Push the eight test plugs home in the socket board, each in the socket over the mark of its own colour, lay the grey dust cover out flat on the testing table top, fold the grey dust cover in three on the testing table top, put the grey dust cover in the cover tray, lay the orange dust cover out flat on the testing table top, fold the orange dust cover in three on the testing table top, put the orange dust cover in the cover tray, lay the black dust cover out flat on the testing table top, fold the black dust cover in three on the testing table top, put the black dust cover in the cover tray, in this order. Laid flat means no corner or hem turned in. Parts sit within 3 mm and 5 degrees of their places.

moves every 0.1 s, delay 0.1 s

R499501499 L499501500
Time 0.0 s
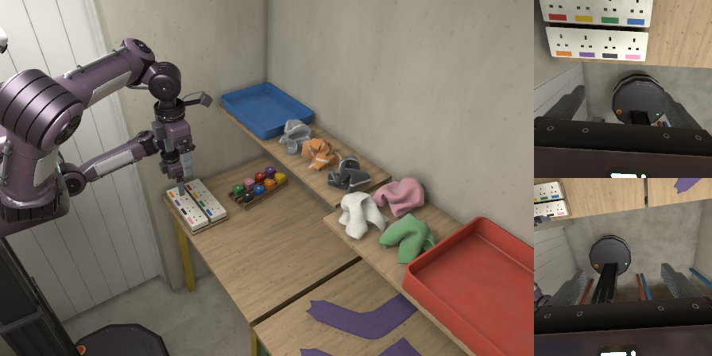C540 R445652443500600500554500416110e417575371 L411755537500600500553500415110e337709491

hold
R502501497501500500500
R506501494502499500500 L499500499
R510502490503498499500
R514505486504497499500
R518507482504496499500
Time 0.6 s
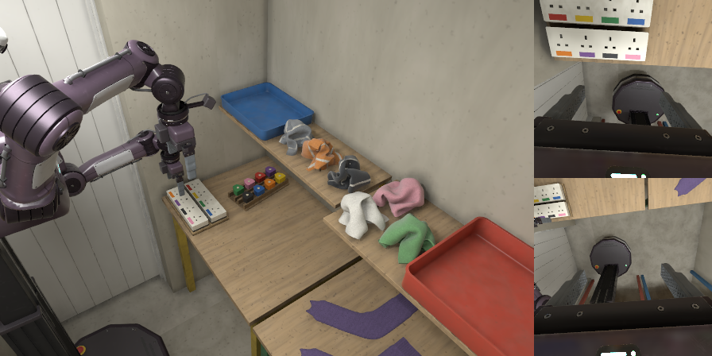C540 R448653441500600503555502417110e418576367 L411755537500600500553500415110e337709491

R520510479505495499500
R521513476506495499500
R521518472506494499500e506523472
R520523470506492499500e506528471
R517529470506491499500
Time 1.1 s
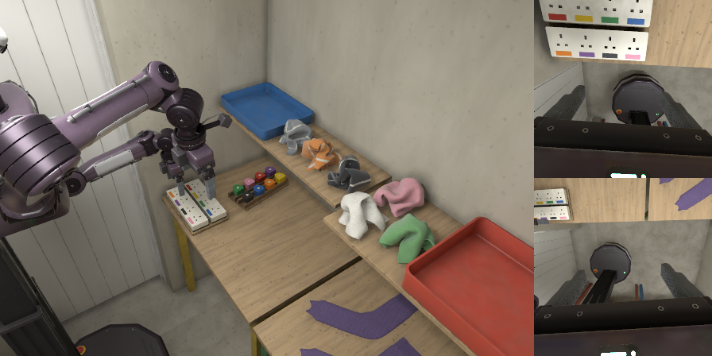C540 R459659429500599513563510423110e420585354 L411754537500600500553500415110e337709491

R513535472506490500500
R507542474507488500500
R502548478507486500500e504545473
R495552483506484500500e505548477
R488555490507483500500e503549482
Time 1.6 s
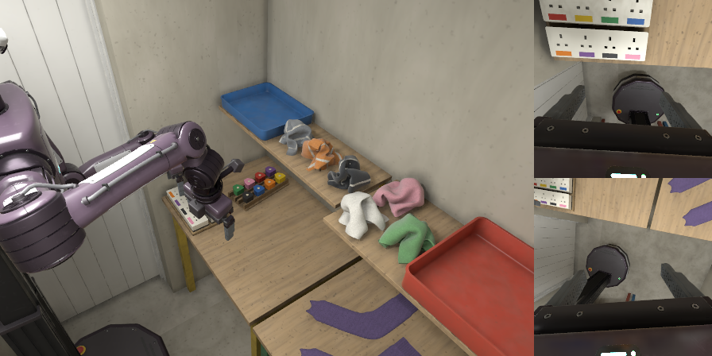C540 R466680414495596526578520441110e422606338 L411754537500600500553500415110e337709491

R482556499508481500500e502551486
R477555507508480500500e503553491
R474551515509479499500e503551496
R473545523511478498500e502550501 Le500500500
R475539529513479497500
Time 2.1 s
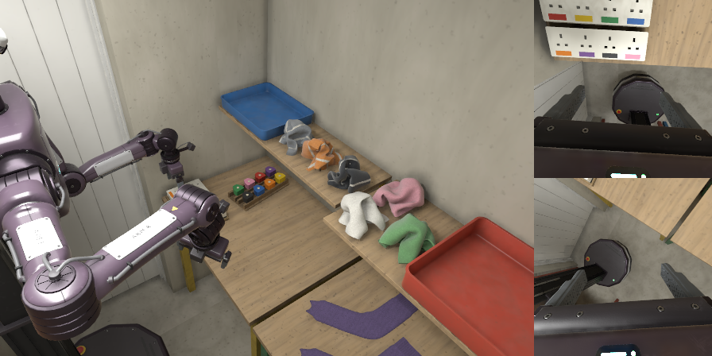C540 R457710415483591537594527477110e424635331 L411755537500600500553500415110e337709491

R478532535514480496500
R479528538513482495500
R483521540514483494500
R484517539513485494500
R485513537512487494500
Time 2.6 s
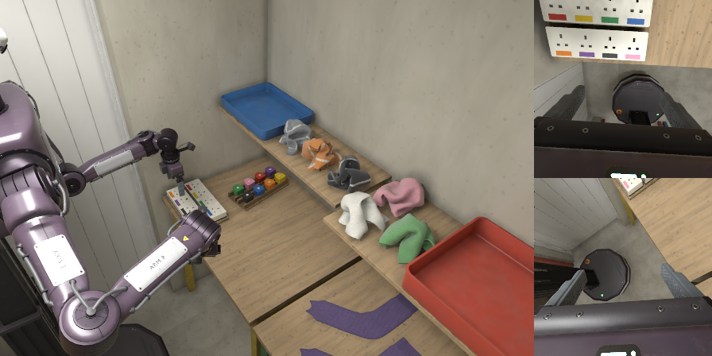C540 R445727434472581551596520520110e424661337 L411755537500600500553500415110e337709491

R487510534512488494500
R488508530510490495500
R489506526508492496500
R490504520506493496500
R493502514505495497500
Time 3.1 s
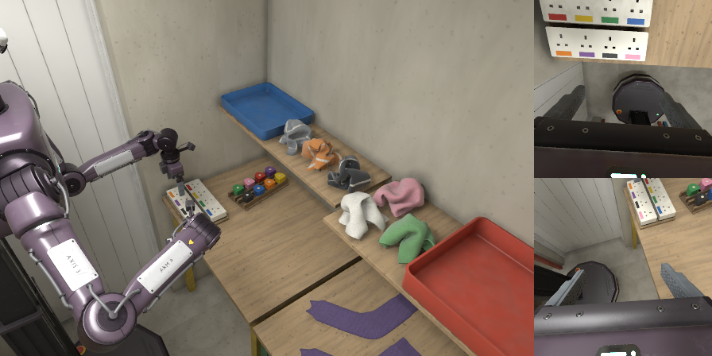C540 R438733452467573560590505543110e425674346 L411754537500600500553500415110e337709491

R495502509
R497501504501499499500
hold
R499500499500500500500
hold
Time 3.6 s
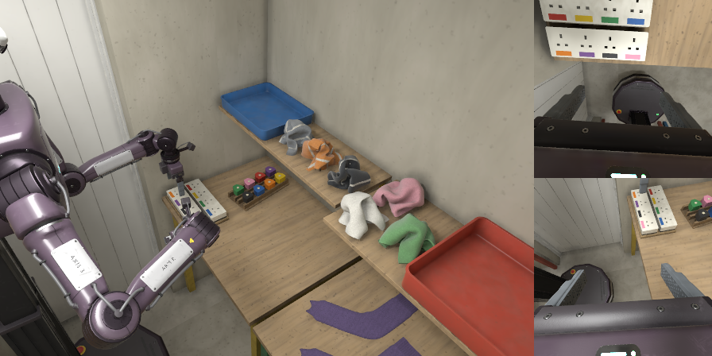C540 R436733456466571562588500548110e425676348 L411755537500600500553500415110e337709491

hold
R499501500
hold
R498502500
hold
hold
L498500500500500500483
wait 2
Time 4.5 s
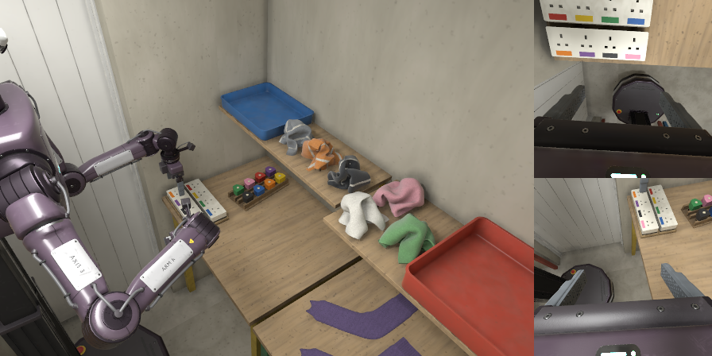C540 R436734456466571562588500548110e425677348 L411754537500600500553500415110e337709491

hold
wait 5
L498501500
hold
hold
hold
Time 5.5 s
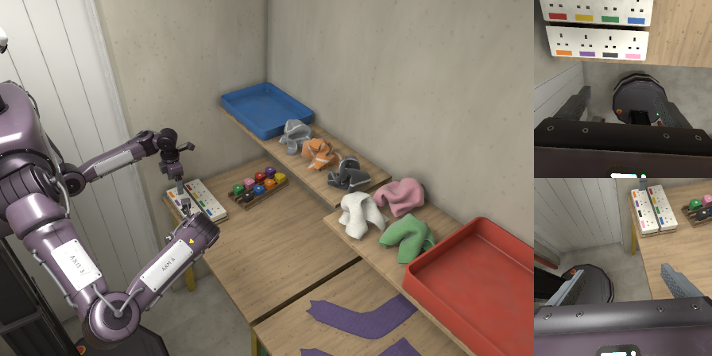C540 R436734456466571562588500548110e425677348 L410754537500600500553500415093e337709491

R499502500 L498502500
R499506500e499507500 L498506500e500505500
R498511500e499513500 L499512500e501512500
R498517500e500517500 L499517500e501517500
R499521500e500520500 L500521500e500519501
R499525500e499522501 L499526500e499520502
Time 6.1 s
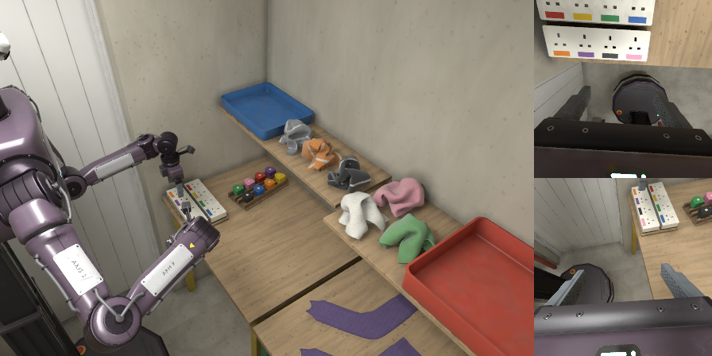C540 R435738456466571562588500548110e425681348 L410759537500600500553500415093e337713491

R499525500e499522501 L499525500e499520502
R499522500e500520500 L499521500e499520501
R499521499e500520500 L499520500e500520500
R499521499e500520500 L498521500e500520500
R499519500e500520500 L499520500e501520500
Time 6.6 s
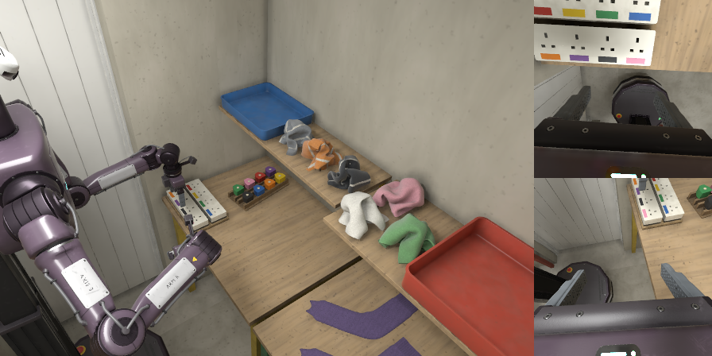C540 R436751456466571562588500548110e425693349 L410772537500600500553500415093e336725492

R499519500e500520500 L499519500e501520500
R499521500e500520500 L499520500e500520500
R499520500e500520500 L499520499e500520500
R499519500e500520500 L499520500e501520500
R499521500e500521500 L499521500e501520500
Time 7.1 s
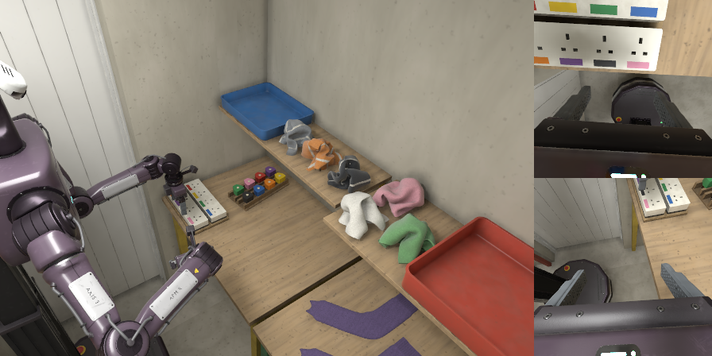C540 R436762456466571562588500548110e425704349 L410783537500600500553500415093e336736491

R499521500e500521500 L499521500e501520500
R499521500e500521500 L499521500e500520500
R499521500e500520500 L499521500e500520500
R499521500e500520500 L499520500e500520500
R499518500e500519500 L499518500e501520499
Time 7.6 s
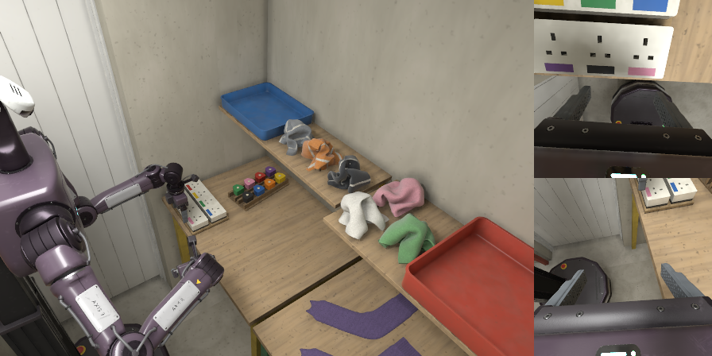C540 R436774456466571562588500548110e425716349 L410795537500600500553500415093e336747491

R499514499e501518499 L499514499e502520498
R499509499e501512499 L500509499e502513498
hold
hold
hold
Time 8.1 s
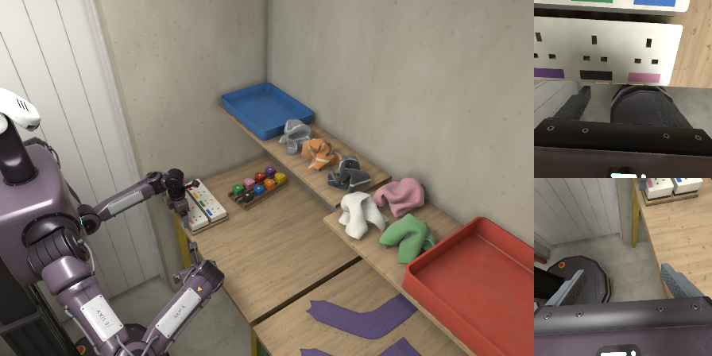C540 R436780456466571562588500548110e425723348 L410800537500600500553500415093e337755491

hold
L495497498500496500493
L492492495500492500487
L490491493500491499500
L490492494500490499486
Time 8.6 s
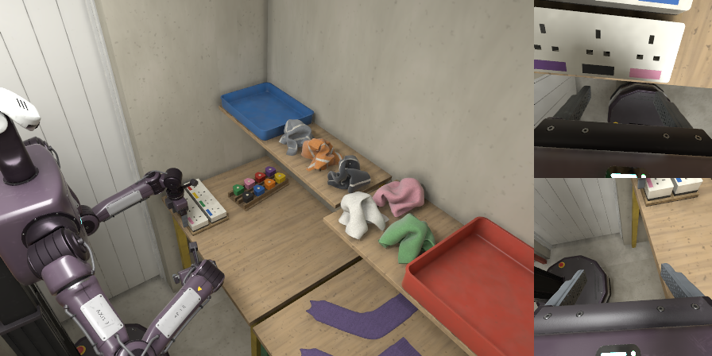C540 R436780456466571562588500548110e425723348 L409799536500600500558500419093e336755489

L491495497500487500500
L492497499500484501494
L492498499500483500500
L493498499500483500500
L493498499500483500500
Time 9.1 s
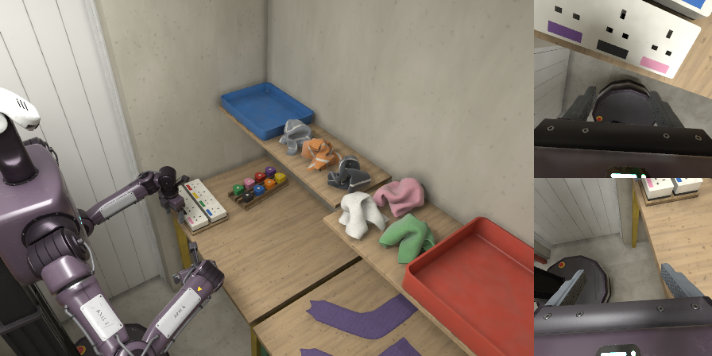C540 R436780456466571562588500548110e425723348 L404795534500600500578500437078e332756485

L493499499500483500500
L493498499500483500500
L492497499500483500496
L492498499500483500500
L493498499500483500495
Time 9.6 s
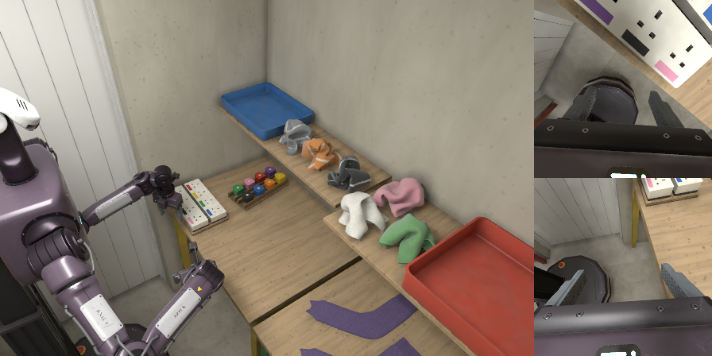C540 R436780456466571562588500548110e425723348 L401794534500600500594500466078e328757485

L493498499500483500505
L493497500500483500500
L492498500500483500500
L492498499500483500500e495500497
L493498498500483500500
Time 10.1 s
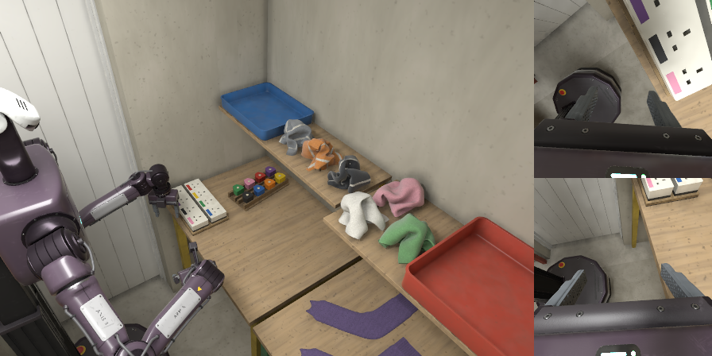C540 R436780456466571562588500548110e425723348 L397792533500600500600500499073e324757485

L494498498500483500496
L493498499500483500500
L493498499500483500500
L493498499500483500500
L492499500500483500500
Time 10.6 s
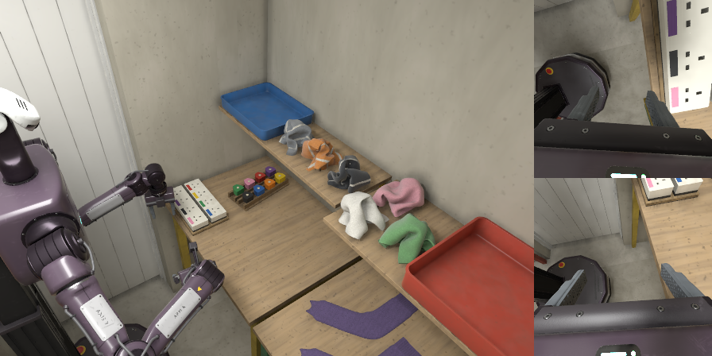C540 R436780456466571562588500548110e425723348 L394790533500600500595500532069e321757484

L493499500500483500500
L493499499500483500497
L493498498500483500500
L493498499500483500495
L492498499500483500505
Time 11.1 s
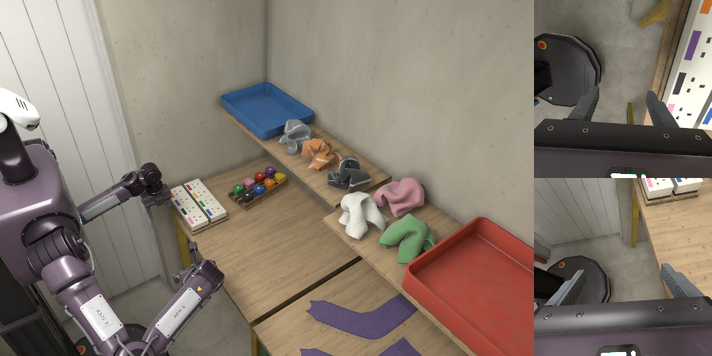C540 R436780456466571562588500548110e425723348 L390789532500600500579500561069e317757485

L492498499500483500500
L492498499500483500500
L493497498500483500500
L493497498500483500500
L493498499500483500497e494500499
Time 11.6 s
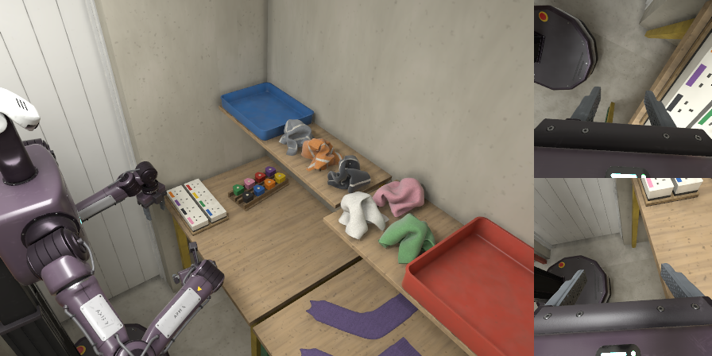C540 R436780456466571562588500548110e425723348 L387787531500600500555500584064e313757486

L493498499500483500507
L493498500500483500505
L493498500500483500500
L493498499500483500500
L493498499500483500500
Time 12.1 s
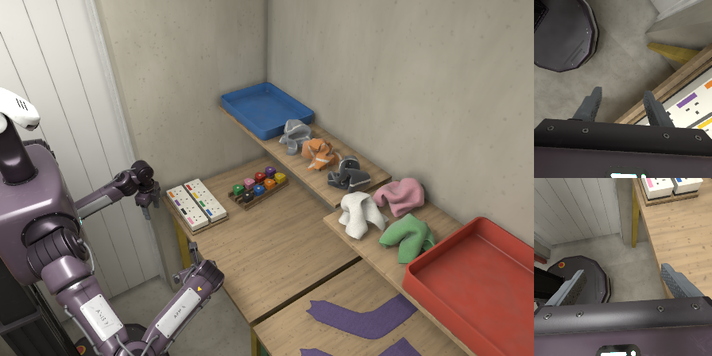C540 R436780456466571562588500548110e425723348 L383786531500600500525500597059e309757486

L493498499500484500500
L495499499500490500500
hold
hold
hold
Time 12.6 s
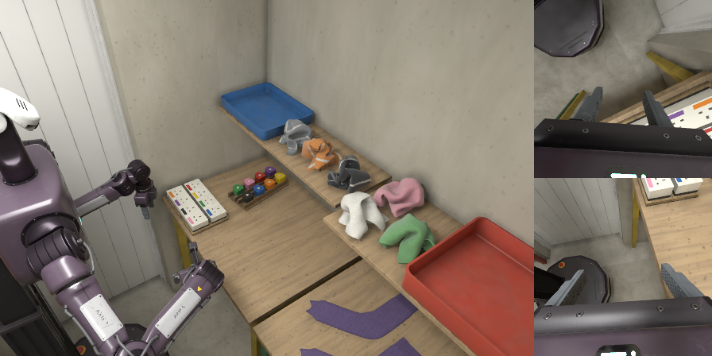C540 R436780456466571562588500548110e425723348 L381785531500600500502500600059e307756487

B502500500
B508499498
B516497496
B524495495
B532494494
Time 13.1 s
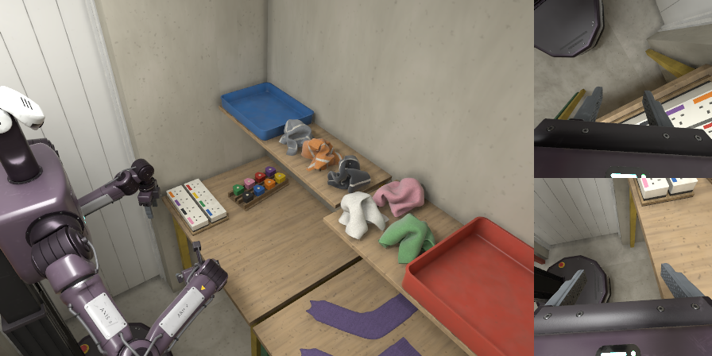C540 R440780457467571562588500547110e428723349 L386785532500600500503500600059e310756489

B538492492
B543491491
B548491490
B551490489
B553490488
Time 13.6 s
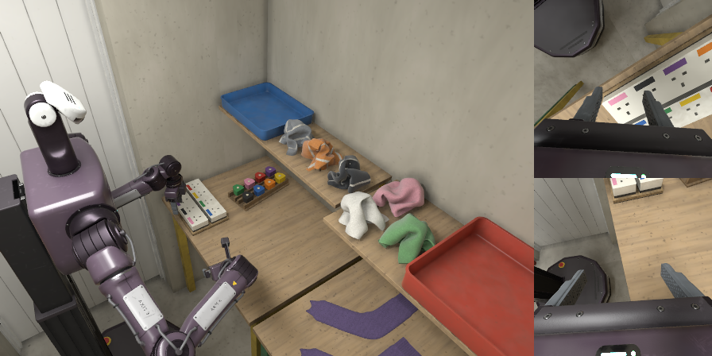C540 R463780462469571563590500544110e446723354 L412785539500600500507500600059e333756498

B554490489
B553490489
B551490489
B548490490
B544491491
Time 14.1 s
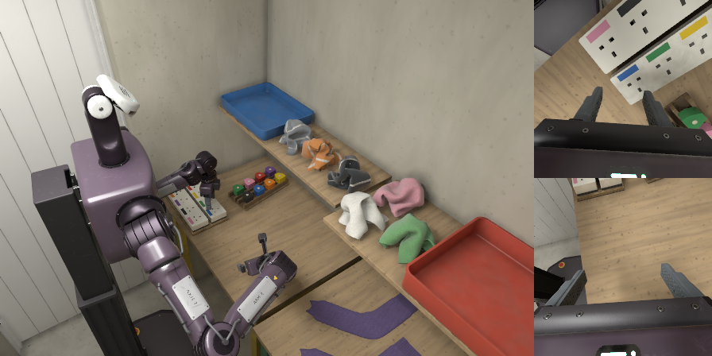C540 R493780467471571565591500540110e470723360 L445785546500600500511500599059e364756508

B538493492
B532494493
L498500500 B525496495
B516497496
B508498498
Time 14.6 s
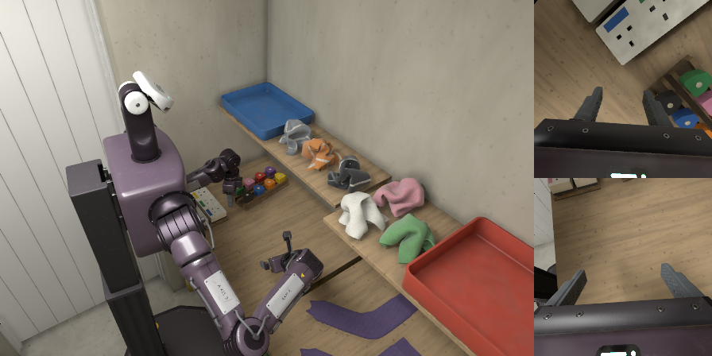C540 R511780470473571565592500538110e487723363 L465785550500600500514500599059e385756515

hold
hold
hold
hold
hold
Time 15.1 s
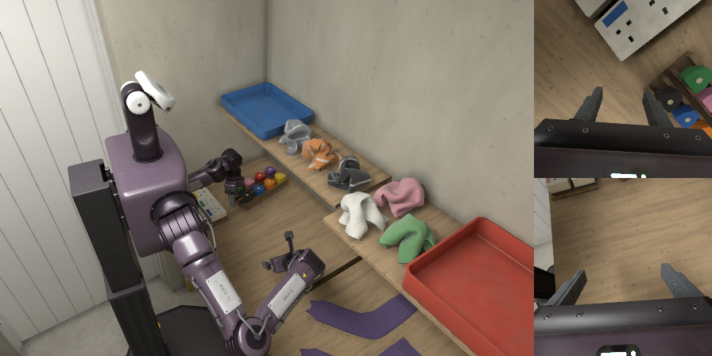C540 R512780470473571565593500538110e489723364 L466785550500600500514500599059e387756515

hold
L500501501500499500500
L503503507500493500500
L507506512500487500500
L508508514500484500500
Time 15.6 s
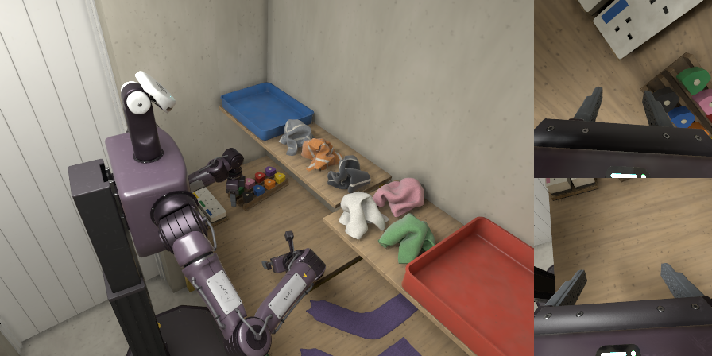C540 R512780470473571565593500538110e489723364 L467785552500600500506500600059e389756516

L507507514500483500500
L506506515501484499500
L507506515501484499500
L508506515500484500500
L508506515500484500500
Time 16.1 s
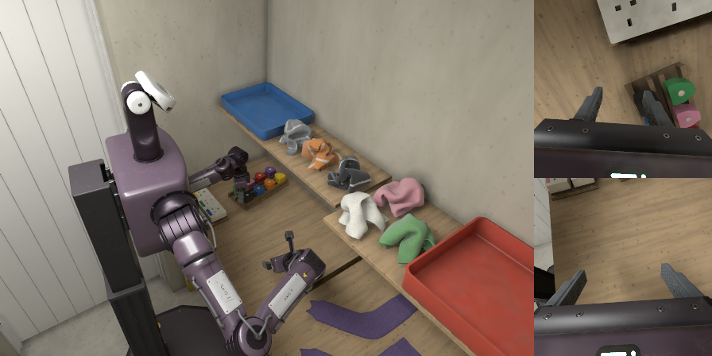C540 R512780470473571565593500538110e489723364 L472789560500600500475500597059e394757520

L507507515500483500500
L506508515500484500500
L507507516501484499500
L508506516501484499500
L507507516500484500500
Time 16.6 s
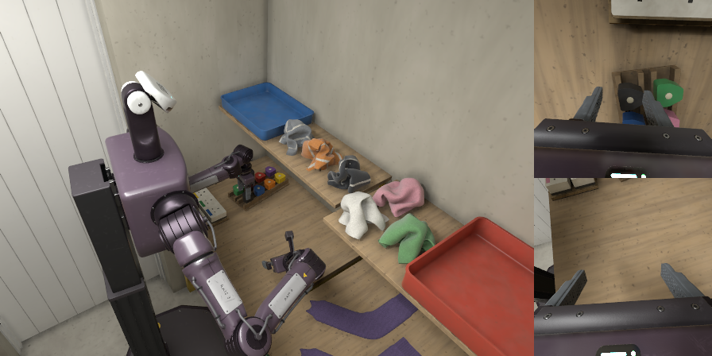C540 R512780470473571565593500538110e489723364 L476792569500600500446500584059e401756525

L506507515500485500500
L503504509500491500500
hold
hold
hold
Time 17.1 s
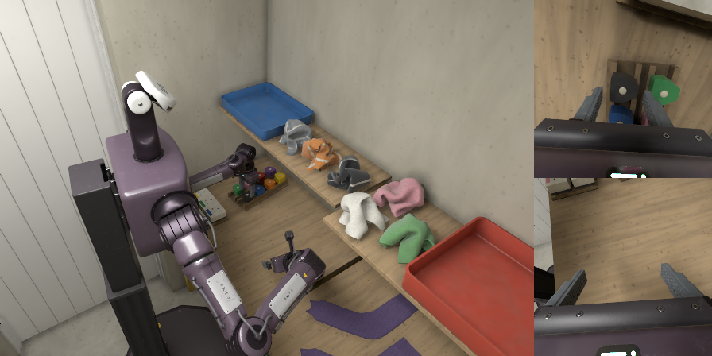C540 R512780470473571565593500538110e489723364 L478795574500600500432500573059e405756527

L500509500501500500500e500500502
L500518500e501500500
L499521501e503500495
L499519500500500499500e504500494
L499512500e503501496
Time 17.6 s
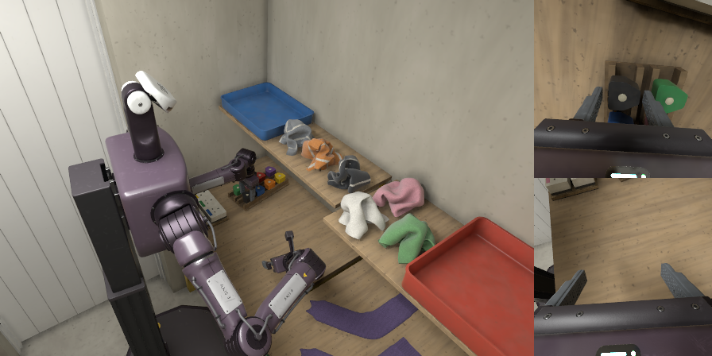C540 R512780470473571565593500538110e489723364 L478802574500600500432500573059e406756527

hold
L499501500
L499501500501500500460
L499501500500500500460
L499500500500500500460
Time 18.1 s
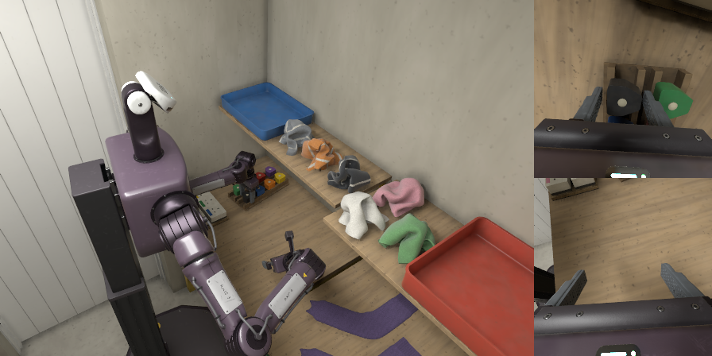C540 R512780470473571565593500538110e489723364 L478804574500600501432500573059e406756526

hold
hold
L500501500500500500460
L500501500500500500490
L499501500500500500490
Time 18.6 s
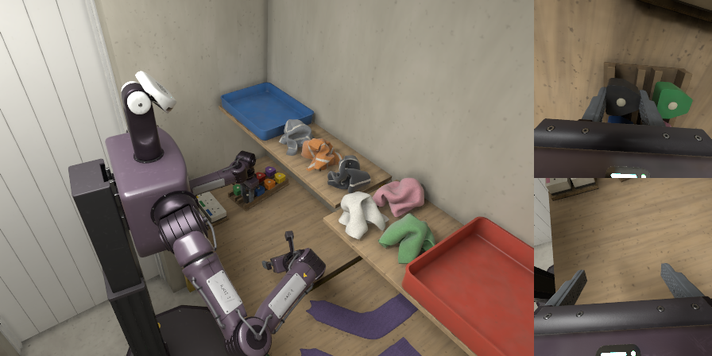C540 R512780470473571565593500538110e489723364 L479803574500600501432500573044e406756526

L499501500500500500490
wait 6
Le502499504
hold
Le504498508
L499498499
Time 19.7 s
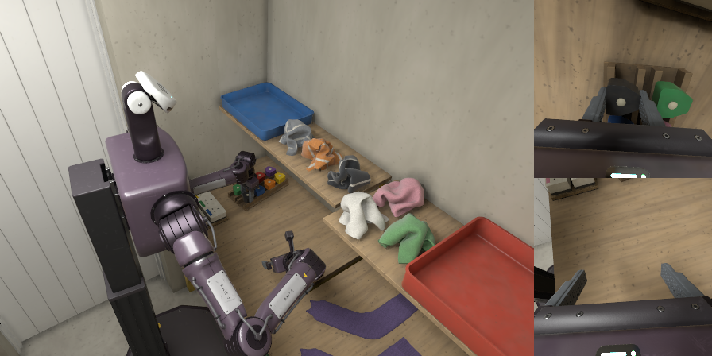C540 R512780470473571565593500538110e489723364 L479803574500600501432500573044e407756527

L499485499e498496517
L498472499499501500500
L489474495499507500500
L480483490500514500500
L475487486500516500500
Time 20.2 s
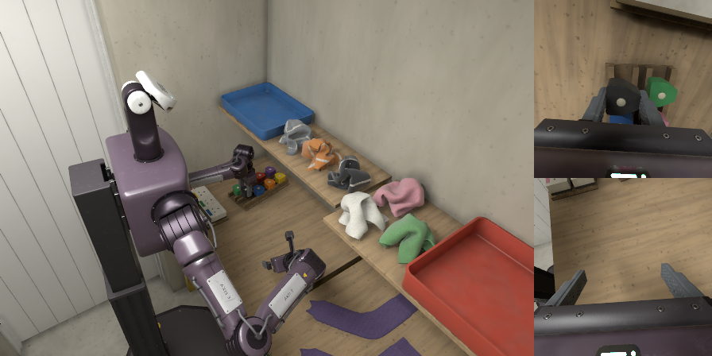C540 R512780470473571565593500538110e489723364 L475794573500600501438500578044e403754535

L474488486500517500500
L475494490499517500500
L477500494499517500500
L479502495500517500500
L480501495501517500500
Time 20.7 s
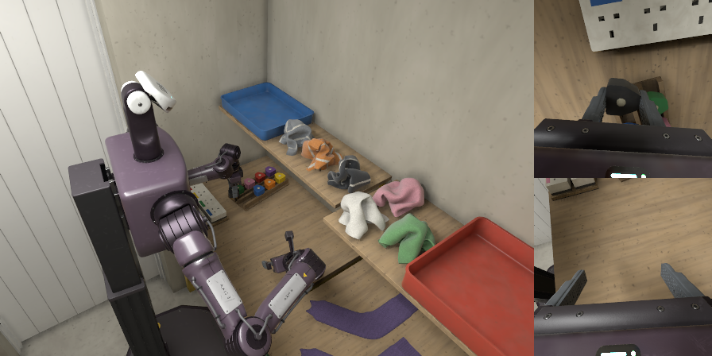C540 R512780470473571565593500538110e489723364 L462790567501600500467500594044e388754532

L479501495500517501500
L479501494500516501500
L479501494500517500500
L479500494500517500500
L479500494500517500500
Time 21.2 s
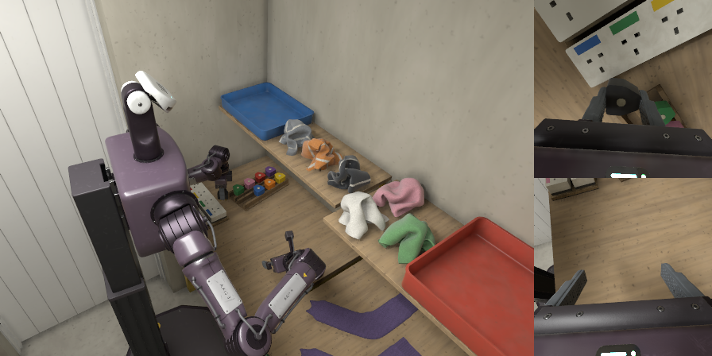C540 R512780470473571565593500538110e489723364 L451790563500600500499500600044e378753525

L479500495500517500500
L480501495500516500500
L481502494500517500500
L480502493500517500500
L478501493500516501500
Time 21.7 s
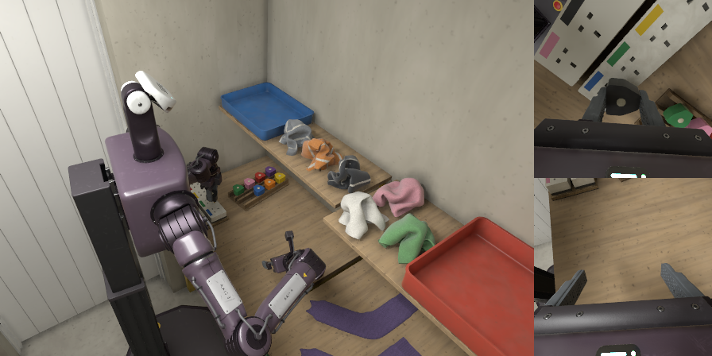C540 R512780470473571565593500538110e489723364 L440790560501600500532500595044e370751516

L477502494500517501500
L478503494500517500500
L479503493500517500500
L480502493500517500500
L479501493500517500500
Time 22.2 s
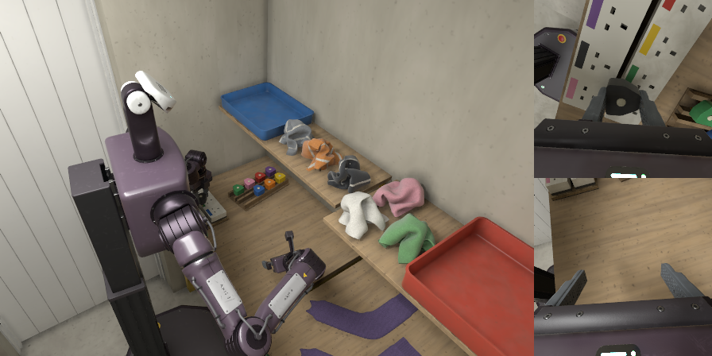C540 R512780470473571565593500538110e489723364 L429790557500600500561500579044e364747503

L478501493500517500500
L477501494500517500500
L477500495500515500500e496490479
L485500496500509501500
L495501499
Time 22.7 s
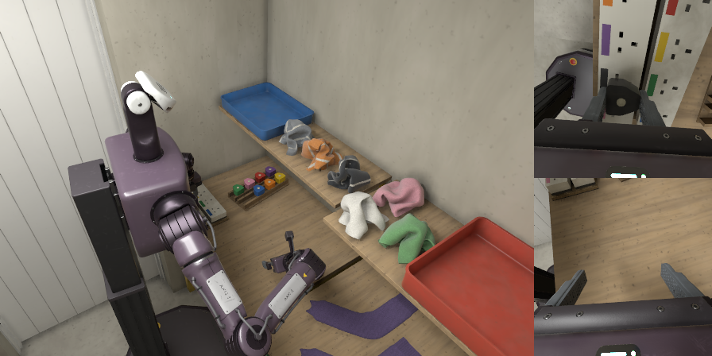C540 R512780469473571565593500538110e489723364 L417790553501600500581500558044e362742488

L499502501500501500500
hold
hold
hold
hold
L500502500
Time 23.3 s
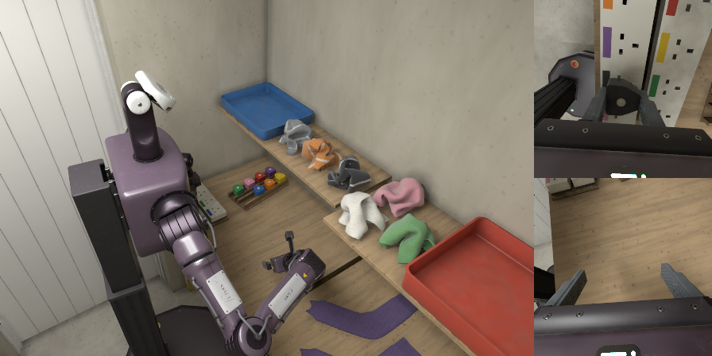C540 R512780470473571565593500538110e489723364 L417790553500600500582500557044e361741488

L501504500
L502505501
L502506502
L502506502
L501506501
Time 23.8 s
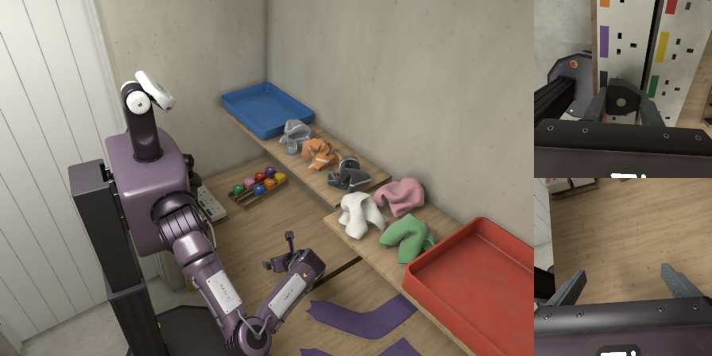C540 R512780470473571565593500538110e489723364 L418792554500600500582500557044e362742488

L500505501
L499506500
L499506500
L499501500
hold
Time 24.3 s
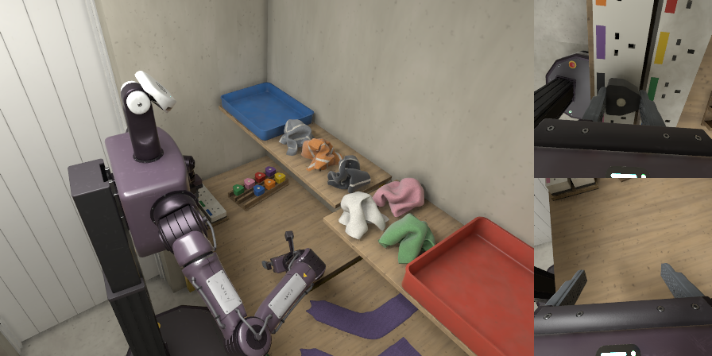C540 R512780469473571565593500538110e489723364 L418794554500600500582500557044e364743487

hold
hold
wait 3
L499501499
L498501498
L497502499
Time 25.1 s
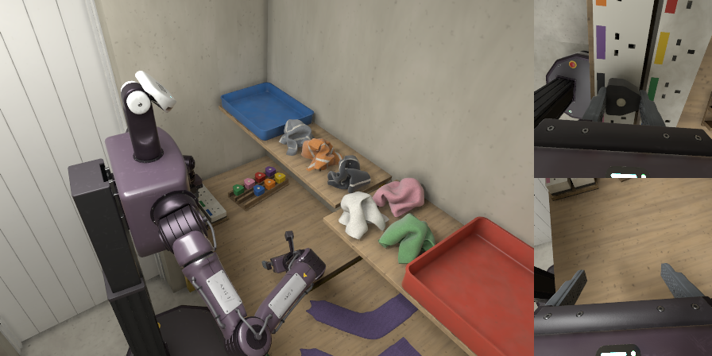C540 R512780470473571565593500538110e489723364 L418794554500600500582500557044e364743487

L498504500
L499506500
L500506500
L500506500
L500507500e502501500
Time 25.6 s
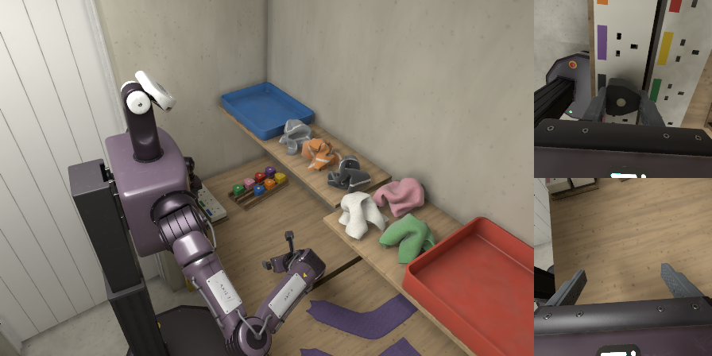C540 R512780470473571565593500538110e489723364 L418796554500600500582500557044e365743486

L500507500e502502501
L500508500e503502501
L500508500e504502500
L500508500e504502500
L500507500e504502499
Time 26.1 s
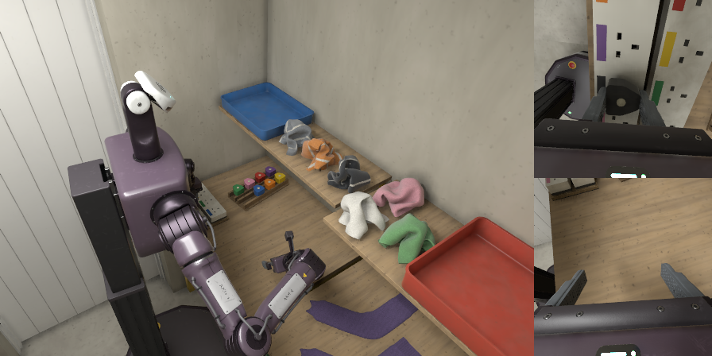C540 R512780469473571565593500538110e489723364 L418798554500600500582500557044e365743487

L500501501
L500501500
hold
hold
hold
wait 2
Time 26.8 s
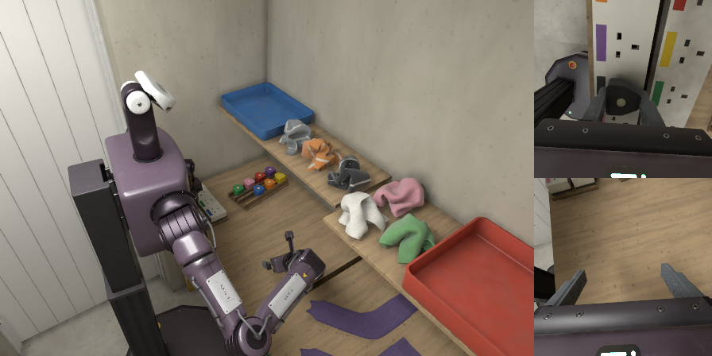C540 R512780470473571565593500538110e489723364 L418798554500600500582500557044e365744488

L500503500
L500506500
L500509500
L500510500
L500510500
L500510500e507503497
L500509500
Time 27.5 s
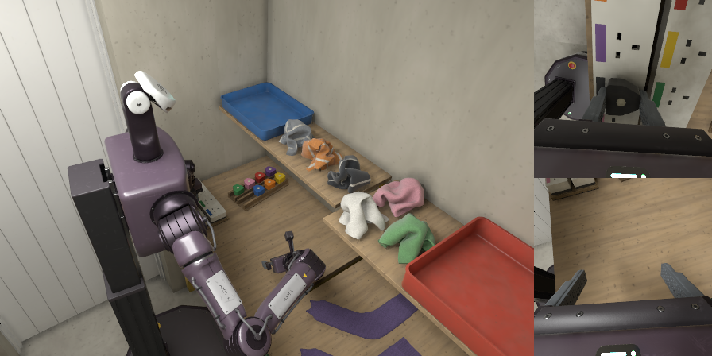C540 R512780469473571565593500538110e489723364 L418799554500600500582500557044e366744487

L500510500
L500511500
hold
hold
L500508500
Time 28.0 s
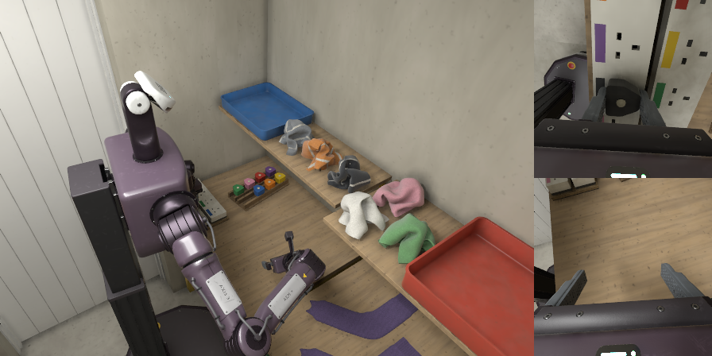C540 R512780469473571566593500538110e489723364 L418800554500600500582500557044e366744487

L501506500
L501505501
L500504501
L500502500
hold
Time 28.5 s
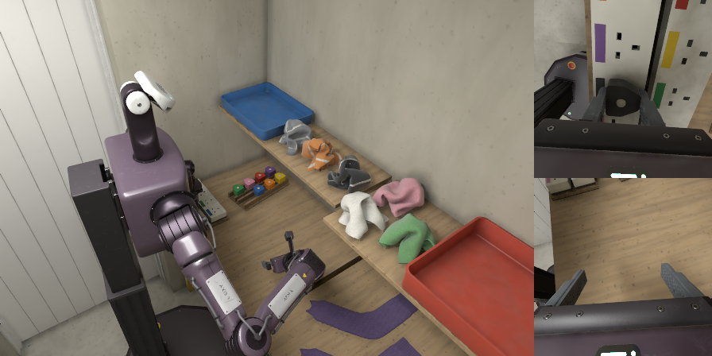C540 R512780469473571565593500538110e489723364 L418800554500600500582500557044e366744487

L500501500
hold
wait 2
L501500500
hold
hold
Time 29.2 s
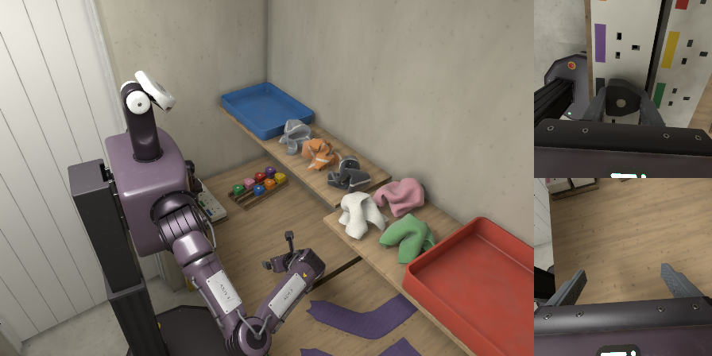C540 R512780470473571565593500538110e489723364 L418800554500600500582500557044e366744487

hold
L500499500
L500498500
hold
L499501500
L499501500
hold
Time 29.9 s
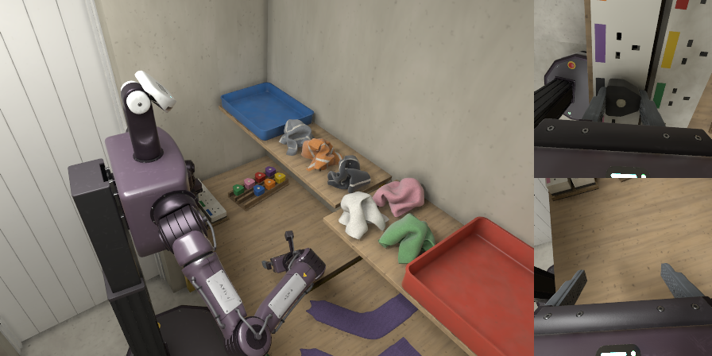C540 R512780470473571565593500538110e489723364 L418800554500600500582500557044e366744487

hold
hold
hold
L500501500500500500514
hold
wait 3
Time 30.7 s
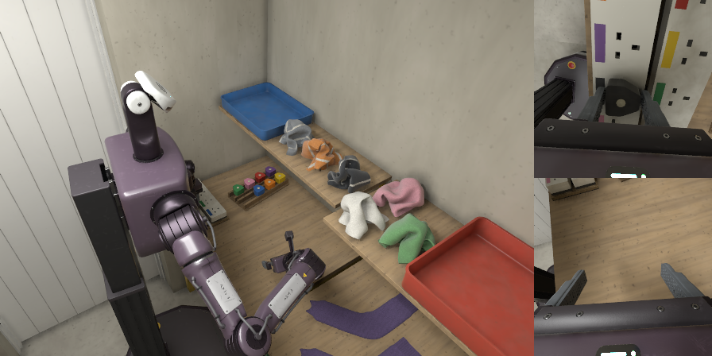C540 R512780470473571565593500538110e489723364 L418800554500600500582500557058e366744488

hold
L498496500
L496480500
L496471500
L497482500
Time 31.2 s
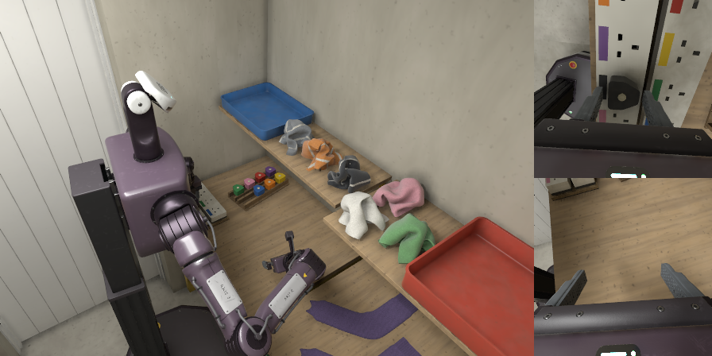C540 R512780470473571565593500538110e489723364 L417794554500600500582500557058e362743490

hold
L499501500
hold
L501501501500498500500
L508501505500492500500
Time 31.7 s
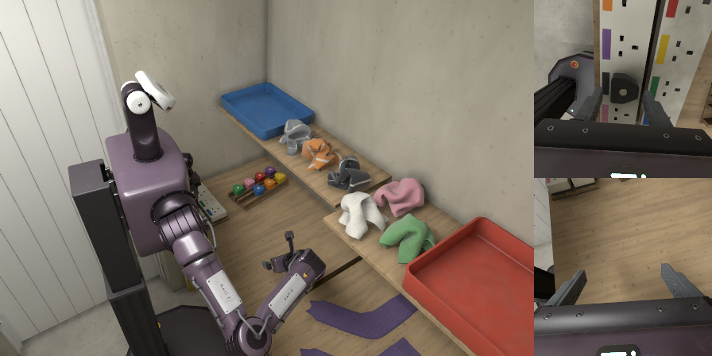C540 R512780470473571565593500538110e489723364 L417791554500600500582500557058e359742493

L514501508500486500500
L517502510500484500500
L517502510500483500500
L516502509500483499500
L515502509500484499500
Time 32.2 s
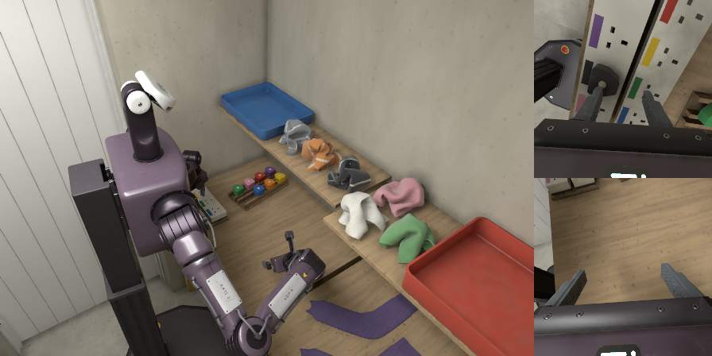C540 R512780470473571565593500538110e489723364 L425791559500600500563500577058e361746504

L515501509500484500500
L515501508500484500500
L516503508500484499500
L516502509500483499500
L516501509500483500500
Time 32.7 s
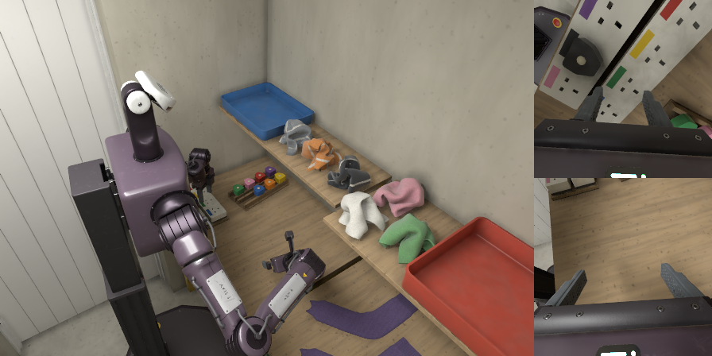C540 R512780470473571565593500538110e489723364 L434792564500600500536500593058e366749514

L516501509500484500500
L515501508500484500500
L515501507500484500500
L515501508500484500500
L516500509500483499500
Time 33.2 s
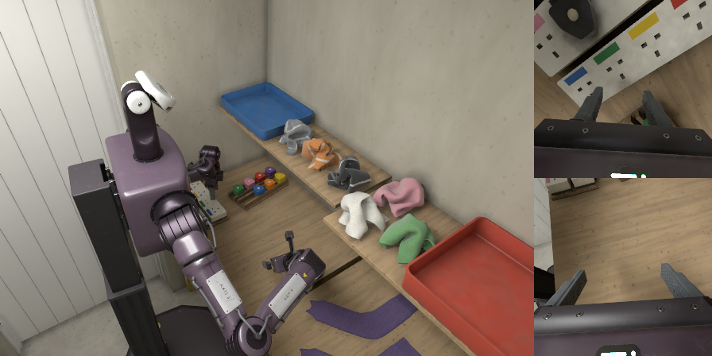C540 R512780470473571565593500538110e489723364 L443792568500600500505500600058e373751524

L515500510500483499500
L514500510500484500500
L514501509500484500500
L515501509501484500500
L515501509501484500500
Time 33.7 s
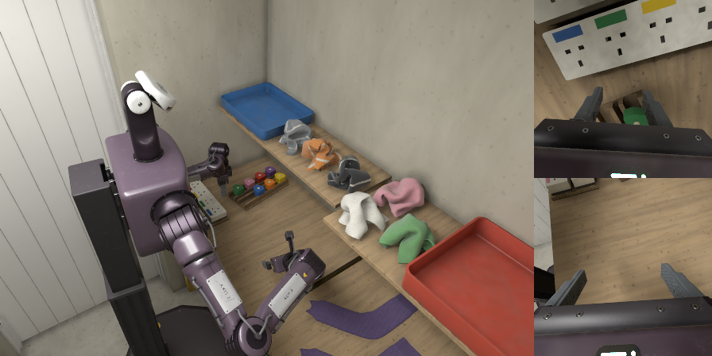C540 R512780470473571565593500538110e489723364 L452792574500600500473500596058e382753531

L515501509500484499500
L515501509500483499500e518502503
L515502510500484500500e519502503
L516505513500487500500
L517508515500489500500
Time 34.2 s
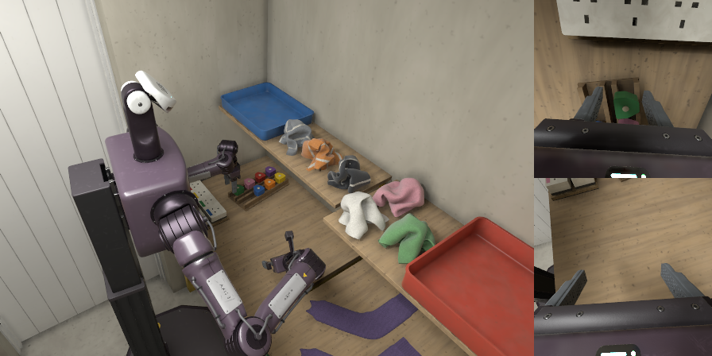C540 R512780470473571565593500538110e489723364 L461793580500600500445500583058e391753536

L518509516500489499500
L515508514500490499500
L508504508501495500500
hold
hold
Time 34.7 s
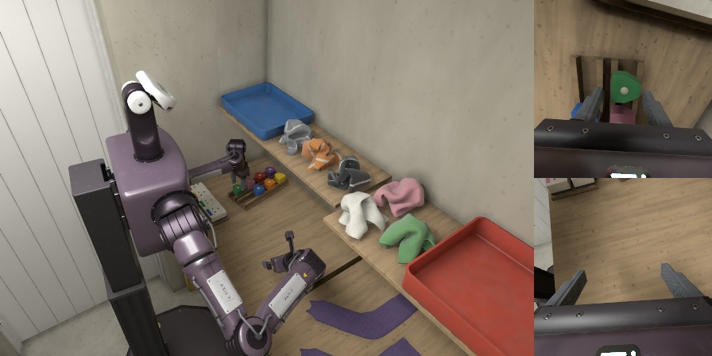C540 R512780470473571565593500538110e489723364 L468796586500600500433500574058e403753537

hold
L498508500500499500500
L498516499
L498519498
L497517498500500499500
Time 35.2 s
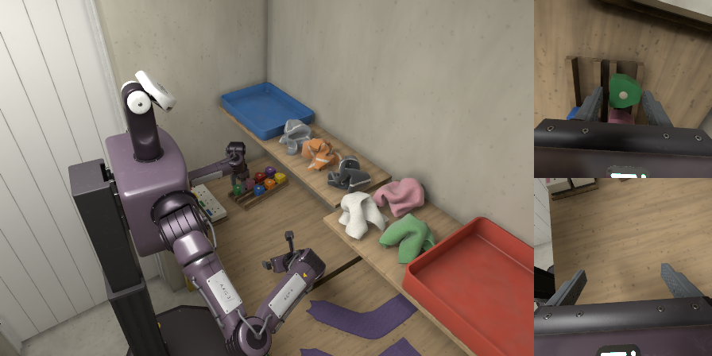C540 R512780470473571565593500538110e489723364 L468801586500600500432500573058e404754535

L498510499
L499503500500500500500
hold
L499501500500500500460
L499501499500500500460
L499501499500500500460
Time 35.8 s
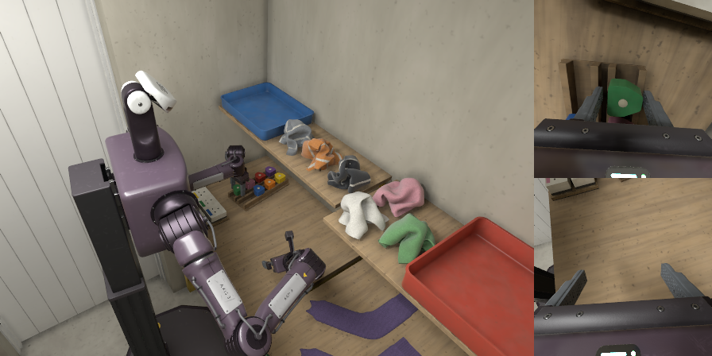C540 R512780470473571565593500538110e489723364 L467804586500600500432501573058e406754532

L499500500
L499500500500500500460
L499500500500500500460
L499501500500500500490
L500501500500500500490
L500500499500500500490
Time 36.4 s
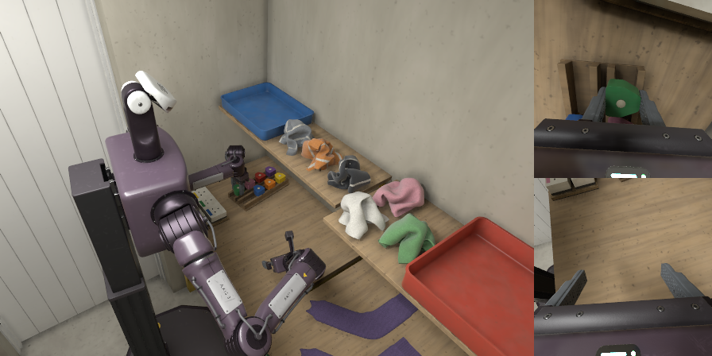C540 R512780470473571565593500538110e489723364 L467804586500600500432500573044e406754532

hold
L499501500
hold
hold
hold
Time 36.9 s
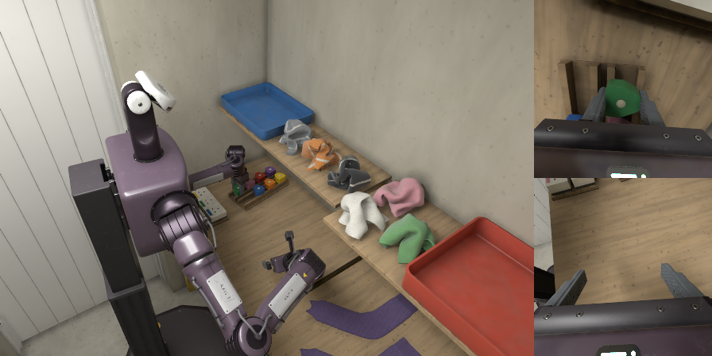C540 R512780470473571565593500538110e489723364 L467804586500600500432500573044e406754532

L499487500
L497476498500501500500
L489476494500507499500
L481482489500512499500
L478484487500514500500
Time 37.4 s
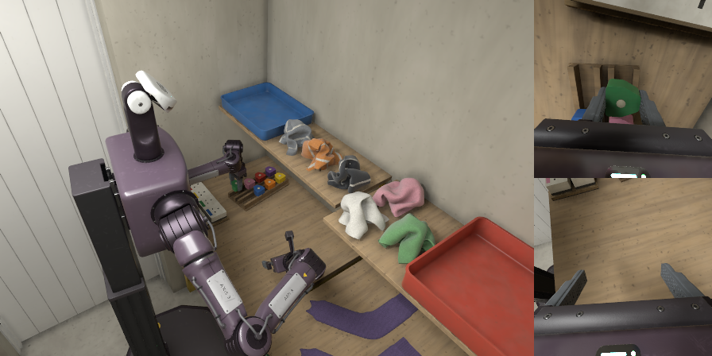C540 R512780470473571565593500538110e489723364 L464795584501600500437500578044e400753536

L478484487500515501500
L479484488499516500500e477499494
L480485490499515500500e481500489
L485491491500516500500
L490498493500517500500
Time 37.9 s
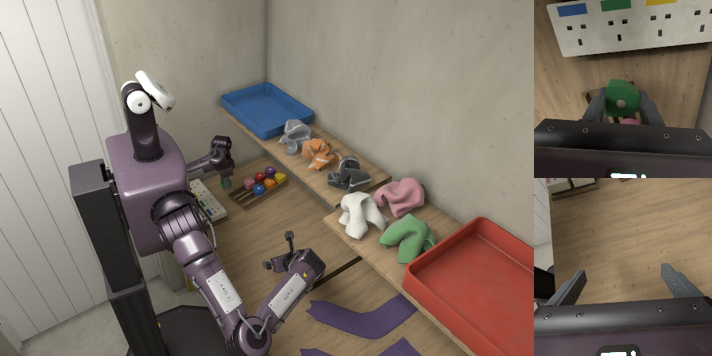C540 R512780470473571565593500538110e489723364 L453786578501600500463500593044e385753534

L492502495500517500500
L492502495500517500500
L491502494500518500500
L491502495500518500500
L492502495500517500500
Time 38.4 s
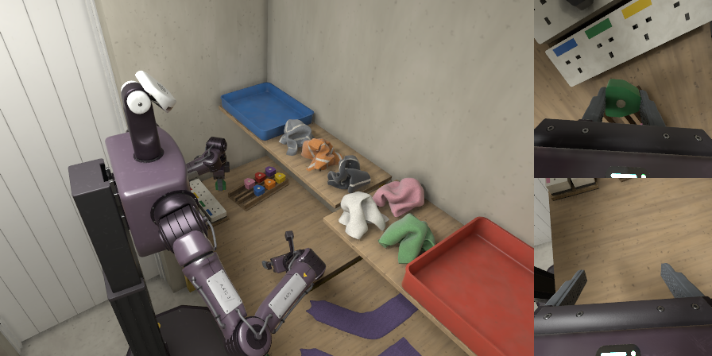C540 R512780470473571565593500538110e489723364 L449787574501600500496500600044e381753528

L492502495500517500500
L491501495501517500500
L491501495500517500500
L491501495500518500500
L491502495500518500500
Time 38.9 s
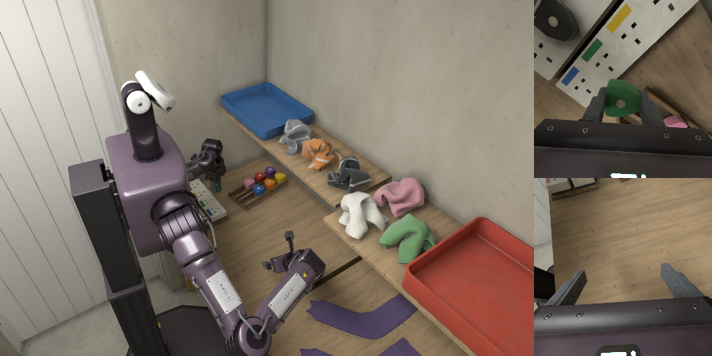C540 R512780470473571565593500538110e489723364 L444787572501600500529500596044e378753522

L491502495500517500500
L491501495500517500500
L492501495500517500500
L491502495500517500500
L491503494500518500500
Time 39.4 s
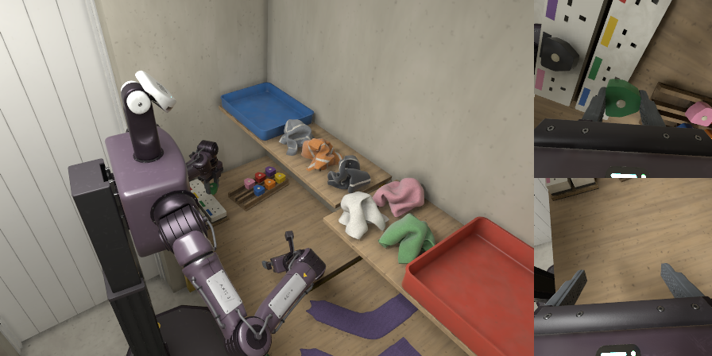C540 R512780470473571565593500538110e489723364 L440787569500600500560500580044e375753516

L492502495500518500500
L491501496500517500500
L492502497500516500500
L495506497500510500500
L497511498
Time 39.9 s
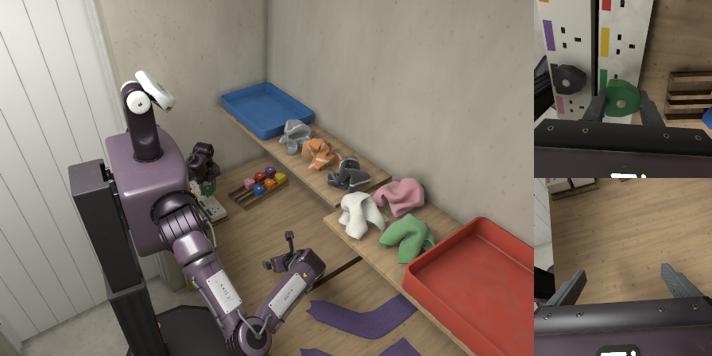C540 R512780470473571565593500538110e489723364 L436789567500600499582500557044e374752509

L498513499
L499513499
hold
hold
L499501500
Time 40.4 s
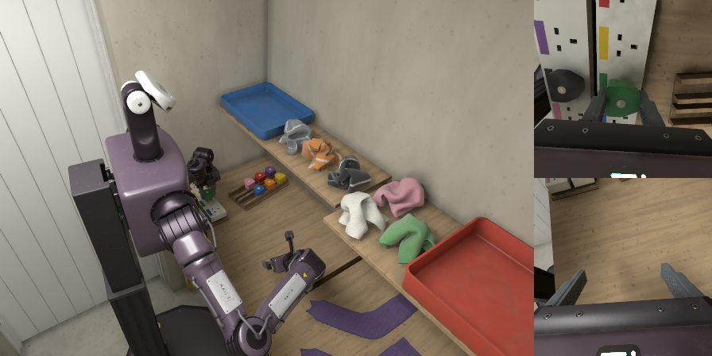C540 R512780470473571565593500538110e489723364 L436794566500600500582500557044e375752505

hold
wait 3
L500502500
L501504500
L500505500
L499506499
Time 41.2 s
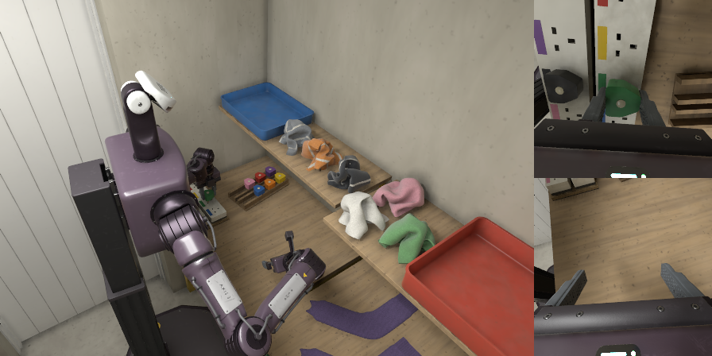C540 R512780470473571565593500538110e489723364 L436795566500600500582500557044e375752505

L499506499
L500506499
L500506499
L500507499
L500508500
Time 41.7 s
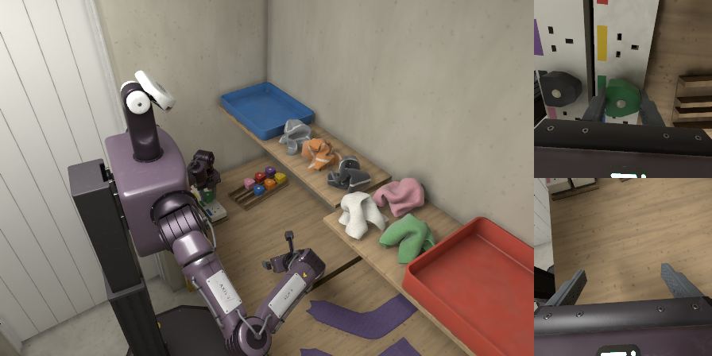C540 R512780470473571565593500538110e489723364 L436797566500600500582500557044e375752504

L500509500
L500509500
L500509499
L500500500
hold
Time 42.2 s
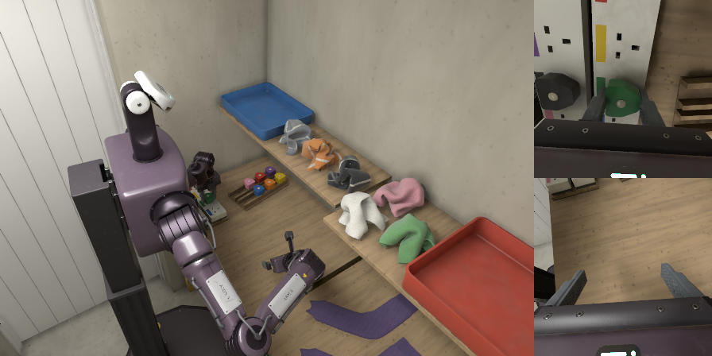C540 R512780469473571565593500538110e489723364 L436799566500600500582500557044e376753503

hold
hold
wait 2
L501501500
L501503500
L501506500
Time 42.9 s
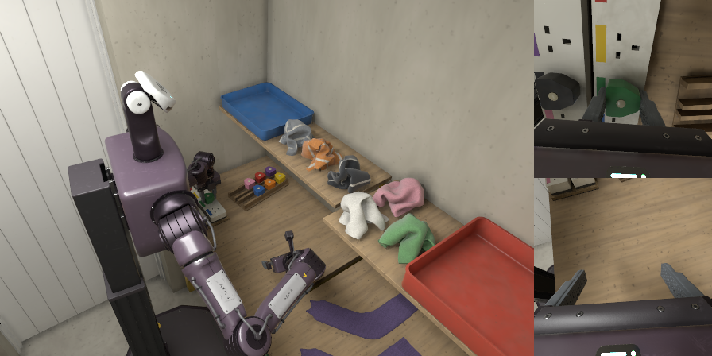C540 R512780470473571565593500538110e489723364 L436799566500600499582501557044e376753503

L501509500
L500511500
L500511500
L500510500
L501510500
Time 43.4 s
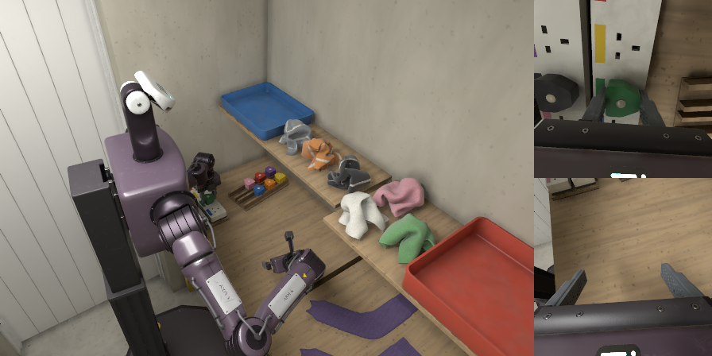C540 R512780469473571565593500538110e489723364 L436800566500600500582500557044e377753503

L501511500
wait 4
L501509500
L501508500
L501507500
L501506500
L501505500
L501504500
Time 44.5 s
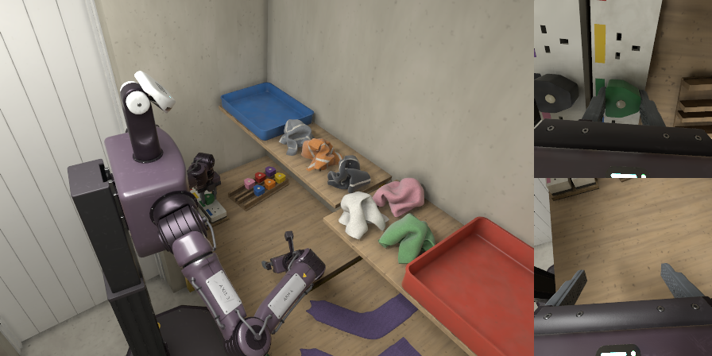C540 R512780469473571565593500538110e489723364 L436800566500600500582500557044e377753503

L501503500
L501502500
L501501499
L501500499
L501499499
L501498499
L501497500
L500496500
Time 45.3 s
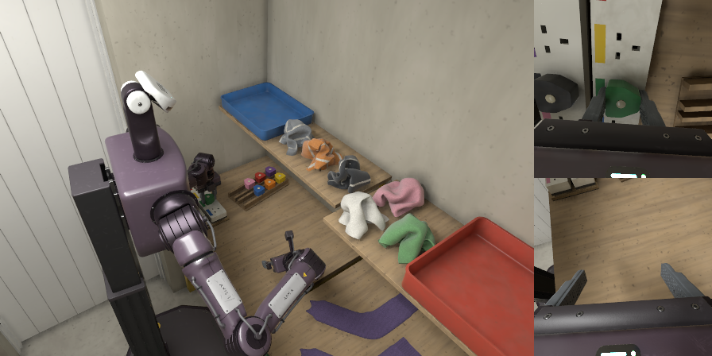C540 R512780470473571565593500538110e489723364 L436800566500600500582500557044e376753503

hold
hold
hold
L499500499
hold
hold
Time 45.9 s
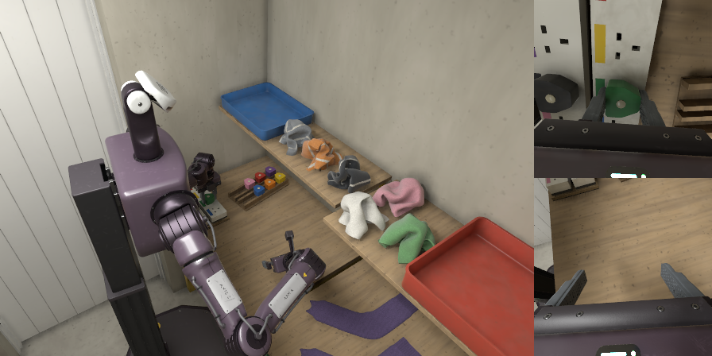C540 R512780470473571565593500538110e489723364 L436800566500600500582500557044e377753502

hold
L499499499500500500514
hold
hold
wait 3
L499498501
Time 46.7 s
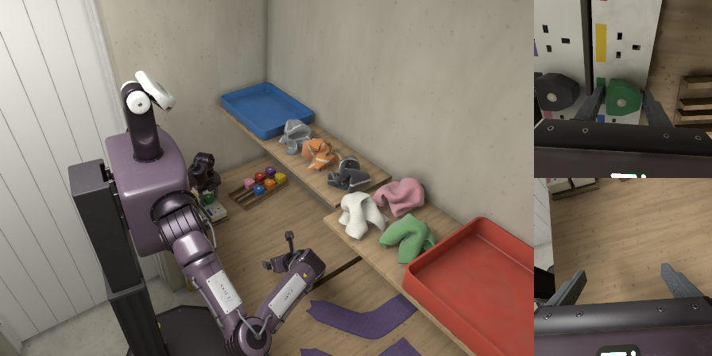C540 R512780470473571565593500538110e489723364 L436800566500600500582500557058e377753502

L500482501
L500470501
L499480500
hold
hold
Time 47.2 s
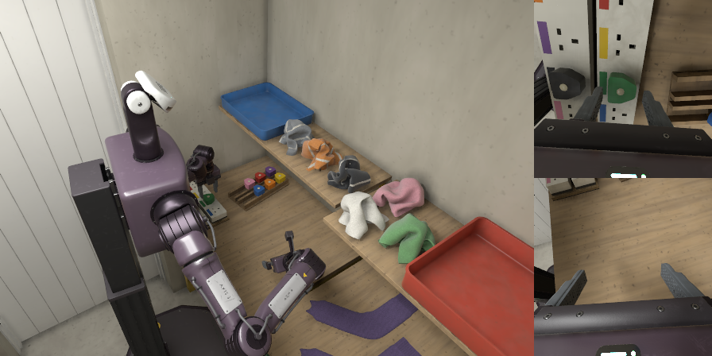C540 R512780470473571565593500538110e489723364 L436791567500600500582500557058e374752507

hold
hold
L504501500500493500500
L510501500500486500500
L511501500500484500500
L511501499500483499500
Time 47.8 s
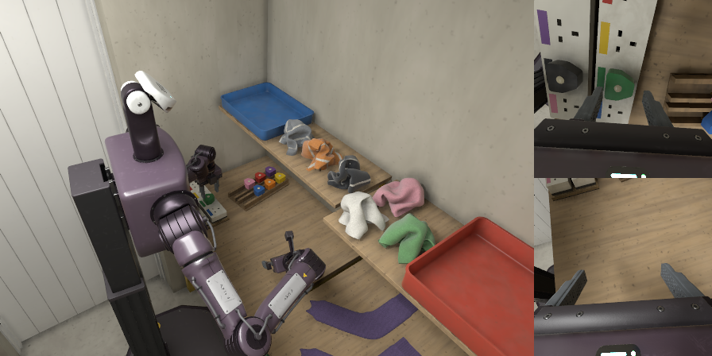C540 R512780470473571565593500538110e489723364 L439791566500600500576500565058e374753510

L511501498500483499500
L511501499500484500500
L511501499500484500500
L511501499500483500500
L510501498500483500500
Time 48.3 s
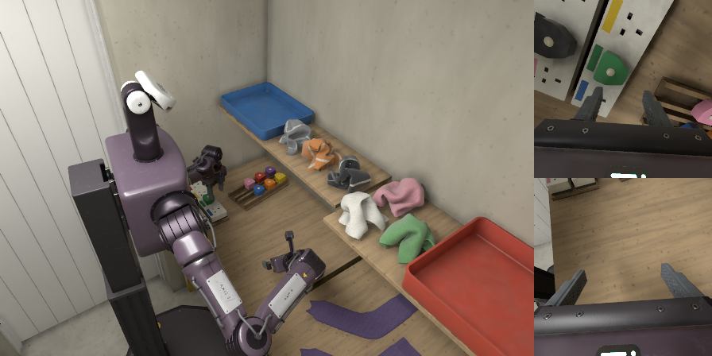C540 R512780470473571565593500538110e489723364 L445791566500600500552500586058e376753516

L509501498500484500500
L509501497500484500500
L510501498500484499500
L511501499500484499500
L511502499500484500500
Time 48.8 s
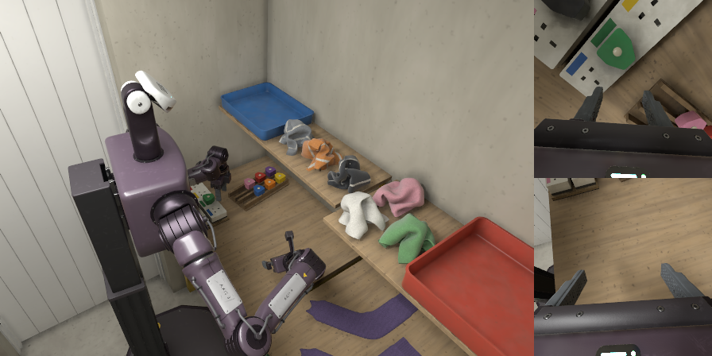C540 R512780470473571565593500538110e489723364 L451791565500600500522500598058e379754522

L511501499500483500500
L511501498500483500500
L512501498500484500500
L512501499500484499500
L511501499500484499500
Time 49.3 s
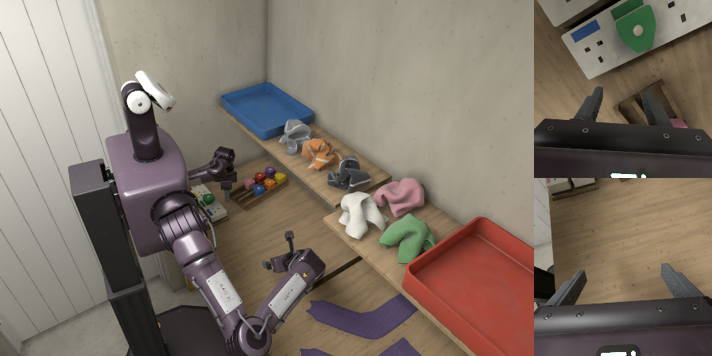C540 R512780470473571565593500538110e489723364 L458792565500600500490500599058e383754528

L511500499500484500500
L511501499500484500500
L511501499500484500500
L511502499500483500500
L513502501500484500500
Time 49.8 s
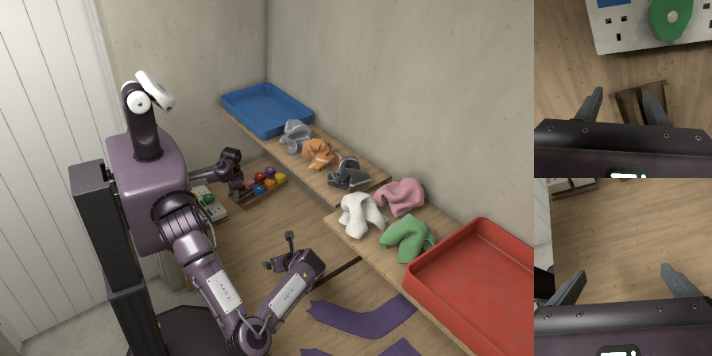C540 R512780470473571565593500538110e489723364 L465792564500600500459500591058e389754533

L522503512500488500500
L531504524500491499500
L535505530500492499500
L535505532500493500500
L534504533501493500500
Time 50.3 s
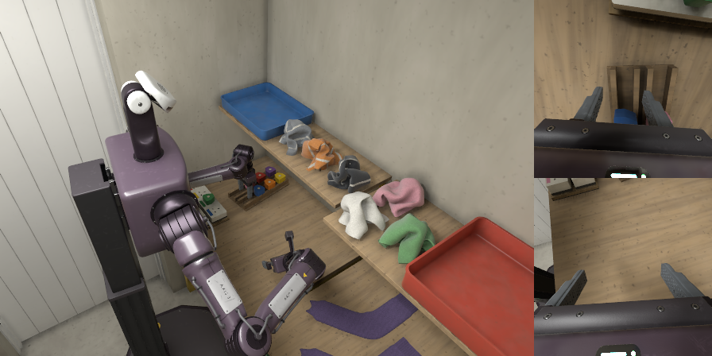C540 R512780470473571565593500538110e489723364 L479794573500600500439500579058e405753536

L531503531501494499500
L519501518501496499500
hold
L499500501
hold
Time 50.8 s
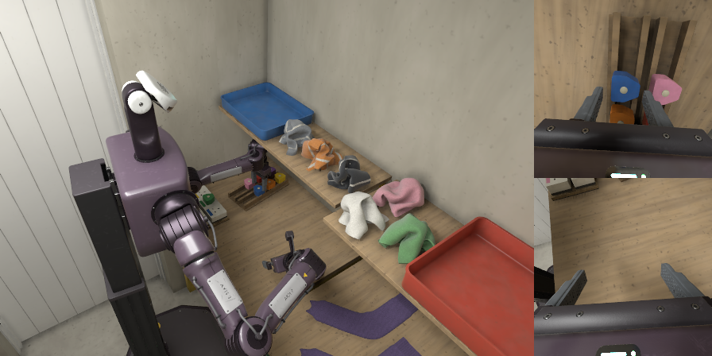C540 R512780470473571565593500538110e489723364 L492795585500600500432500573058e422749538

L499503500
L499510500
L498517501
L498521500
L497520500
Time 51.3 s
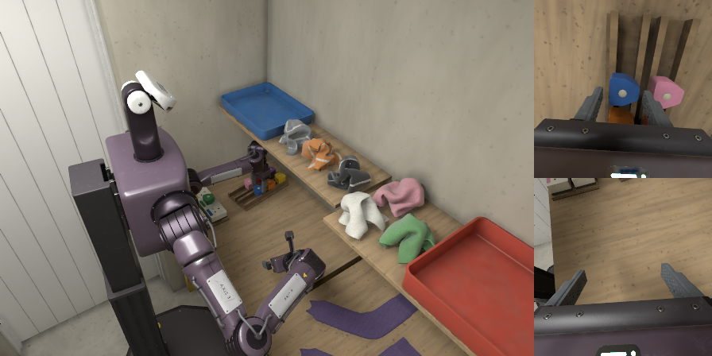C540 R512780470473571565593500538110e489723364 L491799586500600501432500573058e423749536

L498512499
hold
hold
L499501500499500500460
L499501500499500500460
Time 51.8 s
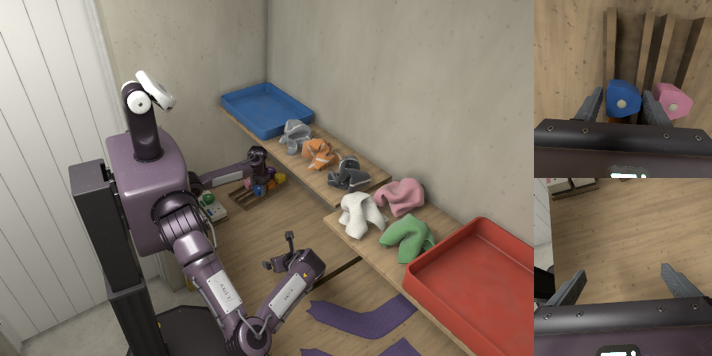C540 R512780470473571565593500538110e489723364 L491804586500600501432500573058e425750533

L499500500500500500460
L499500500
L499500500500500500460
L500501500500500500490
L500501500500500500490
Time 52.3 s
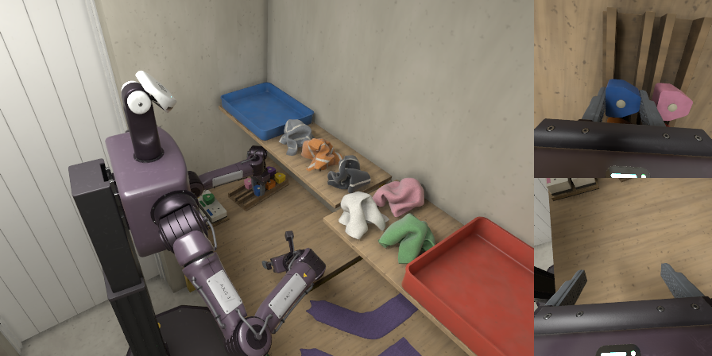C540 R512780470473571565593500538110e489723364 L491804586500600500432500573044e425750533

L499501500500500500490
hold
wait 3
L499487500
L497475498
L488481490
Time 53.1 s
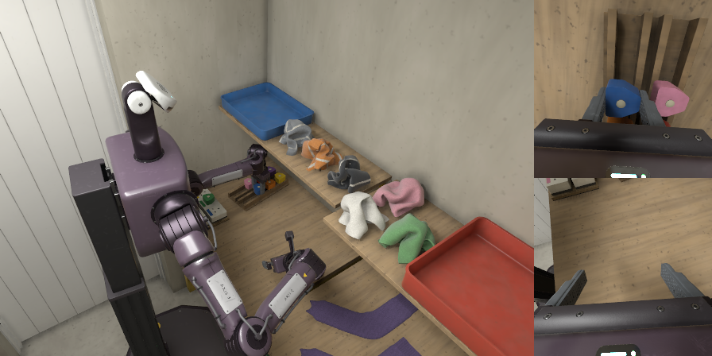C540 R512780470473571565593500538110e489723364 L491800586500600500432500573044e424750534

L478494482
L474499478
L474500477
L474500477
L473499477500501500500
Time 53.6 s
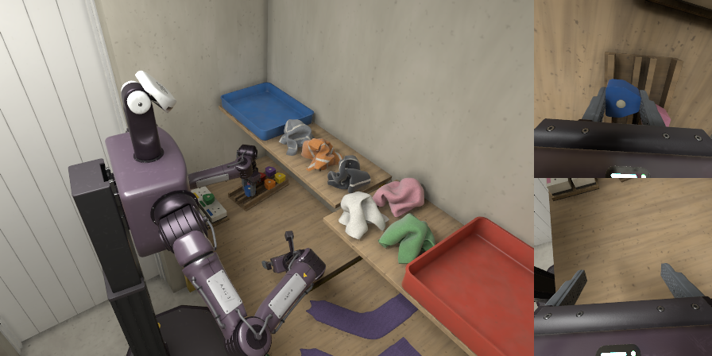C540 R512780470473571565593500538110e489723364 L479797575500600500432500573044e409753536

L476494482500507500500
L481488488500513500500
L483485489499515500500
L482486489499515501500
L481486489500515501500
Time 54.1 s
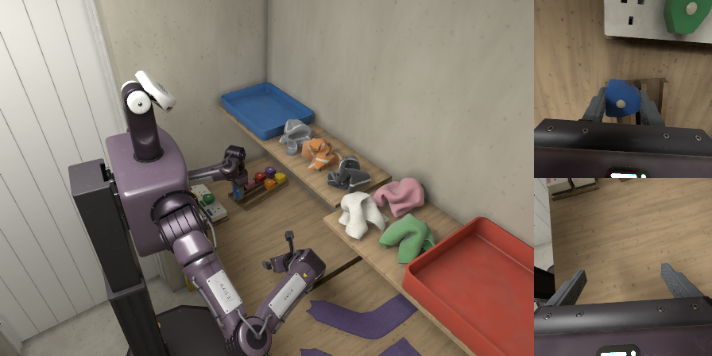C540 R512780470473571565593500538110e489723364 L468791567501600500447500585044e393753536

L482487489500515500500
L486493492500516500500
L489500494500517500500
L491502495500517500500
L492501495500517500500
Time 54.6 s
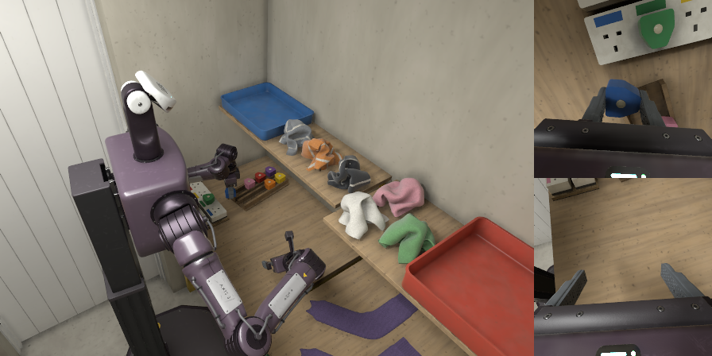C540 R512780470473571565593500538110e489723364 L460787562500600500476500597044e383752536

L491501495500518500500
L491502496500518500500
L491502496500517500500
L492502495500517500500
L492502495500517500500
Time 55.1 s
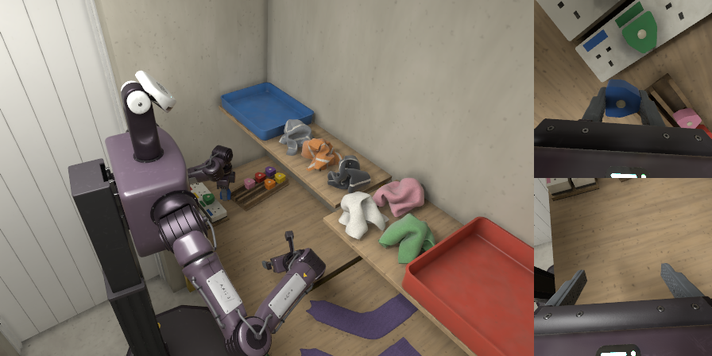C540 R512780470473571565593500538110e489723364 L456787559500600500510500600044e379752531

L493502496500517500500
L492502496500518500500
L492502495500518500500
L491502495500517500500
L491501496500517500500
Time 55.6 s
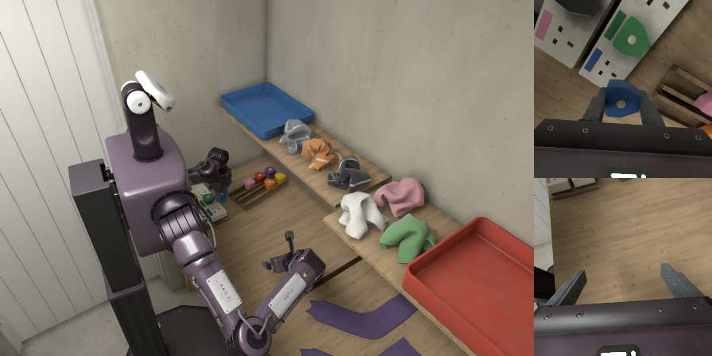C540 R512780470473571565593500538110e489723364 L452788557500600500543500590044e375752525

L491501496500518500500
L491502496500518500500
L490502495500517500500
L490502495500517500500
L492502495500517500500
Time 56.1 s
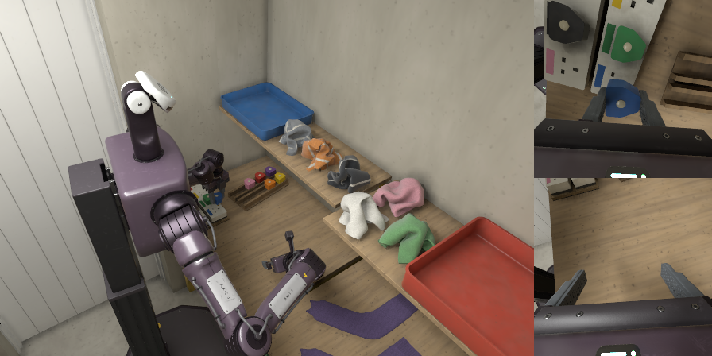C540 R512780470473571565593500538110e489723364 L447788554500600500570500571044e371751519

L493503496500516500500
L495507497500510500500
L497511498
L499512500
L499512500
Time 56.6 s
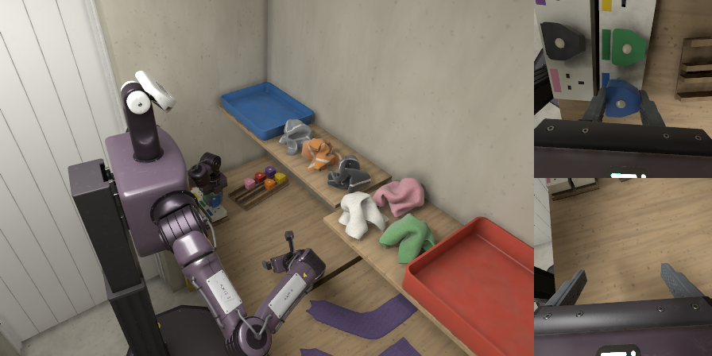C540 R512780470473571565593500538110e489723364 L445792553500600500583500556044e368750514

hold
hold
L499501500
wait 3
L500501500
L502501500
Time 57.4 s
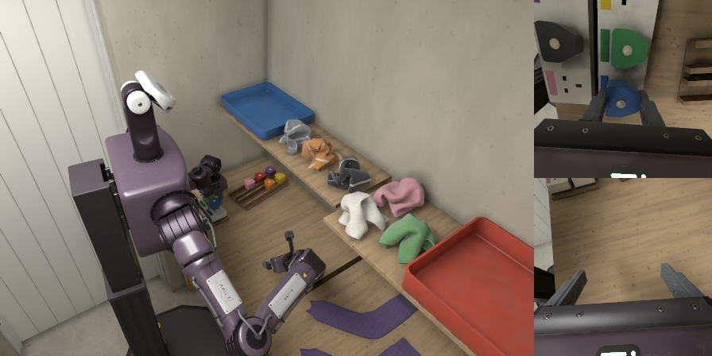C540 R512780470473571565593500538110e489723364 L444794553500600500582500557044e369751512

L503502500
L501504501
L499506500
L499506500
L500507500
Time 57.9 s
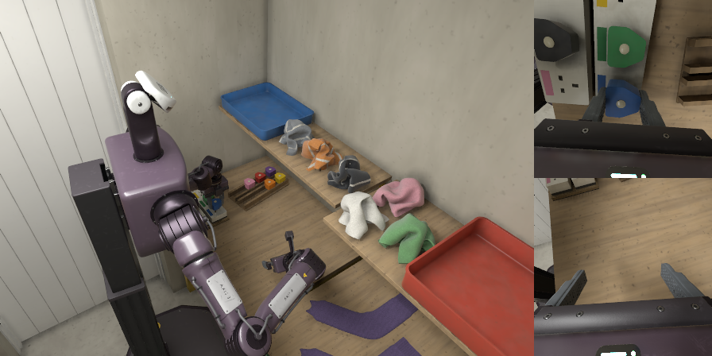C540 R512780470473571565593500538110e489723364 L445795553500600500583500557044e370751512

L499507500
L499507499
L499507500
L499508499
L500508499
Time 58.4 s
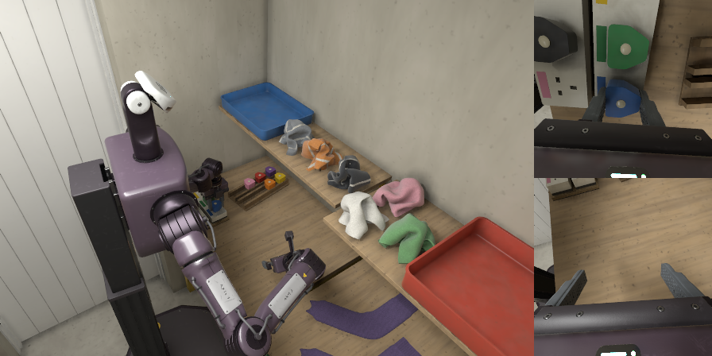C540 R512780470473571565593500538110e489723364 L445798553500600500582500557044e371751510

L500508499
L499501500500500500500
hold
hold
hold
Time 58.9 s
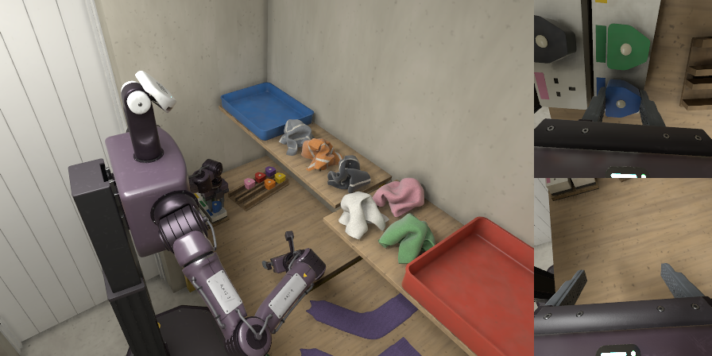C540 R512780470473571565593500538110e489723364 L445799553500600500582500557044e370751510

L500500500
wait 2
L500502500
L500505500
L500508500500501499500
L500510500
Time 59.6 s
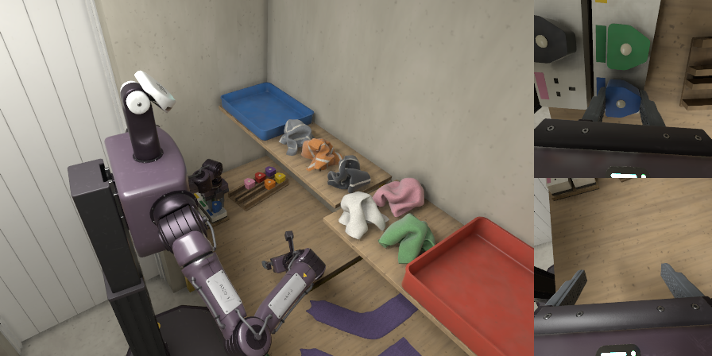C540 R512780469473571565593500538110e489723364 L445799553500600500582500557044e371751510

L499511500
L499511500
L500510500500500500500
L500510500
L499511500
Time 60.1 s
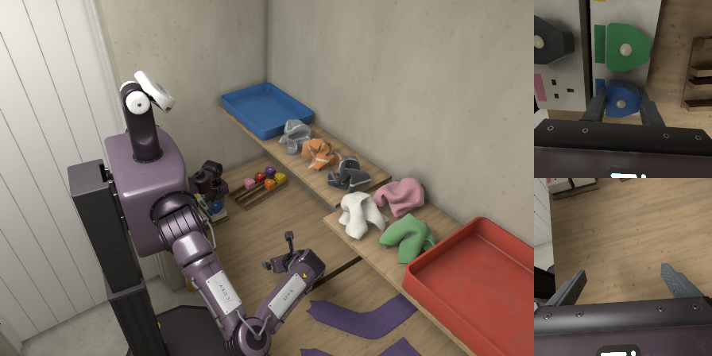C540 R512780469473571565593500538110e489723364 L445800553500600500582500557044e371751509

hold
hold
L500508500
L500506500
L500504500
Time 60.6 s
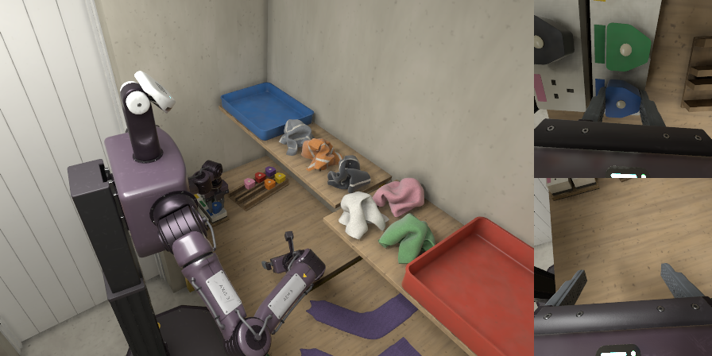C540 R512780469473571565593500538110e489723364 L445800553500600500583500556044e371751509

L500502500
L500500500
L499498500
hold
hold
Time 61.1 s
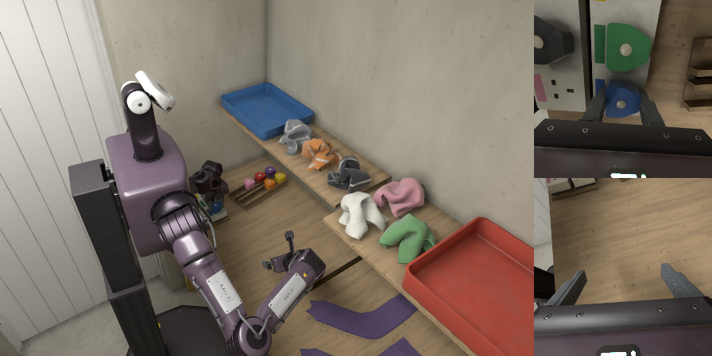C540 R512780470473571565593500538110e489723364 L445800553500600500583500556044e371751509

hold
L499500499
hold
hold
hold
L499501500500500500514
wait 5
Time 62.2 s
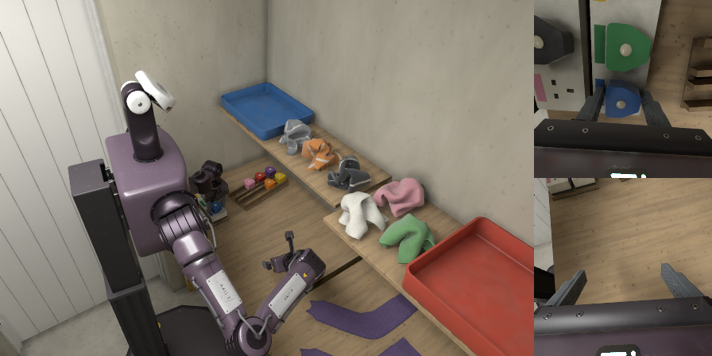C540 R512780470473571565593500538110e489723364 L445800553500600500582500557058e371751509

L499493500
L500475500
L500468500
L499481500
hold
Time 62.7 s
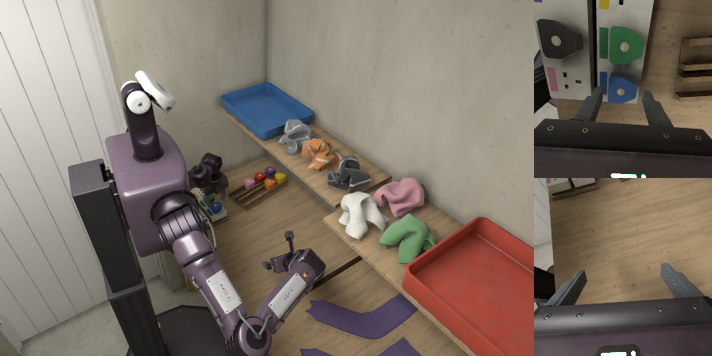C540 R512780470473571565593500538110e489723364 L446790553500600501582499557058e369750515

hold
hold
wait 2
L500501501
hold
hold
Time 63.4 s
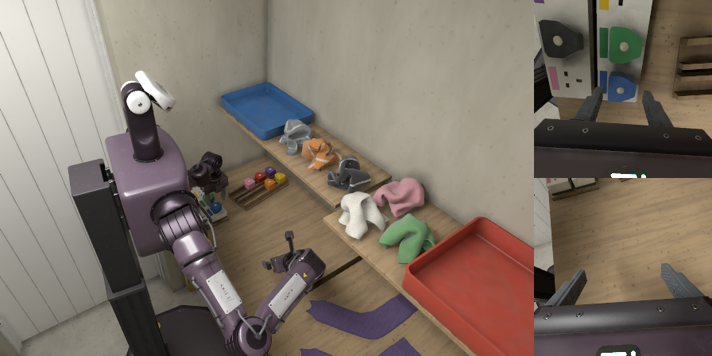C540 R512780470473571565593500538110e489723364 L446790553500600500582500557058e369751516

hold
L501502504500493500500
L503503508500486500500
L504502510500484500500
L504501510500483500500
L504502509500483500500
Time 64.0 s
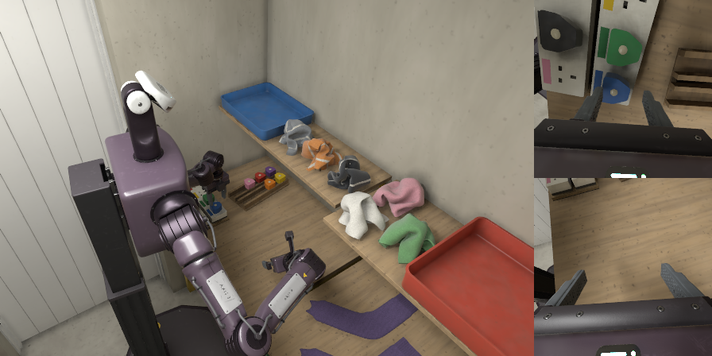C540 R512780470473571565593500538110e489723364 L447791556500600500572500570058e371751518

L504502509500483499500
L504502508500484499500
L504502508500484500500
L504502508500484500500
L504501509500483500500
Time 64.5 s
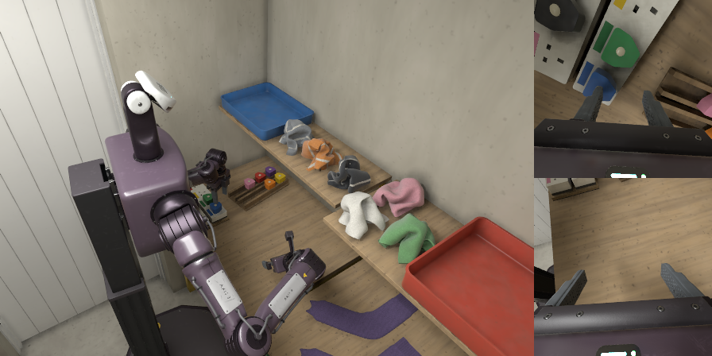C540 R512780470473571565593500538110e489723364 L450792561500600500546500589058e376753522

L504501509500483500500
L504501509500484500500
L503502509500484500500
L503502509501484500500
L504501509501484500500
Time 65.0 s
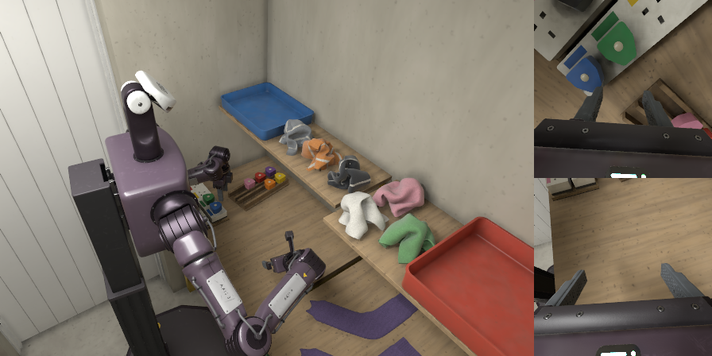C540 R512780470473571565593500538110e489723364 L453792566500600500515500599058e380753526

L505501509500483500500
L504502509500483500500
L504501509500484499500
L504501509500484500500
L504501509500484500500
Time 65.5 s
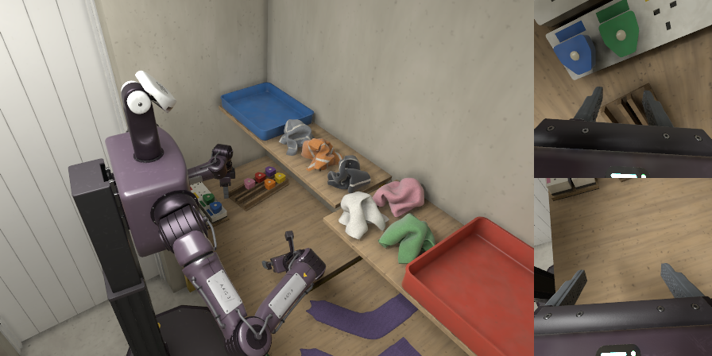C540 R512780470473571565593500538110e489723364 L455792571500600500483500599058e384753530

L504502509500484500500
L504501509500483500500
L503501509500483500500
L505501511500485500500
L514503518500488500500
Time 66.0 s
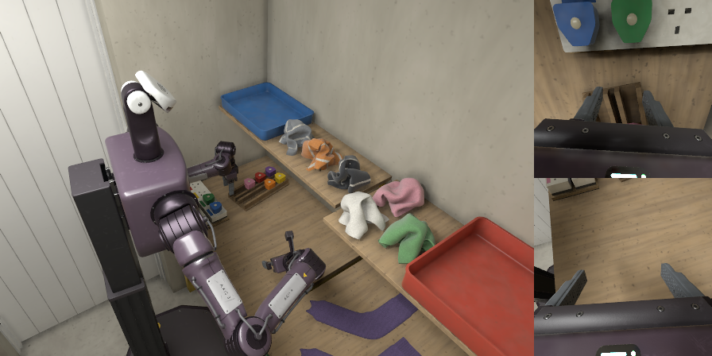C540 R512780470473571565593500538110e489723364 L458793577500600500453500588058e388753535

L524505525501491500500
L530506527501492499500
L532506527500493499500
L532506528500493500500
L530505527501493500500
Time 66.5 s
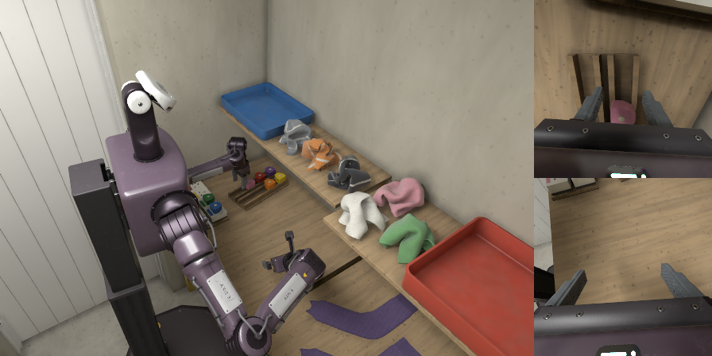C540 R512780470473571565593500538110e489723364 L471795590500600500437500578058e407752539

L518503516
L505501505
hold
L499500499500500499500
hold
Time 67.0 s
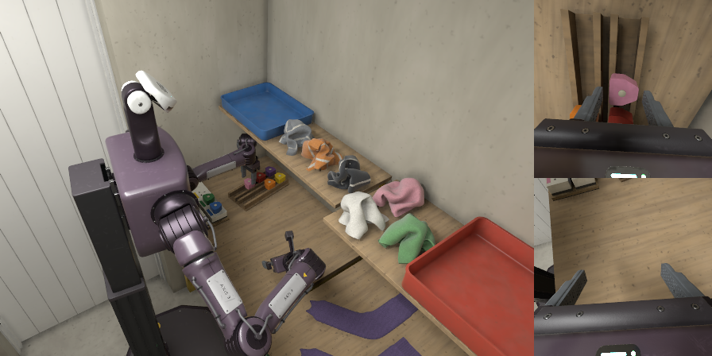C540 R512780470473571565593500538110e489723364 L479796597500600500432500574058e419749541

L500502500
L499508501
L499514501
L500517500
L500516500
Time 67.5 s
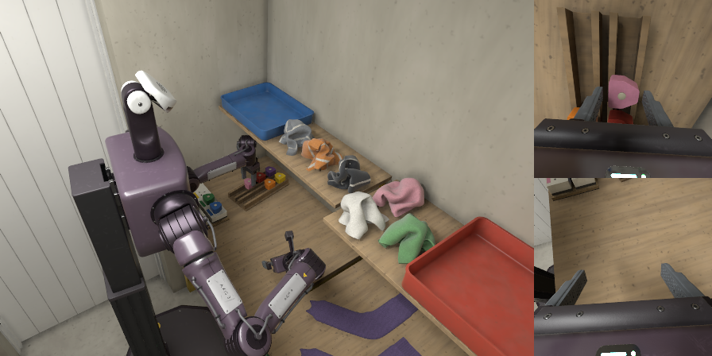C540 R512780470473571565593500538110e489723364 L479800598500600500432500574058e420749539

L499510500
hold
hold
L500500500501500500460
L500500500500500500460
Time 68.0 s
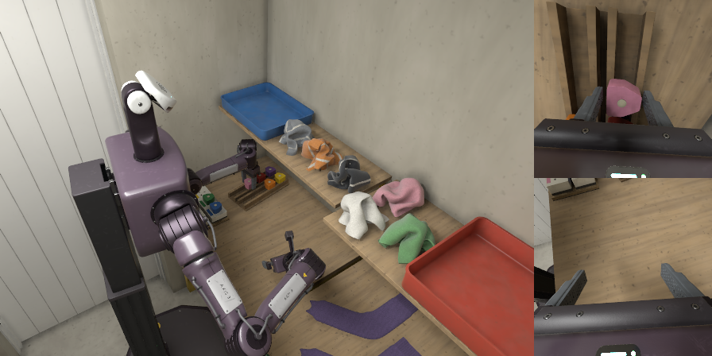C540 R512780470473571565593500538110e489723364 L479804598500600500432500574058e422749537

L499500500500499500460
hold
hold
L499501500500500500460
L499501500500500500490
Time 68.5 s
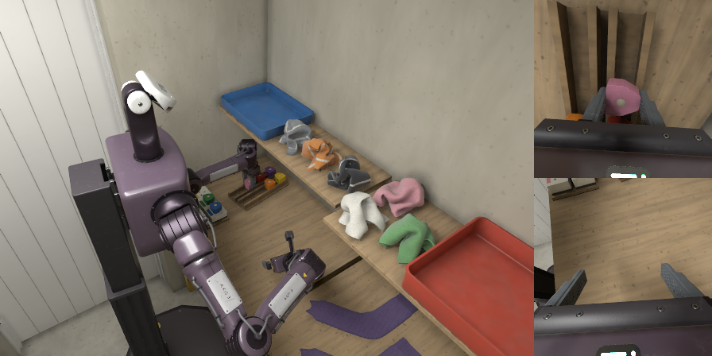C540 R512780470473571565593500538110e489723364 L479804598500600500432500573044e422749537

L499501500500500500490
L499501500500500500490
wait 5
L500488500
L498476498
L486480489
L473491478
L469497472
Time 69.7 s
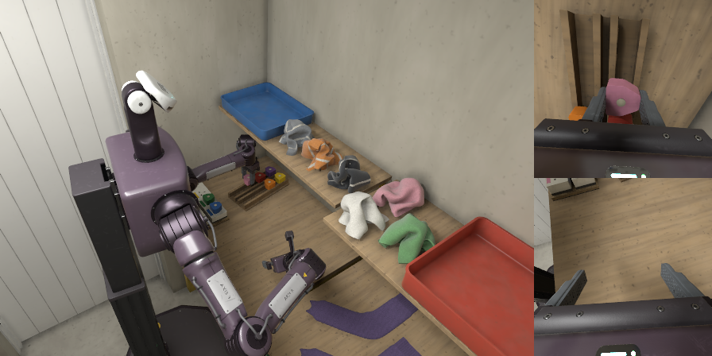C540 R512780470473571565593500538110e489723364 L477797596500600501432499573044e416750541

L470497471499502500500
L475492475499507500500
L479487479499512500500e470501496
L481484481499515500500e473501493
L482484482500515500500e475500494
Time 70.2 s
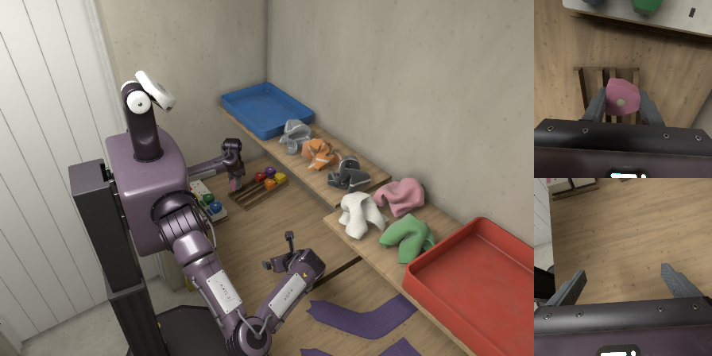C540 R512780470473571565593500538110e489723364 L463792582501600500440500580044e395752538

L482484481500515500500e477500491
L483485479500515500500e480502481
L484492480500516500500e484502478
L485498484500517501500e485501483
L486501486499518501500e486500486
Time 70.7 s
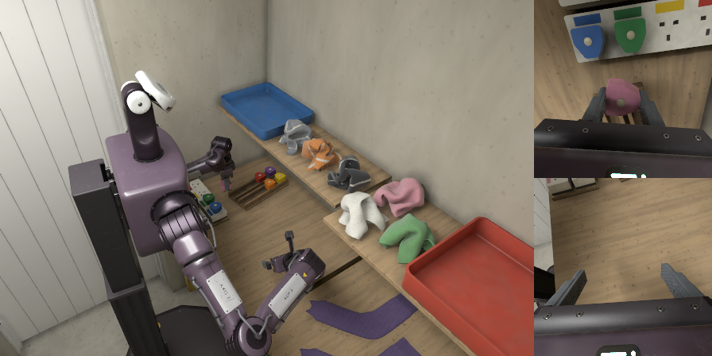C540 R512780470473571565593500538110e489723364 L454784571501600500466500594044e382753530

L487502486499518500500e486499487
L487502486500517500500
L487502486500517500500
L487501486500518500500
L487501485500518500500
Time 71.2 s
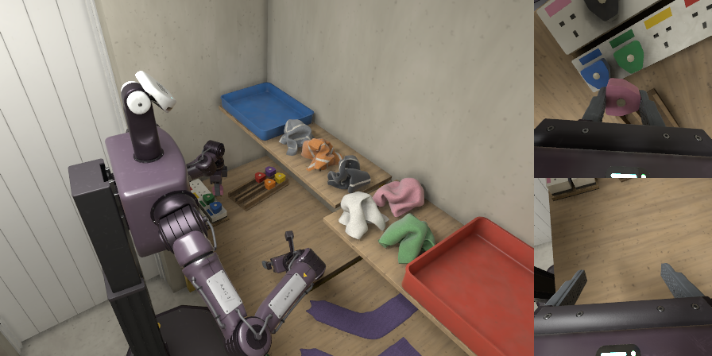C540 R512780470473571565593500538110e489723364 L447784563500600500499500600044e374752523

L487501485500517500500
L486500486500517500500
L486501486500517500500
L487502486500517500500
L487501486500518500500
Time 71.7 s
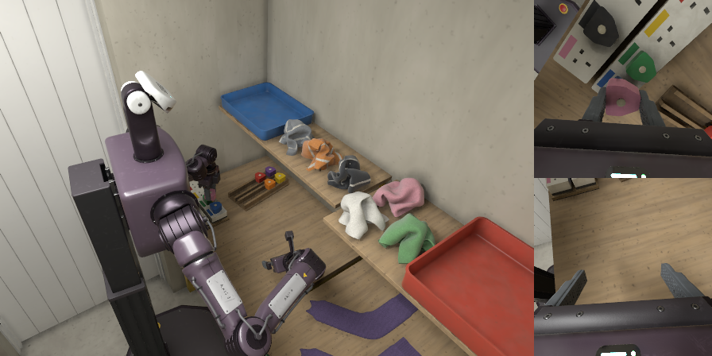C540 R512780470473571565593500538110e489723364 L440784555500600500533500594044e366749514

L486501485500518500500
L487502485499517500500
L488502485499517500500
L488501485500517500500
L487501486500517500500
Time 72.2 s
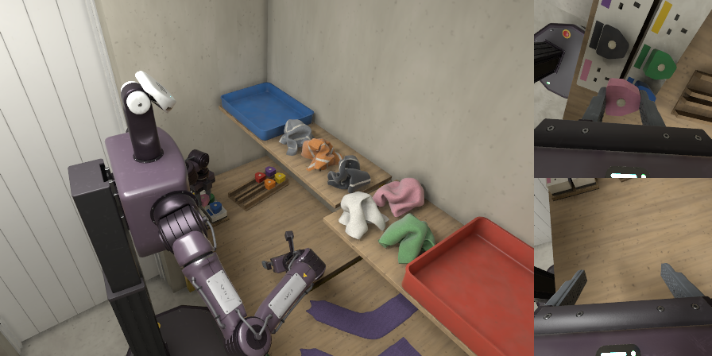C540 R512780470473571565593500538110e489723364 L433785547500600499563500578044e358744505

L486501486500518500500
L487502487500517500500e484485489
L492509492500510500500e491491492
L497517497e501498490
L500521500e506502488
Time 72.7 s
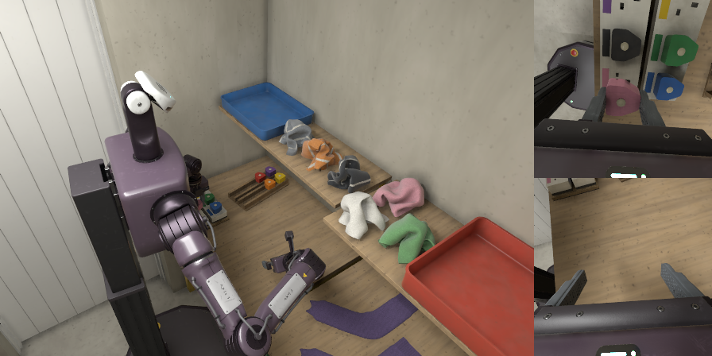C540 R512780469473571565593500538110e489723364 L427786540500600500583500556044e351737499

L500520500e507503488
L499512500e504502493
L499504500e501500498
hold
hold
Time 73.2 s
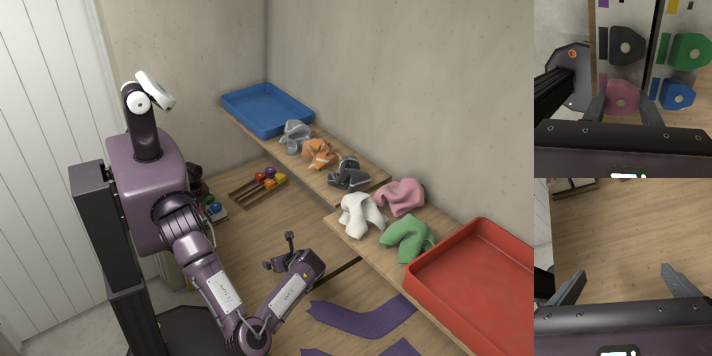C540 R512780470473571565593500538110e489723364 L427794540500600500583500556044e354738494

hold
L500502500
hold
L499504500500499499500
L498506500
L499506500
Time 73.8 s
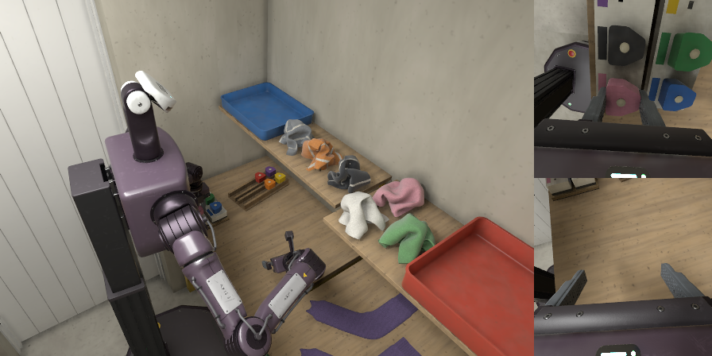C540 R512780470473571565593500538110e489723364 L428794540501600500582500557044e354738493

L500506501
L499507502
L498507501
L499506502501500500500
L499507502
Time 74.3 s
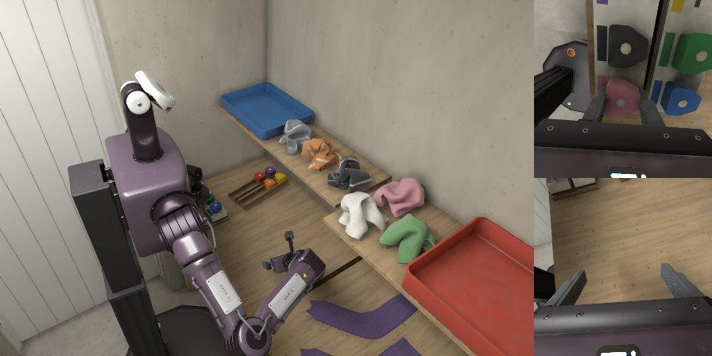C540 R512780469473571565593500538110e489723364 L427797540501600499582500557044e356739490

L499508502
L499508501
L499507501
L499500501
hold
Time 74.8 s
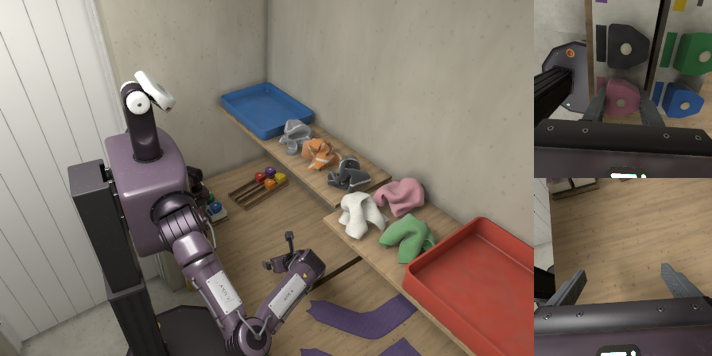C540 R512780469473571565593500538110e489723364 L427798540501600499582500557044e357739489

hold
hold
hold
hold
L499502502
L499505502501500500500
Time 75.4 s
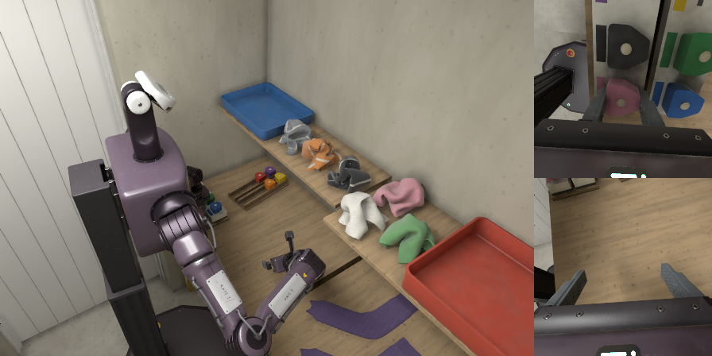C540 R512780470473571565593500538110e489723364 L427798540501600499582500557044e357739490

L499508502
L499510502
L499511502
L499510502
L499509502
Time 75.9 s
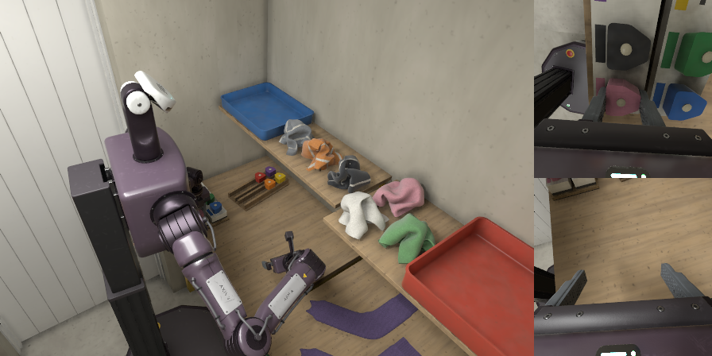C540 R512780469473571565593500538110e489723364 L427800540500600500582500557044e357739489

L499510502
L499511502
hold
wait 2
L499507502
L499505502
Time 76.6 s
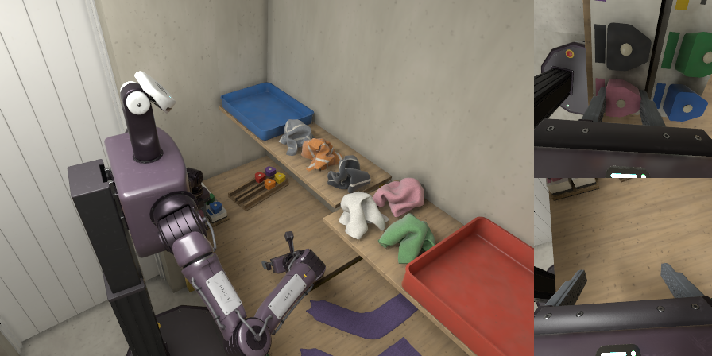C540 R512780469473571566593500538110e489723364 L427800540500600500582500557044e358739489

L499502502
L499500502
L499498502
L500497502
L500496502
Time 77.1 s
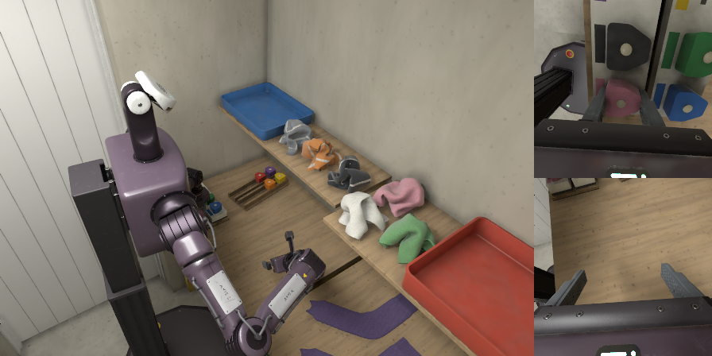C540 R512780469473571565593500538110e489723364 L427800540500600500582500557044e357739489

hold
hold
hold
L499501500500500500500
hold
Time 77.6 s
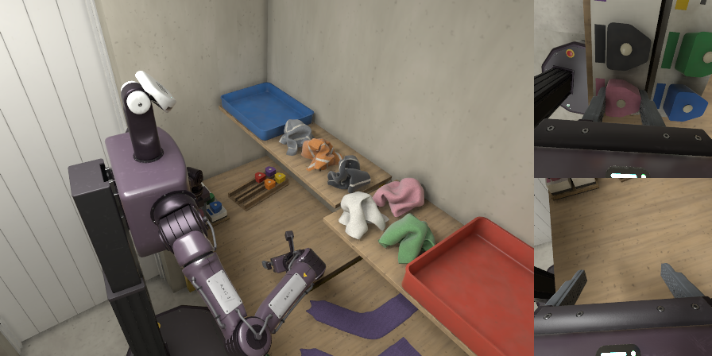C540 R512780470473571565593500538110e489723364 L428800540500600499582500557044e357739489

hold
hold
L499501500
hold
hold
hold
L499501500500500500514
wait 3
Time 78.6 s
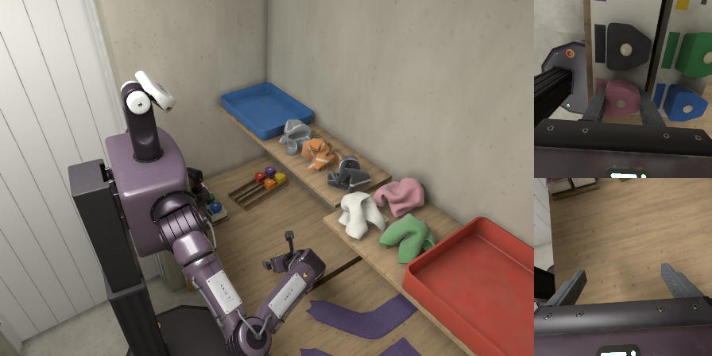C540 R512780470473571565593500538110e489723364 L427800540500600499582500557052e357739489

hold
hold
L500497500
L501482501
L502471501501500500500
L500480500
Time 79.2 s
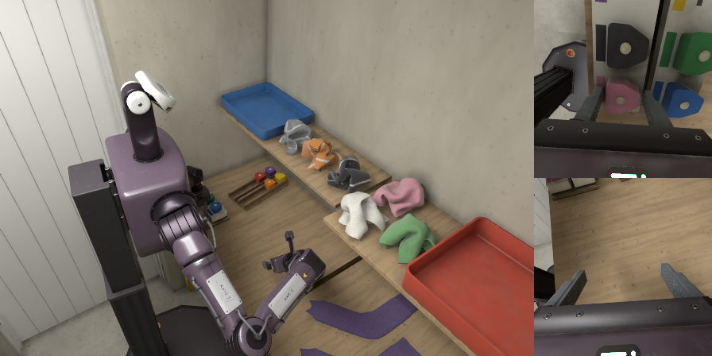C540 R512780469473571565593500538110e489723364 L428796540500600500582500557058e355739492

hold
hold
L501501500500499500500
L505501504500493500500
L510501508500487500500
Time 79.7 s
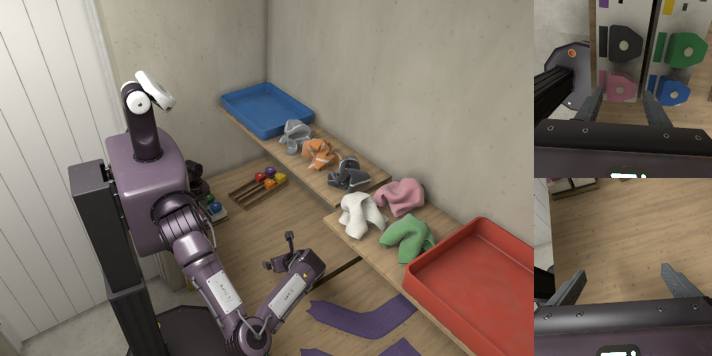C540 R512780469473571565593500538110e489723364 L428791540500600500582500557058e352738498

L513501509500484499500
L514502509500483499500
L513502508499483500500
L512503508499484500500
L513502509500484500500
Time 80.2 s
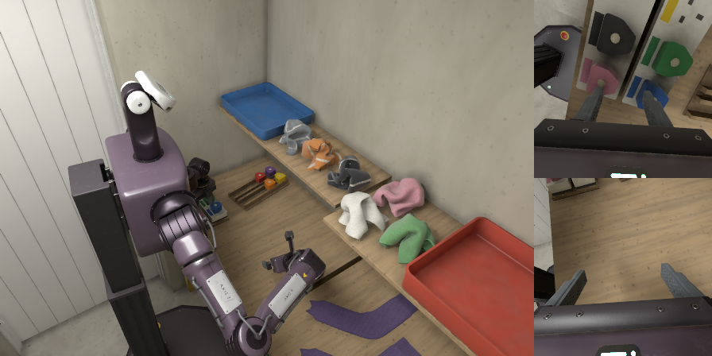C540 R512780470473571565593500538110e489723364 L435791545500600500562500579058e358744506

L514501508500483500500
L515501508500483500500
L515501508500484500500
L514500509500484500500
L514500509500484500500
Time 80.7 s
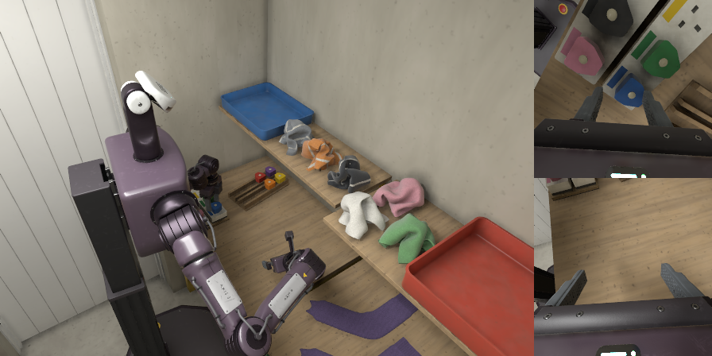C540 R512780470473571565593500538110e489723364 L444792550500600500534500594058e366749515

L514501508500484499500
L514502507500484499500
L514501508500483500500
L514500509500483500500
L514501509500484500500
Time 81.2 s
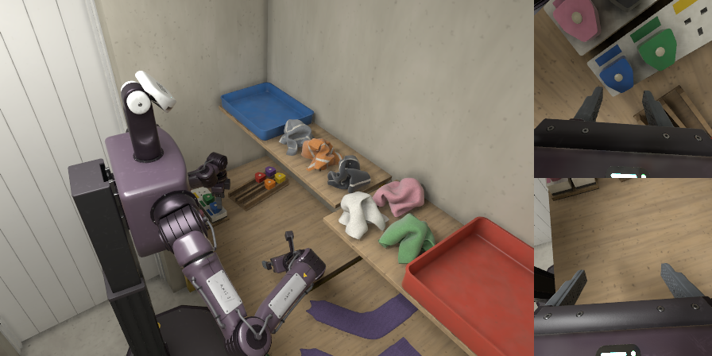C540 R512780470473571565593500538110e489723364 L452792555500600500502500600058e374752522

L513501509500484500500
L514500510500484500500
L515501509500484500500
L515502509500484499500
L514502509500484499500
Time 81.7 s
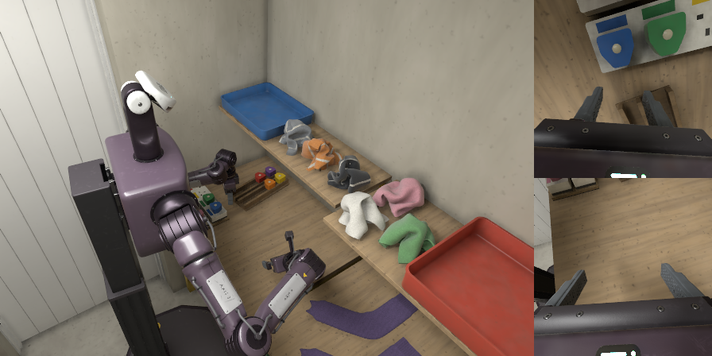C540 R512780470473571565593500538110e489723364 L460792560500600500471500596058e384754528

L514500508500483500500
L516500509500484500500
L522502518500489500500
L528504526500494500500
L531504529501495500500
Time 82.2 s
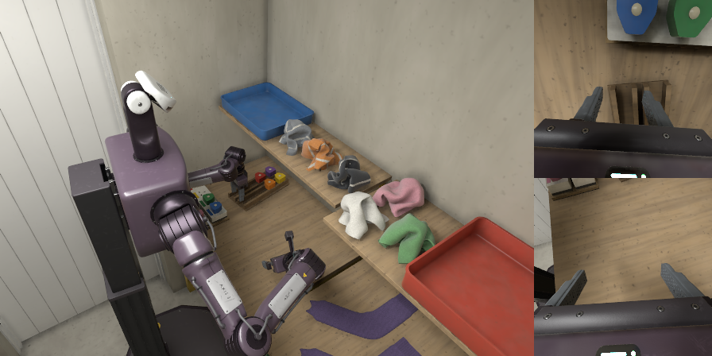C540 R512780470473571565593500538110e489723364 L470792567500600499445501584058e395754533

L531504528501496499500
L532505528500496499500
L533506529500496500500
L533506530501496500500
L532506530501496499500
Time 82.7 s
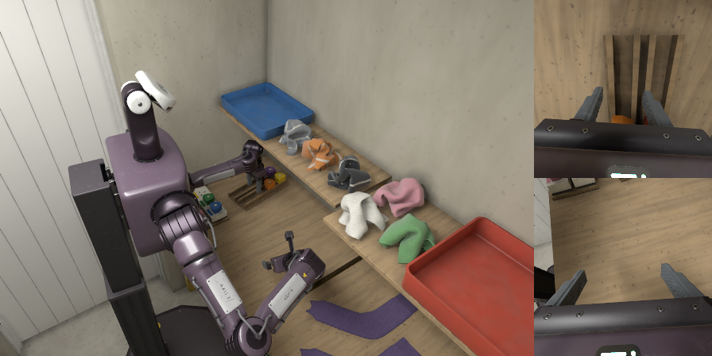C540 R512780470473571565593500538110e489723364 L488795583500600499438501578058e418751537

L530505529501495499500
L526504526501496499500
L516502516501498499500
hold
hold
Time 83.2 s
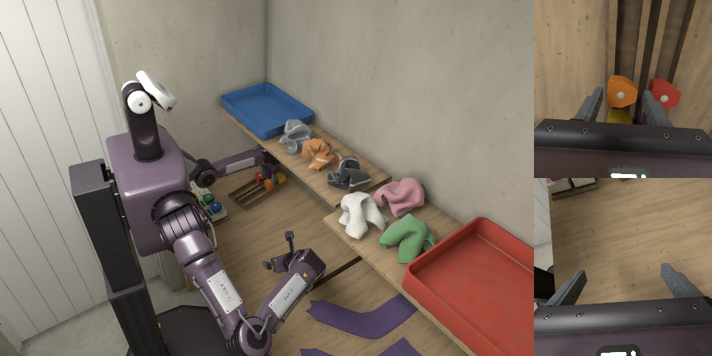C540 R512780470473571565593500538110e489723364 L503797597500600499432501574058e439740540

hold
hold
hold
L499507500
L500512501
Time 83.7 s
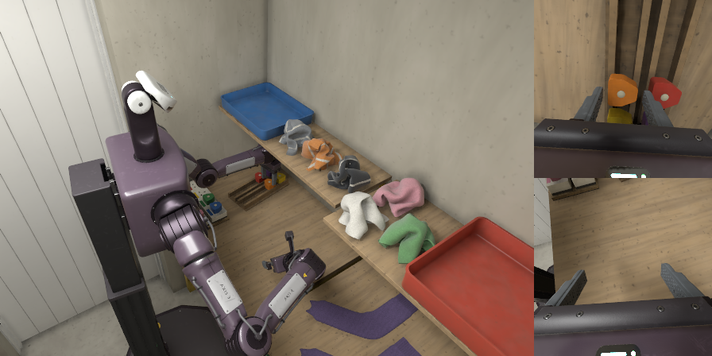C540 R512780470473571565593500538110e489723364 L503797597501600500432500574058e438740540

L501515501
L500514501
L500509499
hold
hold
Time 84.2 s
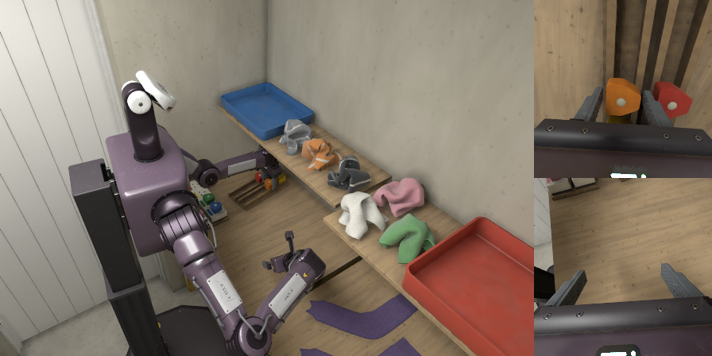C540 R512780470473571565593500538110e489723364 L503804597500600500432500574058e440739539

L499500500500500500460
L499500500500500500460
L499500500500500500460
hold
L499501500500500500460
L499501500500500500490
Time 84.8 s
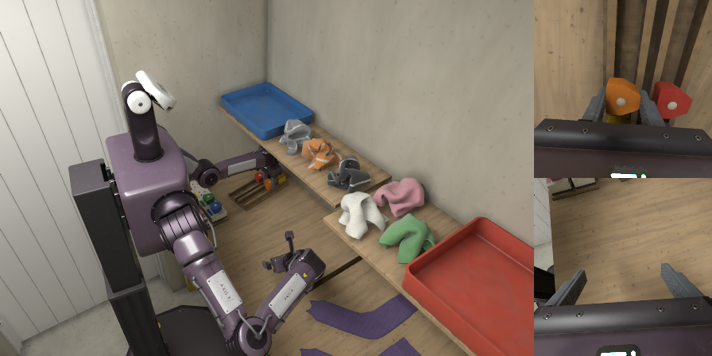C540 R512780470473571565593500538110e489723364 L503804597500600500432500574044e441739539

L499501500500500500490
L499501500500500500490
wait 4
L499488500
L496478497
L483483485
L470494472
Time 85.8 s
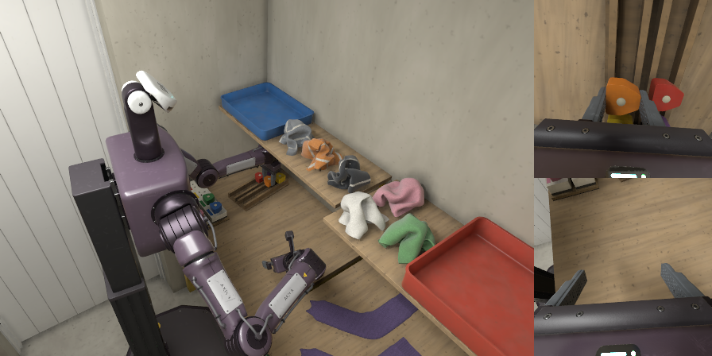C540 R512780470473571565593500538110e489723364 L502797596501600500432500574044e439740540

L464500466
L462500466e451521493
L463500466e451516494
L463499470e455511496
L461497487500507501500e460506497
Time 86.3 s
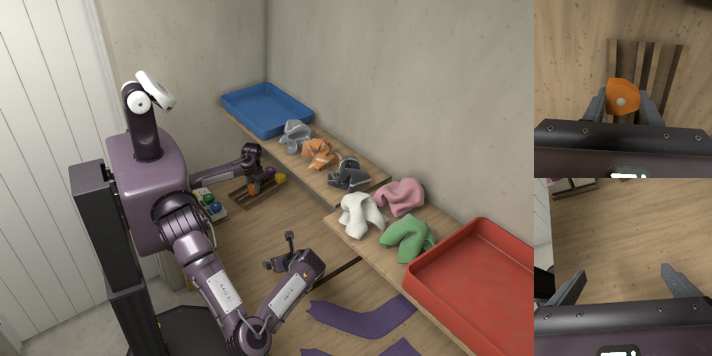C540 R512780470473571565593500538110e489723364 L483796578501600500432500574044e414752536

L459495505500514501500e466503497
L459496513499516500500e472502495
L460498513499517500500e475502492
L461497513500517501500e477502490
L462496513501516501500e480501490
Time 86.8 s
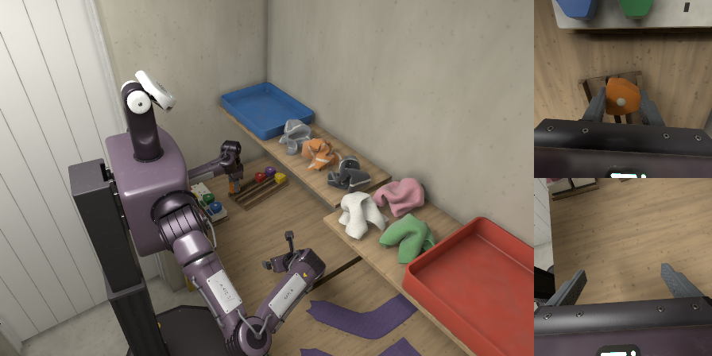C540 R512780470473571565593500538110e489723364 L461794581500600500455501589044e395754532

L462496513500516500500e482500489
L463497512500517500500
L470499506500517500500
L477501500500516500500
L480501498500515501500
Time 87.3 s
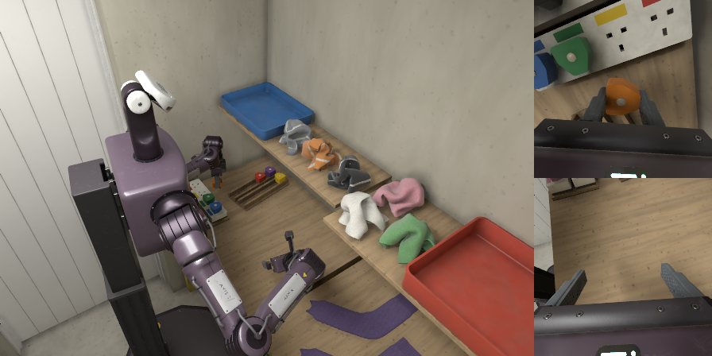C540 R512780470473571565593500538110e489723364 L443792586501600500485500599044e386755525

L481501498500515500500
L481501498500516500500
L481501498500516500500
L481501498500515500500
L480501498500515500500
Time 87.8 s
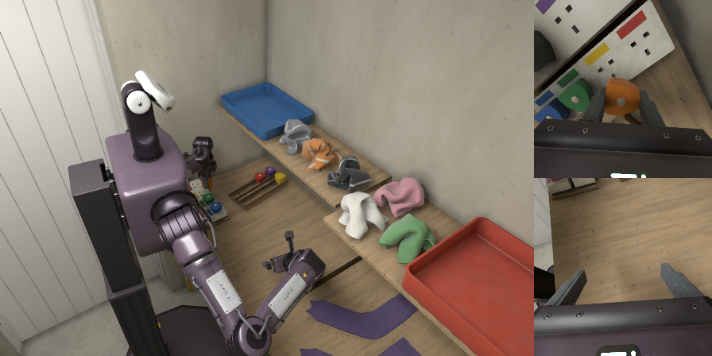C540 R512780470473571565593500538110e489723364 L432792585500600500515500599044e383755517

L479501498500516500500
L479500498500516500500
L478500498500515501500
L478500498500514501500
L478500497500515500500
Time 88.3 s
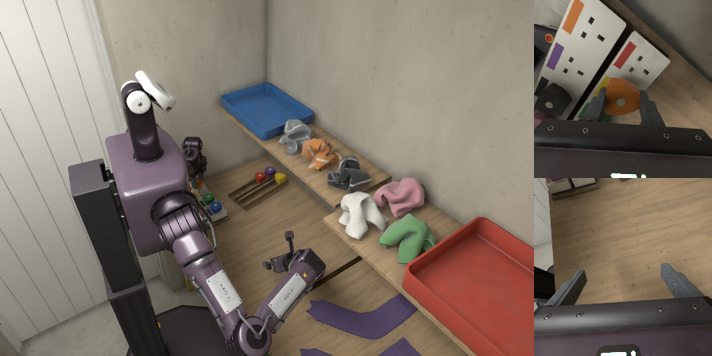C540 R512780470473571565593500538110e489723364 L421792584500600500544500590044e382755508

L477501496500515500500
L477501496500514500500
L477501497500515500500
L477500497500515500500
L477500498500515500500
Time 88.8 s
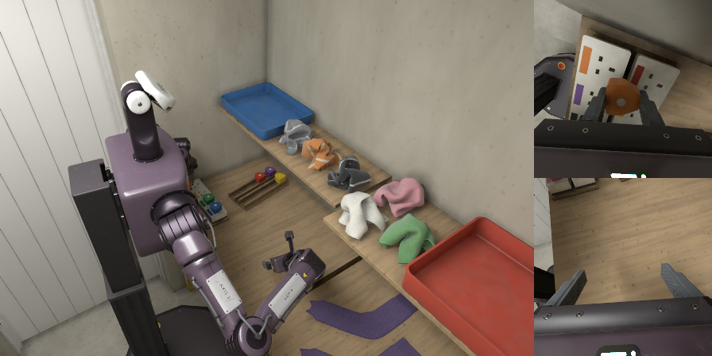C540 R512780470473571565593500538110e489723364 L409792582500600500568500573044e383754500

L477501497500515500500
L479501497500513500500e503499492
L487503498500508500500e500499496
L495505500
hold
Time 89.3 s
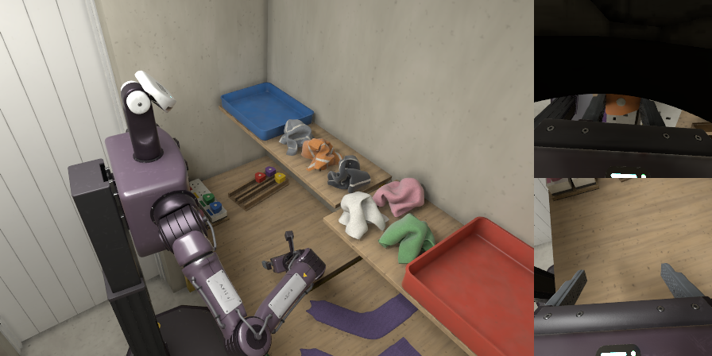C540 R512780470473571565593500538110e489723364 L399793580500600499582500557044e386753495

hold
hold
L500501499
L501502499501500500500
L501503499e496499499
L500504500e495500501
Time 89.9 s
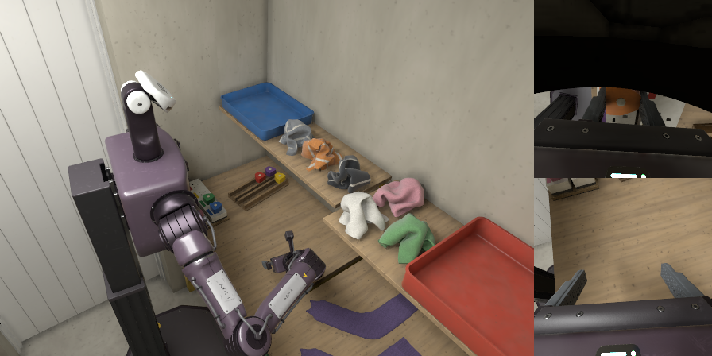C540 R512780470473571565593500538110e489723364 L400793580500600500582500557044e386753494

L499505500e497500501
L500506499
L500507499
L500507499
L500507499
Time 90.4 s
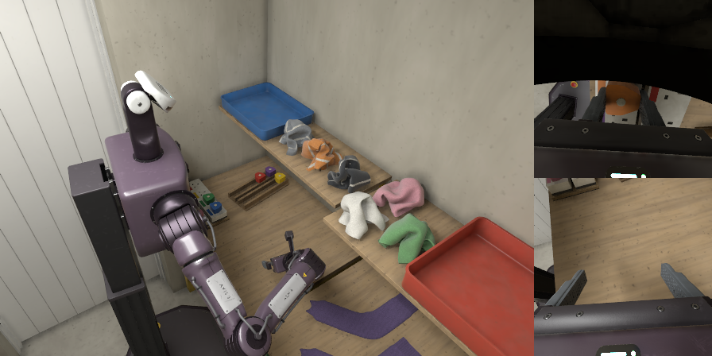C540 R512780470473571565593500538110e489723364 L400796581500600501582500557044e385753495

L501507500
L500508500e501501501
L500509500e500501501
L500509500e501500500
hold
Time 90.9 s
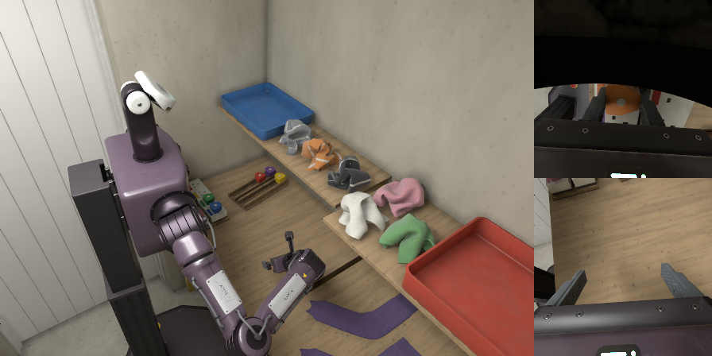C540 R512780469473571565593500538110e489723364 L399798581500600501582500557044e385753495

L500500500
hold
hold
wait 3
L501502500
L501504500
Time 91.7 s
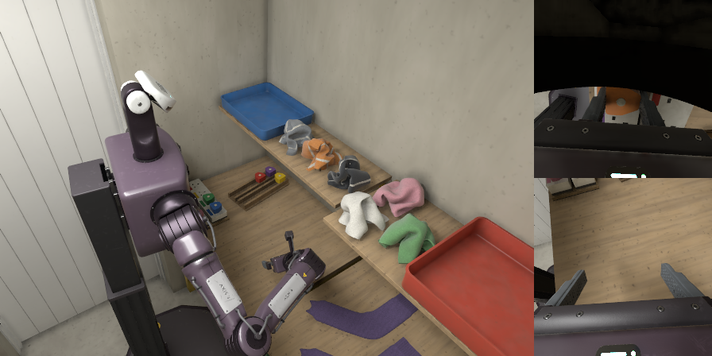C540 R512780470473571565593500538110e489723364 L399798581500600500582500557044e385753495

L501507500
L501510500
L501511500
L500511500
L500511500
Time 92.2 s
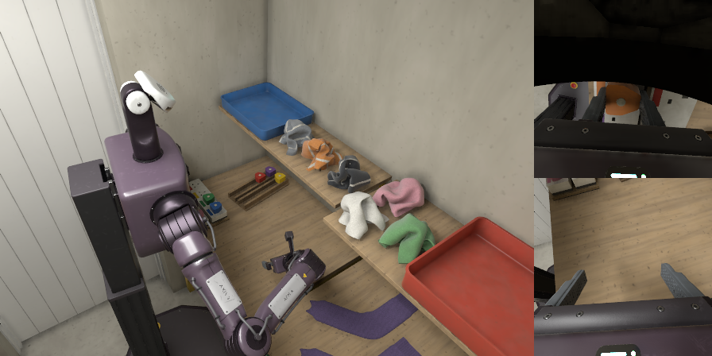C540 R512780469473571565593500538110e489723364 L400799581499600501582500557044e385753495

L501511500
hold
hold
L501509499
L500507499
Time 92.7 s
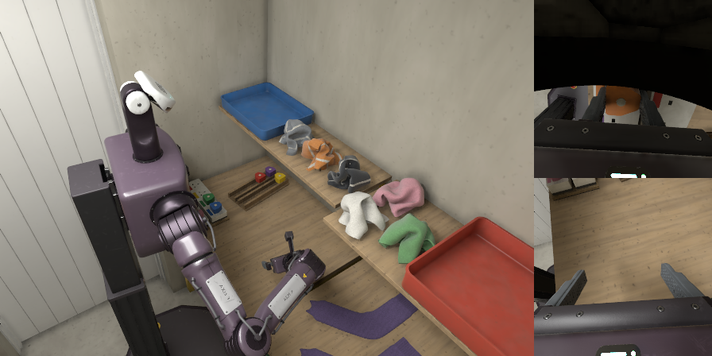C540 R512780469473571566593500538110e489723364 L399800581500600501582500557044e386753495

L501505499
L501503500
L501501499
L501499499
L501498499
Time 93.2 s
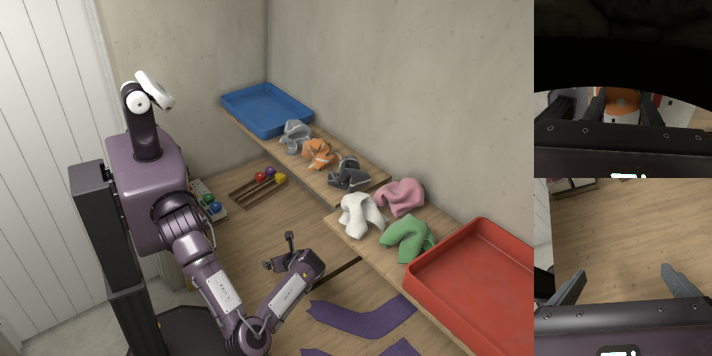C540 R512780470473571565593500538110e489723364 L399800581500600501582500557044e385753495

hold
hold
L499500499500500500500
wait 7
L499501500500500500514
hold
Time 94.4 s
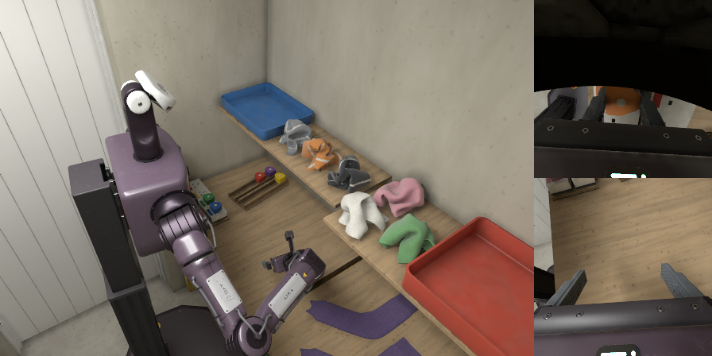C540 R512780470473571565593500538110e489723364 L399800581500600501582500557044e386753495

hold
hold
hold
hold
L499499500501500500500
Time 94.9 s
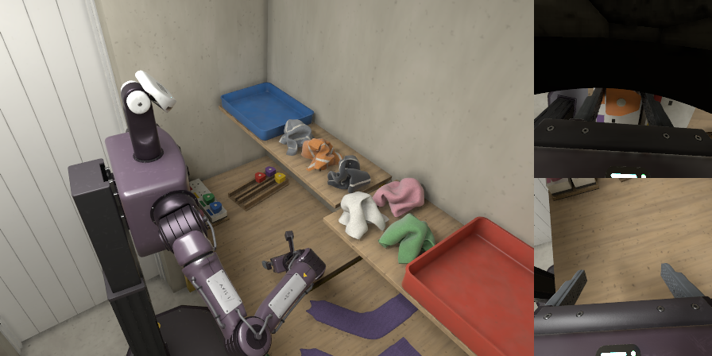C540 R512780470473571565593500538110e489723364 L399800581500600501582500557058e386753495

L499493501503501502500
L499487501506501504500
L498482501507500505500
L498481501506500504500
L499489500
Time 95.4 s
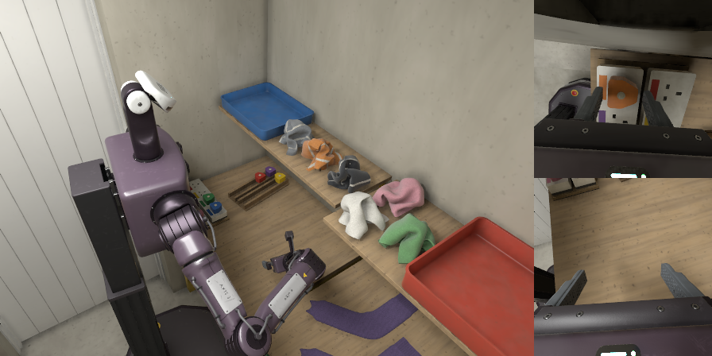C540 R512780470473571565593500538110e489723364 L399793581493599509583500557058e378751494

L499497500501500500500
hold
hold
L509501499500493499500
L519501499500486499500
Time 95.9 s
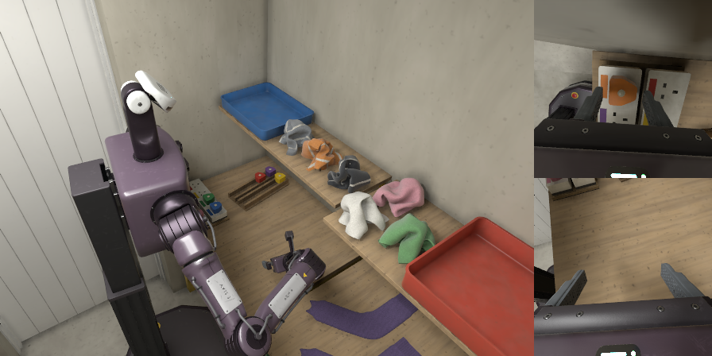C540 R512780470473571565593500538110e489723364 L399791581493599511582500558058e374750494

L522501499500484499500
L522502498499484498500
L522501498499483498500
L522501499500483498500
L522501500500484498500
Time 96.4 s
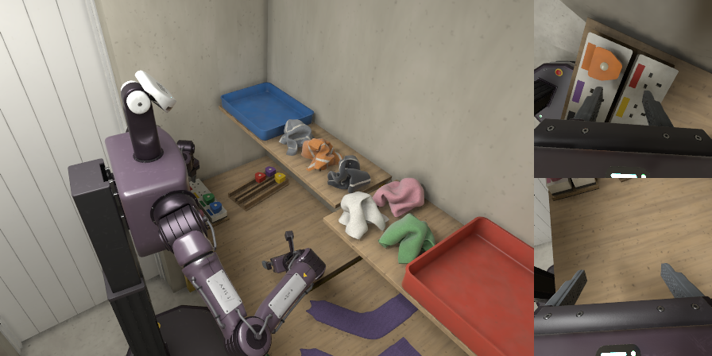C540 R512780470473571565593500538110e489723364 L412791581492599508560498580058e368750505

L523501500499484498500
L523501499500484498500
L522502498500483498500
L522503498499483498500
L523502498499484497500
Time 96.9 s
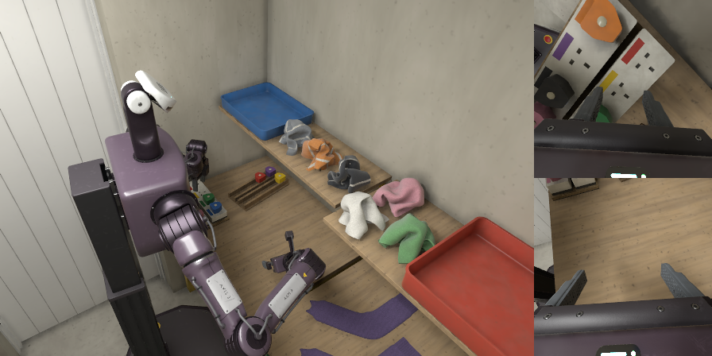C540 R512780470473571565593500538110e489723364 L425791581493600505531497595058e370751517

L523502499500484498500
L523502500500484498500
L522501501500484498500
L521501499500483498500
L521501499500483498500
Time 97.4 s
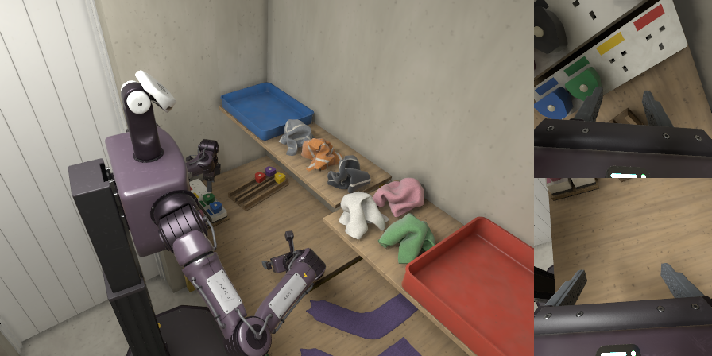C540 R512780470473571565593500538110e489723364 L438792581495600503500497600058e376752525

L522501499499484498500
L523501498499484498500
L523500498500484498500
L522501499500484498500
L521502500500484498500
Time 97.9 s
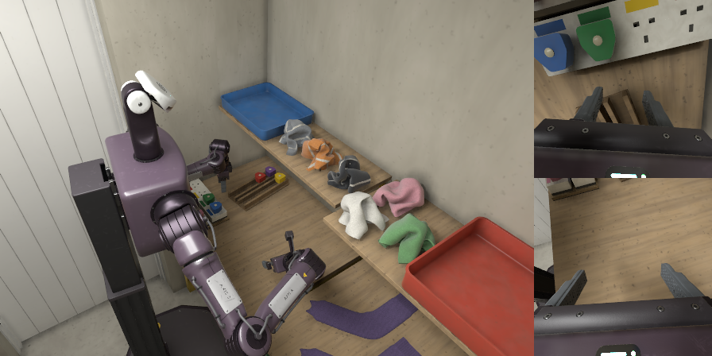C540 R512780470473571565593500538110e489723364 L451792580498600501468498595058e384753532

L522501500500483498500
L524500502500484498500
L528503513500489498500
L532505524500493499500
L533506530500494500500
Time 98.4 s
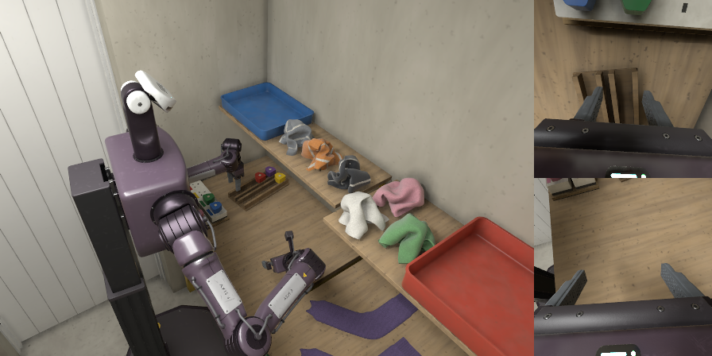C540 R512780470473571565593500538110e489723364 L465793584500600500444500583058e396753537

L533506533500495500500
L534506534500495499500
L535505533501494499500
L536504533501494500500
L535503531501495500500
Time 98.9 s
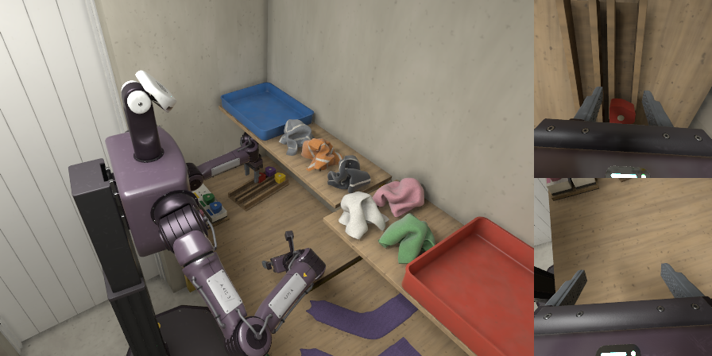C540 R512780470473571565593500538110e489723364 L485796603500600500435500576058e424747542

L522502518
L506501506
hold
hold
hold
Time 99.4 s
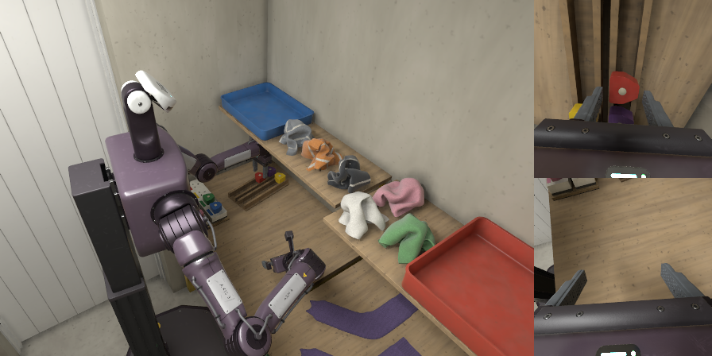C540 R512780470473571565593500538110e489723364 L492797610500600500432500574058e437738546

hold
L499506499
L498512498
L499515498
L499514499
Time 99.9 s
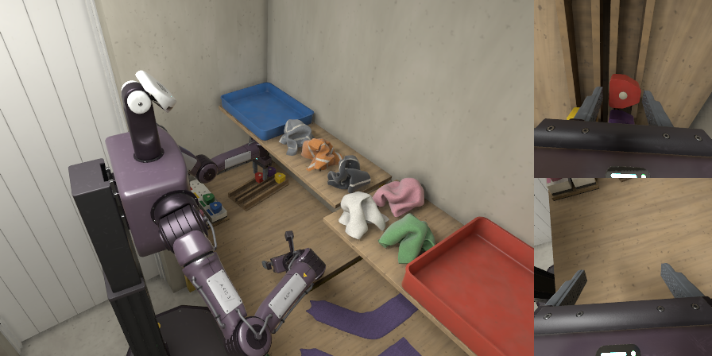C540 R512780470473571565593500538110e489723364 L492800609500600500432500574058e438738545

L500508499500500499500
hold
hold
L499500500500500500460
L499500500500500500460
L499500500500500500460
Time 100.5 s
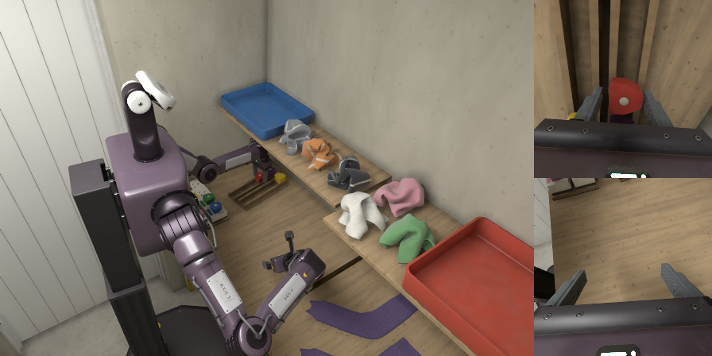C540 R512780470473571565593500538110e489723364 L492803609501600500432500574058e438738543

hold
L499501500500500500460
L499501499500500500490
L499501499500500500490
L499501500500500500490
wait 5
L500488500
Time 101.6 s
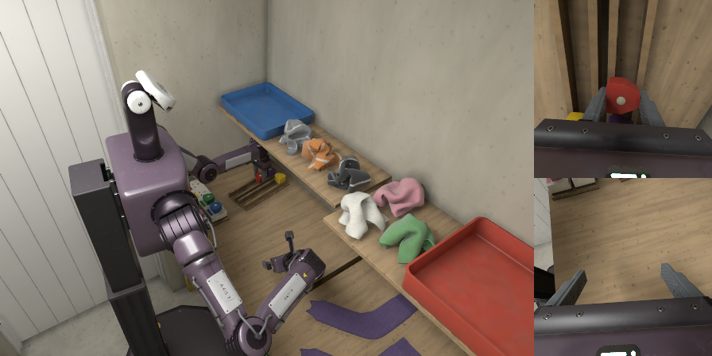C540 R512780470473571565593500538110e489723364 L492803609500600500432500574044e438738544

L498477498
L485481488
L471492476
L466498469
L465500468
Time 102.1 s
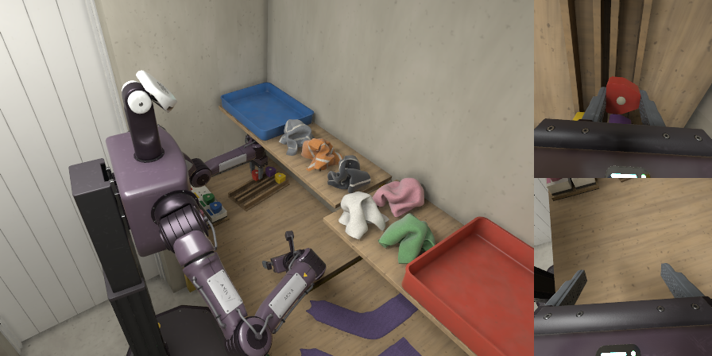C540 R512780470473571565593500538110e489723364 L486796604501600501432500574044e429744543

L466500469
L467500471499501500500e456512493
L469499480499507500500e463508492
L469497491499513501500e470504494
L470496497499516501500
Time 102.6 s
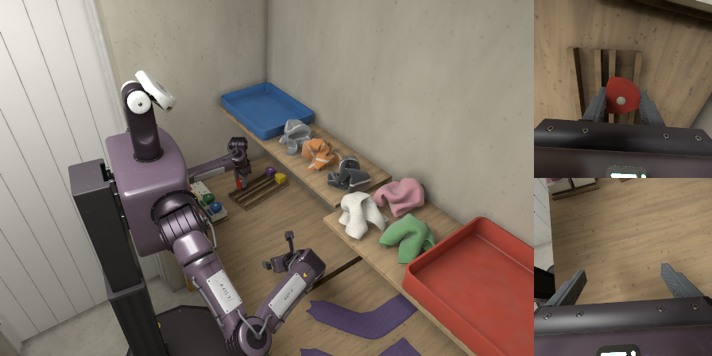C540 R512780470473571565593500538110e489723364 L469795589501600501436500577044e404752539

L471496498500517500500
L470496498500517500500
L468496497500517501500
L468497496500517501500
L469497497500517500500
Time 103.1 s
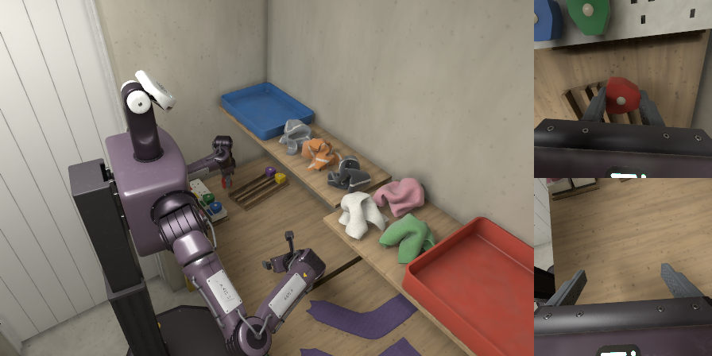C540 R512780470473571565593500538110e489723364 L452792587500600500463500593044e390753534

L476499499500516500500
L483500501500516500500
L486501503500517500500
L486500504500517500500
L486500503500517500500
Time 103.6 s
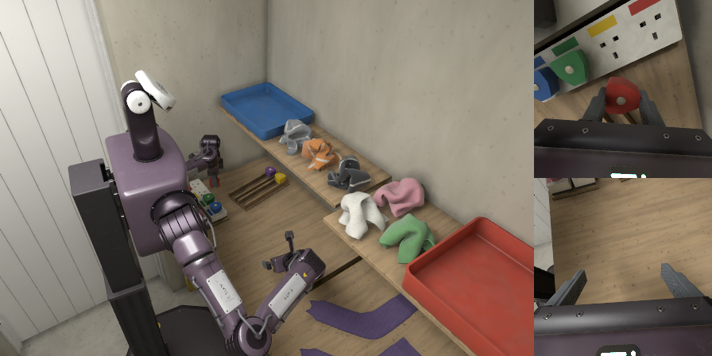C540 R512780470473571565593500538110e489723364 L440791587500600500495500600044e383754527

L486500504500517500500
L486501504500517500500
L486501503500517501500
L486501503500516501500
L486501503500516500500
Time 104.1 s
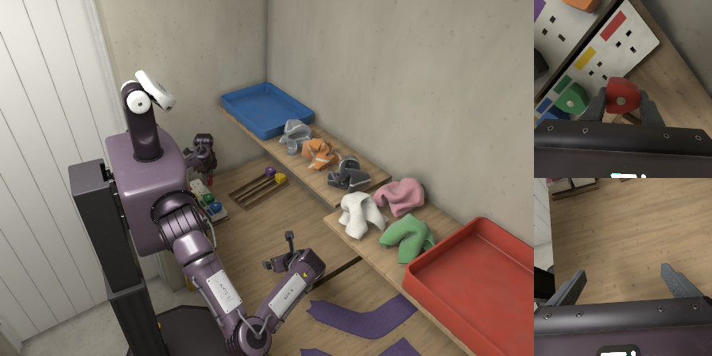C540 R512780470473571565593500538110e489723364 L433791589500600500528500596044e382754523

L486501503500517499500
L486501503500517500500
L486501503500517500500
L486501503500517500500
L486501503500517500500
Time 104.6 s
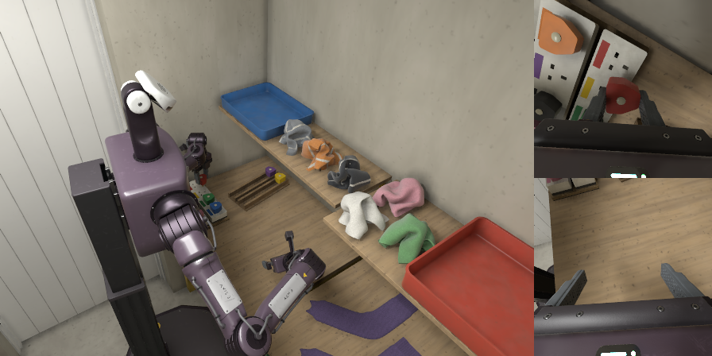C540 R512780470473571565593500538110e489723364 L425791590500600499558501582044e383755517

L486501504500517500500
L486501504500517500500
L486501504500515500500
L491503502501509500500
L497504500
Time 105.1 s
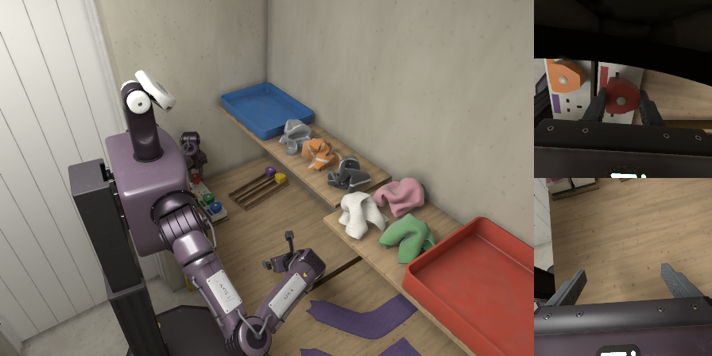C540 R512780470473571565593500538110e489723364 L418791593500600499581501559044e385755514

hold
L500502500
hold
hold
hold
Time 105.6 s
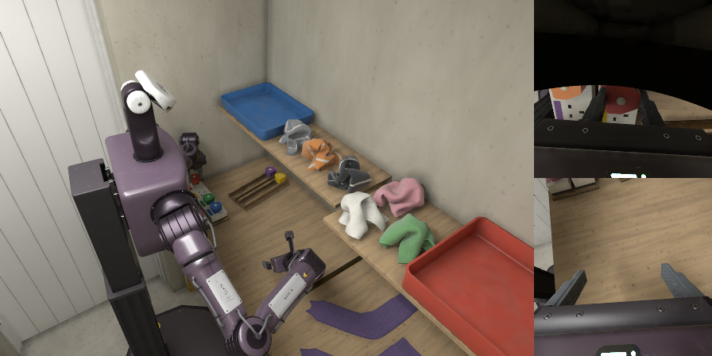C540 R512780470473571565593500538110e489723364 L417793593500600500582500557044e386756513

L500502500499501499500
L501503501
L500504501
L499505500
L499506499
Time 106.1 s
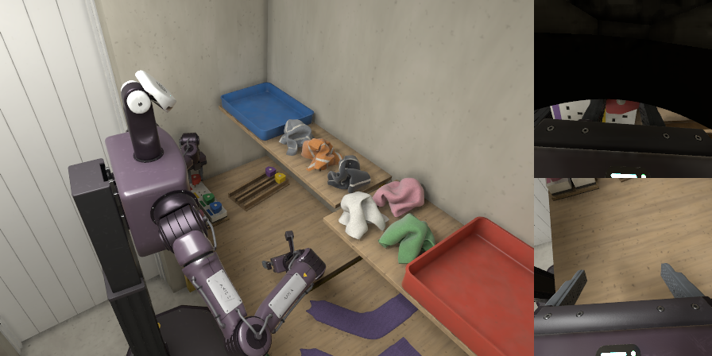C540 R512780470473571565593500538110e489723364 L418794593500600499582500557044e387756513

L499507500
L499507500
L499507500
L499507501
L500507501
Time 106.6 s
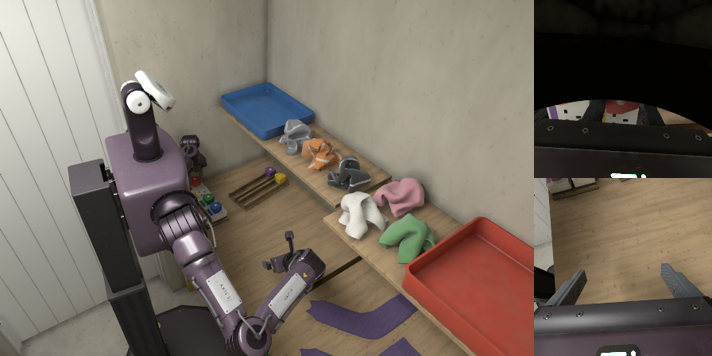C540 R512780469473571565593500538110e489723364 L418797593500600499582500557044e388756512

L499508501
L499509501
hold
L500500501
hold
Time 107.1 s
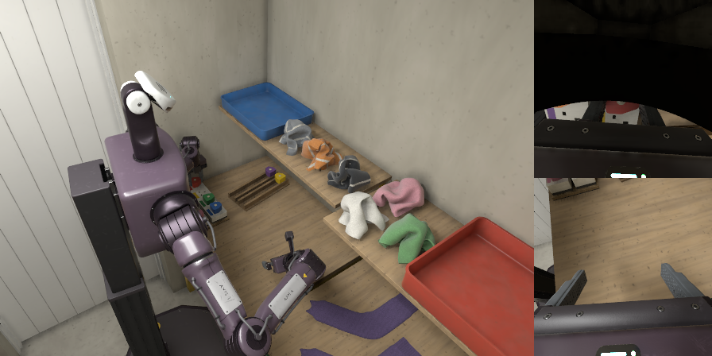C540 R512780469473571565593500538110e489723364 L418798593500600499583500556044e389756512

hold
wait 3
L500502501
L500504501
L500507501
L500510501
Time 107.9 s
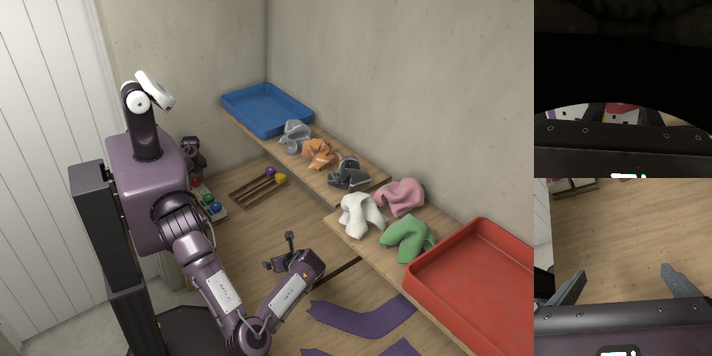C540 R512780469473571565593500538110e489723364 L418798593500600499582501557044e389756512

L500512501
L500512501
L500510501
L500511501
hold
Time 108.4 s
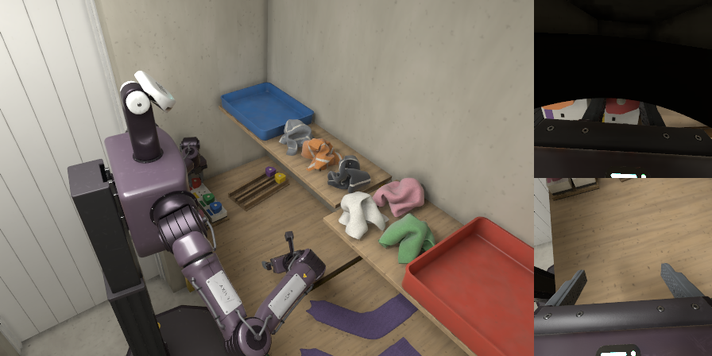C540 R512780469473571566593500538110e489723364 L418799593500600499582500557044e389756512

hold
L500509500
L500507500
L500505500
L500503500
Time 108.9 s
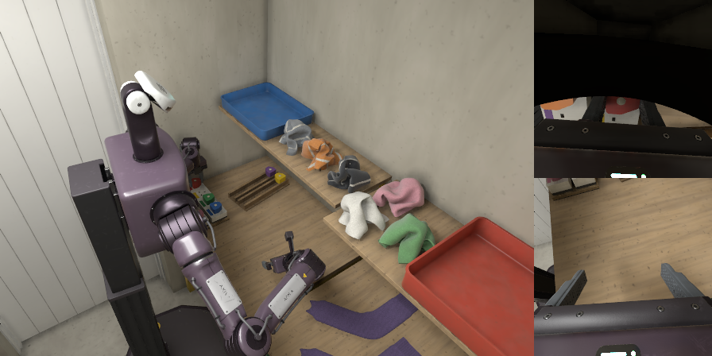C540 R512780469473571565593500538110e489723364 L418799593500600499582500557044e389756512

L500501500
L500499500
hold
hold
L499501500
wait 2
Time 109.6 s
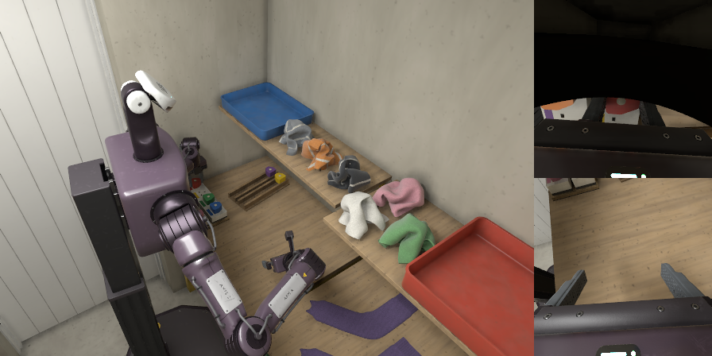C540 R512780470473571565593500538110e489723364 L418799593500600499582500557044e389756511

hold
hold
hold
hold
hold
L499501500500500500514
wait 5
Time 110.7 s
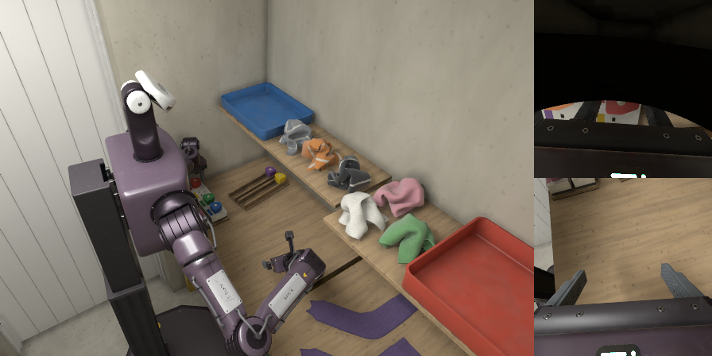C540 R512780470473571565593500538110e489723364 L418799593500600499582500557058e389756511

L499499500501500500500
L499493501503500502500
L499487502505500503500
L499482502506500503500
L499482501505500503500
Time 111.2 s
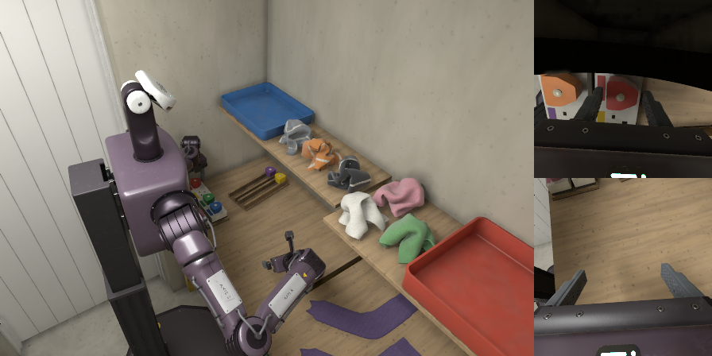C540 R512780470473571565593500538110e489723364 L417795594497600505582500557058e385755512

L499489500503500502500
hold
hold
L501501499500499500500
L507502494500493499500
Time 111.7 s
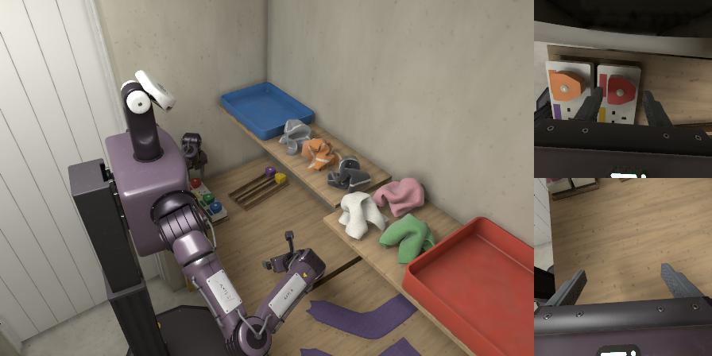C540 R512780470473571565593500538110e489723364 L418791594494599509582500557058e380754514

L514502489499487498500
L518501488499484498500
L518501488500484498500
L518501489500484497500
L518501489499483497500
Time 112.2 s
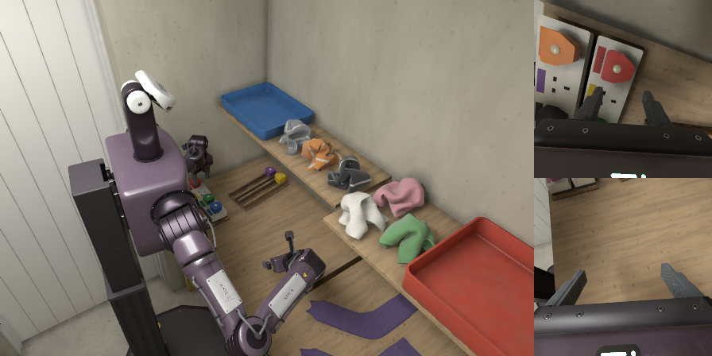C540 R512780470473571565593500538110e489723364 L426791589496600507565498576058e378754517

L518501489499483498500
L519501489499484498500
L519501489500484497500
L519502488500484497500
L518503488499484497500
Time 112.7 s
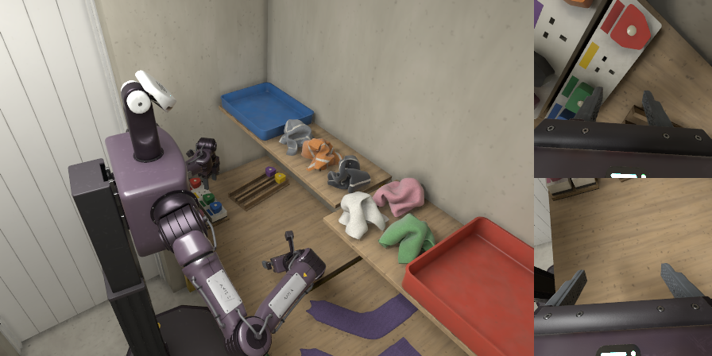C540 R512780470473571565593500538110e489723364 L437791583498600505537496593058e378753521

L517503488499484497500
L518503489499484498500
L519502489500483498500
L519502489500483498500
L519502490499484497500
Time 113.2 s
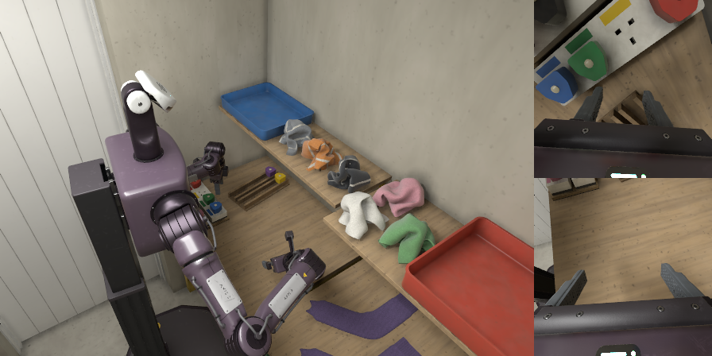C540 R512780470473571565593500538110e489723364 L448792577501600504506496600058e381754525

L519502490499484497500
L519502490500484498500
L519501491500484498500
L519500490499484497500
L518500489499484497500
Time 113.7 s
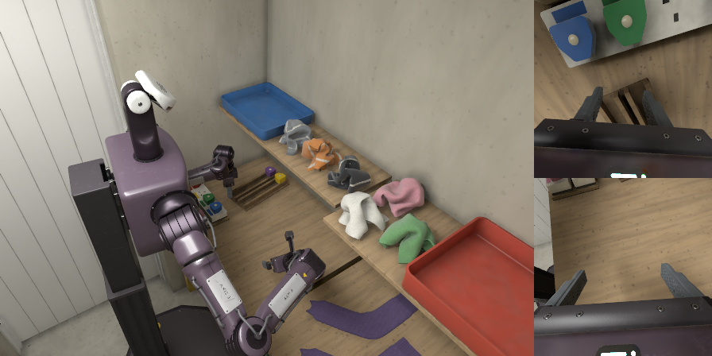C540 R512780470473571565593500538110e489723364 L459793572504600504474497597058e386754529

L518500489500483497500
L519501490500483498500
L520502493499485498500
L523505506500489497500
L528506519502493496500
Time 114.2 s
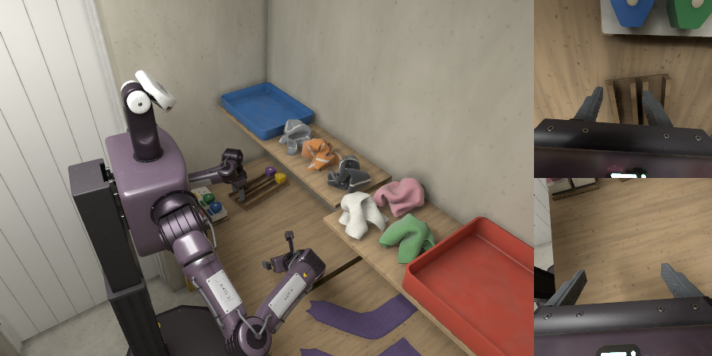C540 R512780470473571565593500538110e489723364 L471793567507600505447500585058e392754532

L531506526503494496500
L532506527503494496500
L531506528503495496500
L530506528504495496500
L530506528504495496500
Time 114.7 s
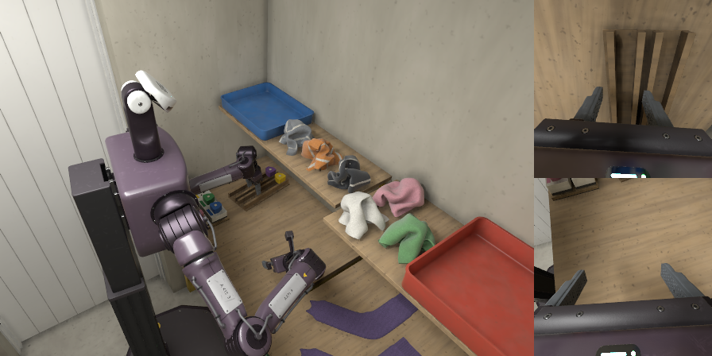C540 R512780470473571565593500538110e489723364 L488797582513599511437500578058e413754528

L530506528503495496500
L530504527
L529502526
L528500526
L528499526501500499500
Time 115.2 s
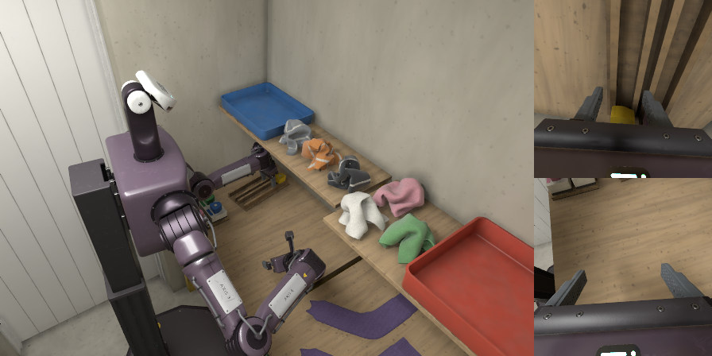C540 R512780470473571565593500538110e489723364 L505799597516598514433500574058e436746528

L527499526
L524500523
L514500514
L504500505
hold
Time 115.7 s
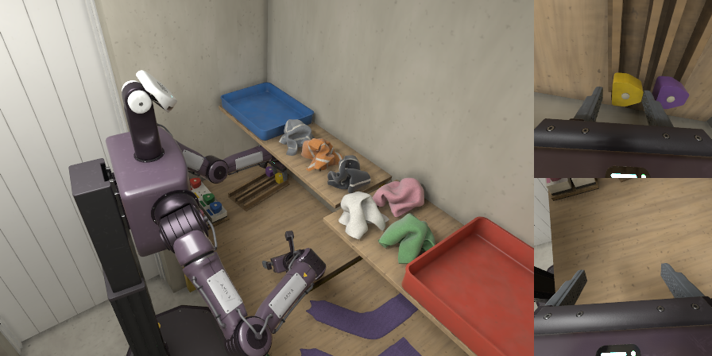C540 R512780470473571565593500538110e489723364 L517799608516598515433500574058e449733537

hold
hold
hold
L498506501
L498510502
L498512504
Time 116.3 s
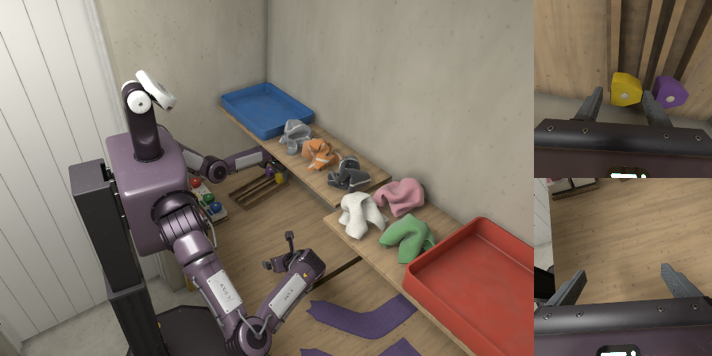C540 R512780470473571565593500538110e489723364 L517799608517597515433500574058e449733537

L498511504501499500500
L498507502
L499502500500500500500
hold
L499500500500500500460
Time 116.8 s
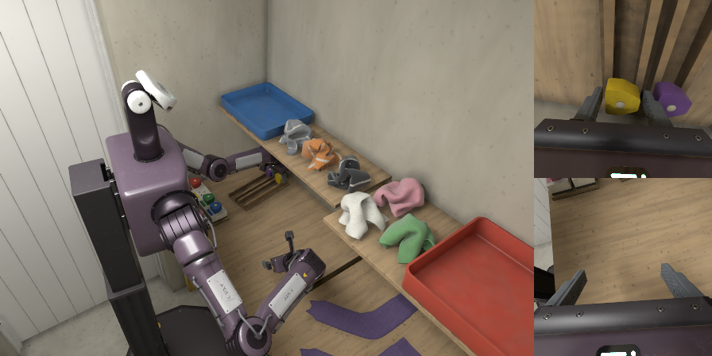C540 R512780470473571565593500538110e489723364 L516804609516597516432500573058e449732539

L499500500500500500460
L499500500500500500460
hold
L499500500500500500460
L499500500500500500490
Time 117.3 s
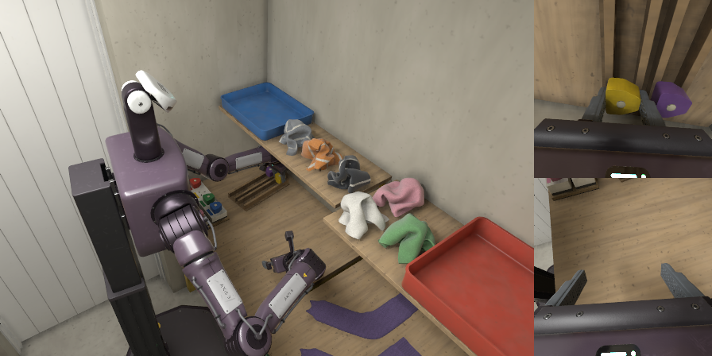C540 R512780470473571565593500538110e489723364 L516804610516597516432500573044e449732539

L499500500500500500490
L499500499500500499490
hold
L499501499500500500500
hold
hold
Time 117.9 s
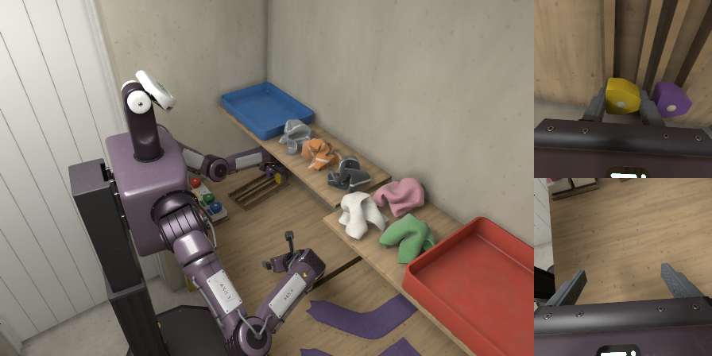C540 R512780470473571565593500538110e489723364 L516804609516597516432500573044e449732538

hold
L499495500e497503501
L496489498
L484486487
L472486475
L467491468
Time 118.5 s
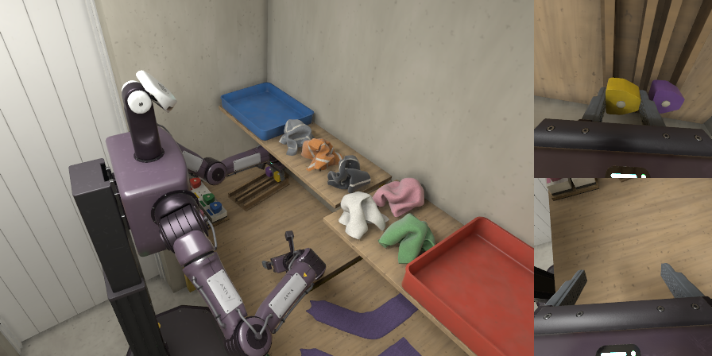C540 R512780470473571565593500538110e489723364 L513799607517597516432500573044e446737535

L467497467
L466501469
L465501470
L465500470
L466499470
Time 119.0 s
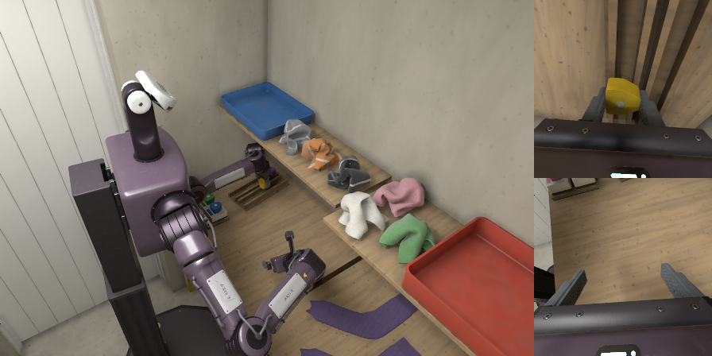C540 R512780470473571565593500538110e489723364 L495797590517597516432500573044e427751525

L465499472e453511500
L465500475500501501500
L472500487500507501500
L480500500499514500500
L484500505499517500500
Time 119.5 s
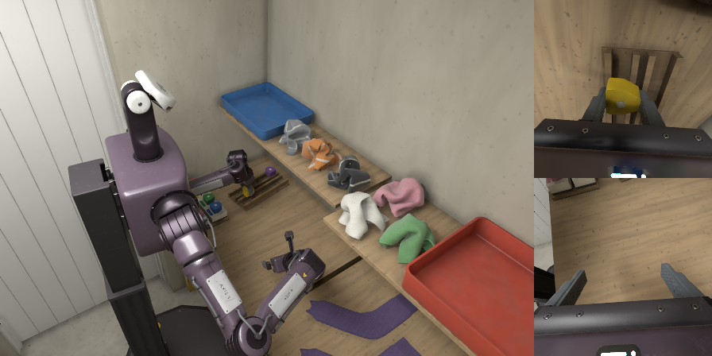C540 R512780470473571565593500538110e489723364 L478795576517597516436499577044e404756523

L485499506500517500500
L484498506501517500500
L483499505500517500500
L484500505500517500500
L484500506500517500500
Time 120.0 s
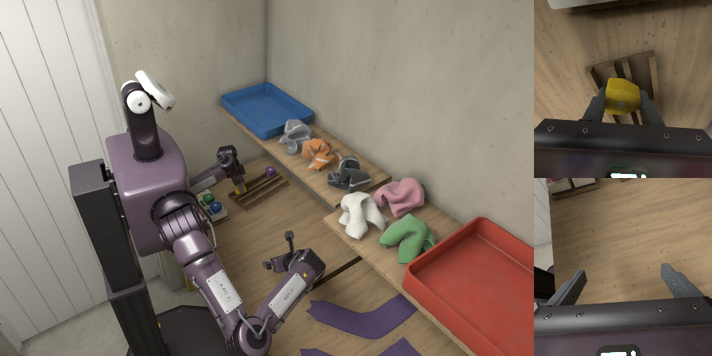C540 R512780470473571565593500538110e489723364 L470794579521597508464500593044e402757515

L483499506500516500500
L483499506500516500500
L483500506500517500500
L484499506500517500500
L484498505500517500500
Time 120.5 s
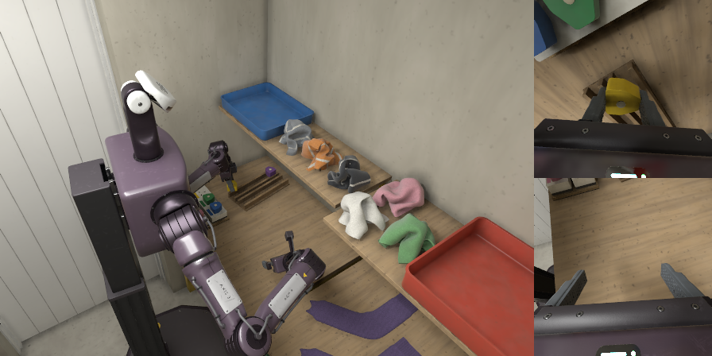C540 R512780470473571565593500538110e489723364 L461794582523597501496500600044e403757511

L484498505500517500500
L484498506500517500500
L483498506500517500500
L483499506500517500500
L484499505500517500500
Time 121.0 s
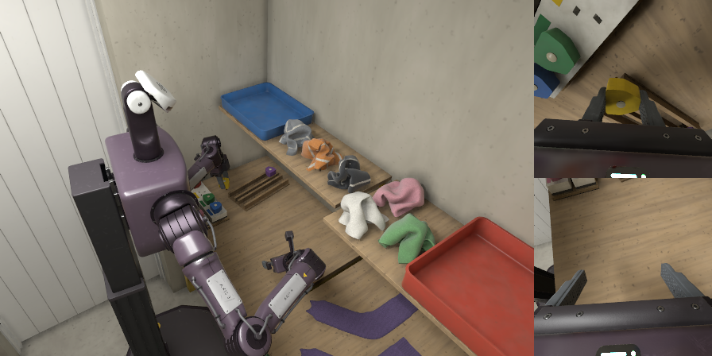C540 R512780470473571565593500538110e489723364 L452793585522597493529500596044e404757512

L485500502500517500500
L485501499500516500500
L485501498500516500500
L485501498500517500500
L486501498500517500500
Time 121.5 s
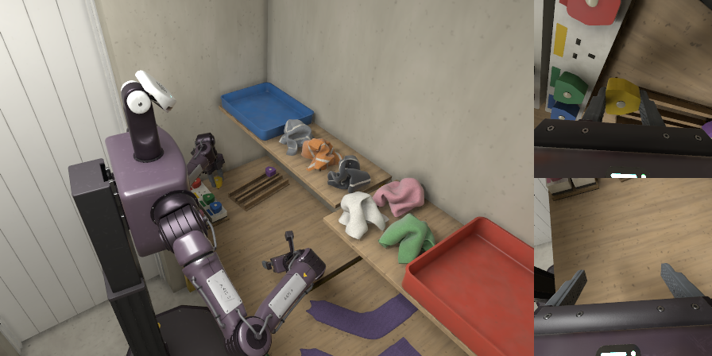C540 R512780470473571565593500538110e489723364 L444792586519597487558500581044e403757513

L486500497500517500500
L485500498500516500500
L482501497500515500500
L473502490500510500500
L467502483
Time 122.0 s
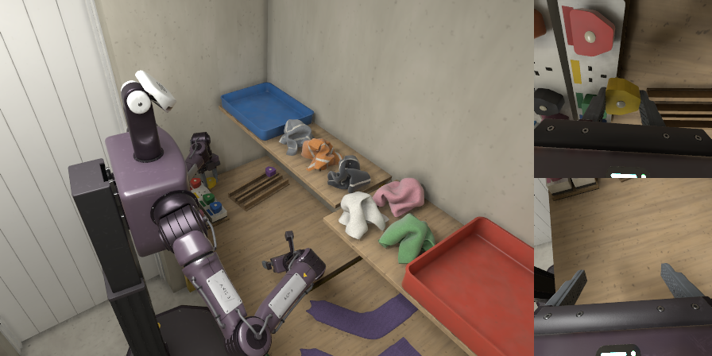C540 R512780470473571565593500538110e489723364 L436792585514597482581500559044e402757512

L477503487
L492504495
hold
hold
hold
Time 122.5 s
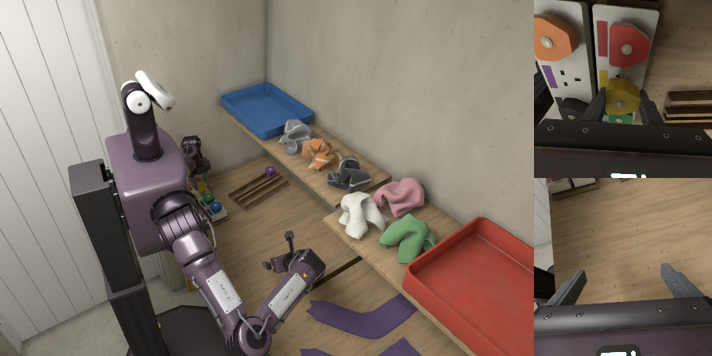C540 R512780470473571565593500538110e489723364 L427794580513597481582500557044e399756505

hold
hold
L500501500
L501501498
L502502497
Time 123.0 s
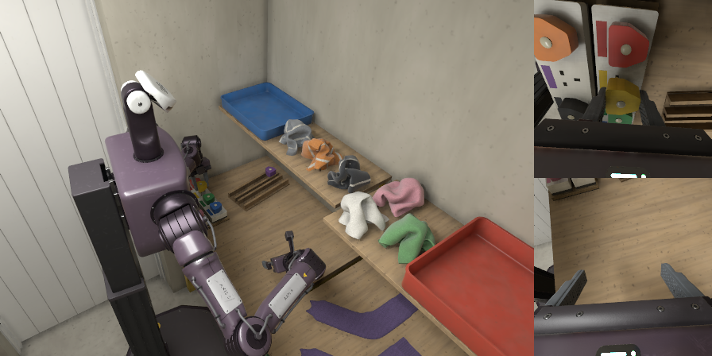C540 R512780470473571565593500538110e489723364 L427794580513597481582500557044e399756505

L501503497
L499505499
L499506500
L499507499
L499507499
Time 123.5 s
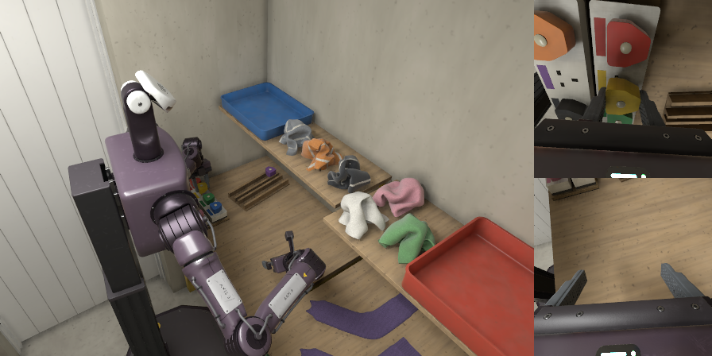C540 R512780470473571565593500538110e489723364 L427795579513597482582500557044e399756504

L500507499500500500500
L500507499
L500508500
L500509500
L500509500
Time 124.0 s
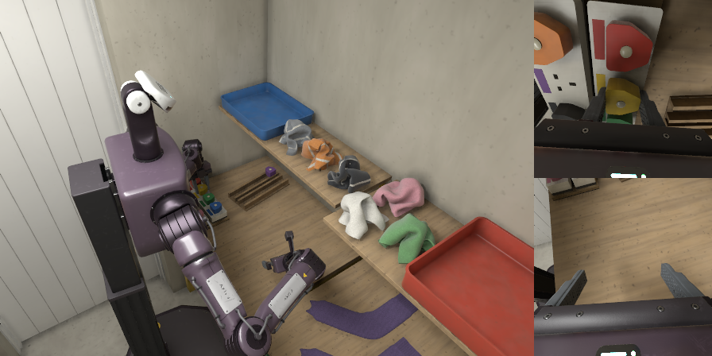C540 R512780469473571565593500538110e489723364 L427798579513597482582500557044e399756504

hold
L500500500
hold
L500500500
hold
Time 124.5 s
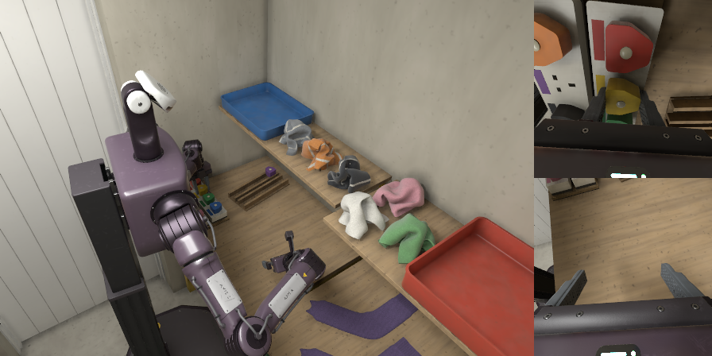C540 R512780470473571565593500538110e489723364 L427798579513597481582500557044e399756504

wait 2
L500501500
L500504500
L500507500
L500510500
L500511500
L500511500
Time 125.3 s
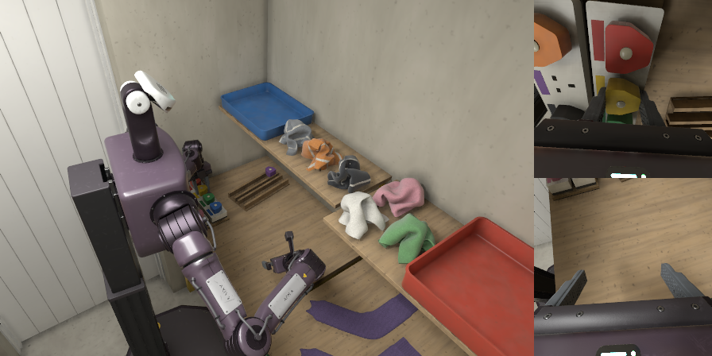C540 R512780469473571565593500538110e489723364 L427799579513597482582500557044e400756504

L500510500
L500510500
L500511500
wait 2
L501509500
L501507500
L501505500
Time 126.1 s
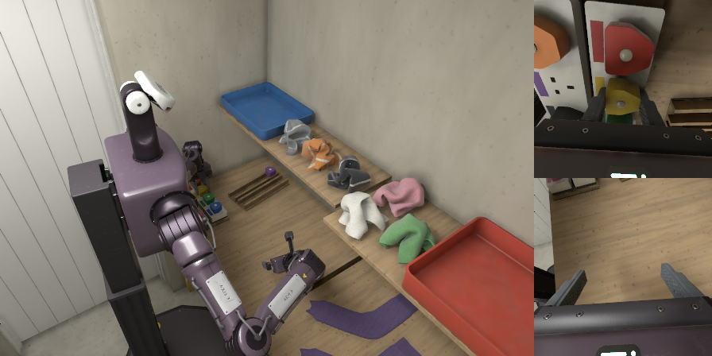C540 R512780469473571566593500538110e489723364 L427800579513597482582500557044e400756504

L501503501
L501501501
L501499501
hold
L501498501
hold
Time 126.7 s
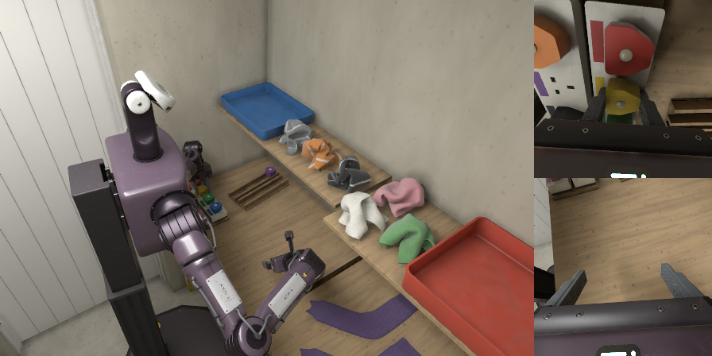C540 R512780470473571565593500538110e489723364 L427800579513597481582500557044e400756504

hold
L499501500
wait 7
L499501500500500500514
hold
hold
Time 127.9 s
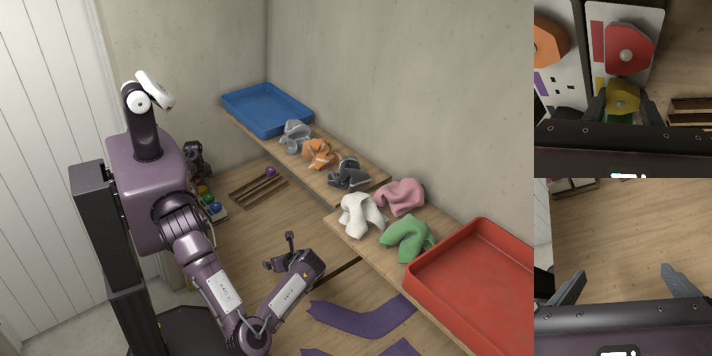C540 R512780470473571565593500538110e489723364 L427800579513597481582500557044e400756504

hold
hold
hold
L499499500501500500500
L499493501505500502500
L498487501508500505500
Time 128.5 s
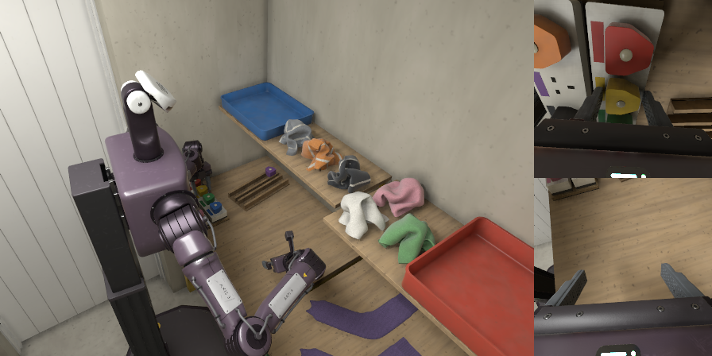C540 R512780470473571565593500538110e489723364 L427799580512598483582500557058e400756503

L497483502510500507500
L499483502510500506500
L500490501506500503500
hold
hold
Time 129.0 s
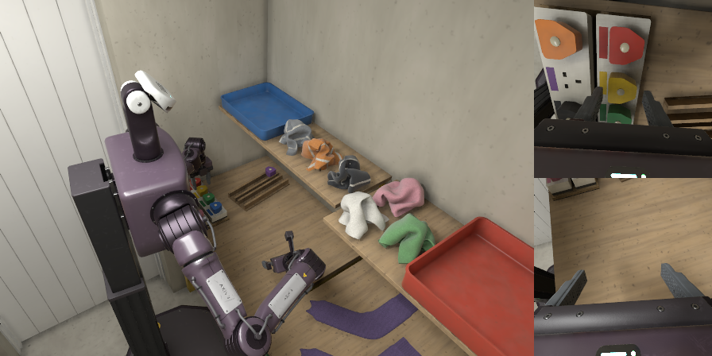C540 R512780470473571565593500538110e489723364 L427791580503600498582499557058e387755504

L499501500
L500501500500499500500
L505501499500492500500
L510501499500486500500
L512501500500484499500
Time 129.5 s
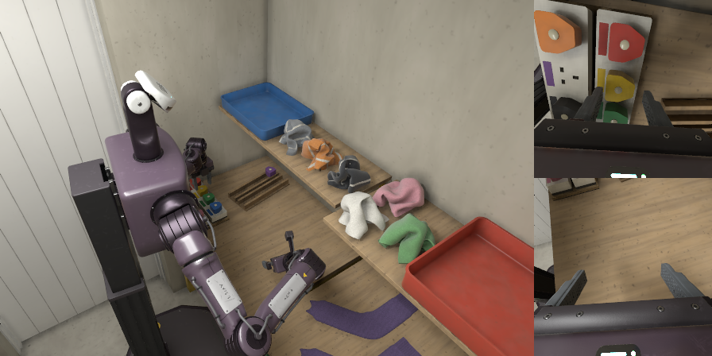C540 R512780470473571565593500538110e489723364 L429792580503600498577499563058e387755504

L512501500500484499500
L511501500499483499500
L511501500499483499500
L511501499500484499500
L511501500500484499500
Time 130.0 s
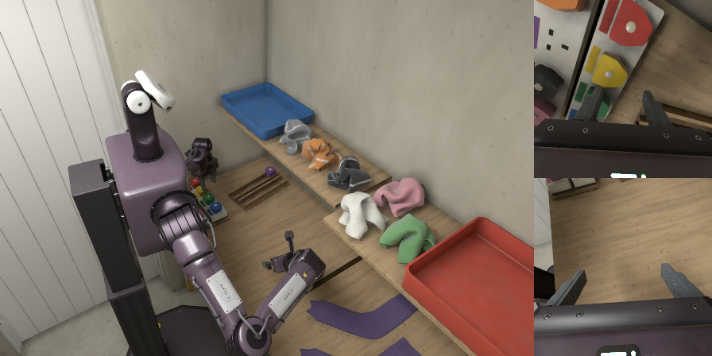C540 R512780470473571565593500538110e489723364 L436792580505600498553499584058e387756508

L512501500500483499500
L513501499500483499500
L512502499500484500500
L512502499500484500500
L512501500500484499500
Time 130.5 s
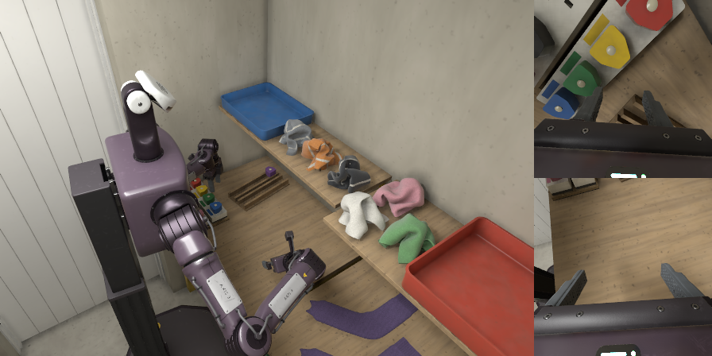C540 R512780470473571565593500538110e489723364 L443792580506600500524499597058e387756513

L511501501500484499500
L511501500500484499500
L511500500500483499500
L511500500499483499500
L512501499499484499500
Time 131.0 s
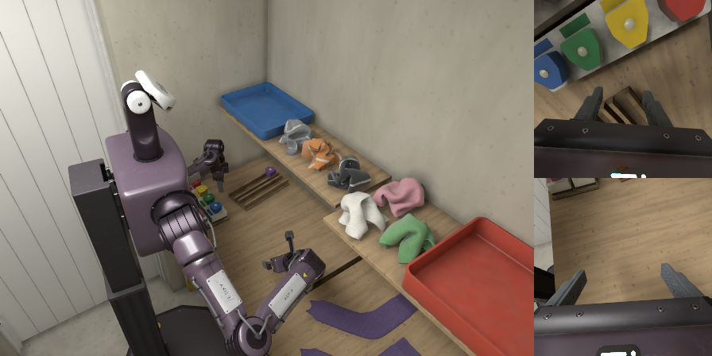C540 R512780470473571565593500538110e489723364 L450792581507600501492499600058e388756518

L513501500500484499500
L513501500500484499500
L512501500500484499500
L511501500500483499500
L512501499500483500500
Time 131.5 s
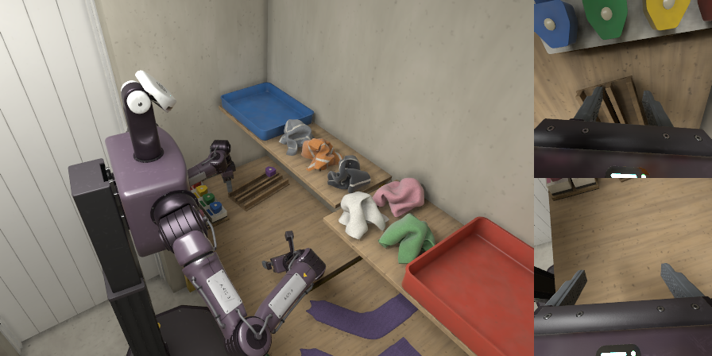C540 R512780470473571565593500538110e489723364 L457792581508600503461500592058e391756523

L514501502500485499500
L520505512501489498500
L526508522502493497500
L530508526502495497500
L530507527503495496500
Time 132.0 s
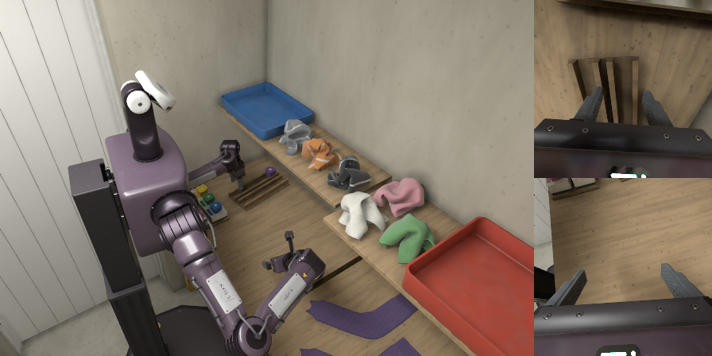C540 R512780470473571565593500538110e489723364 L468795588510599507441500581058e400755528

L529508528503494496500
L529509526503494497500
L529509526503495497500
L528507525503496497500
L527504524502498498500
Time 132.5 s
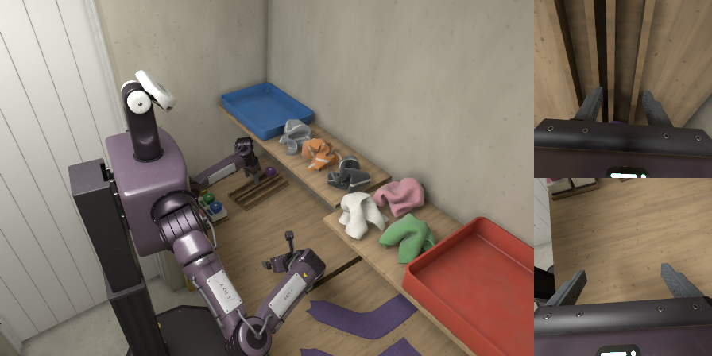C540 R512780470473571565593500538110e489723364 L485799603514598512433500574058e423751529

L525501525
L524500527
L525500528
L526500526
L523499523e518474524
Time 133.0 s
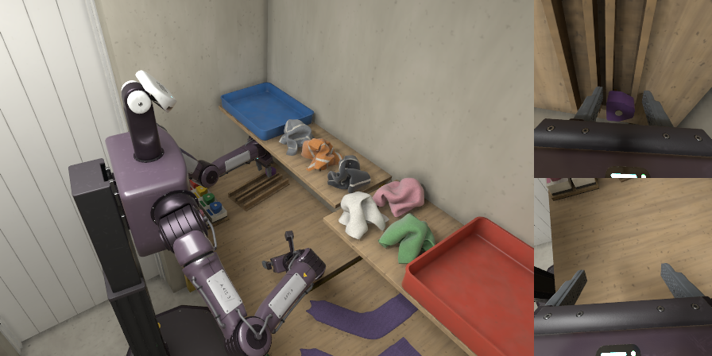C540 R512780470473571565593500538110e489723364 L500800617515598513432500573058e440740539

L513499513e508485514
hold
hold
hold
L499501500
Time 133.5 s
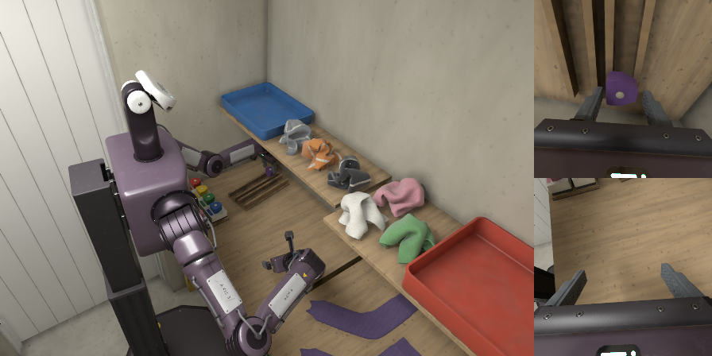C540 R512780470473571565593500538110e489723364 L504799622515598514432500574058e444733545

hold
L500504499
L502510497501499499460
L502511497501499499460
L500506498500500500460
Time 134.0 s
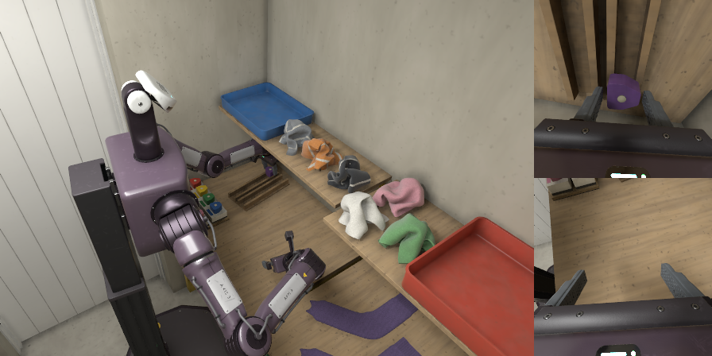C540 R512780470473571565593500538110e489723364 L505802621516598514432500573058e445733545

hold
L499500500500500500460
L499500500500500500490
L499500500500500500490
L499500500500500500490
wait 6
L499500499
hold
L499500499
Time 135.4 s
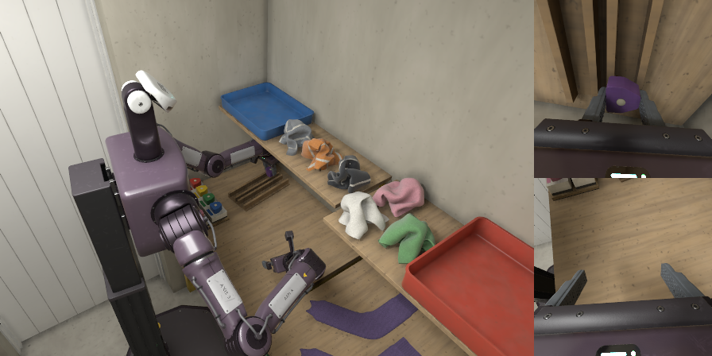C540 R512780470473571565593500538110e489723364 L505803621515598514432500573044e445732545

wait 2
L499495499
L497491498
L489490492
L481492485
L477493481
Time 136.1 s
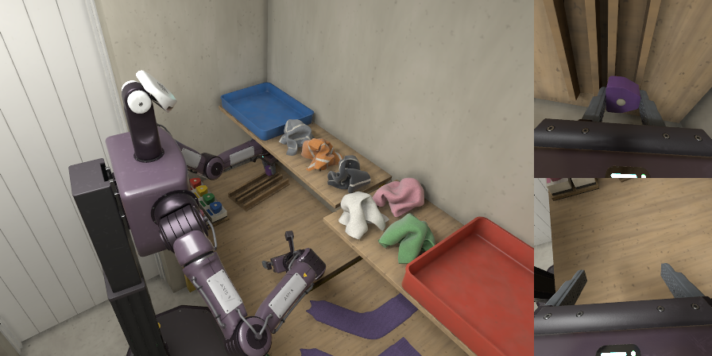C540 R512780470473571565593500538110e489723364 L503800620515598514432500573044e443735543

L477492479
L473494476
L468498472
L466499470
L468499470500501500500
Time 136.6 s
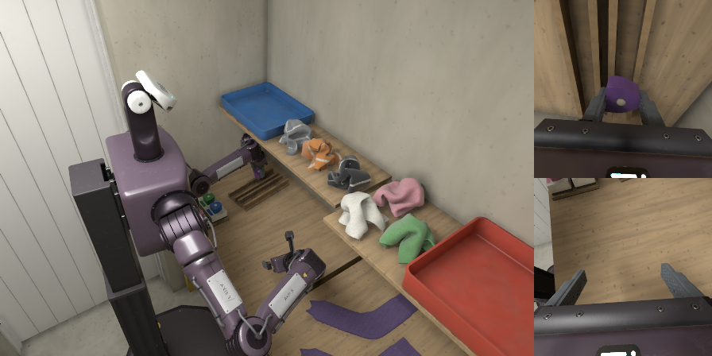C540 R512780470473571565593500538110e489723364 L489796607516598515432500573044e429748532

L474500473500507500500
L480501476499514500500
L483501477499517501500
L483500476500517501500
L482500477500517500500
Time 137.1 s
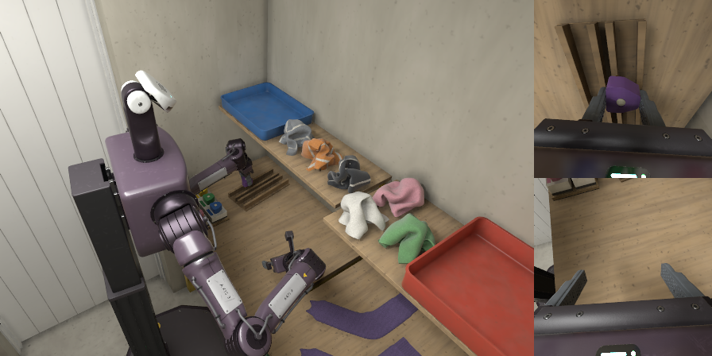C540 R512780470473571565593500538110e489723364 L477795592518598511446500584044e412755523

L482500478500517500500e482503477
L482500477500517500500e482502476
L483501478500516500500
L489502486500510500500
hold
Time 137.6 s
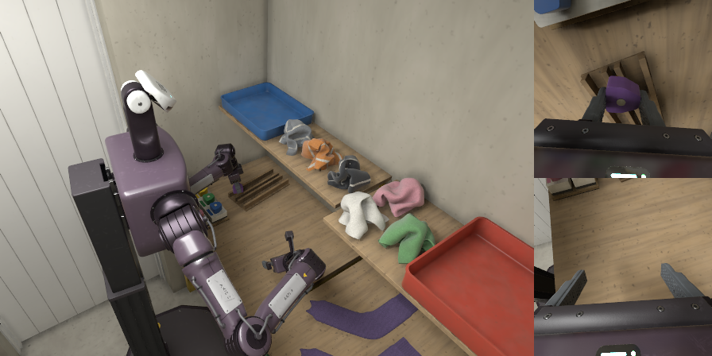C540 R512780470473571565593500538110e489723364 L467795579521598506476500597044e402757511

L499501500
hold
R499500500
R499495500e500495500 L499495500e501495500
R499487500e500487500 L499487500e501487500
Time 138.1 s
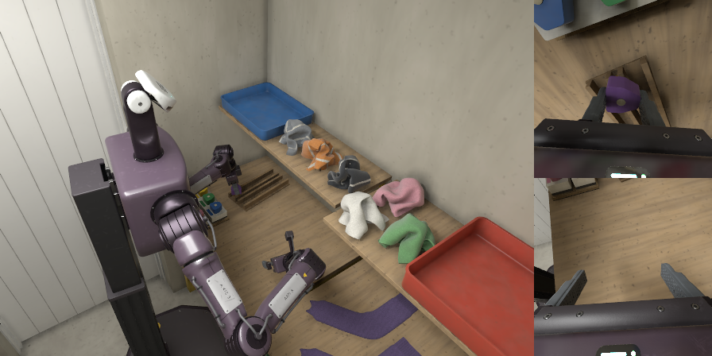C540 R512780470473571565593500538110e489723364 L466795578521598505478500598044e401757510

R499480499e500480500 L499480500e500481501
R499477499e501478500 L499477499e499479502
R499477500e501478500 L499476500e499479503
R499480500e500480500 L499479500e501480501
R499486500e499482501 L500486500e504480497
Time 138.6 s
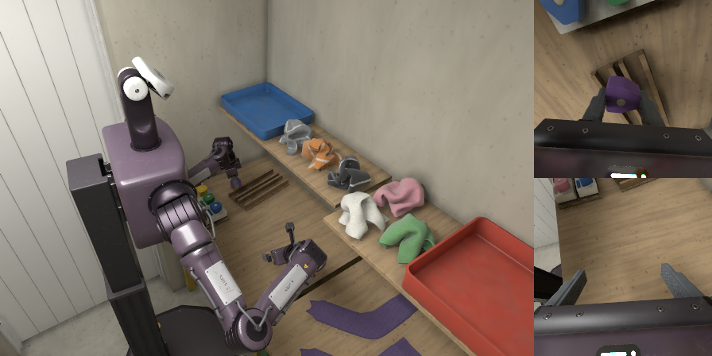C540 R512769470473571565593500538110e489712364 L466784578521598505478500598044e400747511

R499494500 Le504488496
L499500500
hold
L499499500
hold
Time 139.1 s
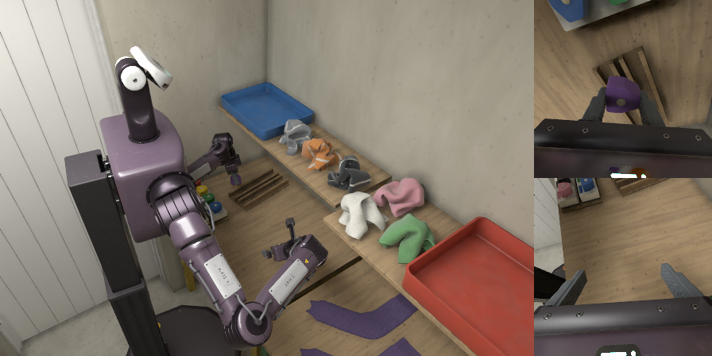C540 R512765470473571565593500538110e489708364 L466780578521598505478500598044e401742510

B499500500
B491498505
B478494514
B463490524
L496498497500500499500 B453488529
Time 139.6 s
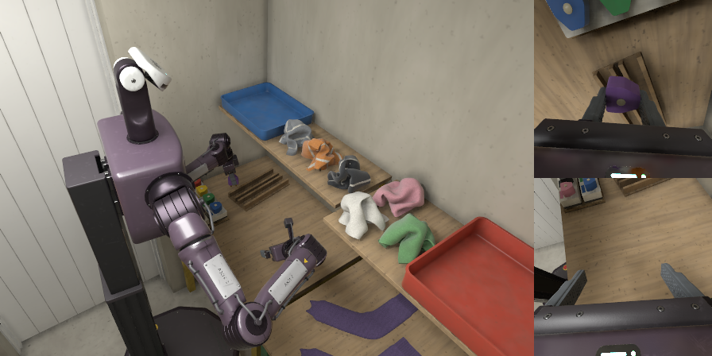C540 R509765469472571565592501540110e487708362 L461781577520598505476500597044e396742507

B449487531
B452487530
B460489526
B473493518
B489497508
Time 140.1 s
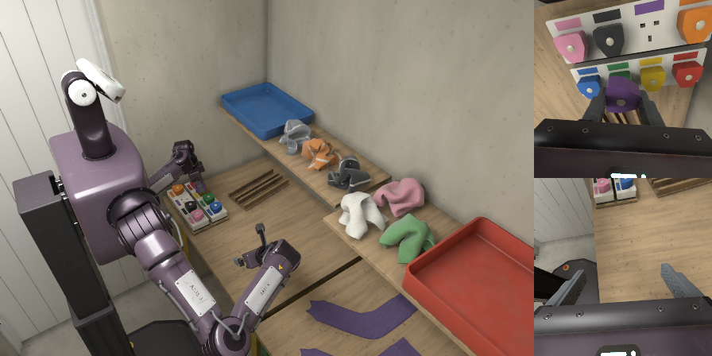C540 R486765462465571561587500550110e478708354 L427780563520598508465500594044e372742488

hold
R502502502
hold
hold
hold
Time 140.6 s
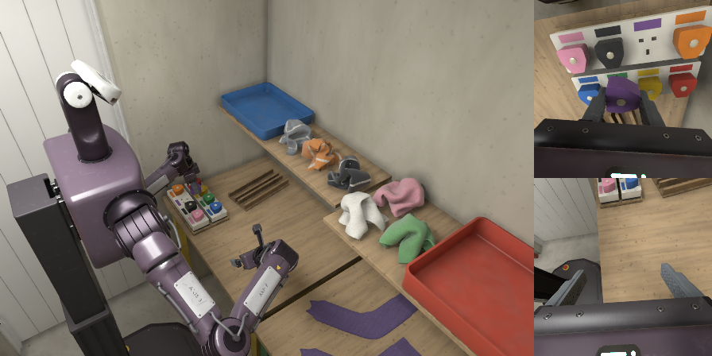C540 R485765462464571561586500551110e477708353 L424780563520598508464500593044e369742486

hold
hold
hold
hold
L496501500500507500500
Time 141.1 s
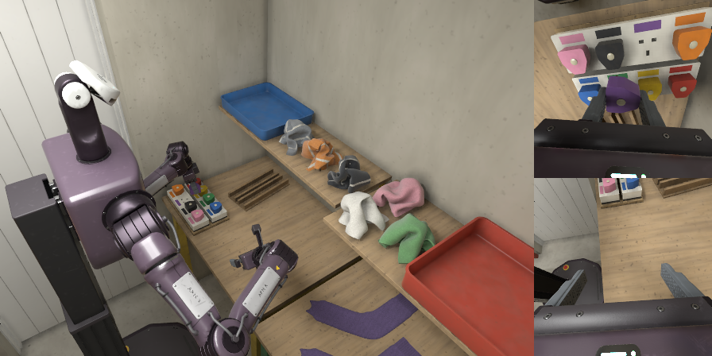C540 R484765461464571561586500551110e477708353 L424780562520598508464500593044e369742485

L494502501500515500500
L494502502500518500500
L494502502500517500500
L494502501500517500500
L493502501500517500500
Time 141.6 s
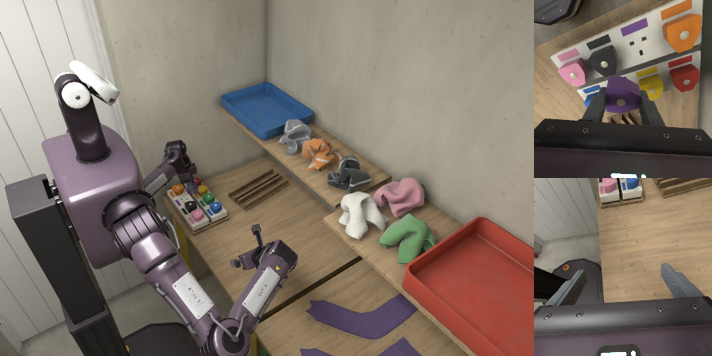C540 R484765461464571561586500551110e477708353 L421781563521598502488500599044e372741484

L492502502500517500500
L493501502500517500500
L494501502500517500500
L494502501500517500500
L493502502500517500500
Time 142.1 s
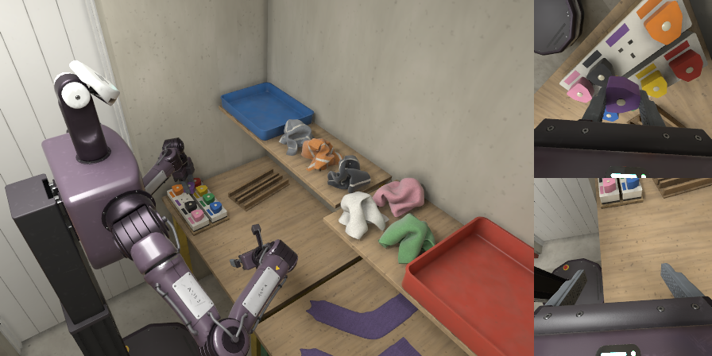C540 R484765461464571561586500551110e477708353 L418781564520598495521500598044e375741485

L493502502500517500500
L493501503500517500500
L494501502500517500500
L493501502500517500500
L492501502500517500500
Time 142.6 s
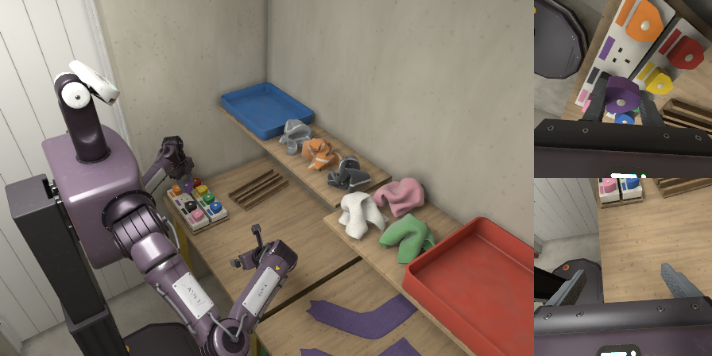C540 R484765461464571561586500551110e477708353 L415782565518598489552500585044e376741488

L493502502500517500500
L493502502500517500500
L493501502500517500500
L493503501500516500500
L496511501500509500500
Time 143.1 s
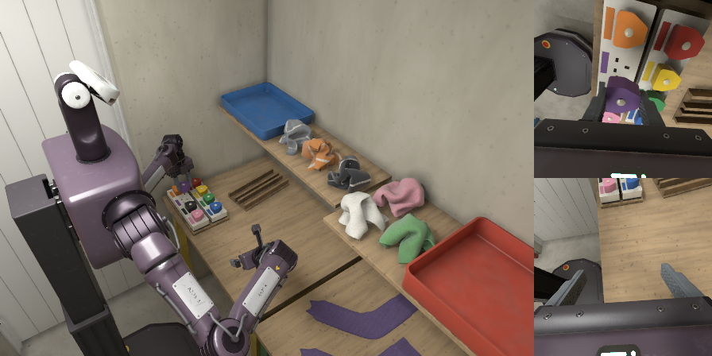C540 R484765461464571561586500551110e477708353 L411782566513598484577500564044e377741490

L498518501
L499522500
L499521500501500499500
L499513500
hold
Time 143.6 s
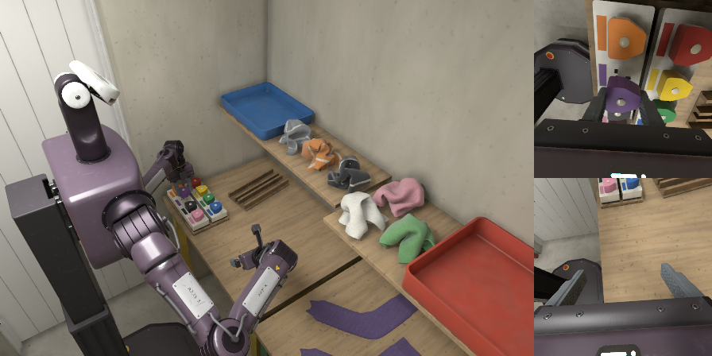C540 R484765461464571561586500551110e477708353 L410791567512598483582500557044e378741490

L499501500
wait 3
L499501499
L498502498499501501500
L498504498
L498505498
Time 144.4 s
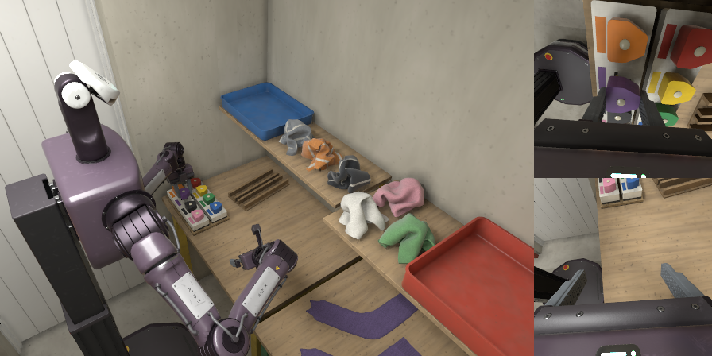C540 R484765461464571561586500551110e477708353 L410793567512598483583500556044e377741490

L499506498
L499506499
L499506500
L499506499
L499507499
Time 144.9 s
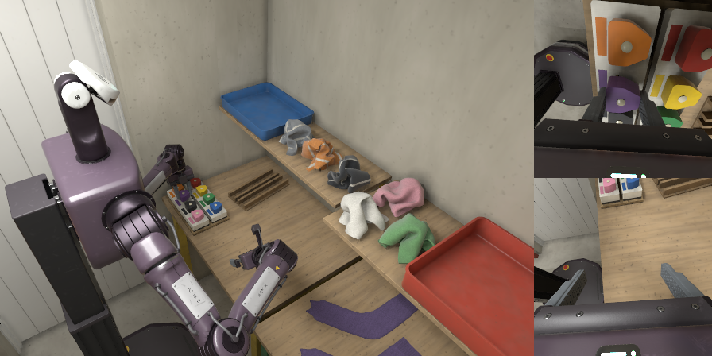C540 R484765461464571561586500551110e477708353 L409795566511598482583501556044e377741490

L498507499
L498508499
L499509499500500500500
L499508498
hold
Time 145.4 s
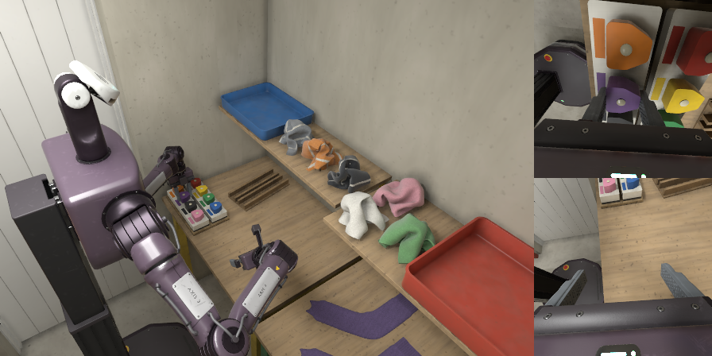C540 R484765461464571561586500551110e477708353 L409797566512598483582500557044e378741490

L499501500500500500500
hold
hold
hold
hold
hold
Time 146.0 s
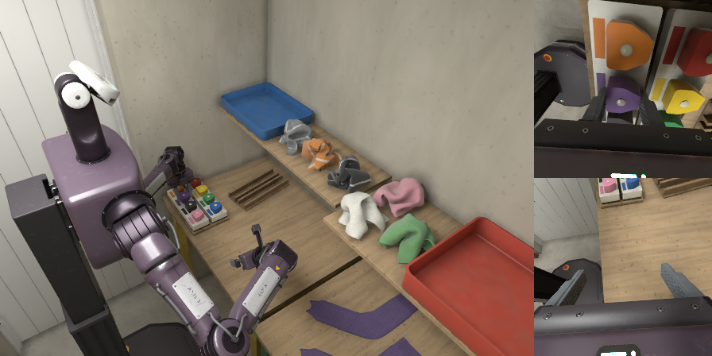C540 R484765461464571561586500551110e477708353 L409798566512598483582500557044e378741489

hold
L498503499
L498506499
L498508499
L498511499
L498512499
L498512499
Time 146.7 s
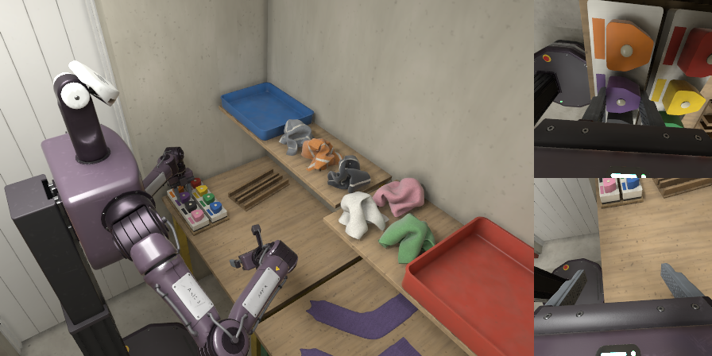C540 R484765461464571561586500551110e477708353 L409799566512598483582500557044e378741490

L498510499
L498511499
hold
L498511499
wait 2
L499509499
L499506499
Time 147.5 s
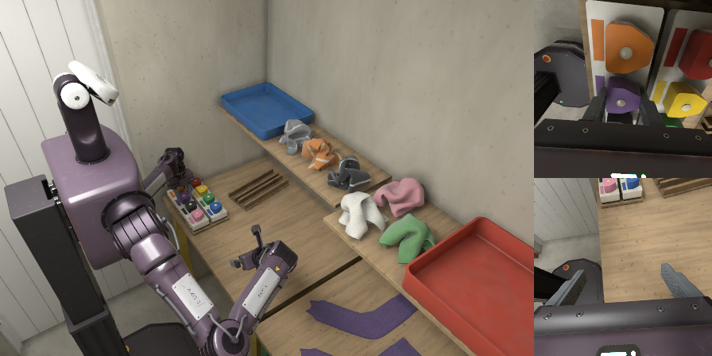C540 R484765461464571561586500551110e477708353 L409799567512598483582500557044e378741490

L499504499
L498502499
L498500499
L498499499
hold
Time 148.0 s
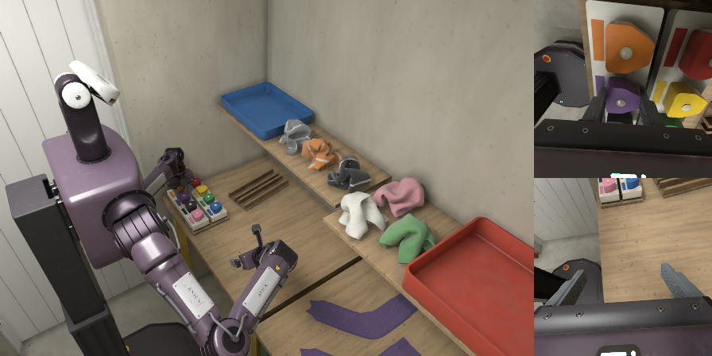C540 R484765461464571561586500551110e477708353 L409799567512598483582500557044e378741489

hold
L499500499
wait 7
L499501499500500500516
hold
hold
hold
hold
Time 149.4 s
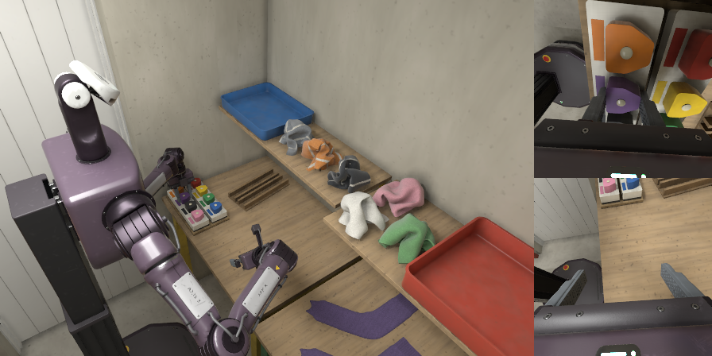C540 R484765461464571561586500551110e477708353 L409799567512598483582500557050e378741489

L500500500
L499498501501500501500
L498492502505501504500
L497484502509501507500
L497475502510500507500
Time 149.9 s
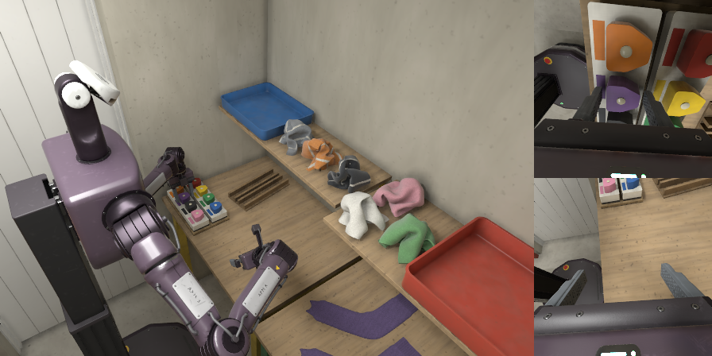C540 R484765461464571561586500551110e477708353 L409798567509599486583500556060e375741489

L498472502510500506500
L499483501
L500496500501500501500
hold
hold
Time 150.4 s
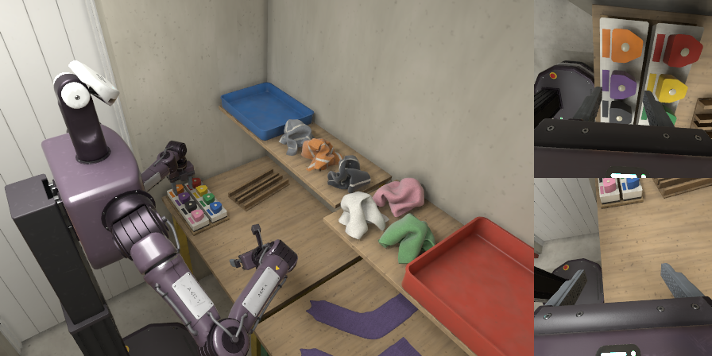C540 R484765461464571561586500551110e477708353 L408787568500600499583501556060e365742490

L499500499
R499496499e500496500 L499496499e499495499
R499489499e500488500 L499490500e499488500
R499482500e500482500 L499483500e500482500
R499477500e501479500 L499477500e500480500
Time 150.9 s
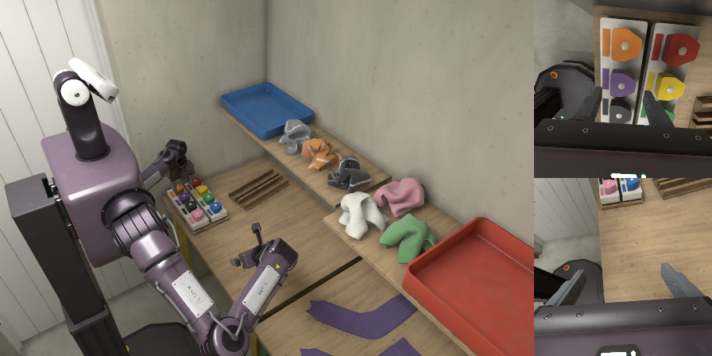C540 R484762461464571561586500551110e477705353 L409785568500600499583501556060e365739491

R499476500e501478500 L499475499e499480501
R499479499e500480500 L499479500e499480501
R499480499e500480500 L499480500e500480500
R499481500e500480501 L499481500e500480500
R499481500e500480501 L500481500e500480500
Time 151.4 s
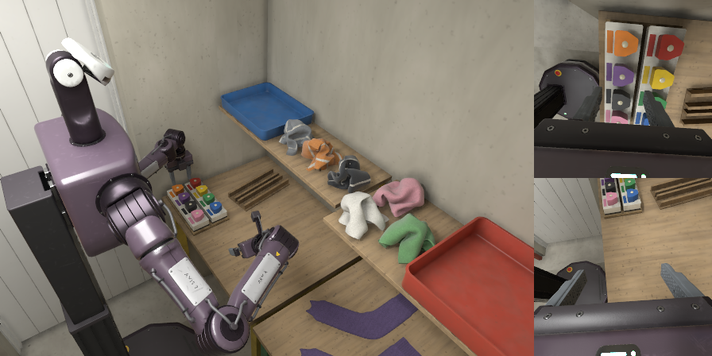C540 R484749461464571561586500551110e477693353 L408772568500600499583501556060e364728491

R499481500e500480500 L499481500e500480500
R500481499e500480500 L499481500e500480500
R499483499e500481501 L499483499e500480499
R499488500e499483501 L499488499e500481498
R499495500 Le500489499
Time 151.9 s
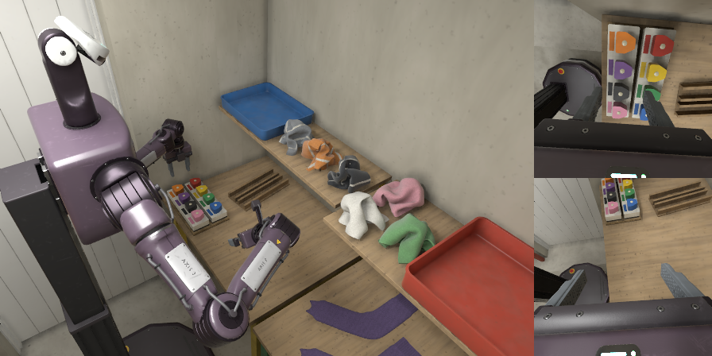C540 R484739461464571561586500551110e477682353 L409761568500600499583501556060e365717491

hold
hold
hold
hold
L506493497505506501500
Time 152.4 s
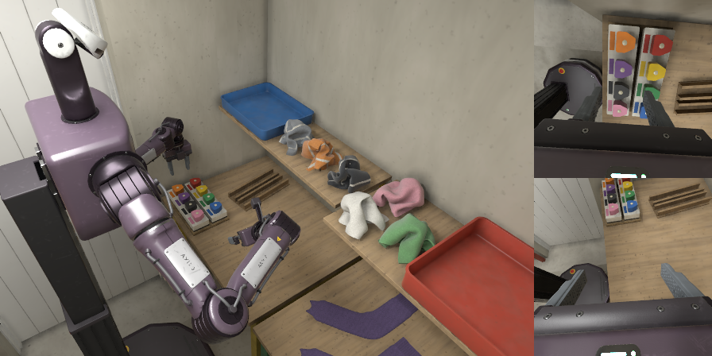C540 R484737461464571561586500551110e477680353 L409760568500600499583501556060e365714490

L513486495509512502500
L515483494509514502500
L516483493509514502500
L517484493509513502500
L517485494509513502500
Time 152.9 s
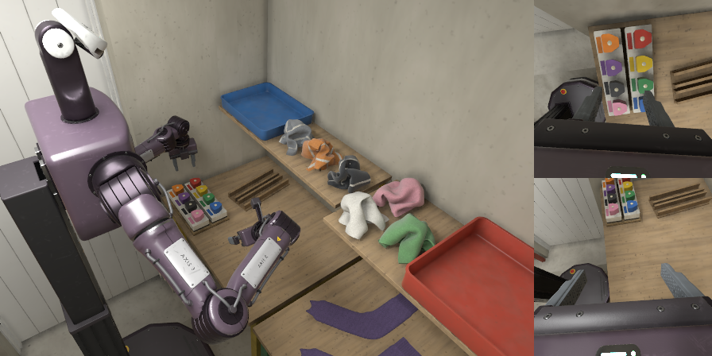C540 R484737461464571561586500551110e477680353 L416752565497599515593497536060e356713493

L516486493509514502500
L516486493510514502500
L517485493510514502500
L518484494509513502500
L518484494509513502500
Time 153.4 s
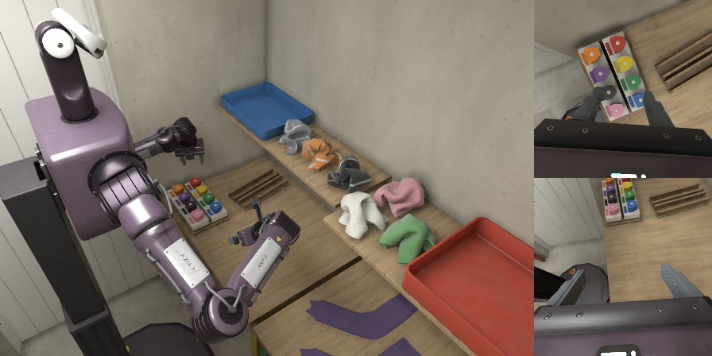C540 R484737461464571561586500551110e477680353 L426743561499594534599498510060e347710504

L519484492509514502500
L524484489507514500500
L530482487506515497500
L533481486505515496500
L534479486505515496500
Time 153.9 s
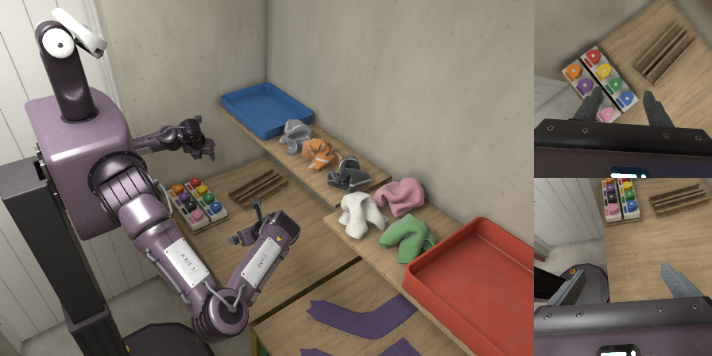C540 R484737461464571561586500551110e477680353 L440734556510588546598498482060e347706517

L533478486505515496500
L532479486505515496500
L533480487505515496500
L533480487505515496500
L534481487505515496500
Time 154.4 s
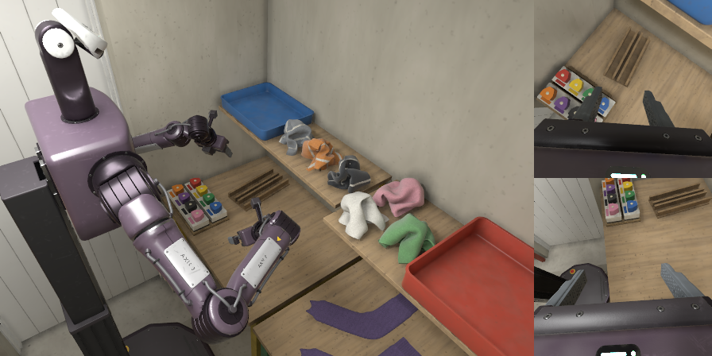C540 R484737461464571561586500551110e477680353 L459722549529582549589495455060e356705522

L534481486506515496500
L534479485506515496500
L534476486505514496500
L534477486505514496500
L534479485505515496500
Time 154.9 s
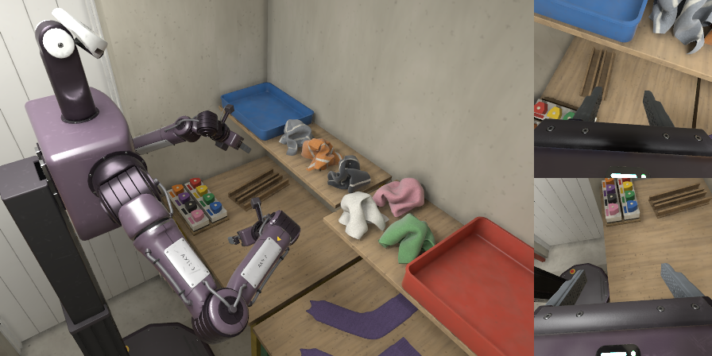C540 R484737461464571561586500551110e477680353 L479710542548574547573496432060e369705524

L532480486505515496500
L530480487506515496500
L530481486506515496500
L528482487505514496500
L517488492503509497500
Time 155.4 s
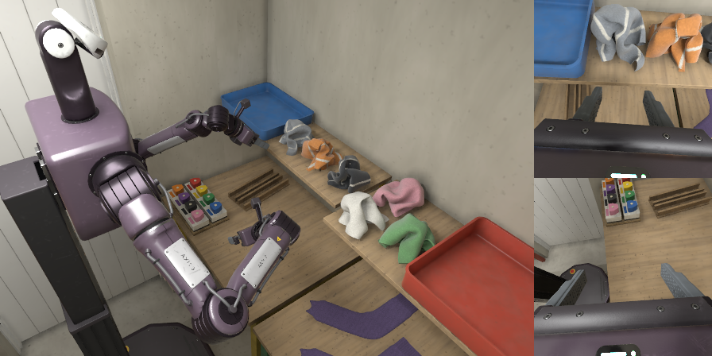C540 R484737461464571561586500551110e477680353 L498698535565566538550500414060e381705521

hold
hold
hold
hold
hold
L499501500
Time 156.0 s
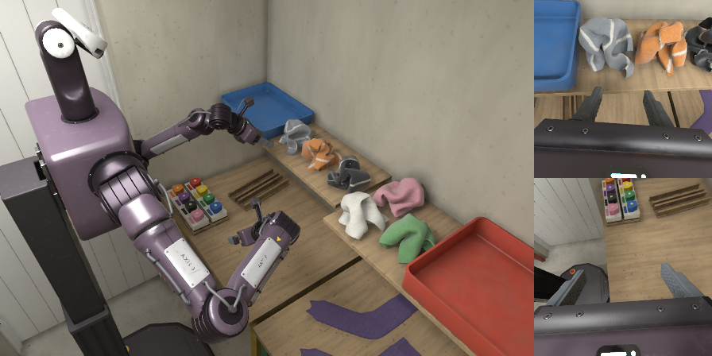C540 R484737461464571561586500551110e477680353 L501696534568564536546501411060e384705520

hold
hold
L504506502500506496494e494502499
L508510504501511492487e486505498
L508512505502513490500
L507512505502513490481
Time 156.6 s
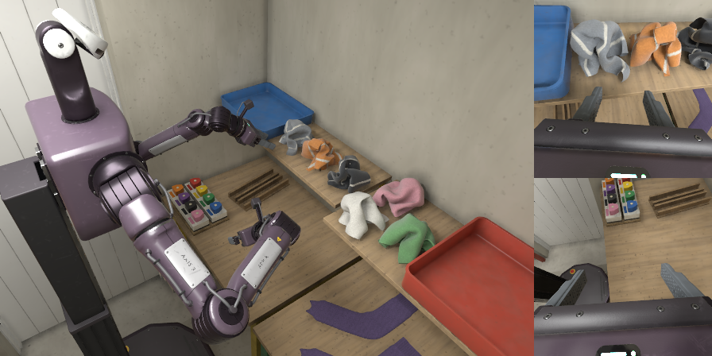C540 R484737461464571561586500551110e477680353 L503699535576558528536499407060e381706519

L507513504502513490500
L508513503502514490487
L508513504502514490500
L508514504502513490493
L508513504502513490500
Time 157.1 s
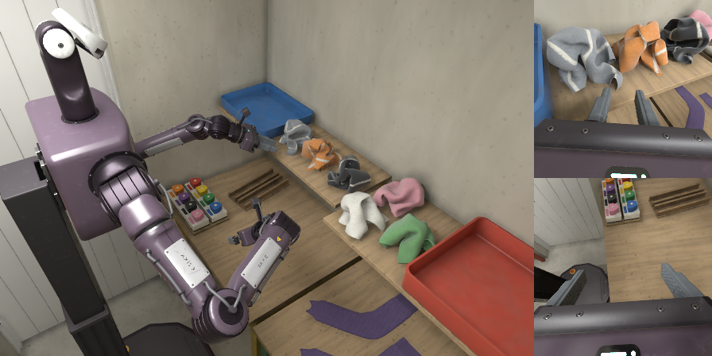C540 R484737461464571561586500551110e477680353 L509706537591541509510498401029e374707520

L508512504501513491500
L511512505500508494500
L513512504
L508507501
L502502500500500500503
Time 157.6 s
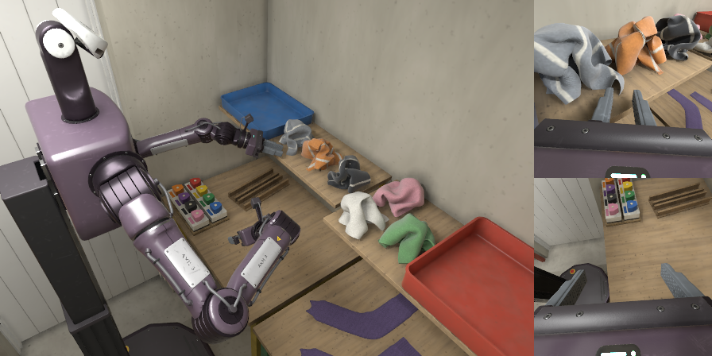C540 R484737461464571561586500551110e477680353 L515713540595531496495500400028e376705523

L499500500
hold
hold
L499500500500500500496
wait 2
L498500499501500500506
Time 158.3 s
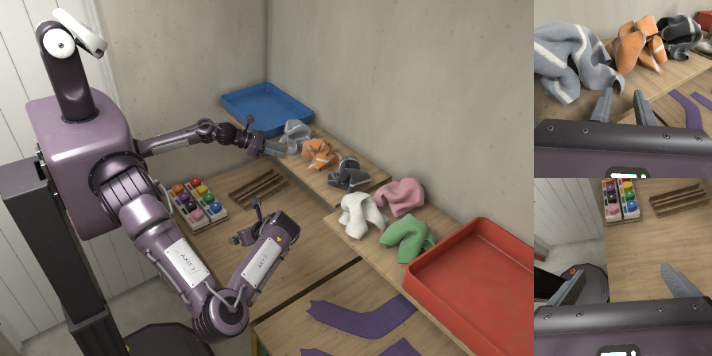C540 R484737461464571561586500551110e477680353 L515713540595531496495500400031e377705523

hold
L499501500
L501501500
L508502499
L516504498
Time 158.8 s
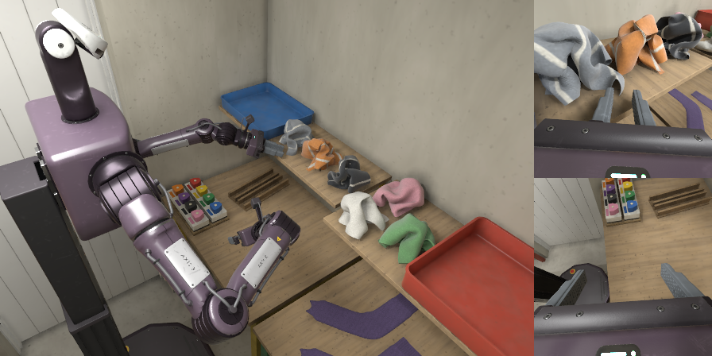C540 R484737461464571561586500551110e477680353 L515713540595532496495500400027e377705523

L520505498499499499503
L519504498
L511503498500500500500
hold
L498501500500500500496
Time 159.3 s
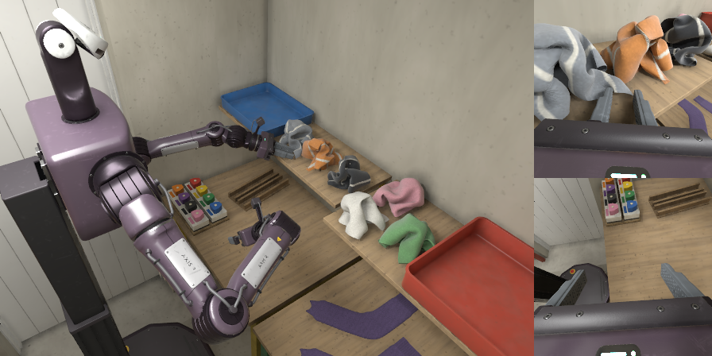C540 R484737461464571561586500551110e477680353 L525715539595531496496500400030e385703522

L498501500500500500470
hold
hold
hold
hold
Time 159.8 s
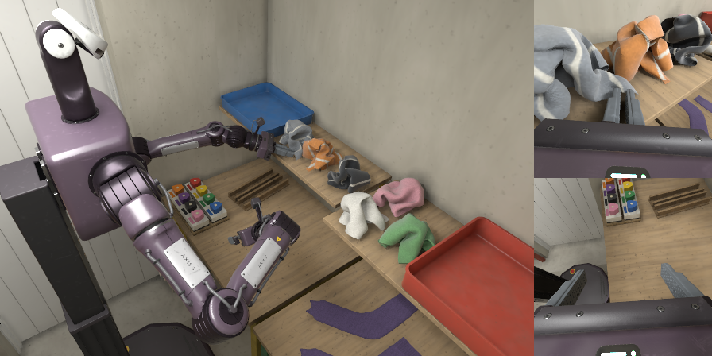C540 R484737461464571561586500551110e477680353 L525715539595531496496500400001e385703522

hold
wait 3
L492492500500500500514
L487483500500499502500
L491485501498497507500
L498494500497494513517
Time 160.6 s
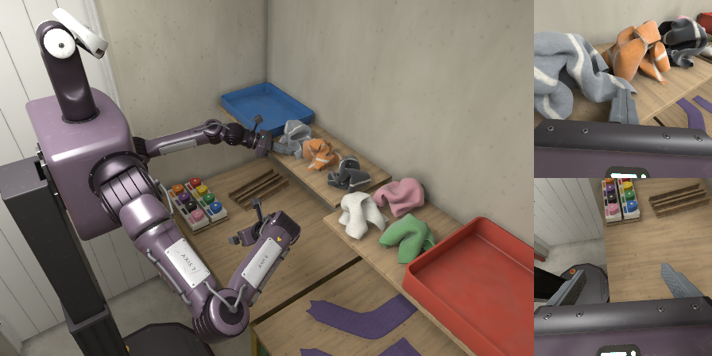C540 R484737461464571561586500551110e477680353 L522711539595532497497500400000e383704523

L502497500497493515500
L503497499497492516508
L501497500497492516500
L500497500497492516504
L500497500497492516500
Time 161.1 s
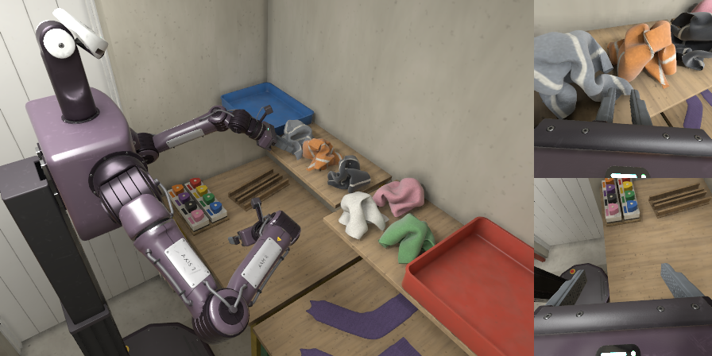C540 R484737461464571561586500551110e477680353 L522709539582557506511494401021e393700524

L500497500496493516504
L500496499496493516500
L500496498497492517504
L500495499497492517500
L499495499497493516503
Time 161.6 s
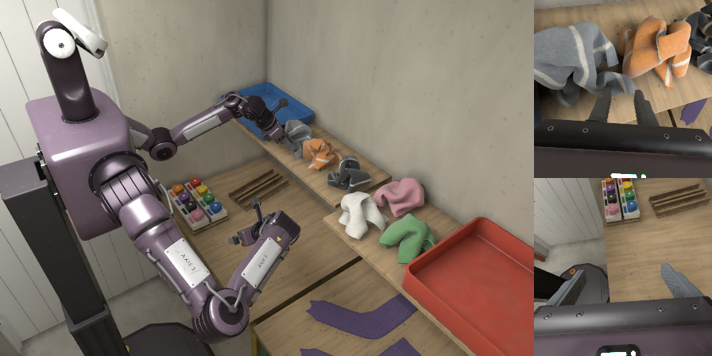C540 R484737461464571561586500551110e477680353 L523707539560579512528493404033e411691519

L499496498497493516500
L499496498497492516504
L499495498497492516500
L498495497497493515500
L498497498499496509500
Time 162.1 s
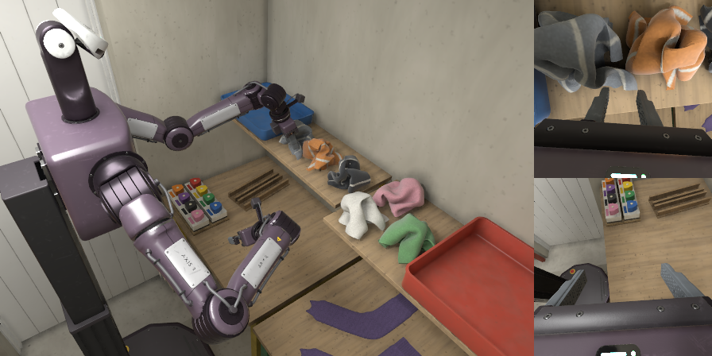C540 R484737461464571561586500551110e477680353 L523704538531594512542498409040e427675513

L498499499500498503500
hold
L498500501
hold
hold
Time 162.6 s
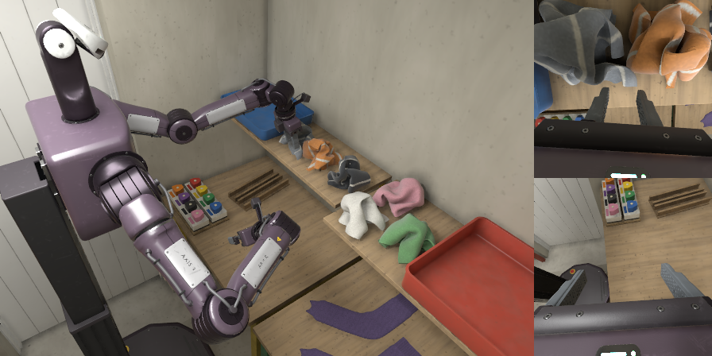C540 R484737461464571561586500551110e477680353 L523703538522597512546500411040e430670513

L499502500500500500512
L499504500
L500505500499500501500
L501505500
L501505500
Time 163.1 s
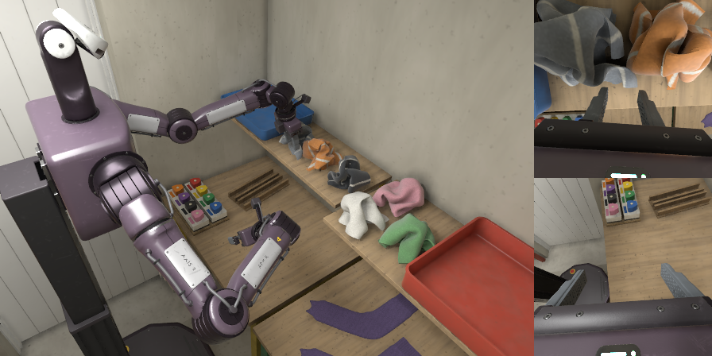C540 R484737461464571561586500551110e477680353 L524705538521597511546500411051e430669513

L500505500499500501500
L500505499
L501505499500501501500
L500506500500501501500
L500505500499500501500
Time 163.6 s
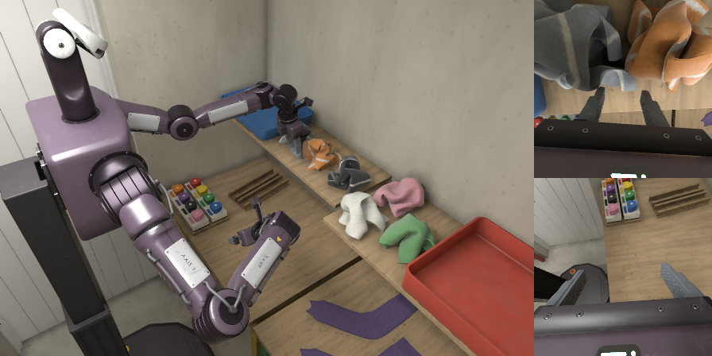C540 R484737461464571561586500551110e477680353 L525707538519598510546500411052e431667514

L501505500
L501505500499500501500
L500506500
L500505500
L500505500500500501500
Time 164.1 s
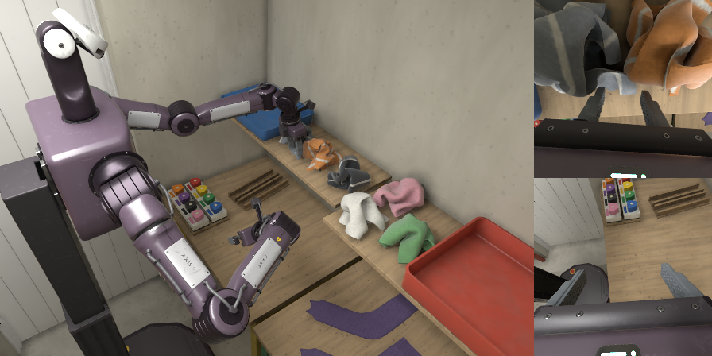C540 R484737461464571561586500551110e477680353 L526710538517598509546500411052e432664515

L500505500
L500505499499500501500
L499506500
L499506500
L498507500
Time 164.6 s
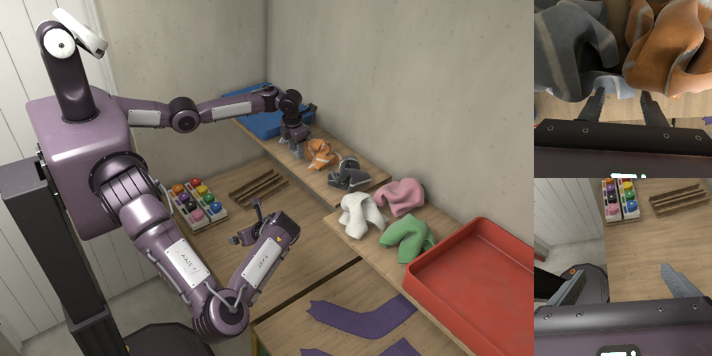C540 R484737461464571561586500551110e477680353 L527713538515599508546500411052e433661515

L498506500
L498506500
L498505500
L498505500
L498505500
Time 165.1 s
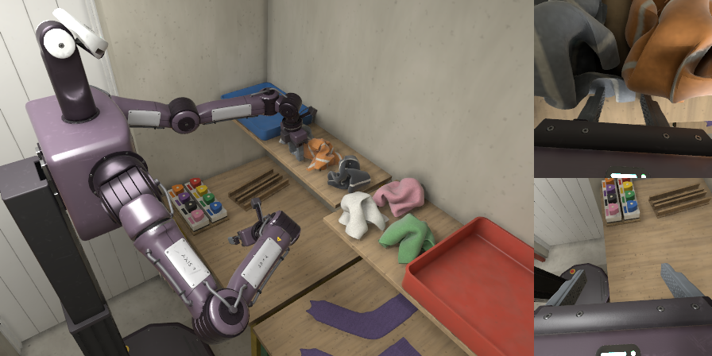C540 R484737461464571561586500551110e477680353 L527716538515599508546500411052e433661515

L498500500
hold
hold
hold
hold
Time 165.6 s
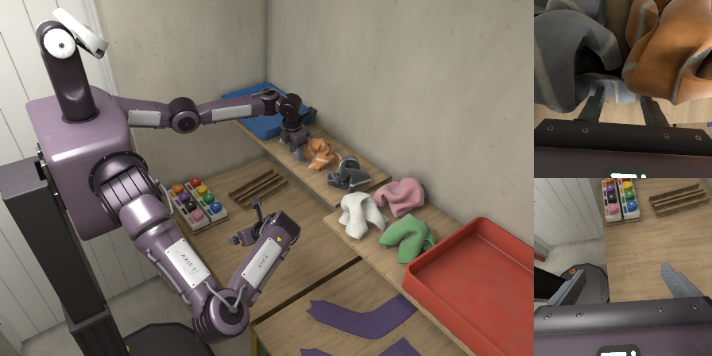C540 R484737461464571561586500551110e477680353 L527716538515599508546500411052e433661515

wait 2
L499501500
L499503500
hold
L498504499500500500493
hold
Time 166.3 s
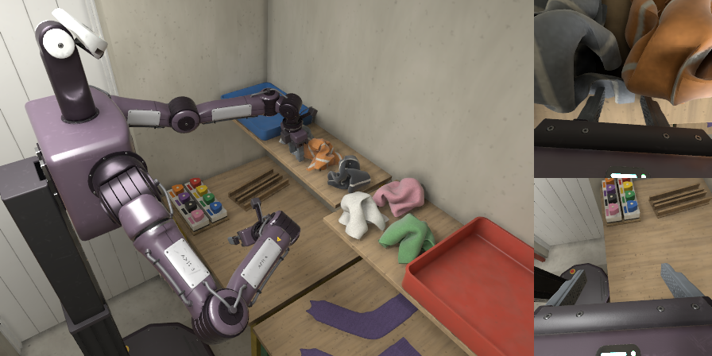C540 R484737461464571561586500551110e477680353 L528717538515598508546500411052e433661515

hold
L498503500
hold
hold
L498504499499500499492
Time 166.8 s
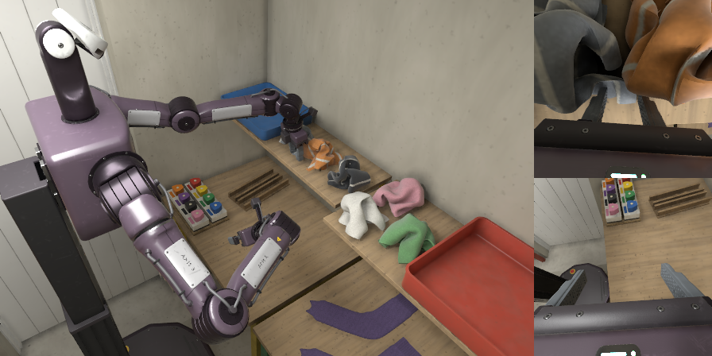C540 R484737461464571561586500551110e477680353 L528717538515598508546501411045e434661515

hold
L498504499500500500492
hold
L498503499499500500492
hold
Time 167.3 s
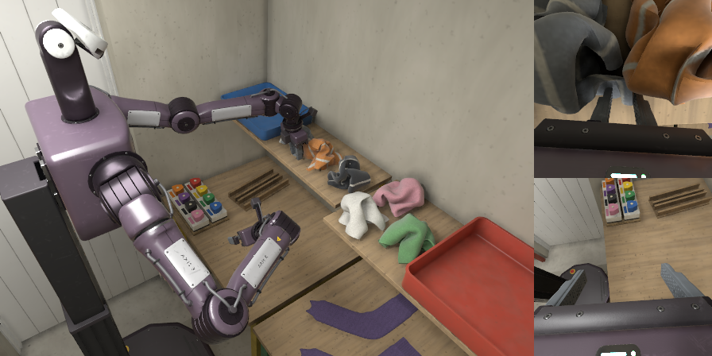C540 R484737461464571561586500551110e477680353 L528717538515598509546501411024e433661515

L498504500
hold
L498504499500500500492
hold
L498504499499500500494
hold
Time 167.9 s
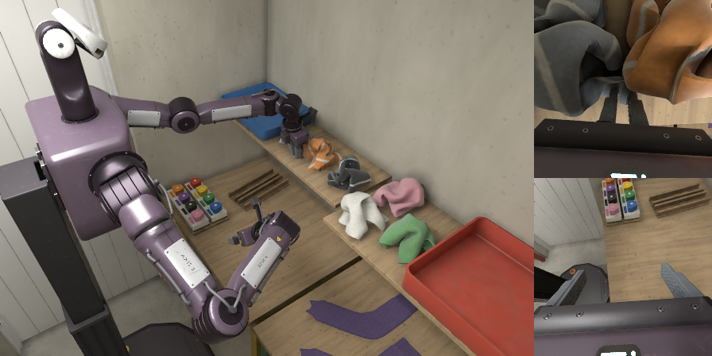C540 R484737461464571561586500551110e477680353 L528717538515598509546501411015e433661515

L498504499500500500494
L498503499500500500494
L498504499499500500495
L498504499499500500495
L498504499500500500495
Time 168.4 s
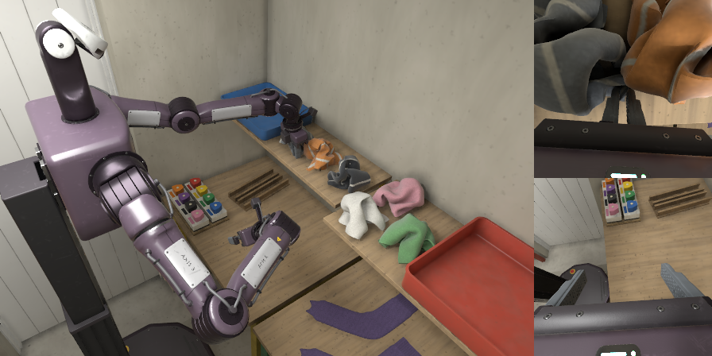C540 R484737461464571561586500551110e477680353 L528717538515598508546500411010e433661515

hold
hold
hold
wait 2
L496494499500500497500
L494484499501500495500
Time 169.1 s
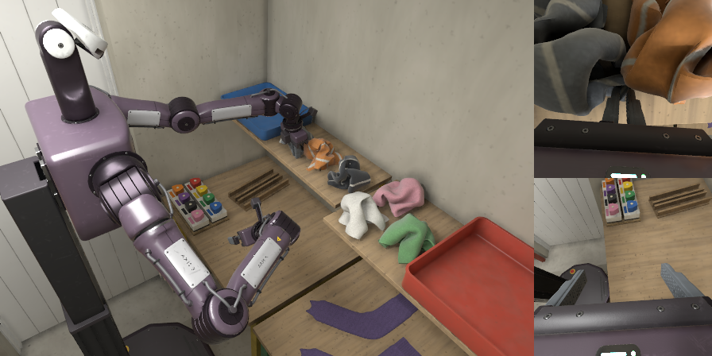C540 R484737461464571561586500551110e477680353 L528716538516598508546500411009e433661515

L494477502503500494500
L493476502503501493500
L491478502504501491500
L489481504505501488500
L488481505506501487500
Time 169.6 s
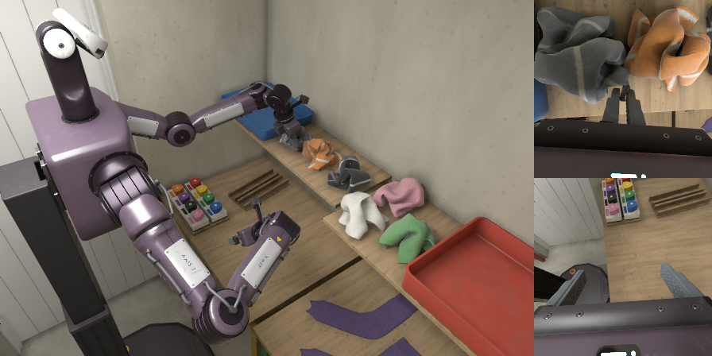C540 R484737461464571561586500551110e477680353 L524704539531594514545499411009e428674514

L488481504506501487500
L488481503506502487500
L488481503506502487500
L488480504506501487500
L486480503506502487500
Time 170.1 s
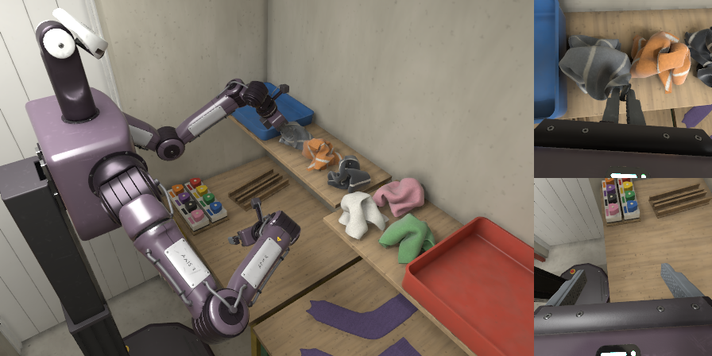C540 R484737461464571561586500551110e477680353 L518693541554581524542499409009e417688514

L480484497506503487500
L475488491505504487500
L474489488504505487500e464519510
L474487488504506487500
L474486487505506487500
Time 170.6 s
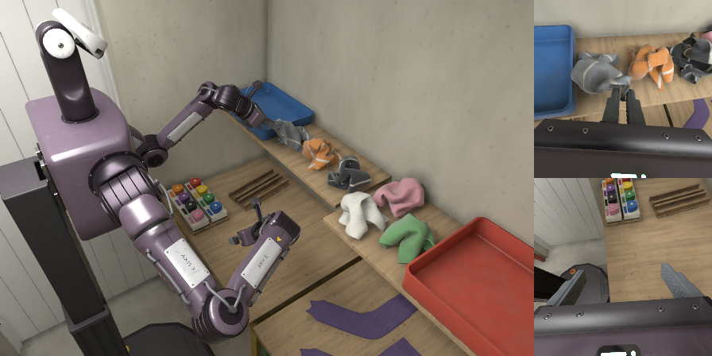C540 R484737461464571561586500551110e477680353 L507684537574562527535499406002e401699518

L475487486504505488500
L478497484502504493500
L483507484501504498500
L485510483500503500500
L485510483500503500500
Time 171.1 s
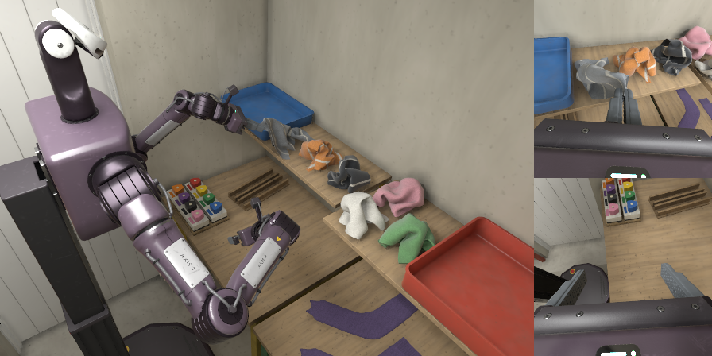C540 R484737461464571561586500551110e477680353 L495682529583550523527500404002e382704523

L483511483500503500500
L482512483500503500500
L483512483500503500500e474498509
L485512484500503500500e475495511
L490508490e485497506
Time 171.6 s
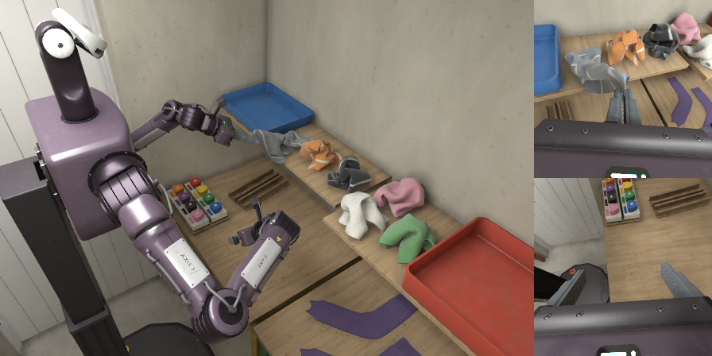C540 R484737461464571561586500551110e477680353 L487688519584550519522500402002e369705524

Le495500502
hold
hold
L499501500
hold
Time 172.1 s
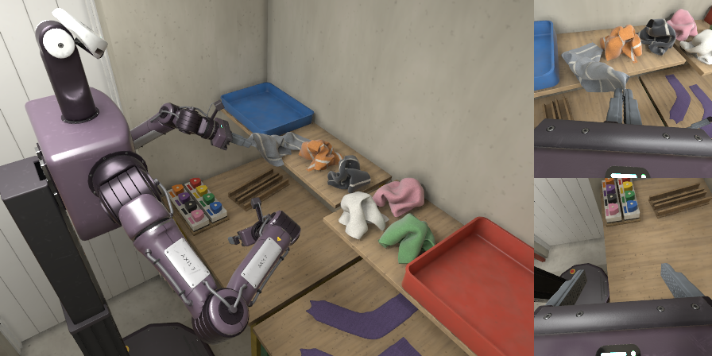C540 R484737461464571561586500551110e477680353 L486689517585550518521500402002e365704526

hold
hold
L495491496500503497500
L491481492501507494500
L490478491501508493500
L491477492501508493500
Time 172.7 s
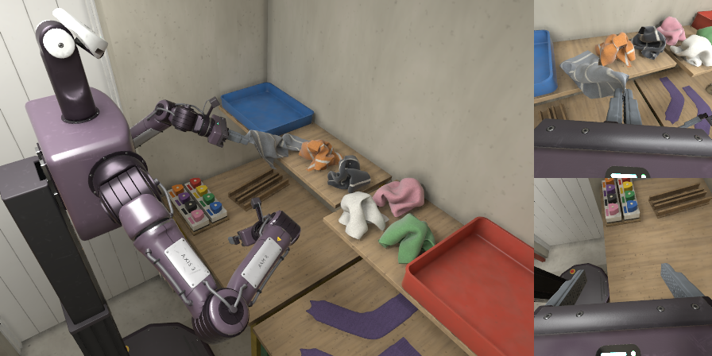C540 R484737461464571561586500551110e477680353 L483684515588545512514499401002e364705525

L491477492500508493500
L491477491500508493500
L490478491501508493500
L489481489501509494500
L489494485501508498500
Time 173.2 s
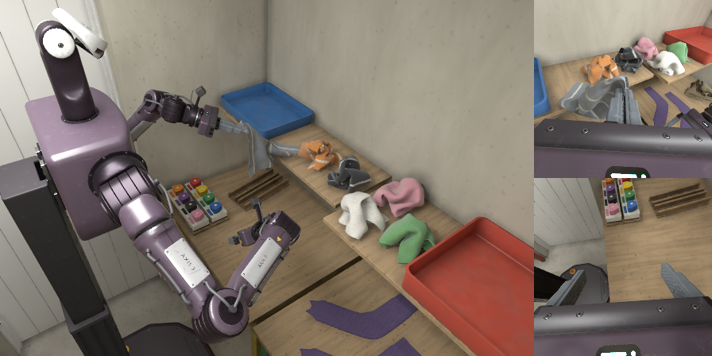C540 R484737461464571561586500551110e477680353 L479671510594533499499500400002e362704526

L490507481501508503500
L490513479500508505500
L490514479500507505500
L489515479501507505500
L490513481501507505500
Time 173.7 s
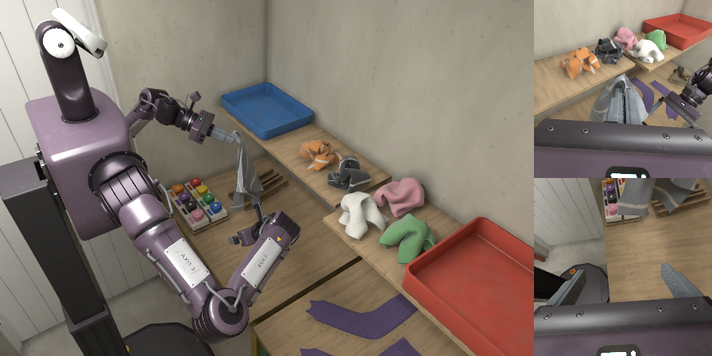C540 R484737461464571561586500551110e477680353 L474675500591539485484500401002e361702528

L493508488501505503500
L497503496500502501500
hold
L499500501500500500500
hold
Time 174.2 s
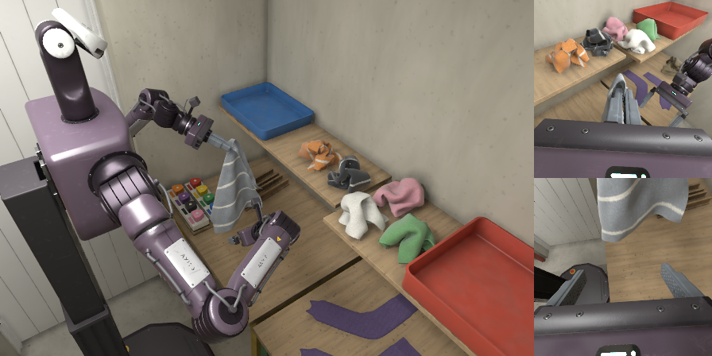C540 R484737461464571561586500551110e477680353 L472678496589542481479500402002e361701530

hold
L499501499
hold
hold
hold
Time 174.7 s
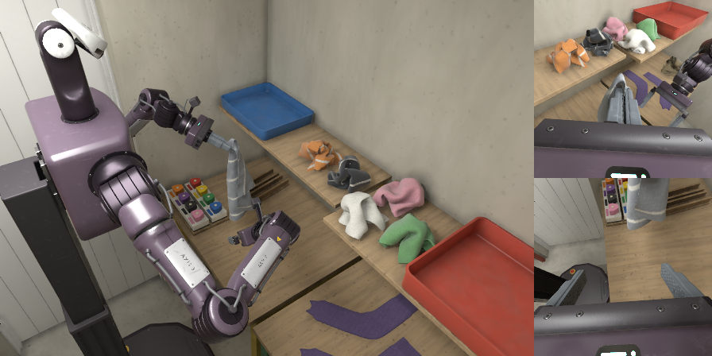C540 R484737461464571561586500551110e477680353 L472678496588542481479500402002e361701530

hold
hold
hold
hold
hold
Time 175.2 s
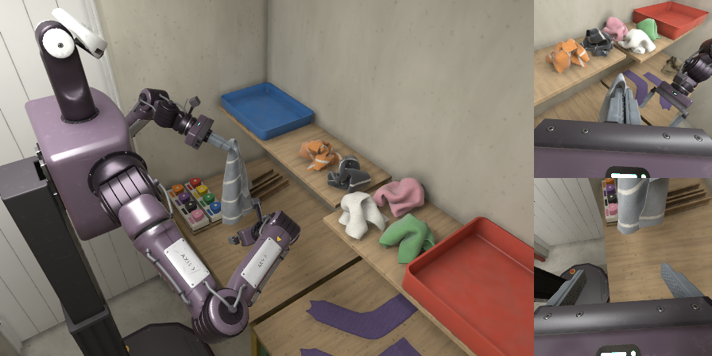C540 R484737461464571561586500551110e477680353 L472678496588542481479500402002e361701530

hold
hold
hold
hold
hold
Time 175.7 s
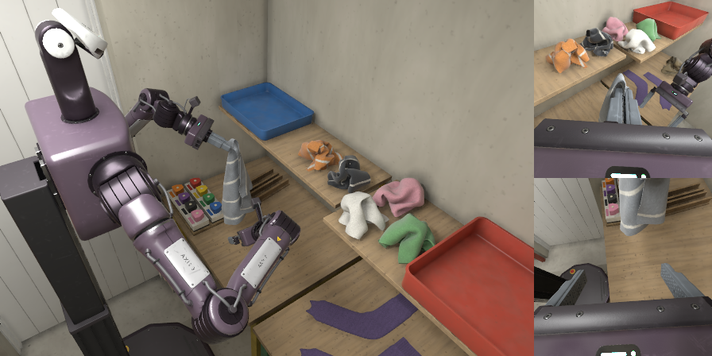C540 R484737461464571561586500551110e477680353 L472678496588542481479500402002e361701530

hold
hold
hold
hold
hold
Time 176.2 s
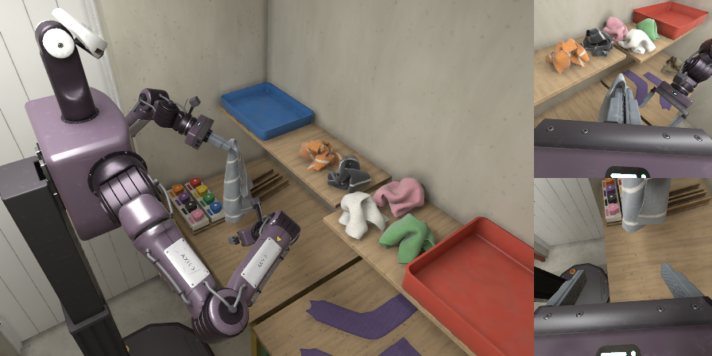C540 R484737461464571561586500551110e477680353 L472678496588542481479500402002e361701530

hold
hold
hold
hold
hold
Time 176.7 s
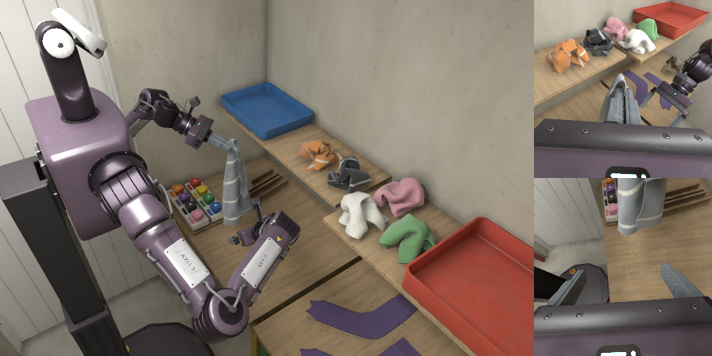C540 R484737461464571561586500551110e477680353 L472678496588542481479500402002e361701530

hold
hold
hold
hold
hold
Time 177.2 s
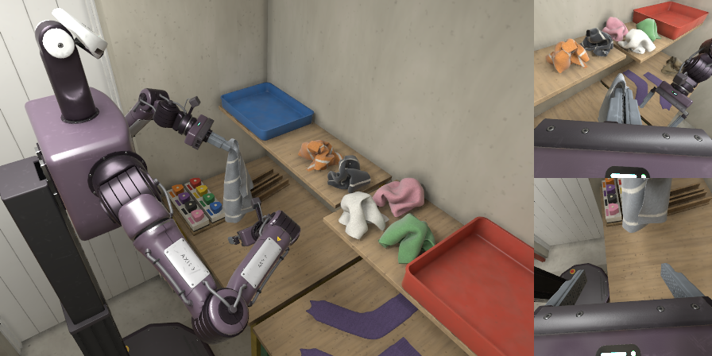C540 R484737461464571561586500551110e477680353 L472678496588542481479500402002e361701530

hold
hold
hold
hold
hold
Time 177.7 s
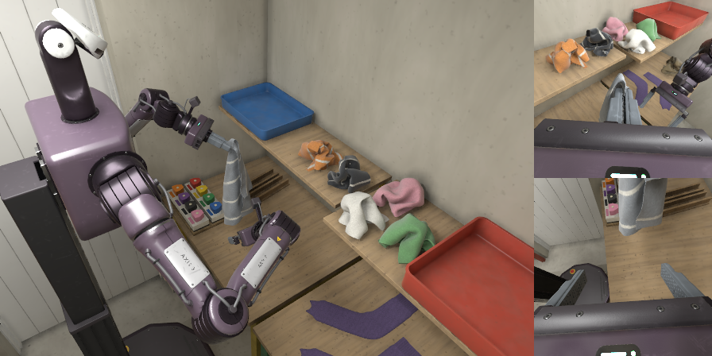C540 R484737461464571561586500551110e477680353 L472678496588542481479500402002e361701530

hold
hold
hold
hold
hold
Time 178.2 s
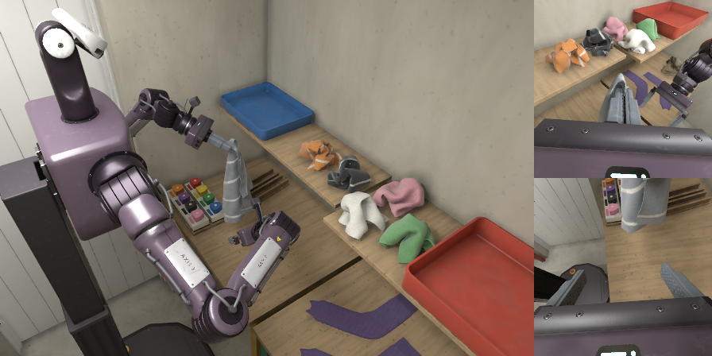C540 R484737461464571561586500551110e477680353 L472678496588542481479500402002e361701530

hold
hold
hold
hold
hold
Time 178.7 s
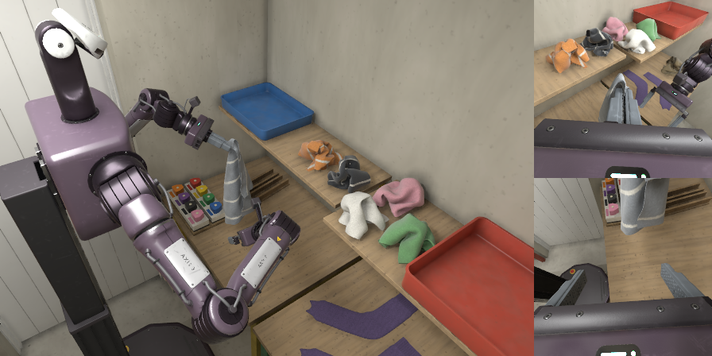C540 R484737461464571561586500551110e477680353 L472678496588542481479500402002e361701530

hold
hold
hold
hold
hold
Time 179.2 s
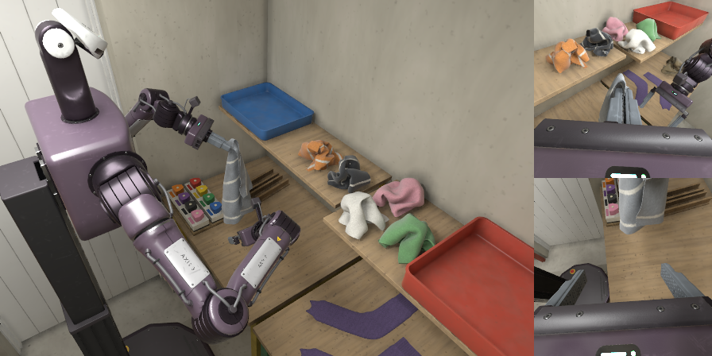C540 R484737461464571561586500551110e477680353 L472678496588542481479500402002e361701530

hold
hold
hold
hold
hold
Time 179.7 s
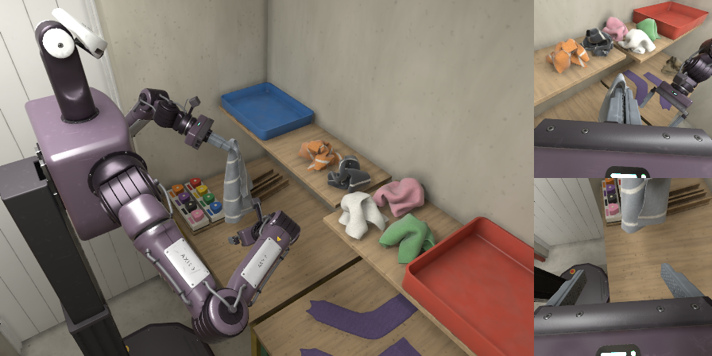C540 R484737461464571561586500551110e477680353 L472678496588542481479500402002e361701530

hold
hold
hold
hold
hold
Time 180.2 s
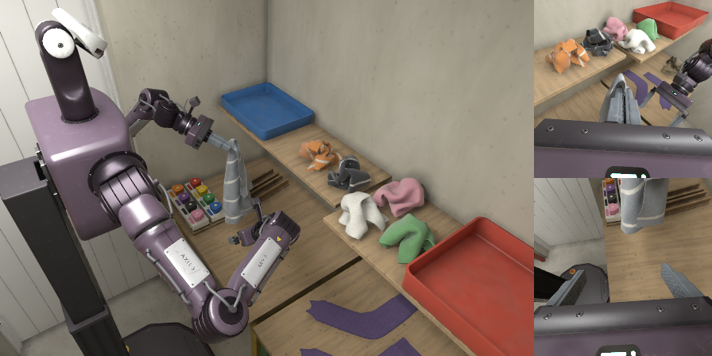C540 R484737461464571561586500551110e477680353 L472678496588542481479500402002e361701530

hold
hold
hold
R496499503503506499493
R494497506507512499486
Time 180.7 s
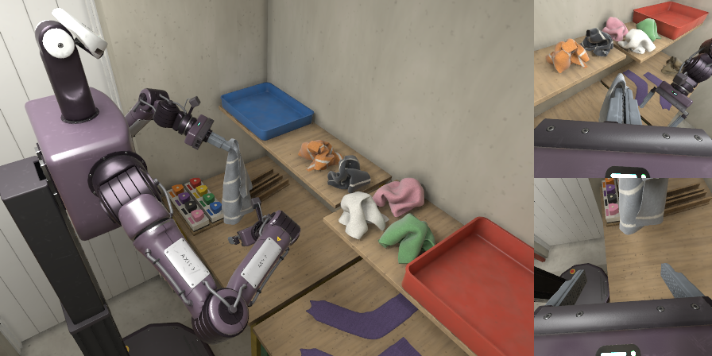C540 R484737462465570562587500550110e477680353 L472678496588542481479500402002e361701530

R493495506509514499500
R493495507509515499483
R494495508508515499500
R495495508508515499493
R494495507508514499500
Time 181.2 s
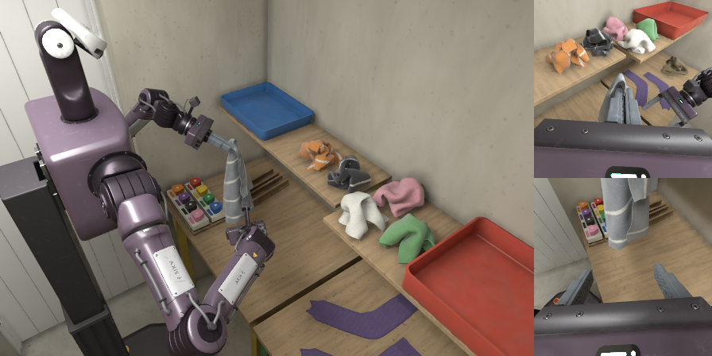C540 R481734466485560579597493524084e467678343 L472678496588542481479500402002e361701530

R492494506509514499493
R493493506509515498500
R493494505508515498493
R493495505508514499500
R493494505508514499494
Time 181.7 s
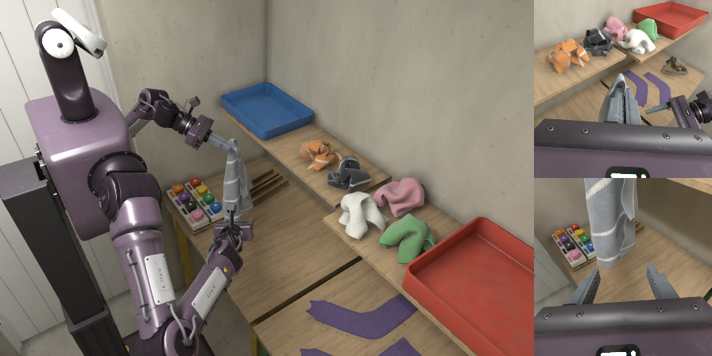C540 R478731469510547588599489495069e454680337 L472678496588542481479500402002e361701530

R493494505508515499500
R494494505509515499493
R494494505509514499500
R494494504508514499493
R494494503508515499500
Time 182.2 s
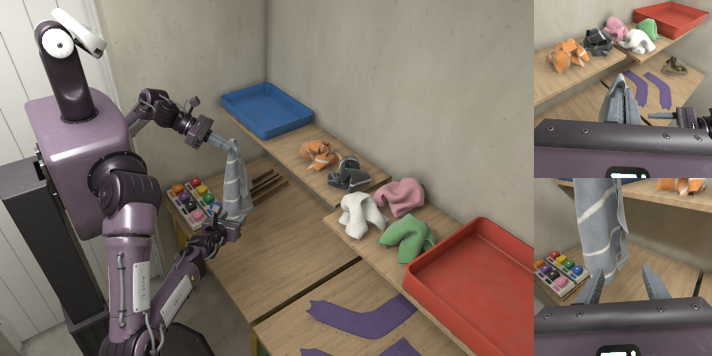C540 R475727472535532588594491466050e435688338 L472678496588542481479500402002e361701530

R495495503508515498493
R494496503508515498500
R493495503508514499493
R494494503508514499500
R495495503507514499500
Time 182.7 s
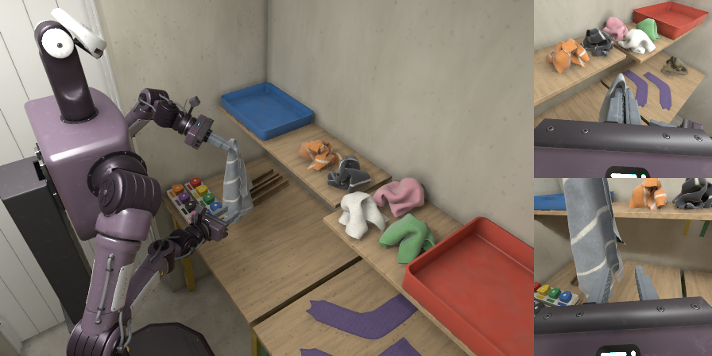C540 R472724473559519579580497441034e415694346 L472678496589542481479500402002e361701530

R496497502505508499500
hold
hold
hold
hold
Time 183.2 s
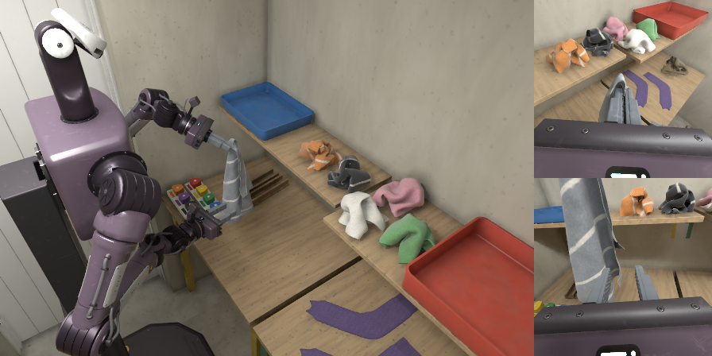C540 R471722474567514573574499433034e406696352 L472678496588542481479500402002e361701530

R499501500500501500500
hold
hold
hold
hold
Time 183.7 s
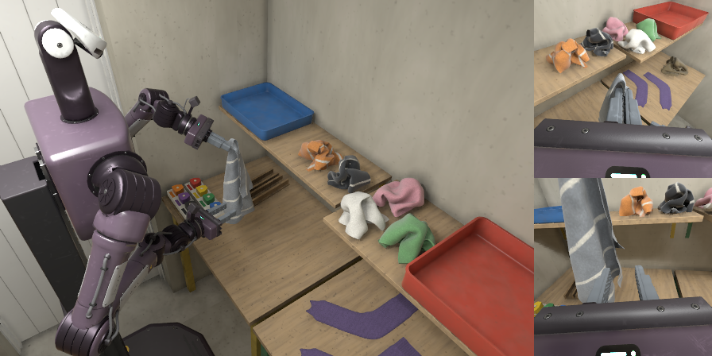C540 R471723474567514573573500432034e406696353 L472678496589542481479500402002e361701530

hold
hold
hold
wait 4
R500500500500499499503
R503499501498495495500
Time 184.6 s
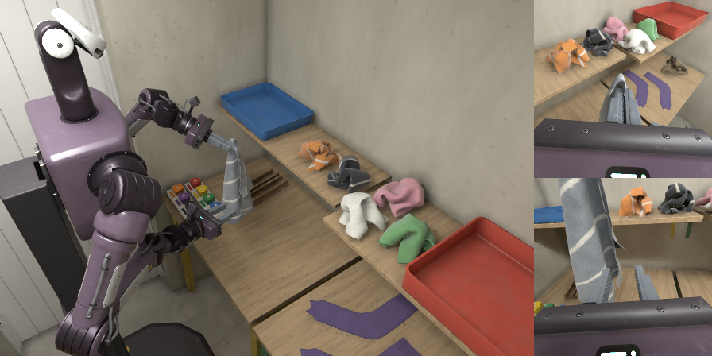C540 R471723474567514573573499432034e406696352 L472678496589542481479500402002e361701530

R505498503496491491497
R506497503496489489500
R506498503496488489493
R506498504496488489500
R506498504496489489491
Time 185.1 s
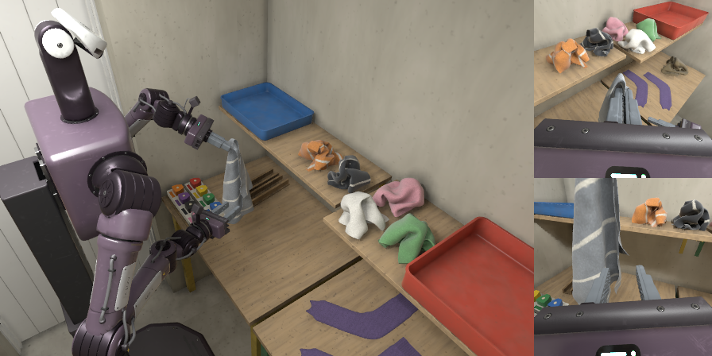C540 R474721476556509582582483445037e418696348 L472678496589542481479500402002e361701530

R506499503495489488500
R506499502495488488500
R505499502496488489500
R505499502496489489497
R505498503496489489500
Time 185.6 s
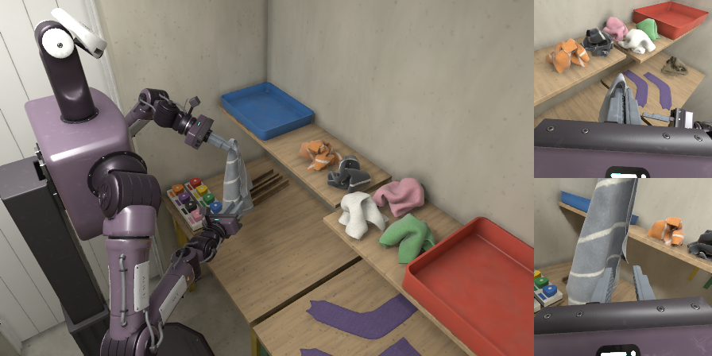C540 R477720478538505592586461466028e434694344 L472678496589542481479500402002e361701530

R504498503495489489500
R505499502495488488500
R505499502496489489500
R503500501498494494500
R500501500499498498503
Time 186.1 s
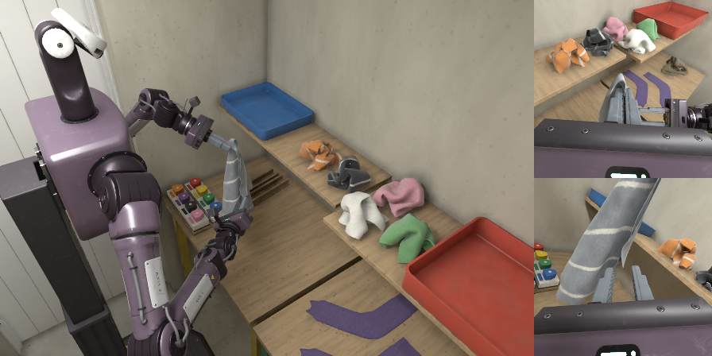C540 R480719480519507598580441488025e448689342 L472678496588542481479500402002e361701530

hold
hold
hold
R500500500501500500495
R499500500
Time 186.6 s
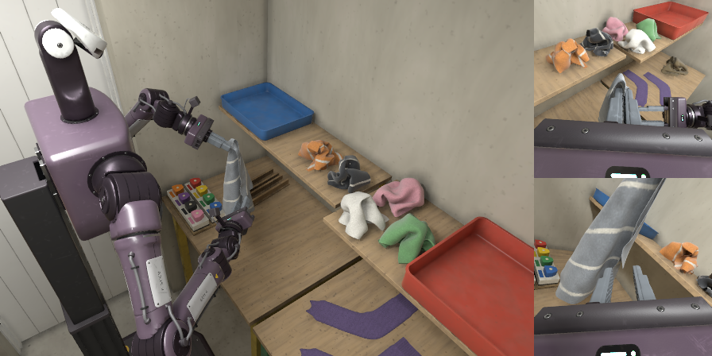C540 R481719480518507598579439490028e449689342 L472678496588542481479500402002e361701530

R499500499500500500500
R498501499500500500505
hold
hold
hold
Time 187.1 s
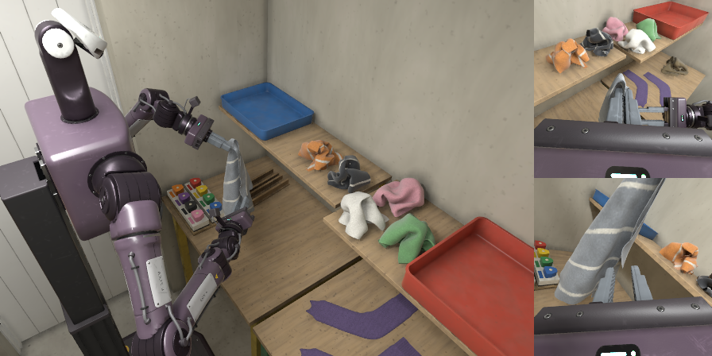C540 R481719480518506598579440490023e449689342 L472678496588542481479500402002e361701530

R501501506
R503502513499500500500
R503503516499500500503
R503503514
R501502508500500500495
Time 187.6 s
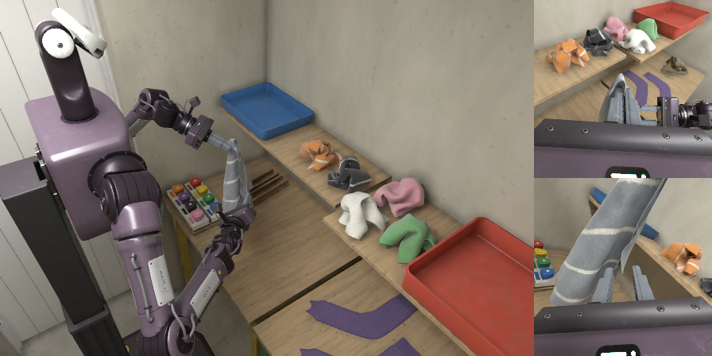C540 R482720485518507598579439490026e450693346 L472678496588542481479500402002e361701530

hold
R499501499
R499501499500500500473
hold
hold
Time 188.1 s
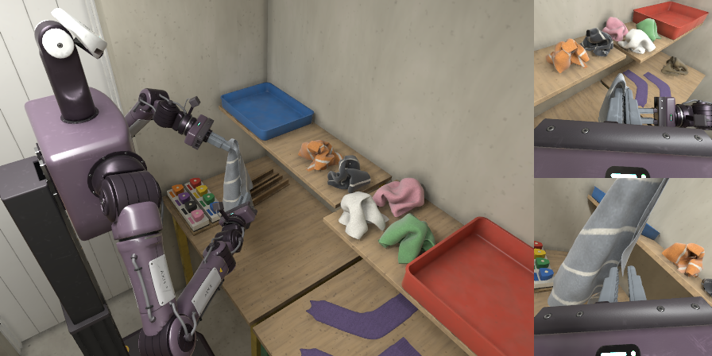C540 R483720487518507598579440490006e450694348 L472678496588542481479500402002e361701530

hold
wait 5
R499504499e501503500 L499504499e501504500
R499510499e501509500 L499510500e501510500
R499516500e500516500 L499516500e501516500
R499521500e499520500 L499521499e498520499
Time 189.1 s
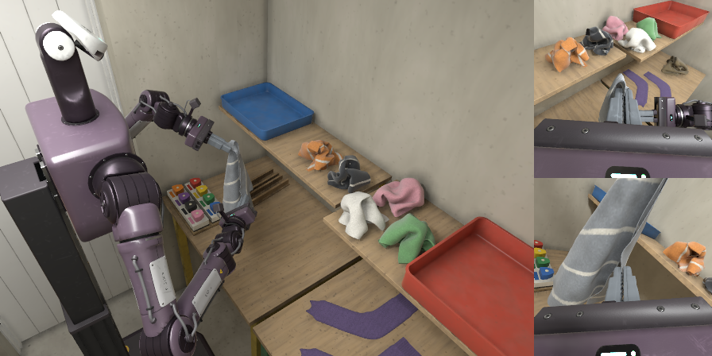C540 R482722487518507598579440490002e450696348 L472680496588542481479500402002e361703530

R499526499e499522501 L498526499e494523495
R499525499e499521501 L498525500e495523496
R499521500e500521500 L499522499e498521499
R499520500e500520500 L499520499e500520501
R499520500e500520500 L499520500e500520500
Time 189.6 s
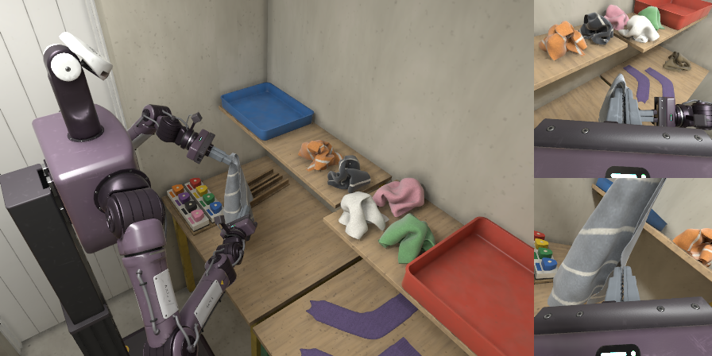C540 R483735487518507598579440490002e450708349 L472693496589542481479500402002e359715528

R499520499e500520500 L499520500e500520500
R499520499e500520500 L499521499e500520500
R499520499e500520500 L499520499e501520501
R499520500e500520500 L499520499e501520501
R499520500e500520500 L498520500e500520501
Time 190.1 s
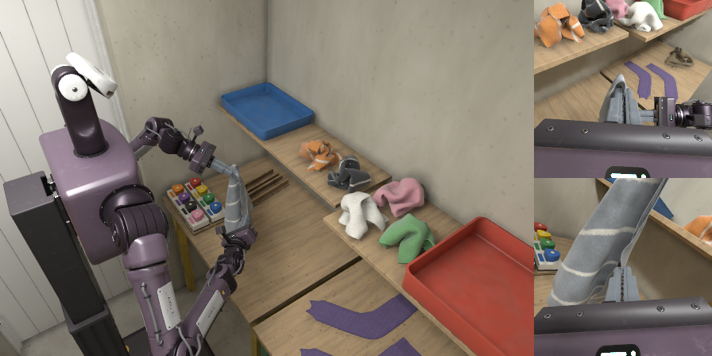C540 R483746487518507598579440490002e450719349 L472704496588542481479500402002e359726528

R499521500e500520500 L498521500e500520500
R499520499e500520499 L499520499e501520500
R499516499e501519499 L499517499e505519503
R499511499e501515498 L499511499e508514506
Re501507499
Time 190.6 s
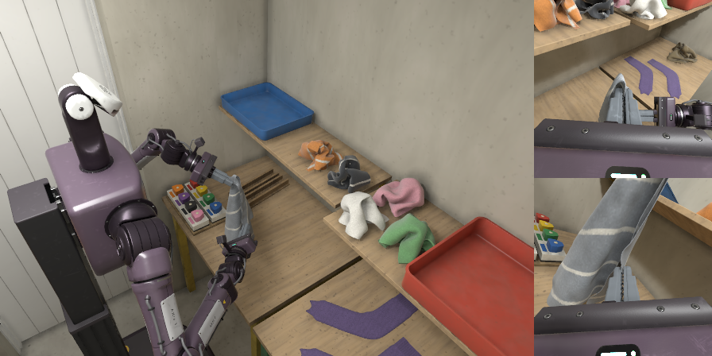C540 R483756487518507598579440490002e450730348 L472715496589542481479500402002e360738529

hold
hold
hold
hold
R499501500
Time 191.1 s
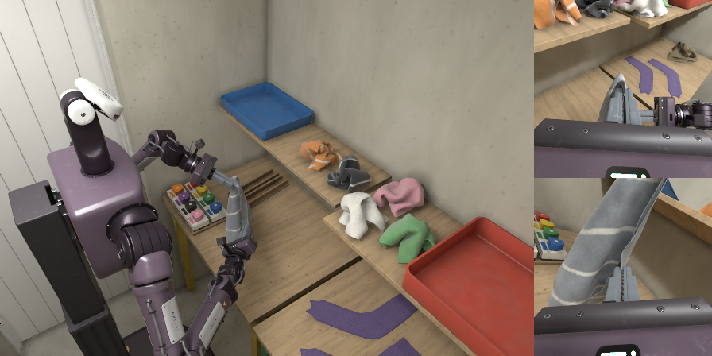C540 R483757487518507598579440490002e450732348 L472716496589542481479500402002e361739530

hold
hold
hold
hold
hold
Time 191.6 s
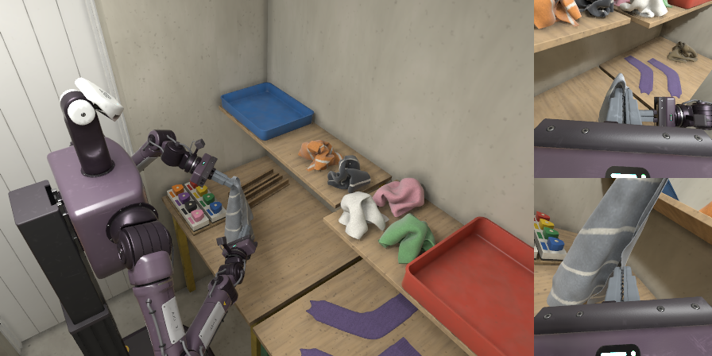C540 R483757487518507598579440490002e450732348 L472716496588542481479500402002e361739530

R499499499499500500500 L498501500500501500500
R498494496495497502500 L495503502501505501500
R498488493492494505500 L491505503502509503500
R498485492490493507500 L490506503502510503500e491485517
R498485492489493507500 L490506503502510503500e487481520
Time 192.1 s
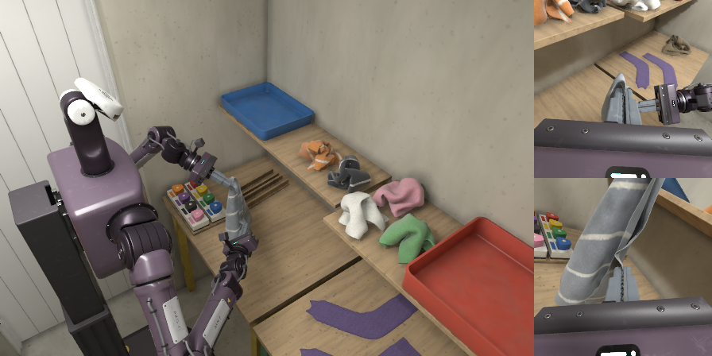C540 R482754485512517598582443500002e454728346 L470717497585545473470501405002e360737532

R497485492490493507500 L490506504502511503500e491483518
R496485491490493507500 L490505504502511503500e493483517
R496484491490492507500 L490506504502511503500e492480518
R496485491489492507500 L490506504503511503500e493482515
R496486491489493507500 L490506504503511503500e495482514
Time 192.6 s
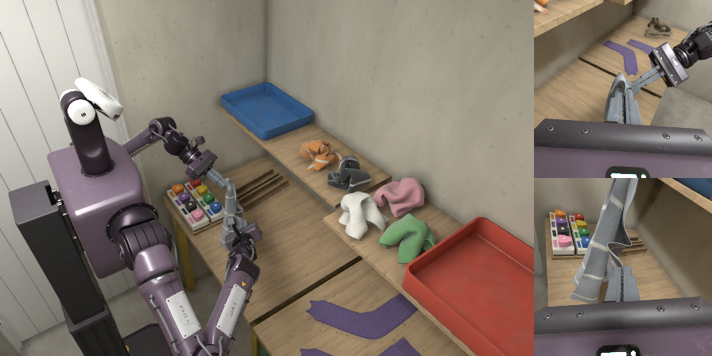C540 R481745480495536593588457522002e466716342 L465720499575552459451502413002e355727543

R496485491490493507500 L491506504502511503500e495480515
R497485490490493507500 L491506504502511503500e495478515
R498485490490493507500 L490505504502511503500e496477514
R497484491490492507500 L490505504502510503500e498478513
R496484491489492507500 L490506505502510503500e499480512
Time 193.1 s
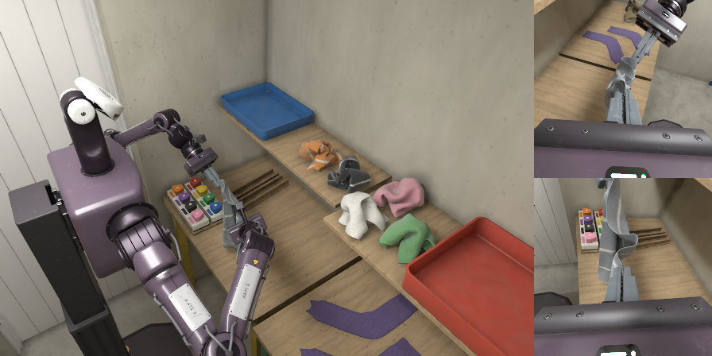C540 R480736475478552582588475540002e476708345 L460723501562558447434502425002e352716550

R497485491489493507500 L490507505502511503500e501482510
R497485491490493507500 L490507505502511504500e504483509
R496484491490492507500e520492521 L490506504502511504500e506483509
R496485492490493507500e520488519 L491505504502510503500e506485508
R497491495494496504500e513492512 L494503502502506502500e504491504
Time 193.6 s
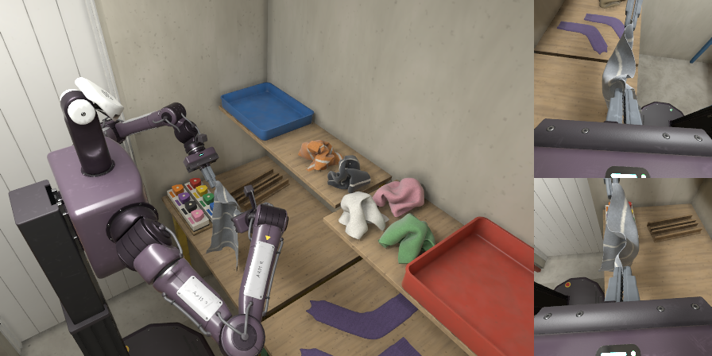C540 R479727470460563566584495555002e486706355 L455726504546563438420500441002e352705556

L498501500
hold
L499501499
hold
hold
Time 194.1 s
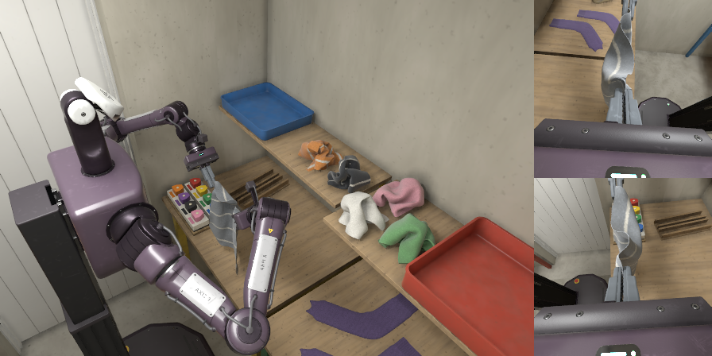C540 R478726469457565563582499557002e489703358 L454726505543565437418500443002e354703557

hold
hold
hold
hold
hold
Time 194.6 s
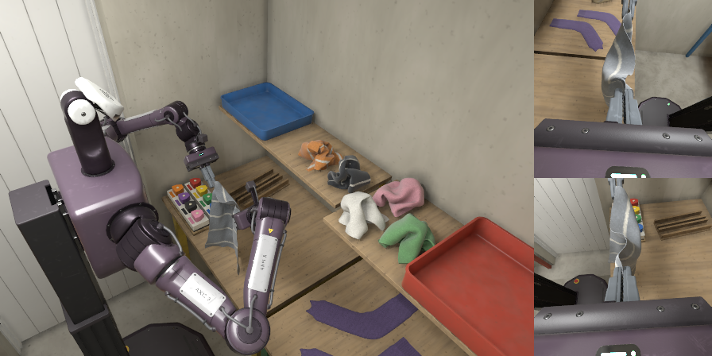C540 R478726470457565563582499557002e489704358 L454726505543565437418500443002e354703557

hold
hold
hold
hold
hold
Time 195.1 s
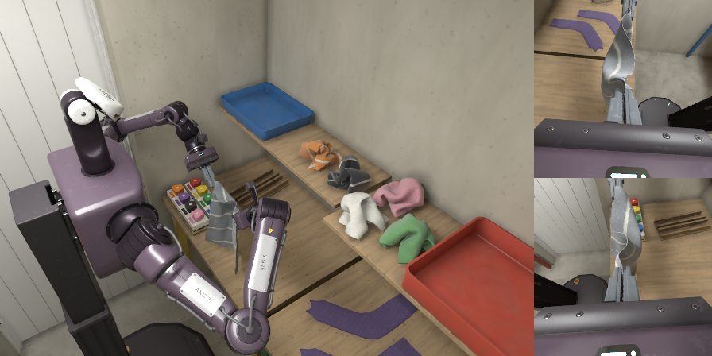C540 R478726470457565563582499557002e489704358 L454726505543565437418500443002e354703557

hold
hold
hold
hold
hold
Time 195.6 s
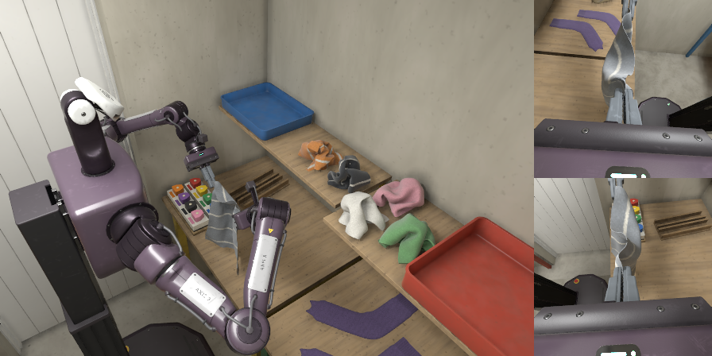C540 R478726470457565563582499557002e489704358 L454726505543565437418500443002e354703557

hold
hold
hold
hold
hold
R500501497 L498501501
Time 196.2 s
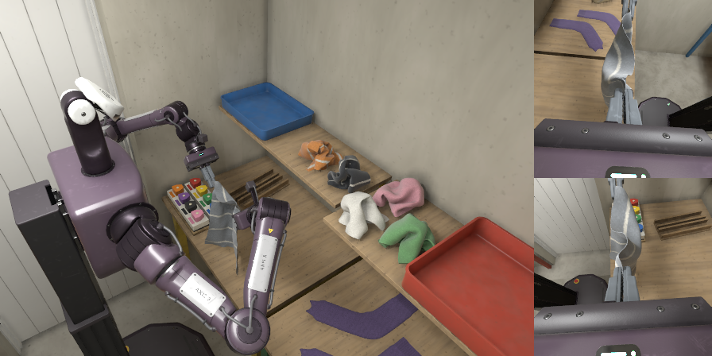C540 R478726470457565563582499557002e489704358 L454726505543565437418500443002e354703557

R501501495499500500500e500494496 L497501503e496495501
R502501494e501491495 L496501503e495492502
R502502494e500492495 L496501503501500500500e495492502
R501502494499499500500e499493495 L496501503e496492502
R501501494 L496500503
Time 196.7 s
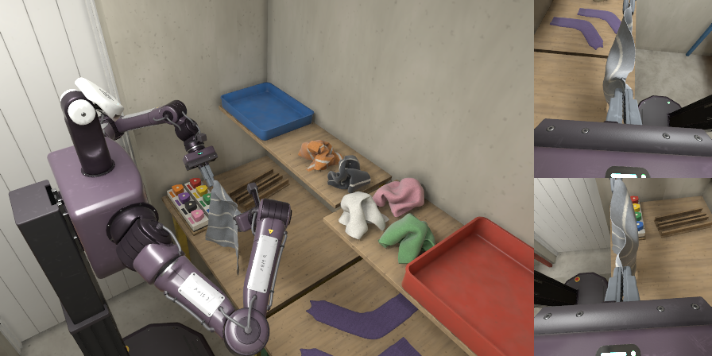C540 R479726467457565562582500557002e489701355 L453726506543565438418500443002e351700558

R502501494 L496500503
R502501494 L496500503501500500500
R502500493 L496500503
R502500493499500499500 L496500503
R502501494 L496500503
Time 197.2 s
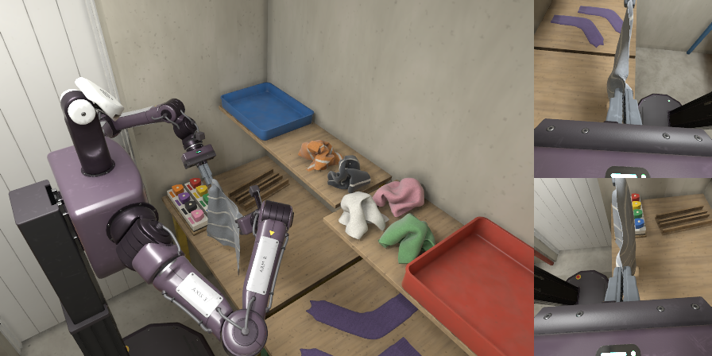C540 R481726464457566562582500557002e488698353 L451726508543566438418500443002e349698558

R502501494 L495500503501500500500
R503501494 L495501503501500501500
hold
R500501498
R499501499
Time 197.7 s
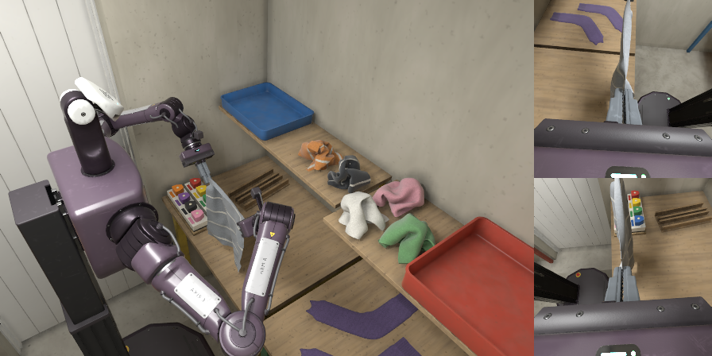C540 R482726462457567561582500557002e487696351 L449726510542567439418500443002e347697558

hold
L498500500
hold
hold
R500500499
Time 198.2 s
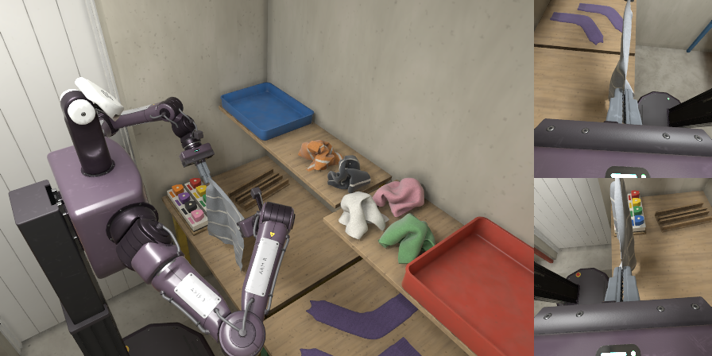C540 R482726462457567561582500557002e487696351 L449726510542567439418500443002e347696558

hold
hold
hold
hold
hold
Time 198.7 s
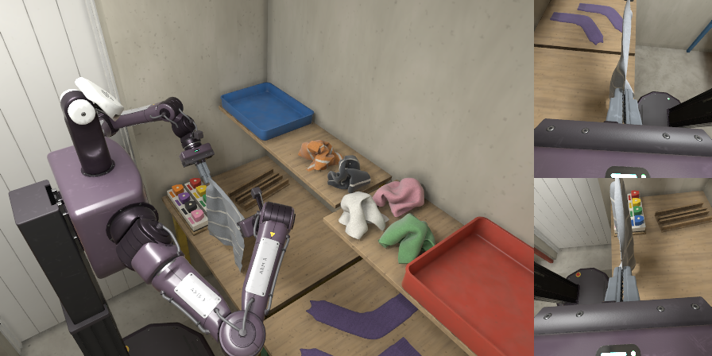C540 R483726462457567561582500557002e487696351 L449726510542567439418500443002e347696558

hold
hold
hold
hold
hold
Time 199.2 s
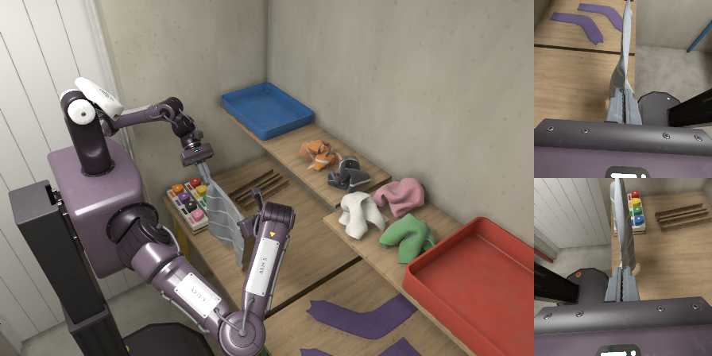C540 R483726462457567561582500557002e487696351 L449726510542567439418500443002e347696558

hold
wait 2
L499502500
L500506499502500501500
L500510499503500502500
L500512499504500502500
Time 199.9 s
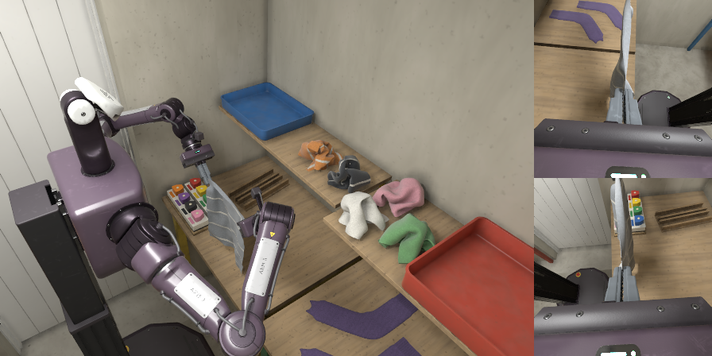C540 R483726462457567561582500557002e487696351 L450728510542568440418500443002e348697558

L499512498504500502500e507498502
L499511498504500502500e506497502
L500511498504500502500e507498502
L500512498504500503500e508499502
L500511499504500502500e508500501
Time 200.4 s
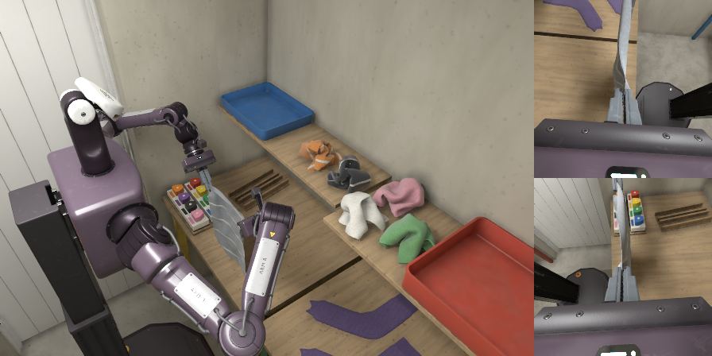C540 R483726462457567561582500557002e487696351 L450734509538574445418501443002e351697559

R499500499 L499507499e505501500
L498503499501500501500e502499501
Le501499501
hold
L499501499
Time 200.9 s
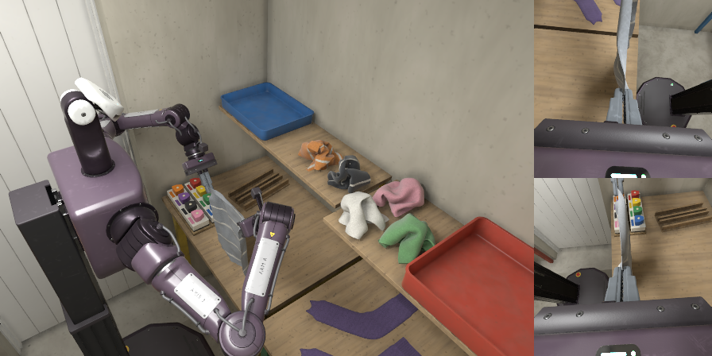C540 R483726462457567561582500557002e487696351 L450736509537577448418501443002e353697559

hold
hold
hold
hold
hold
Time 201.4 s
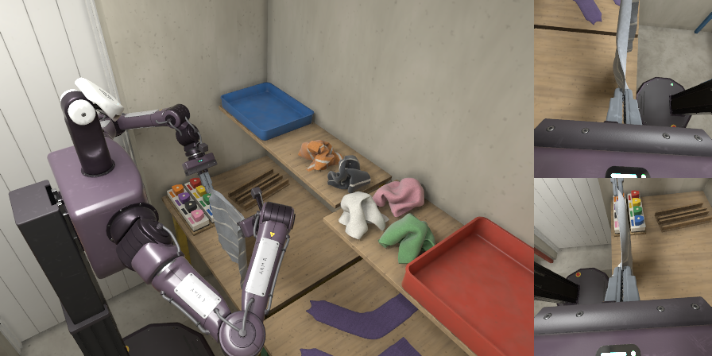C540 R483726462457567561582500557002e487696351 L450736509537577448418500443002e353697559

hold
hold
hold
hold
hold
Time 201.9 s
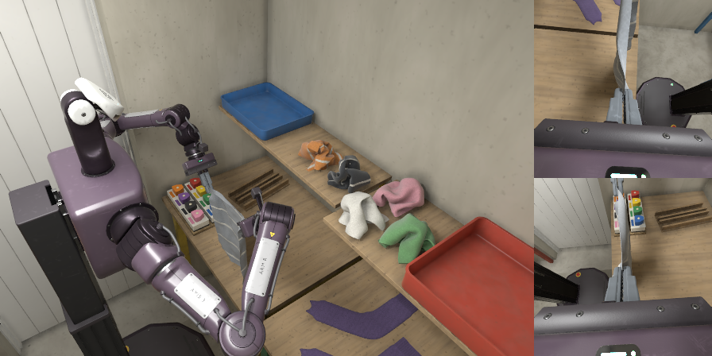C540 R483726462457567561582500557002e487696351 L450736509537577447418500443002e353697559

hold
hold
hold
hold
hold
hold
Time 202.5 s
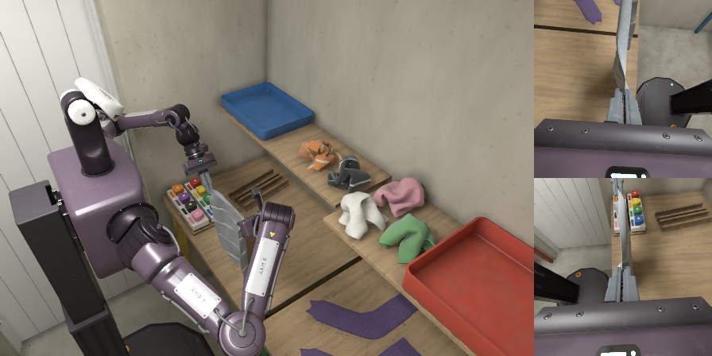C540 R483726462457567561582500557002e487696351 L450736509537577448418500443002e353697559

hold
hold
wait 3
R493498496 L494494497497500498500
R488496492 L489487494493500496500
R485495491499500499500 L486485492492500494500
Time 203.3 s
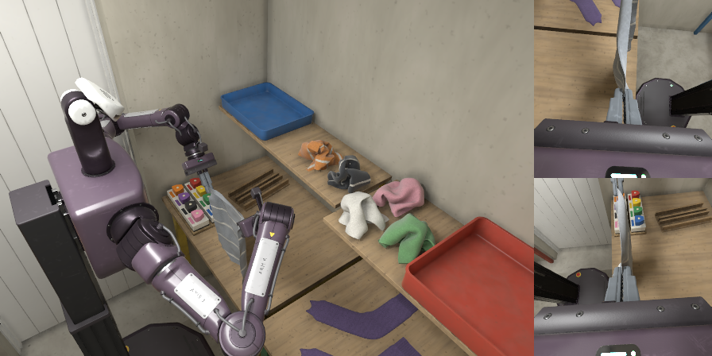C540 R482726461457567561582500557002e487696350 L449735508537575446418500443002e352696559

R486496493 L488487493493500495500
R497505499499500500500 L497499499
R508513505498500499500 L506512504500500500500
R513516508497500499500 L511516506502500502500
R513516508497500498500e509506514 L510515506502500502500
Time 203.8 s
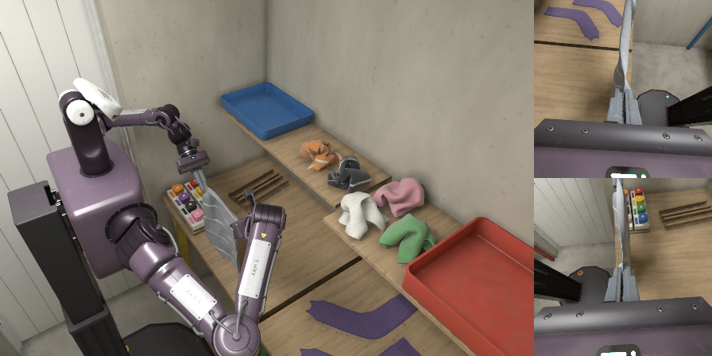C540 R479727460458569560582500557002e486695349 L446733507542568440418500443002e344693558

R510516507498500498500e508500511 L508516505502500501500
R509515507498500497500e508499511 L508516506503500501500
R510517507497500496500e508499511 L510517507505500501500
R512520507497501495500 L512519508506499501500
R514521507498501494500 L511520509506499501500
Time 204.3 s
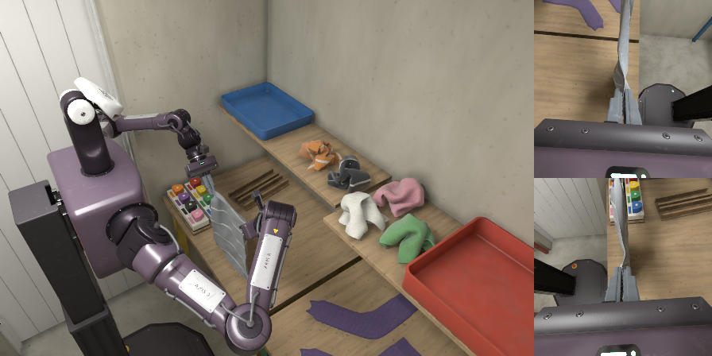C540 R485735464461573556582499558002e491696356 L452741511540573444417501444002e352698558

R514521508498500494500 L511519509507499500500
R513520508497501494500 L511519509507499500500
R512520507497501494500 L511519509507500500500
R512520507498501494500 L510520508507500500500
R512520508498501494500 L511520507506499500500
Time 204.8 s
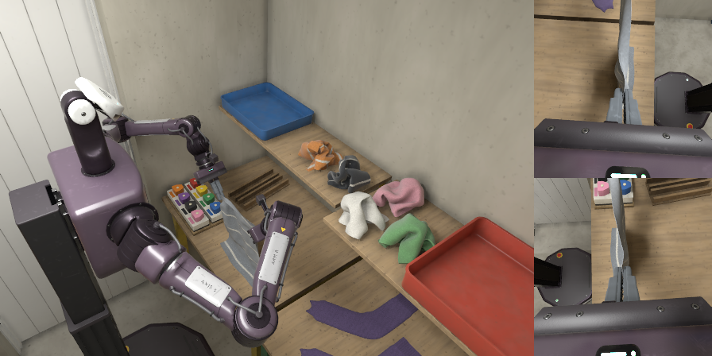C540 R493747469470580553582493557002e493700362 L459752516539579453418507443002e359703558

R512520508497501494500 L512519508506499500500
R513519509497500494500 L512519510507499500500
R513520508498500493500 L512519510507499500500
R512520508498501493500 L512519509507499500500
R512521508498501494500 L512518508507499499500
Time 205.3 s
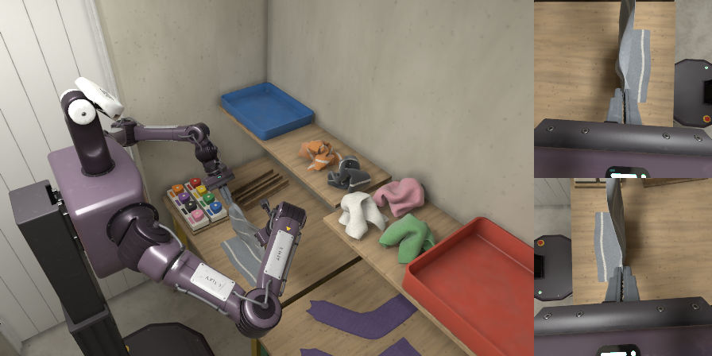C540 R501758474480585549581486557002e495704369 L466763521539585464419513443002e366706557

R513520508497501494500 L512518507506499500500
R513520509497501494500 L512520508506499500500
R513520510498501494500 L512521508507499500500
R514520508498501493500 L511520509507499500500
R515519507497502493500 L511519509507499500500
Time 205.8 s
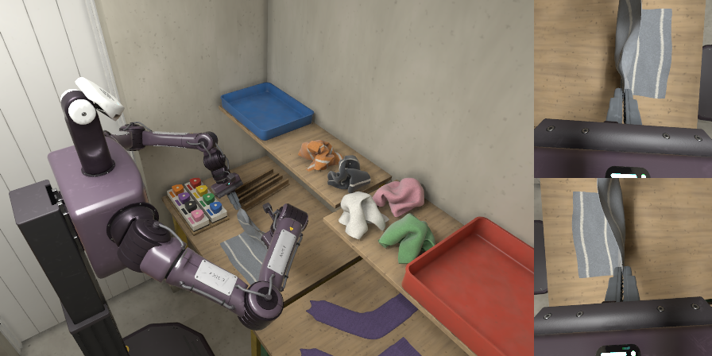C540 R508769479490589545580480556002e496707377 L473773526539588475419520444002e373710555

R514520509497502493500 L511518509507498500500
R514520510497502493500 L512517509508498500500
R513520509497502493500 L511517509508498500500
R513520508497502493500 L510517509507498500500
R512521507497502493500 L510517508507498500500
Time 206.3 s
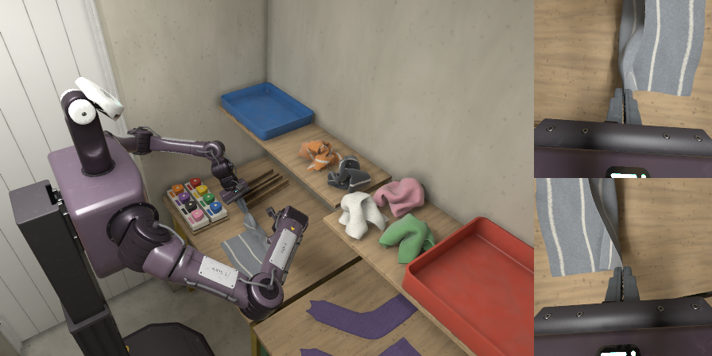C540 R516780485503592540579473555002e496711385 L480783531539591489421527445002e379713553

R513521507498502493500 L511517508508498500500
R514521508498502493500 L511517508508498500500
R514520508497502493500 L511517508507498500500
R513518508497502493500 L511516508507498500500
R511516507497502493500 L510515507507498500500
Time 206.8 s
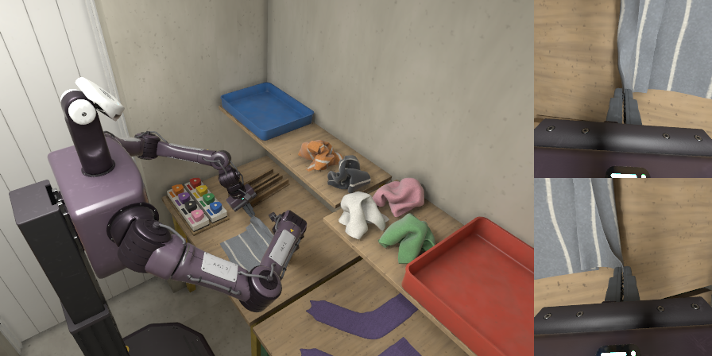C540 R524791489516592535577466554002e495714393 L486793536539592503423534447002e386716549

R507510504 L506509503
hold
L499500500
hold
hold
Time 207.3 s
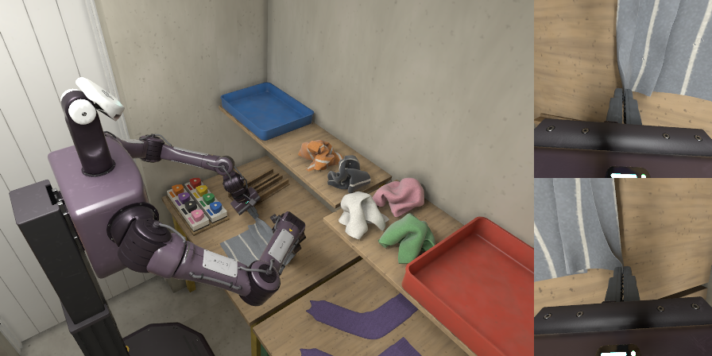C540 R527796491522592532576463553002e494715397 L489797538538592509423537447002e390717547

L499500499501500500500
L499500499
hold
hold
hold
Le498508495
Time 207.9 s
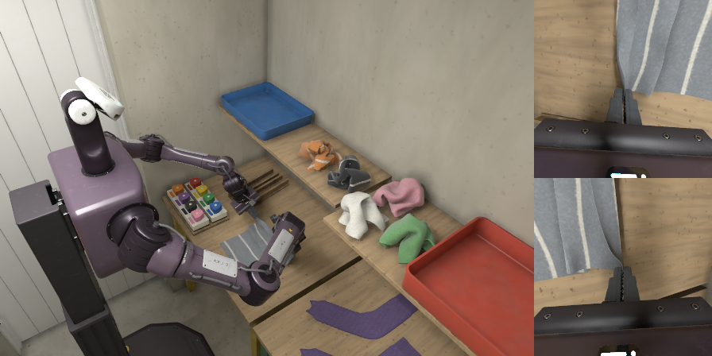C540 R527796491522592532576463553002e494715397 L489797538538592510423537448002e390717547

L500500499e494519489
Le492524484
Le492524482
L499501500e493523480
Le494523479
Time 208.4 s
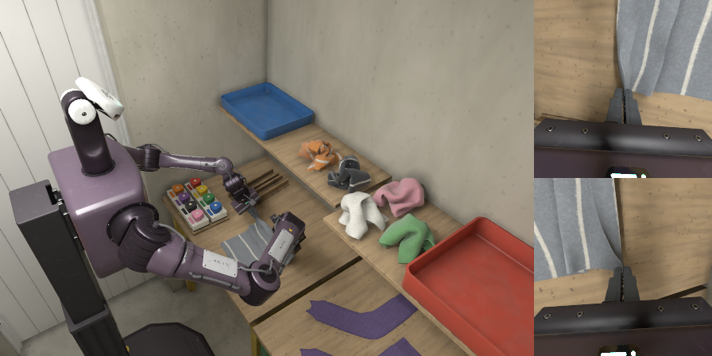C540 R527796491522592532576463553002e494715397 L489796538538592509423537448002e387726541

Le495522477
Le496521476
Le497519475
Le497517473
Le498516473
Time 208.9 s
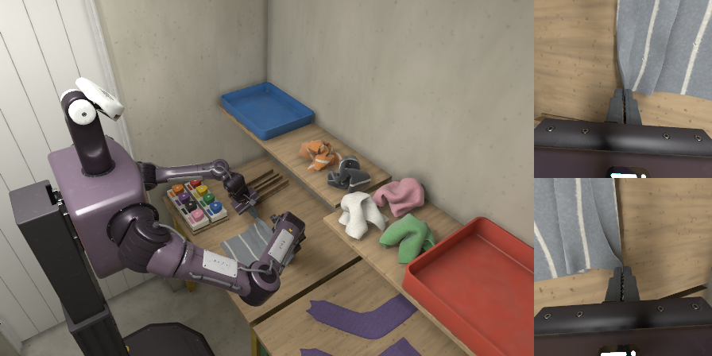C540 R527796491522592532576463553002e494715397 L489797538538592509423537448002e384738528

Le499514473
Le500512473
Le500509478
hold
hold
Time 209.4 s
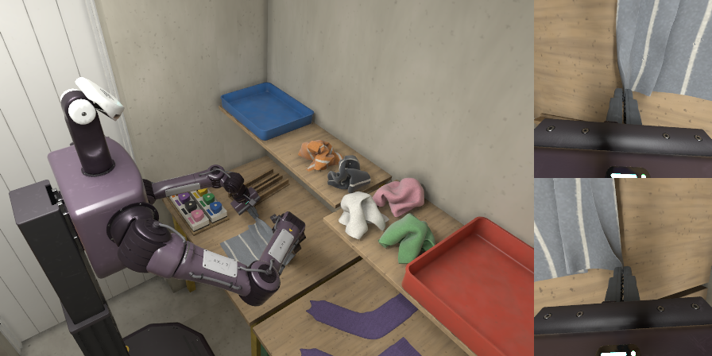C540 R527796491522592532576463553002e494715397 L489797538538592509423537448002e384745513

hold
hold
hold
R499500500e493512500
Re486522499
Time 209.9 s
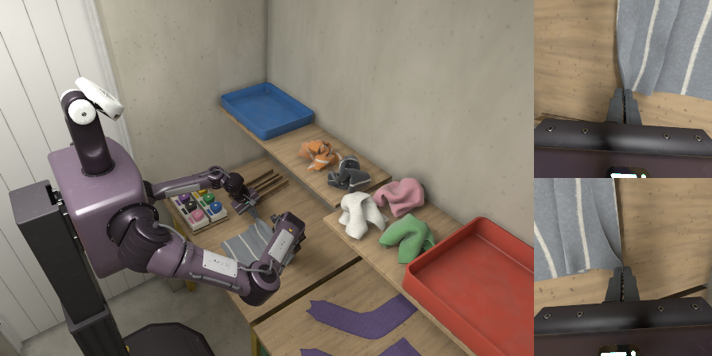C540 R527796491522592532576463553002e494715397 L489797538538592510423537448002e383745513

Re483524500
Re481523501
Re480523502 L499501500
R500501500e480522503
Re479521505
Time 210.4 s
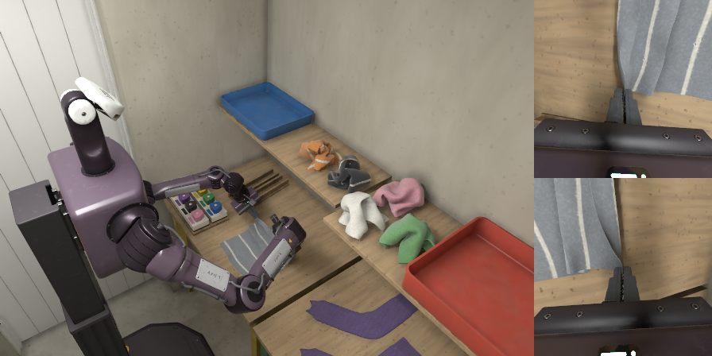C540 R527796491522592532576463553002e485727397 L489797538538592510423537448002e383745513

Re477520506
Re477518507
Re477517508
Re476516508
Re476514509
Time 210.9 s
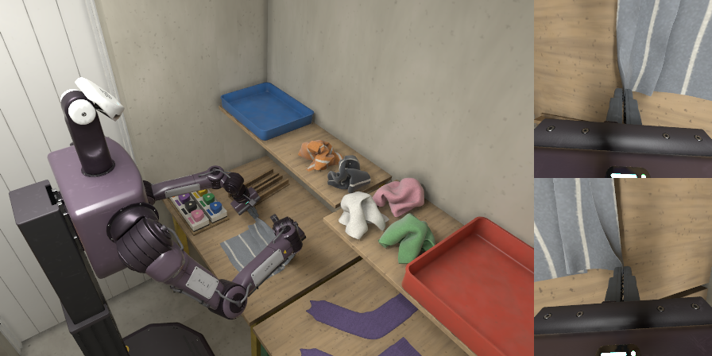C540 R527796491522592532576463553002e473738401 L489797539538592510423537448002e383745513

Re469516513
Re473513511
Re484507507
R499501499
hold
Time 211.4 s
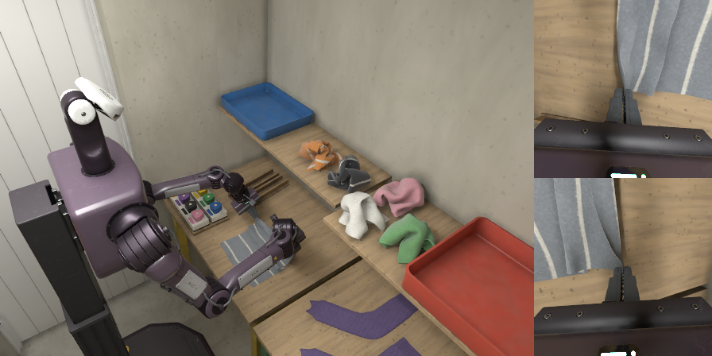C540 R527796492522592532576463553002e461744406 L489797539538592510423537448002e383745513

hold
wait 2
R499502500 L499502499
R499508500e500508500 L499508499e500509498
R500515500e500516501 L499516500e501517498
R500518500e500519501 L499519500e501519499
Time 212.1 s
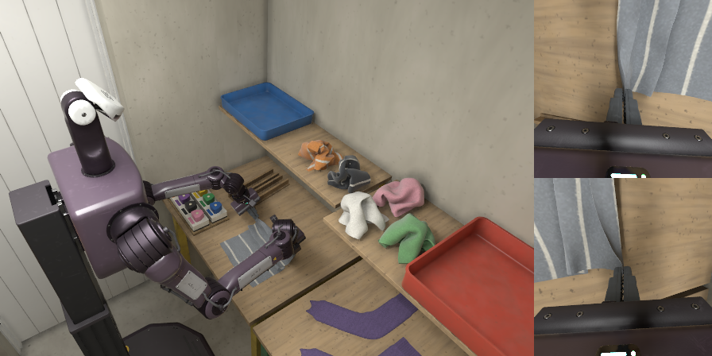C540 R527798491522592532576463553002e460746406 L489798538538592510423537448002e383747513

R500514500e500515500 L500514500e501515500
R499507499 L500507499
hold
hold
hold
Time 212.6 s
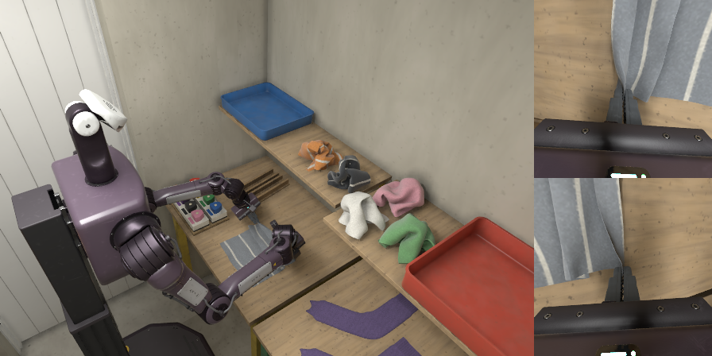C540 R527803491522592532576463553002e460752406 L489804538538592510423537448002e384753513

hold
hold
B505500500
B515501500
B526501500
B535501500
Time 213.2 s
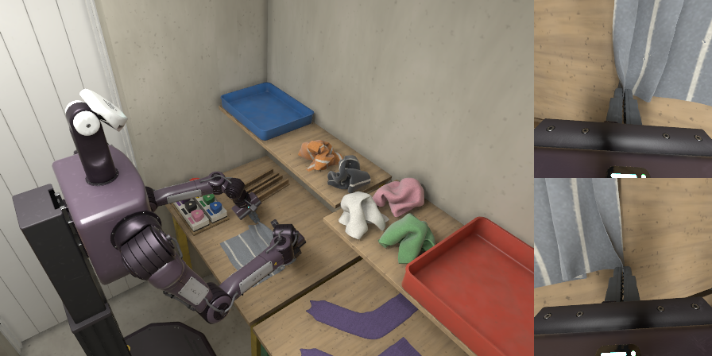C540 R529803493523592532576463553002e462752407 L491804540539592510423538448002e386753514

B541501500
B543502500
B541502500
R498500500 B536501500
B528501500
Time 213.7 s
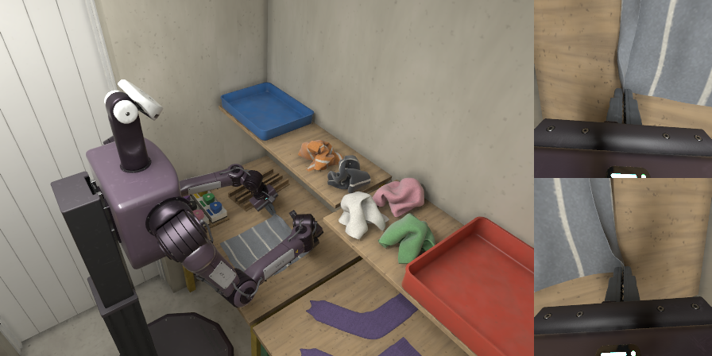C540 R547804506522592532576463553002e480752420 L509804553538592509423537448002e403753527

B518501500
hold
hold
L498499499
hold
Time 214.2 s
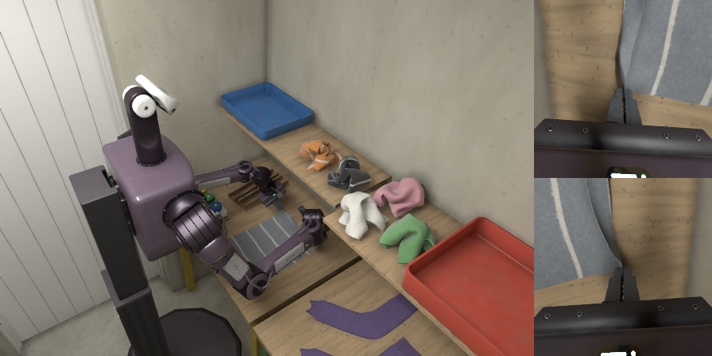C540 R554803511522592532576463553002e487752425 L516804558538592509423537448002e410753532

hold
hold
L499500499
R499500499
hold
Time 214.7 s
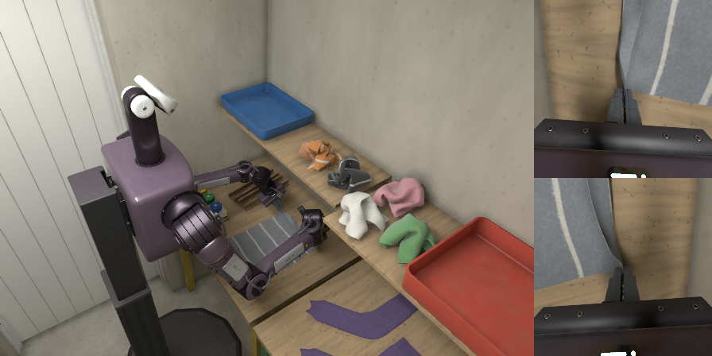C540 R554803511522592532576463553002e487752425 L516804558538592510423537448002e410753532

hold
R500504500496500503500 L500504501499499505500
R501508501491501506500 L501507501497499511500
R502509502489501508500 L503508502497499513500
R502509502489501508500 L502508502497499513500
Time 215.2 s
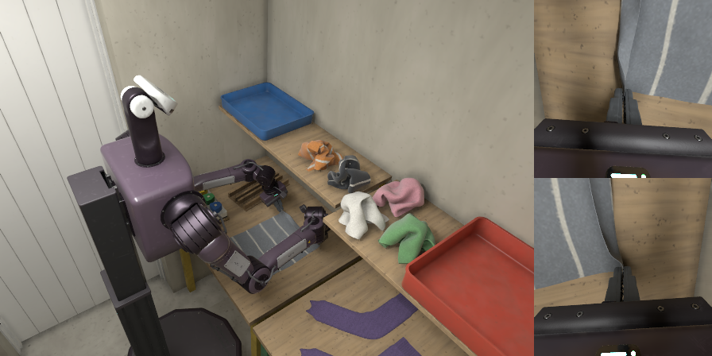C540 R554806511517596523579473556002e489750430 L516806558528596507420527446002e415751532

R502508501490501507500 L500508501497499513500
R502508500490501507500 L500508500497499512500
R502508500489501508500 L501508501497499512500
R502508500490501507500 L501507501497499512500
R501505499494500504500 L500504501498500508500
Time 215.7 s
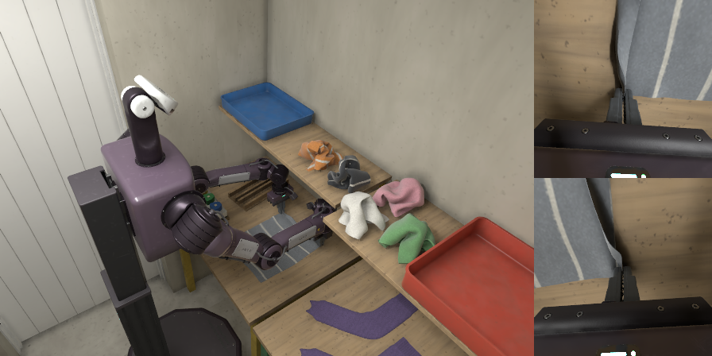C540 R556810512502600503582496557002e498739444 L517810559505600501418504444002e431743533

L499503500500500503500
L498503500
hold
R500502499500500500515 L498503501500500500508
R500501500500501500507 L500502501
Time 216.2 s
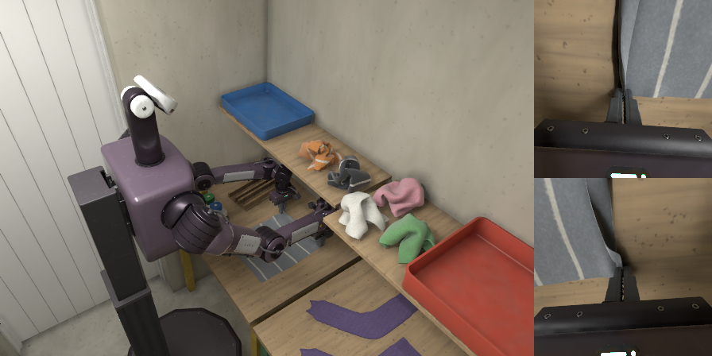C540 R556811512500600500582500557002e500735448 L518811559500600500417500444002e436739534

R501500500500501500513 L501501502501499500518
R502500500 L503501503
R501499501500500500517 L504500503501500499524
R501498501 L504498503
R501498501500500500509 L503499503500500500512
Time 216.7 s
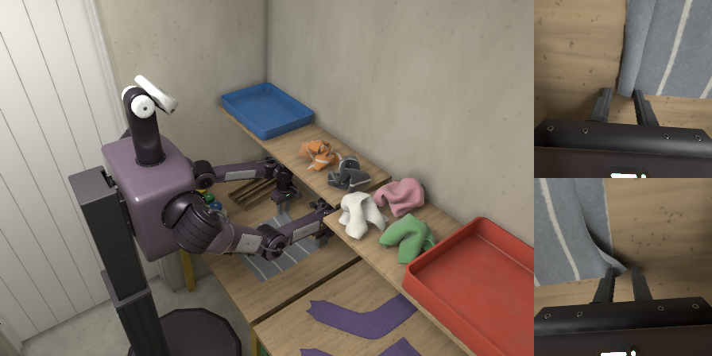C540 R557810513500600500582500557023e501734448 L519811561500600501418500443033e438738535

R501499502 L504499503
R500499502500500500509 L504499503500500500512
R500499501 L504499502
R501499500500500499508 L504499502500500499513
R501499500 L504500502
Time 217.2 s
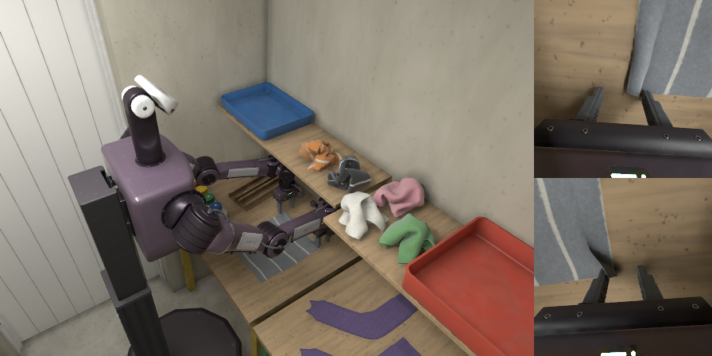C540 R558810514500600500582500557048e502732450 L522810563500600500418500443063e441734536

R501499500 L504499502
hold
hold
hold
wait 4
R499501500502500498500 L500500497502500498500
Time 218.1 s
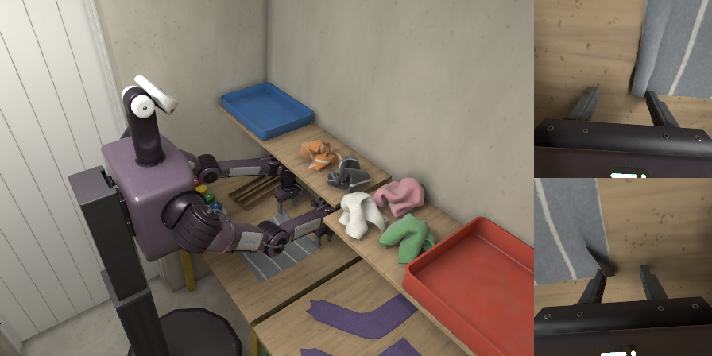C540 R559809514500600500582500557050e502732450 L523810563500600500418500443070e442732537

R498501501504499495500 L500500494504500495500
R498500500504499494500 L500500492504500494500
R498499500504500494500 L500500492504500494500
R498500501505500494500 L501500494505500493500
R497501502504500494500 L502501495504500494496
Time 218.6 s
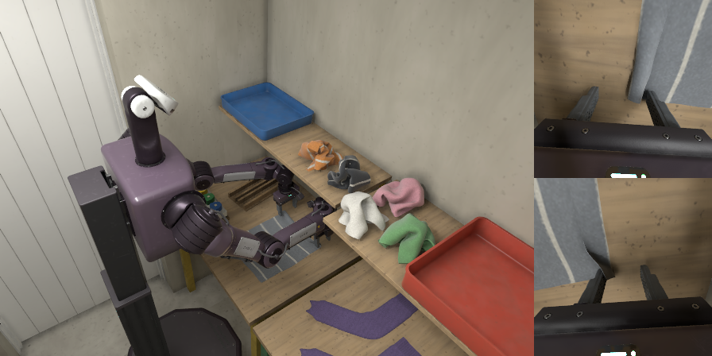C540 R558809515509599507581488557050e499738445 L524809560509599507418512444070e436739535

R499501503503500496500 L505501497502500496500
R502501506502500498503 L508501501501500498493
R504501507501500498503 L509501504501500499500
R503500508501500498503 L510500503501500498497
R502500508501500499497 L509499503501500498500
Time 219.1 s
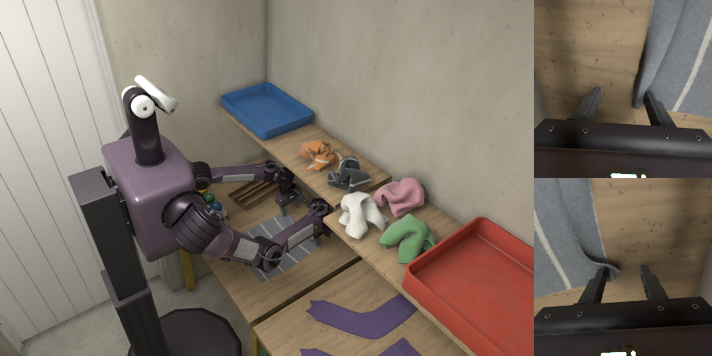C540 R559810518516598511580481556053e498740442 L528810561515598511419519444060e435740535

R502500507501500499500 L509499504501500499496
R502500507 L510500504501500499500
R501500507501500498493 L510500503501500498497
R502500508 L509500502
R503500507501500499500 L509499503501500498497
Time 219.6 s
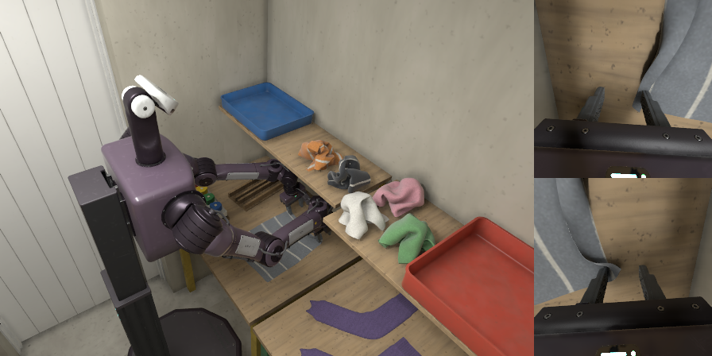C540 R560810522518598513580478556046e499738445 L534810563518598513420522444053e439736536

R504499508501500499500 L509500503
R502500507501500498500 L508501503501500499500
R501500504 L504501501
hold
hold
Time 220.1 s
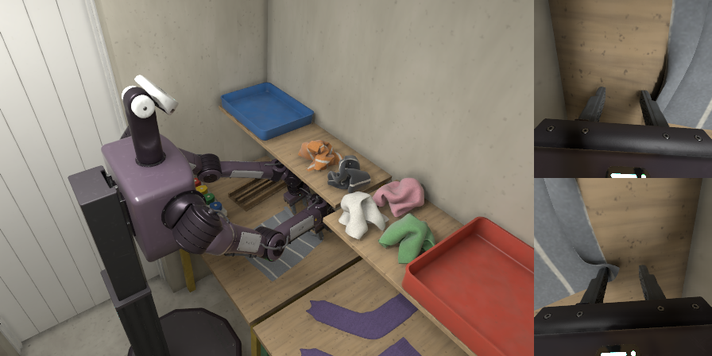C540 R562809526520597514580476556046e500735448 L538810564519597514420524445050e444731536

hold
hold
R499492499 L496495499
R498483499 L494489499500500499500
R497479499 L493487499
R496481498500500501503 L491488499500500500496
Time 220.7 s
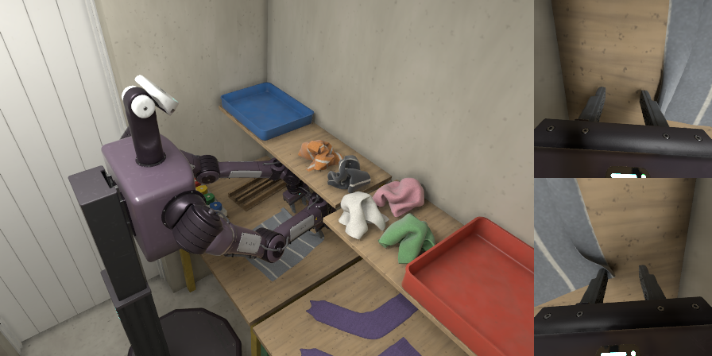C540 R562806525520597514580476556046e500736447 L537807564520597514420524445050e442733537

R493489495499498502500 L485494497499499501500
R488497491498496502496 L477499494498497502493
R486500489498495502500 L473501493498495503500
R486501489498495502494 L472501492498495503490
R487502489498496503500 L473501491498495502500
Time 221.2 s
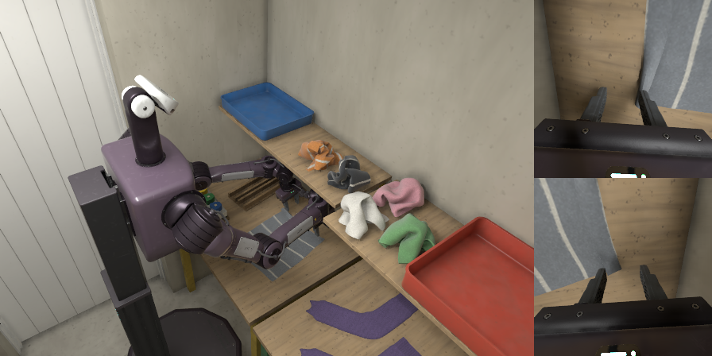C540 R557800522517598513577479560049e497740444 L527804562517598513422521441043e433741536

R487503488498496503500 L474501492498496503500
R488507490496497505500 L481503492496498506500
R490513492494499508500 L488506492494499508500
R492516492493500509500 L491509492493500509500
R491516492493500508500 L492508493493500508500
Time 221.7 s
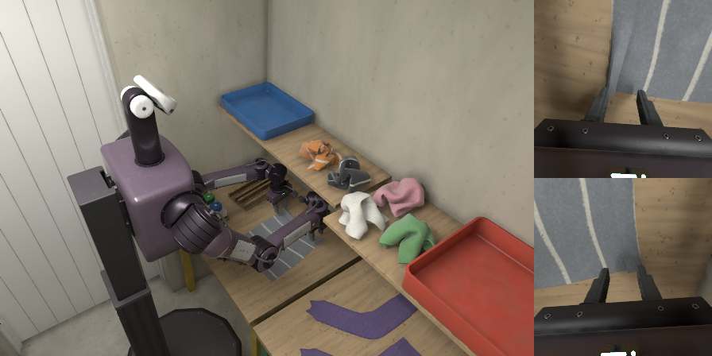C540 R551803517507600507575490565040e495741444 L516805558508599507425511435040e428746530

R493508495496500505500 L494504495496500505500
hold
hold
hold
hold
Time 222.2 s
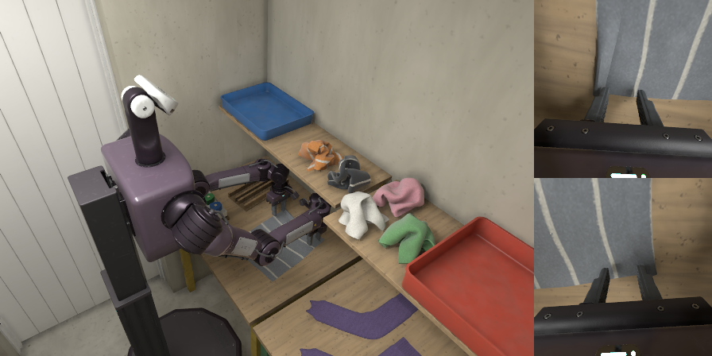C540 R549808515499600500575501566040e496739447 L514807556500600500424500435040e432745529

R500501499
R499503498 L499503499
R497505495500500499500 L498506498
R495507493 L496509497
R495509493 L495510496
R496508495 L496508496
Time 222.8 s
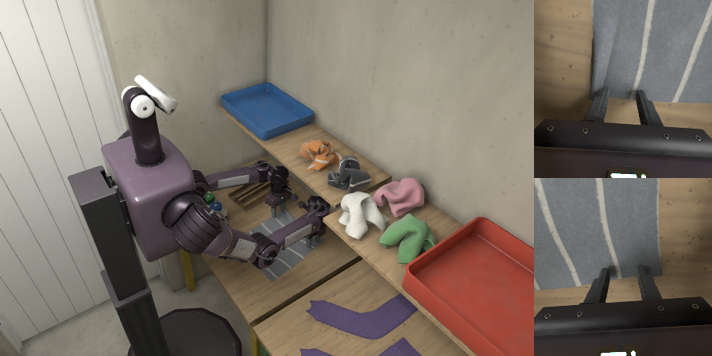C540 R548810512500600500575500566040e495741445 L513810555500600500424500435040e431745529

hold
hold
hold
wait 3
R499501500 L499502499
R499503500 L499503499
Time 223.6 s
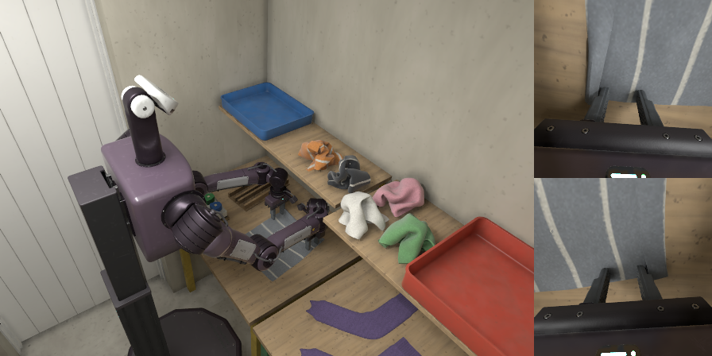C540 R547811512500600500575500566040e494742444 L512812554500600500424500435040e430746529

R499503499 L499503500
R499504499 L499504500
hold
hold
hold
R499504499500500500494 L499504500500500500493
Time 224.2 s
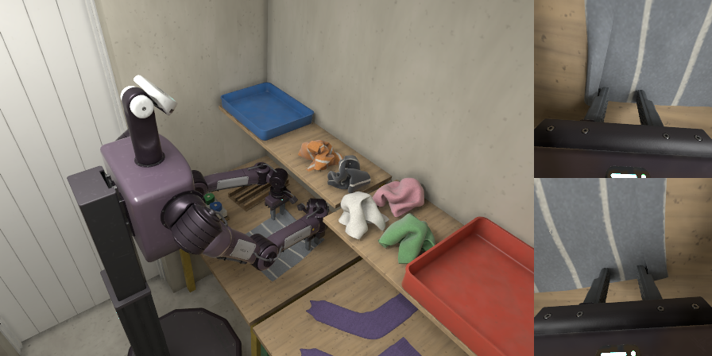C540 R547812512500600500575500566040e495741445 L513812554500600500424500435040e430746529

hold
R500503499 L499503500
hold
R499503499
hold
R499503499500501500494 L498504499500500500495
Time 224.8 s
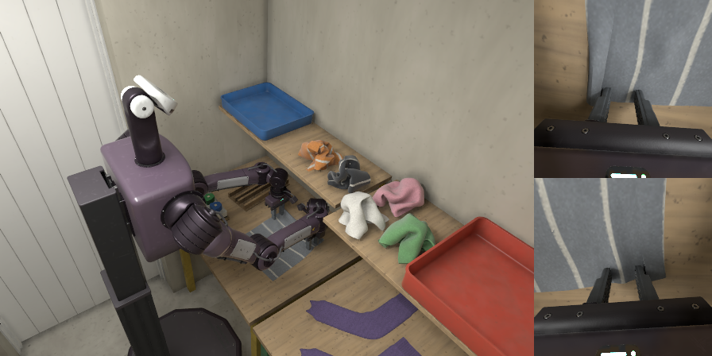C540 R547812512500600500575500566034e495741445 L513812554500600500424500435034e430746529

R498503498
R497503497500500500494 L496504498500500500493
R496503497 L495504497
R496504497500500500495 L496504497500500500494
R496504496 L496504497
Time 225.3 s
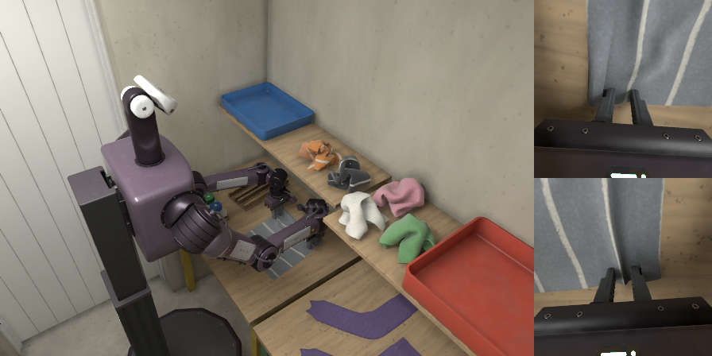C540 R547812511500600500576500566022e494742444 L512812554500600500424501435022e429746528

R496504496499500500494 L496504497500500500494
R496503496 L495504496
R496504497500500500497 L495504497500500500497
R496504496 L495504497
R496504496500500500495 L496504497500500501495
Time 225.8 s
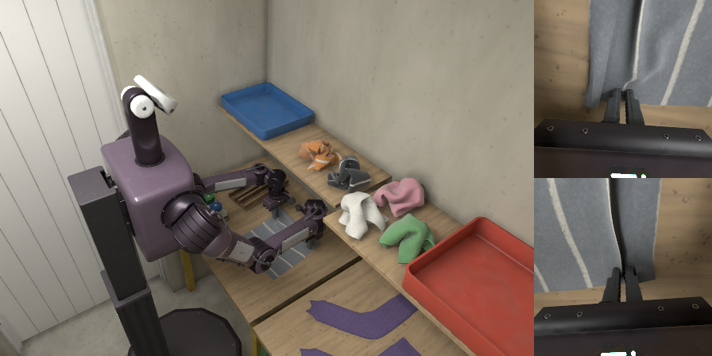C540 R545812510501600500576500565006e493743443 L511812553501600500424501435007e428748527

R496504496 L496503497
R497503496 L496504497
R496504496 L495504496
R496504496 L495504496
hold
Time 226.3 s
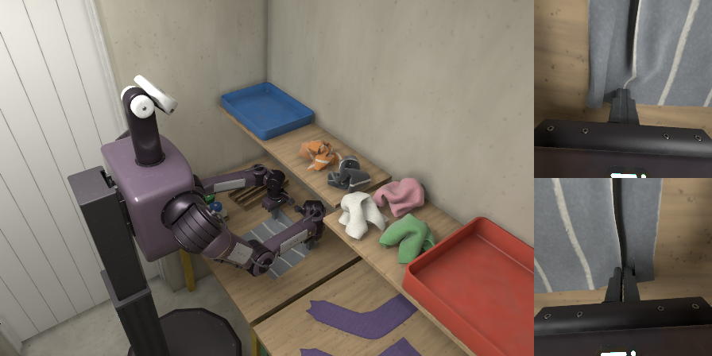C540 R544812509501600500576499565002e491745441 L509812551500600501424501435000e427749526

hold
hold
L498499499
L498495499499500500515
L499495499
L499498498500500500529
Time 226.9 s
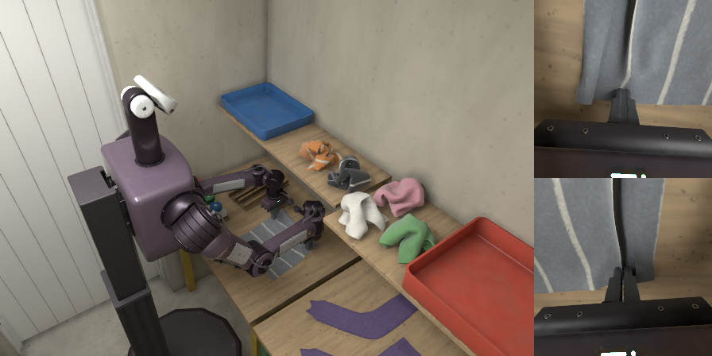C540 R544812509501600500576499565002e491745441 L509811551500600500424500435000e426749525

L499500497
L499500498500500500540
L499500499500500500533
L498500499500500500533
L498500498
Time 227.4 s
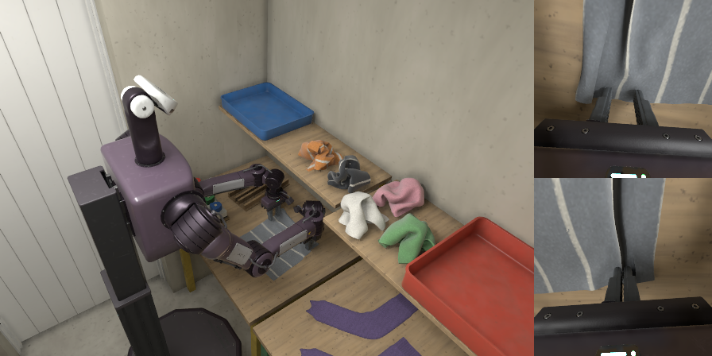C540 R544812509501600500576499565002e491745441 L508810550500600500424500435039e426749524

L499500497
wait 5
L500501500
hold
L500501500
hold
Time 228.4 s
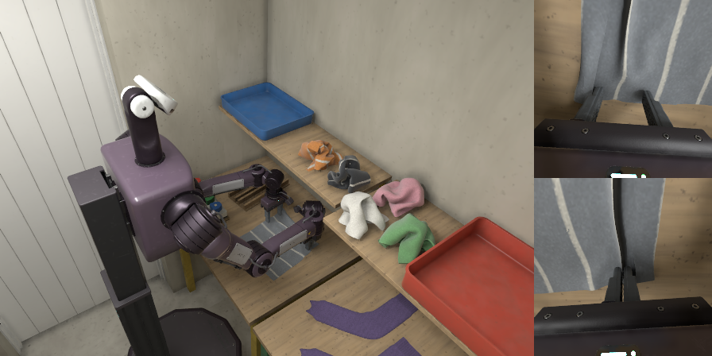C540 R544812509501600500576499565002e491745441 L508810550500600500424500435057e426750524

hold
L500503497
L500506495
hold
hold
hold
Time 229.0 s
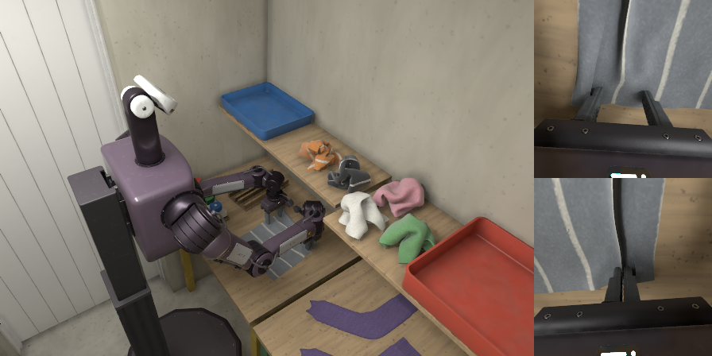C540 R544812509501600500576499565002e491745441 L508811549500600500424500435057e426750524

L499501500
L499503499
L500504499
L500503500
L499503500
L499504500
L499504500500500500493
L499503500
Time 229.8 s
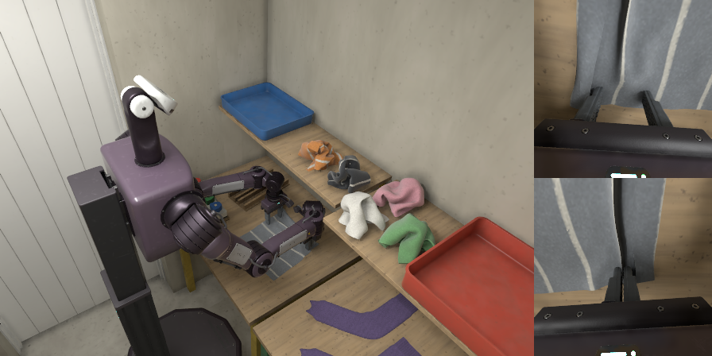C540 R544812509501600500576499565002e491745441 L509812548500600500424500435058e426749524

hold
L499503499500500500504
L499504499
hold
L498503499500500500494
hold
L498504498500500500490
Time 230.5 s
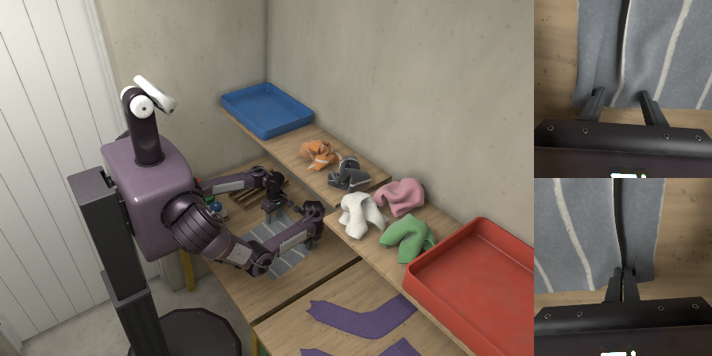C540 R544812509501600500576499565002e491745441 L509812548500600500424500435051e426749524

L497504498500500500490
L496504498500500500490
L497503498500500500490
L497503498500500500490
L497504498500500500490
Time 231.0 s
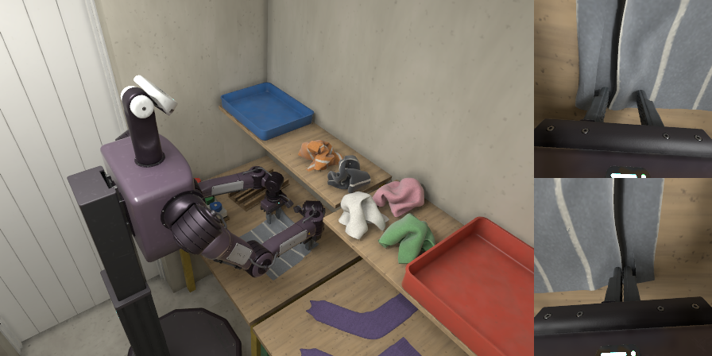C540 R544812509501600500576499565002e491745441 L508812548500600500424500435041e425750524

L497504498500500500490
L497504498500500500490
L497503498500500500490
L497504497500500500490
L498504498500500500490
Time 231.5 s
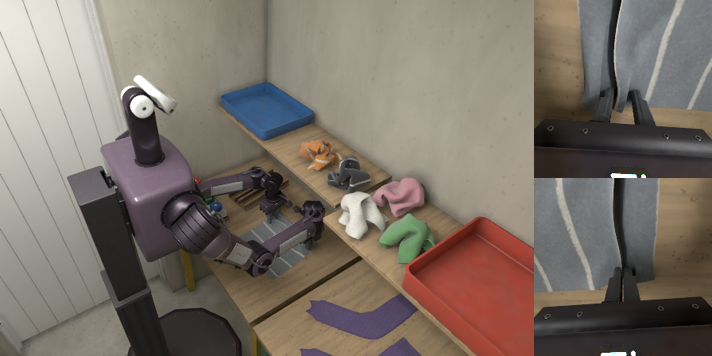C540 R544812509501600500576499565002e491745441 L507812547500600500424500435021e424750523

L497504498500500500490
L497503498500500500493
L497503498500500500493
L497504498500500500494
L497504498500500501494
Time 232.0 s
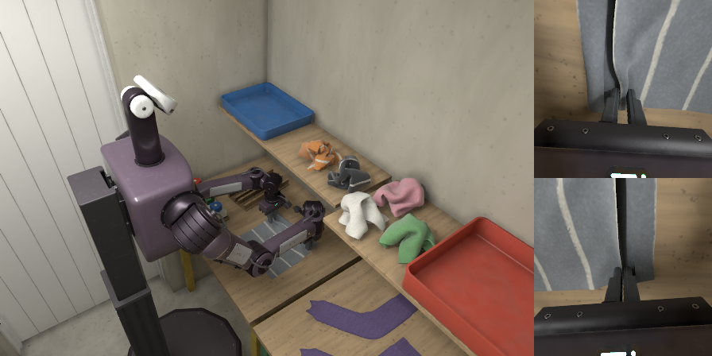C540 R544812509501600500576499565002e491745441 L506812547501600500424501435011e423751523

L497504498499500501495
hold
hold
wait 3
R498501498 L498501498
R498498498500500501500 L498498498
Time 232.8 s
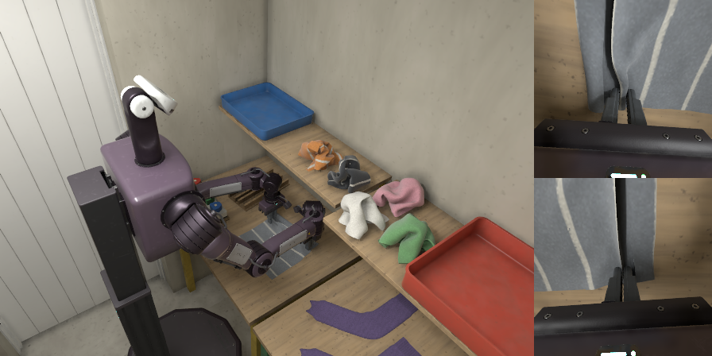C540 R544812509501600500576499565002e491745441 L506812546500600500424500435011e423751522

R499496498 L499496499
R499494499 L499495500501500500500
R498491499502500498500 L498492500503500498500
R497488498504500495500 L497489499505500495500
R496487497505500493500 L497487498505500493500
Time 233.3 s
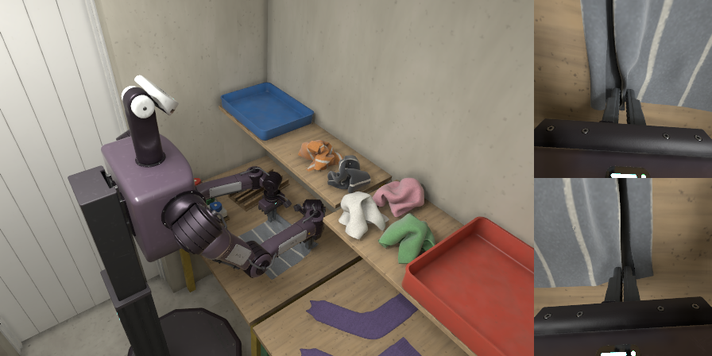C540 R543809508501600501576498565002e489747441 L506809546501600502424502435009e422752521

R497487497506500493500 L497487498505500493500
R498489498506500494500 L497489499505500494500
R498489498505500494500 L498489498505500494500
R497489498505500494500 L498488499506500494500
R496489498505500494500 L498488498505500494500
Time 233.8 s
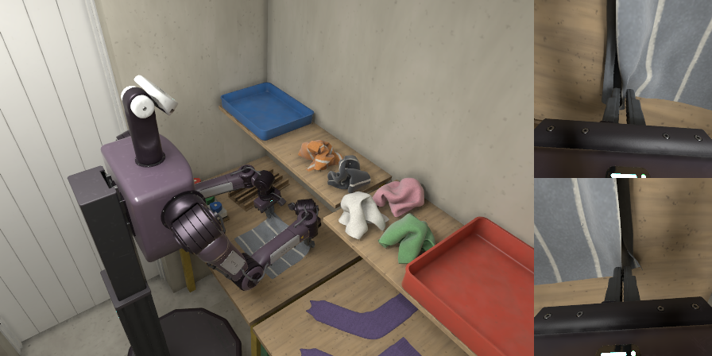C540 R542801507513598512574482564002e483752433 L505802545514598512425518436009e413755521

R498493498503500496500 L498494498503500496500
hold
L500501500
hold
hold
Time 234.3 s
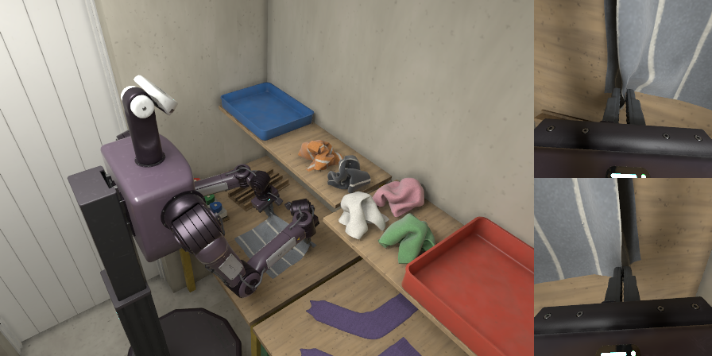C540 R541798507519597516573475563002e481753429 L504798545519597517427526437009e409756524

hold
hold
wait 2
R493502494 L493503495
R487505490501500499500 L488506490499500500500
R488507490499500501500 L488508489498500502500
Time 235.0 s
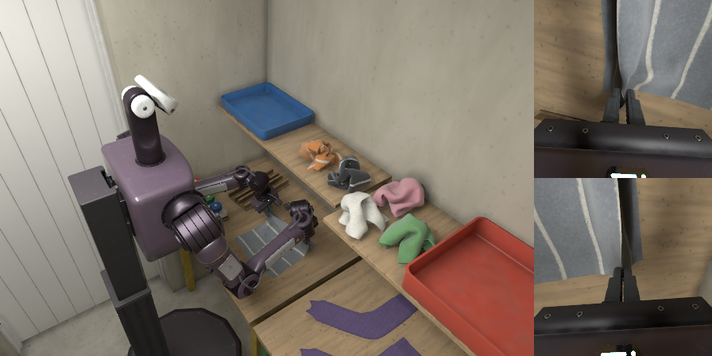C540 R539799505519597517573475563002e480754428 L503799544519597517427525437009e408756523

R491509492497500503500 L491508492497500503500
R493511494497500504500 L494511494496500504500
R494512494496500505500 L494512495496500505500
R495512496496500505500 L495512496496500505500
R496513499495500505500 L497512497496500506500
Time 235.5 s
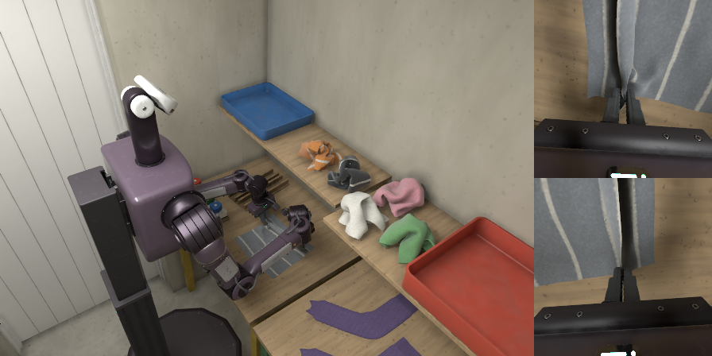C540 R535804501512599511575483564002e476755427 L499804540512599510425516436009e407757518

R498513499495500506500 L498514499495500506500
R499512500495500506500 L499514500495500505500
R501508502497500504500 L502508502497500504500
R505503505 L506502505499500502500
R507501506499500501500 L508500507499500501500
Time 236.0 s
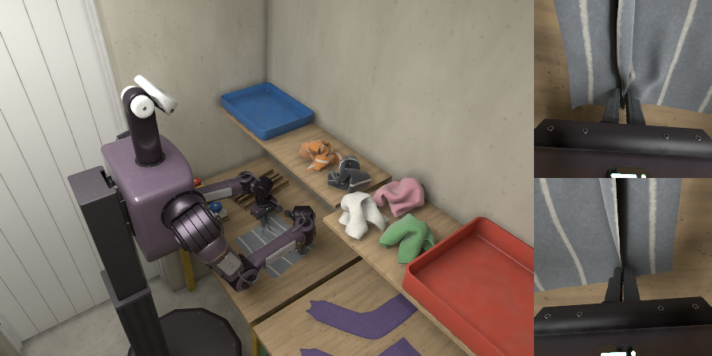C540 R535810502503600504576495565002e479753434 L499810540503600503424504435009e414756516

R508501507 L509500508
R508501508499500501500 L509500508499500501500
R508501507 L509499507
R508501506 L509500506
R508501506499500501500 L508501507499500501500
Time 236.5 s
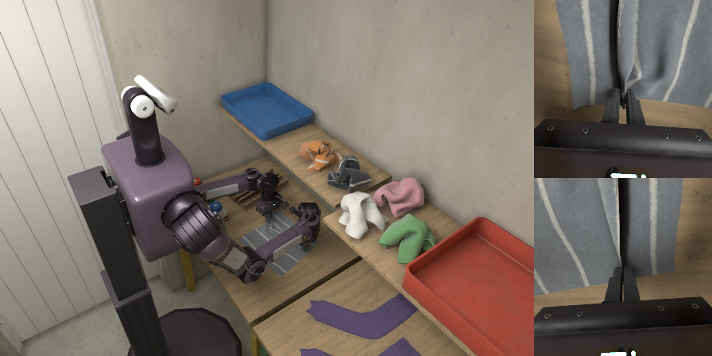C540 R540810506502600502576498565002e485749438 L504810544501600501424502435009e420753519

R508500506 L507501508
R507500506499500501500 L507501507
R504501503 L504501504
L501500501500500500500
hold
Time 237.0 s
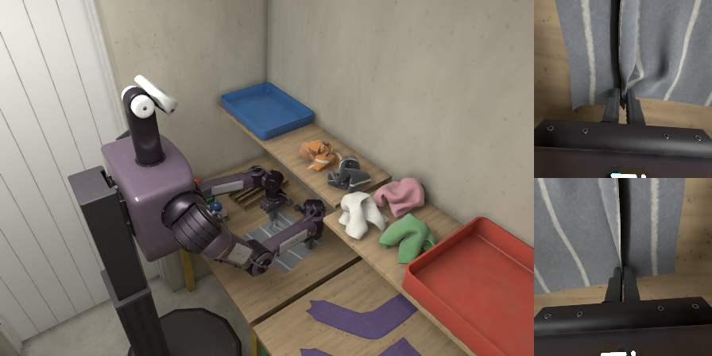C540 R544810509500600500576500566002e490745442 L508810548500600500424500435009e425750523

hold
R499500499500500500515 L500500499500500500504
R499499499500500500524 L500500500500500500518
R499498499 L500499500
R500498499500500500538 L500498500500500500531
L500498499
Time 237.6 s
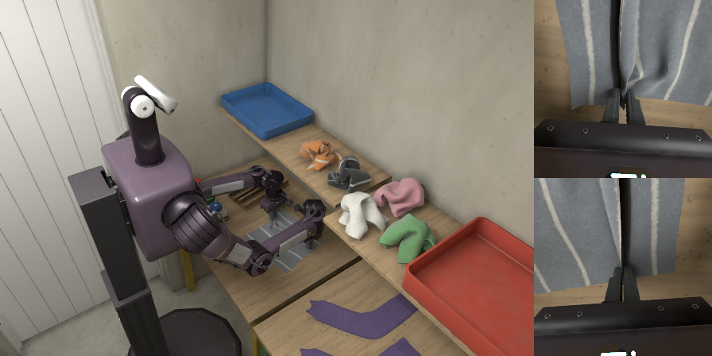C540 R543810509500600500576500565002e490745442 L508810548500600500424500435009e425750523

R499498499 L500498499501500500500
R498492497503500496500 L498492499503499497500
R496486495506500493500 L495486499506499493500
R494483494507500492500 L493483497507500491500
R493484493507499492489 L493485494507500492489
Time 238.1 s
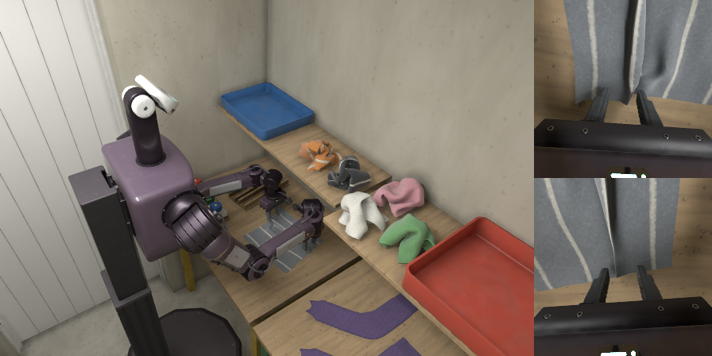C540 R543806508505600505575493565040e486749438 L508806548505600505425507434040e421752522

R488494486505499494500 L487496486505499495500
R481504478502499497479 L479505477502499497479
R476506473501498499500 L474507473501499499500
R475505471501498499477 L473506473501498499469
R476506471501498499500 L474506473501498499500
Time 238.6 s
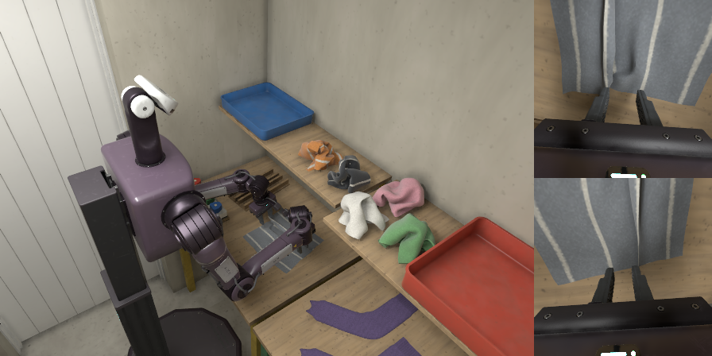C540 R535803498514598513573481566019e475756426 L499803538514598513427519435032e406757519

R478507473500498500500 L476507475500498500500
R483509481499499501500 L482509482499499501500
R488511489498500503500 L488510488498500502500
R489512493497500504500 L491511491497500503500
R489510494497500503500 L492510492497500504500
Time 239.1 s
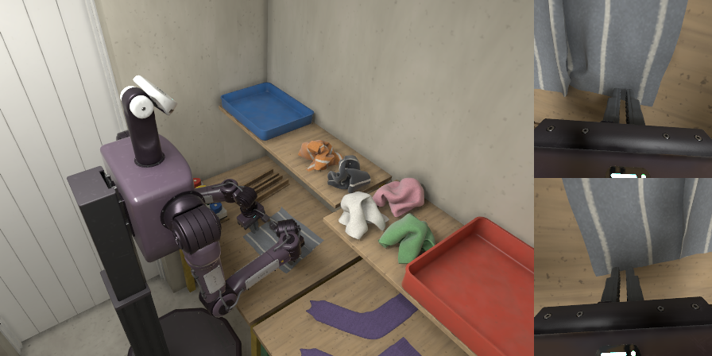C540 R525807486513598513571482568008e464759416 L488807527513598513429518433008e394759517

R493506496498500502500 L494506495498500502500
hold
hold
L500501500
hold
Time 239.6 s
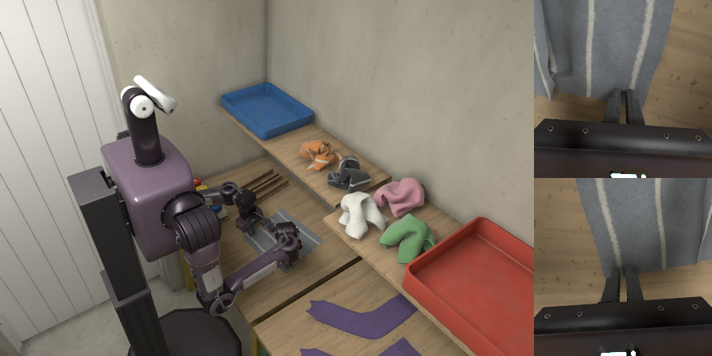C540 R522809485510599510572486568008e462759417 L486810525510599510428514432008e394759514

R499501499
L499501500
R500502500 L499502500
R500502500 L500502500500500501500
R499502500 L500502500
R499502500
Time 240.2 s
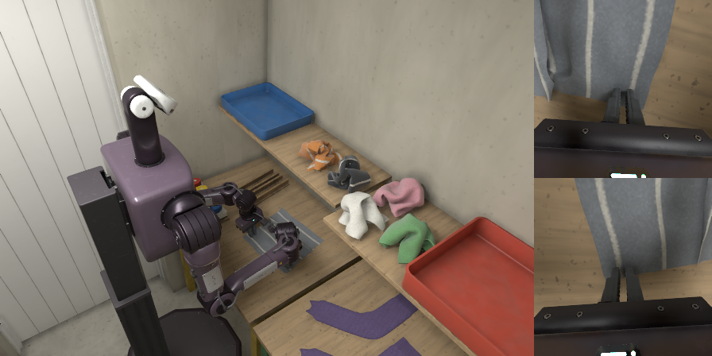C540 R522810485510599510572486568008e462759416 L486810525509599510428513432008e394759514

R499502500499500499500 L499502499
R499501499 L498502499
R495502495500501500500 L495502497500501500500
R489502492 L491502494500502500500
R486502490500502500500 L488501492
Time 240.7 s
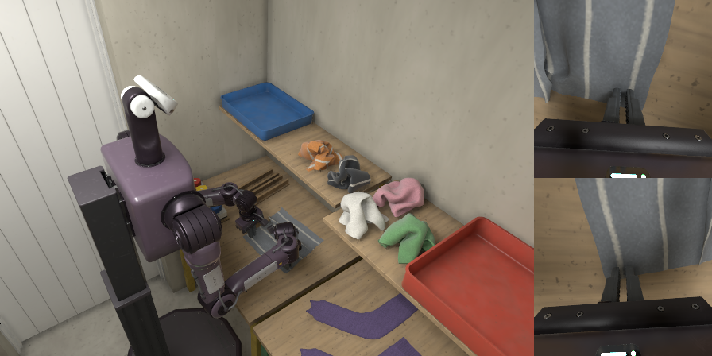C540 R521811484510599509572486568008e462759415 L485811524509599510428513432008e394759514

R486501490 L488502492500502500500
R486502491500501500500 L489502493
R486502491500502500500 L489502493500502500500
R486502490500502500500 L488503492
R487502490500502500500 L488503492500502500500
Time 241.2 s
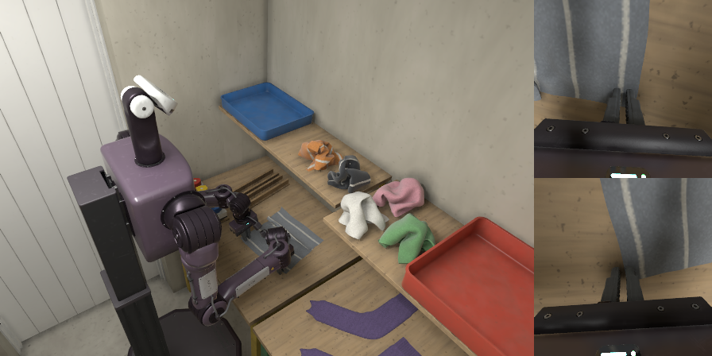C540 R514811479511599509574486565008e457759408 L479811520510599509425513435007e388759514

R487502491500502500500 L487503493
R486502491500502500500 L487504493499502500500
R486503490 L488504492
R485503490500501500500 L487504492500502500500
R485504489500502500500 L487504492
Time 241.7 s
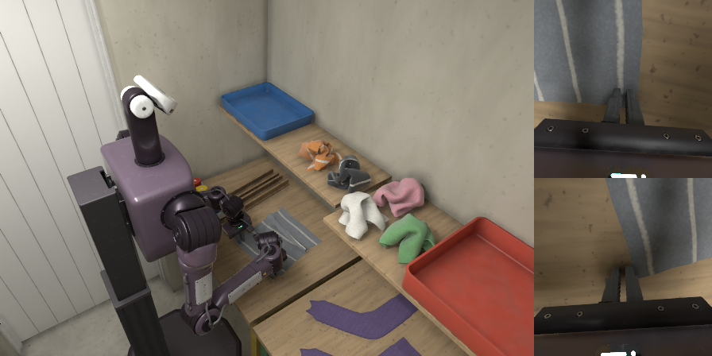C540 R507811474511599509577486563007e452758400 L474811516510599508423513437007e381758513

R485504489 L487504492500502501500
R484505489499501501500 L487504492500502501500
R483505489499502501500 L487504492500502500500
R483505489499502501500 L487504492500502500500
R483505488 L487504493
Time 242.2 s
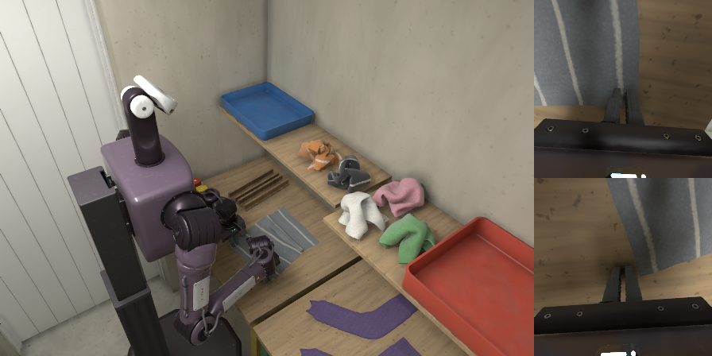C540 R501811469512599509579485560006e450755391 L468811512511599508421514440007e375757515

R483505488499501501500 L487504492500502501500
R483506488499502501500 L487504492
R483506488 L487504492500502500500
R483506488499501501500 L487503493500502500500
R487506491 L491504496
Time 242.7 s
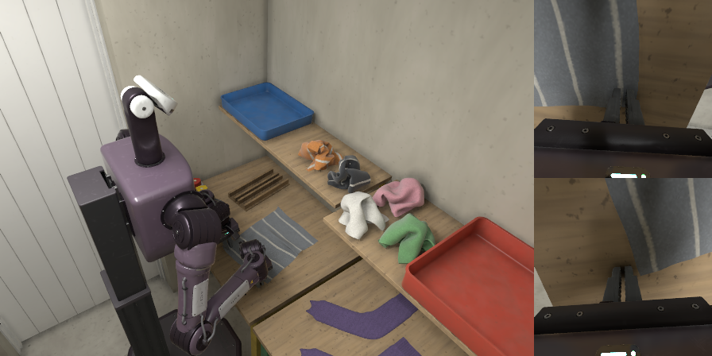C540 R494811464512599509581485557005e450751382 L462811508511599508419514443007e370755518

hold
hold
hold
R495500498
R497495500
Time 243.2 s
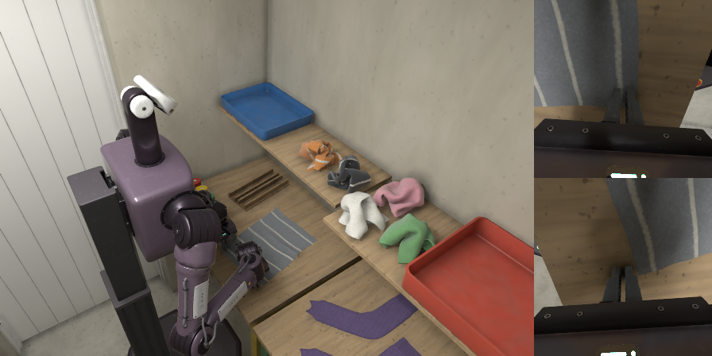C540 R491811462512599508581485557007e451750379 L460811507511599508418514444007e369754519

R506494509498497502500
R512497517496494505500
R513500520495494506500
R512500519496493505503 L499504500
R513500518496493505500
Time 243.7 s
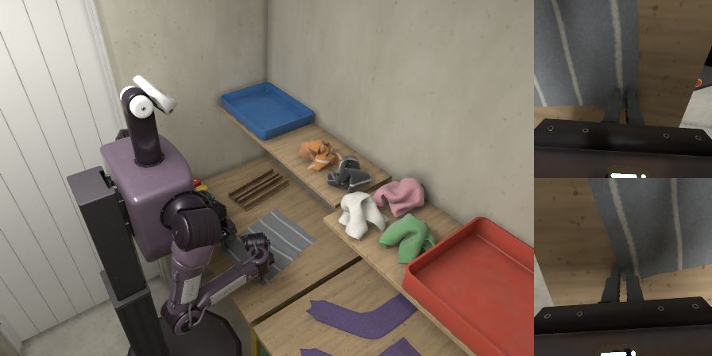C540 R495810469504600503577494564008e439756400 L460811507511599508418513444007e369754518

R511502517496494505500
R506507511497496503500
R502512503
R500509499
hold
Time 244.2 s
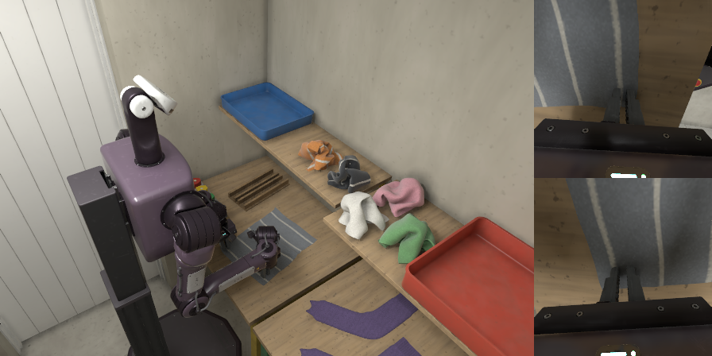C540 R499812475499600499572502570011e443758415 L459811507511599508418513444007e369754518

hold
R499504498500500500500
hold
R499503499
hold
R498502497
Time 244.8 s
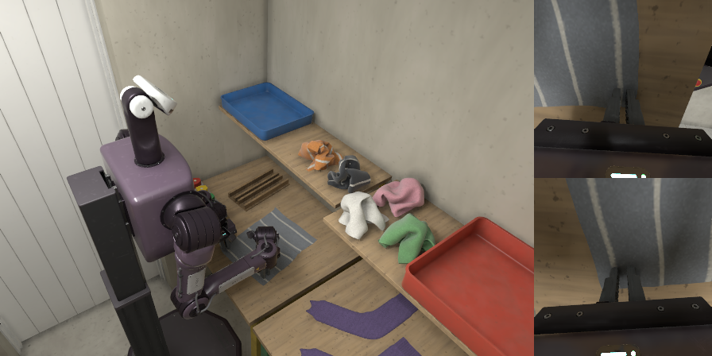C540 R499812475499600499572501570011e443758414 L459811507511599508418513444007e369754518

R495502494
R493502492
R492502491
R493502491
R493502492
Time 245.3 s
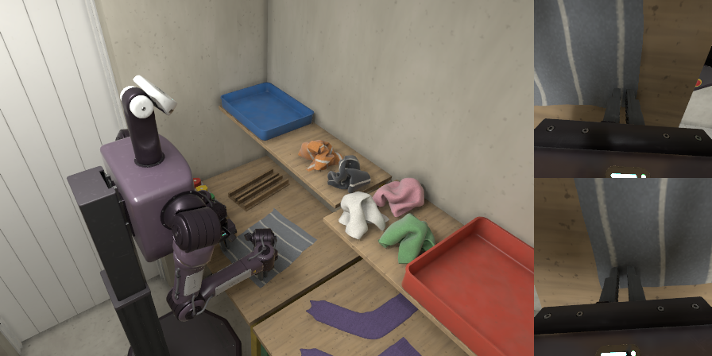C540 R496812472499600499572501570012e441757411 L459811507511599508418513444007e369754518

R493502492
R492502492
R494502494
hold
hold
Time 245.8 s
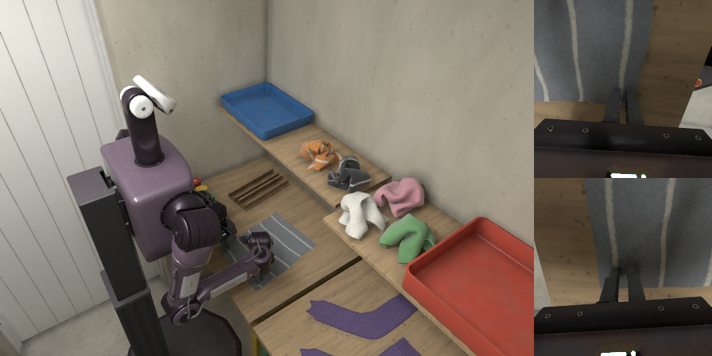C540 R494812468499600499572501570012e438756408 L459811507511599508418513444007e369754518

R499502499
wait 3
L498503499
L497503498
L496503497
L495503496
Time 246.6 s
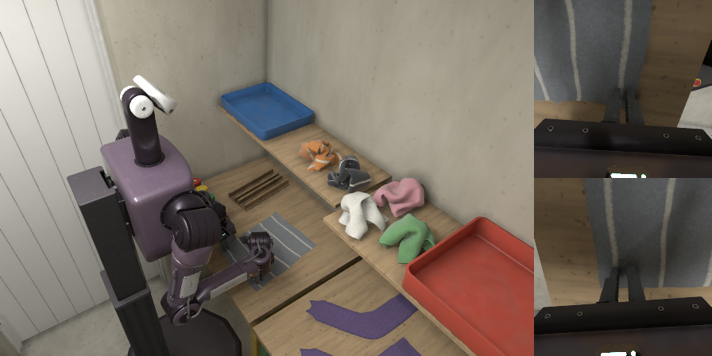C540 R494812468499600499572501570012e438756408 L459811506511599508418513444007e368754519

L495503496
L495503496
L496503497
hold
hold
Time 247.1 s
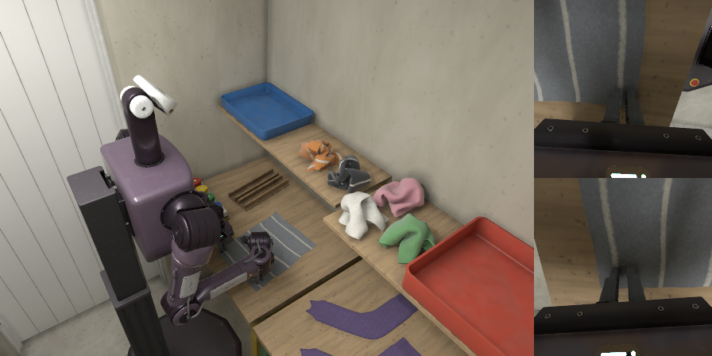C540 R494812468499600499572501570012e438756408 L457811504511599508418513444007e367753521

hold
R499497499503501497500 L499498499500497500500
R499492499506503494500 L499493499500493500500
R499489499507503493500 L500490500500491500500
R502490501507502493510 L502490501500492500510
R513493511505501496500 L514492511501496499500
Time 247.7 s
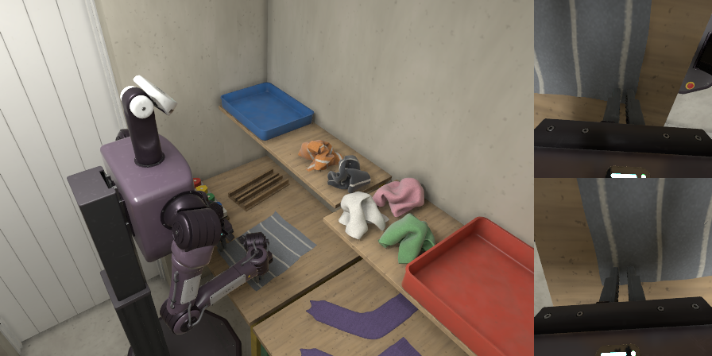C540 R493808468507600506573491567011e440755399 L456809504510599508424513437008e366753518

R526495521503501498519 L526496522501499498520
R531496527 L532498528501500499500
R531497526501500499528 L533498529501500499514
R530497524501500498500 L532499527502500498500
R531498523501500498512 L531500526502500498509
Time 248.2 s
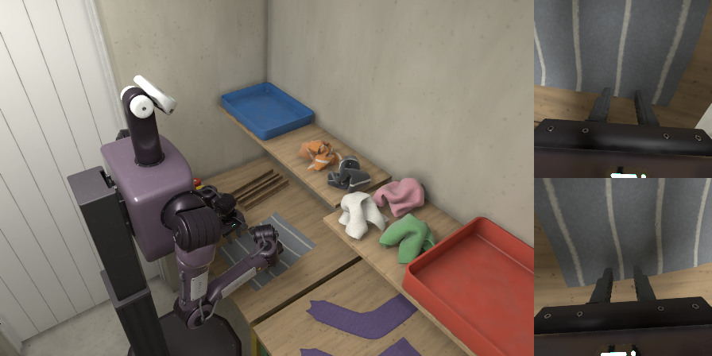C540 R506805479511599511574484566037e448758407 L470805516512599510426515434038e377757511

R529498524502500498500 L532499527
R528497526502500498509 L532498527501500498510
R528497525 L532497525502500498500
R526496523501500498500 L529497523502499498500
R516497514 L518498514
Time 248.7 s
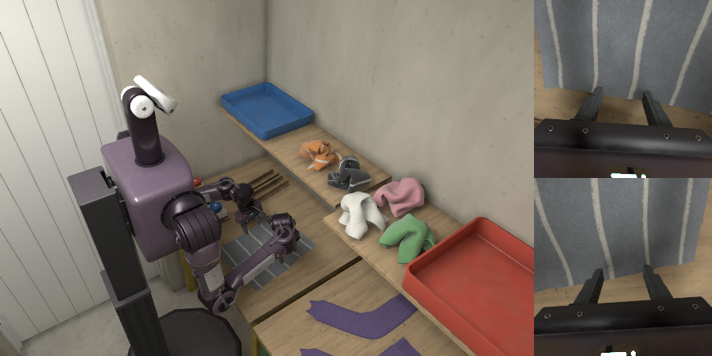C540 R523804493514598513573481565058e464759419 L488805531514598513427519435058e394759515

hold
R499500500
hold
hold
L500501500
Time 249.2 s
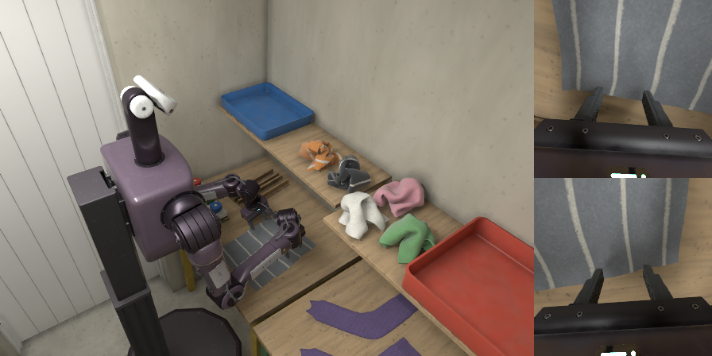C540 R527803497515598514573479565058e469758421 L492804535515598514427520434058e398758517

L500501500
R499501499
L499501500
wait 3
R500501501 L500501500
R502501502 L502501501 B498500500
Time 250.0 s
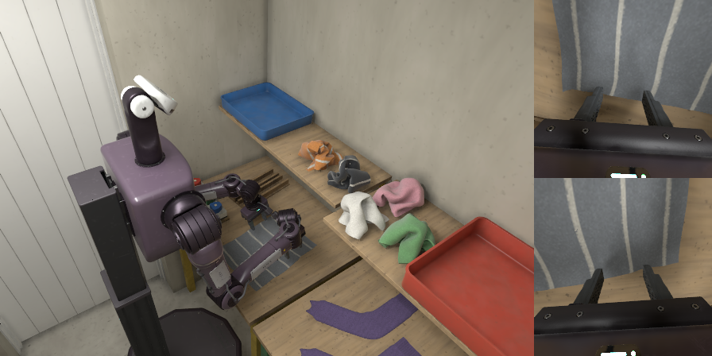C540 R527803497515598514573479565058e469758421 L492804535515598514427520434058e398758517

R504500502 L504501502 B495500500
R504500502 L505500503 B493500500
R506500504 L506500504 B491500500
R509500506 L508500506 B489500500
R510501506 L509500507 B488500500
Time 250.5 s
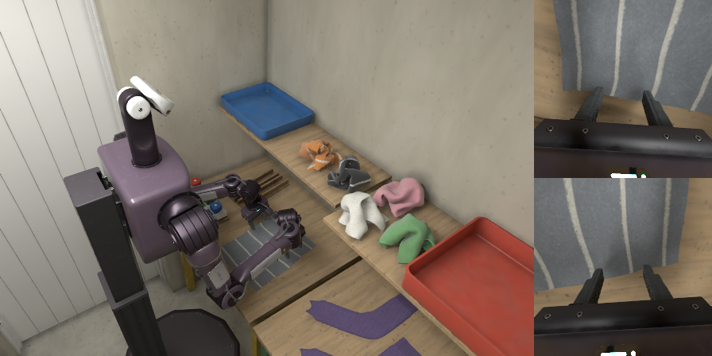C540 R527803497515598514573479565058e469757421 L493804535515598514427520434058e398758517

R510500507 L510500507 B487500500
R511500507 L512501507 B486500500
R512500508 L512501507 B485500500
R512501508 L511500507 B485500500
R511500508 L512500508 B485500500
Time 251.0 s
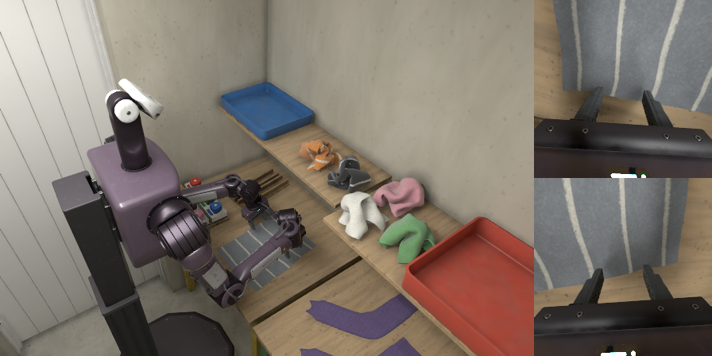C540 R527803497515598514573479565058e469755421 L493804535515598514427520434058e398757515

R511500507 L512500508 B485500500
R511500507 L511500507 B486500500
R510500506 L510500507 B487500500
R509500506 L509501506 B488500500
R508501505 L507501505 B490500499
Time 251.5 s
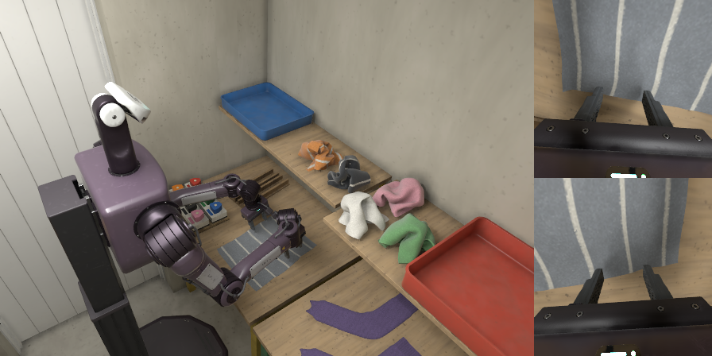C540 R527803497515598514573479565058e468752420 L493804535515598514427520434058e398754514

R506501504 L506500504 B492500499
R505500503 L504500503 B494500500
L502500502 B496500501
R500500501 L501501501
hold
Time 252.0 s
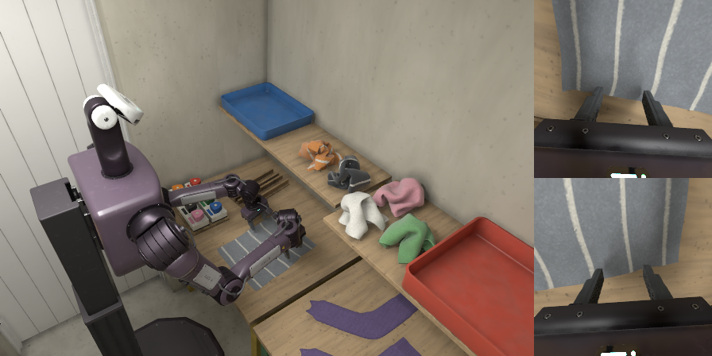C540 R527803497515598514573479565058e468750420 L492804535515598514427520434058e398753513

hold
hold
hold
R504505502496500504500 L503503505497500504500
R508510505492501509503 L506506510493501509503
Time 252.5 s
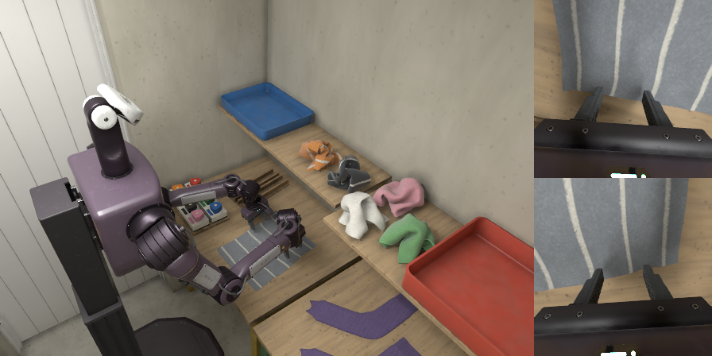C540 R527803497515598514573479565058e468750420 L493804535515598514427520434058e398753513

R509511508491501510500 L508508511491502510500
R508510506492501509500 L507508510492502509500
R504507502496500506500 L502507506495501506496
R500507500499500502495 L499507501
R498508499 L498508499
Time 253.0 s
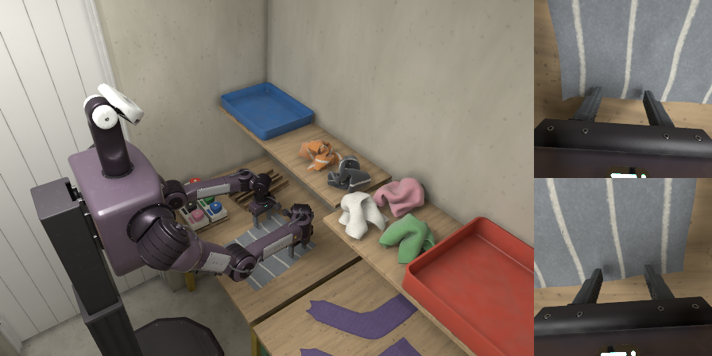C540 R532808500500600500575500566061e478739433 L496808541500600500424500435061e413746515

R499507499 L498508499500500499505
R500504500 L499505499500500500514
hold
hold
R499501499
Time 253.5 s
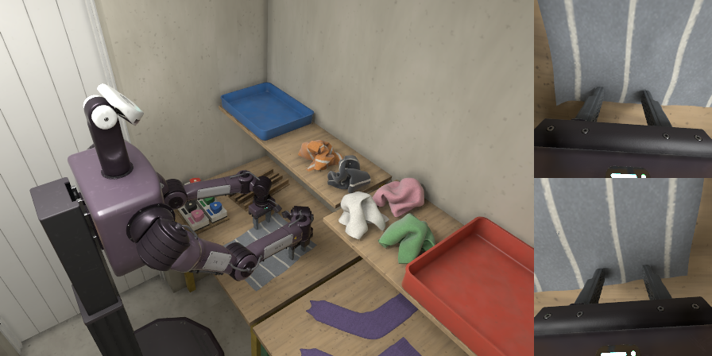C540 R531811500500600500575500566056e478739433 L496811540499600500424500435056e413745515

L499500500500500499486
hold
hold
hold
hold
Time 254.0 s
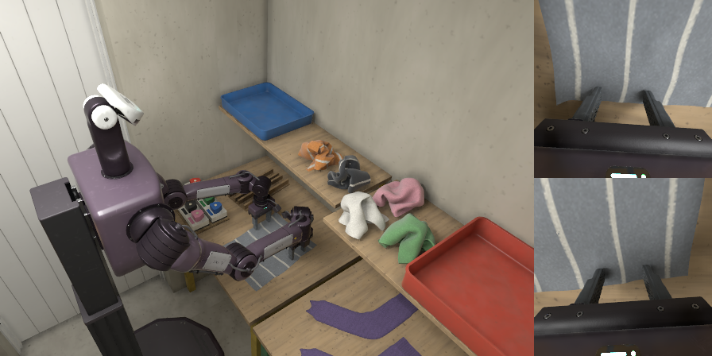C540 R531811500500600500575500566056e478739433 L495811540500600500424500435056e412746515

hold
hold
R499499500
L499500499
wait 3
R499501499
R499502499 L499502499
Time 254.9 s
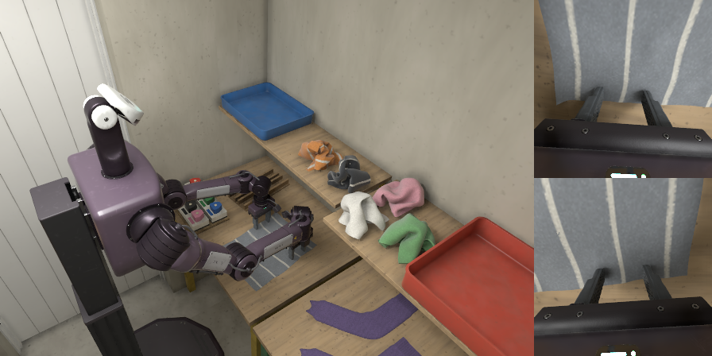C540 R531811500500600500575500566056e478739433 L495811540500600500424500435056e412746515

R499503499 L499503499
R499503499 L499503500
R499503500 L500503500
R499503500 L499503500
R499504500500500500493 L499503500500500500493
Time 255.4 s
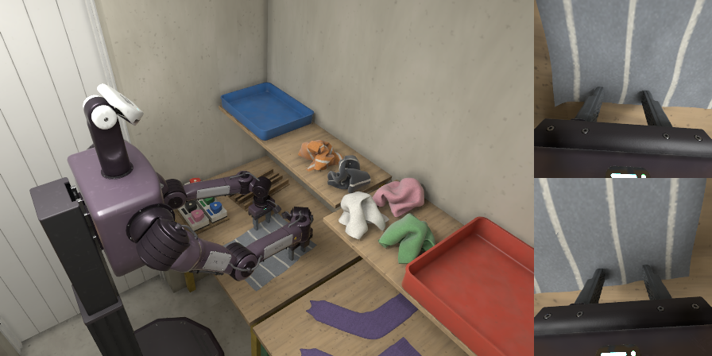C540 R531812500500600500575500566056e478739433 L496812540500600500424500435056e412746515

L499504500
hold
R499503499500500500504 L499504499500500500504
hold
R499504499 L499503499
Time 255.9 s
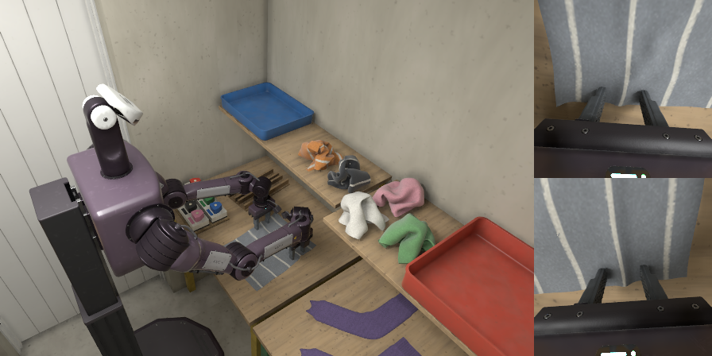C540 R531812500500600500575500566049e479738434 L496812540500600500424500435049e413745516

R498504499500500500494 L499503499500500500494
hold
L499503499500500500493
L499504499500500500504
hold
L499503499
hold
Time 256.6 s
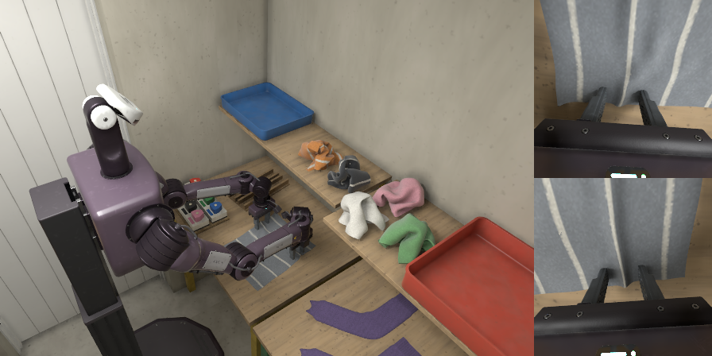C540 R531812500500600500575500566043e479739434 L496812540500600500424500435044e413745516

hold
hold
R499503499
hold
R499504499 L499504499
L499504499500500500497
L499503499500500500509
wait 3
L499504500
R499503499500500500493 L499504500500500500494
hold
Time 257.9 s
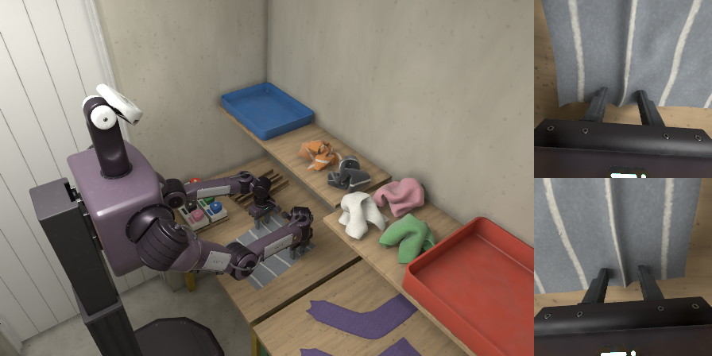C540 R531812500500600500575500566043e479738434 L496812540500600500424500435043e413745516

R499504499 L498503499
R499504499500500500504
hold
hold
R498504499500500500494 L499504499500500500494
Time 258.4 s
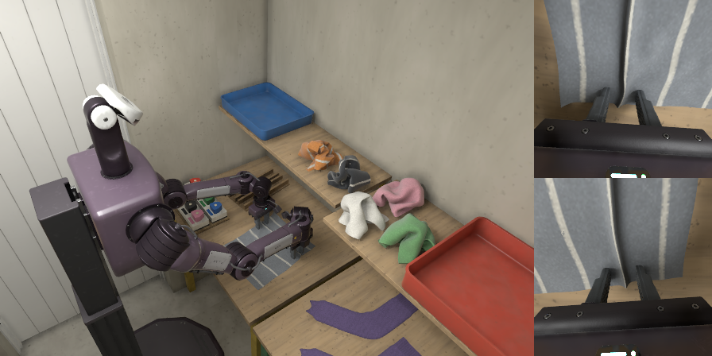C540 R531812500500600500575500566037e479738434 L496812540500600500424500434037e413745516

hold
hold
hold
hold
L499503499
R498504499500500500493 L499503499500500500493
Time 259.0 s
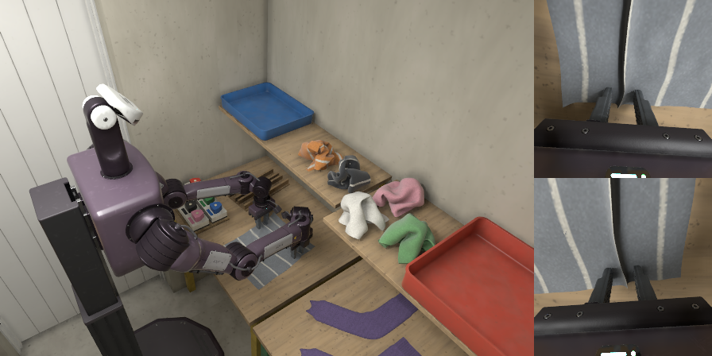C540 R531812500500600500575500566031e479738434 L496812540500600500425500434031e413745516

hold
hold
L499504500500501500504
hold
L498503499500500500500
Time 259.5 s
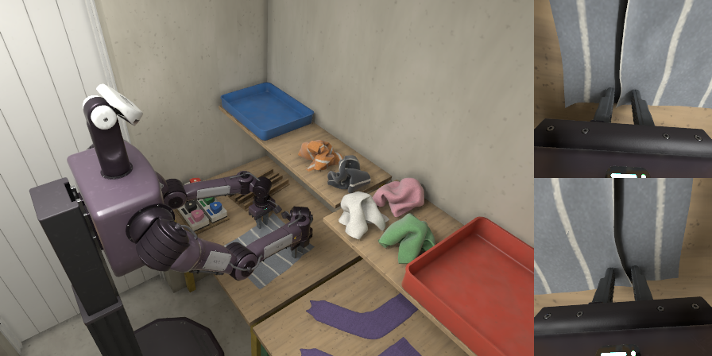C540 R531812500501600500575500566024e479739434 L496812540500600500424500435025e413745516

R499504499500500501494 L498503499500500500494
L499504500500500500500
hold
hold
hold
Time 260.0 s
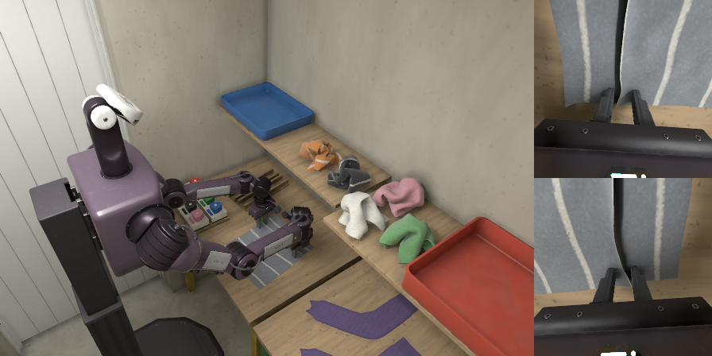C540 R531812500500600500575500566018e479738434 L496812540500600500424500435024e413745516

L498503499
R498504498500500500493 L498503499500500500493
hold
hold
L499504500
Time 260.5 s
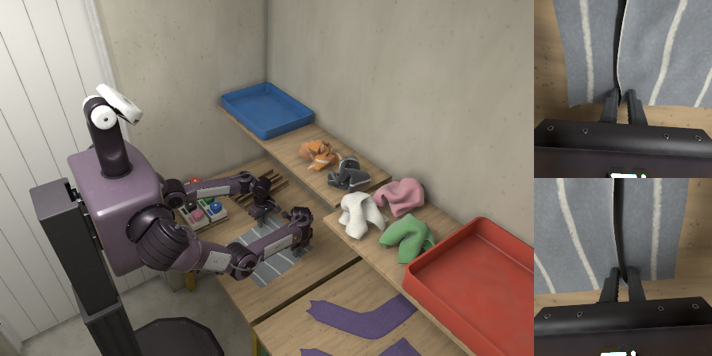C540 R531812500500600500575500566012e479739433 L496812540500600500424500435013e412745516

R499504499500500500496 L499504500500500500495
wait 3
L499503499
hold
L499504499500500500495
hold
R498503499
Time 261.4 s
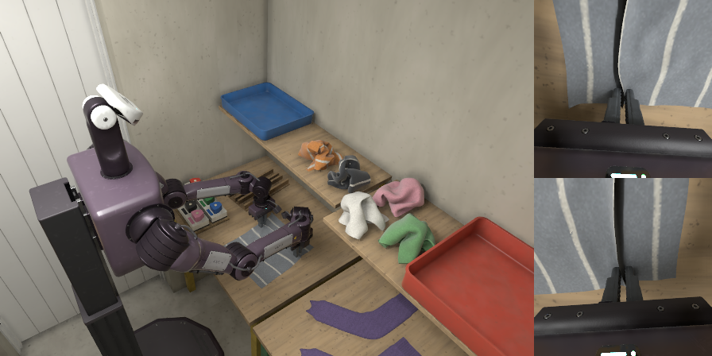C540 R531812500500600500575500566007e479739434 L496812540500600500424500435006e413745516

L499503499
R499504499500500500495
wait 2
L498504499
hold
R498504498
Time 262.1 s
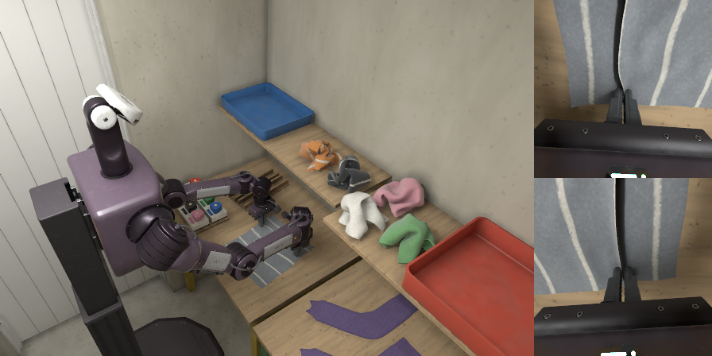C540 R531812501501600500575499566002e479739433 L496812540500600501424500435002e412745516

hold
hold
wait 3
R499495497501500500500 L498496500501500499500
R499487496502500499500 L497488500502500498500
R497482496503500496500 L496483499503500496500
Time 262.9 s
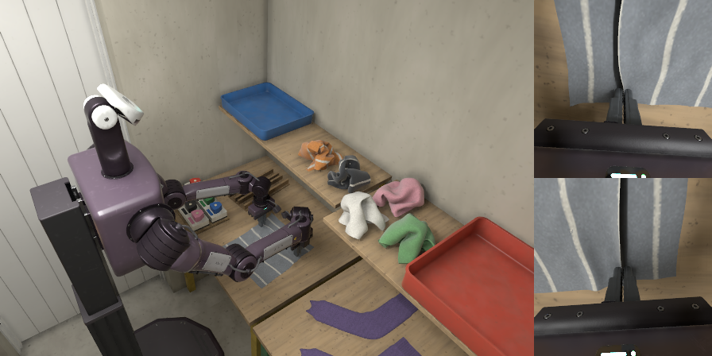C540 R531810500501600501575498566002e478740433 L495810540501600501424502435002e412746515

R494483495504500495500 L495483496504500495500
R493484494504500495500 L494484495505500495500
R493485494504500495500 L494484495504500495500
R493488493504500495500 L492488493504500496500
R492491492504500496500 L490491491504501496500
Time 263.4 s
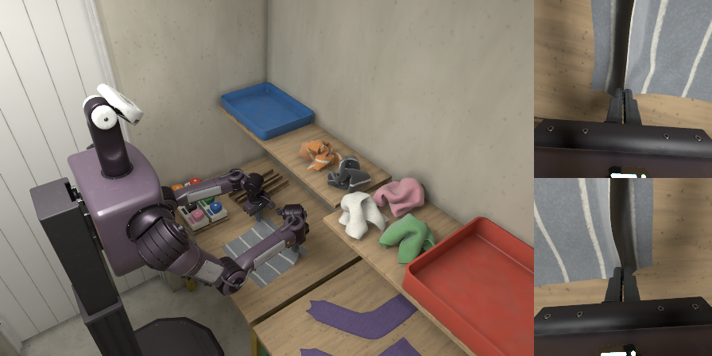C540 R529800497510599509575486565002e470747426 L493801538510599509425514435002e404751511

R490492491504500496500 L489492491504500495500
R490492491503500495500 L489492492504500495500
R490492492503500495500 L489493491504500496500
R490492493504500496500 L489494491504500496500
R489494491504500496500 L489496491503500496500
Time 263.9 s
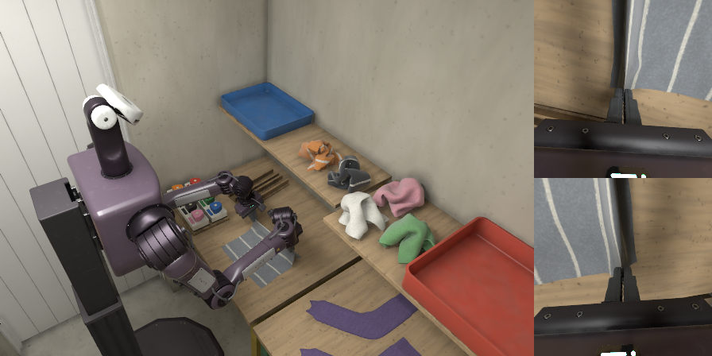C540 R524795493519597516573475564002e462753418 L487796533519597517427525437002e393755510

R488497490503500496500 L488498491503500496500
R488499490503500496500 L487499490503500496500
R488499489504500496500 L487499490503500496500
R487499489504500496500 L488498490504500496500
R487499489503500496500 L488498489504500496500
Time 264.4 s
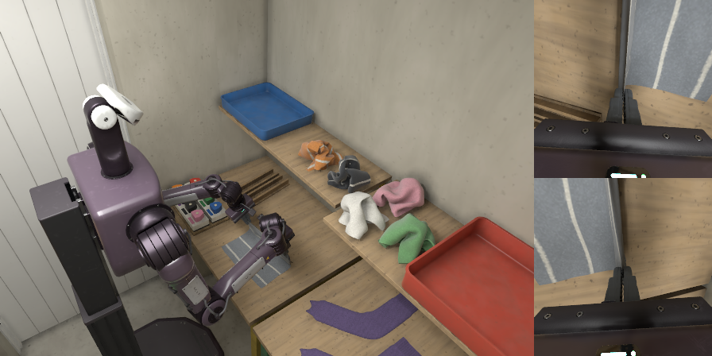C540 R517793487526594523571465561002e457757407 L481794528526594523429535439002e381757513

R487501490503500496500 L488500489503500496500
R488504490503500497500 L489504489502500496500
R489505490503500497500 L489505490502500496500
R489505490503500496500 L489505491503500497500
R489506490503499496500 L488506491503500497500
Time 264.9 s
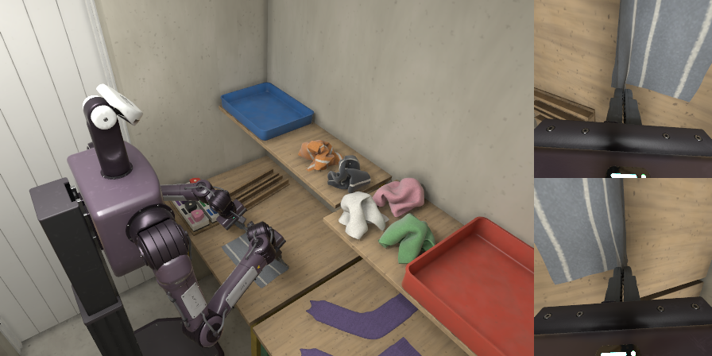C540 R511794482533590528568457559002e456756390 L475795522533590529432544441002e372753524

R489507490503499497500 L488507490503501496500
R488509490503500497500 L487509490503501496500
R488510490503500497500 L487512491503500497500
R488511490503500497500 L488512490502500497500
R488512491503500497500 L488511490502500497500
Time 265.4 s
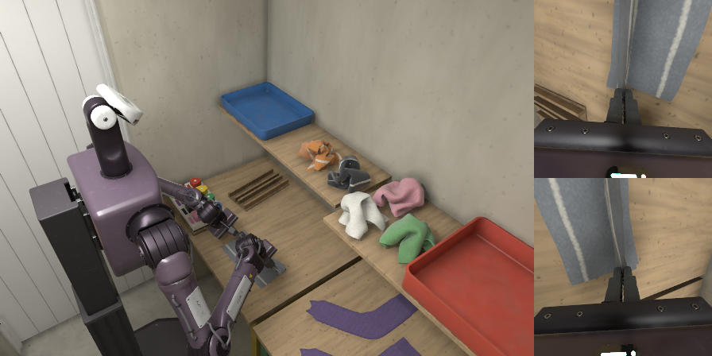C540 R505799476538586533565450557002e464748373 L468800517538586534435551444002e370743541

R492507494502500497500 L491507494
hold
R500501499 L499501499500500500500
hold
hold
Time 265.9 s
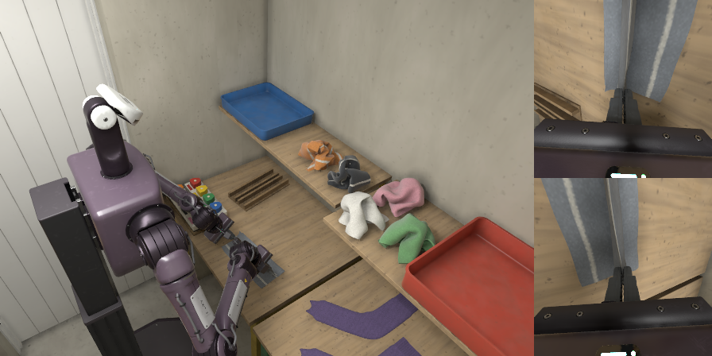C540 R502801474541584535563446556002e468743366 L466802515540584535436554445002e372738548

hold
hold
R497504498501500499500 L498503497501501498500
R495507496503501498500 L496506496502501497500
R494508495503502497500 L495506496503501497500
R494508493503501497500 L495506496502502497500
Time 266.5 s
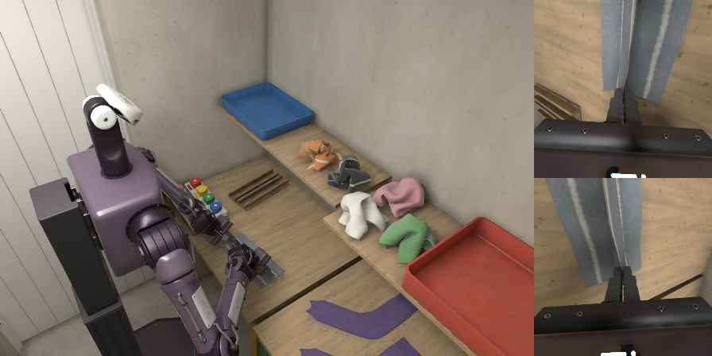C540 R501803473542583537563444554002e470741365 L465803514543582537437557447002e376734551

R495507493502500497500 L495507496
R495507495 L496508496
R495508495 L496507497
R495507496 L497506499
R496505497 L498504499501500500500
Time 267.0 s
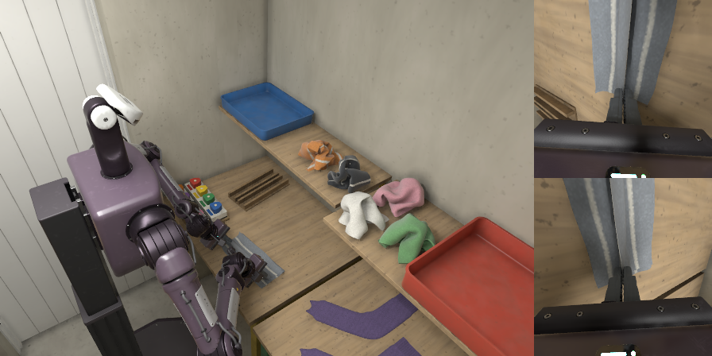C540 R499807470545581538562441552002e472738362 L463807512545581537437559449002e382730554

hold
hold
hold
R500499500500501500514 L500500500500499500514
R501498501 L500499501
R501497502 L500499501
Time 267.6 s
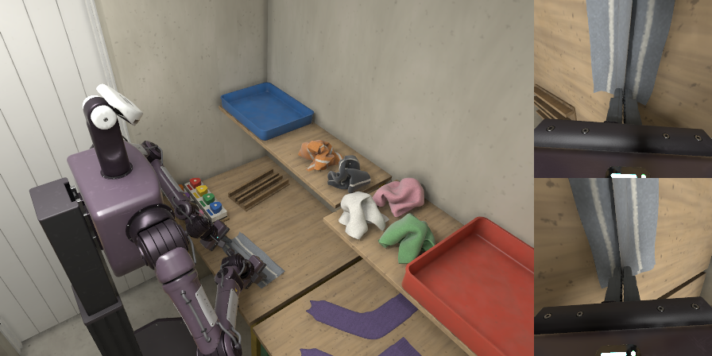C540 R498807470545581538562441552002e472738362 L463807512545581538438559449002e382730554

R501497502499500500522 L501499501500500499522
R501498503 L501499501
R501498503
R501499501 L500500500
R500499499 L500500499
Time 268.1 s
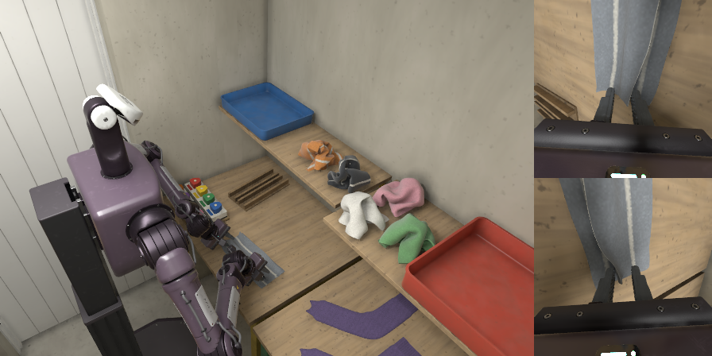C540 R499806471545581537562442552024e472739363 L463806513545581538438559448024e382729554

R496498496 L497498497
R492496493 L493495494
R490494492 L490494493
R490494492 L490494493
R491494492 L490494493
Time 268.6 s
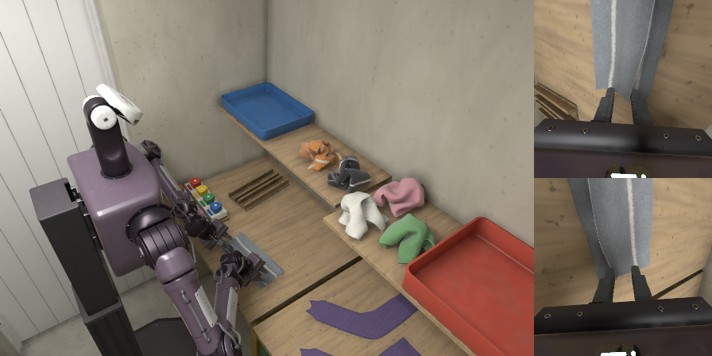C540 R497804469545581537562442552024e472737361 L461804510546581538438559448024e382729555

R491493492500501501500 L491493493499500501500
R492489494498500503500 L493489493498500503500
R494485497497500504500 L494485494496500504500
R495483499496500505500 L494483496496500505500
R495483498496500505500 L495484498497500505500
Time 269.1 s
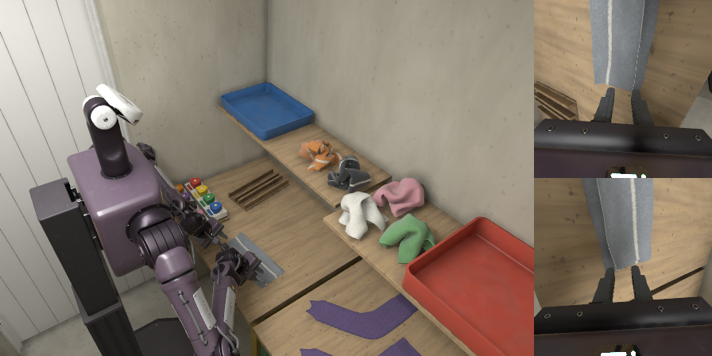C540 R493798466542584535565445553024e470735357 L457798507542584535436555446024e374732552

R498490496497500503500 L497490500
hold
R500501500
hold
hold
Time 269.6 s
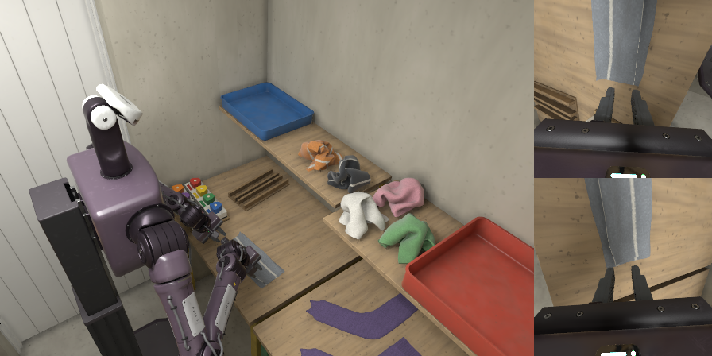C540 R492793465538587532567451556024e461741359 L456794506539586532434550445024e365738546

hold
R500501501503506502505 L501501500497494498505
R502502503506512504504 L503502500494488495504
R502503503507513504500 L503502501493487494500
R501502502507513504506 L504502502494487495506
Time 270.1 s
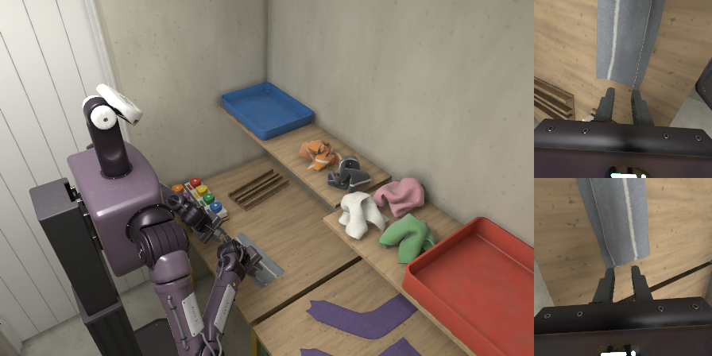C540 R493793466538587532573451547025e459742359 L457794507539586532441550437024e366739546

R501502501506513505500 L503502500494487495500
R501503501506513505504 L503502499494487494505
R501503502507513504500 L503501501494486494500
R502502502507513504500 L503501501494486495507
R502502502506513505500 L503502500494487495500
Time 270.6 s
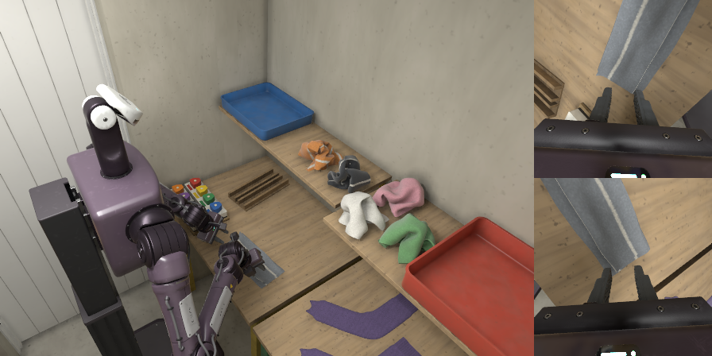C540 R494794467538586533586454521033e456744360 L459794507540586532465547419033e366739545

R501502502507513505504 L503502501494487494500
R501502502507514504500 L503502502494487494500
R501502502506514504500 L503502502494487495504
R502502502506513505500 L504502501494487495500
R502502502507513505504 L504502501494487494500
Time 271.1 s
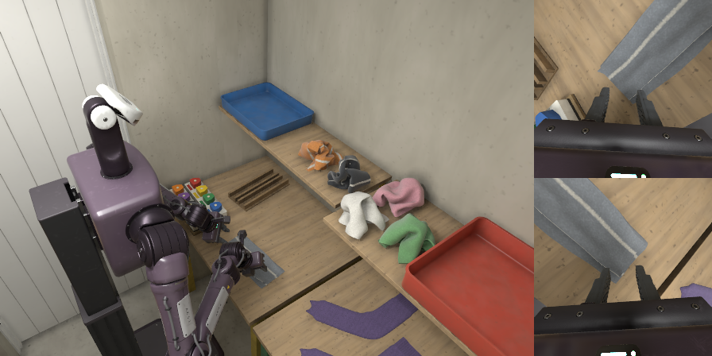C540 R495795468539586534592461492037e451746362 L461795508540586532492538408039e367740544

R501501503507513504500 L504502501494487494500
R502501503507513504500 L503502500494487495504
R502502502507513505500 L503502501494487495500
R502502502506513505505 L503502502494487495500
R502502502506513504500 L503502501494487494500
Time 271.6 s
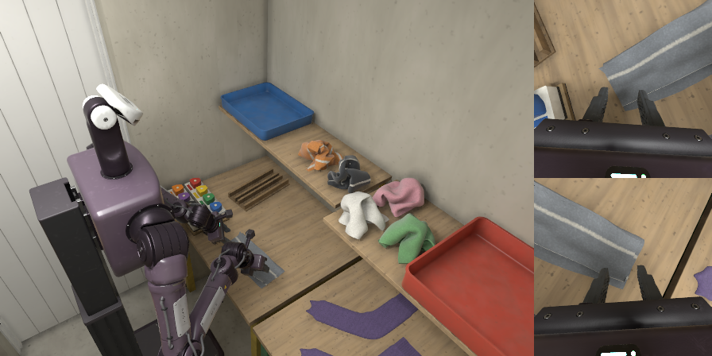C540 R496796470540585535589473464041e445749365 L463796509541585533519527406043e368742543

R503502502507513504500 L503502500495487494505
R502503502507513504500 L503502501495486495500
R502502503507513504504 L503502501494486495500
R502502503506513505500 L502502501494487494500
R501502502506513505500 L502502501494487494504
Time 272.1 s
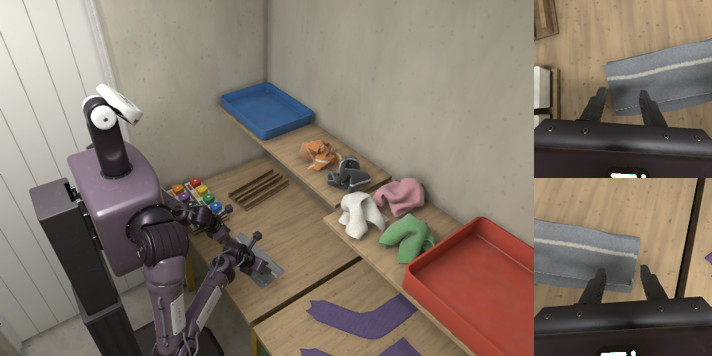C540 R498797471541584535579486440050e441751369 L465797510541585534546513412048e371743541

R501502501507513504500 L503502500494487495500
R502503502506513504500 L504503500494488495500
R504508505504508503500 L507508502497493497500
R505512507501502501505 L510512504499498499500
R506514508500500500500 L510514504
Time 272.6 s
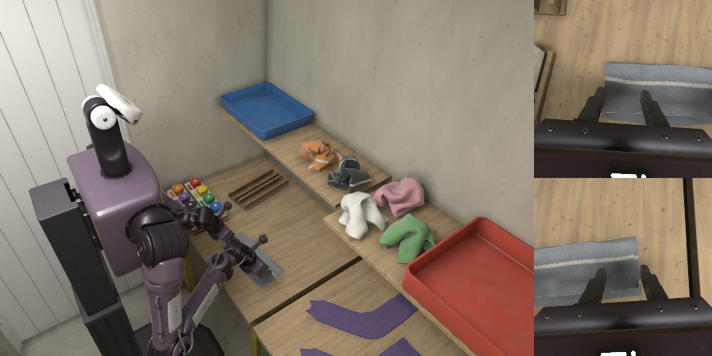C540 R499798473542584535564500423050e436754374 L468799511541584534564500423052e371745538

R506513509 L509513503
R504508506 L505508502
hold
R499500499500500499497
hold
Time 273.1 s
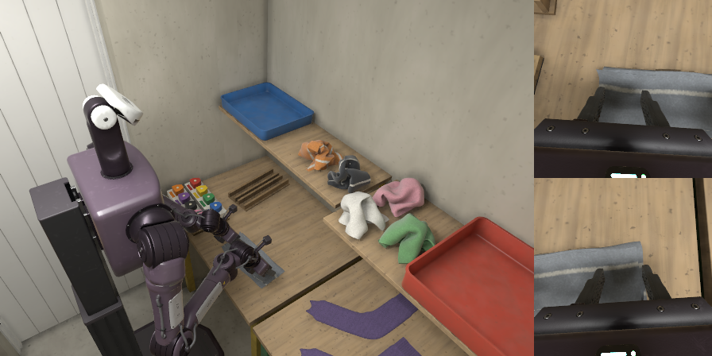C540 R502803477542584535564500423055e437755378 L472804512541584534564500423052e371749533

hold
R499501499500500500507 L499501500
hold
hold
R500500500
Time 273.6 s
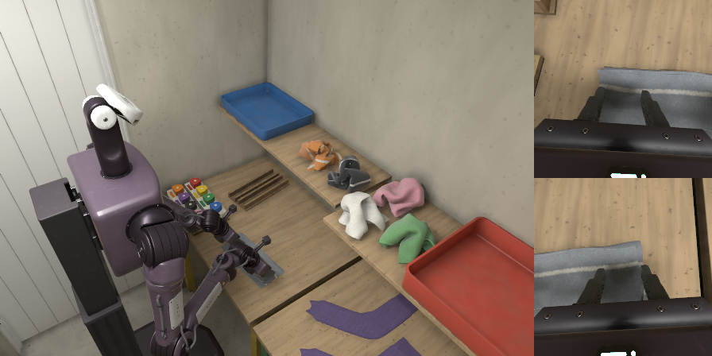C540 R502803477542584535564499423052e437755378 L472804512541584534564500423052e371749533

hold
hold
hold
R500505500 L500504500
R501509501500500501500 L500508502
R501511501 L499510503501500499500
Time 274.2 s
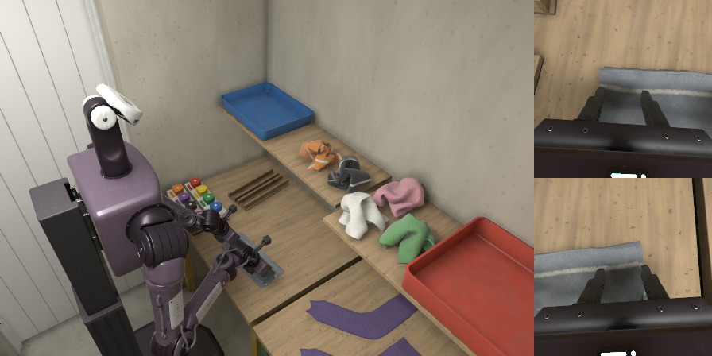C540 R502804477542584535564499423052e437755378 L472804513541584534564500423052e371749533

R501510500 L499509503
R500506500 L499505503
hold
hold
L499501499
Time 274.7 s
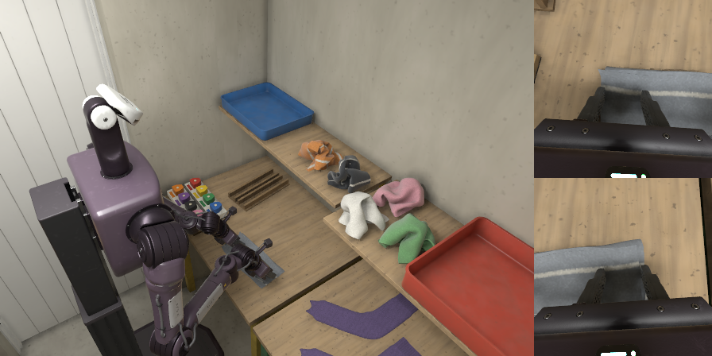C540 R503808477542584535564500423052e437756380 L472808514542584535564500423052e370749532

hold
R499501499
hold
R500501499
R500501499
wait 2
R499501500
R499502500 L499502499
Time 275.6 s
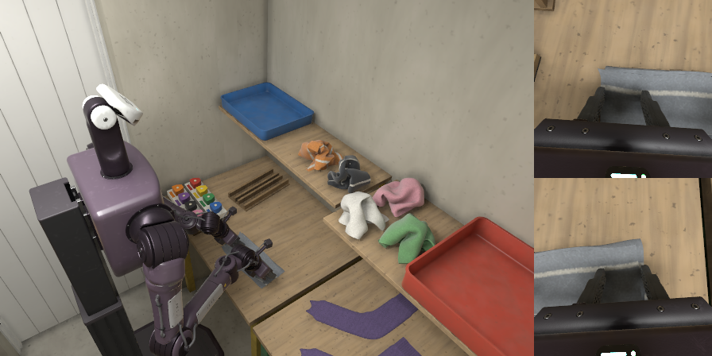C540 R503808477542584535564500423052e437756379 L472808514542584535564500423052e370749532

R499502499 L500503499
R499503499 L500503499
R500503499 L500504499
R500503500 L500504499
R499503500 L500504500
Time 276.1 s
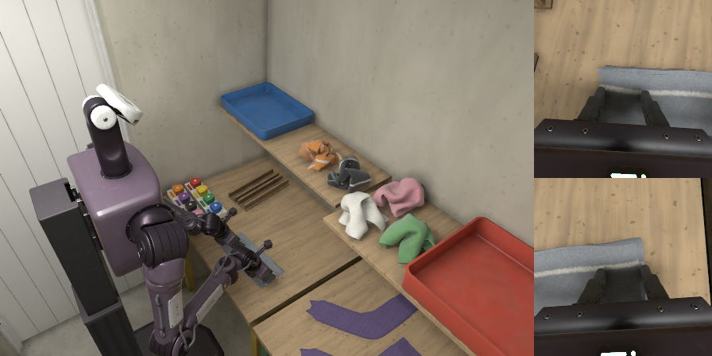C540 R503809477542584535564500423052e436756379 L472809514542584535564500423052e370749532

R499503499 L500504500
R499503499501500499495 L499503499501500500495
R499504500 L500503498
R498505501500500501490 L501504498499500500490
R497505502 L501504497
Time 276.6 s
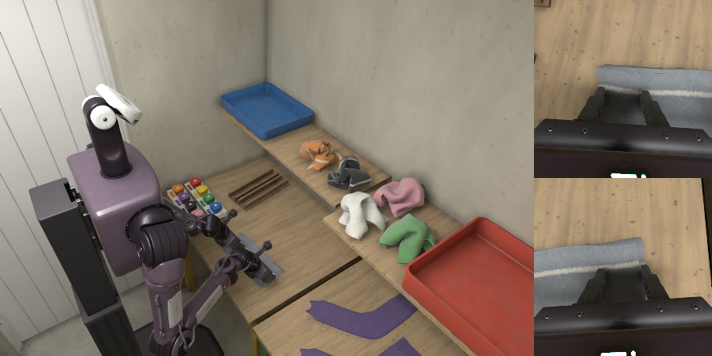C540 R503810477543583536564500423052e436755379 L472810514542583536564501423052e371749532

R497505503501500501490 L501503496499500500490
R497504502501500501493 L502504497499500500493
R496504502501499501490 L502504497499500499490
R496504503 L501503497
R496504503500500502493 L501503497499500500493
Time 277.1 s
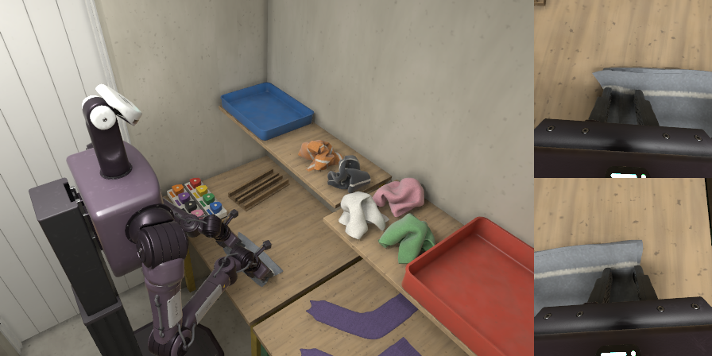C540 R502810478542583537564502423032e436756380 L474810512543584535564499423033e372750531

R496504502 L501504497
R496504502501500502494 L501504497499500499494
R496504503502500502500 L501503497498500499500
R497504503502500503495 L501503497497500499494
R497504502502499503500 L501504497497500498500
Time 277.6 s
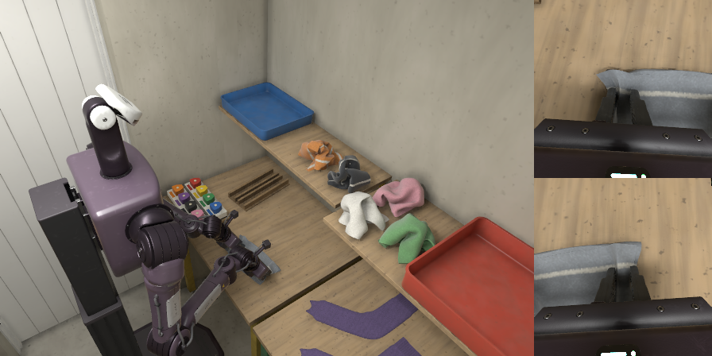C540 R501810480540583538564504423020e434756381 L474810511544583533565497424021e372751530

R497504502503499503494 L501504497497500498495
R496504502503500503500 L501504497497501498500
R496504502502500503493 L501503496497501498495
R497504502502500502500 L501504497497500498500
R497504502502500502494 L501503497497500498500
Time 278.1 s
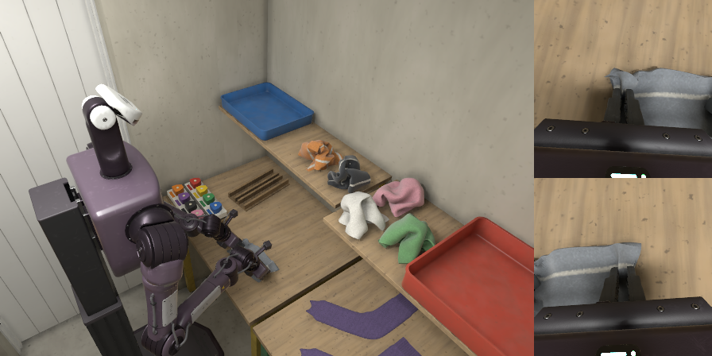C540 R500810481537583542564510424011e431756382 L476810510547583529564490424006e368752527

R497504502502500503494 L501503496497500498500
R497504502502500503494
R497504502 L501504498
L500504498499500500500
hold
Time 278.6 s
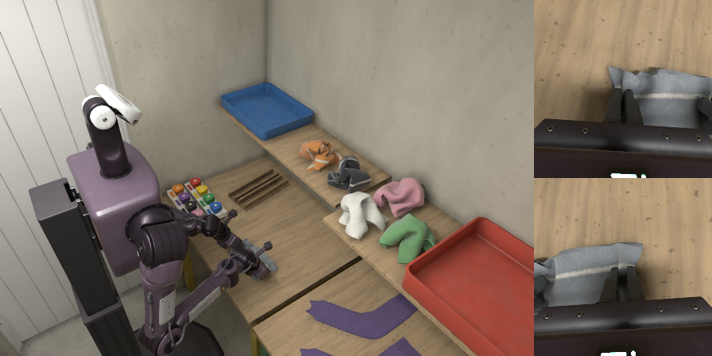C540 R499810482535582545563515424011e428756384 L476810509550583527564486424005e367752526

L499503499
hold
hold
R498500499 L499500500499501500500
R498497499 L499496500
R499494499501500501500 L499493500500500500495
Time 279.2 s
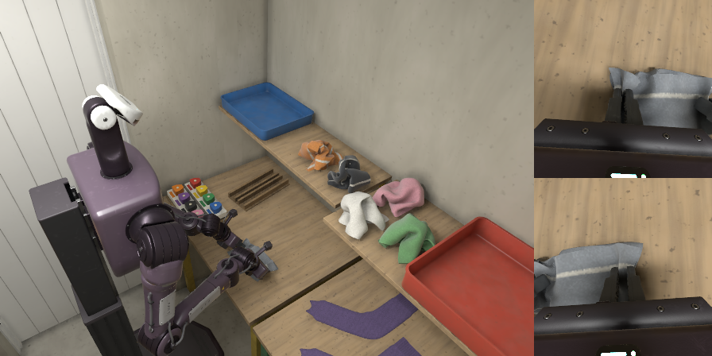C540 R499809482534583545563515424011e428756384 L476810509550583525563485424004e366752525

R499492499 L498492499500500500500
R499492498500499501500 L499492500
R500493498 L499494500499501500500
L499497500
L499499499500500500500
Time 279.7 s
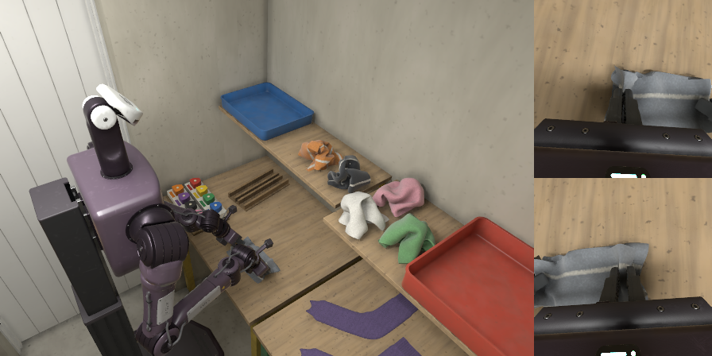C540 R499805481532583545564516425011e426756384 L476805509550583524563484424003e365752525

hold
hold
hold
R499500500
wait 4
R499504500 L499505499
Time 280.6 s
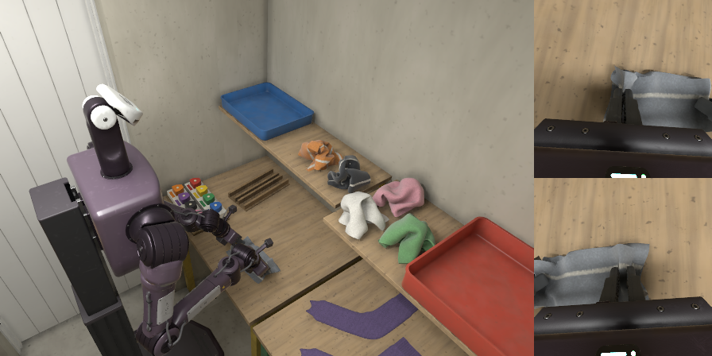C540 R499805481532583545564516425011e426756384 L476805509550583524563484424003e365752525

R499508500500501499500 L499510499
R500509500 L499511499
R500508500 L499510499501499500500
R500506499 L499507499
L499505500500500500500
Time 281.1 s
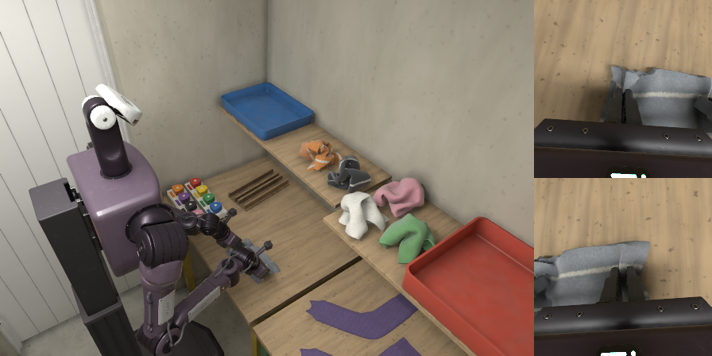C540 R499809481533583545563516424011e427756384 L476809509550583525564485424003e365752525

hold
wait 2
L499501500
R499500500
R499500501 L499502500
hold
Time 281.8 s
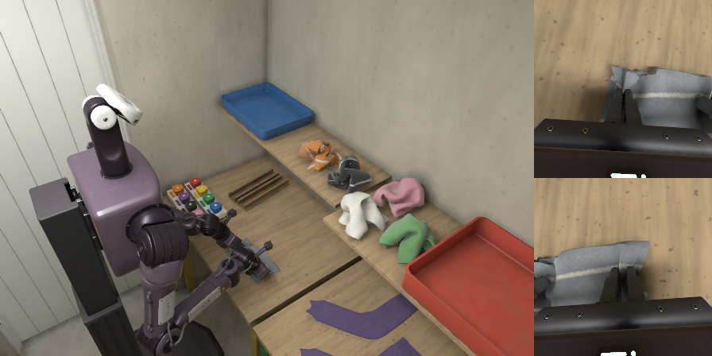C540 R499809481533583545563516424011e427756384 L476810509550583525563484424003e365752525

hold
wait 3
R499503500
R499504500 L500502500
R499504500
R499504500 L500502500
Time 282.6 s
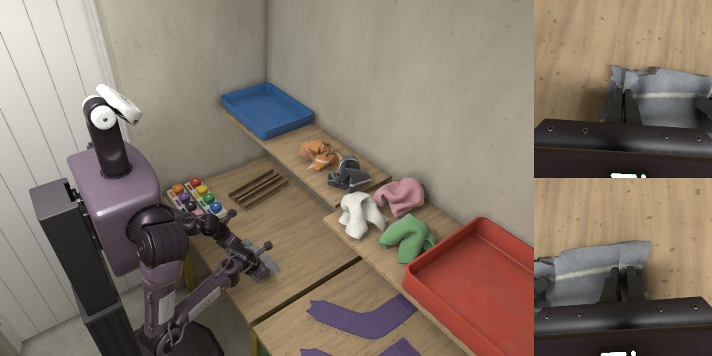C540 R499809482533583545563516424011e427756384 L476810509550583525563484424003e365752525

R499504500 L501502501
R499504500499500500505 L501502501501500501514
R499504499 L499502501501500501506
R500503498499500499514 L499502502501500501511
R501501497499500499503 L498502502
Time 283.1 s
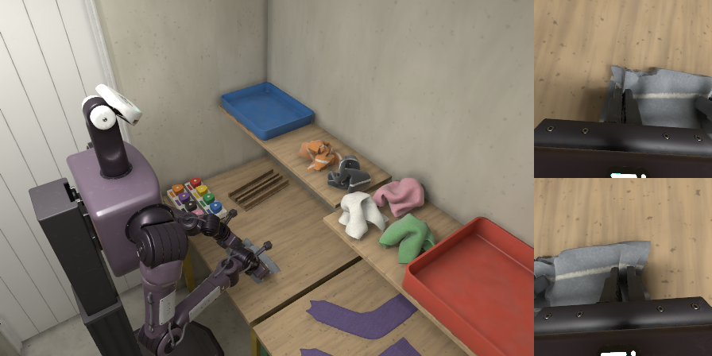C540 R499810482534583545563515424011e428756384 L476810509550583525563485424003e366752525

R502501497499500500503 L498502502501500501504
R501503497499500500500 L497501502501500501500
R501503497499500499500 L497501503501500501505
R501503497499500499508 L497501503501500501500
R502503497498500500510 L498501503501500501505
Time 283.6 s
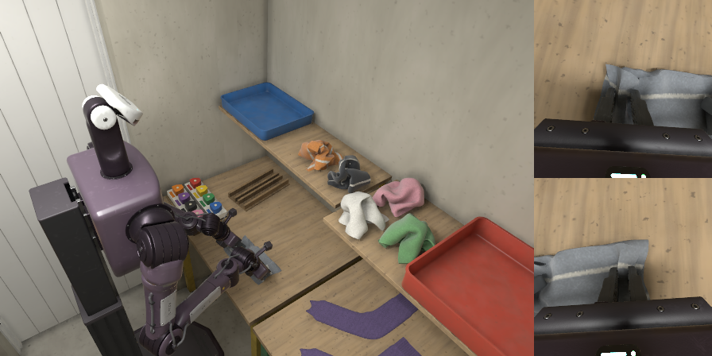C540 R500810481536583544564513424017e429756383 L475810510548583527564488424023e366752526

R502503496498500500500 L498501502
R502503496499500499506 L498502502501500501504
R501503496499500499500 L497501503
R501504497499500500505 L497502503501499501505
R502503497499500500500 L498502502
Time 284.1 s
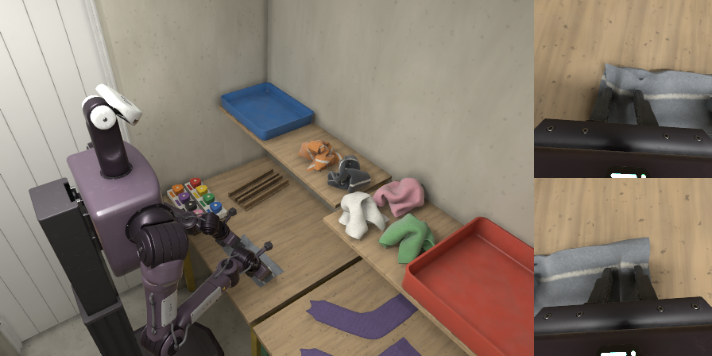C540 R501810479537583542564510424032e430756382 L474810512547584528564490424032e365751527

R502503496499500500505 L498503502501500501505
R502503496499500499500 L497503503
R502503496498500499505 L497503503502500501505
R502503496 L497503502
R502503497 L498503502
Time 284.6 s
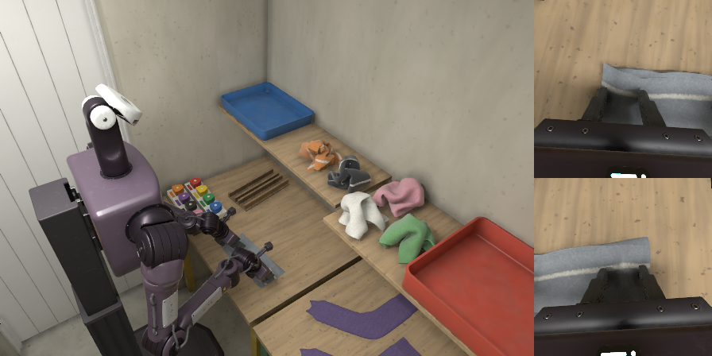C540 R502810478538583540564507424046e432756381 L473810513546584530564493424045e366751528

hold
hold
hold
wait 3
R500503499499501500500 L499503500500500501500
R500504499498501499500 L498504500502501502500
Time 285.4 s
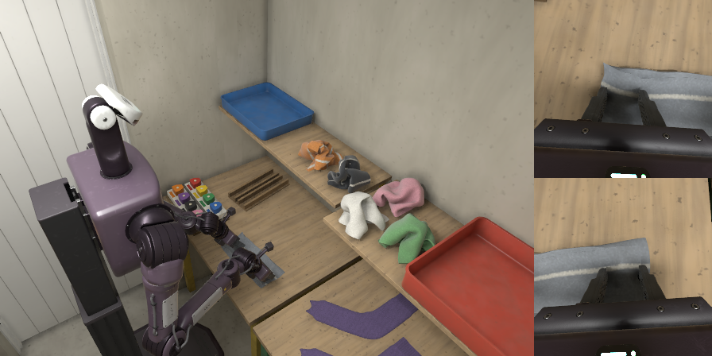C540 R502810477538583540564507424045e432756381 L472810514545584531564493424045e366751529

R500505499497500498500 L498504499503501503500
R500505499496500498500 L499504499503500503500
R500505499496500498500 L499505499503500503500
hold
hold
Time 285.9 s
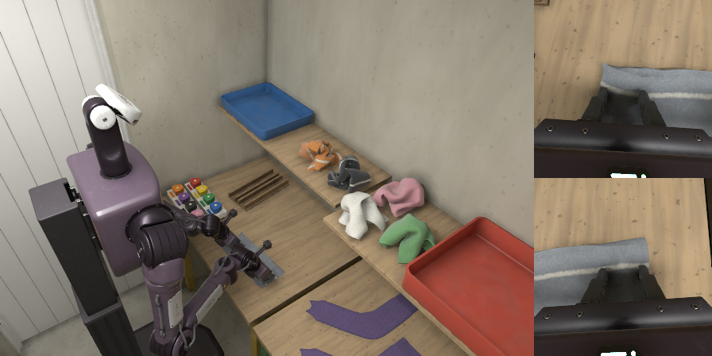C540 R502810478542584535564500423046e437756380 L472810513542584535564500423046e370750531

R500505499 L498504500500500501500
hold
L499505499
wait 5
R499506499
hold
R499506498499500501500 L499505499499501501500
R498506499499500501496 L499505499499501501497
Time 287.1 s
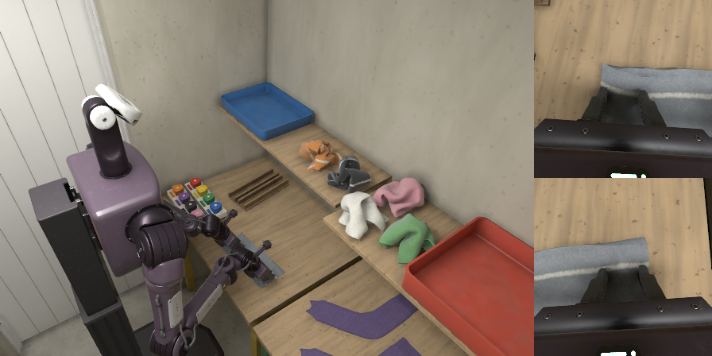C540 R502810478542584535564500423046e437756380 L472810513542584535564500423046e371750531

hold
R498506500499500501492 L500505498500500501493
R497506501 L500505497
R498506500499500501497 L500505498499500501496
R498506500 L500505497
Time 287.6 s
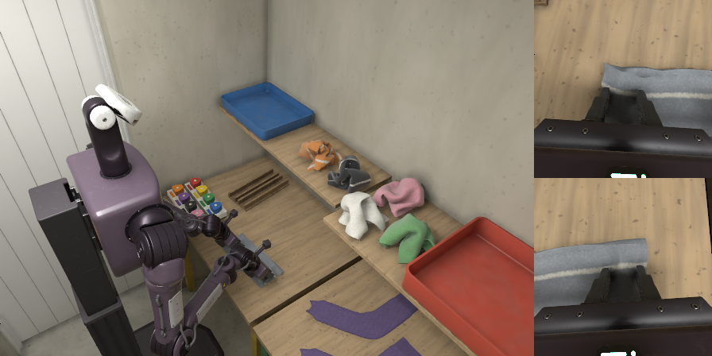C540 R502810478542584535564500423036e437756380 L473810513541584535564500423036e371750531

R497506500499500501495 L500505497500500500495
R497505501
R498506501500500501496 L501505498500501501496
R497506501 L501505497
R497506501499500500495 L501505497499500500495
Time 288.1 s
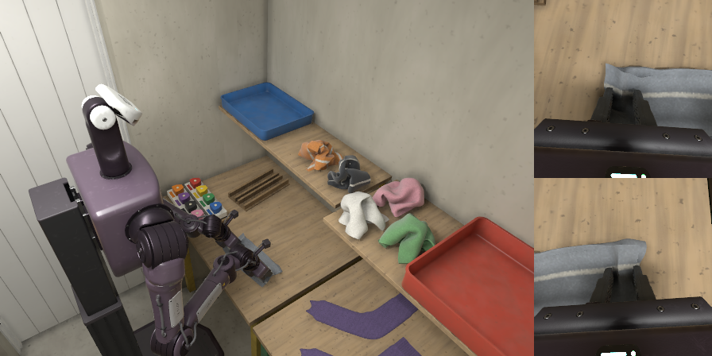C540 R501810479542584535564500423029e437756380 L473810512541584535564501423029e372750530

R497506501 L501505497499500500500
R498505501499500501497 L501505498500500501496
R497506501 L501505497
R497506501500499501495 L501505497500501500495
R497505501 L501505497
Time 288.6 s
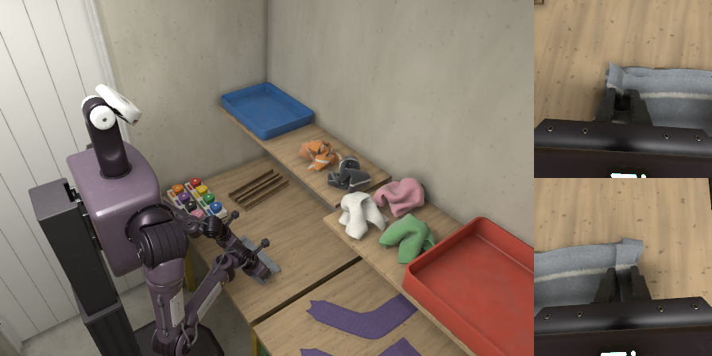C540 R501810479542584535564500423018e438756381 L474810511541584535564501423018e373750530

R497506501499500501496 L501505498499500501496
R497506502 L501505497499500501500
R497505501499500501496 L501505497500500500495
R497506501 L501505497
R497506501500499501495 L501505497499501501497
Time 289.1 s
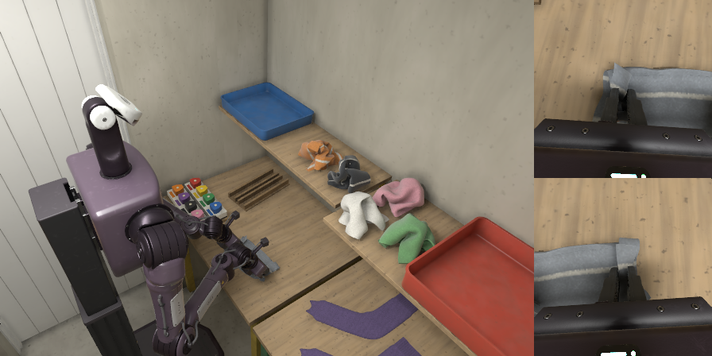C540 R500810480542584534564500423013e438756381 L474810511541584535564500423012e374751530

R497506501
R497506501 L500505497500500500497
R497505502 L501505497500500500500
R497506502499500501494 L501505497
R497506502 L501505497
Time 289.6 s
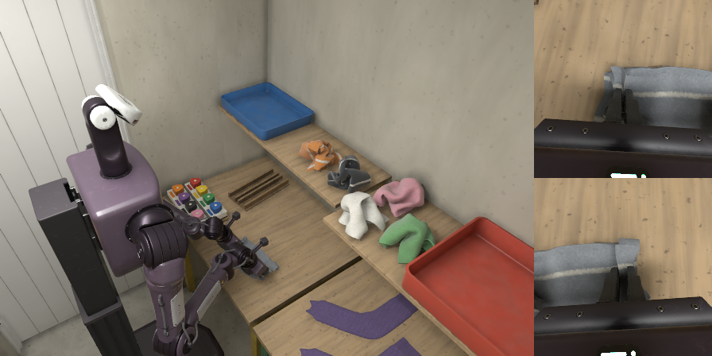C540 R499810481542584535564500423011e438756381 L475810510541584535564500423004e375751530

hold
R497506501 L500505498
hold
R498505500
hold
R498506500
hold
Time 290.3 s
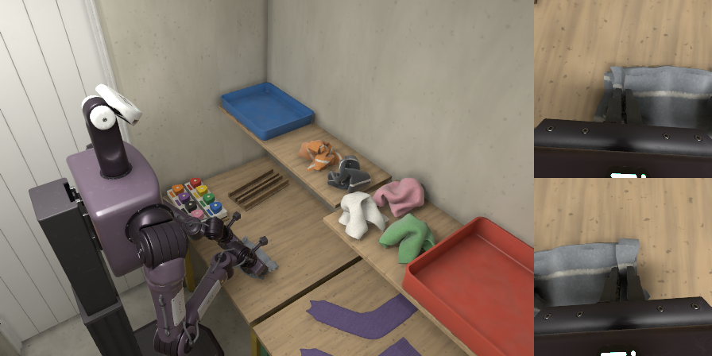C540 R499810481542584534564500423011e439756382 L475810509541584535564500423004e375751529

hold
R499503500 L500501498
R499499499 L500498498
R499496499500500500500 L501494500500501500495
R500494499 L500492501
R500493499 L500492500
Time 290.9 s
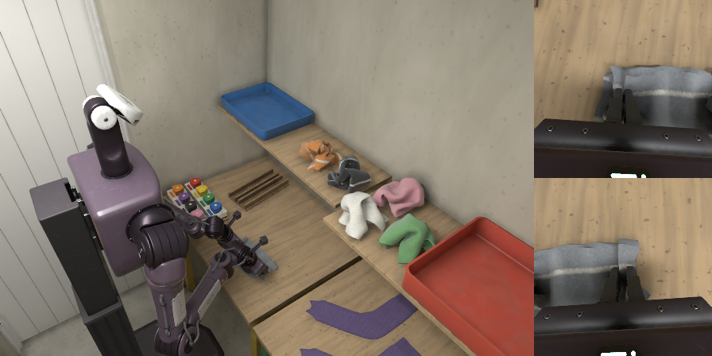C540 R499809481541584534564500423010e439756381 L476808509541584535563501423003e375751530

R501493499 L500493500
R501493499 L500494500
R500494500 L500495500
R499497500 L499497500
hold
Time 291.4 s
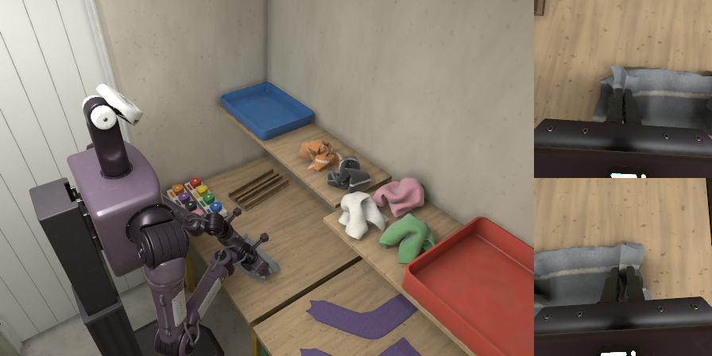C540 R499805481541584534564500423010e439756381 L476805510541584534563501423002e376750531

hold
hold
R499505500503499501500 L500506499498499498500
R498509500505499502500 L500510499496499496500
R498510500505500503500 L499511499495500495500
R498509500505500503500 L499511499496500495500
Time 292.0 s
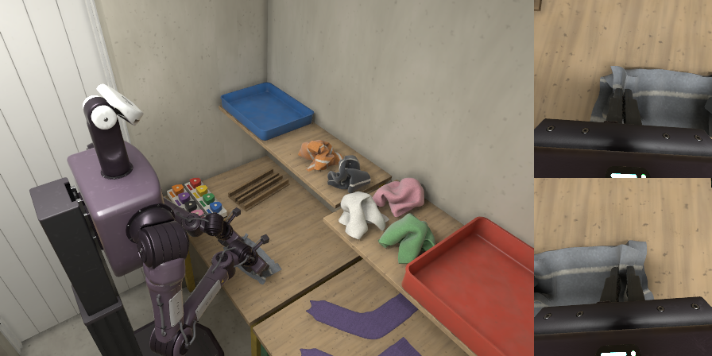C540 R499807481540584538565504424010e435756381 L476807510543584532564497423002e373751529

R499507499 L500508499
R499503499 L500503499499500499500
hold
hold
hold
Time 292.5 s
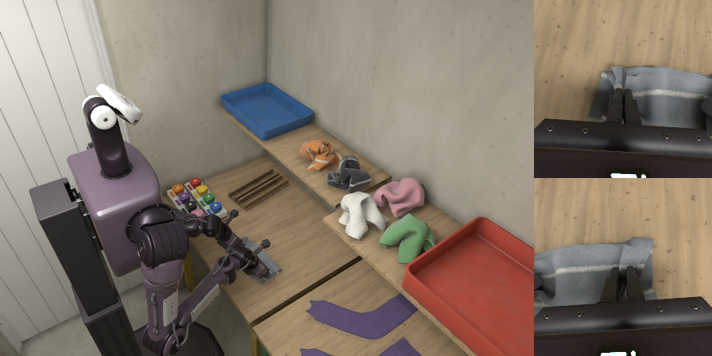C540 R499809481537583541564509424010e431756382 L476809509547584529564490424002e368752526

hold
R500501500 L499501500
R500502500500500501500 L499502500
R500503500 L499503500
R500504499 L499503500
R500504499501500501500
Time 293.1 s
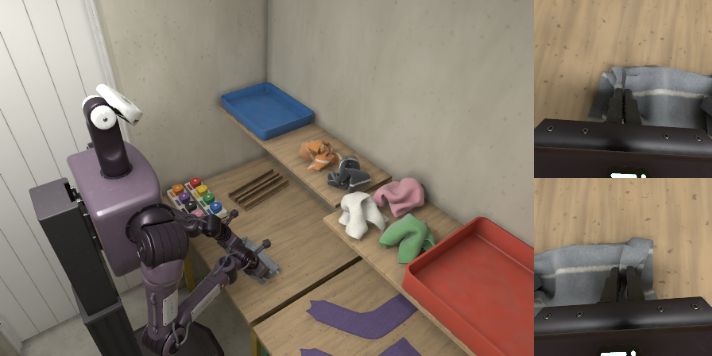C540 R499810481537583541564509424010e431756383 L476810509547583529564490424002e368752526

L498503500
R500504499500500500506 L498503500499500500514
L498503501499500500506
R501502498500500501514 L498503501500500500512
R501500497500500501504 L498502502
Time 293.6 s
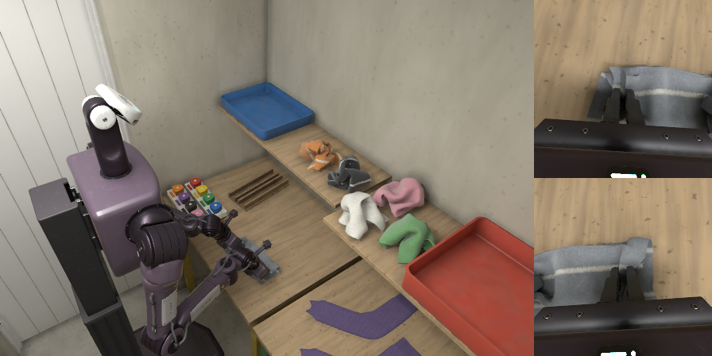C540 R499810481536583542564510424010e430756383 L476810510548583528564489424015e367752525

R502500497500500500508 L497502502500500501503
R501502498 L497500502
R501503498499500499504 L497500503501500500505
R501503497 L497500503
R502503496499500500507 L497501502500500500505
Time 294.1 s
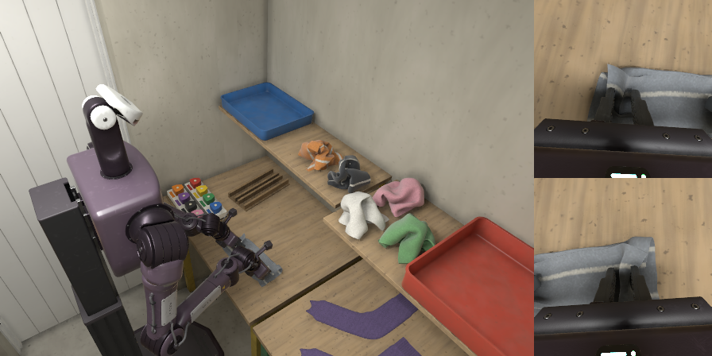C540 R500810480536583542565510424023e430756383 L474810511547583529564491424024e367752526

R502503496 L498501502500500501500
R502504496499500500505 L498501502501500501505
R502503496 L498500502
R501504496499501500506 L498501502500500500505
R501503496 L498501502
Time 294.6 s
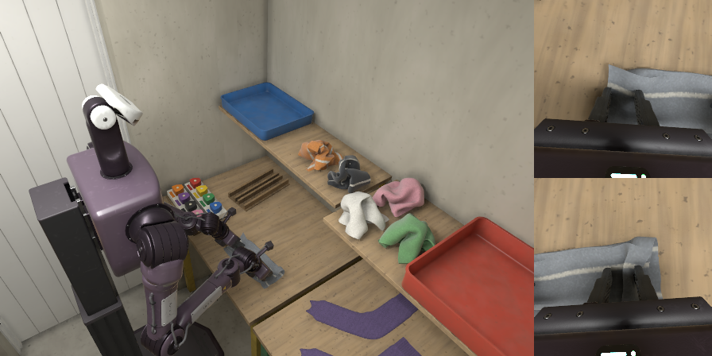C540 R502810479537583541565509424038e430756382 L473810512546584529564492424038e366752527

R502504496499500500505 L497500502501500500505
R502503496 L497500502
R502503496500500500505 L498501502501500501505
R501503497500500500500 L498501502
R501504497
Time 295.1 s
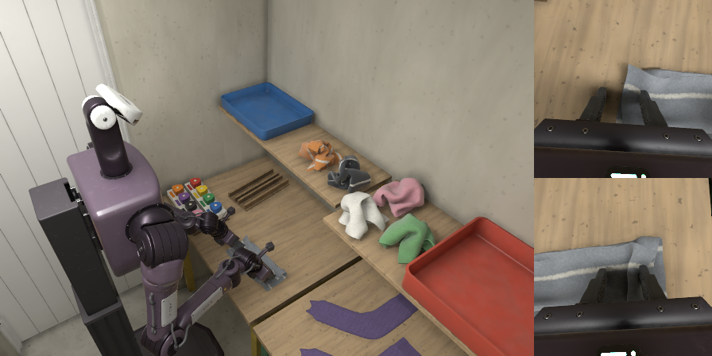C540 R503810478538583540565507424047e430756382 L472810514546584530564493423048e365751527

L499500500
R500503498
hold
hold
hold
L499494501
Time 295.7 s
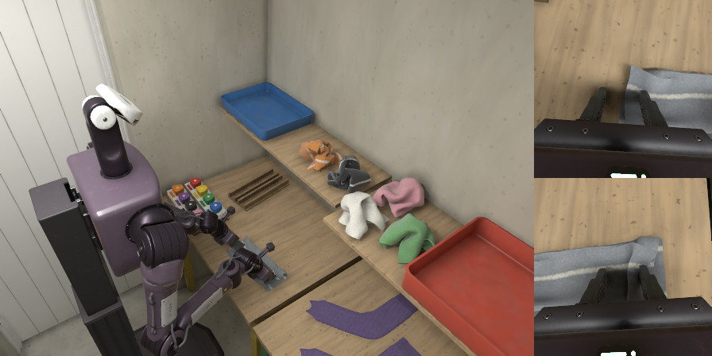C540 R503810477538583540565507424047e430756382 L472809514545584530564493423048e365751528

L500489500500500500496
L506493493502501501500
L513500485503501502492
L515503482503500503500
L513503482504500503500
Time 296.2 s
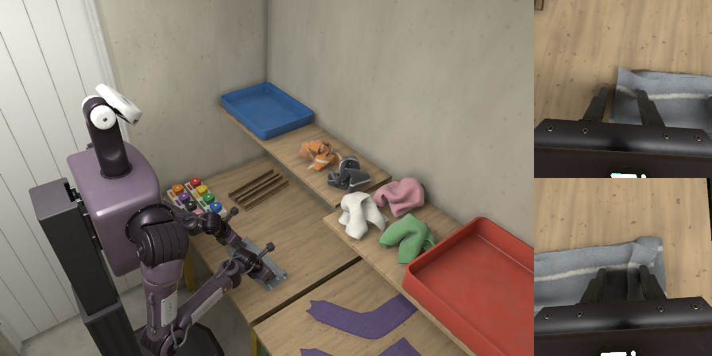C540 R503810477538583540565507424047e430756382 L475807510544584532563497423040e370751529

L508505488
L502508496
L499507499
hold
hold
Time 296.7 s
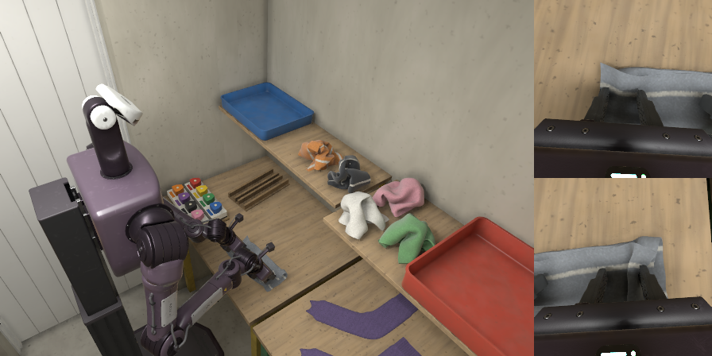C540 R503810477538583540565507424047e430756382 L479809506542584535563500423040e379751528

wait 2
L500503500
L500505499
L499506499
L499506500
L499506500500500500497
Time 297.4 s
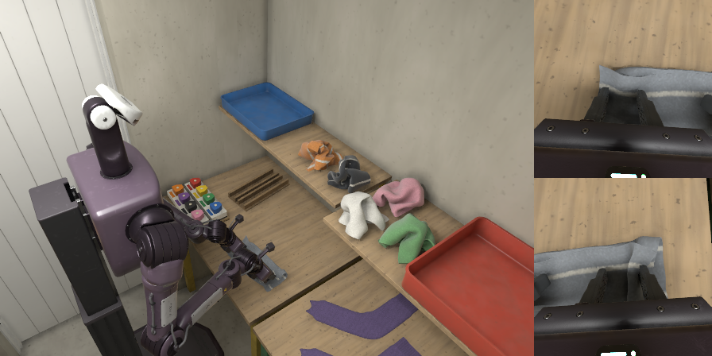C540 R503810477538583540565507424047e430756382 L479810506543584535563500423041e379752527

L499506499500500501490
L499506499500500501497
L499506500499500500490
L499506500499500500509
hold
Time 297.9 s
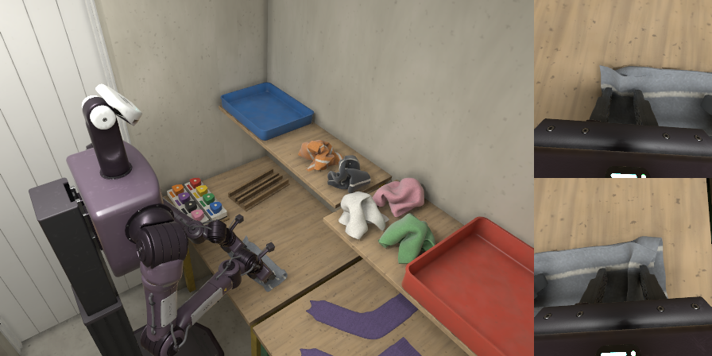C540 R503810477538583540565507424047e430756382 L479810506543583535564500423035e379751528

hold
hold
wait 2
R500503499499501500507
R501503497
R502502496500500501513
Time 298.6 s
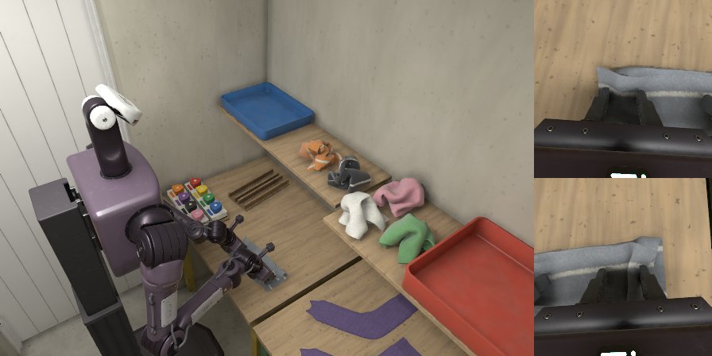C540 R503810477538583540564507424047e431756381 L479810506543583535564500423040e379752527

R502502496
R502502497500500500519 L498505501
R502503497
R502503496500500500507
R502503495
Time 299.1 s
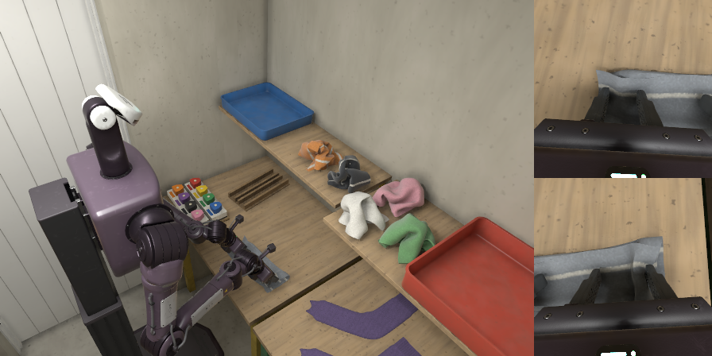C540 R504809476538583540565507424065e430756381 L479810506543583535564500423040e379752527

R502503495500501501507
R502503496
R502503497500500501507
R502502496
hold
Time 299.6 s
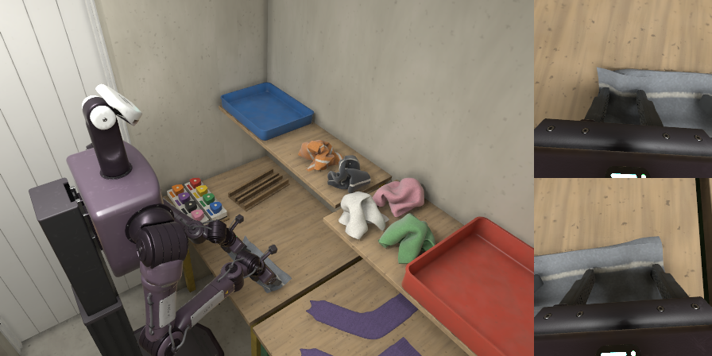C540 R506809474538583540565507424085e430756381 L479810506543583535564500423040e379752527

L498506501
hold
hold
R498489498 L496491500
R497477497499499500494 L494479500500501501497
R497481498497495498500 L496482499502506502500
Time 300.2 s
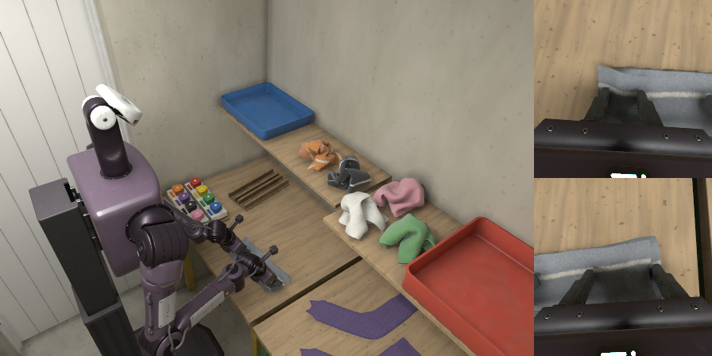C540 R506808473538584540564507424085e429756381 L478809506542584535564500423040e379751528

R498494498495490496488 L498494498504510505494
R500500499494487496500 L500500498505512505504
R500501500494487496493 L501501498505513505490
R499501500494488496500 L499501499504513505500
R498501499494488496494 L499500498504512505495
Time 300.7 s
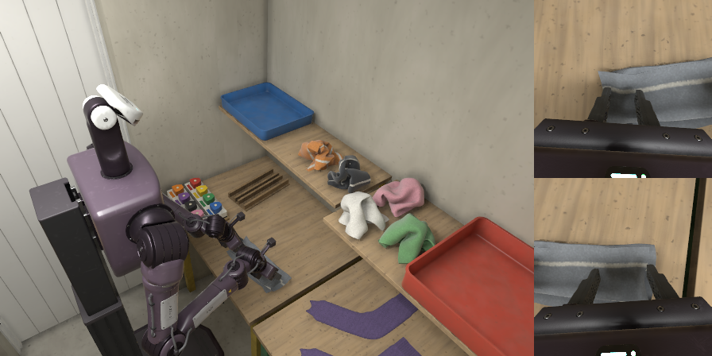C540 R505802472536585539577496437068e432755378 L478804505542585533548510413034e379750531

R499501499494487495500 L499500498505512505500
R500501499494487495494 L500500498505513505497
R500501499494487496500 L500501499505513505500
R499501499494487496494 L499501499505513505500
R499500499494488496500 L499500499505513505500
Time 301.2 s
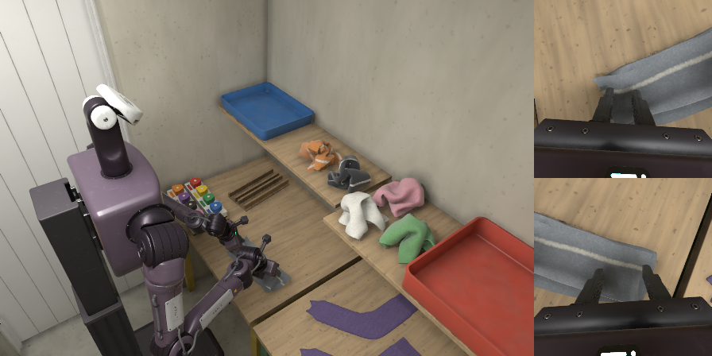C540 R505803472534586537589483459056e438754376 L478804505541586531524522405026e377750531

R499500499494488496494 L499500498504512505495
R499501498494487496500 L499501498504512505500
R499501498494487496494 L498501498505513505497
R500501499494488495500 L498501499505513505500
R499501499494488495495 L499501499505512505500
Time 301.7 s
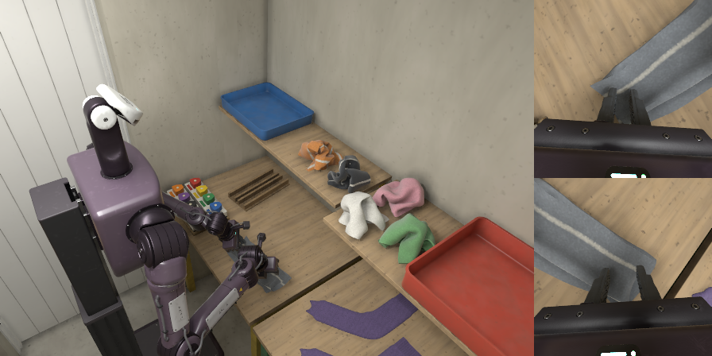C540 R505803471532588535595472484038e444754375 L478804504539587528498532405018e376750530

R499501499494487496500 L499501499505512506500
R499501499494487496494 L500500499505513505495
R499502499493488496500 L499501499505513505500
R499501499493488496494 L499500499505512505497
R499501499494487496500 L499500499504512505500
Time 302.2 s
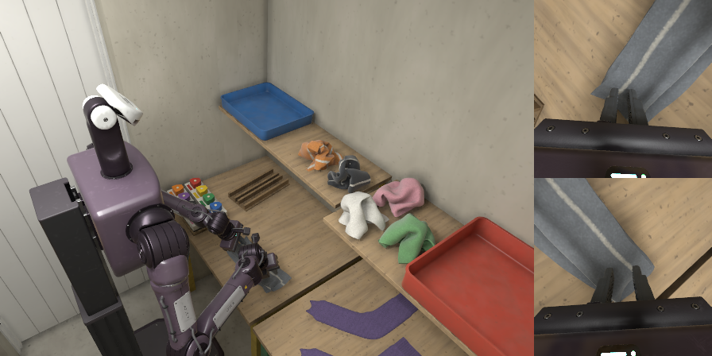C540 R505803471532589532592463511027e450752373 L478804504537589528471539413013e377751530

R499501499494487496494 L499501499504513505500
R500501499494487495500 L499501498505513505500
R500501499494488495494 L500501499505512505497
R499501498494488496500 L500501499505512505500
R499501498494487496500 L499501499505513506500
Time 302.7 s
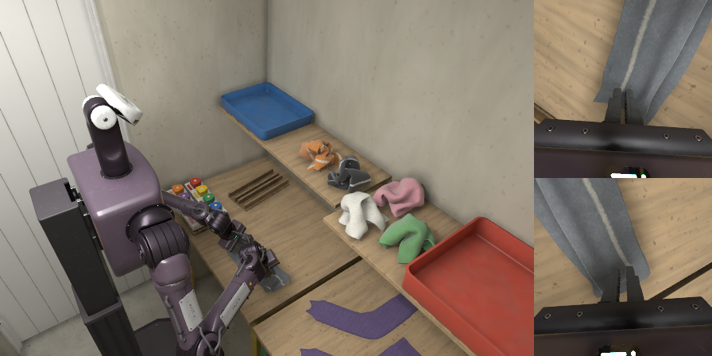C540 R505803471532590529583458537008e457750372 L478804503535590527447542426005e378751528

R499501499494487496500 L499500499505513506500
R499502499494488496500 L499501498504511505500
L499501499502507502500
R500501500499498499503 L499501500501502500504
R499501500500500500503 L499500500500500500504
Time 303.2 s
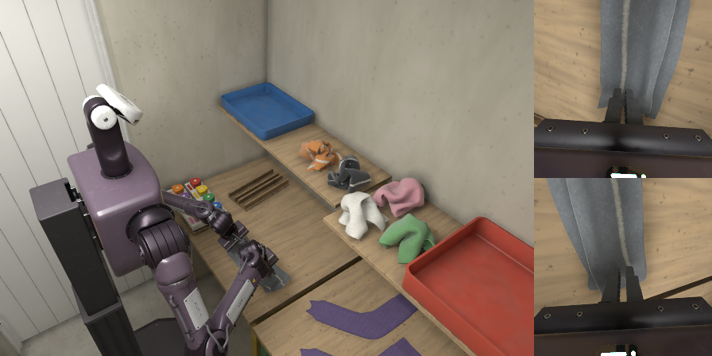C540 R505804470533591527570458557008e462749372 L478804503532591527430542442005e379752527

R499500500500500500503 L499500499500500500504
R499500500500500500503 L499501499500500500504
R499500500500500500496 L499501500500500500504
hold
hold
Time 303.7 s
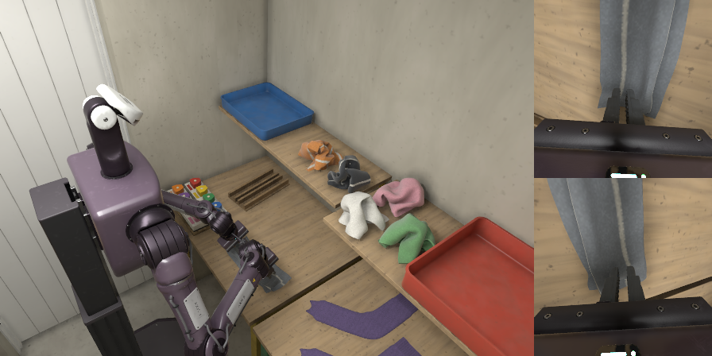C540 R505804470533591527570458558011e462749372 L477804503532591527430542443008e379752527

hold
hold
L500500500500500500503
L500500500500500500503
L499501500500500500503
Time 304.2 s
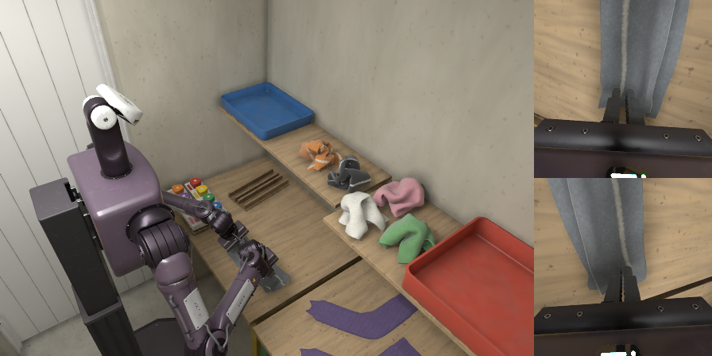C540 R505804470533591527570458558003e462749372 L478804503532591527429542443008e379752527

L499501500500500500503
L499501500500500500496
hold
hold
hold
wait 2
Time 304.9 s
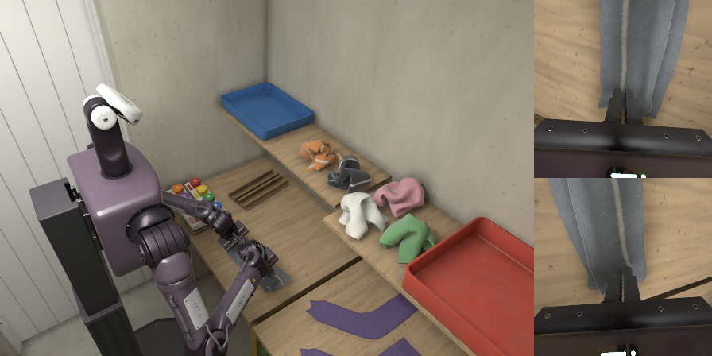C540 R505804470533591527570458558003e462749372 L478804503532591526429541443003e379752526

R500501500 L500500500 B499500500
R501501501 L501500501 B498500500
R502500502 L502501501 B497500500
R503500502 L503501502 B496500500
R504500502 L504500503 B495500500
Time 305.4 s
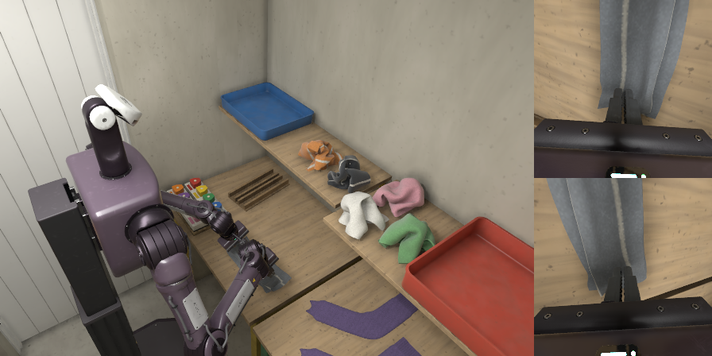C540 R505804470533591527570458558003e461749373 L478804503532591526429541443003e379752526

R504500503 L504500503 B494500500
R505501504 L505501503 B492500500
R506501504 L506501504 B491500500
R506500505 L507500505 B491500500
R507500505 L507500505 B491500500
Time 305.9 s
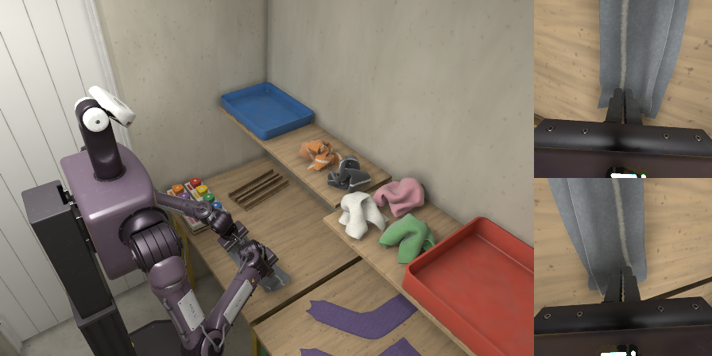C540 R505804470533591527570458558003e459750373 L477804503532591526429541443003e377752523

R509501505 L508501506 B489500500
R509500506 L509501506 B488500500
R509500506 L509500506 B488500500
R509500507 L510500507 B487500500
R511501508 L510501508 B486500500
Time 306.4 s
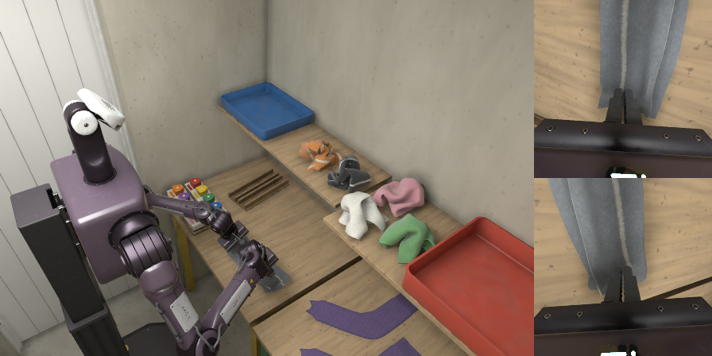C540 R505804470533591526570458558003e456751375 L478804503532591526429541443003e376753518

R511501507 L511500507 B486500500
R511500507 L511500507 B485500500
R511500508 L512500508 B484500500
R512500509 L512500508 B484500500
R512500509 L512500508 B484500500
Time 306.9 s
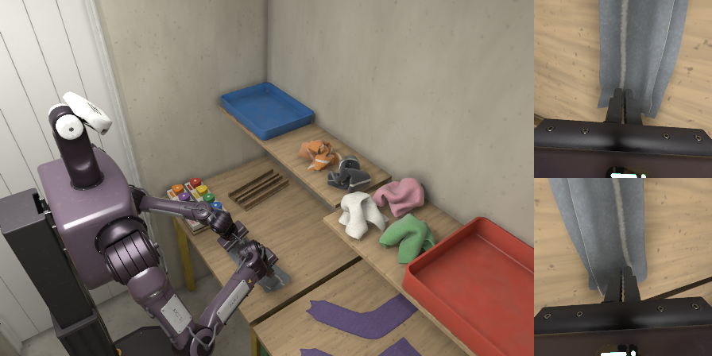C540 R505804470532591527570458558003e452751376 L477804503532591526429541443003e374752512

R513500508 L512501509 B484500500
R512500508 L513500509 B484500500
R512501509 L513500509 B483500500
R513500509 L512501509 B483500500
R513500508 L512500508 B483500500
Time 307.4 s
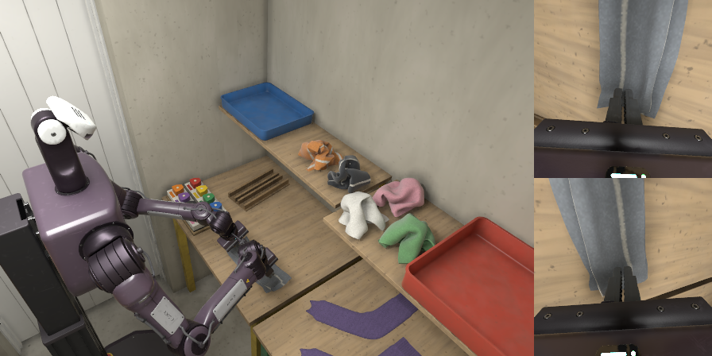C540 R505804470532591526570458558003e449750378 L477804503532591526429541442003e372751507

R513500508 L513500508 B484500500
R513500509 L513500509 B484500501
R513500509 L513500508 B483500501
R512500508 L512500508 B483500500
R511500508 L511500508 B484500500
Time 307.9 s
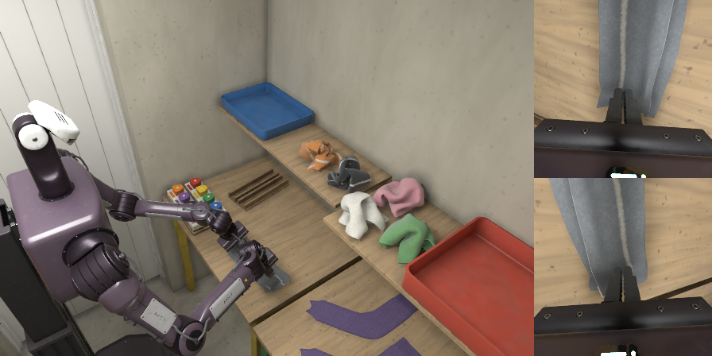C540 R505804470532591526570458558003e446748379 L477804502532591526429541442003e371748501

R511500508 L512500508 B485500500
R511501508 L512501508 B485500500
R511500507 L511500508 B486500500
R510499507 L509500507 B486500500
R510500507 L509500507 B487500500
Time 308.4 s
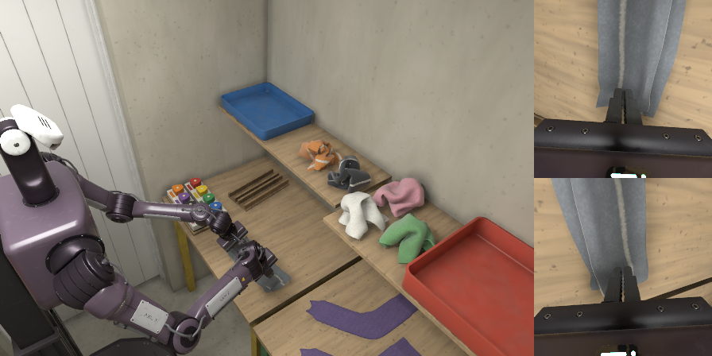C540 R504804470532591527570458558003e443746380 L477804502532591526429541442003e371745496

R510500506 L509501507 B488500500
R509500506 L509500506 B488500500
R508500506 L508500505 B489500500
R506500505 L507499505 B490500500
R506500504 L506501505 B491500500
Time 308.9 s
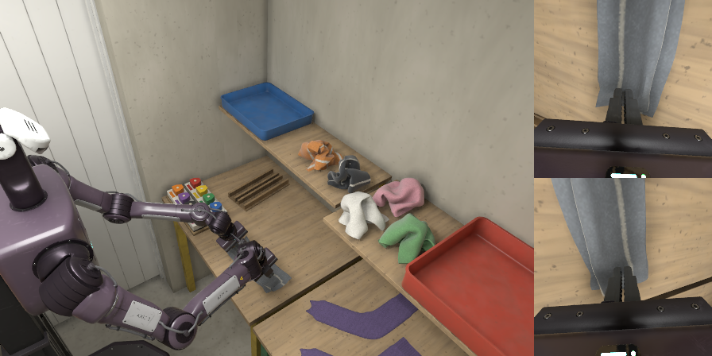C540 R504803470533591527570458558003e440743382 L477804502532591527430541442003e370742492

R506501504 L506501504 B492500500
R505500504 L505500503 B493500500
R504500503 L504500503 B493500500
R504499502 L503500503 B494500500
R502500502 L503500502 B496500500
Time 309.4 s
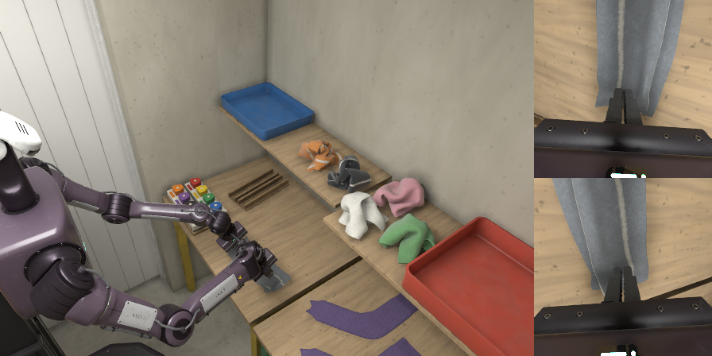C540 R504804470533591527570458558003e438741383 L476804502532591527429541442003e370740490

R501501502 B497500500
R501501501 L501501501
hold
hold
R499502500 L499502500
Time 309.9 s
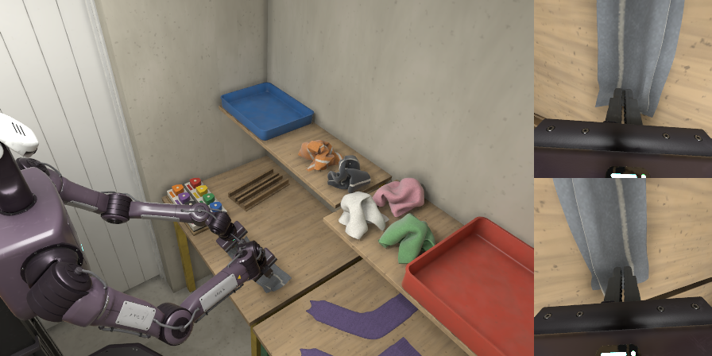C540 R504804470532591527570458558003e438740383 L476804502532591527429541442003e371738489

R499512501 L501512500
R499521502 L503520500500500499500
R500516501 L502514500
R500505499 L499505501
hold
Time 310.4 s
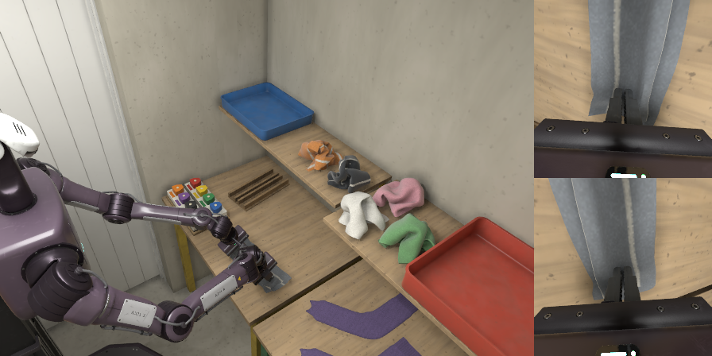C540 R504810470532591527570458558003e438740385 L478810502532591526430542442003e372737488

hold
hold
R499501500
R499501500
R499501500 L499501500
R500501500 L500502500
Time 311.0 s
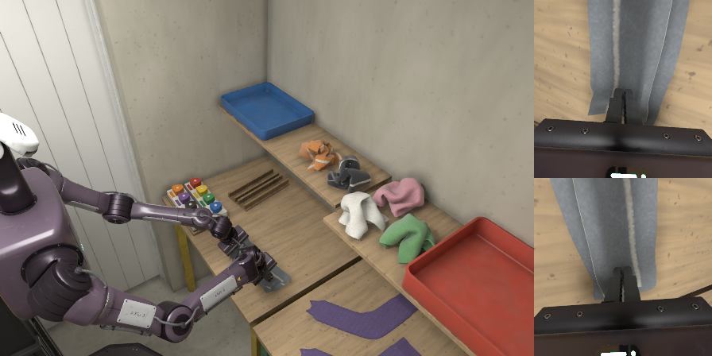C540 R504810470533591527570458558003e438740385 L477810502533591526430542442003e372738488

R500502500
L500502500
R499502500
hold
hold
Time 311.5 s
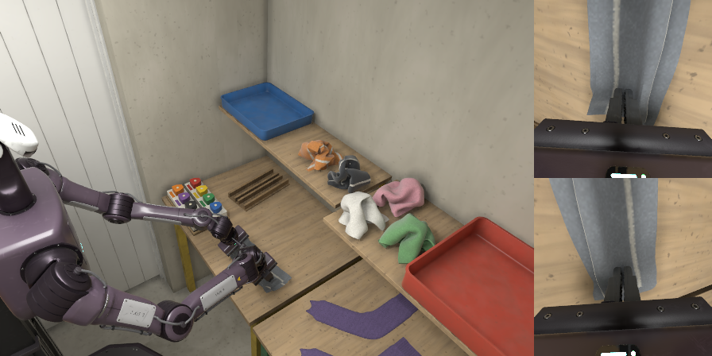C540 R504810470533591527570458558003e438739385 L478810503533591527430542442003e373737487

R495503498 L495502498
R488503495500501500500 L489503495500501500500
R483504491 L484504494
R481506490500501500500 L482506494501501500500
R481508491500502500500 L482507494500501500500
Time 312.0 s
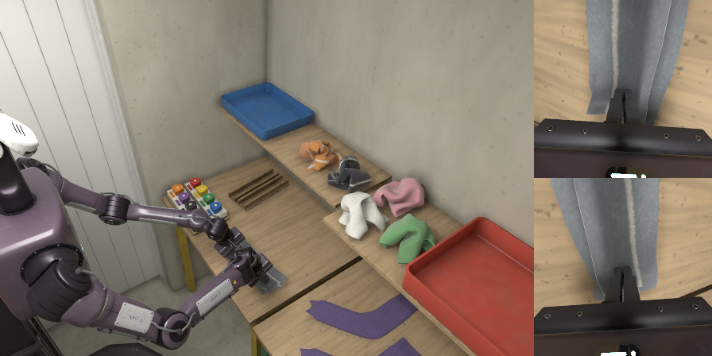C540 R500810468533590527570457557002e436742381 L474810501533590527429543443002e369740489

R481509491 L482509494500501501500
R480511490499501501500 L481510494500502501500
R479512489499501502500 L480511493
R479513488499501502500 L479512493500501502500
R479514488498501502500 L479512494500501502500
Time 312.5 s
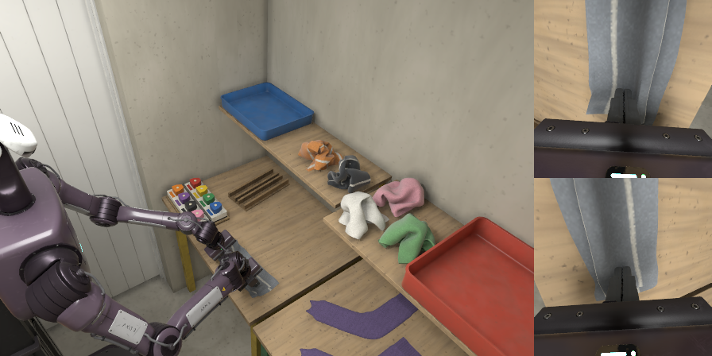C540 R491810464535590527572456554000e432746373 L466810497535590526429544446001e359745491

R478514488498501502500 L479513493499501502500
R477515488498501502500 L479514493499502503500
R477516487498501502500 L478514493
R477516487498501502500 L477514493500501503500
R477516487 L477515493500501502500
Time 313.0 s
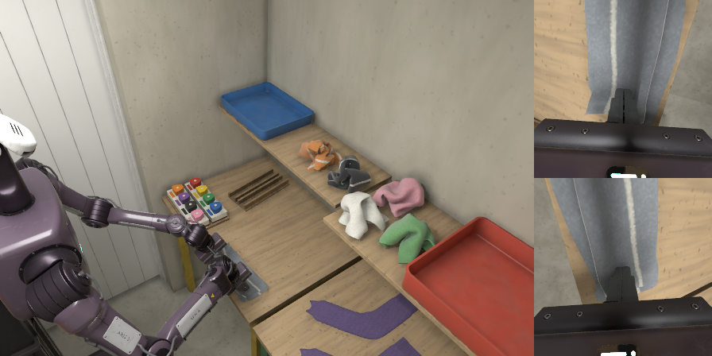C540 R481811460536589527573455551000e427749366 L457811493536590526427544447000e351748493

R477517487497501502500 L477515493499502502500
R481517488 L481515494
R487517491 L488515497
R493516494 L492515499500500504500
hold
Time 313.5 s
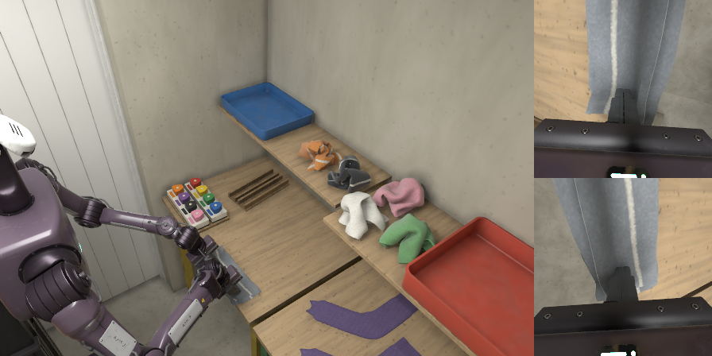C540 R475811456537589526574455550000e425750360 L451811490537589525427545449000e344750494

hold
hold
R493515494 L492513499
R492513493 L491512498
R491512493 L490511497
R491512493498500502500 L490510497
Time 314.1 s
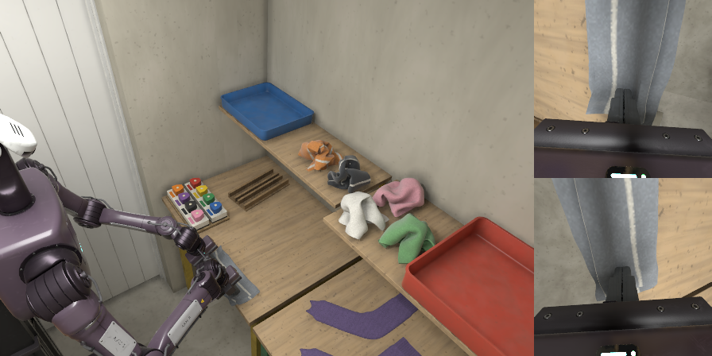C540 R474810456536590526574455551000e424750359 L450810490536590525426544449000e343750494

R492511493 L490509497
R493511494 L491508497
R494511495
hold
hold
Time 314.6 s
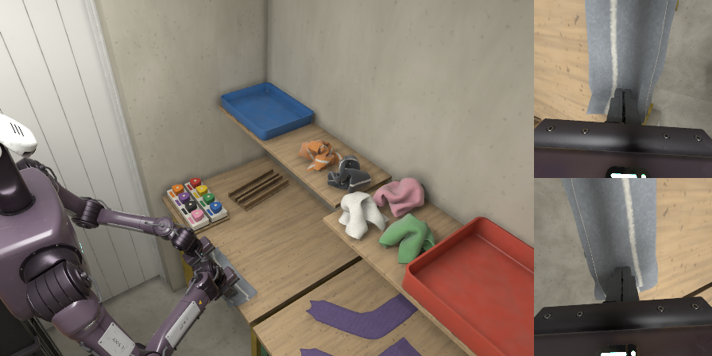C540 R472810454536590525574456550000e423750358 L447810488536590525426544449001e341750494

L496508499
hold
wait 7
R496495496501499498510 L495492499502501497509
R494482496503499493523 L493478497506501492522
R491481496506499489500 L491479494508500489500
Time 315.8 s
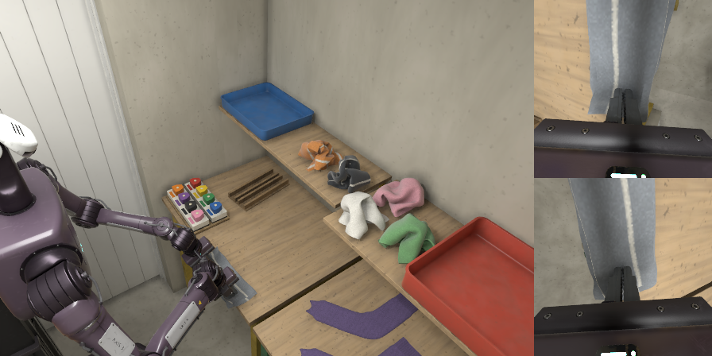C540 R471810454537589526573455551003e423750356 L446809488537589526426545450003e339750495

R484493492508499488533 L486492491507500488528
R481500490508500488500 L484501490507500488500
R481500489508500489526 L484503489508500488514e513474527
R481500488509500489500 L482503489508500488500e522478518
R483501487508500488514 L481504490508500489514e528483508
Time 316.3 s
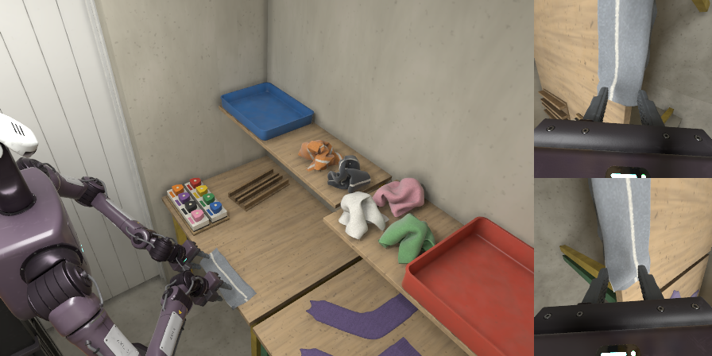C540 R463804450554575538561434544049e433739342 L440804483555574538439567458050e339738512

R489507491507500488500 L487511495507500490500
R496514497507501490513 L495517499507500490513
R498518499507501490500 L499520500507500490500
R498519498507500490514 L499519499506500490514
R498519498506500490500 L498518498506499491500
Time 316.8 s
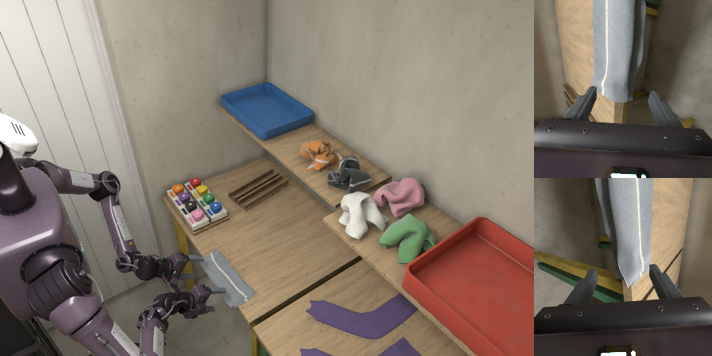C540 R459809446568557547546418533076e433740345 L435810481569556547454583469076e354734511

R498517498506500491500 L498516498506499492500e503519474
R498510499504500495500 L499510499504500495500
R499503499 L498504500501500498500
hold
hold
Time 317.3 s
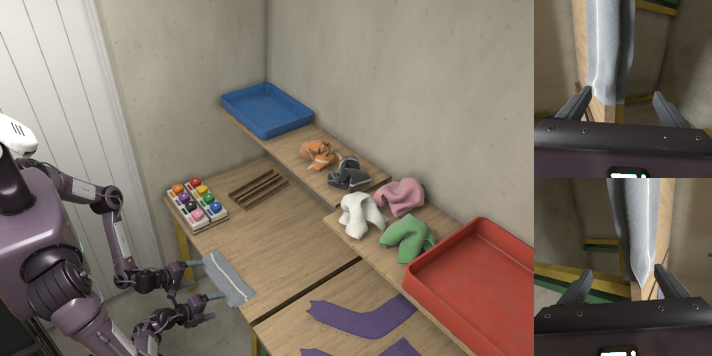C540 R458815445574544552536410525090e428745349 L435816481574543551464590476090e357740501

R506502505500500499500 L506501503
R513502511 L514501507501500500500
R515502514501501499500 L518501509
R516501513 L518501509500500499500
R518499513 L519500510
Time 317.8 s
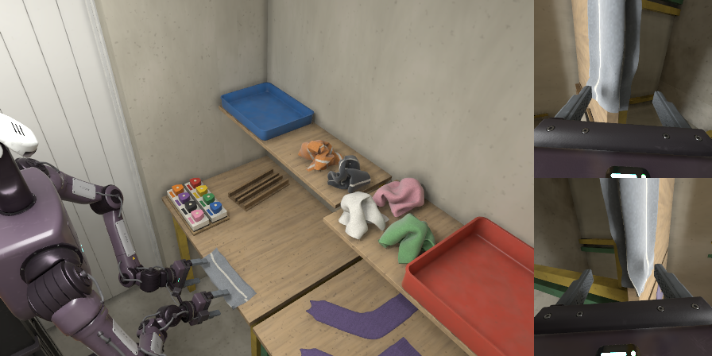C540 R463816449575543551535410525090e428746352 L440816483574543552464590477090e357740501

R521498512 L521500511
R518498510 L518499510
R512499507 L512499507500500500500
R504496504e506497503 L505496504
R499493501500500500493 L500493500500500500493
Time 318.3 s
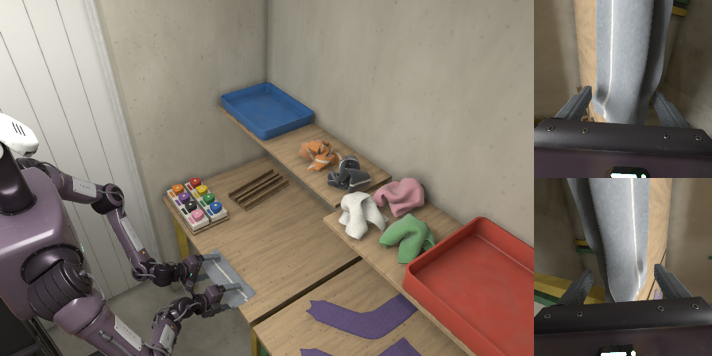C540 R472815455575543551535410524090e430746356 L450815489574542552465591476090e358740502

R495494497 L496493498
R493495495500500500484 L493494496500500500484
R492495495 L492493495
R492495495500500499486 L492493494500500500486
R493494497 L494494496e504495503
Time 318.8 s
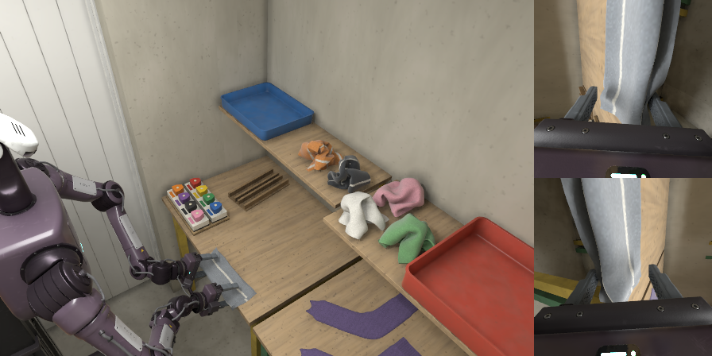C540 R470812454575543551535410524074e432744354 L448811488574543552465591476074e358738504

R496494498500500500490 L497495498500500500490
R499494499 L499496500
R501495500 L500496501
hold
hold
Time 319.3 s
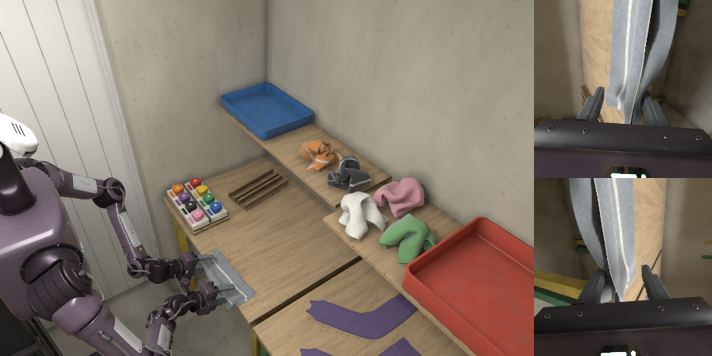C540 R469808453575543551535409525054e432743352 L447808487574543552465590476054e359736506

hold
hold
hold
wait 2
R499499500500500500491 L499499501500500499491
R498498501500499500482 L499499501500500499482
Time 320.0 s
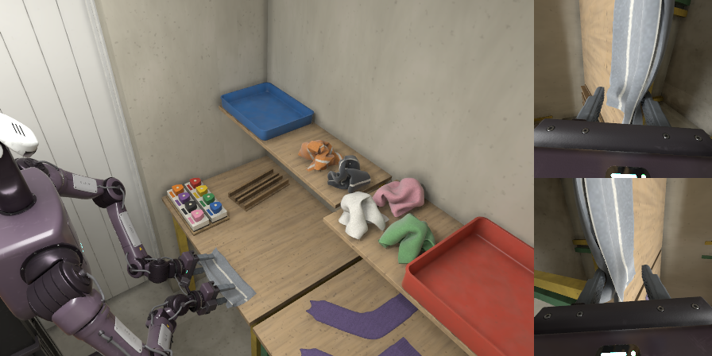C540 R469808453575542551535409525054e432743352 L447808487574543552465590476054e359736506

R498501500 L498501500
R498504499501500500478 L498503499501500500473
R497505498 L498505498
R497505498500500500491 L498505498500500500464
R497505499 L497505498
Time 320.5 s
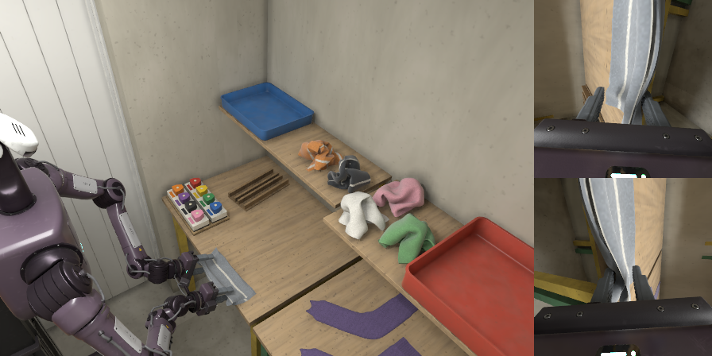C540 R468809453574542552535409524027e432744352 L446809487574542552465591477054e359736505

R497505499500500499491 L497504499500500499465
R497505499 L497504499
R497505498500500500495 L498505499500500500492
R498505498 L498506499500500501495
R497507497 L497506499
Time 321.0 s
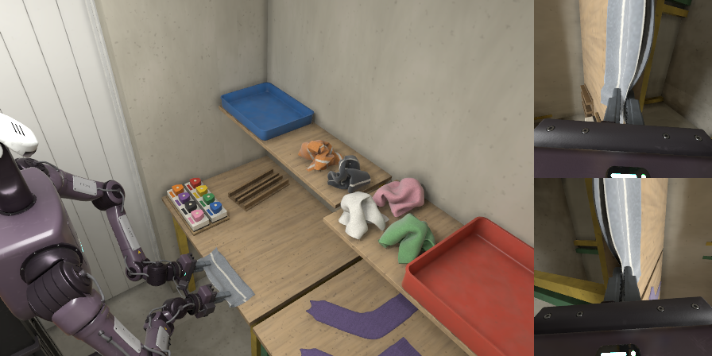C540 R467811453575542552534409524003e431745353 L445811486575541552466591477007e358737504

R497507497 L497506498
R497507498 L497506498
R497506498
L497506498499500501490
hold
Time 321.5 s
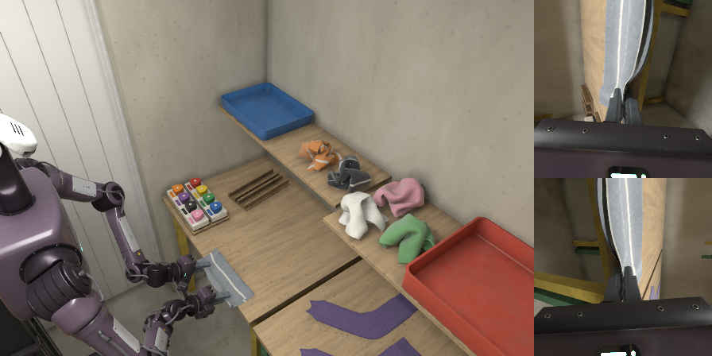C540 R466812452575540552533409523004e430745353 L445811486575540552467592477004e359738503

hold
hold
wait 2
R500498499498500502500 L496499499499501503500
R502491499 L496493499498501504500
R502487500498500502500 L498488500498500504500
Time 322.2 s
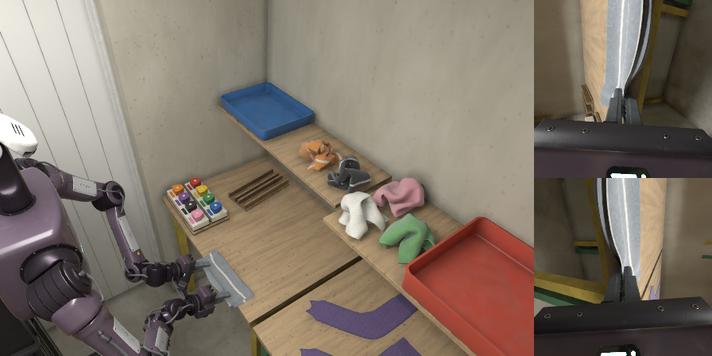C540 R467810452575542552534409524003e430745353 L444810486575541552466591477003e359738503

R503483501498500502500 L500484501499500502500
R507479504498500502500 L505479505499500502500
R511475506498500502500e514488496 L510475508498500503500
R512474508498500503500 L513472509498500503500
R512474510498500503500 L512473508498500502500
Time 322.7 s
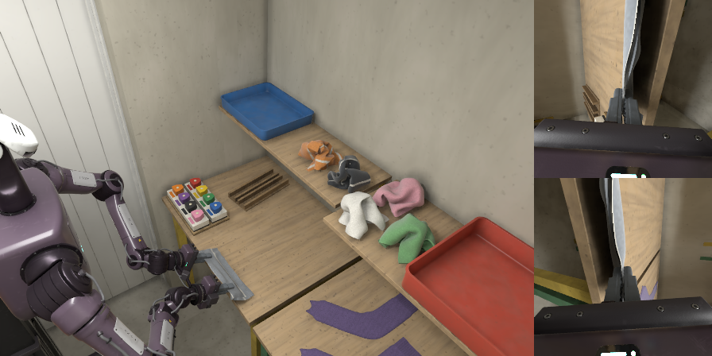C540 R471799454573547550538411527003e436740350 L447799488572547550461588474003e356732511

R513473510499500503500 L512473509498500502500
R512474510499500503500 L511474511498500502500
R511474511498500502500 L511475512499501502500
R509474512498500502500 L511475511499501503500
R509474512499500502500 L511475510498500503500
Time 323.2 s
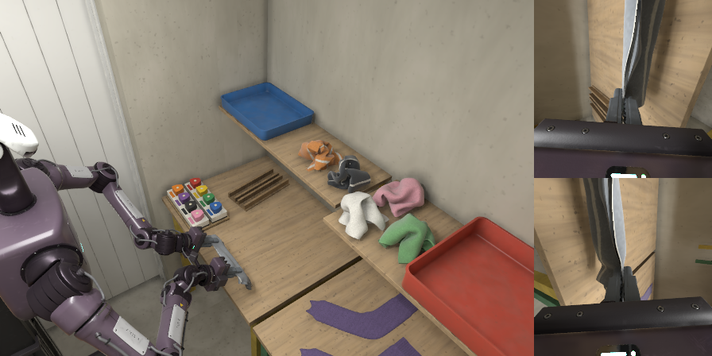C540 R477784461570552548542415530003e441735349 L454784494570552548456585471003e350728518

R510473512499500502500 L510475510498500502500
R507469514499501502500 L507470513499501501500
R503464516499502501500 L505465518500502500500
R501463516500502500500 L504464520500503500500
R501464515500503500500 L504464521
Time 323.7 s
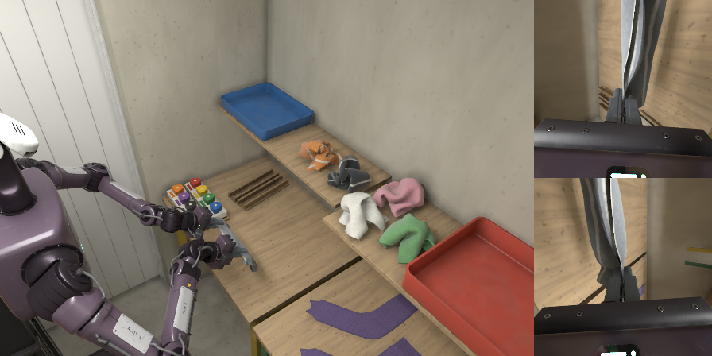C540 R481767469570555546545416531003e443735353 L459767502570555546453583471003e342730520

R500464515500503500500 L505464520500502499500e490507496
R499463516500503500500 L505463518500503499500e494509493
R498463517500503500500 L504463519500503500500e499513488
R498463517500502499500 L504462520500502500500e506515484
R499464518500502499500 L504462520500502500500e512514483
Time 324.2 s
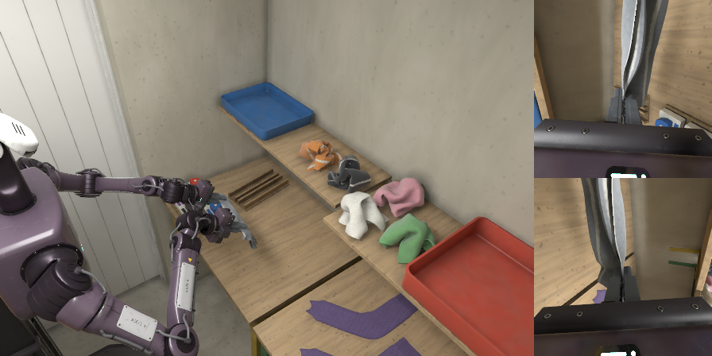C540 R481746478572555542547416529003e444735365 L462746514572555542452584473003e337735516

R500465518500503500500 L504463519500502500500e518512482
R499464519500503500500 L502465519500502500500e522510481
R499463519500503500500 L501465518500503500500e526506480
R499463517500502500500 L501465516500503500500
R498466513501502500500 L501467513500502500500
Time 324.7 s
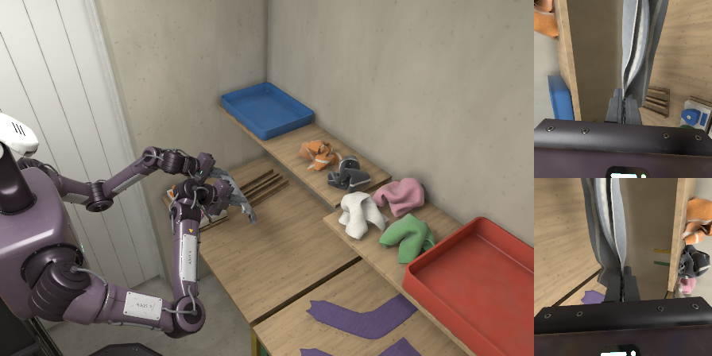C540 R481725488574555538548416526003e447731383 L463726524574555538451584475003e347741506

R498479507 L501480507
hold
hold
hold
hold
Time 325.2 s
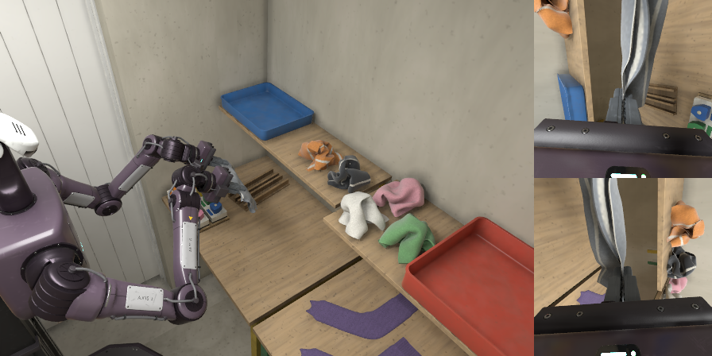C540 R481718491575554538548416525003e447728390 L464719527575555537451584476003e356741501

L499500499
hold
R499499499 L499499499
R499495499e500495501 L499495499e502494500
R499489499e500488501 L499489499e501488500
R499484499e500483500 L499484500e500482500
R499480499e499480501 L499480499e501479500
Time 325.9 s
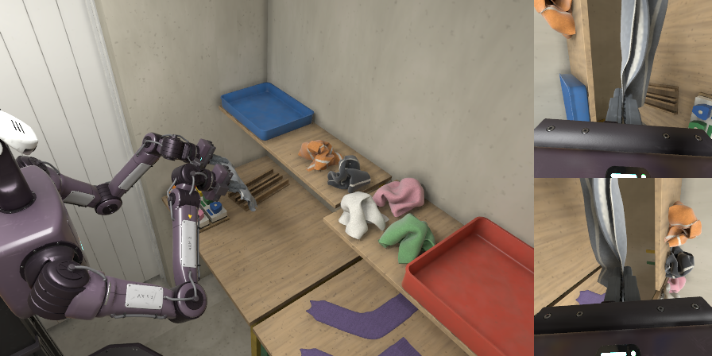C540 R481715491575555538548416525003e447725390 L464716527575555537451584476003e357738501

R499476499e499479503 L499475499e505478498
R499476499e499480503 L499476499e505479498
R499479499e499481502 L499480499e503480499
R499482500e499482501 L499483499e500481501
R499482500e499481501 L499482499e501480500
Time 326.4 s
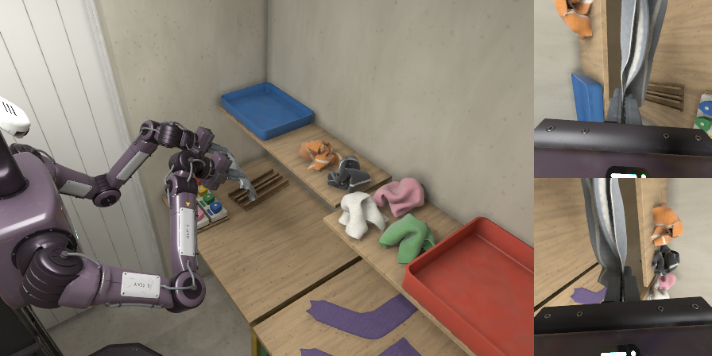C540 R481703491575555538548416525003e447714391 L464704527575555537451584476003e359727500

R499482499e499481500 L499482499e500480501
R499481499e499481500 L499481499e500480501
R499481499e499481500 L499482499e499480501
R499481499e499481501 L499481499e500479501
R499481499e499481501 L499480499e501479501
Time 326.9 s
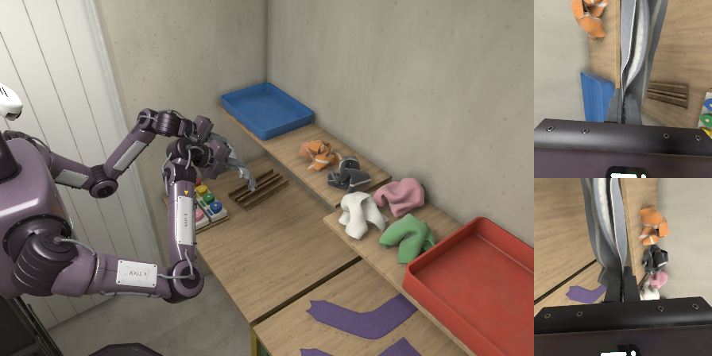C540 R481692491575554538548416525003e447704391 L464693527575555537451583476003e358717500

R499482499e500481500 L499481499e500480501
R499482499e500481500 L499482499e499480501
R500481499e500480501 L499481499e500480501
R500480499e499481501 L499481499e501480500
R499482499e499482500 L499482499e500480501
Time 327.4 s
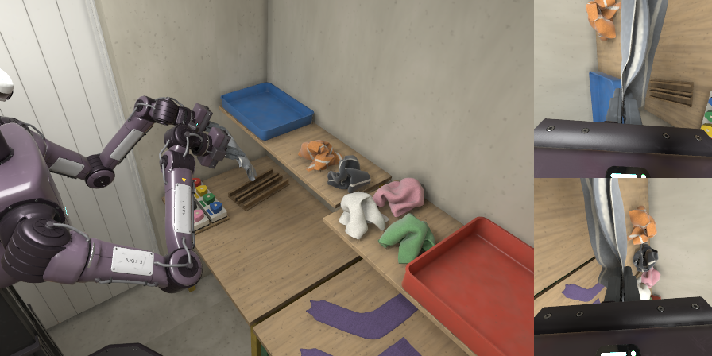C540 R481682491575554538548416525003e447693391 L464682527575555537451584476003e358706500

R498482499e499481500 L499482499e499480501
R499483499e499481500 L499483499e498480502
R499486499e499482499 L499486499e495480504
R499492499e499487499 L499491499e495486504
Re500495500 Le498494502
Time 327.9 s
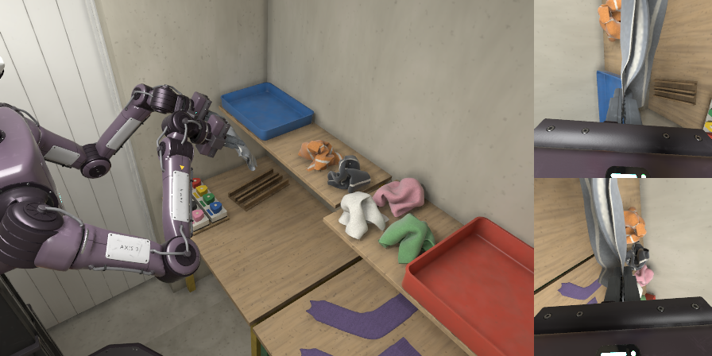C540 R481672491575555538548416525003e447682390 L464673527575555537451583476003e357695500

hold
L499500500
hold
hold
hold
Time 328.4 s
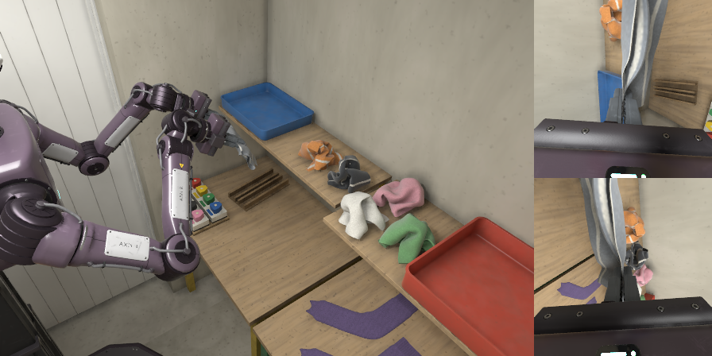C540 R481671491575555538548416525003e447681390 L464672527575555537451584476003e356694501

hold
hold
hold
B503501501
B509502502
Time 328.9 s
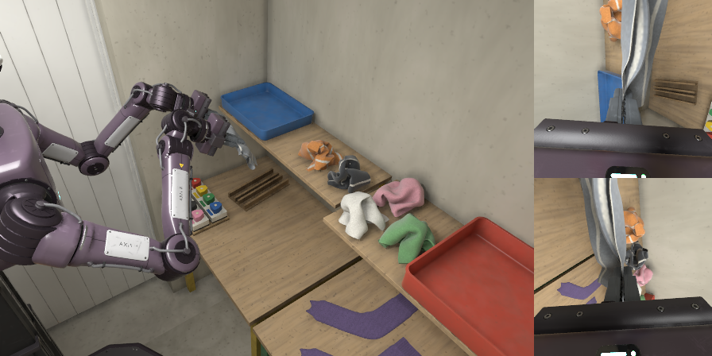C540 R481671491575554538548416525003e447681390 L464672527575555537451584476003e356694501

B516502504
B522503506
B528505507
B532506508
B536506509
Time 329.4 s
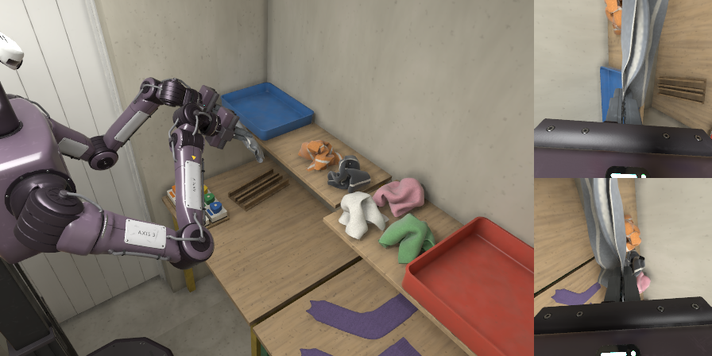C540 R488671502574554539548416526003e454681399 L470672538574555539451584475003e362694508

B539506510
B542507511
B545508512
B546508512
B546508511
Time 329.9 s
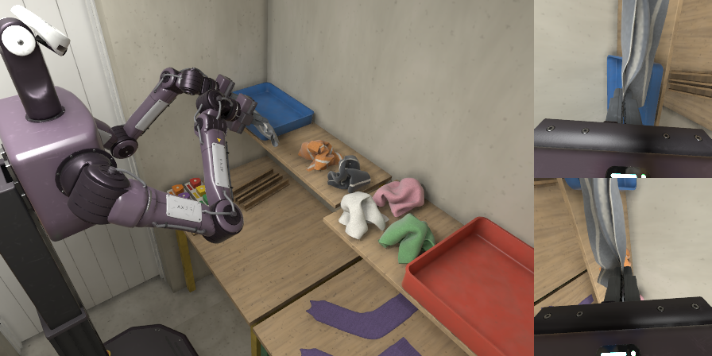C540 R500671525572554542547416528003e471681419 L481672559572555542452584473003e374694524

B545508511
B543507511
B541507511
B538507510
B534506509
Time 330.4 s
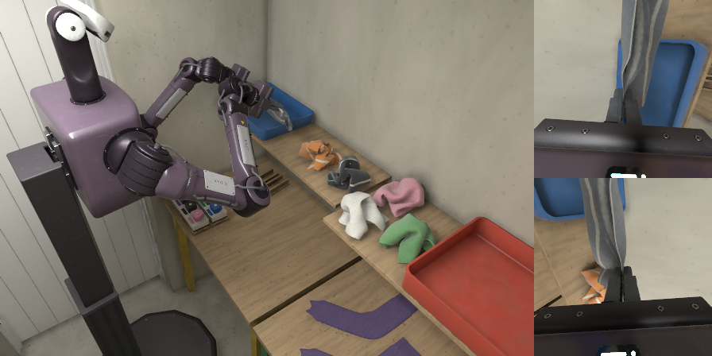C540 R512671548570555545546416530003e488681442 L491672583570555545454584471003e386694543

B529505508
B524504506
B519503504
B513502503
B507501502
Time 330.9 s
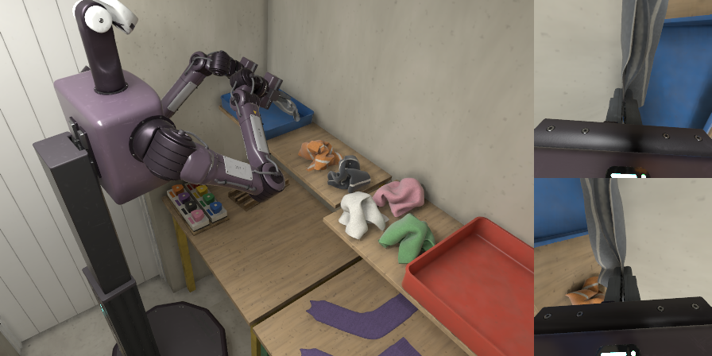C540 R519671563569555547545416531003e498681457 L497672596569555547454584469003e394694555

hold
hold
hold
hold
hold
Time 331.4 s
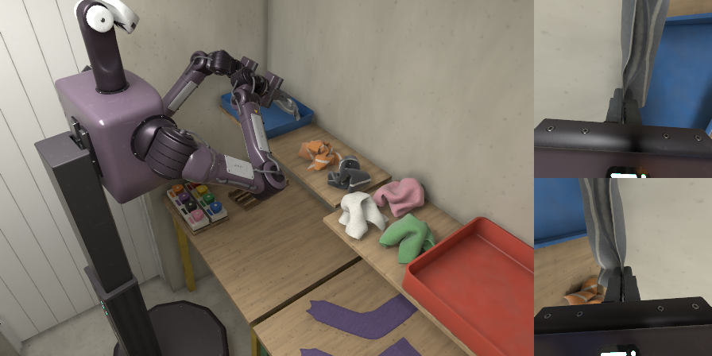C540 R519671563569554547545416531003e499681458 L497672597569555547454584469003e395694556

hold
hold
hold
hold
hold
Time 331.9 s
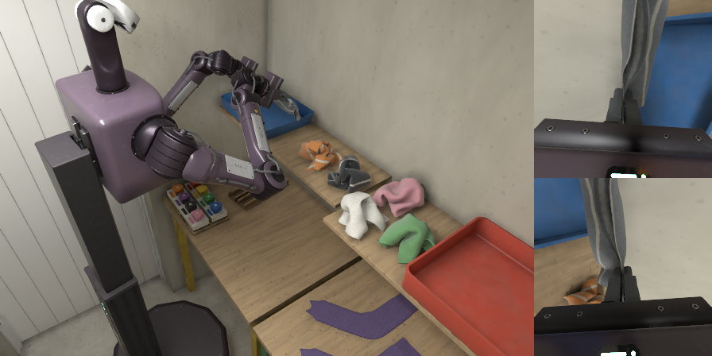C540 R519671563569554547545416531003e499681458 L497672597569555547454584469003e395694556

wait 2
R501503512 L499501513
R503505526 L500501528
R503504533500500501500 L501502535
R502503533 L500503534500499501500
R502503532500499501500 L500502531
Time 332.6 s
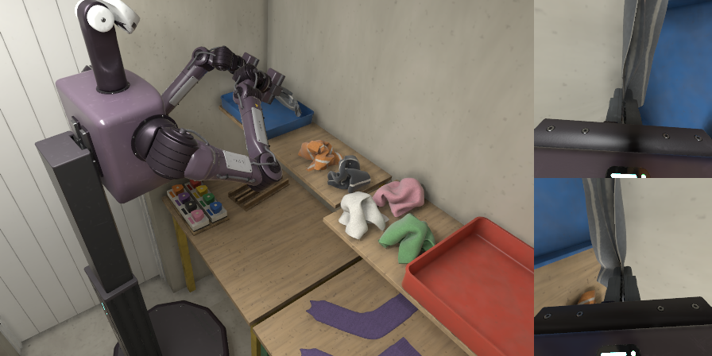C540 R521673575569555547546417531003e496679466 L498673609569555547454583469003e394691561

R503505530 L500502530
R506508528500499501500 L503506527499500501500
R508511526499500501500 L507510524
R509511524499500502500 L510511523499500502500
R509510524499500502500 L510511524499500502500
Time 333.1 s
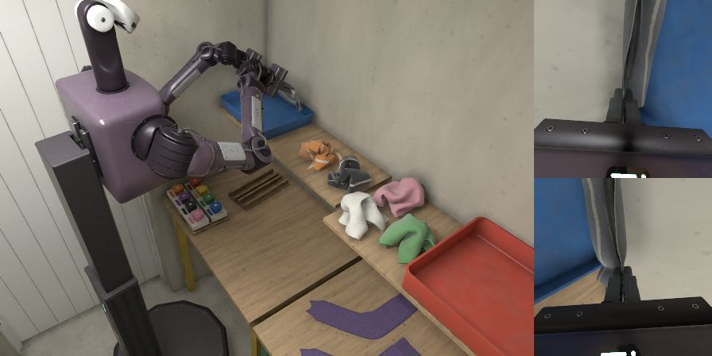C540 R524677592568558546547418533003e489674479 L500676625567558546452582468003e394685567

R510510524499500502500 L510510523499499502500
R509511522 L509510521499499502500
R506514514500499502500 L506513513
R504517505499499502500 L503517503499500501500
R502518500 L502519498
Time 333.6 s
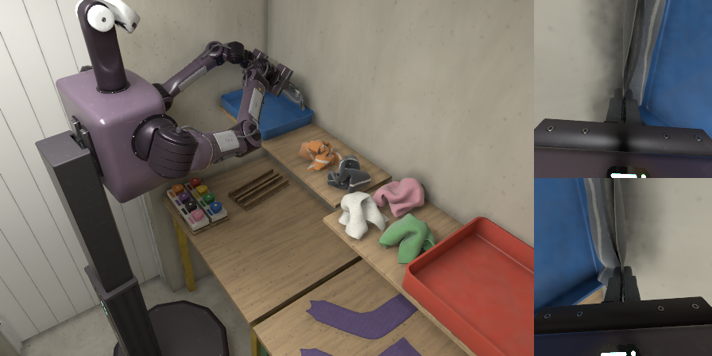C540 R528684603565561545550421535003e482666489 L505683637565561545450579465003e397678571

R501517499500500501500 L503519498500500501500
R502518499 L502519499499500501500
R502519499499500502500 L502519499499500502500
R499518497498500502500 L499517498499500502500
R497515495498500503500 L496514495499500502500
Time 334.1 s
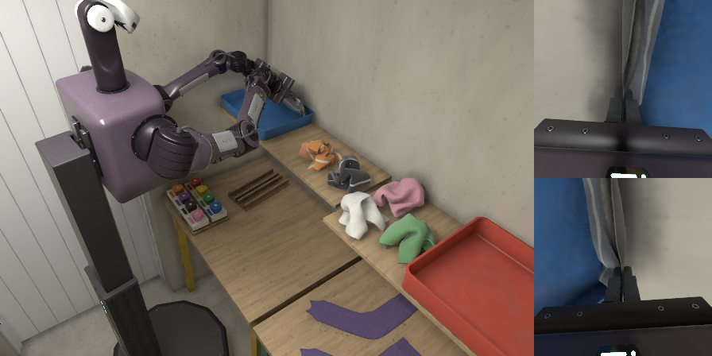C540 R530694604564563544552423536003e480667490 L506694637563563544448577464003e397679570

R496514494498500503500 L494514494498500503500
R495513495498500503500 L495514494498500503500
R494513495498500503500 L495514495498500503500
R493514494498500504500 L493514495497500504500
R492513494498500504500 L492513494497500504500
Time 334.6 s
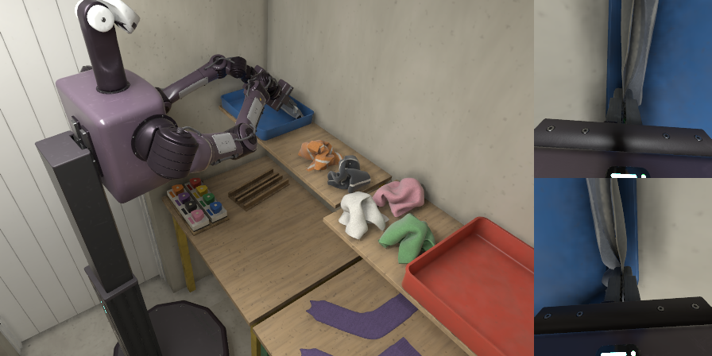C540 R527701602560569542556427539003e478669490 L504701635560568542444573461003e396681570

R492512494498500503500 L492512493498500504500
R491511492497500504500 L491511493498500504500
R491511491497500504500 L490510493497500504500
R490511491498500504500 L490510493497500504500e501505495
R489511491498500504500 L490510492498501504500
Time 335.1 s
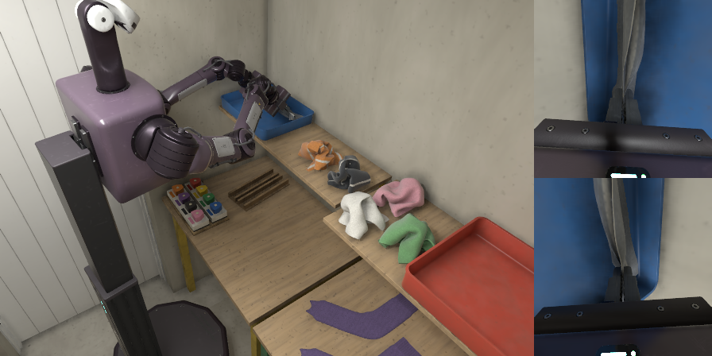C540 R523708599555575538561433543003e477672488 L499708632555575538439567458003e395682569

R489510490498500503500 L488509490498500504500
R488508489498500503500 L486507490498500503500
R487506489498500503500 L486507489498500503500
R487505491498500503500 L487507490498500503500
R492503494 L493504493
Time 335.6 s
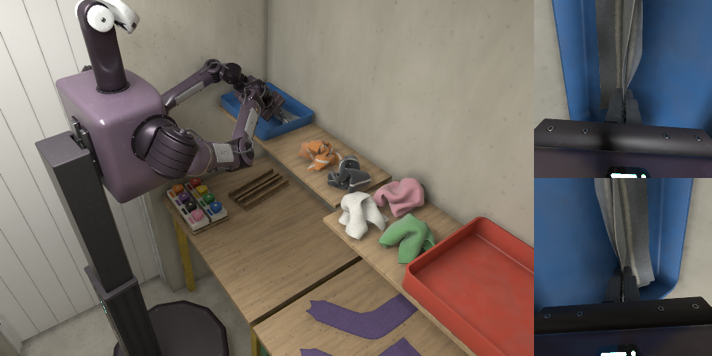C540 R516712594550579535565439545003e476678485 L492712627550579535435561455003e393686566

hold
L500501499
hold
hold
R499500498
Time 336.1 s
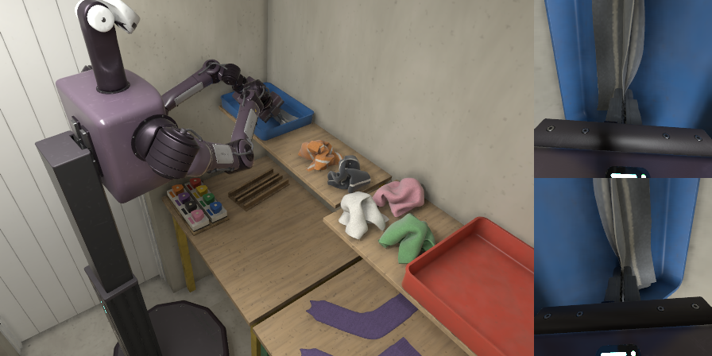C540 R515713593549580535565440546003e476679484 L491713626549580534434560455003e393687565

L499500498
L499499497
hold
hold
hold
R499500498500501500514 L501501499500500500515
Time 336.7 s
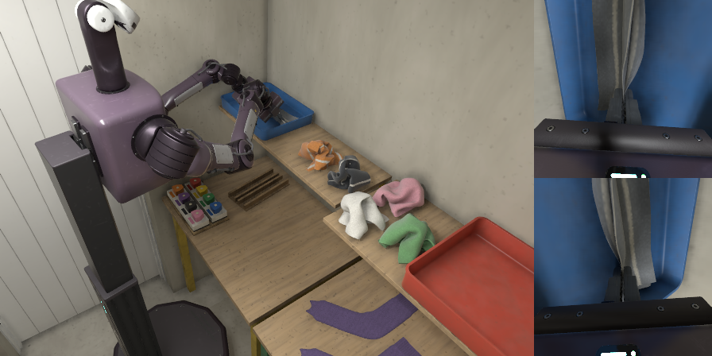C540 R515713593549580535565440546003e476679484 L491713626549580534434560455003e393687565

R498500498500501500523 L502501500500499499523
R500498500 L502499501
R502497501 L502497502500500500500
R503496502 L504495502
R503496501 L504495501
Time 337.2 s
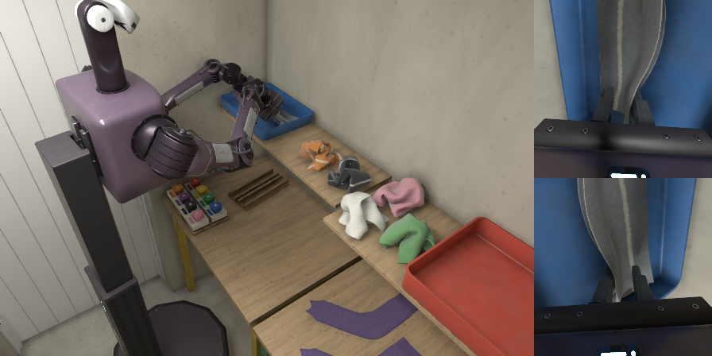C540 R515712594550580534566440545026e476678485 L492712627550580534435560454026e393686566

R502497500 L503497500
R499498498 L499498498
R494494495 L494494495
R489489491 L489490491
R488487491 L488488490
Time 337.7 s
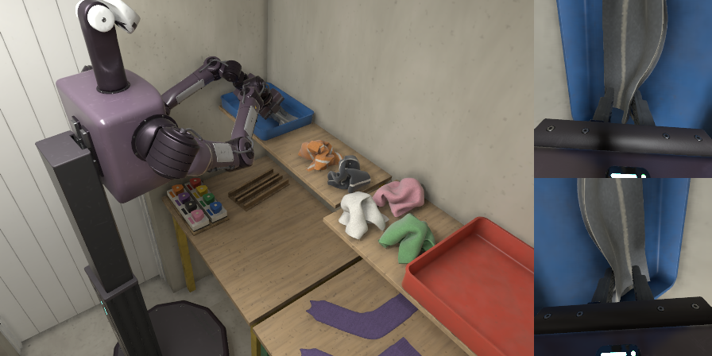C540 R514709593549580534566440545026e476678485 L492709627550580535435560454026e394686566

R490487492 L489488492
R492487494 L490489494
R492488494 L491489495
R491487494 L492487495
R492486493 L494484495
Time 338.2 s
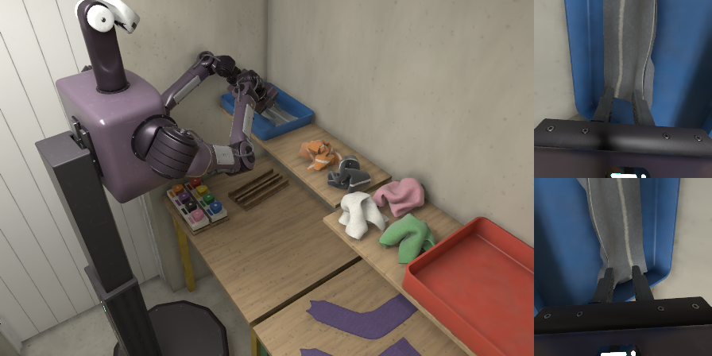C540 R509702590550580534566440545026e477680483 L486702623550580535435561454026e394688564

R493485493 L494483495
R493486493 L493484494e517499491
R493486493 L493485494e522500485
R494486493 L494486494e523498484
R497491495 L496491496e515498490
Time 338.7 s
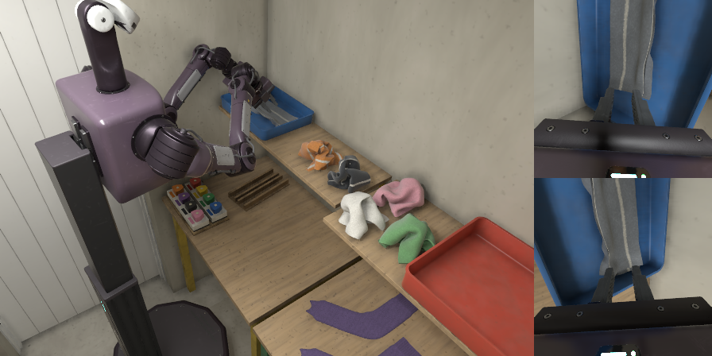C540 R505693587549580534566440545026e478680482 L483694621550580534435561454026e402688559

L498498497e505499498
Le500499501
hold
hold
hold
hold
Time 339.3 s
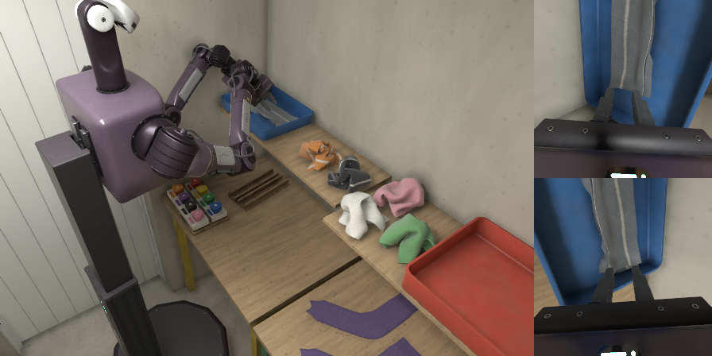C540 R505692586550580534566440545026e478680483 L482692621550580534435560454026e406687557

L500499498
R499500497
hold
hold
R500501499
hold
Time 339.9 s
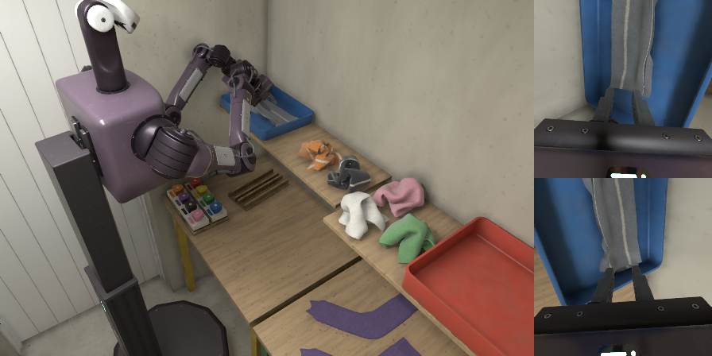C540 R505692586550580534566440545026e478680482 L482692621550580534435560454026e407687557

B497497497
B489490489
B478480477
B467471467
B461466461
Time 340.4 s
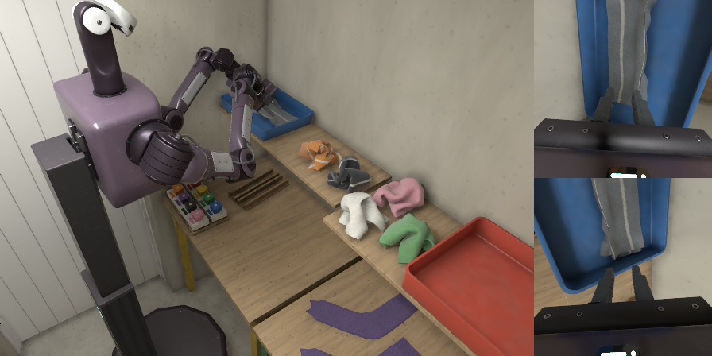C540 R510692573551580531568440542026e478680473 L489693609551580531433560457026e409687549

B459464459
B461466461
L498502503 B467472468
B477480477
B488489487
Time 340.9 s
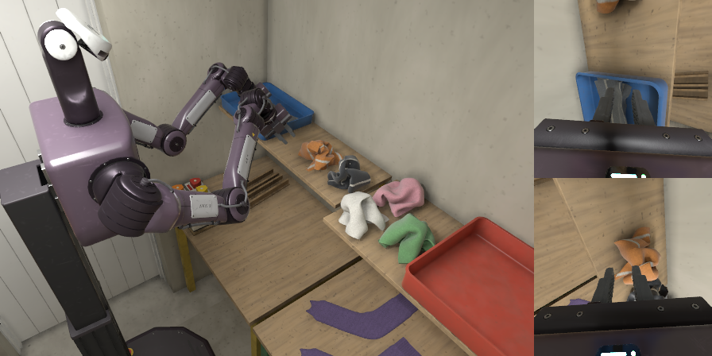C540 R520691526555580525573440532026e474680433 L504691564555580525427560468026e417687519

hold
hold
hold
hold
hold
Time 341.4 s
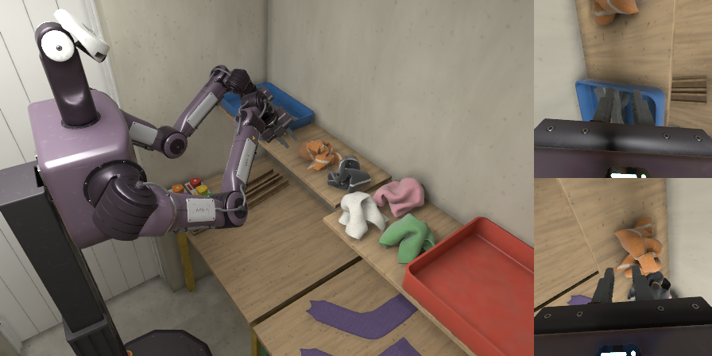C540 R521692524555580523574440531026e473680427 L506692563555580524427560468026e418687515

hold
hold
hold
hold
R499501496 L499499497500500499505
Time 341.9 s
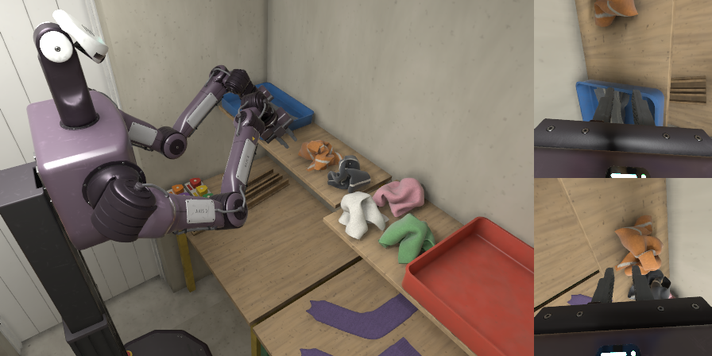C540 R521692523555580523574440531026e473680427 L506692562555580524427560468026e418687514

R498505483501498499500 L499497492502498497500
R497509469501497498500 L500496486504496494503e480518497
R496511462501496498500 L500496483504495493500
R495511461501496499500 L500495482504495492505
R495511461500497499500 L500497484505496492500
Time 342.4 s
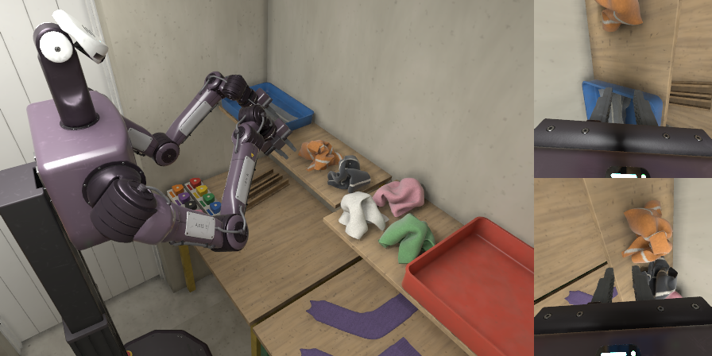C540 R519696510556578527571438534026e474689416 L506690556560573531434568467030e412693513

R494512462500497498500 L500498486505496492503
R494513462501496498500 L500497486504496492500
R495513462501496498500 L500496484504496492504
R495512462501497498500 L500496483504495492500
R494512463500497499500 L500497484504495492500
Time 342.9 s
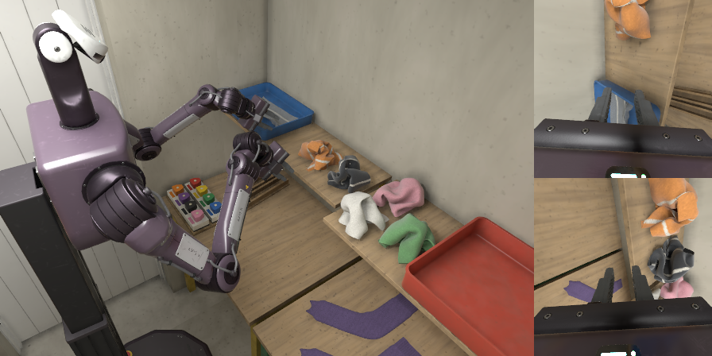C540 R517702489557576533566435538026e470700394 L507688548567561543448580469033e395695523

R494512465500496499500 L500496485504496492500
R495514466501496498500 L501495484504496492500
R496521467 L508500480505496493500
R498527468500500499500 L514506477505496494503
R499531469500500499500 L518509477505496495500
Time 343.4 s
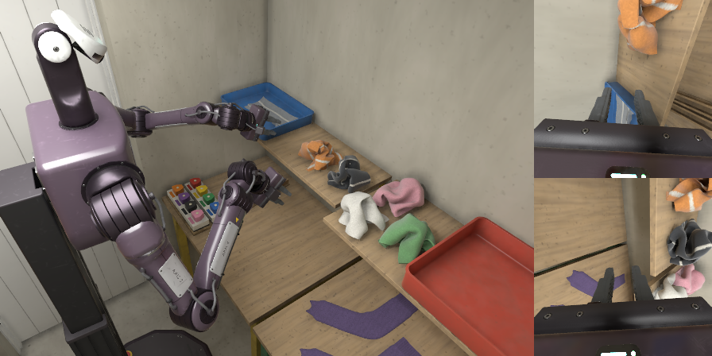C540 R515711471556574537562433540026e458706373 L509687539570547553462588472033e387683538

R499533470501500499500 L519510477505497495504
R497532470 L517510478505497494500
R495530469501500499500e486489463 L516509478505497494500
R495528468e486486464 L518508477504497495500
R496528467500500499500e487485467 L519508477504496495500
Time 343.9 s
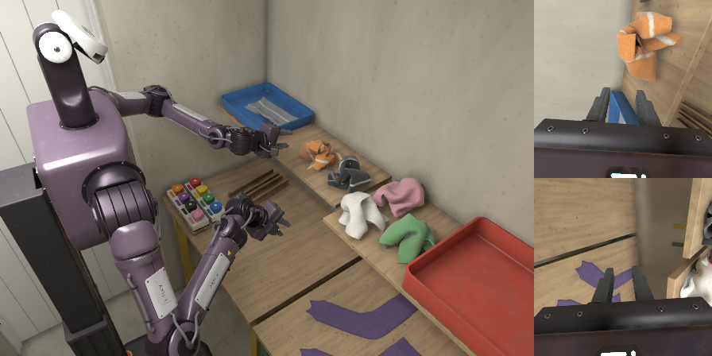C540 R514728454558572538561431540026e450702352 L520691527571533562474594479037e405664543

R496530467500501499500e488483469 L519508477505496494500
R495532468501501499500e490482471 L518507478505497494503
R495532470501500498500e491482475 L517506479505497495500
R496530473 L515506480505497495500
R497518483 L509503487503498497500
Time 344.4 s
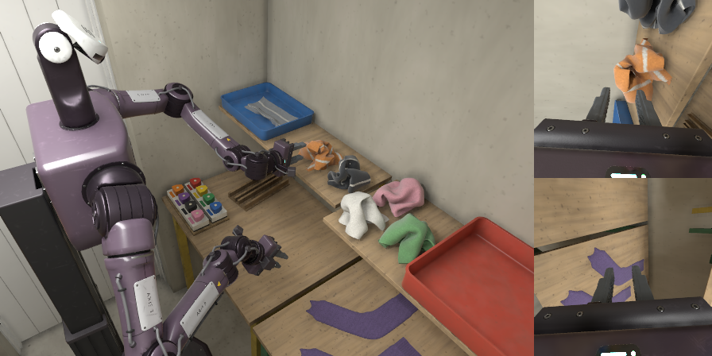C540 R512744437559571539559429538026e444693335 L531695515569520570485598487037e425657531

hold
hold
R498500502
hold
hold
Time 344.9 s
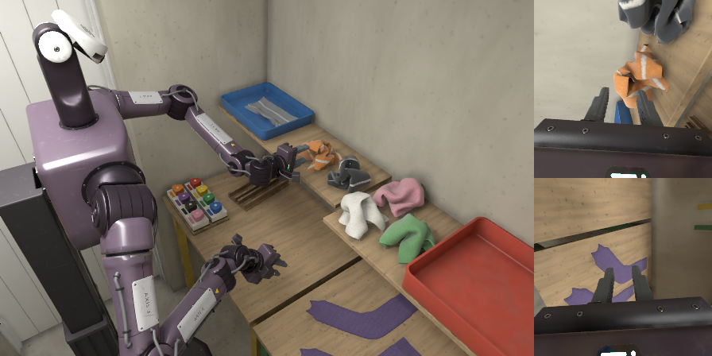C540 R512747434559571538559429538026e443690332 L533695514568518571487598488040e429656527

L499500499
hold
R498501501 L498501501
R498501502
L498501501
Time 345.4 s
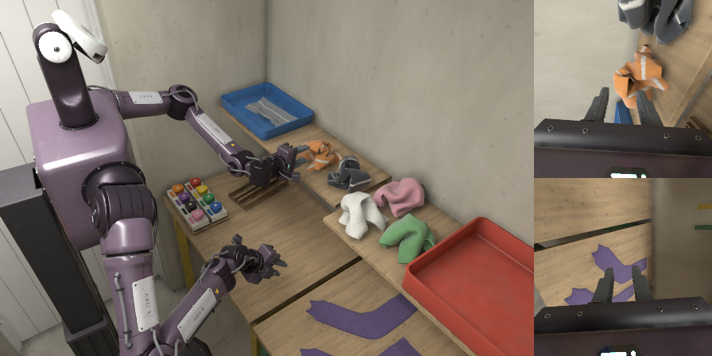C540 R512747434559571538559429538026e443691332 L533695514569518571487598488040e429656527

hold
hold
L499500500
L503500505
L511501512
L516501518
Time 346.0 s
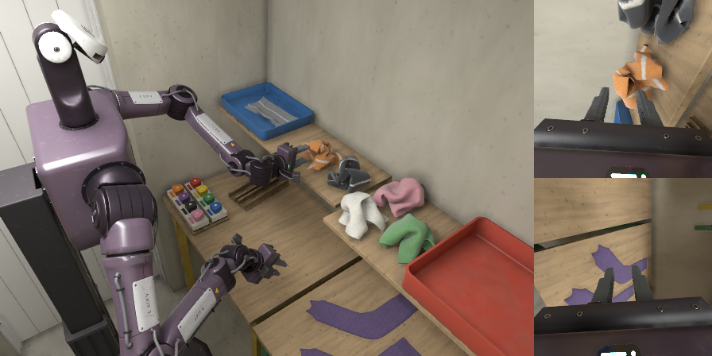C540 R512747434559571538559429538026e443691332 L534695514569518571487598488040e429657527

L518501520
L515501519
L510502516
L509501513
L509501512
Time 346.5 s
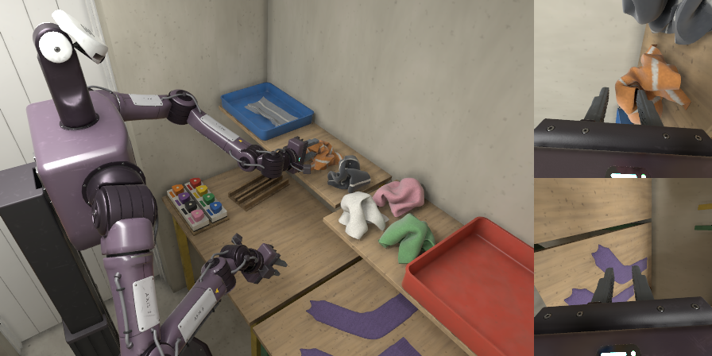C540 R512747434559571538559429538026e443691332 L542696525568518571487598488040e429660526

L507501509
hold
hold
L498500500500500499492
hold
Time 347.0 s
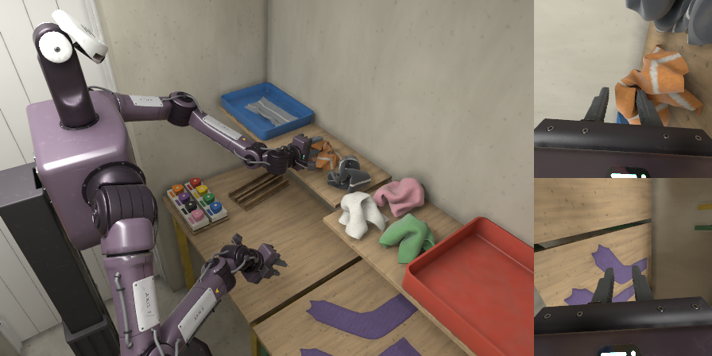C540 R512747434559571538559429538026e443691332 L546696528569518571487598488040e429661525

hold
hold
hold
hold
L498500500500500500492
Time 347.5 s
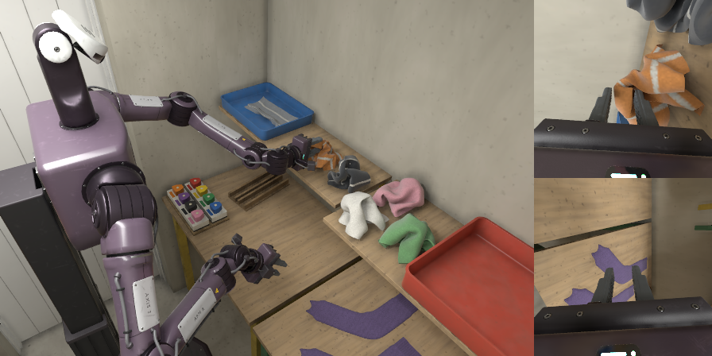C540 R512747434559571538559429538026e443691332 L546696528569517571488599488032e429661525

hold
L498499499500500500492
L497499498
L497499498500500500492
L497500499500500500493
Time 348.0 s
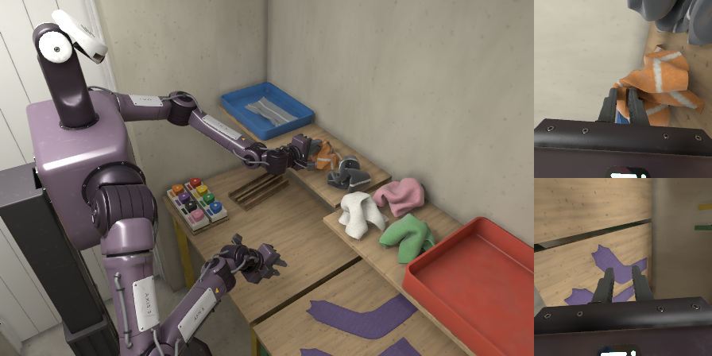C540 R512747434559571538559429538026e443691332 L545696528569517571488598488010e429661525

L497500499500500500495
L498500498
hold
L499499499
hold
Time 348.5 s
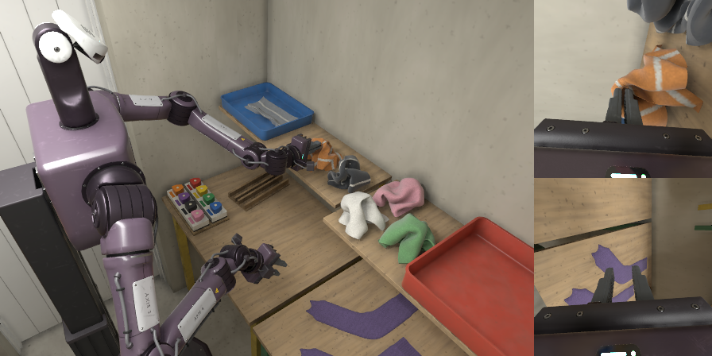C540 R512747434559571538559429538026e443691332 L545696527569517571487598488002e429661525

hold
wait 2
L495485503500503499500
L492470505501507498500
L491464506501508498500
L490466505501508498500
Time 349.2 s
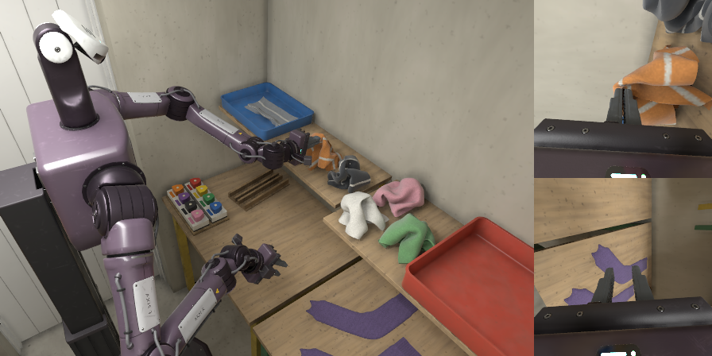C540 R512747434559571538559429538026e443691332 L544689528572516567488599489002e426657530

L489465503501508499500
L486466502500508501500
L484466500499508501500
L482467499499508501500
L482467499499508501500
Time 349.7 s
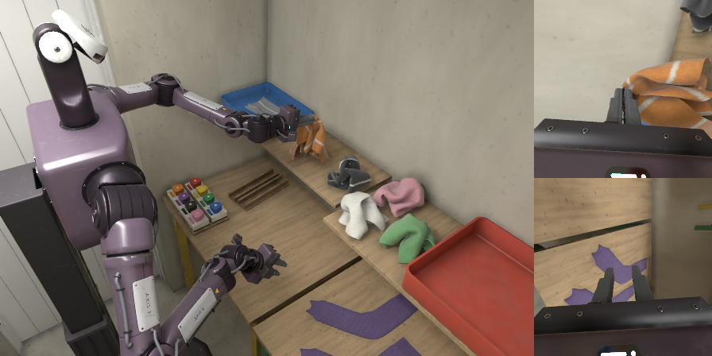C540 R512747434559571538559429538026e443691332 L537670529582516555487599491002e413653542

L483469499499509501500
L485482496498510502500e477506510
L486494493497512503500
L487498491496513503500
L486499491496513503500
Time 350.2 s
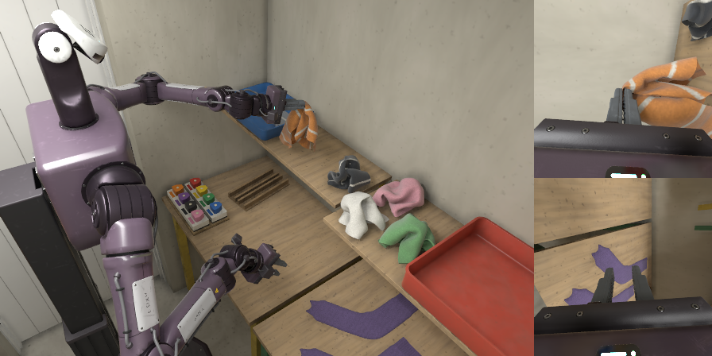C540 R512747434559571538559429538026e443691332 L529657528590520538482598491002e400656548

L485499492496512504500
L485499493496512504500
L485499492496513504500
L485498491496513504500
L484498491496513504500
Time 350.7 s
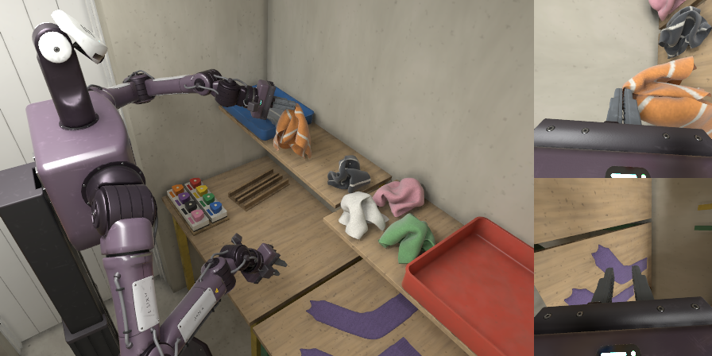C540 R512747434559571538559429538026e443691332 L521656523595529514473596489002e390657551

L484498491496513504500
L484499491496512504500
L484499492496512504500
L484499492496513504500
L485499492496512503500
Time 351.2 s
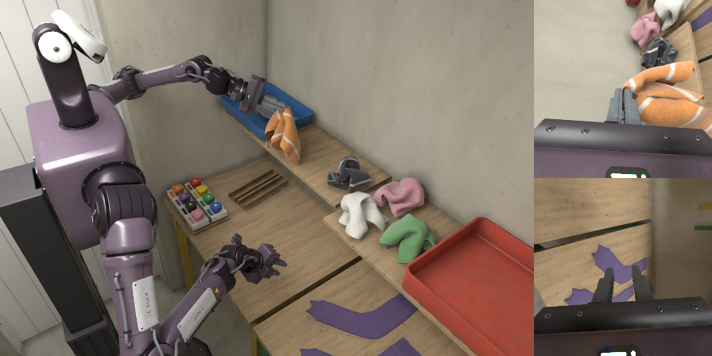C540 R512747434559571538559429538026e443691332 L513655518593536489463592489002e382653553

L487504493492505504500
L488510493488498505500
L487511492487496505500
L487509491486495505500
L487509492486495505500
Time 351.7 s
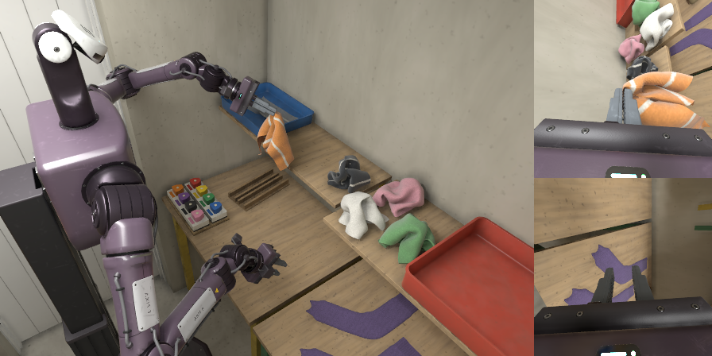C540 R512747434559571538559429538026e443691332 L506658514589540476455586476002e376653554

L488510492486495505500
L488510491486495505500
L488511492487495505500
L488511492487495505500
L488511492486495506500
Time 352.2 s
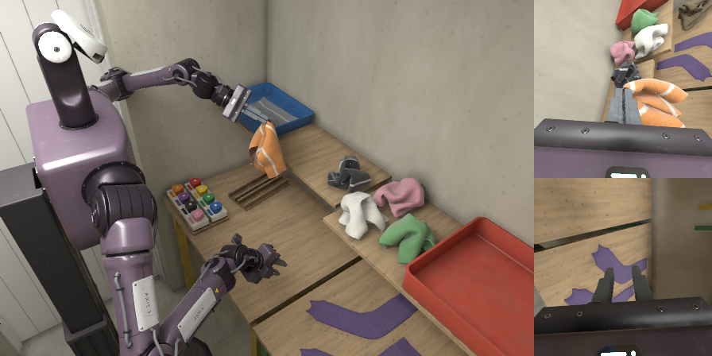C540 R512747434559571538559429538026e443691332 L499663510587541474451572450002e371655553

L488510493486495506500
L488510493487495505500e489497500
L488511493487495505500
L488510493486495505500
L488510493486495505500
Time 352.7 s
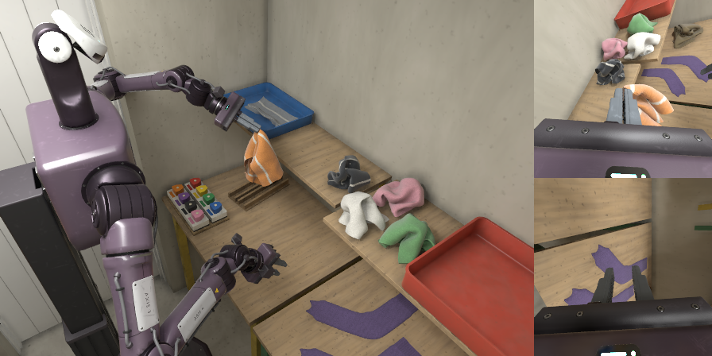C540 R512747434559571538559429538026e443691332 L493669506586543472451550429002e365655553

L488511492486495505500
L488512492486495505500
L488512492487496505500
L488511493487495505500
L488511493486495505500
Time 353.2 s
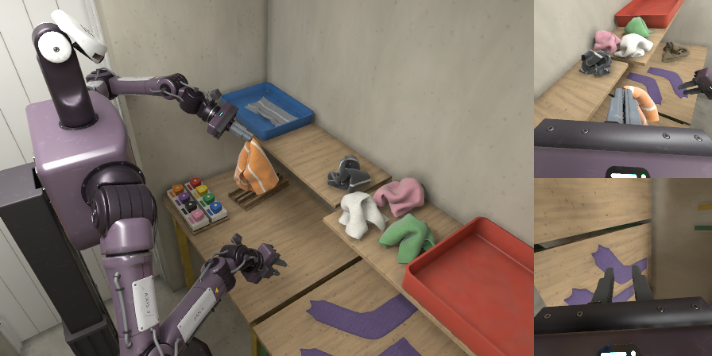C540 R512747434559571538559429538026e443691332 L487675502585543468455524414002e359655552

L487510493486495505500
L487509493488496505500
L492505495492497503500
L497502498
hold
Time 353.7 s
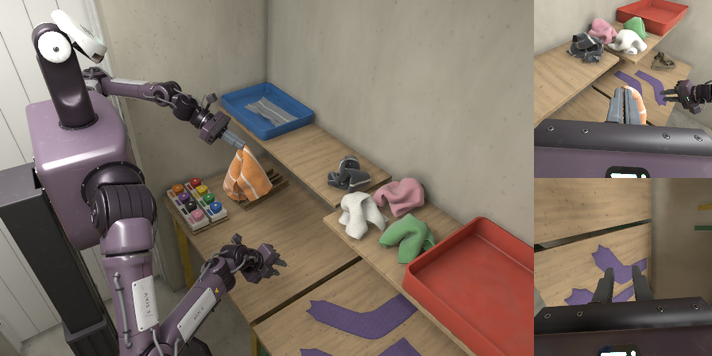C540 R512747434559571538559429538026e443691332 L482679499584542466462500407002e353653551

hold
hold
L499500499
hold
hold
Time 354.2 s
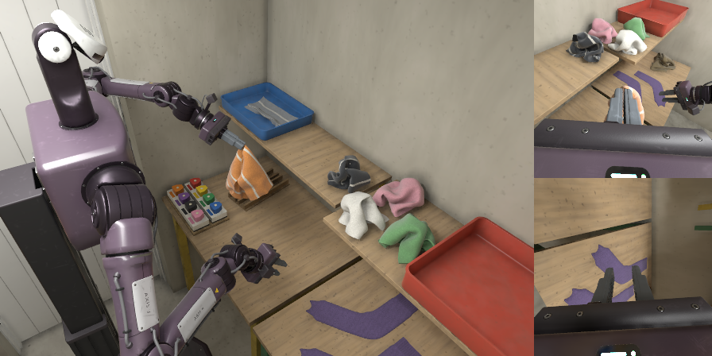C540 R512747434559571538559429538026e443691332 L482679499584542466462500407002e353653551

hold
hold
hold
hold
hold
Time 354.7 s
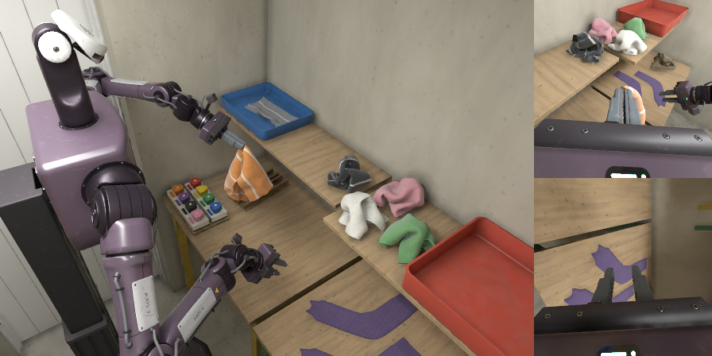C540 R512747434559571538559429538026e443691332 L482679499584542466462500407002e353653551

hold
hold
hold
hold
hold
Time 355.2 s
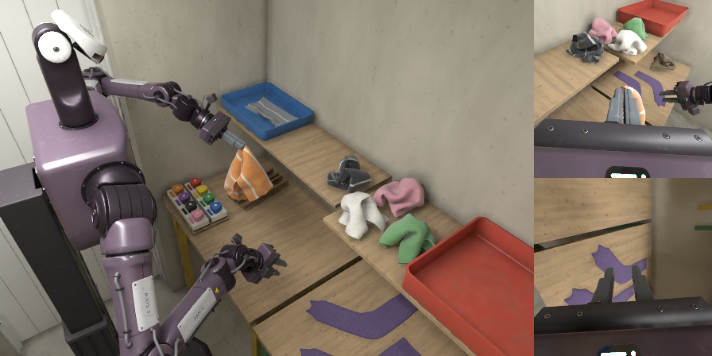C540 R512747434559571538559429538026e443691332 L482679499584542466462500407002e353653551

hold
hold
hold
hold
hold
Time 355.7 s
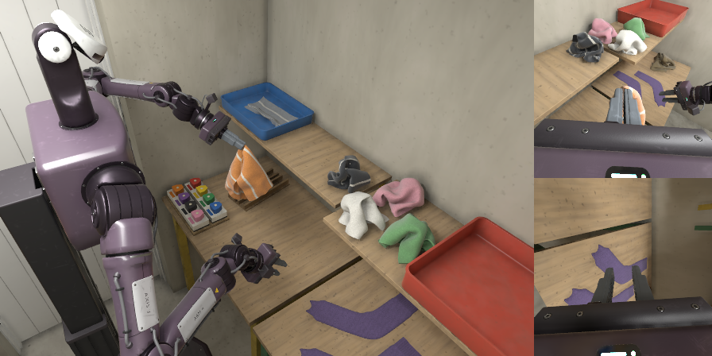C540 R512747434559571538559429538026e443691332 L482679499584542466462500407002e353653551

hold
hold
hold
hold
hold
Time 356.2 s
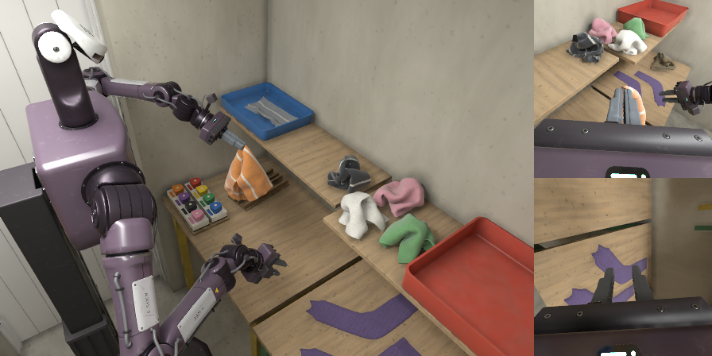C540 R512747434559571538559429538026e443691332 L482679499584542466462500407002e353653551

hold
hold
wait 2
R498500504507498498500
R498500509513495496504
R497501510515494495500
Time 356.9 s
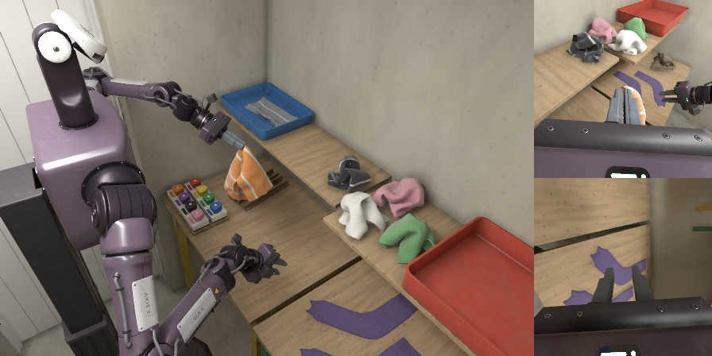C540 R512747435560568542558427536026e443691332 L482679499584542466462500407002e353653551

R497501511515494496500
R497501511515495496500
R497500511515495495500
R496500510515494495500
R496499509515494496500
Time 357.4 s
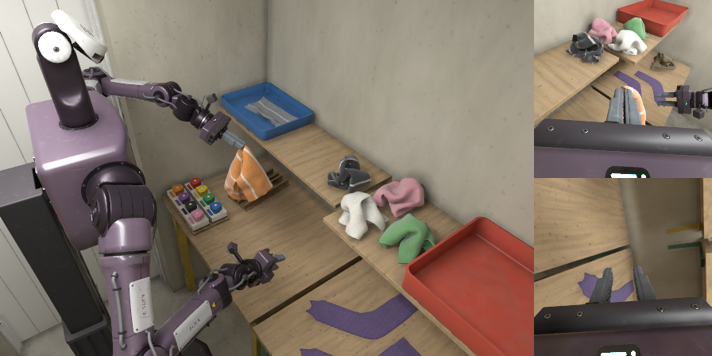C540 R510747442559548565549415519030e440690330 L482679499584542466462500407002e353653551

R497499509515494496503
R497499509515494495500
R496500509515495495500
R496499508515495496500
R496499508515494496503
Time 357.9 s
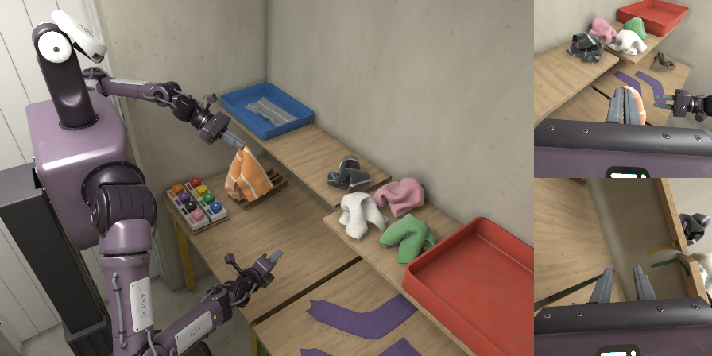C540 R509747447554522581540409498030e439693334 L482679499584542466462500407002e353653551

R495498509515494495497
R491495511515494495500
R487493513515494496500
R485492514515495496507
R484492515515495495500
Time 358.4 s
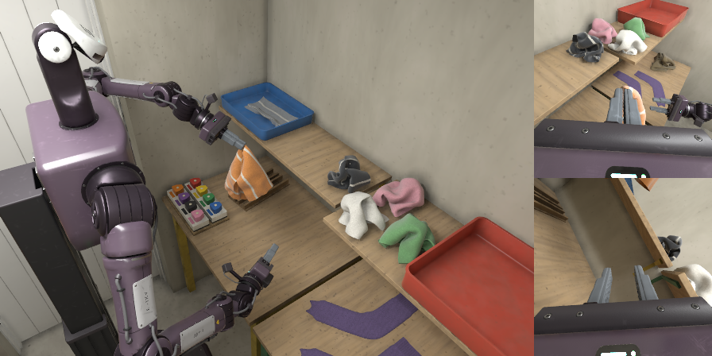C540 R505744453544493589535410476031e438699341 L482679499584542466462500407002e353653551

R484492515515494495500
R485491514515494495500
R485491513515495496500
R485492512515495496500
R484493512515494495500
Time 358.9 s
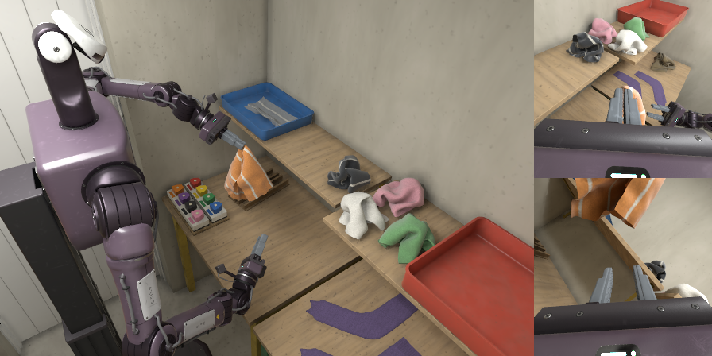C540 R497739461534464587531417453030e438706353 L482679499584542466462500407002e353653551

R484493512515494495500
R484493512515494496500
R483493513515494496500
R483493512515495496500
R486494511514495496500
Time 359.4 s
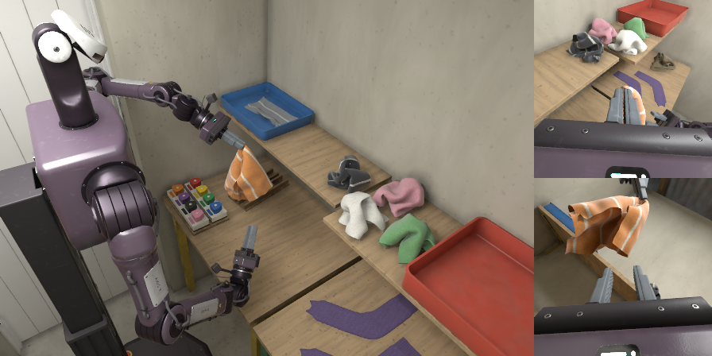C540 R488735468521438575532431435030e440710370 L482679499584542466462500407002e353653551

R491497506508497497500
R497499501503499499500
hold
hold
hold
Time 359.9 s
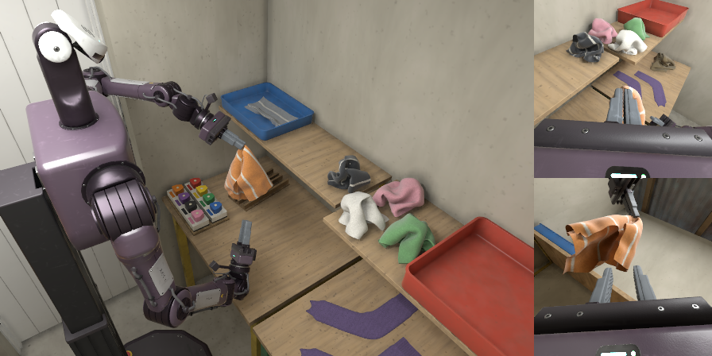C540 R484733471515427567532440427030e441711379 L482679499584542466462500407002e353653551

hold
hold
R500501499
hold
hold
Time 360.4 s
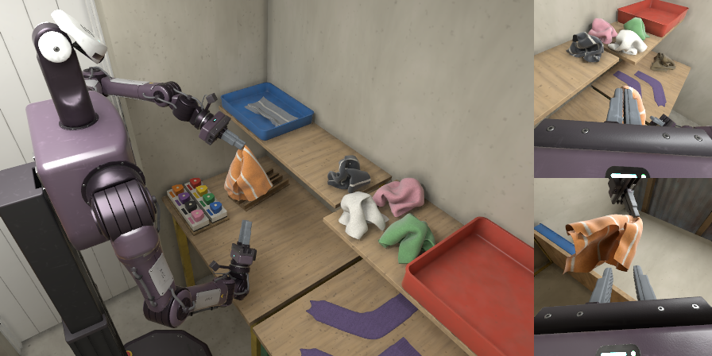C540 R484733471515427567532439427030e441711379 L482679499584542466462500407002e353653551

hold
hold
hold
hold
hold
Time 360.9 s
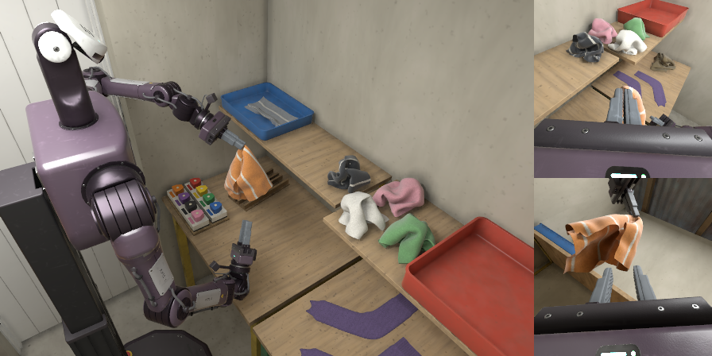C540 R484733471515427567532439427030e441711379 L482679499584542466462500407002e353653551

hold
hold
hold
R499497506503505498500
R499493514505510496500
R501491518506511496500
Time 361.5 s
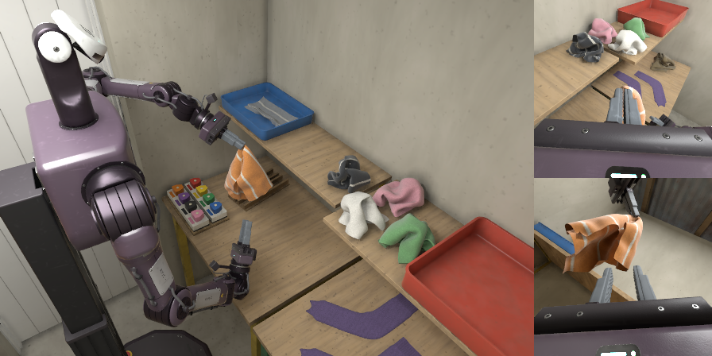C540 R484733472516426565529440425030e440712381 L482679499584542466462500407002e353653551

R502492518507511496500
R501492518507512496500
R501492517506511496500
R501490511503506498500
R502488506501502499500
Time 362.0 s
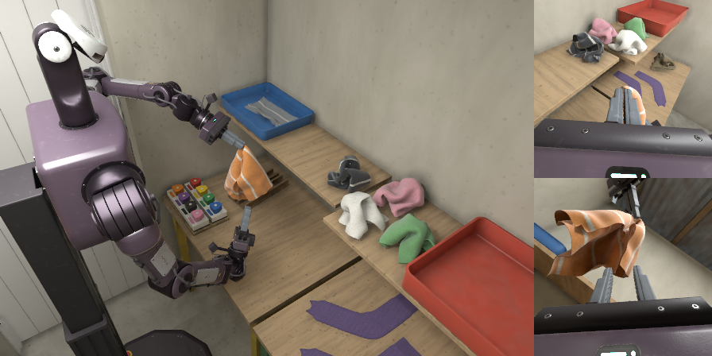C540 R485728483523417552508449414030e440710400 L482679499584542466462500407002e353653551

R503488502
R504488502
R504488504
R503488505
R502493502
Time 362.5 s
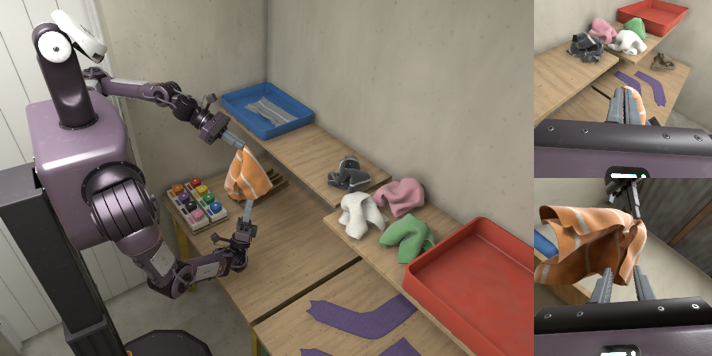C540 R487721486523417550506449414030e439710398 L482679499584542466462500407002e353653551

hold
hold
R499500499
hold
R499501499
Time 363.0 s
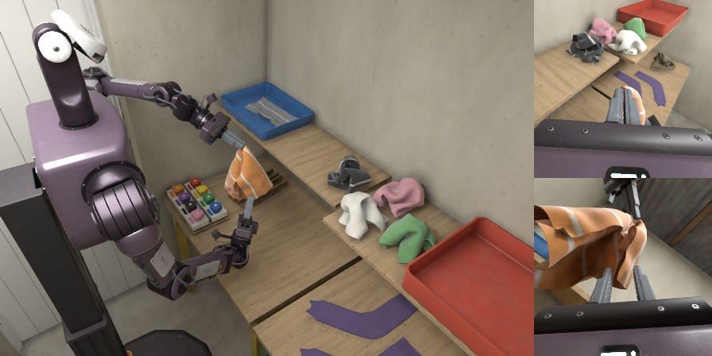C540 R487719487523417551506449414030e439710397 L482679499584542466462500407002e353653551

hold
hold
hold
hold
hold
hold
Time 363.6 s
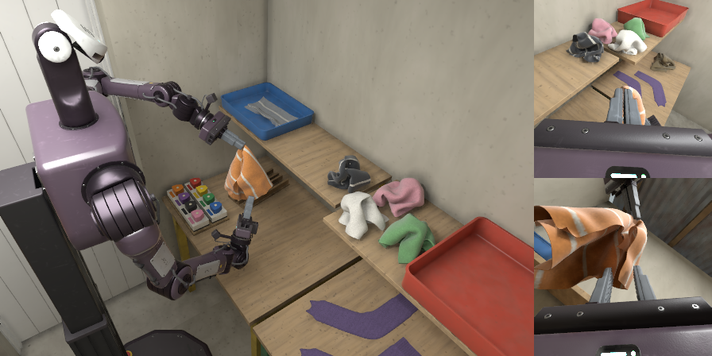C540 R487719487523417551506449414030e439710398 L482679499584542466462500407002e353653551

hold
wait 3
R500500499500500500470
hold
hold
hold
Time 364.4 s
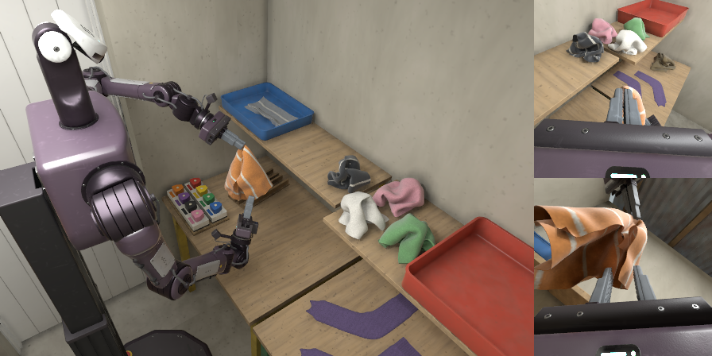C540 R488719487523417551506449414030e439710398 L482679499584542466462500407002e353653551

hold
hold
hold
hold
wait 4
R501498496496498504500 L500502499
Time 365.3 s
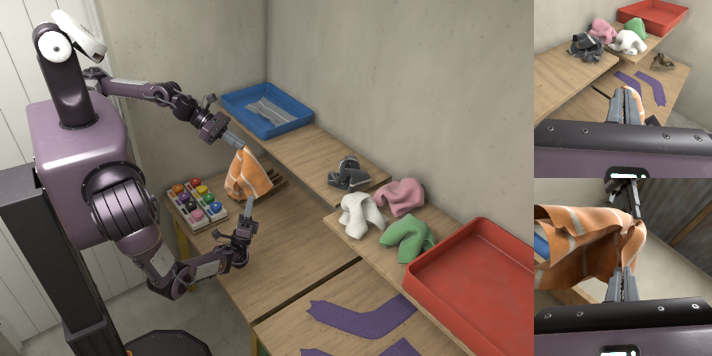C540 R488719487523417551506449414002e439710397 L482679499584542466462500407002e353653551

R503496493492496509500 L501503499500501499500
R502495491490495511500 L501503497
R502494491490494510500 L501503498500501499500
R502494491490494510500 L502503500
R503495492490494510500 L502504500499501499500
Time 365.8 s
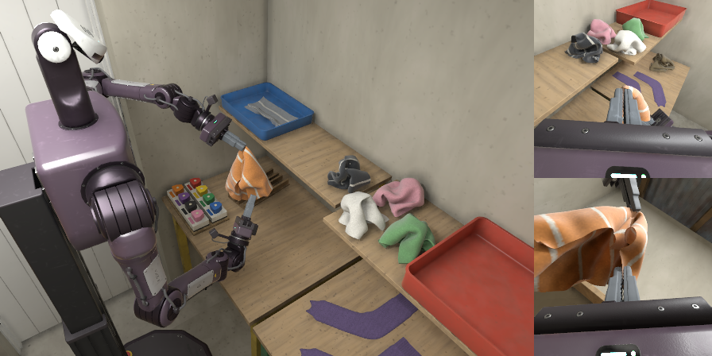C540 R489716484530431565522438424002e435712380 L482681499584541464461501408002e353654551

R503496493491494510500 L501504500
R503495492491495510500 L501504500500501499500
R502495491490495510500 L501503501500501499500
R502494491490494510500 L501503501500501499500
R503494491490494510500 L502503501500501499500
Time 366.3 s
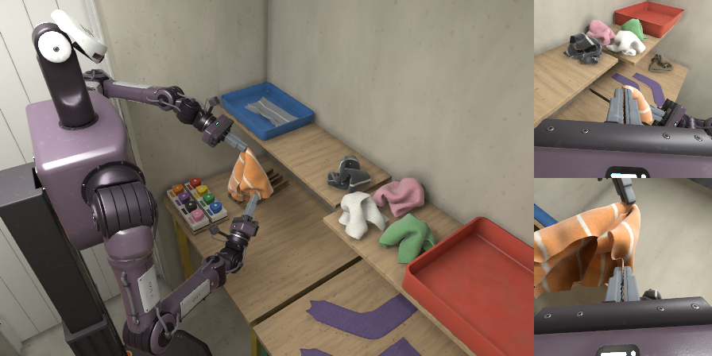C540 R491713480534451580542432441002e434709362 L484682500584539462459500409002e354655551

R503494491490495510500 L502503500
R502495492490495510500 L501502501499501499500
R502494492491495510500 L501503501
R501491494491494510500 L500506500500501499500
R500488495490494510500 L499508498500502499500
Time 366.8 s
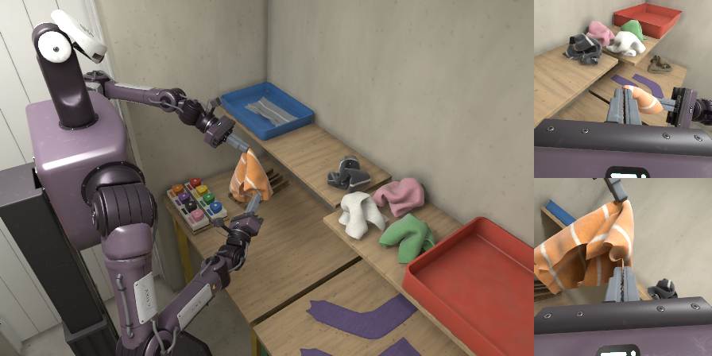C540 R493709476533474591561432459002e437703348 L485684501584538461457500410002e354656550

R499487496490494510500 L499509498499502499500
R499487496490494510500 L500510499499501498500
R499488495490494511500 L500509500499501498500
R499488494490494511500 L499509499499502499500
R499488494490494510500 L499509499499502499500
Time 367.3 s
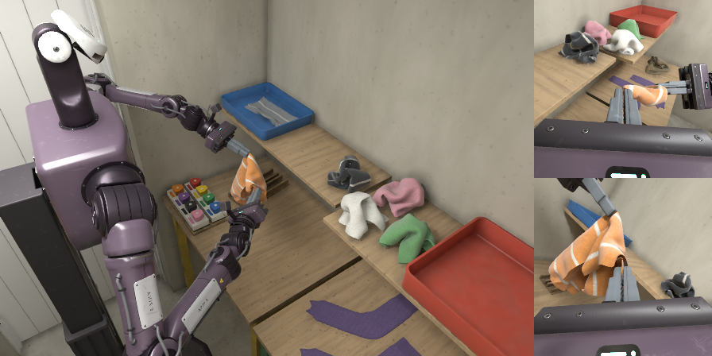C540 R493702474524499597577440480002e444696338 L485689501584535457455500411002e354658550

R499488494490495510500 L500509500
R498488494490495510500 L499509500500501499500
R498488495490494510500 L498509499500502498500
R499488495490494510500 L498509499499502498500
R499489495490494510500 L499509498
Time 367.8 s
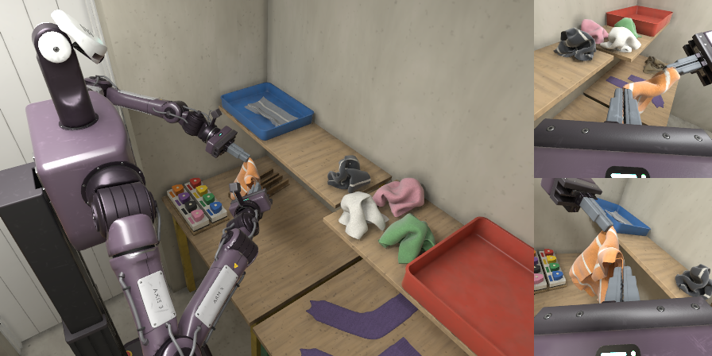C540 R493695471512522597589454499002e456687333 L485693501583532454452501412002e354660549

R497489496490494510500 L499510496499501499500
R496489498491495510500 L498511495499502498500
R495489499491495509500 L498511495499502498500
R495488499491495509500 L498511495499502498500
R495488499491495509500 L498511495
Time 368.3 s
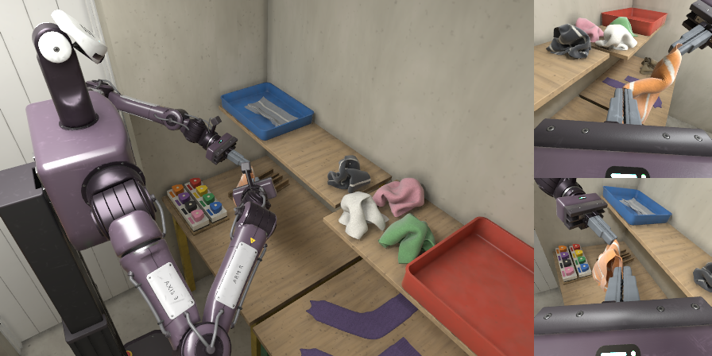C540 R491688470497540592595472515002e470681336 L485699499582529451449500414002e354663548

R495488499491495509500 L498511494499502499500
R495488499492495509500 L498512495499502498500
R495489499492495509500 L498513496499502498500
R495489500491495509500 L498512495499502499500
R495490500491495508500 L499510495499501499500
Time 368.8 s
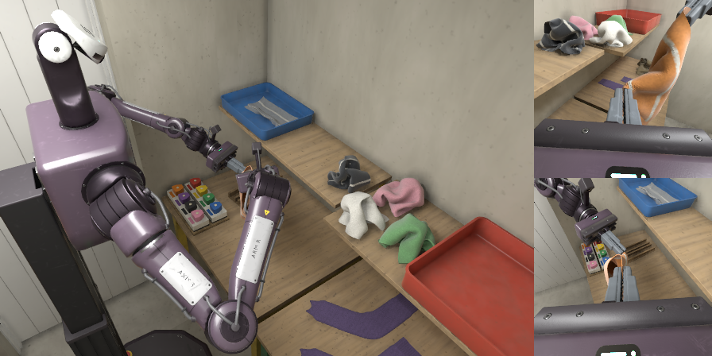C540 R489682469482553583596492527002e482677346 L484705497581526448446500416002e355666547

R497494499495497505500e514490512 L499507497
hold
hold
hold
R499501500500500500500
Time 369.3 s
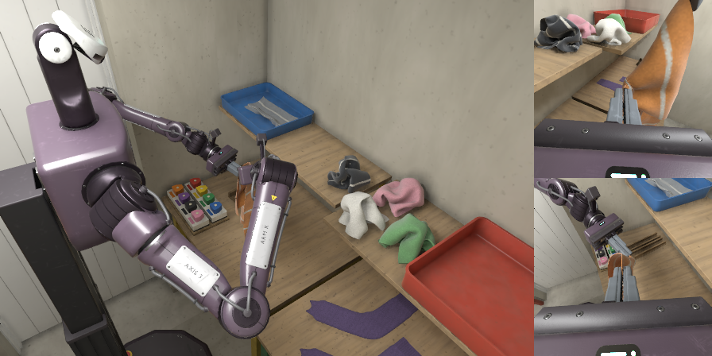C540 R488679469475557578595500530002e488673352 L484707496581525447446500416002e356668546

L499501500500501500500
hold
R499500499
hold
hold
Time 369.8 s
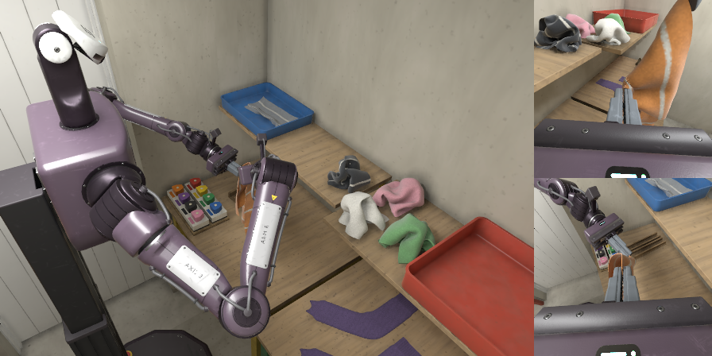C540 R489679469475557578595500530002e488673352 L484708496581525447445500417002e356668546

hold
L498500500500500499528
L498499501
hold
L497501501
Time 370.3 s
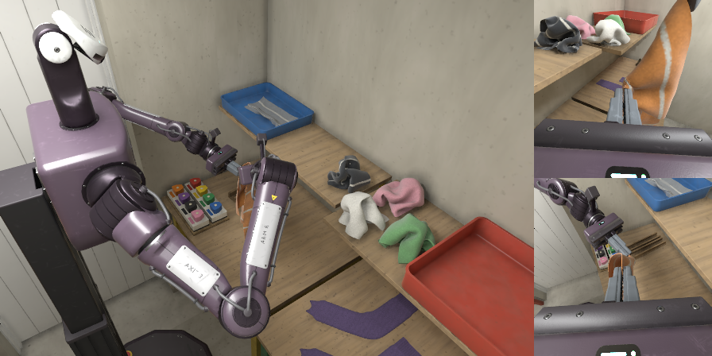C540 R489679469475557578595500530002e488673352 L484707496581524447445501417007e355668546

L489504506499502499500
L480507512498503497500
L476509515497503496500
L475509515497503496500
L476508514497503496500
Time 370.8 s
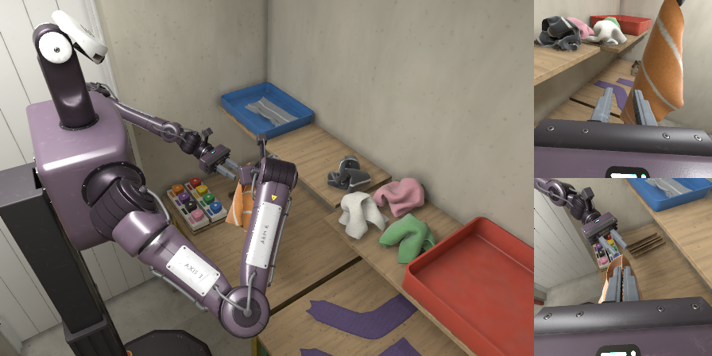C540 R488679469475557578595500530002e488673352 L475710502580519443442500419030e351664547

L478510512497503496500
L482518506497503496500
L486527499497504497500e505511497
L488531494497504497500
L489530494497504496500
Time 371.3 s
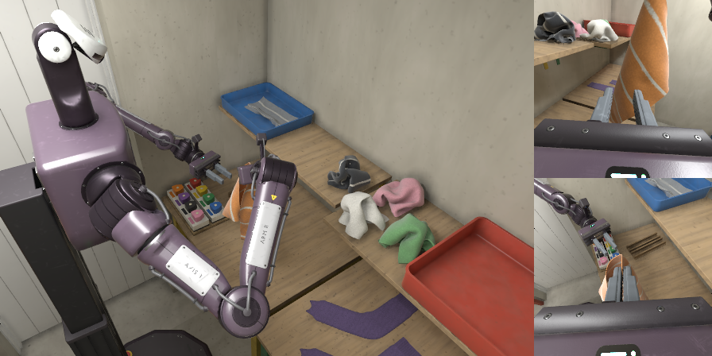C540 R488679469475557578595500530002e488673352 L466720505577510437436500423030e348663546

L488531493497504497500
L489527493498503497500
L493517496499502498500
hold
hold
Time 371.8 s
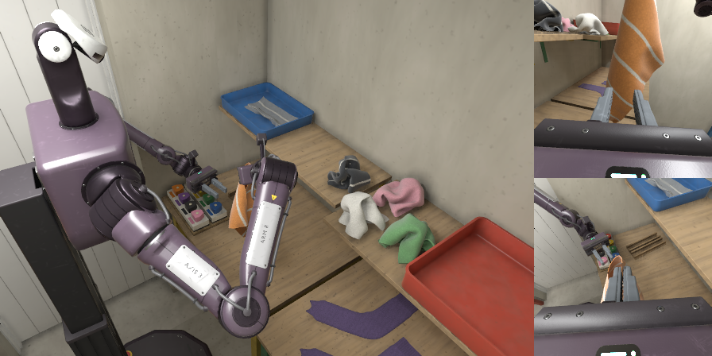C540 R488679469475557578595500530002e488673352 L461732503573503432432501427030e351672543

hold
hold
hold
L500501499
hold
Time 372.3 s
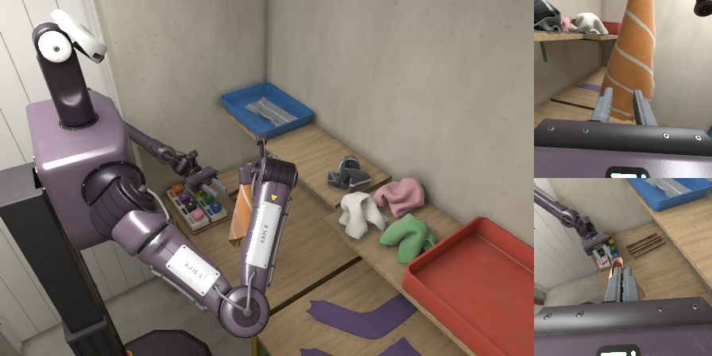C540 R489679469475557578595500530002e488673352 L461732503573504432432500427030e351672543

hold
hold
hold
hold
hold
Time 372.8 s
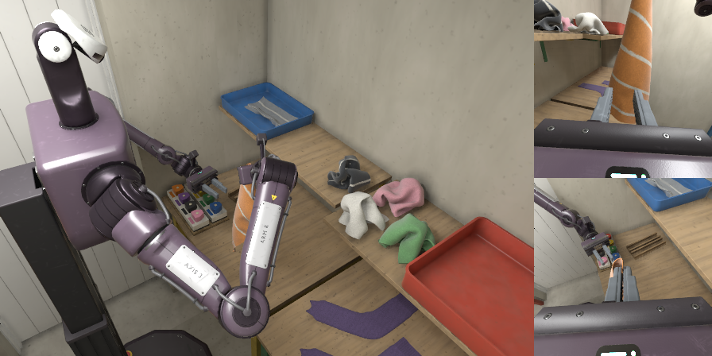C540 R489679469475557578595500530002e488673352 L461732503573504432432500427030e351673543

hold
hold
hold
hold
hold
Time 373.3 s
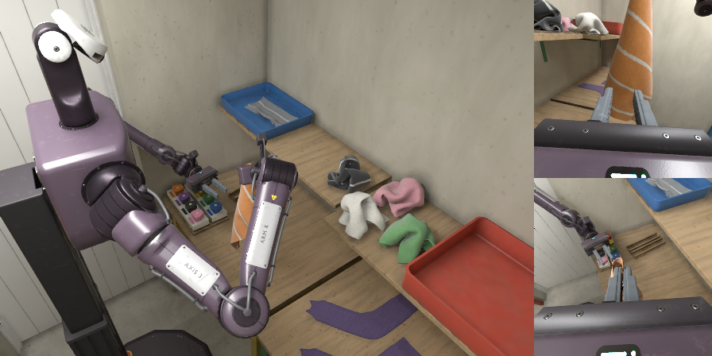C540 R489679469475557578595500530002e488673352 L461732503573504432432500427030e351673543

hold
hold
hold
hold
hold
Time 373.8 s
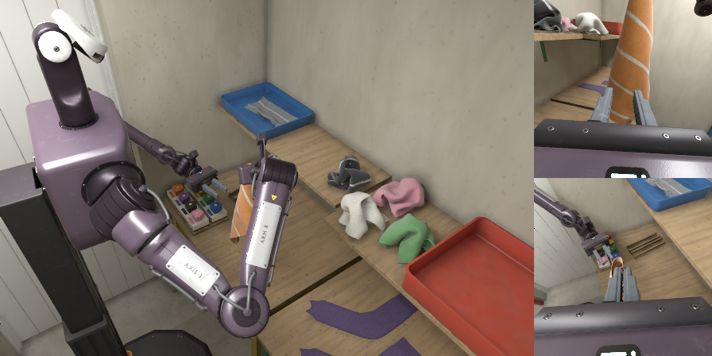C540 R489679469475557578595500530002e488673352 L461732503573504432432500427030e351673543

hold
hold
hold
hold
hold
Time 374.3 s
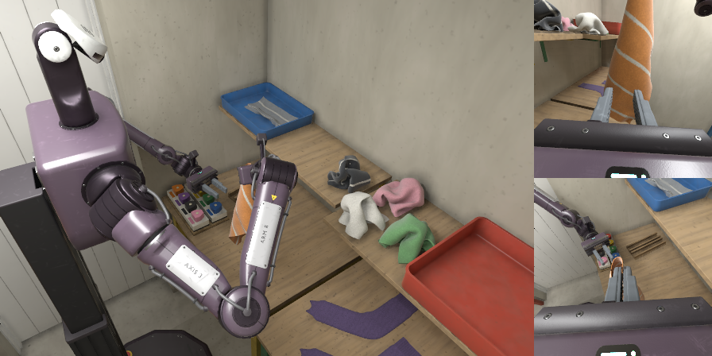C540 R489679469475557578595500530002e488673352 L461732503573504432432500427030e351673543

hold
hold
hold
hold
hold
hold
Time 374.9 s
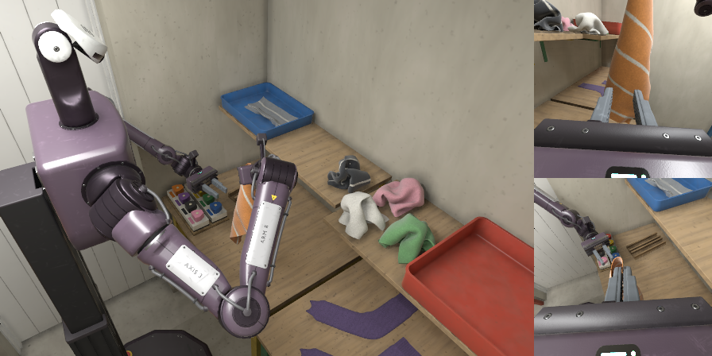C540 R489679469475557578595500530002e488673352 L461732503573504432432500427030e351673543

hold
hold
hold
hold
hold
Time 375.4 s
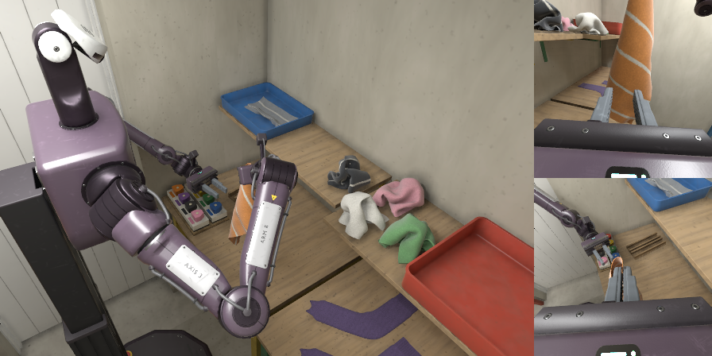C540 R489679469475557578595500530002e488673352 L461732503573504432432500427030e351673543

hold
hold
hold
hold
hold
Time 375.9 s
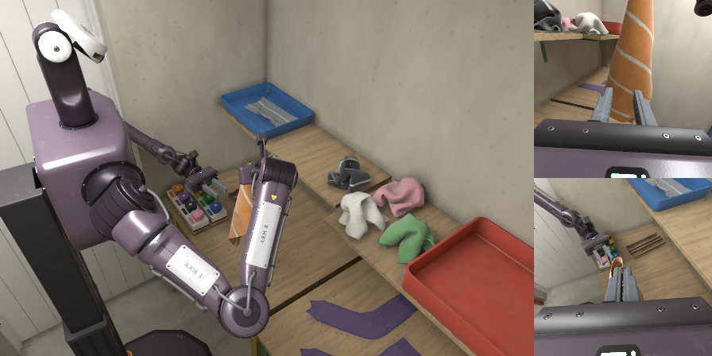C540 R489679469475557578595500530002e488673352 L461732503573504432432500427030e351673543

hold
hold
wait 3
R499501499498504506500e502494496
R499502499496509513500
R499501499496511515500e500497497
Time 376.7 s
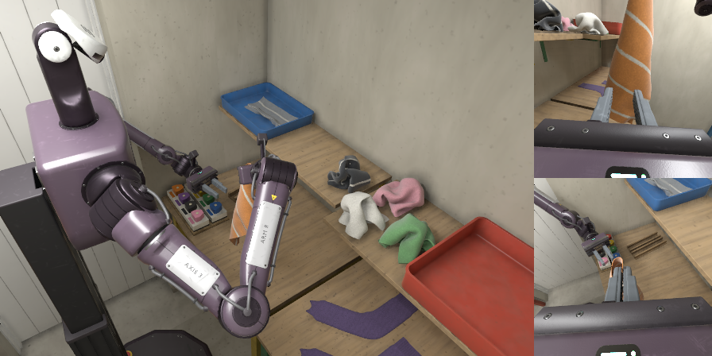C540 R488680469475557578596504528002e489672351 L461732503573504432432500427030e351673543

R499501499496511515500
R499500499496510514500
R498500499496510515500
R499501499495511515500
R499500500495511515500e502497499
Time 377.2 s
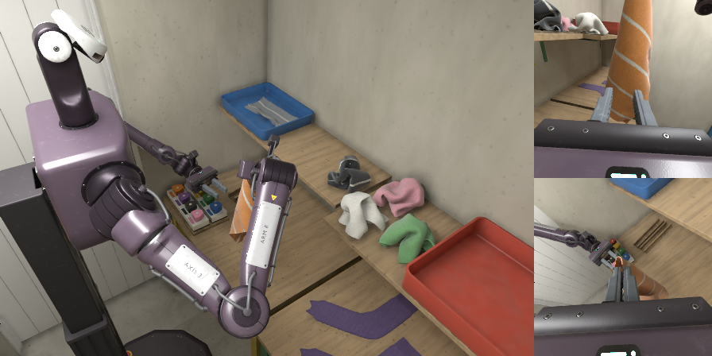C540 R488680469475557578594533506002e488672351 L461732503573504432432500427030e351673543

R499500500496511514500e502493496
R499500499496510514500
R499500499496510515500
R499501499496511515500
R499501499496511514500
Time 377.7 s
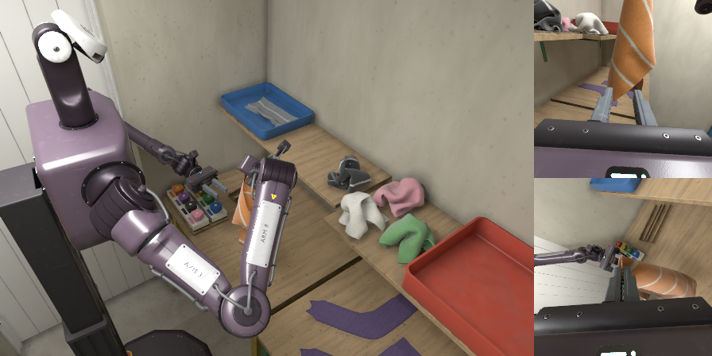C540 R489680469475557578580558484002e489671350 L461732503573504432432500427030e351673543

R499500499495510514500
R499500499495510515500
R499501500496511515500
R499501499496511515500
R499500499496511514500
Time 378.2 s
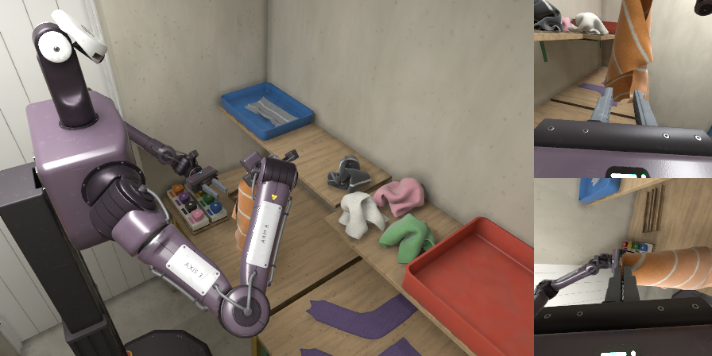C540 R489680470475557578555575463002e488673351 L461732503573504432432500427030e351673543

R498501499495511514500
R498501500495510515500
R499500500496510515500
R500500499496511514500
R500501499496511514500e502493495
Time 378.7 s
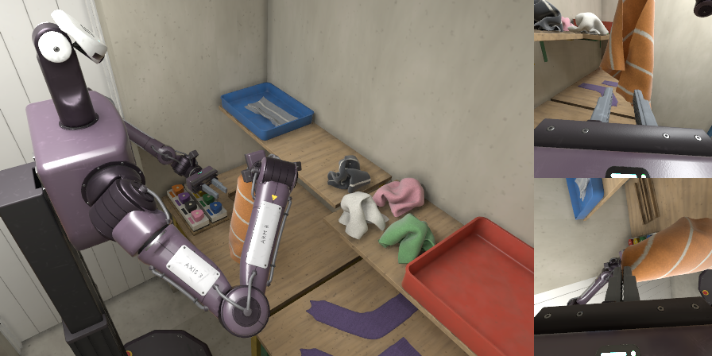C540 R488680470475557578524582448002e488674353 L461732503573504432432500427030e351673543

R499501499496510514500
R499501499498506508500e501495497
hold
R499500499500500500500
hold
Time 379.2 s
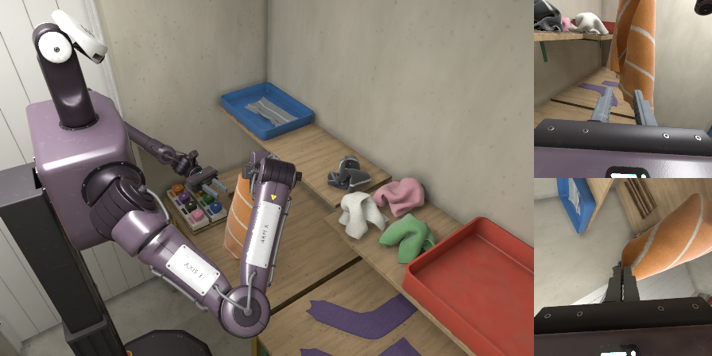C540 R489680470475557579501581442002e489672351 L461732503573504432432500427030e351673543

hold
hold
hold
hold
hold
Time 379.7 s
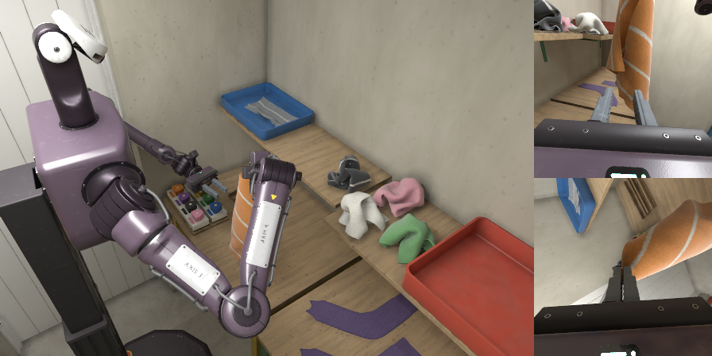C540 R489680470475557578501581441002e489672351 L461732503573504432432500427030e351673543

hold
hold
hold
hold
hold
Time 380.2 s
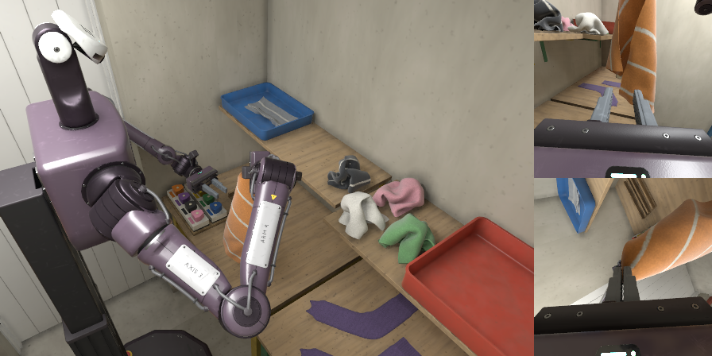C540 R489680470475557578501581441002e489672351 L461732503573504432432500427030e351673543

hold
hold
hold
hold
hold
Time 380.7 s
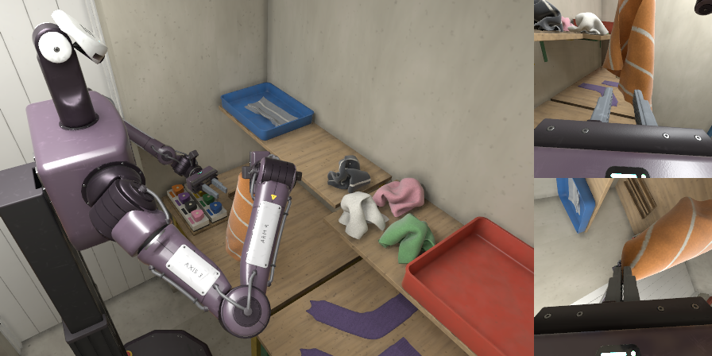C540 R489680470475557578501581441002e489672351 L461732503573504432432500427030e351673543

hold
hold
hold
hold
hold
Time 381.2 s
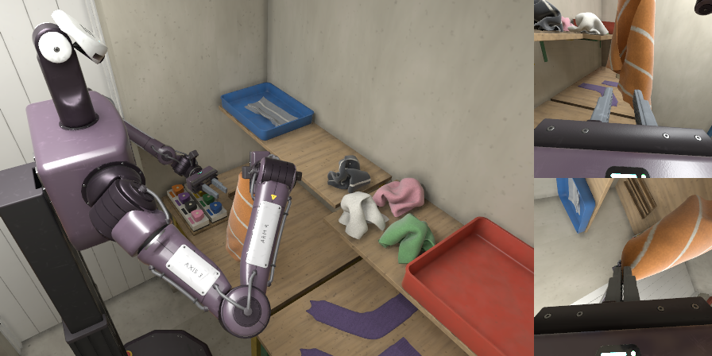C540 R489680470475557578501581441002e489672351 L461732503573504432432500427030e351673543

hold
hold
hold
hold
hold
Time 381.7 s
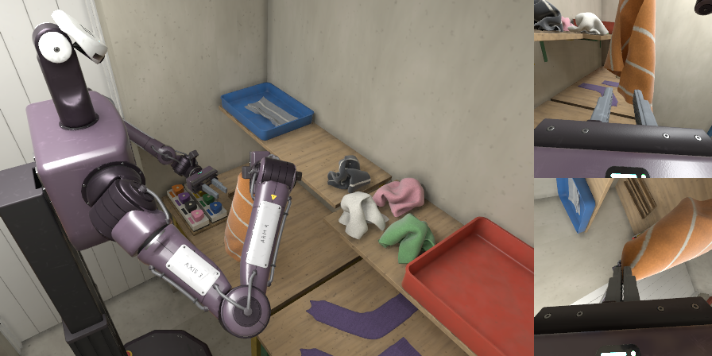C540 R489680470475557578501581441002e489672351 L461732503573504432432500427030e351673543

hold
hold
hold
hold
hold
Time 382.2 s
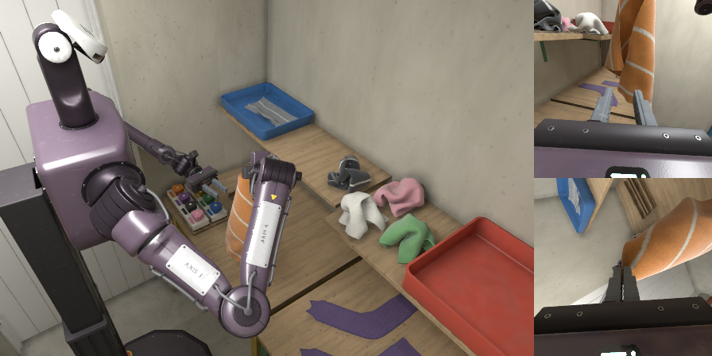C540 R489680470475557578501581441002e489672351 L461732503573504432432500427030e351673543

hold
hold
hold
hold
hold
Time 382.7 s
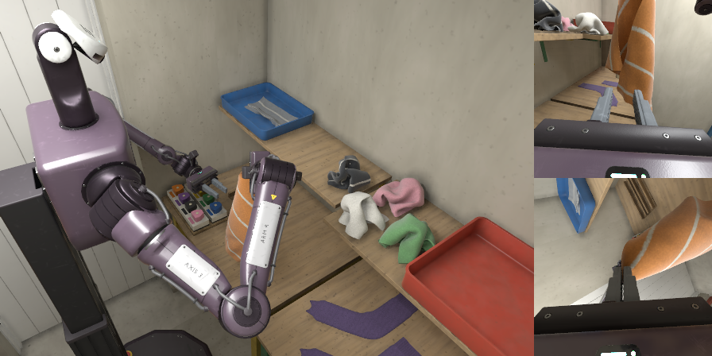C540 R489680470475557578501581441002e489672351 L461732503573504432432500427030e351673543

hold
hold
hold
hold
hold
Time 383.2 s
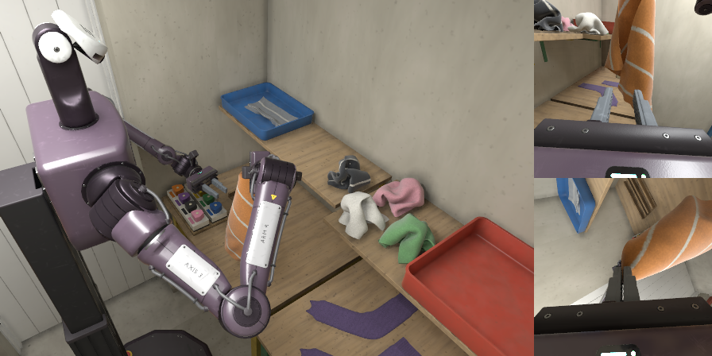C540 R489680470475557578501581441002e489672351 L461732503573504432432500427030e351673543

hold
hold
hold
hold
hold
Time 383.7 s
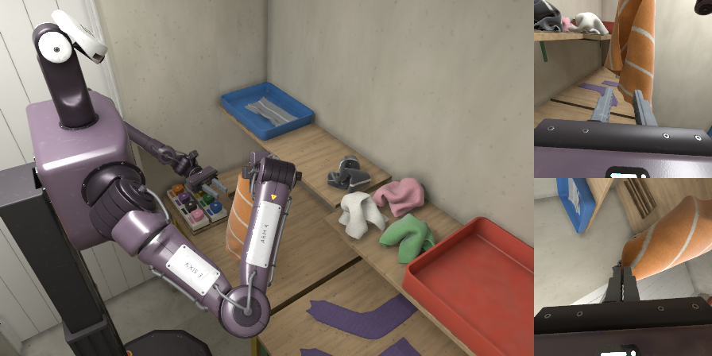C540 R489680470475557578501581441002e489672351 L461732503573504432432500427030e351673543

hold
hold
hold
hold
hold
R499498499 L501500498502498494500
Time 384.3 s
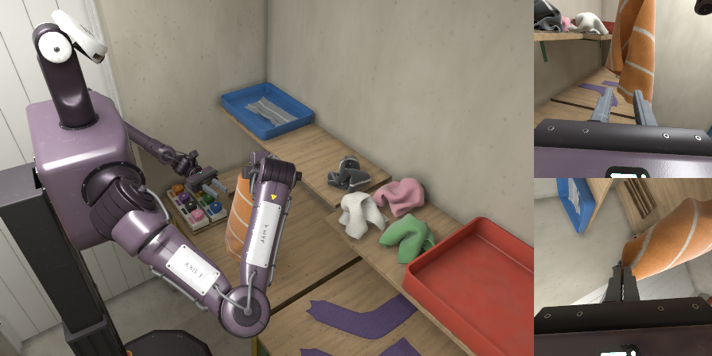C540 R489680470475557578501581441002e489672351 L461732503573504432432500427030e351673543

R500496499 L502500498505496489500
R500495499501500500500 L503500497506495487500
R499495499 L504499498506495487500
R499495499501499500500 L503500497506495488500
R500495499 L503500497506495487500
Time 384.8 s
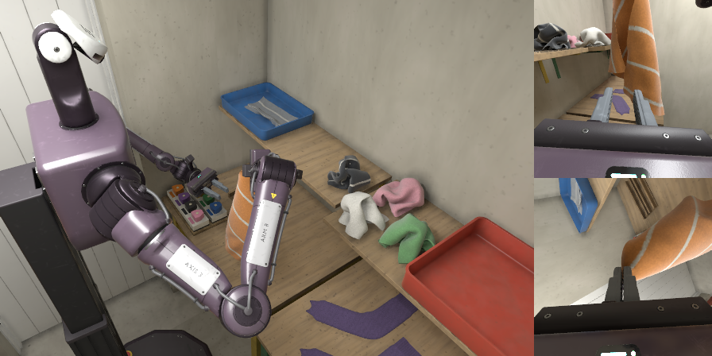C540 R489678469475556579501581442002e489671351 L463732502578495437439518423030e351677540

R499495499501500499500 L502500497506495487500
R498495499501500499500 L502500497506495487500
R498495499 L502500497505495487500
R498495499501499500500 L503500497505495488500
R499496499502499500500 L503500497506495488500
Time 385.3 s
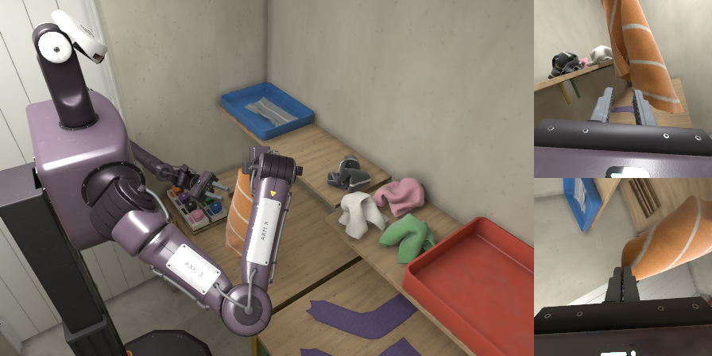C540 R489675469475556579502582443002e490670351 L465732501581483443454541421030e352683536

R499496499 L503500497506495487500
R498496499 L502500497506495487500
R499495500501500499500 L502500497506495488500
R499495500 L502501497506495488500
R499495500501500500500 L503500496506495487500
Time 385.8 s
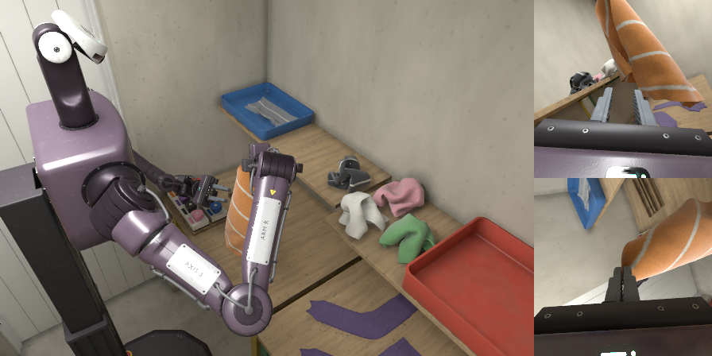C540 R489672469474554580503583445002e490670351 L467731499580470448473559424030e355690530

R499495499501500500500 L503500497505495487500
R499496499501499499500 L502500497505495487500
R499496499501499499500 L502500497506495487500
R499496500 L502500497506495487500
R499495500501500500500 L502500497506496488500
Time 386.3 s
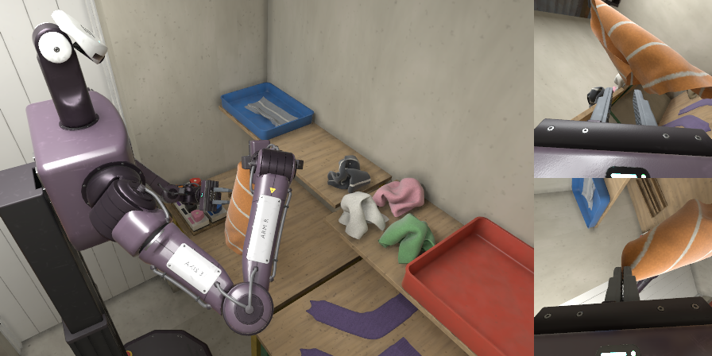C540 R489669469474553581505584446002e490669352 L468731498576457452496571430030e360698523

R499495499 L502501497506496488500
R499496499501500500500 L502501497506495487500
R499496499501499500500 L502500496506495487500
R499495499501499499500 L502500497505495487500
R499495499501500499500 L502500497505495487500
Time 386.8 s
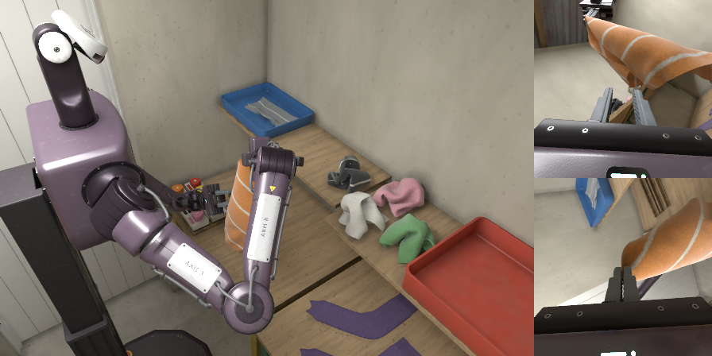C540 R489666469474552582505585448002e491669352 L470731496568445452520577440030e368704515

R499495499501500500500 L502500497506495488500
R499495499501500500500 L502500497506495488500
R499494500501499499500 L501500497506496487500
R499495500 L501500497506496488500e523504484
R499498500501500500500 L501500498503497493500
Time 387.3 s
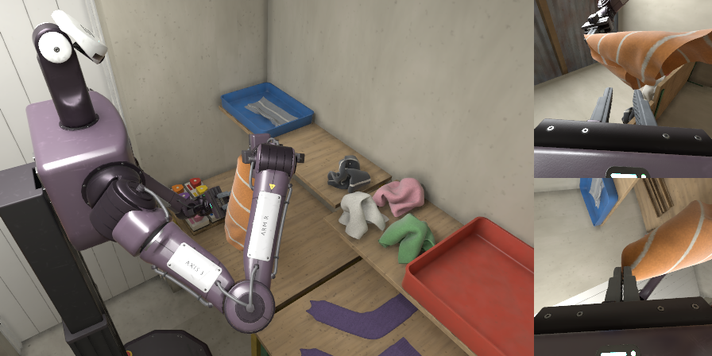C540 R489663469474551582506586449002e492668352 L471731495558435451544576452030e378708506

hold
hold
hold
hold
hold
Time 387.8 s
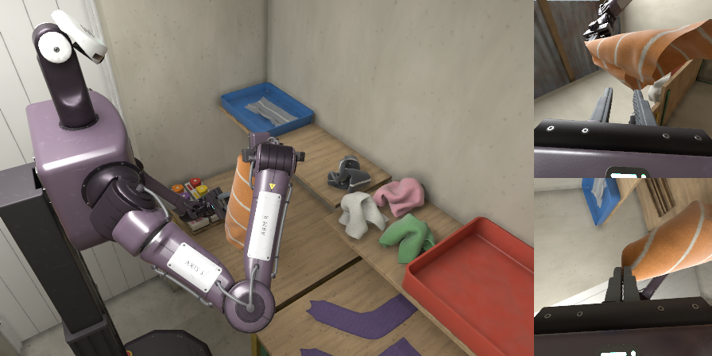C540 R489662469474550583506586450002e491668352 L472731495555433451550574455030e381708503

hold
hold
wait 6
L505495497500502499500
L511489494500504498500
L514488494499505498500
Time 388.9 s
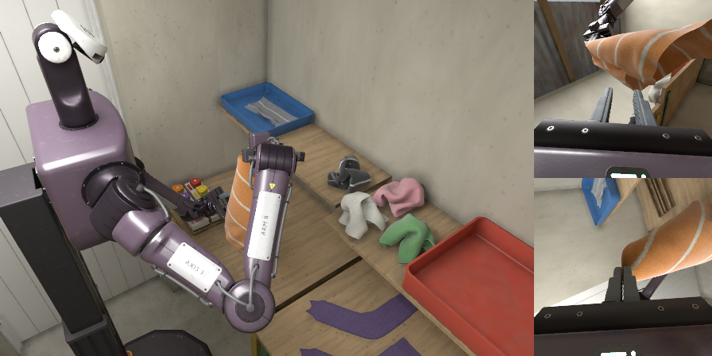C540 R489662469474550583506586450002e492668352 L473729494554432450549574454030e382708503

L514490494499506499500
L514489495499506499500
L513489495499505499500
L512489495499505499500
L511489496499505499500
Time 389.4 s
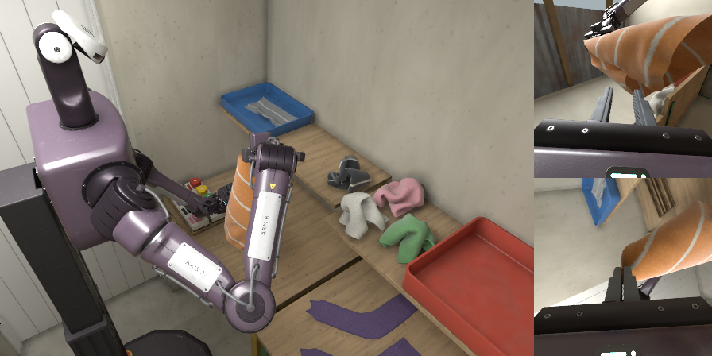C540 R489662469474550583506586450002e492668352 L482723491546430446546571447030e390707504

L507494497
hold
hold
hold
hold
L502495496
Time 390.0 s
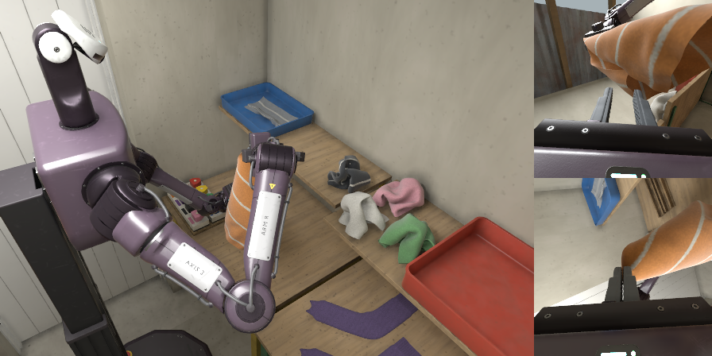C540 R489662469474550583506586450002e491668352 L484720490544429445545571445030e393706504

L505489491
L506487489
L506489490
L506489489
L506489490
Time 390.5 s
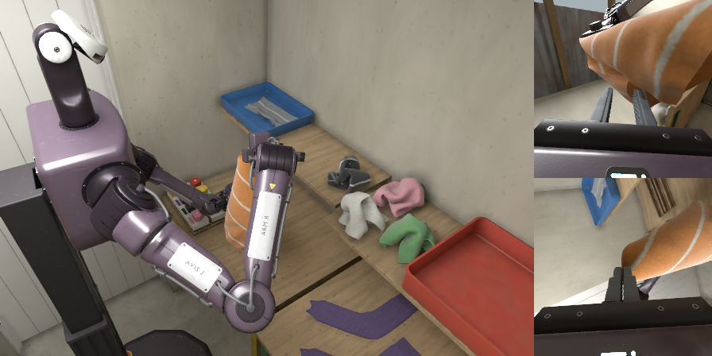C540 R489662469474550583506586450002e491668352 L488715485544429445545571445030e392705506

L504493494
hold
hold
hold
hold
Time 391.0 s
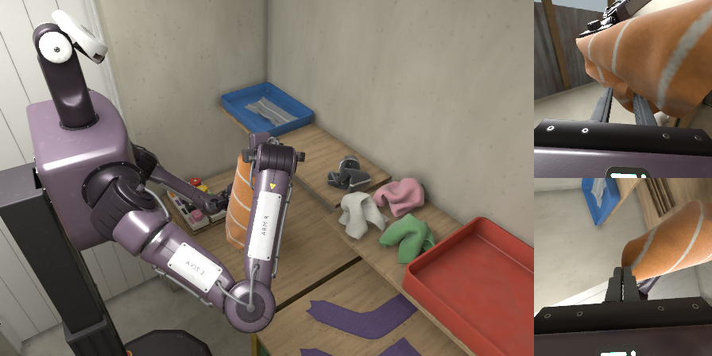C540 R489662469474550583506586450002e491668352 L490712483544429445545571445030e393705507

hold
L498501501
hold
hold
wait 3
L499496497
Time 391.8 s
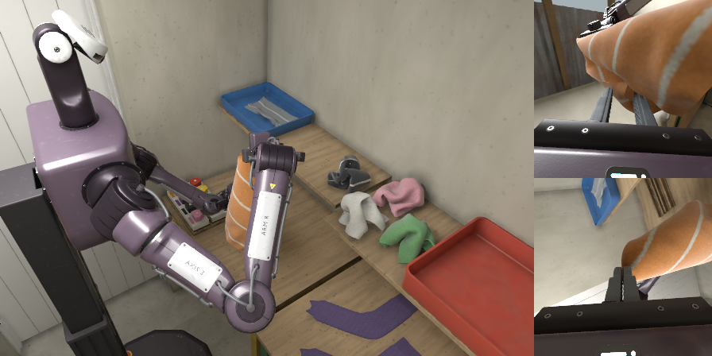C540 R489662469474550583506586450002e491668352 L490712484544429445545571445030e392705507

L500493494
L499495496
hold
L499500499
L499500499499500500470
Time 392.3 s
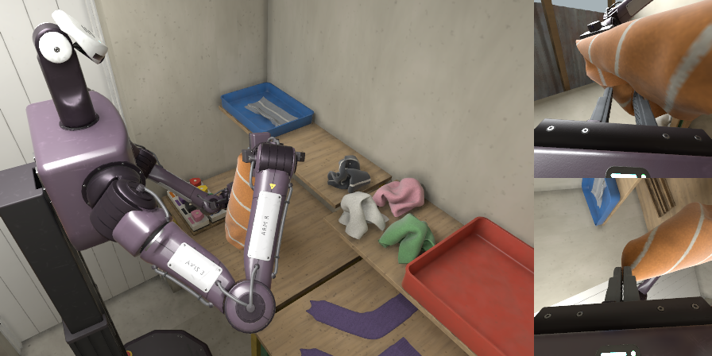C540 R489662469474550583506586450002e491668352 L490710482544429445545571445030e392705508

hold
L499501500
hold
hold
hold
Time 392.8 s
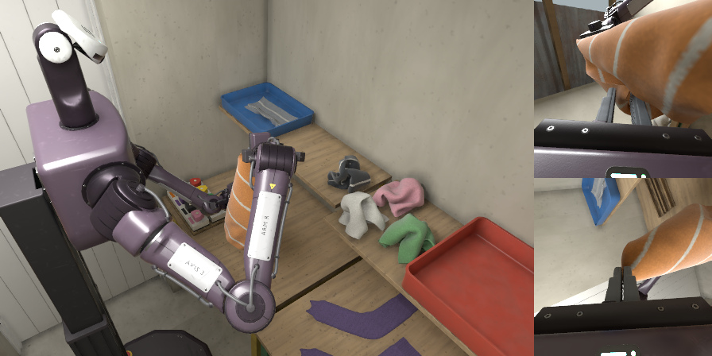C540 R489662469474550583506586450002e491668352 L490710482544429445545570445013e392705508

hold
hold
hold
hold
hold
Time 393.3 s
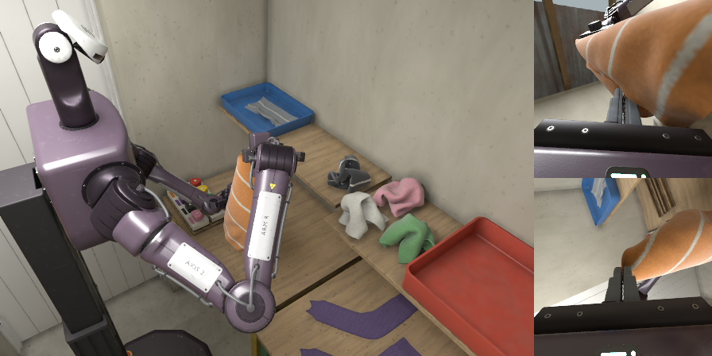C540 R489662469474550583506586450002e491668352 L490710482544429445545570445002e392705508

hold
hold
hold
hold
hold
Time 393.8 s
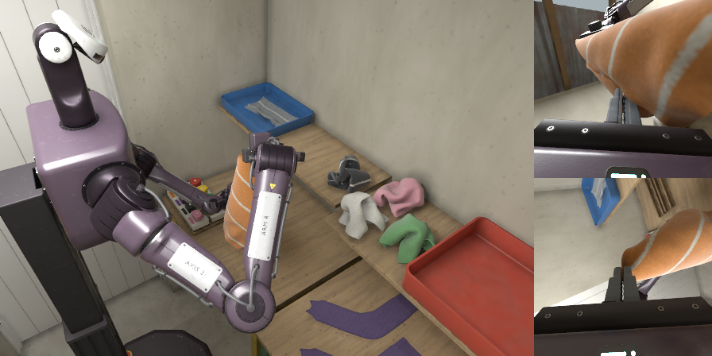C540 R489662469474550583506586450002e491668352 L490710482544429445545570445002e392705508

hold
hold
hold
hold
hold
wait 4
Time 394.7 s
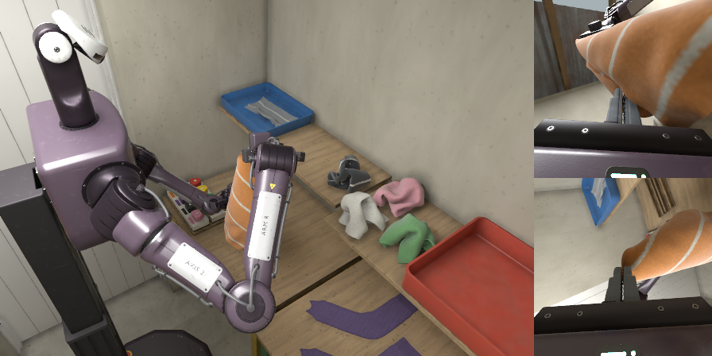C540 R489662469474550583506586450002e491668352 L490710482544429445545570445002e392705508

hold
hold
hold
hold
hold
R497503500503497495500 L497497502500502507500
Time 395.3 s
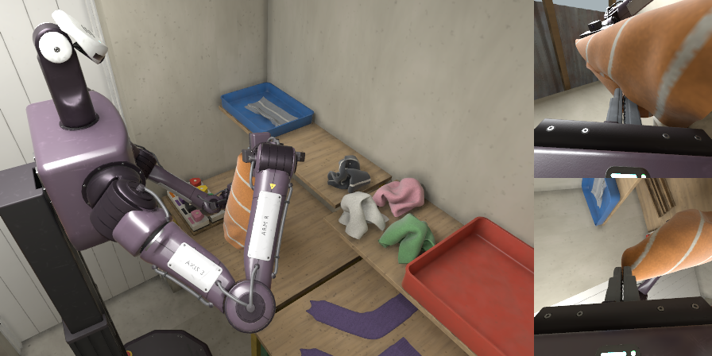C540 R489662469474550583506586450002e491668352 L490710482544429445545570445002e392705508

R497506500507494490500 L494493503498504513500
R496507500508493489500 L490493504497505514500
R495507500508493489500 L489494504497505514500
R497507500509493488500 L491493504498504515500
R497507499509493488500 L492493504498504515500
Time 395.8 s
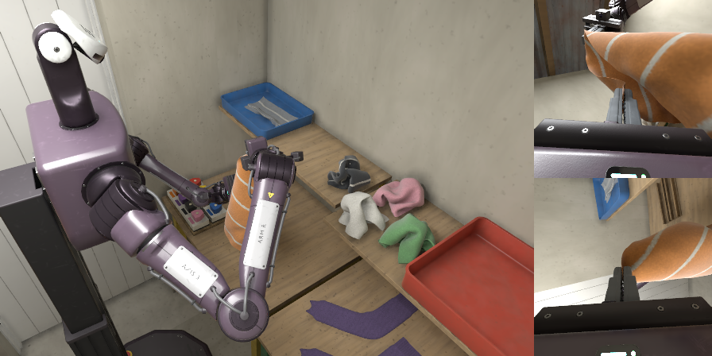C540 R488665469473545585525589461002e488670348 L487707484554437445525575439002e382700521

R497507499508493489500 L492493504498505514500
R497507499508493489500 L492492504498505514500
R498508498508494488500 L491493503497505515500
R497508498508494488500 L491494503497505514500
R496507499508493489500 L490493503498505514500
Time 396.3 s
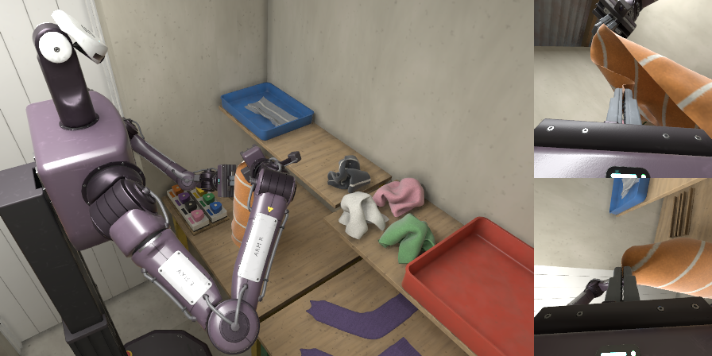C540 R487669469470537588548585481002e483672343 L483702486566452442498575434002e371689535

R497507500508493489500 L490493503498505514500
R497508500508493488500 L490493503498504515500
R496508499508493488500 L490493504498504515500
R495507498508493489500 L491493504497505514500
R496507499508493489500 L491493504497505514500
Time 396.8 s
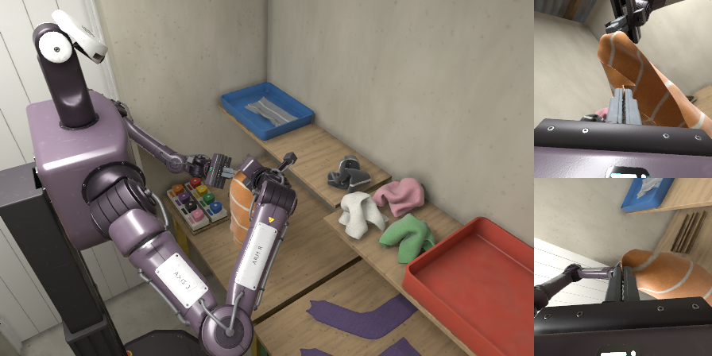C540 R486672469466530589567574501002e480673340 L478698488572468438472568432002e362676543

R497507500508493489500 L491493503498505514500
R497507500508493489500 L491493503498505514500
R497507499508493488500 L491492503497505514500
R497507499508494488500 L491492503497505515500
R497507499508493489500 L491493503498505515500
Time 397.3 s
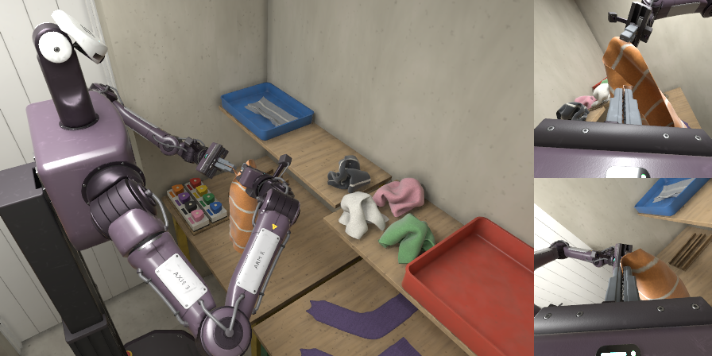C540 R484676469459524588580556522002e480674340 L474694490573484433449553432002e355665548

R497507499508493489500 L490494503498505514500
R497507499508493489500 L490493503497505514500
R496506499508493488500 L490493503497505514500
R496507498508493488500 L490493504498505514500
R497507498508494489500 L491493505498505515500
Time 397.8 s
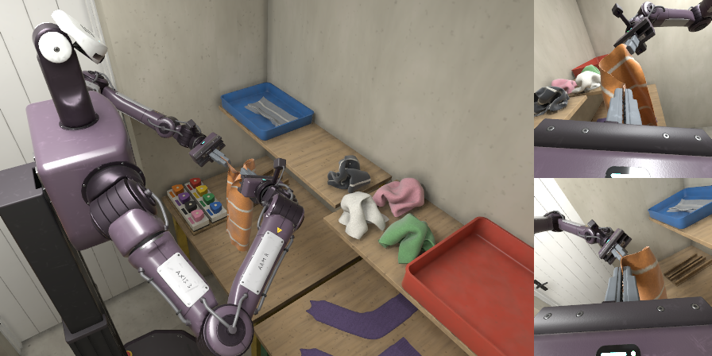C540 R483679469452519586585533540002e480674341 L469690492568501427431532435002e350654549

R497508498508493489500 L491493504498505515500
R496508499507493488500 L491493504498504514500
R497507499508493488500 L491493504497504514500
R497508497507494489500 L490495503498505514500
R497512491501496492500 L486504504502503510500
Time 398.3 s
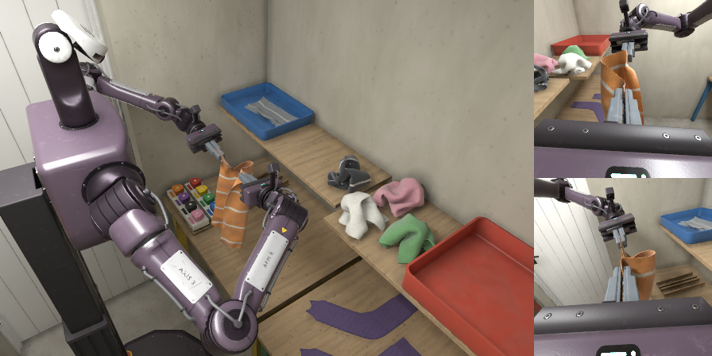C540 R482683468445518582584507555002e482674343 L464686495560515421420507440002e347647550

R497516485495498494500 L482514504505501507500
R496517481493500494500 L481518504507500505500
R497516481493500495500 L483517504507500505500
R499510488495500497500 L489510501505501503500
R500504496 L497504500
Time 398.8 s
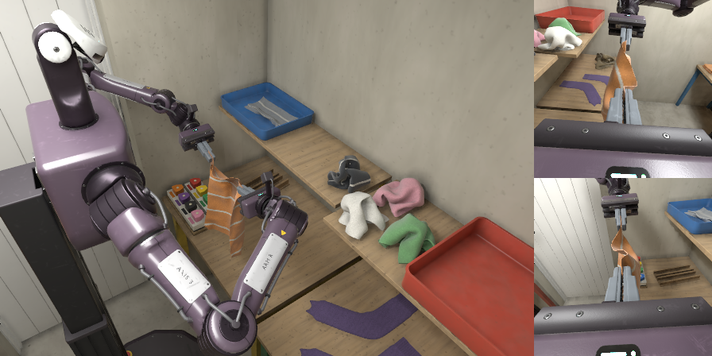C540 R481691461445529578582500557002e482669338 L456692497555530422418500443002e343642549

R500502499500500500500
hold
hold
hold
R498500499 L499500498
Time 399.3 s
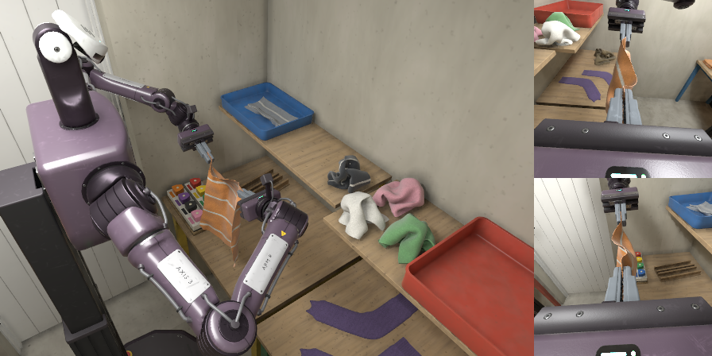C540 R481692460445531578582500557002e482668338 L455693497554532422418501443002e343642549

hold
hold
hold
hold
hold
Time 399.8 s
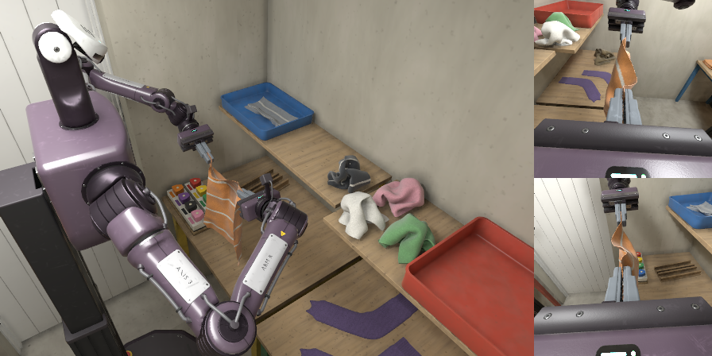C540 R481692460445531578582500557002e482668338 L455693497554532422418501443002e343642549

hold
hold
hold
hold
hold
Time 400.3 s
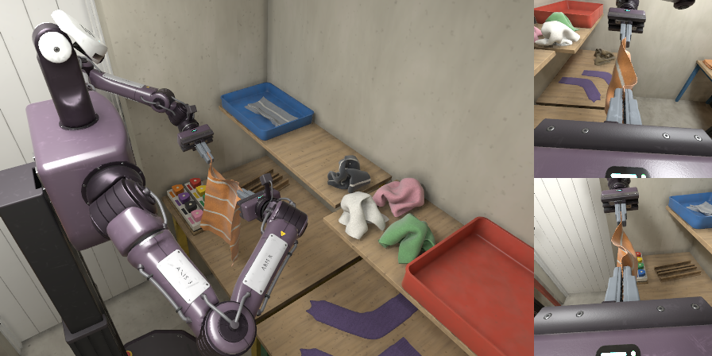C540 R481692460445531578582500557002e482668338 L455693497554532422418501443002e343642549

hold
hold
hold
hold
hold
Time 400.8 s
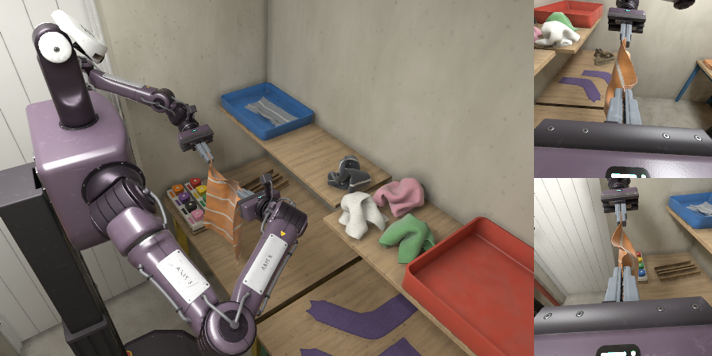C540 R481692460445531578582500557002e482668338 L455693497554532422418501443002e343642549

hold
hold
hold
hold
hold
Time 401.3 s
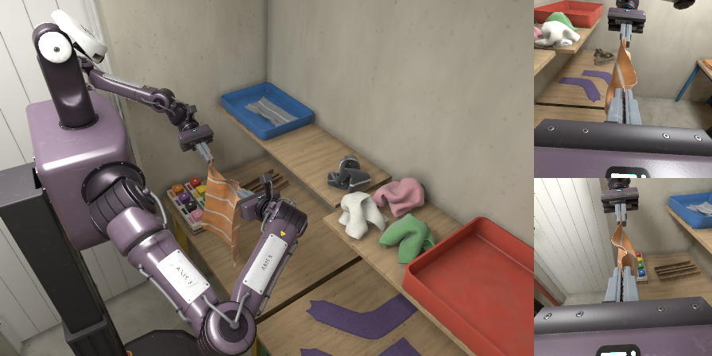C540 R481692460445531578582500557002e482668338 L455693497554532422418501443002e343642549

hold
hold
hold
hold
hold
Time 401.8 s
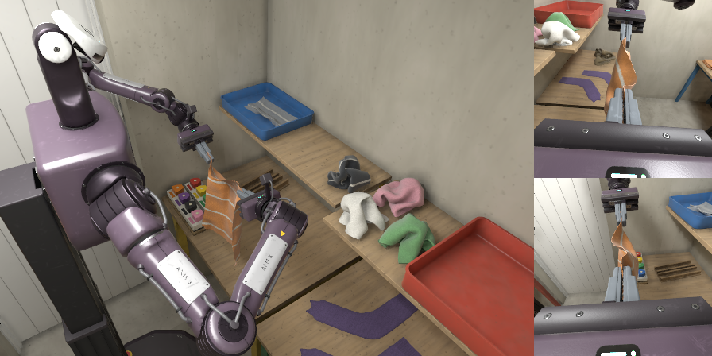C540 R481692460445531578582500557002e482668338 L455693497554532422418501443002e343642549

hold
R494504497496500497500 L492504497
R488508495491500493500 L485507496499499500500
R486509493489500492500 L483508496
R487508493489500492500 L483508496
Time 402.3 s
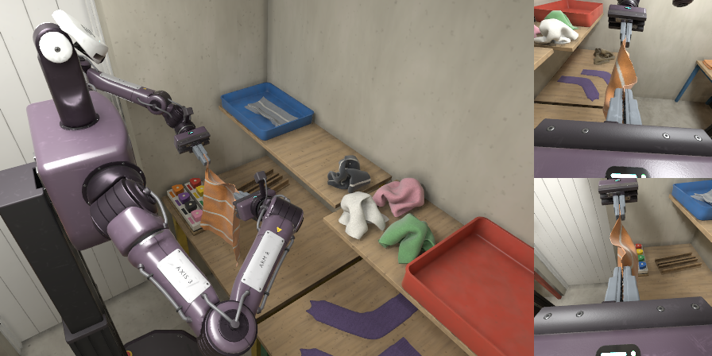C540 R478694459448541575582500557002e482667337 L451695496555531422418500442002e341640548

R488508493488500492500 L484508497
R488508493488499492500 L484508497
R487509493489499493500 L484508496
R488508493490500493500 L485507497
R492505495494500495500 L491504497
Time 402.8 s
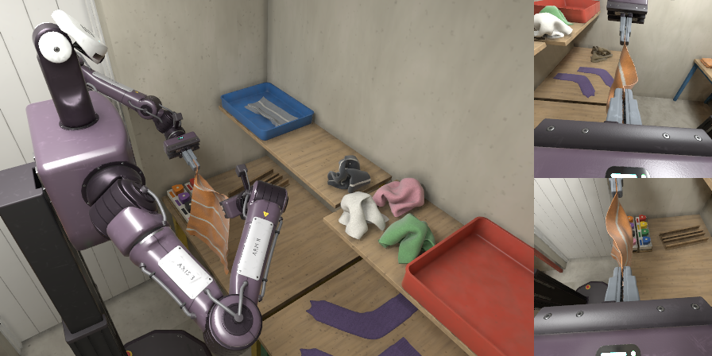C540 R471698455455563563582500558002e485664339 L443699494555531422418500442002e337635546

hold
L499501499
hold
R499500500500500500500
hold
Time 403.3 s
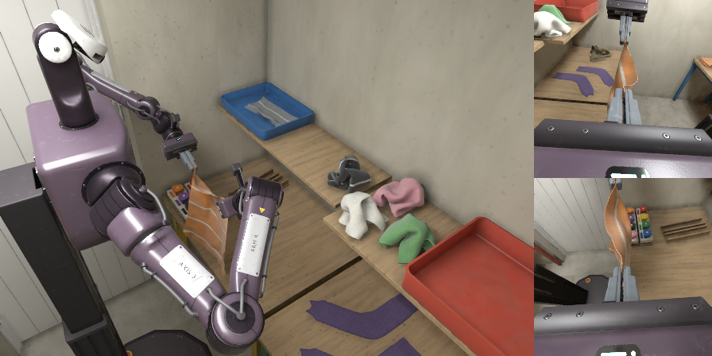C540 R470699454457567561582500558002e485664340 L442699494555531422418500442002e336634545

R499501499
hold
hold
hold
hold
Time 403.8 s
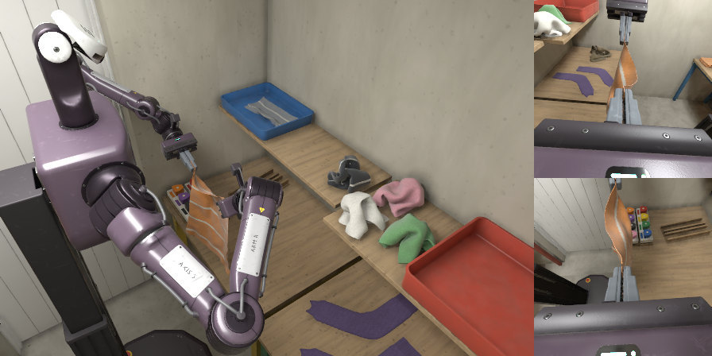C540 R470699454457567561582500558002e486664340 L442699494555531422418500442002e336634545

hold
hold
hold
R500501498 L499501500
R501501496 L498502502
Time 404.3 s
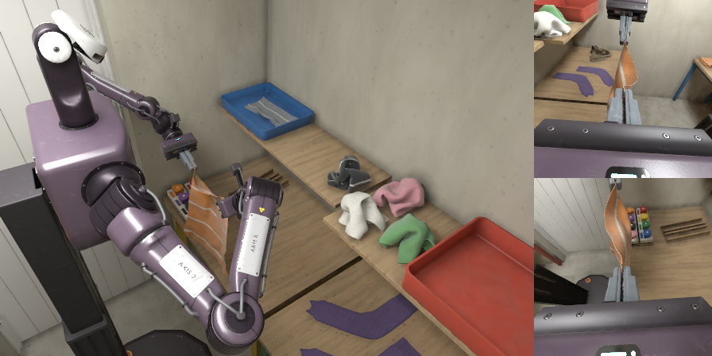C540 R470699454457567561582500558002e486664340 L442699494555531422418500442002e336634545

R501501496 L498502502
R501501496 L498501502
R501502496 L498501503
R501501496 L497501503
R501501496 L497501502
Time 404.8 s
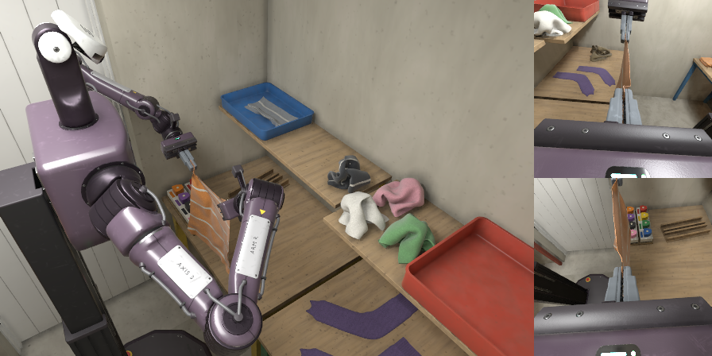C540 R471700453457567561582500558002e485663338 L441700496555531422418500442002e336634545

R501501495 L497501503
R499501499 L499501499
hold
hold
hold
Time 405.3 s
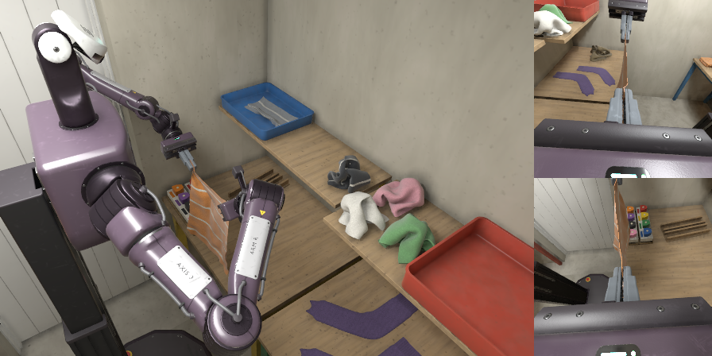C540 R472700452457567561582500558002e485663338 L441700496555531422418500442002e335633545

hold
hold
hold
hold
hold
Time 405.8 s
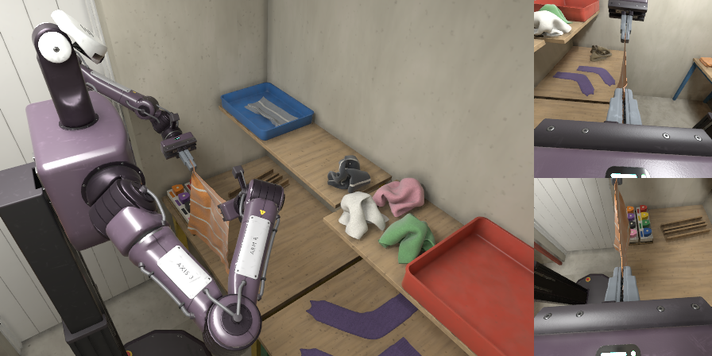C540 R472700452457567561582500558002e485663338 L441700496555531422418500442002e335633545

hold
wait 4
R494506496 L495506496
R490511493 L491511492
R488512492 L488512491
R488512491 L487511491
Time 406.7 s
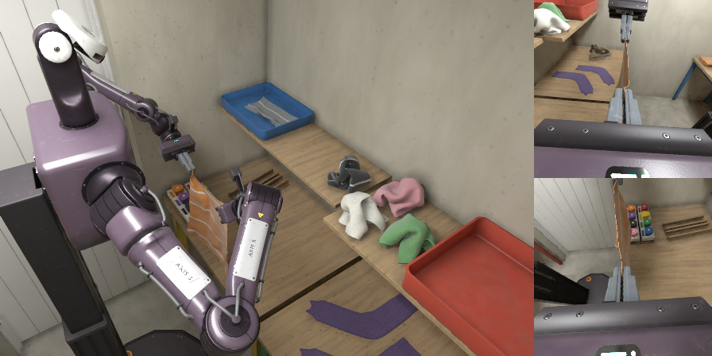C540 R470702451457567561582500558002e483662336 L439702495555531422418500443002e335633545

R488511491 L489512491
R488510491499500500500 L491512492
R492507494 L494508495
hold
R499501499
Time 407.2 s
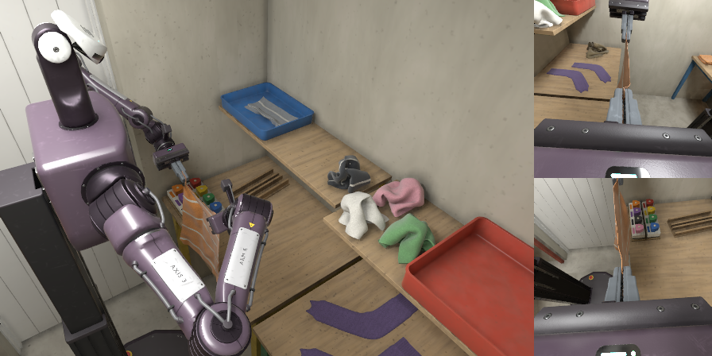C540 R464707447457567560582500557002e480660332 L434707491555531422418500442002e335633545

hold
hold
hold
L499500500
hold
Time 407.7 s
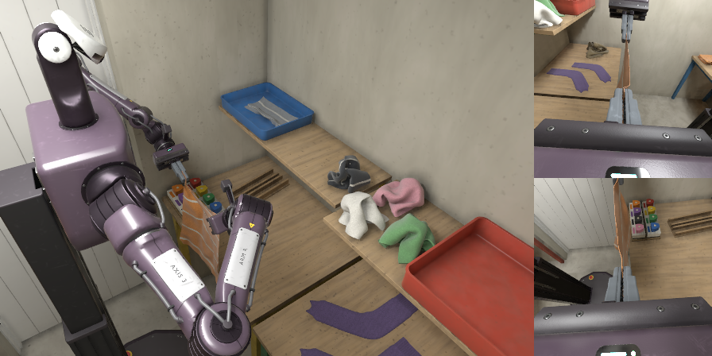C540 R464707447457567560582500558002e480660332 L434707491555531422418500442002e335633545

L499501500
hold
hold
hold
hold
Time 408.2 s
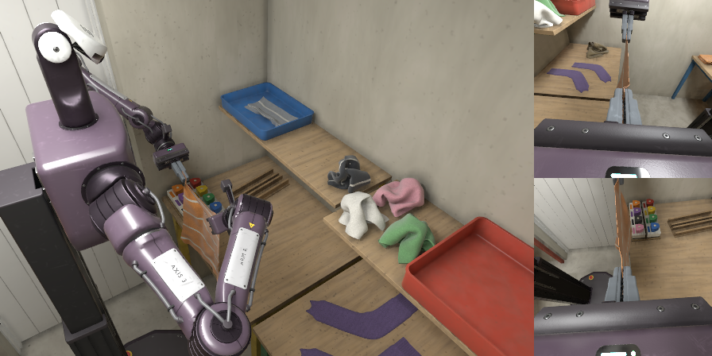C540 R464707447457567560582500558002e480660332 L434707491555531422418500442002e335633545

hold
hold
R499502499 L499502500
R499506499e500505499 L499506500e500506500
R499512499e500511499 L499512499e500512500
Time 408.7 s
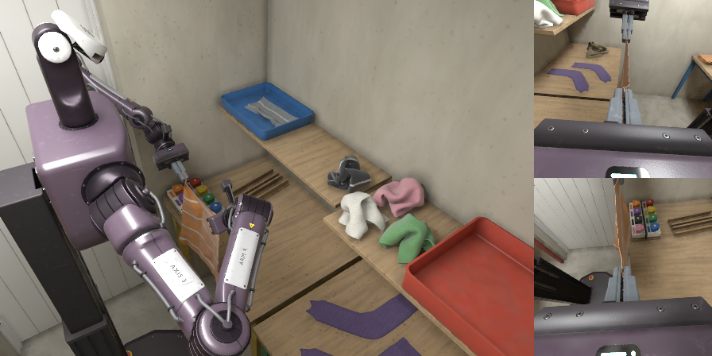C540 R464707447457567560582500558002e480660332 L434708491555531422418500442002e335633545

R499516499e500516499 L499516499e500517500
R499520499e499519500 L499520499e500520500
R499525499e499520500 L499524499e502522501
R499523499e500519500 L499523499e502520501
R500521500e500520499 L499522499e501520500
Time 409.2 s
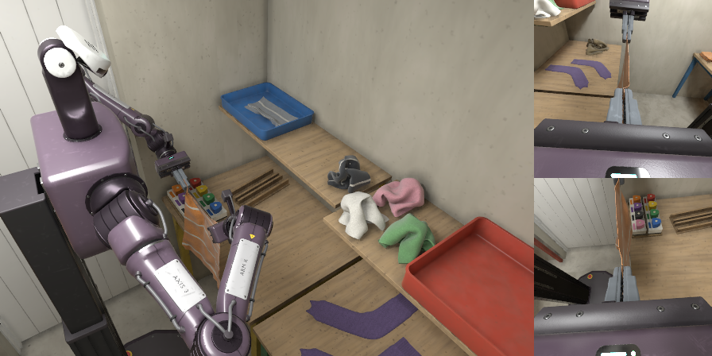C540 R464717447457567560582500558002e480669332 L434717491555531422418500442002e336643545

R500520499e500520500 L499520500e500520500
R499520499e499519499 L499520500e500520500
R499518499e500517499 L499518499e500518500
R499519499e500518499 L499519499e500518500
R499519499e500519499 L499519499e500519500
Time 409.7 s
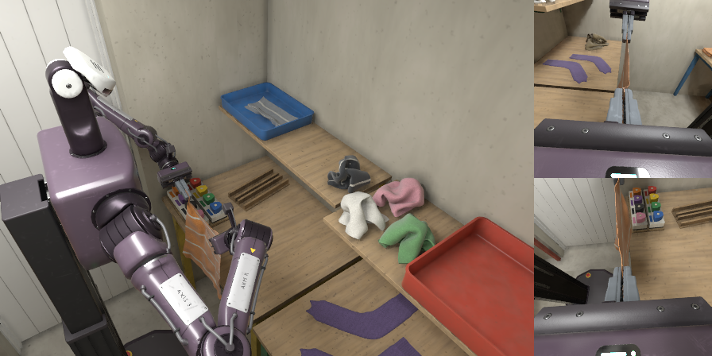C540 R464728447457567560582500558002e480680332 L434728491555531422418500443002e336654545

R499520499e500520500 L499520499e500520500
R499520499e500520500 L499520500e500519500
R499521500e500520500 L499521500e500520500
R499520500e500519500 L499520499e500519500
R500518499e500518499 L499518499e500518500
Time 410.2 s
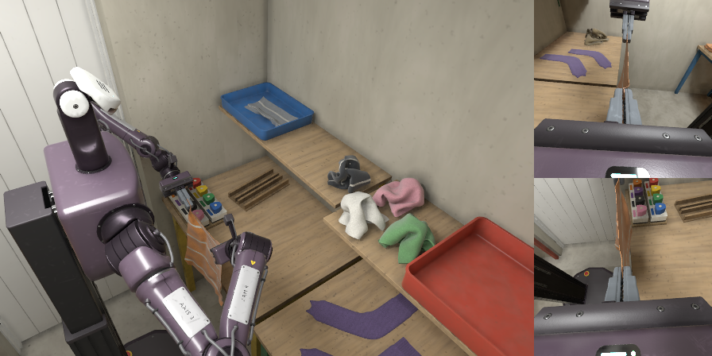C540 R464739447457567560582500558002e480691332 L434739491555531422418500442002e336665545

R499519499e500518499 L499519499e500518500
R499520499e500519499 L499520499e500519500
R499521499e499520499 L499521500e500521500
R499520499e499519499 L499519500e500519500
R499518500e500518500 L499517499e500517500
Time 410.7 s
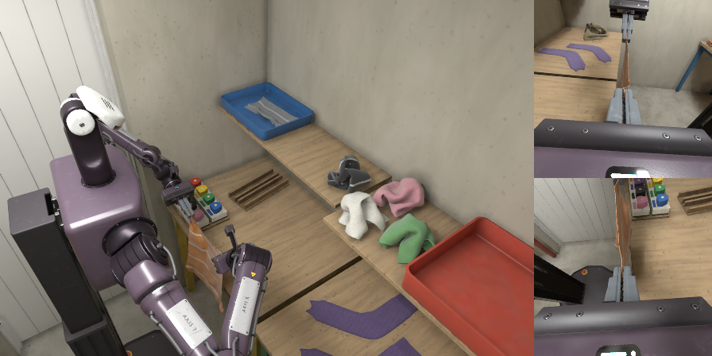C540 R464750447457567560582500558002e480702332 L434750491555531422418500442002e336676545

R500517499e500517500 L498518499e500517500
R500517499e500516499 L499518500e500517500
R499517499e500517499 L499518499e500517500
R499515499e500517499 L499515499e499516499
R499511499e501514499 L499510500e498512498
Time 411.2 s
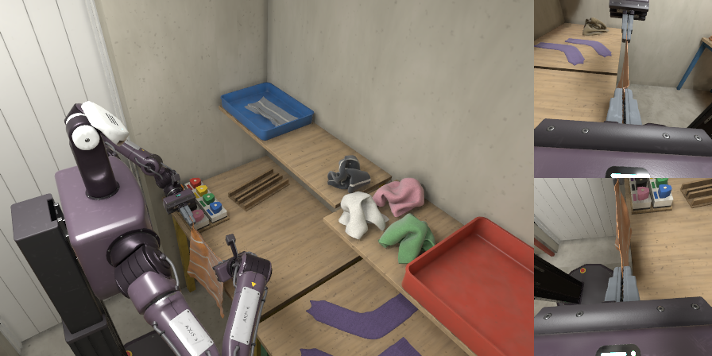C540 R464759447457567560582500558002e480711332 L434760491555531422418500442002e336685545

R499505500e501507499 L499505500
Re500502500
R499501499
L499502499
hold
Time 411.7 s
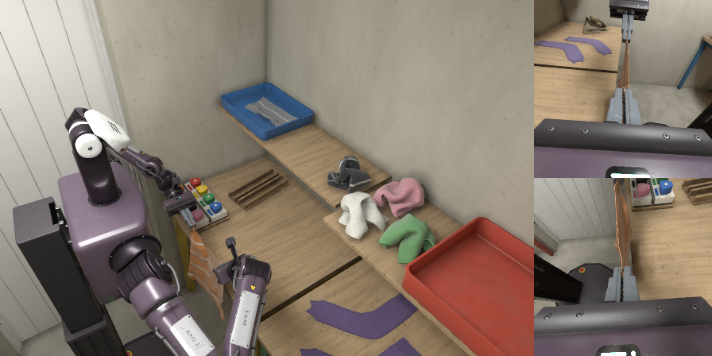C540 R464762447457567560582500558002e480715332 L434762491555531422418500443002e335688545

hold
hold
R507506505499503500500 L506506504499497505500
R515510510498507500500 L514511509497494510500
R518512512498508499500 L517512512496493512500
R517512512497508499500 L517512513496493512500
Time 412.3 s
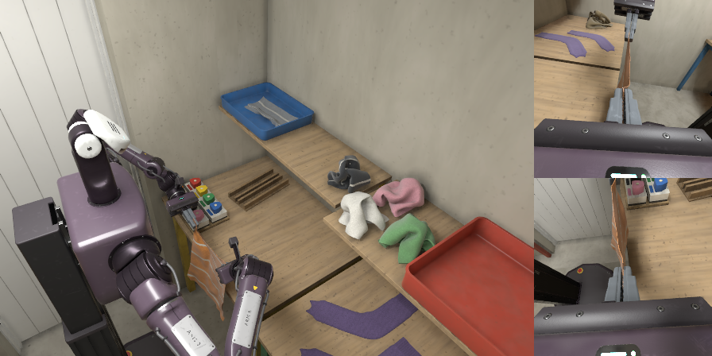C540 R467764449460568561585501553002e481717334 L437764493556533424421493439002e337691546

R515511512497508499500 L517511511497493512500
R515511511497509499500 L516511510497493512500
R516512511497509499500 L516512510496493512500
R517511512498508499500 L517513511496493512500
R518511513498508499500 L517512512497493512500
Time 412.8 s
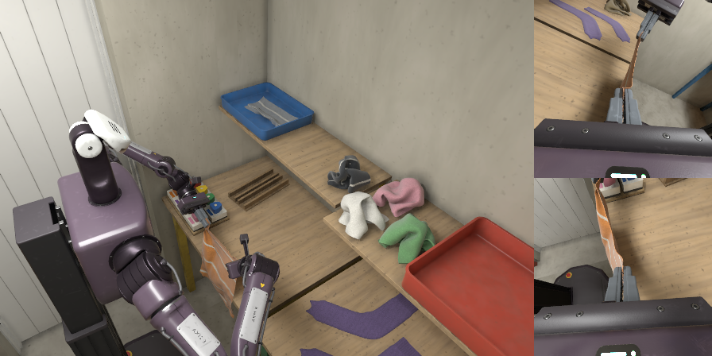C540 R476770456471572563592503539002e483724340 L447771500557540428434470431002e342698548

R518511513497508499500 L517512512497493512500
R517512512497508499500 L517511512497493512500
R516512511497508499500 L517511512497492512500
R516512511498508499500 L516511511496492512500
R515512510498508500500 L517511511496493511500
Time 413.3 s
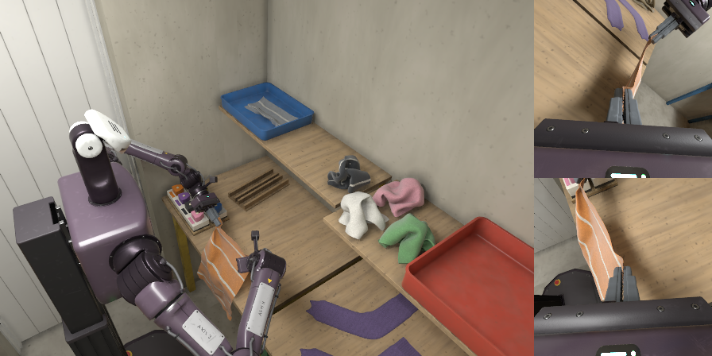C540 R486776464481576563597503525002e485729348 L457777507556549433453452426002e349706550

R516512511497508500500 L517511512497493512500
R517512511497508499500 L516512511497493512500
R516511511497508499500 L515512510497493512500
R516511510497508499500 L515512509496493512500
R516511510497508499500 L516512510496492512500
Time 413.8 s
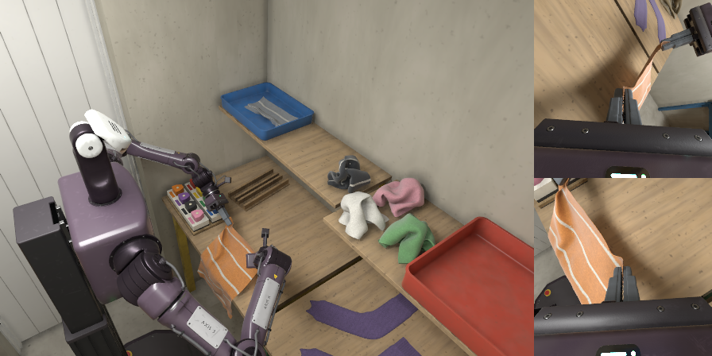C540 R496783470491579561599504510002e487733356 L466783513553556437476438425002e358714551

R517512510497508499500 L516512510497493512500
R517512511498508499500 L516511510497494510500e523507500
R518512512498507500500 L516512511498494509500e524505500
R518511512498506500500 L517511512498495509500
R518511512498505499500 L518510513498495509500
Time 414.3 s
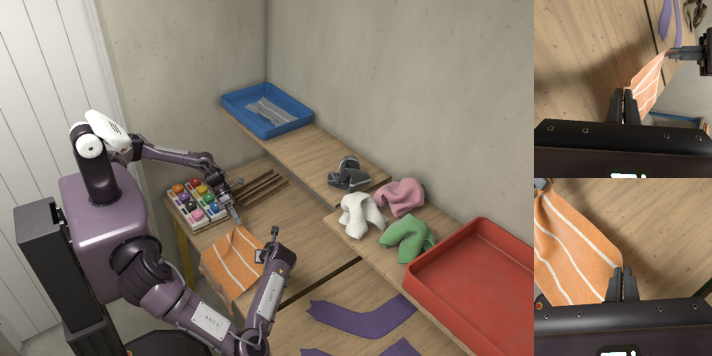C540 R505789477500582557600503496002e488736365 L475790519549562439500430428002e371719551

R518512511498506499500 L518511513498495508500
R517512509498506499500 L516511511498495508500
R510508505 L510507506
L503502502500499501500
hold
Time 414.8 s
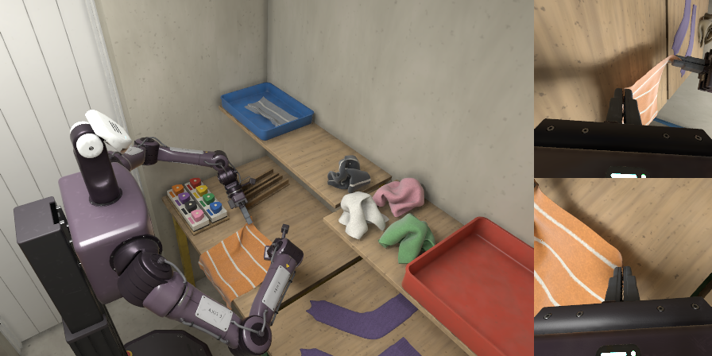C540 R514795483506584554599502487002e489738373 L484795526544566440515428432002e384721549

hold
hold
hold
R501500500
R501500500
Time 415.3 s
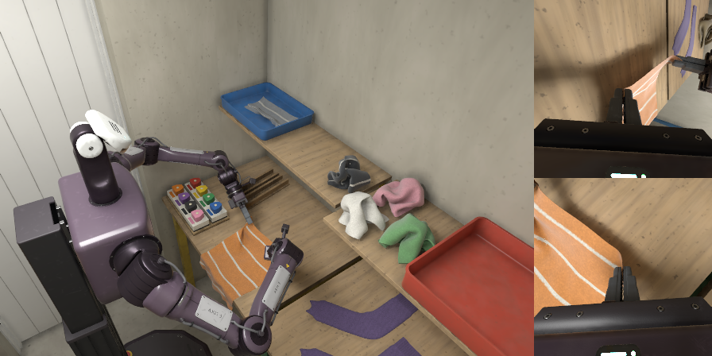C540 R514795483506584554599502487002e489738373 L484795526545566440515428432002e384721549

hold
R500501499
hold
hold
hold
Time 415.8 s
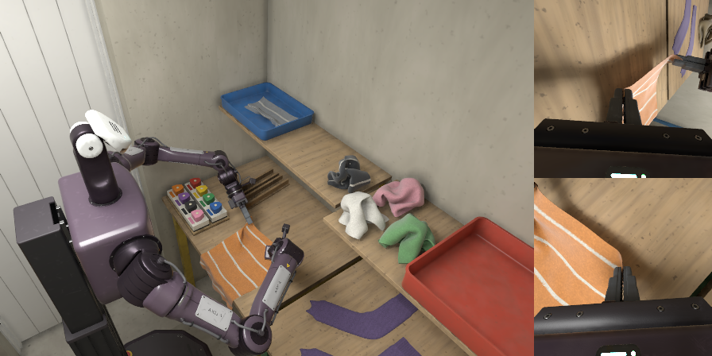C540 R515795483506584554599502487002e489738373 L484795526545566440515428432002e384721549

hold
hold
hold
hold
hold
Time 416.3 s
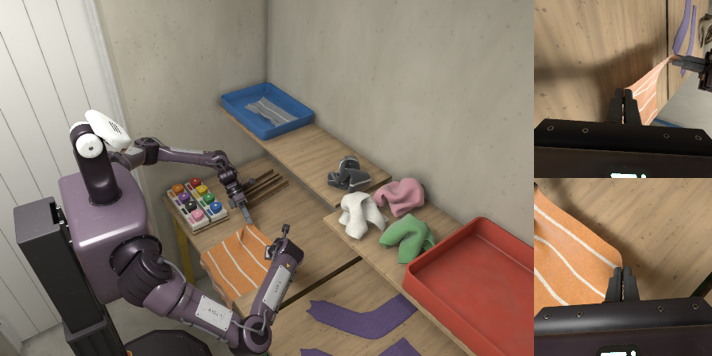C540 R515795483506584554599502487002e489738373 L484795526545566440515428432002e384721549

B506501500
B517501500
B528502500
L502503501 B534503500
B534503500
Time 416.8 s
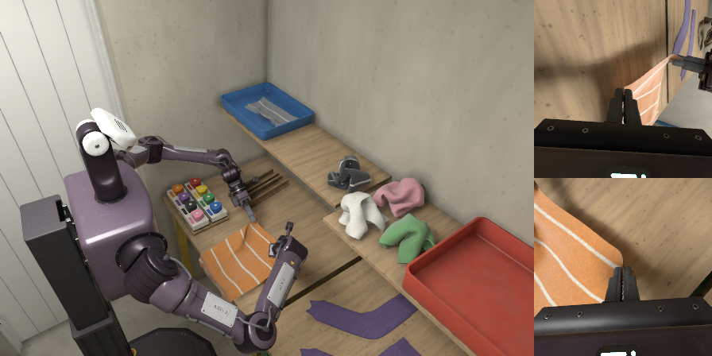C540 R520795486506584554599501487002e495738377 L489794529545566440515428432002e390721552

B528502500
B518501500
hold
hold
hold
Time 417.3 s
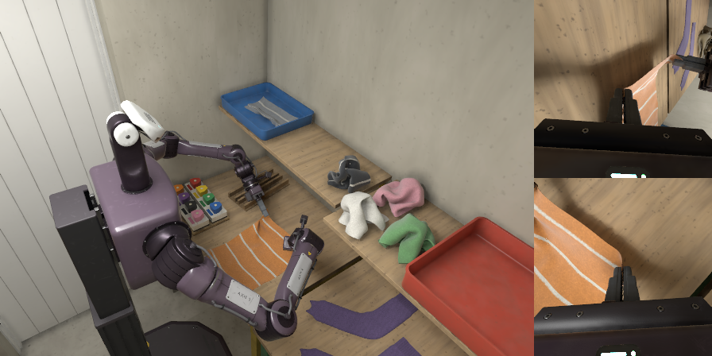C540 R531795494506584554599502487002e505738384 L500795537545566440515428432002e400721560

hold
hold
hold
hold
R502504502499502500500 L503504502499498502500
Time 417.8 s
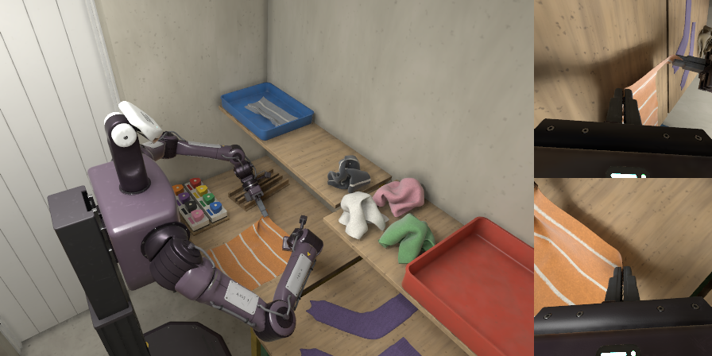C540 R530795494506584554599502487002e505738384 L500795537545566440515428432002e400721560

R506509505499503500500 L507509505498497505500
R509511506498504499500 L509512505498497506500
R509510505498504499500 L509511505499496506500
R508509504499504500500 L507510505499496506500
R508510505499504500500 L508510506499496506500
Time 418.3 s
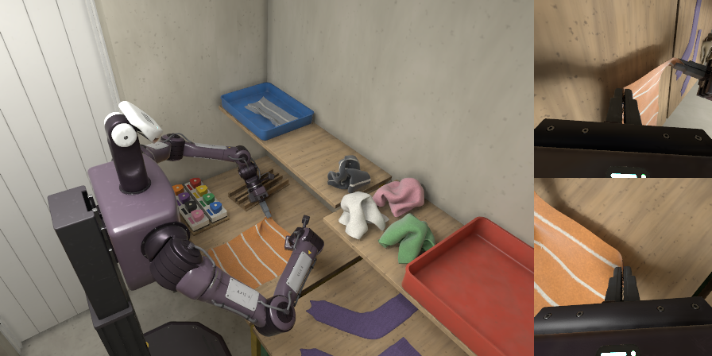C540 R534799496509585551598501482002e505738389 L504799539542568440525428435002e408722557

R509513506498504499500 L509513506499497506500
R509516506499503499500 L509516506499497505500
R508517505499503500500 L509517505499497504500
R506516504499503500500 L507516504499498504500
R504510501 L505509503
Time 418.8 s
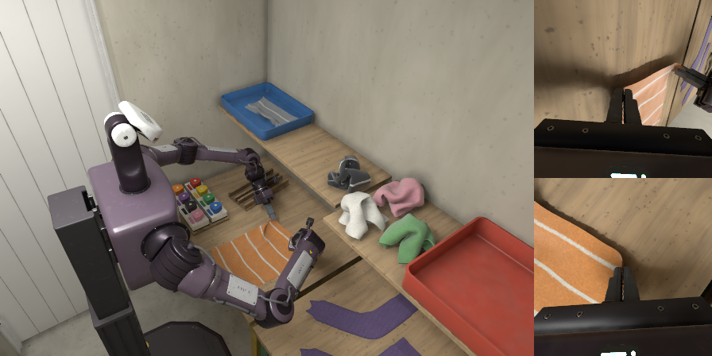C540 R539806500512586549597500475002e504739395 L509807543539570441536429440002e421723552

hold
hold
L498500499500499500500
hold
hold
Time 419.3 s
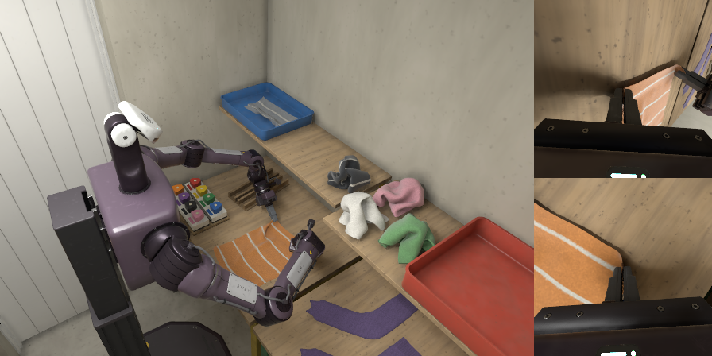C540 R540809500513587548597500474002e504740396 L510809543538571441538429440002e426723549

hold
hold
R499501501500500500515 L499500500500500500515
R499500502500500500522 L499500501500500500522
R501500501 L500498500
R503500500 L501496497
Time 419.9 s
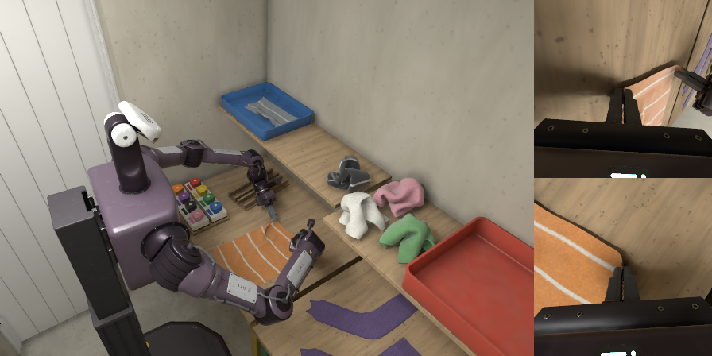C540 R540809501513587548597500474003e504740397 L510809544538571441538429441002e426723549

R503500500 L501495496
R504500499 L500496495
R504499499
R505497499 L499499499
R507493498 L495497506
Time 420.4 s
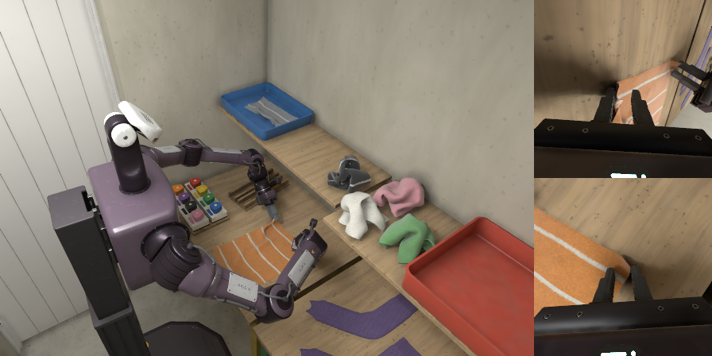C540 R542808501513587548597500474024e504739398 L511807542538571441538429441024e425723550

R509489497 L491493512
R508482497 L488485514
R505479497 L488478512
R502485498 L492485507
hold
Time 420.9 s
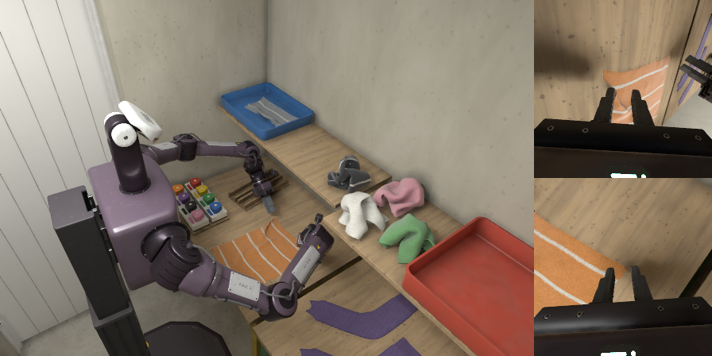C540 R547800500513587548597500474024e507736397 L506800549539571441538429440024e420720554

hold
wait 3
L499500499
R498501499
hold
R499500499
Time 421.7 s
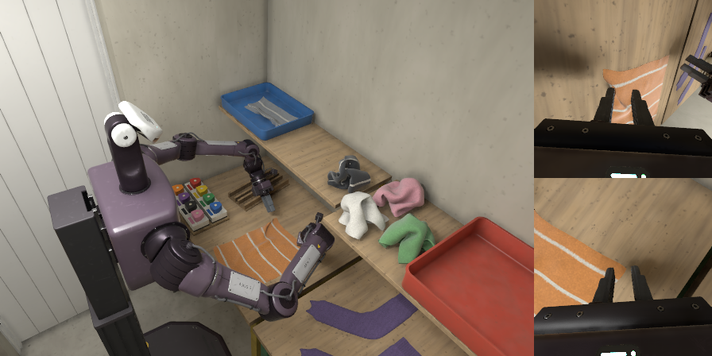C540 R546800500513587548597500474024e507736397 L506800549538571441538429441024e420719554

hold
hold
L504504497
L510509494
L512510493
L512510494
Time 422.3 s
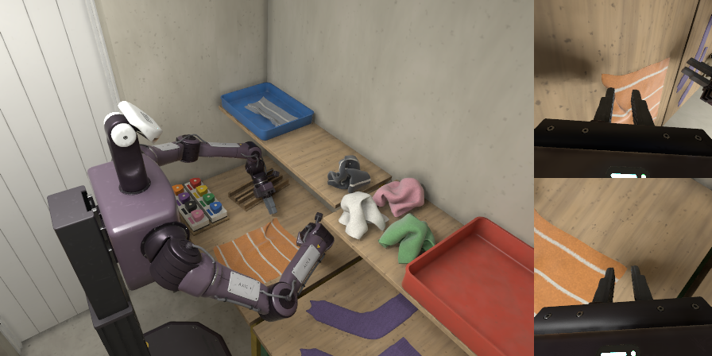C540 R546800500513587548597500474024e507736397 L509802547538571440538429441024e423720552

L511509495
L509508494
L505505496
hold
hold
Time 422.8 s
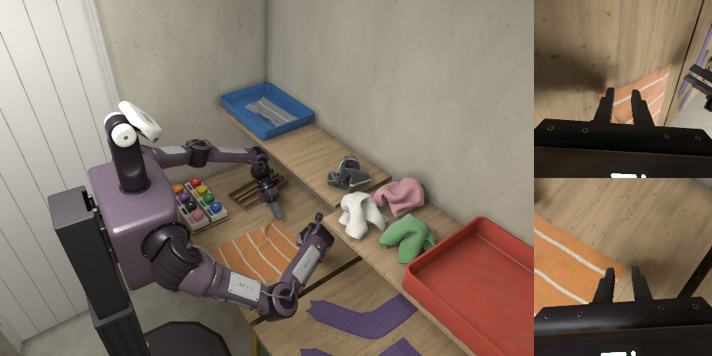C540 R546800500513587548597500474024e507736397 L514806546538571441538429441024e433721546

hold
hold
hold
L498500498
hold
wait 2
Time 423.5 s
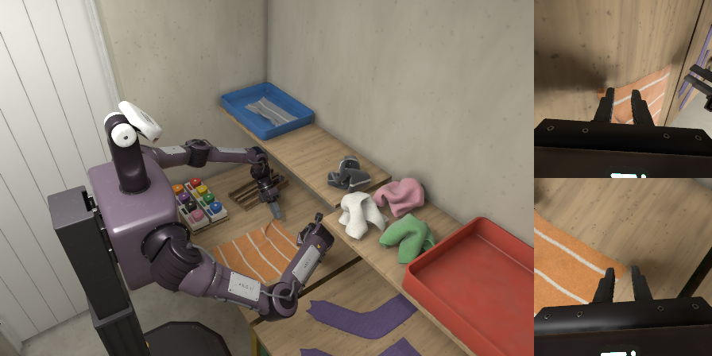C540 R546800500513587548597500474024e507736397 L514806545538571441538429440024e432721546

L499501499
L499503499
L499504499
L499505498
L498505499
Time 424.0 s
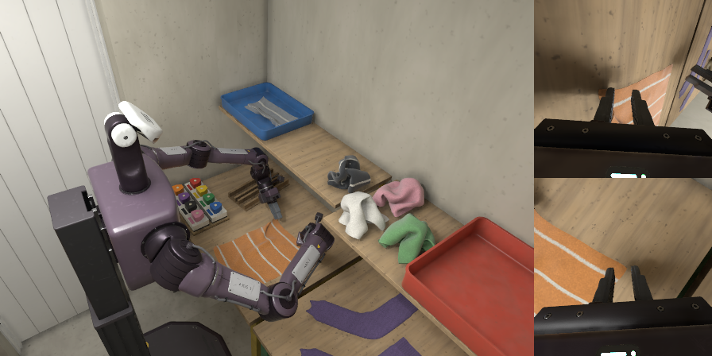C540 R546800500513587548597500474024e507736397 L514807545538571441538429441024e433721545

L498505499
L498505499
L499500499
hold
hold
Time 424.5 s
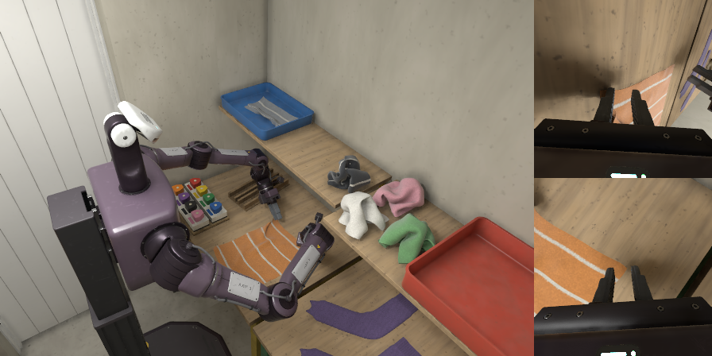C540 R546800499513587548597500474024e507736397 L514808545538571441538429441024e434721544

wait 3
L498501499
L498502499
L499503501
L501503502
L503503503
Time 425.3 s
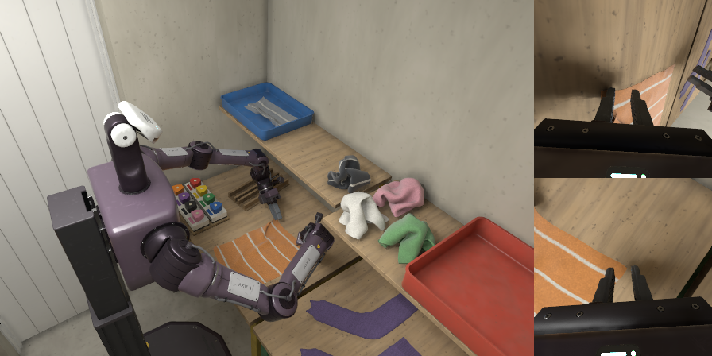C540 R546799499513587548597500474024e507736397 L514808546539570440538429441023e435721543

L503503504
L503503505
L503502504
hold
hold
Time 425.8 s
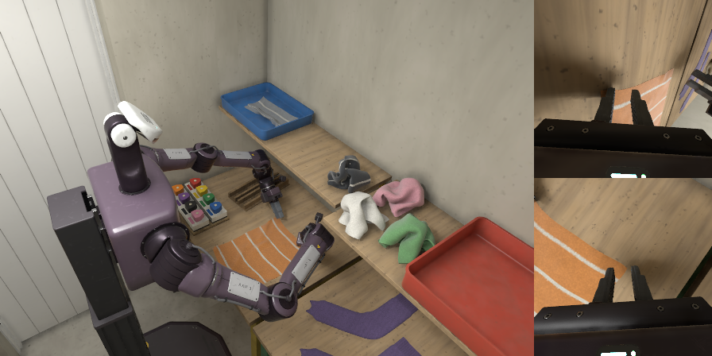C540 R546800499513587548597500474024e507736397 L516808548538570440538429441023e439721539

hold
hold
R497502499500500500503 L497495498500500500504e493496509
R495503499500500500506 L495486497500500500507e483492521
R494503499 L495479497e478491524
R494502499 L495479496e480494519
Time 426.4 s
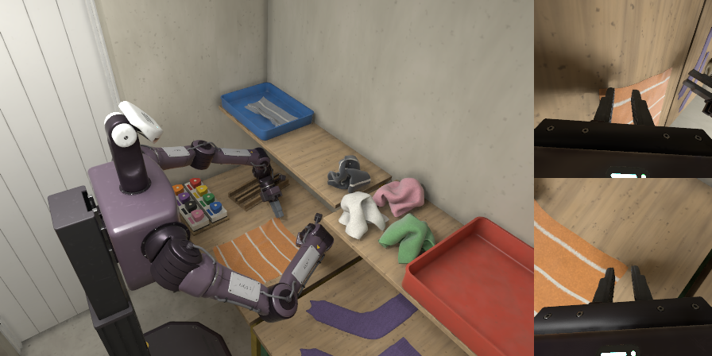C540 R545800499513587548597500474024e507736397 L515806548538571440539429441024e436719544

L496487496e489497510
hold
R500501499
hold
hold
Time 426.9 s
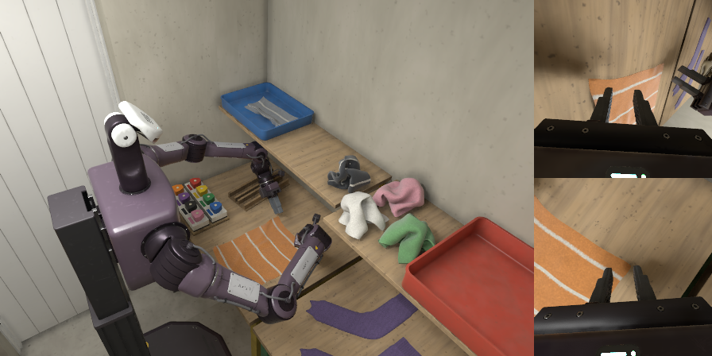C540 R544801499513587548597500474030e506737396 L514800547538571440538429441030e429718550

hold
B496501502
L499500499 B484502508
B470504515
B465505517
B472504514
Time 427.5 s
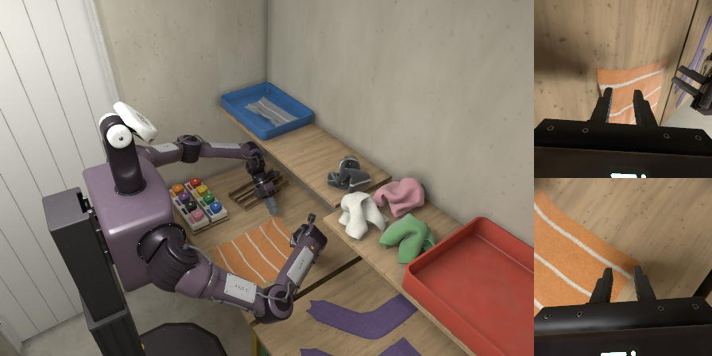C540 R537801500511587548597501476030e501737396 L506800547539571441540429442030e420717548

B487502506
hold
hold
hold
hold
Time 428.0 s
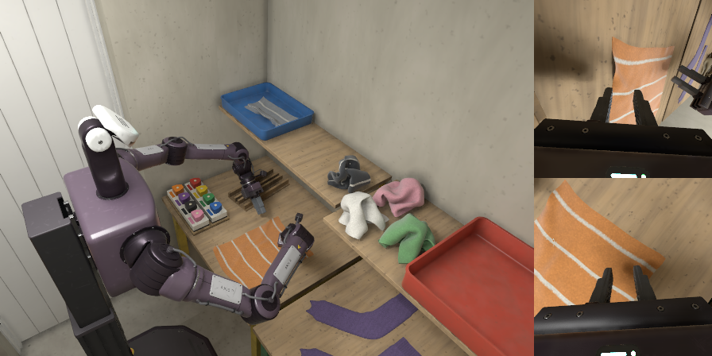C540 R529802501510587548598500479030e495737396 L496800547541571442541429443030e411718545

hold
hold
hold
hold
hold
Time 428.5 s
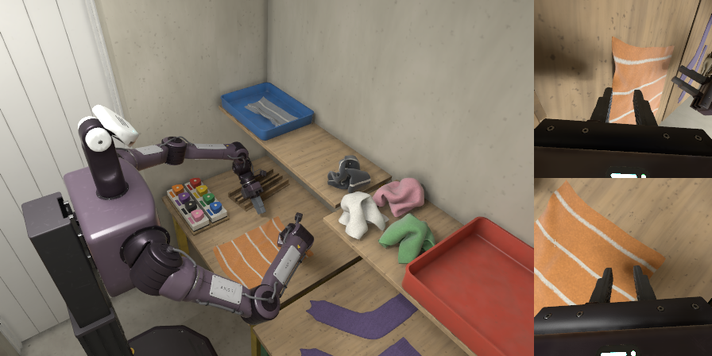C540 R528801500510587549598500479030e495737396 L496800546541571442541429443030e411718545

R499501498498497498505 L498500497505506499505
R500501496496494497504 L498501496509511498504
R500500496496493497500 L499500495510513498500
R499500496496493497506 L499500495511513498500
R498501496496493497500 L499501495511513498500
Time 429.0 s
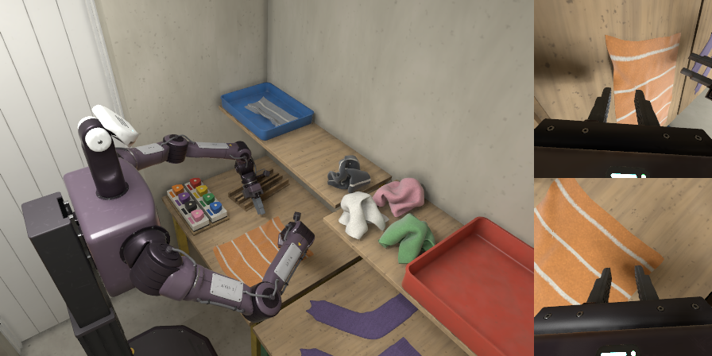C540 R528801499510589545599495487034e496736397 L495800545534577446529436428034e412715545

R498500496496494496504 L498502496511513498503
R499500496495494496500 L499501495511513498500
R499501496495493497505 L498501496511513498505
R499501496496493497500 L498501496510513498500
R500501496496494497500 L498502496510513499507
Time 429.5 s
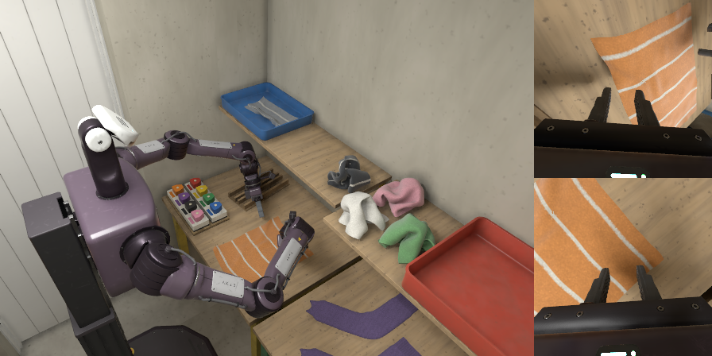C540 R527801497510592539599488501039e497733399 L495800543524586455507453412039e414711546

R500500496495493497500 L499501496511513498500
R499500495495493496504 L499501495511513498500
R499500495496493496500 L498501496510513498500
R499501495496493497500 L499501496510513498504
R499500496496494497500 L498501496511513498500
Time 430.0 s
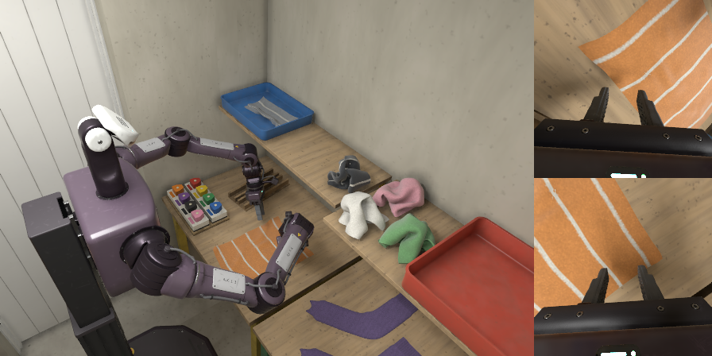C540 R527801495512594533597482515043e498731401 L495801541518593468482471406045e415707546

R499500498496494497504 L499500495511513498500
R499500497495493497500 L499500496511513498500
R499501497495493496500 L499501496510513498504e505491499
R499500497496494496500 L499501497510513498500
R499500496496493497504 L499501496511513498500
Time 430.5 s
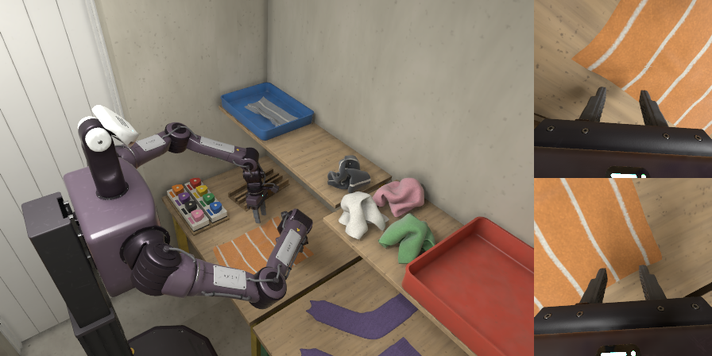C540 R527801494515595526593478529047e499729403 L495801539515598484458491410049e416703546

R499500495496493497500 L499500496511513498500
R499500496496494497500 L500500497510513498503
R499500496495494496500 L500501497511513498500
R499500495495493496503 L500501496511513498500
R498500495496493497500 L499501496510513498500
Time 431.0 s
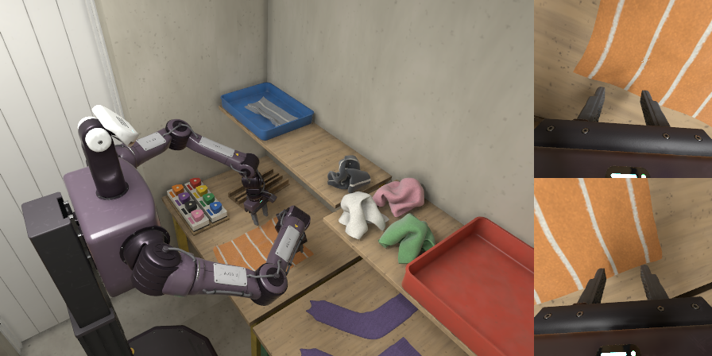C540 R527801492518596520587475543054e500727405 L495801538516599500436511424052e417700546

R499501496496493497500 L499501496510513498504
R499501497495493497500 L500501496511513498500
R499500497496494497500 L500500497510512498500
R499500497498497498500 L499500498506507499500
R499500498499499499505
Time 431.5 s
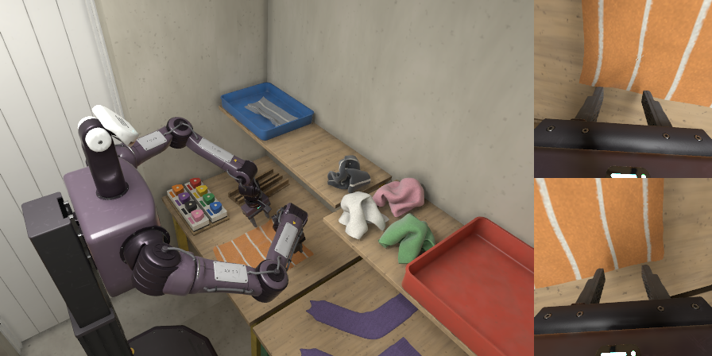C540 R527801490521597515579474555054e500725406 L495801536521597514421525444056e418697545

hold
L499501500500500500500
hold
R500501499500500500497
hold
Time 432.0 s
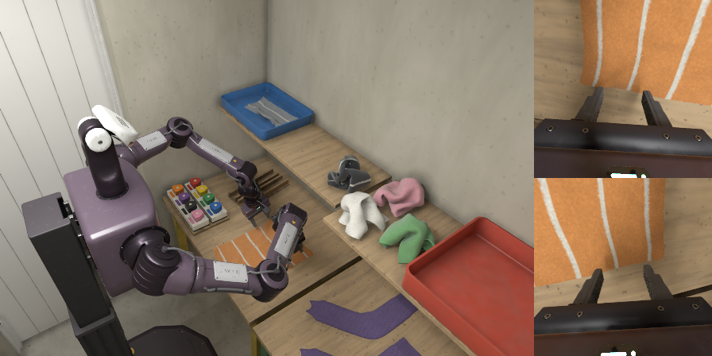C540 R527801490521597515579474555059e500725407 L495801536521597515421526445056e419697545

hold
R499500500500500500507
hold
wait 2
L500500500
hold
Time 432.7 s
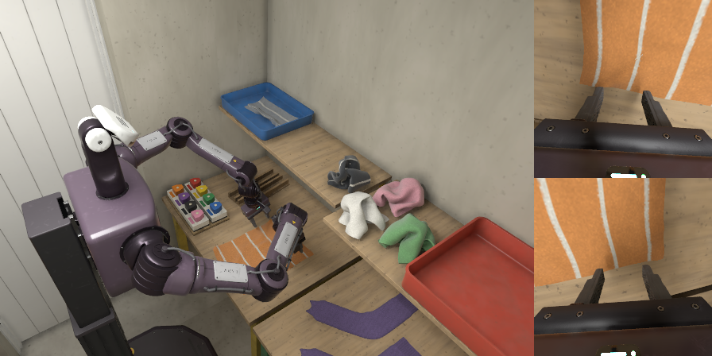C540 R527801490521597514579474556056e500725407 L495801536521597515421526445056e418697545

L500500500
hold
hold
R498507498497500505500 L499507499497500505500
R496513497493500510500 L498514499493500510500
R495515498492500512500 L498517498491500512500
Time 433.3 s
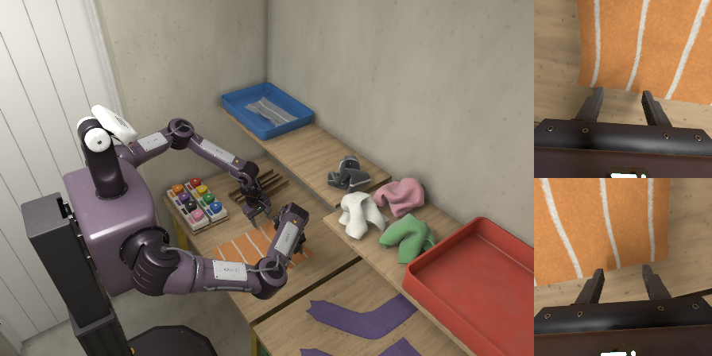C540 R527803489516598511580480556056e500725408 L495803536516598512419520444056e420698544

R496515498493500512500 L497516498492500512500
R497515497495500509500 L498514498494500509500
R498513497496500505500 L499513498497500505500
R499507499 L499508499
R499502500 L499503500
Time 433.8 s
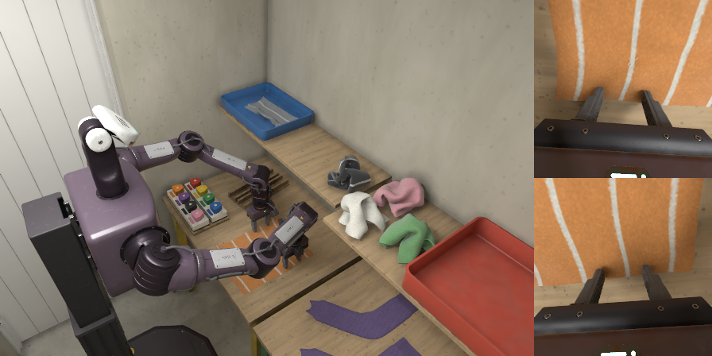C540 R525811488500600500582500557056e495723424 L495811535500600500418500443056e429705534

hold
hold
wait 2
R499501499
R499502499 L499502499
R499503499 L499503499
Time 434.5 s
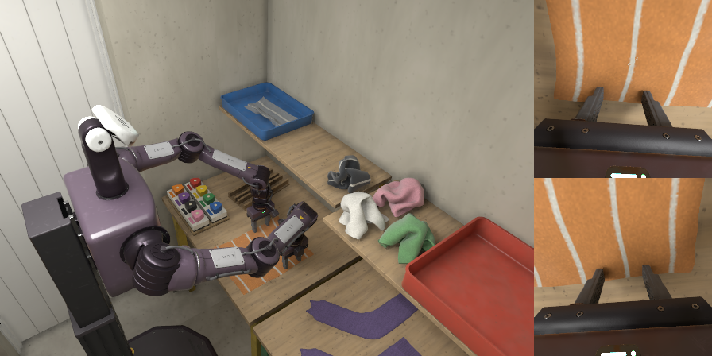C540 R525811488500600500582500557056e495723424 L494811536500600500418500443056e429705534

R499503499 L499503499
R499503499 L499503499
R499503499
R499504499500500500490 L499504499500500500490
hold
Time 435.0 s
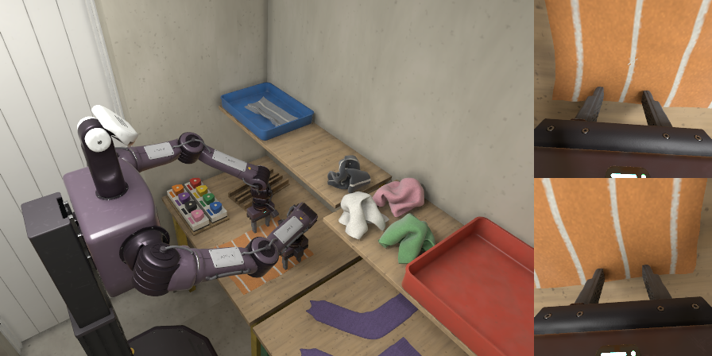C540 R525812488500600500582500557056e494723425 L495812536500600500418500443056e430706533

R499503499 L499503499
hold
R500503499500500500497
L499503500500500500497
hold
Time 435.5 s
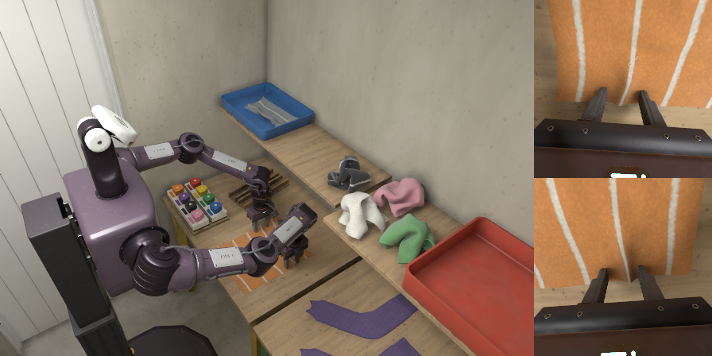C540 R525812488500600500582500557043e494723425 L495812536500600500418500443046e430706533

hold
R499503499500500500490 L499504499500500500490
hold
L498503499
hold
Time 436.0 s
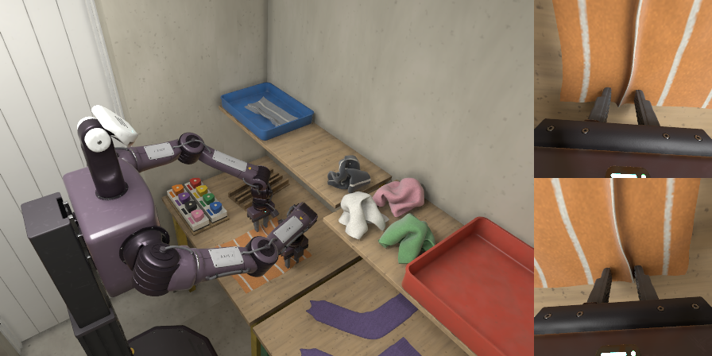C540 R525812488500600500582500557033e494723425 L495812536500600500418500443034e430706533

R499503499500500500490 L499503499500500500490
hold
R499503499500500500497 L499503499500500500497
hold
R499503499500500500490 L499503499500501500490
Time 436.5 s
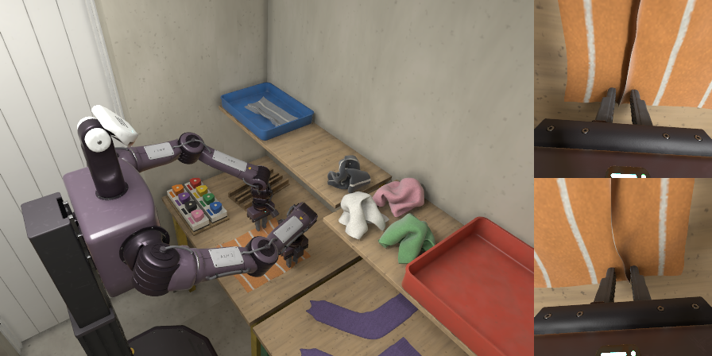C540 R525812489500600500582500557021e494723425 L495812536500600500418500443021e430706533

hold
L499504499500500500500
hold
R499504498500500500494 L498503499500500500494
R499503498500500500494 L498503499500500500494
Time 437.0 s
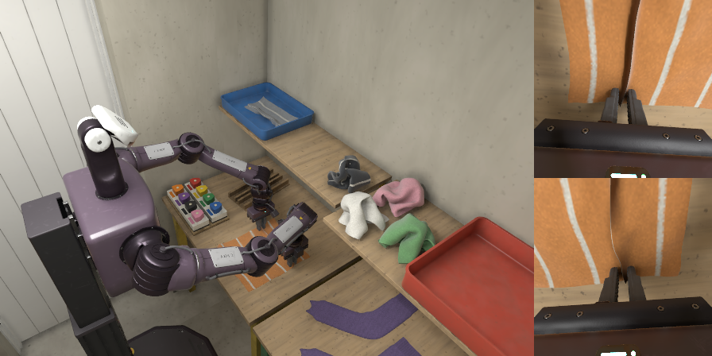C540 R525812489500600500582500557007e494723425 L495812536500600500418500443006e430706533

L499503500500500500495
R499504498
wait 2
R499503498
L499504499
hold
L498503499
R499504498
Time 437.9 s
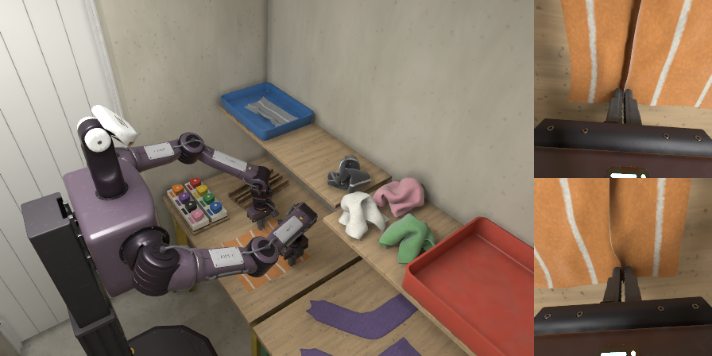C540 R525812489500600500582500557005e494723425 L495812536500600500418500443002e430706533

hold
R499503498
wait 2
L499504499
hold
R499504498 L498503499
hold
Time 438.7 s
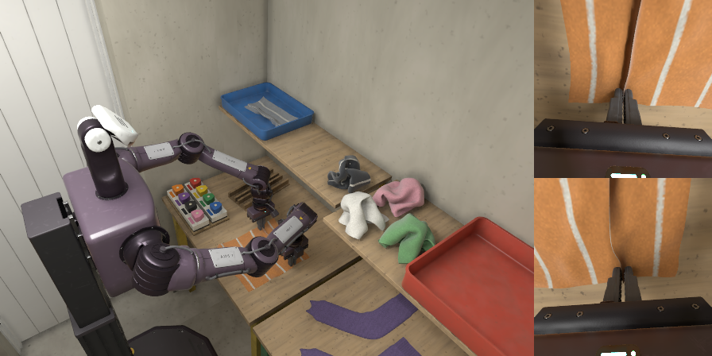C540 R525812489500600500582500557005e494723425 L495812536500600500418500443002e430706533

hold
R499503498
L499504499
hold
hold
R499504498 L499503499
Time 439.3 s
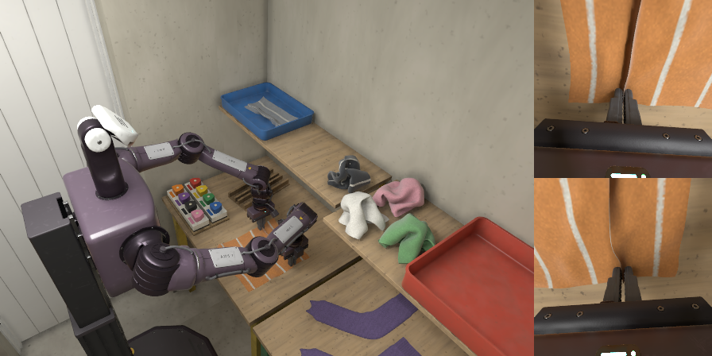C540 R525812489500600500582500557005e494723425 L495812536500600500418500443002e430706533

hold
hold
R499503498
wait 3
R499504498
hold
hold
R499503498
L499504499
hold
L498503499
R499504498
hold
hold
R499503498
L499504499
hold
hold
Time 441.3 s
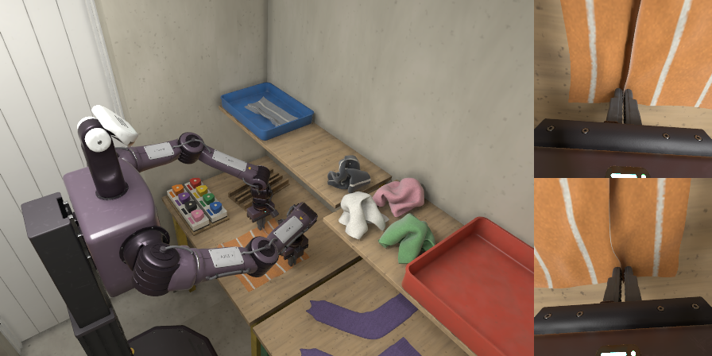C540 R525812489500600500582500557004e494723425 L495812536500600500418500443002e430706533

R499504498 L499503499
hold
hold
R499503498
hold
hold
R499504498
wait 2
R499499498500500499500 L499500499500500499500
R498495497501500499500 L499496499501500498500
R499492498501500498495 L499492499
R499490499501500498500 L498490499502500498500
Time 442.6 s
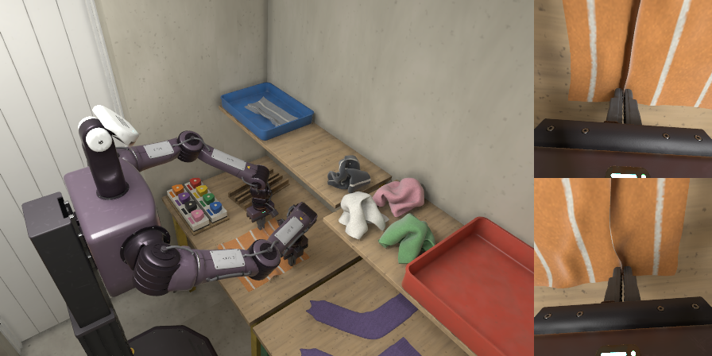C540 R525810488501600501582498557003e495723423 L495811536502600501418502443002e429705535

R497488498502500497500 L497488498503500496500
R496485496503500495500 L495485497503500495500
R494483494504500494500 L493483496503500495500
R493484494504500494500e508499476 L492483496504500494500
R489487493505500494500e509496476 L489485493504500494500
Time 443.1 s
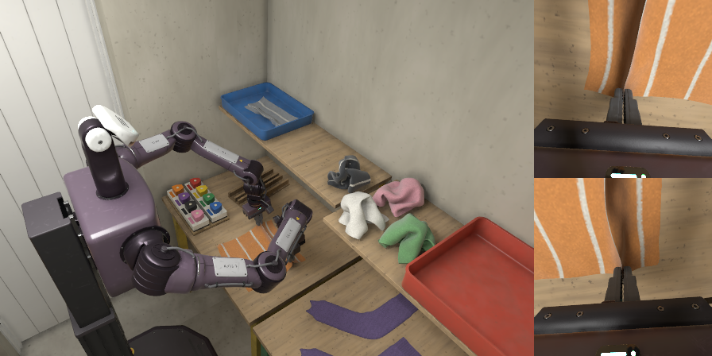C540 R524802486510599506581488557002e499724413 L492802534510599507418512444002e422700542

R485488492505500493500e509494474 L485487489505500493500
R482488489505500493500e508493474 L483488488505500493500
R482487488505500493500e507490476 L483489489505500493500
R482492488505499493500e505491479 L482493489505500493500
R480497487504499494500e502497482 L480496487504500493500
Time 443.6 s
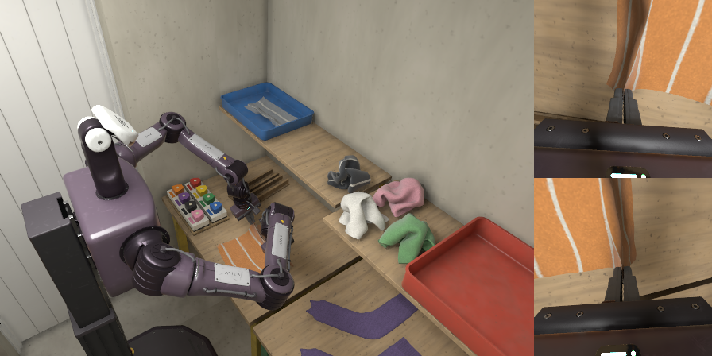C540 R515795481523596516578472555002e504720398 L484795529523596516421528445002e412695550

R479498485504500494500e500502481 L478497486504500493500
R479498484504500494500 L478498486505500494500
R480502486504500494500 L479503486504500494500
R481507488504500494500 L480507485504500494500e497504501
R481509487504500494500 L480508486504500494500
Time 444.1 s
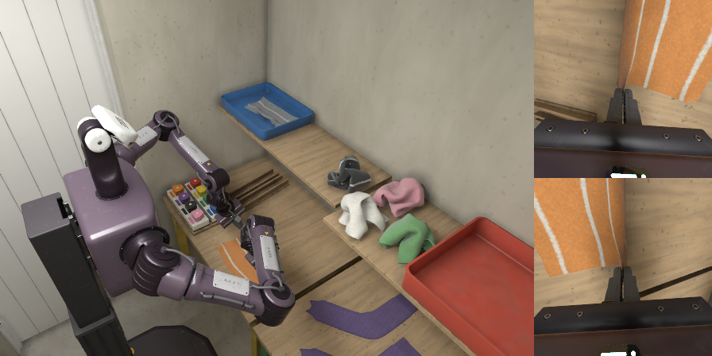C540 R504794473534591524574458553002e504721387 L473795521534591524425542448002e405695553

R481508486504500495500e494509482 L481507487504500495500
R482510487503500495500e493511484 L483509488503500495500
R485511490503500496500e495506486 L486511489503500496500
R486512492503500496500 L486513490503500496500
R486513492503500496500 L486514491502500496500
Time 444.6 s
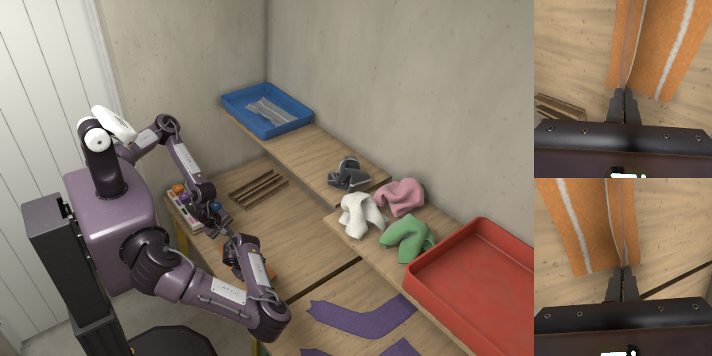C540 R495799467542586529570449549002e501725379 L464799514542586530430552451002e405699553

R486513492502500497500 L486514492502500497500
R486512492502500497500 L487514492502500497500
R487513492502499497500 L487516491502500497500
R490513491502499497500 L488515491502500497500
R494508494 L492509494
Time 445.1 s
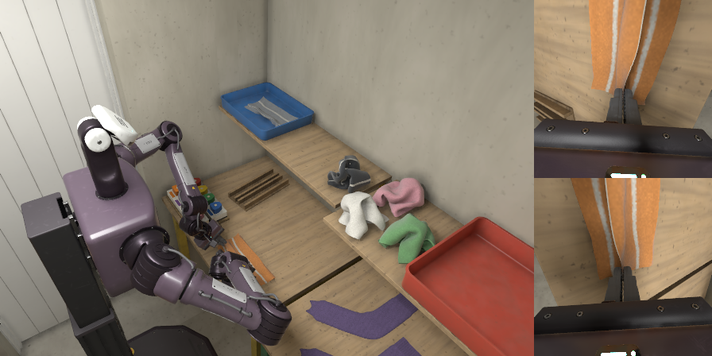C540 R488807462547582533567443548002e501724376 L457807510547582533433558453002e406705552

hold
R499501500
hold
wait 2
R499501499501501500515 L499501500500500500514
R499500500501501500522 L500501500500500500522
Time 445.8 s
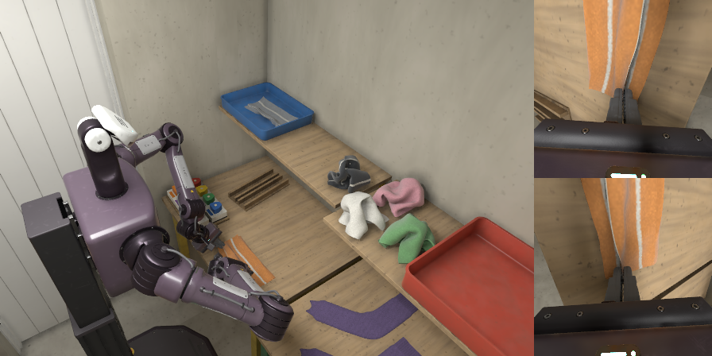C540 R487808461548581534566442547002e503721377 L456808509548581534434559454002e407707551

R501499501 L502499501
R503497502 L503497502
R504497503 L504496503
R504497503 L504496503e501495501
Le503496499
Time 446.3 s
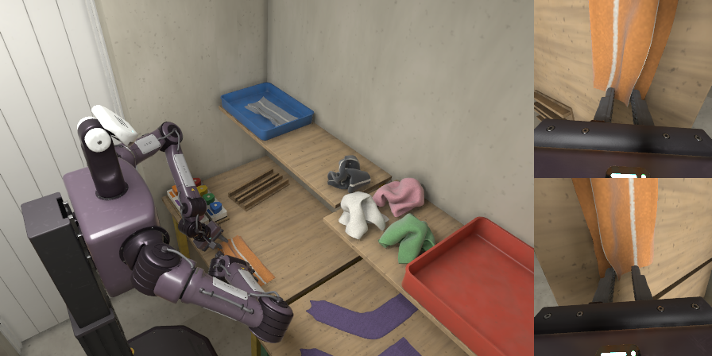C540 R489807463548581534567441546024e503722377 L458807510548581533433558454024e406706551

R499499499 L500499500
R494494496 L495495497
R490488494 L491489495
R490484494 L489485493
R492482496 L492483493
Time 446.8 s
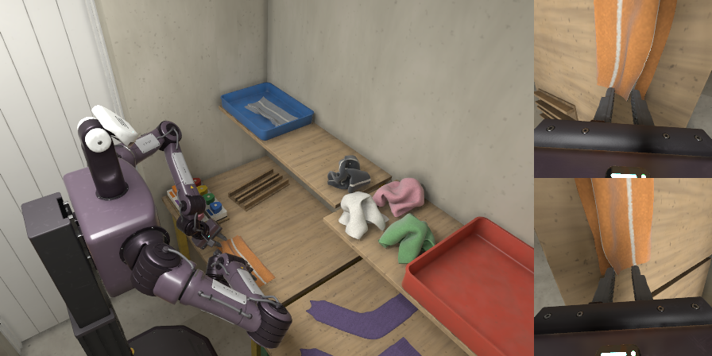C540 R487802461548581534567441546024e501723374 L456803509548581533433558454024e405705552

R498484499499500501500 L498485498500500501500
R503488502498500503500e483526495 L503488502499500503500
R505491502498500504500e483525502 L506489504498500504500
R506492502498501503500e485522508 L506490505497500503500
R504496501498501501500 L503495503498500502500
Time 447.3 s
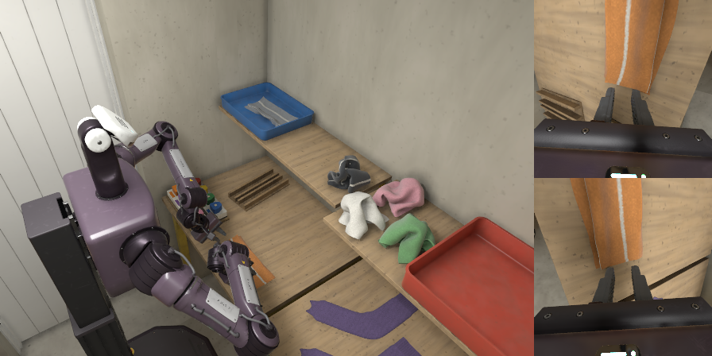C540 R487794461544584532569446548024e494734370 L456795509545584531431554452024e402707553

R500499500499500500500
hold
R500501499
hold
hold
R500500500 L500500500
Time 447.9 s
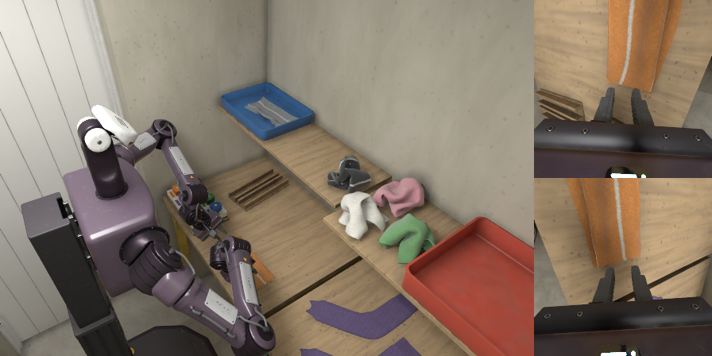C540 R488794462543585531570447548024e492737371 L457794509544585530430553452024e401705554

R501500500 L502500500 B498500500
R502501501 L503501501 B497500500
R503501501 L503500501 B496501501
R505500502 L504500502 B495501501
R506500503 L506501503 B493501500
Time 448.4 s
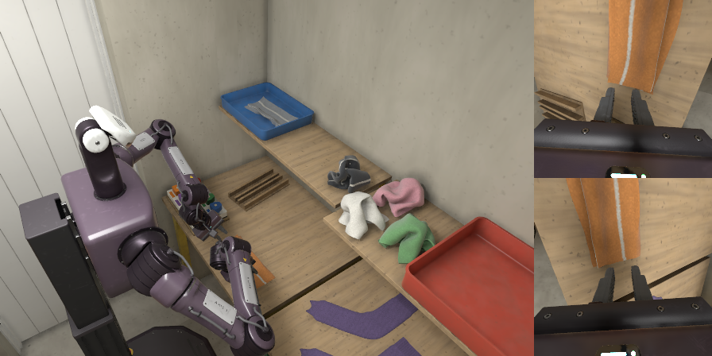C540 R488794462543585531570447548024e491737371 L457794510543585530430553452024e400705553

R506500502 L507501502 B492501500
R507500502 L508500502 B491501501
R508500504 L509500503 B490501501
R509501504 L509500504 B489501501
R510500504 L510500504 B489501501
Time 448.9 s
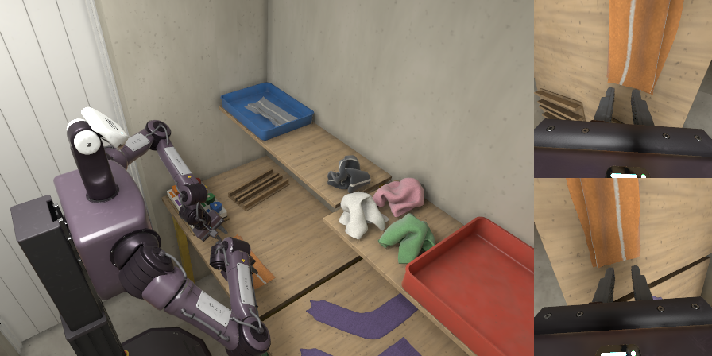C540 R488794462543585531570447549024e489735369 L457794509543585530430553451024e396704551

R511500504500501500500 L511500504 B488501501
R512501505 L513501505500501500500e504495499 B487502500
R512500505 L513501505 B486502501
R512500505 L512500505 B485502501
R513500505 L513500506 B485502501
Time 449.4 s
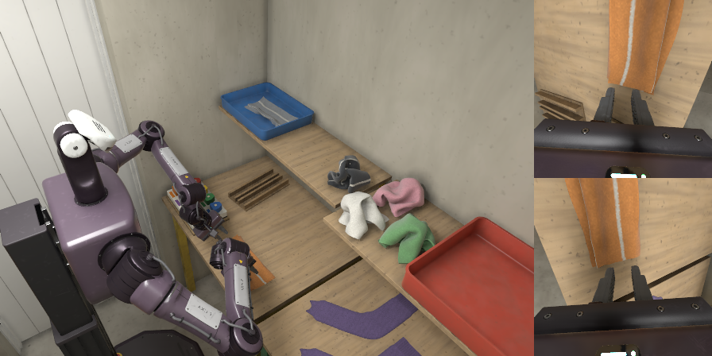C540 R488794462543585530570447548024e484734368 L457794510543585530430553452024e391703548

R514501505 L515500506 B484502501
R514501506 L515500506 B484502501
R514500506 L515500505 B484502501
R514499506 L515500506 B484502501
R515500505500501500500 L515501506500501500500 B483501501
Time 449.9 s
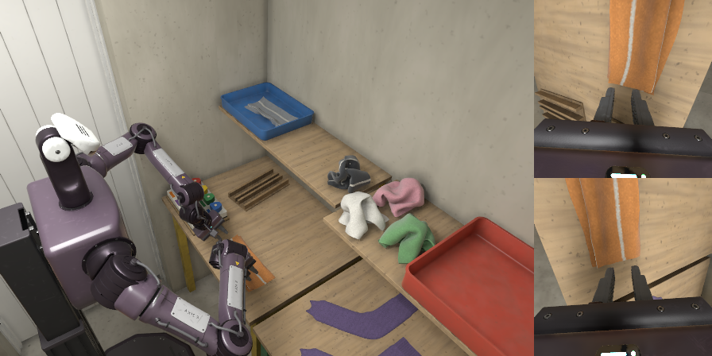C540 R488794462543585530570447548024e477732365 L458794510543585530430553452024e385702543

R515501505 L515501506e507495497 B483502501
R514500506 L515500506e507496497 B484502502
R514500506 L514500506 B484502501
R515501506 L514501506 B484502501
R514500505 L515500505 B484502501
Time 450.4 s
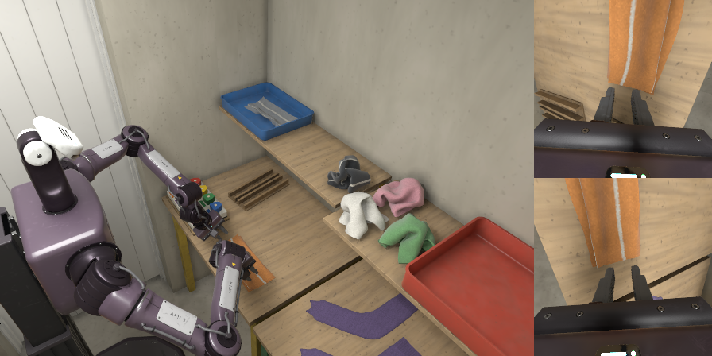C540 R488794462543585530570447548024e471731364 L458794510543585530430553452024e379701537

R513499505 L514500505 B485501501
R513500505 L513501505 B485501501
R513501504 L513501505 B486502501
R511501504 L512500505500501500500 B487502501
R510500505500501500500 L511500505 B488502501
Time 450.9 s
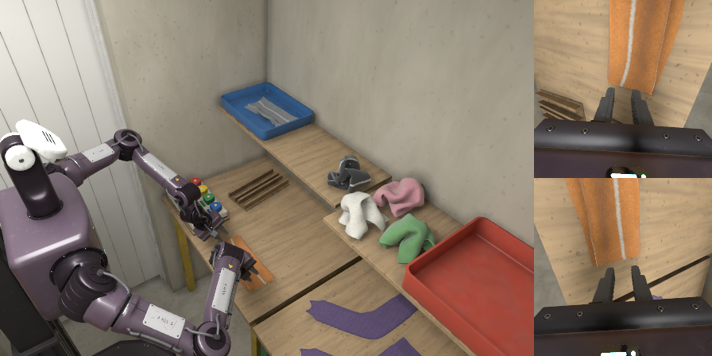C540 R489794461543585530570447548024e464730363 L458794509543585530430553452024e375702532

R510500504 L510500504 B488501501
R509500504 L509501503 B489501501
R509500503 L508500503 B490501501
R508501503 L508500503 B491501501
R506501502 L507501503e506497497 B492501500
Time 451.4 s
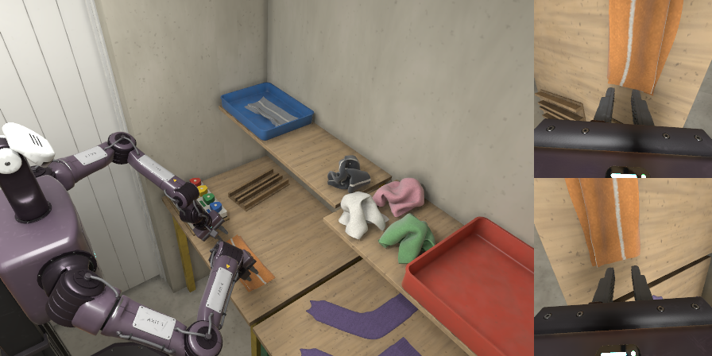C540 R489794461543585530570447548024e460729363 L458794509543585530430553452024e371702527

R505500502e502497502 L506501502 B493501500
R505500502e502497503 L504500502 B495501500
R503500502e501499503 L503500501 B496500501
R501501501e501499501 L503500501 B497500500
R501500500
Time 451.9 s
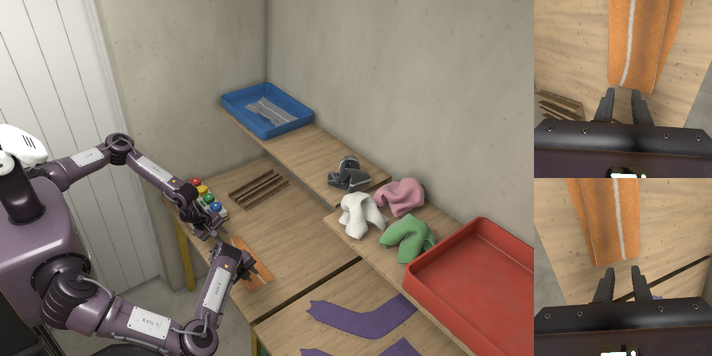C540 R488794462543585530570447548024e457729363 L458794509543585530430553452024e370701524

L500500500 B499500500
hold
hold
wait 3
R499501500 L499501500
Re499494501 Le502497498
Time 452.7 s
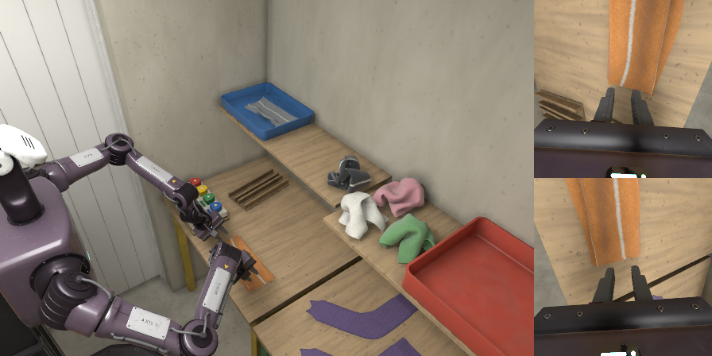C540 R488794461543585530570447548024e457728363 L458794509543585530430553452024e370701524

Re498489500 Le503493497
Re498488500 Le503492496
Re498489500 Le502494497
R500500499e499491501 L499500499e502495497
Re499494501 Le502496498
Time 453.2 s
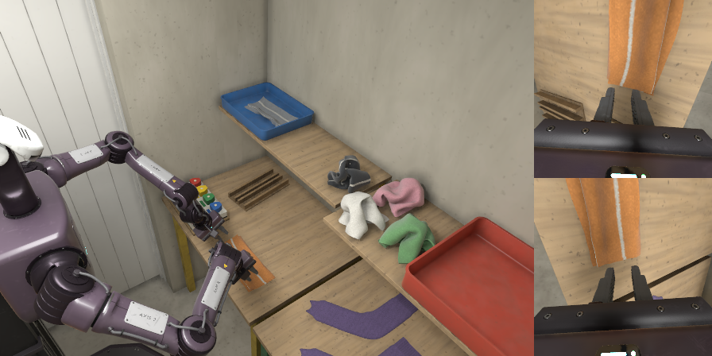C540 R488794461543585530570447548024e456723363 L458794509543585530430553452024e371698523

hold
R499500500
hold
hold
R498508506499500502493 L504508498499500502493
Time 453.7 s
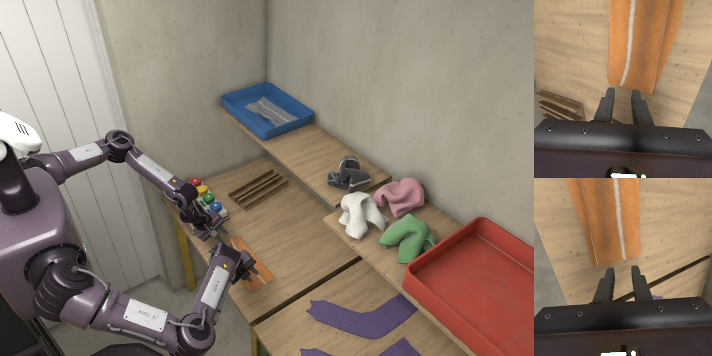C540 R488794461543585530570447548024e456722363 L458794509543585530430553452024e371697522

R498517512498500503487 L508517495497500503487
R497521515497499504500 L510520494497500504500
R496520515497499504483 L510519494497499504488
R496519515497499504500 L510518494497500504500
R496518513497500503500 L508518496498500504500
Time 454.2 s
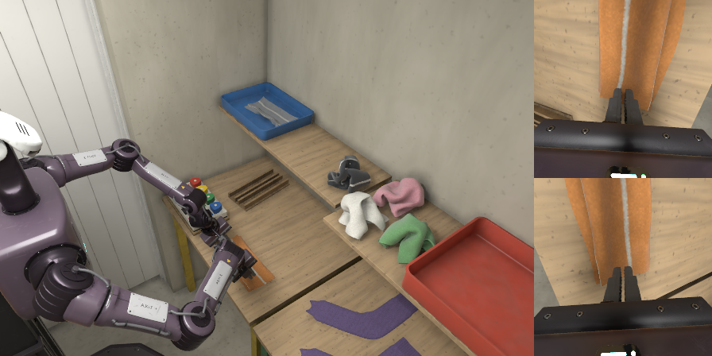C540 R487803468537589526573455551004e454725373 L463803507537589526427545449004e377702516

R497511508498500502500 L504511498
R498504502
hold
hold
R500501500
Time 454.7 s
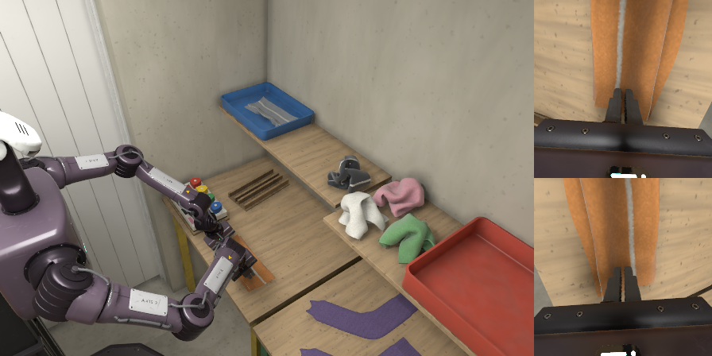C540 R486807471535591524574458552004e453726380 L465807506535590525426543448004e380705512

R500502500 L500502500499500500500
R499503501 L500503499
R498504501 L499503498500500500500
R498504501 L499503499
R499504501 L499504500
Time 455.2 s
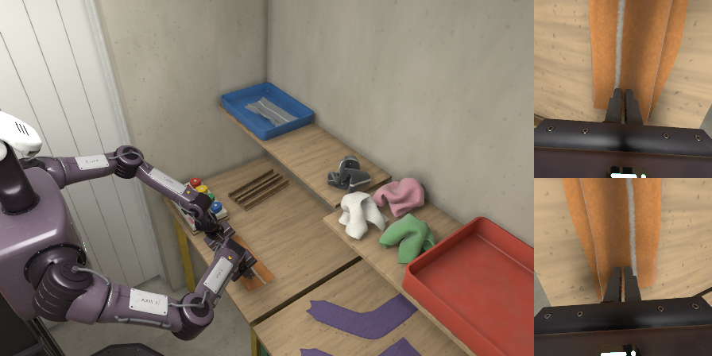C540 R486808472535591524574458552004e452726380 L465808506535591524426542448004e380705512

R500504501 L499505499
R500504501 L499504499
R499504500 L499504499
R499504500501500500500 L499504499
R499503500 L500503499
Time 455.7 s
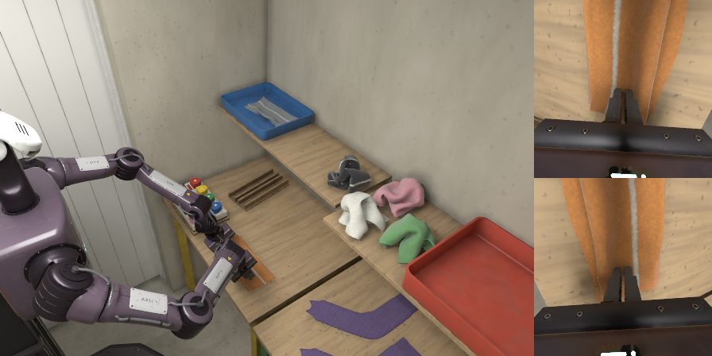C540 R486810472535591524574458552004e452727381 L465810505535591524426542448004e380707511

R499500499500500500500 L499500500
hold
L499500500
hold
hold
hold
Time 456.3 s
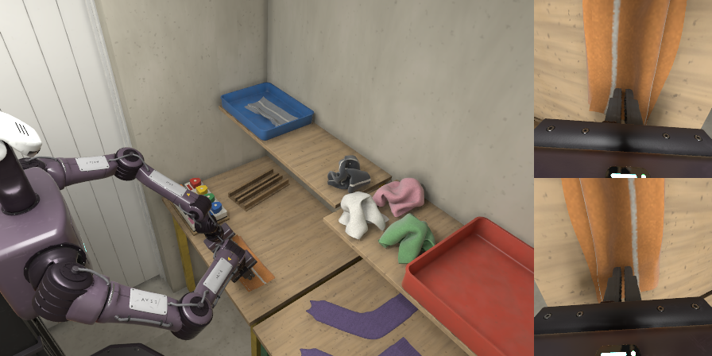C540 R486810472535590525574457552004e452727381 L465810505535591524426542448004e380707511

R499502499 L500502500
R499503499 L500503500
hold
L499503499
R496503497 L496503497
R492503495 L493502495
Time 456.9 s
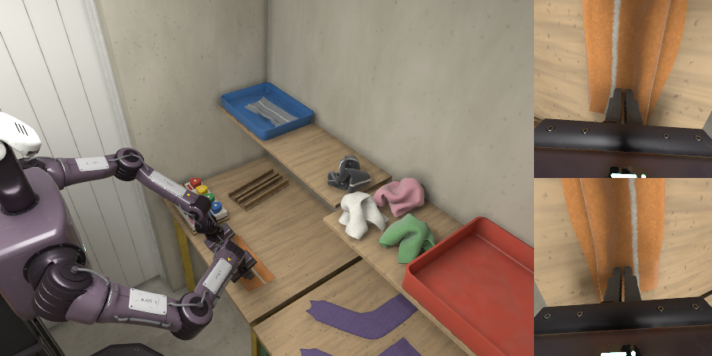C540 R486810472535590525574457552004e452727381 L465810505535591524426542448004e381707510

R489503492 L490502493
R489503492 L488503492
R492503494 L492503494
hold
L498503499
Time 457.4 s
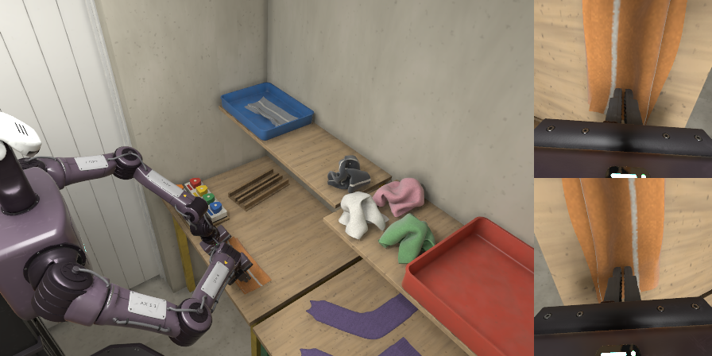C540 R483810469535590525574457552004e452728377 L461810502535590524426543448004e379707512

hold
R498503499 L497503499
R494503496 L494503497
R490503494 L490503494
R487503491 L486503492
R485503489 L485502490
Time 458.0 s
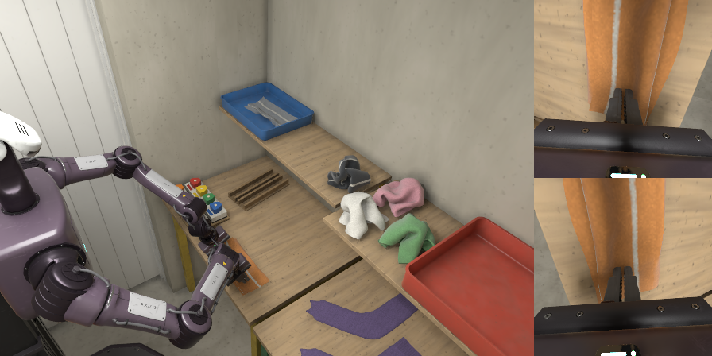C540 R481810468535590525574457552003e452728376 L459810501535590524426543448004e378707513

R485503489 L484502490
R485503490 L484502489
R485503491 L484503488
R485503490 L484503489e497499503
R485503490 L485502490
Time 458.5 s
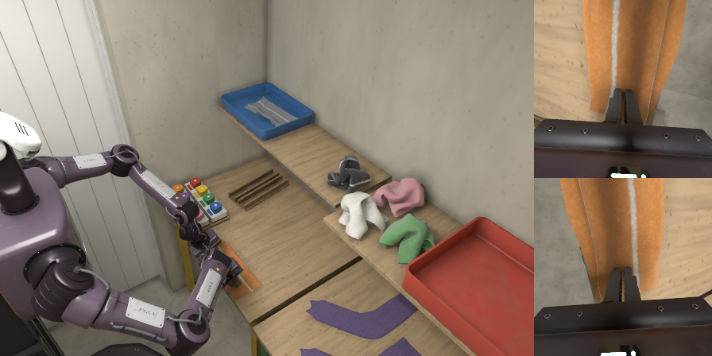C540 R474810463535590525574457552004e451729370 L452810496535590524426543448004e374707516

R486503490 L486502491
R488503492 L489502492
R490503493 L492502494
R493503496 L495502497
hold
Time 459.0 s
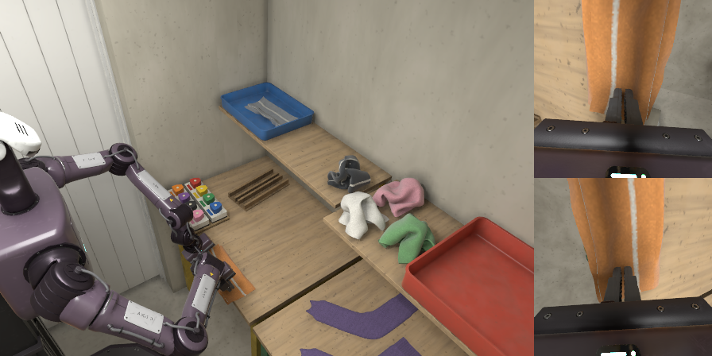C540 R468810459535590525574457552003e451730365 L446810492535590524426543448004e373707518

L498502499
hold
hold
R498495499501500498508 L499495500502500498508
R498487499502500496516 L498487501503500496516
R499482499503500495500 L498481501504500495500
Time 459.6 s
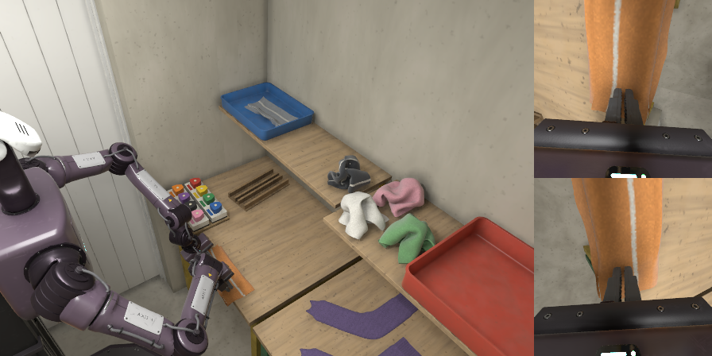C540 R467809459537589526573455551004e451730364 L446809492537589526427545449004e372707518

R498483499504500494526 L497482501504500494526
R492491496506500492500 L492490497506500491500
R486498493507500489511 L486498492508500489525e497500503
R483501490508500488500 L482501489508500488500e500501500
R482501489508500488510 L482502488508500488510
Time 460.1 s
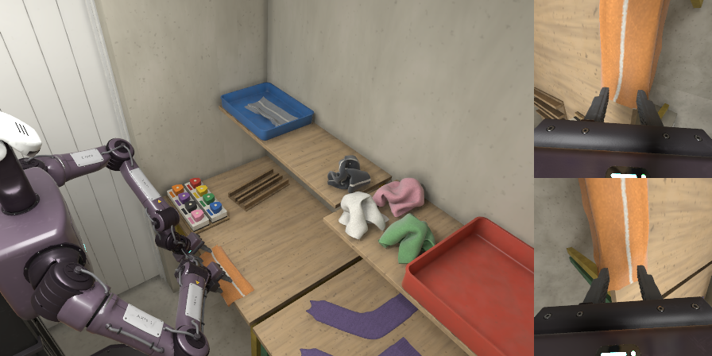C540 R463803457550579535565439546040e453726357 L441802490550579535435561455040e369705521

R483500489508500488500 L483502489508500489500
R483500490508500489513 L485502491507500489513
R489507491507500490500 L490507494507500490500
R496515494507500490513 L496514497507500490513
R499519498507500490500e493508545 L498518499506500490500
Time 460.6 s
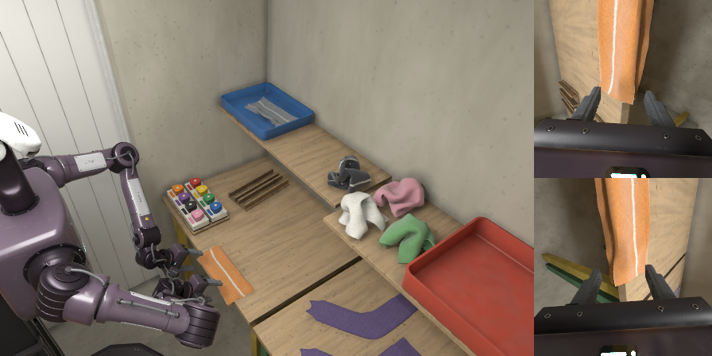C540 R455805451564562545550422536070e460715369 L434805485564561546450579465070e374705517

R499518500506501491500e485520534 L499518499506500491500
R498512499504501494500e488517520 L499512498504500494500e508511485
Re495507508 Le498506499
Le493505505
L499501500e492505506
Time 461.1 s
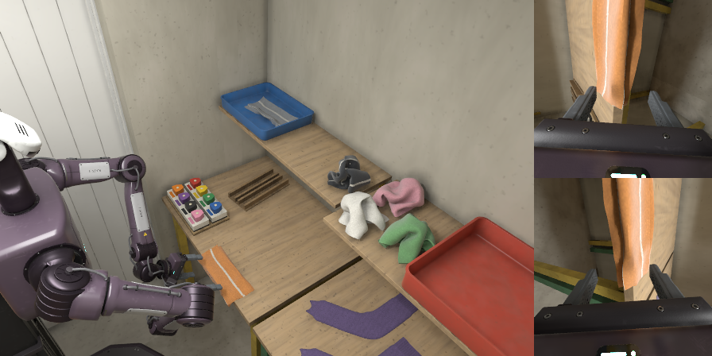C540 R455810451571551549541414529076e455720384 L434810485571550550459586471076e382710508

Le493505505
Le493506504
Le493507503
Le493508502
Le492510502
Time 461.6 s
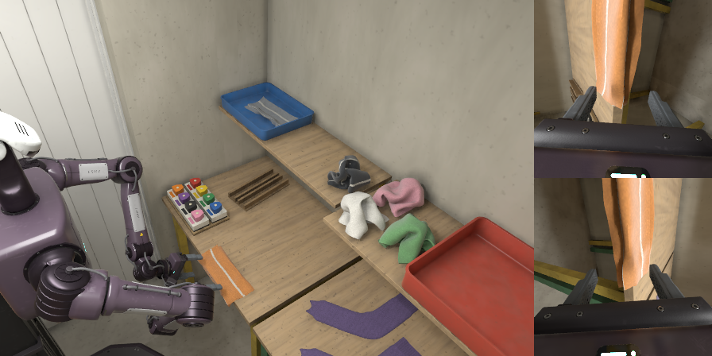C540 R455810451571551549542414530076e455720384 L434811485570551550459586471076e377713511

Le492511501
Le491512501
Le489514500
Le488515500
Le487516499
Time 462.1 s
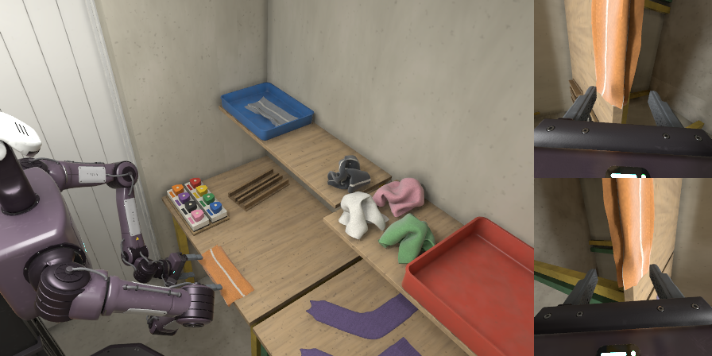C540 R455810451571551549542414530076e455720384 L434811485570551550458586471076e372720511

Le484517499
Le482518499
Le480519498
Le478519498
Le476520496
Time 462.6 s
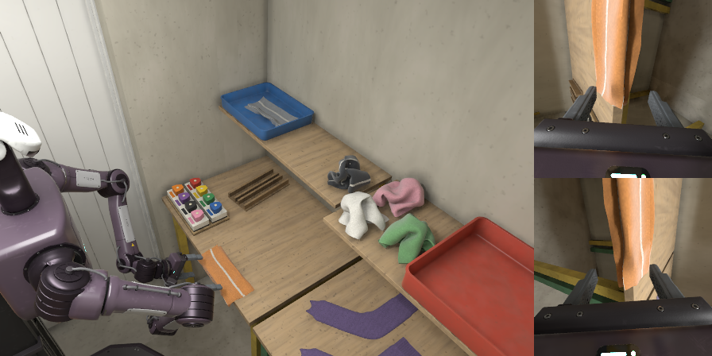C540 R455810451571551549542414530076e455720384 L434811485570551550458586471076e362729511

Le474520495
Le473519493
Le473519492
Le473518490
Le473517488
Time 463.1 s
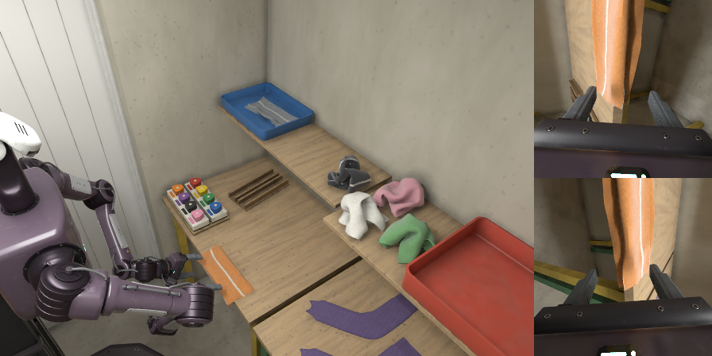C540 R455811451571551549542414530076e455720384 L434811485570551550458586471076e348740508

R500502500501500499513e497505500 L499502499501500499514e476516486
R499509499503500495500e486522501 L499509499503500495500e488514482
R500514500505500493500e478531501 L500514499505500492500
R505511503504500495500e485522494 L506511502
R511506507e494511487 L512506506
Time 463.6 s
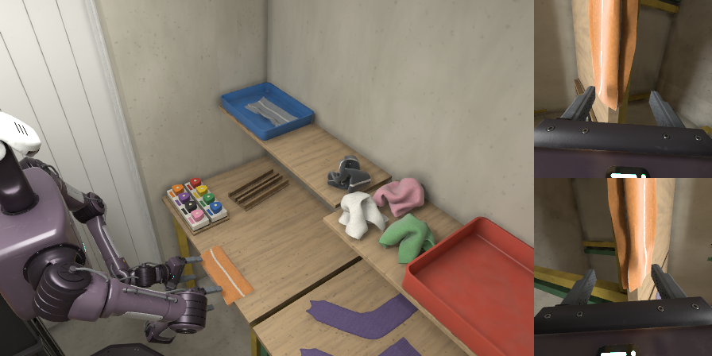C540 R456814452574544551536410525088e450728384 L434815485574543552464590475087e339748499

R513505509e498507485 L515504510
R512505508e498505487 L513504510
R507502504e499503493 L507502506
hold
hold
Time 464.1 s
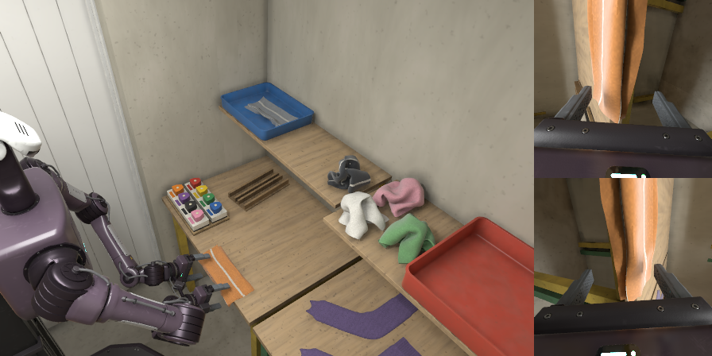C540 R462816455574543552535410525089e448732378 L440816489574543552465590475090e342748498

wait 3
R500501500
hold
hold
R500500501 L501500500
R505499503e499501495 L505499503501501499500
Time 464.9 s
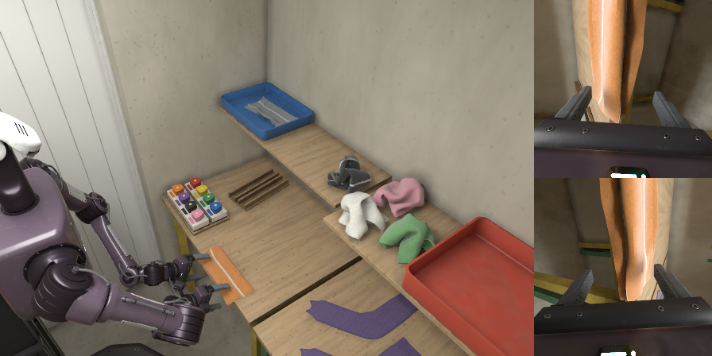C540 R462816455574543552535410525089e448732378 L440816489574543552465590475090e342748499

R511498506e498503491 L510498505
R512499507500499499500e498504490 L512498506
R512499507e498504492 L511498506
R511499506e499501495 L510497506
R509498504e501499497 L509497504
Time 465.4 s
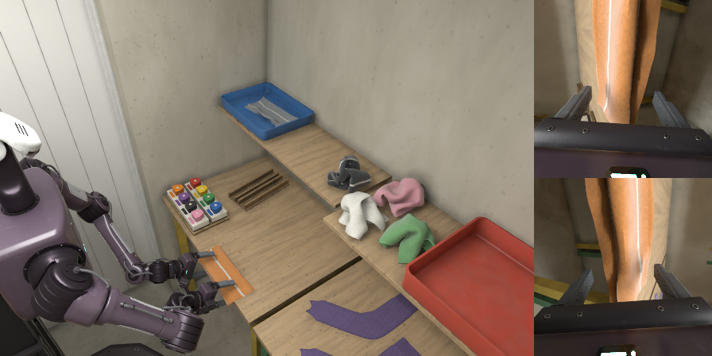C540 R467815459574542552534409525089e447734374 L445815492575542552465591476090e344747499

R505495502 L504496502
R500493500500500500493 L499494500500500500493
R495493498 L495492499
R492494495500500500484 L493493497500500499484
R492494495 L492495495
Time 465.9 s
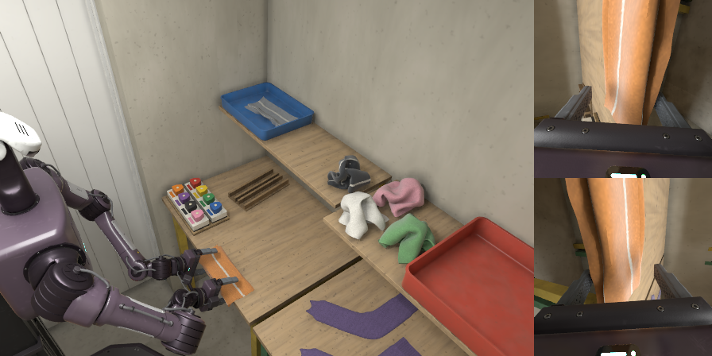C540 R469812460574542552534409525089e449732373 L447812493574542552465591476084e344746501

R493494496500500500484 L492495494500500500490
R494494497 L494495496
R495494498500500500490 L496495497501500500490
R499495499 L498495499
R501496500 L501495500
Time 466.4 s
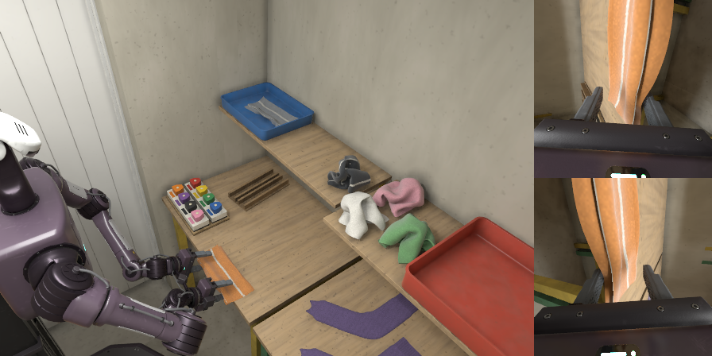C540 R466809458574543552535410525054e450731372 L444809491575542552465591477054e343746502

hold
L500499500
hold
hold
hold
R498500500501501499486 L499501500499500500486
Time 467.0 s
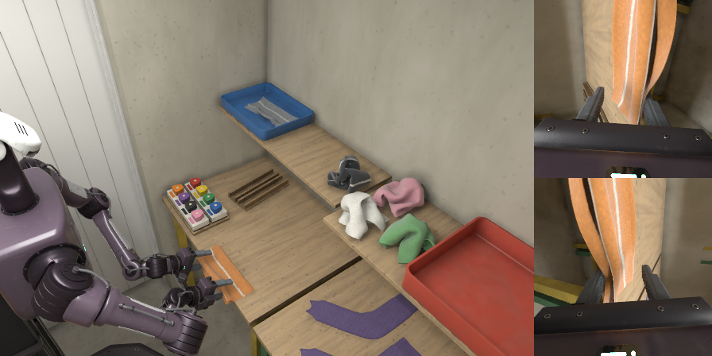C540 R466808458574543552535410525054e450730371 L444807491575542552465591477054e343745502

R498500500501501499474 L498501500499499500474
R498502500 L497502500
R497504499500500500462 L497503499500500500462
R496505498 L497505498
R496505498500500500475 L497506498500500500473
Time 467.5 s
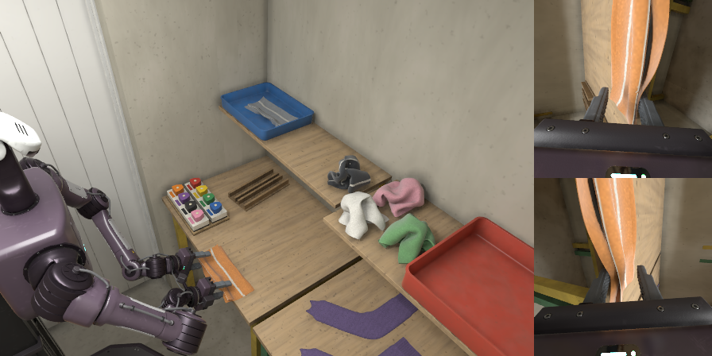C540 R466808458575542552534409524033e449732372 L443808491574542552466591476035e342746502

R497505498 L497506498
R498506498500500500495 L496506498500500500495
R498506499 L496506498
R498505499 L497506498
R498505498 L497506498
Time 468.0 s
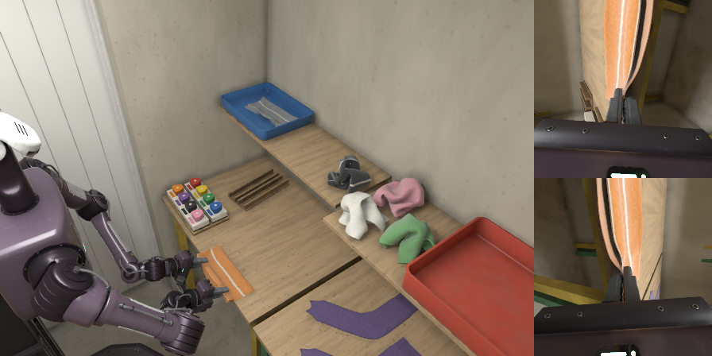C540 R464811457575542552534409524003e448733373 L442810490574542552466591476003e342747501

hold
R498503499
hold
hold
R499495499 L499495499
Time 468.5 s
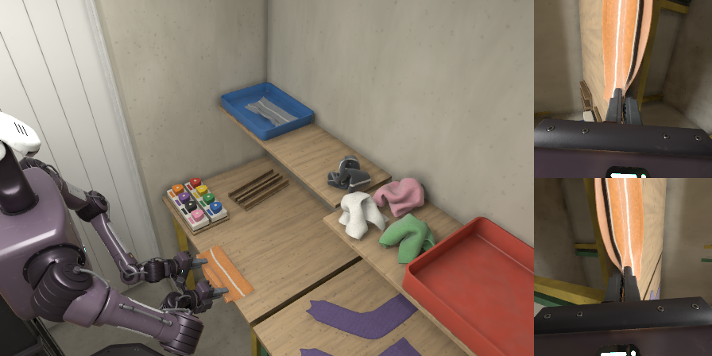C540 R464811457575541552534409523003e447734373 L442811490575541552466591476003e342747500

R500488500 L500487500500500502500
R502485500498500501500 L501484501e501492511
R503484501 L502482502500501501500
R506480504 L507478504
R511476507 L511474507
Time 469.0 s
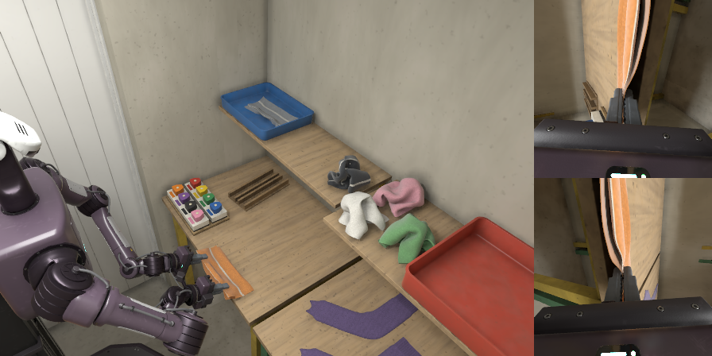C540 R465804457574543551535410525002e451730371 L442803490574543551464590476002e342744504

R513474509 L514472508
R512473508 L514473509
R510473508 L513473510
R510473509500499501500 L511475510499500500500
R510474510 L509475511499500501500
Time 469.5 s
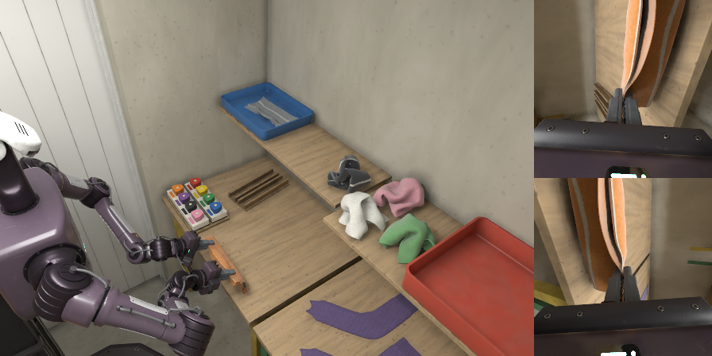C540 R472789462574543551535410525002e455723367 L450788496574544551464590476002e343740510

R510475511499500501500 L508475511499500501500e500489512
R509475511 L509474511499500501500
R509473511499500502500 L510473511499500501500
R505468513499501502500 L509470513499501502500
R502464514499502501500 L508467514499502501500
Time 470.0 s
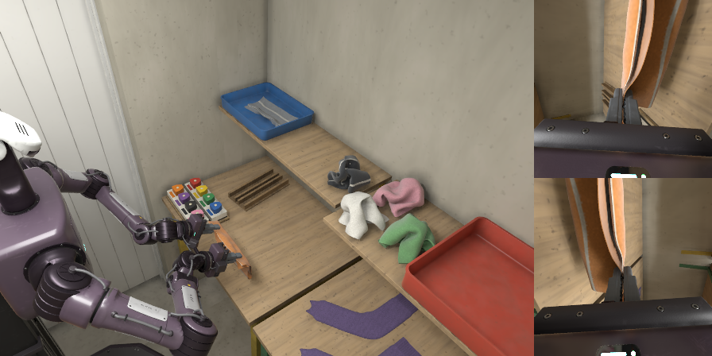C540 R478774469573546550538411527002e458718362 L455773502573546550461589474002e342734516

R501463516499502501500 L506465515499503501500
R501464516499503502500 L505464515499503501500
R501464515500503502500 L505463514499503501500
R501464515500503501500 L505463514499503501500
R501465515499502501500 L505463516499503502500
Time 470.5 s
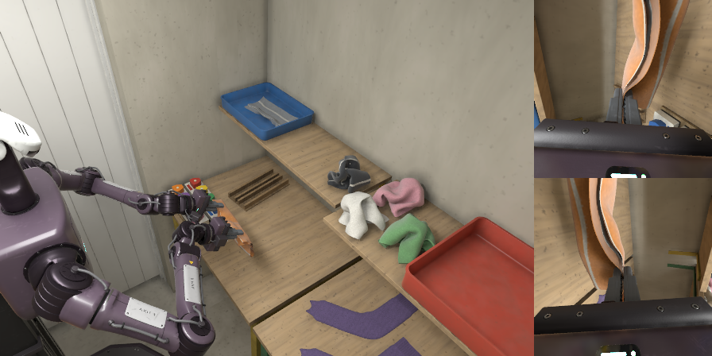C540 R478753478574549546541413526002e456722363 L459753511574549546458587475002e335733518

R501465514499502501500 L504463518
R501465512500503501500 L503463518500502501500
R502464512500503501500 L503462517500503501500
R502463512499503501500 L504463517499503502500
R502462513499503501500 L505464517499502502500
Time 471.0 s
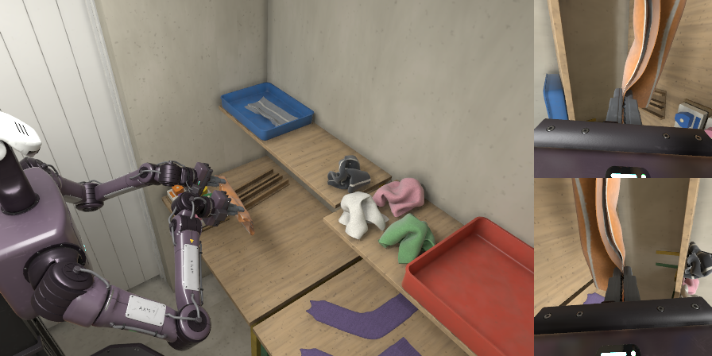C540 R480733485575552542545414526002e451729374 L462732520575552541454586476002e339743507

R503463514499503501500 L505464516500502501500
R503467514 L504467514500502501500
R501481509500501500500 L501480508
R499494502
L499500499500500500500
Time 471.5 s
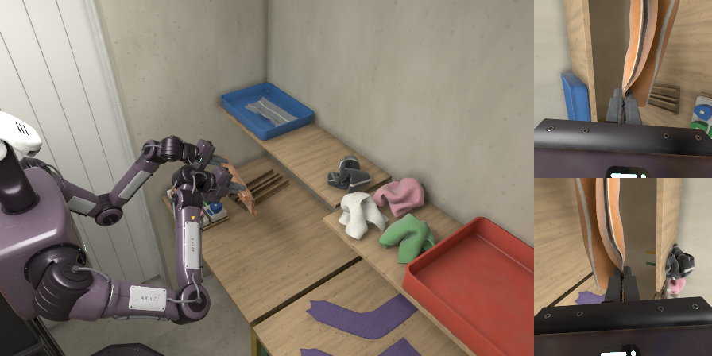C540 R481718492575553538547415525002e449727389 L464717527575554538452584476002e358745493

hold
hold
hold
hold
L499500499
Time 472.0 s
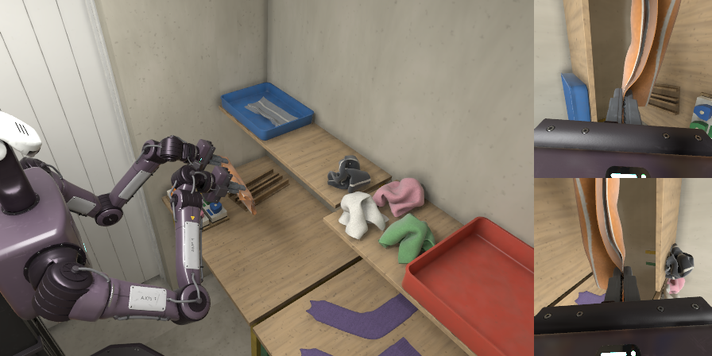C540 R481718492576553538547415525002e449727389 L464717527575554538452584476002e359745493

hold
hold
R499497499e499497502 L499496499e501497498
R499491499e499491502 L499491499e501491498
R499485499500500501500e499485501 L499486499e500484500
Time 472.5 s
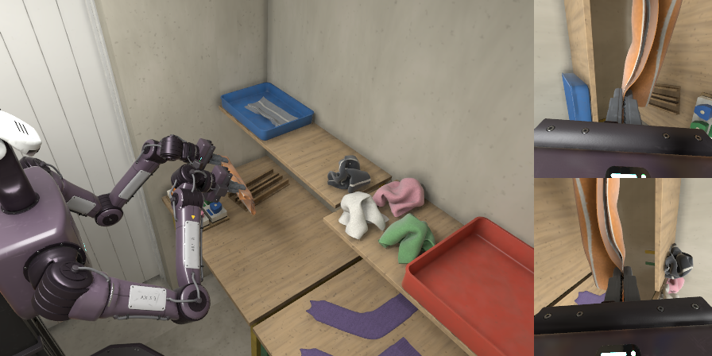C540 R481717492576553538547415525002e449727389 L464716527575554538452584476002e359745492

R499481499e499481501 L499481499e501480501
R499477500e500479502 L499477499e504478499
R499476499e500479503 L499476499e505478498
R499478499e499480501 L499478499e503479499
R499480499e499480500 L499480499e501479501
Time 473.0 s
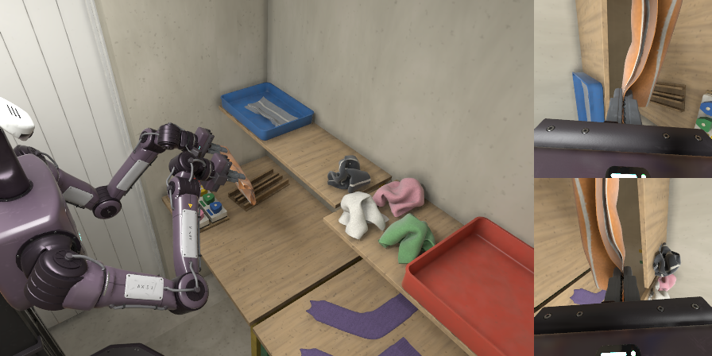C540 R481705492575554538547416525002e449717390 L464704527575554538452584476002e360734492

R499481500e500480500 L499480499e500479501
R499481500e500480501 L499480500e501479501
R499481499e500481500 L499481499e500480501
R499481499e499481500 L499481499e500480500
R499480499e499480501 L499480499e501479500
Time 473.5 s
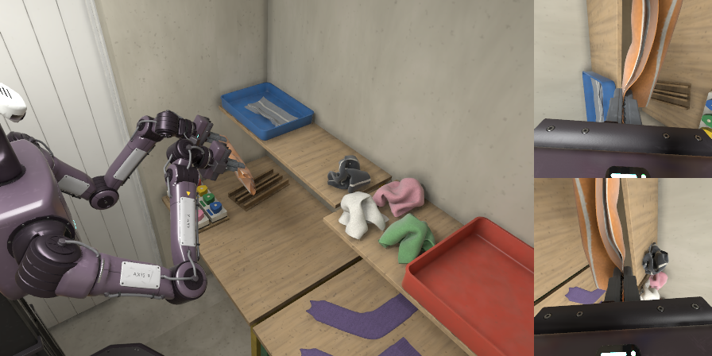C540 R481694492575554538547416525002e449706390 L464693527575554538452584476002e361723492

R499479499e499480501 L499480499e501479501
R499482499e500481500 L499482499e499480502
R499483499e500481500 L499482499e499480501
R499481499e500480500 L499481499e500480500
R499480499e500480501 L499481499e501479500
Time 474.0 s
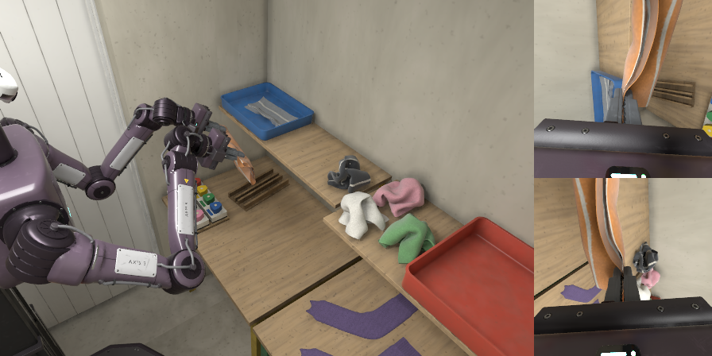C540 R481683492575554538547416525002e449695390 L464682527575554538452584476002e360712492

R499481499e499481501 L499481499e501480501
R499481499e499481501 L499481500e501480501
R499483499e499481500 L499483500e499480501
R499487499e500481498 L499486499e495481504
R499492499e500487498 L499492498e495486504
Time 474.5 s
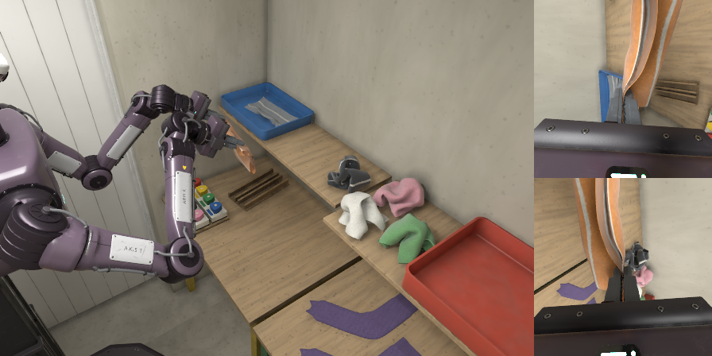C540 R481672492575554538547416525002e449684390 L464671528575554538452584476002e360701491

hold
hold
L499500500
hold
hold
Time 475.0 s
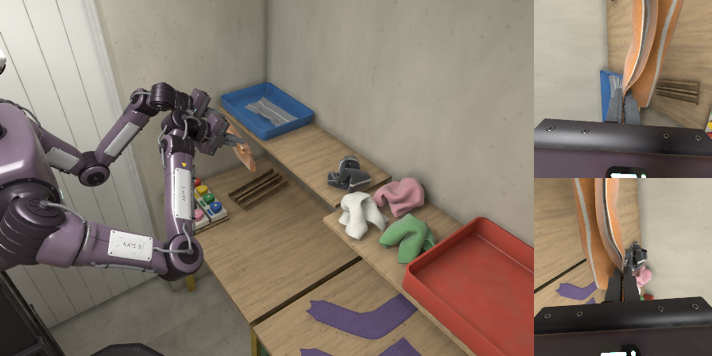C540 R481671492575554538547416525002e449681390 L464670527575554538452584476002e359698492

hold
hold
hold
hold
hold
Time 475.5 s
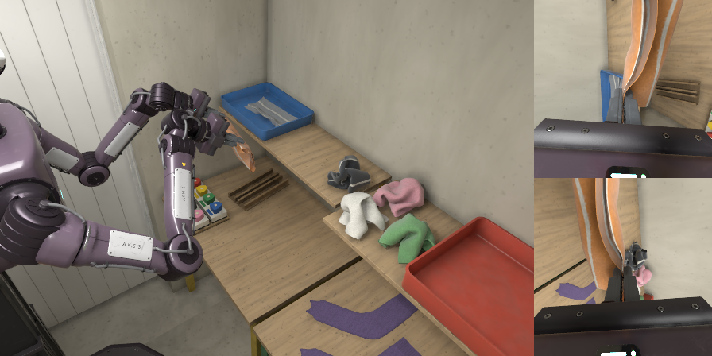C540 R481671492575554538547416525002e449681390 L464670527575554538452584476002e359698492

hold
hold
B503501501
B509502502
B516503504
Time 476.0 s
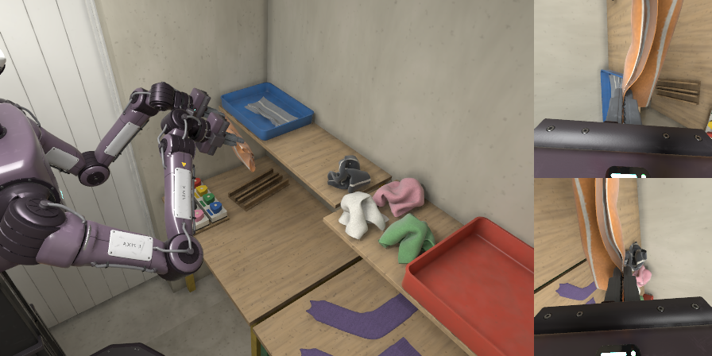C540 R481671492575553539547416525002e449681390 L464670528575554538452584476002e359698493

B521504506
B527505507
B532506508
R499500499 B536507509
B539507511
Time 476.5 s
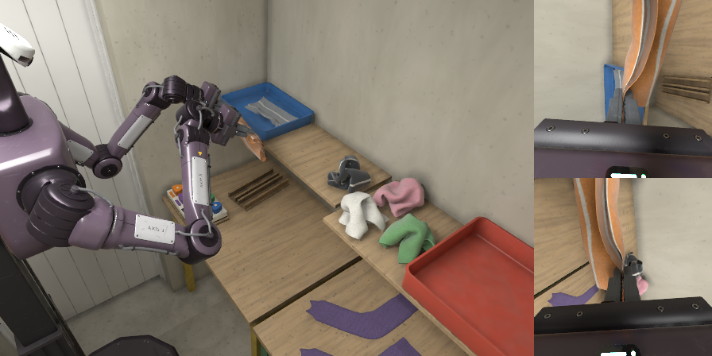C540 R489671507574554540547416526002e459681402 L471670542574554540453584475002e366698503

B542508512
B544509512
B546509512
B546509512
B545508512
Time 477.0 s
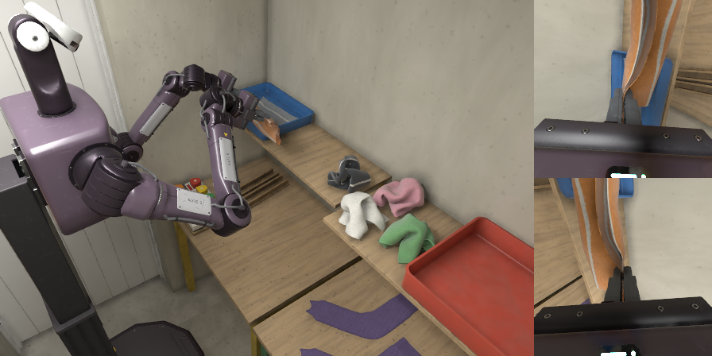C540 R502671531572554544545416529002e476681424 L482670565572554544454584473002e379698521

B544508511
B542508511
B539508510
B534507510
B530506508
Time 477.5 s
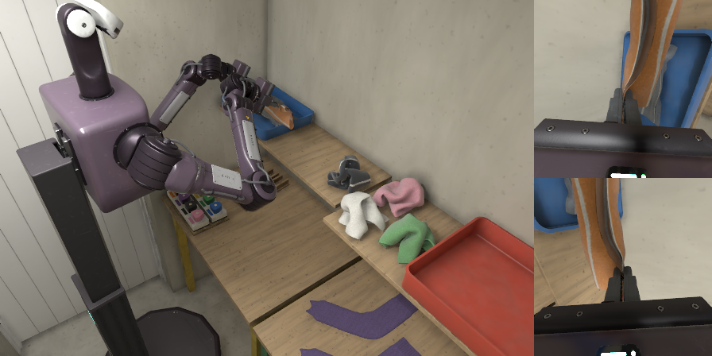C540 R513671554570554547544416531002e492681447 L492670588570554547455584471002e391698539

B525505507
B520503505
B514502504
B507501502
hold
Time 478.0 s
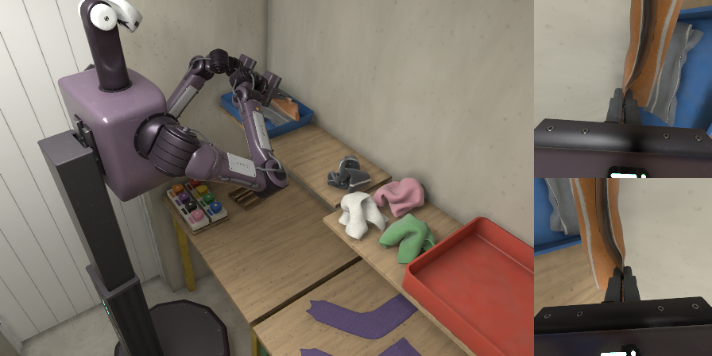C540 R518671566569554548544416531002e500681460 L496670599569554548456584470002e396698549

hold
hold
hold
hold
hold
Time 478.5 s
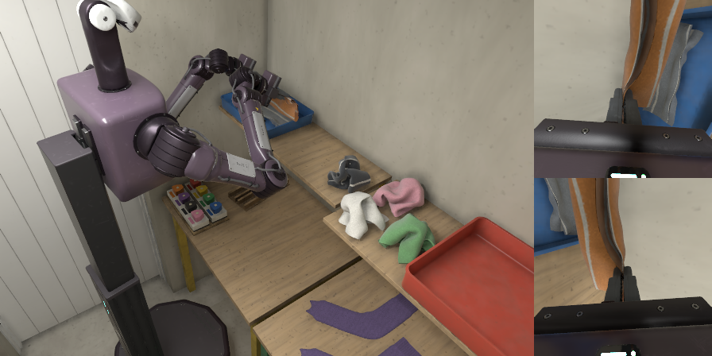C540 R518671566569554548544416531002e500681460 L496670599569554548456584470002e397698550

hold
hold
hold
hold
hold
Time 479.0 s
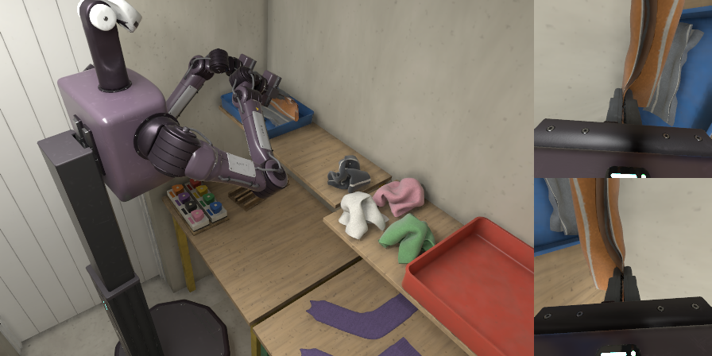C540 R518671566569554548544416531002e500681460 L496670599569554548456584470002e397698550

hold
hold
hold
hold
R502502512 L501502512
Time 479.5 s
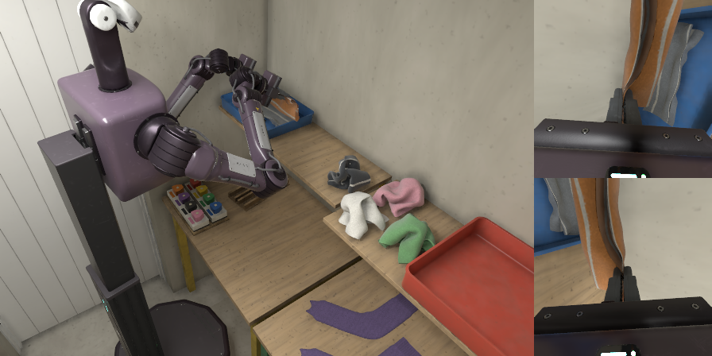C540 R518671566569554548544416531002e500681460 L496670599569554548456584470002e397698550

R505503525500500501500 L503503525499500501500
R504502531 L503503532
R503501531499500501500 L503503532
R503500530 L502503529500499501500
R503501529500499501500 L502503527
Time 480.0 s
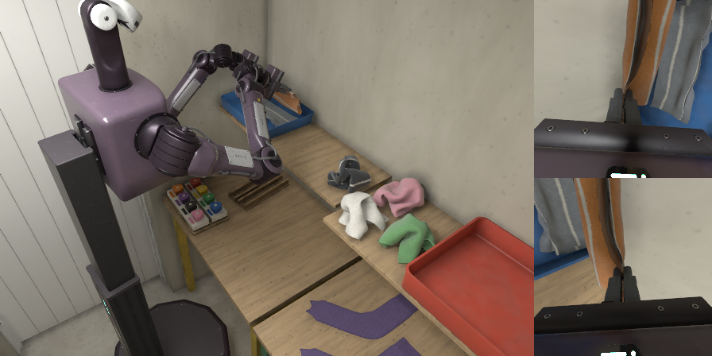C540 R520672581569555547545417532002e497677470 L498672614568555547454583469002e399695554

R505504526500499502500 L504504525499500501500
R507508524500500502500 L507506524499500501500
R508510524499500502500 L509508523499500502500
R508509524 L509508523499500502500
R509509524499500501500 L509508523499500501500
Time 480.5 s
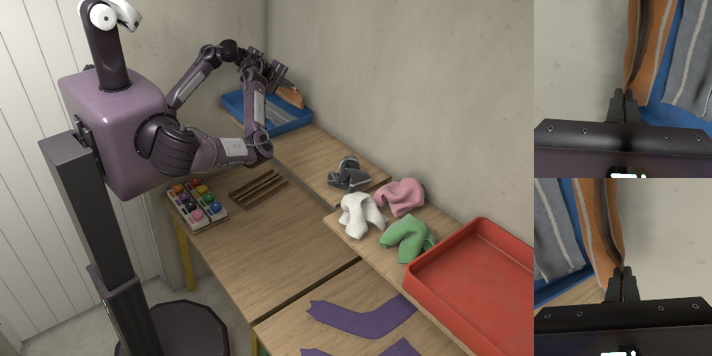C540 R524675596567559546548419534002e490671482 L501675628567558546452581467002e401688561

R509509522499500502500 L508508521499499501500
R505505513 L504505512
L500501503500500501500
hold
hold
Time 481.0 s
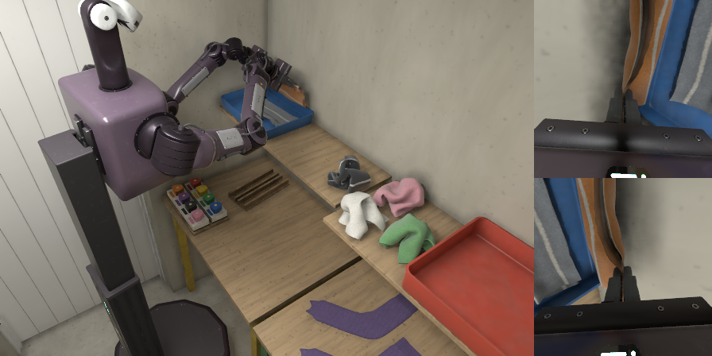C540 R527678604566560546549420535002e485665490 L504678636565560546451580465002e403682566

hold
hold
hold
hold
R499500497
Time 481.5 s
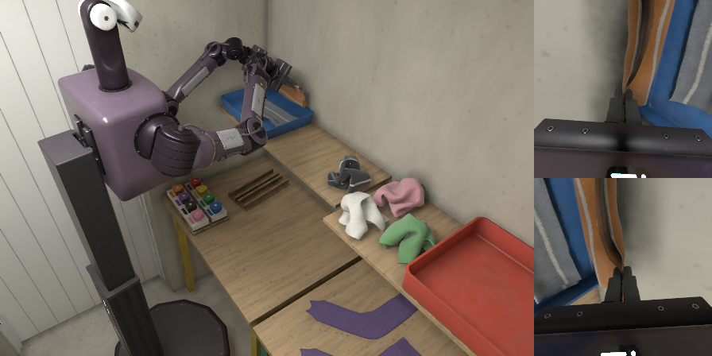C540 R527678604566560546549420535002e485665490 L504678636565560546451580465002e403682566

hold
R500501498
hold
hold
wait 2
R500509500 L500511500
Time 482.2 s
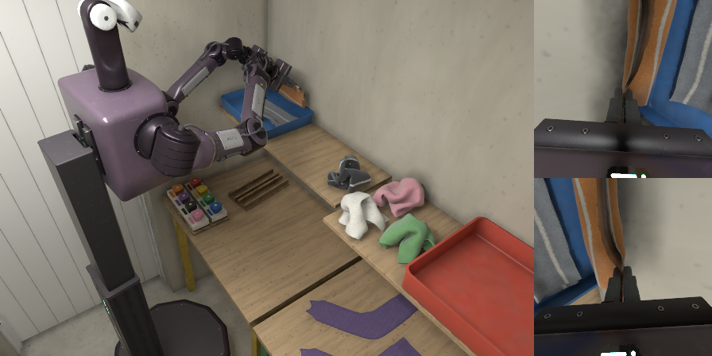C540 R527678604566560546549420535002e485665490 L504678636565560546451580465002e403682566

R500518501499500501500 L501522501500500501500
R500522502499500502500 L500526502499500501500
R501522501 L499525503499500501500
R501523501499499501500 L499524503
R499523501499499502500 L499522502500500501500
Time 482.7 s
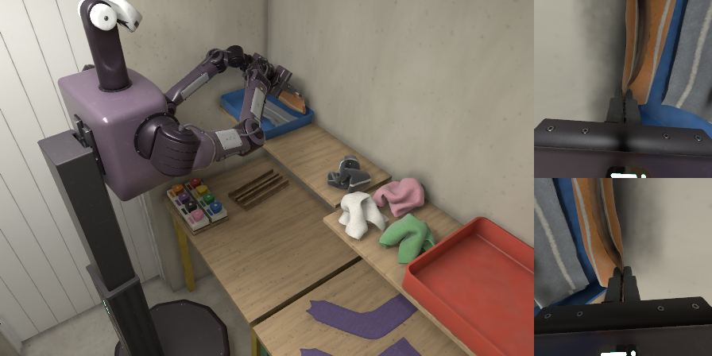C540 R527687605564562545551421536002e484666490 L504688638564562545449579464002e400684566

R496523497498500504500 L496522499498501503500
R494523494497500505500 L494521497497500505500
R494519493497500504500 L493517494497500505500e504502496
R495513492497500504500 L492513493497500505500
R494511493497500504500 L492511492497500504500
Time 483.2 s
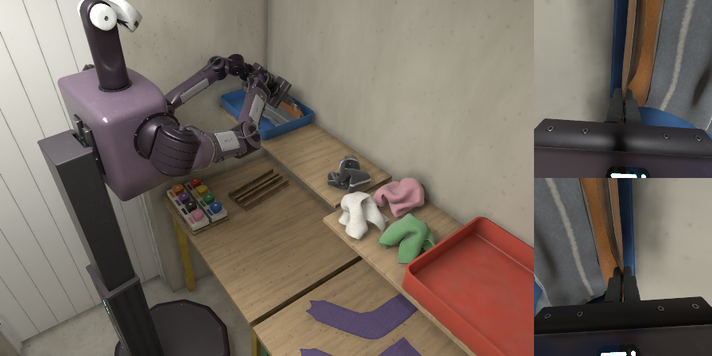C540 R525699604560568543555426539002e481668491 L502700638561567542445574462002e399685565

R492512494497501504500 L492511493498500504500
R490511493498501504500 L491511493498500504500
R489509491498500504500 L490510493497500504500
R490509490497500504500 L490509492497500504500
R490508491497500503500 L490508491498500504500
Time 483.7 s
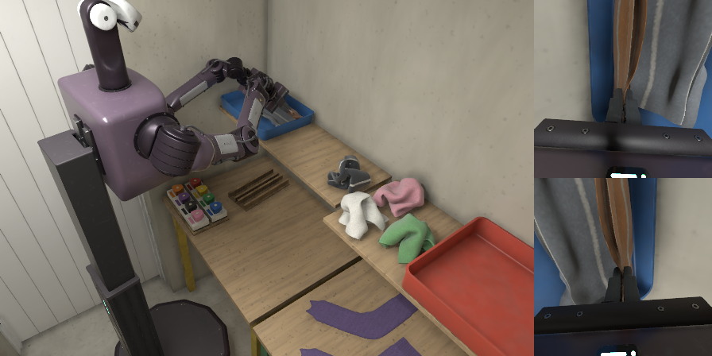C540 R521705601555574539561433543002e480672490 L498706634555574539439567458002e399687563

R488507491498500503500 L488507491498500503500
R487506490498500503500 L487506490498500503500
R486505490498500503500 L487506490498500503500
R487505491498500503500 L488506490498500503500
R492503494 L493503494
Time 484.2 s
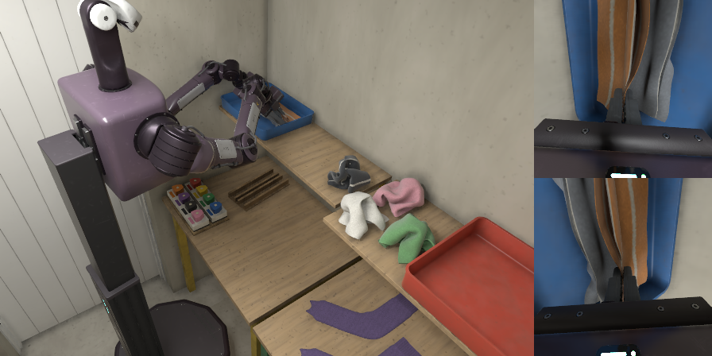C540 R514709596550579535564439546002e479676487 L491709630551579536435562456002e397691560

hold
hold
hold
hold
R500500498
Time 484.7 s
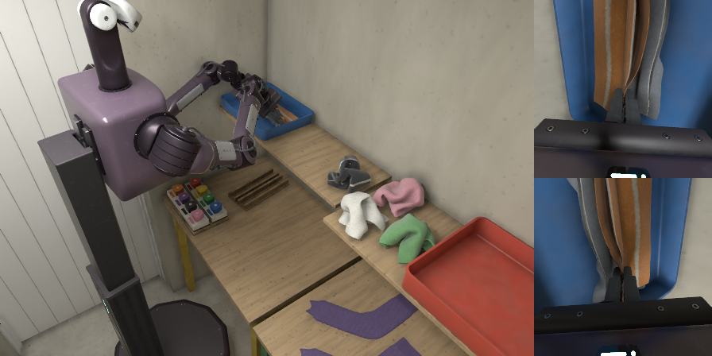C540 R513709595549580534565440546002e478677487 L490710629550580535434560455002e397692560

L499499497
R500500498
L500500497
L500500498
hold
hold
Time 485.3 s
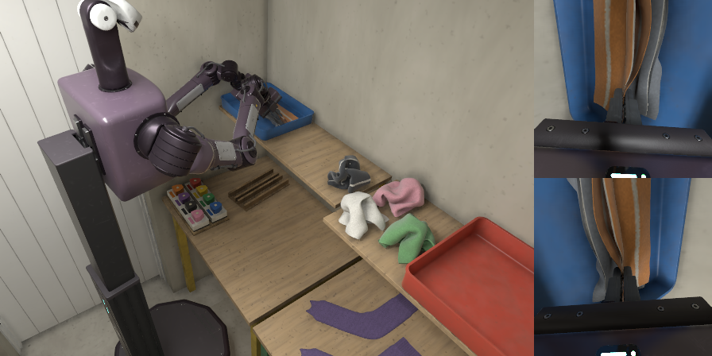C540 R513709595549580534565440546002e478678486 L490710628550580535434561455002e397692559

hold
R498501497501500500514 L498499498500499500514
R498501496501500500523 L498498498500499500524
R500500498 L501498500
R503498501 L503497502
R504496502 L504496503
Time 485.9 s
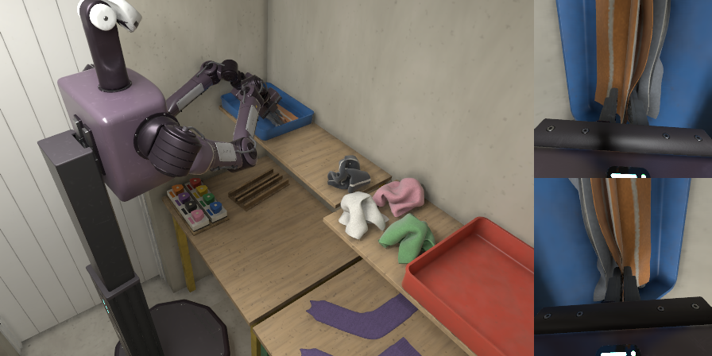C540 R513709595549580535565440546009e478678486 L490709628549580535435561454022e397692559

R504496501 L503496502
R502497500 L502497500
R500498498 L499498498
R495494494 L494494495
R490490491 L489489492
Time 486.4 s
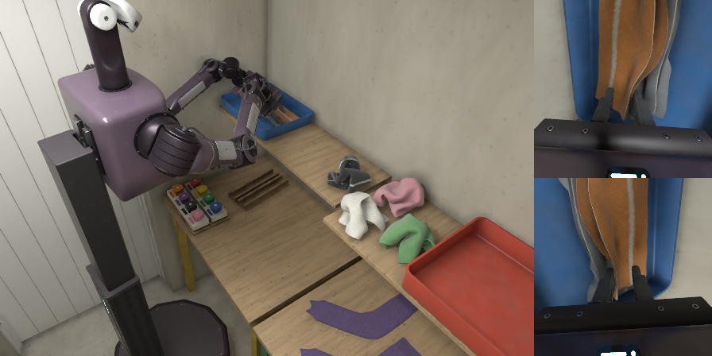C540 R514707595549580535565440546025e478677487 L491707629549580535435560454026e399690560

R489488491 L488487491
R491487492 L489487492
R492488493 L491488493
R492488493 L492489493
R492487493 L492488493
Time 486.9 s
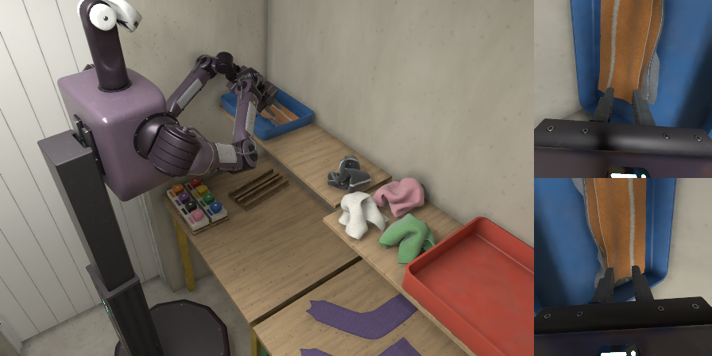C540 R509700592549580535565440546025e479679485 L485700626549579535435561454026e401692556

R493485493 L493486494
R493485493 L493484494
R493485493 L492484493
R492485494 L493484493
R492486494 L493485493
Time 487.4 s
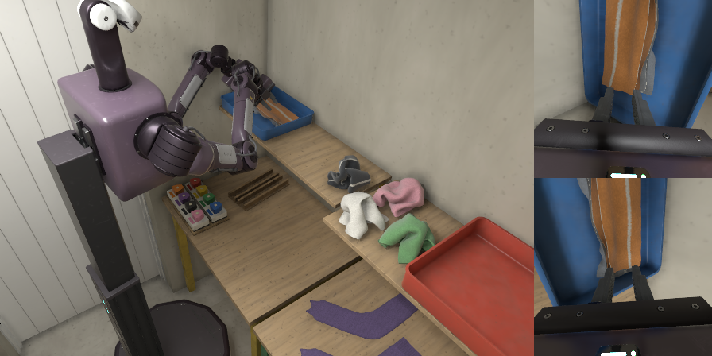C540 R505692589549580535565440546025e479680484 L481692623549580535435561454026e408691551

R494491496 L495491495
hold
hold
R500501499
hold
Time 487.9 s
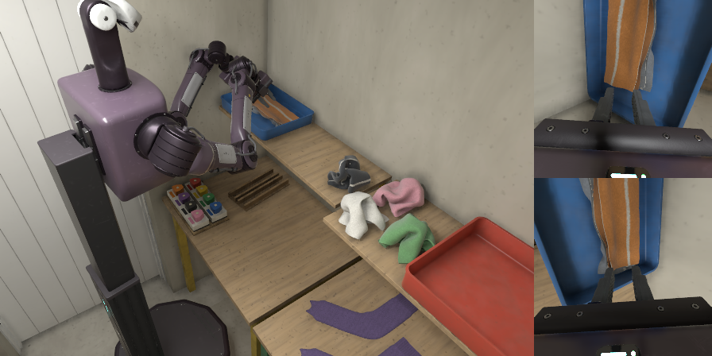C540 R503689588549580535565440546025e479680485 L480689621549580535435560454026e413690547

hold
B499497496
B498489483
B495478467
L504499494500500501500 B492469452
B490462441
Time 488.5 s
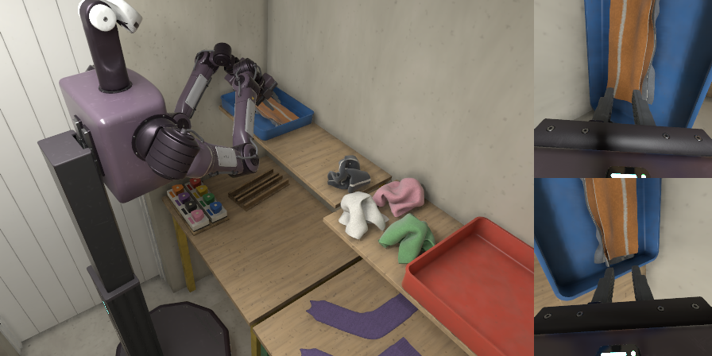C540 R511689579551580532567440543025e482680476 L489689614551580532433560457026e420690542

B490458435
B490458436
B491463443
B492471453
B495480468
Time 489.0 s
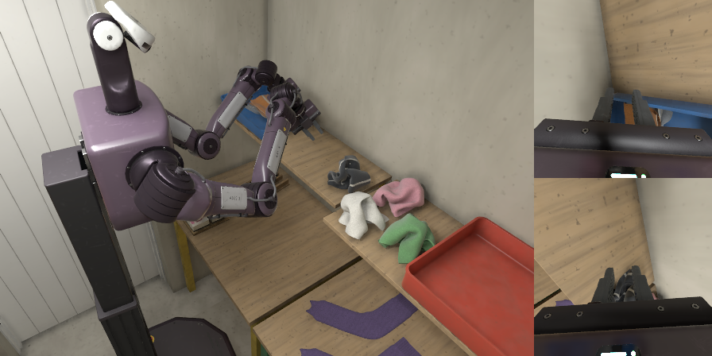C540 R546689526557580520576440525025e492680435 L533689565556580520424560474026e448689514

B498491485
hold
hold
hold
hold
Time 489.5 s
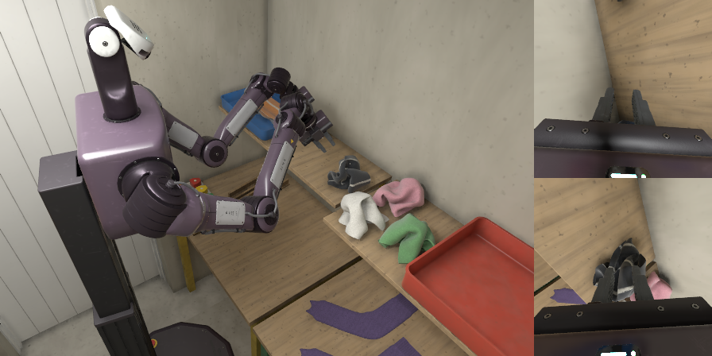C540 R551689514558580516577440521025e493680425 L541689554558580516423560479026e453689506

hold
hold
hold
hold
R492500488505498497504 L501498495500501499506
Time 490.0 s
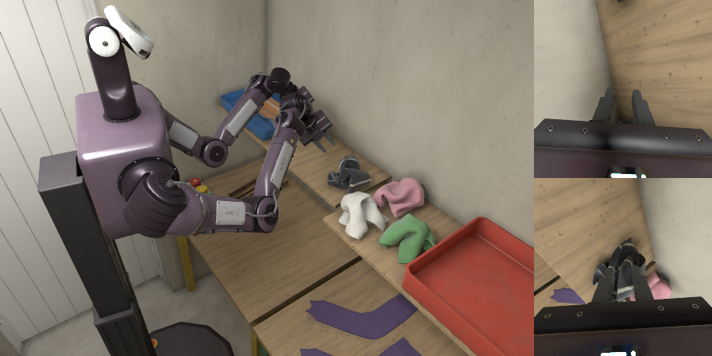C540 R551689513558580516577440521025e493680424 L541689553558580516423560479026e453689506

R486500476511496494500 L503495489500502498512
R483501470513495493500 L503493485501502498500
R483501470513495493500 L503493486501502498518
R483502472512495493500 L503494489500502498500
R483502472512495493500 L504494490500502498507
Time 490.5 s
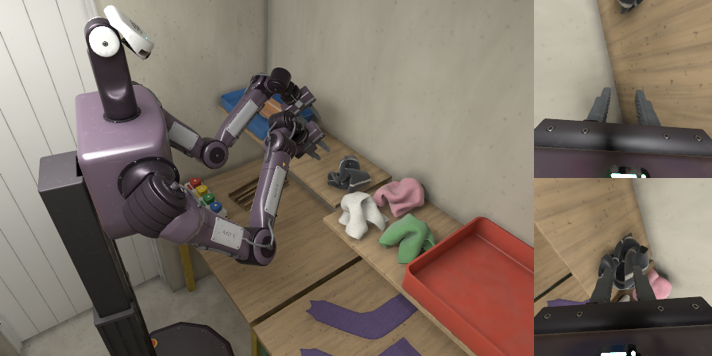C540 R545689502563569534570429514029e491693405 L543686548560578515424562482043e454689504

R483501473512495492500 L504494490500502498500
R483501473512495492500 L503495488500502498503
R486506472512495493500 L504497482501503498500
R489513471512494493500e491491437 L506501477501503497504
R491516472512494493500e489486440 L508503476500503497500
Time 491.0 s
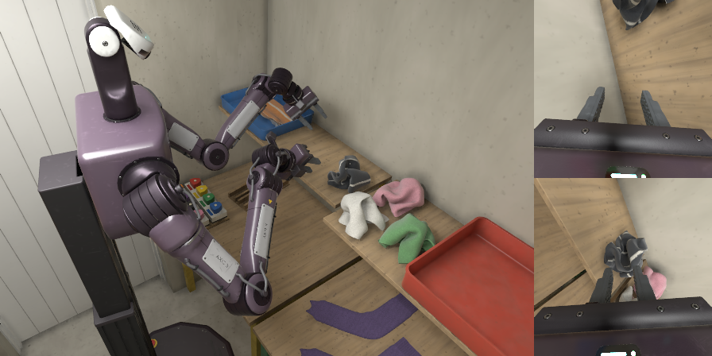C540 R537690487568550554558419502029e489696373 L546683542564576512425565485053e454689501

R491516473513495493500 L507502476500503497503
R491515473513495493500 L507503475501503497500
R490515473512495493500 L507503474500503497503
R489516472512495493500 L506503474500504497500
R489517471512495492500 L505502475500504496504
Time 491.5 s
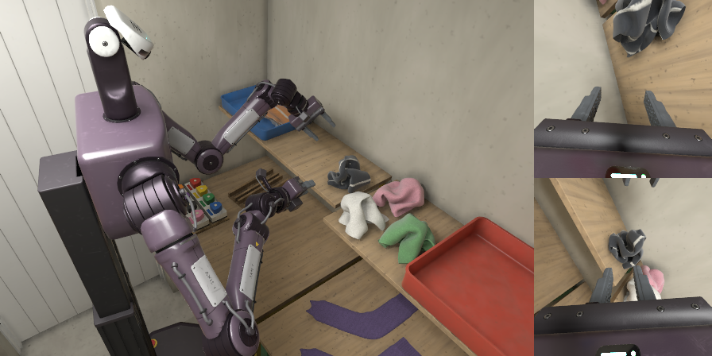C540 R532698471566526571548413488029e481687344 L551685528568572510428569490063e450693503

R490518472512495492500 L506503476500503497500
R491518473513495493500 L507503476500503497503
R491517474513495493500 L507503476501503497500
R490515476512495493500 L505504478501503497500
R493509486507497495500 L502502486500502498500
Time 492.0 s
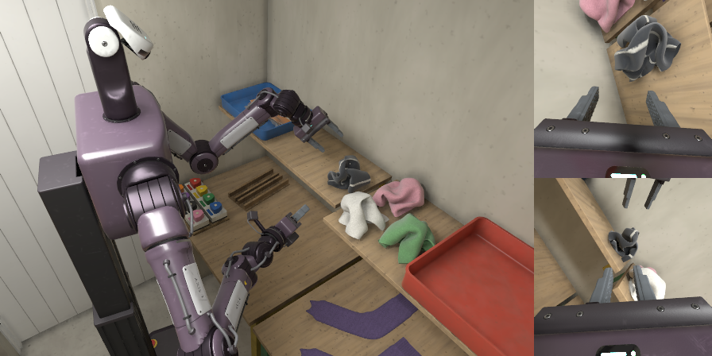C540 R527707455560500580538412471029e473680332 L555686514573568506432573495070e446695507

R497503496
hold
L499501501
hold
hold
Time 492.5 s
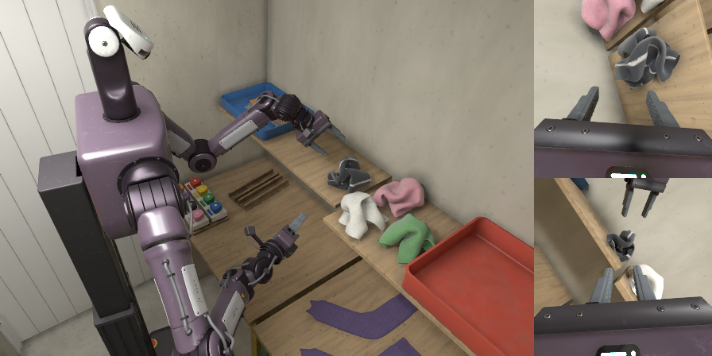C540 R526710452558492581535413466029e471679331 L556687510574567505433574496070e445696508

L498500501
R498500502
hold
hold
hold
L508510499
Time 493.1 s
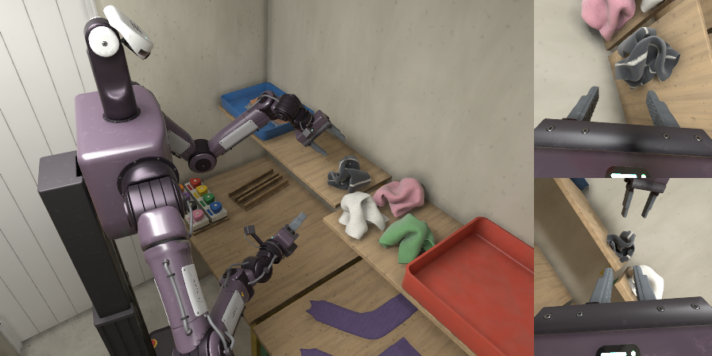C540 R526709452558492581535413466029e471680331 L556686511574567505433574496070e445696508

L518520498
L521523500
L520522500
L519521500
L517518500
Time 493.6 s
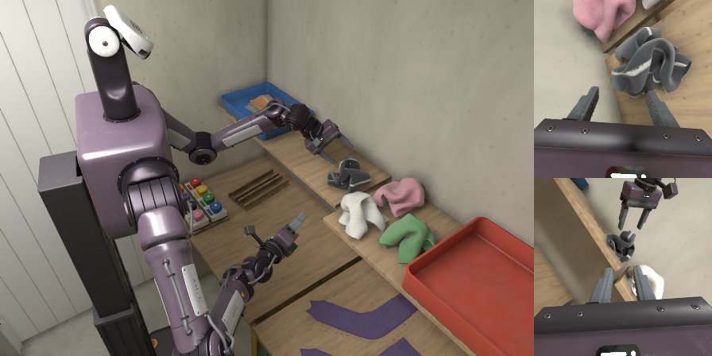C540 R526710452558492581535413466029e471680331 L565696510574567505433574496070e445693516

L510511500
hold
hold
L498500500500500499460
L499500500500500500460
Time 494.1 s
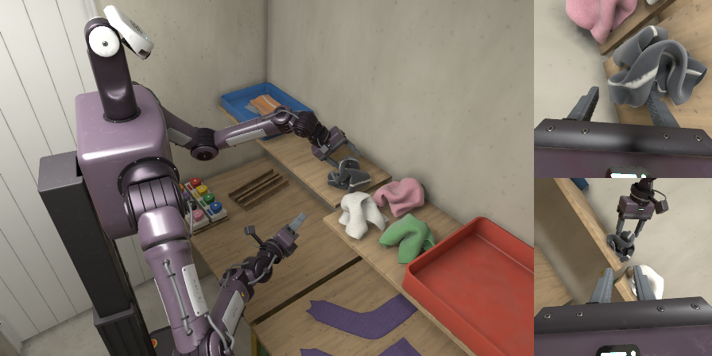C540 R526709452558492581535413466029e471680331 L570701510574567505433574496070e446691518

L499501500500500500460
L499500500500500500460
L499500500500500500460
L499500500500500500490
L498501500500500500490
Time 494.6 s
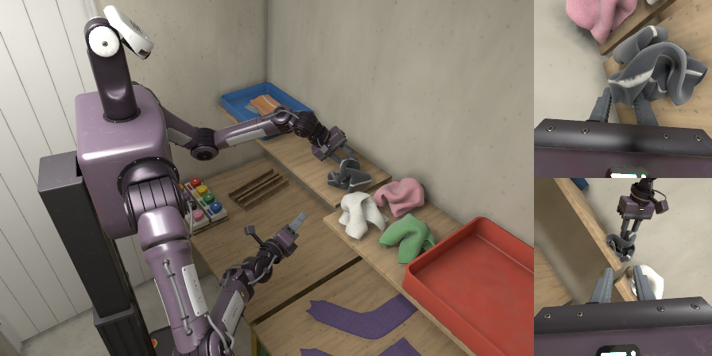C540 R526709452558492581535413466029e471680331 L570701510574567505433574496030e446691518

L498500500500500499490
L499500500500500499490
L499500500500500500490
L499500500500500500490
L499500500500500500490
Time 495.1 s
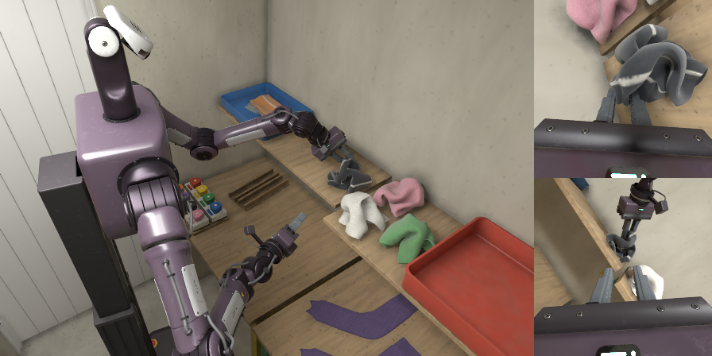C540 R526709452558492581535413466029e471680331 L570701510574567505433574496020e446691518

L498501500500500500494
L498500500500500500492
L499500500500500500492
L499500500500500500492
hold
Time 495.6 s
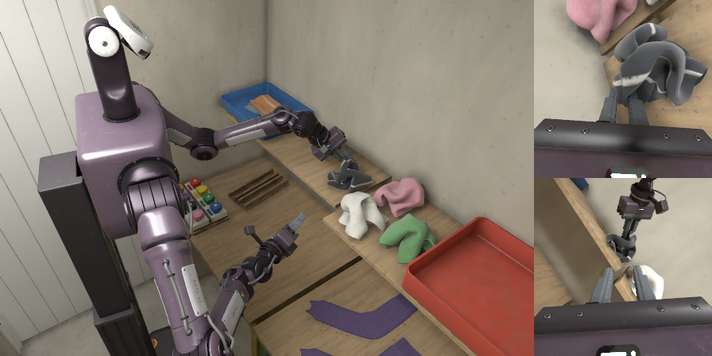C540 R526709452558492581535413466029e471680331 L570701510574567505433574496008e446691518

L498501500500500500495
hold
L499500500
hold
hold
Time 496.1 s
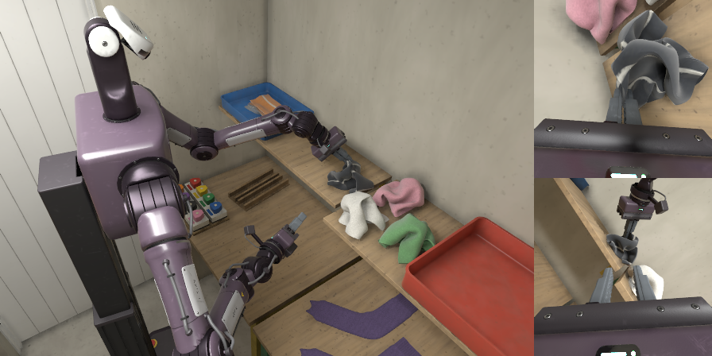C540 R526709452558492581535413466029e471680331 L570701510574567505433574496003e446691518

hold
hold
hold
L495489503500502498500
L491477505499503497500
L490472506499503496500
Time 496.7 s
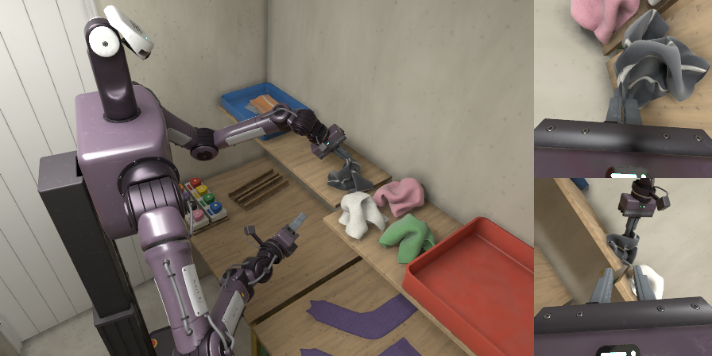C540 R526710452558492581535413466029e471680331 L569697511575566503434575497003e446691518

L491471505499503496500e503501494
L492471506499503497500e505500492
L490471505500503496500
L484467504500504495500
L478465502499505494500
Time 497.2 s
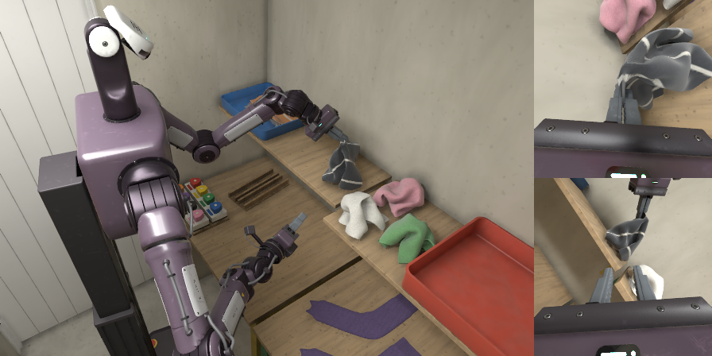C540 R526710452558492581535413466029e471680331 L564681514580560498440580500003e447691515

L477464502499506493500
L478465501499506493500
L479465500499506493500
L478466499499506493500e500490524
L474474493499506493500e486495539
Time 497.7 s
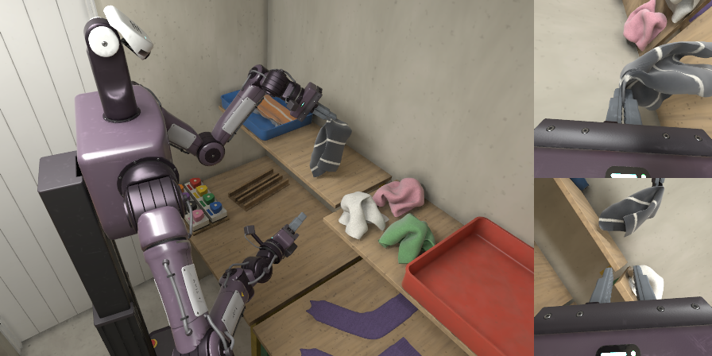C540 R526709452558492581535413466029e471680331 L552661514587548488452588505003e451690510

L470485488498507493500e477504531
L469491484498507493500e473509522
L470492482499507493500e471509521
L471493481499507492500e469508521
L472494483499507493500e470507519
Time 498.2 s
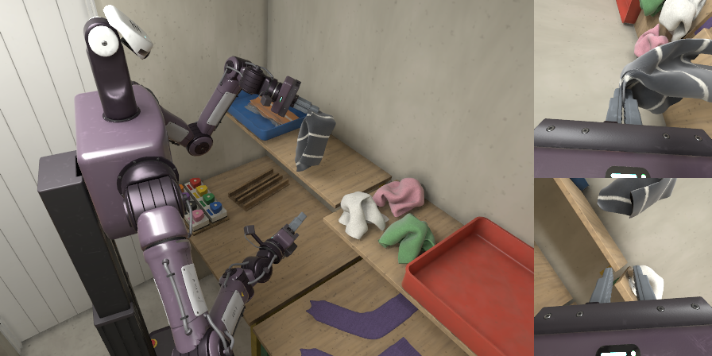C540 R526709452558492581535413466029e471680331 L537653507591536478465593508003e439691526

L482496489e481504512
L493499496
hold
R500501499 L500501500500500499500
L499500500
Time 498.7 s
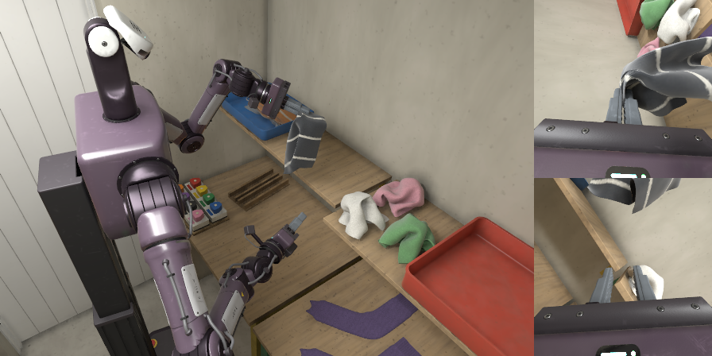C540 R526710452558492581535413466029e471680331 L531651503591531473470595509003e431693531

hold
hold
hold
hold
hold
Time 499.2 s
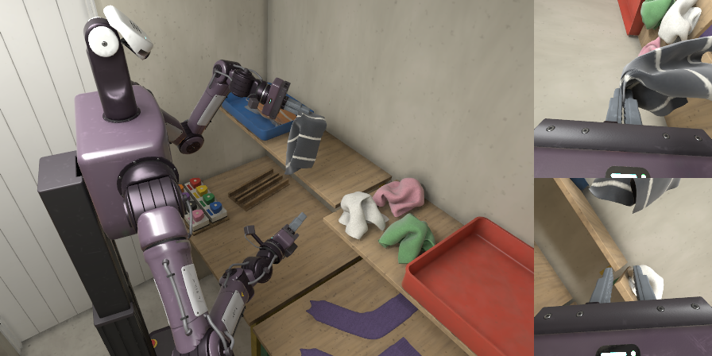C540 R526709452558492581535413466029e471680331 L531651503591530473471595509003e430693531

hold
hold
hold
hold
hold
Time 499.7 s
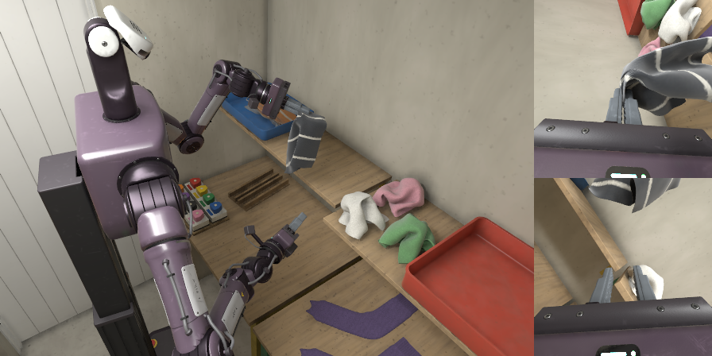C540 R526709452558492581535413466029e471680331 L531651503591530473471595509003e430693531

hold
hold
hold
hold
hold
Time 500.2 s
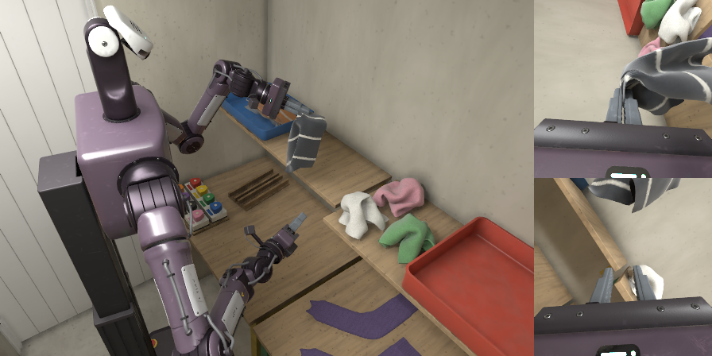C540 R526709452558492581535413466029e471680331 L531651503591530473471595509003e430693531

hold
hold
hold
hold
hold
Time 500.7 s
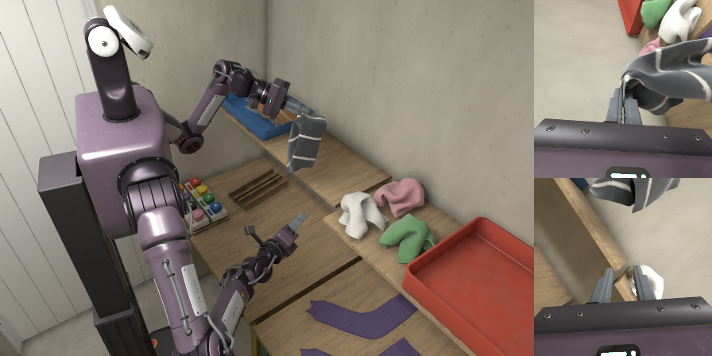C540 R526709452558492581535413466029e471680331 L531651503591530473471595509003e430693531

hold
hold
hold
hold
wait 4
B494499506
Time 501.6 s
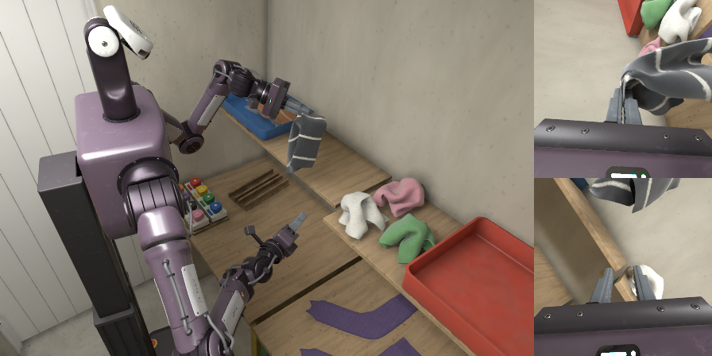C540 R526709452558492581535413466029e471680331 L531651503591530473471595509003e430693531

B480498519
B465496534
B456495543
B456495542
B466496532
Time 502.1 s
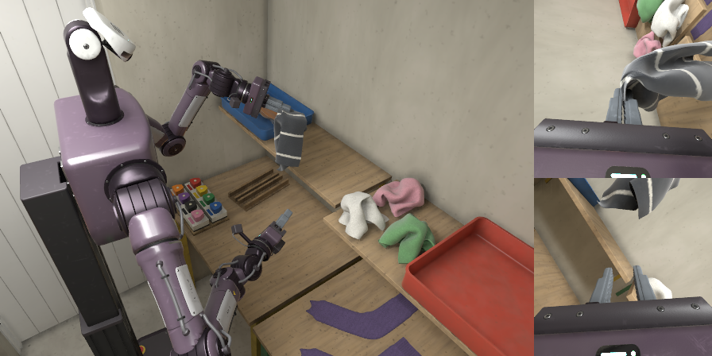C540 R512709456550492586538413470029e469679330 L512651508593530482470595506003e409693526

B483497517
hold
hold
hold
hold
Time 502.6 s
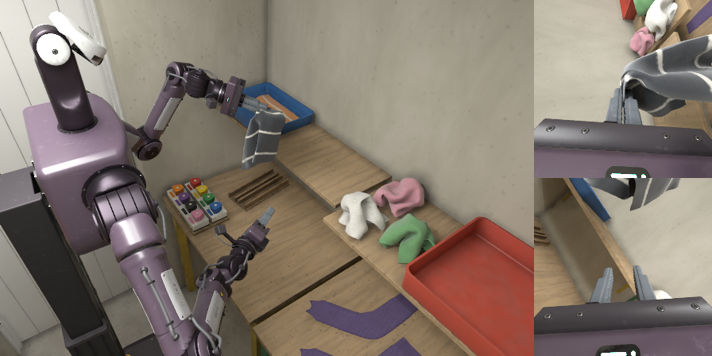C540 R503710458545492589540413472029e467680330 L500652509594531487470595504003e396693521

hold
hold
hold
hold
hold
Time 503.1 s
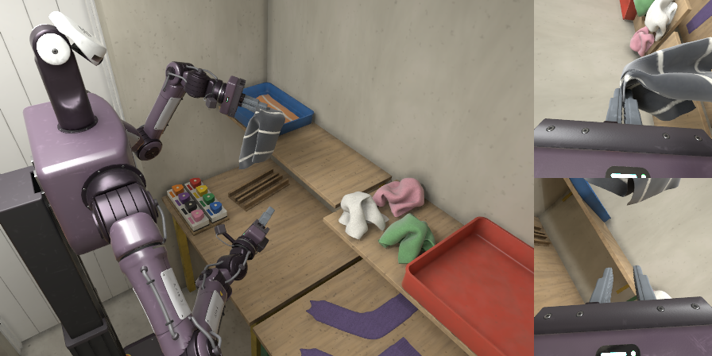C540 R502709458545492589540413472029e467680330 L500651509594530487470595504003e396693521

hold
hold
hold
hold
hold
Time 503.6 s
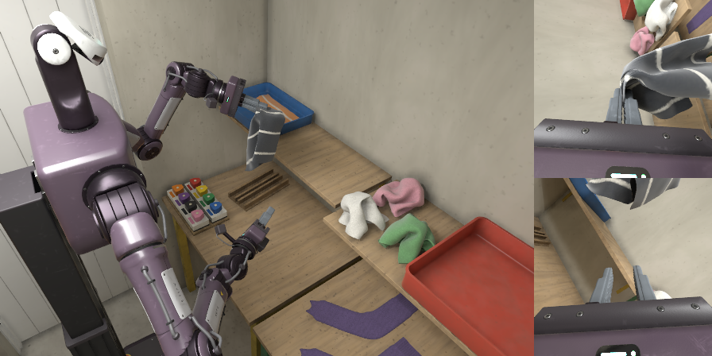C540 R502709458545492589540413472029e467680330 L500651509594530487470595504003e396693521

hold
hold
hold
hold
hold
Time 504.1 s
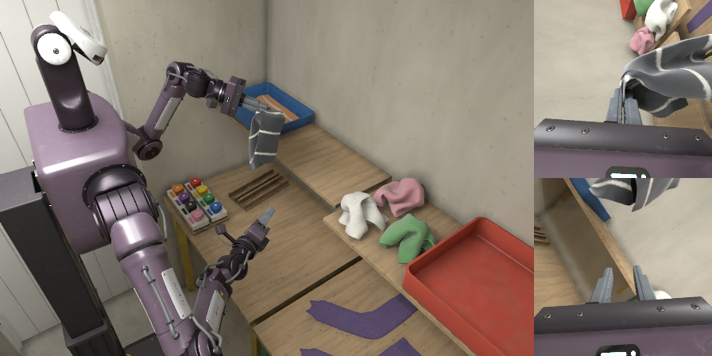C540 R502709458545492589540413472029e467680330 L500651509594530487470595504003e396693521

hold
hold
hold
hold
hold
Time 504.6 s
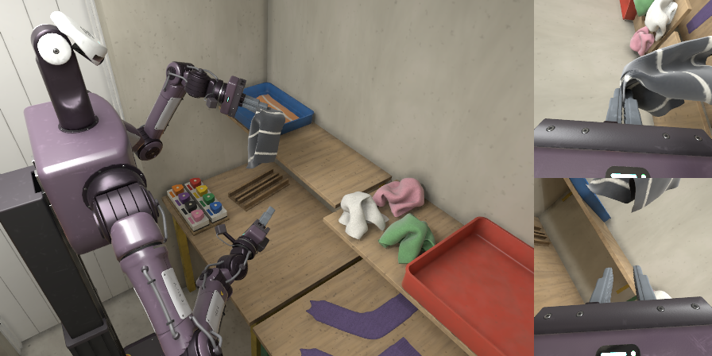C540 R502709458545492589540413472029e467680330 L500651509594530487470595504003e396693521

hold
hold
hold
hold
hold
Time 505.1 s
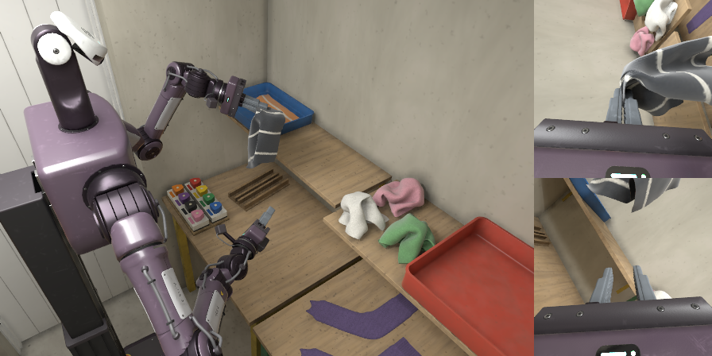C540 R502709458545492589540413472029e467680330 L500651509594530487470595504003e396693521

hold
hold
hold
hold
hold
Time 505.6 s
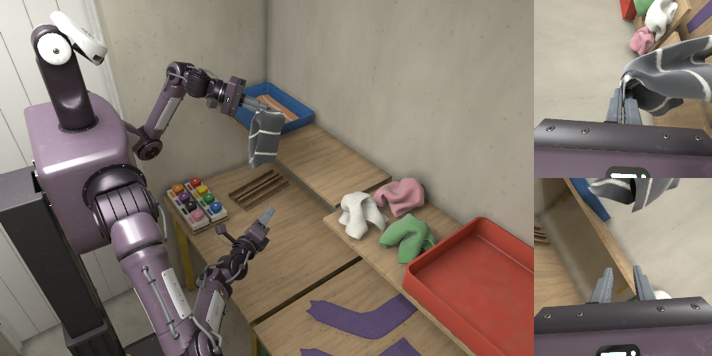C540 R502709458545492589540413472029e467680330 L500651509594530487470595504003e396693521

hold
hold
hold
hold
hold
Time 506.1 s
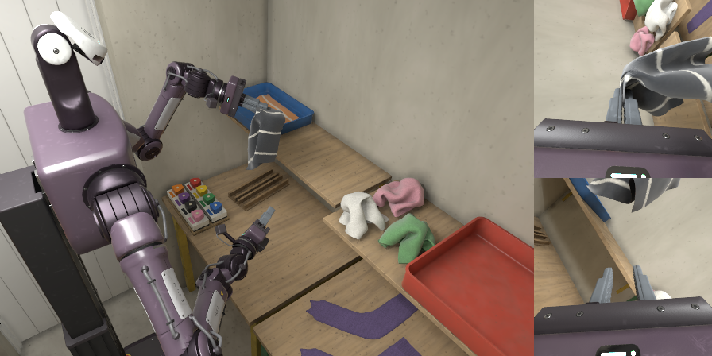C540 R502709458545492589540413472029e467680330 L500651509594530487470595504003e396693521

hold
hold
hold
hold
R498501501501500499504 L499500499
R496501507505502496500 L501498496e501497503
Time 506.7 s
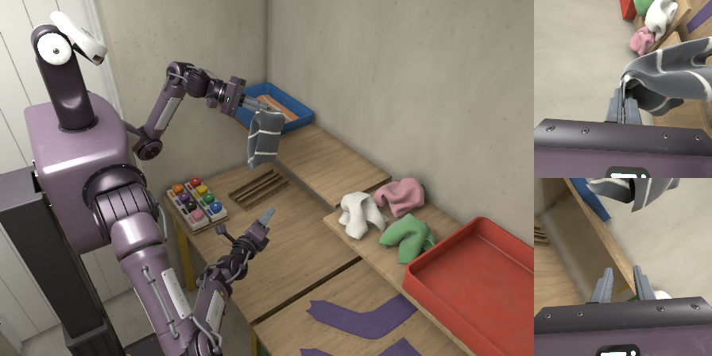C540 R502709458545492589540413472029e467680330 L500651509594530487470595504003e396693521

R493501514509505494500 L504497493e502494506
R490500517510506493500 L504496493e503493507
R489499518511505492500 L504495493e503493507
R489499518511505491500 L504496492e503492507
R488501518511506492500 L505496492e503492507
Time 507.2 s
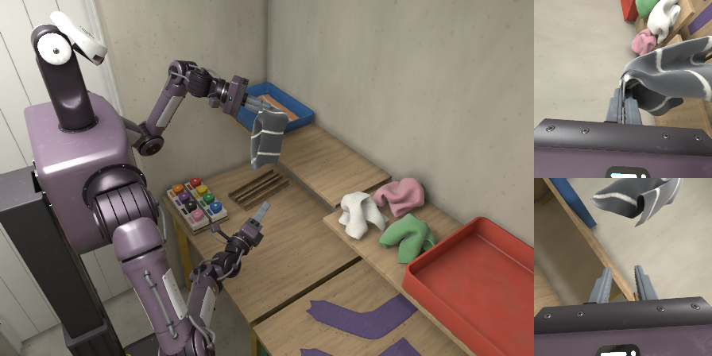C540 R499709465550474583528415456033e460694341 L502649506594530487470595504003e397690524

R489502517511506492500 L505495492e504492507
R490502517511506492500 L504495492e504492506
R490501518511505492500 L504496492
R489501518511505492505 L504496492
R489501517510506492500 L504496491
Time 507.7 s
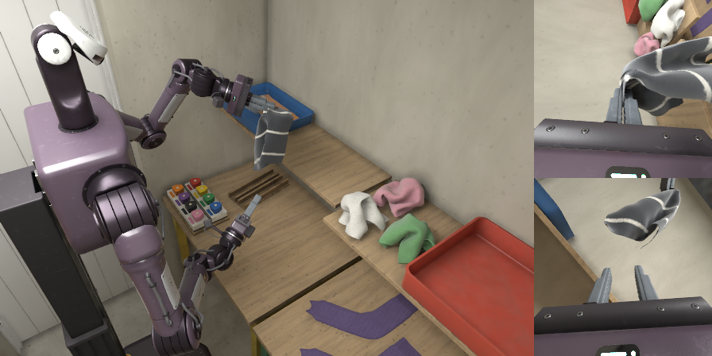C540 R493710475552449569509423436033e450707361 L505647502594530487470595504003e399686528

R490501517511506492500 L504496490
R490500517511505492500 L505495490
R489501516510505493506 L505495492
R493501509506503496497 L503497495
R496501503
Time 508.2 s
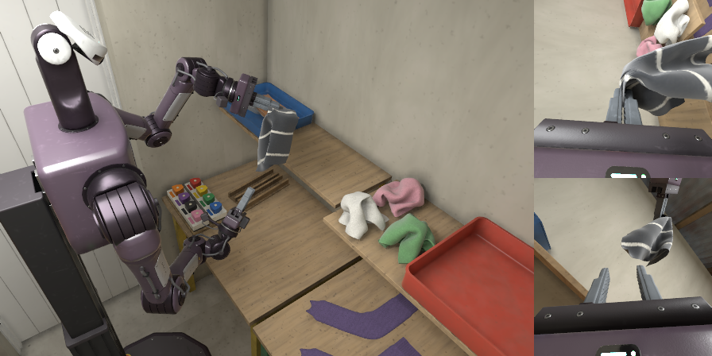C540 R487710485549429551491438422039e435711390 L509644498594531487470595504003e405684527

hold
R500501498500500500507
hold
hold
hold
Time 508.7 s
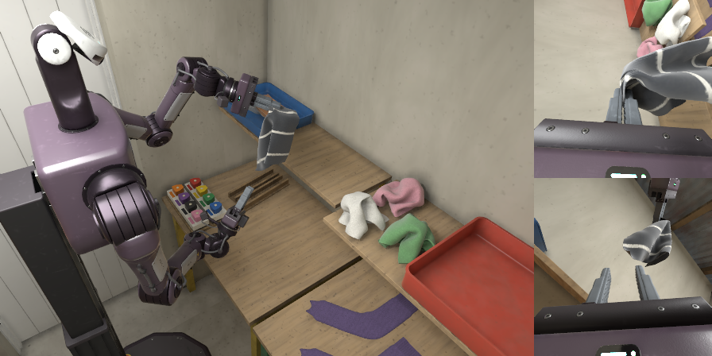C540 R487710486549428549490439421036e434711393 L509644497594530487470595504003e405683527

hold
hold
hold
hold
hold
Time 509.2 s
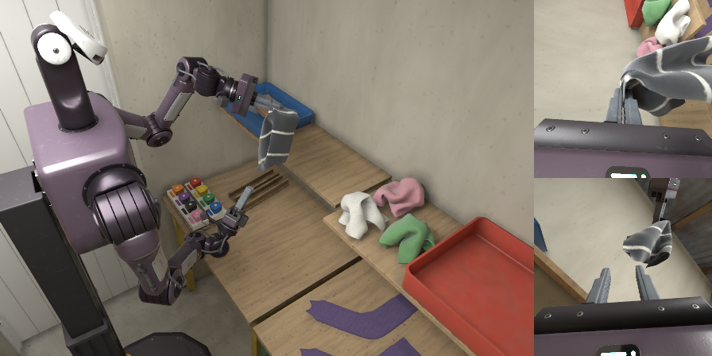C540 R487710486549428549490439421036e434711393 L509644498594530487470595504003e405684527

R499501498 L500501498
hold
hold
R500500499
hold
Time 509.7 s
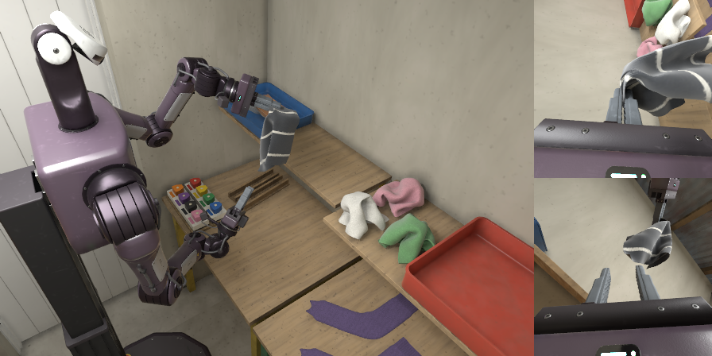C540 R487710486549428549490439421036e433711392 L509644497594530487470595504003e405684527

L499500499
hold
hold
hold
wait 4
R502494500496505497503
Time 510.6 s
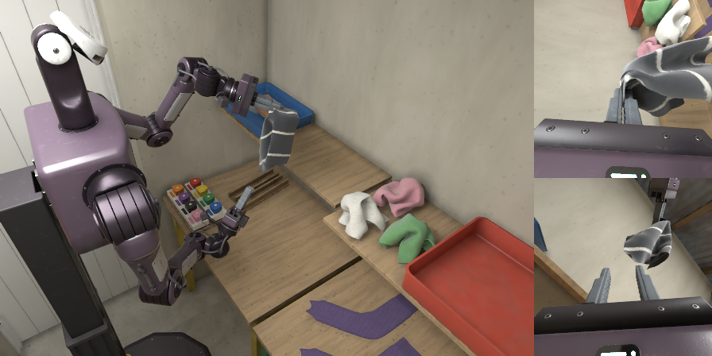C540 R487710486549428549490439421036e434711392 L509644497594530487470595504003e405684527

R506487502493510493500
R508485502492512492500
R507485501492512492500
R507485501492512492497
R506485503493511492500
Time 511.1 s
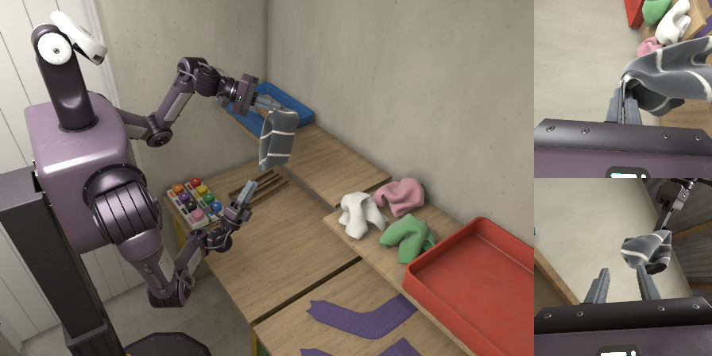C540 R490704487549428550470433432039e441711390 L509644498594530487470595504003e405684527

R506487504496507495500
R507489505
R507489506
R506489506
R505490506
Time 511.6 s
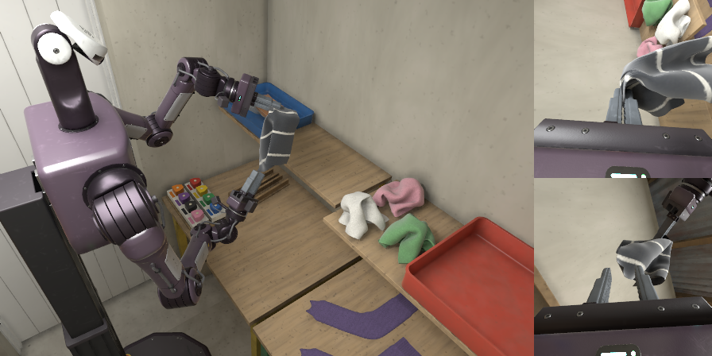C540 R494696490549428549458431440034e447710390 L509644497594530487470595504003e405684527

R506491505
R504495502
R501498500
hold
hold
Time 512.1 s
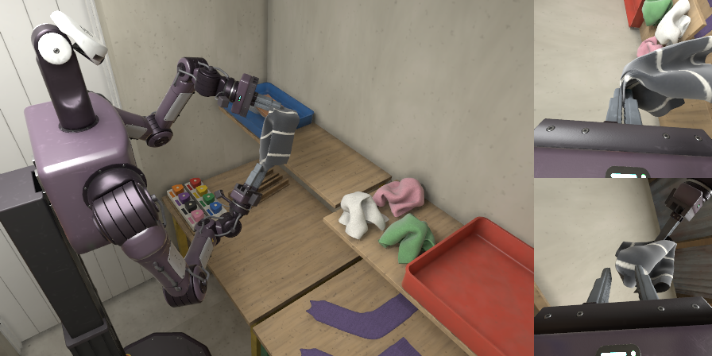C540 R497692492549428549458431440034e449709391 L509644497594530487470595504003e405684527

R499501499
R499501499500500500466
hold
hold
hold
hold
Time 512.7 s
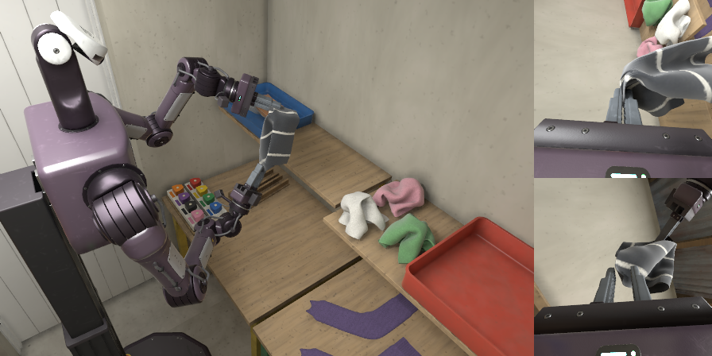C540 R497693492549428549459431440015e449709391 L509644497594530487470595504003e405684527

hold
hold
hold
hold
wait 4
R501495495494496501500 L495503501499501498500
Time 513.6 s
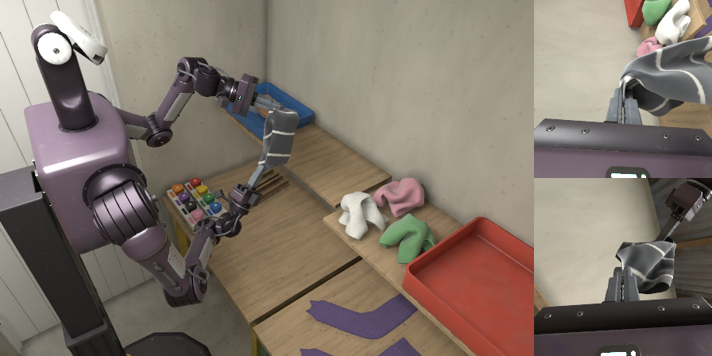C540 R497693492549428549459431440002e449709391 L509644497594530487470595504003e405684527

R502490491488492501500 L492505503498503496500
R501488488486491501500 L491506504498503496500
R501488488486491502500 L491506504498503496500
R501488490486491502500 L490505505497503495500
R501488490486491502500 L489505506497503495500
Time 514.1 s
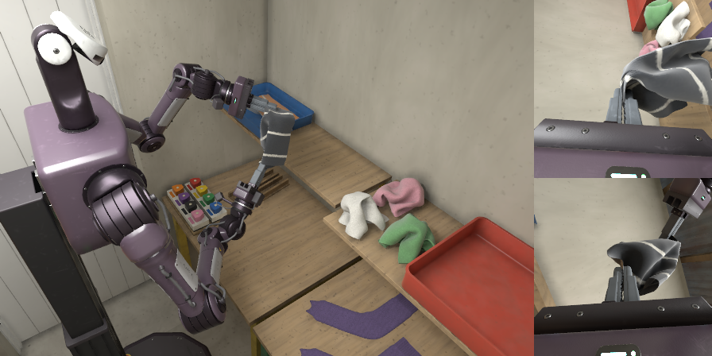C540 R498687488543441568467419451002e465703370 L506646499595525482475597503003e397689525

R500488489487491502500 L489505506498503496500
R500488488487491501500 L490504505498503496500
R500489489486491501500 L490505505498503496500
R500489490486491502500 L490506506497502495500
R500489490487491502500 L490506505497502495500
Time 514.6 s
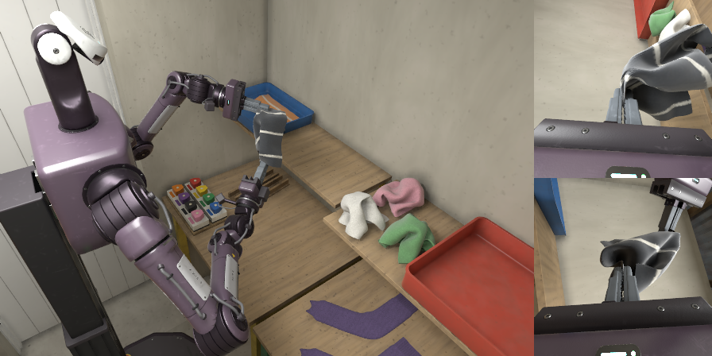C540 R499681483532463587477408469002e478687349 L500649503596516476483599499003e386695522

R499489490487491502500 L491507505498503495500
R497488492486491502500 L491511504498504495500
R494486495485490502500 L491515503497504495500
R494485497485490502500 L491516501497503495500
R495484496486491502500 L491516500497503495500
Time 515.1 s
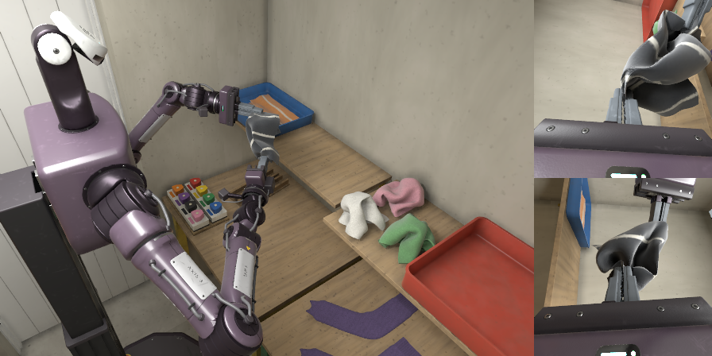C540 R498674478516489598484402491002e484667336 L496654506595506470493600495003e376701516

R495484496486491502500 L491516501497504494500
R495485496485491502500 L491516502497504494500e487508484
R493485496485490502500 L490516502496504495500
R492484496485490502500 L490516501496504495500
R492484496485491502500 L490515500497504494500
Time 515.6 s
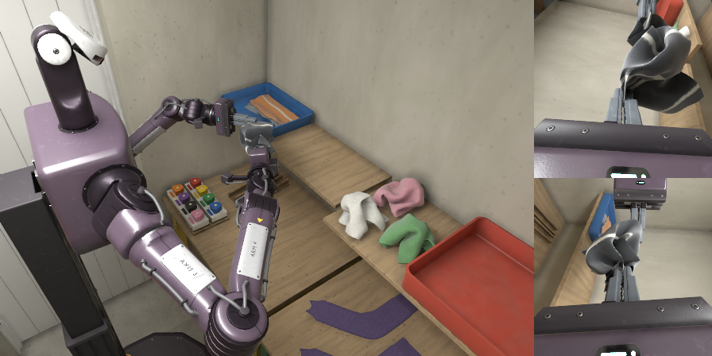C540 R496665476499516599487402516002e487653333 L491662506593494463502599489003e368705507

R492485496485491502500 L490515500497504494500
R494486495485490502500 L490515500497503495500
R494485495485490502500 L490515500497503495500
R494485495485491502500 L490515501497504494500
R494486496486492501500 L491515501497504495500
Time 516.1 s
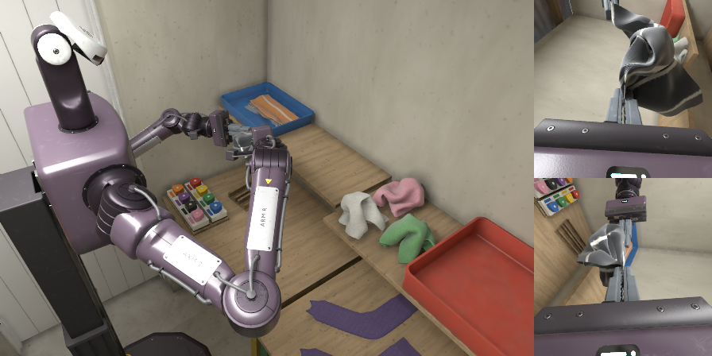C540 R493656474481542588485410540002e495647341 L486670507589482458512598483003e361707502

R495491498492495501500 L494509501
R497498499497498501500 L497504500500501499500
hold
hold
hold
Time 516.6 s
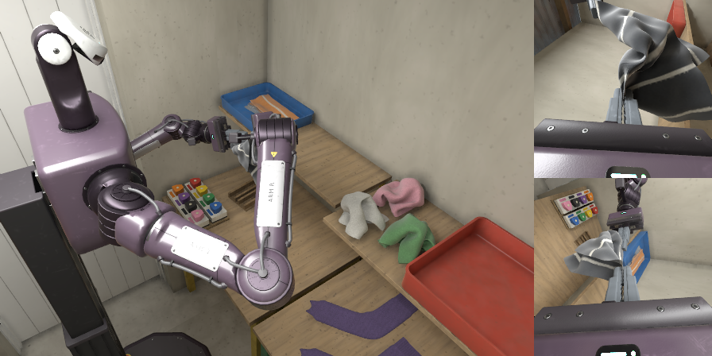C540 R491652473473553580483415551002e500643348 L484675507586477455516597480003e360707501

hold
hold
L499500499
hold
hold
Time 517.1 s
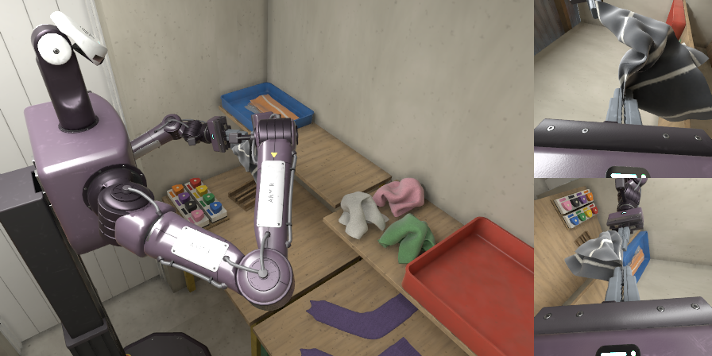C540 R491652473473553580483415551002e500643348 L484675507586477455516597480003e360707501

hold
hold
hold
hold
hold
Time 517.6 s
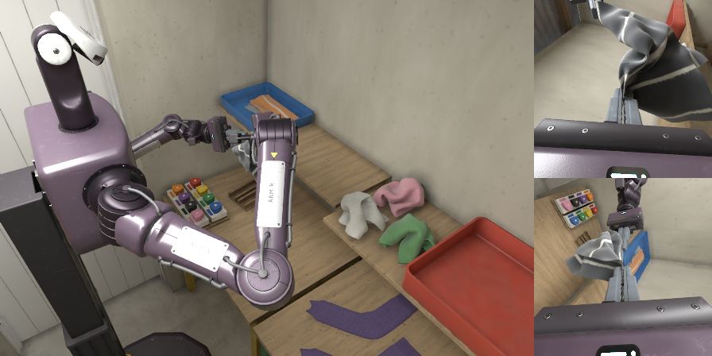C540 R491652473473553580483415550002e500643348 L484675507586477455516597480003e360707501

hold
hold
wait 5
L499502498500500500514
L499505497500500500524
L499506497
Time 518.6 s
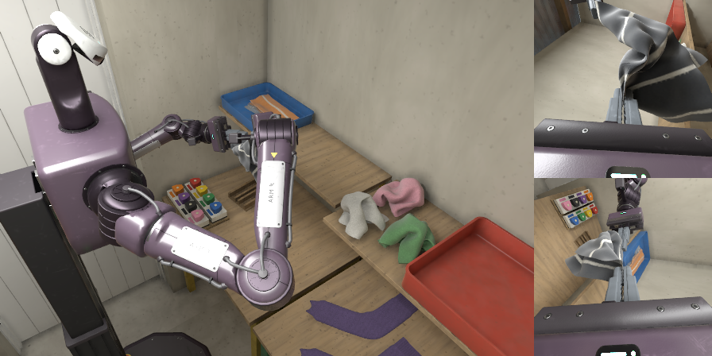C540 R491652473473553580483415550002e500643348 L484675507586477455515597480003e360707501

L499505497500500499537
L499505496
L498505497
L494507503499501499500
L489509509498502498500
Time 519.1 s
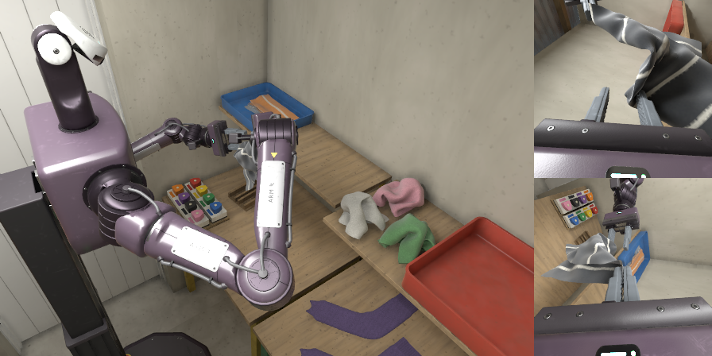C540 R491652473473553580483415550002e500643348 L484678505586476455516597480040e359707500

L488510513498502497500
L489509514498502496500
L490509513498503496500
L490511511498503496503
L490521505497504494500e503498505
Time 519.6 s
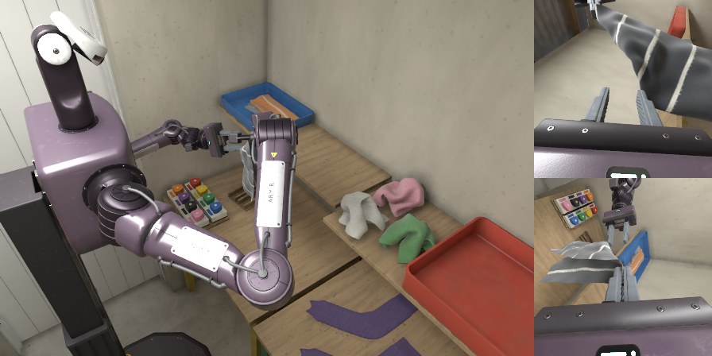C540 R491652473473553580483415550002e500643348 L479682512582470452521595475040e357705503

L490531498495506492497
L491534496495507491500
L491534498495506491492
L491533500495506491500
L491531500495506491500
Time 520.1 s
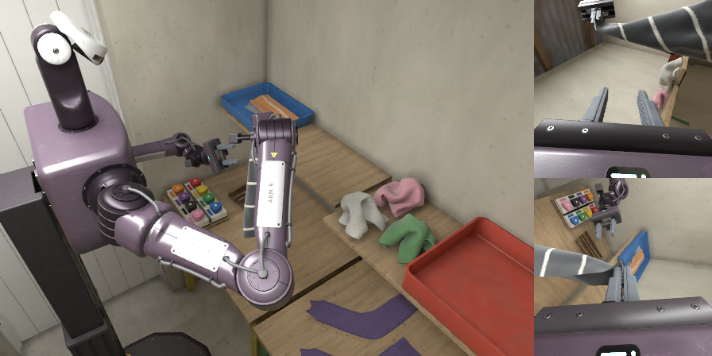C540 R491652473473553580483415551002e500643348 L474698513572454448531588465038e360703510

L493519500
L497507500
hold
hold
L499500499
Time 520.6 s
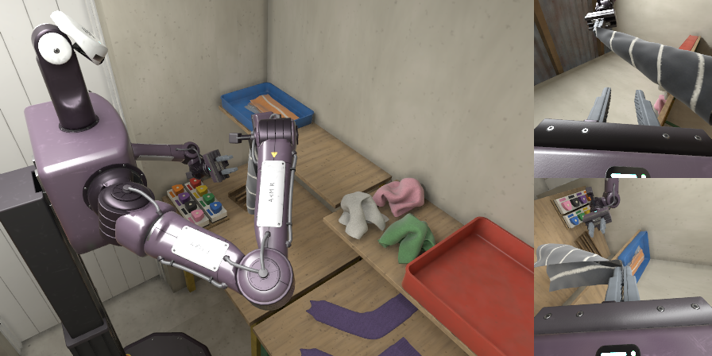C540 R491652473473553580483415550002e500643348 L471706513565446446536584460035e366699518

hold
hold
hold
hold
hold
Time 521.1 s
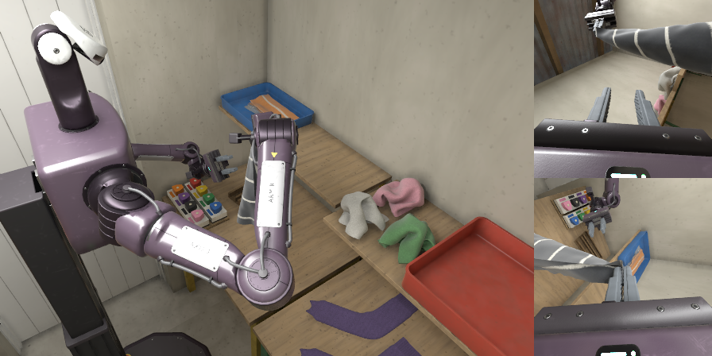C540 R491652473473553580483415551002e500643348 L471706513565446446536584460035e366699518

hold
hold
hold
hold
hold
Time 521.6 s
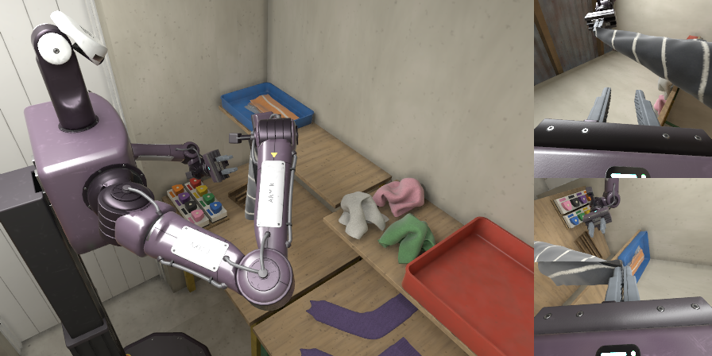C540 R491652473473553580483415550002e500643348 L471706513565446446536584460035e366699518

hold
hold
hold
hold
hold
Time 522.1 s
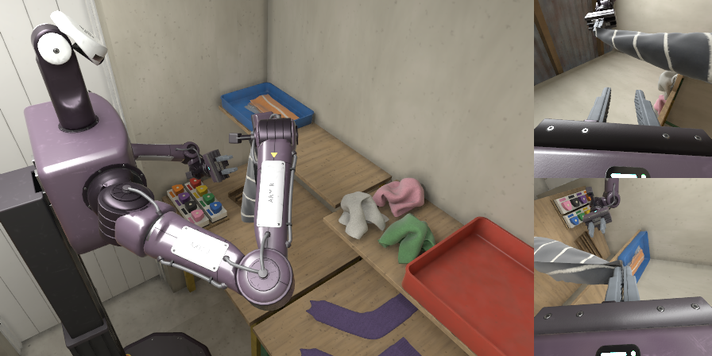C540 R491652473473553580483415550002e500643348 L471706513565446446536584460035e366699518

hold
hold
hold
hold
hold
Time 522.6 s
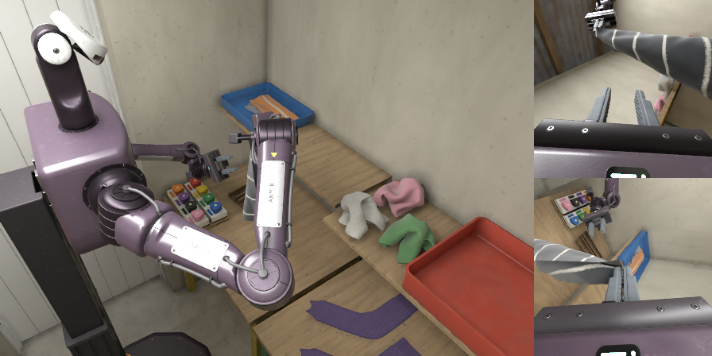C540 R491652473473553580483415550002e500643348 L471706513565446446536584460035e366699518

hold
hold
hold
hold
hold
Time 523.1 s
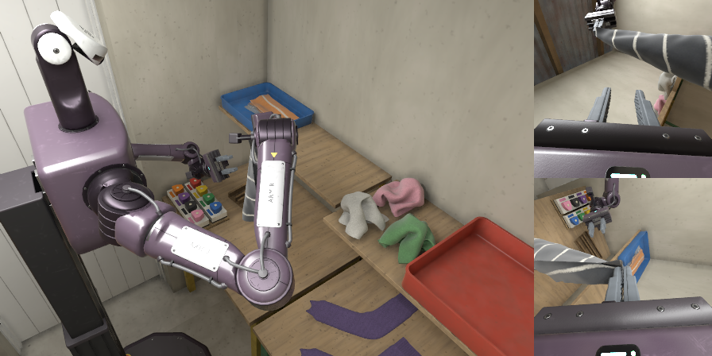C540 R491652473473553580483415550002e500643348 L471706513565446446536584460035e366699518

hold
hold
hold
hold
hold
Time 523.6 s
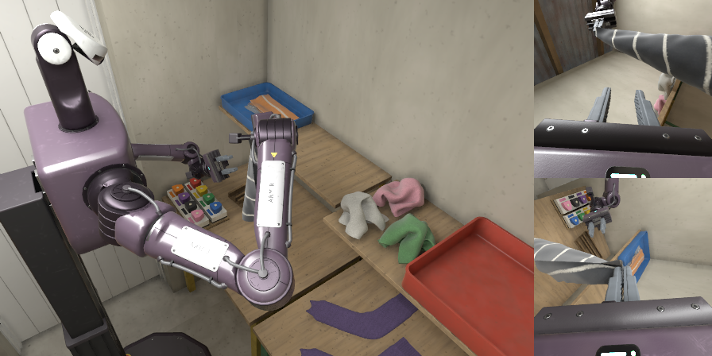C540 R491652473473553580483415550002e500643348 L471706513565446446536584460035e366699518

hold
hold
hold
hold
hold
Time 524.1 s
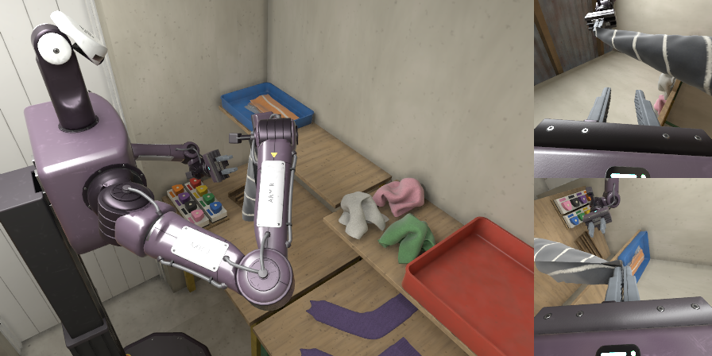C540 R491652473473553580483415550002e500643348 L471706513565446446536584460035e366699518

hold
hold
hold
hold
hold
hold
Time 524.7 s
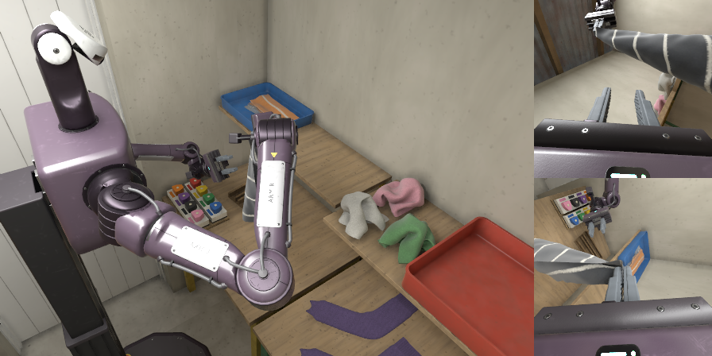C540 R491652473473553580483415550002e500643348 L471706513565446446536584460035e366699518

hold
hold
hold
hold
hold
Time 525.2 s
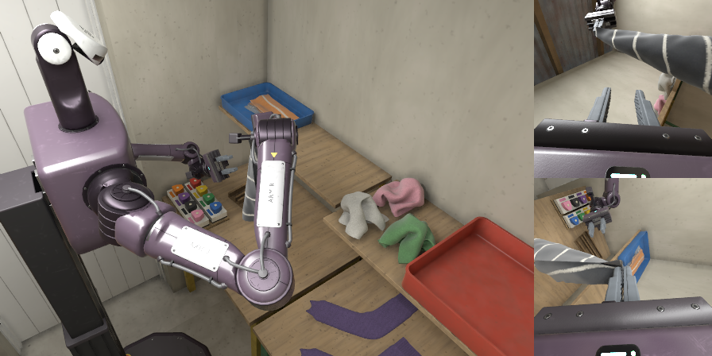C540 R491652473473553580483415550002e500643348 L471706513565446446536584460035e366699518

hold
hold
hold
R499499499501495495500 L500502498503498495500
R498498498503491490500 L501503497507495492500
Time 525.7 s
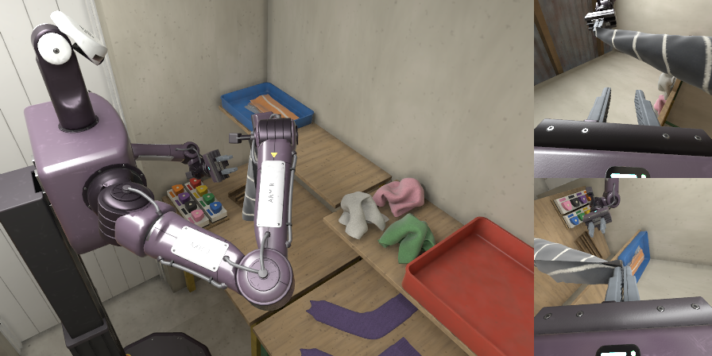C540 R491652473473553580482415550002e500643348 L471706513565446446537584460035e366699518

R499498498504490489500 L501503497508494491500
R499499498503490489500 L500502496508494490500
R498498498503489489500 L500502496508494491500
R498498498503489489500 L500503497507494491500
R499498497503490489500 L501503497507494491500
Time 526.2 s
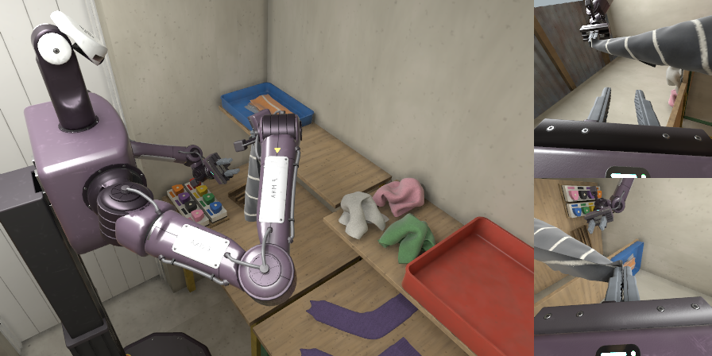C540 R491650472468554578455419538002e500642350 L472708511561443445555581478035e368697521

R499498497504490489500 L501503496508494491500
R498498498504490489500 L501503496508494491500
R498498498503490489500 L500503496508494491500
R498498498503490489500 L500503496508494491500
R498498498503489489500 L501502496508494491500
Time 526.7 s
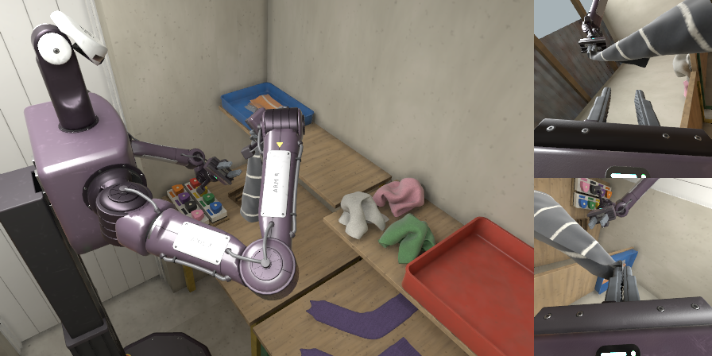C540 R491649471465556575433429522002e501639351 L473709509557441443570571497035e370696523

R498498497503489489500 L502502496507494491500
R498498497503490489500 L502503496507494491500
R498498497503490489500 L501503496508494490500
R499498498504490489500 L501503496508494490500
R499499499504490489500 L500503496508495491500
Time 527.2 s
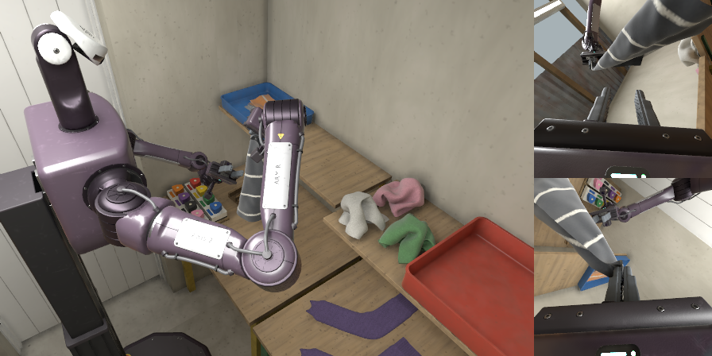C540 R491647470462559571417444503002e502637353 L474710507553440440581557516035e373695524

R498499499503489489500 L501503496508495492500
R498498498503489489500 L501502496507494491500
R498498498503490489500 L500502495507494491500
R498498498503490489500 L500502495508494491500
R498498498503490489500e500490504 L501503496508494491500
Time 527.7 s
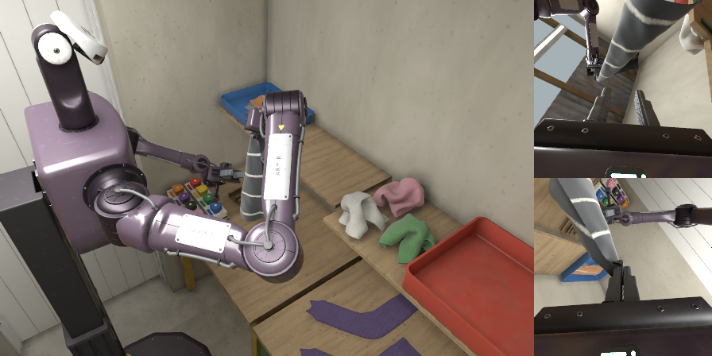C540 R490646470461563567409463482002e503633355 L475711505550440437586539532035e375694525

R498498498503490489500 L501504496508494491500
R499498498504489489500 L501504496508494491500
R499498498504489489500 L500504496507494491500
R498498498503491490500 L500504496507495491500
R498498498501494494500 L500502498504497494500
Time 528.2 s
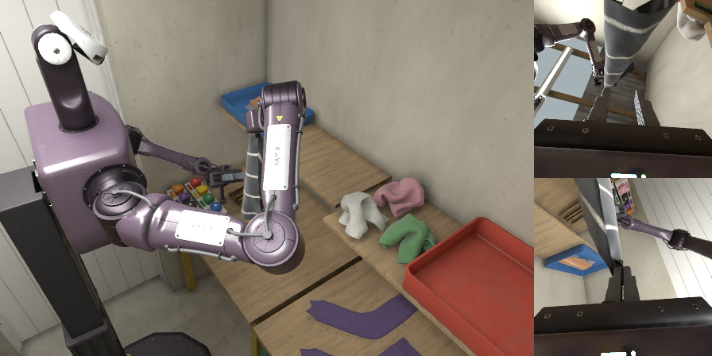C540 R490645469461566564409484462002e503629357 L476713503547442434587518546035e378694526

R498500499500498498500 L499501499
hold
L499500499
R499500499
hold
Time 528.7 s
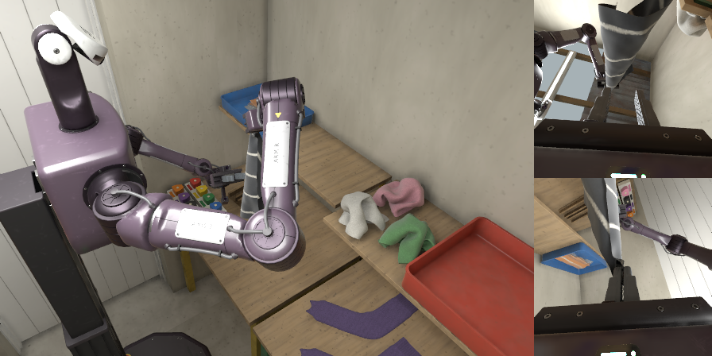C540 R490645469462567563410488459002e503628357 L476714503546442433587514548035e379694526

hold
hold
hold
hold
hold
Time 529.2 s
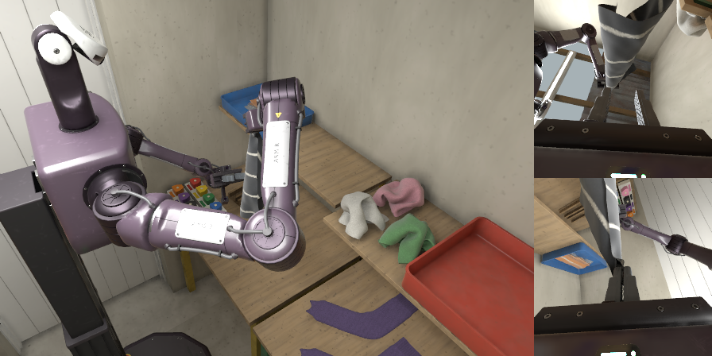C540 R490644469462567563410487459002e503628357 L476714503546442433587514548035e379694526

hold
hold
hold
hold
hold
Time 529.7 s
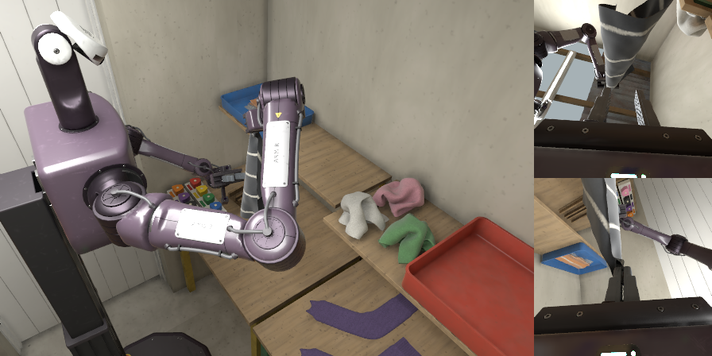C540 R490644469462567563410487459002e503628357 L476714503546442433587514548035e379694526

hold
hold
hold
hold
hold
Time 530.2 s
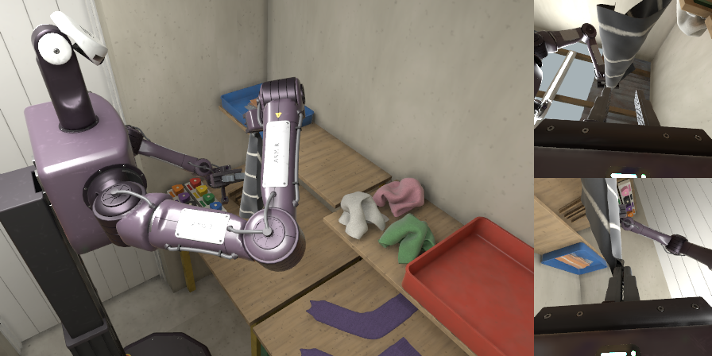C540 R490644469462567563410487459002e503628357 L476714503546442433587514548035e379694526

hold
hold
hold
hold
hold
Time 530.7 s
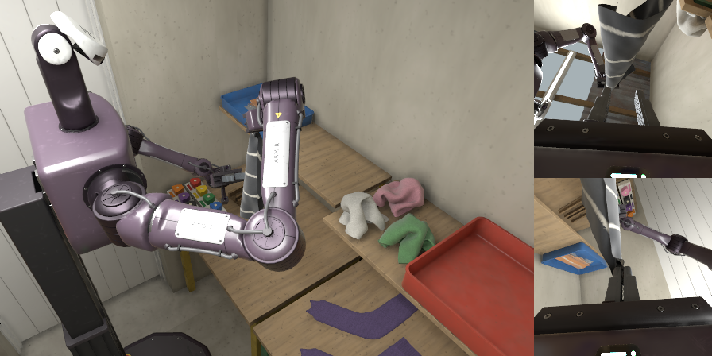C540 R490644469462567563410487459002e503628357 L476714503546442433587514548035e379694526

hold
hold
R498501499500496496500
R498502498500491493500
R498503498500490492500e499486506
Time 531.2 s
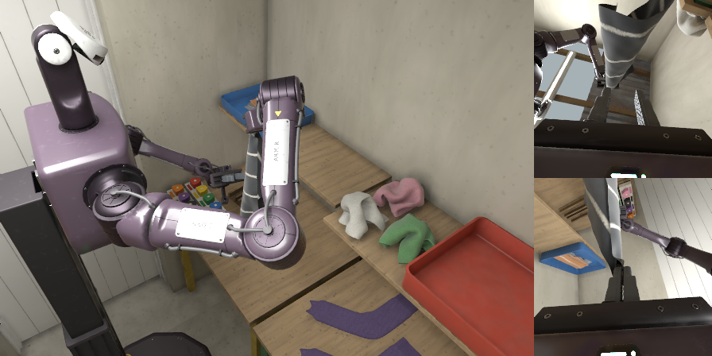C540 R490645469462569562411491455002e503627358 L476714503546442433587514548035e379694526

R499503499499490492500
R499501499499490492500e499483505
R499501499500491493500e497482502
R499502498500491493500
R499502498499490492500e498485506
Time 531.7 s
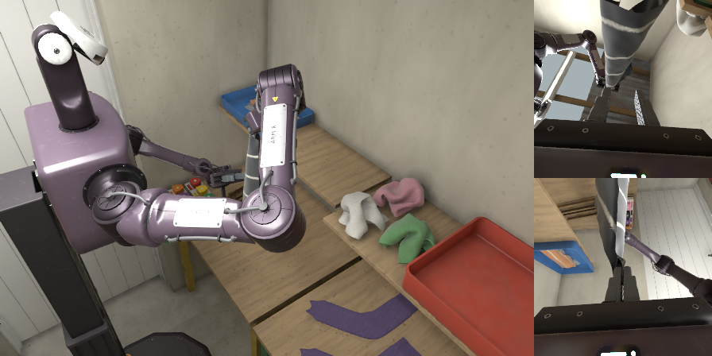C540 R490645469461575554421503439002e502619361 L476714503546442433587514548035e379694526

R499502499499490492500e496481506
R499501499500490492500
R498502498500490492500e496485506
R499502498499491492500e495483506
R499501498499491492500
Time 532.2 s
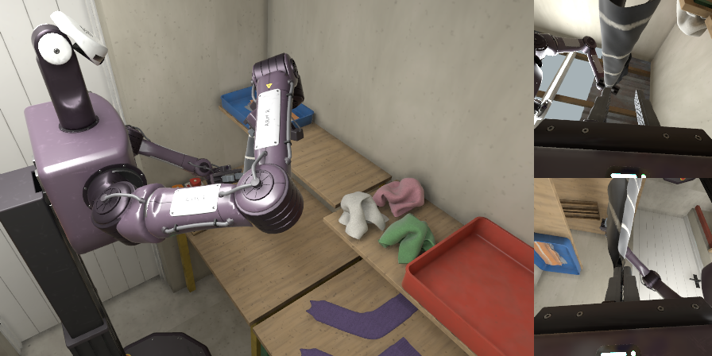C540 R490646468463581546435513425002e500610364 L476714503546442433587514548035e379694525

R499501499499490493500
R500502499499490493500e494484507
R500502499500491492500
R499502499500491492500e493485505
R499502498500491493500
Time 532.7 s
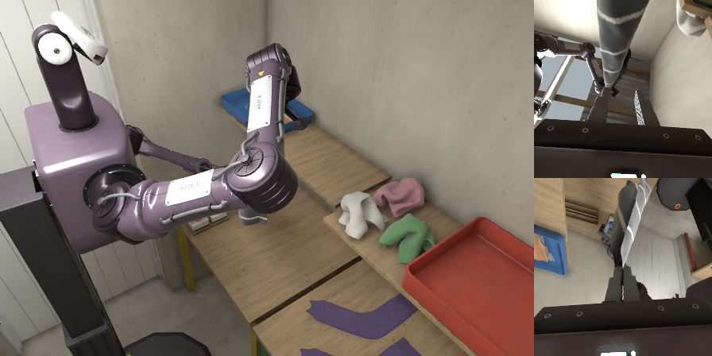C540 R491647468468586539452521415002e497602367 L476714503546442433587514548035e379694526

R500501499500494495500
R500501499
hold
hold
hold
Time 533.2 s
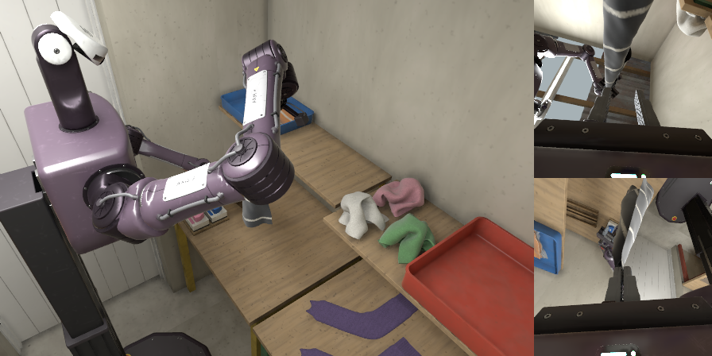C540 R491647468470588536460523411002e496599368 L476714503546442433587514548035e379694526

hold
hold
hold
hold
hold
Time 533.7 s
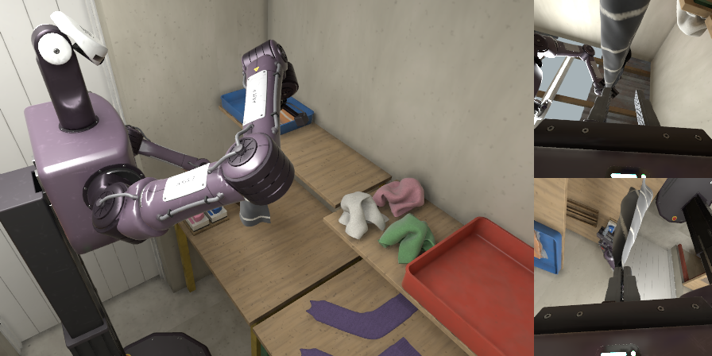C540 R491647468470588536460523411002e496599368 L476714503546442433587514548035e379694526

hold
hold
hold
hold
hold
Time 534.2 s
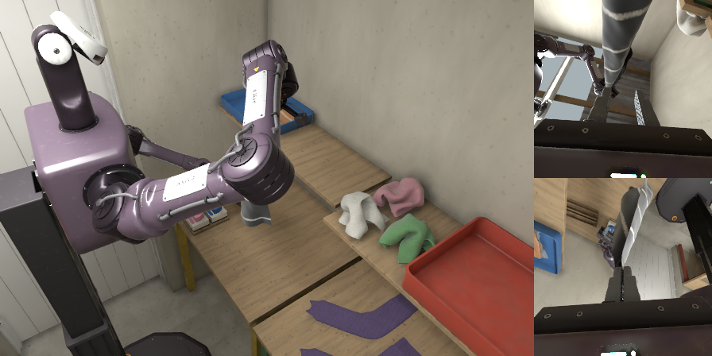C540 R491647468470588536460523411002e496599368 L476714503546442433587514548035e379694526

hold
hold
hold
hold
hold
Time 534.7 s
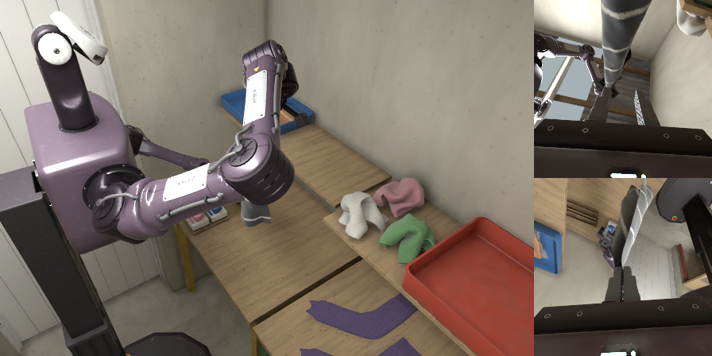C540 R491647468470588536460523411002e496599368 L476714503546442433587514548035e379694526

hold
hold
hold
hold
hold
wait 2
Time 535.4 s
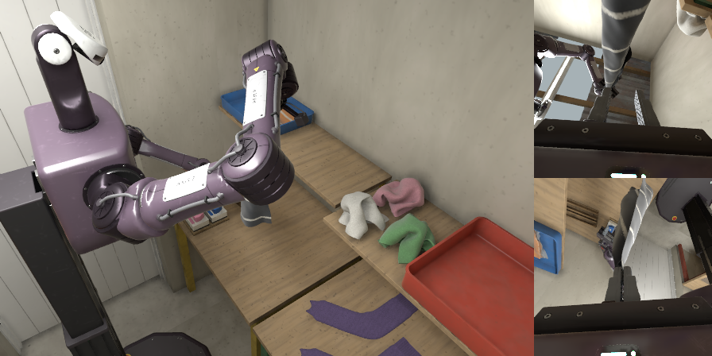C540 R491647468470588536460523411002e496599368 L476714503546442433587514548035e379694526

hold
hold
hold
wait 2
L500499498501499500503
L505493491502498499500
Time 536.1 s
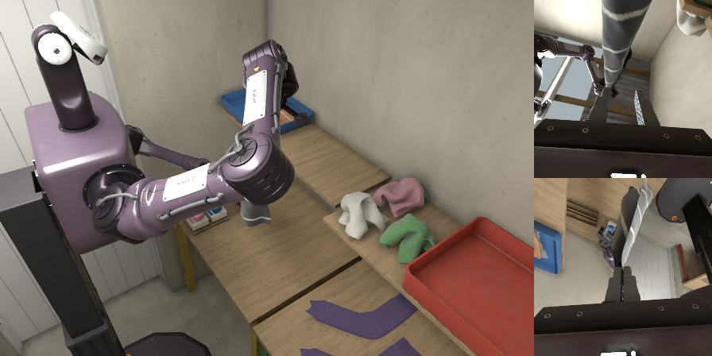C540 R491647468470588536460523411002e496599368 L476714503546442433587514548035e379694526

L510486483502498498496
L513483479502497497500
L513482480503497497490
L513482482503497497500
L513484484502497498500
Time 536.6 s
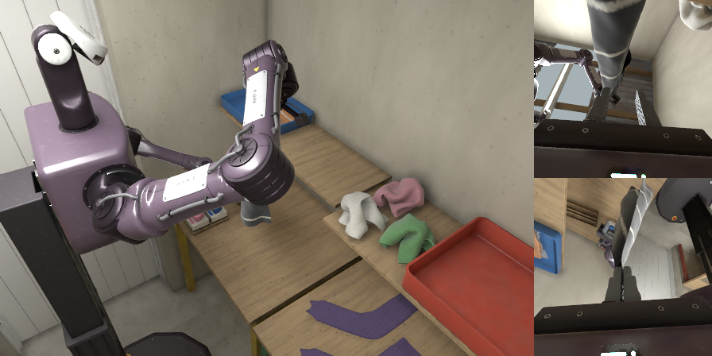C540 R491647468470588536460523411002e496599368 L483705494547443433585508553030e377695525

L508491489501498499500
hold
hold
hold
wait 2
R498501498497503505500e499497502
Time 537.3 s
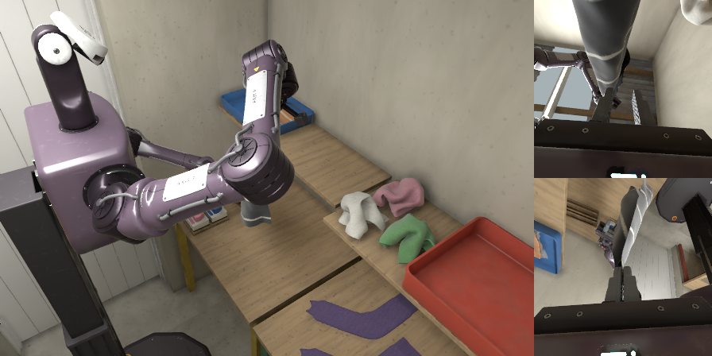C540 R491647468470588536460523411002e496599368 L486702491548443433583506555028e378695524

R497500497495507509500
R496500497494508510500e499497504
R496500497494508510500
R496500496494508510500
R495500496494508510500e501500503
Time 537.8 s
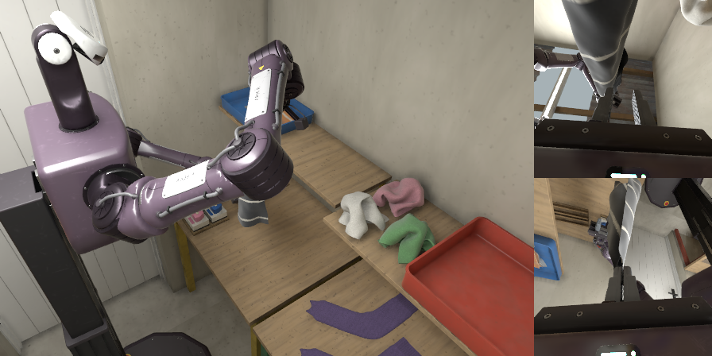C540 R490647467461586533447509415002e495598370 L486702491548443433583506555028e378695524

R496500497494509510500e499497502
R496499497494508510500
R497499496494508510500
R498500497494508510500
R497500496494508510500e501503501
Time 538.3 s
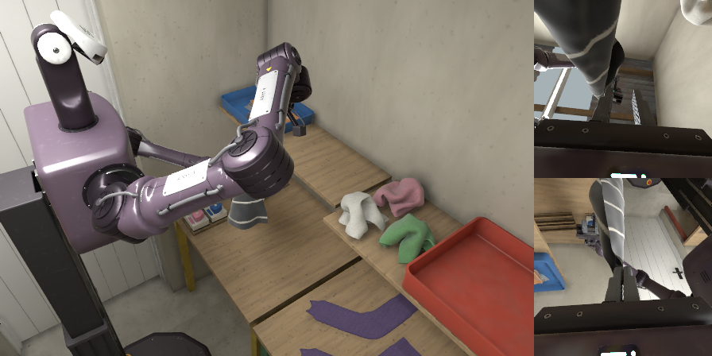C540 R488646465450581530435487425002e496598371 L486702491548443433583506555028e378695524

R497500496494509510500e500501498
R497499496494509510500e501503498
R496499495494508510500
R496500496494508510500
R497500497494508510500
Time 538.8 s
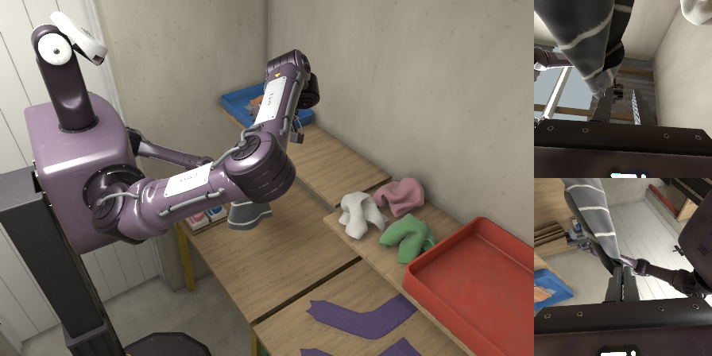C540 R487646463440574529428466439002e497600370 L486702491548443433583506555028e378695524

R497500498494508510500
R497500498494508510500
R497499498494508510500e503507495
R497499497495508510500
R497500497495508510500
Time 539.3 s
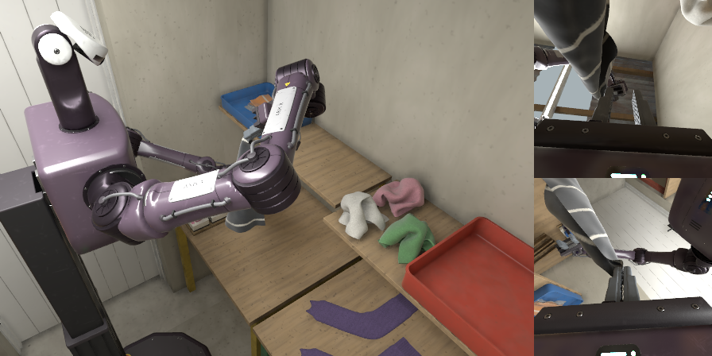C540 R486645462431565531429445456002e499605369 L486702491548443433583506555028e378695524

R498500497495508510500
R499500498496505506500
hold
R497500500
hold
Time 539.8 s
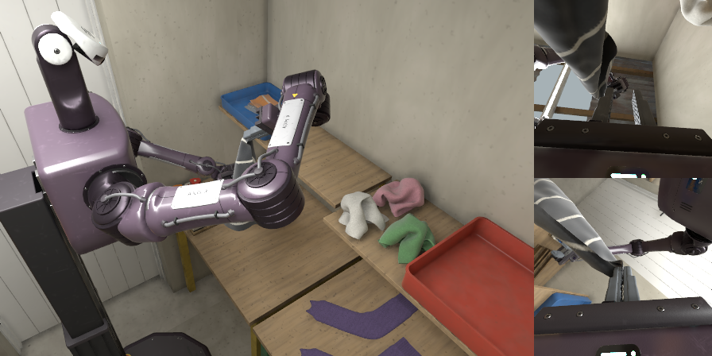C540 R486645461426558534432434468002e501610367 L486702491548443433583506555028e378695524

hold
hold
hold
hold
hold
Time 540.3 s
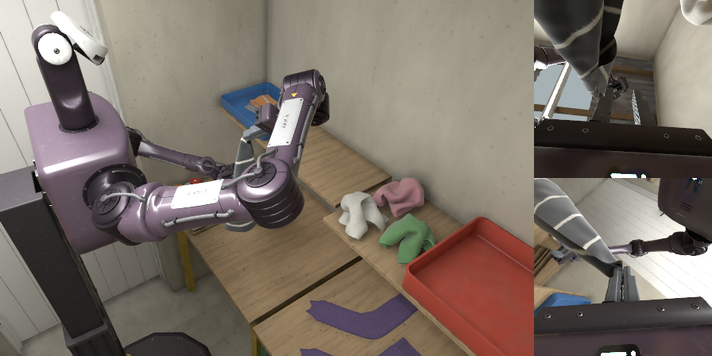C540 R486645461426559534432434468002e501610367 L486702491548443433583506555028e378695524

hold
hold
hold
hold
hold
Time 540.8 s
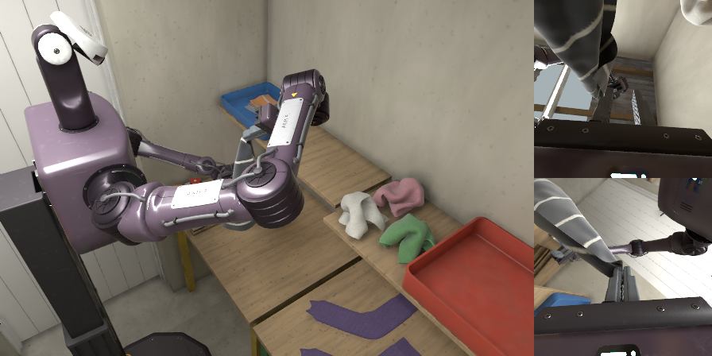C540 R486645462426559534432434468002e501610367 L486702491548443433583506555028e378695524

hold
hold
hold
hold
hold
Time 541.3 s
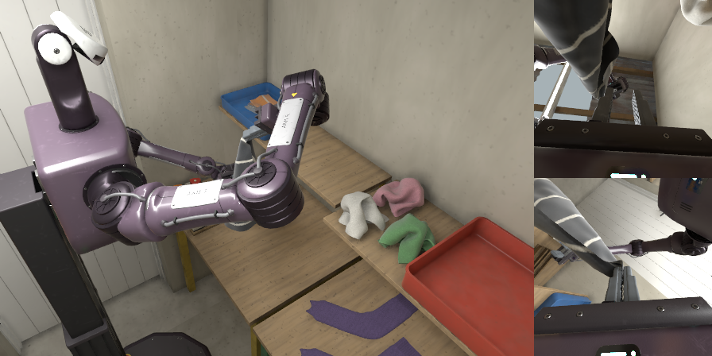C540 R486645462426559534432434468002e501610367 L486702491548443433583506555028e378695524

hold
hold
hold
hold
hold
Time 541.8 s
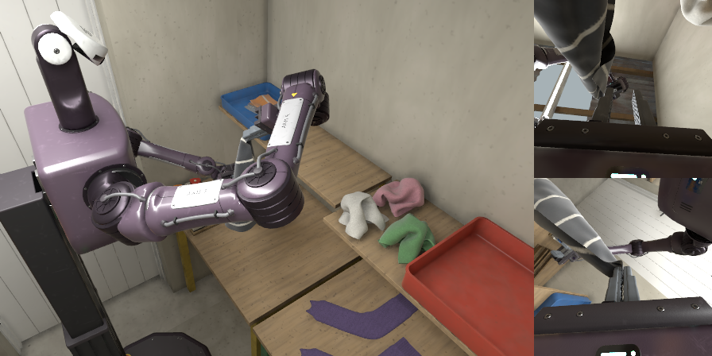C540 R486645462426559534432434468002e501610367 L486702491548443433583506555028e378695524

hold
hold
hold
hold
hold
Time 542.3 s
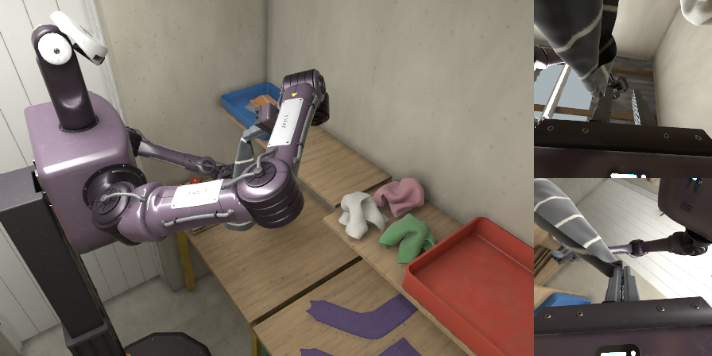C540 R486645462426559534432434468002e501610367 L486702491548443433583506555028e378695524

hold
hold
hold
hold
hold
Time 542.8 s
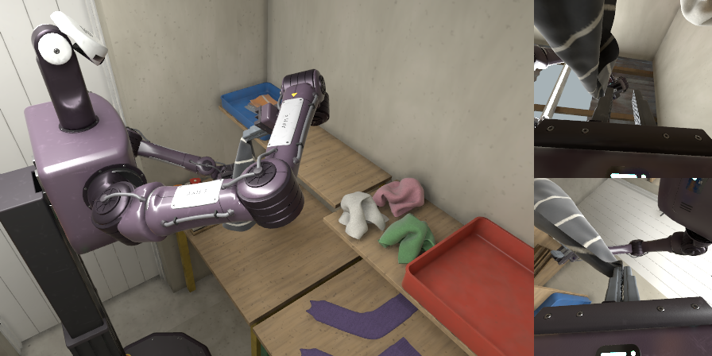C540 R486645462426559534432434468002e501610367 L486702491548443433583506555028e378695524

hold
hold
hold
hold
hold
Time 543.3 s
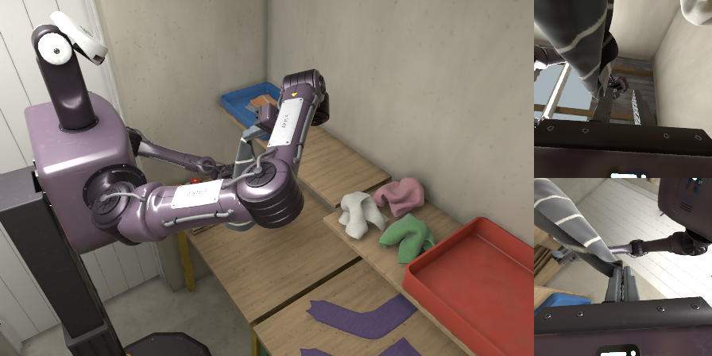C540 R486645462426559534432434468002e501610367 L486702491548443433583506555028e378695524

hold
hold
hold
hold
hold
hold
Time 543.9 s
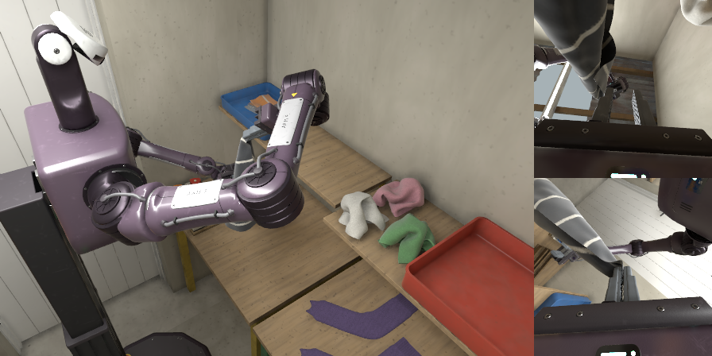C540 R486645462426559534432434468002e501610367 L486702491548443433583506555028e378695524

hold
hold
hold
hold
hold
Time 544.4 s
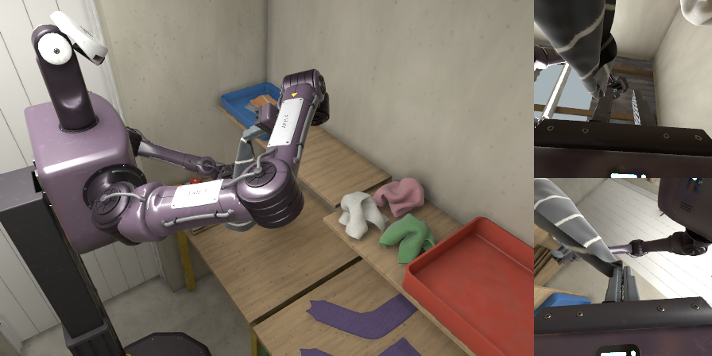C540 R486645462426559534432434468002e501610367 L486702491548443433583506555028e378695524

hold
hold
hold
L495501496501495498500
L492501492503489496500
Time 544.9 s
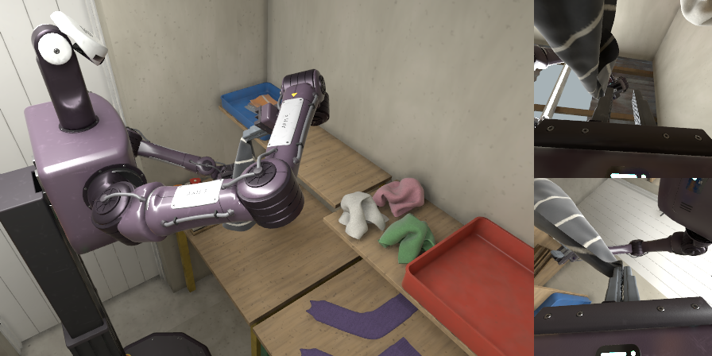C540 R486645462426559534432434468002e501610367 L486702491548443434583505556028e378695524

L490501491503487495500e478509488
L490500491503486495500
L491501491503486496500
L492501493502487496503
L491501492502487495500
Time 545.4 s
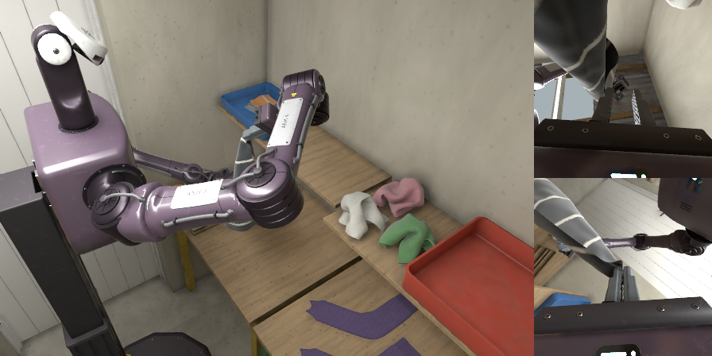C540 R486645461426559534432434468002e501610367 L481702486559442444566495575028e366699519

L490500491503487495500
L489501490503487496500
L490501490503487496495
L491502490502487495500
L491502492502488496500e492502491
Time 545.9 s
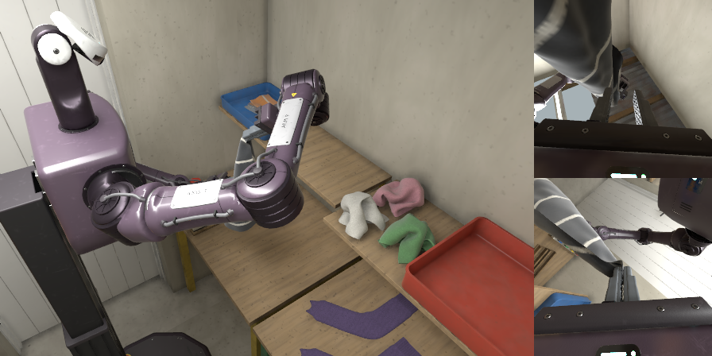C540 R486645461426559534432434468002e501610367 L477702481567440457544486589031e357701512

L494502495502493498505
L497501499501498499500
L499501500
hold
hold
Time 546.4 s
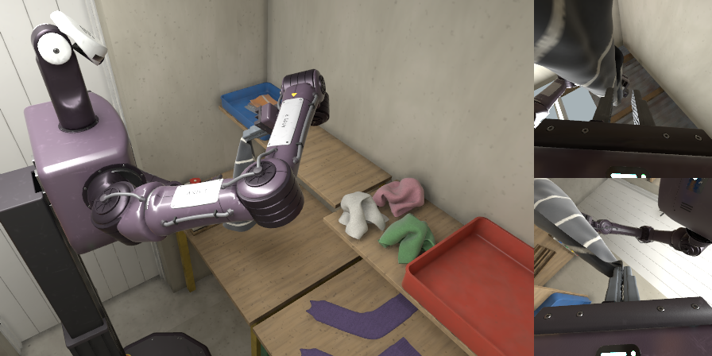C540 R486645462426559534432434468002e501610367 L475703480569439462536483592026e354701510

hold
hold
hold
hold
hold
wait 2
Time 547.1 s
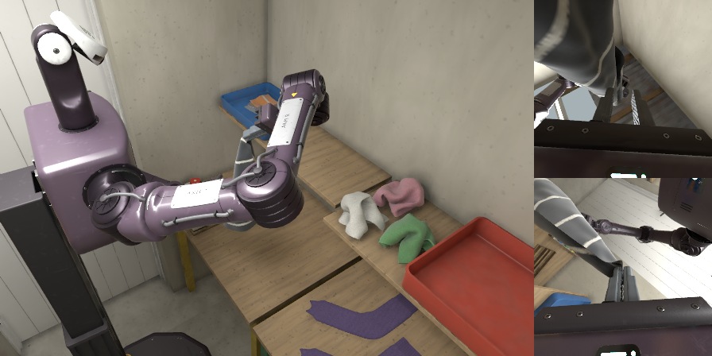C540 R486645462426559534432434468002e501610367 L475703480569438462536483592026e354702510

hold
hold
hold
hold
hold
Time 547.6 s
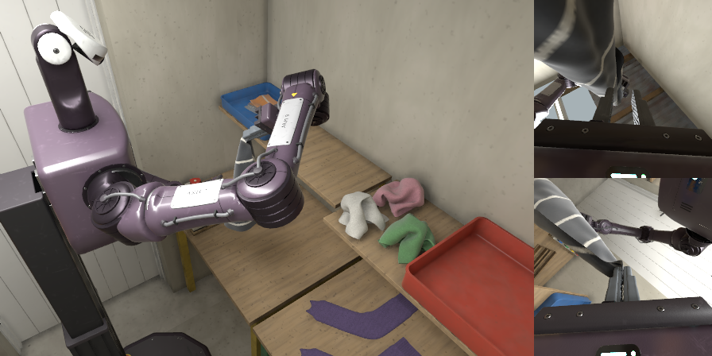C540 R486645462426559534432434468002e501610367 L475703480569438462536483592026e354702510

hold
hold
L501498498500500500497
L503496497500500500490
L504496497
L505496497
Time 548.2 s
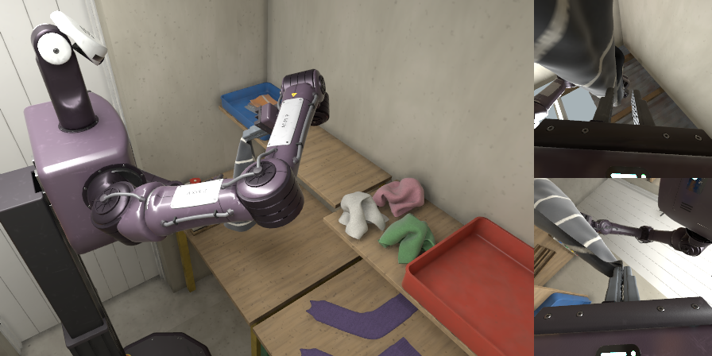C540 R486645462426559534432434468002e501610367 L476701479569438462536483592018e355702510

L506496497
L505496498
L505495497
L506493496
L507493495
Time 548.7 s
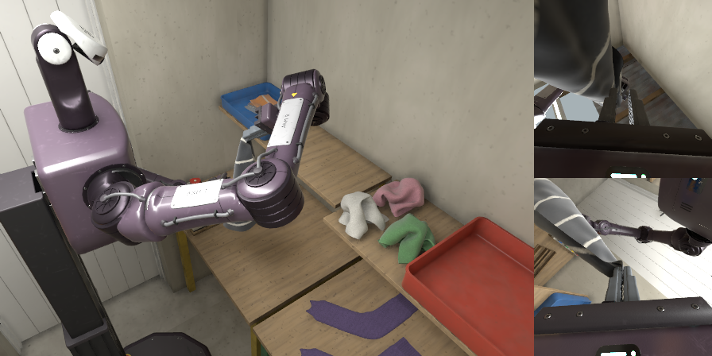C540 R486645462426559534432434468002e501610367 L480698478569438462536483592016e357702510

L507493494
L507493494
L507493495
L508493496
L507493496
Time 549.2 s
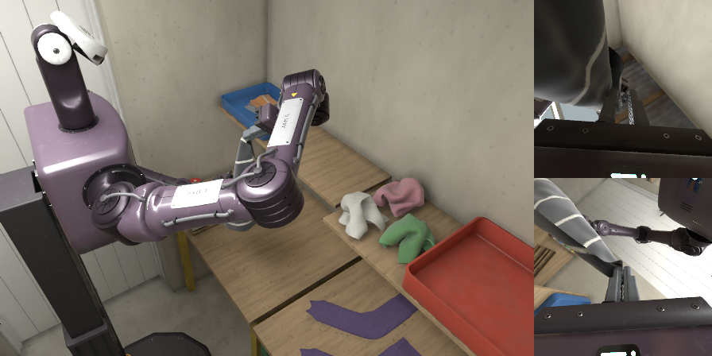C540 R486645461426559534432434468002e501610367 L485694475569438462536483592016e360703510

L503496497
hold
L499501499
hold
hold
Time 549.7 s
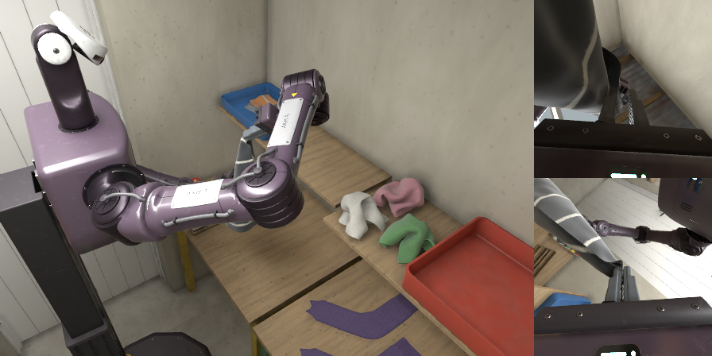C540 R486645461426559534432434468002e501610367 L486693474569439462536483592016e362703509

hold
hold
hold
hold
hold
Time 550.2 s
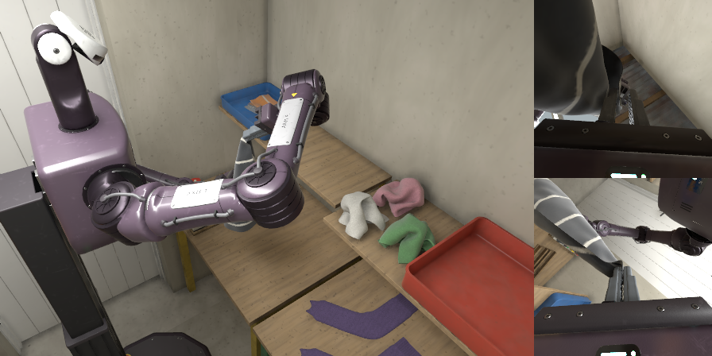C540 R486645461426559534432434468002e501610367 L486693474569439462536483592016e362703509

hold
hold
L496502500500500500494
L493503500500500500484
hold
hold
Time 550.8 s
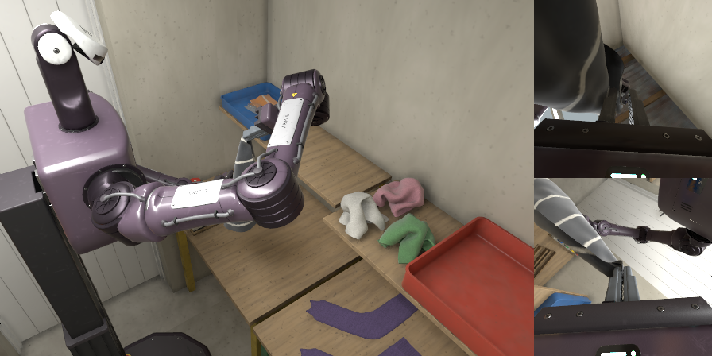C540 R486645461426559534432434468002e501610367 L485693474569439462536483592016e361703510

hold
hold
hold
hold
hold
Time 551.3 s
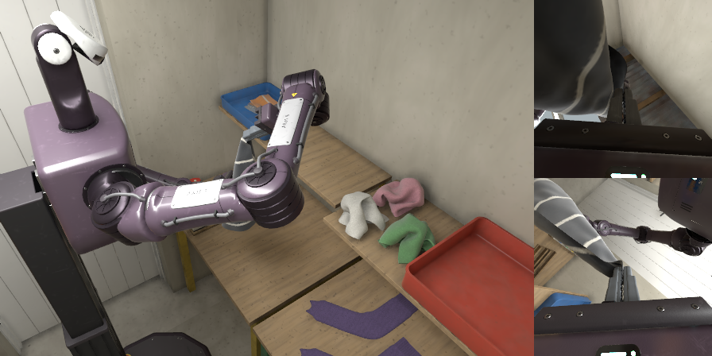C540 R486645461426559534432434468002e501610367 L485693474569439462536483592002e361703510

hold
hold
hold
hold
hold
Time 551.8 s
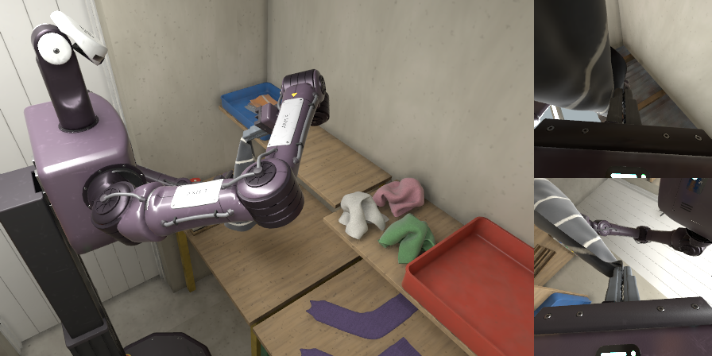C540 R486645461426559534432434468002e501610367 L485693474569439462536483592002e361703510

hold
hold
hold
hold
hold
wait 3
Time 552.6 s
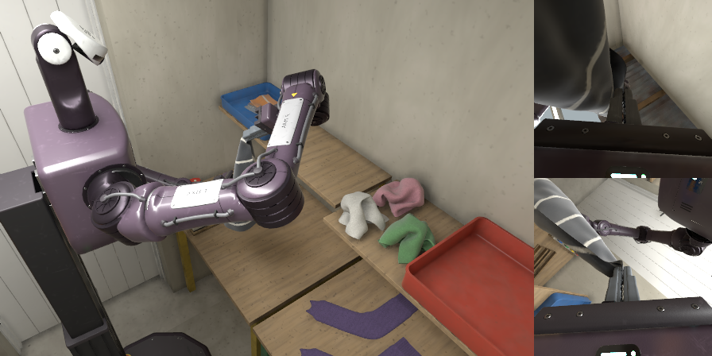C540 R486645461426559534432434468002e501610367 L485693474569439462536483592002e361703510

hold
hold
hold
hold
hold
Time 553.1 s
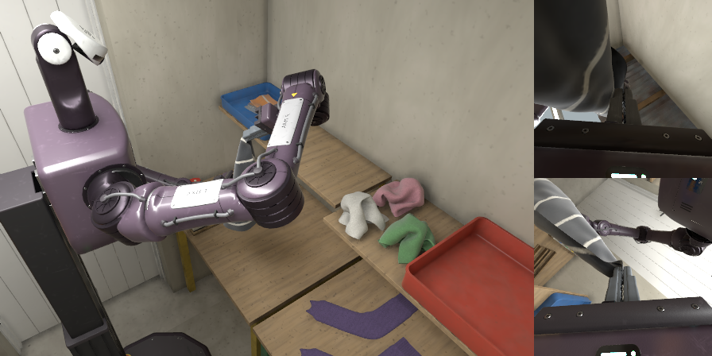C540 R486645461426559534432434468002e501610367 L485693474569439462536483592002e361703510

hold
R499510500503501498500 L491502507502502505500
R499520499506502496500 L483504516503505510500
R500523499508502495500 L480505519504507512500
R501522499508502495500 L481505520504507512500
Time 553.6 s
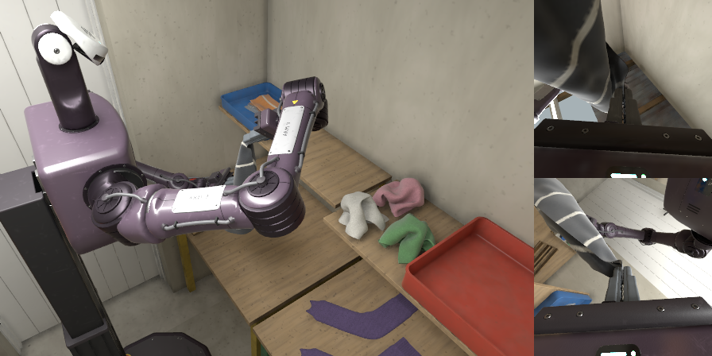C540 R486649461429559537430437466002e501614363 L482694478572445458540484590002e356699514

R502522499507502495500 L482505520504506512500
R501522499507502495500 L483504519504506511500
R500522499507502496500 L485501514504506511500
R499521499506502496500 L487498510504506511500
R498520499505501496500 L488497508504506511500
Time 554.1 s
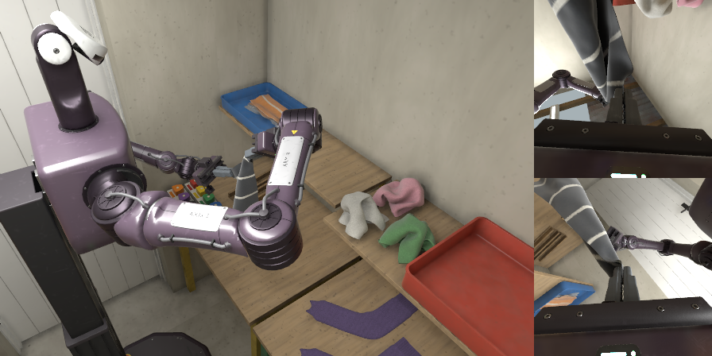C540 R487661461435559548424449460002e501623354 L472696488577466446554489583002e345685527

R498520499505501496500 L488497509504506510500
R498519498506502496500 L488498509504506510500
R499519497506502496500 L488498509504505510500
R498520497505501496500 L488497508503505510500
R497521497505501496500 L488498509503506511500
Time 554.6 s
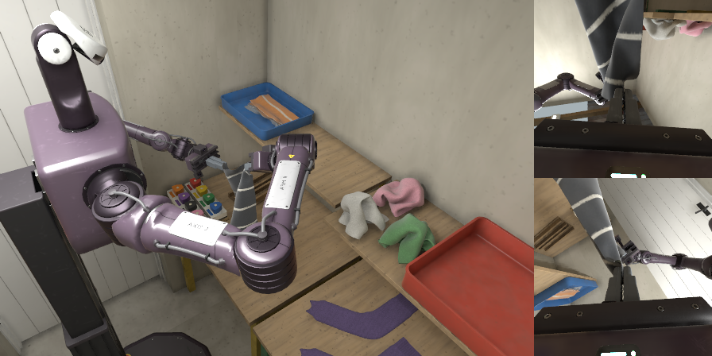C540 R487672461441558556419459457002e499629348 L466694493575486436564495576002e340669536

R497520497505501496500 L490498507504506511500
R497519496505502497500 L491498503504506510500
R496517497505501497500e496504490 L491498501504506510500
R496516497505501497500 L490499501504506511500
R497516498505501497500 L490499501504506511500
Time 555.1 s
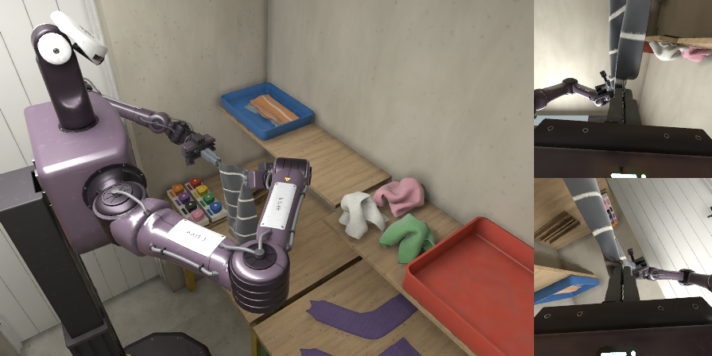C540 R485682460446556562416468456002e497633343 L461693496569506427572504569002e340656541

R496518498505501497500 L491499501504505510500
R496518498504501496500 L491499501504505511500
R497516497504502496500 L491499501503505510500
R498510497 L494500501502504506500
hold
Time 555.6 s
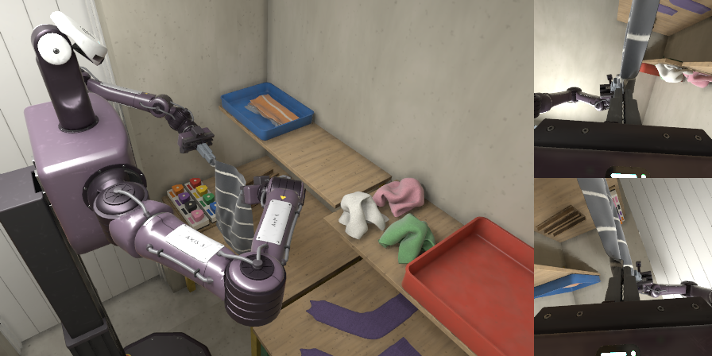C540 R484691459451554568413478455002e494637339 L456692497558524422577515562002e340648543

L499500499
hold
hold
hold
hold
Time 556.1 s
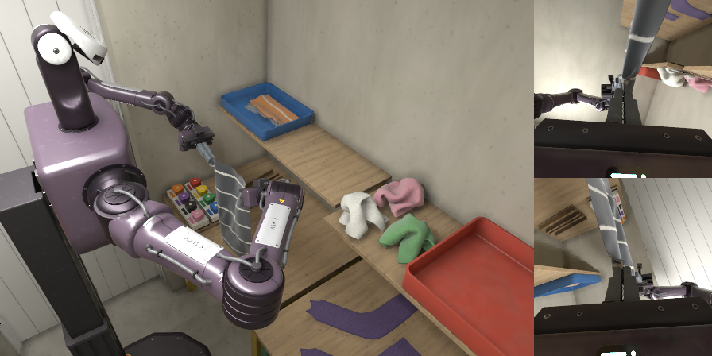C540 R484692459451553569413478455002e494637338 L456692497556525421578517561002e341649543

hold
hold
hold
R499501499501500500500
hold
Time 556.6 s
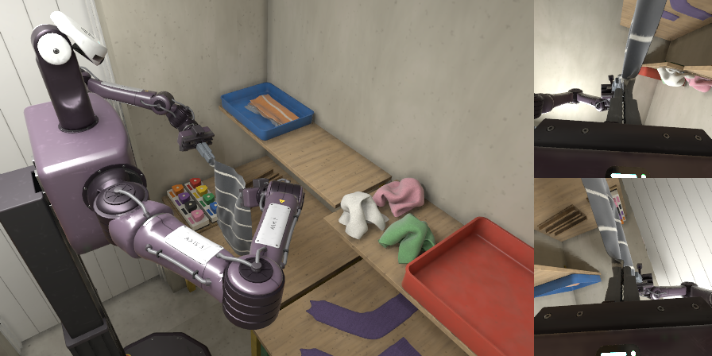C540 R484692459451553569413478455002e494637338 L456692497556525421578517561002e341649543

hold
hold
hold
hold
hold
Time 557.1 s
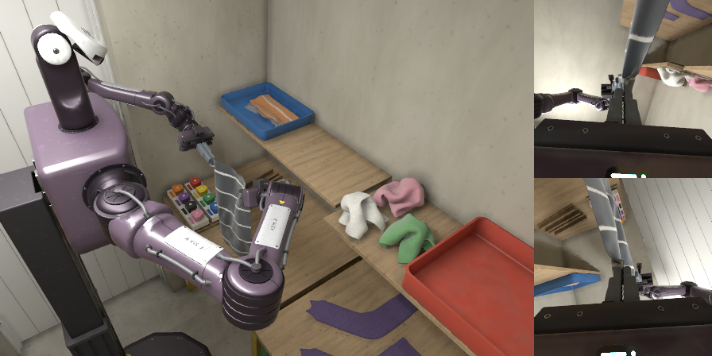C540 R484692459451553569413478455002e494637338 L456692497556525421578517561002e341649543

hold
hold
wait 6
L498501500
R501501497 L498501501
R503501495 L497501503
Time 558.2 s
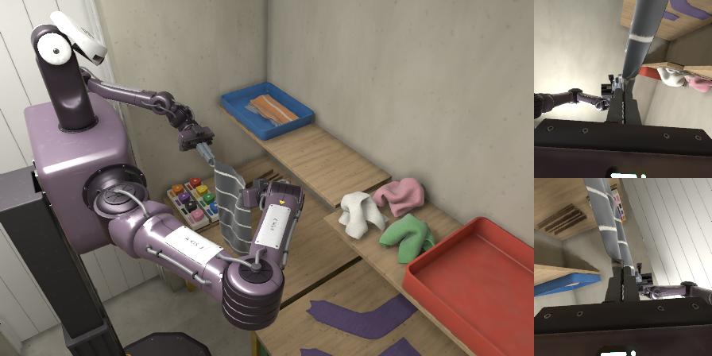C540 R484692459451553569413478455002e494637338 L456692497556525421578517561002e341649543

R503500494 L497501503
R502500495 L497501502
R502501496 L496501502
R502501496 L496500503
R502501495 L497500504
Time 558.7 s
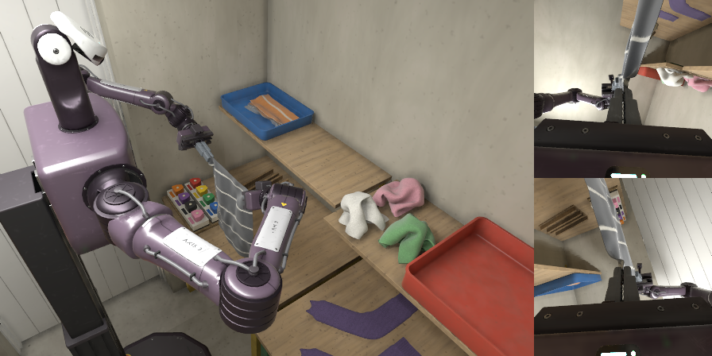C540 R486692456451553569413478455002e493637337 L454692499556525421578517561002e340647543

R502501494 L497500504
R499501499 L499501499
hold
hold
hold
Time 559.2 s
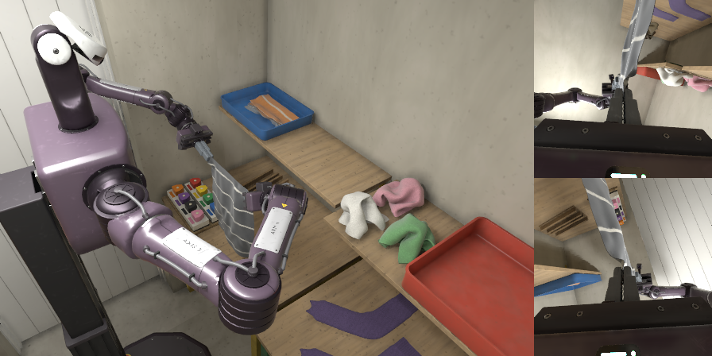C540 R486692456451553569413478455002e493637336 L454692500556525421578517561002e340646543

hold
hold
hold
hold
hold
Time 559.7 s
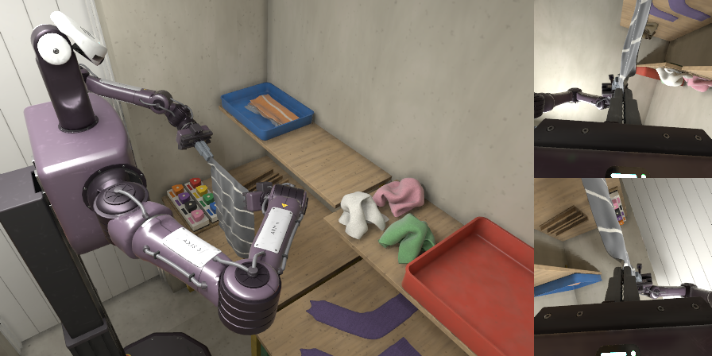C540 R486692456451553569413478455002e493637336 L454692500556525421578517561002e340646543

hold
hold
hold
hold
hold
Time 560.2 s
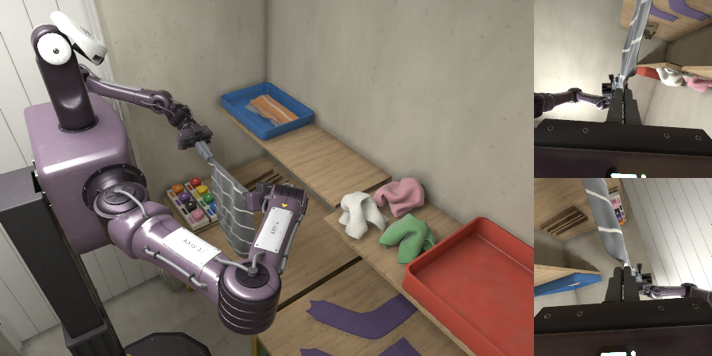C540 R486692456451553569413478455002e493637336 L454692500556525421578517561002e340646543

hold
hold
R491505495 L491505495
R483509490 L483509490
R479510488 L479510487
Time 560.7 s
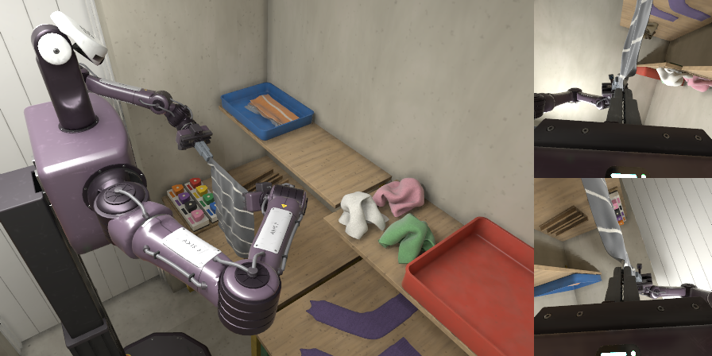C540 R485693455451553569413478455002e492637336 L453693499556526421578516561002e339644543

R479510489 L479510488
R480510490500499500500 L480510489
R481510489 L480509490
R480510488 L480510490
R479510487 L481511489
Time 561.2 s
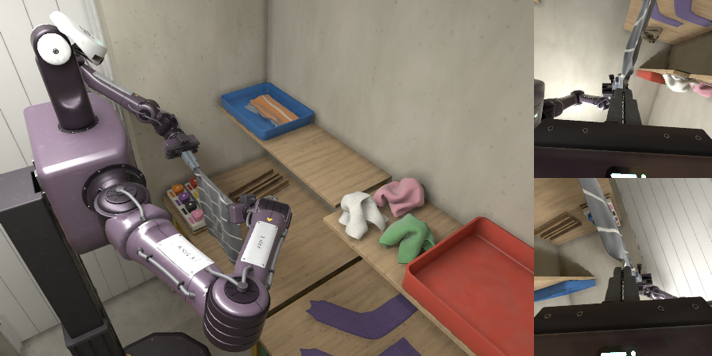C540 R474699449451553569414478455002e487639330 L442698493556526422577516561002e339631543

R478510487 L480511489
R480509489 L481509491
R488505494 L488506495
R496502498
L499501500
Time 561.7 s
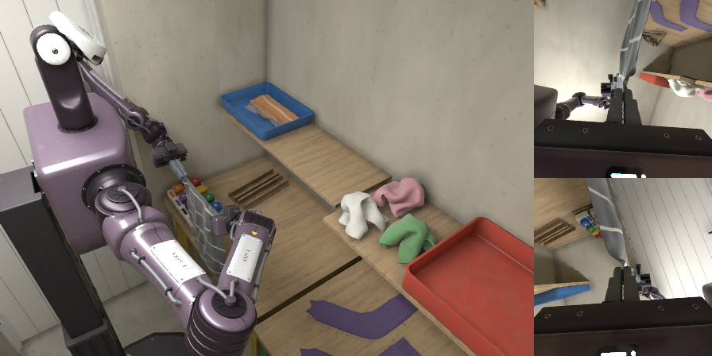C540 R464703444451553569413478455002e483640325 L433703488557525421577516561002e340625543

hold
hold
hold
hold
hold
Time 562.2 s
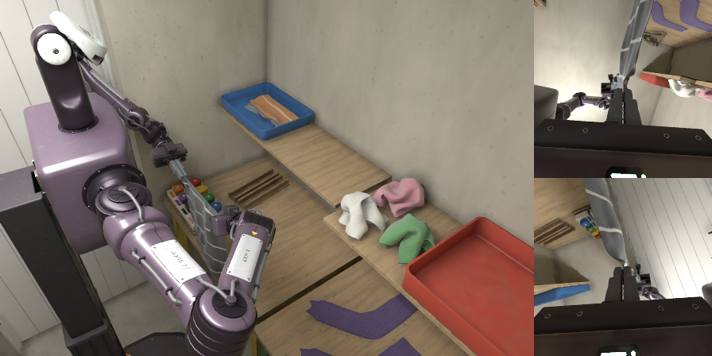C540 R464703444450553569414478455002e483640325 L433703488556525421578517561002e340625543

R499502499 L499503500
R499506499e500505500 L499507499e500505500
R499512499e500511500 L498512499e500510500
R499516499e499516499 L499516500e500514500
R500520499e499519499 L499520500e500519500
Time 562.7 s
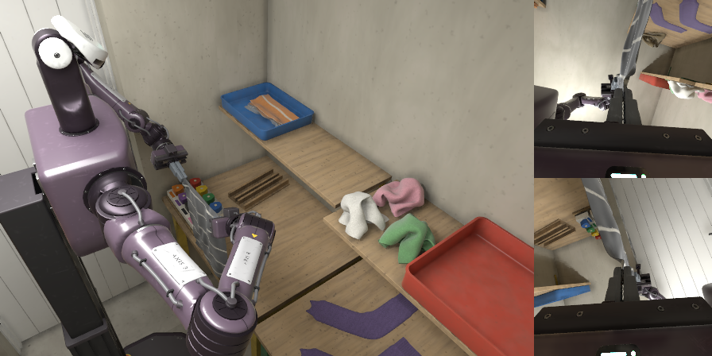C540 R464706444450553569414478455002e483642325 L433706488556525421578517561002e340628543

R500523499e500522500 L499524499e500523500
R499527499e501523501 L499527499e499526500
R499528499e501524501 L499527500e499527500
R499526499e500523500 L499525500e499525500
R499523499e499522499 L499523499e500522500
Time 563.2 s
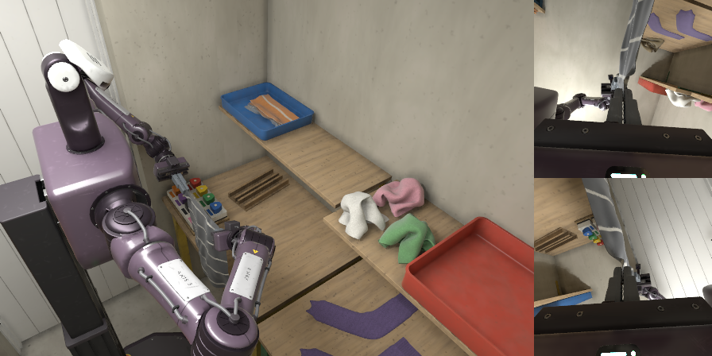C540 R464719444450553569414478455002e483654326 L433719488556525421578517561002e339642543

R499521499e499522499 L499522499e500520500
R499523499e499522500 L498523499e500521500
R499523499e500522500 L499523500e500522500
R499522499e499522500 L499523500e500522500
R499522499e499522499 L499522499e500521500
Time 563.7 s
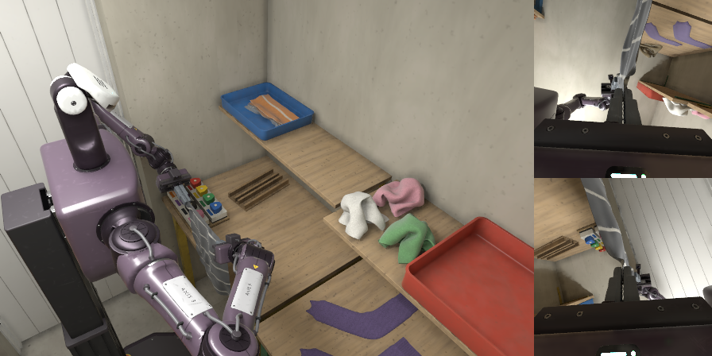C540 R464732444450553569414478455002e483667326 L433732488556525421578517561002e339654543

R499522499e499522500 L499522499e500521500
R500522499e500521500 L499521500e500520500
R500521499e500520500 L499521500e500520500
R499520499e499520500 L499521499e500520500
R499520499e499520499 L498520499e500519500
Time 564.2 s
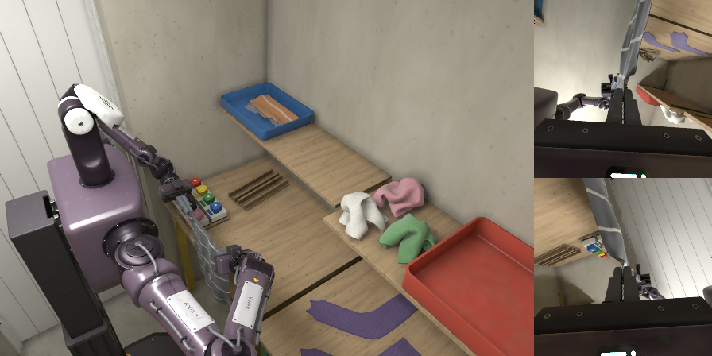C540 R464744444450553569414478455002e483679326 L433744488556525421578517561002e340666543

R499519499e499519499 L498519500e500518500
R499518499e500517500 L499518500e500517500
R499517499e500516500 L499517500e500516500
R500516499e500516499 L499516500e500515500
R500517499e500517499 L499517499e500516500
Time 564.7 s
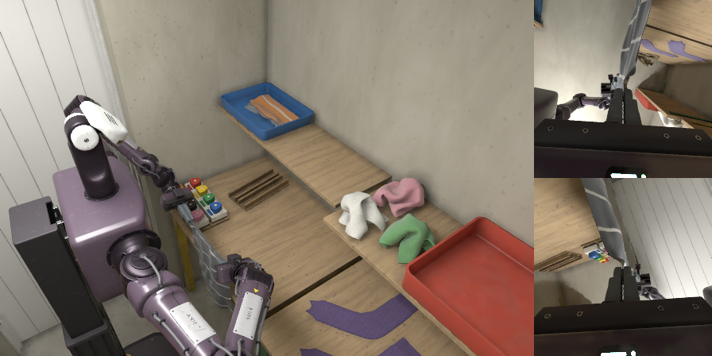C540 R464754444450553569414478455002e483689326 L433754488556525421578517561002e339676543

R499518499e499518499 L499517499e500516500
R499515499e498517498 L499515500e500513499
R499509499e498513498 L499510500e500508499
R499504499
hold
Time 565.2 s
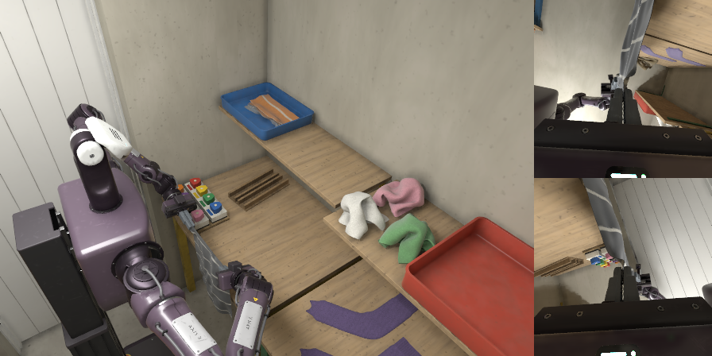C540 R464761444450553569414478455002e483698325 L433762488556525421578517561002e340684543

hold
hold
hold
hold
hold
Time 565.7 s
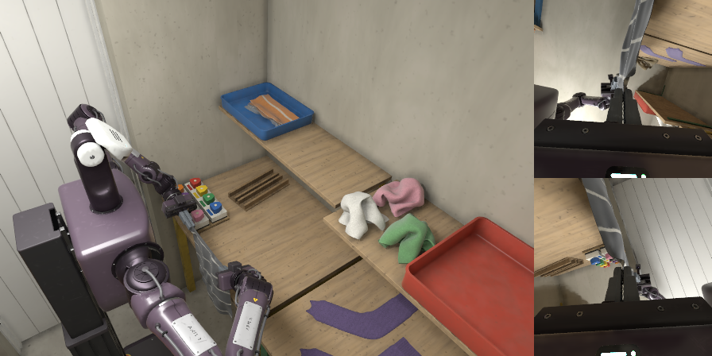C540 R464762444450553569414478455002e483698325 L433762488556525421578517561002e340684543

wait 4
R507505505498503503500 L506506504499498505500
R515510511495507506500 L514512509499496510500
R518513513493508507500 L518513513498495511500
R518513513493508506500 L517512514498494511500
R517513513494508506500 L517512513498494512500
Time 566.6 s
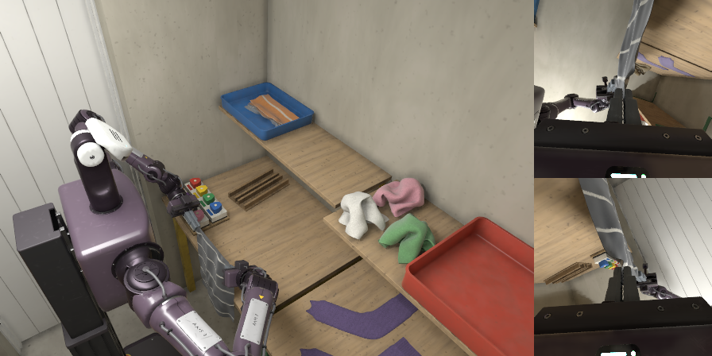C540 R470765448452554569412469463002e487699330 L439765492557530423572527564002e339691543

R517513512494508506500 L518512512498495512500
R518513511493508506500 L517512511498495511500
R518513511493508507500 L516513511499495511500
R518512510493508507500 L516513512499495512500
R519512510493508506500 L516512512498494512500
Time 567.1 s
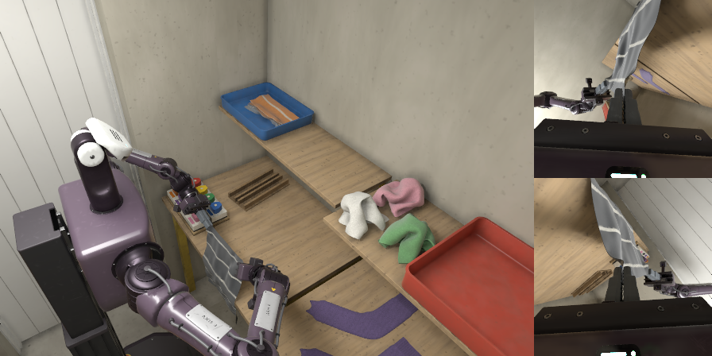C540 R480772455455557569413454481002e494701339 L448772499557539428557544569002e339708543

R518512510494508506500 L516512512498494511500
R516511510494508506500 L517512511498495511500
R515511510493508506500 L516511511498495512500
R515511510493508507500 L515512511499494512500
R515511510494508507500 L515512510499494511500
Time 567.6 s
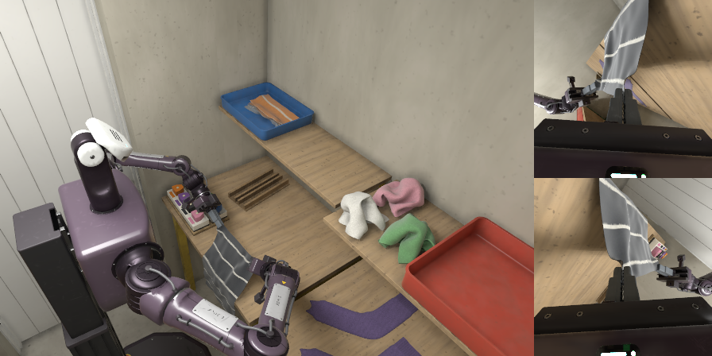C540 R489778461458561567418442501002e499704347 L458778506554548431538559571002e348723542

R515512510494508506500 L515512510498495511500
R515512510493508506500 L515511511498495511500
R515512510493508507500 L514511511498495512500
R515511510493508507500 L514511511498494512500
R516511509494508506500e506501518 L515512511499494511500
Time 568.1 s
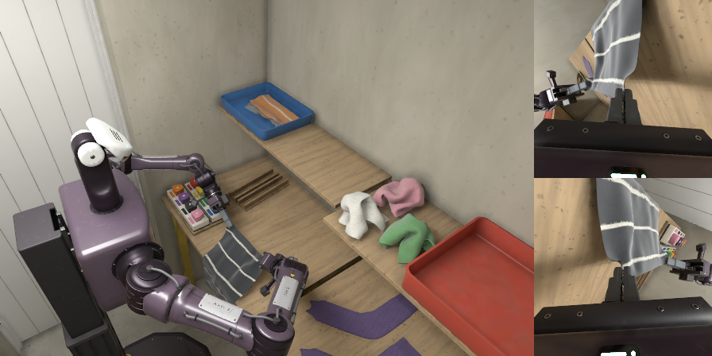C540 R498784468459564565428433520002e502707356 L467784512549557434517568571002e360730542

R516511510494507505500e505501519 L515511511499495510500
R516511511495506505500 L516509512499496509500
R517510511495506504500 L516509512499496508500
R518509511495505504500 L516509511499496508500
R517508511495505504500 L515509510499496508500
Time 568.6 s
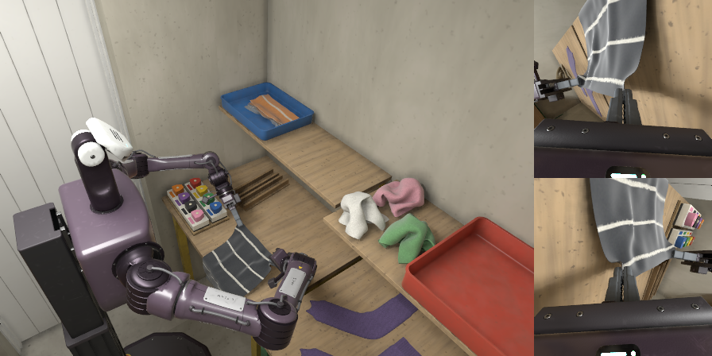C540 R506790474460567563439429536002e505709367 L476790518544563436498572570002e375733542

R515508510496506504500 L513509510499497508500e527492500
R509505506 L507506506500498505500e516492502
R503502501499501500500
L498500500
hold
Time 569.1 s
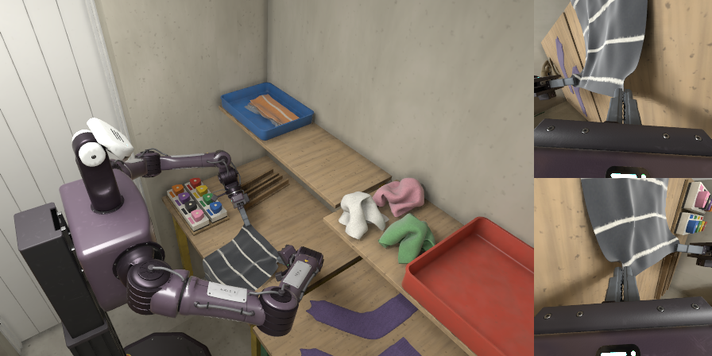C540 R513793479461568562446429545002e505711375 L482793522540567437487572568002e386731542

hold
hold
hold
hold
hold
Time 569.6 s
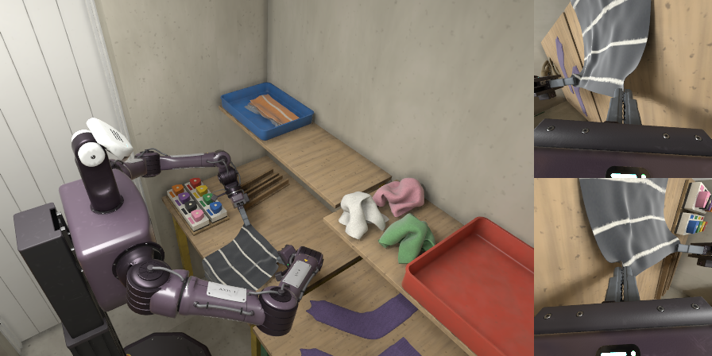C540 R513793479461568562446429545002e505711375 L482793522540567437487572568002e386731542

hold
hold
hold
hold
hold
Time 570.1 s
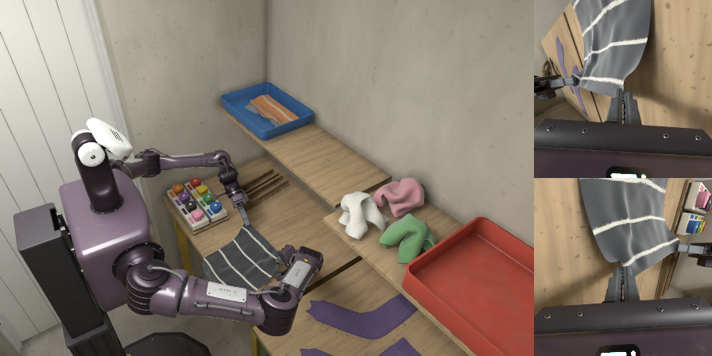C540 R513793479461568562446429545002e505711375 L482793522540567437487572568002e386731542

hold
hold
B506500500
B517501500
B528502500
B534503500
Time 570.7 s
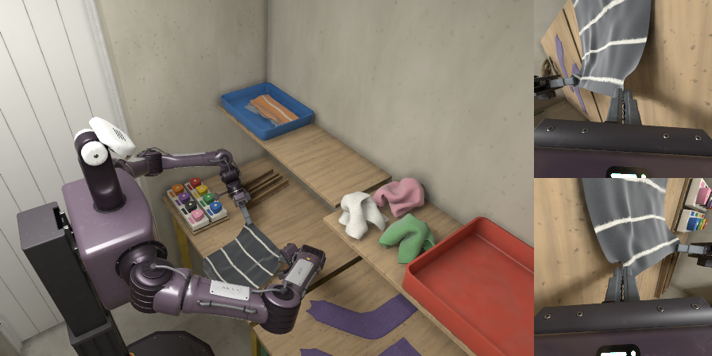C540 R516793481461568562446429545002e508711377 L485793525540567437487572568002e388731544

B536503500
B534502501
B527502501
B517501500
hold
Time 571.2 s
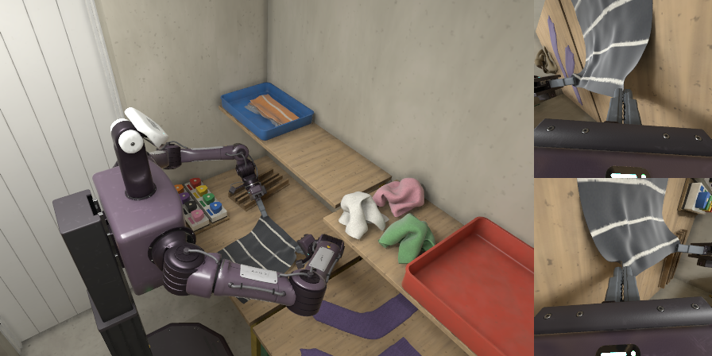C540 R531794492461568561446429545002e523711388 L500794535540567437487572568002e403731555

hold
hold
hold
hold
hold
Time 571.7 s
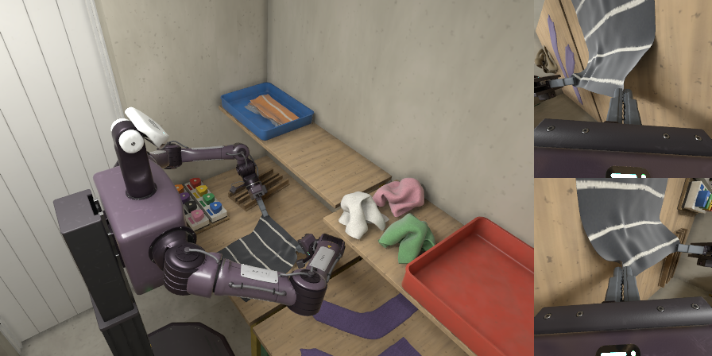C540 R531793492461568562446429545002e524711389 L500793535540567437487572568002e404731555

hold
R501506501499502501500 L501506501500499502500
R504512504497503503500 L504512503499498505500
R506515505497504503500 L506515504499497506500
R506514504497504503500 L507515504499497505500e518495498
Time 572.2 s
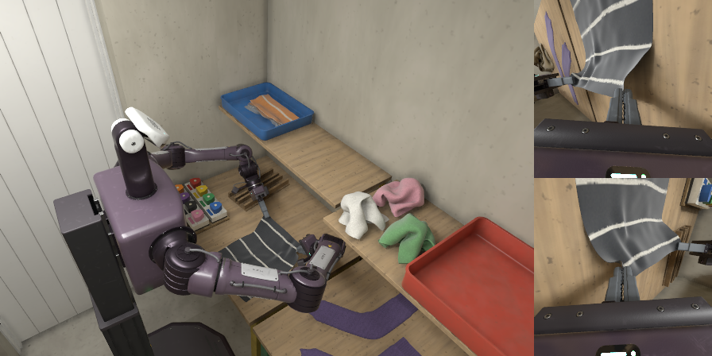C540 R533796494461569561449428548002e524712391 L502797536538568437482572567002e408731555

R505513504497504503500 L507514503499497505500e519494497
R505513504497504503500 L506513504500497505500
R505513504497504502500 L506513503500498505500
R505512504497503502500 L505511503499498504500
R505510504498503502500 L505510503499498504500
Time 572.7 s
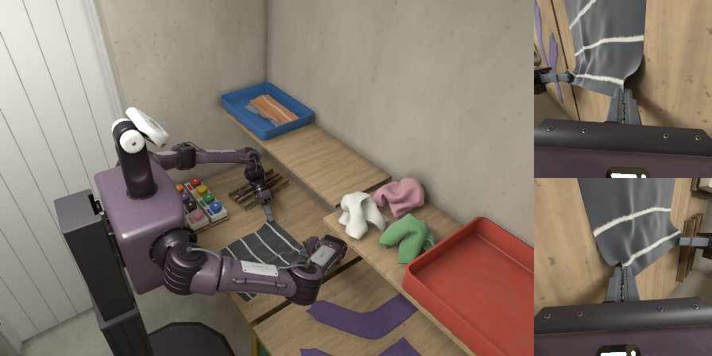C540 R536804497461570560457429556002e523716399 L506804539534570437472572564002e418730552

R505509504498503502500 L504510503500498504500e519493493
hold
R500502500 L500501500
hold
hold
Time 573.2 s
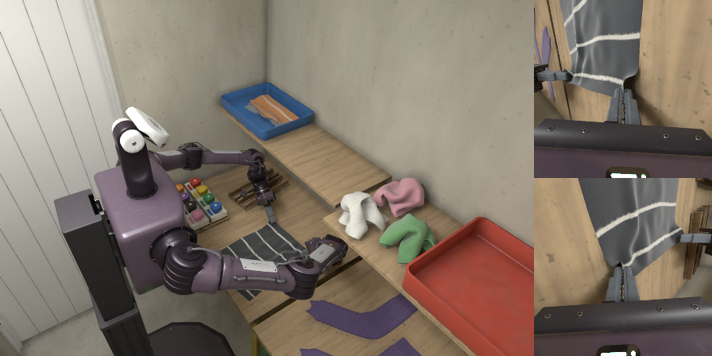C540 R538807498461571559460429559002e522718404 L507807540533571437468571563002e425728550

R501501498500500500514 L501501500500500500515
R502502497500500501522 L501501501500499500522
R503502497 L501501501
R502502497 L500501501
hold
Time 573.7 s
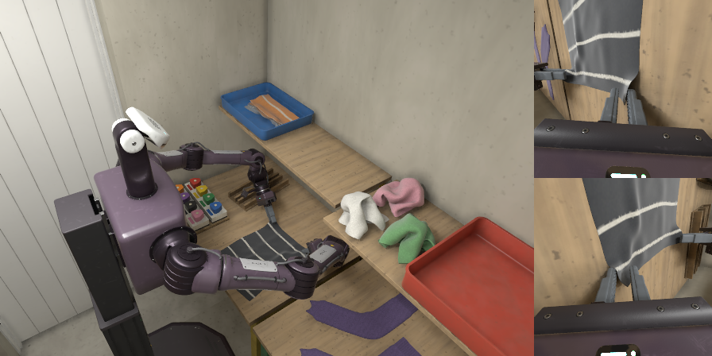C540 R539807497461570559461429559024e522719405 L508807540533571438467571563020e426727549

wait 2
R500500499 L499500500
R504500497 L498499503
R507500495 L497498507
R508499494 L496499510
R509498493 L495499510e508492500
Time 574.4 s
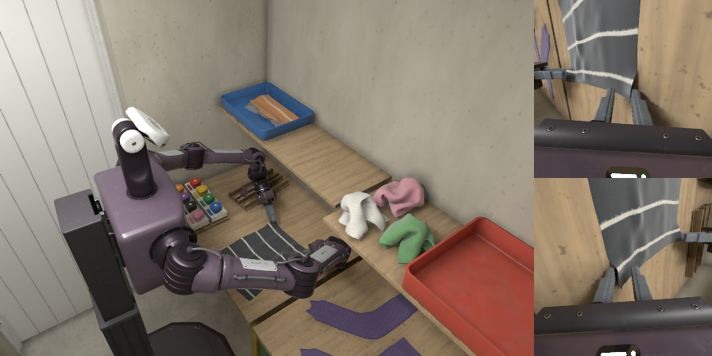C540 R541807496460570559461429559024e522718405 L508807542533571438467571563024e427726549

R508496492 L494496509e503492504
R506493491 L494492508e498493506
R504492491 L494491507e496494506
R504492491 L494492506e496494506
R502495494 L496495502e499496504
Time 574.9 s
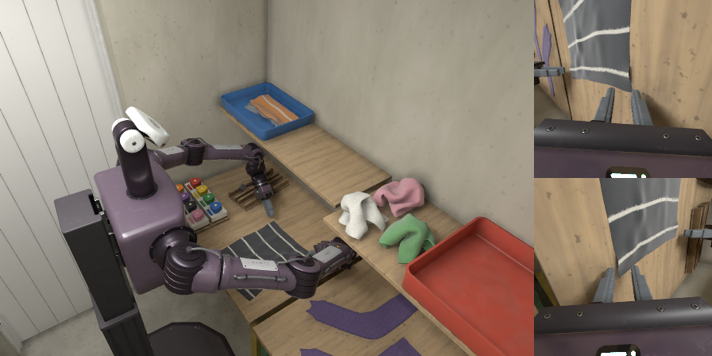C540 R545804492461570559461429559024e522716403 L505804548533571438467571563024e427723551

L498498500e501499501
Le503500500
hold
L499500499500500500500 B499500500
B491497500
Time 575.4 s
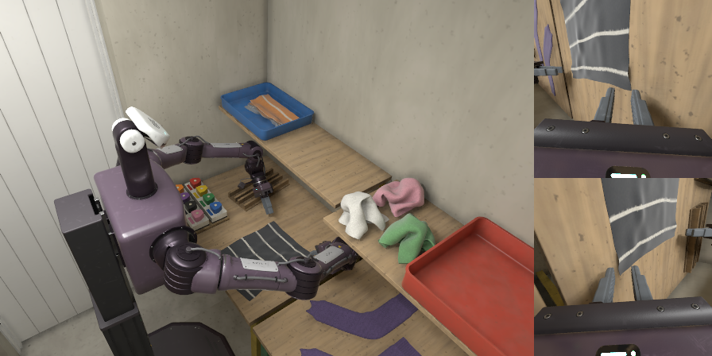C540 R546803491460570559461429559024e523715402 L504803549533571438467571563024e426722552

B477492501
B464487501
B460486501
B466488501
B480493501
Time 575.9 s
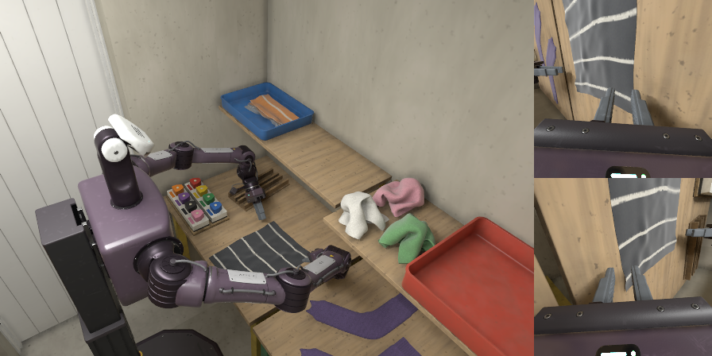C540 R536803479461570559461429558024e514715391 L494802538533571438467571563024e416722541

hold
hold
hold
hold
hold
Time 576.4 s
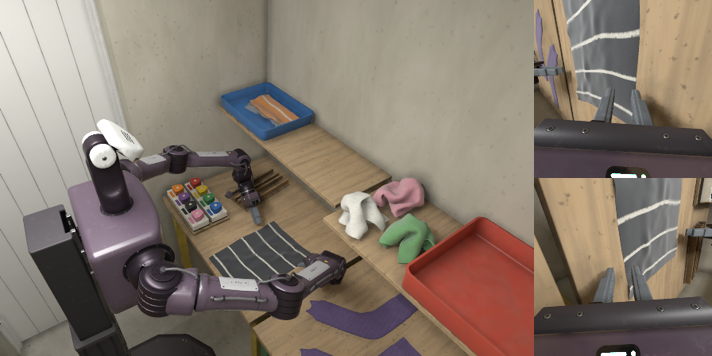C540 R534804477460570559461429559024e510715388 L492803534533571438467571562024e413722537

hold
hold
R498501501498506500505 L499501497500493503506
R497500502495511501500 L499500496501486505505
R496499502494513501500 L498499497502484506500
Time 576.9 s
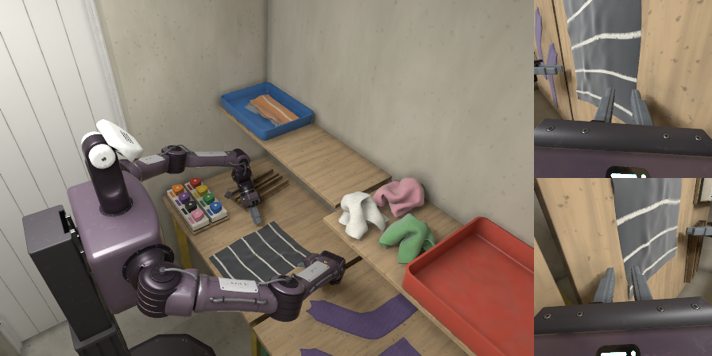C540 R533803476462571559463430561024e511715386 L492803534535571439463570561024e410723538

R497499502494513501507 L499499497502484506507
R497500502494513501500 L500500497501484505500
R497499502495513501500 L500500498501484505503
R496499503495513501500 L499500498501484506500
R497500503494513500505 L500499497501484506507
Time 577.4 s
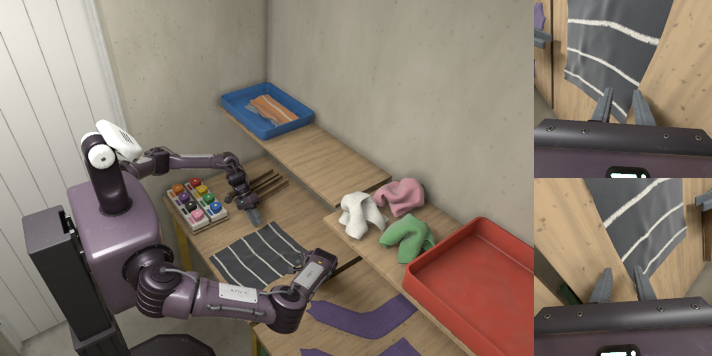C540 R532803478476577559482437575031e511716379 L491802532543577453438563548029e394728541

R497501503494513500500 L500500497501484505500
R498500503494513501500 L499500497501485505500
R497500502494513501500 L499500497502485506500
R497500502495513501504 L500500497502484506504
R497500502495513501500 L499500497501484506500
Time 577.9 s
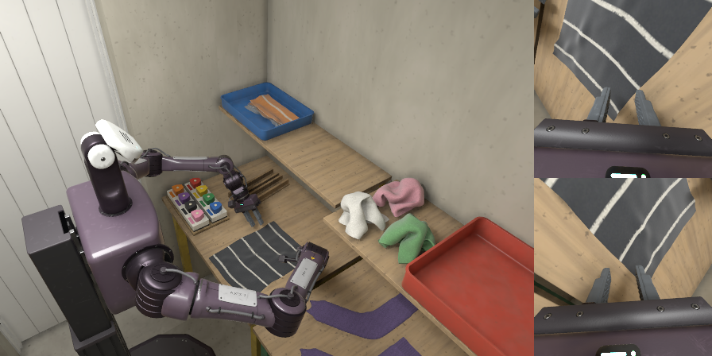C540 R530802480489584554503446584036e510717378 L491802531546583469420554527036e388730541

R497500502494513501500 L499500497501484506500
R497500502494513501500 L499500497501484506500
R497500502494513500505 L500500497501485506505
R497500502494513500500 L500499496502485506500
R496499502494513501500 L499499496502484506500
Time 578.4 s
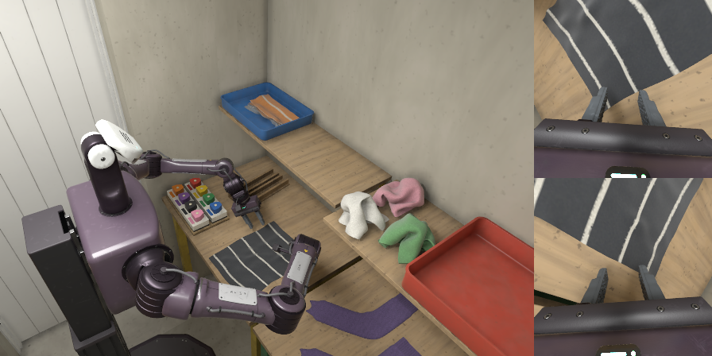C540 R529802481501589546525456586045e510717381 L491802530543589484410544502045e388731540

R497499502494513501500 L498500497501484506500
R497500502494513501504 L499500497501485506504
R497501501494513501500 L500500496502485506500
R497500502494513501503 L499500496502484506503
R497499502494513500500 L499500496501484506500
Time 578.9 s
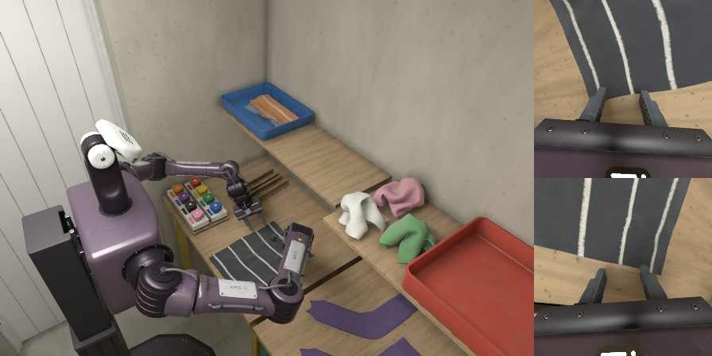C540 R528802482509594534547466581049e510718388 L491801529535594498409533475049e393733539

R496499502494513500500 L499500497501484506500
R496500502494513501500 L499500497502484506500
R496500502494513501504 L499500496502484506504e521496495
R497500501494513501500 L499500497501484506500e522491496
R497500501495512501500 L498500498501486506500e521490496
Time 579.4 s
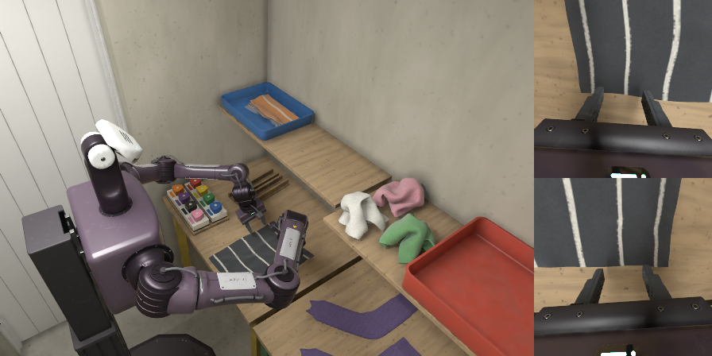C540 R526801484515597520567475570056e507718398 L491801527523597510418525448056e403733536

R498500501497507500500 L498500498501491504500
L499500499
L499500499500500500500
hold
R499501500499500501500 L499502500
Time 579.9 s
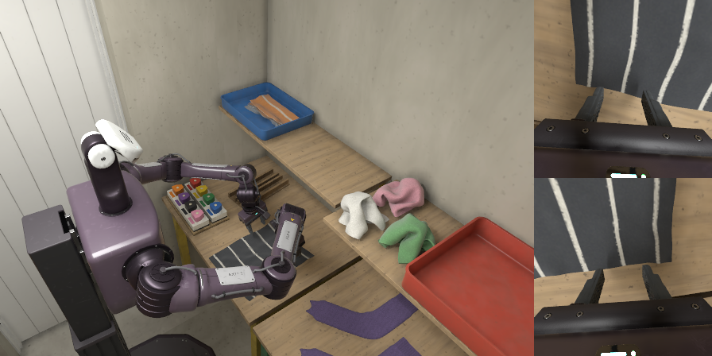C540 R525801484516598513575479563056e506717404 L491801527516598513425521437056e409730535

R500507501497500504500 L499508500497500504500e508495499
R500513502495500507500 L498513501494500507500e515490498
R499516503493500508500 L499514503493501508500e518489496
R498515504493500508500 L499515502493501508500e520490493
R499514503495500506500 L498516501495500506500e518492493
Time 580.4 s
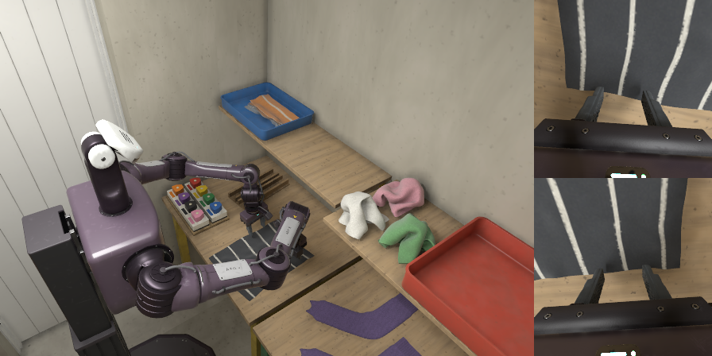C540 R526806486507600506576491564056e501718413 L490806527507600506423509437056e414727534

R500513500497500504500 L498515500497500504500e513495494
R499508499 L499509499498500502500e508497496
R499503499
hold
hold
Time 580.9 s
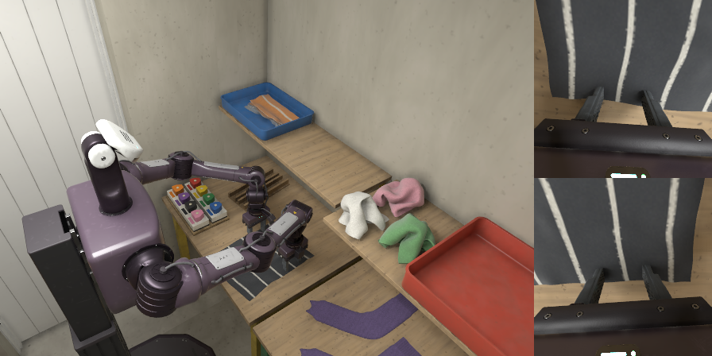C540 R525811487500600500577500564056e493718425 L490812528500600500423500437056e419725532

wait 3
R499502498 L500502500
R499503498 L500503500
R500503499 L499503499
R500503499 L499504499
hold
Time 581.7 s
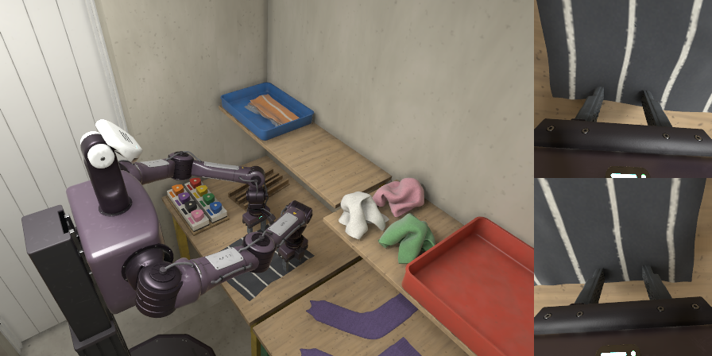C540 R525812487500600500577500564056e493718426 L490812528500600500423500436056e419725531

R499503499500500500490 L499503499500500500490
hold
hold
hold
R499503499500500500497 L499503499500500500497
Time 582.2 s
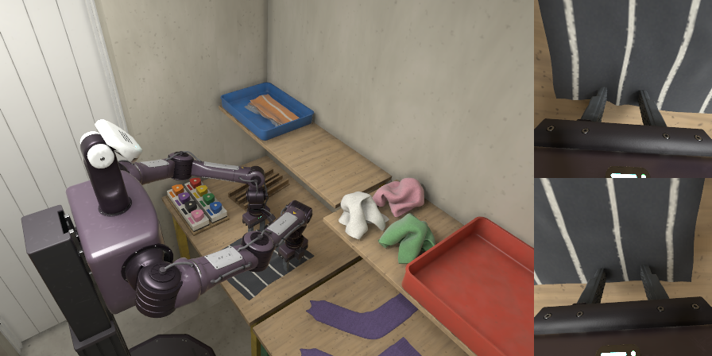C540 R525812487500600500577500564046e492718426 L490812528500600500423500436046e419725531

hold
R499503499500500500490 L499504500500500500490
hold
L499503499
hold
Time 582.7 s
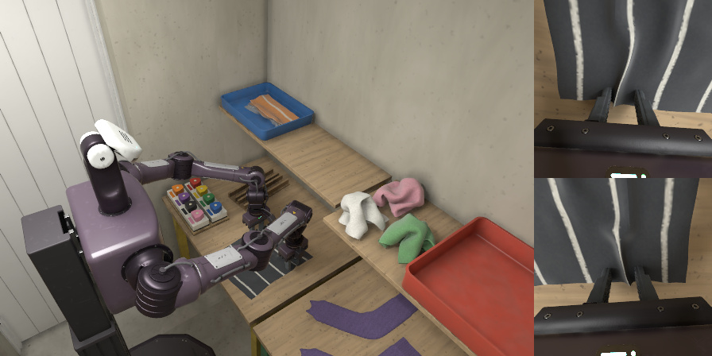C540 R525812487500600500577500564034e492718427 L490812528500600500423500437034e419725531

R499503499500500500490 L499503500500500500490
hold
R499502499500500500497 L499503500500500500497
hold
R499503499
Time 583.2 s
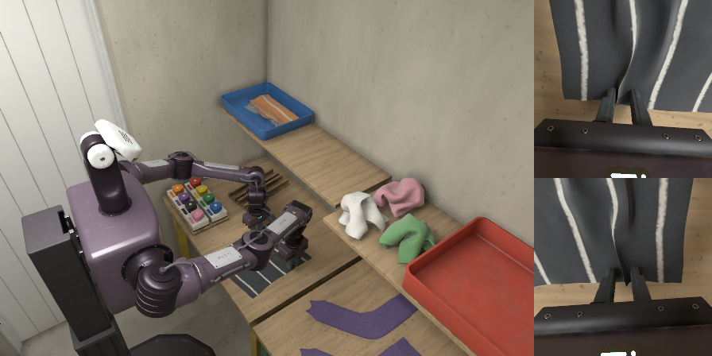C540 R526812487500600500576500564021e492718427 L490812528500600500423500437021e419725531

hold
R499503498500500500490 L499503499500500500490
hold
hold
hold
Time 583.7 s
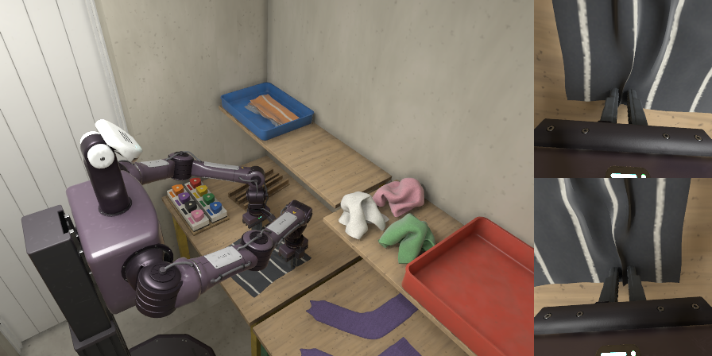C540 R526812487500600500576500565012e492718427 L490812528500600500423500437012e419725531

R499503499500501500494 L499504499500500500494
R499503499500501500494 L499504499500500500494
L498503499
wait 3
R498502498 L498504500
hold
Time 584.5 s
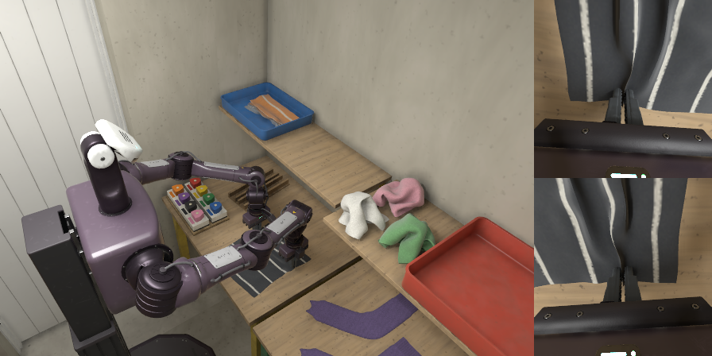C540 R526812487500600500577500564004e491718427 L491812528501600500423500437005e419725531

R498503499500500500495
L498503499
hold
hold
hold
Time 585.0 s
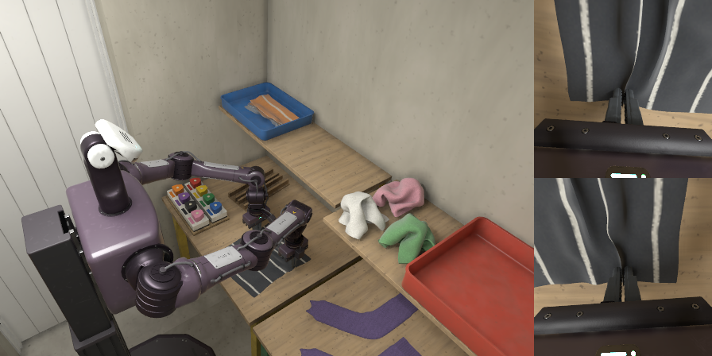C540 R526812487501600500577500564004e492718427 L490812528501600500423500437005e419725531

L498504500
hold
hold
L498503500
hold
hold
hold
hold
L498504499
hold
hold
L498503500
hold
hold
hold
L498504500
hold
hold
L498503500
hold
hold
L498504499
hold
L498503500
hold
hold
L498504500
hold
hold
L498503499
hold
hold
L498504500
hold
hold
L498503500
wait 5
R498499498501500500500 L498500499501500500500
R498495498502500500500 L498496499502499500500
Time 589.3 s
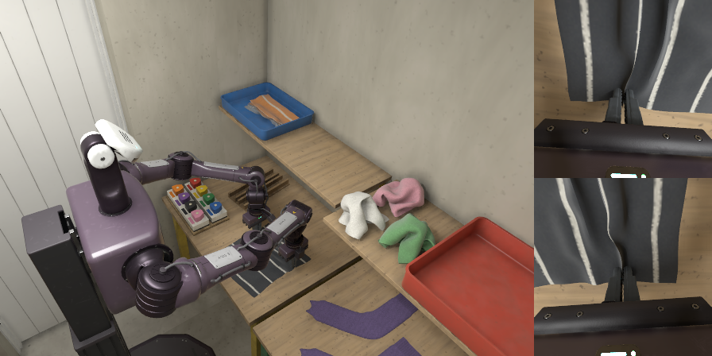C540 R526812487501600500577500564002e492718427 L490812528501600500423500437005e419725532

R499492499502500499500 L499492499502499499495e499492505
R498490499502500498500 L499489499502500498500e498489507
R496487497503500497500 L496487498503500497500e493488510
R495484495504500496500 L495485495504500496500e490488511
R494483494505500495500 L494484495504500495500e488487512
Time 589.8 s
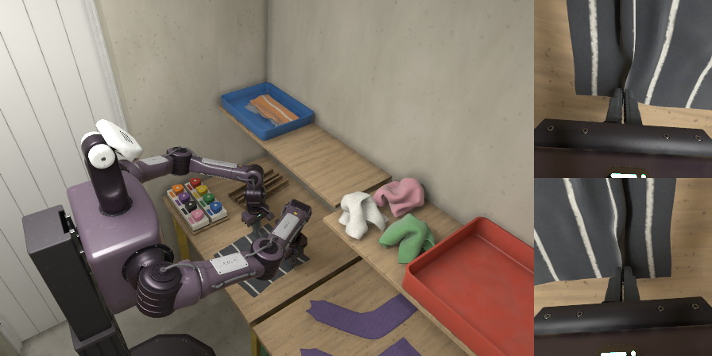C540 R525807486504600504577495564002e499718417 L490807527504600504423505436002e417721535

R493483494505500495500 L493485495504500495500e487486512
R489486491504500494500 L489486492505500494500e487487511
R485487488505500493500 L485487488506500493500e484486512
R484488486506500493500 L483487486505500493500e482490511
R484489486506500494500 L482488486505500494500e484495508
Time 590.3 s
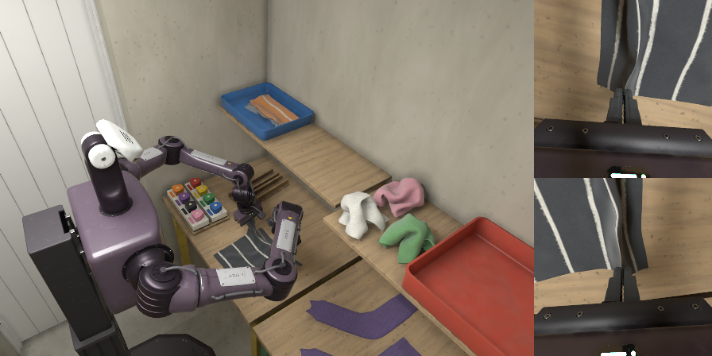C540 R520798482515598513575480563002e507717401 L485799523515598513425520437002e409713542

R483492485505500494500 L483492485505500494500
R481495484505500494500 L483496484505500494500
R480497484505500494500 L482498484505500494500
R480498485505500494500 L481499484505500494500
R480502485504500494500 L481503484505500494500
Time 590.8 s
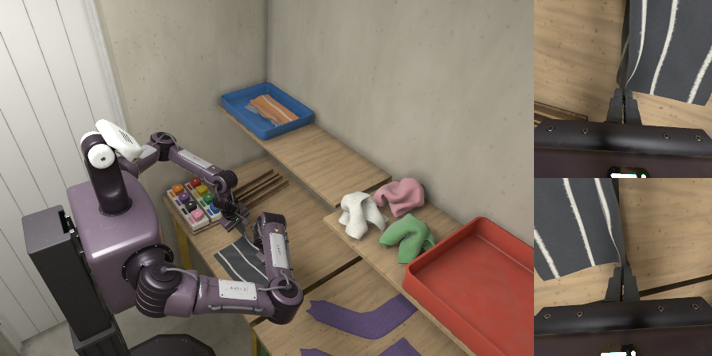C540 R510793474527594523572465560002e509719386 L475794515526594523428535440002e401713545

R481506485504500494500 L481507485505500495500
R480508484504500495500 L482508486505500495500
R480507484504500495500 L482508485504501495500
R482509487504500496500 L484509486504500495500
R486511490503500496500 L486511488503500496500
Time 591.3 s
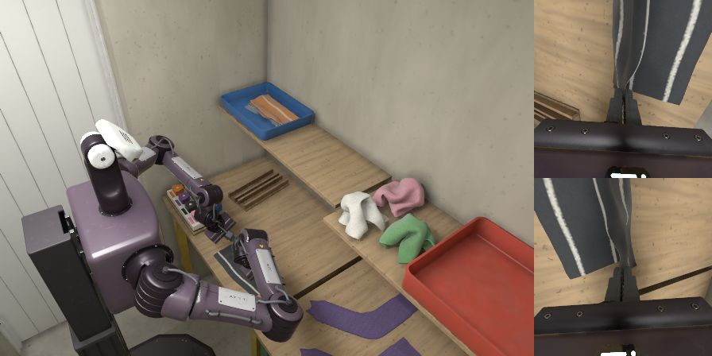C540 R500796465536588531568453556002e508723377 L465797507536588531432547444002e398717544

R487513490503500496500 L487512490503500497500e502507497
R487513490503499497500 L486512491503500497500e501507498
R486514491503499497500 L487513490503500497500
R487514492503500497500 L488515490502500497500e496511497
R488515491502500497500e502494499 L489515490502500497500e497508498
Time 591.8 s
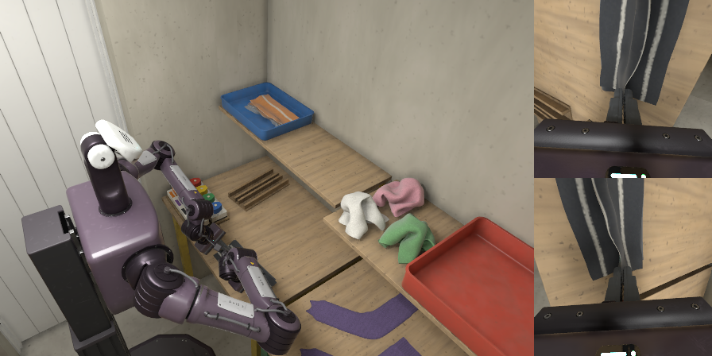C540 R493802460542584536564445553002e507725371 L458803501541584536435555447002e399722543

R491515491502500497500 L489513491502500497500e501503498
R495509494 L494507494e503500499
R498503497 L498502497
hold
hold
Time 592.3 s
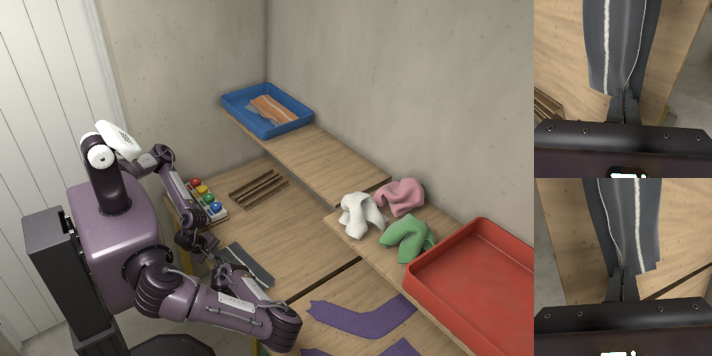C540 R489808456545581538562441552002e508723371 L454808497544581538437558448002e399724542

hold
hold
L500501501
R500501501
hold
hold
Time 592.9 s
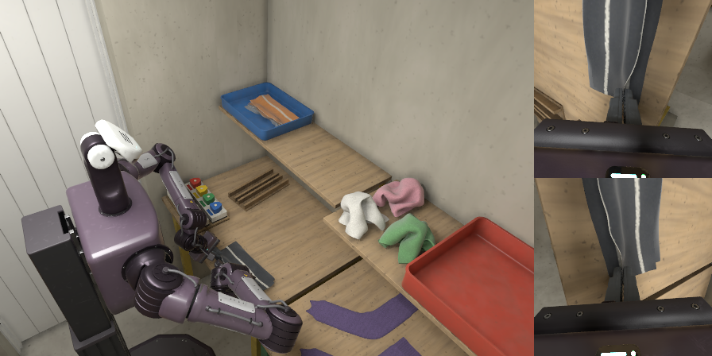C540 R489808456545581538562441552002e508723371 L454808498544581538437558448002e399724542

R499500499
hold
R499501499500500500515 L499500500500500500514
R500501500500500499510 L499500500500500499510
R501499500500500499522 L500500501501501499522
R503498502 L502499502
R504497502 L503497503500500500500
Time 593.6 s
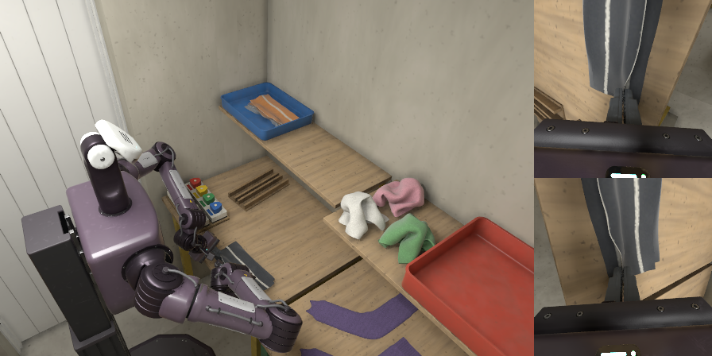C540 R489807456545581538562441552002e508723371 L454808498545581538438559449002e399722542

R504496503 L503497504
R503497502 L502498502
hold
R497497498 L498497497
R492491495 L493493493
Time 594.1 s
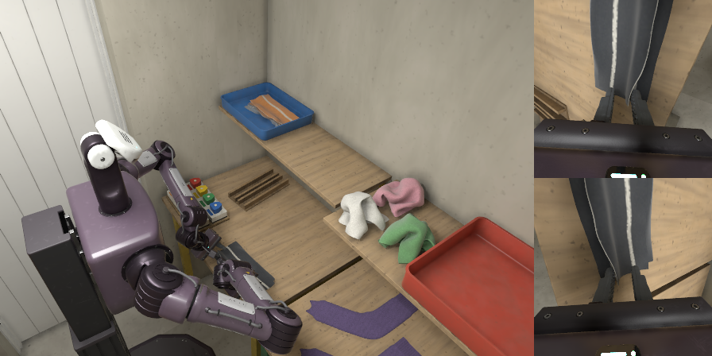C540 R491806458545581538562441552024e508723371 L456806499545581538438559449024e399721543

R491489493 L491490492
R493490495 L494489494
R496491497 L497490494500500499500e480529488
R497492498 L498491494e468533484
R497492498 L498491499500500500500e456536477
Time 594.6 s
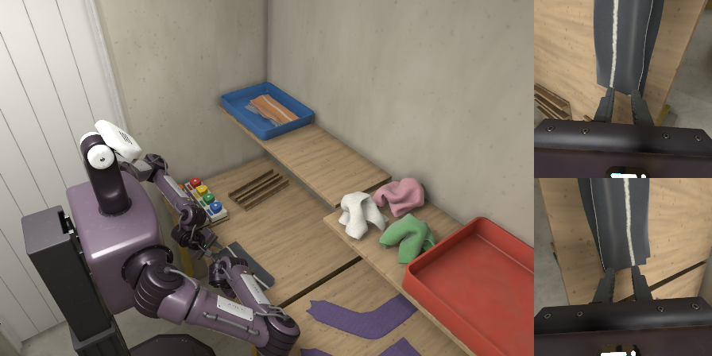C540 R488800455545581538562441552024e506726367 L453801496545581537438559449024e390735538

R500491500499500502500 L499491503499500502500e455535472
R503491502498500503500 L503490503499500502500e459535464
R504492504497500503500 L505489503498500502500e462536452
R504492504497500503500 L504489504498499503500e466535442
R503494502 L501493505499499502500e480522457
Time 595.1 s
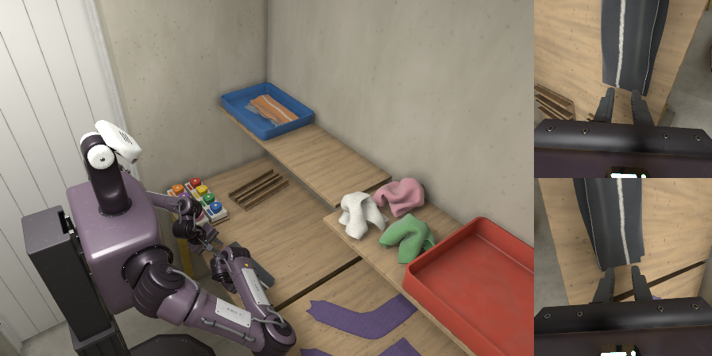C540 R489795456542583536564445554024e504731368 L454795497543584535435555447024e367755519

Le494507485
hold
hold
hold
L500500500
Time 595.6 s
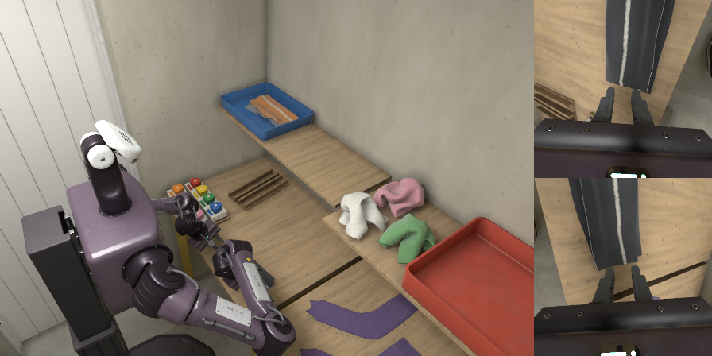C540 R490793457540585535565447554024e504731370 L455794498541585534435553446024e361761508

R501501500 L501500500 B499500500
R503501501 L503500500 B497501500
R503500500 L504501500 B496501501
R504500500500501500500 L504501501 B495501501
R506501501 L506500501 B493501501
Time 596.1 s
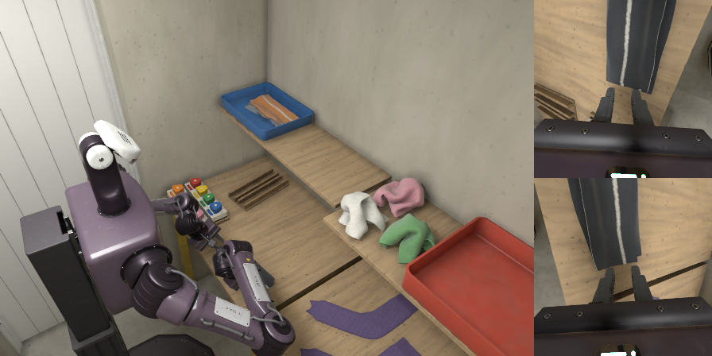C540 R490793457541585535565447554024e503731370 L455794498541585534435553446024e361761507

R507501502 L507500501500501500500 B492501501
R507500501 L508501501 B491501502
R509500501 L509501503 B491502502
R510501502 L511500503 B490502502
R510501502 L511500503 B489502502
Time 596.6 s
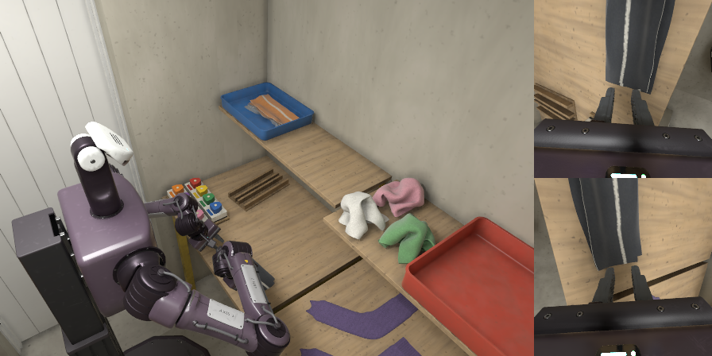C540 R490793457541585535565447554024e500729367 L455794498541585534435553446024e360762504

R511500502500501500500 L512500503 B487502503
R512500502 L513500502500501500500 B486502503
R513500503 L513501503 B486502503
R514500503500501500500 L514500504 B486502502
R514501503 L516500504 B485502503
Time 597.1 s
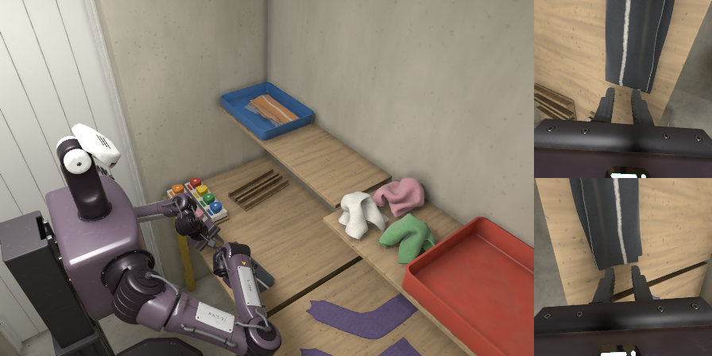C540 R489793457540585534565447554024e495727364 L454794498540585534435553446024e359764500

R514501503 L516500503500501499500 B485503503
R514500503 L515500503 B484503503
R515500503500501500500 L515501505500501500500 B484503503
R515500503 L516500503 B484503503
R516500503 L516500503e517493510 B484502503
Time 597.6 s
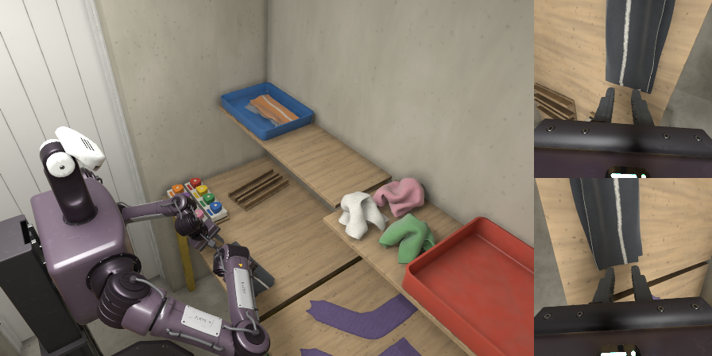C540 R489793457540585534565447554024e488726361 L455794498541585534435553446024e358762501

R516500503500501499500 L516501504500501500500e517491514 B483502503
R515501503 L516500505e515492511 B483503503
R514501503 L516500504e513494508 B484503503
R514500503 L515500503e513493508 B485503503
R515500503500501500500 L515500503500501500500e513494508 B485502503
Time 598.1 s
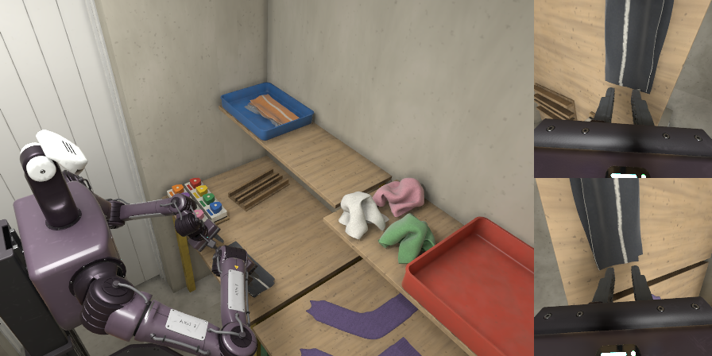C540 R489793456541585534565447554024e480724359 L454794498540585534434553446024e357759502

R514500503 L515500504e512495507 B485502503
R513500503 L514500503 B485502503
R512500502 L513500503500501499500 B486503503
R511500502 L512500503 B487502502
R511501503500501500500 L511500503 B488502502
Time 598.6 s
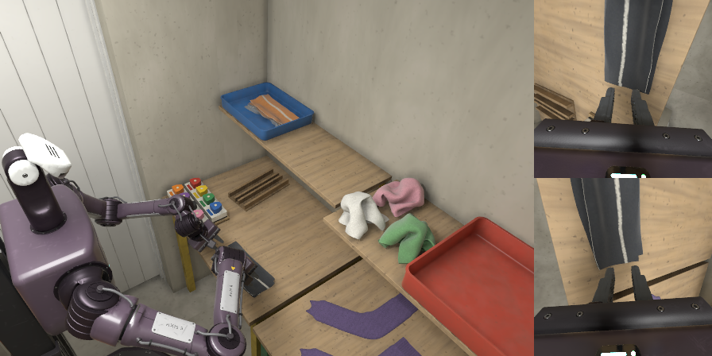C540 R489793456541585534565447555024e474723358 L454794497541585534435553446024e355755502

R510501502 L511500502 B489502502
R509500501 L510500502 B490502502
R508500502 L509500502500501500500 B491501502
R508500502 L508500501 B492501502
R507500501 L507500501 B493501501
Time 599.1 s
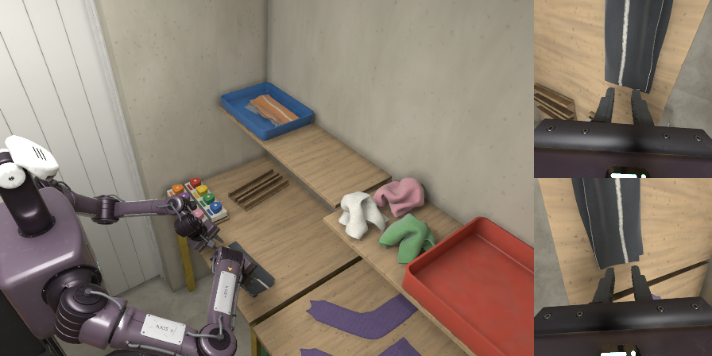C540 R489793456540585534565447555024e469723357 L454794497541585534435553446024e353753501

R505500500500501500500 L505501501 B494501501
R503500500 L503501502 B495501501
R502501501 L502500501 B496501501
R502501501 L502500500
hold
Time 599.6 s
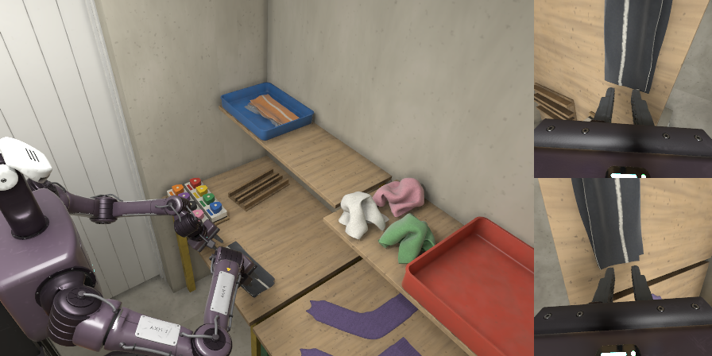C540 R489793456541585534565447554024e467723357 L454794497541585534435553446024e352752500

hold
hold
hold
hold
Re499498501 L499501500e499495503
Re499495501 Le498488505
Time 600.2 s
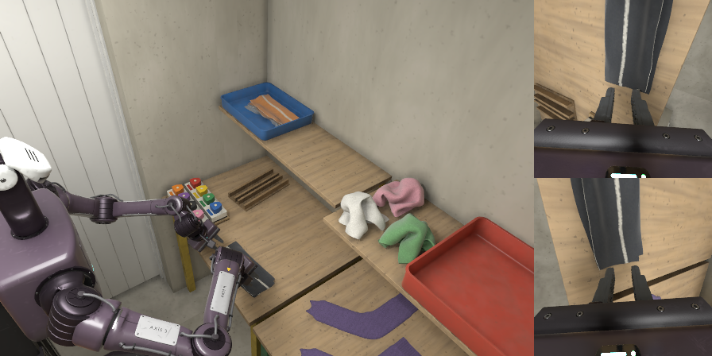C540 R489793456540585534565447554024e466723357 L454794497541585534435553446024e353752500

R499502500e498491501 Le497482507
Re498490501 Le497479507
R499500500e498489501 Le498479507
Re498489501 Le499480505
Re498491501 Le499484504
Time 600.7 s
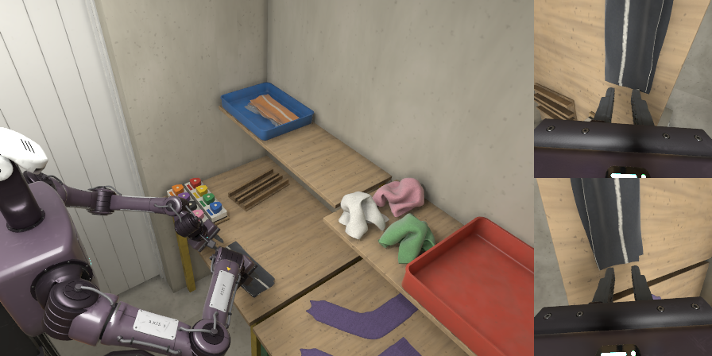C540 R489794456540585534565447554024e466718358 L454794497540585534435553446024e351743503

Re499493501 L499500500e500488502
hold
hold
hold
hold
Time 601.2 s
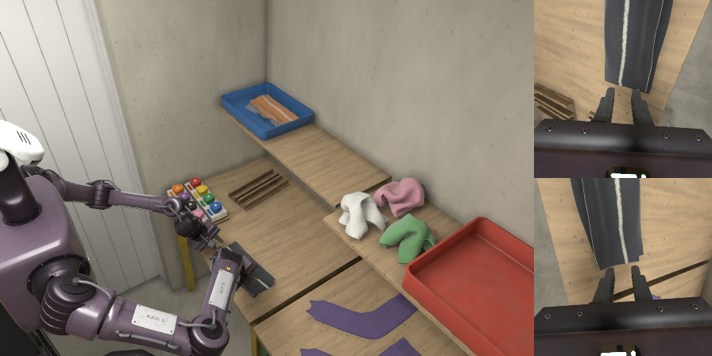C540 R489794456540585534565447554024e465715358 L454794497541585534435553446024e351738504

hold
R500508505499501502493 L505509499499501502493
R500517511497503503487 L512518499497503503487
R500521513497503504500 L515521499496504504500
R500521513497503504483 L515520499497503504488
R500520511497503504500 L514519497497503504500
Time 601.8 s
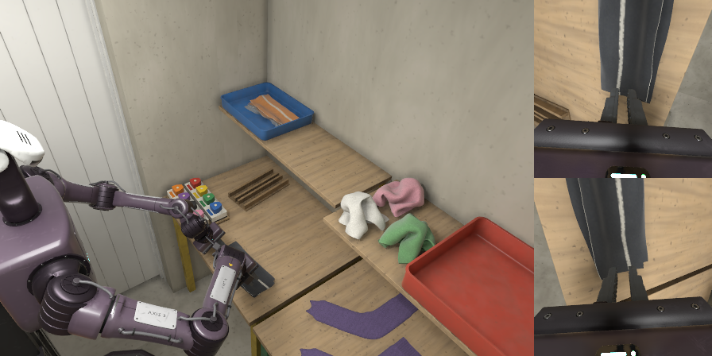C540 R489800460538588530569452554011e464718365 L459800497538588530430548447011e356737502

R499517511497503504500 L512517498497503504500
R500510507 L507510499498502502500
hold
R499500499
hold
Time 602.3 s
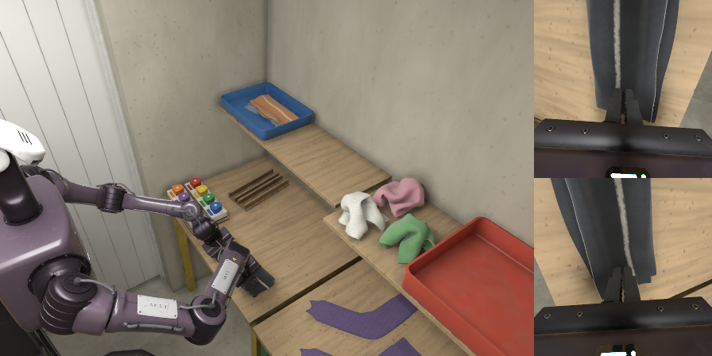C540 R490807465534591525574458553003e461721374 L464807497534591525426542448004e363737499

R499501500
R499502501 L499502500
R499504501 L499504500
R499504500 L499505500
R499504500 L500505500
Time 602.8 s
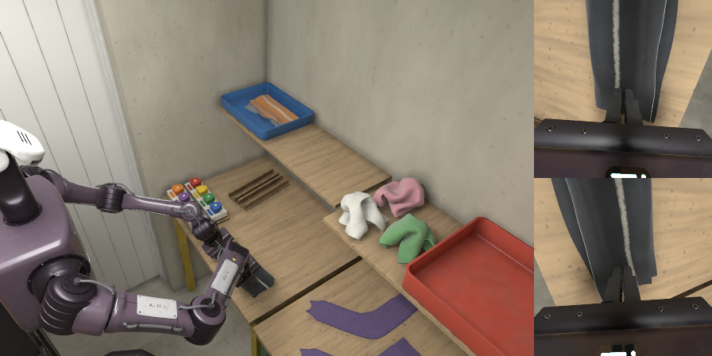C540 R490807465534591525574458553003e461721375 L464807497534591525426542448004e363737499

R499505500 L499504500
R499505500 L499504499
R499504500 L499504499
R499504500 L499504500
R499505500 L499504500
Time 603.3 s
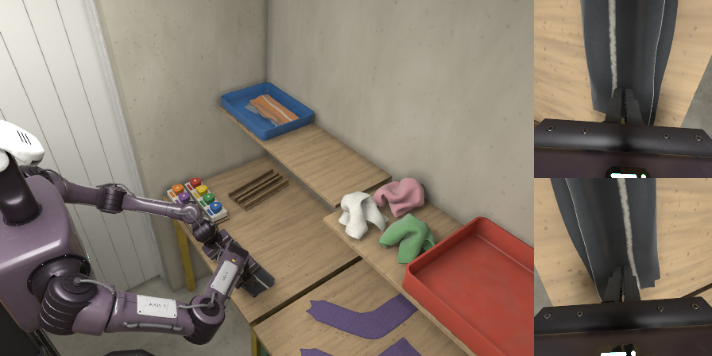C540 R490810465534591525574458553003e460722376 L464810497534591525426542448004e363737498

R499505501 L499505500
R499500499 L499500500
hold
L500501500
hold
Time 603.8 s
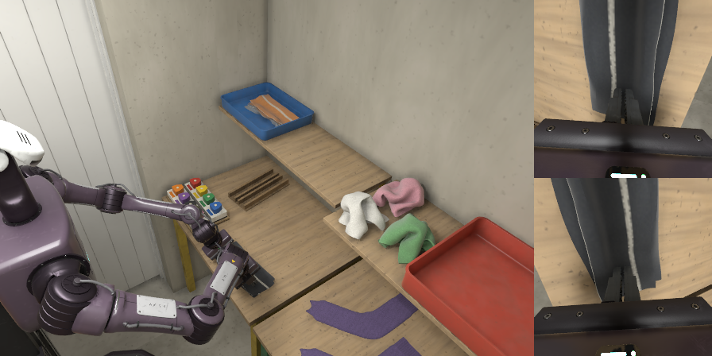C540 R489810466534591525574458553003e460722376 L464810497534591525426542448004e363737498

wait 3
R499502500 L499501500
L499502500
R499503499 L499503500
hold
hold
L500503500
R498503498 L498503498
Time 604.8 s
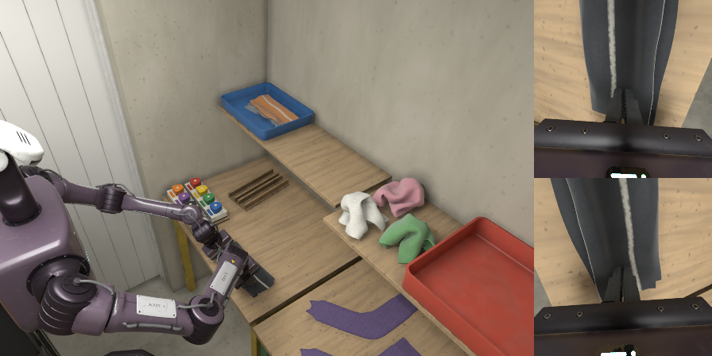C540 R489810466534590525574457553002e460722376 L464810497535591525426543448004e363737498

R495503497 L496503497
R493503495 L493503495
R491503493 L491503494
R490504492 L490502493
R489504492 L490502493
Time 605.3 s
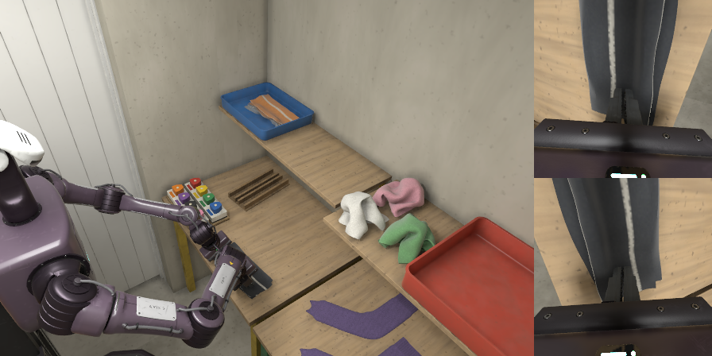C540 R487810464535590525573457553002e460722374 L462810495535590525426543448004e361738499

R488504492 L490502494
R488503491 L491503494
R489503491 L492503494
R491503493 L492503495
R494503496 L494503496
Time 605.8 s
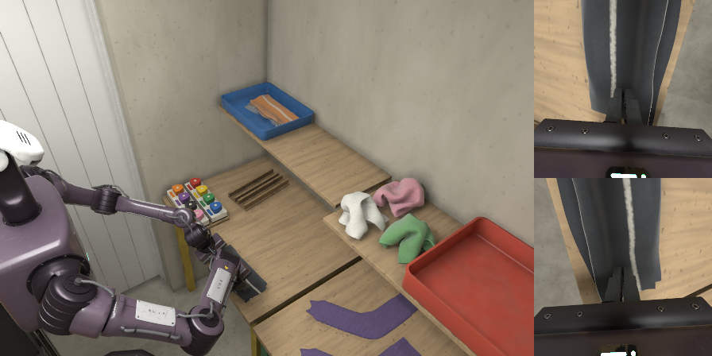C540 R482810460535590525573457553002e461723369 L458810492535590525426543448004e358739499

R496503498
hold
hold
R494504495 L494503497
R490504492 L491503494
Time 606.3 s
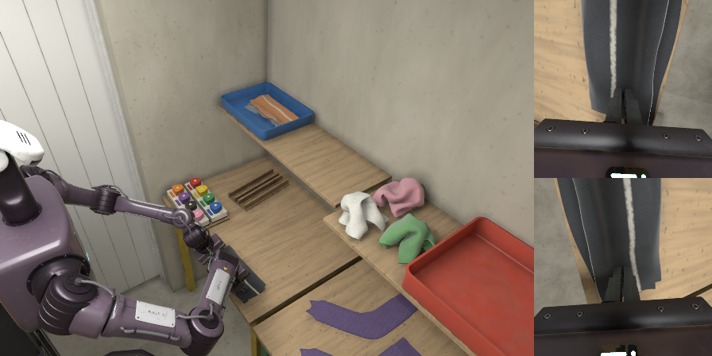C540 R481810459535590525573457553002e460723369 L457810491535590525426543448004e357739499

R488504491 L489502493
R488504492 L489502493
R489504492 L490502493
R489504492 L490503494
R491504492 L491503494
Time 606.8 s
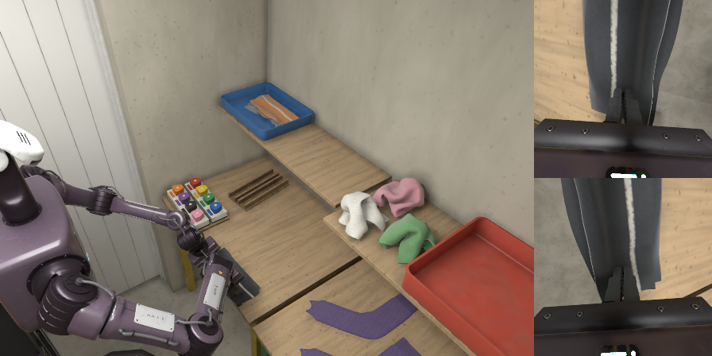C540 R475810456535590525573457553002e460724365 L452810488535590525426543448004e353740500

R492504493 L492502495
R494503495 L494503496
R495503497 L497503497
R496503498
L498503498
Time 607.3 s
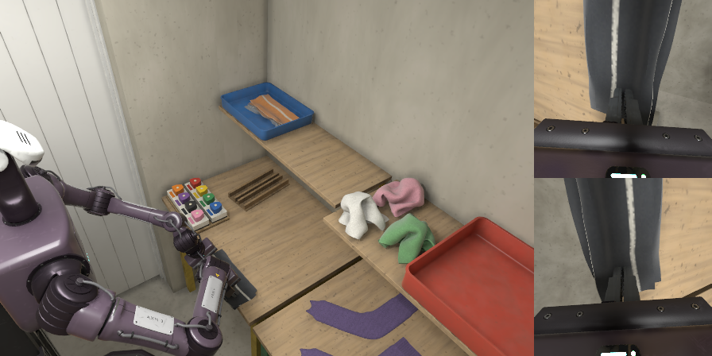C540 R473810454535590525573457553002e460724363 L449810486535590525426543448004e351741500

hold
hold
hold
hold
R498496498501500498510 L498495499502501498508
R498488498503501496518 L498487499503501496516
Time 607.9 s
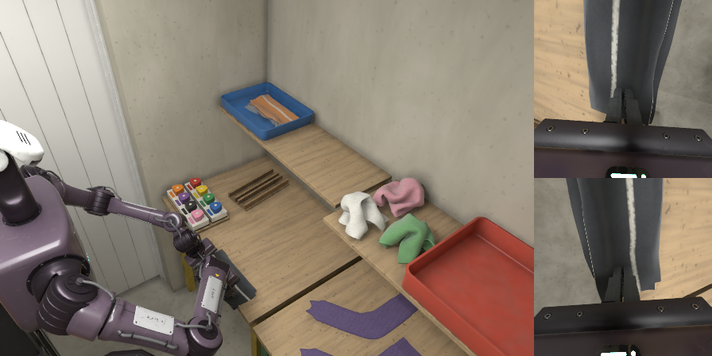C540 R472810453535590525573457553002e460725362 L449810486535590525426543448004e351741500

R499483498504501495500 L498482499503500495500
R497483498504500494526e504492492 L497483498504500494526
R491490495505500491500 L493490495506500491500
R484497492507500489510 L487496492508500489513
R481500490508499488500 L482500490508500488500
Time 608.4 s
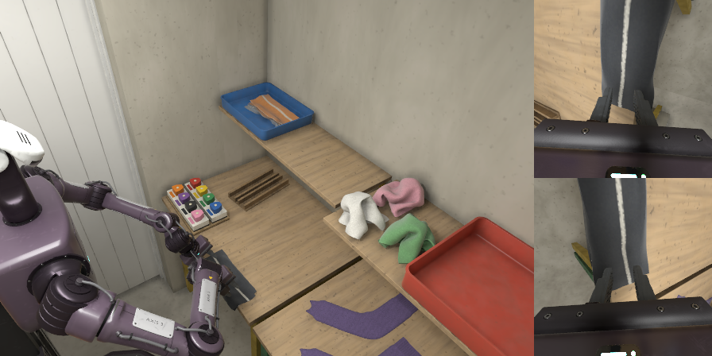C540 R470803452545584531568446549030e462722357 L448803485545584532431555452030e346737506

R480500489508500488510 L482501489508500488510
R481501489508500489500 L482502489508500488500e521474513
R484502490508500489513 L482504490507500489513e531478504
R491508492508500489500e506485545 L487510493507500490500e541483495
R498516495507500490514 L495516498507500490514
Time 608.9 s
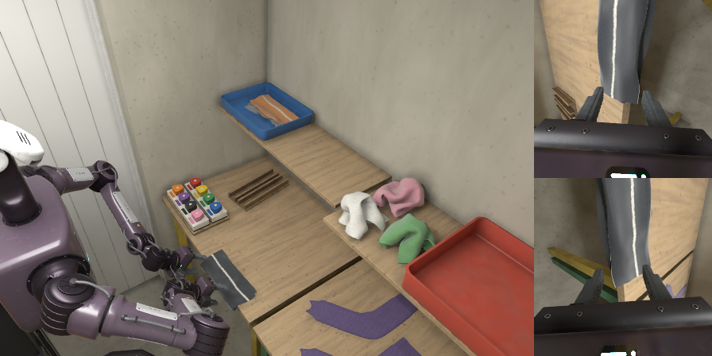C540 R460803446561567543554426539063e466712363 L438803479561567543445575462063e354723515

R501518497506500491500e490512539 L498519499506500491500
R500516500506500491513e482532518 L499518499506500491514
R497517499506501491500e475545506 L498518499506500491500e522516471
R497518498507501491500e471544504 L498518499506500491500e501533471
R501514502505500493500e479531498 L501514503505499494500e487533481
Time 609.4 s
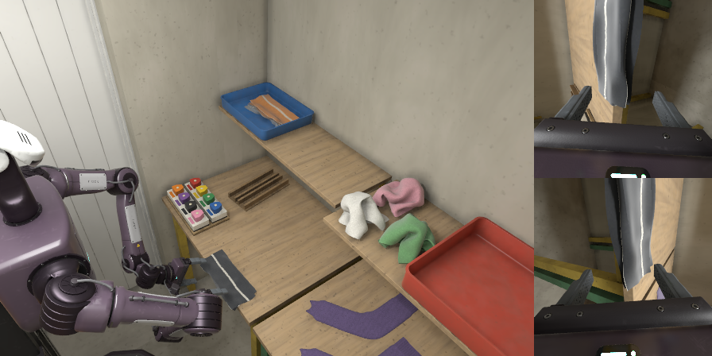C540 R460812445571550550540413529089e459723378 L438812479572549550460587472090e374723503

R508508507e490516489 L508508507e483520495
R513505509e497508485 L513505509e483511502
R514505508e497507486 L514506509e485509503
R509504505e498505490 L509504506e490506502
hold
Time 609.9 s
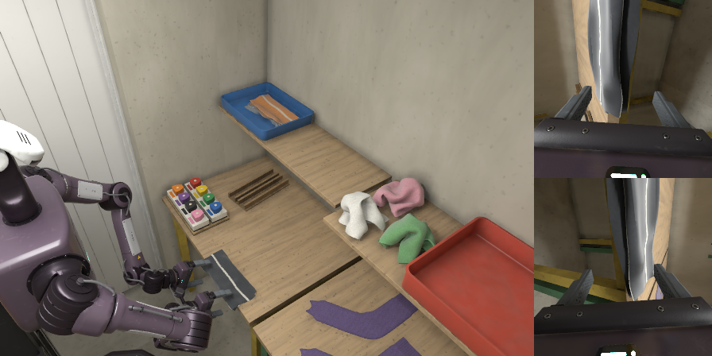C540 R465816449574543552535410525089e453733373 L443816482574543552465590476090e366734499

L500500500
R499500500 L499501500
hold
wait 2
L499501498
hold
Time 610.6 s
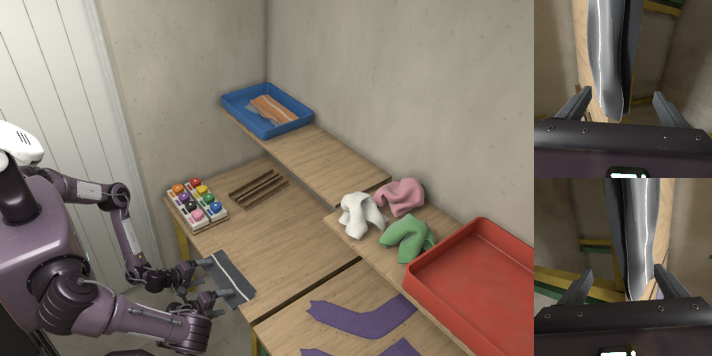C540 R466816449574543552535410526089e453733372 L443817483574543552465590476090e365735499

hold
R506499504501500500500e499502495 L506498503500500499500e496502501
R512497508e499503490 L512496506e493503502
R513497507e498503489 L514496508e495501502
R512497506501500499500e498503491 L514496508
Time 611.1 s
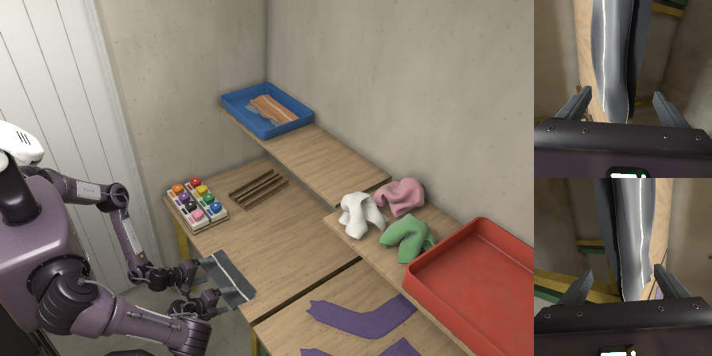C540 R469815452574543552535410525089e453734370 L447816485574542552465591476090e364736499

R511498506e499502495 L512497507
R509498505 L509497506
R505496503 L505495503
R500493500500500500494 L500493500500500499493
R495493497 L496493497
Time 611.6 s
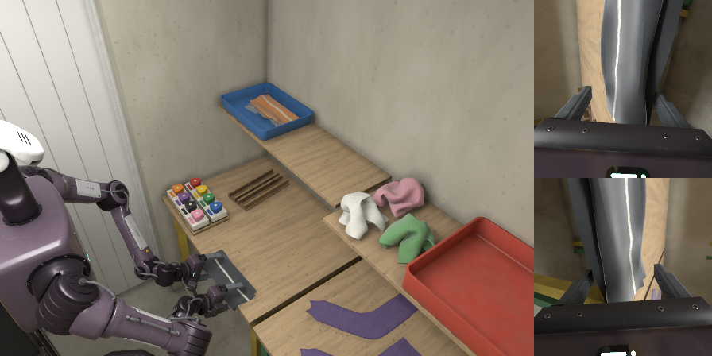C540 R474813455574542552534409524089e453734368 L452813488574542552466591476090e363735501

R494494495500500500484 L493494496500500500484
R493494494 L492494495
R493494495500500500476 L493494496500500500475
R494494497 L495495496
R496494499500500500490 L496494498500500500491
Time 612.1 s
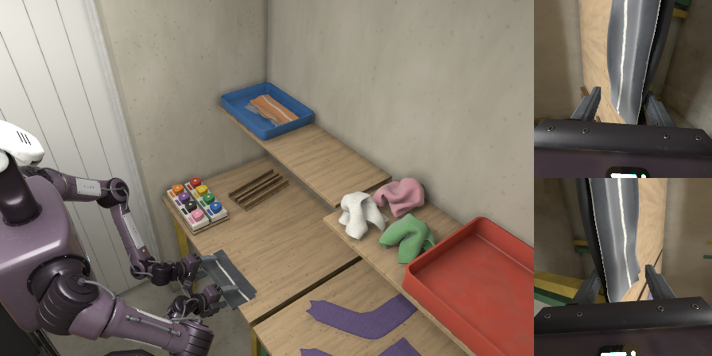C540 R471810452574542552535409524064e454732366 L449809486574542552466591476064e364733502

R498495500 L498495499e497500501
R500495501 L500496500
L500498500
hold
hold
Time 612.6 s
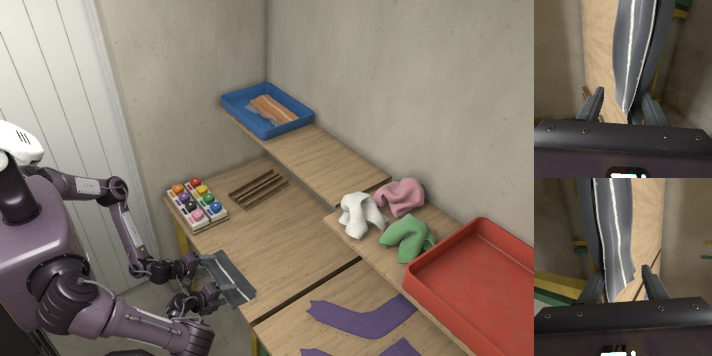C540 R471807452574542552535409524053e455731366 L448807485574542552465591476054e363732503

hold
hold
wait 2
R498501498500499500486 L497501500500499499486
R498501497500499500474 L496501500501499499474
R498502497 L496502499
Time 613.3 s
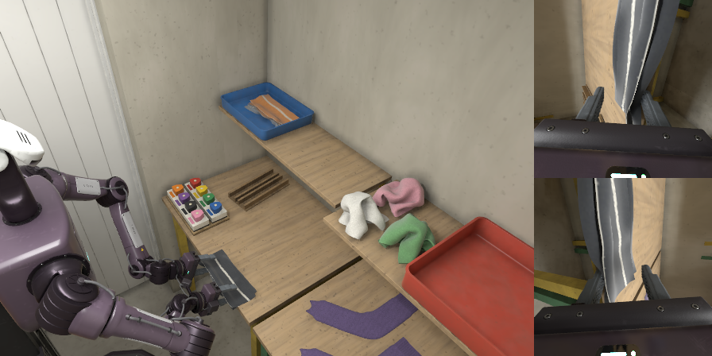C540 R470807452574543553534409525053e455731366 L448807486574542553466591476054e363732503

R497503498500500499467 L497504498500500500461
R496504498 L496505498
R496505498500500500488 L496505498500500500476e496506498
R496506498 L496506498
R496507498500500500495 L496507498500500500495
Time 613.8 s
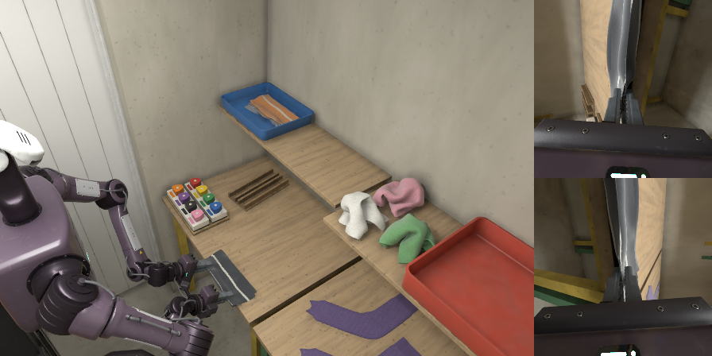C540 R469809451574542553534409525006e455732366 L446810485574542553466591476006e362734502

R497506498 L498505498
R498505498 L498505498
R498504498 L498505498
R498504498 L498505499
hold
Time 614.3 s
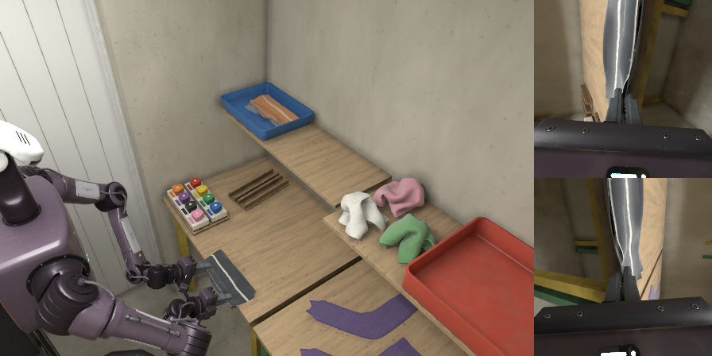C540 R468811450574541553534409524002e453734366 L446811484574541553467591476003e362736500

hold
hold
R499497499 L498496499
R500489500499500502500 L499488499499500503500
R502483501 L500484499499500503500
R502482501 L501481500
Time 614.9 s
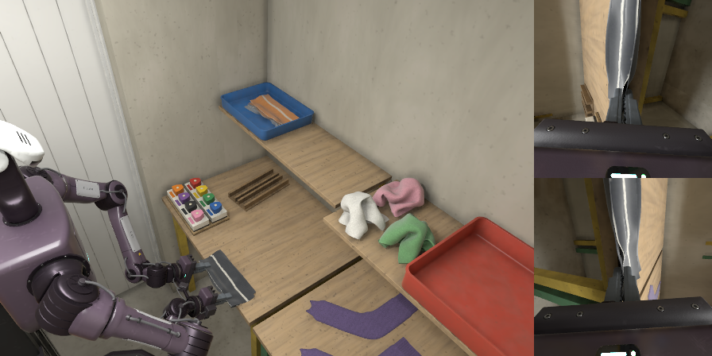C540 R468809450574543553535410525002e455732365 L445809484574542553465591476003e362734502

R507479504 L506476503
R511475508500500500500 L511472507
R513473508 L513472509
R513472508 L513473509
R512472509500500501500 L512473509500500501500e494486513
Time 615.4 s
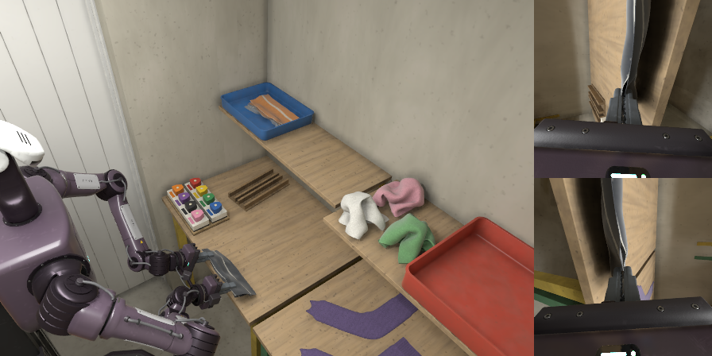C540 R473796453573543553535410525002e459726362 L450795487573544553464590475003e361728508

R511473510499500501500 L510474510e491487513
R510474511499500501500 L510475511499500501500e488491512
R510475511 L511477511e486494510
R511474511499500501500 L510476511499500501500e486496508
R510474512 L508475511499501501500
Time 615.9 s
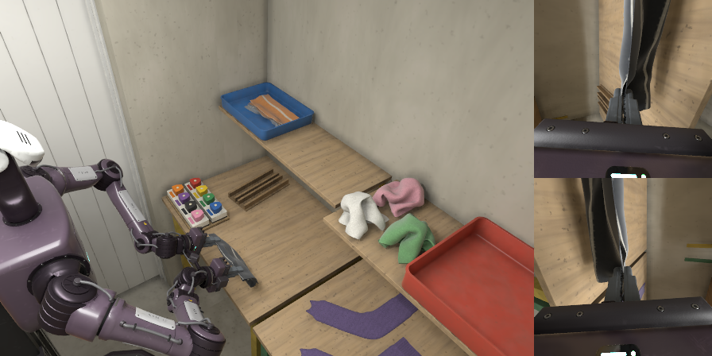C540 R479781459573545552537411526002e463719357 L456781493572545552463589474003e356722515

R508471512499501502500 L506470513499502501500
R504466514499502502500 L505466516499502501500
R501463515499502501500 L505463516499502501500
R500464515499503501500 L505463515499503501500
R500464515500503501500 L504463515499503501500
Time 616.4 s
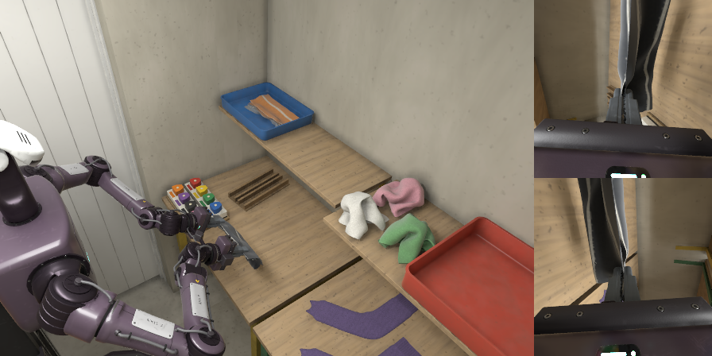C540 R483763467572548549540412527002e463719354 L460763501573548549460588474003e345721519

R500464514500502501500 L504463516499502502500
R501463514499502501500 L504464518499502502500
R501462515499503501500 L504464518499503501500
R502463515499503501500 L504464518500503501500
R502463514500503501500 L504463518500502501500
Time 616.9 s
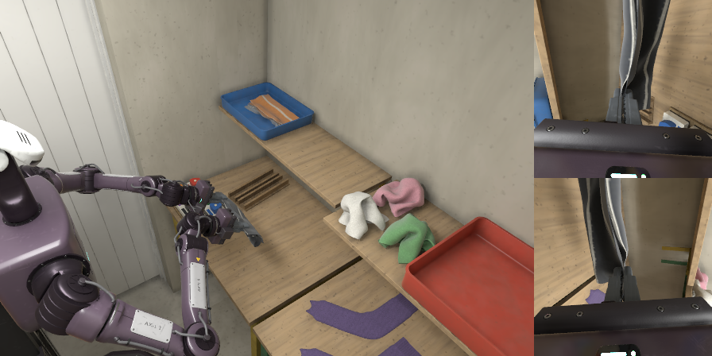C540 R484742475574551545543414527002e458728363 L463743510574551544456586474003e339729514

R502463514500503502500 L504463516499502502500
R501462514499502501500 L505464515499502502500
R501463514499502501500 L506465516499502502500
R501466512500503501500 L506468515
R500480507 L503481509500501501500
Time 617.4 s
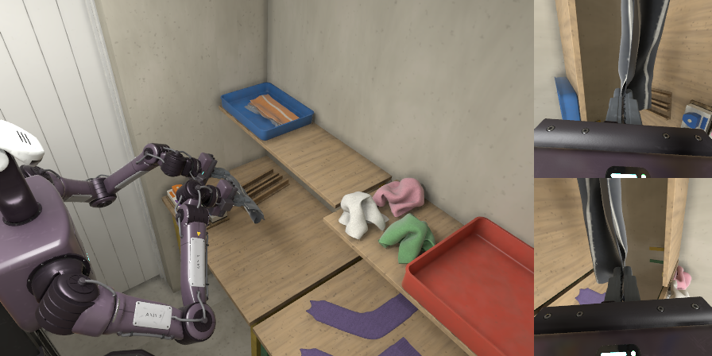C540 R485722484574553541547415526002e453730380 L466722520574554540453584475003e354736505

R499494501
L499499499
R500500499500500500500
hold
hold
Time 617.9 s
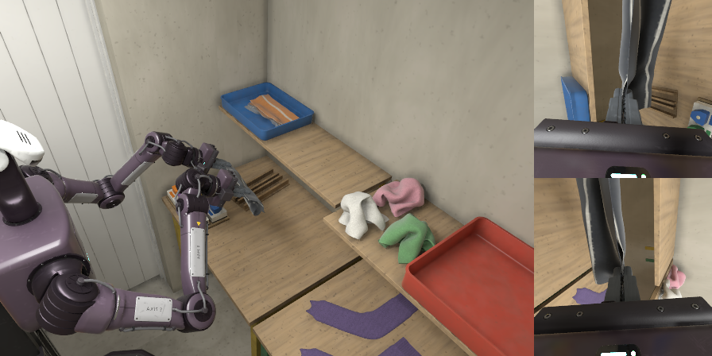C540 R485716486575554539548416525002e453729384 L467717522574554539452584475003e359734503

hold
hold
hold
hold
hold
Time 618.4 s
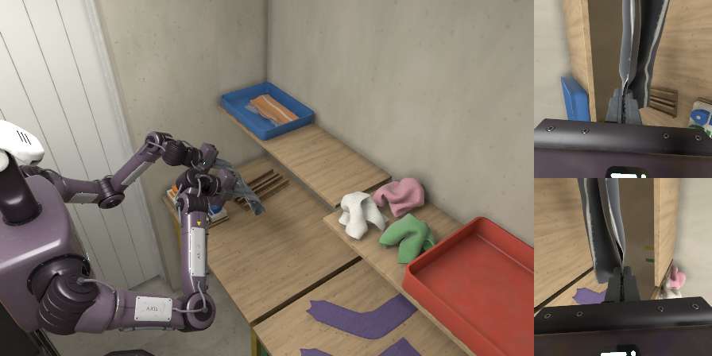C540 R485716486575554539548416525002e453729385 L467717522574554539452584475003e359734503

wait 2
R499500499 L499499499
R499496499e499497500 L499496499e500494502
R499490499e499491500 L500491499e499489502
R499485499e500485500 L499485499e499484501
R499482499e500481500 L499481498e501481500
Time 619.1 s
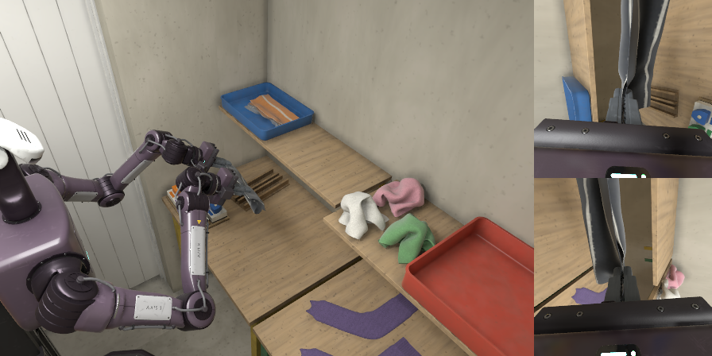C540 R485714486575554539548416525002e453727385 L467715522574554539452584475003e359732504

R499477499e499480502 L499476499e504479499
R499476498e499480503 L499475499e505478498
R499477499e499479502 L499477499e503478499
R499479499e500479500 L499479499e500478501
R499480499e500479500 L499479499e500479501
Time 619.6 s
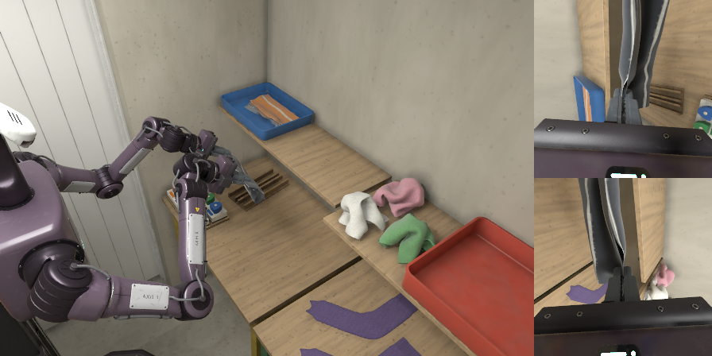C540 R485701486575554539548416525002e453716385 L467703522574554539452584475003e361721503

R499480499e500480500 L499479499e500479501
R500480499e500480500 L499479499e500479500
R499480499e500479500 L499480499e500479500
R499480499e500479500 L499480499e500479501
R499481499e500480500 L499481499e499479501
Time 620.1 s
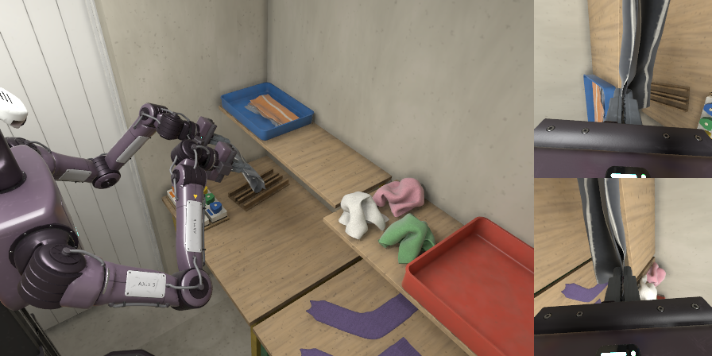C540 R485690486575554539548416525002e453704385 L467691522574554539452584475003e361709503

R499480499e500480501 L499479499e500479501
R499480499e500480500 L499480499e500479501
R499481499e500480500 L499481499e499480501
R499482499e500480500 L499482499e498480501
R499481499e500480500 L499480499e499479501
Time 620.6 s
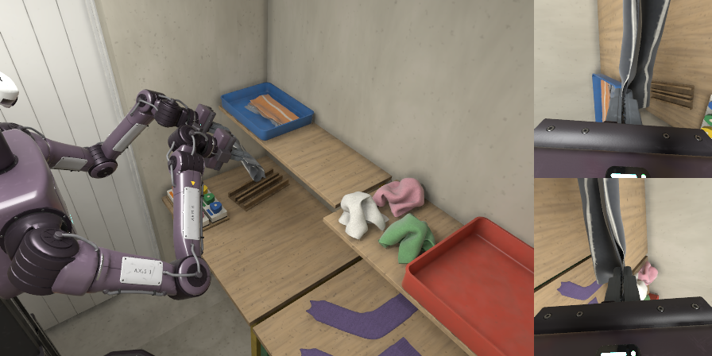C540 R485679486575554539548416525002e453693385 L467680522574554539452584475003e361698503

R499480499e500480500 L498479499e500479500
R499481499e500480500 L499481499e498480501
R499485499e500481498 L499486499e494481503
R499492499e500487498 L499491499e494486503
R499497499e500495499
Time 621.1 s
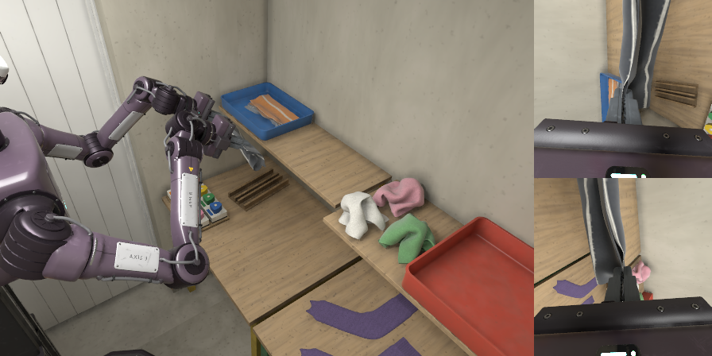C540 R485668486575554539548416525002e453681385 L467670522574554540452584475003e360687504

hold
hold
hold
hold
hold
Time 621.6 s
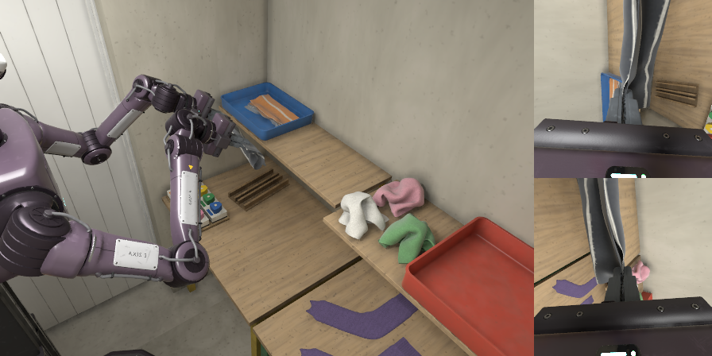C540 R485668486575554539548416525002e453680385 L467669522574554539452584475003e359685504

hold
hold
hold
B501500500
B505501502
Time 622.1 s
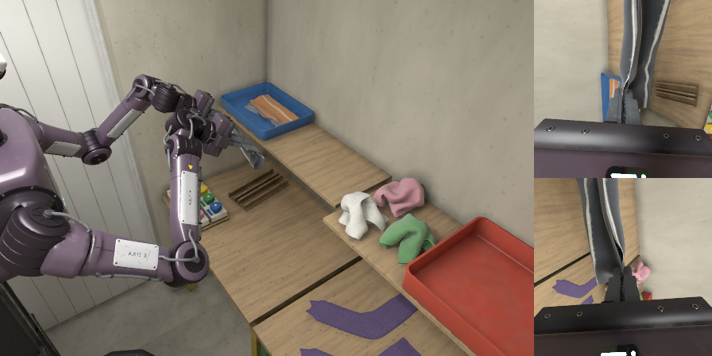C540 R485667486575554539548416525002e453680385 L467669522574554539452584475003e359685504

B511502504
B518502507
B524503509
B529504511
R500501499 B533505512
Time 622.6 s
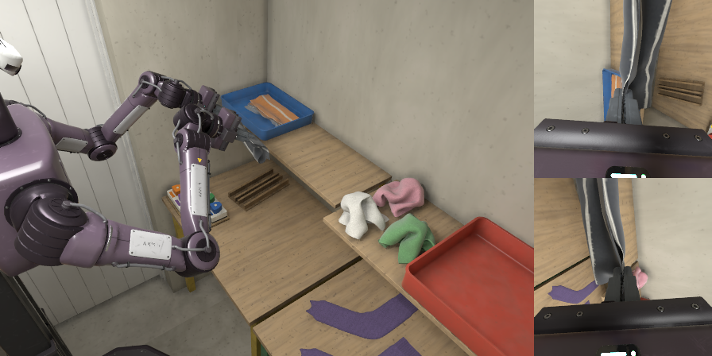C540 R490668495574554541547416526002e459680392 L471669531573554541452584474003e363685509

B537505514
B540506516
B543506517
B545507517
B545507517
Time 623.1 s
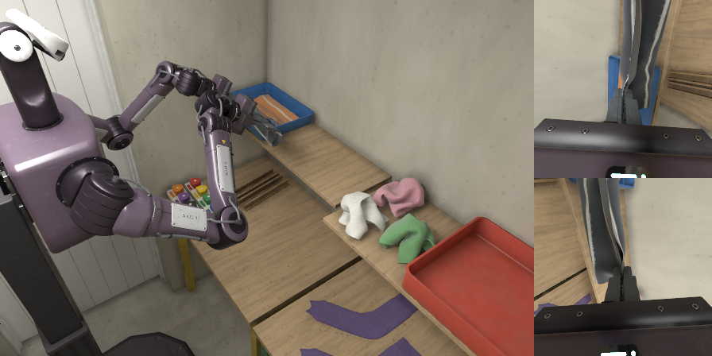C540 R500668519571554545545416529002e474680413 L478669554571554545454584471003e372685524

B545507517
B544506516
B542506516
B539506515
B536505514
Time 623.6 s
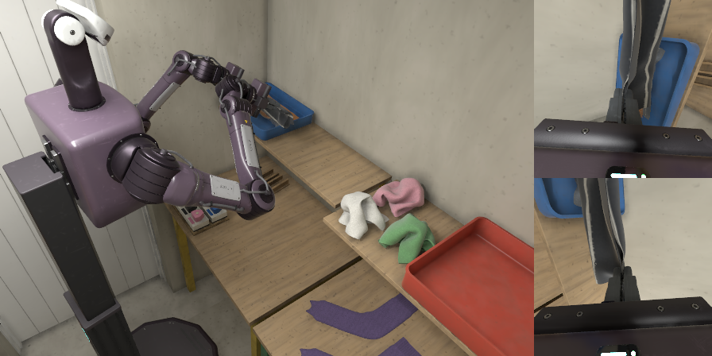C540 R509668545568554550544416532002e491680438 L486669579567554550456584468003e381685543

B532504512
B527504510
B521503508
B515502506
B509501504
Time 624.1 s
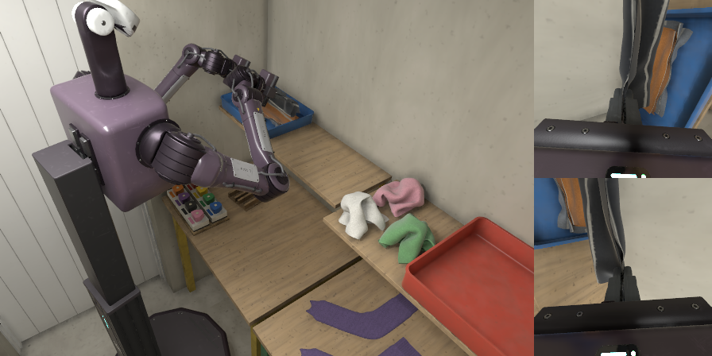C540 R514668563566554552542416534002e501680456 L490669595565554552457584467003e387685556

hold
hold
hold
hold
hold
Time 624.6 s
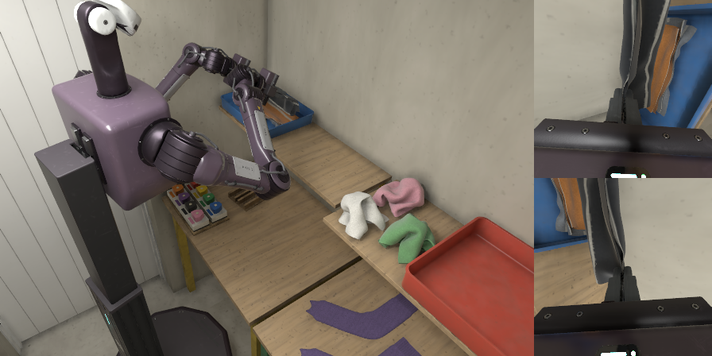C540 R514667563566554553542416534002e502680458 L490668596565554553457584467003e388685557

hold
hold
R500500500 L499500500
R504502510500501500500 L504501511500501500500
R508504522500502501500 L510503524500502501500
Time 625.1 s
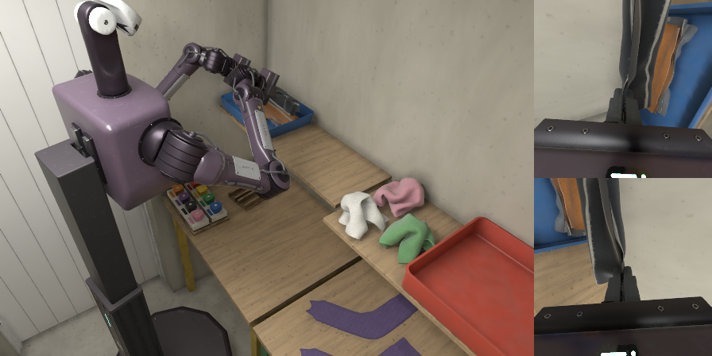C540 R515668565566554553542416534002e502680459 L490669597565554553457584467003e388685558

R511505530499503501500 L513503532499503501500
R511505532 L514502532499503500500
R511504529500502500500 L513502530500503500500
R511504526500502501500 L512503528500503500500
R510506530499501502500 L511506531499501501500
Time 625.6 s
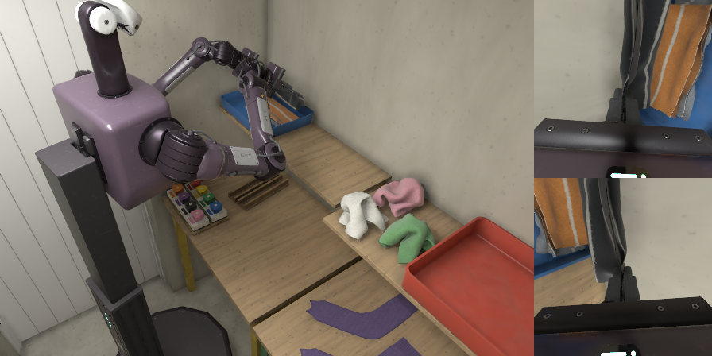C540 R521670581568556548545417533002e499673470 L498671615567556548454583468003e388677564

R510510537499500502500 L510510536499500502500
R512512541499500503500 L511512538499500503500
R512512537499500503500 L510510535498500502500
R506508521 L506505520499500501500
L501501504
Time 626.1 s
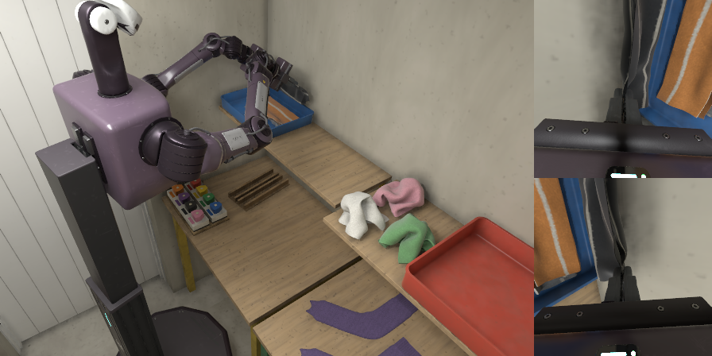C540 R528676602565560546549420535002e489661486 L503676634565560546451580465003e395667568

hold
hold
hold
R500501500499500500500
L501500500
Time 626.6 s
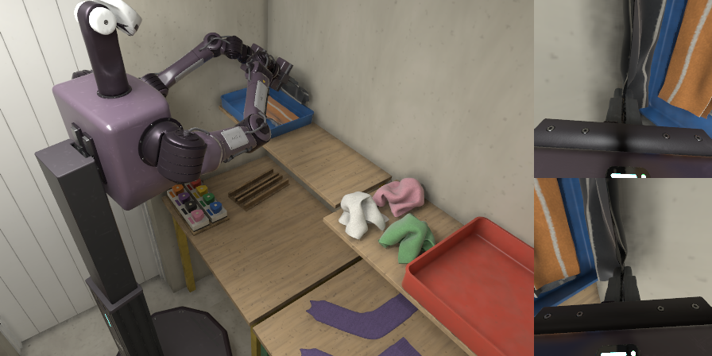C540 R528676602565560546549420534002e488660487 L503676634565560546451580466003e395666568

hold
L500500498
R500500497
hold
hold
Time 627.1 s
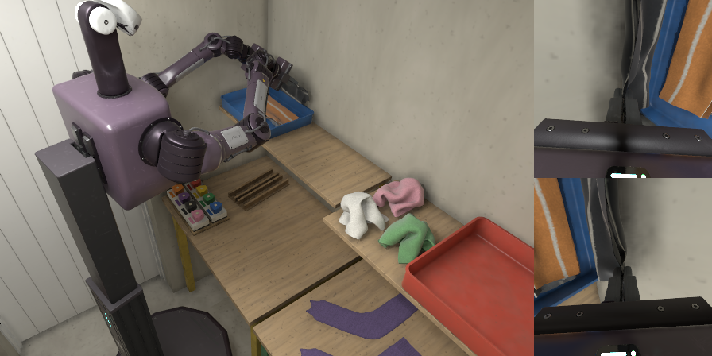C540 R528676602565560546549420535002e488659487 L504676635565560546451580466003e396666568

hold
hold
hold
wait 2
R499503498 L500502499
R499515498500500501500 L500515499499500501500
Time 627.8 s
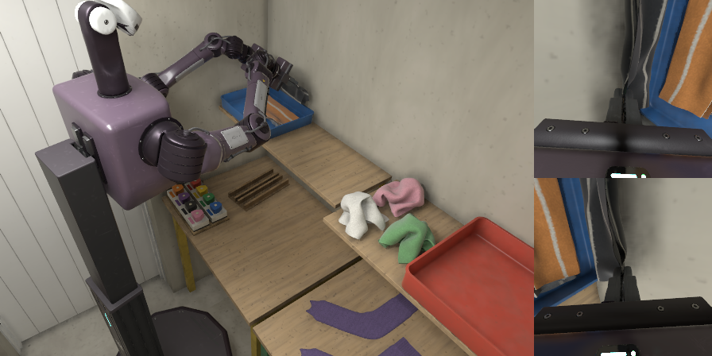C540 R528676602565560546549420535002e488659487 L504676635565560546451580466003e396666568

R499529499499500502500 L500529500499500502500
R498535500 L501535501499500502500
R498534501499500502500 L501533502499500502500
R498525499499500503500 L500525500498500502500
R497515497498499503500 L499516498498500502500
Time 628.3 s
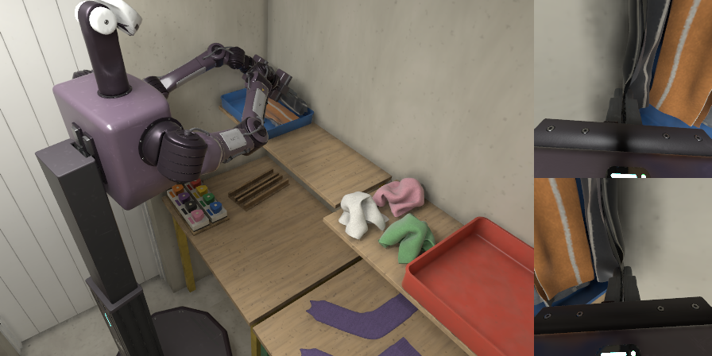C540 R527690603564563545551422536002e485662487 L504690636563563545448578464003e396669566

R498510496498499503500 L498511497498500503500
R498510496498500503500 L497511496498500503500
R496511495498500503500 L496511495498500503500
R494511494498500503500 L494512494498500504500
R493511493497500504500 L493510494498500504500
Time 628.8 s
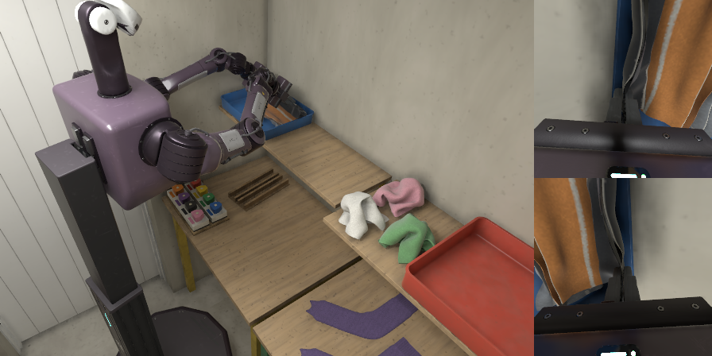C540 R526697602560568543555426539002e484664488 L503697635560568542444573461003e397669566

R492510493497500504500 L492510493497500504500
R491510492498500504500 L491510492497500504500
R490510491498500504500 L490510492498500504500
R490509491497500504500 L489509492498500504500
R490508492497500503500 L489509491497500504500
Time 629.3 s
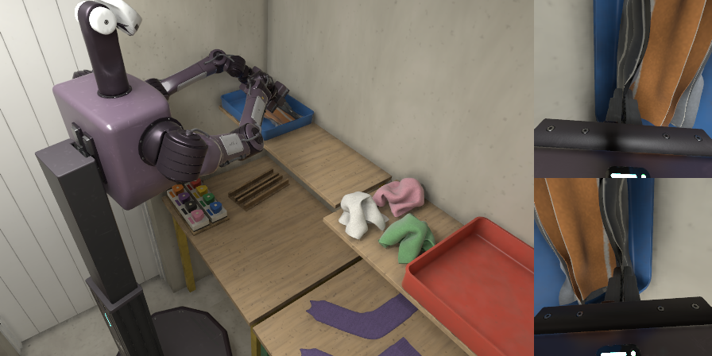C540 R521703598555574539560433543002e483667486 L499703632555574539439567458003e396670566

R488507492498500503500 L489507490497500503500
R487506490498501503500 L488506490498500503500
R487506488498500503500 L487505490498500503500
R487505489498500503500 L488505490498500503500
R492503493 L493503493
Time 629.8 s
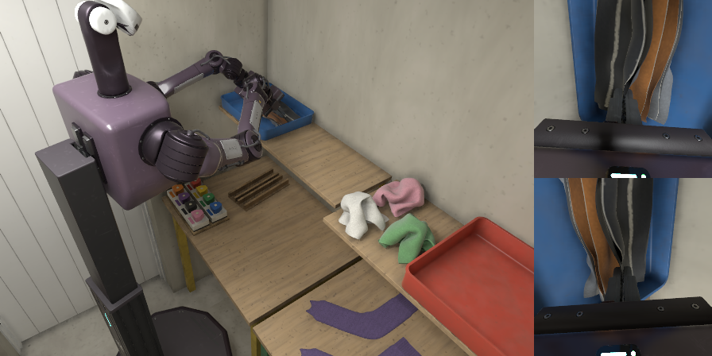C540 R515707594550579536564438546002e482672484 L493707627550579535435561454003e393673565

R497501497 L497502497
hold
hold
hold
hold
L499499497
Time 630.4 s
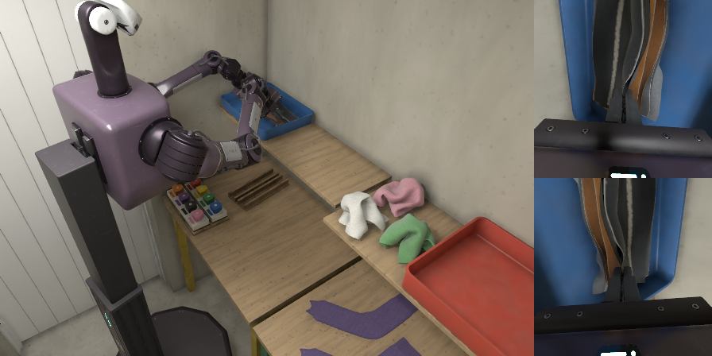C540 R513707592549580535565440546002e482674483 L491708626549580535434560454003e392674565

R499500498 L499499497
hold
hold
hold
R500502498500500500514 L497500498500500500515
R500503499500500500523 L494501498500500500523
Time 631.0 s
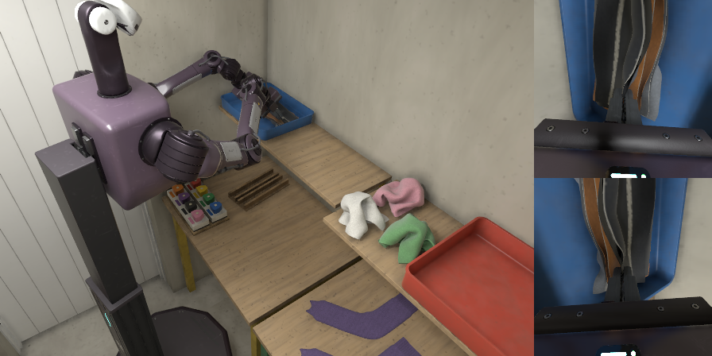C540 R513707592549580535565440546002e482674483 L491707626549580535434560454003e392674565

R501502500 L497500499
R503498502 L502497501
R505496503 L505496502
R505495502 L504496502
R503497500 L502497500
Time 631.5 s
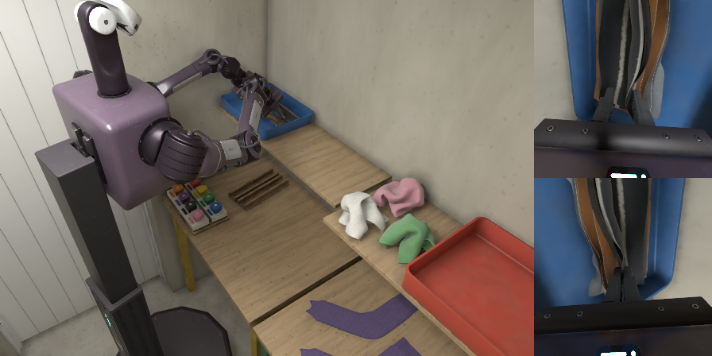C540 R514707594549580535565440546007e482672484 L491706627549580534434560454026e392673565

R500498498 L499498498
R494494494 L493494494
R489489491 L488489492e494506498
R489488490 L489486492
R491487491 L491487492
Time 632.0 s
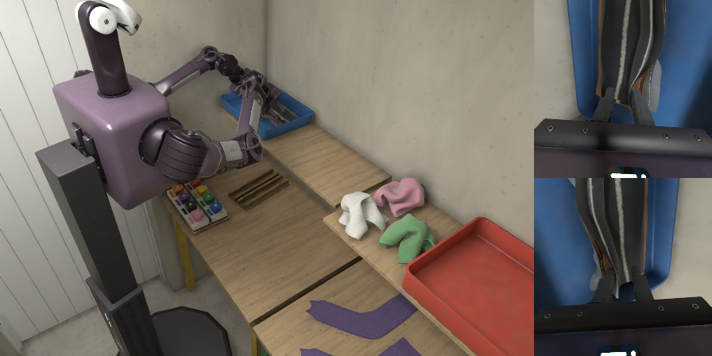C540 R512703592549580535565440546025e482673483 L488703625549580535434560454026e391674565

R492488492 L492487493
R493488493500500500519 L493488492500500500518
R496485490501500499500 L496484490501500498500
R499481486502500497537 L498481488502500497536
R499480485502500497500 L500479487502500497500
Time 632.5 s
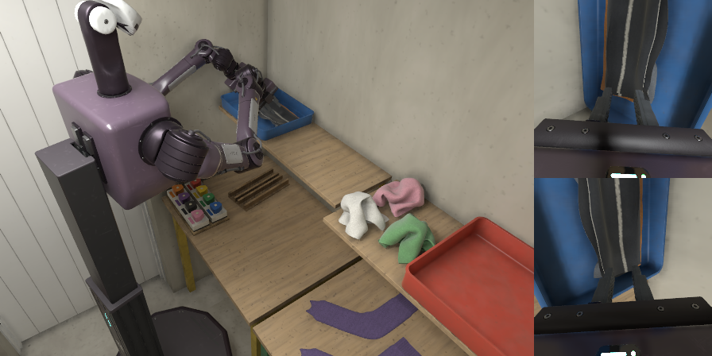C540 R509695588550579536564438546025e483675481 L485694621551579536436562455039e390675565

R499480486502500497540 L501478487502500497533
R499480488502500497540 L500479487502500497500
R500482489502500497528 L499481488502500498500
R499489492 L499488492
R500496496
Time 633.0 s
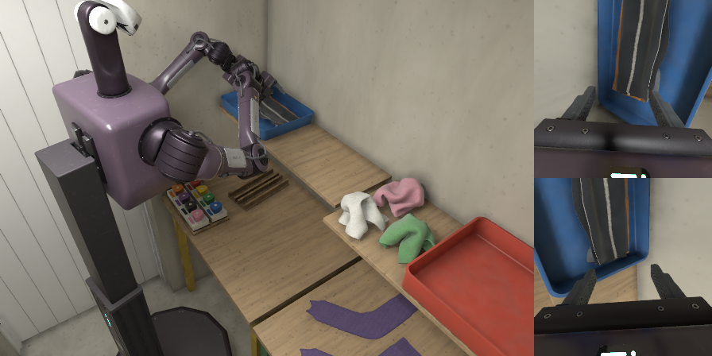C540 R508684581554574539561433543080e487678477 L485683615554575539439567457080e390675565

hold
hold
hold
hold
B498500500
B489500500
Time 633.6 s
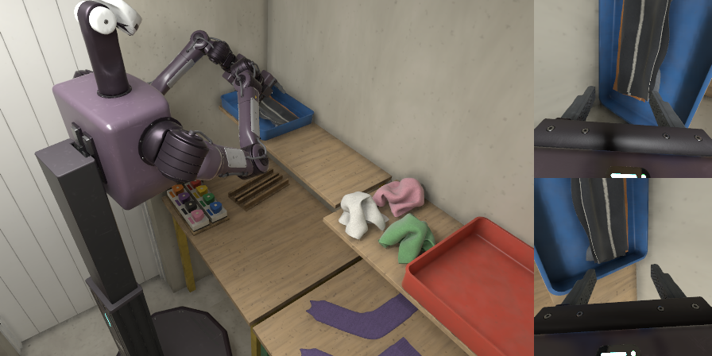C540 R509684581554575539561433543080e487678477 L485683615554575538439566457080e391674565

B476500500
L496498495501500499500 B464500500
B454500499
L497498496 B446500499
B441500499
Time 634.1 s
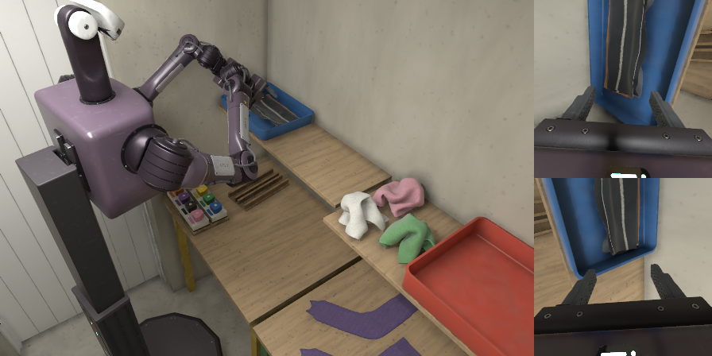C540 R498684570554574539561433543080e477678466 L474683604555574539439567458080e380675554

B439500499
B439500499
B440500500
B445500500
B453500499
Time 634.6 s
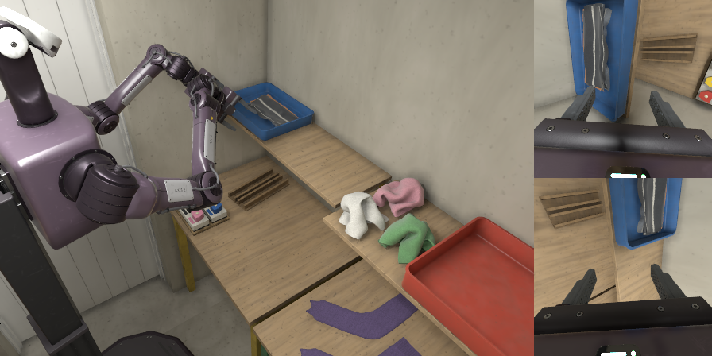C540 R475684546554574539561433543080e454678441 L452683579555574539439567458080e357675530

B463500499
B473500500
B485500500
hold
hold
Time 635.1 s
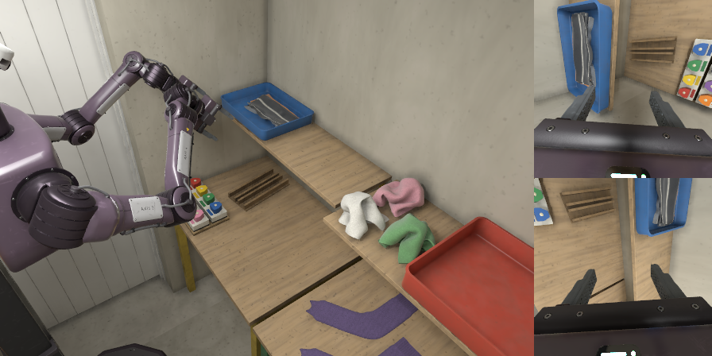C540 R462684532555574539561433543080e441678428 L439683566555574539439567458080e344675517

hold
hold
hold
hold
hold
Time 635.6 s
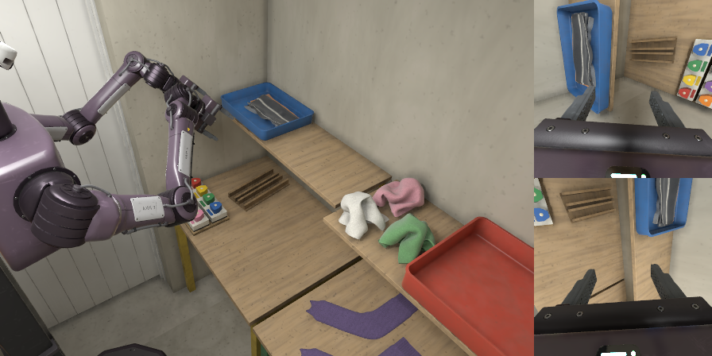C540 R463684532554574539561433543080e441678428 L439683566555574539439567458080e344675517

hold
R500501499
hold
hold
hold
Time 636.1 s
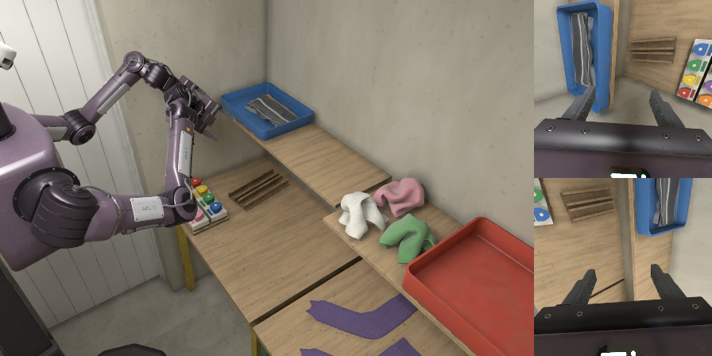C540 R463684532554575538561433543080e441678428 L439683566555574539439567458080e344675517

hold
hold
hold
hold
hold
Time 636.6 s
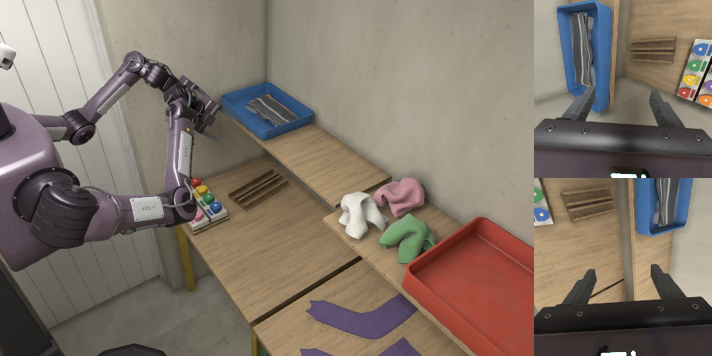C540 R463684532554575538561433543080e441678428 L439683566555574539439567458080e344675517

hold
hold
hold
hold
hold
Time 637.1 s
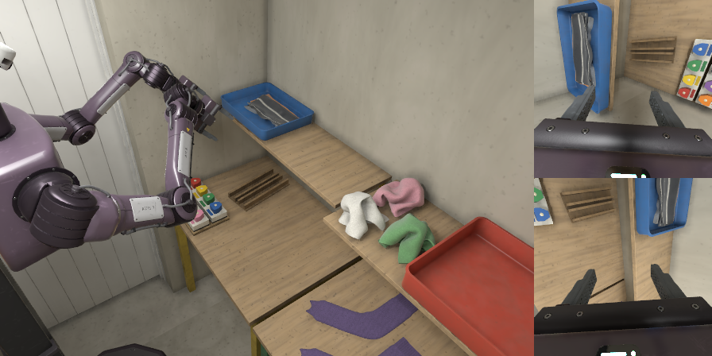C540 R463684532555575538561433543080e441678428 L439683566555574539439567458080e344675517

done
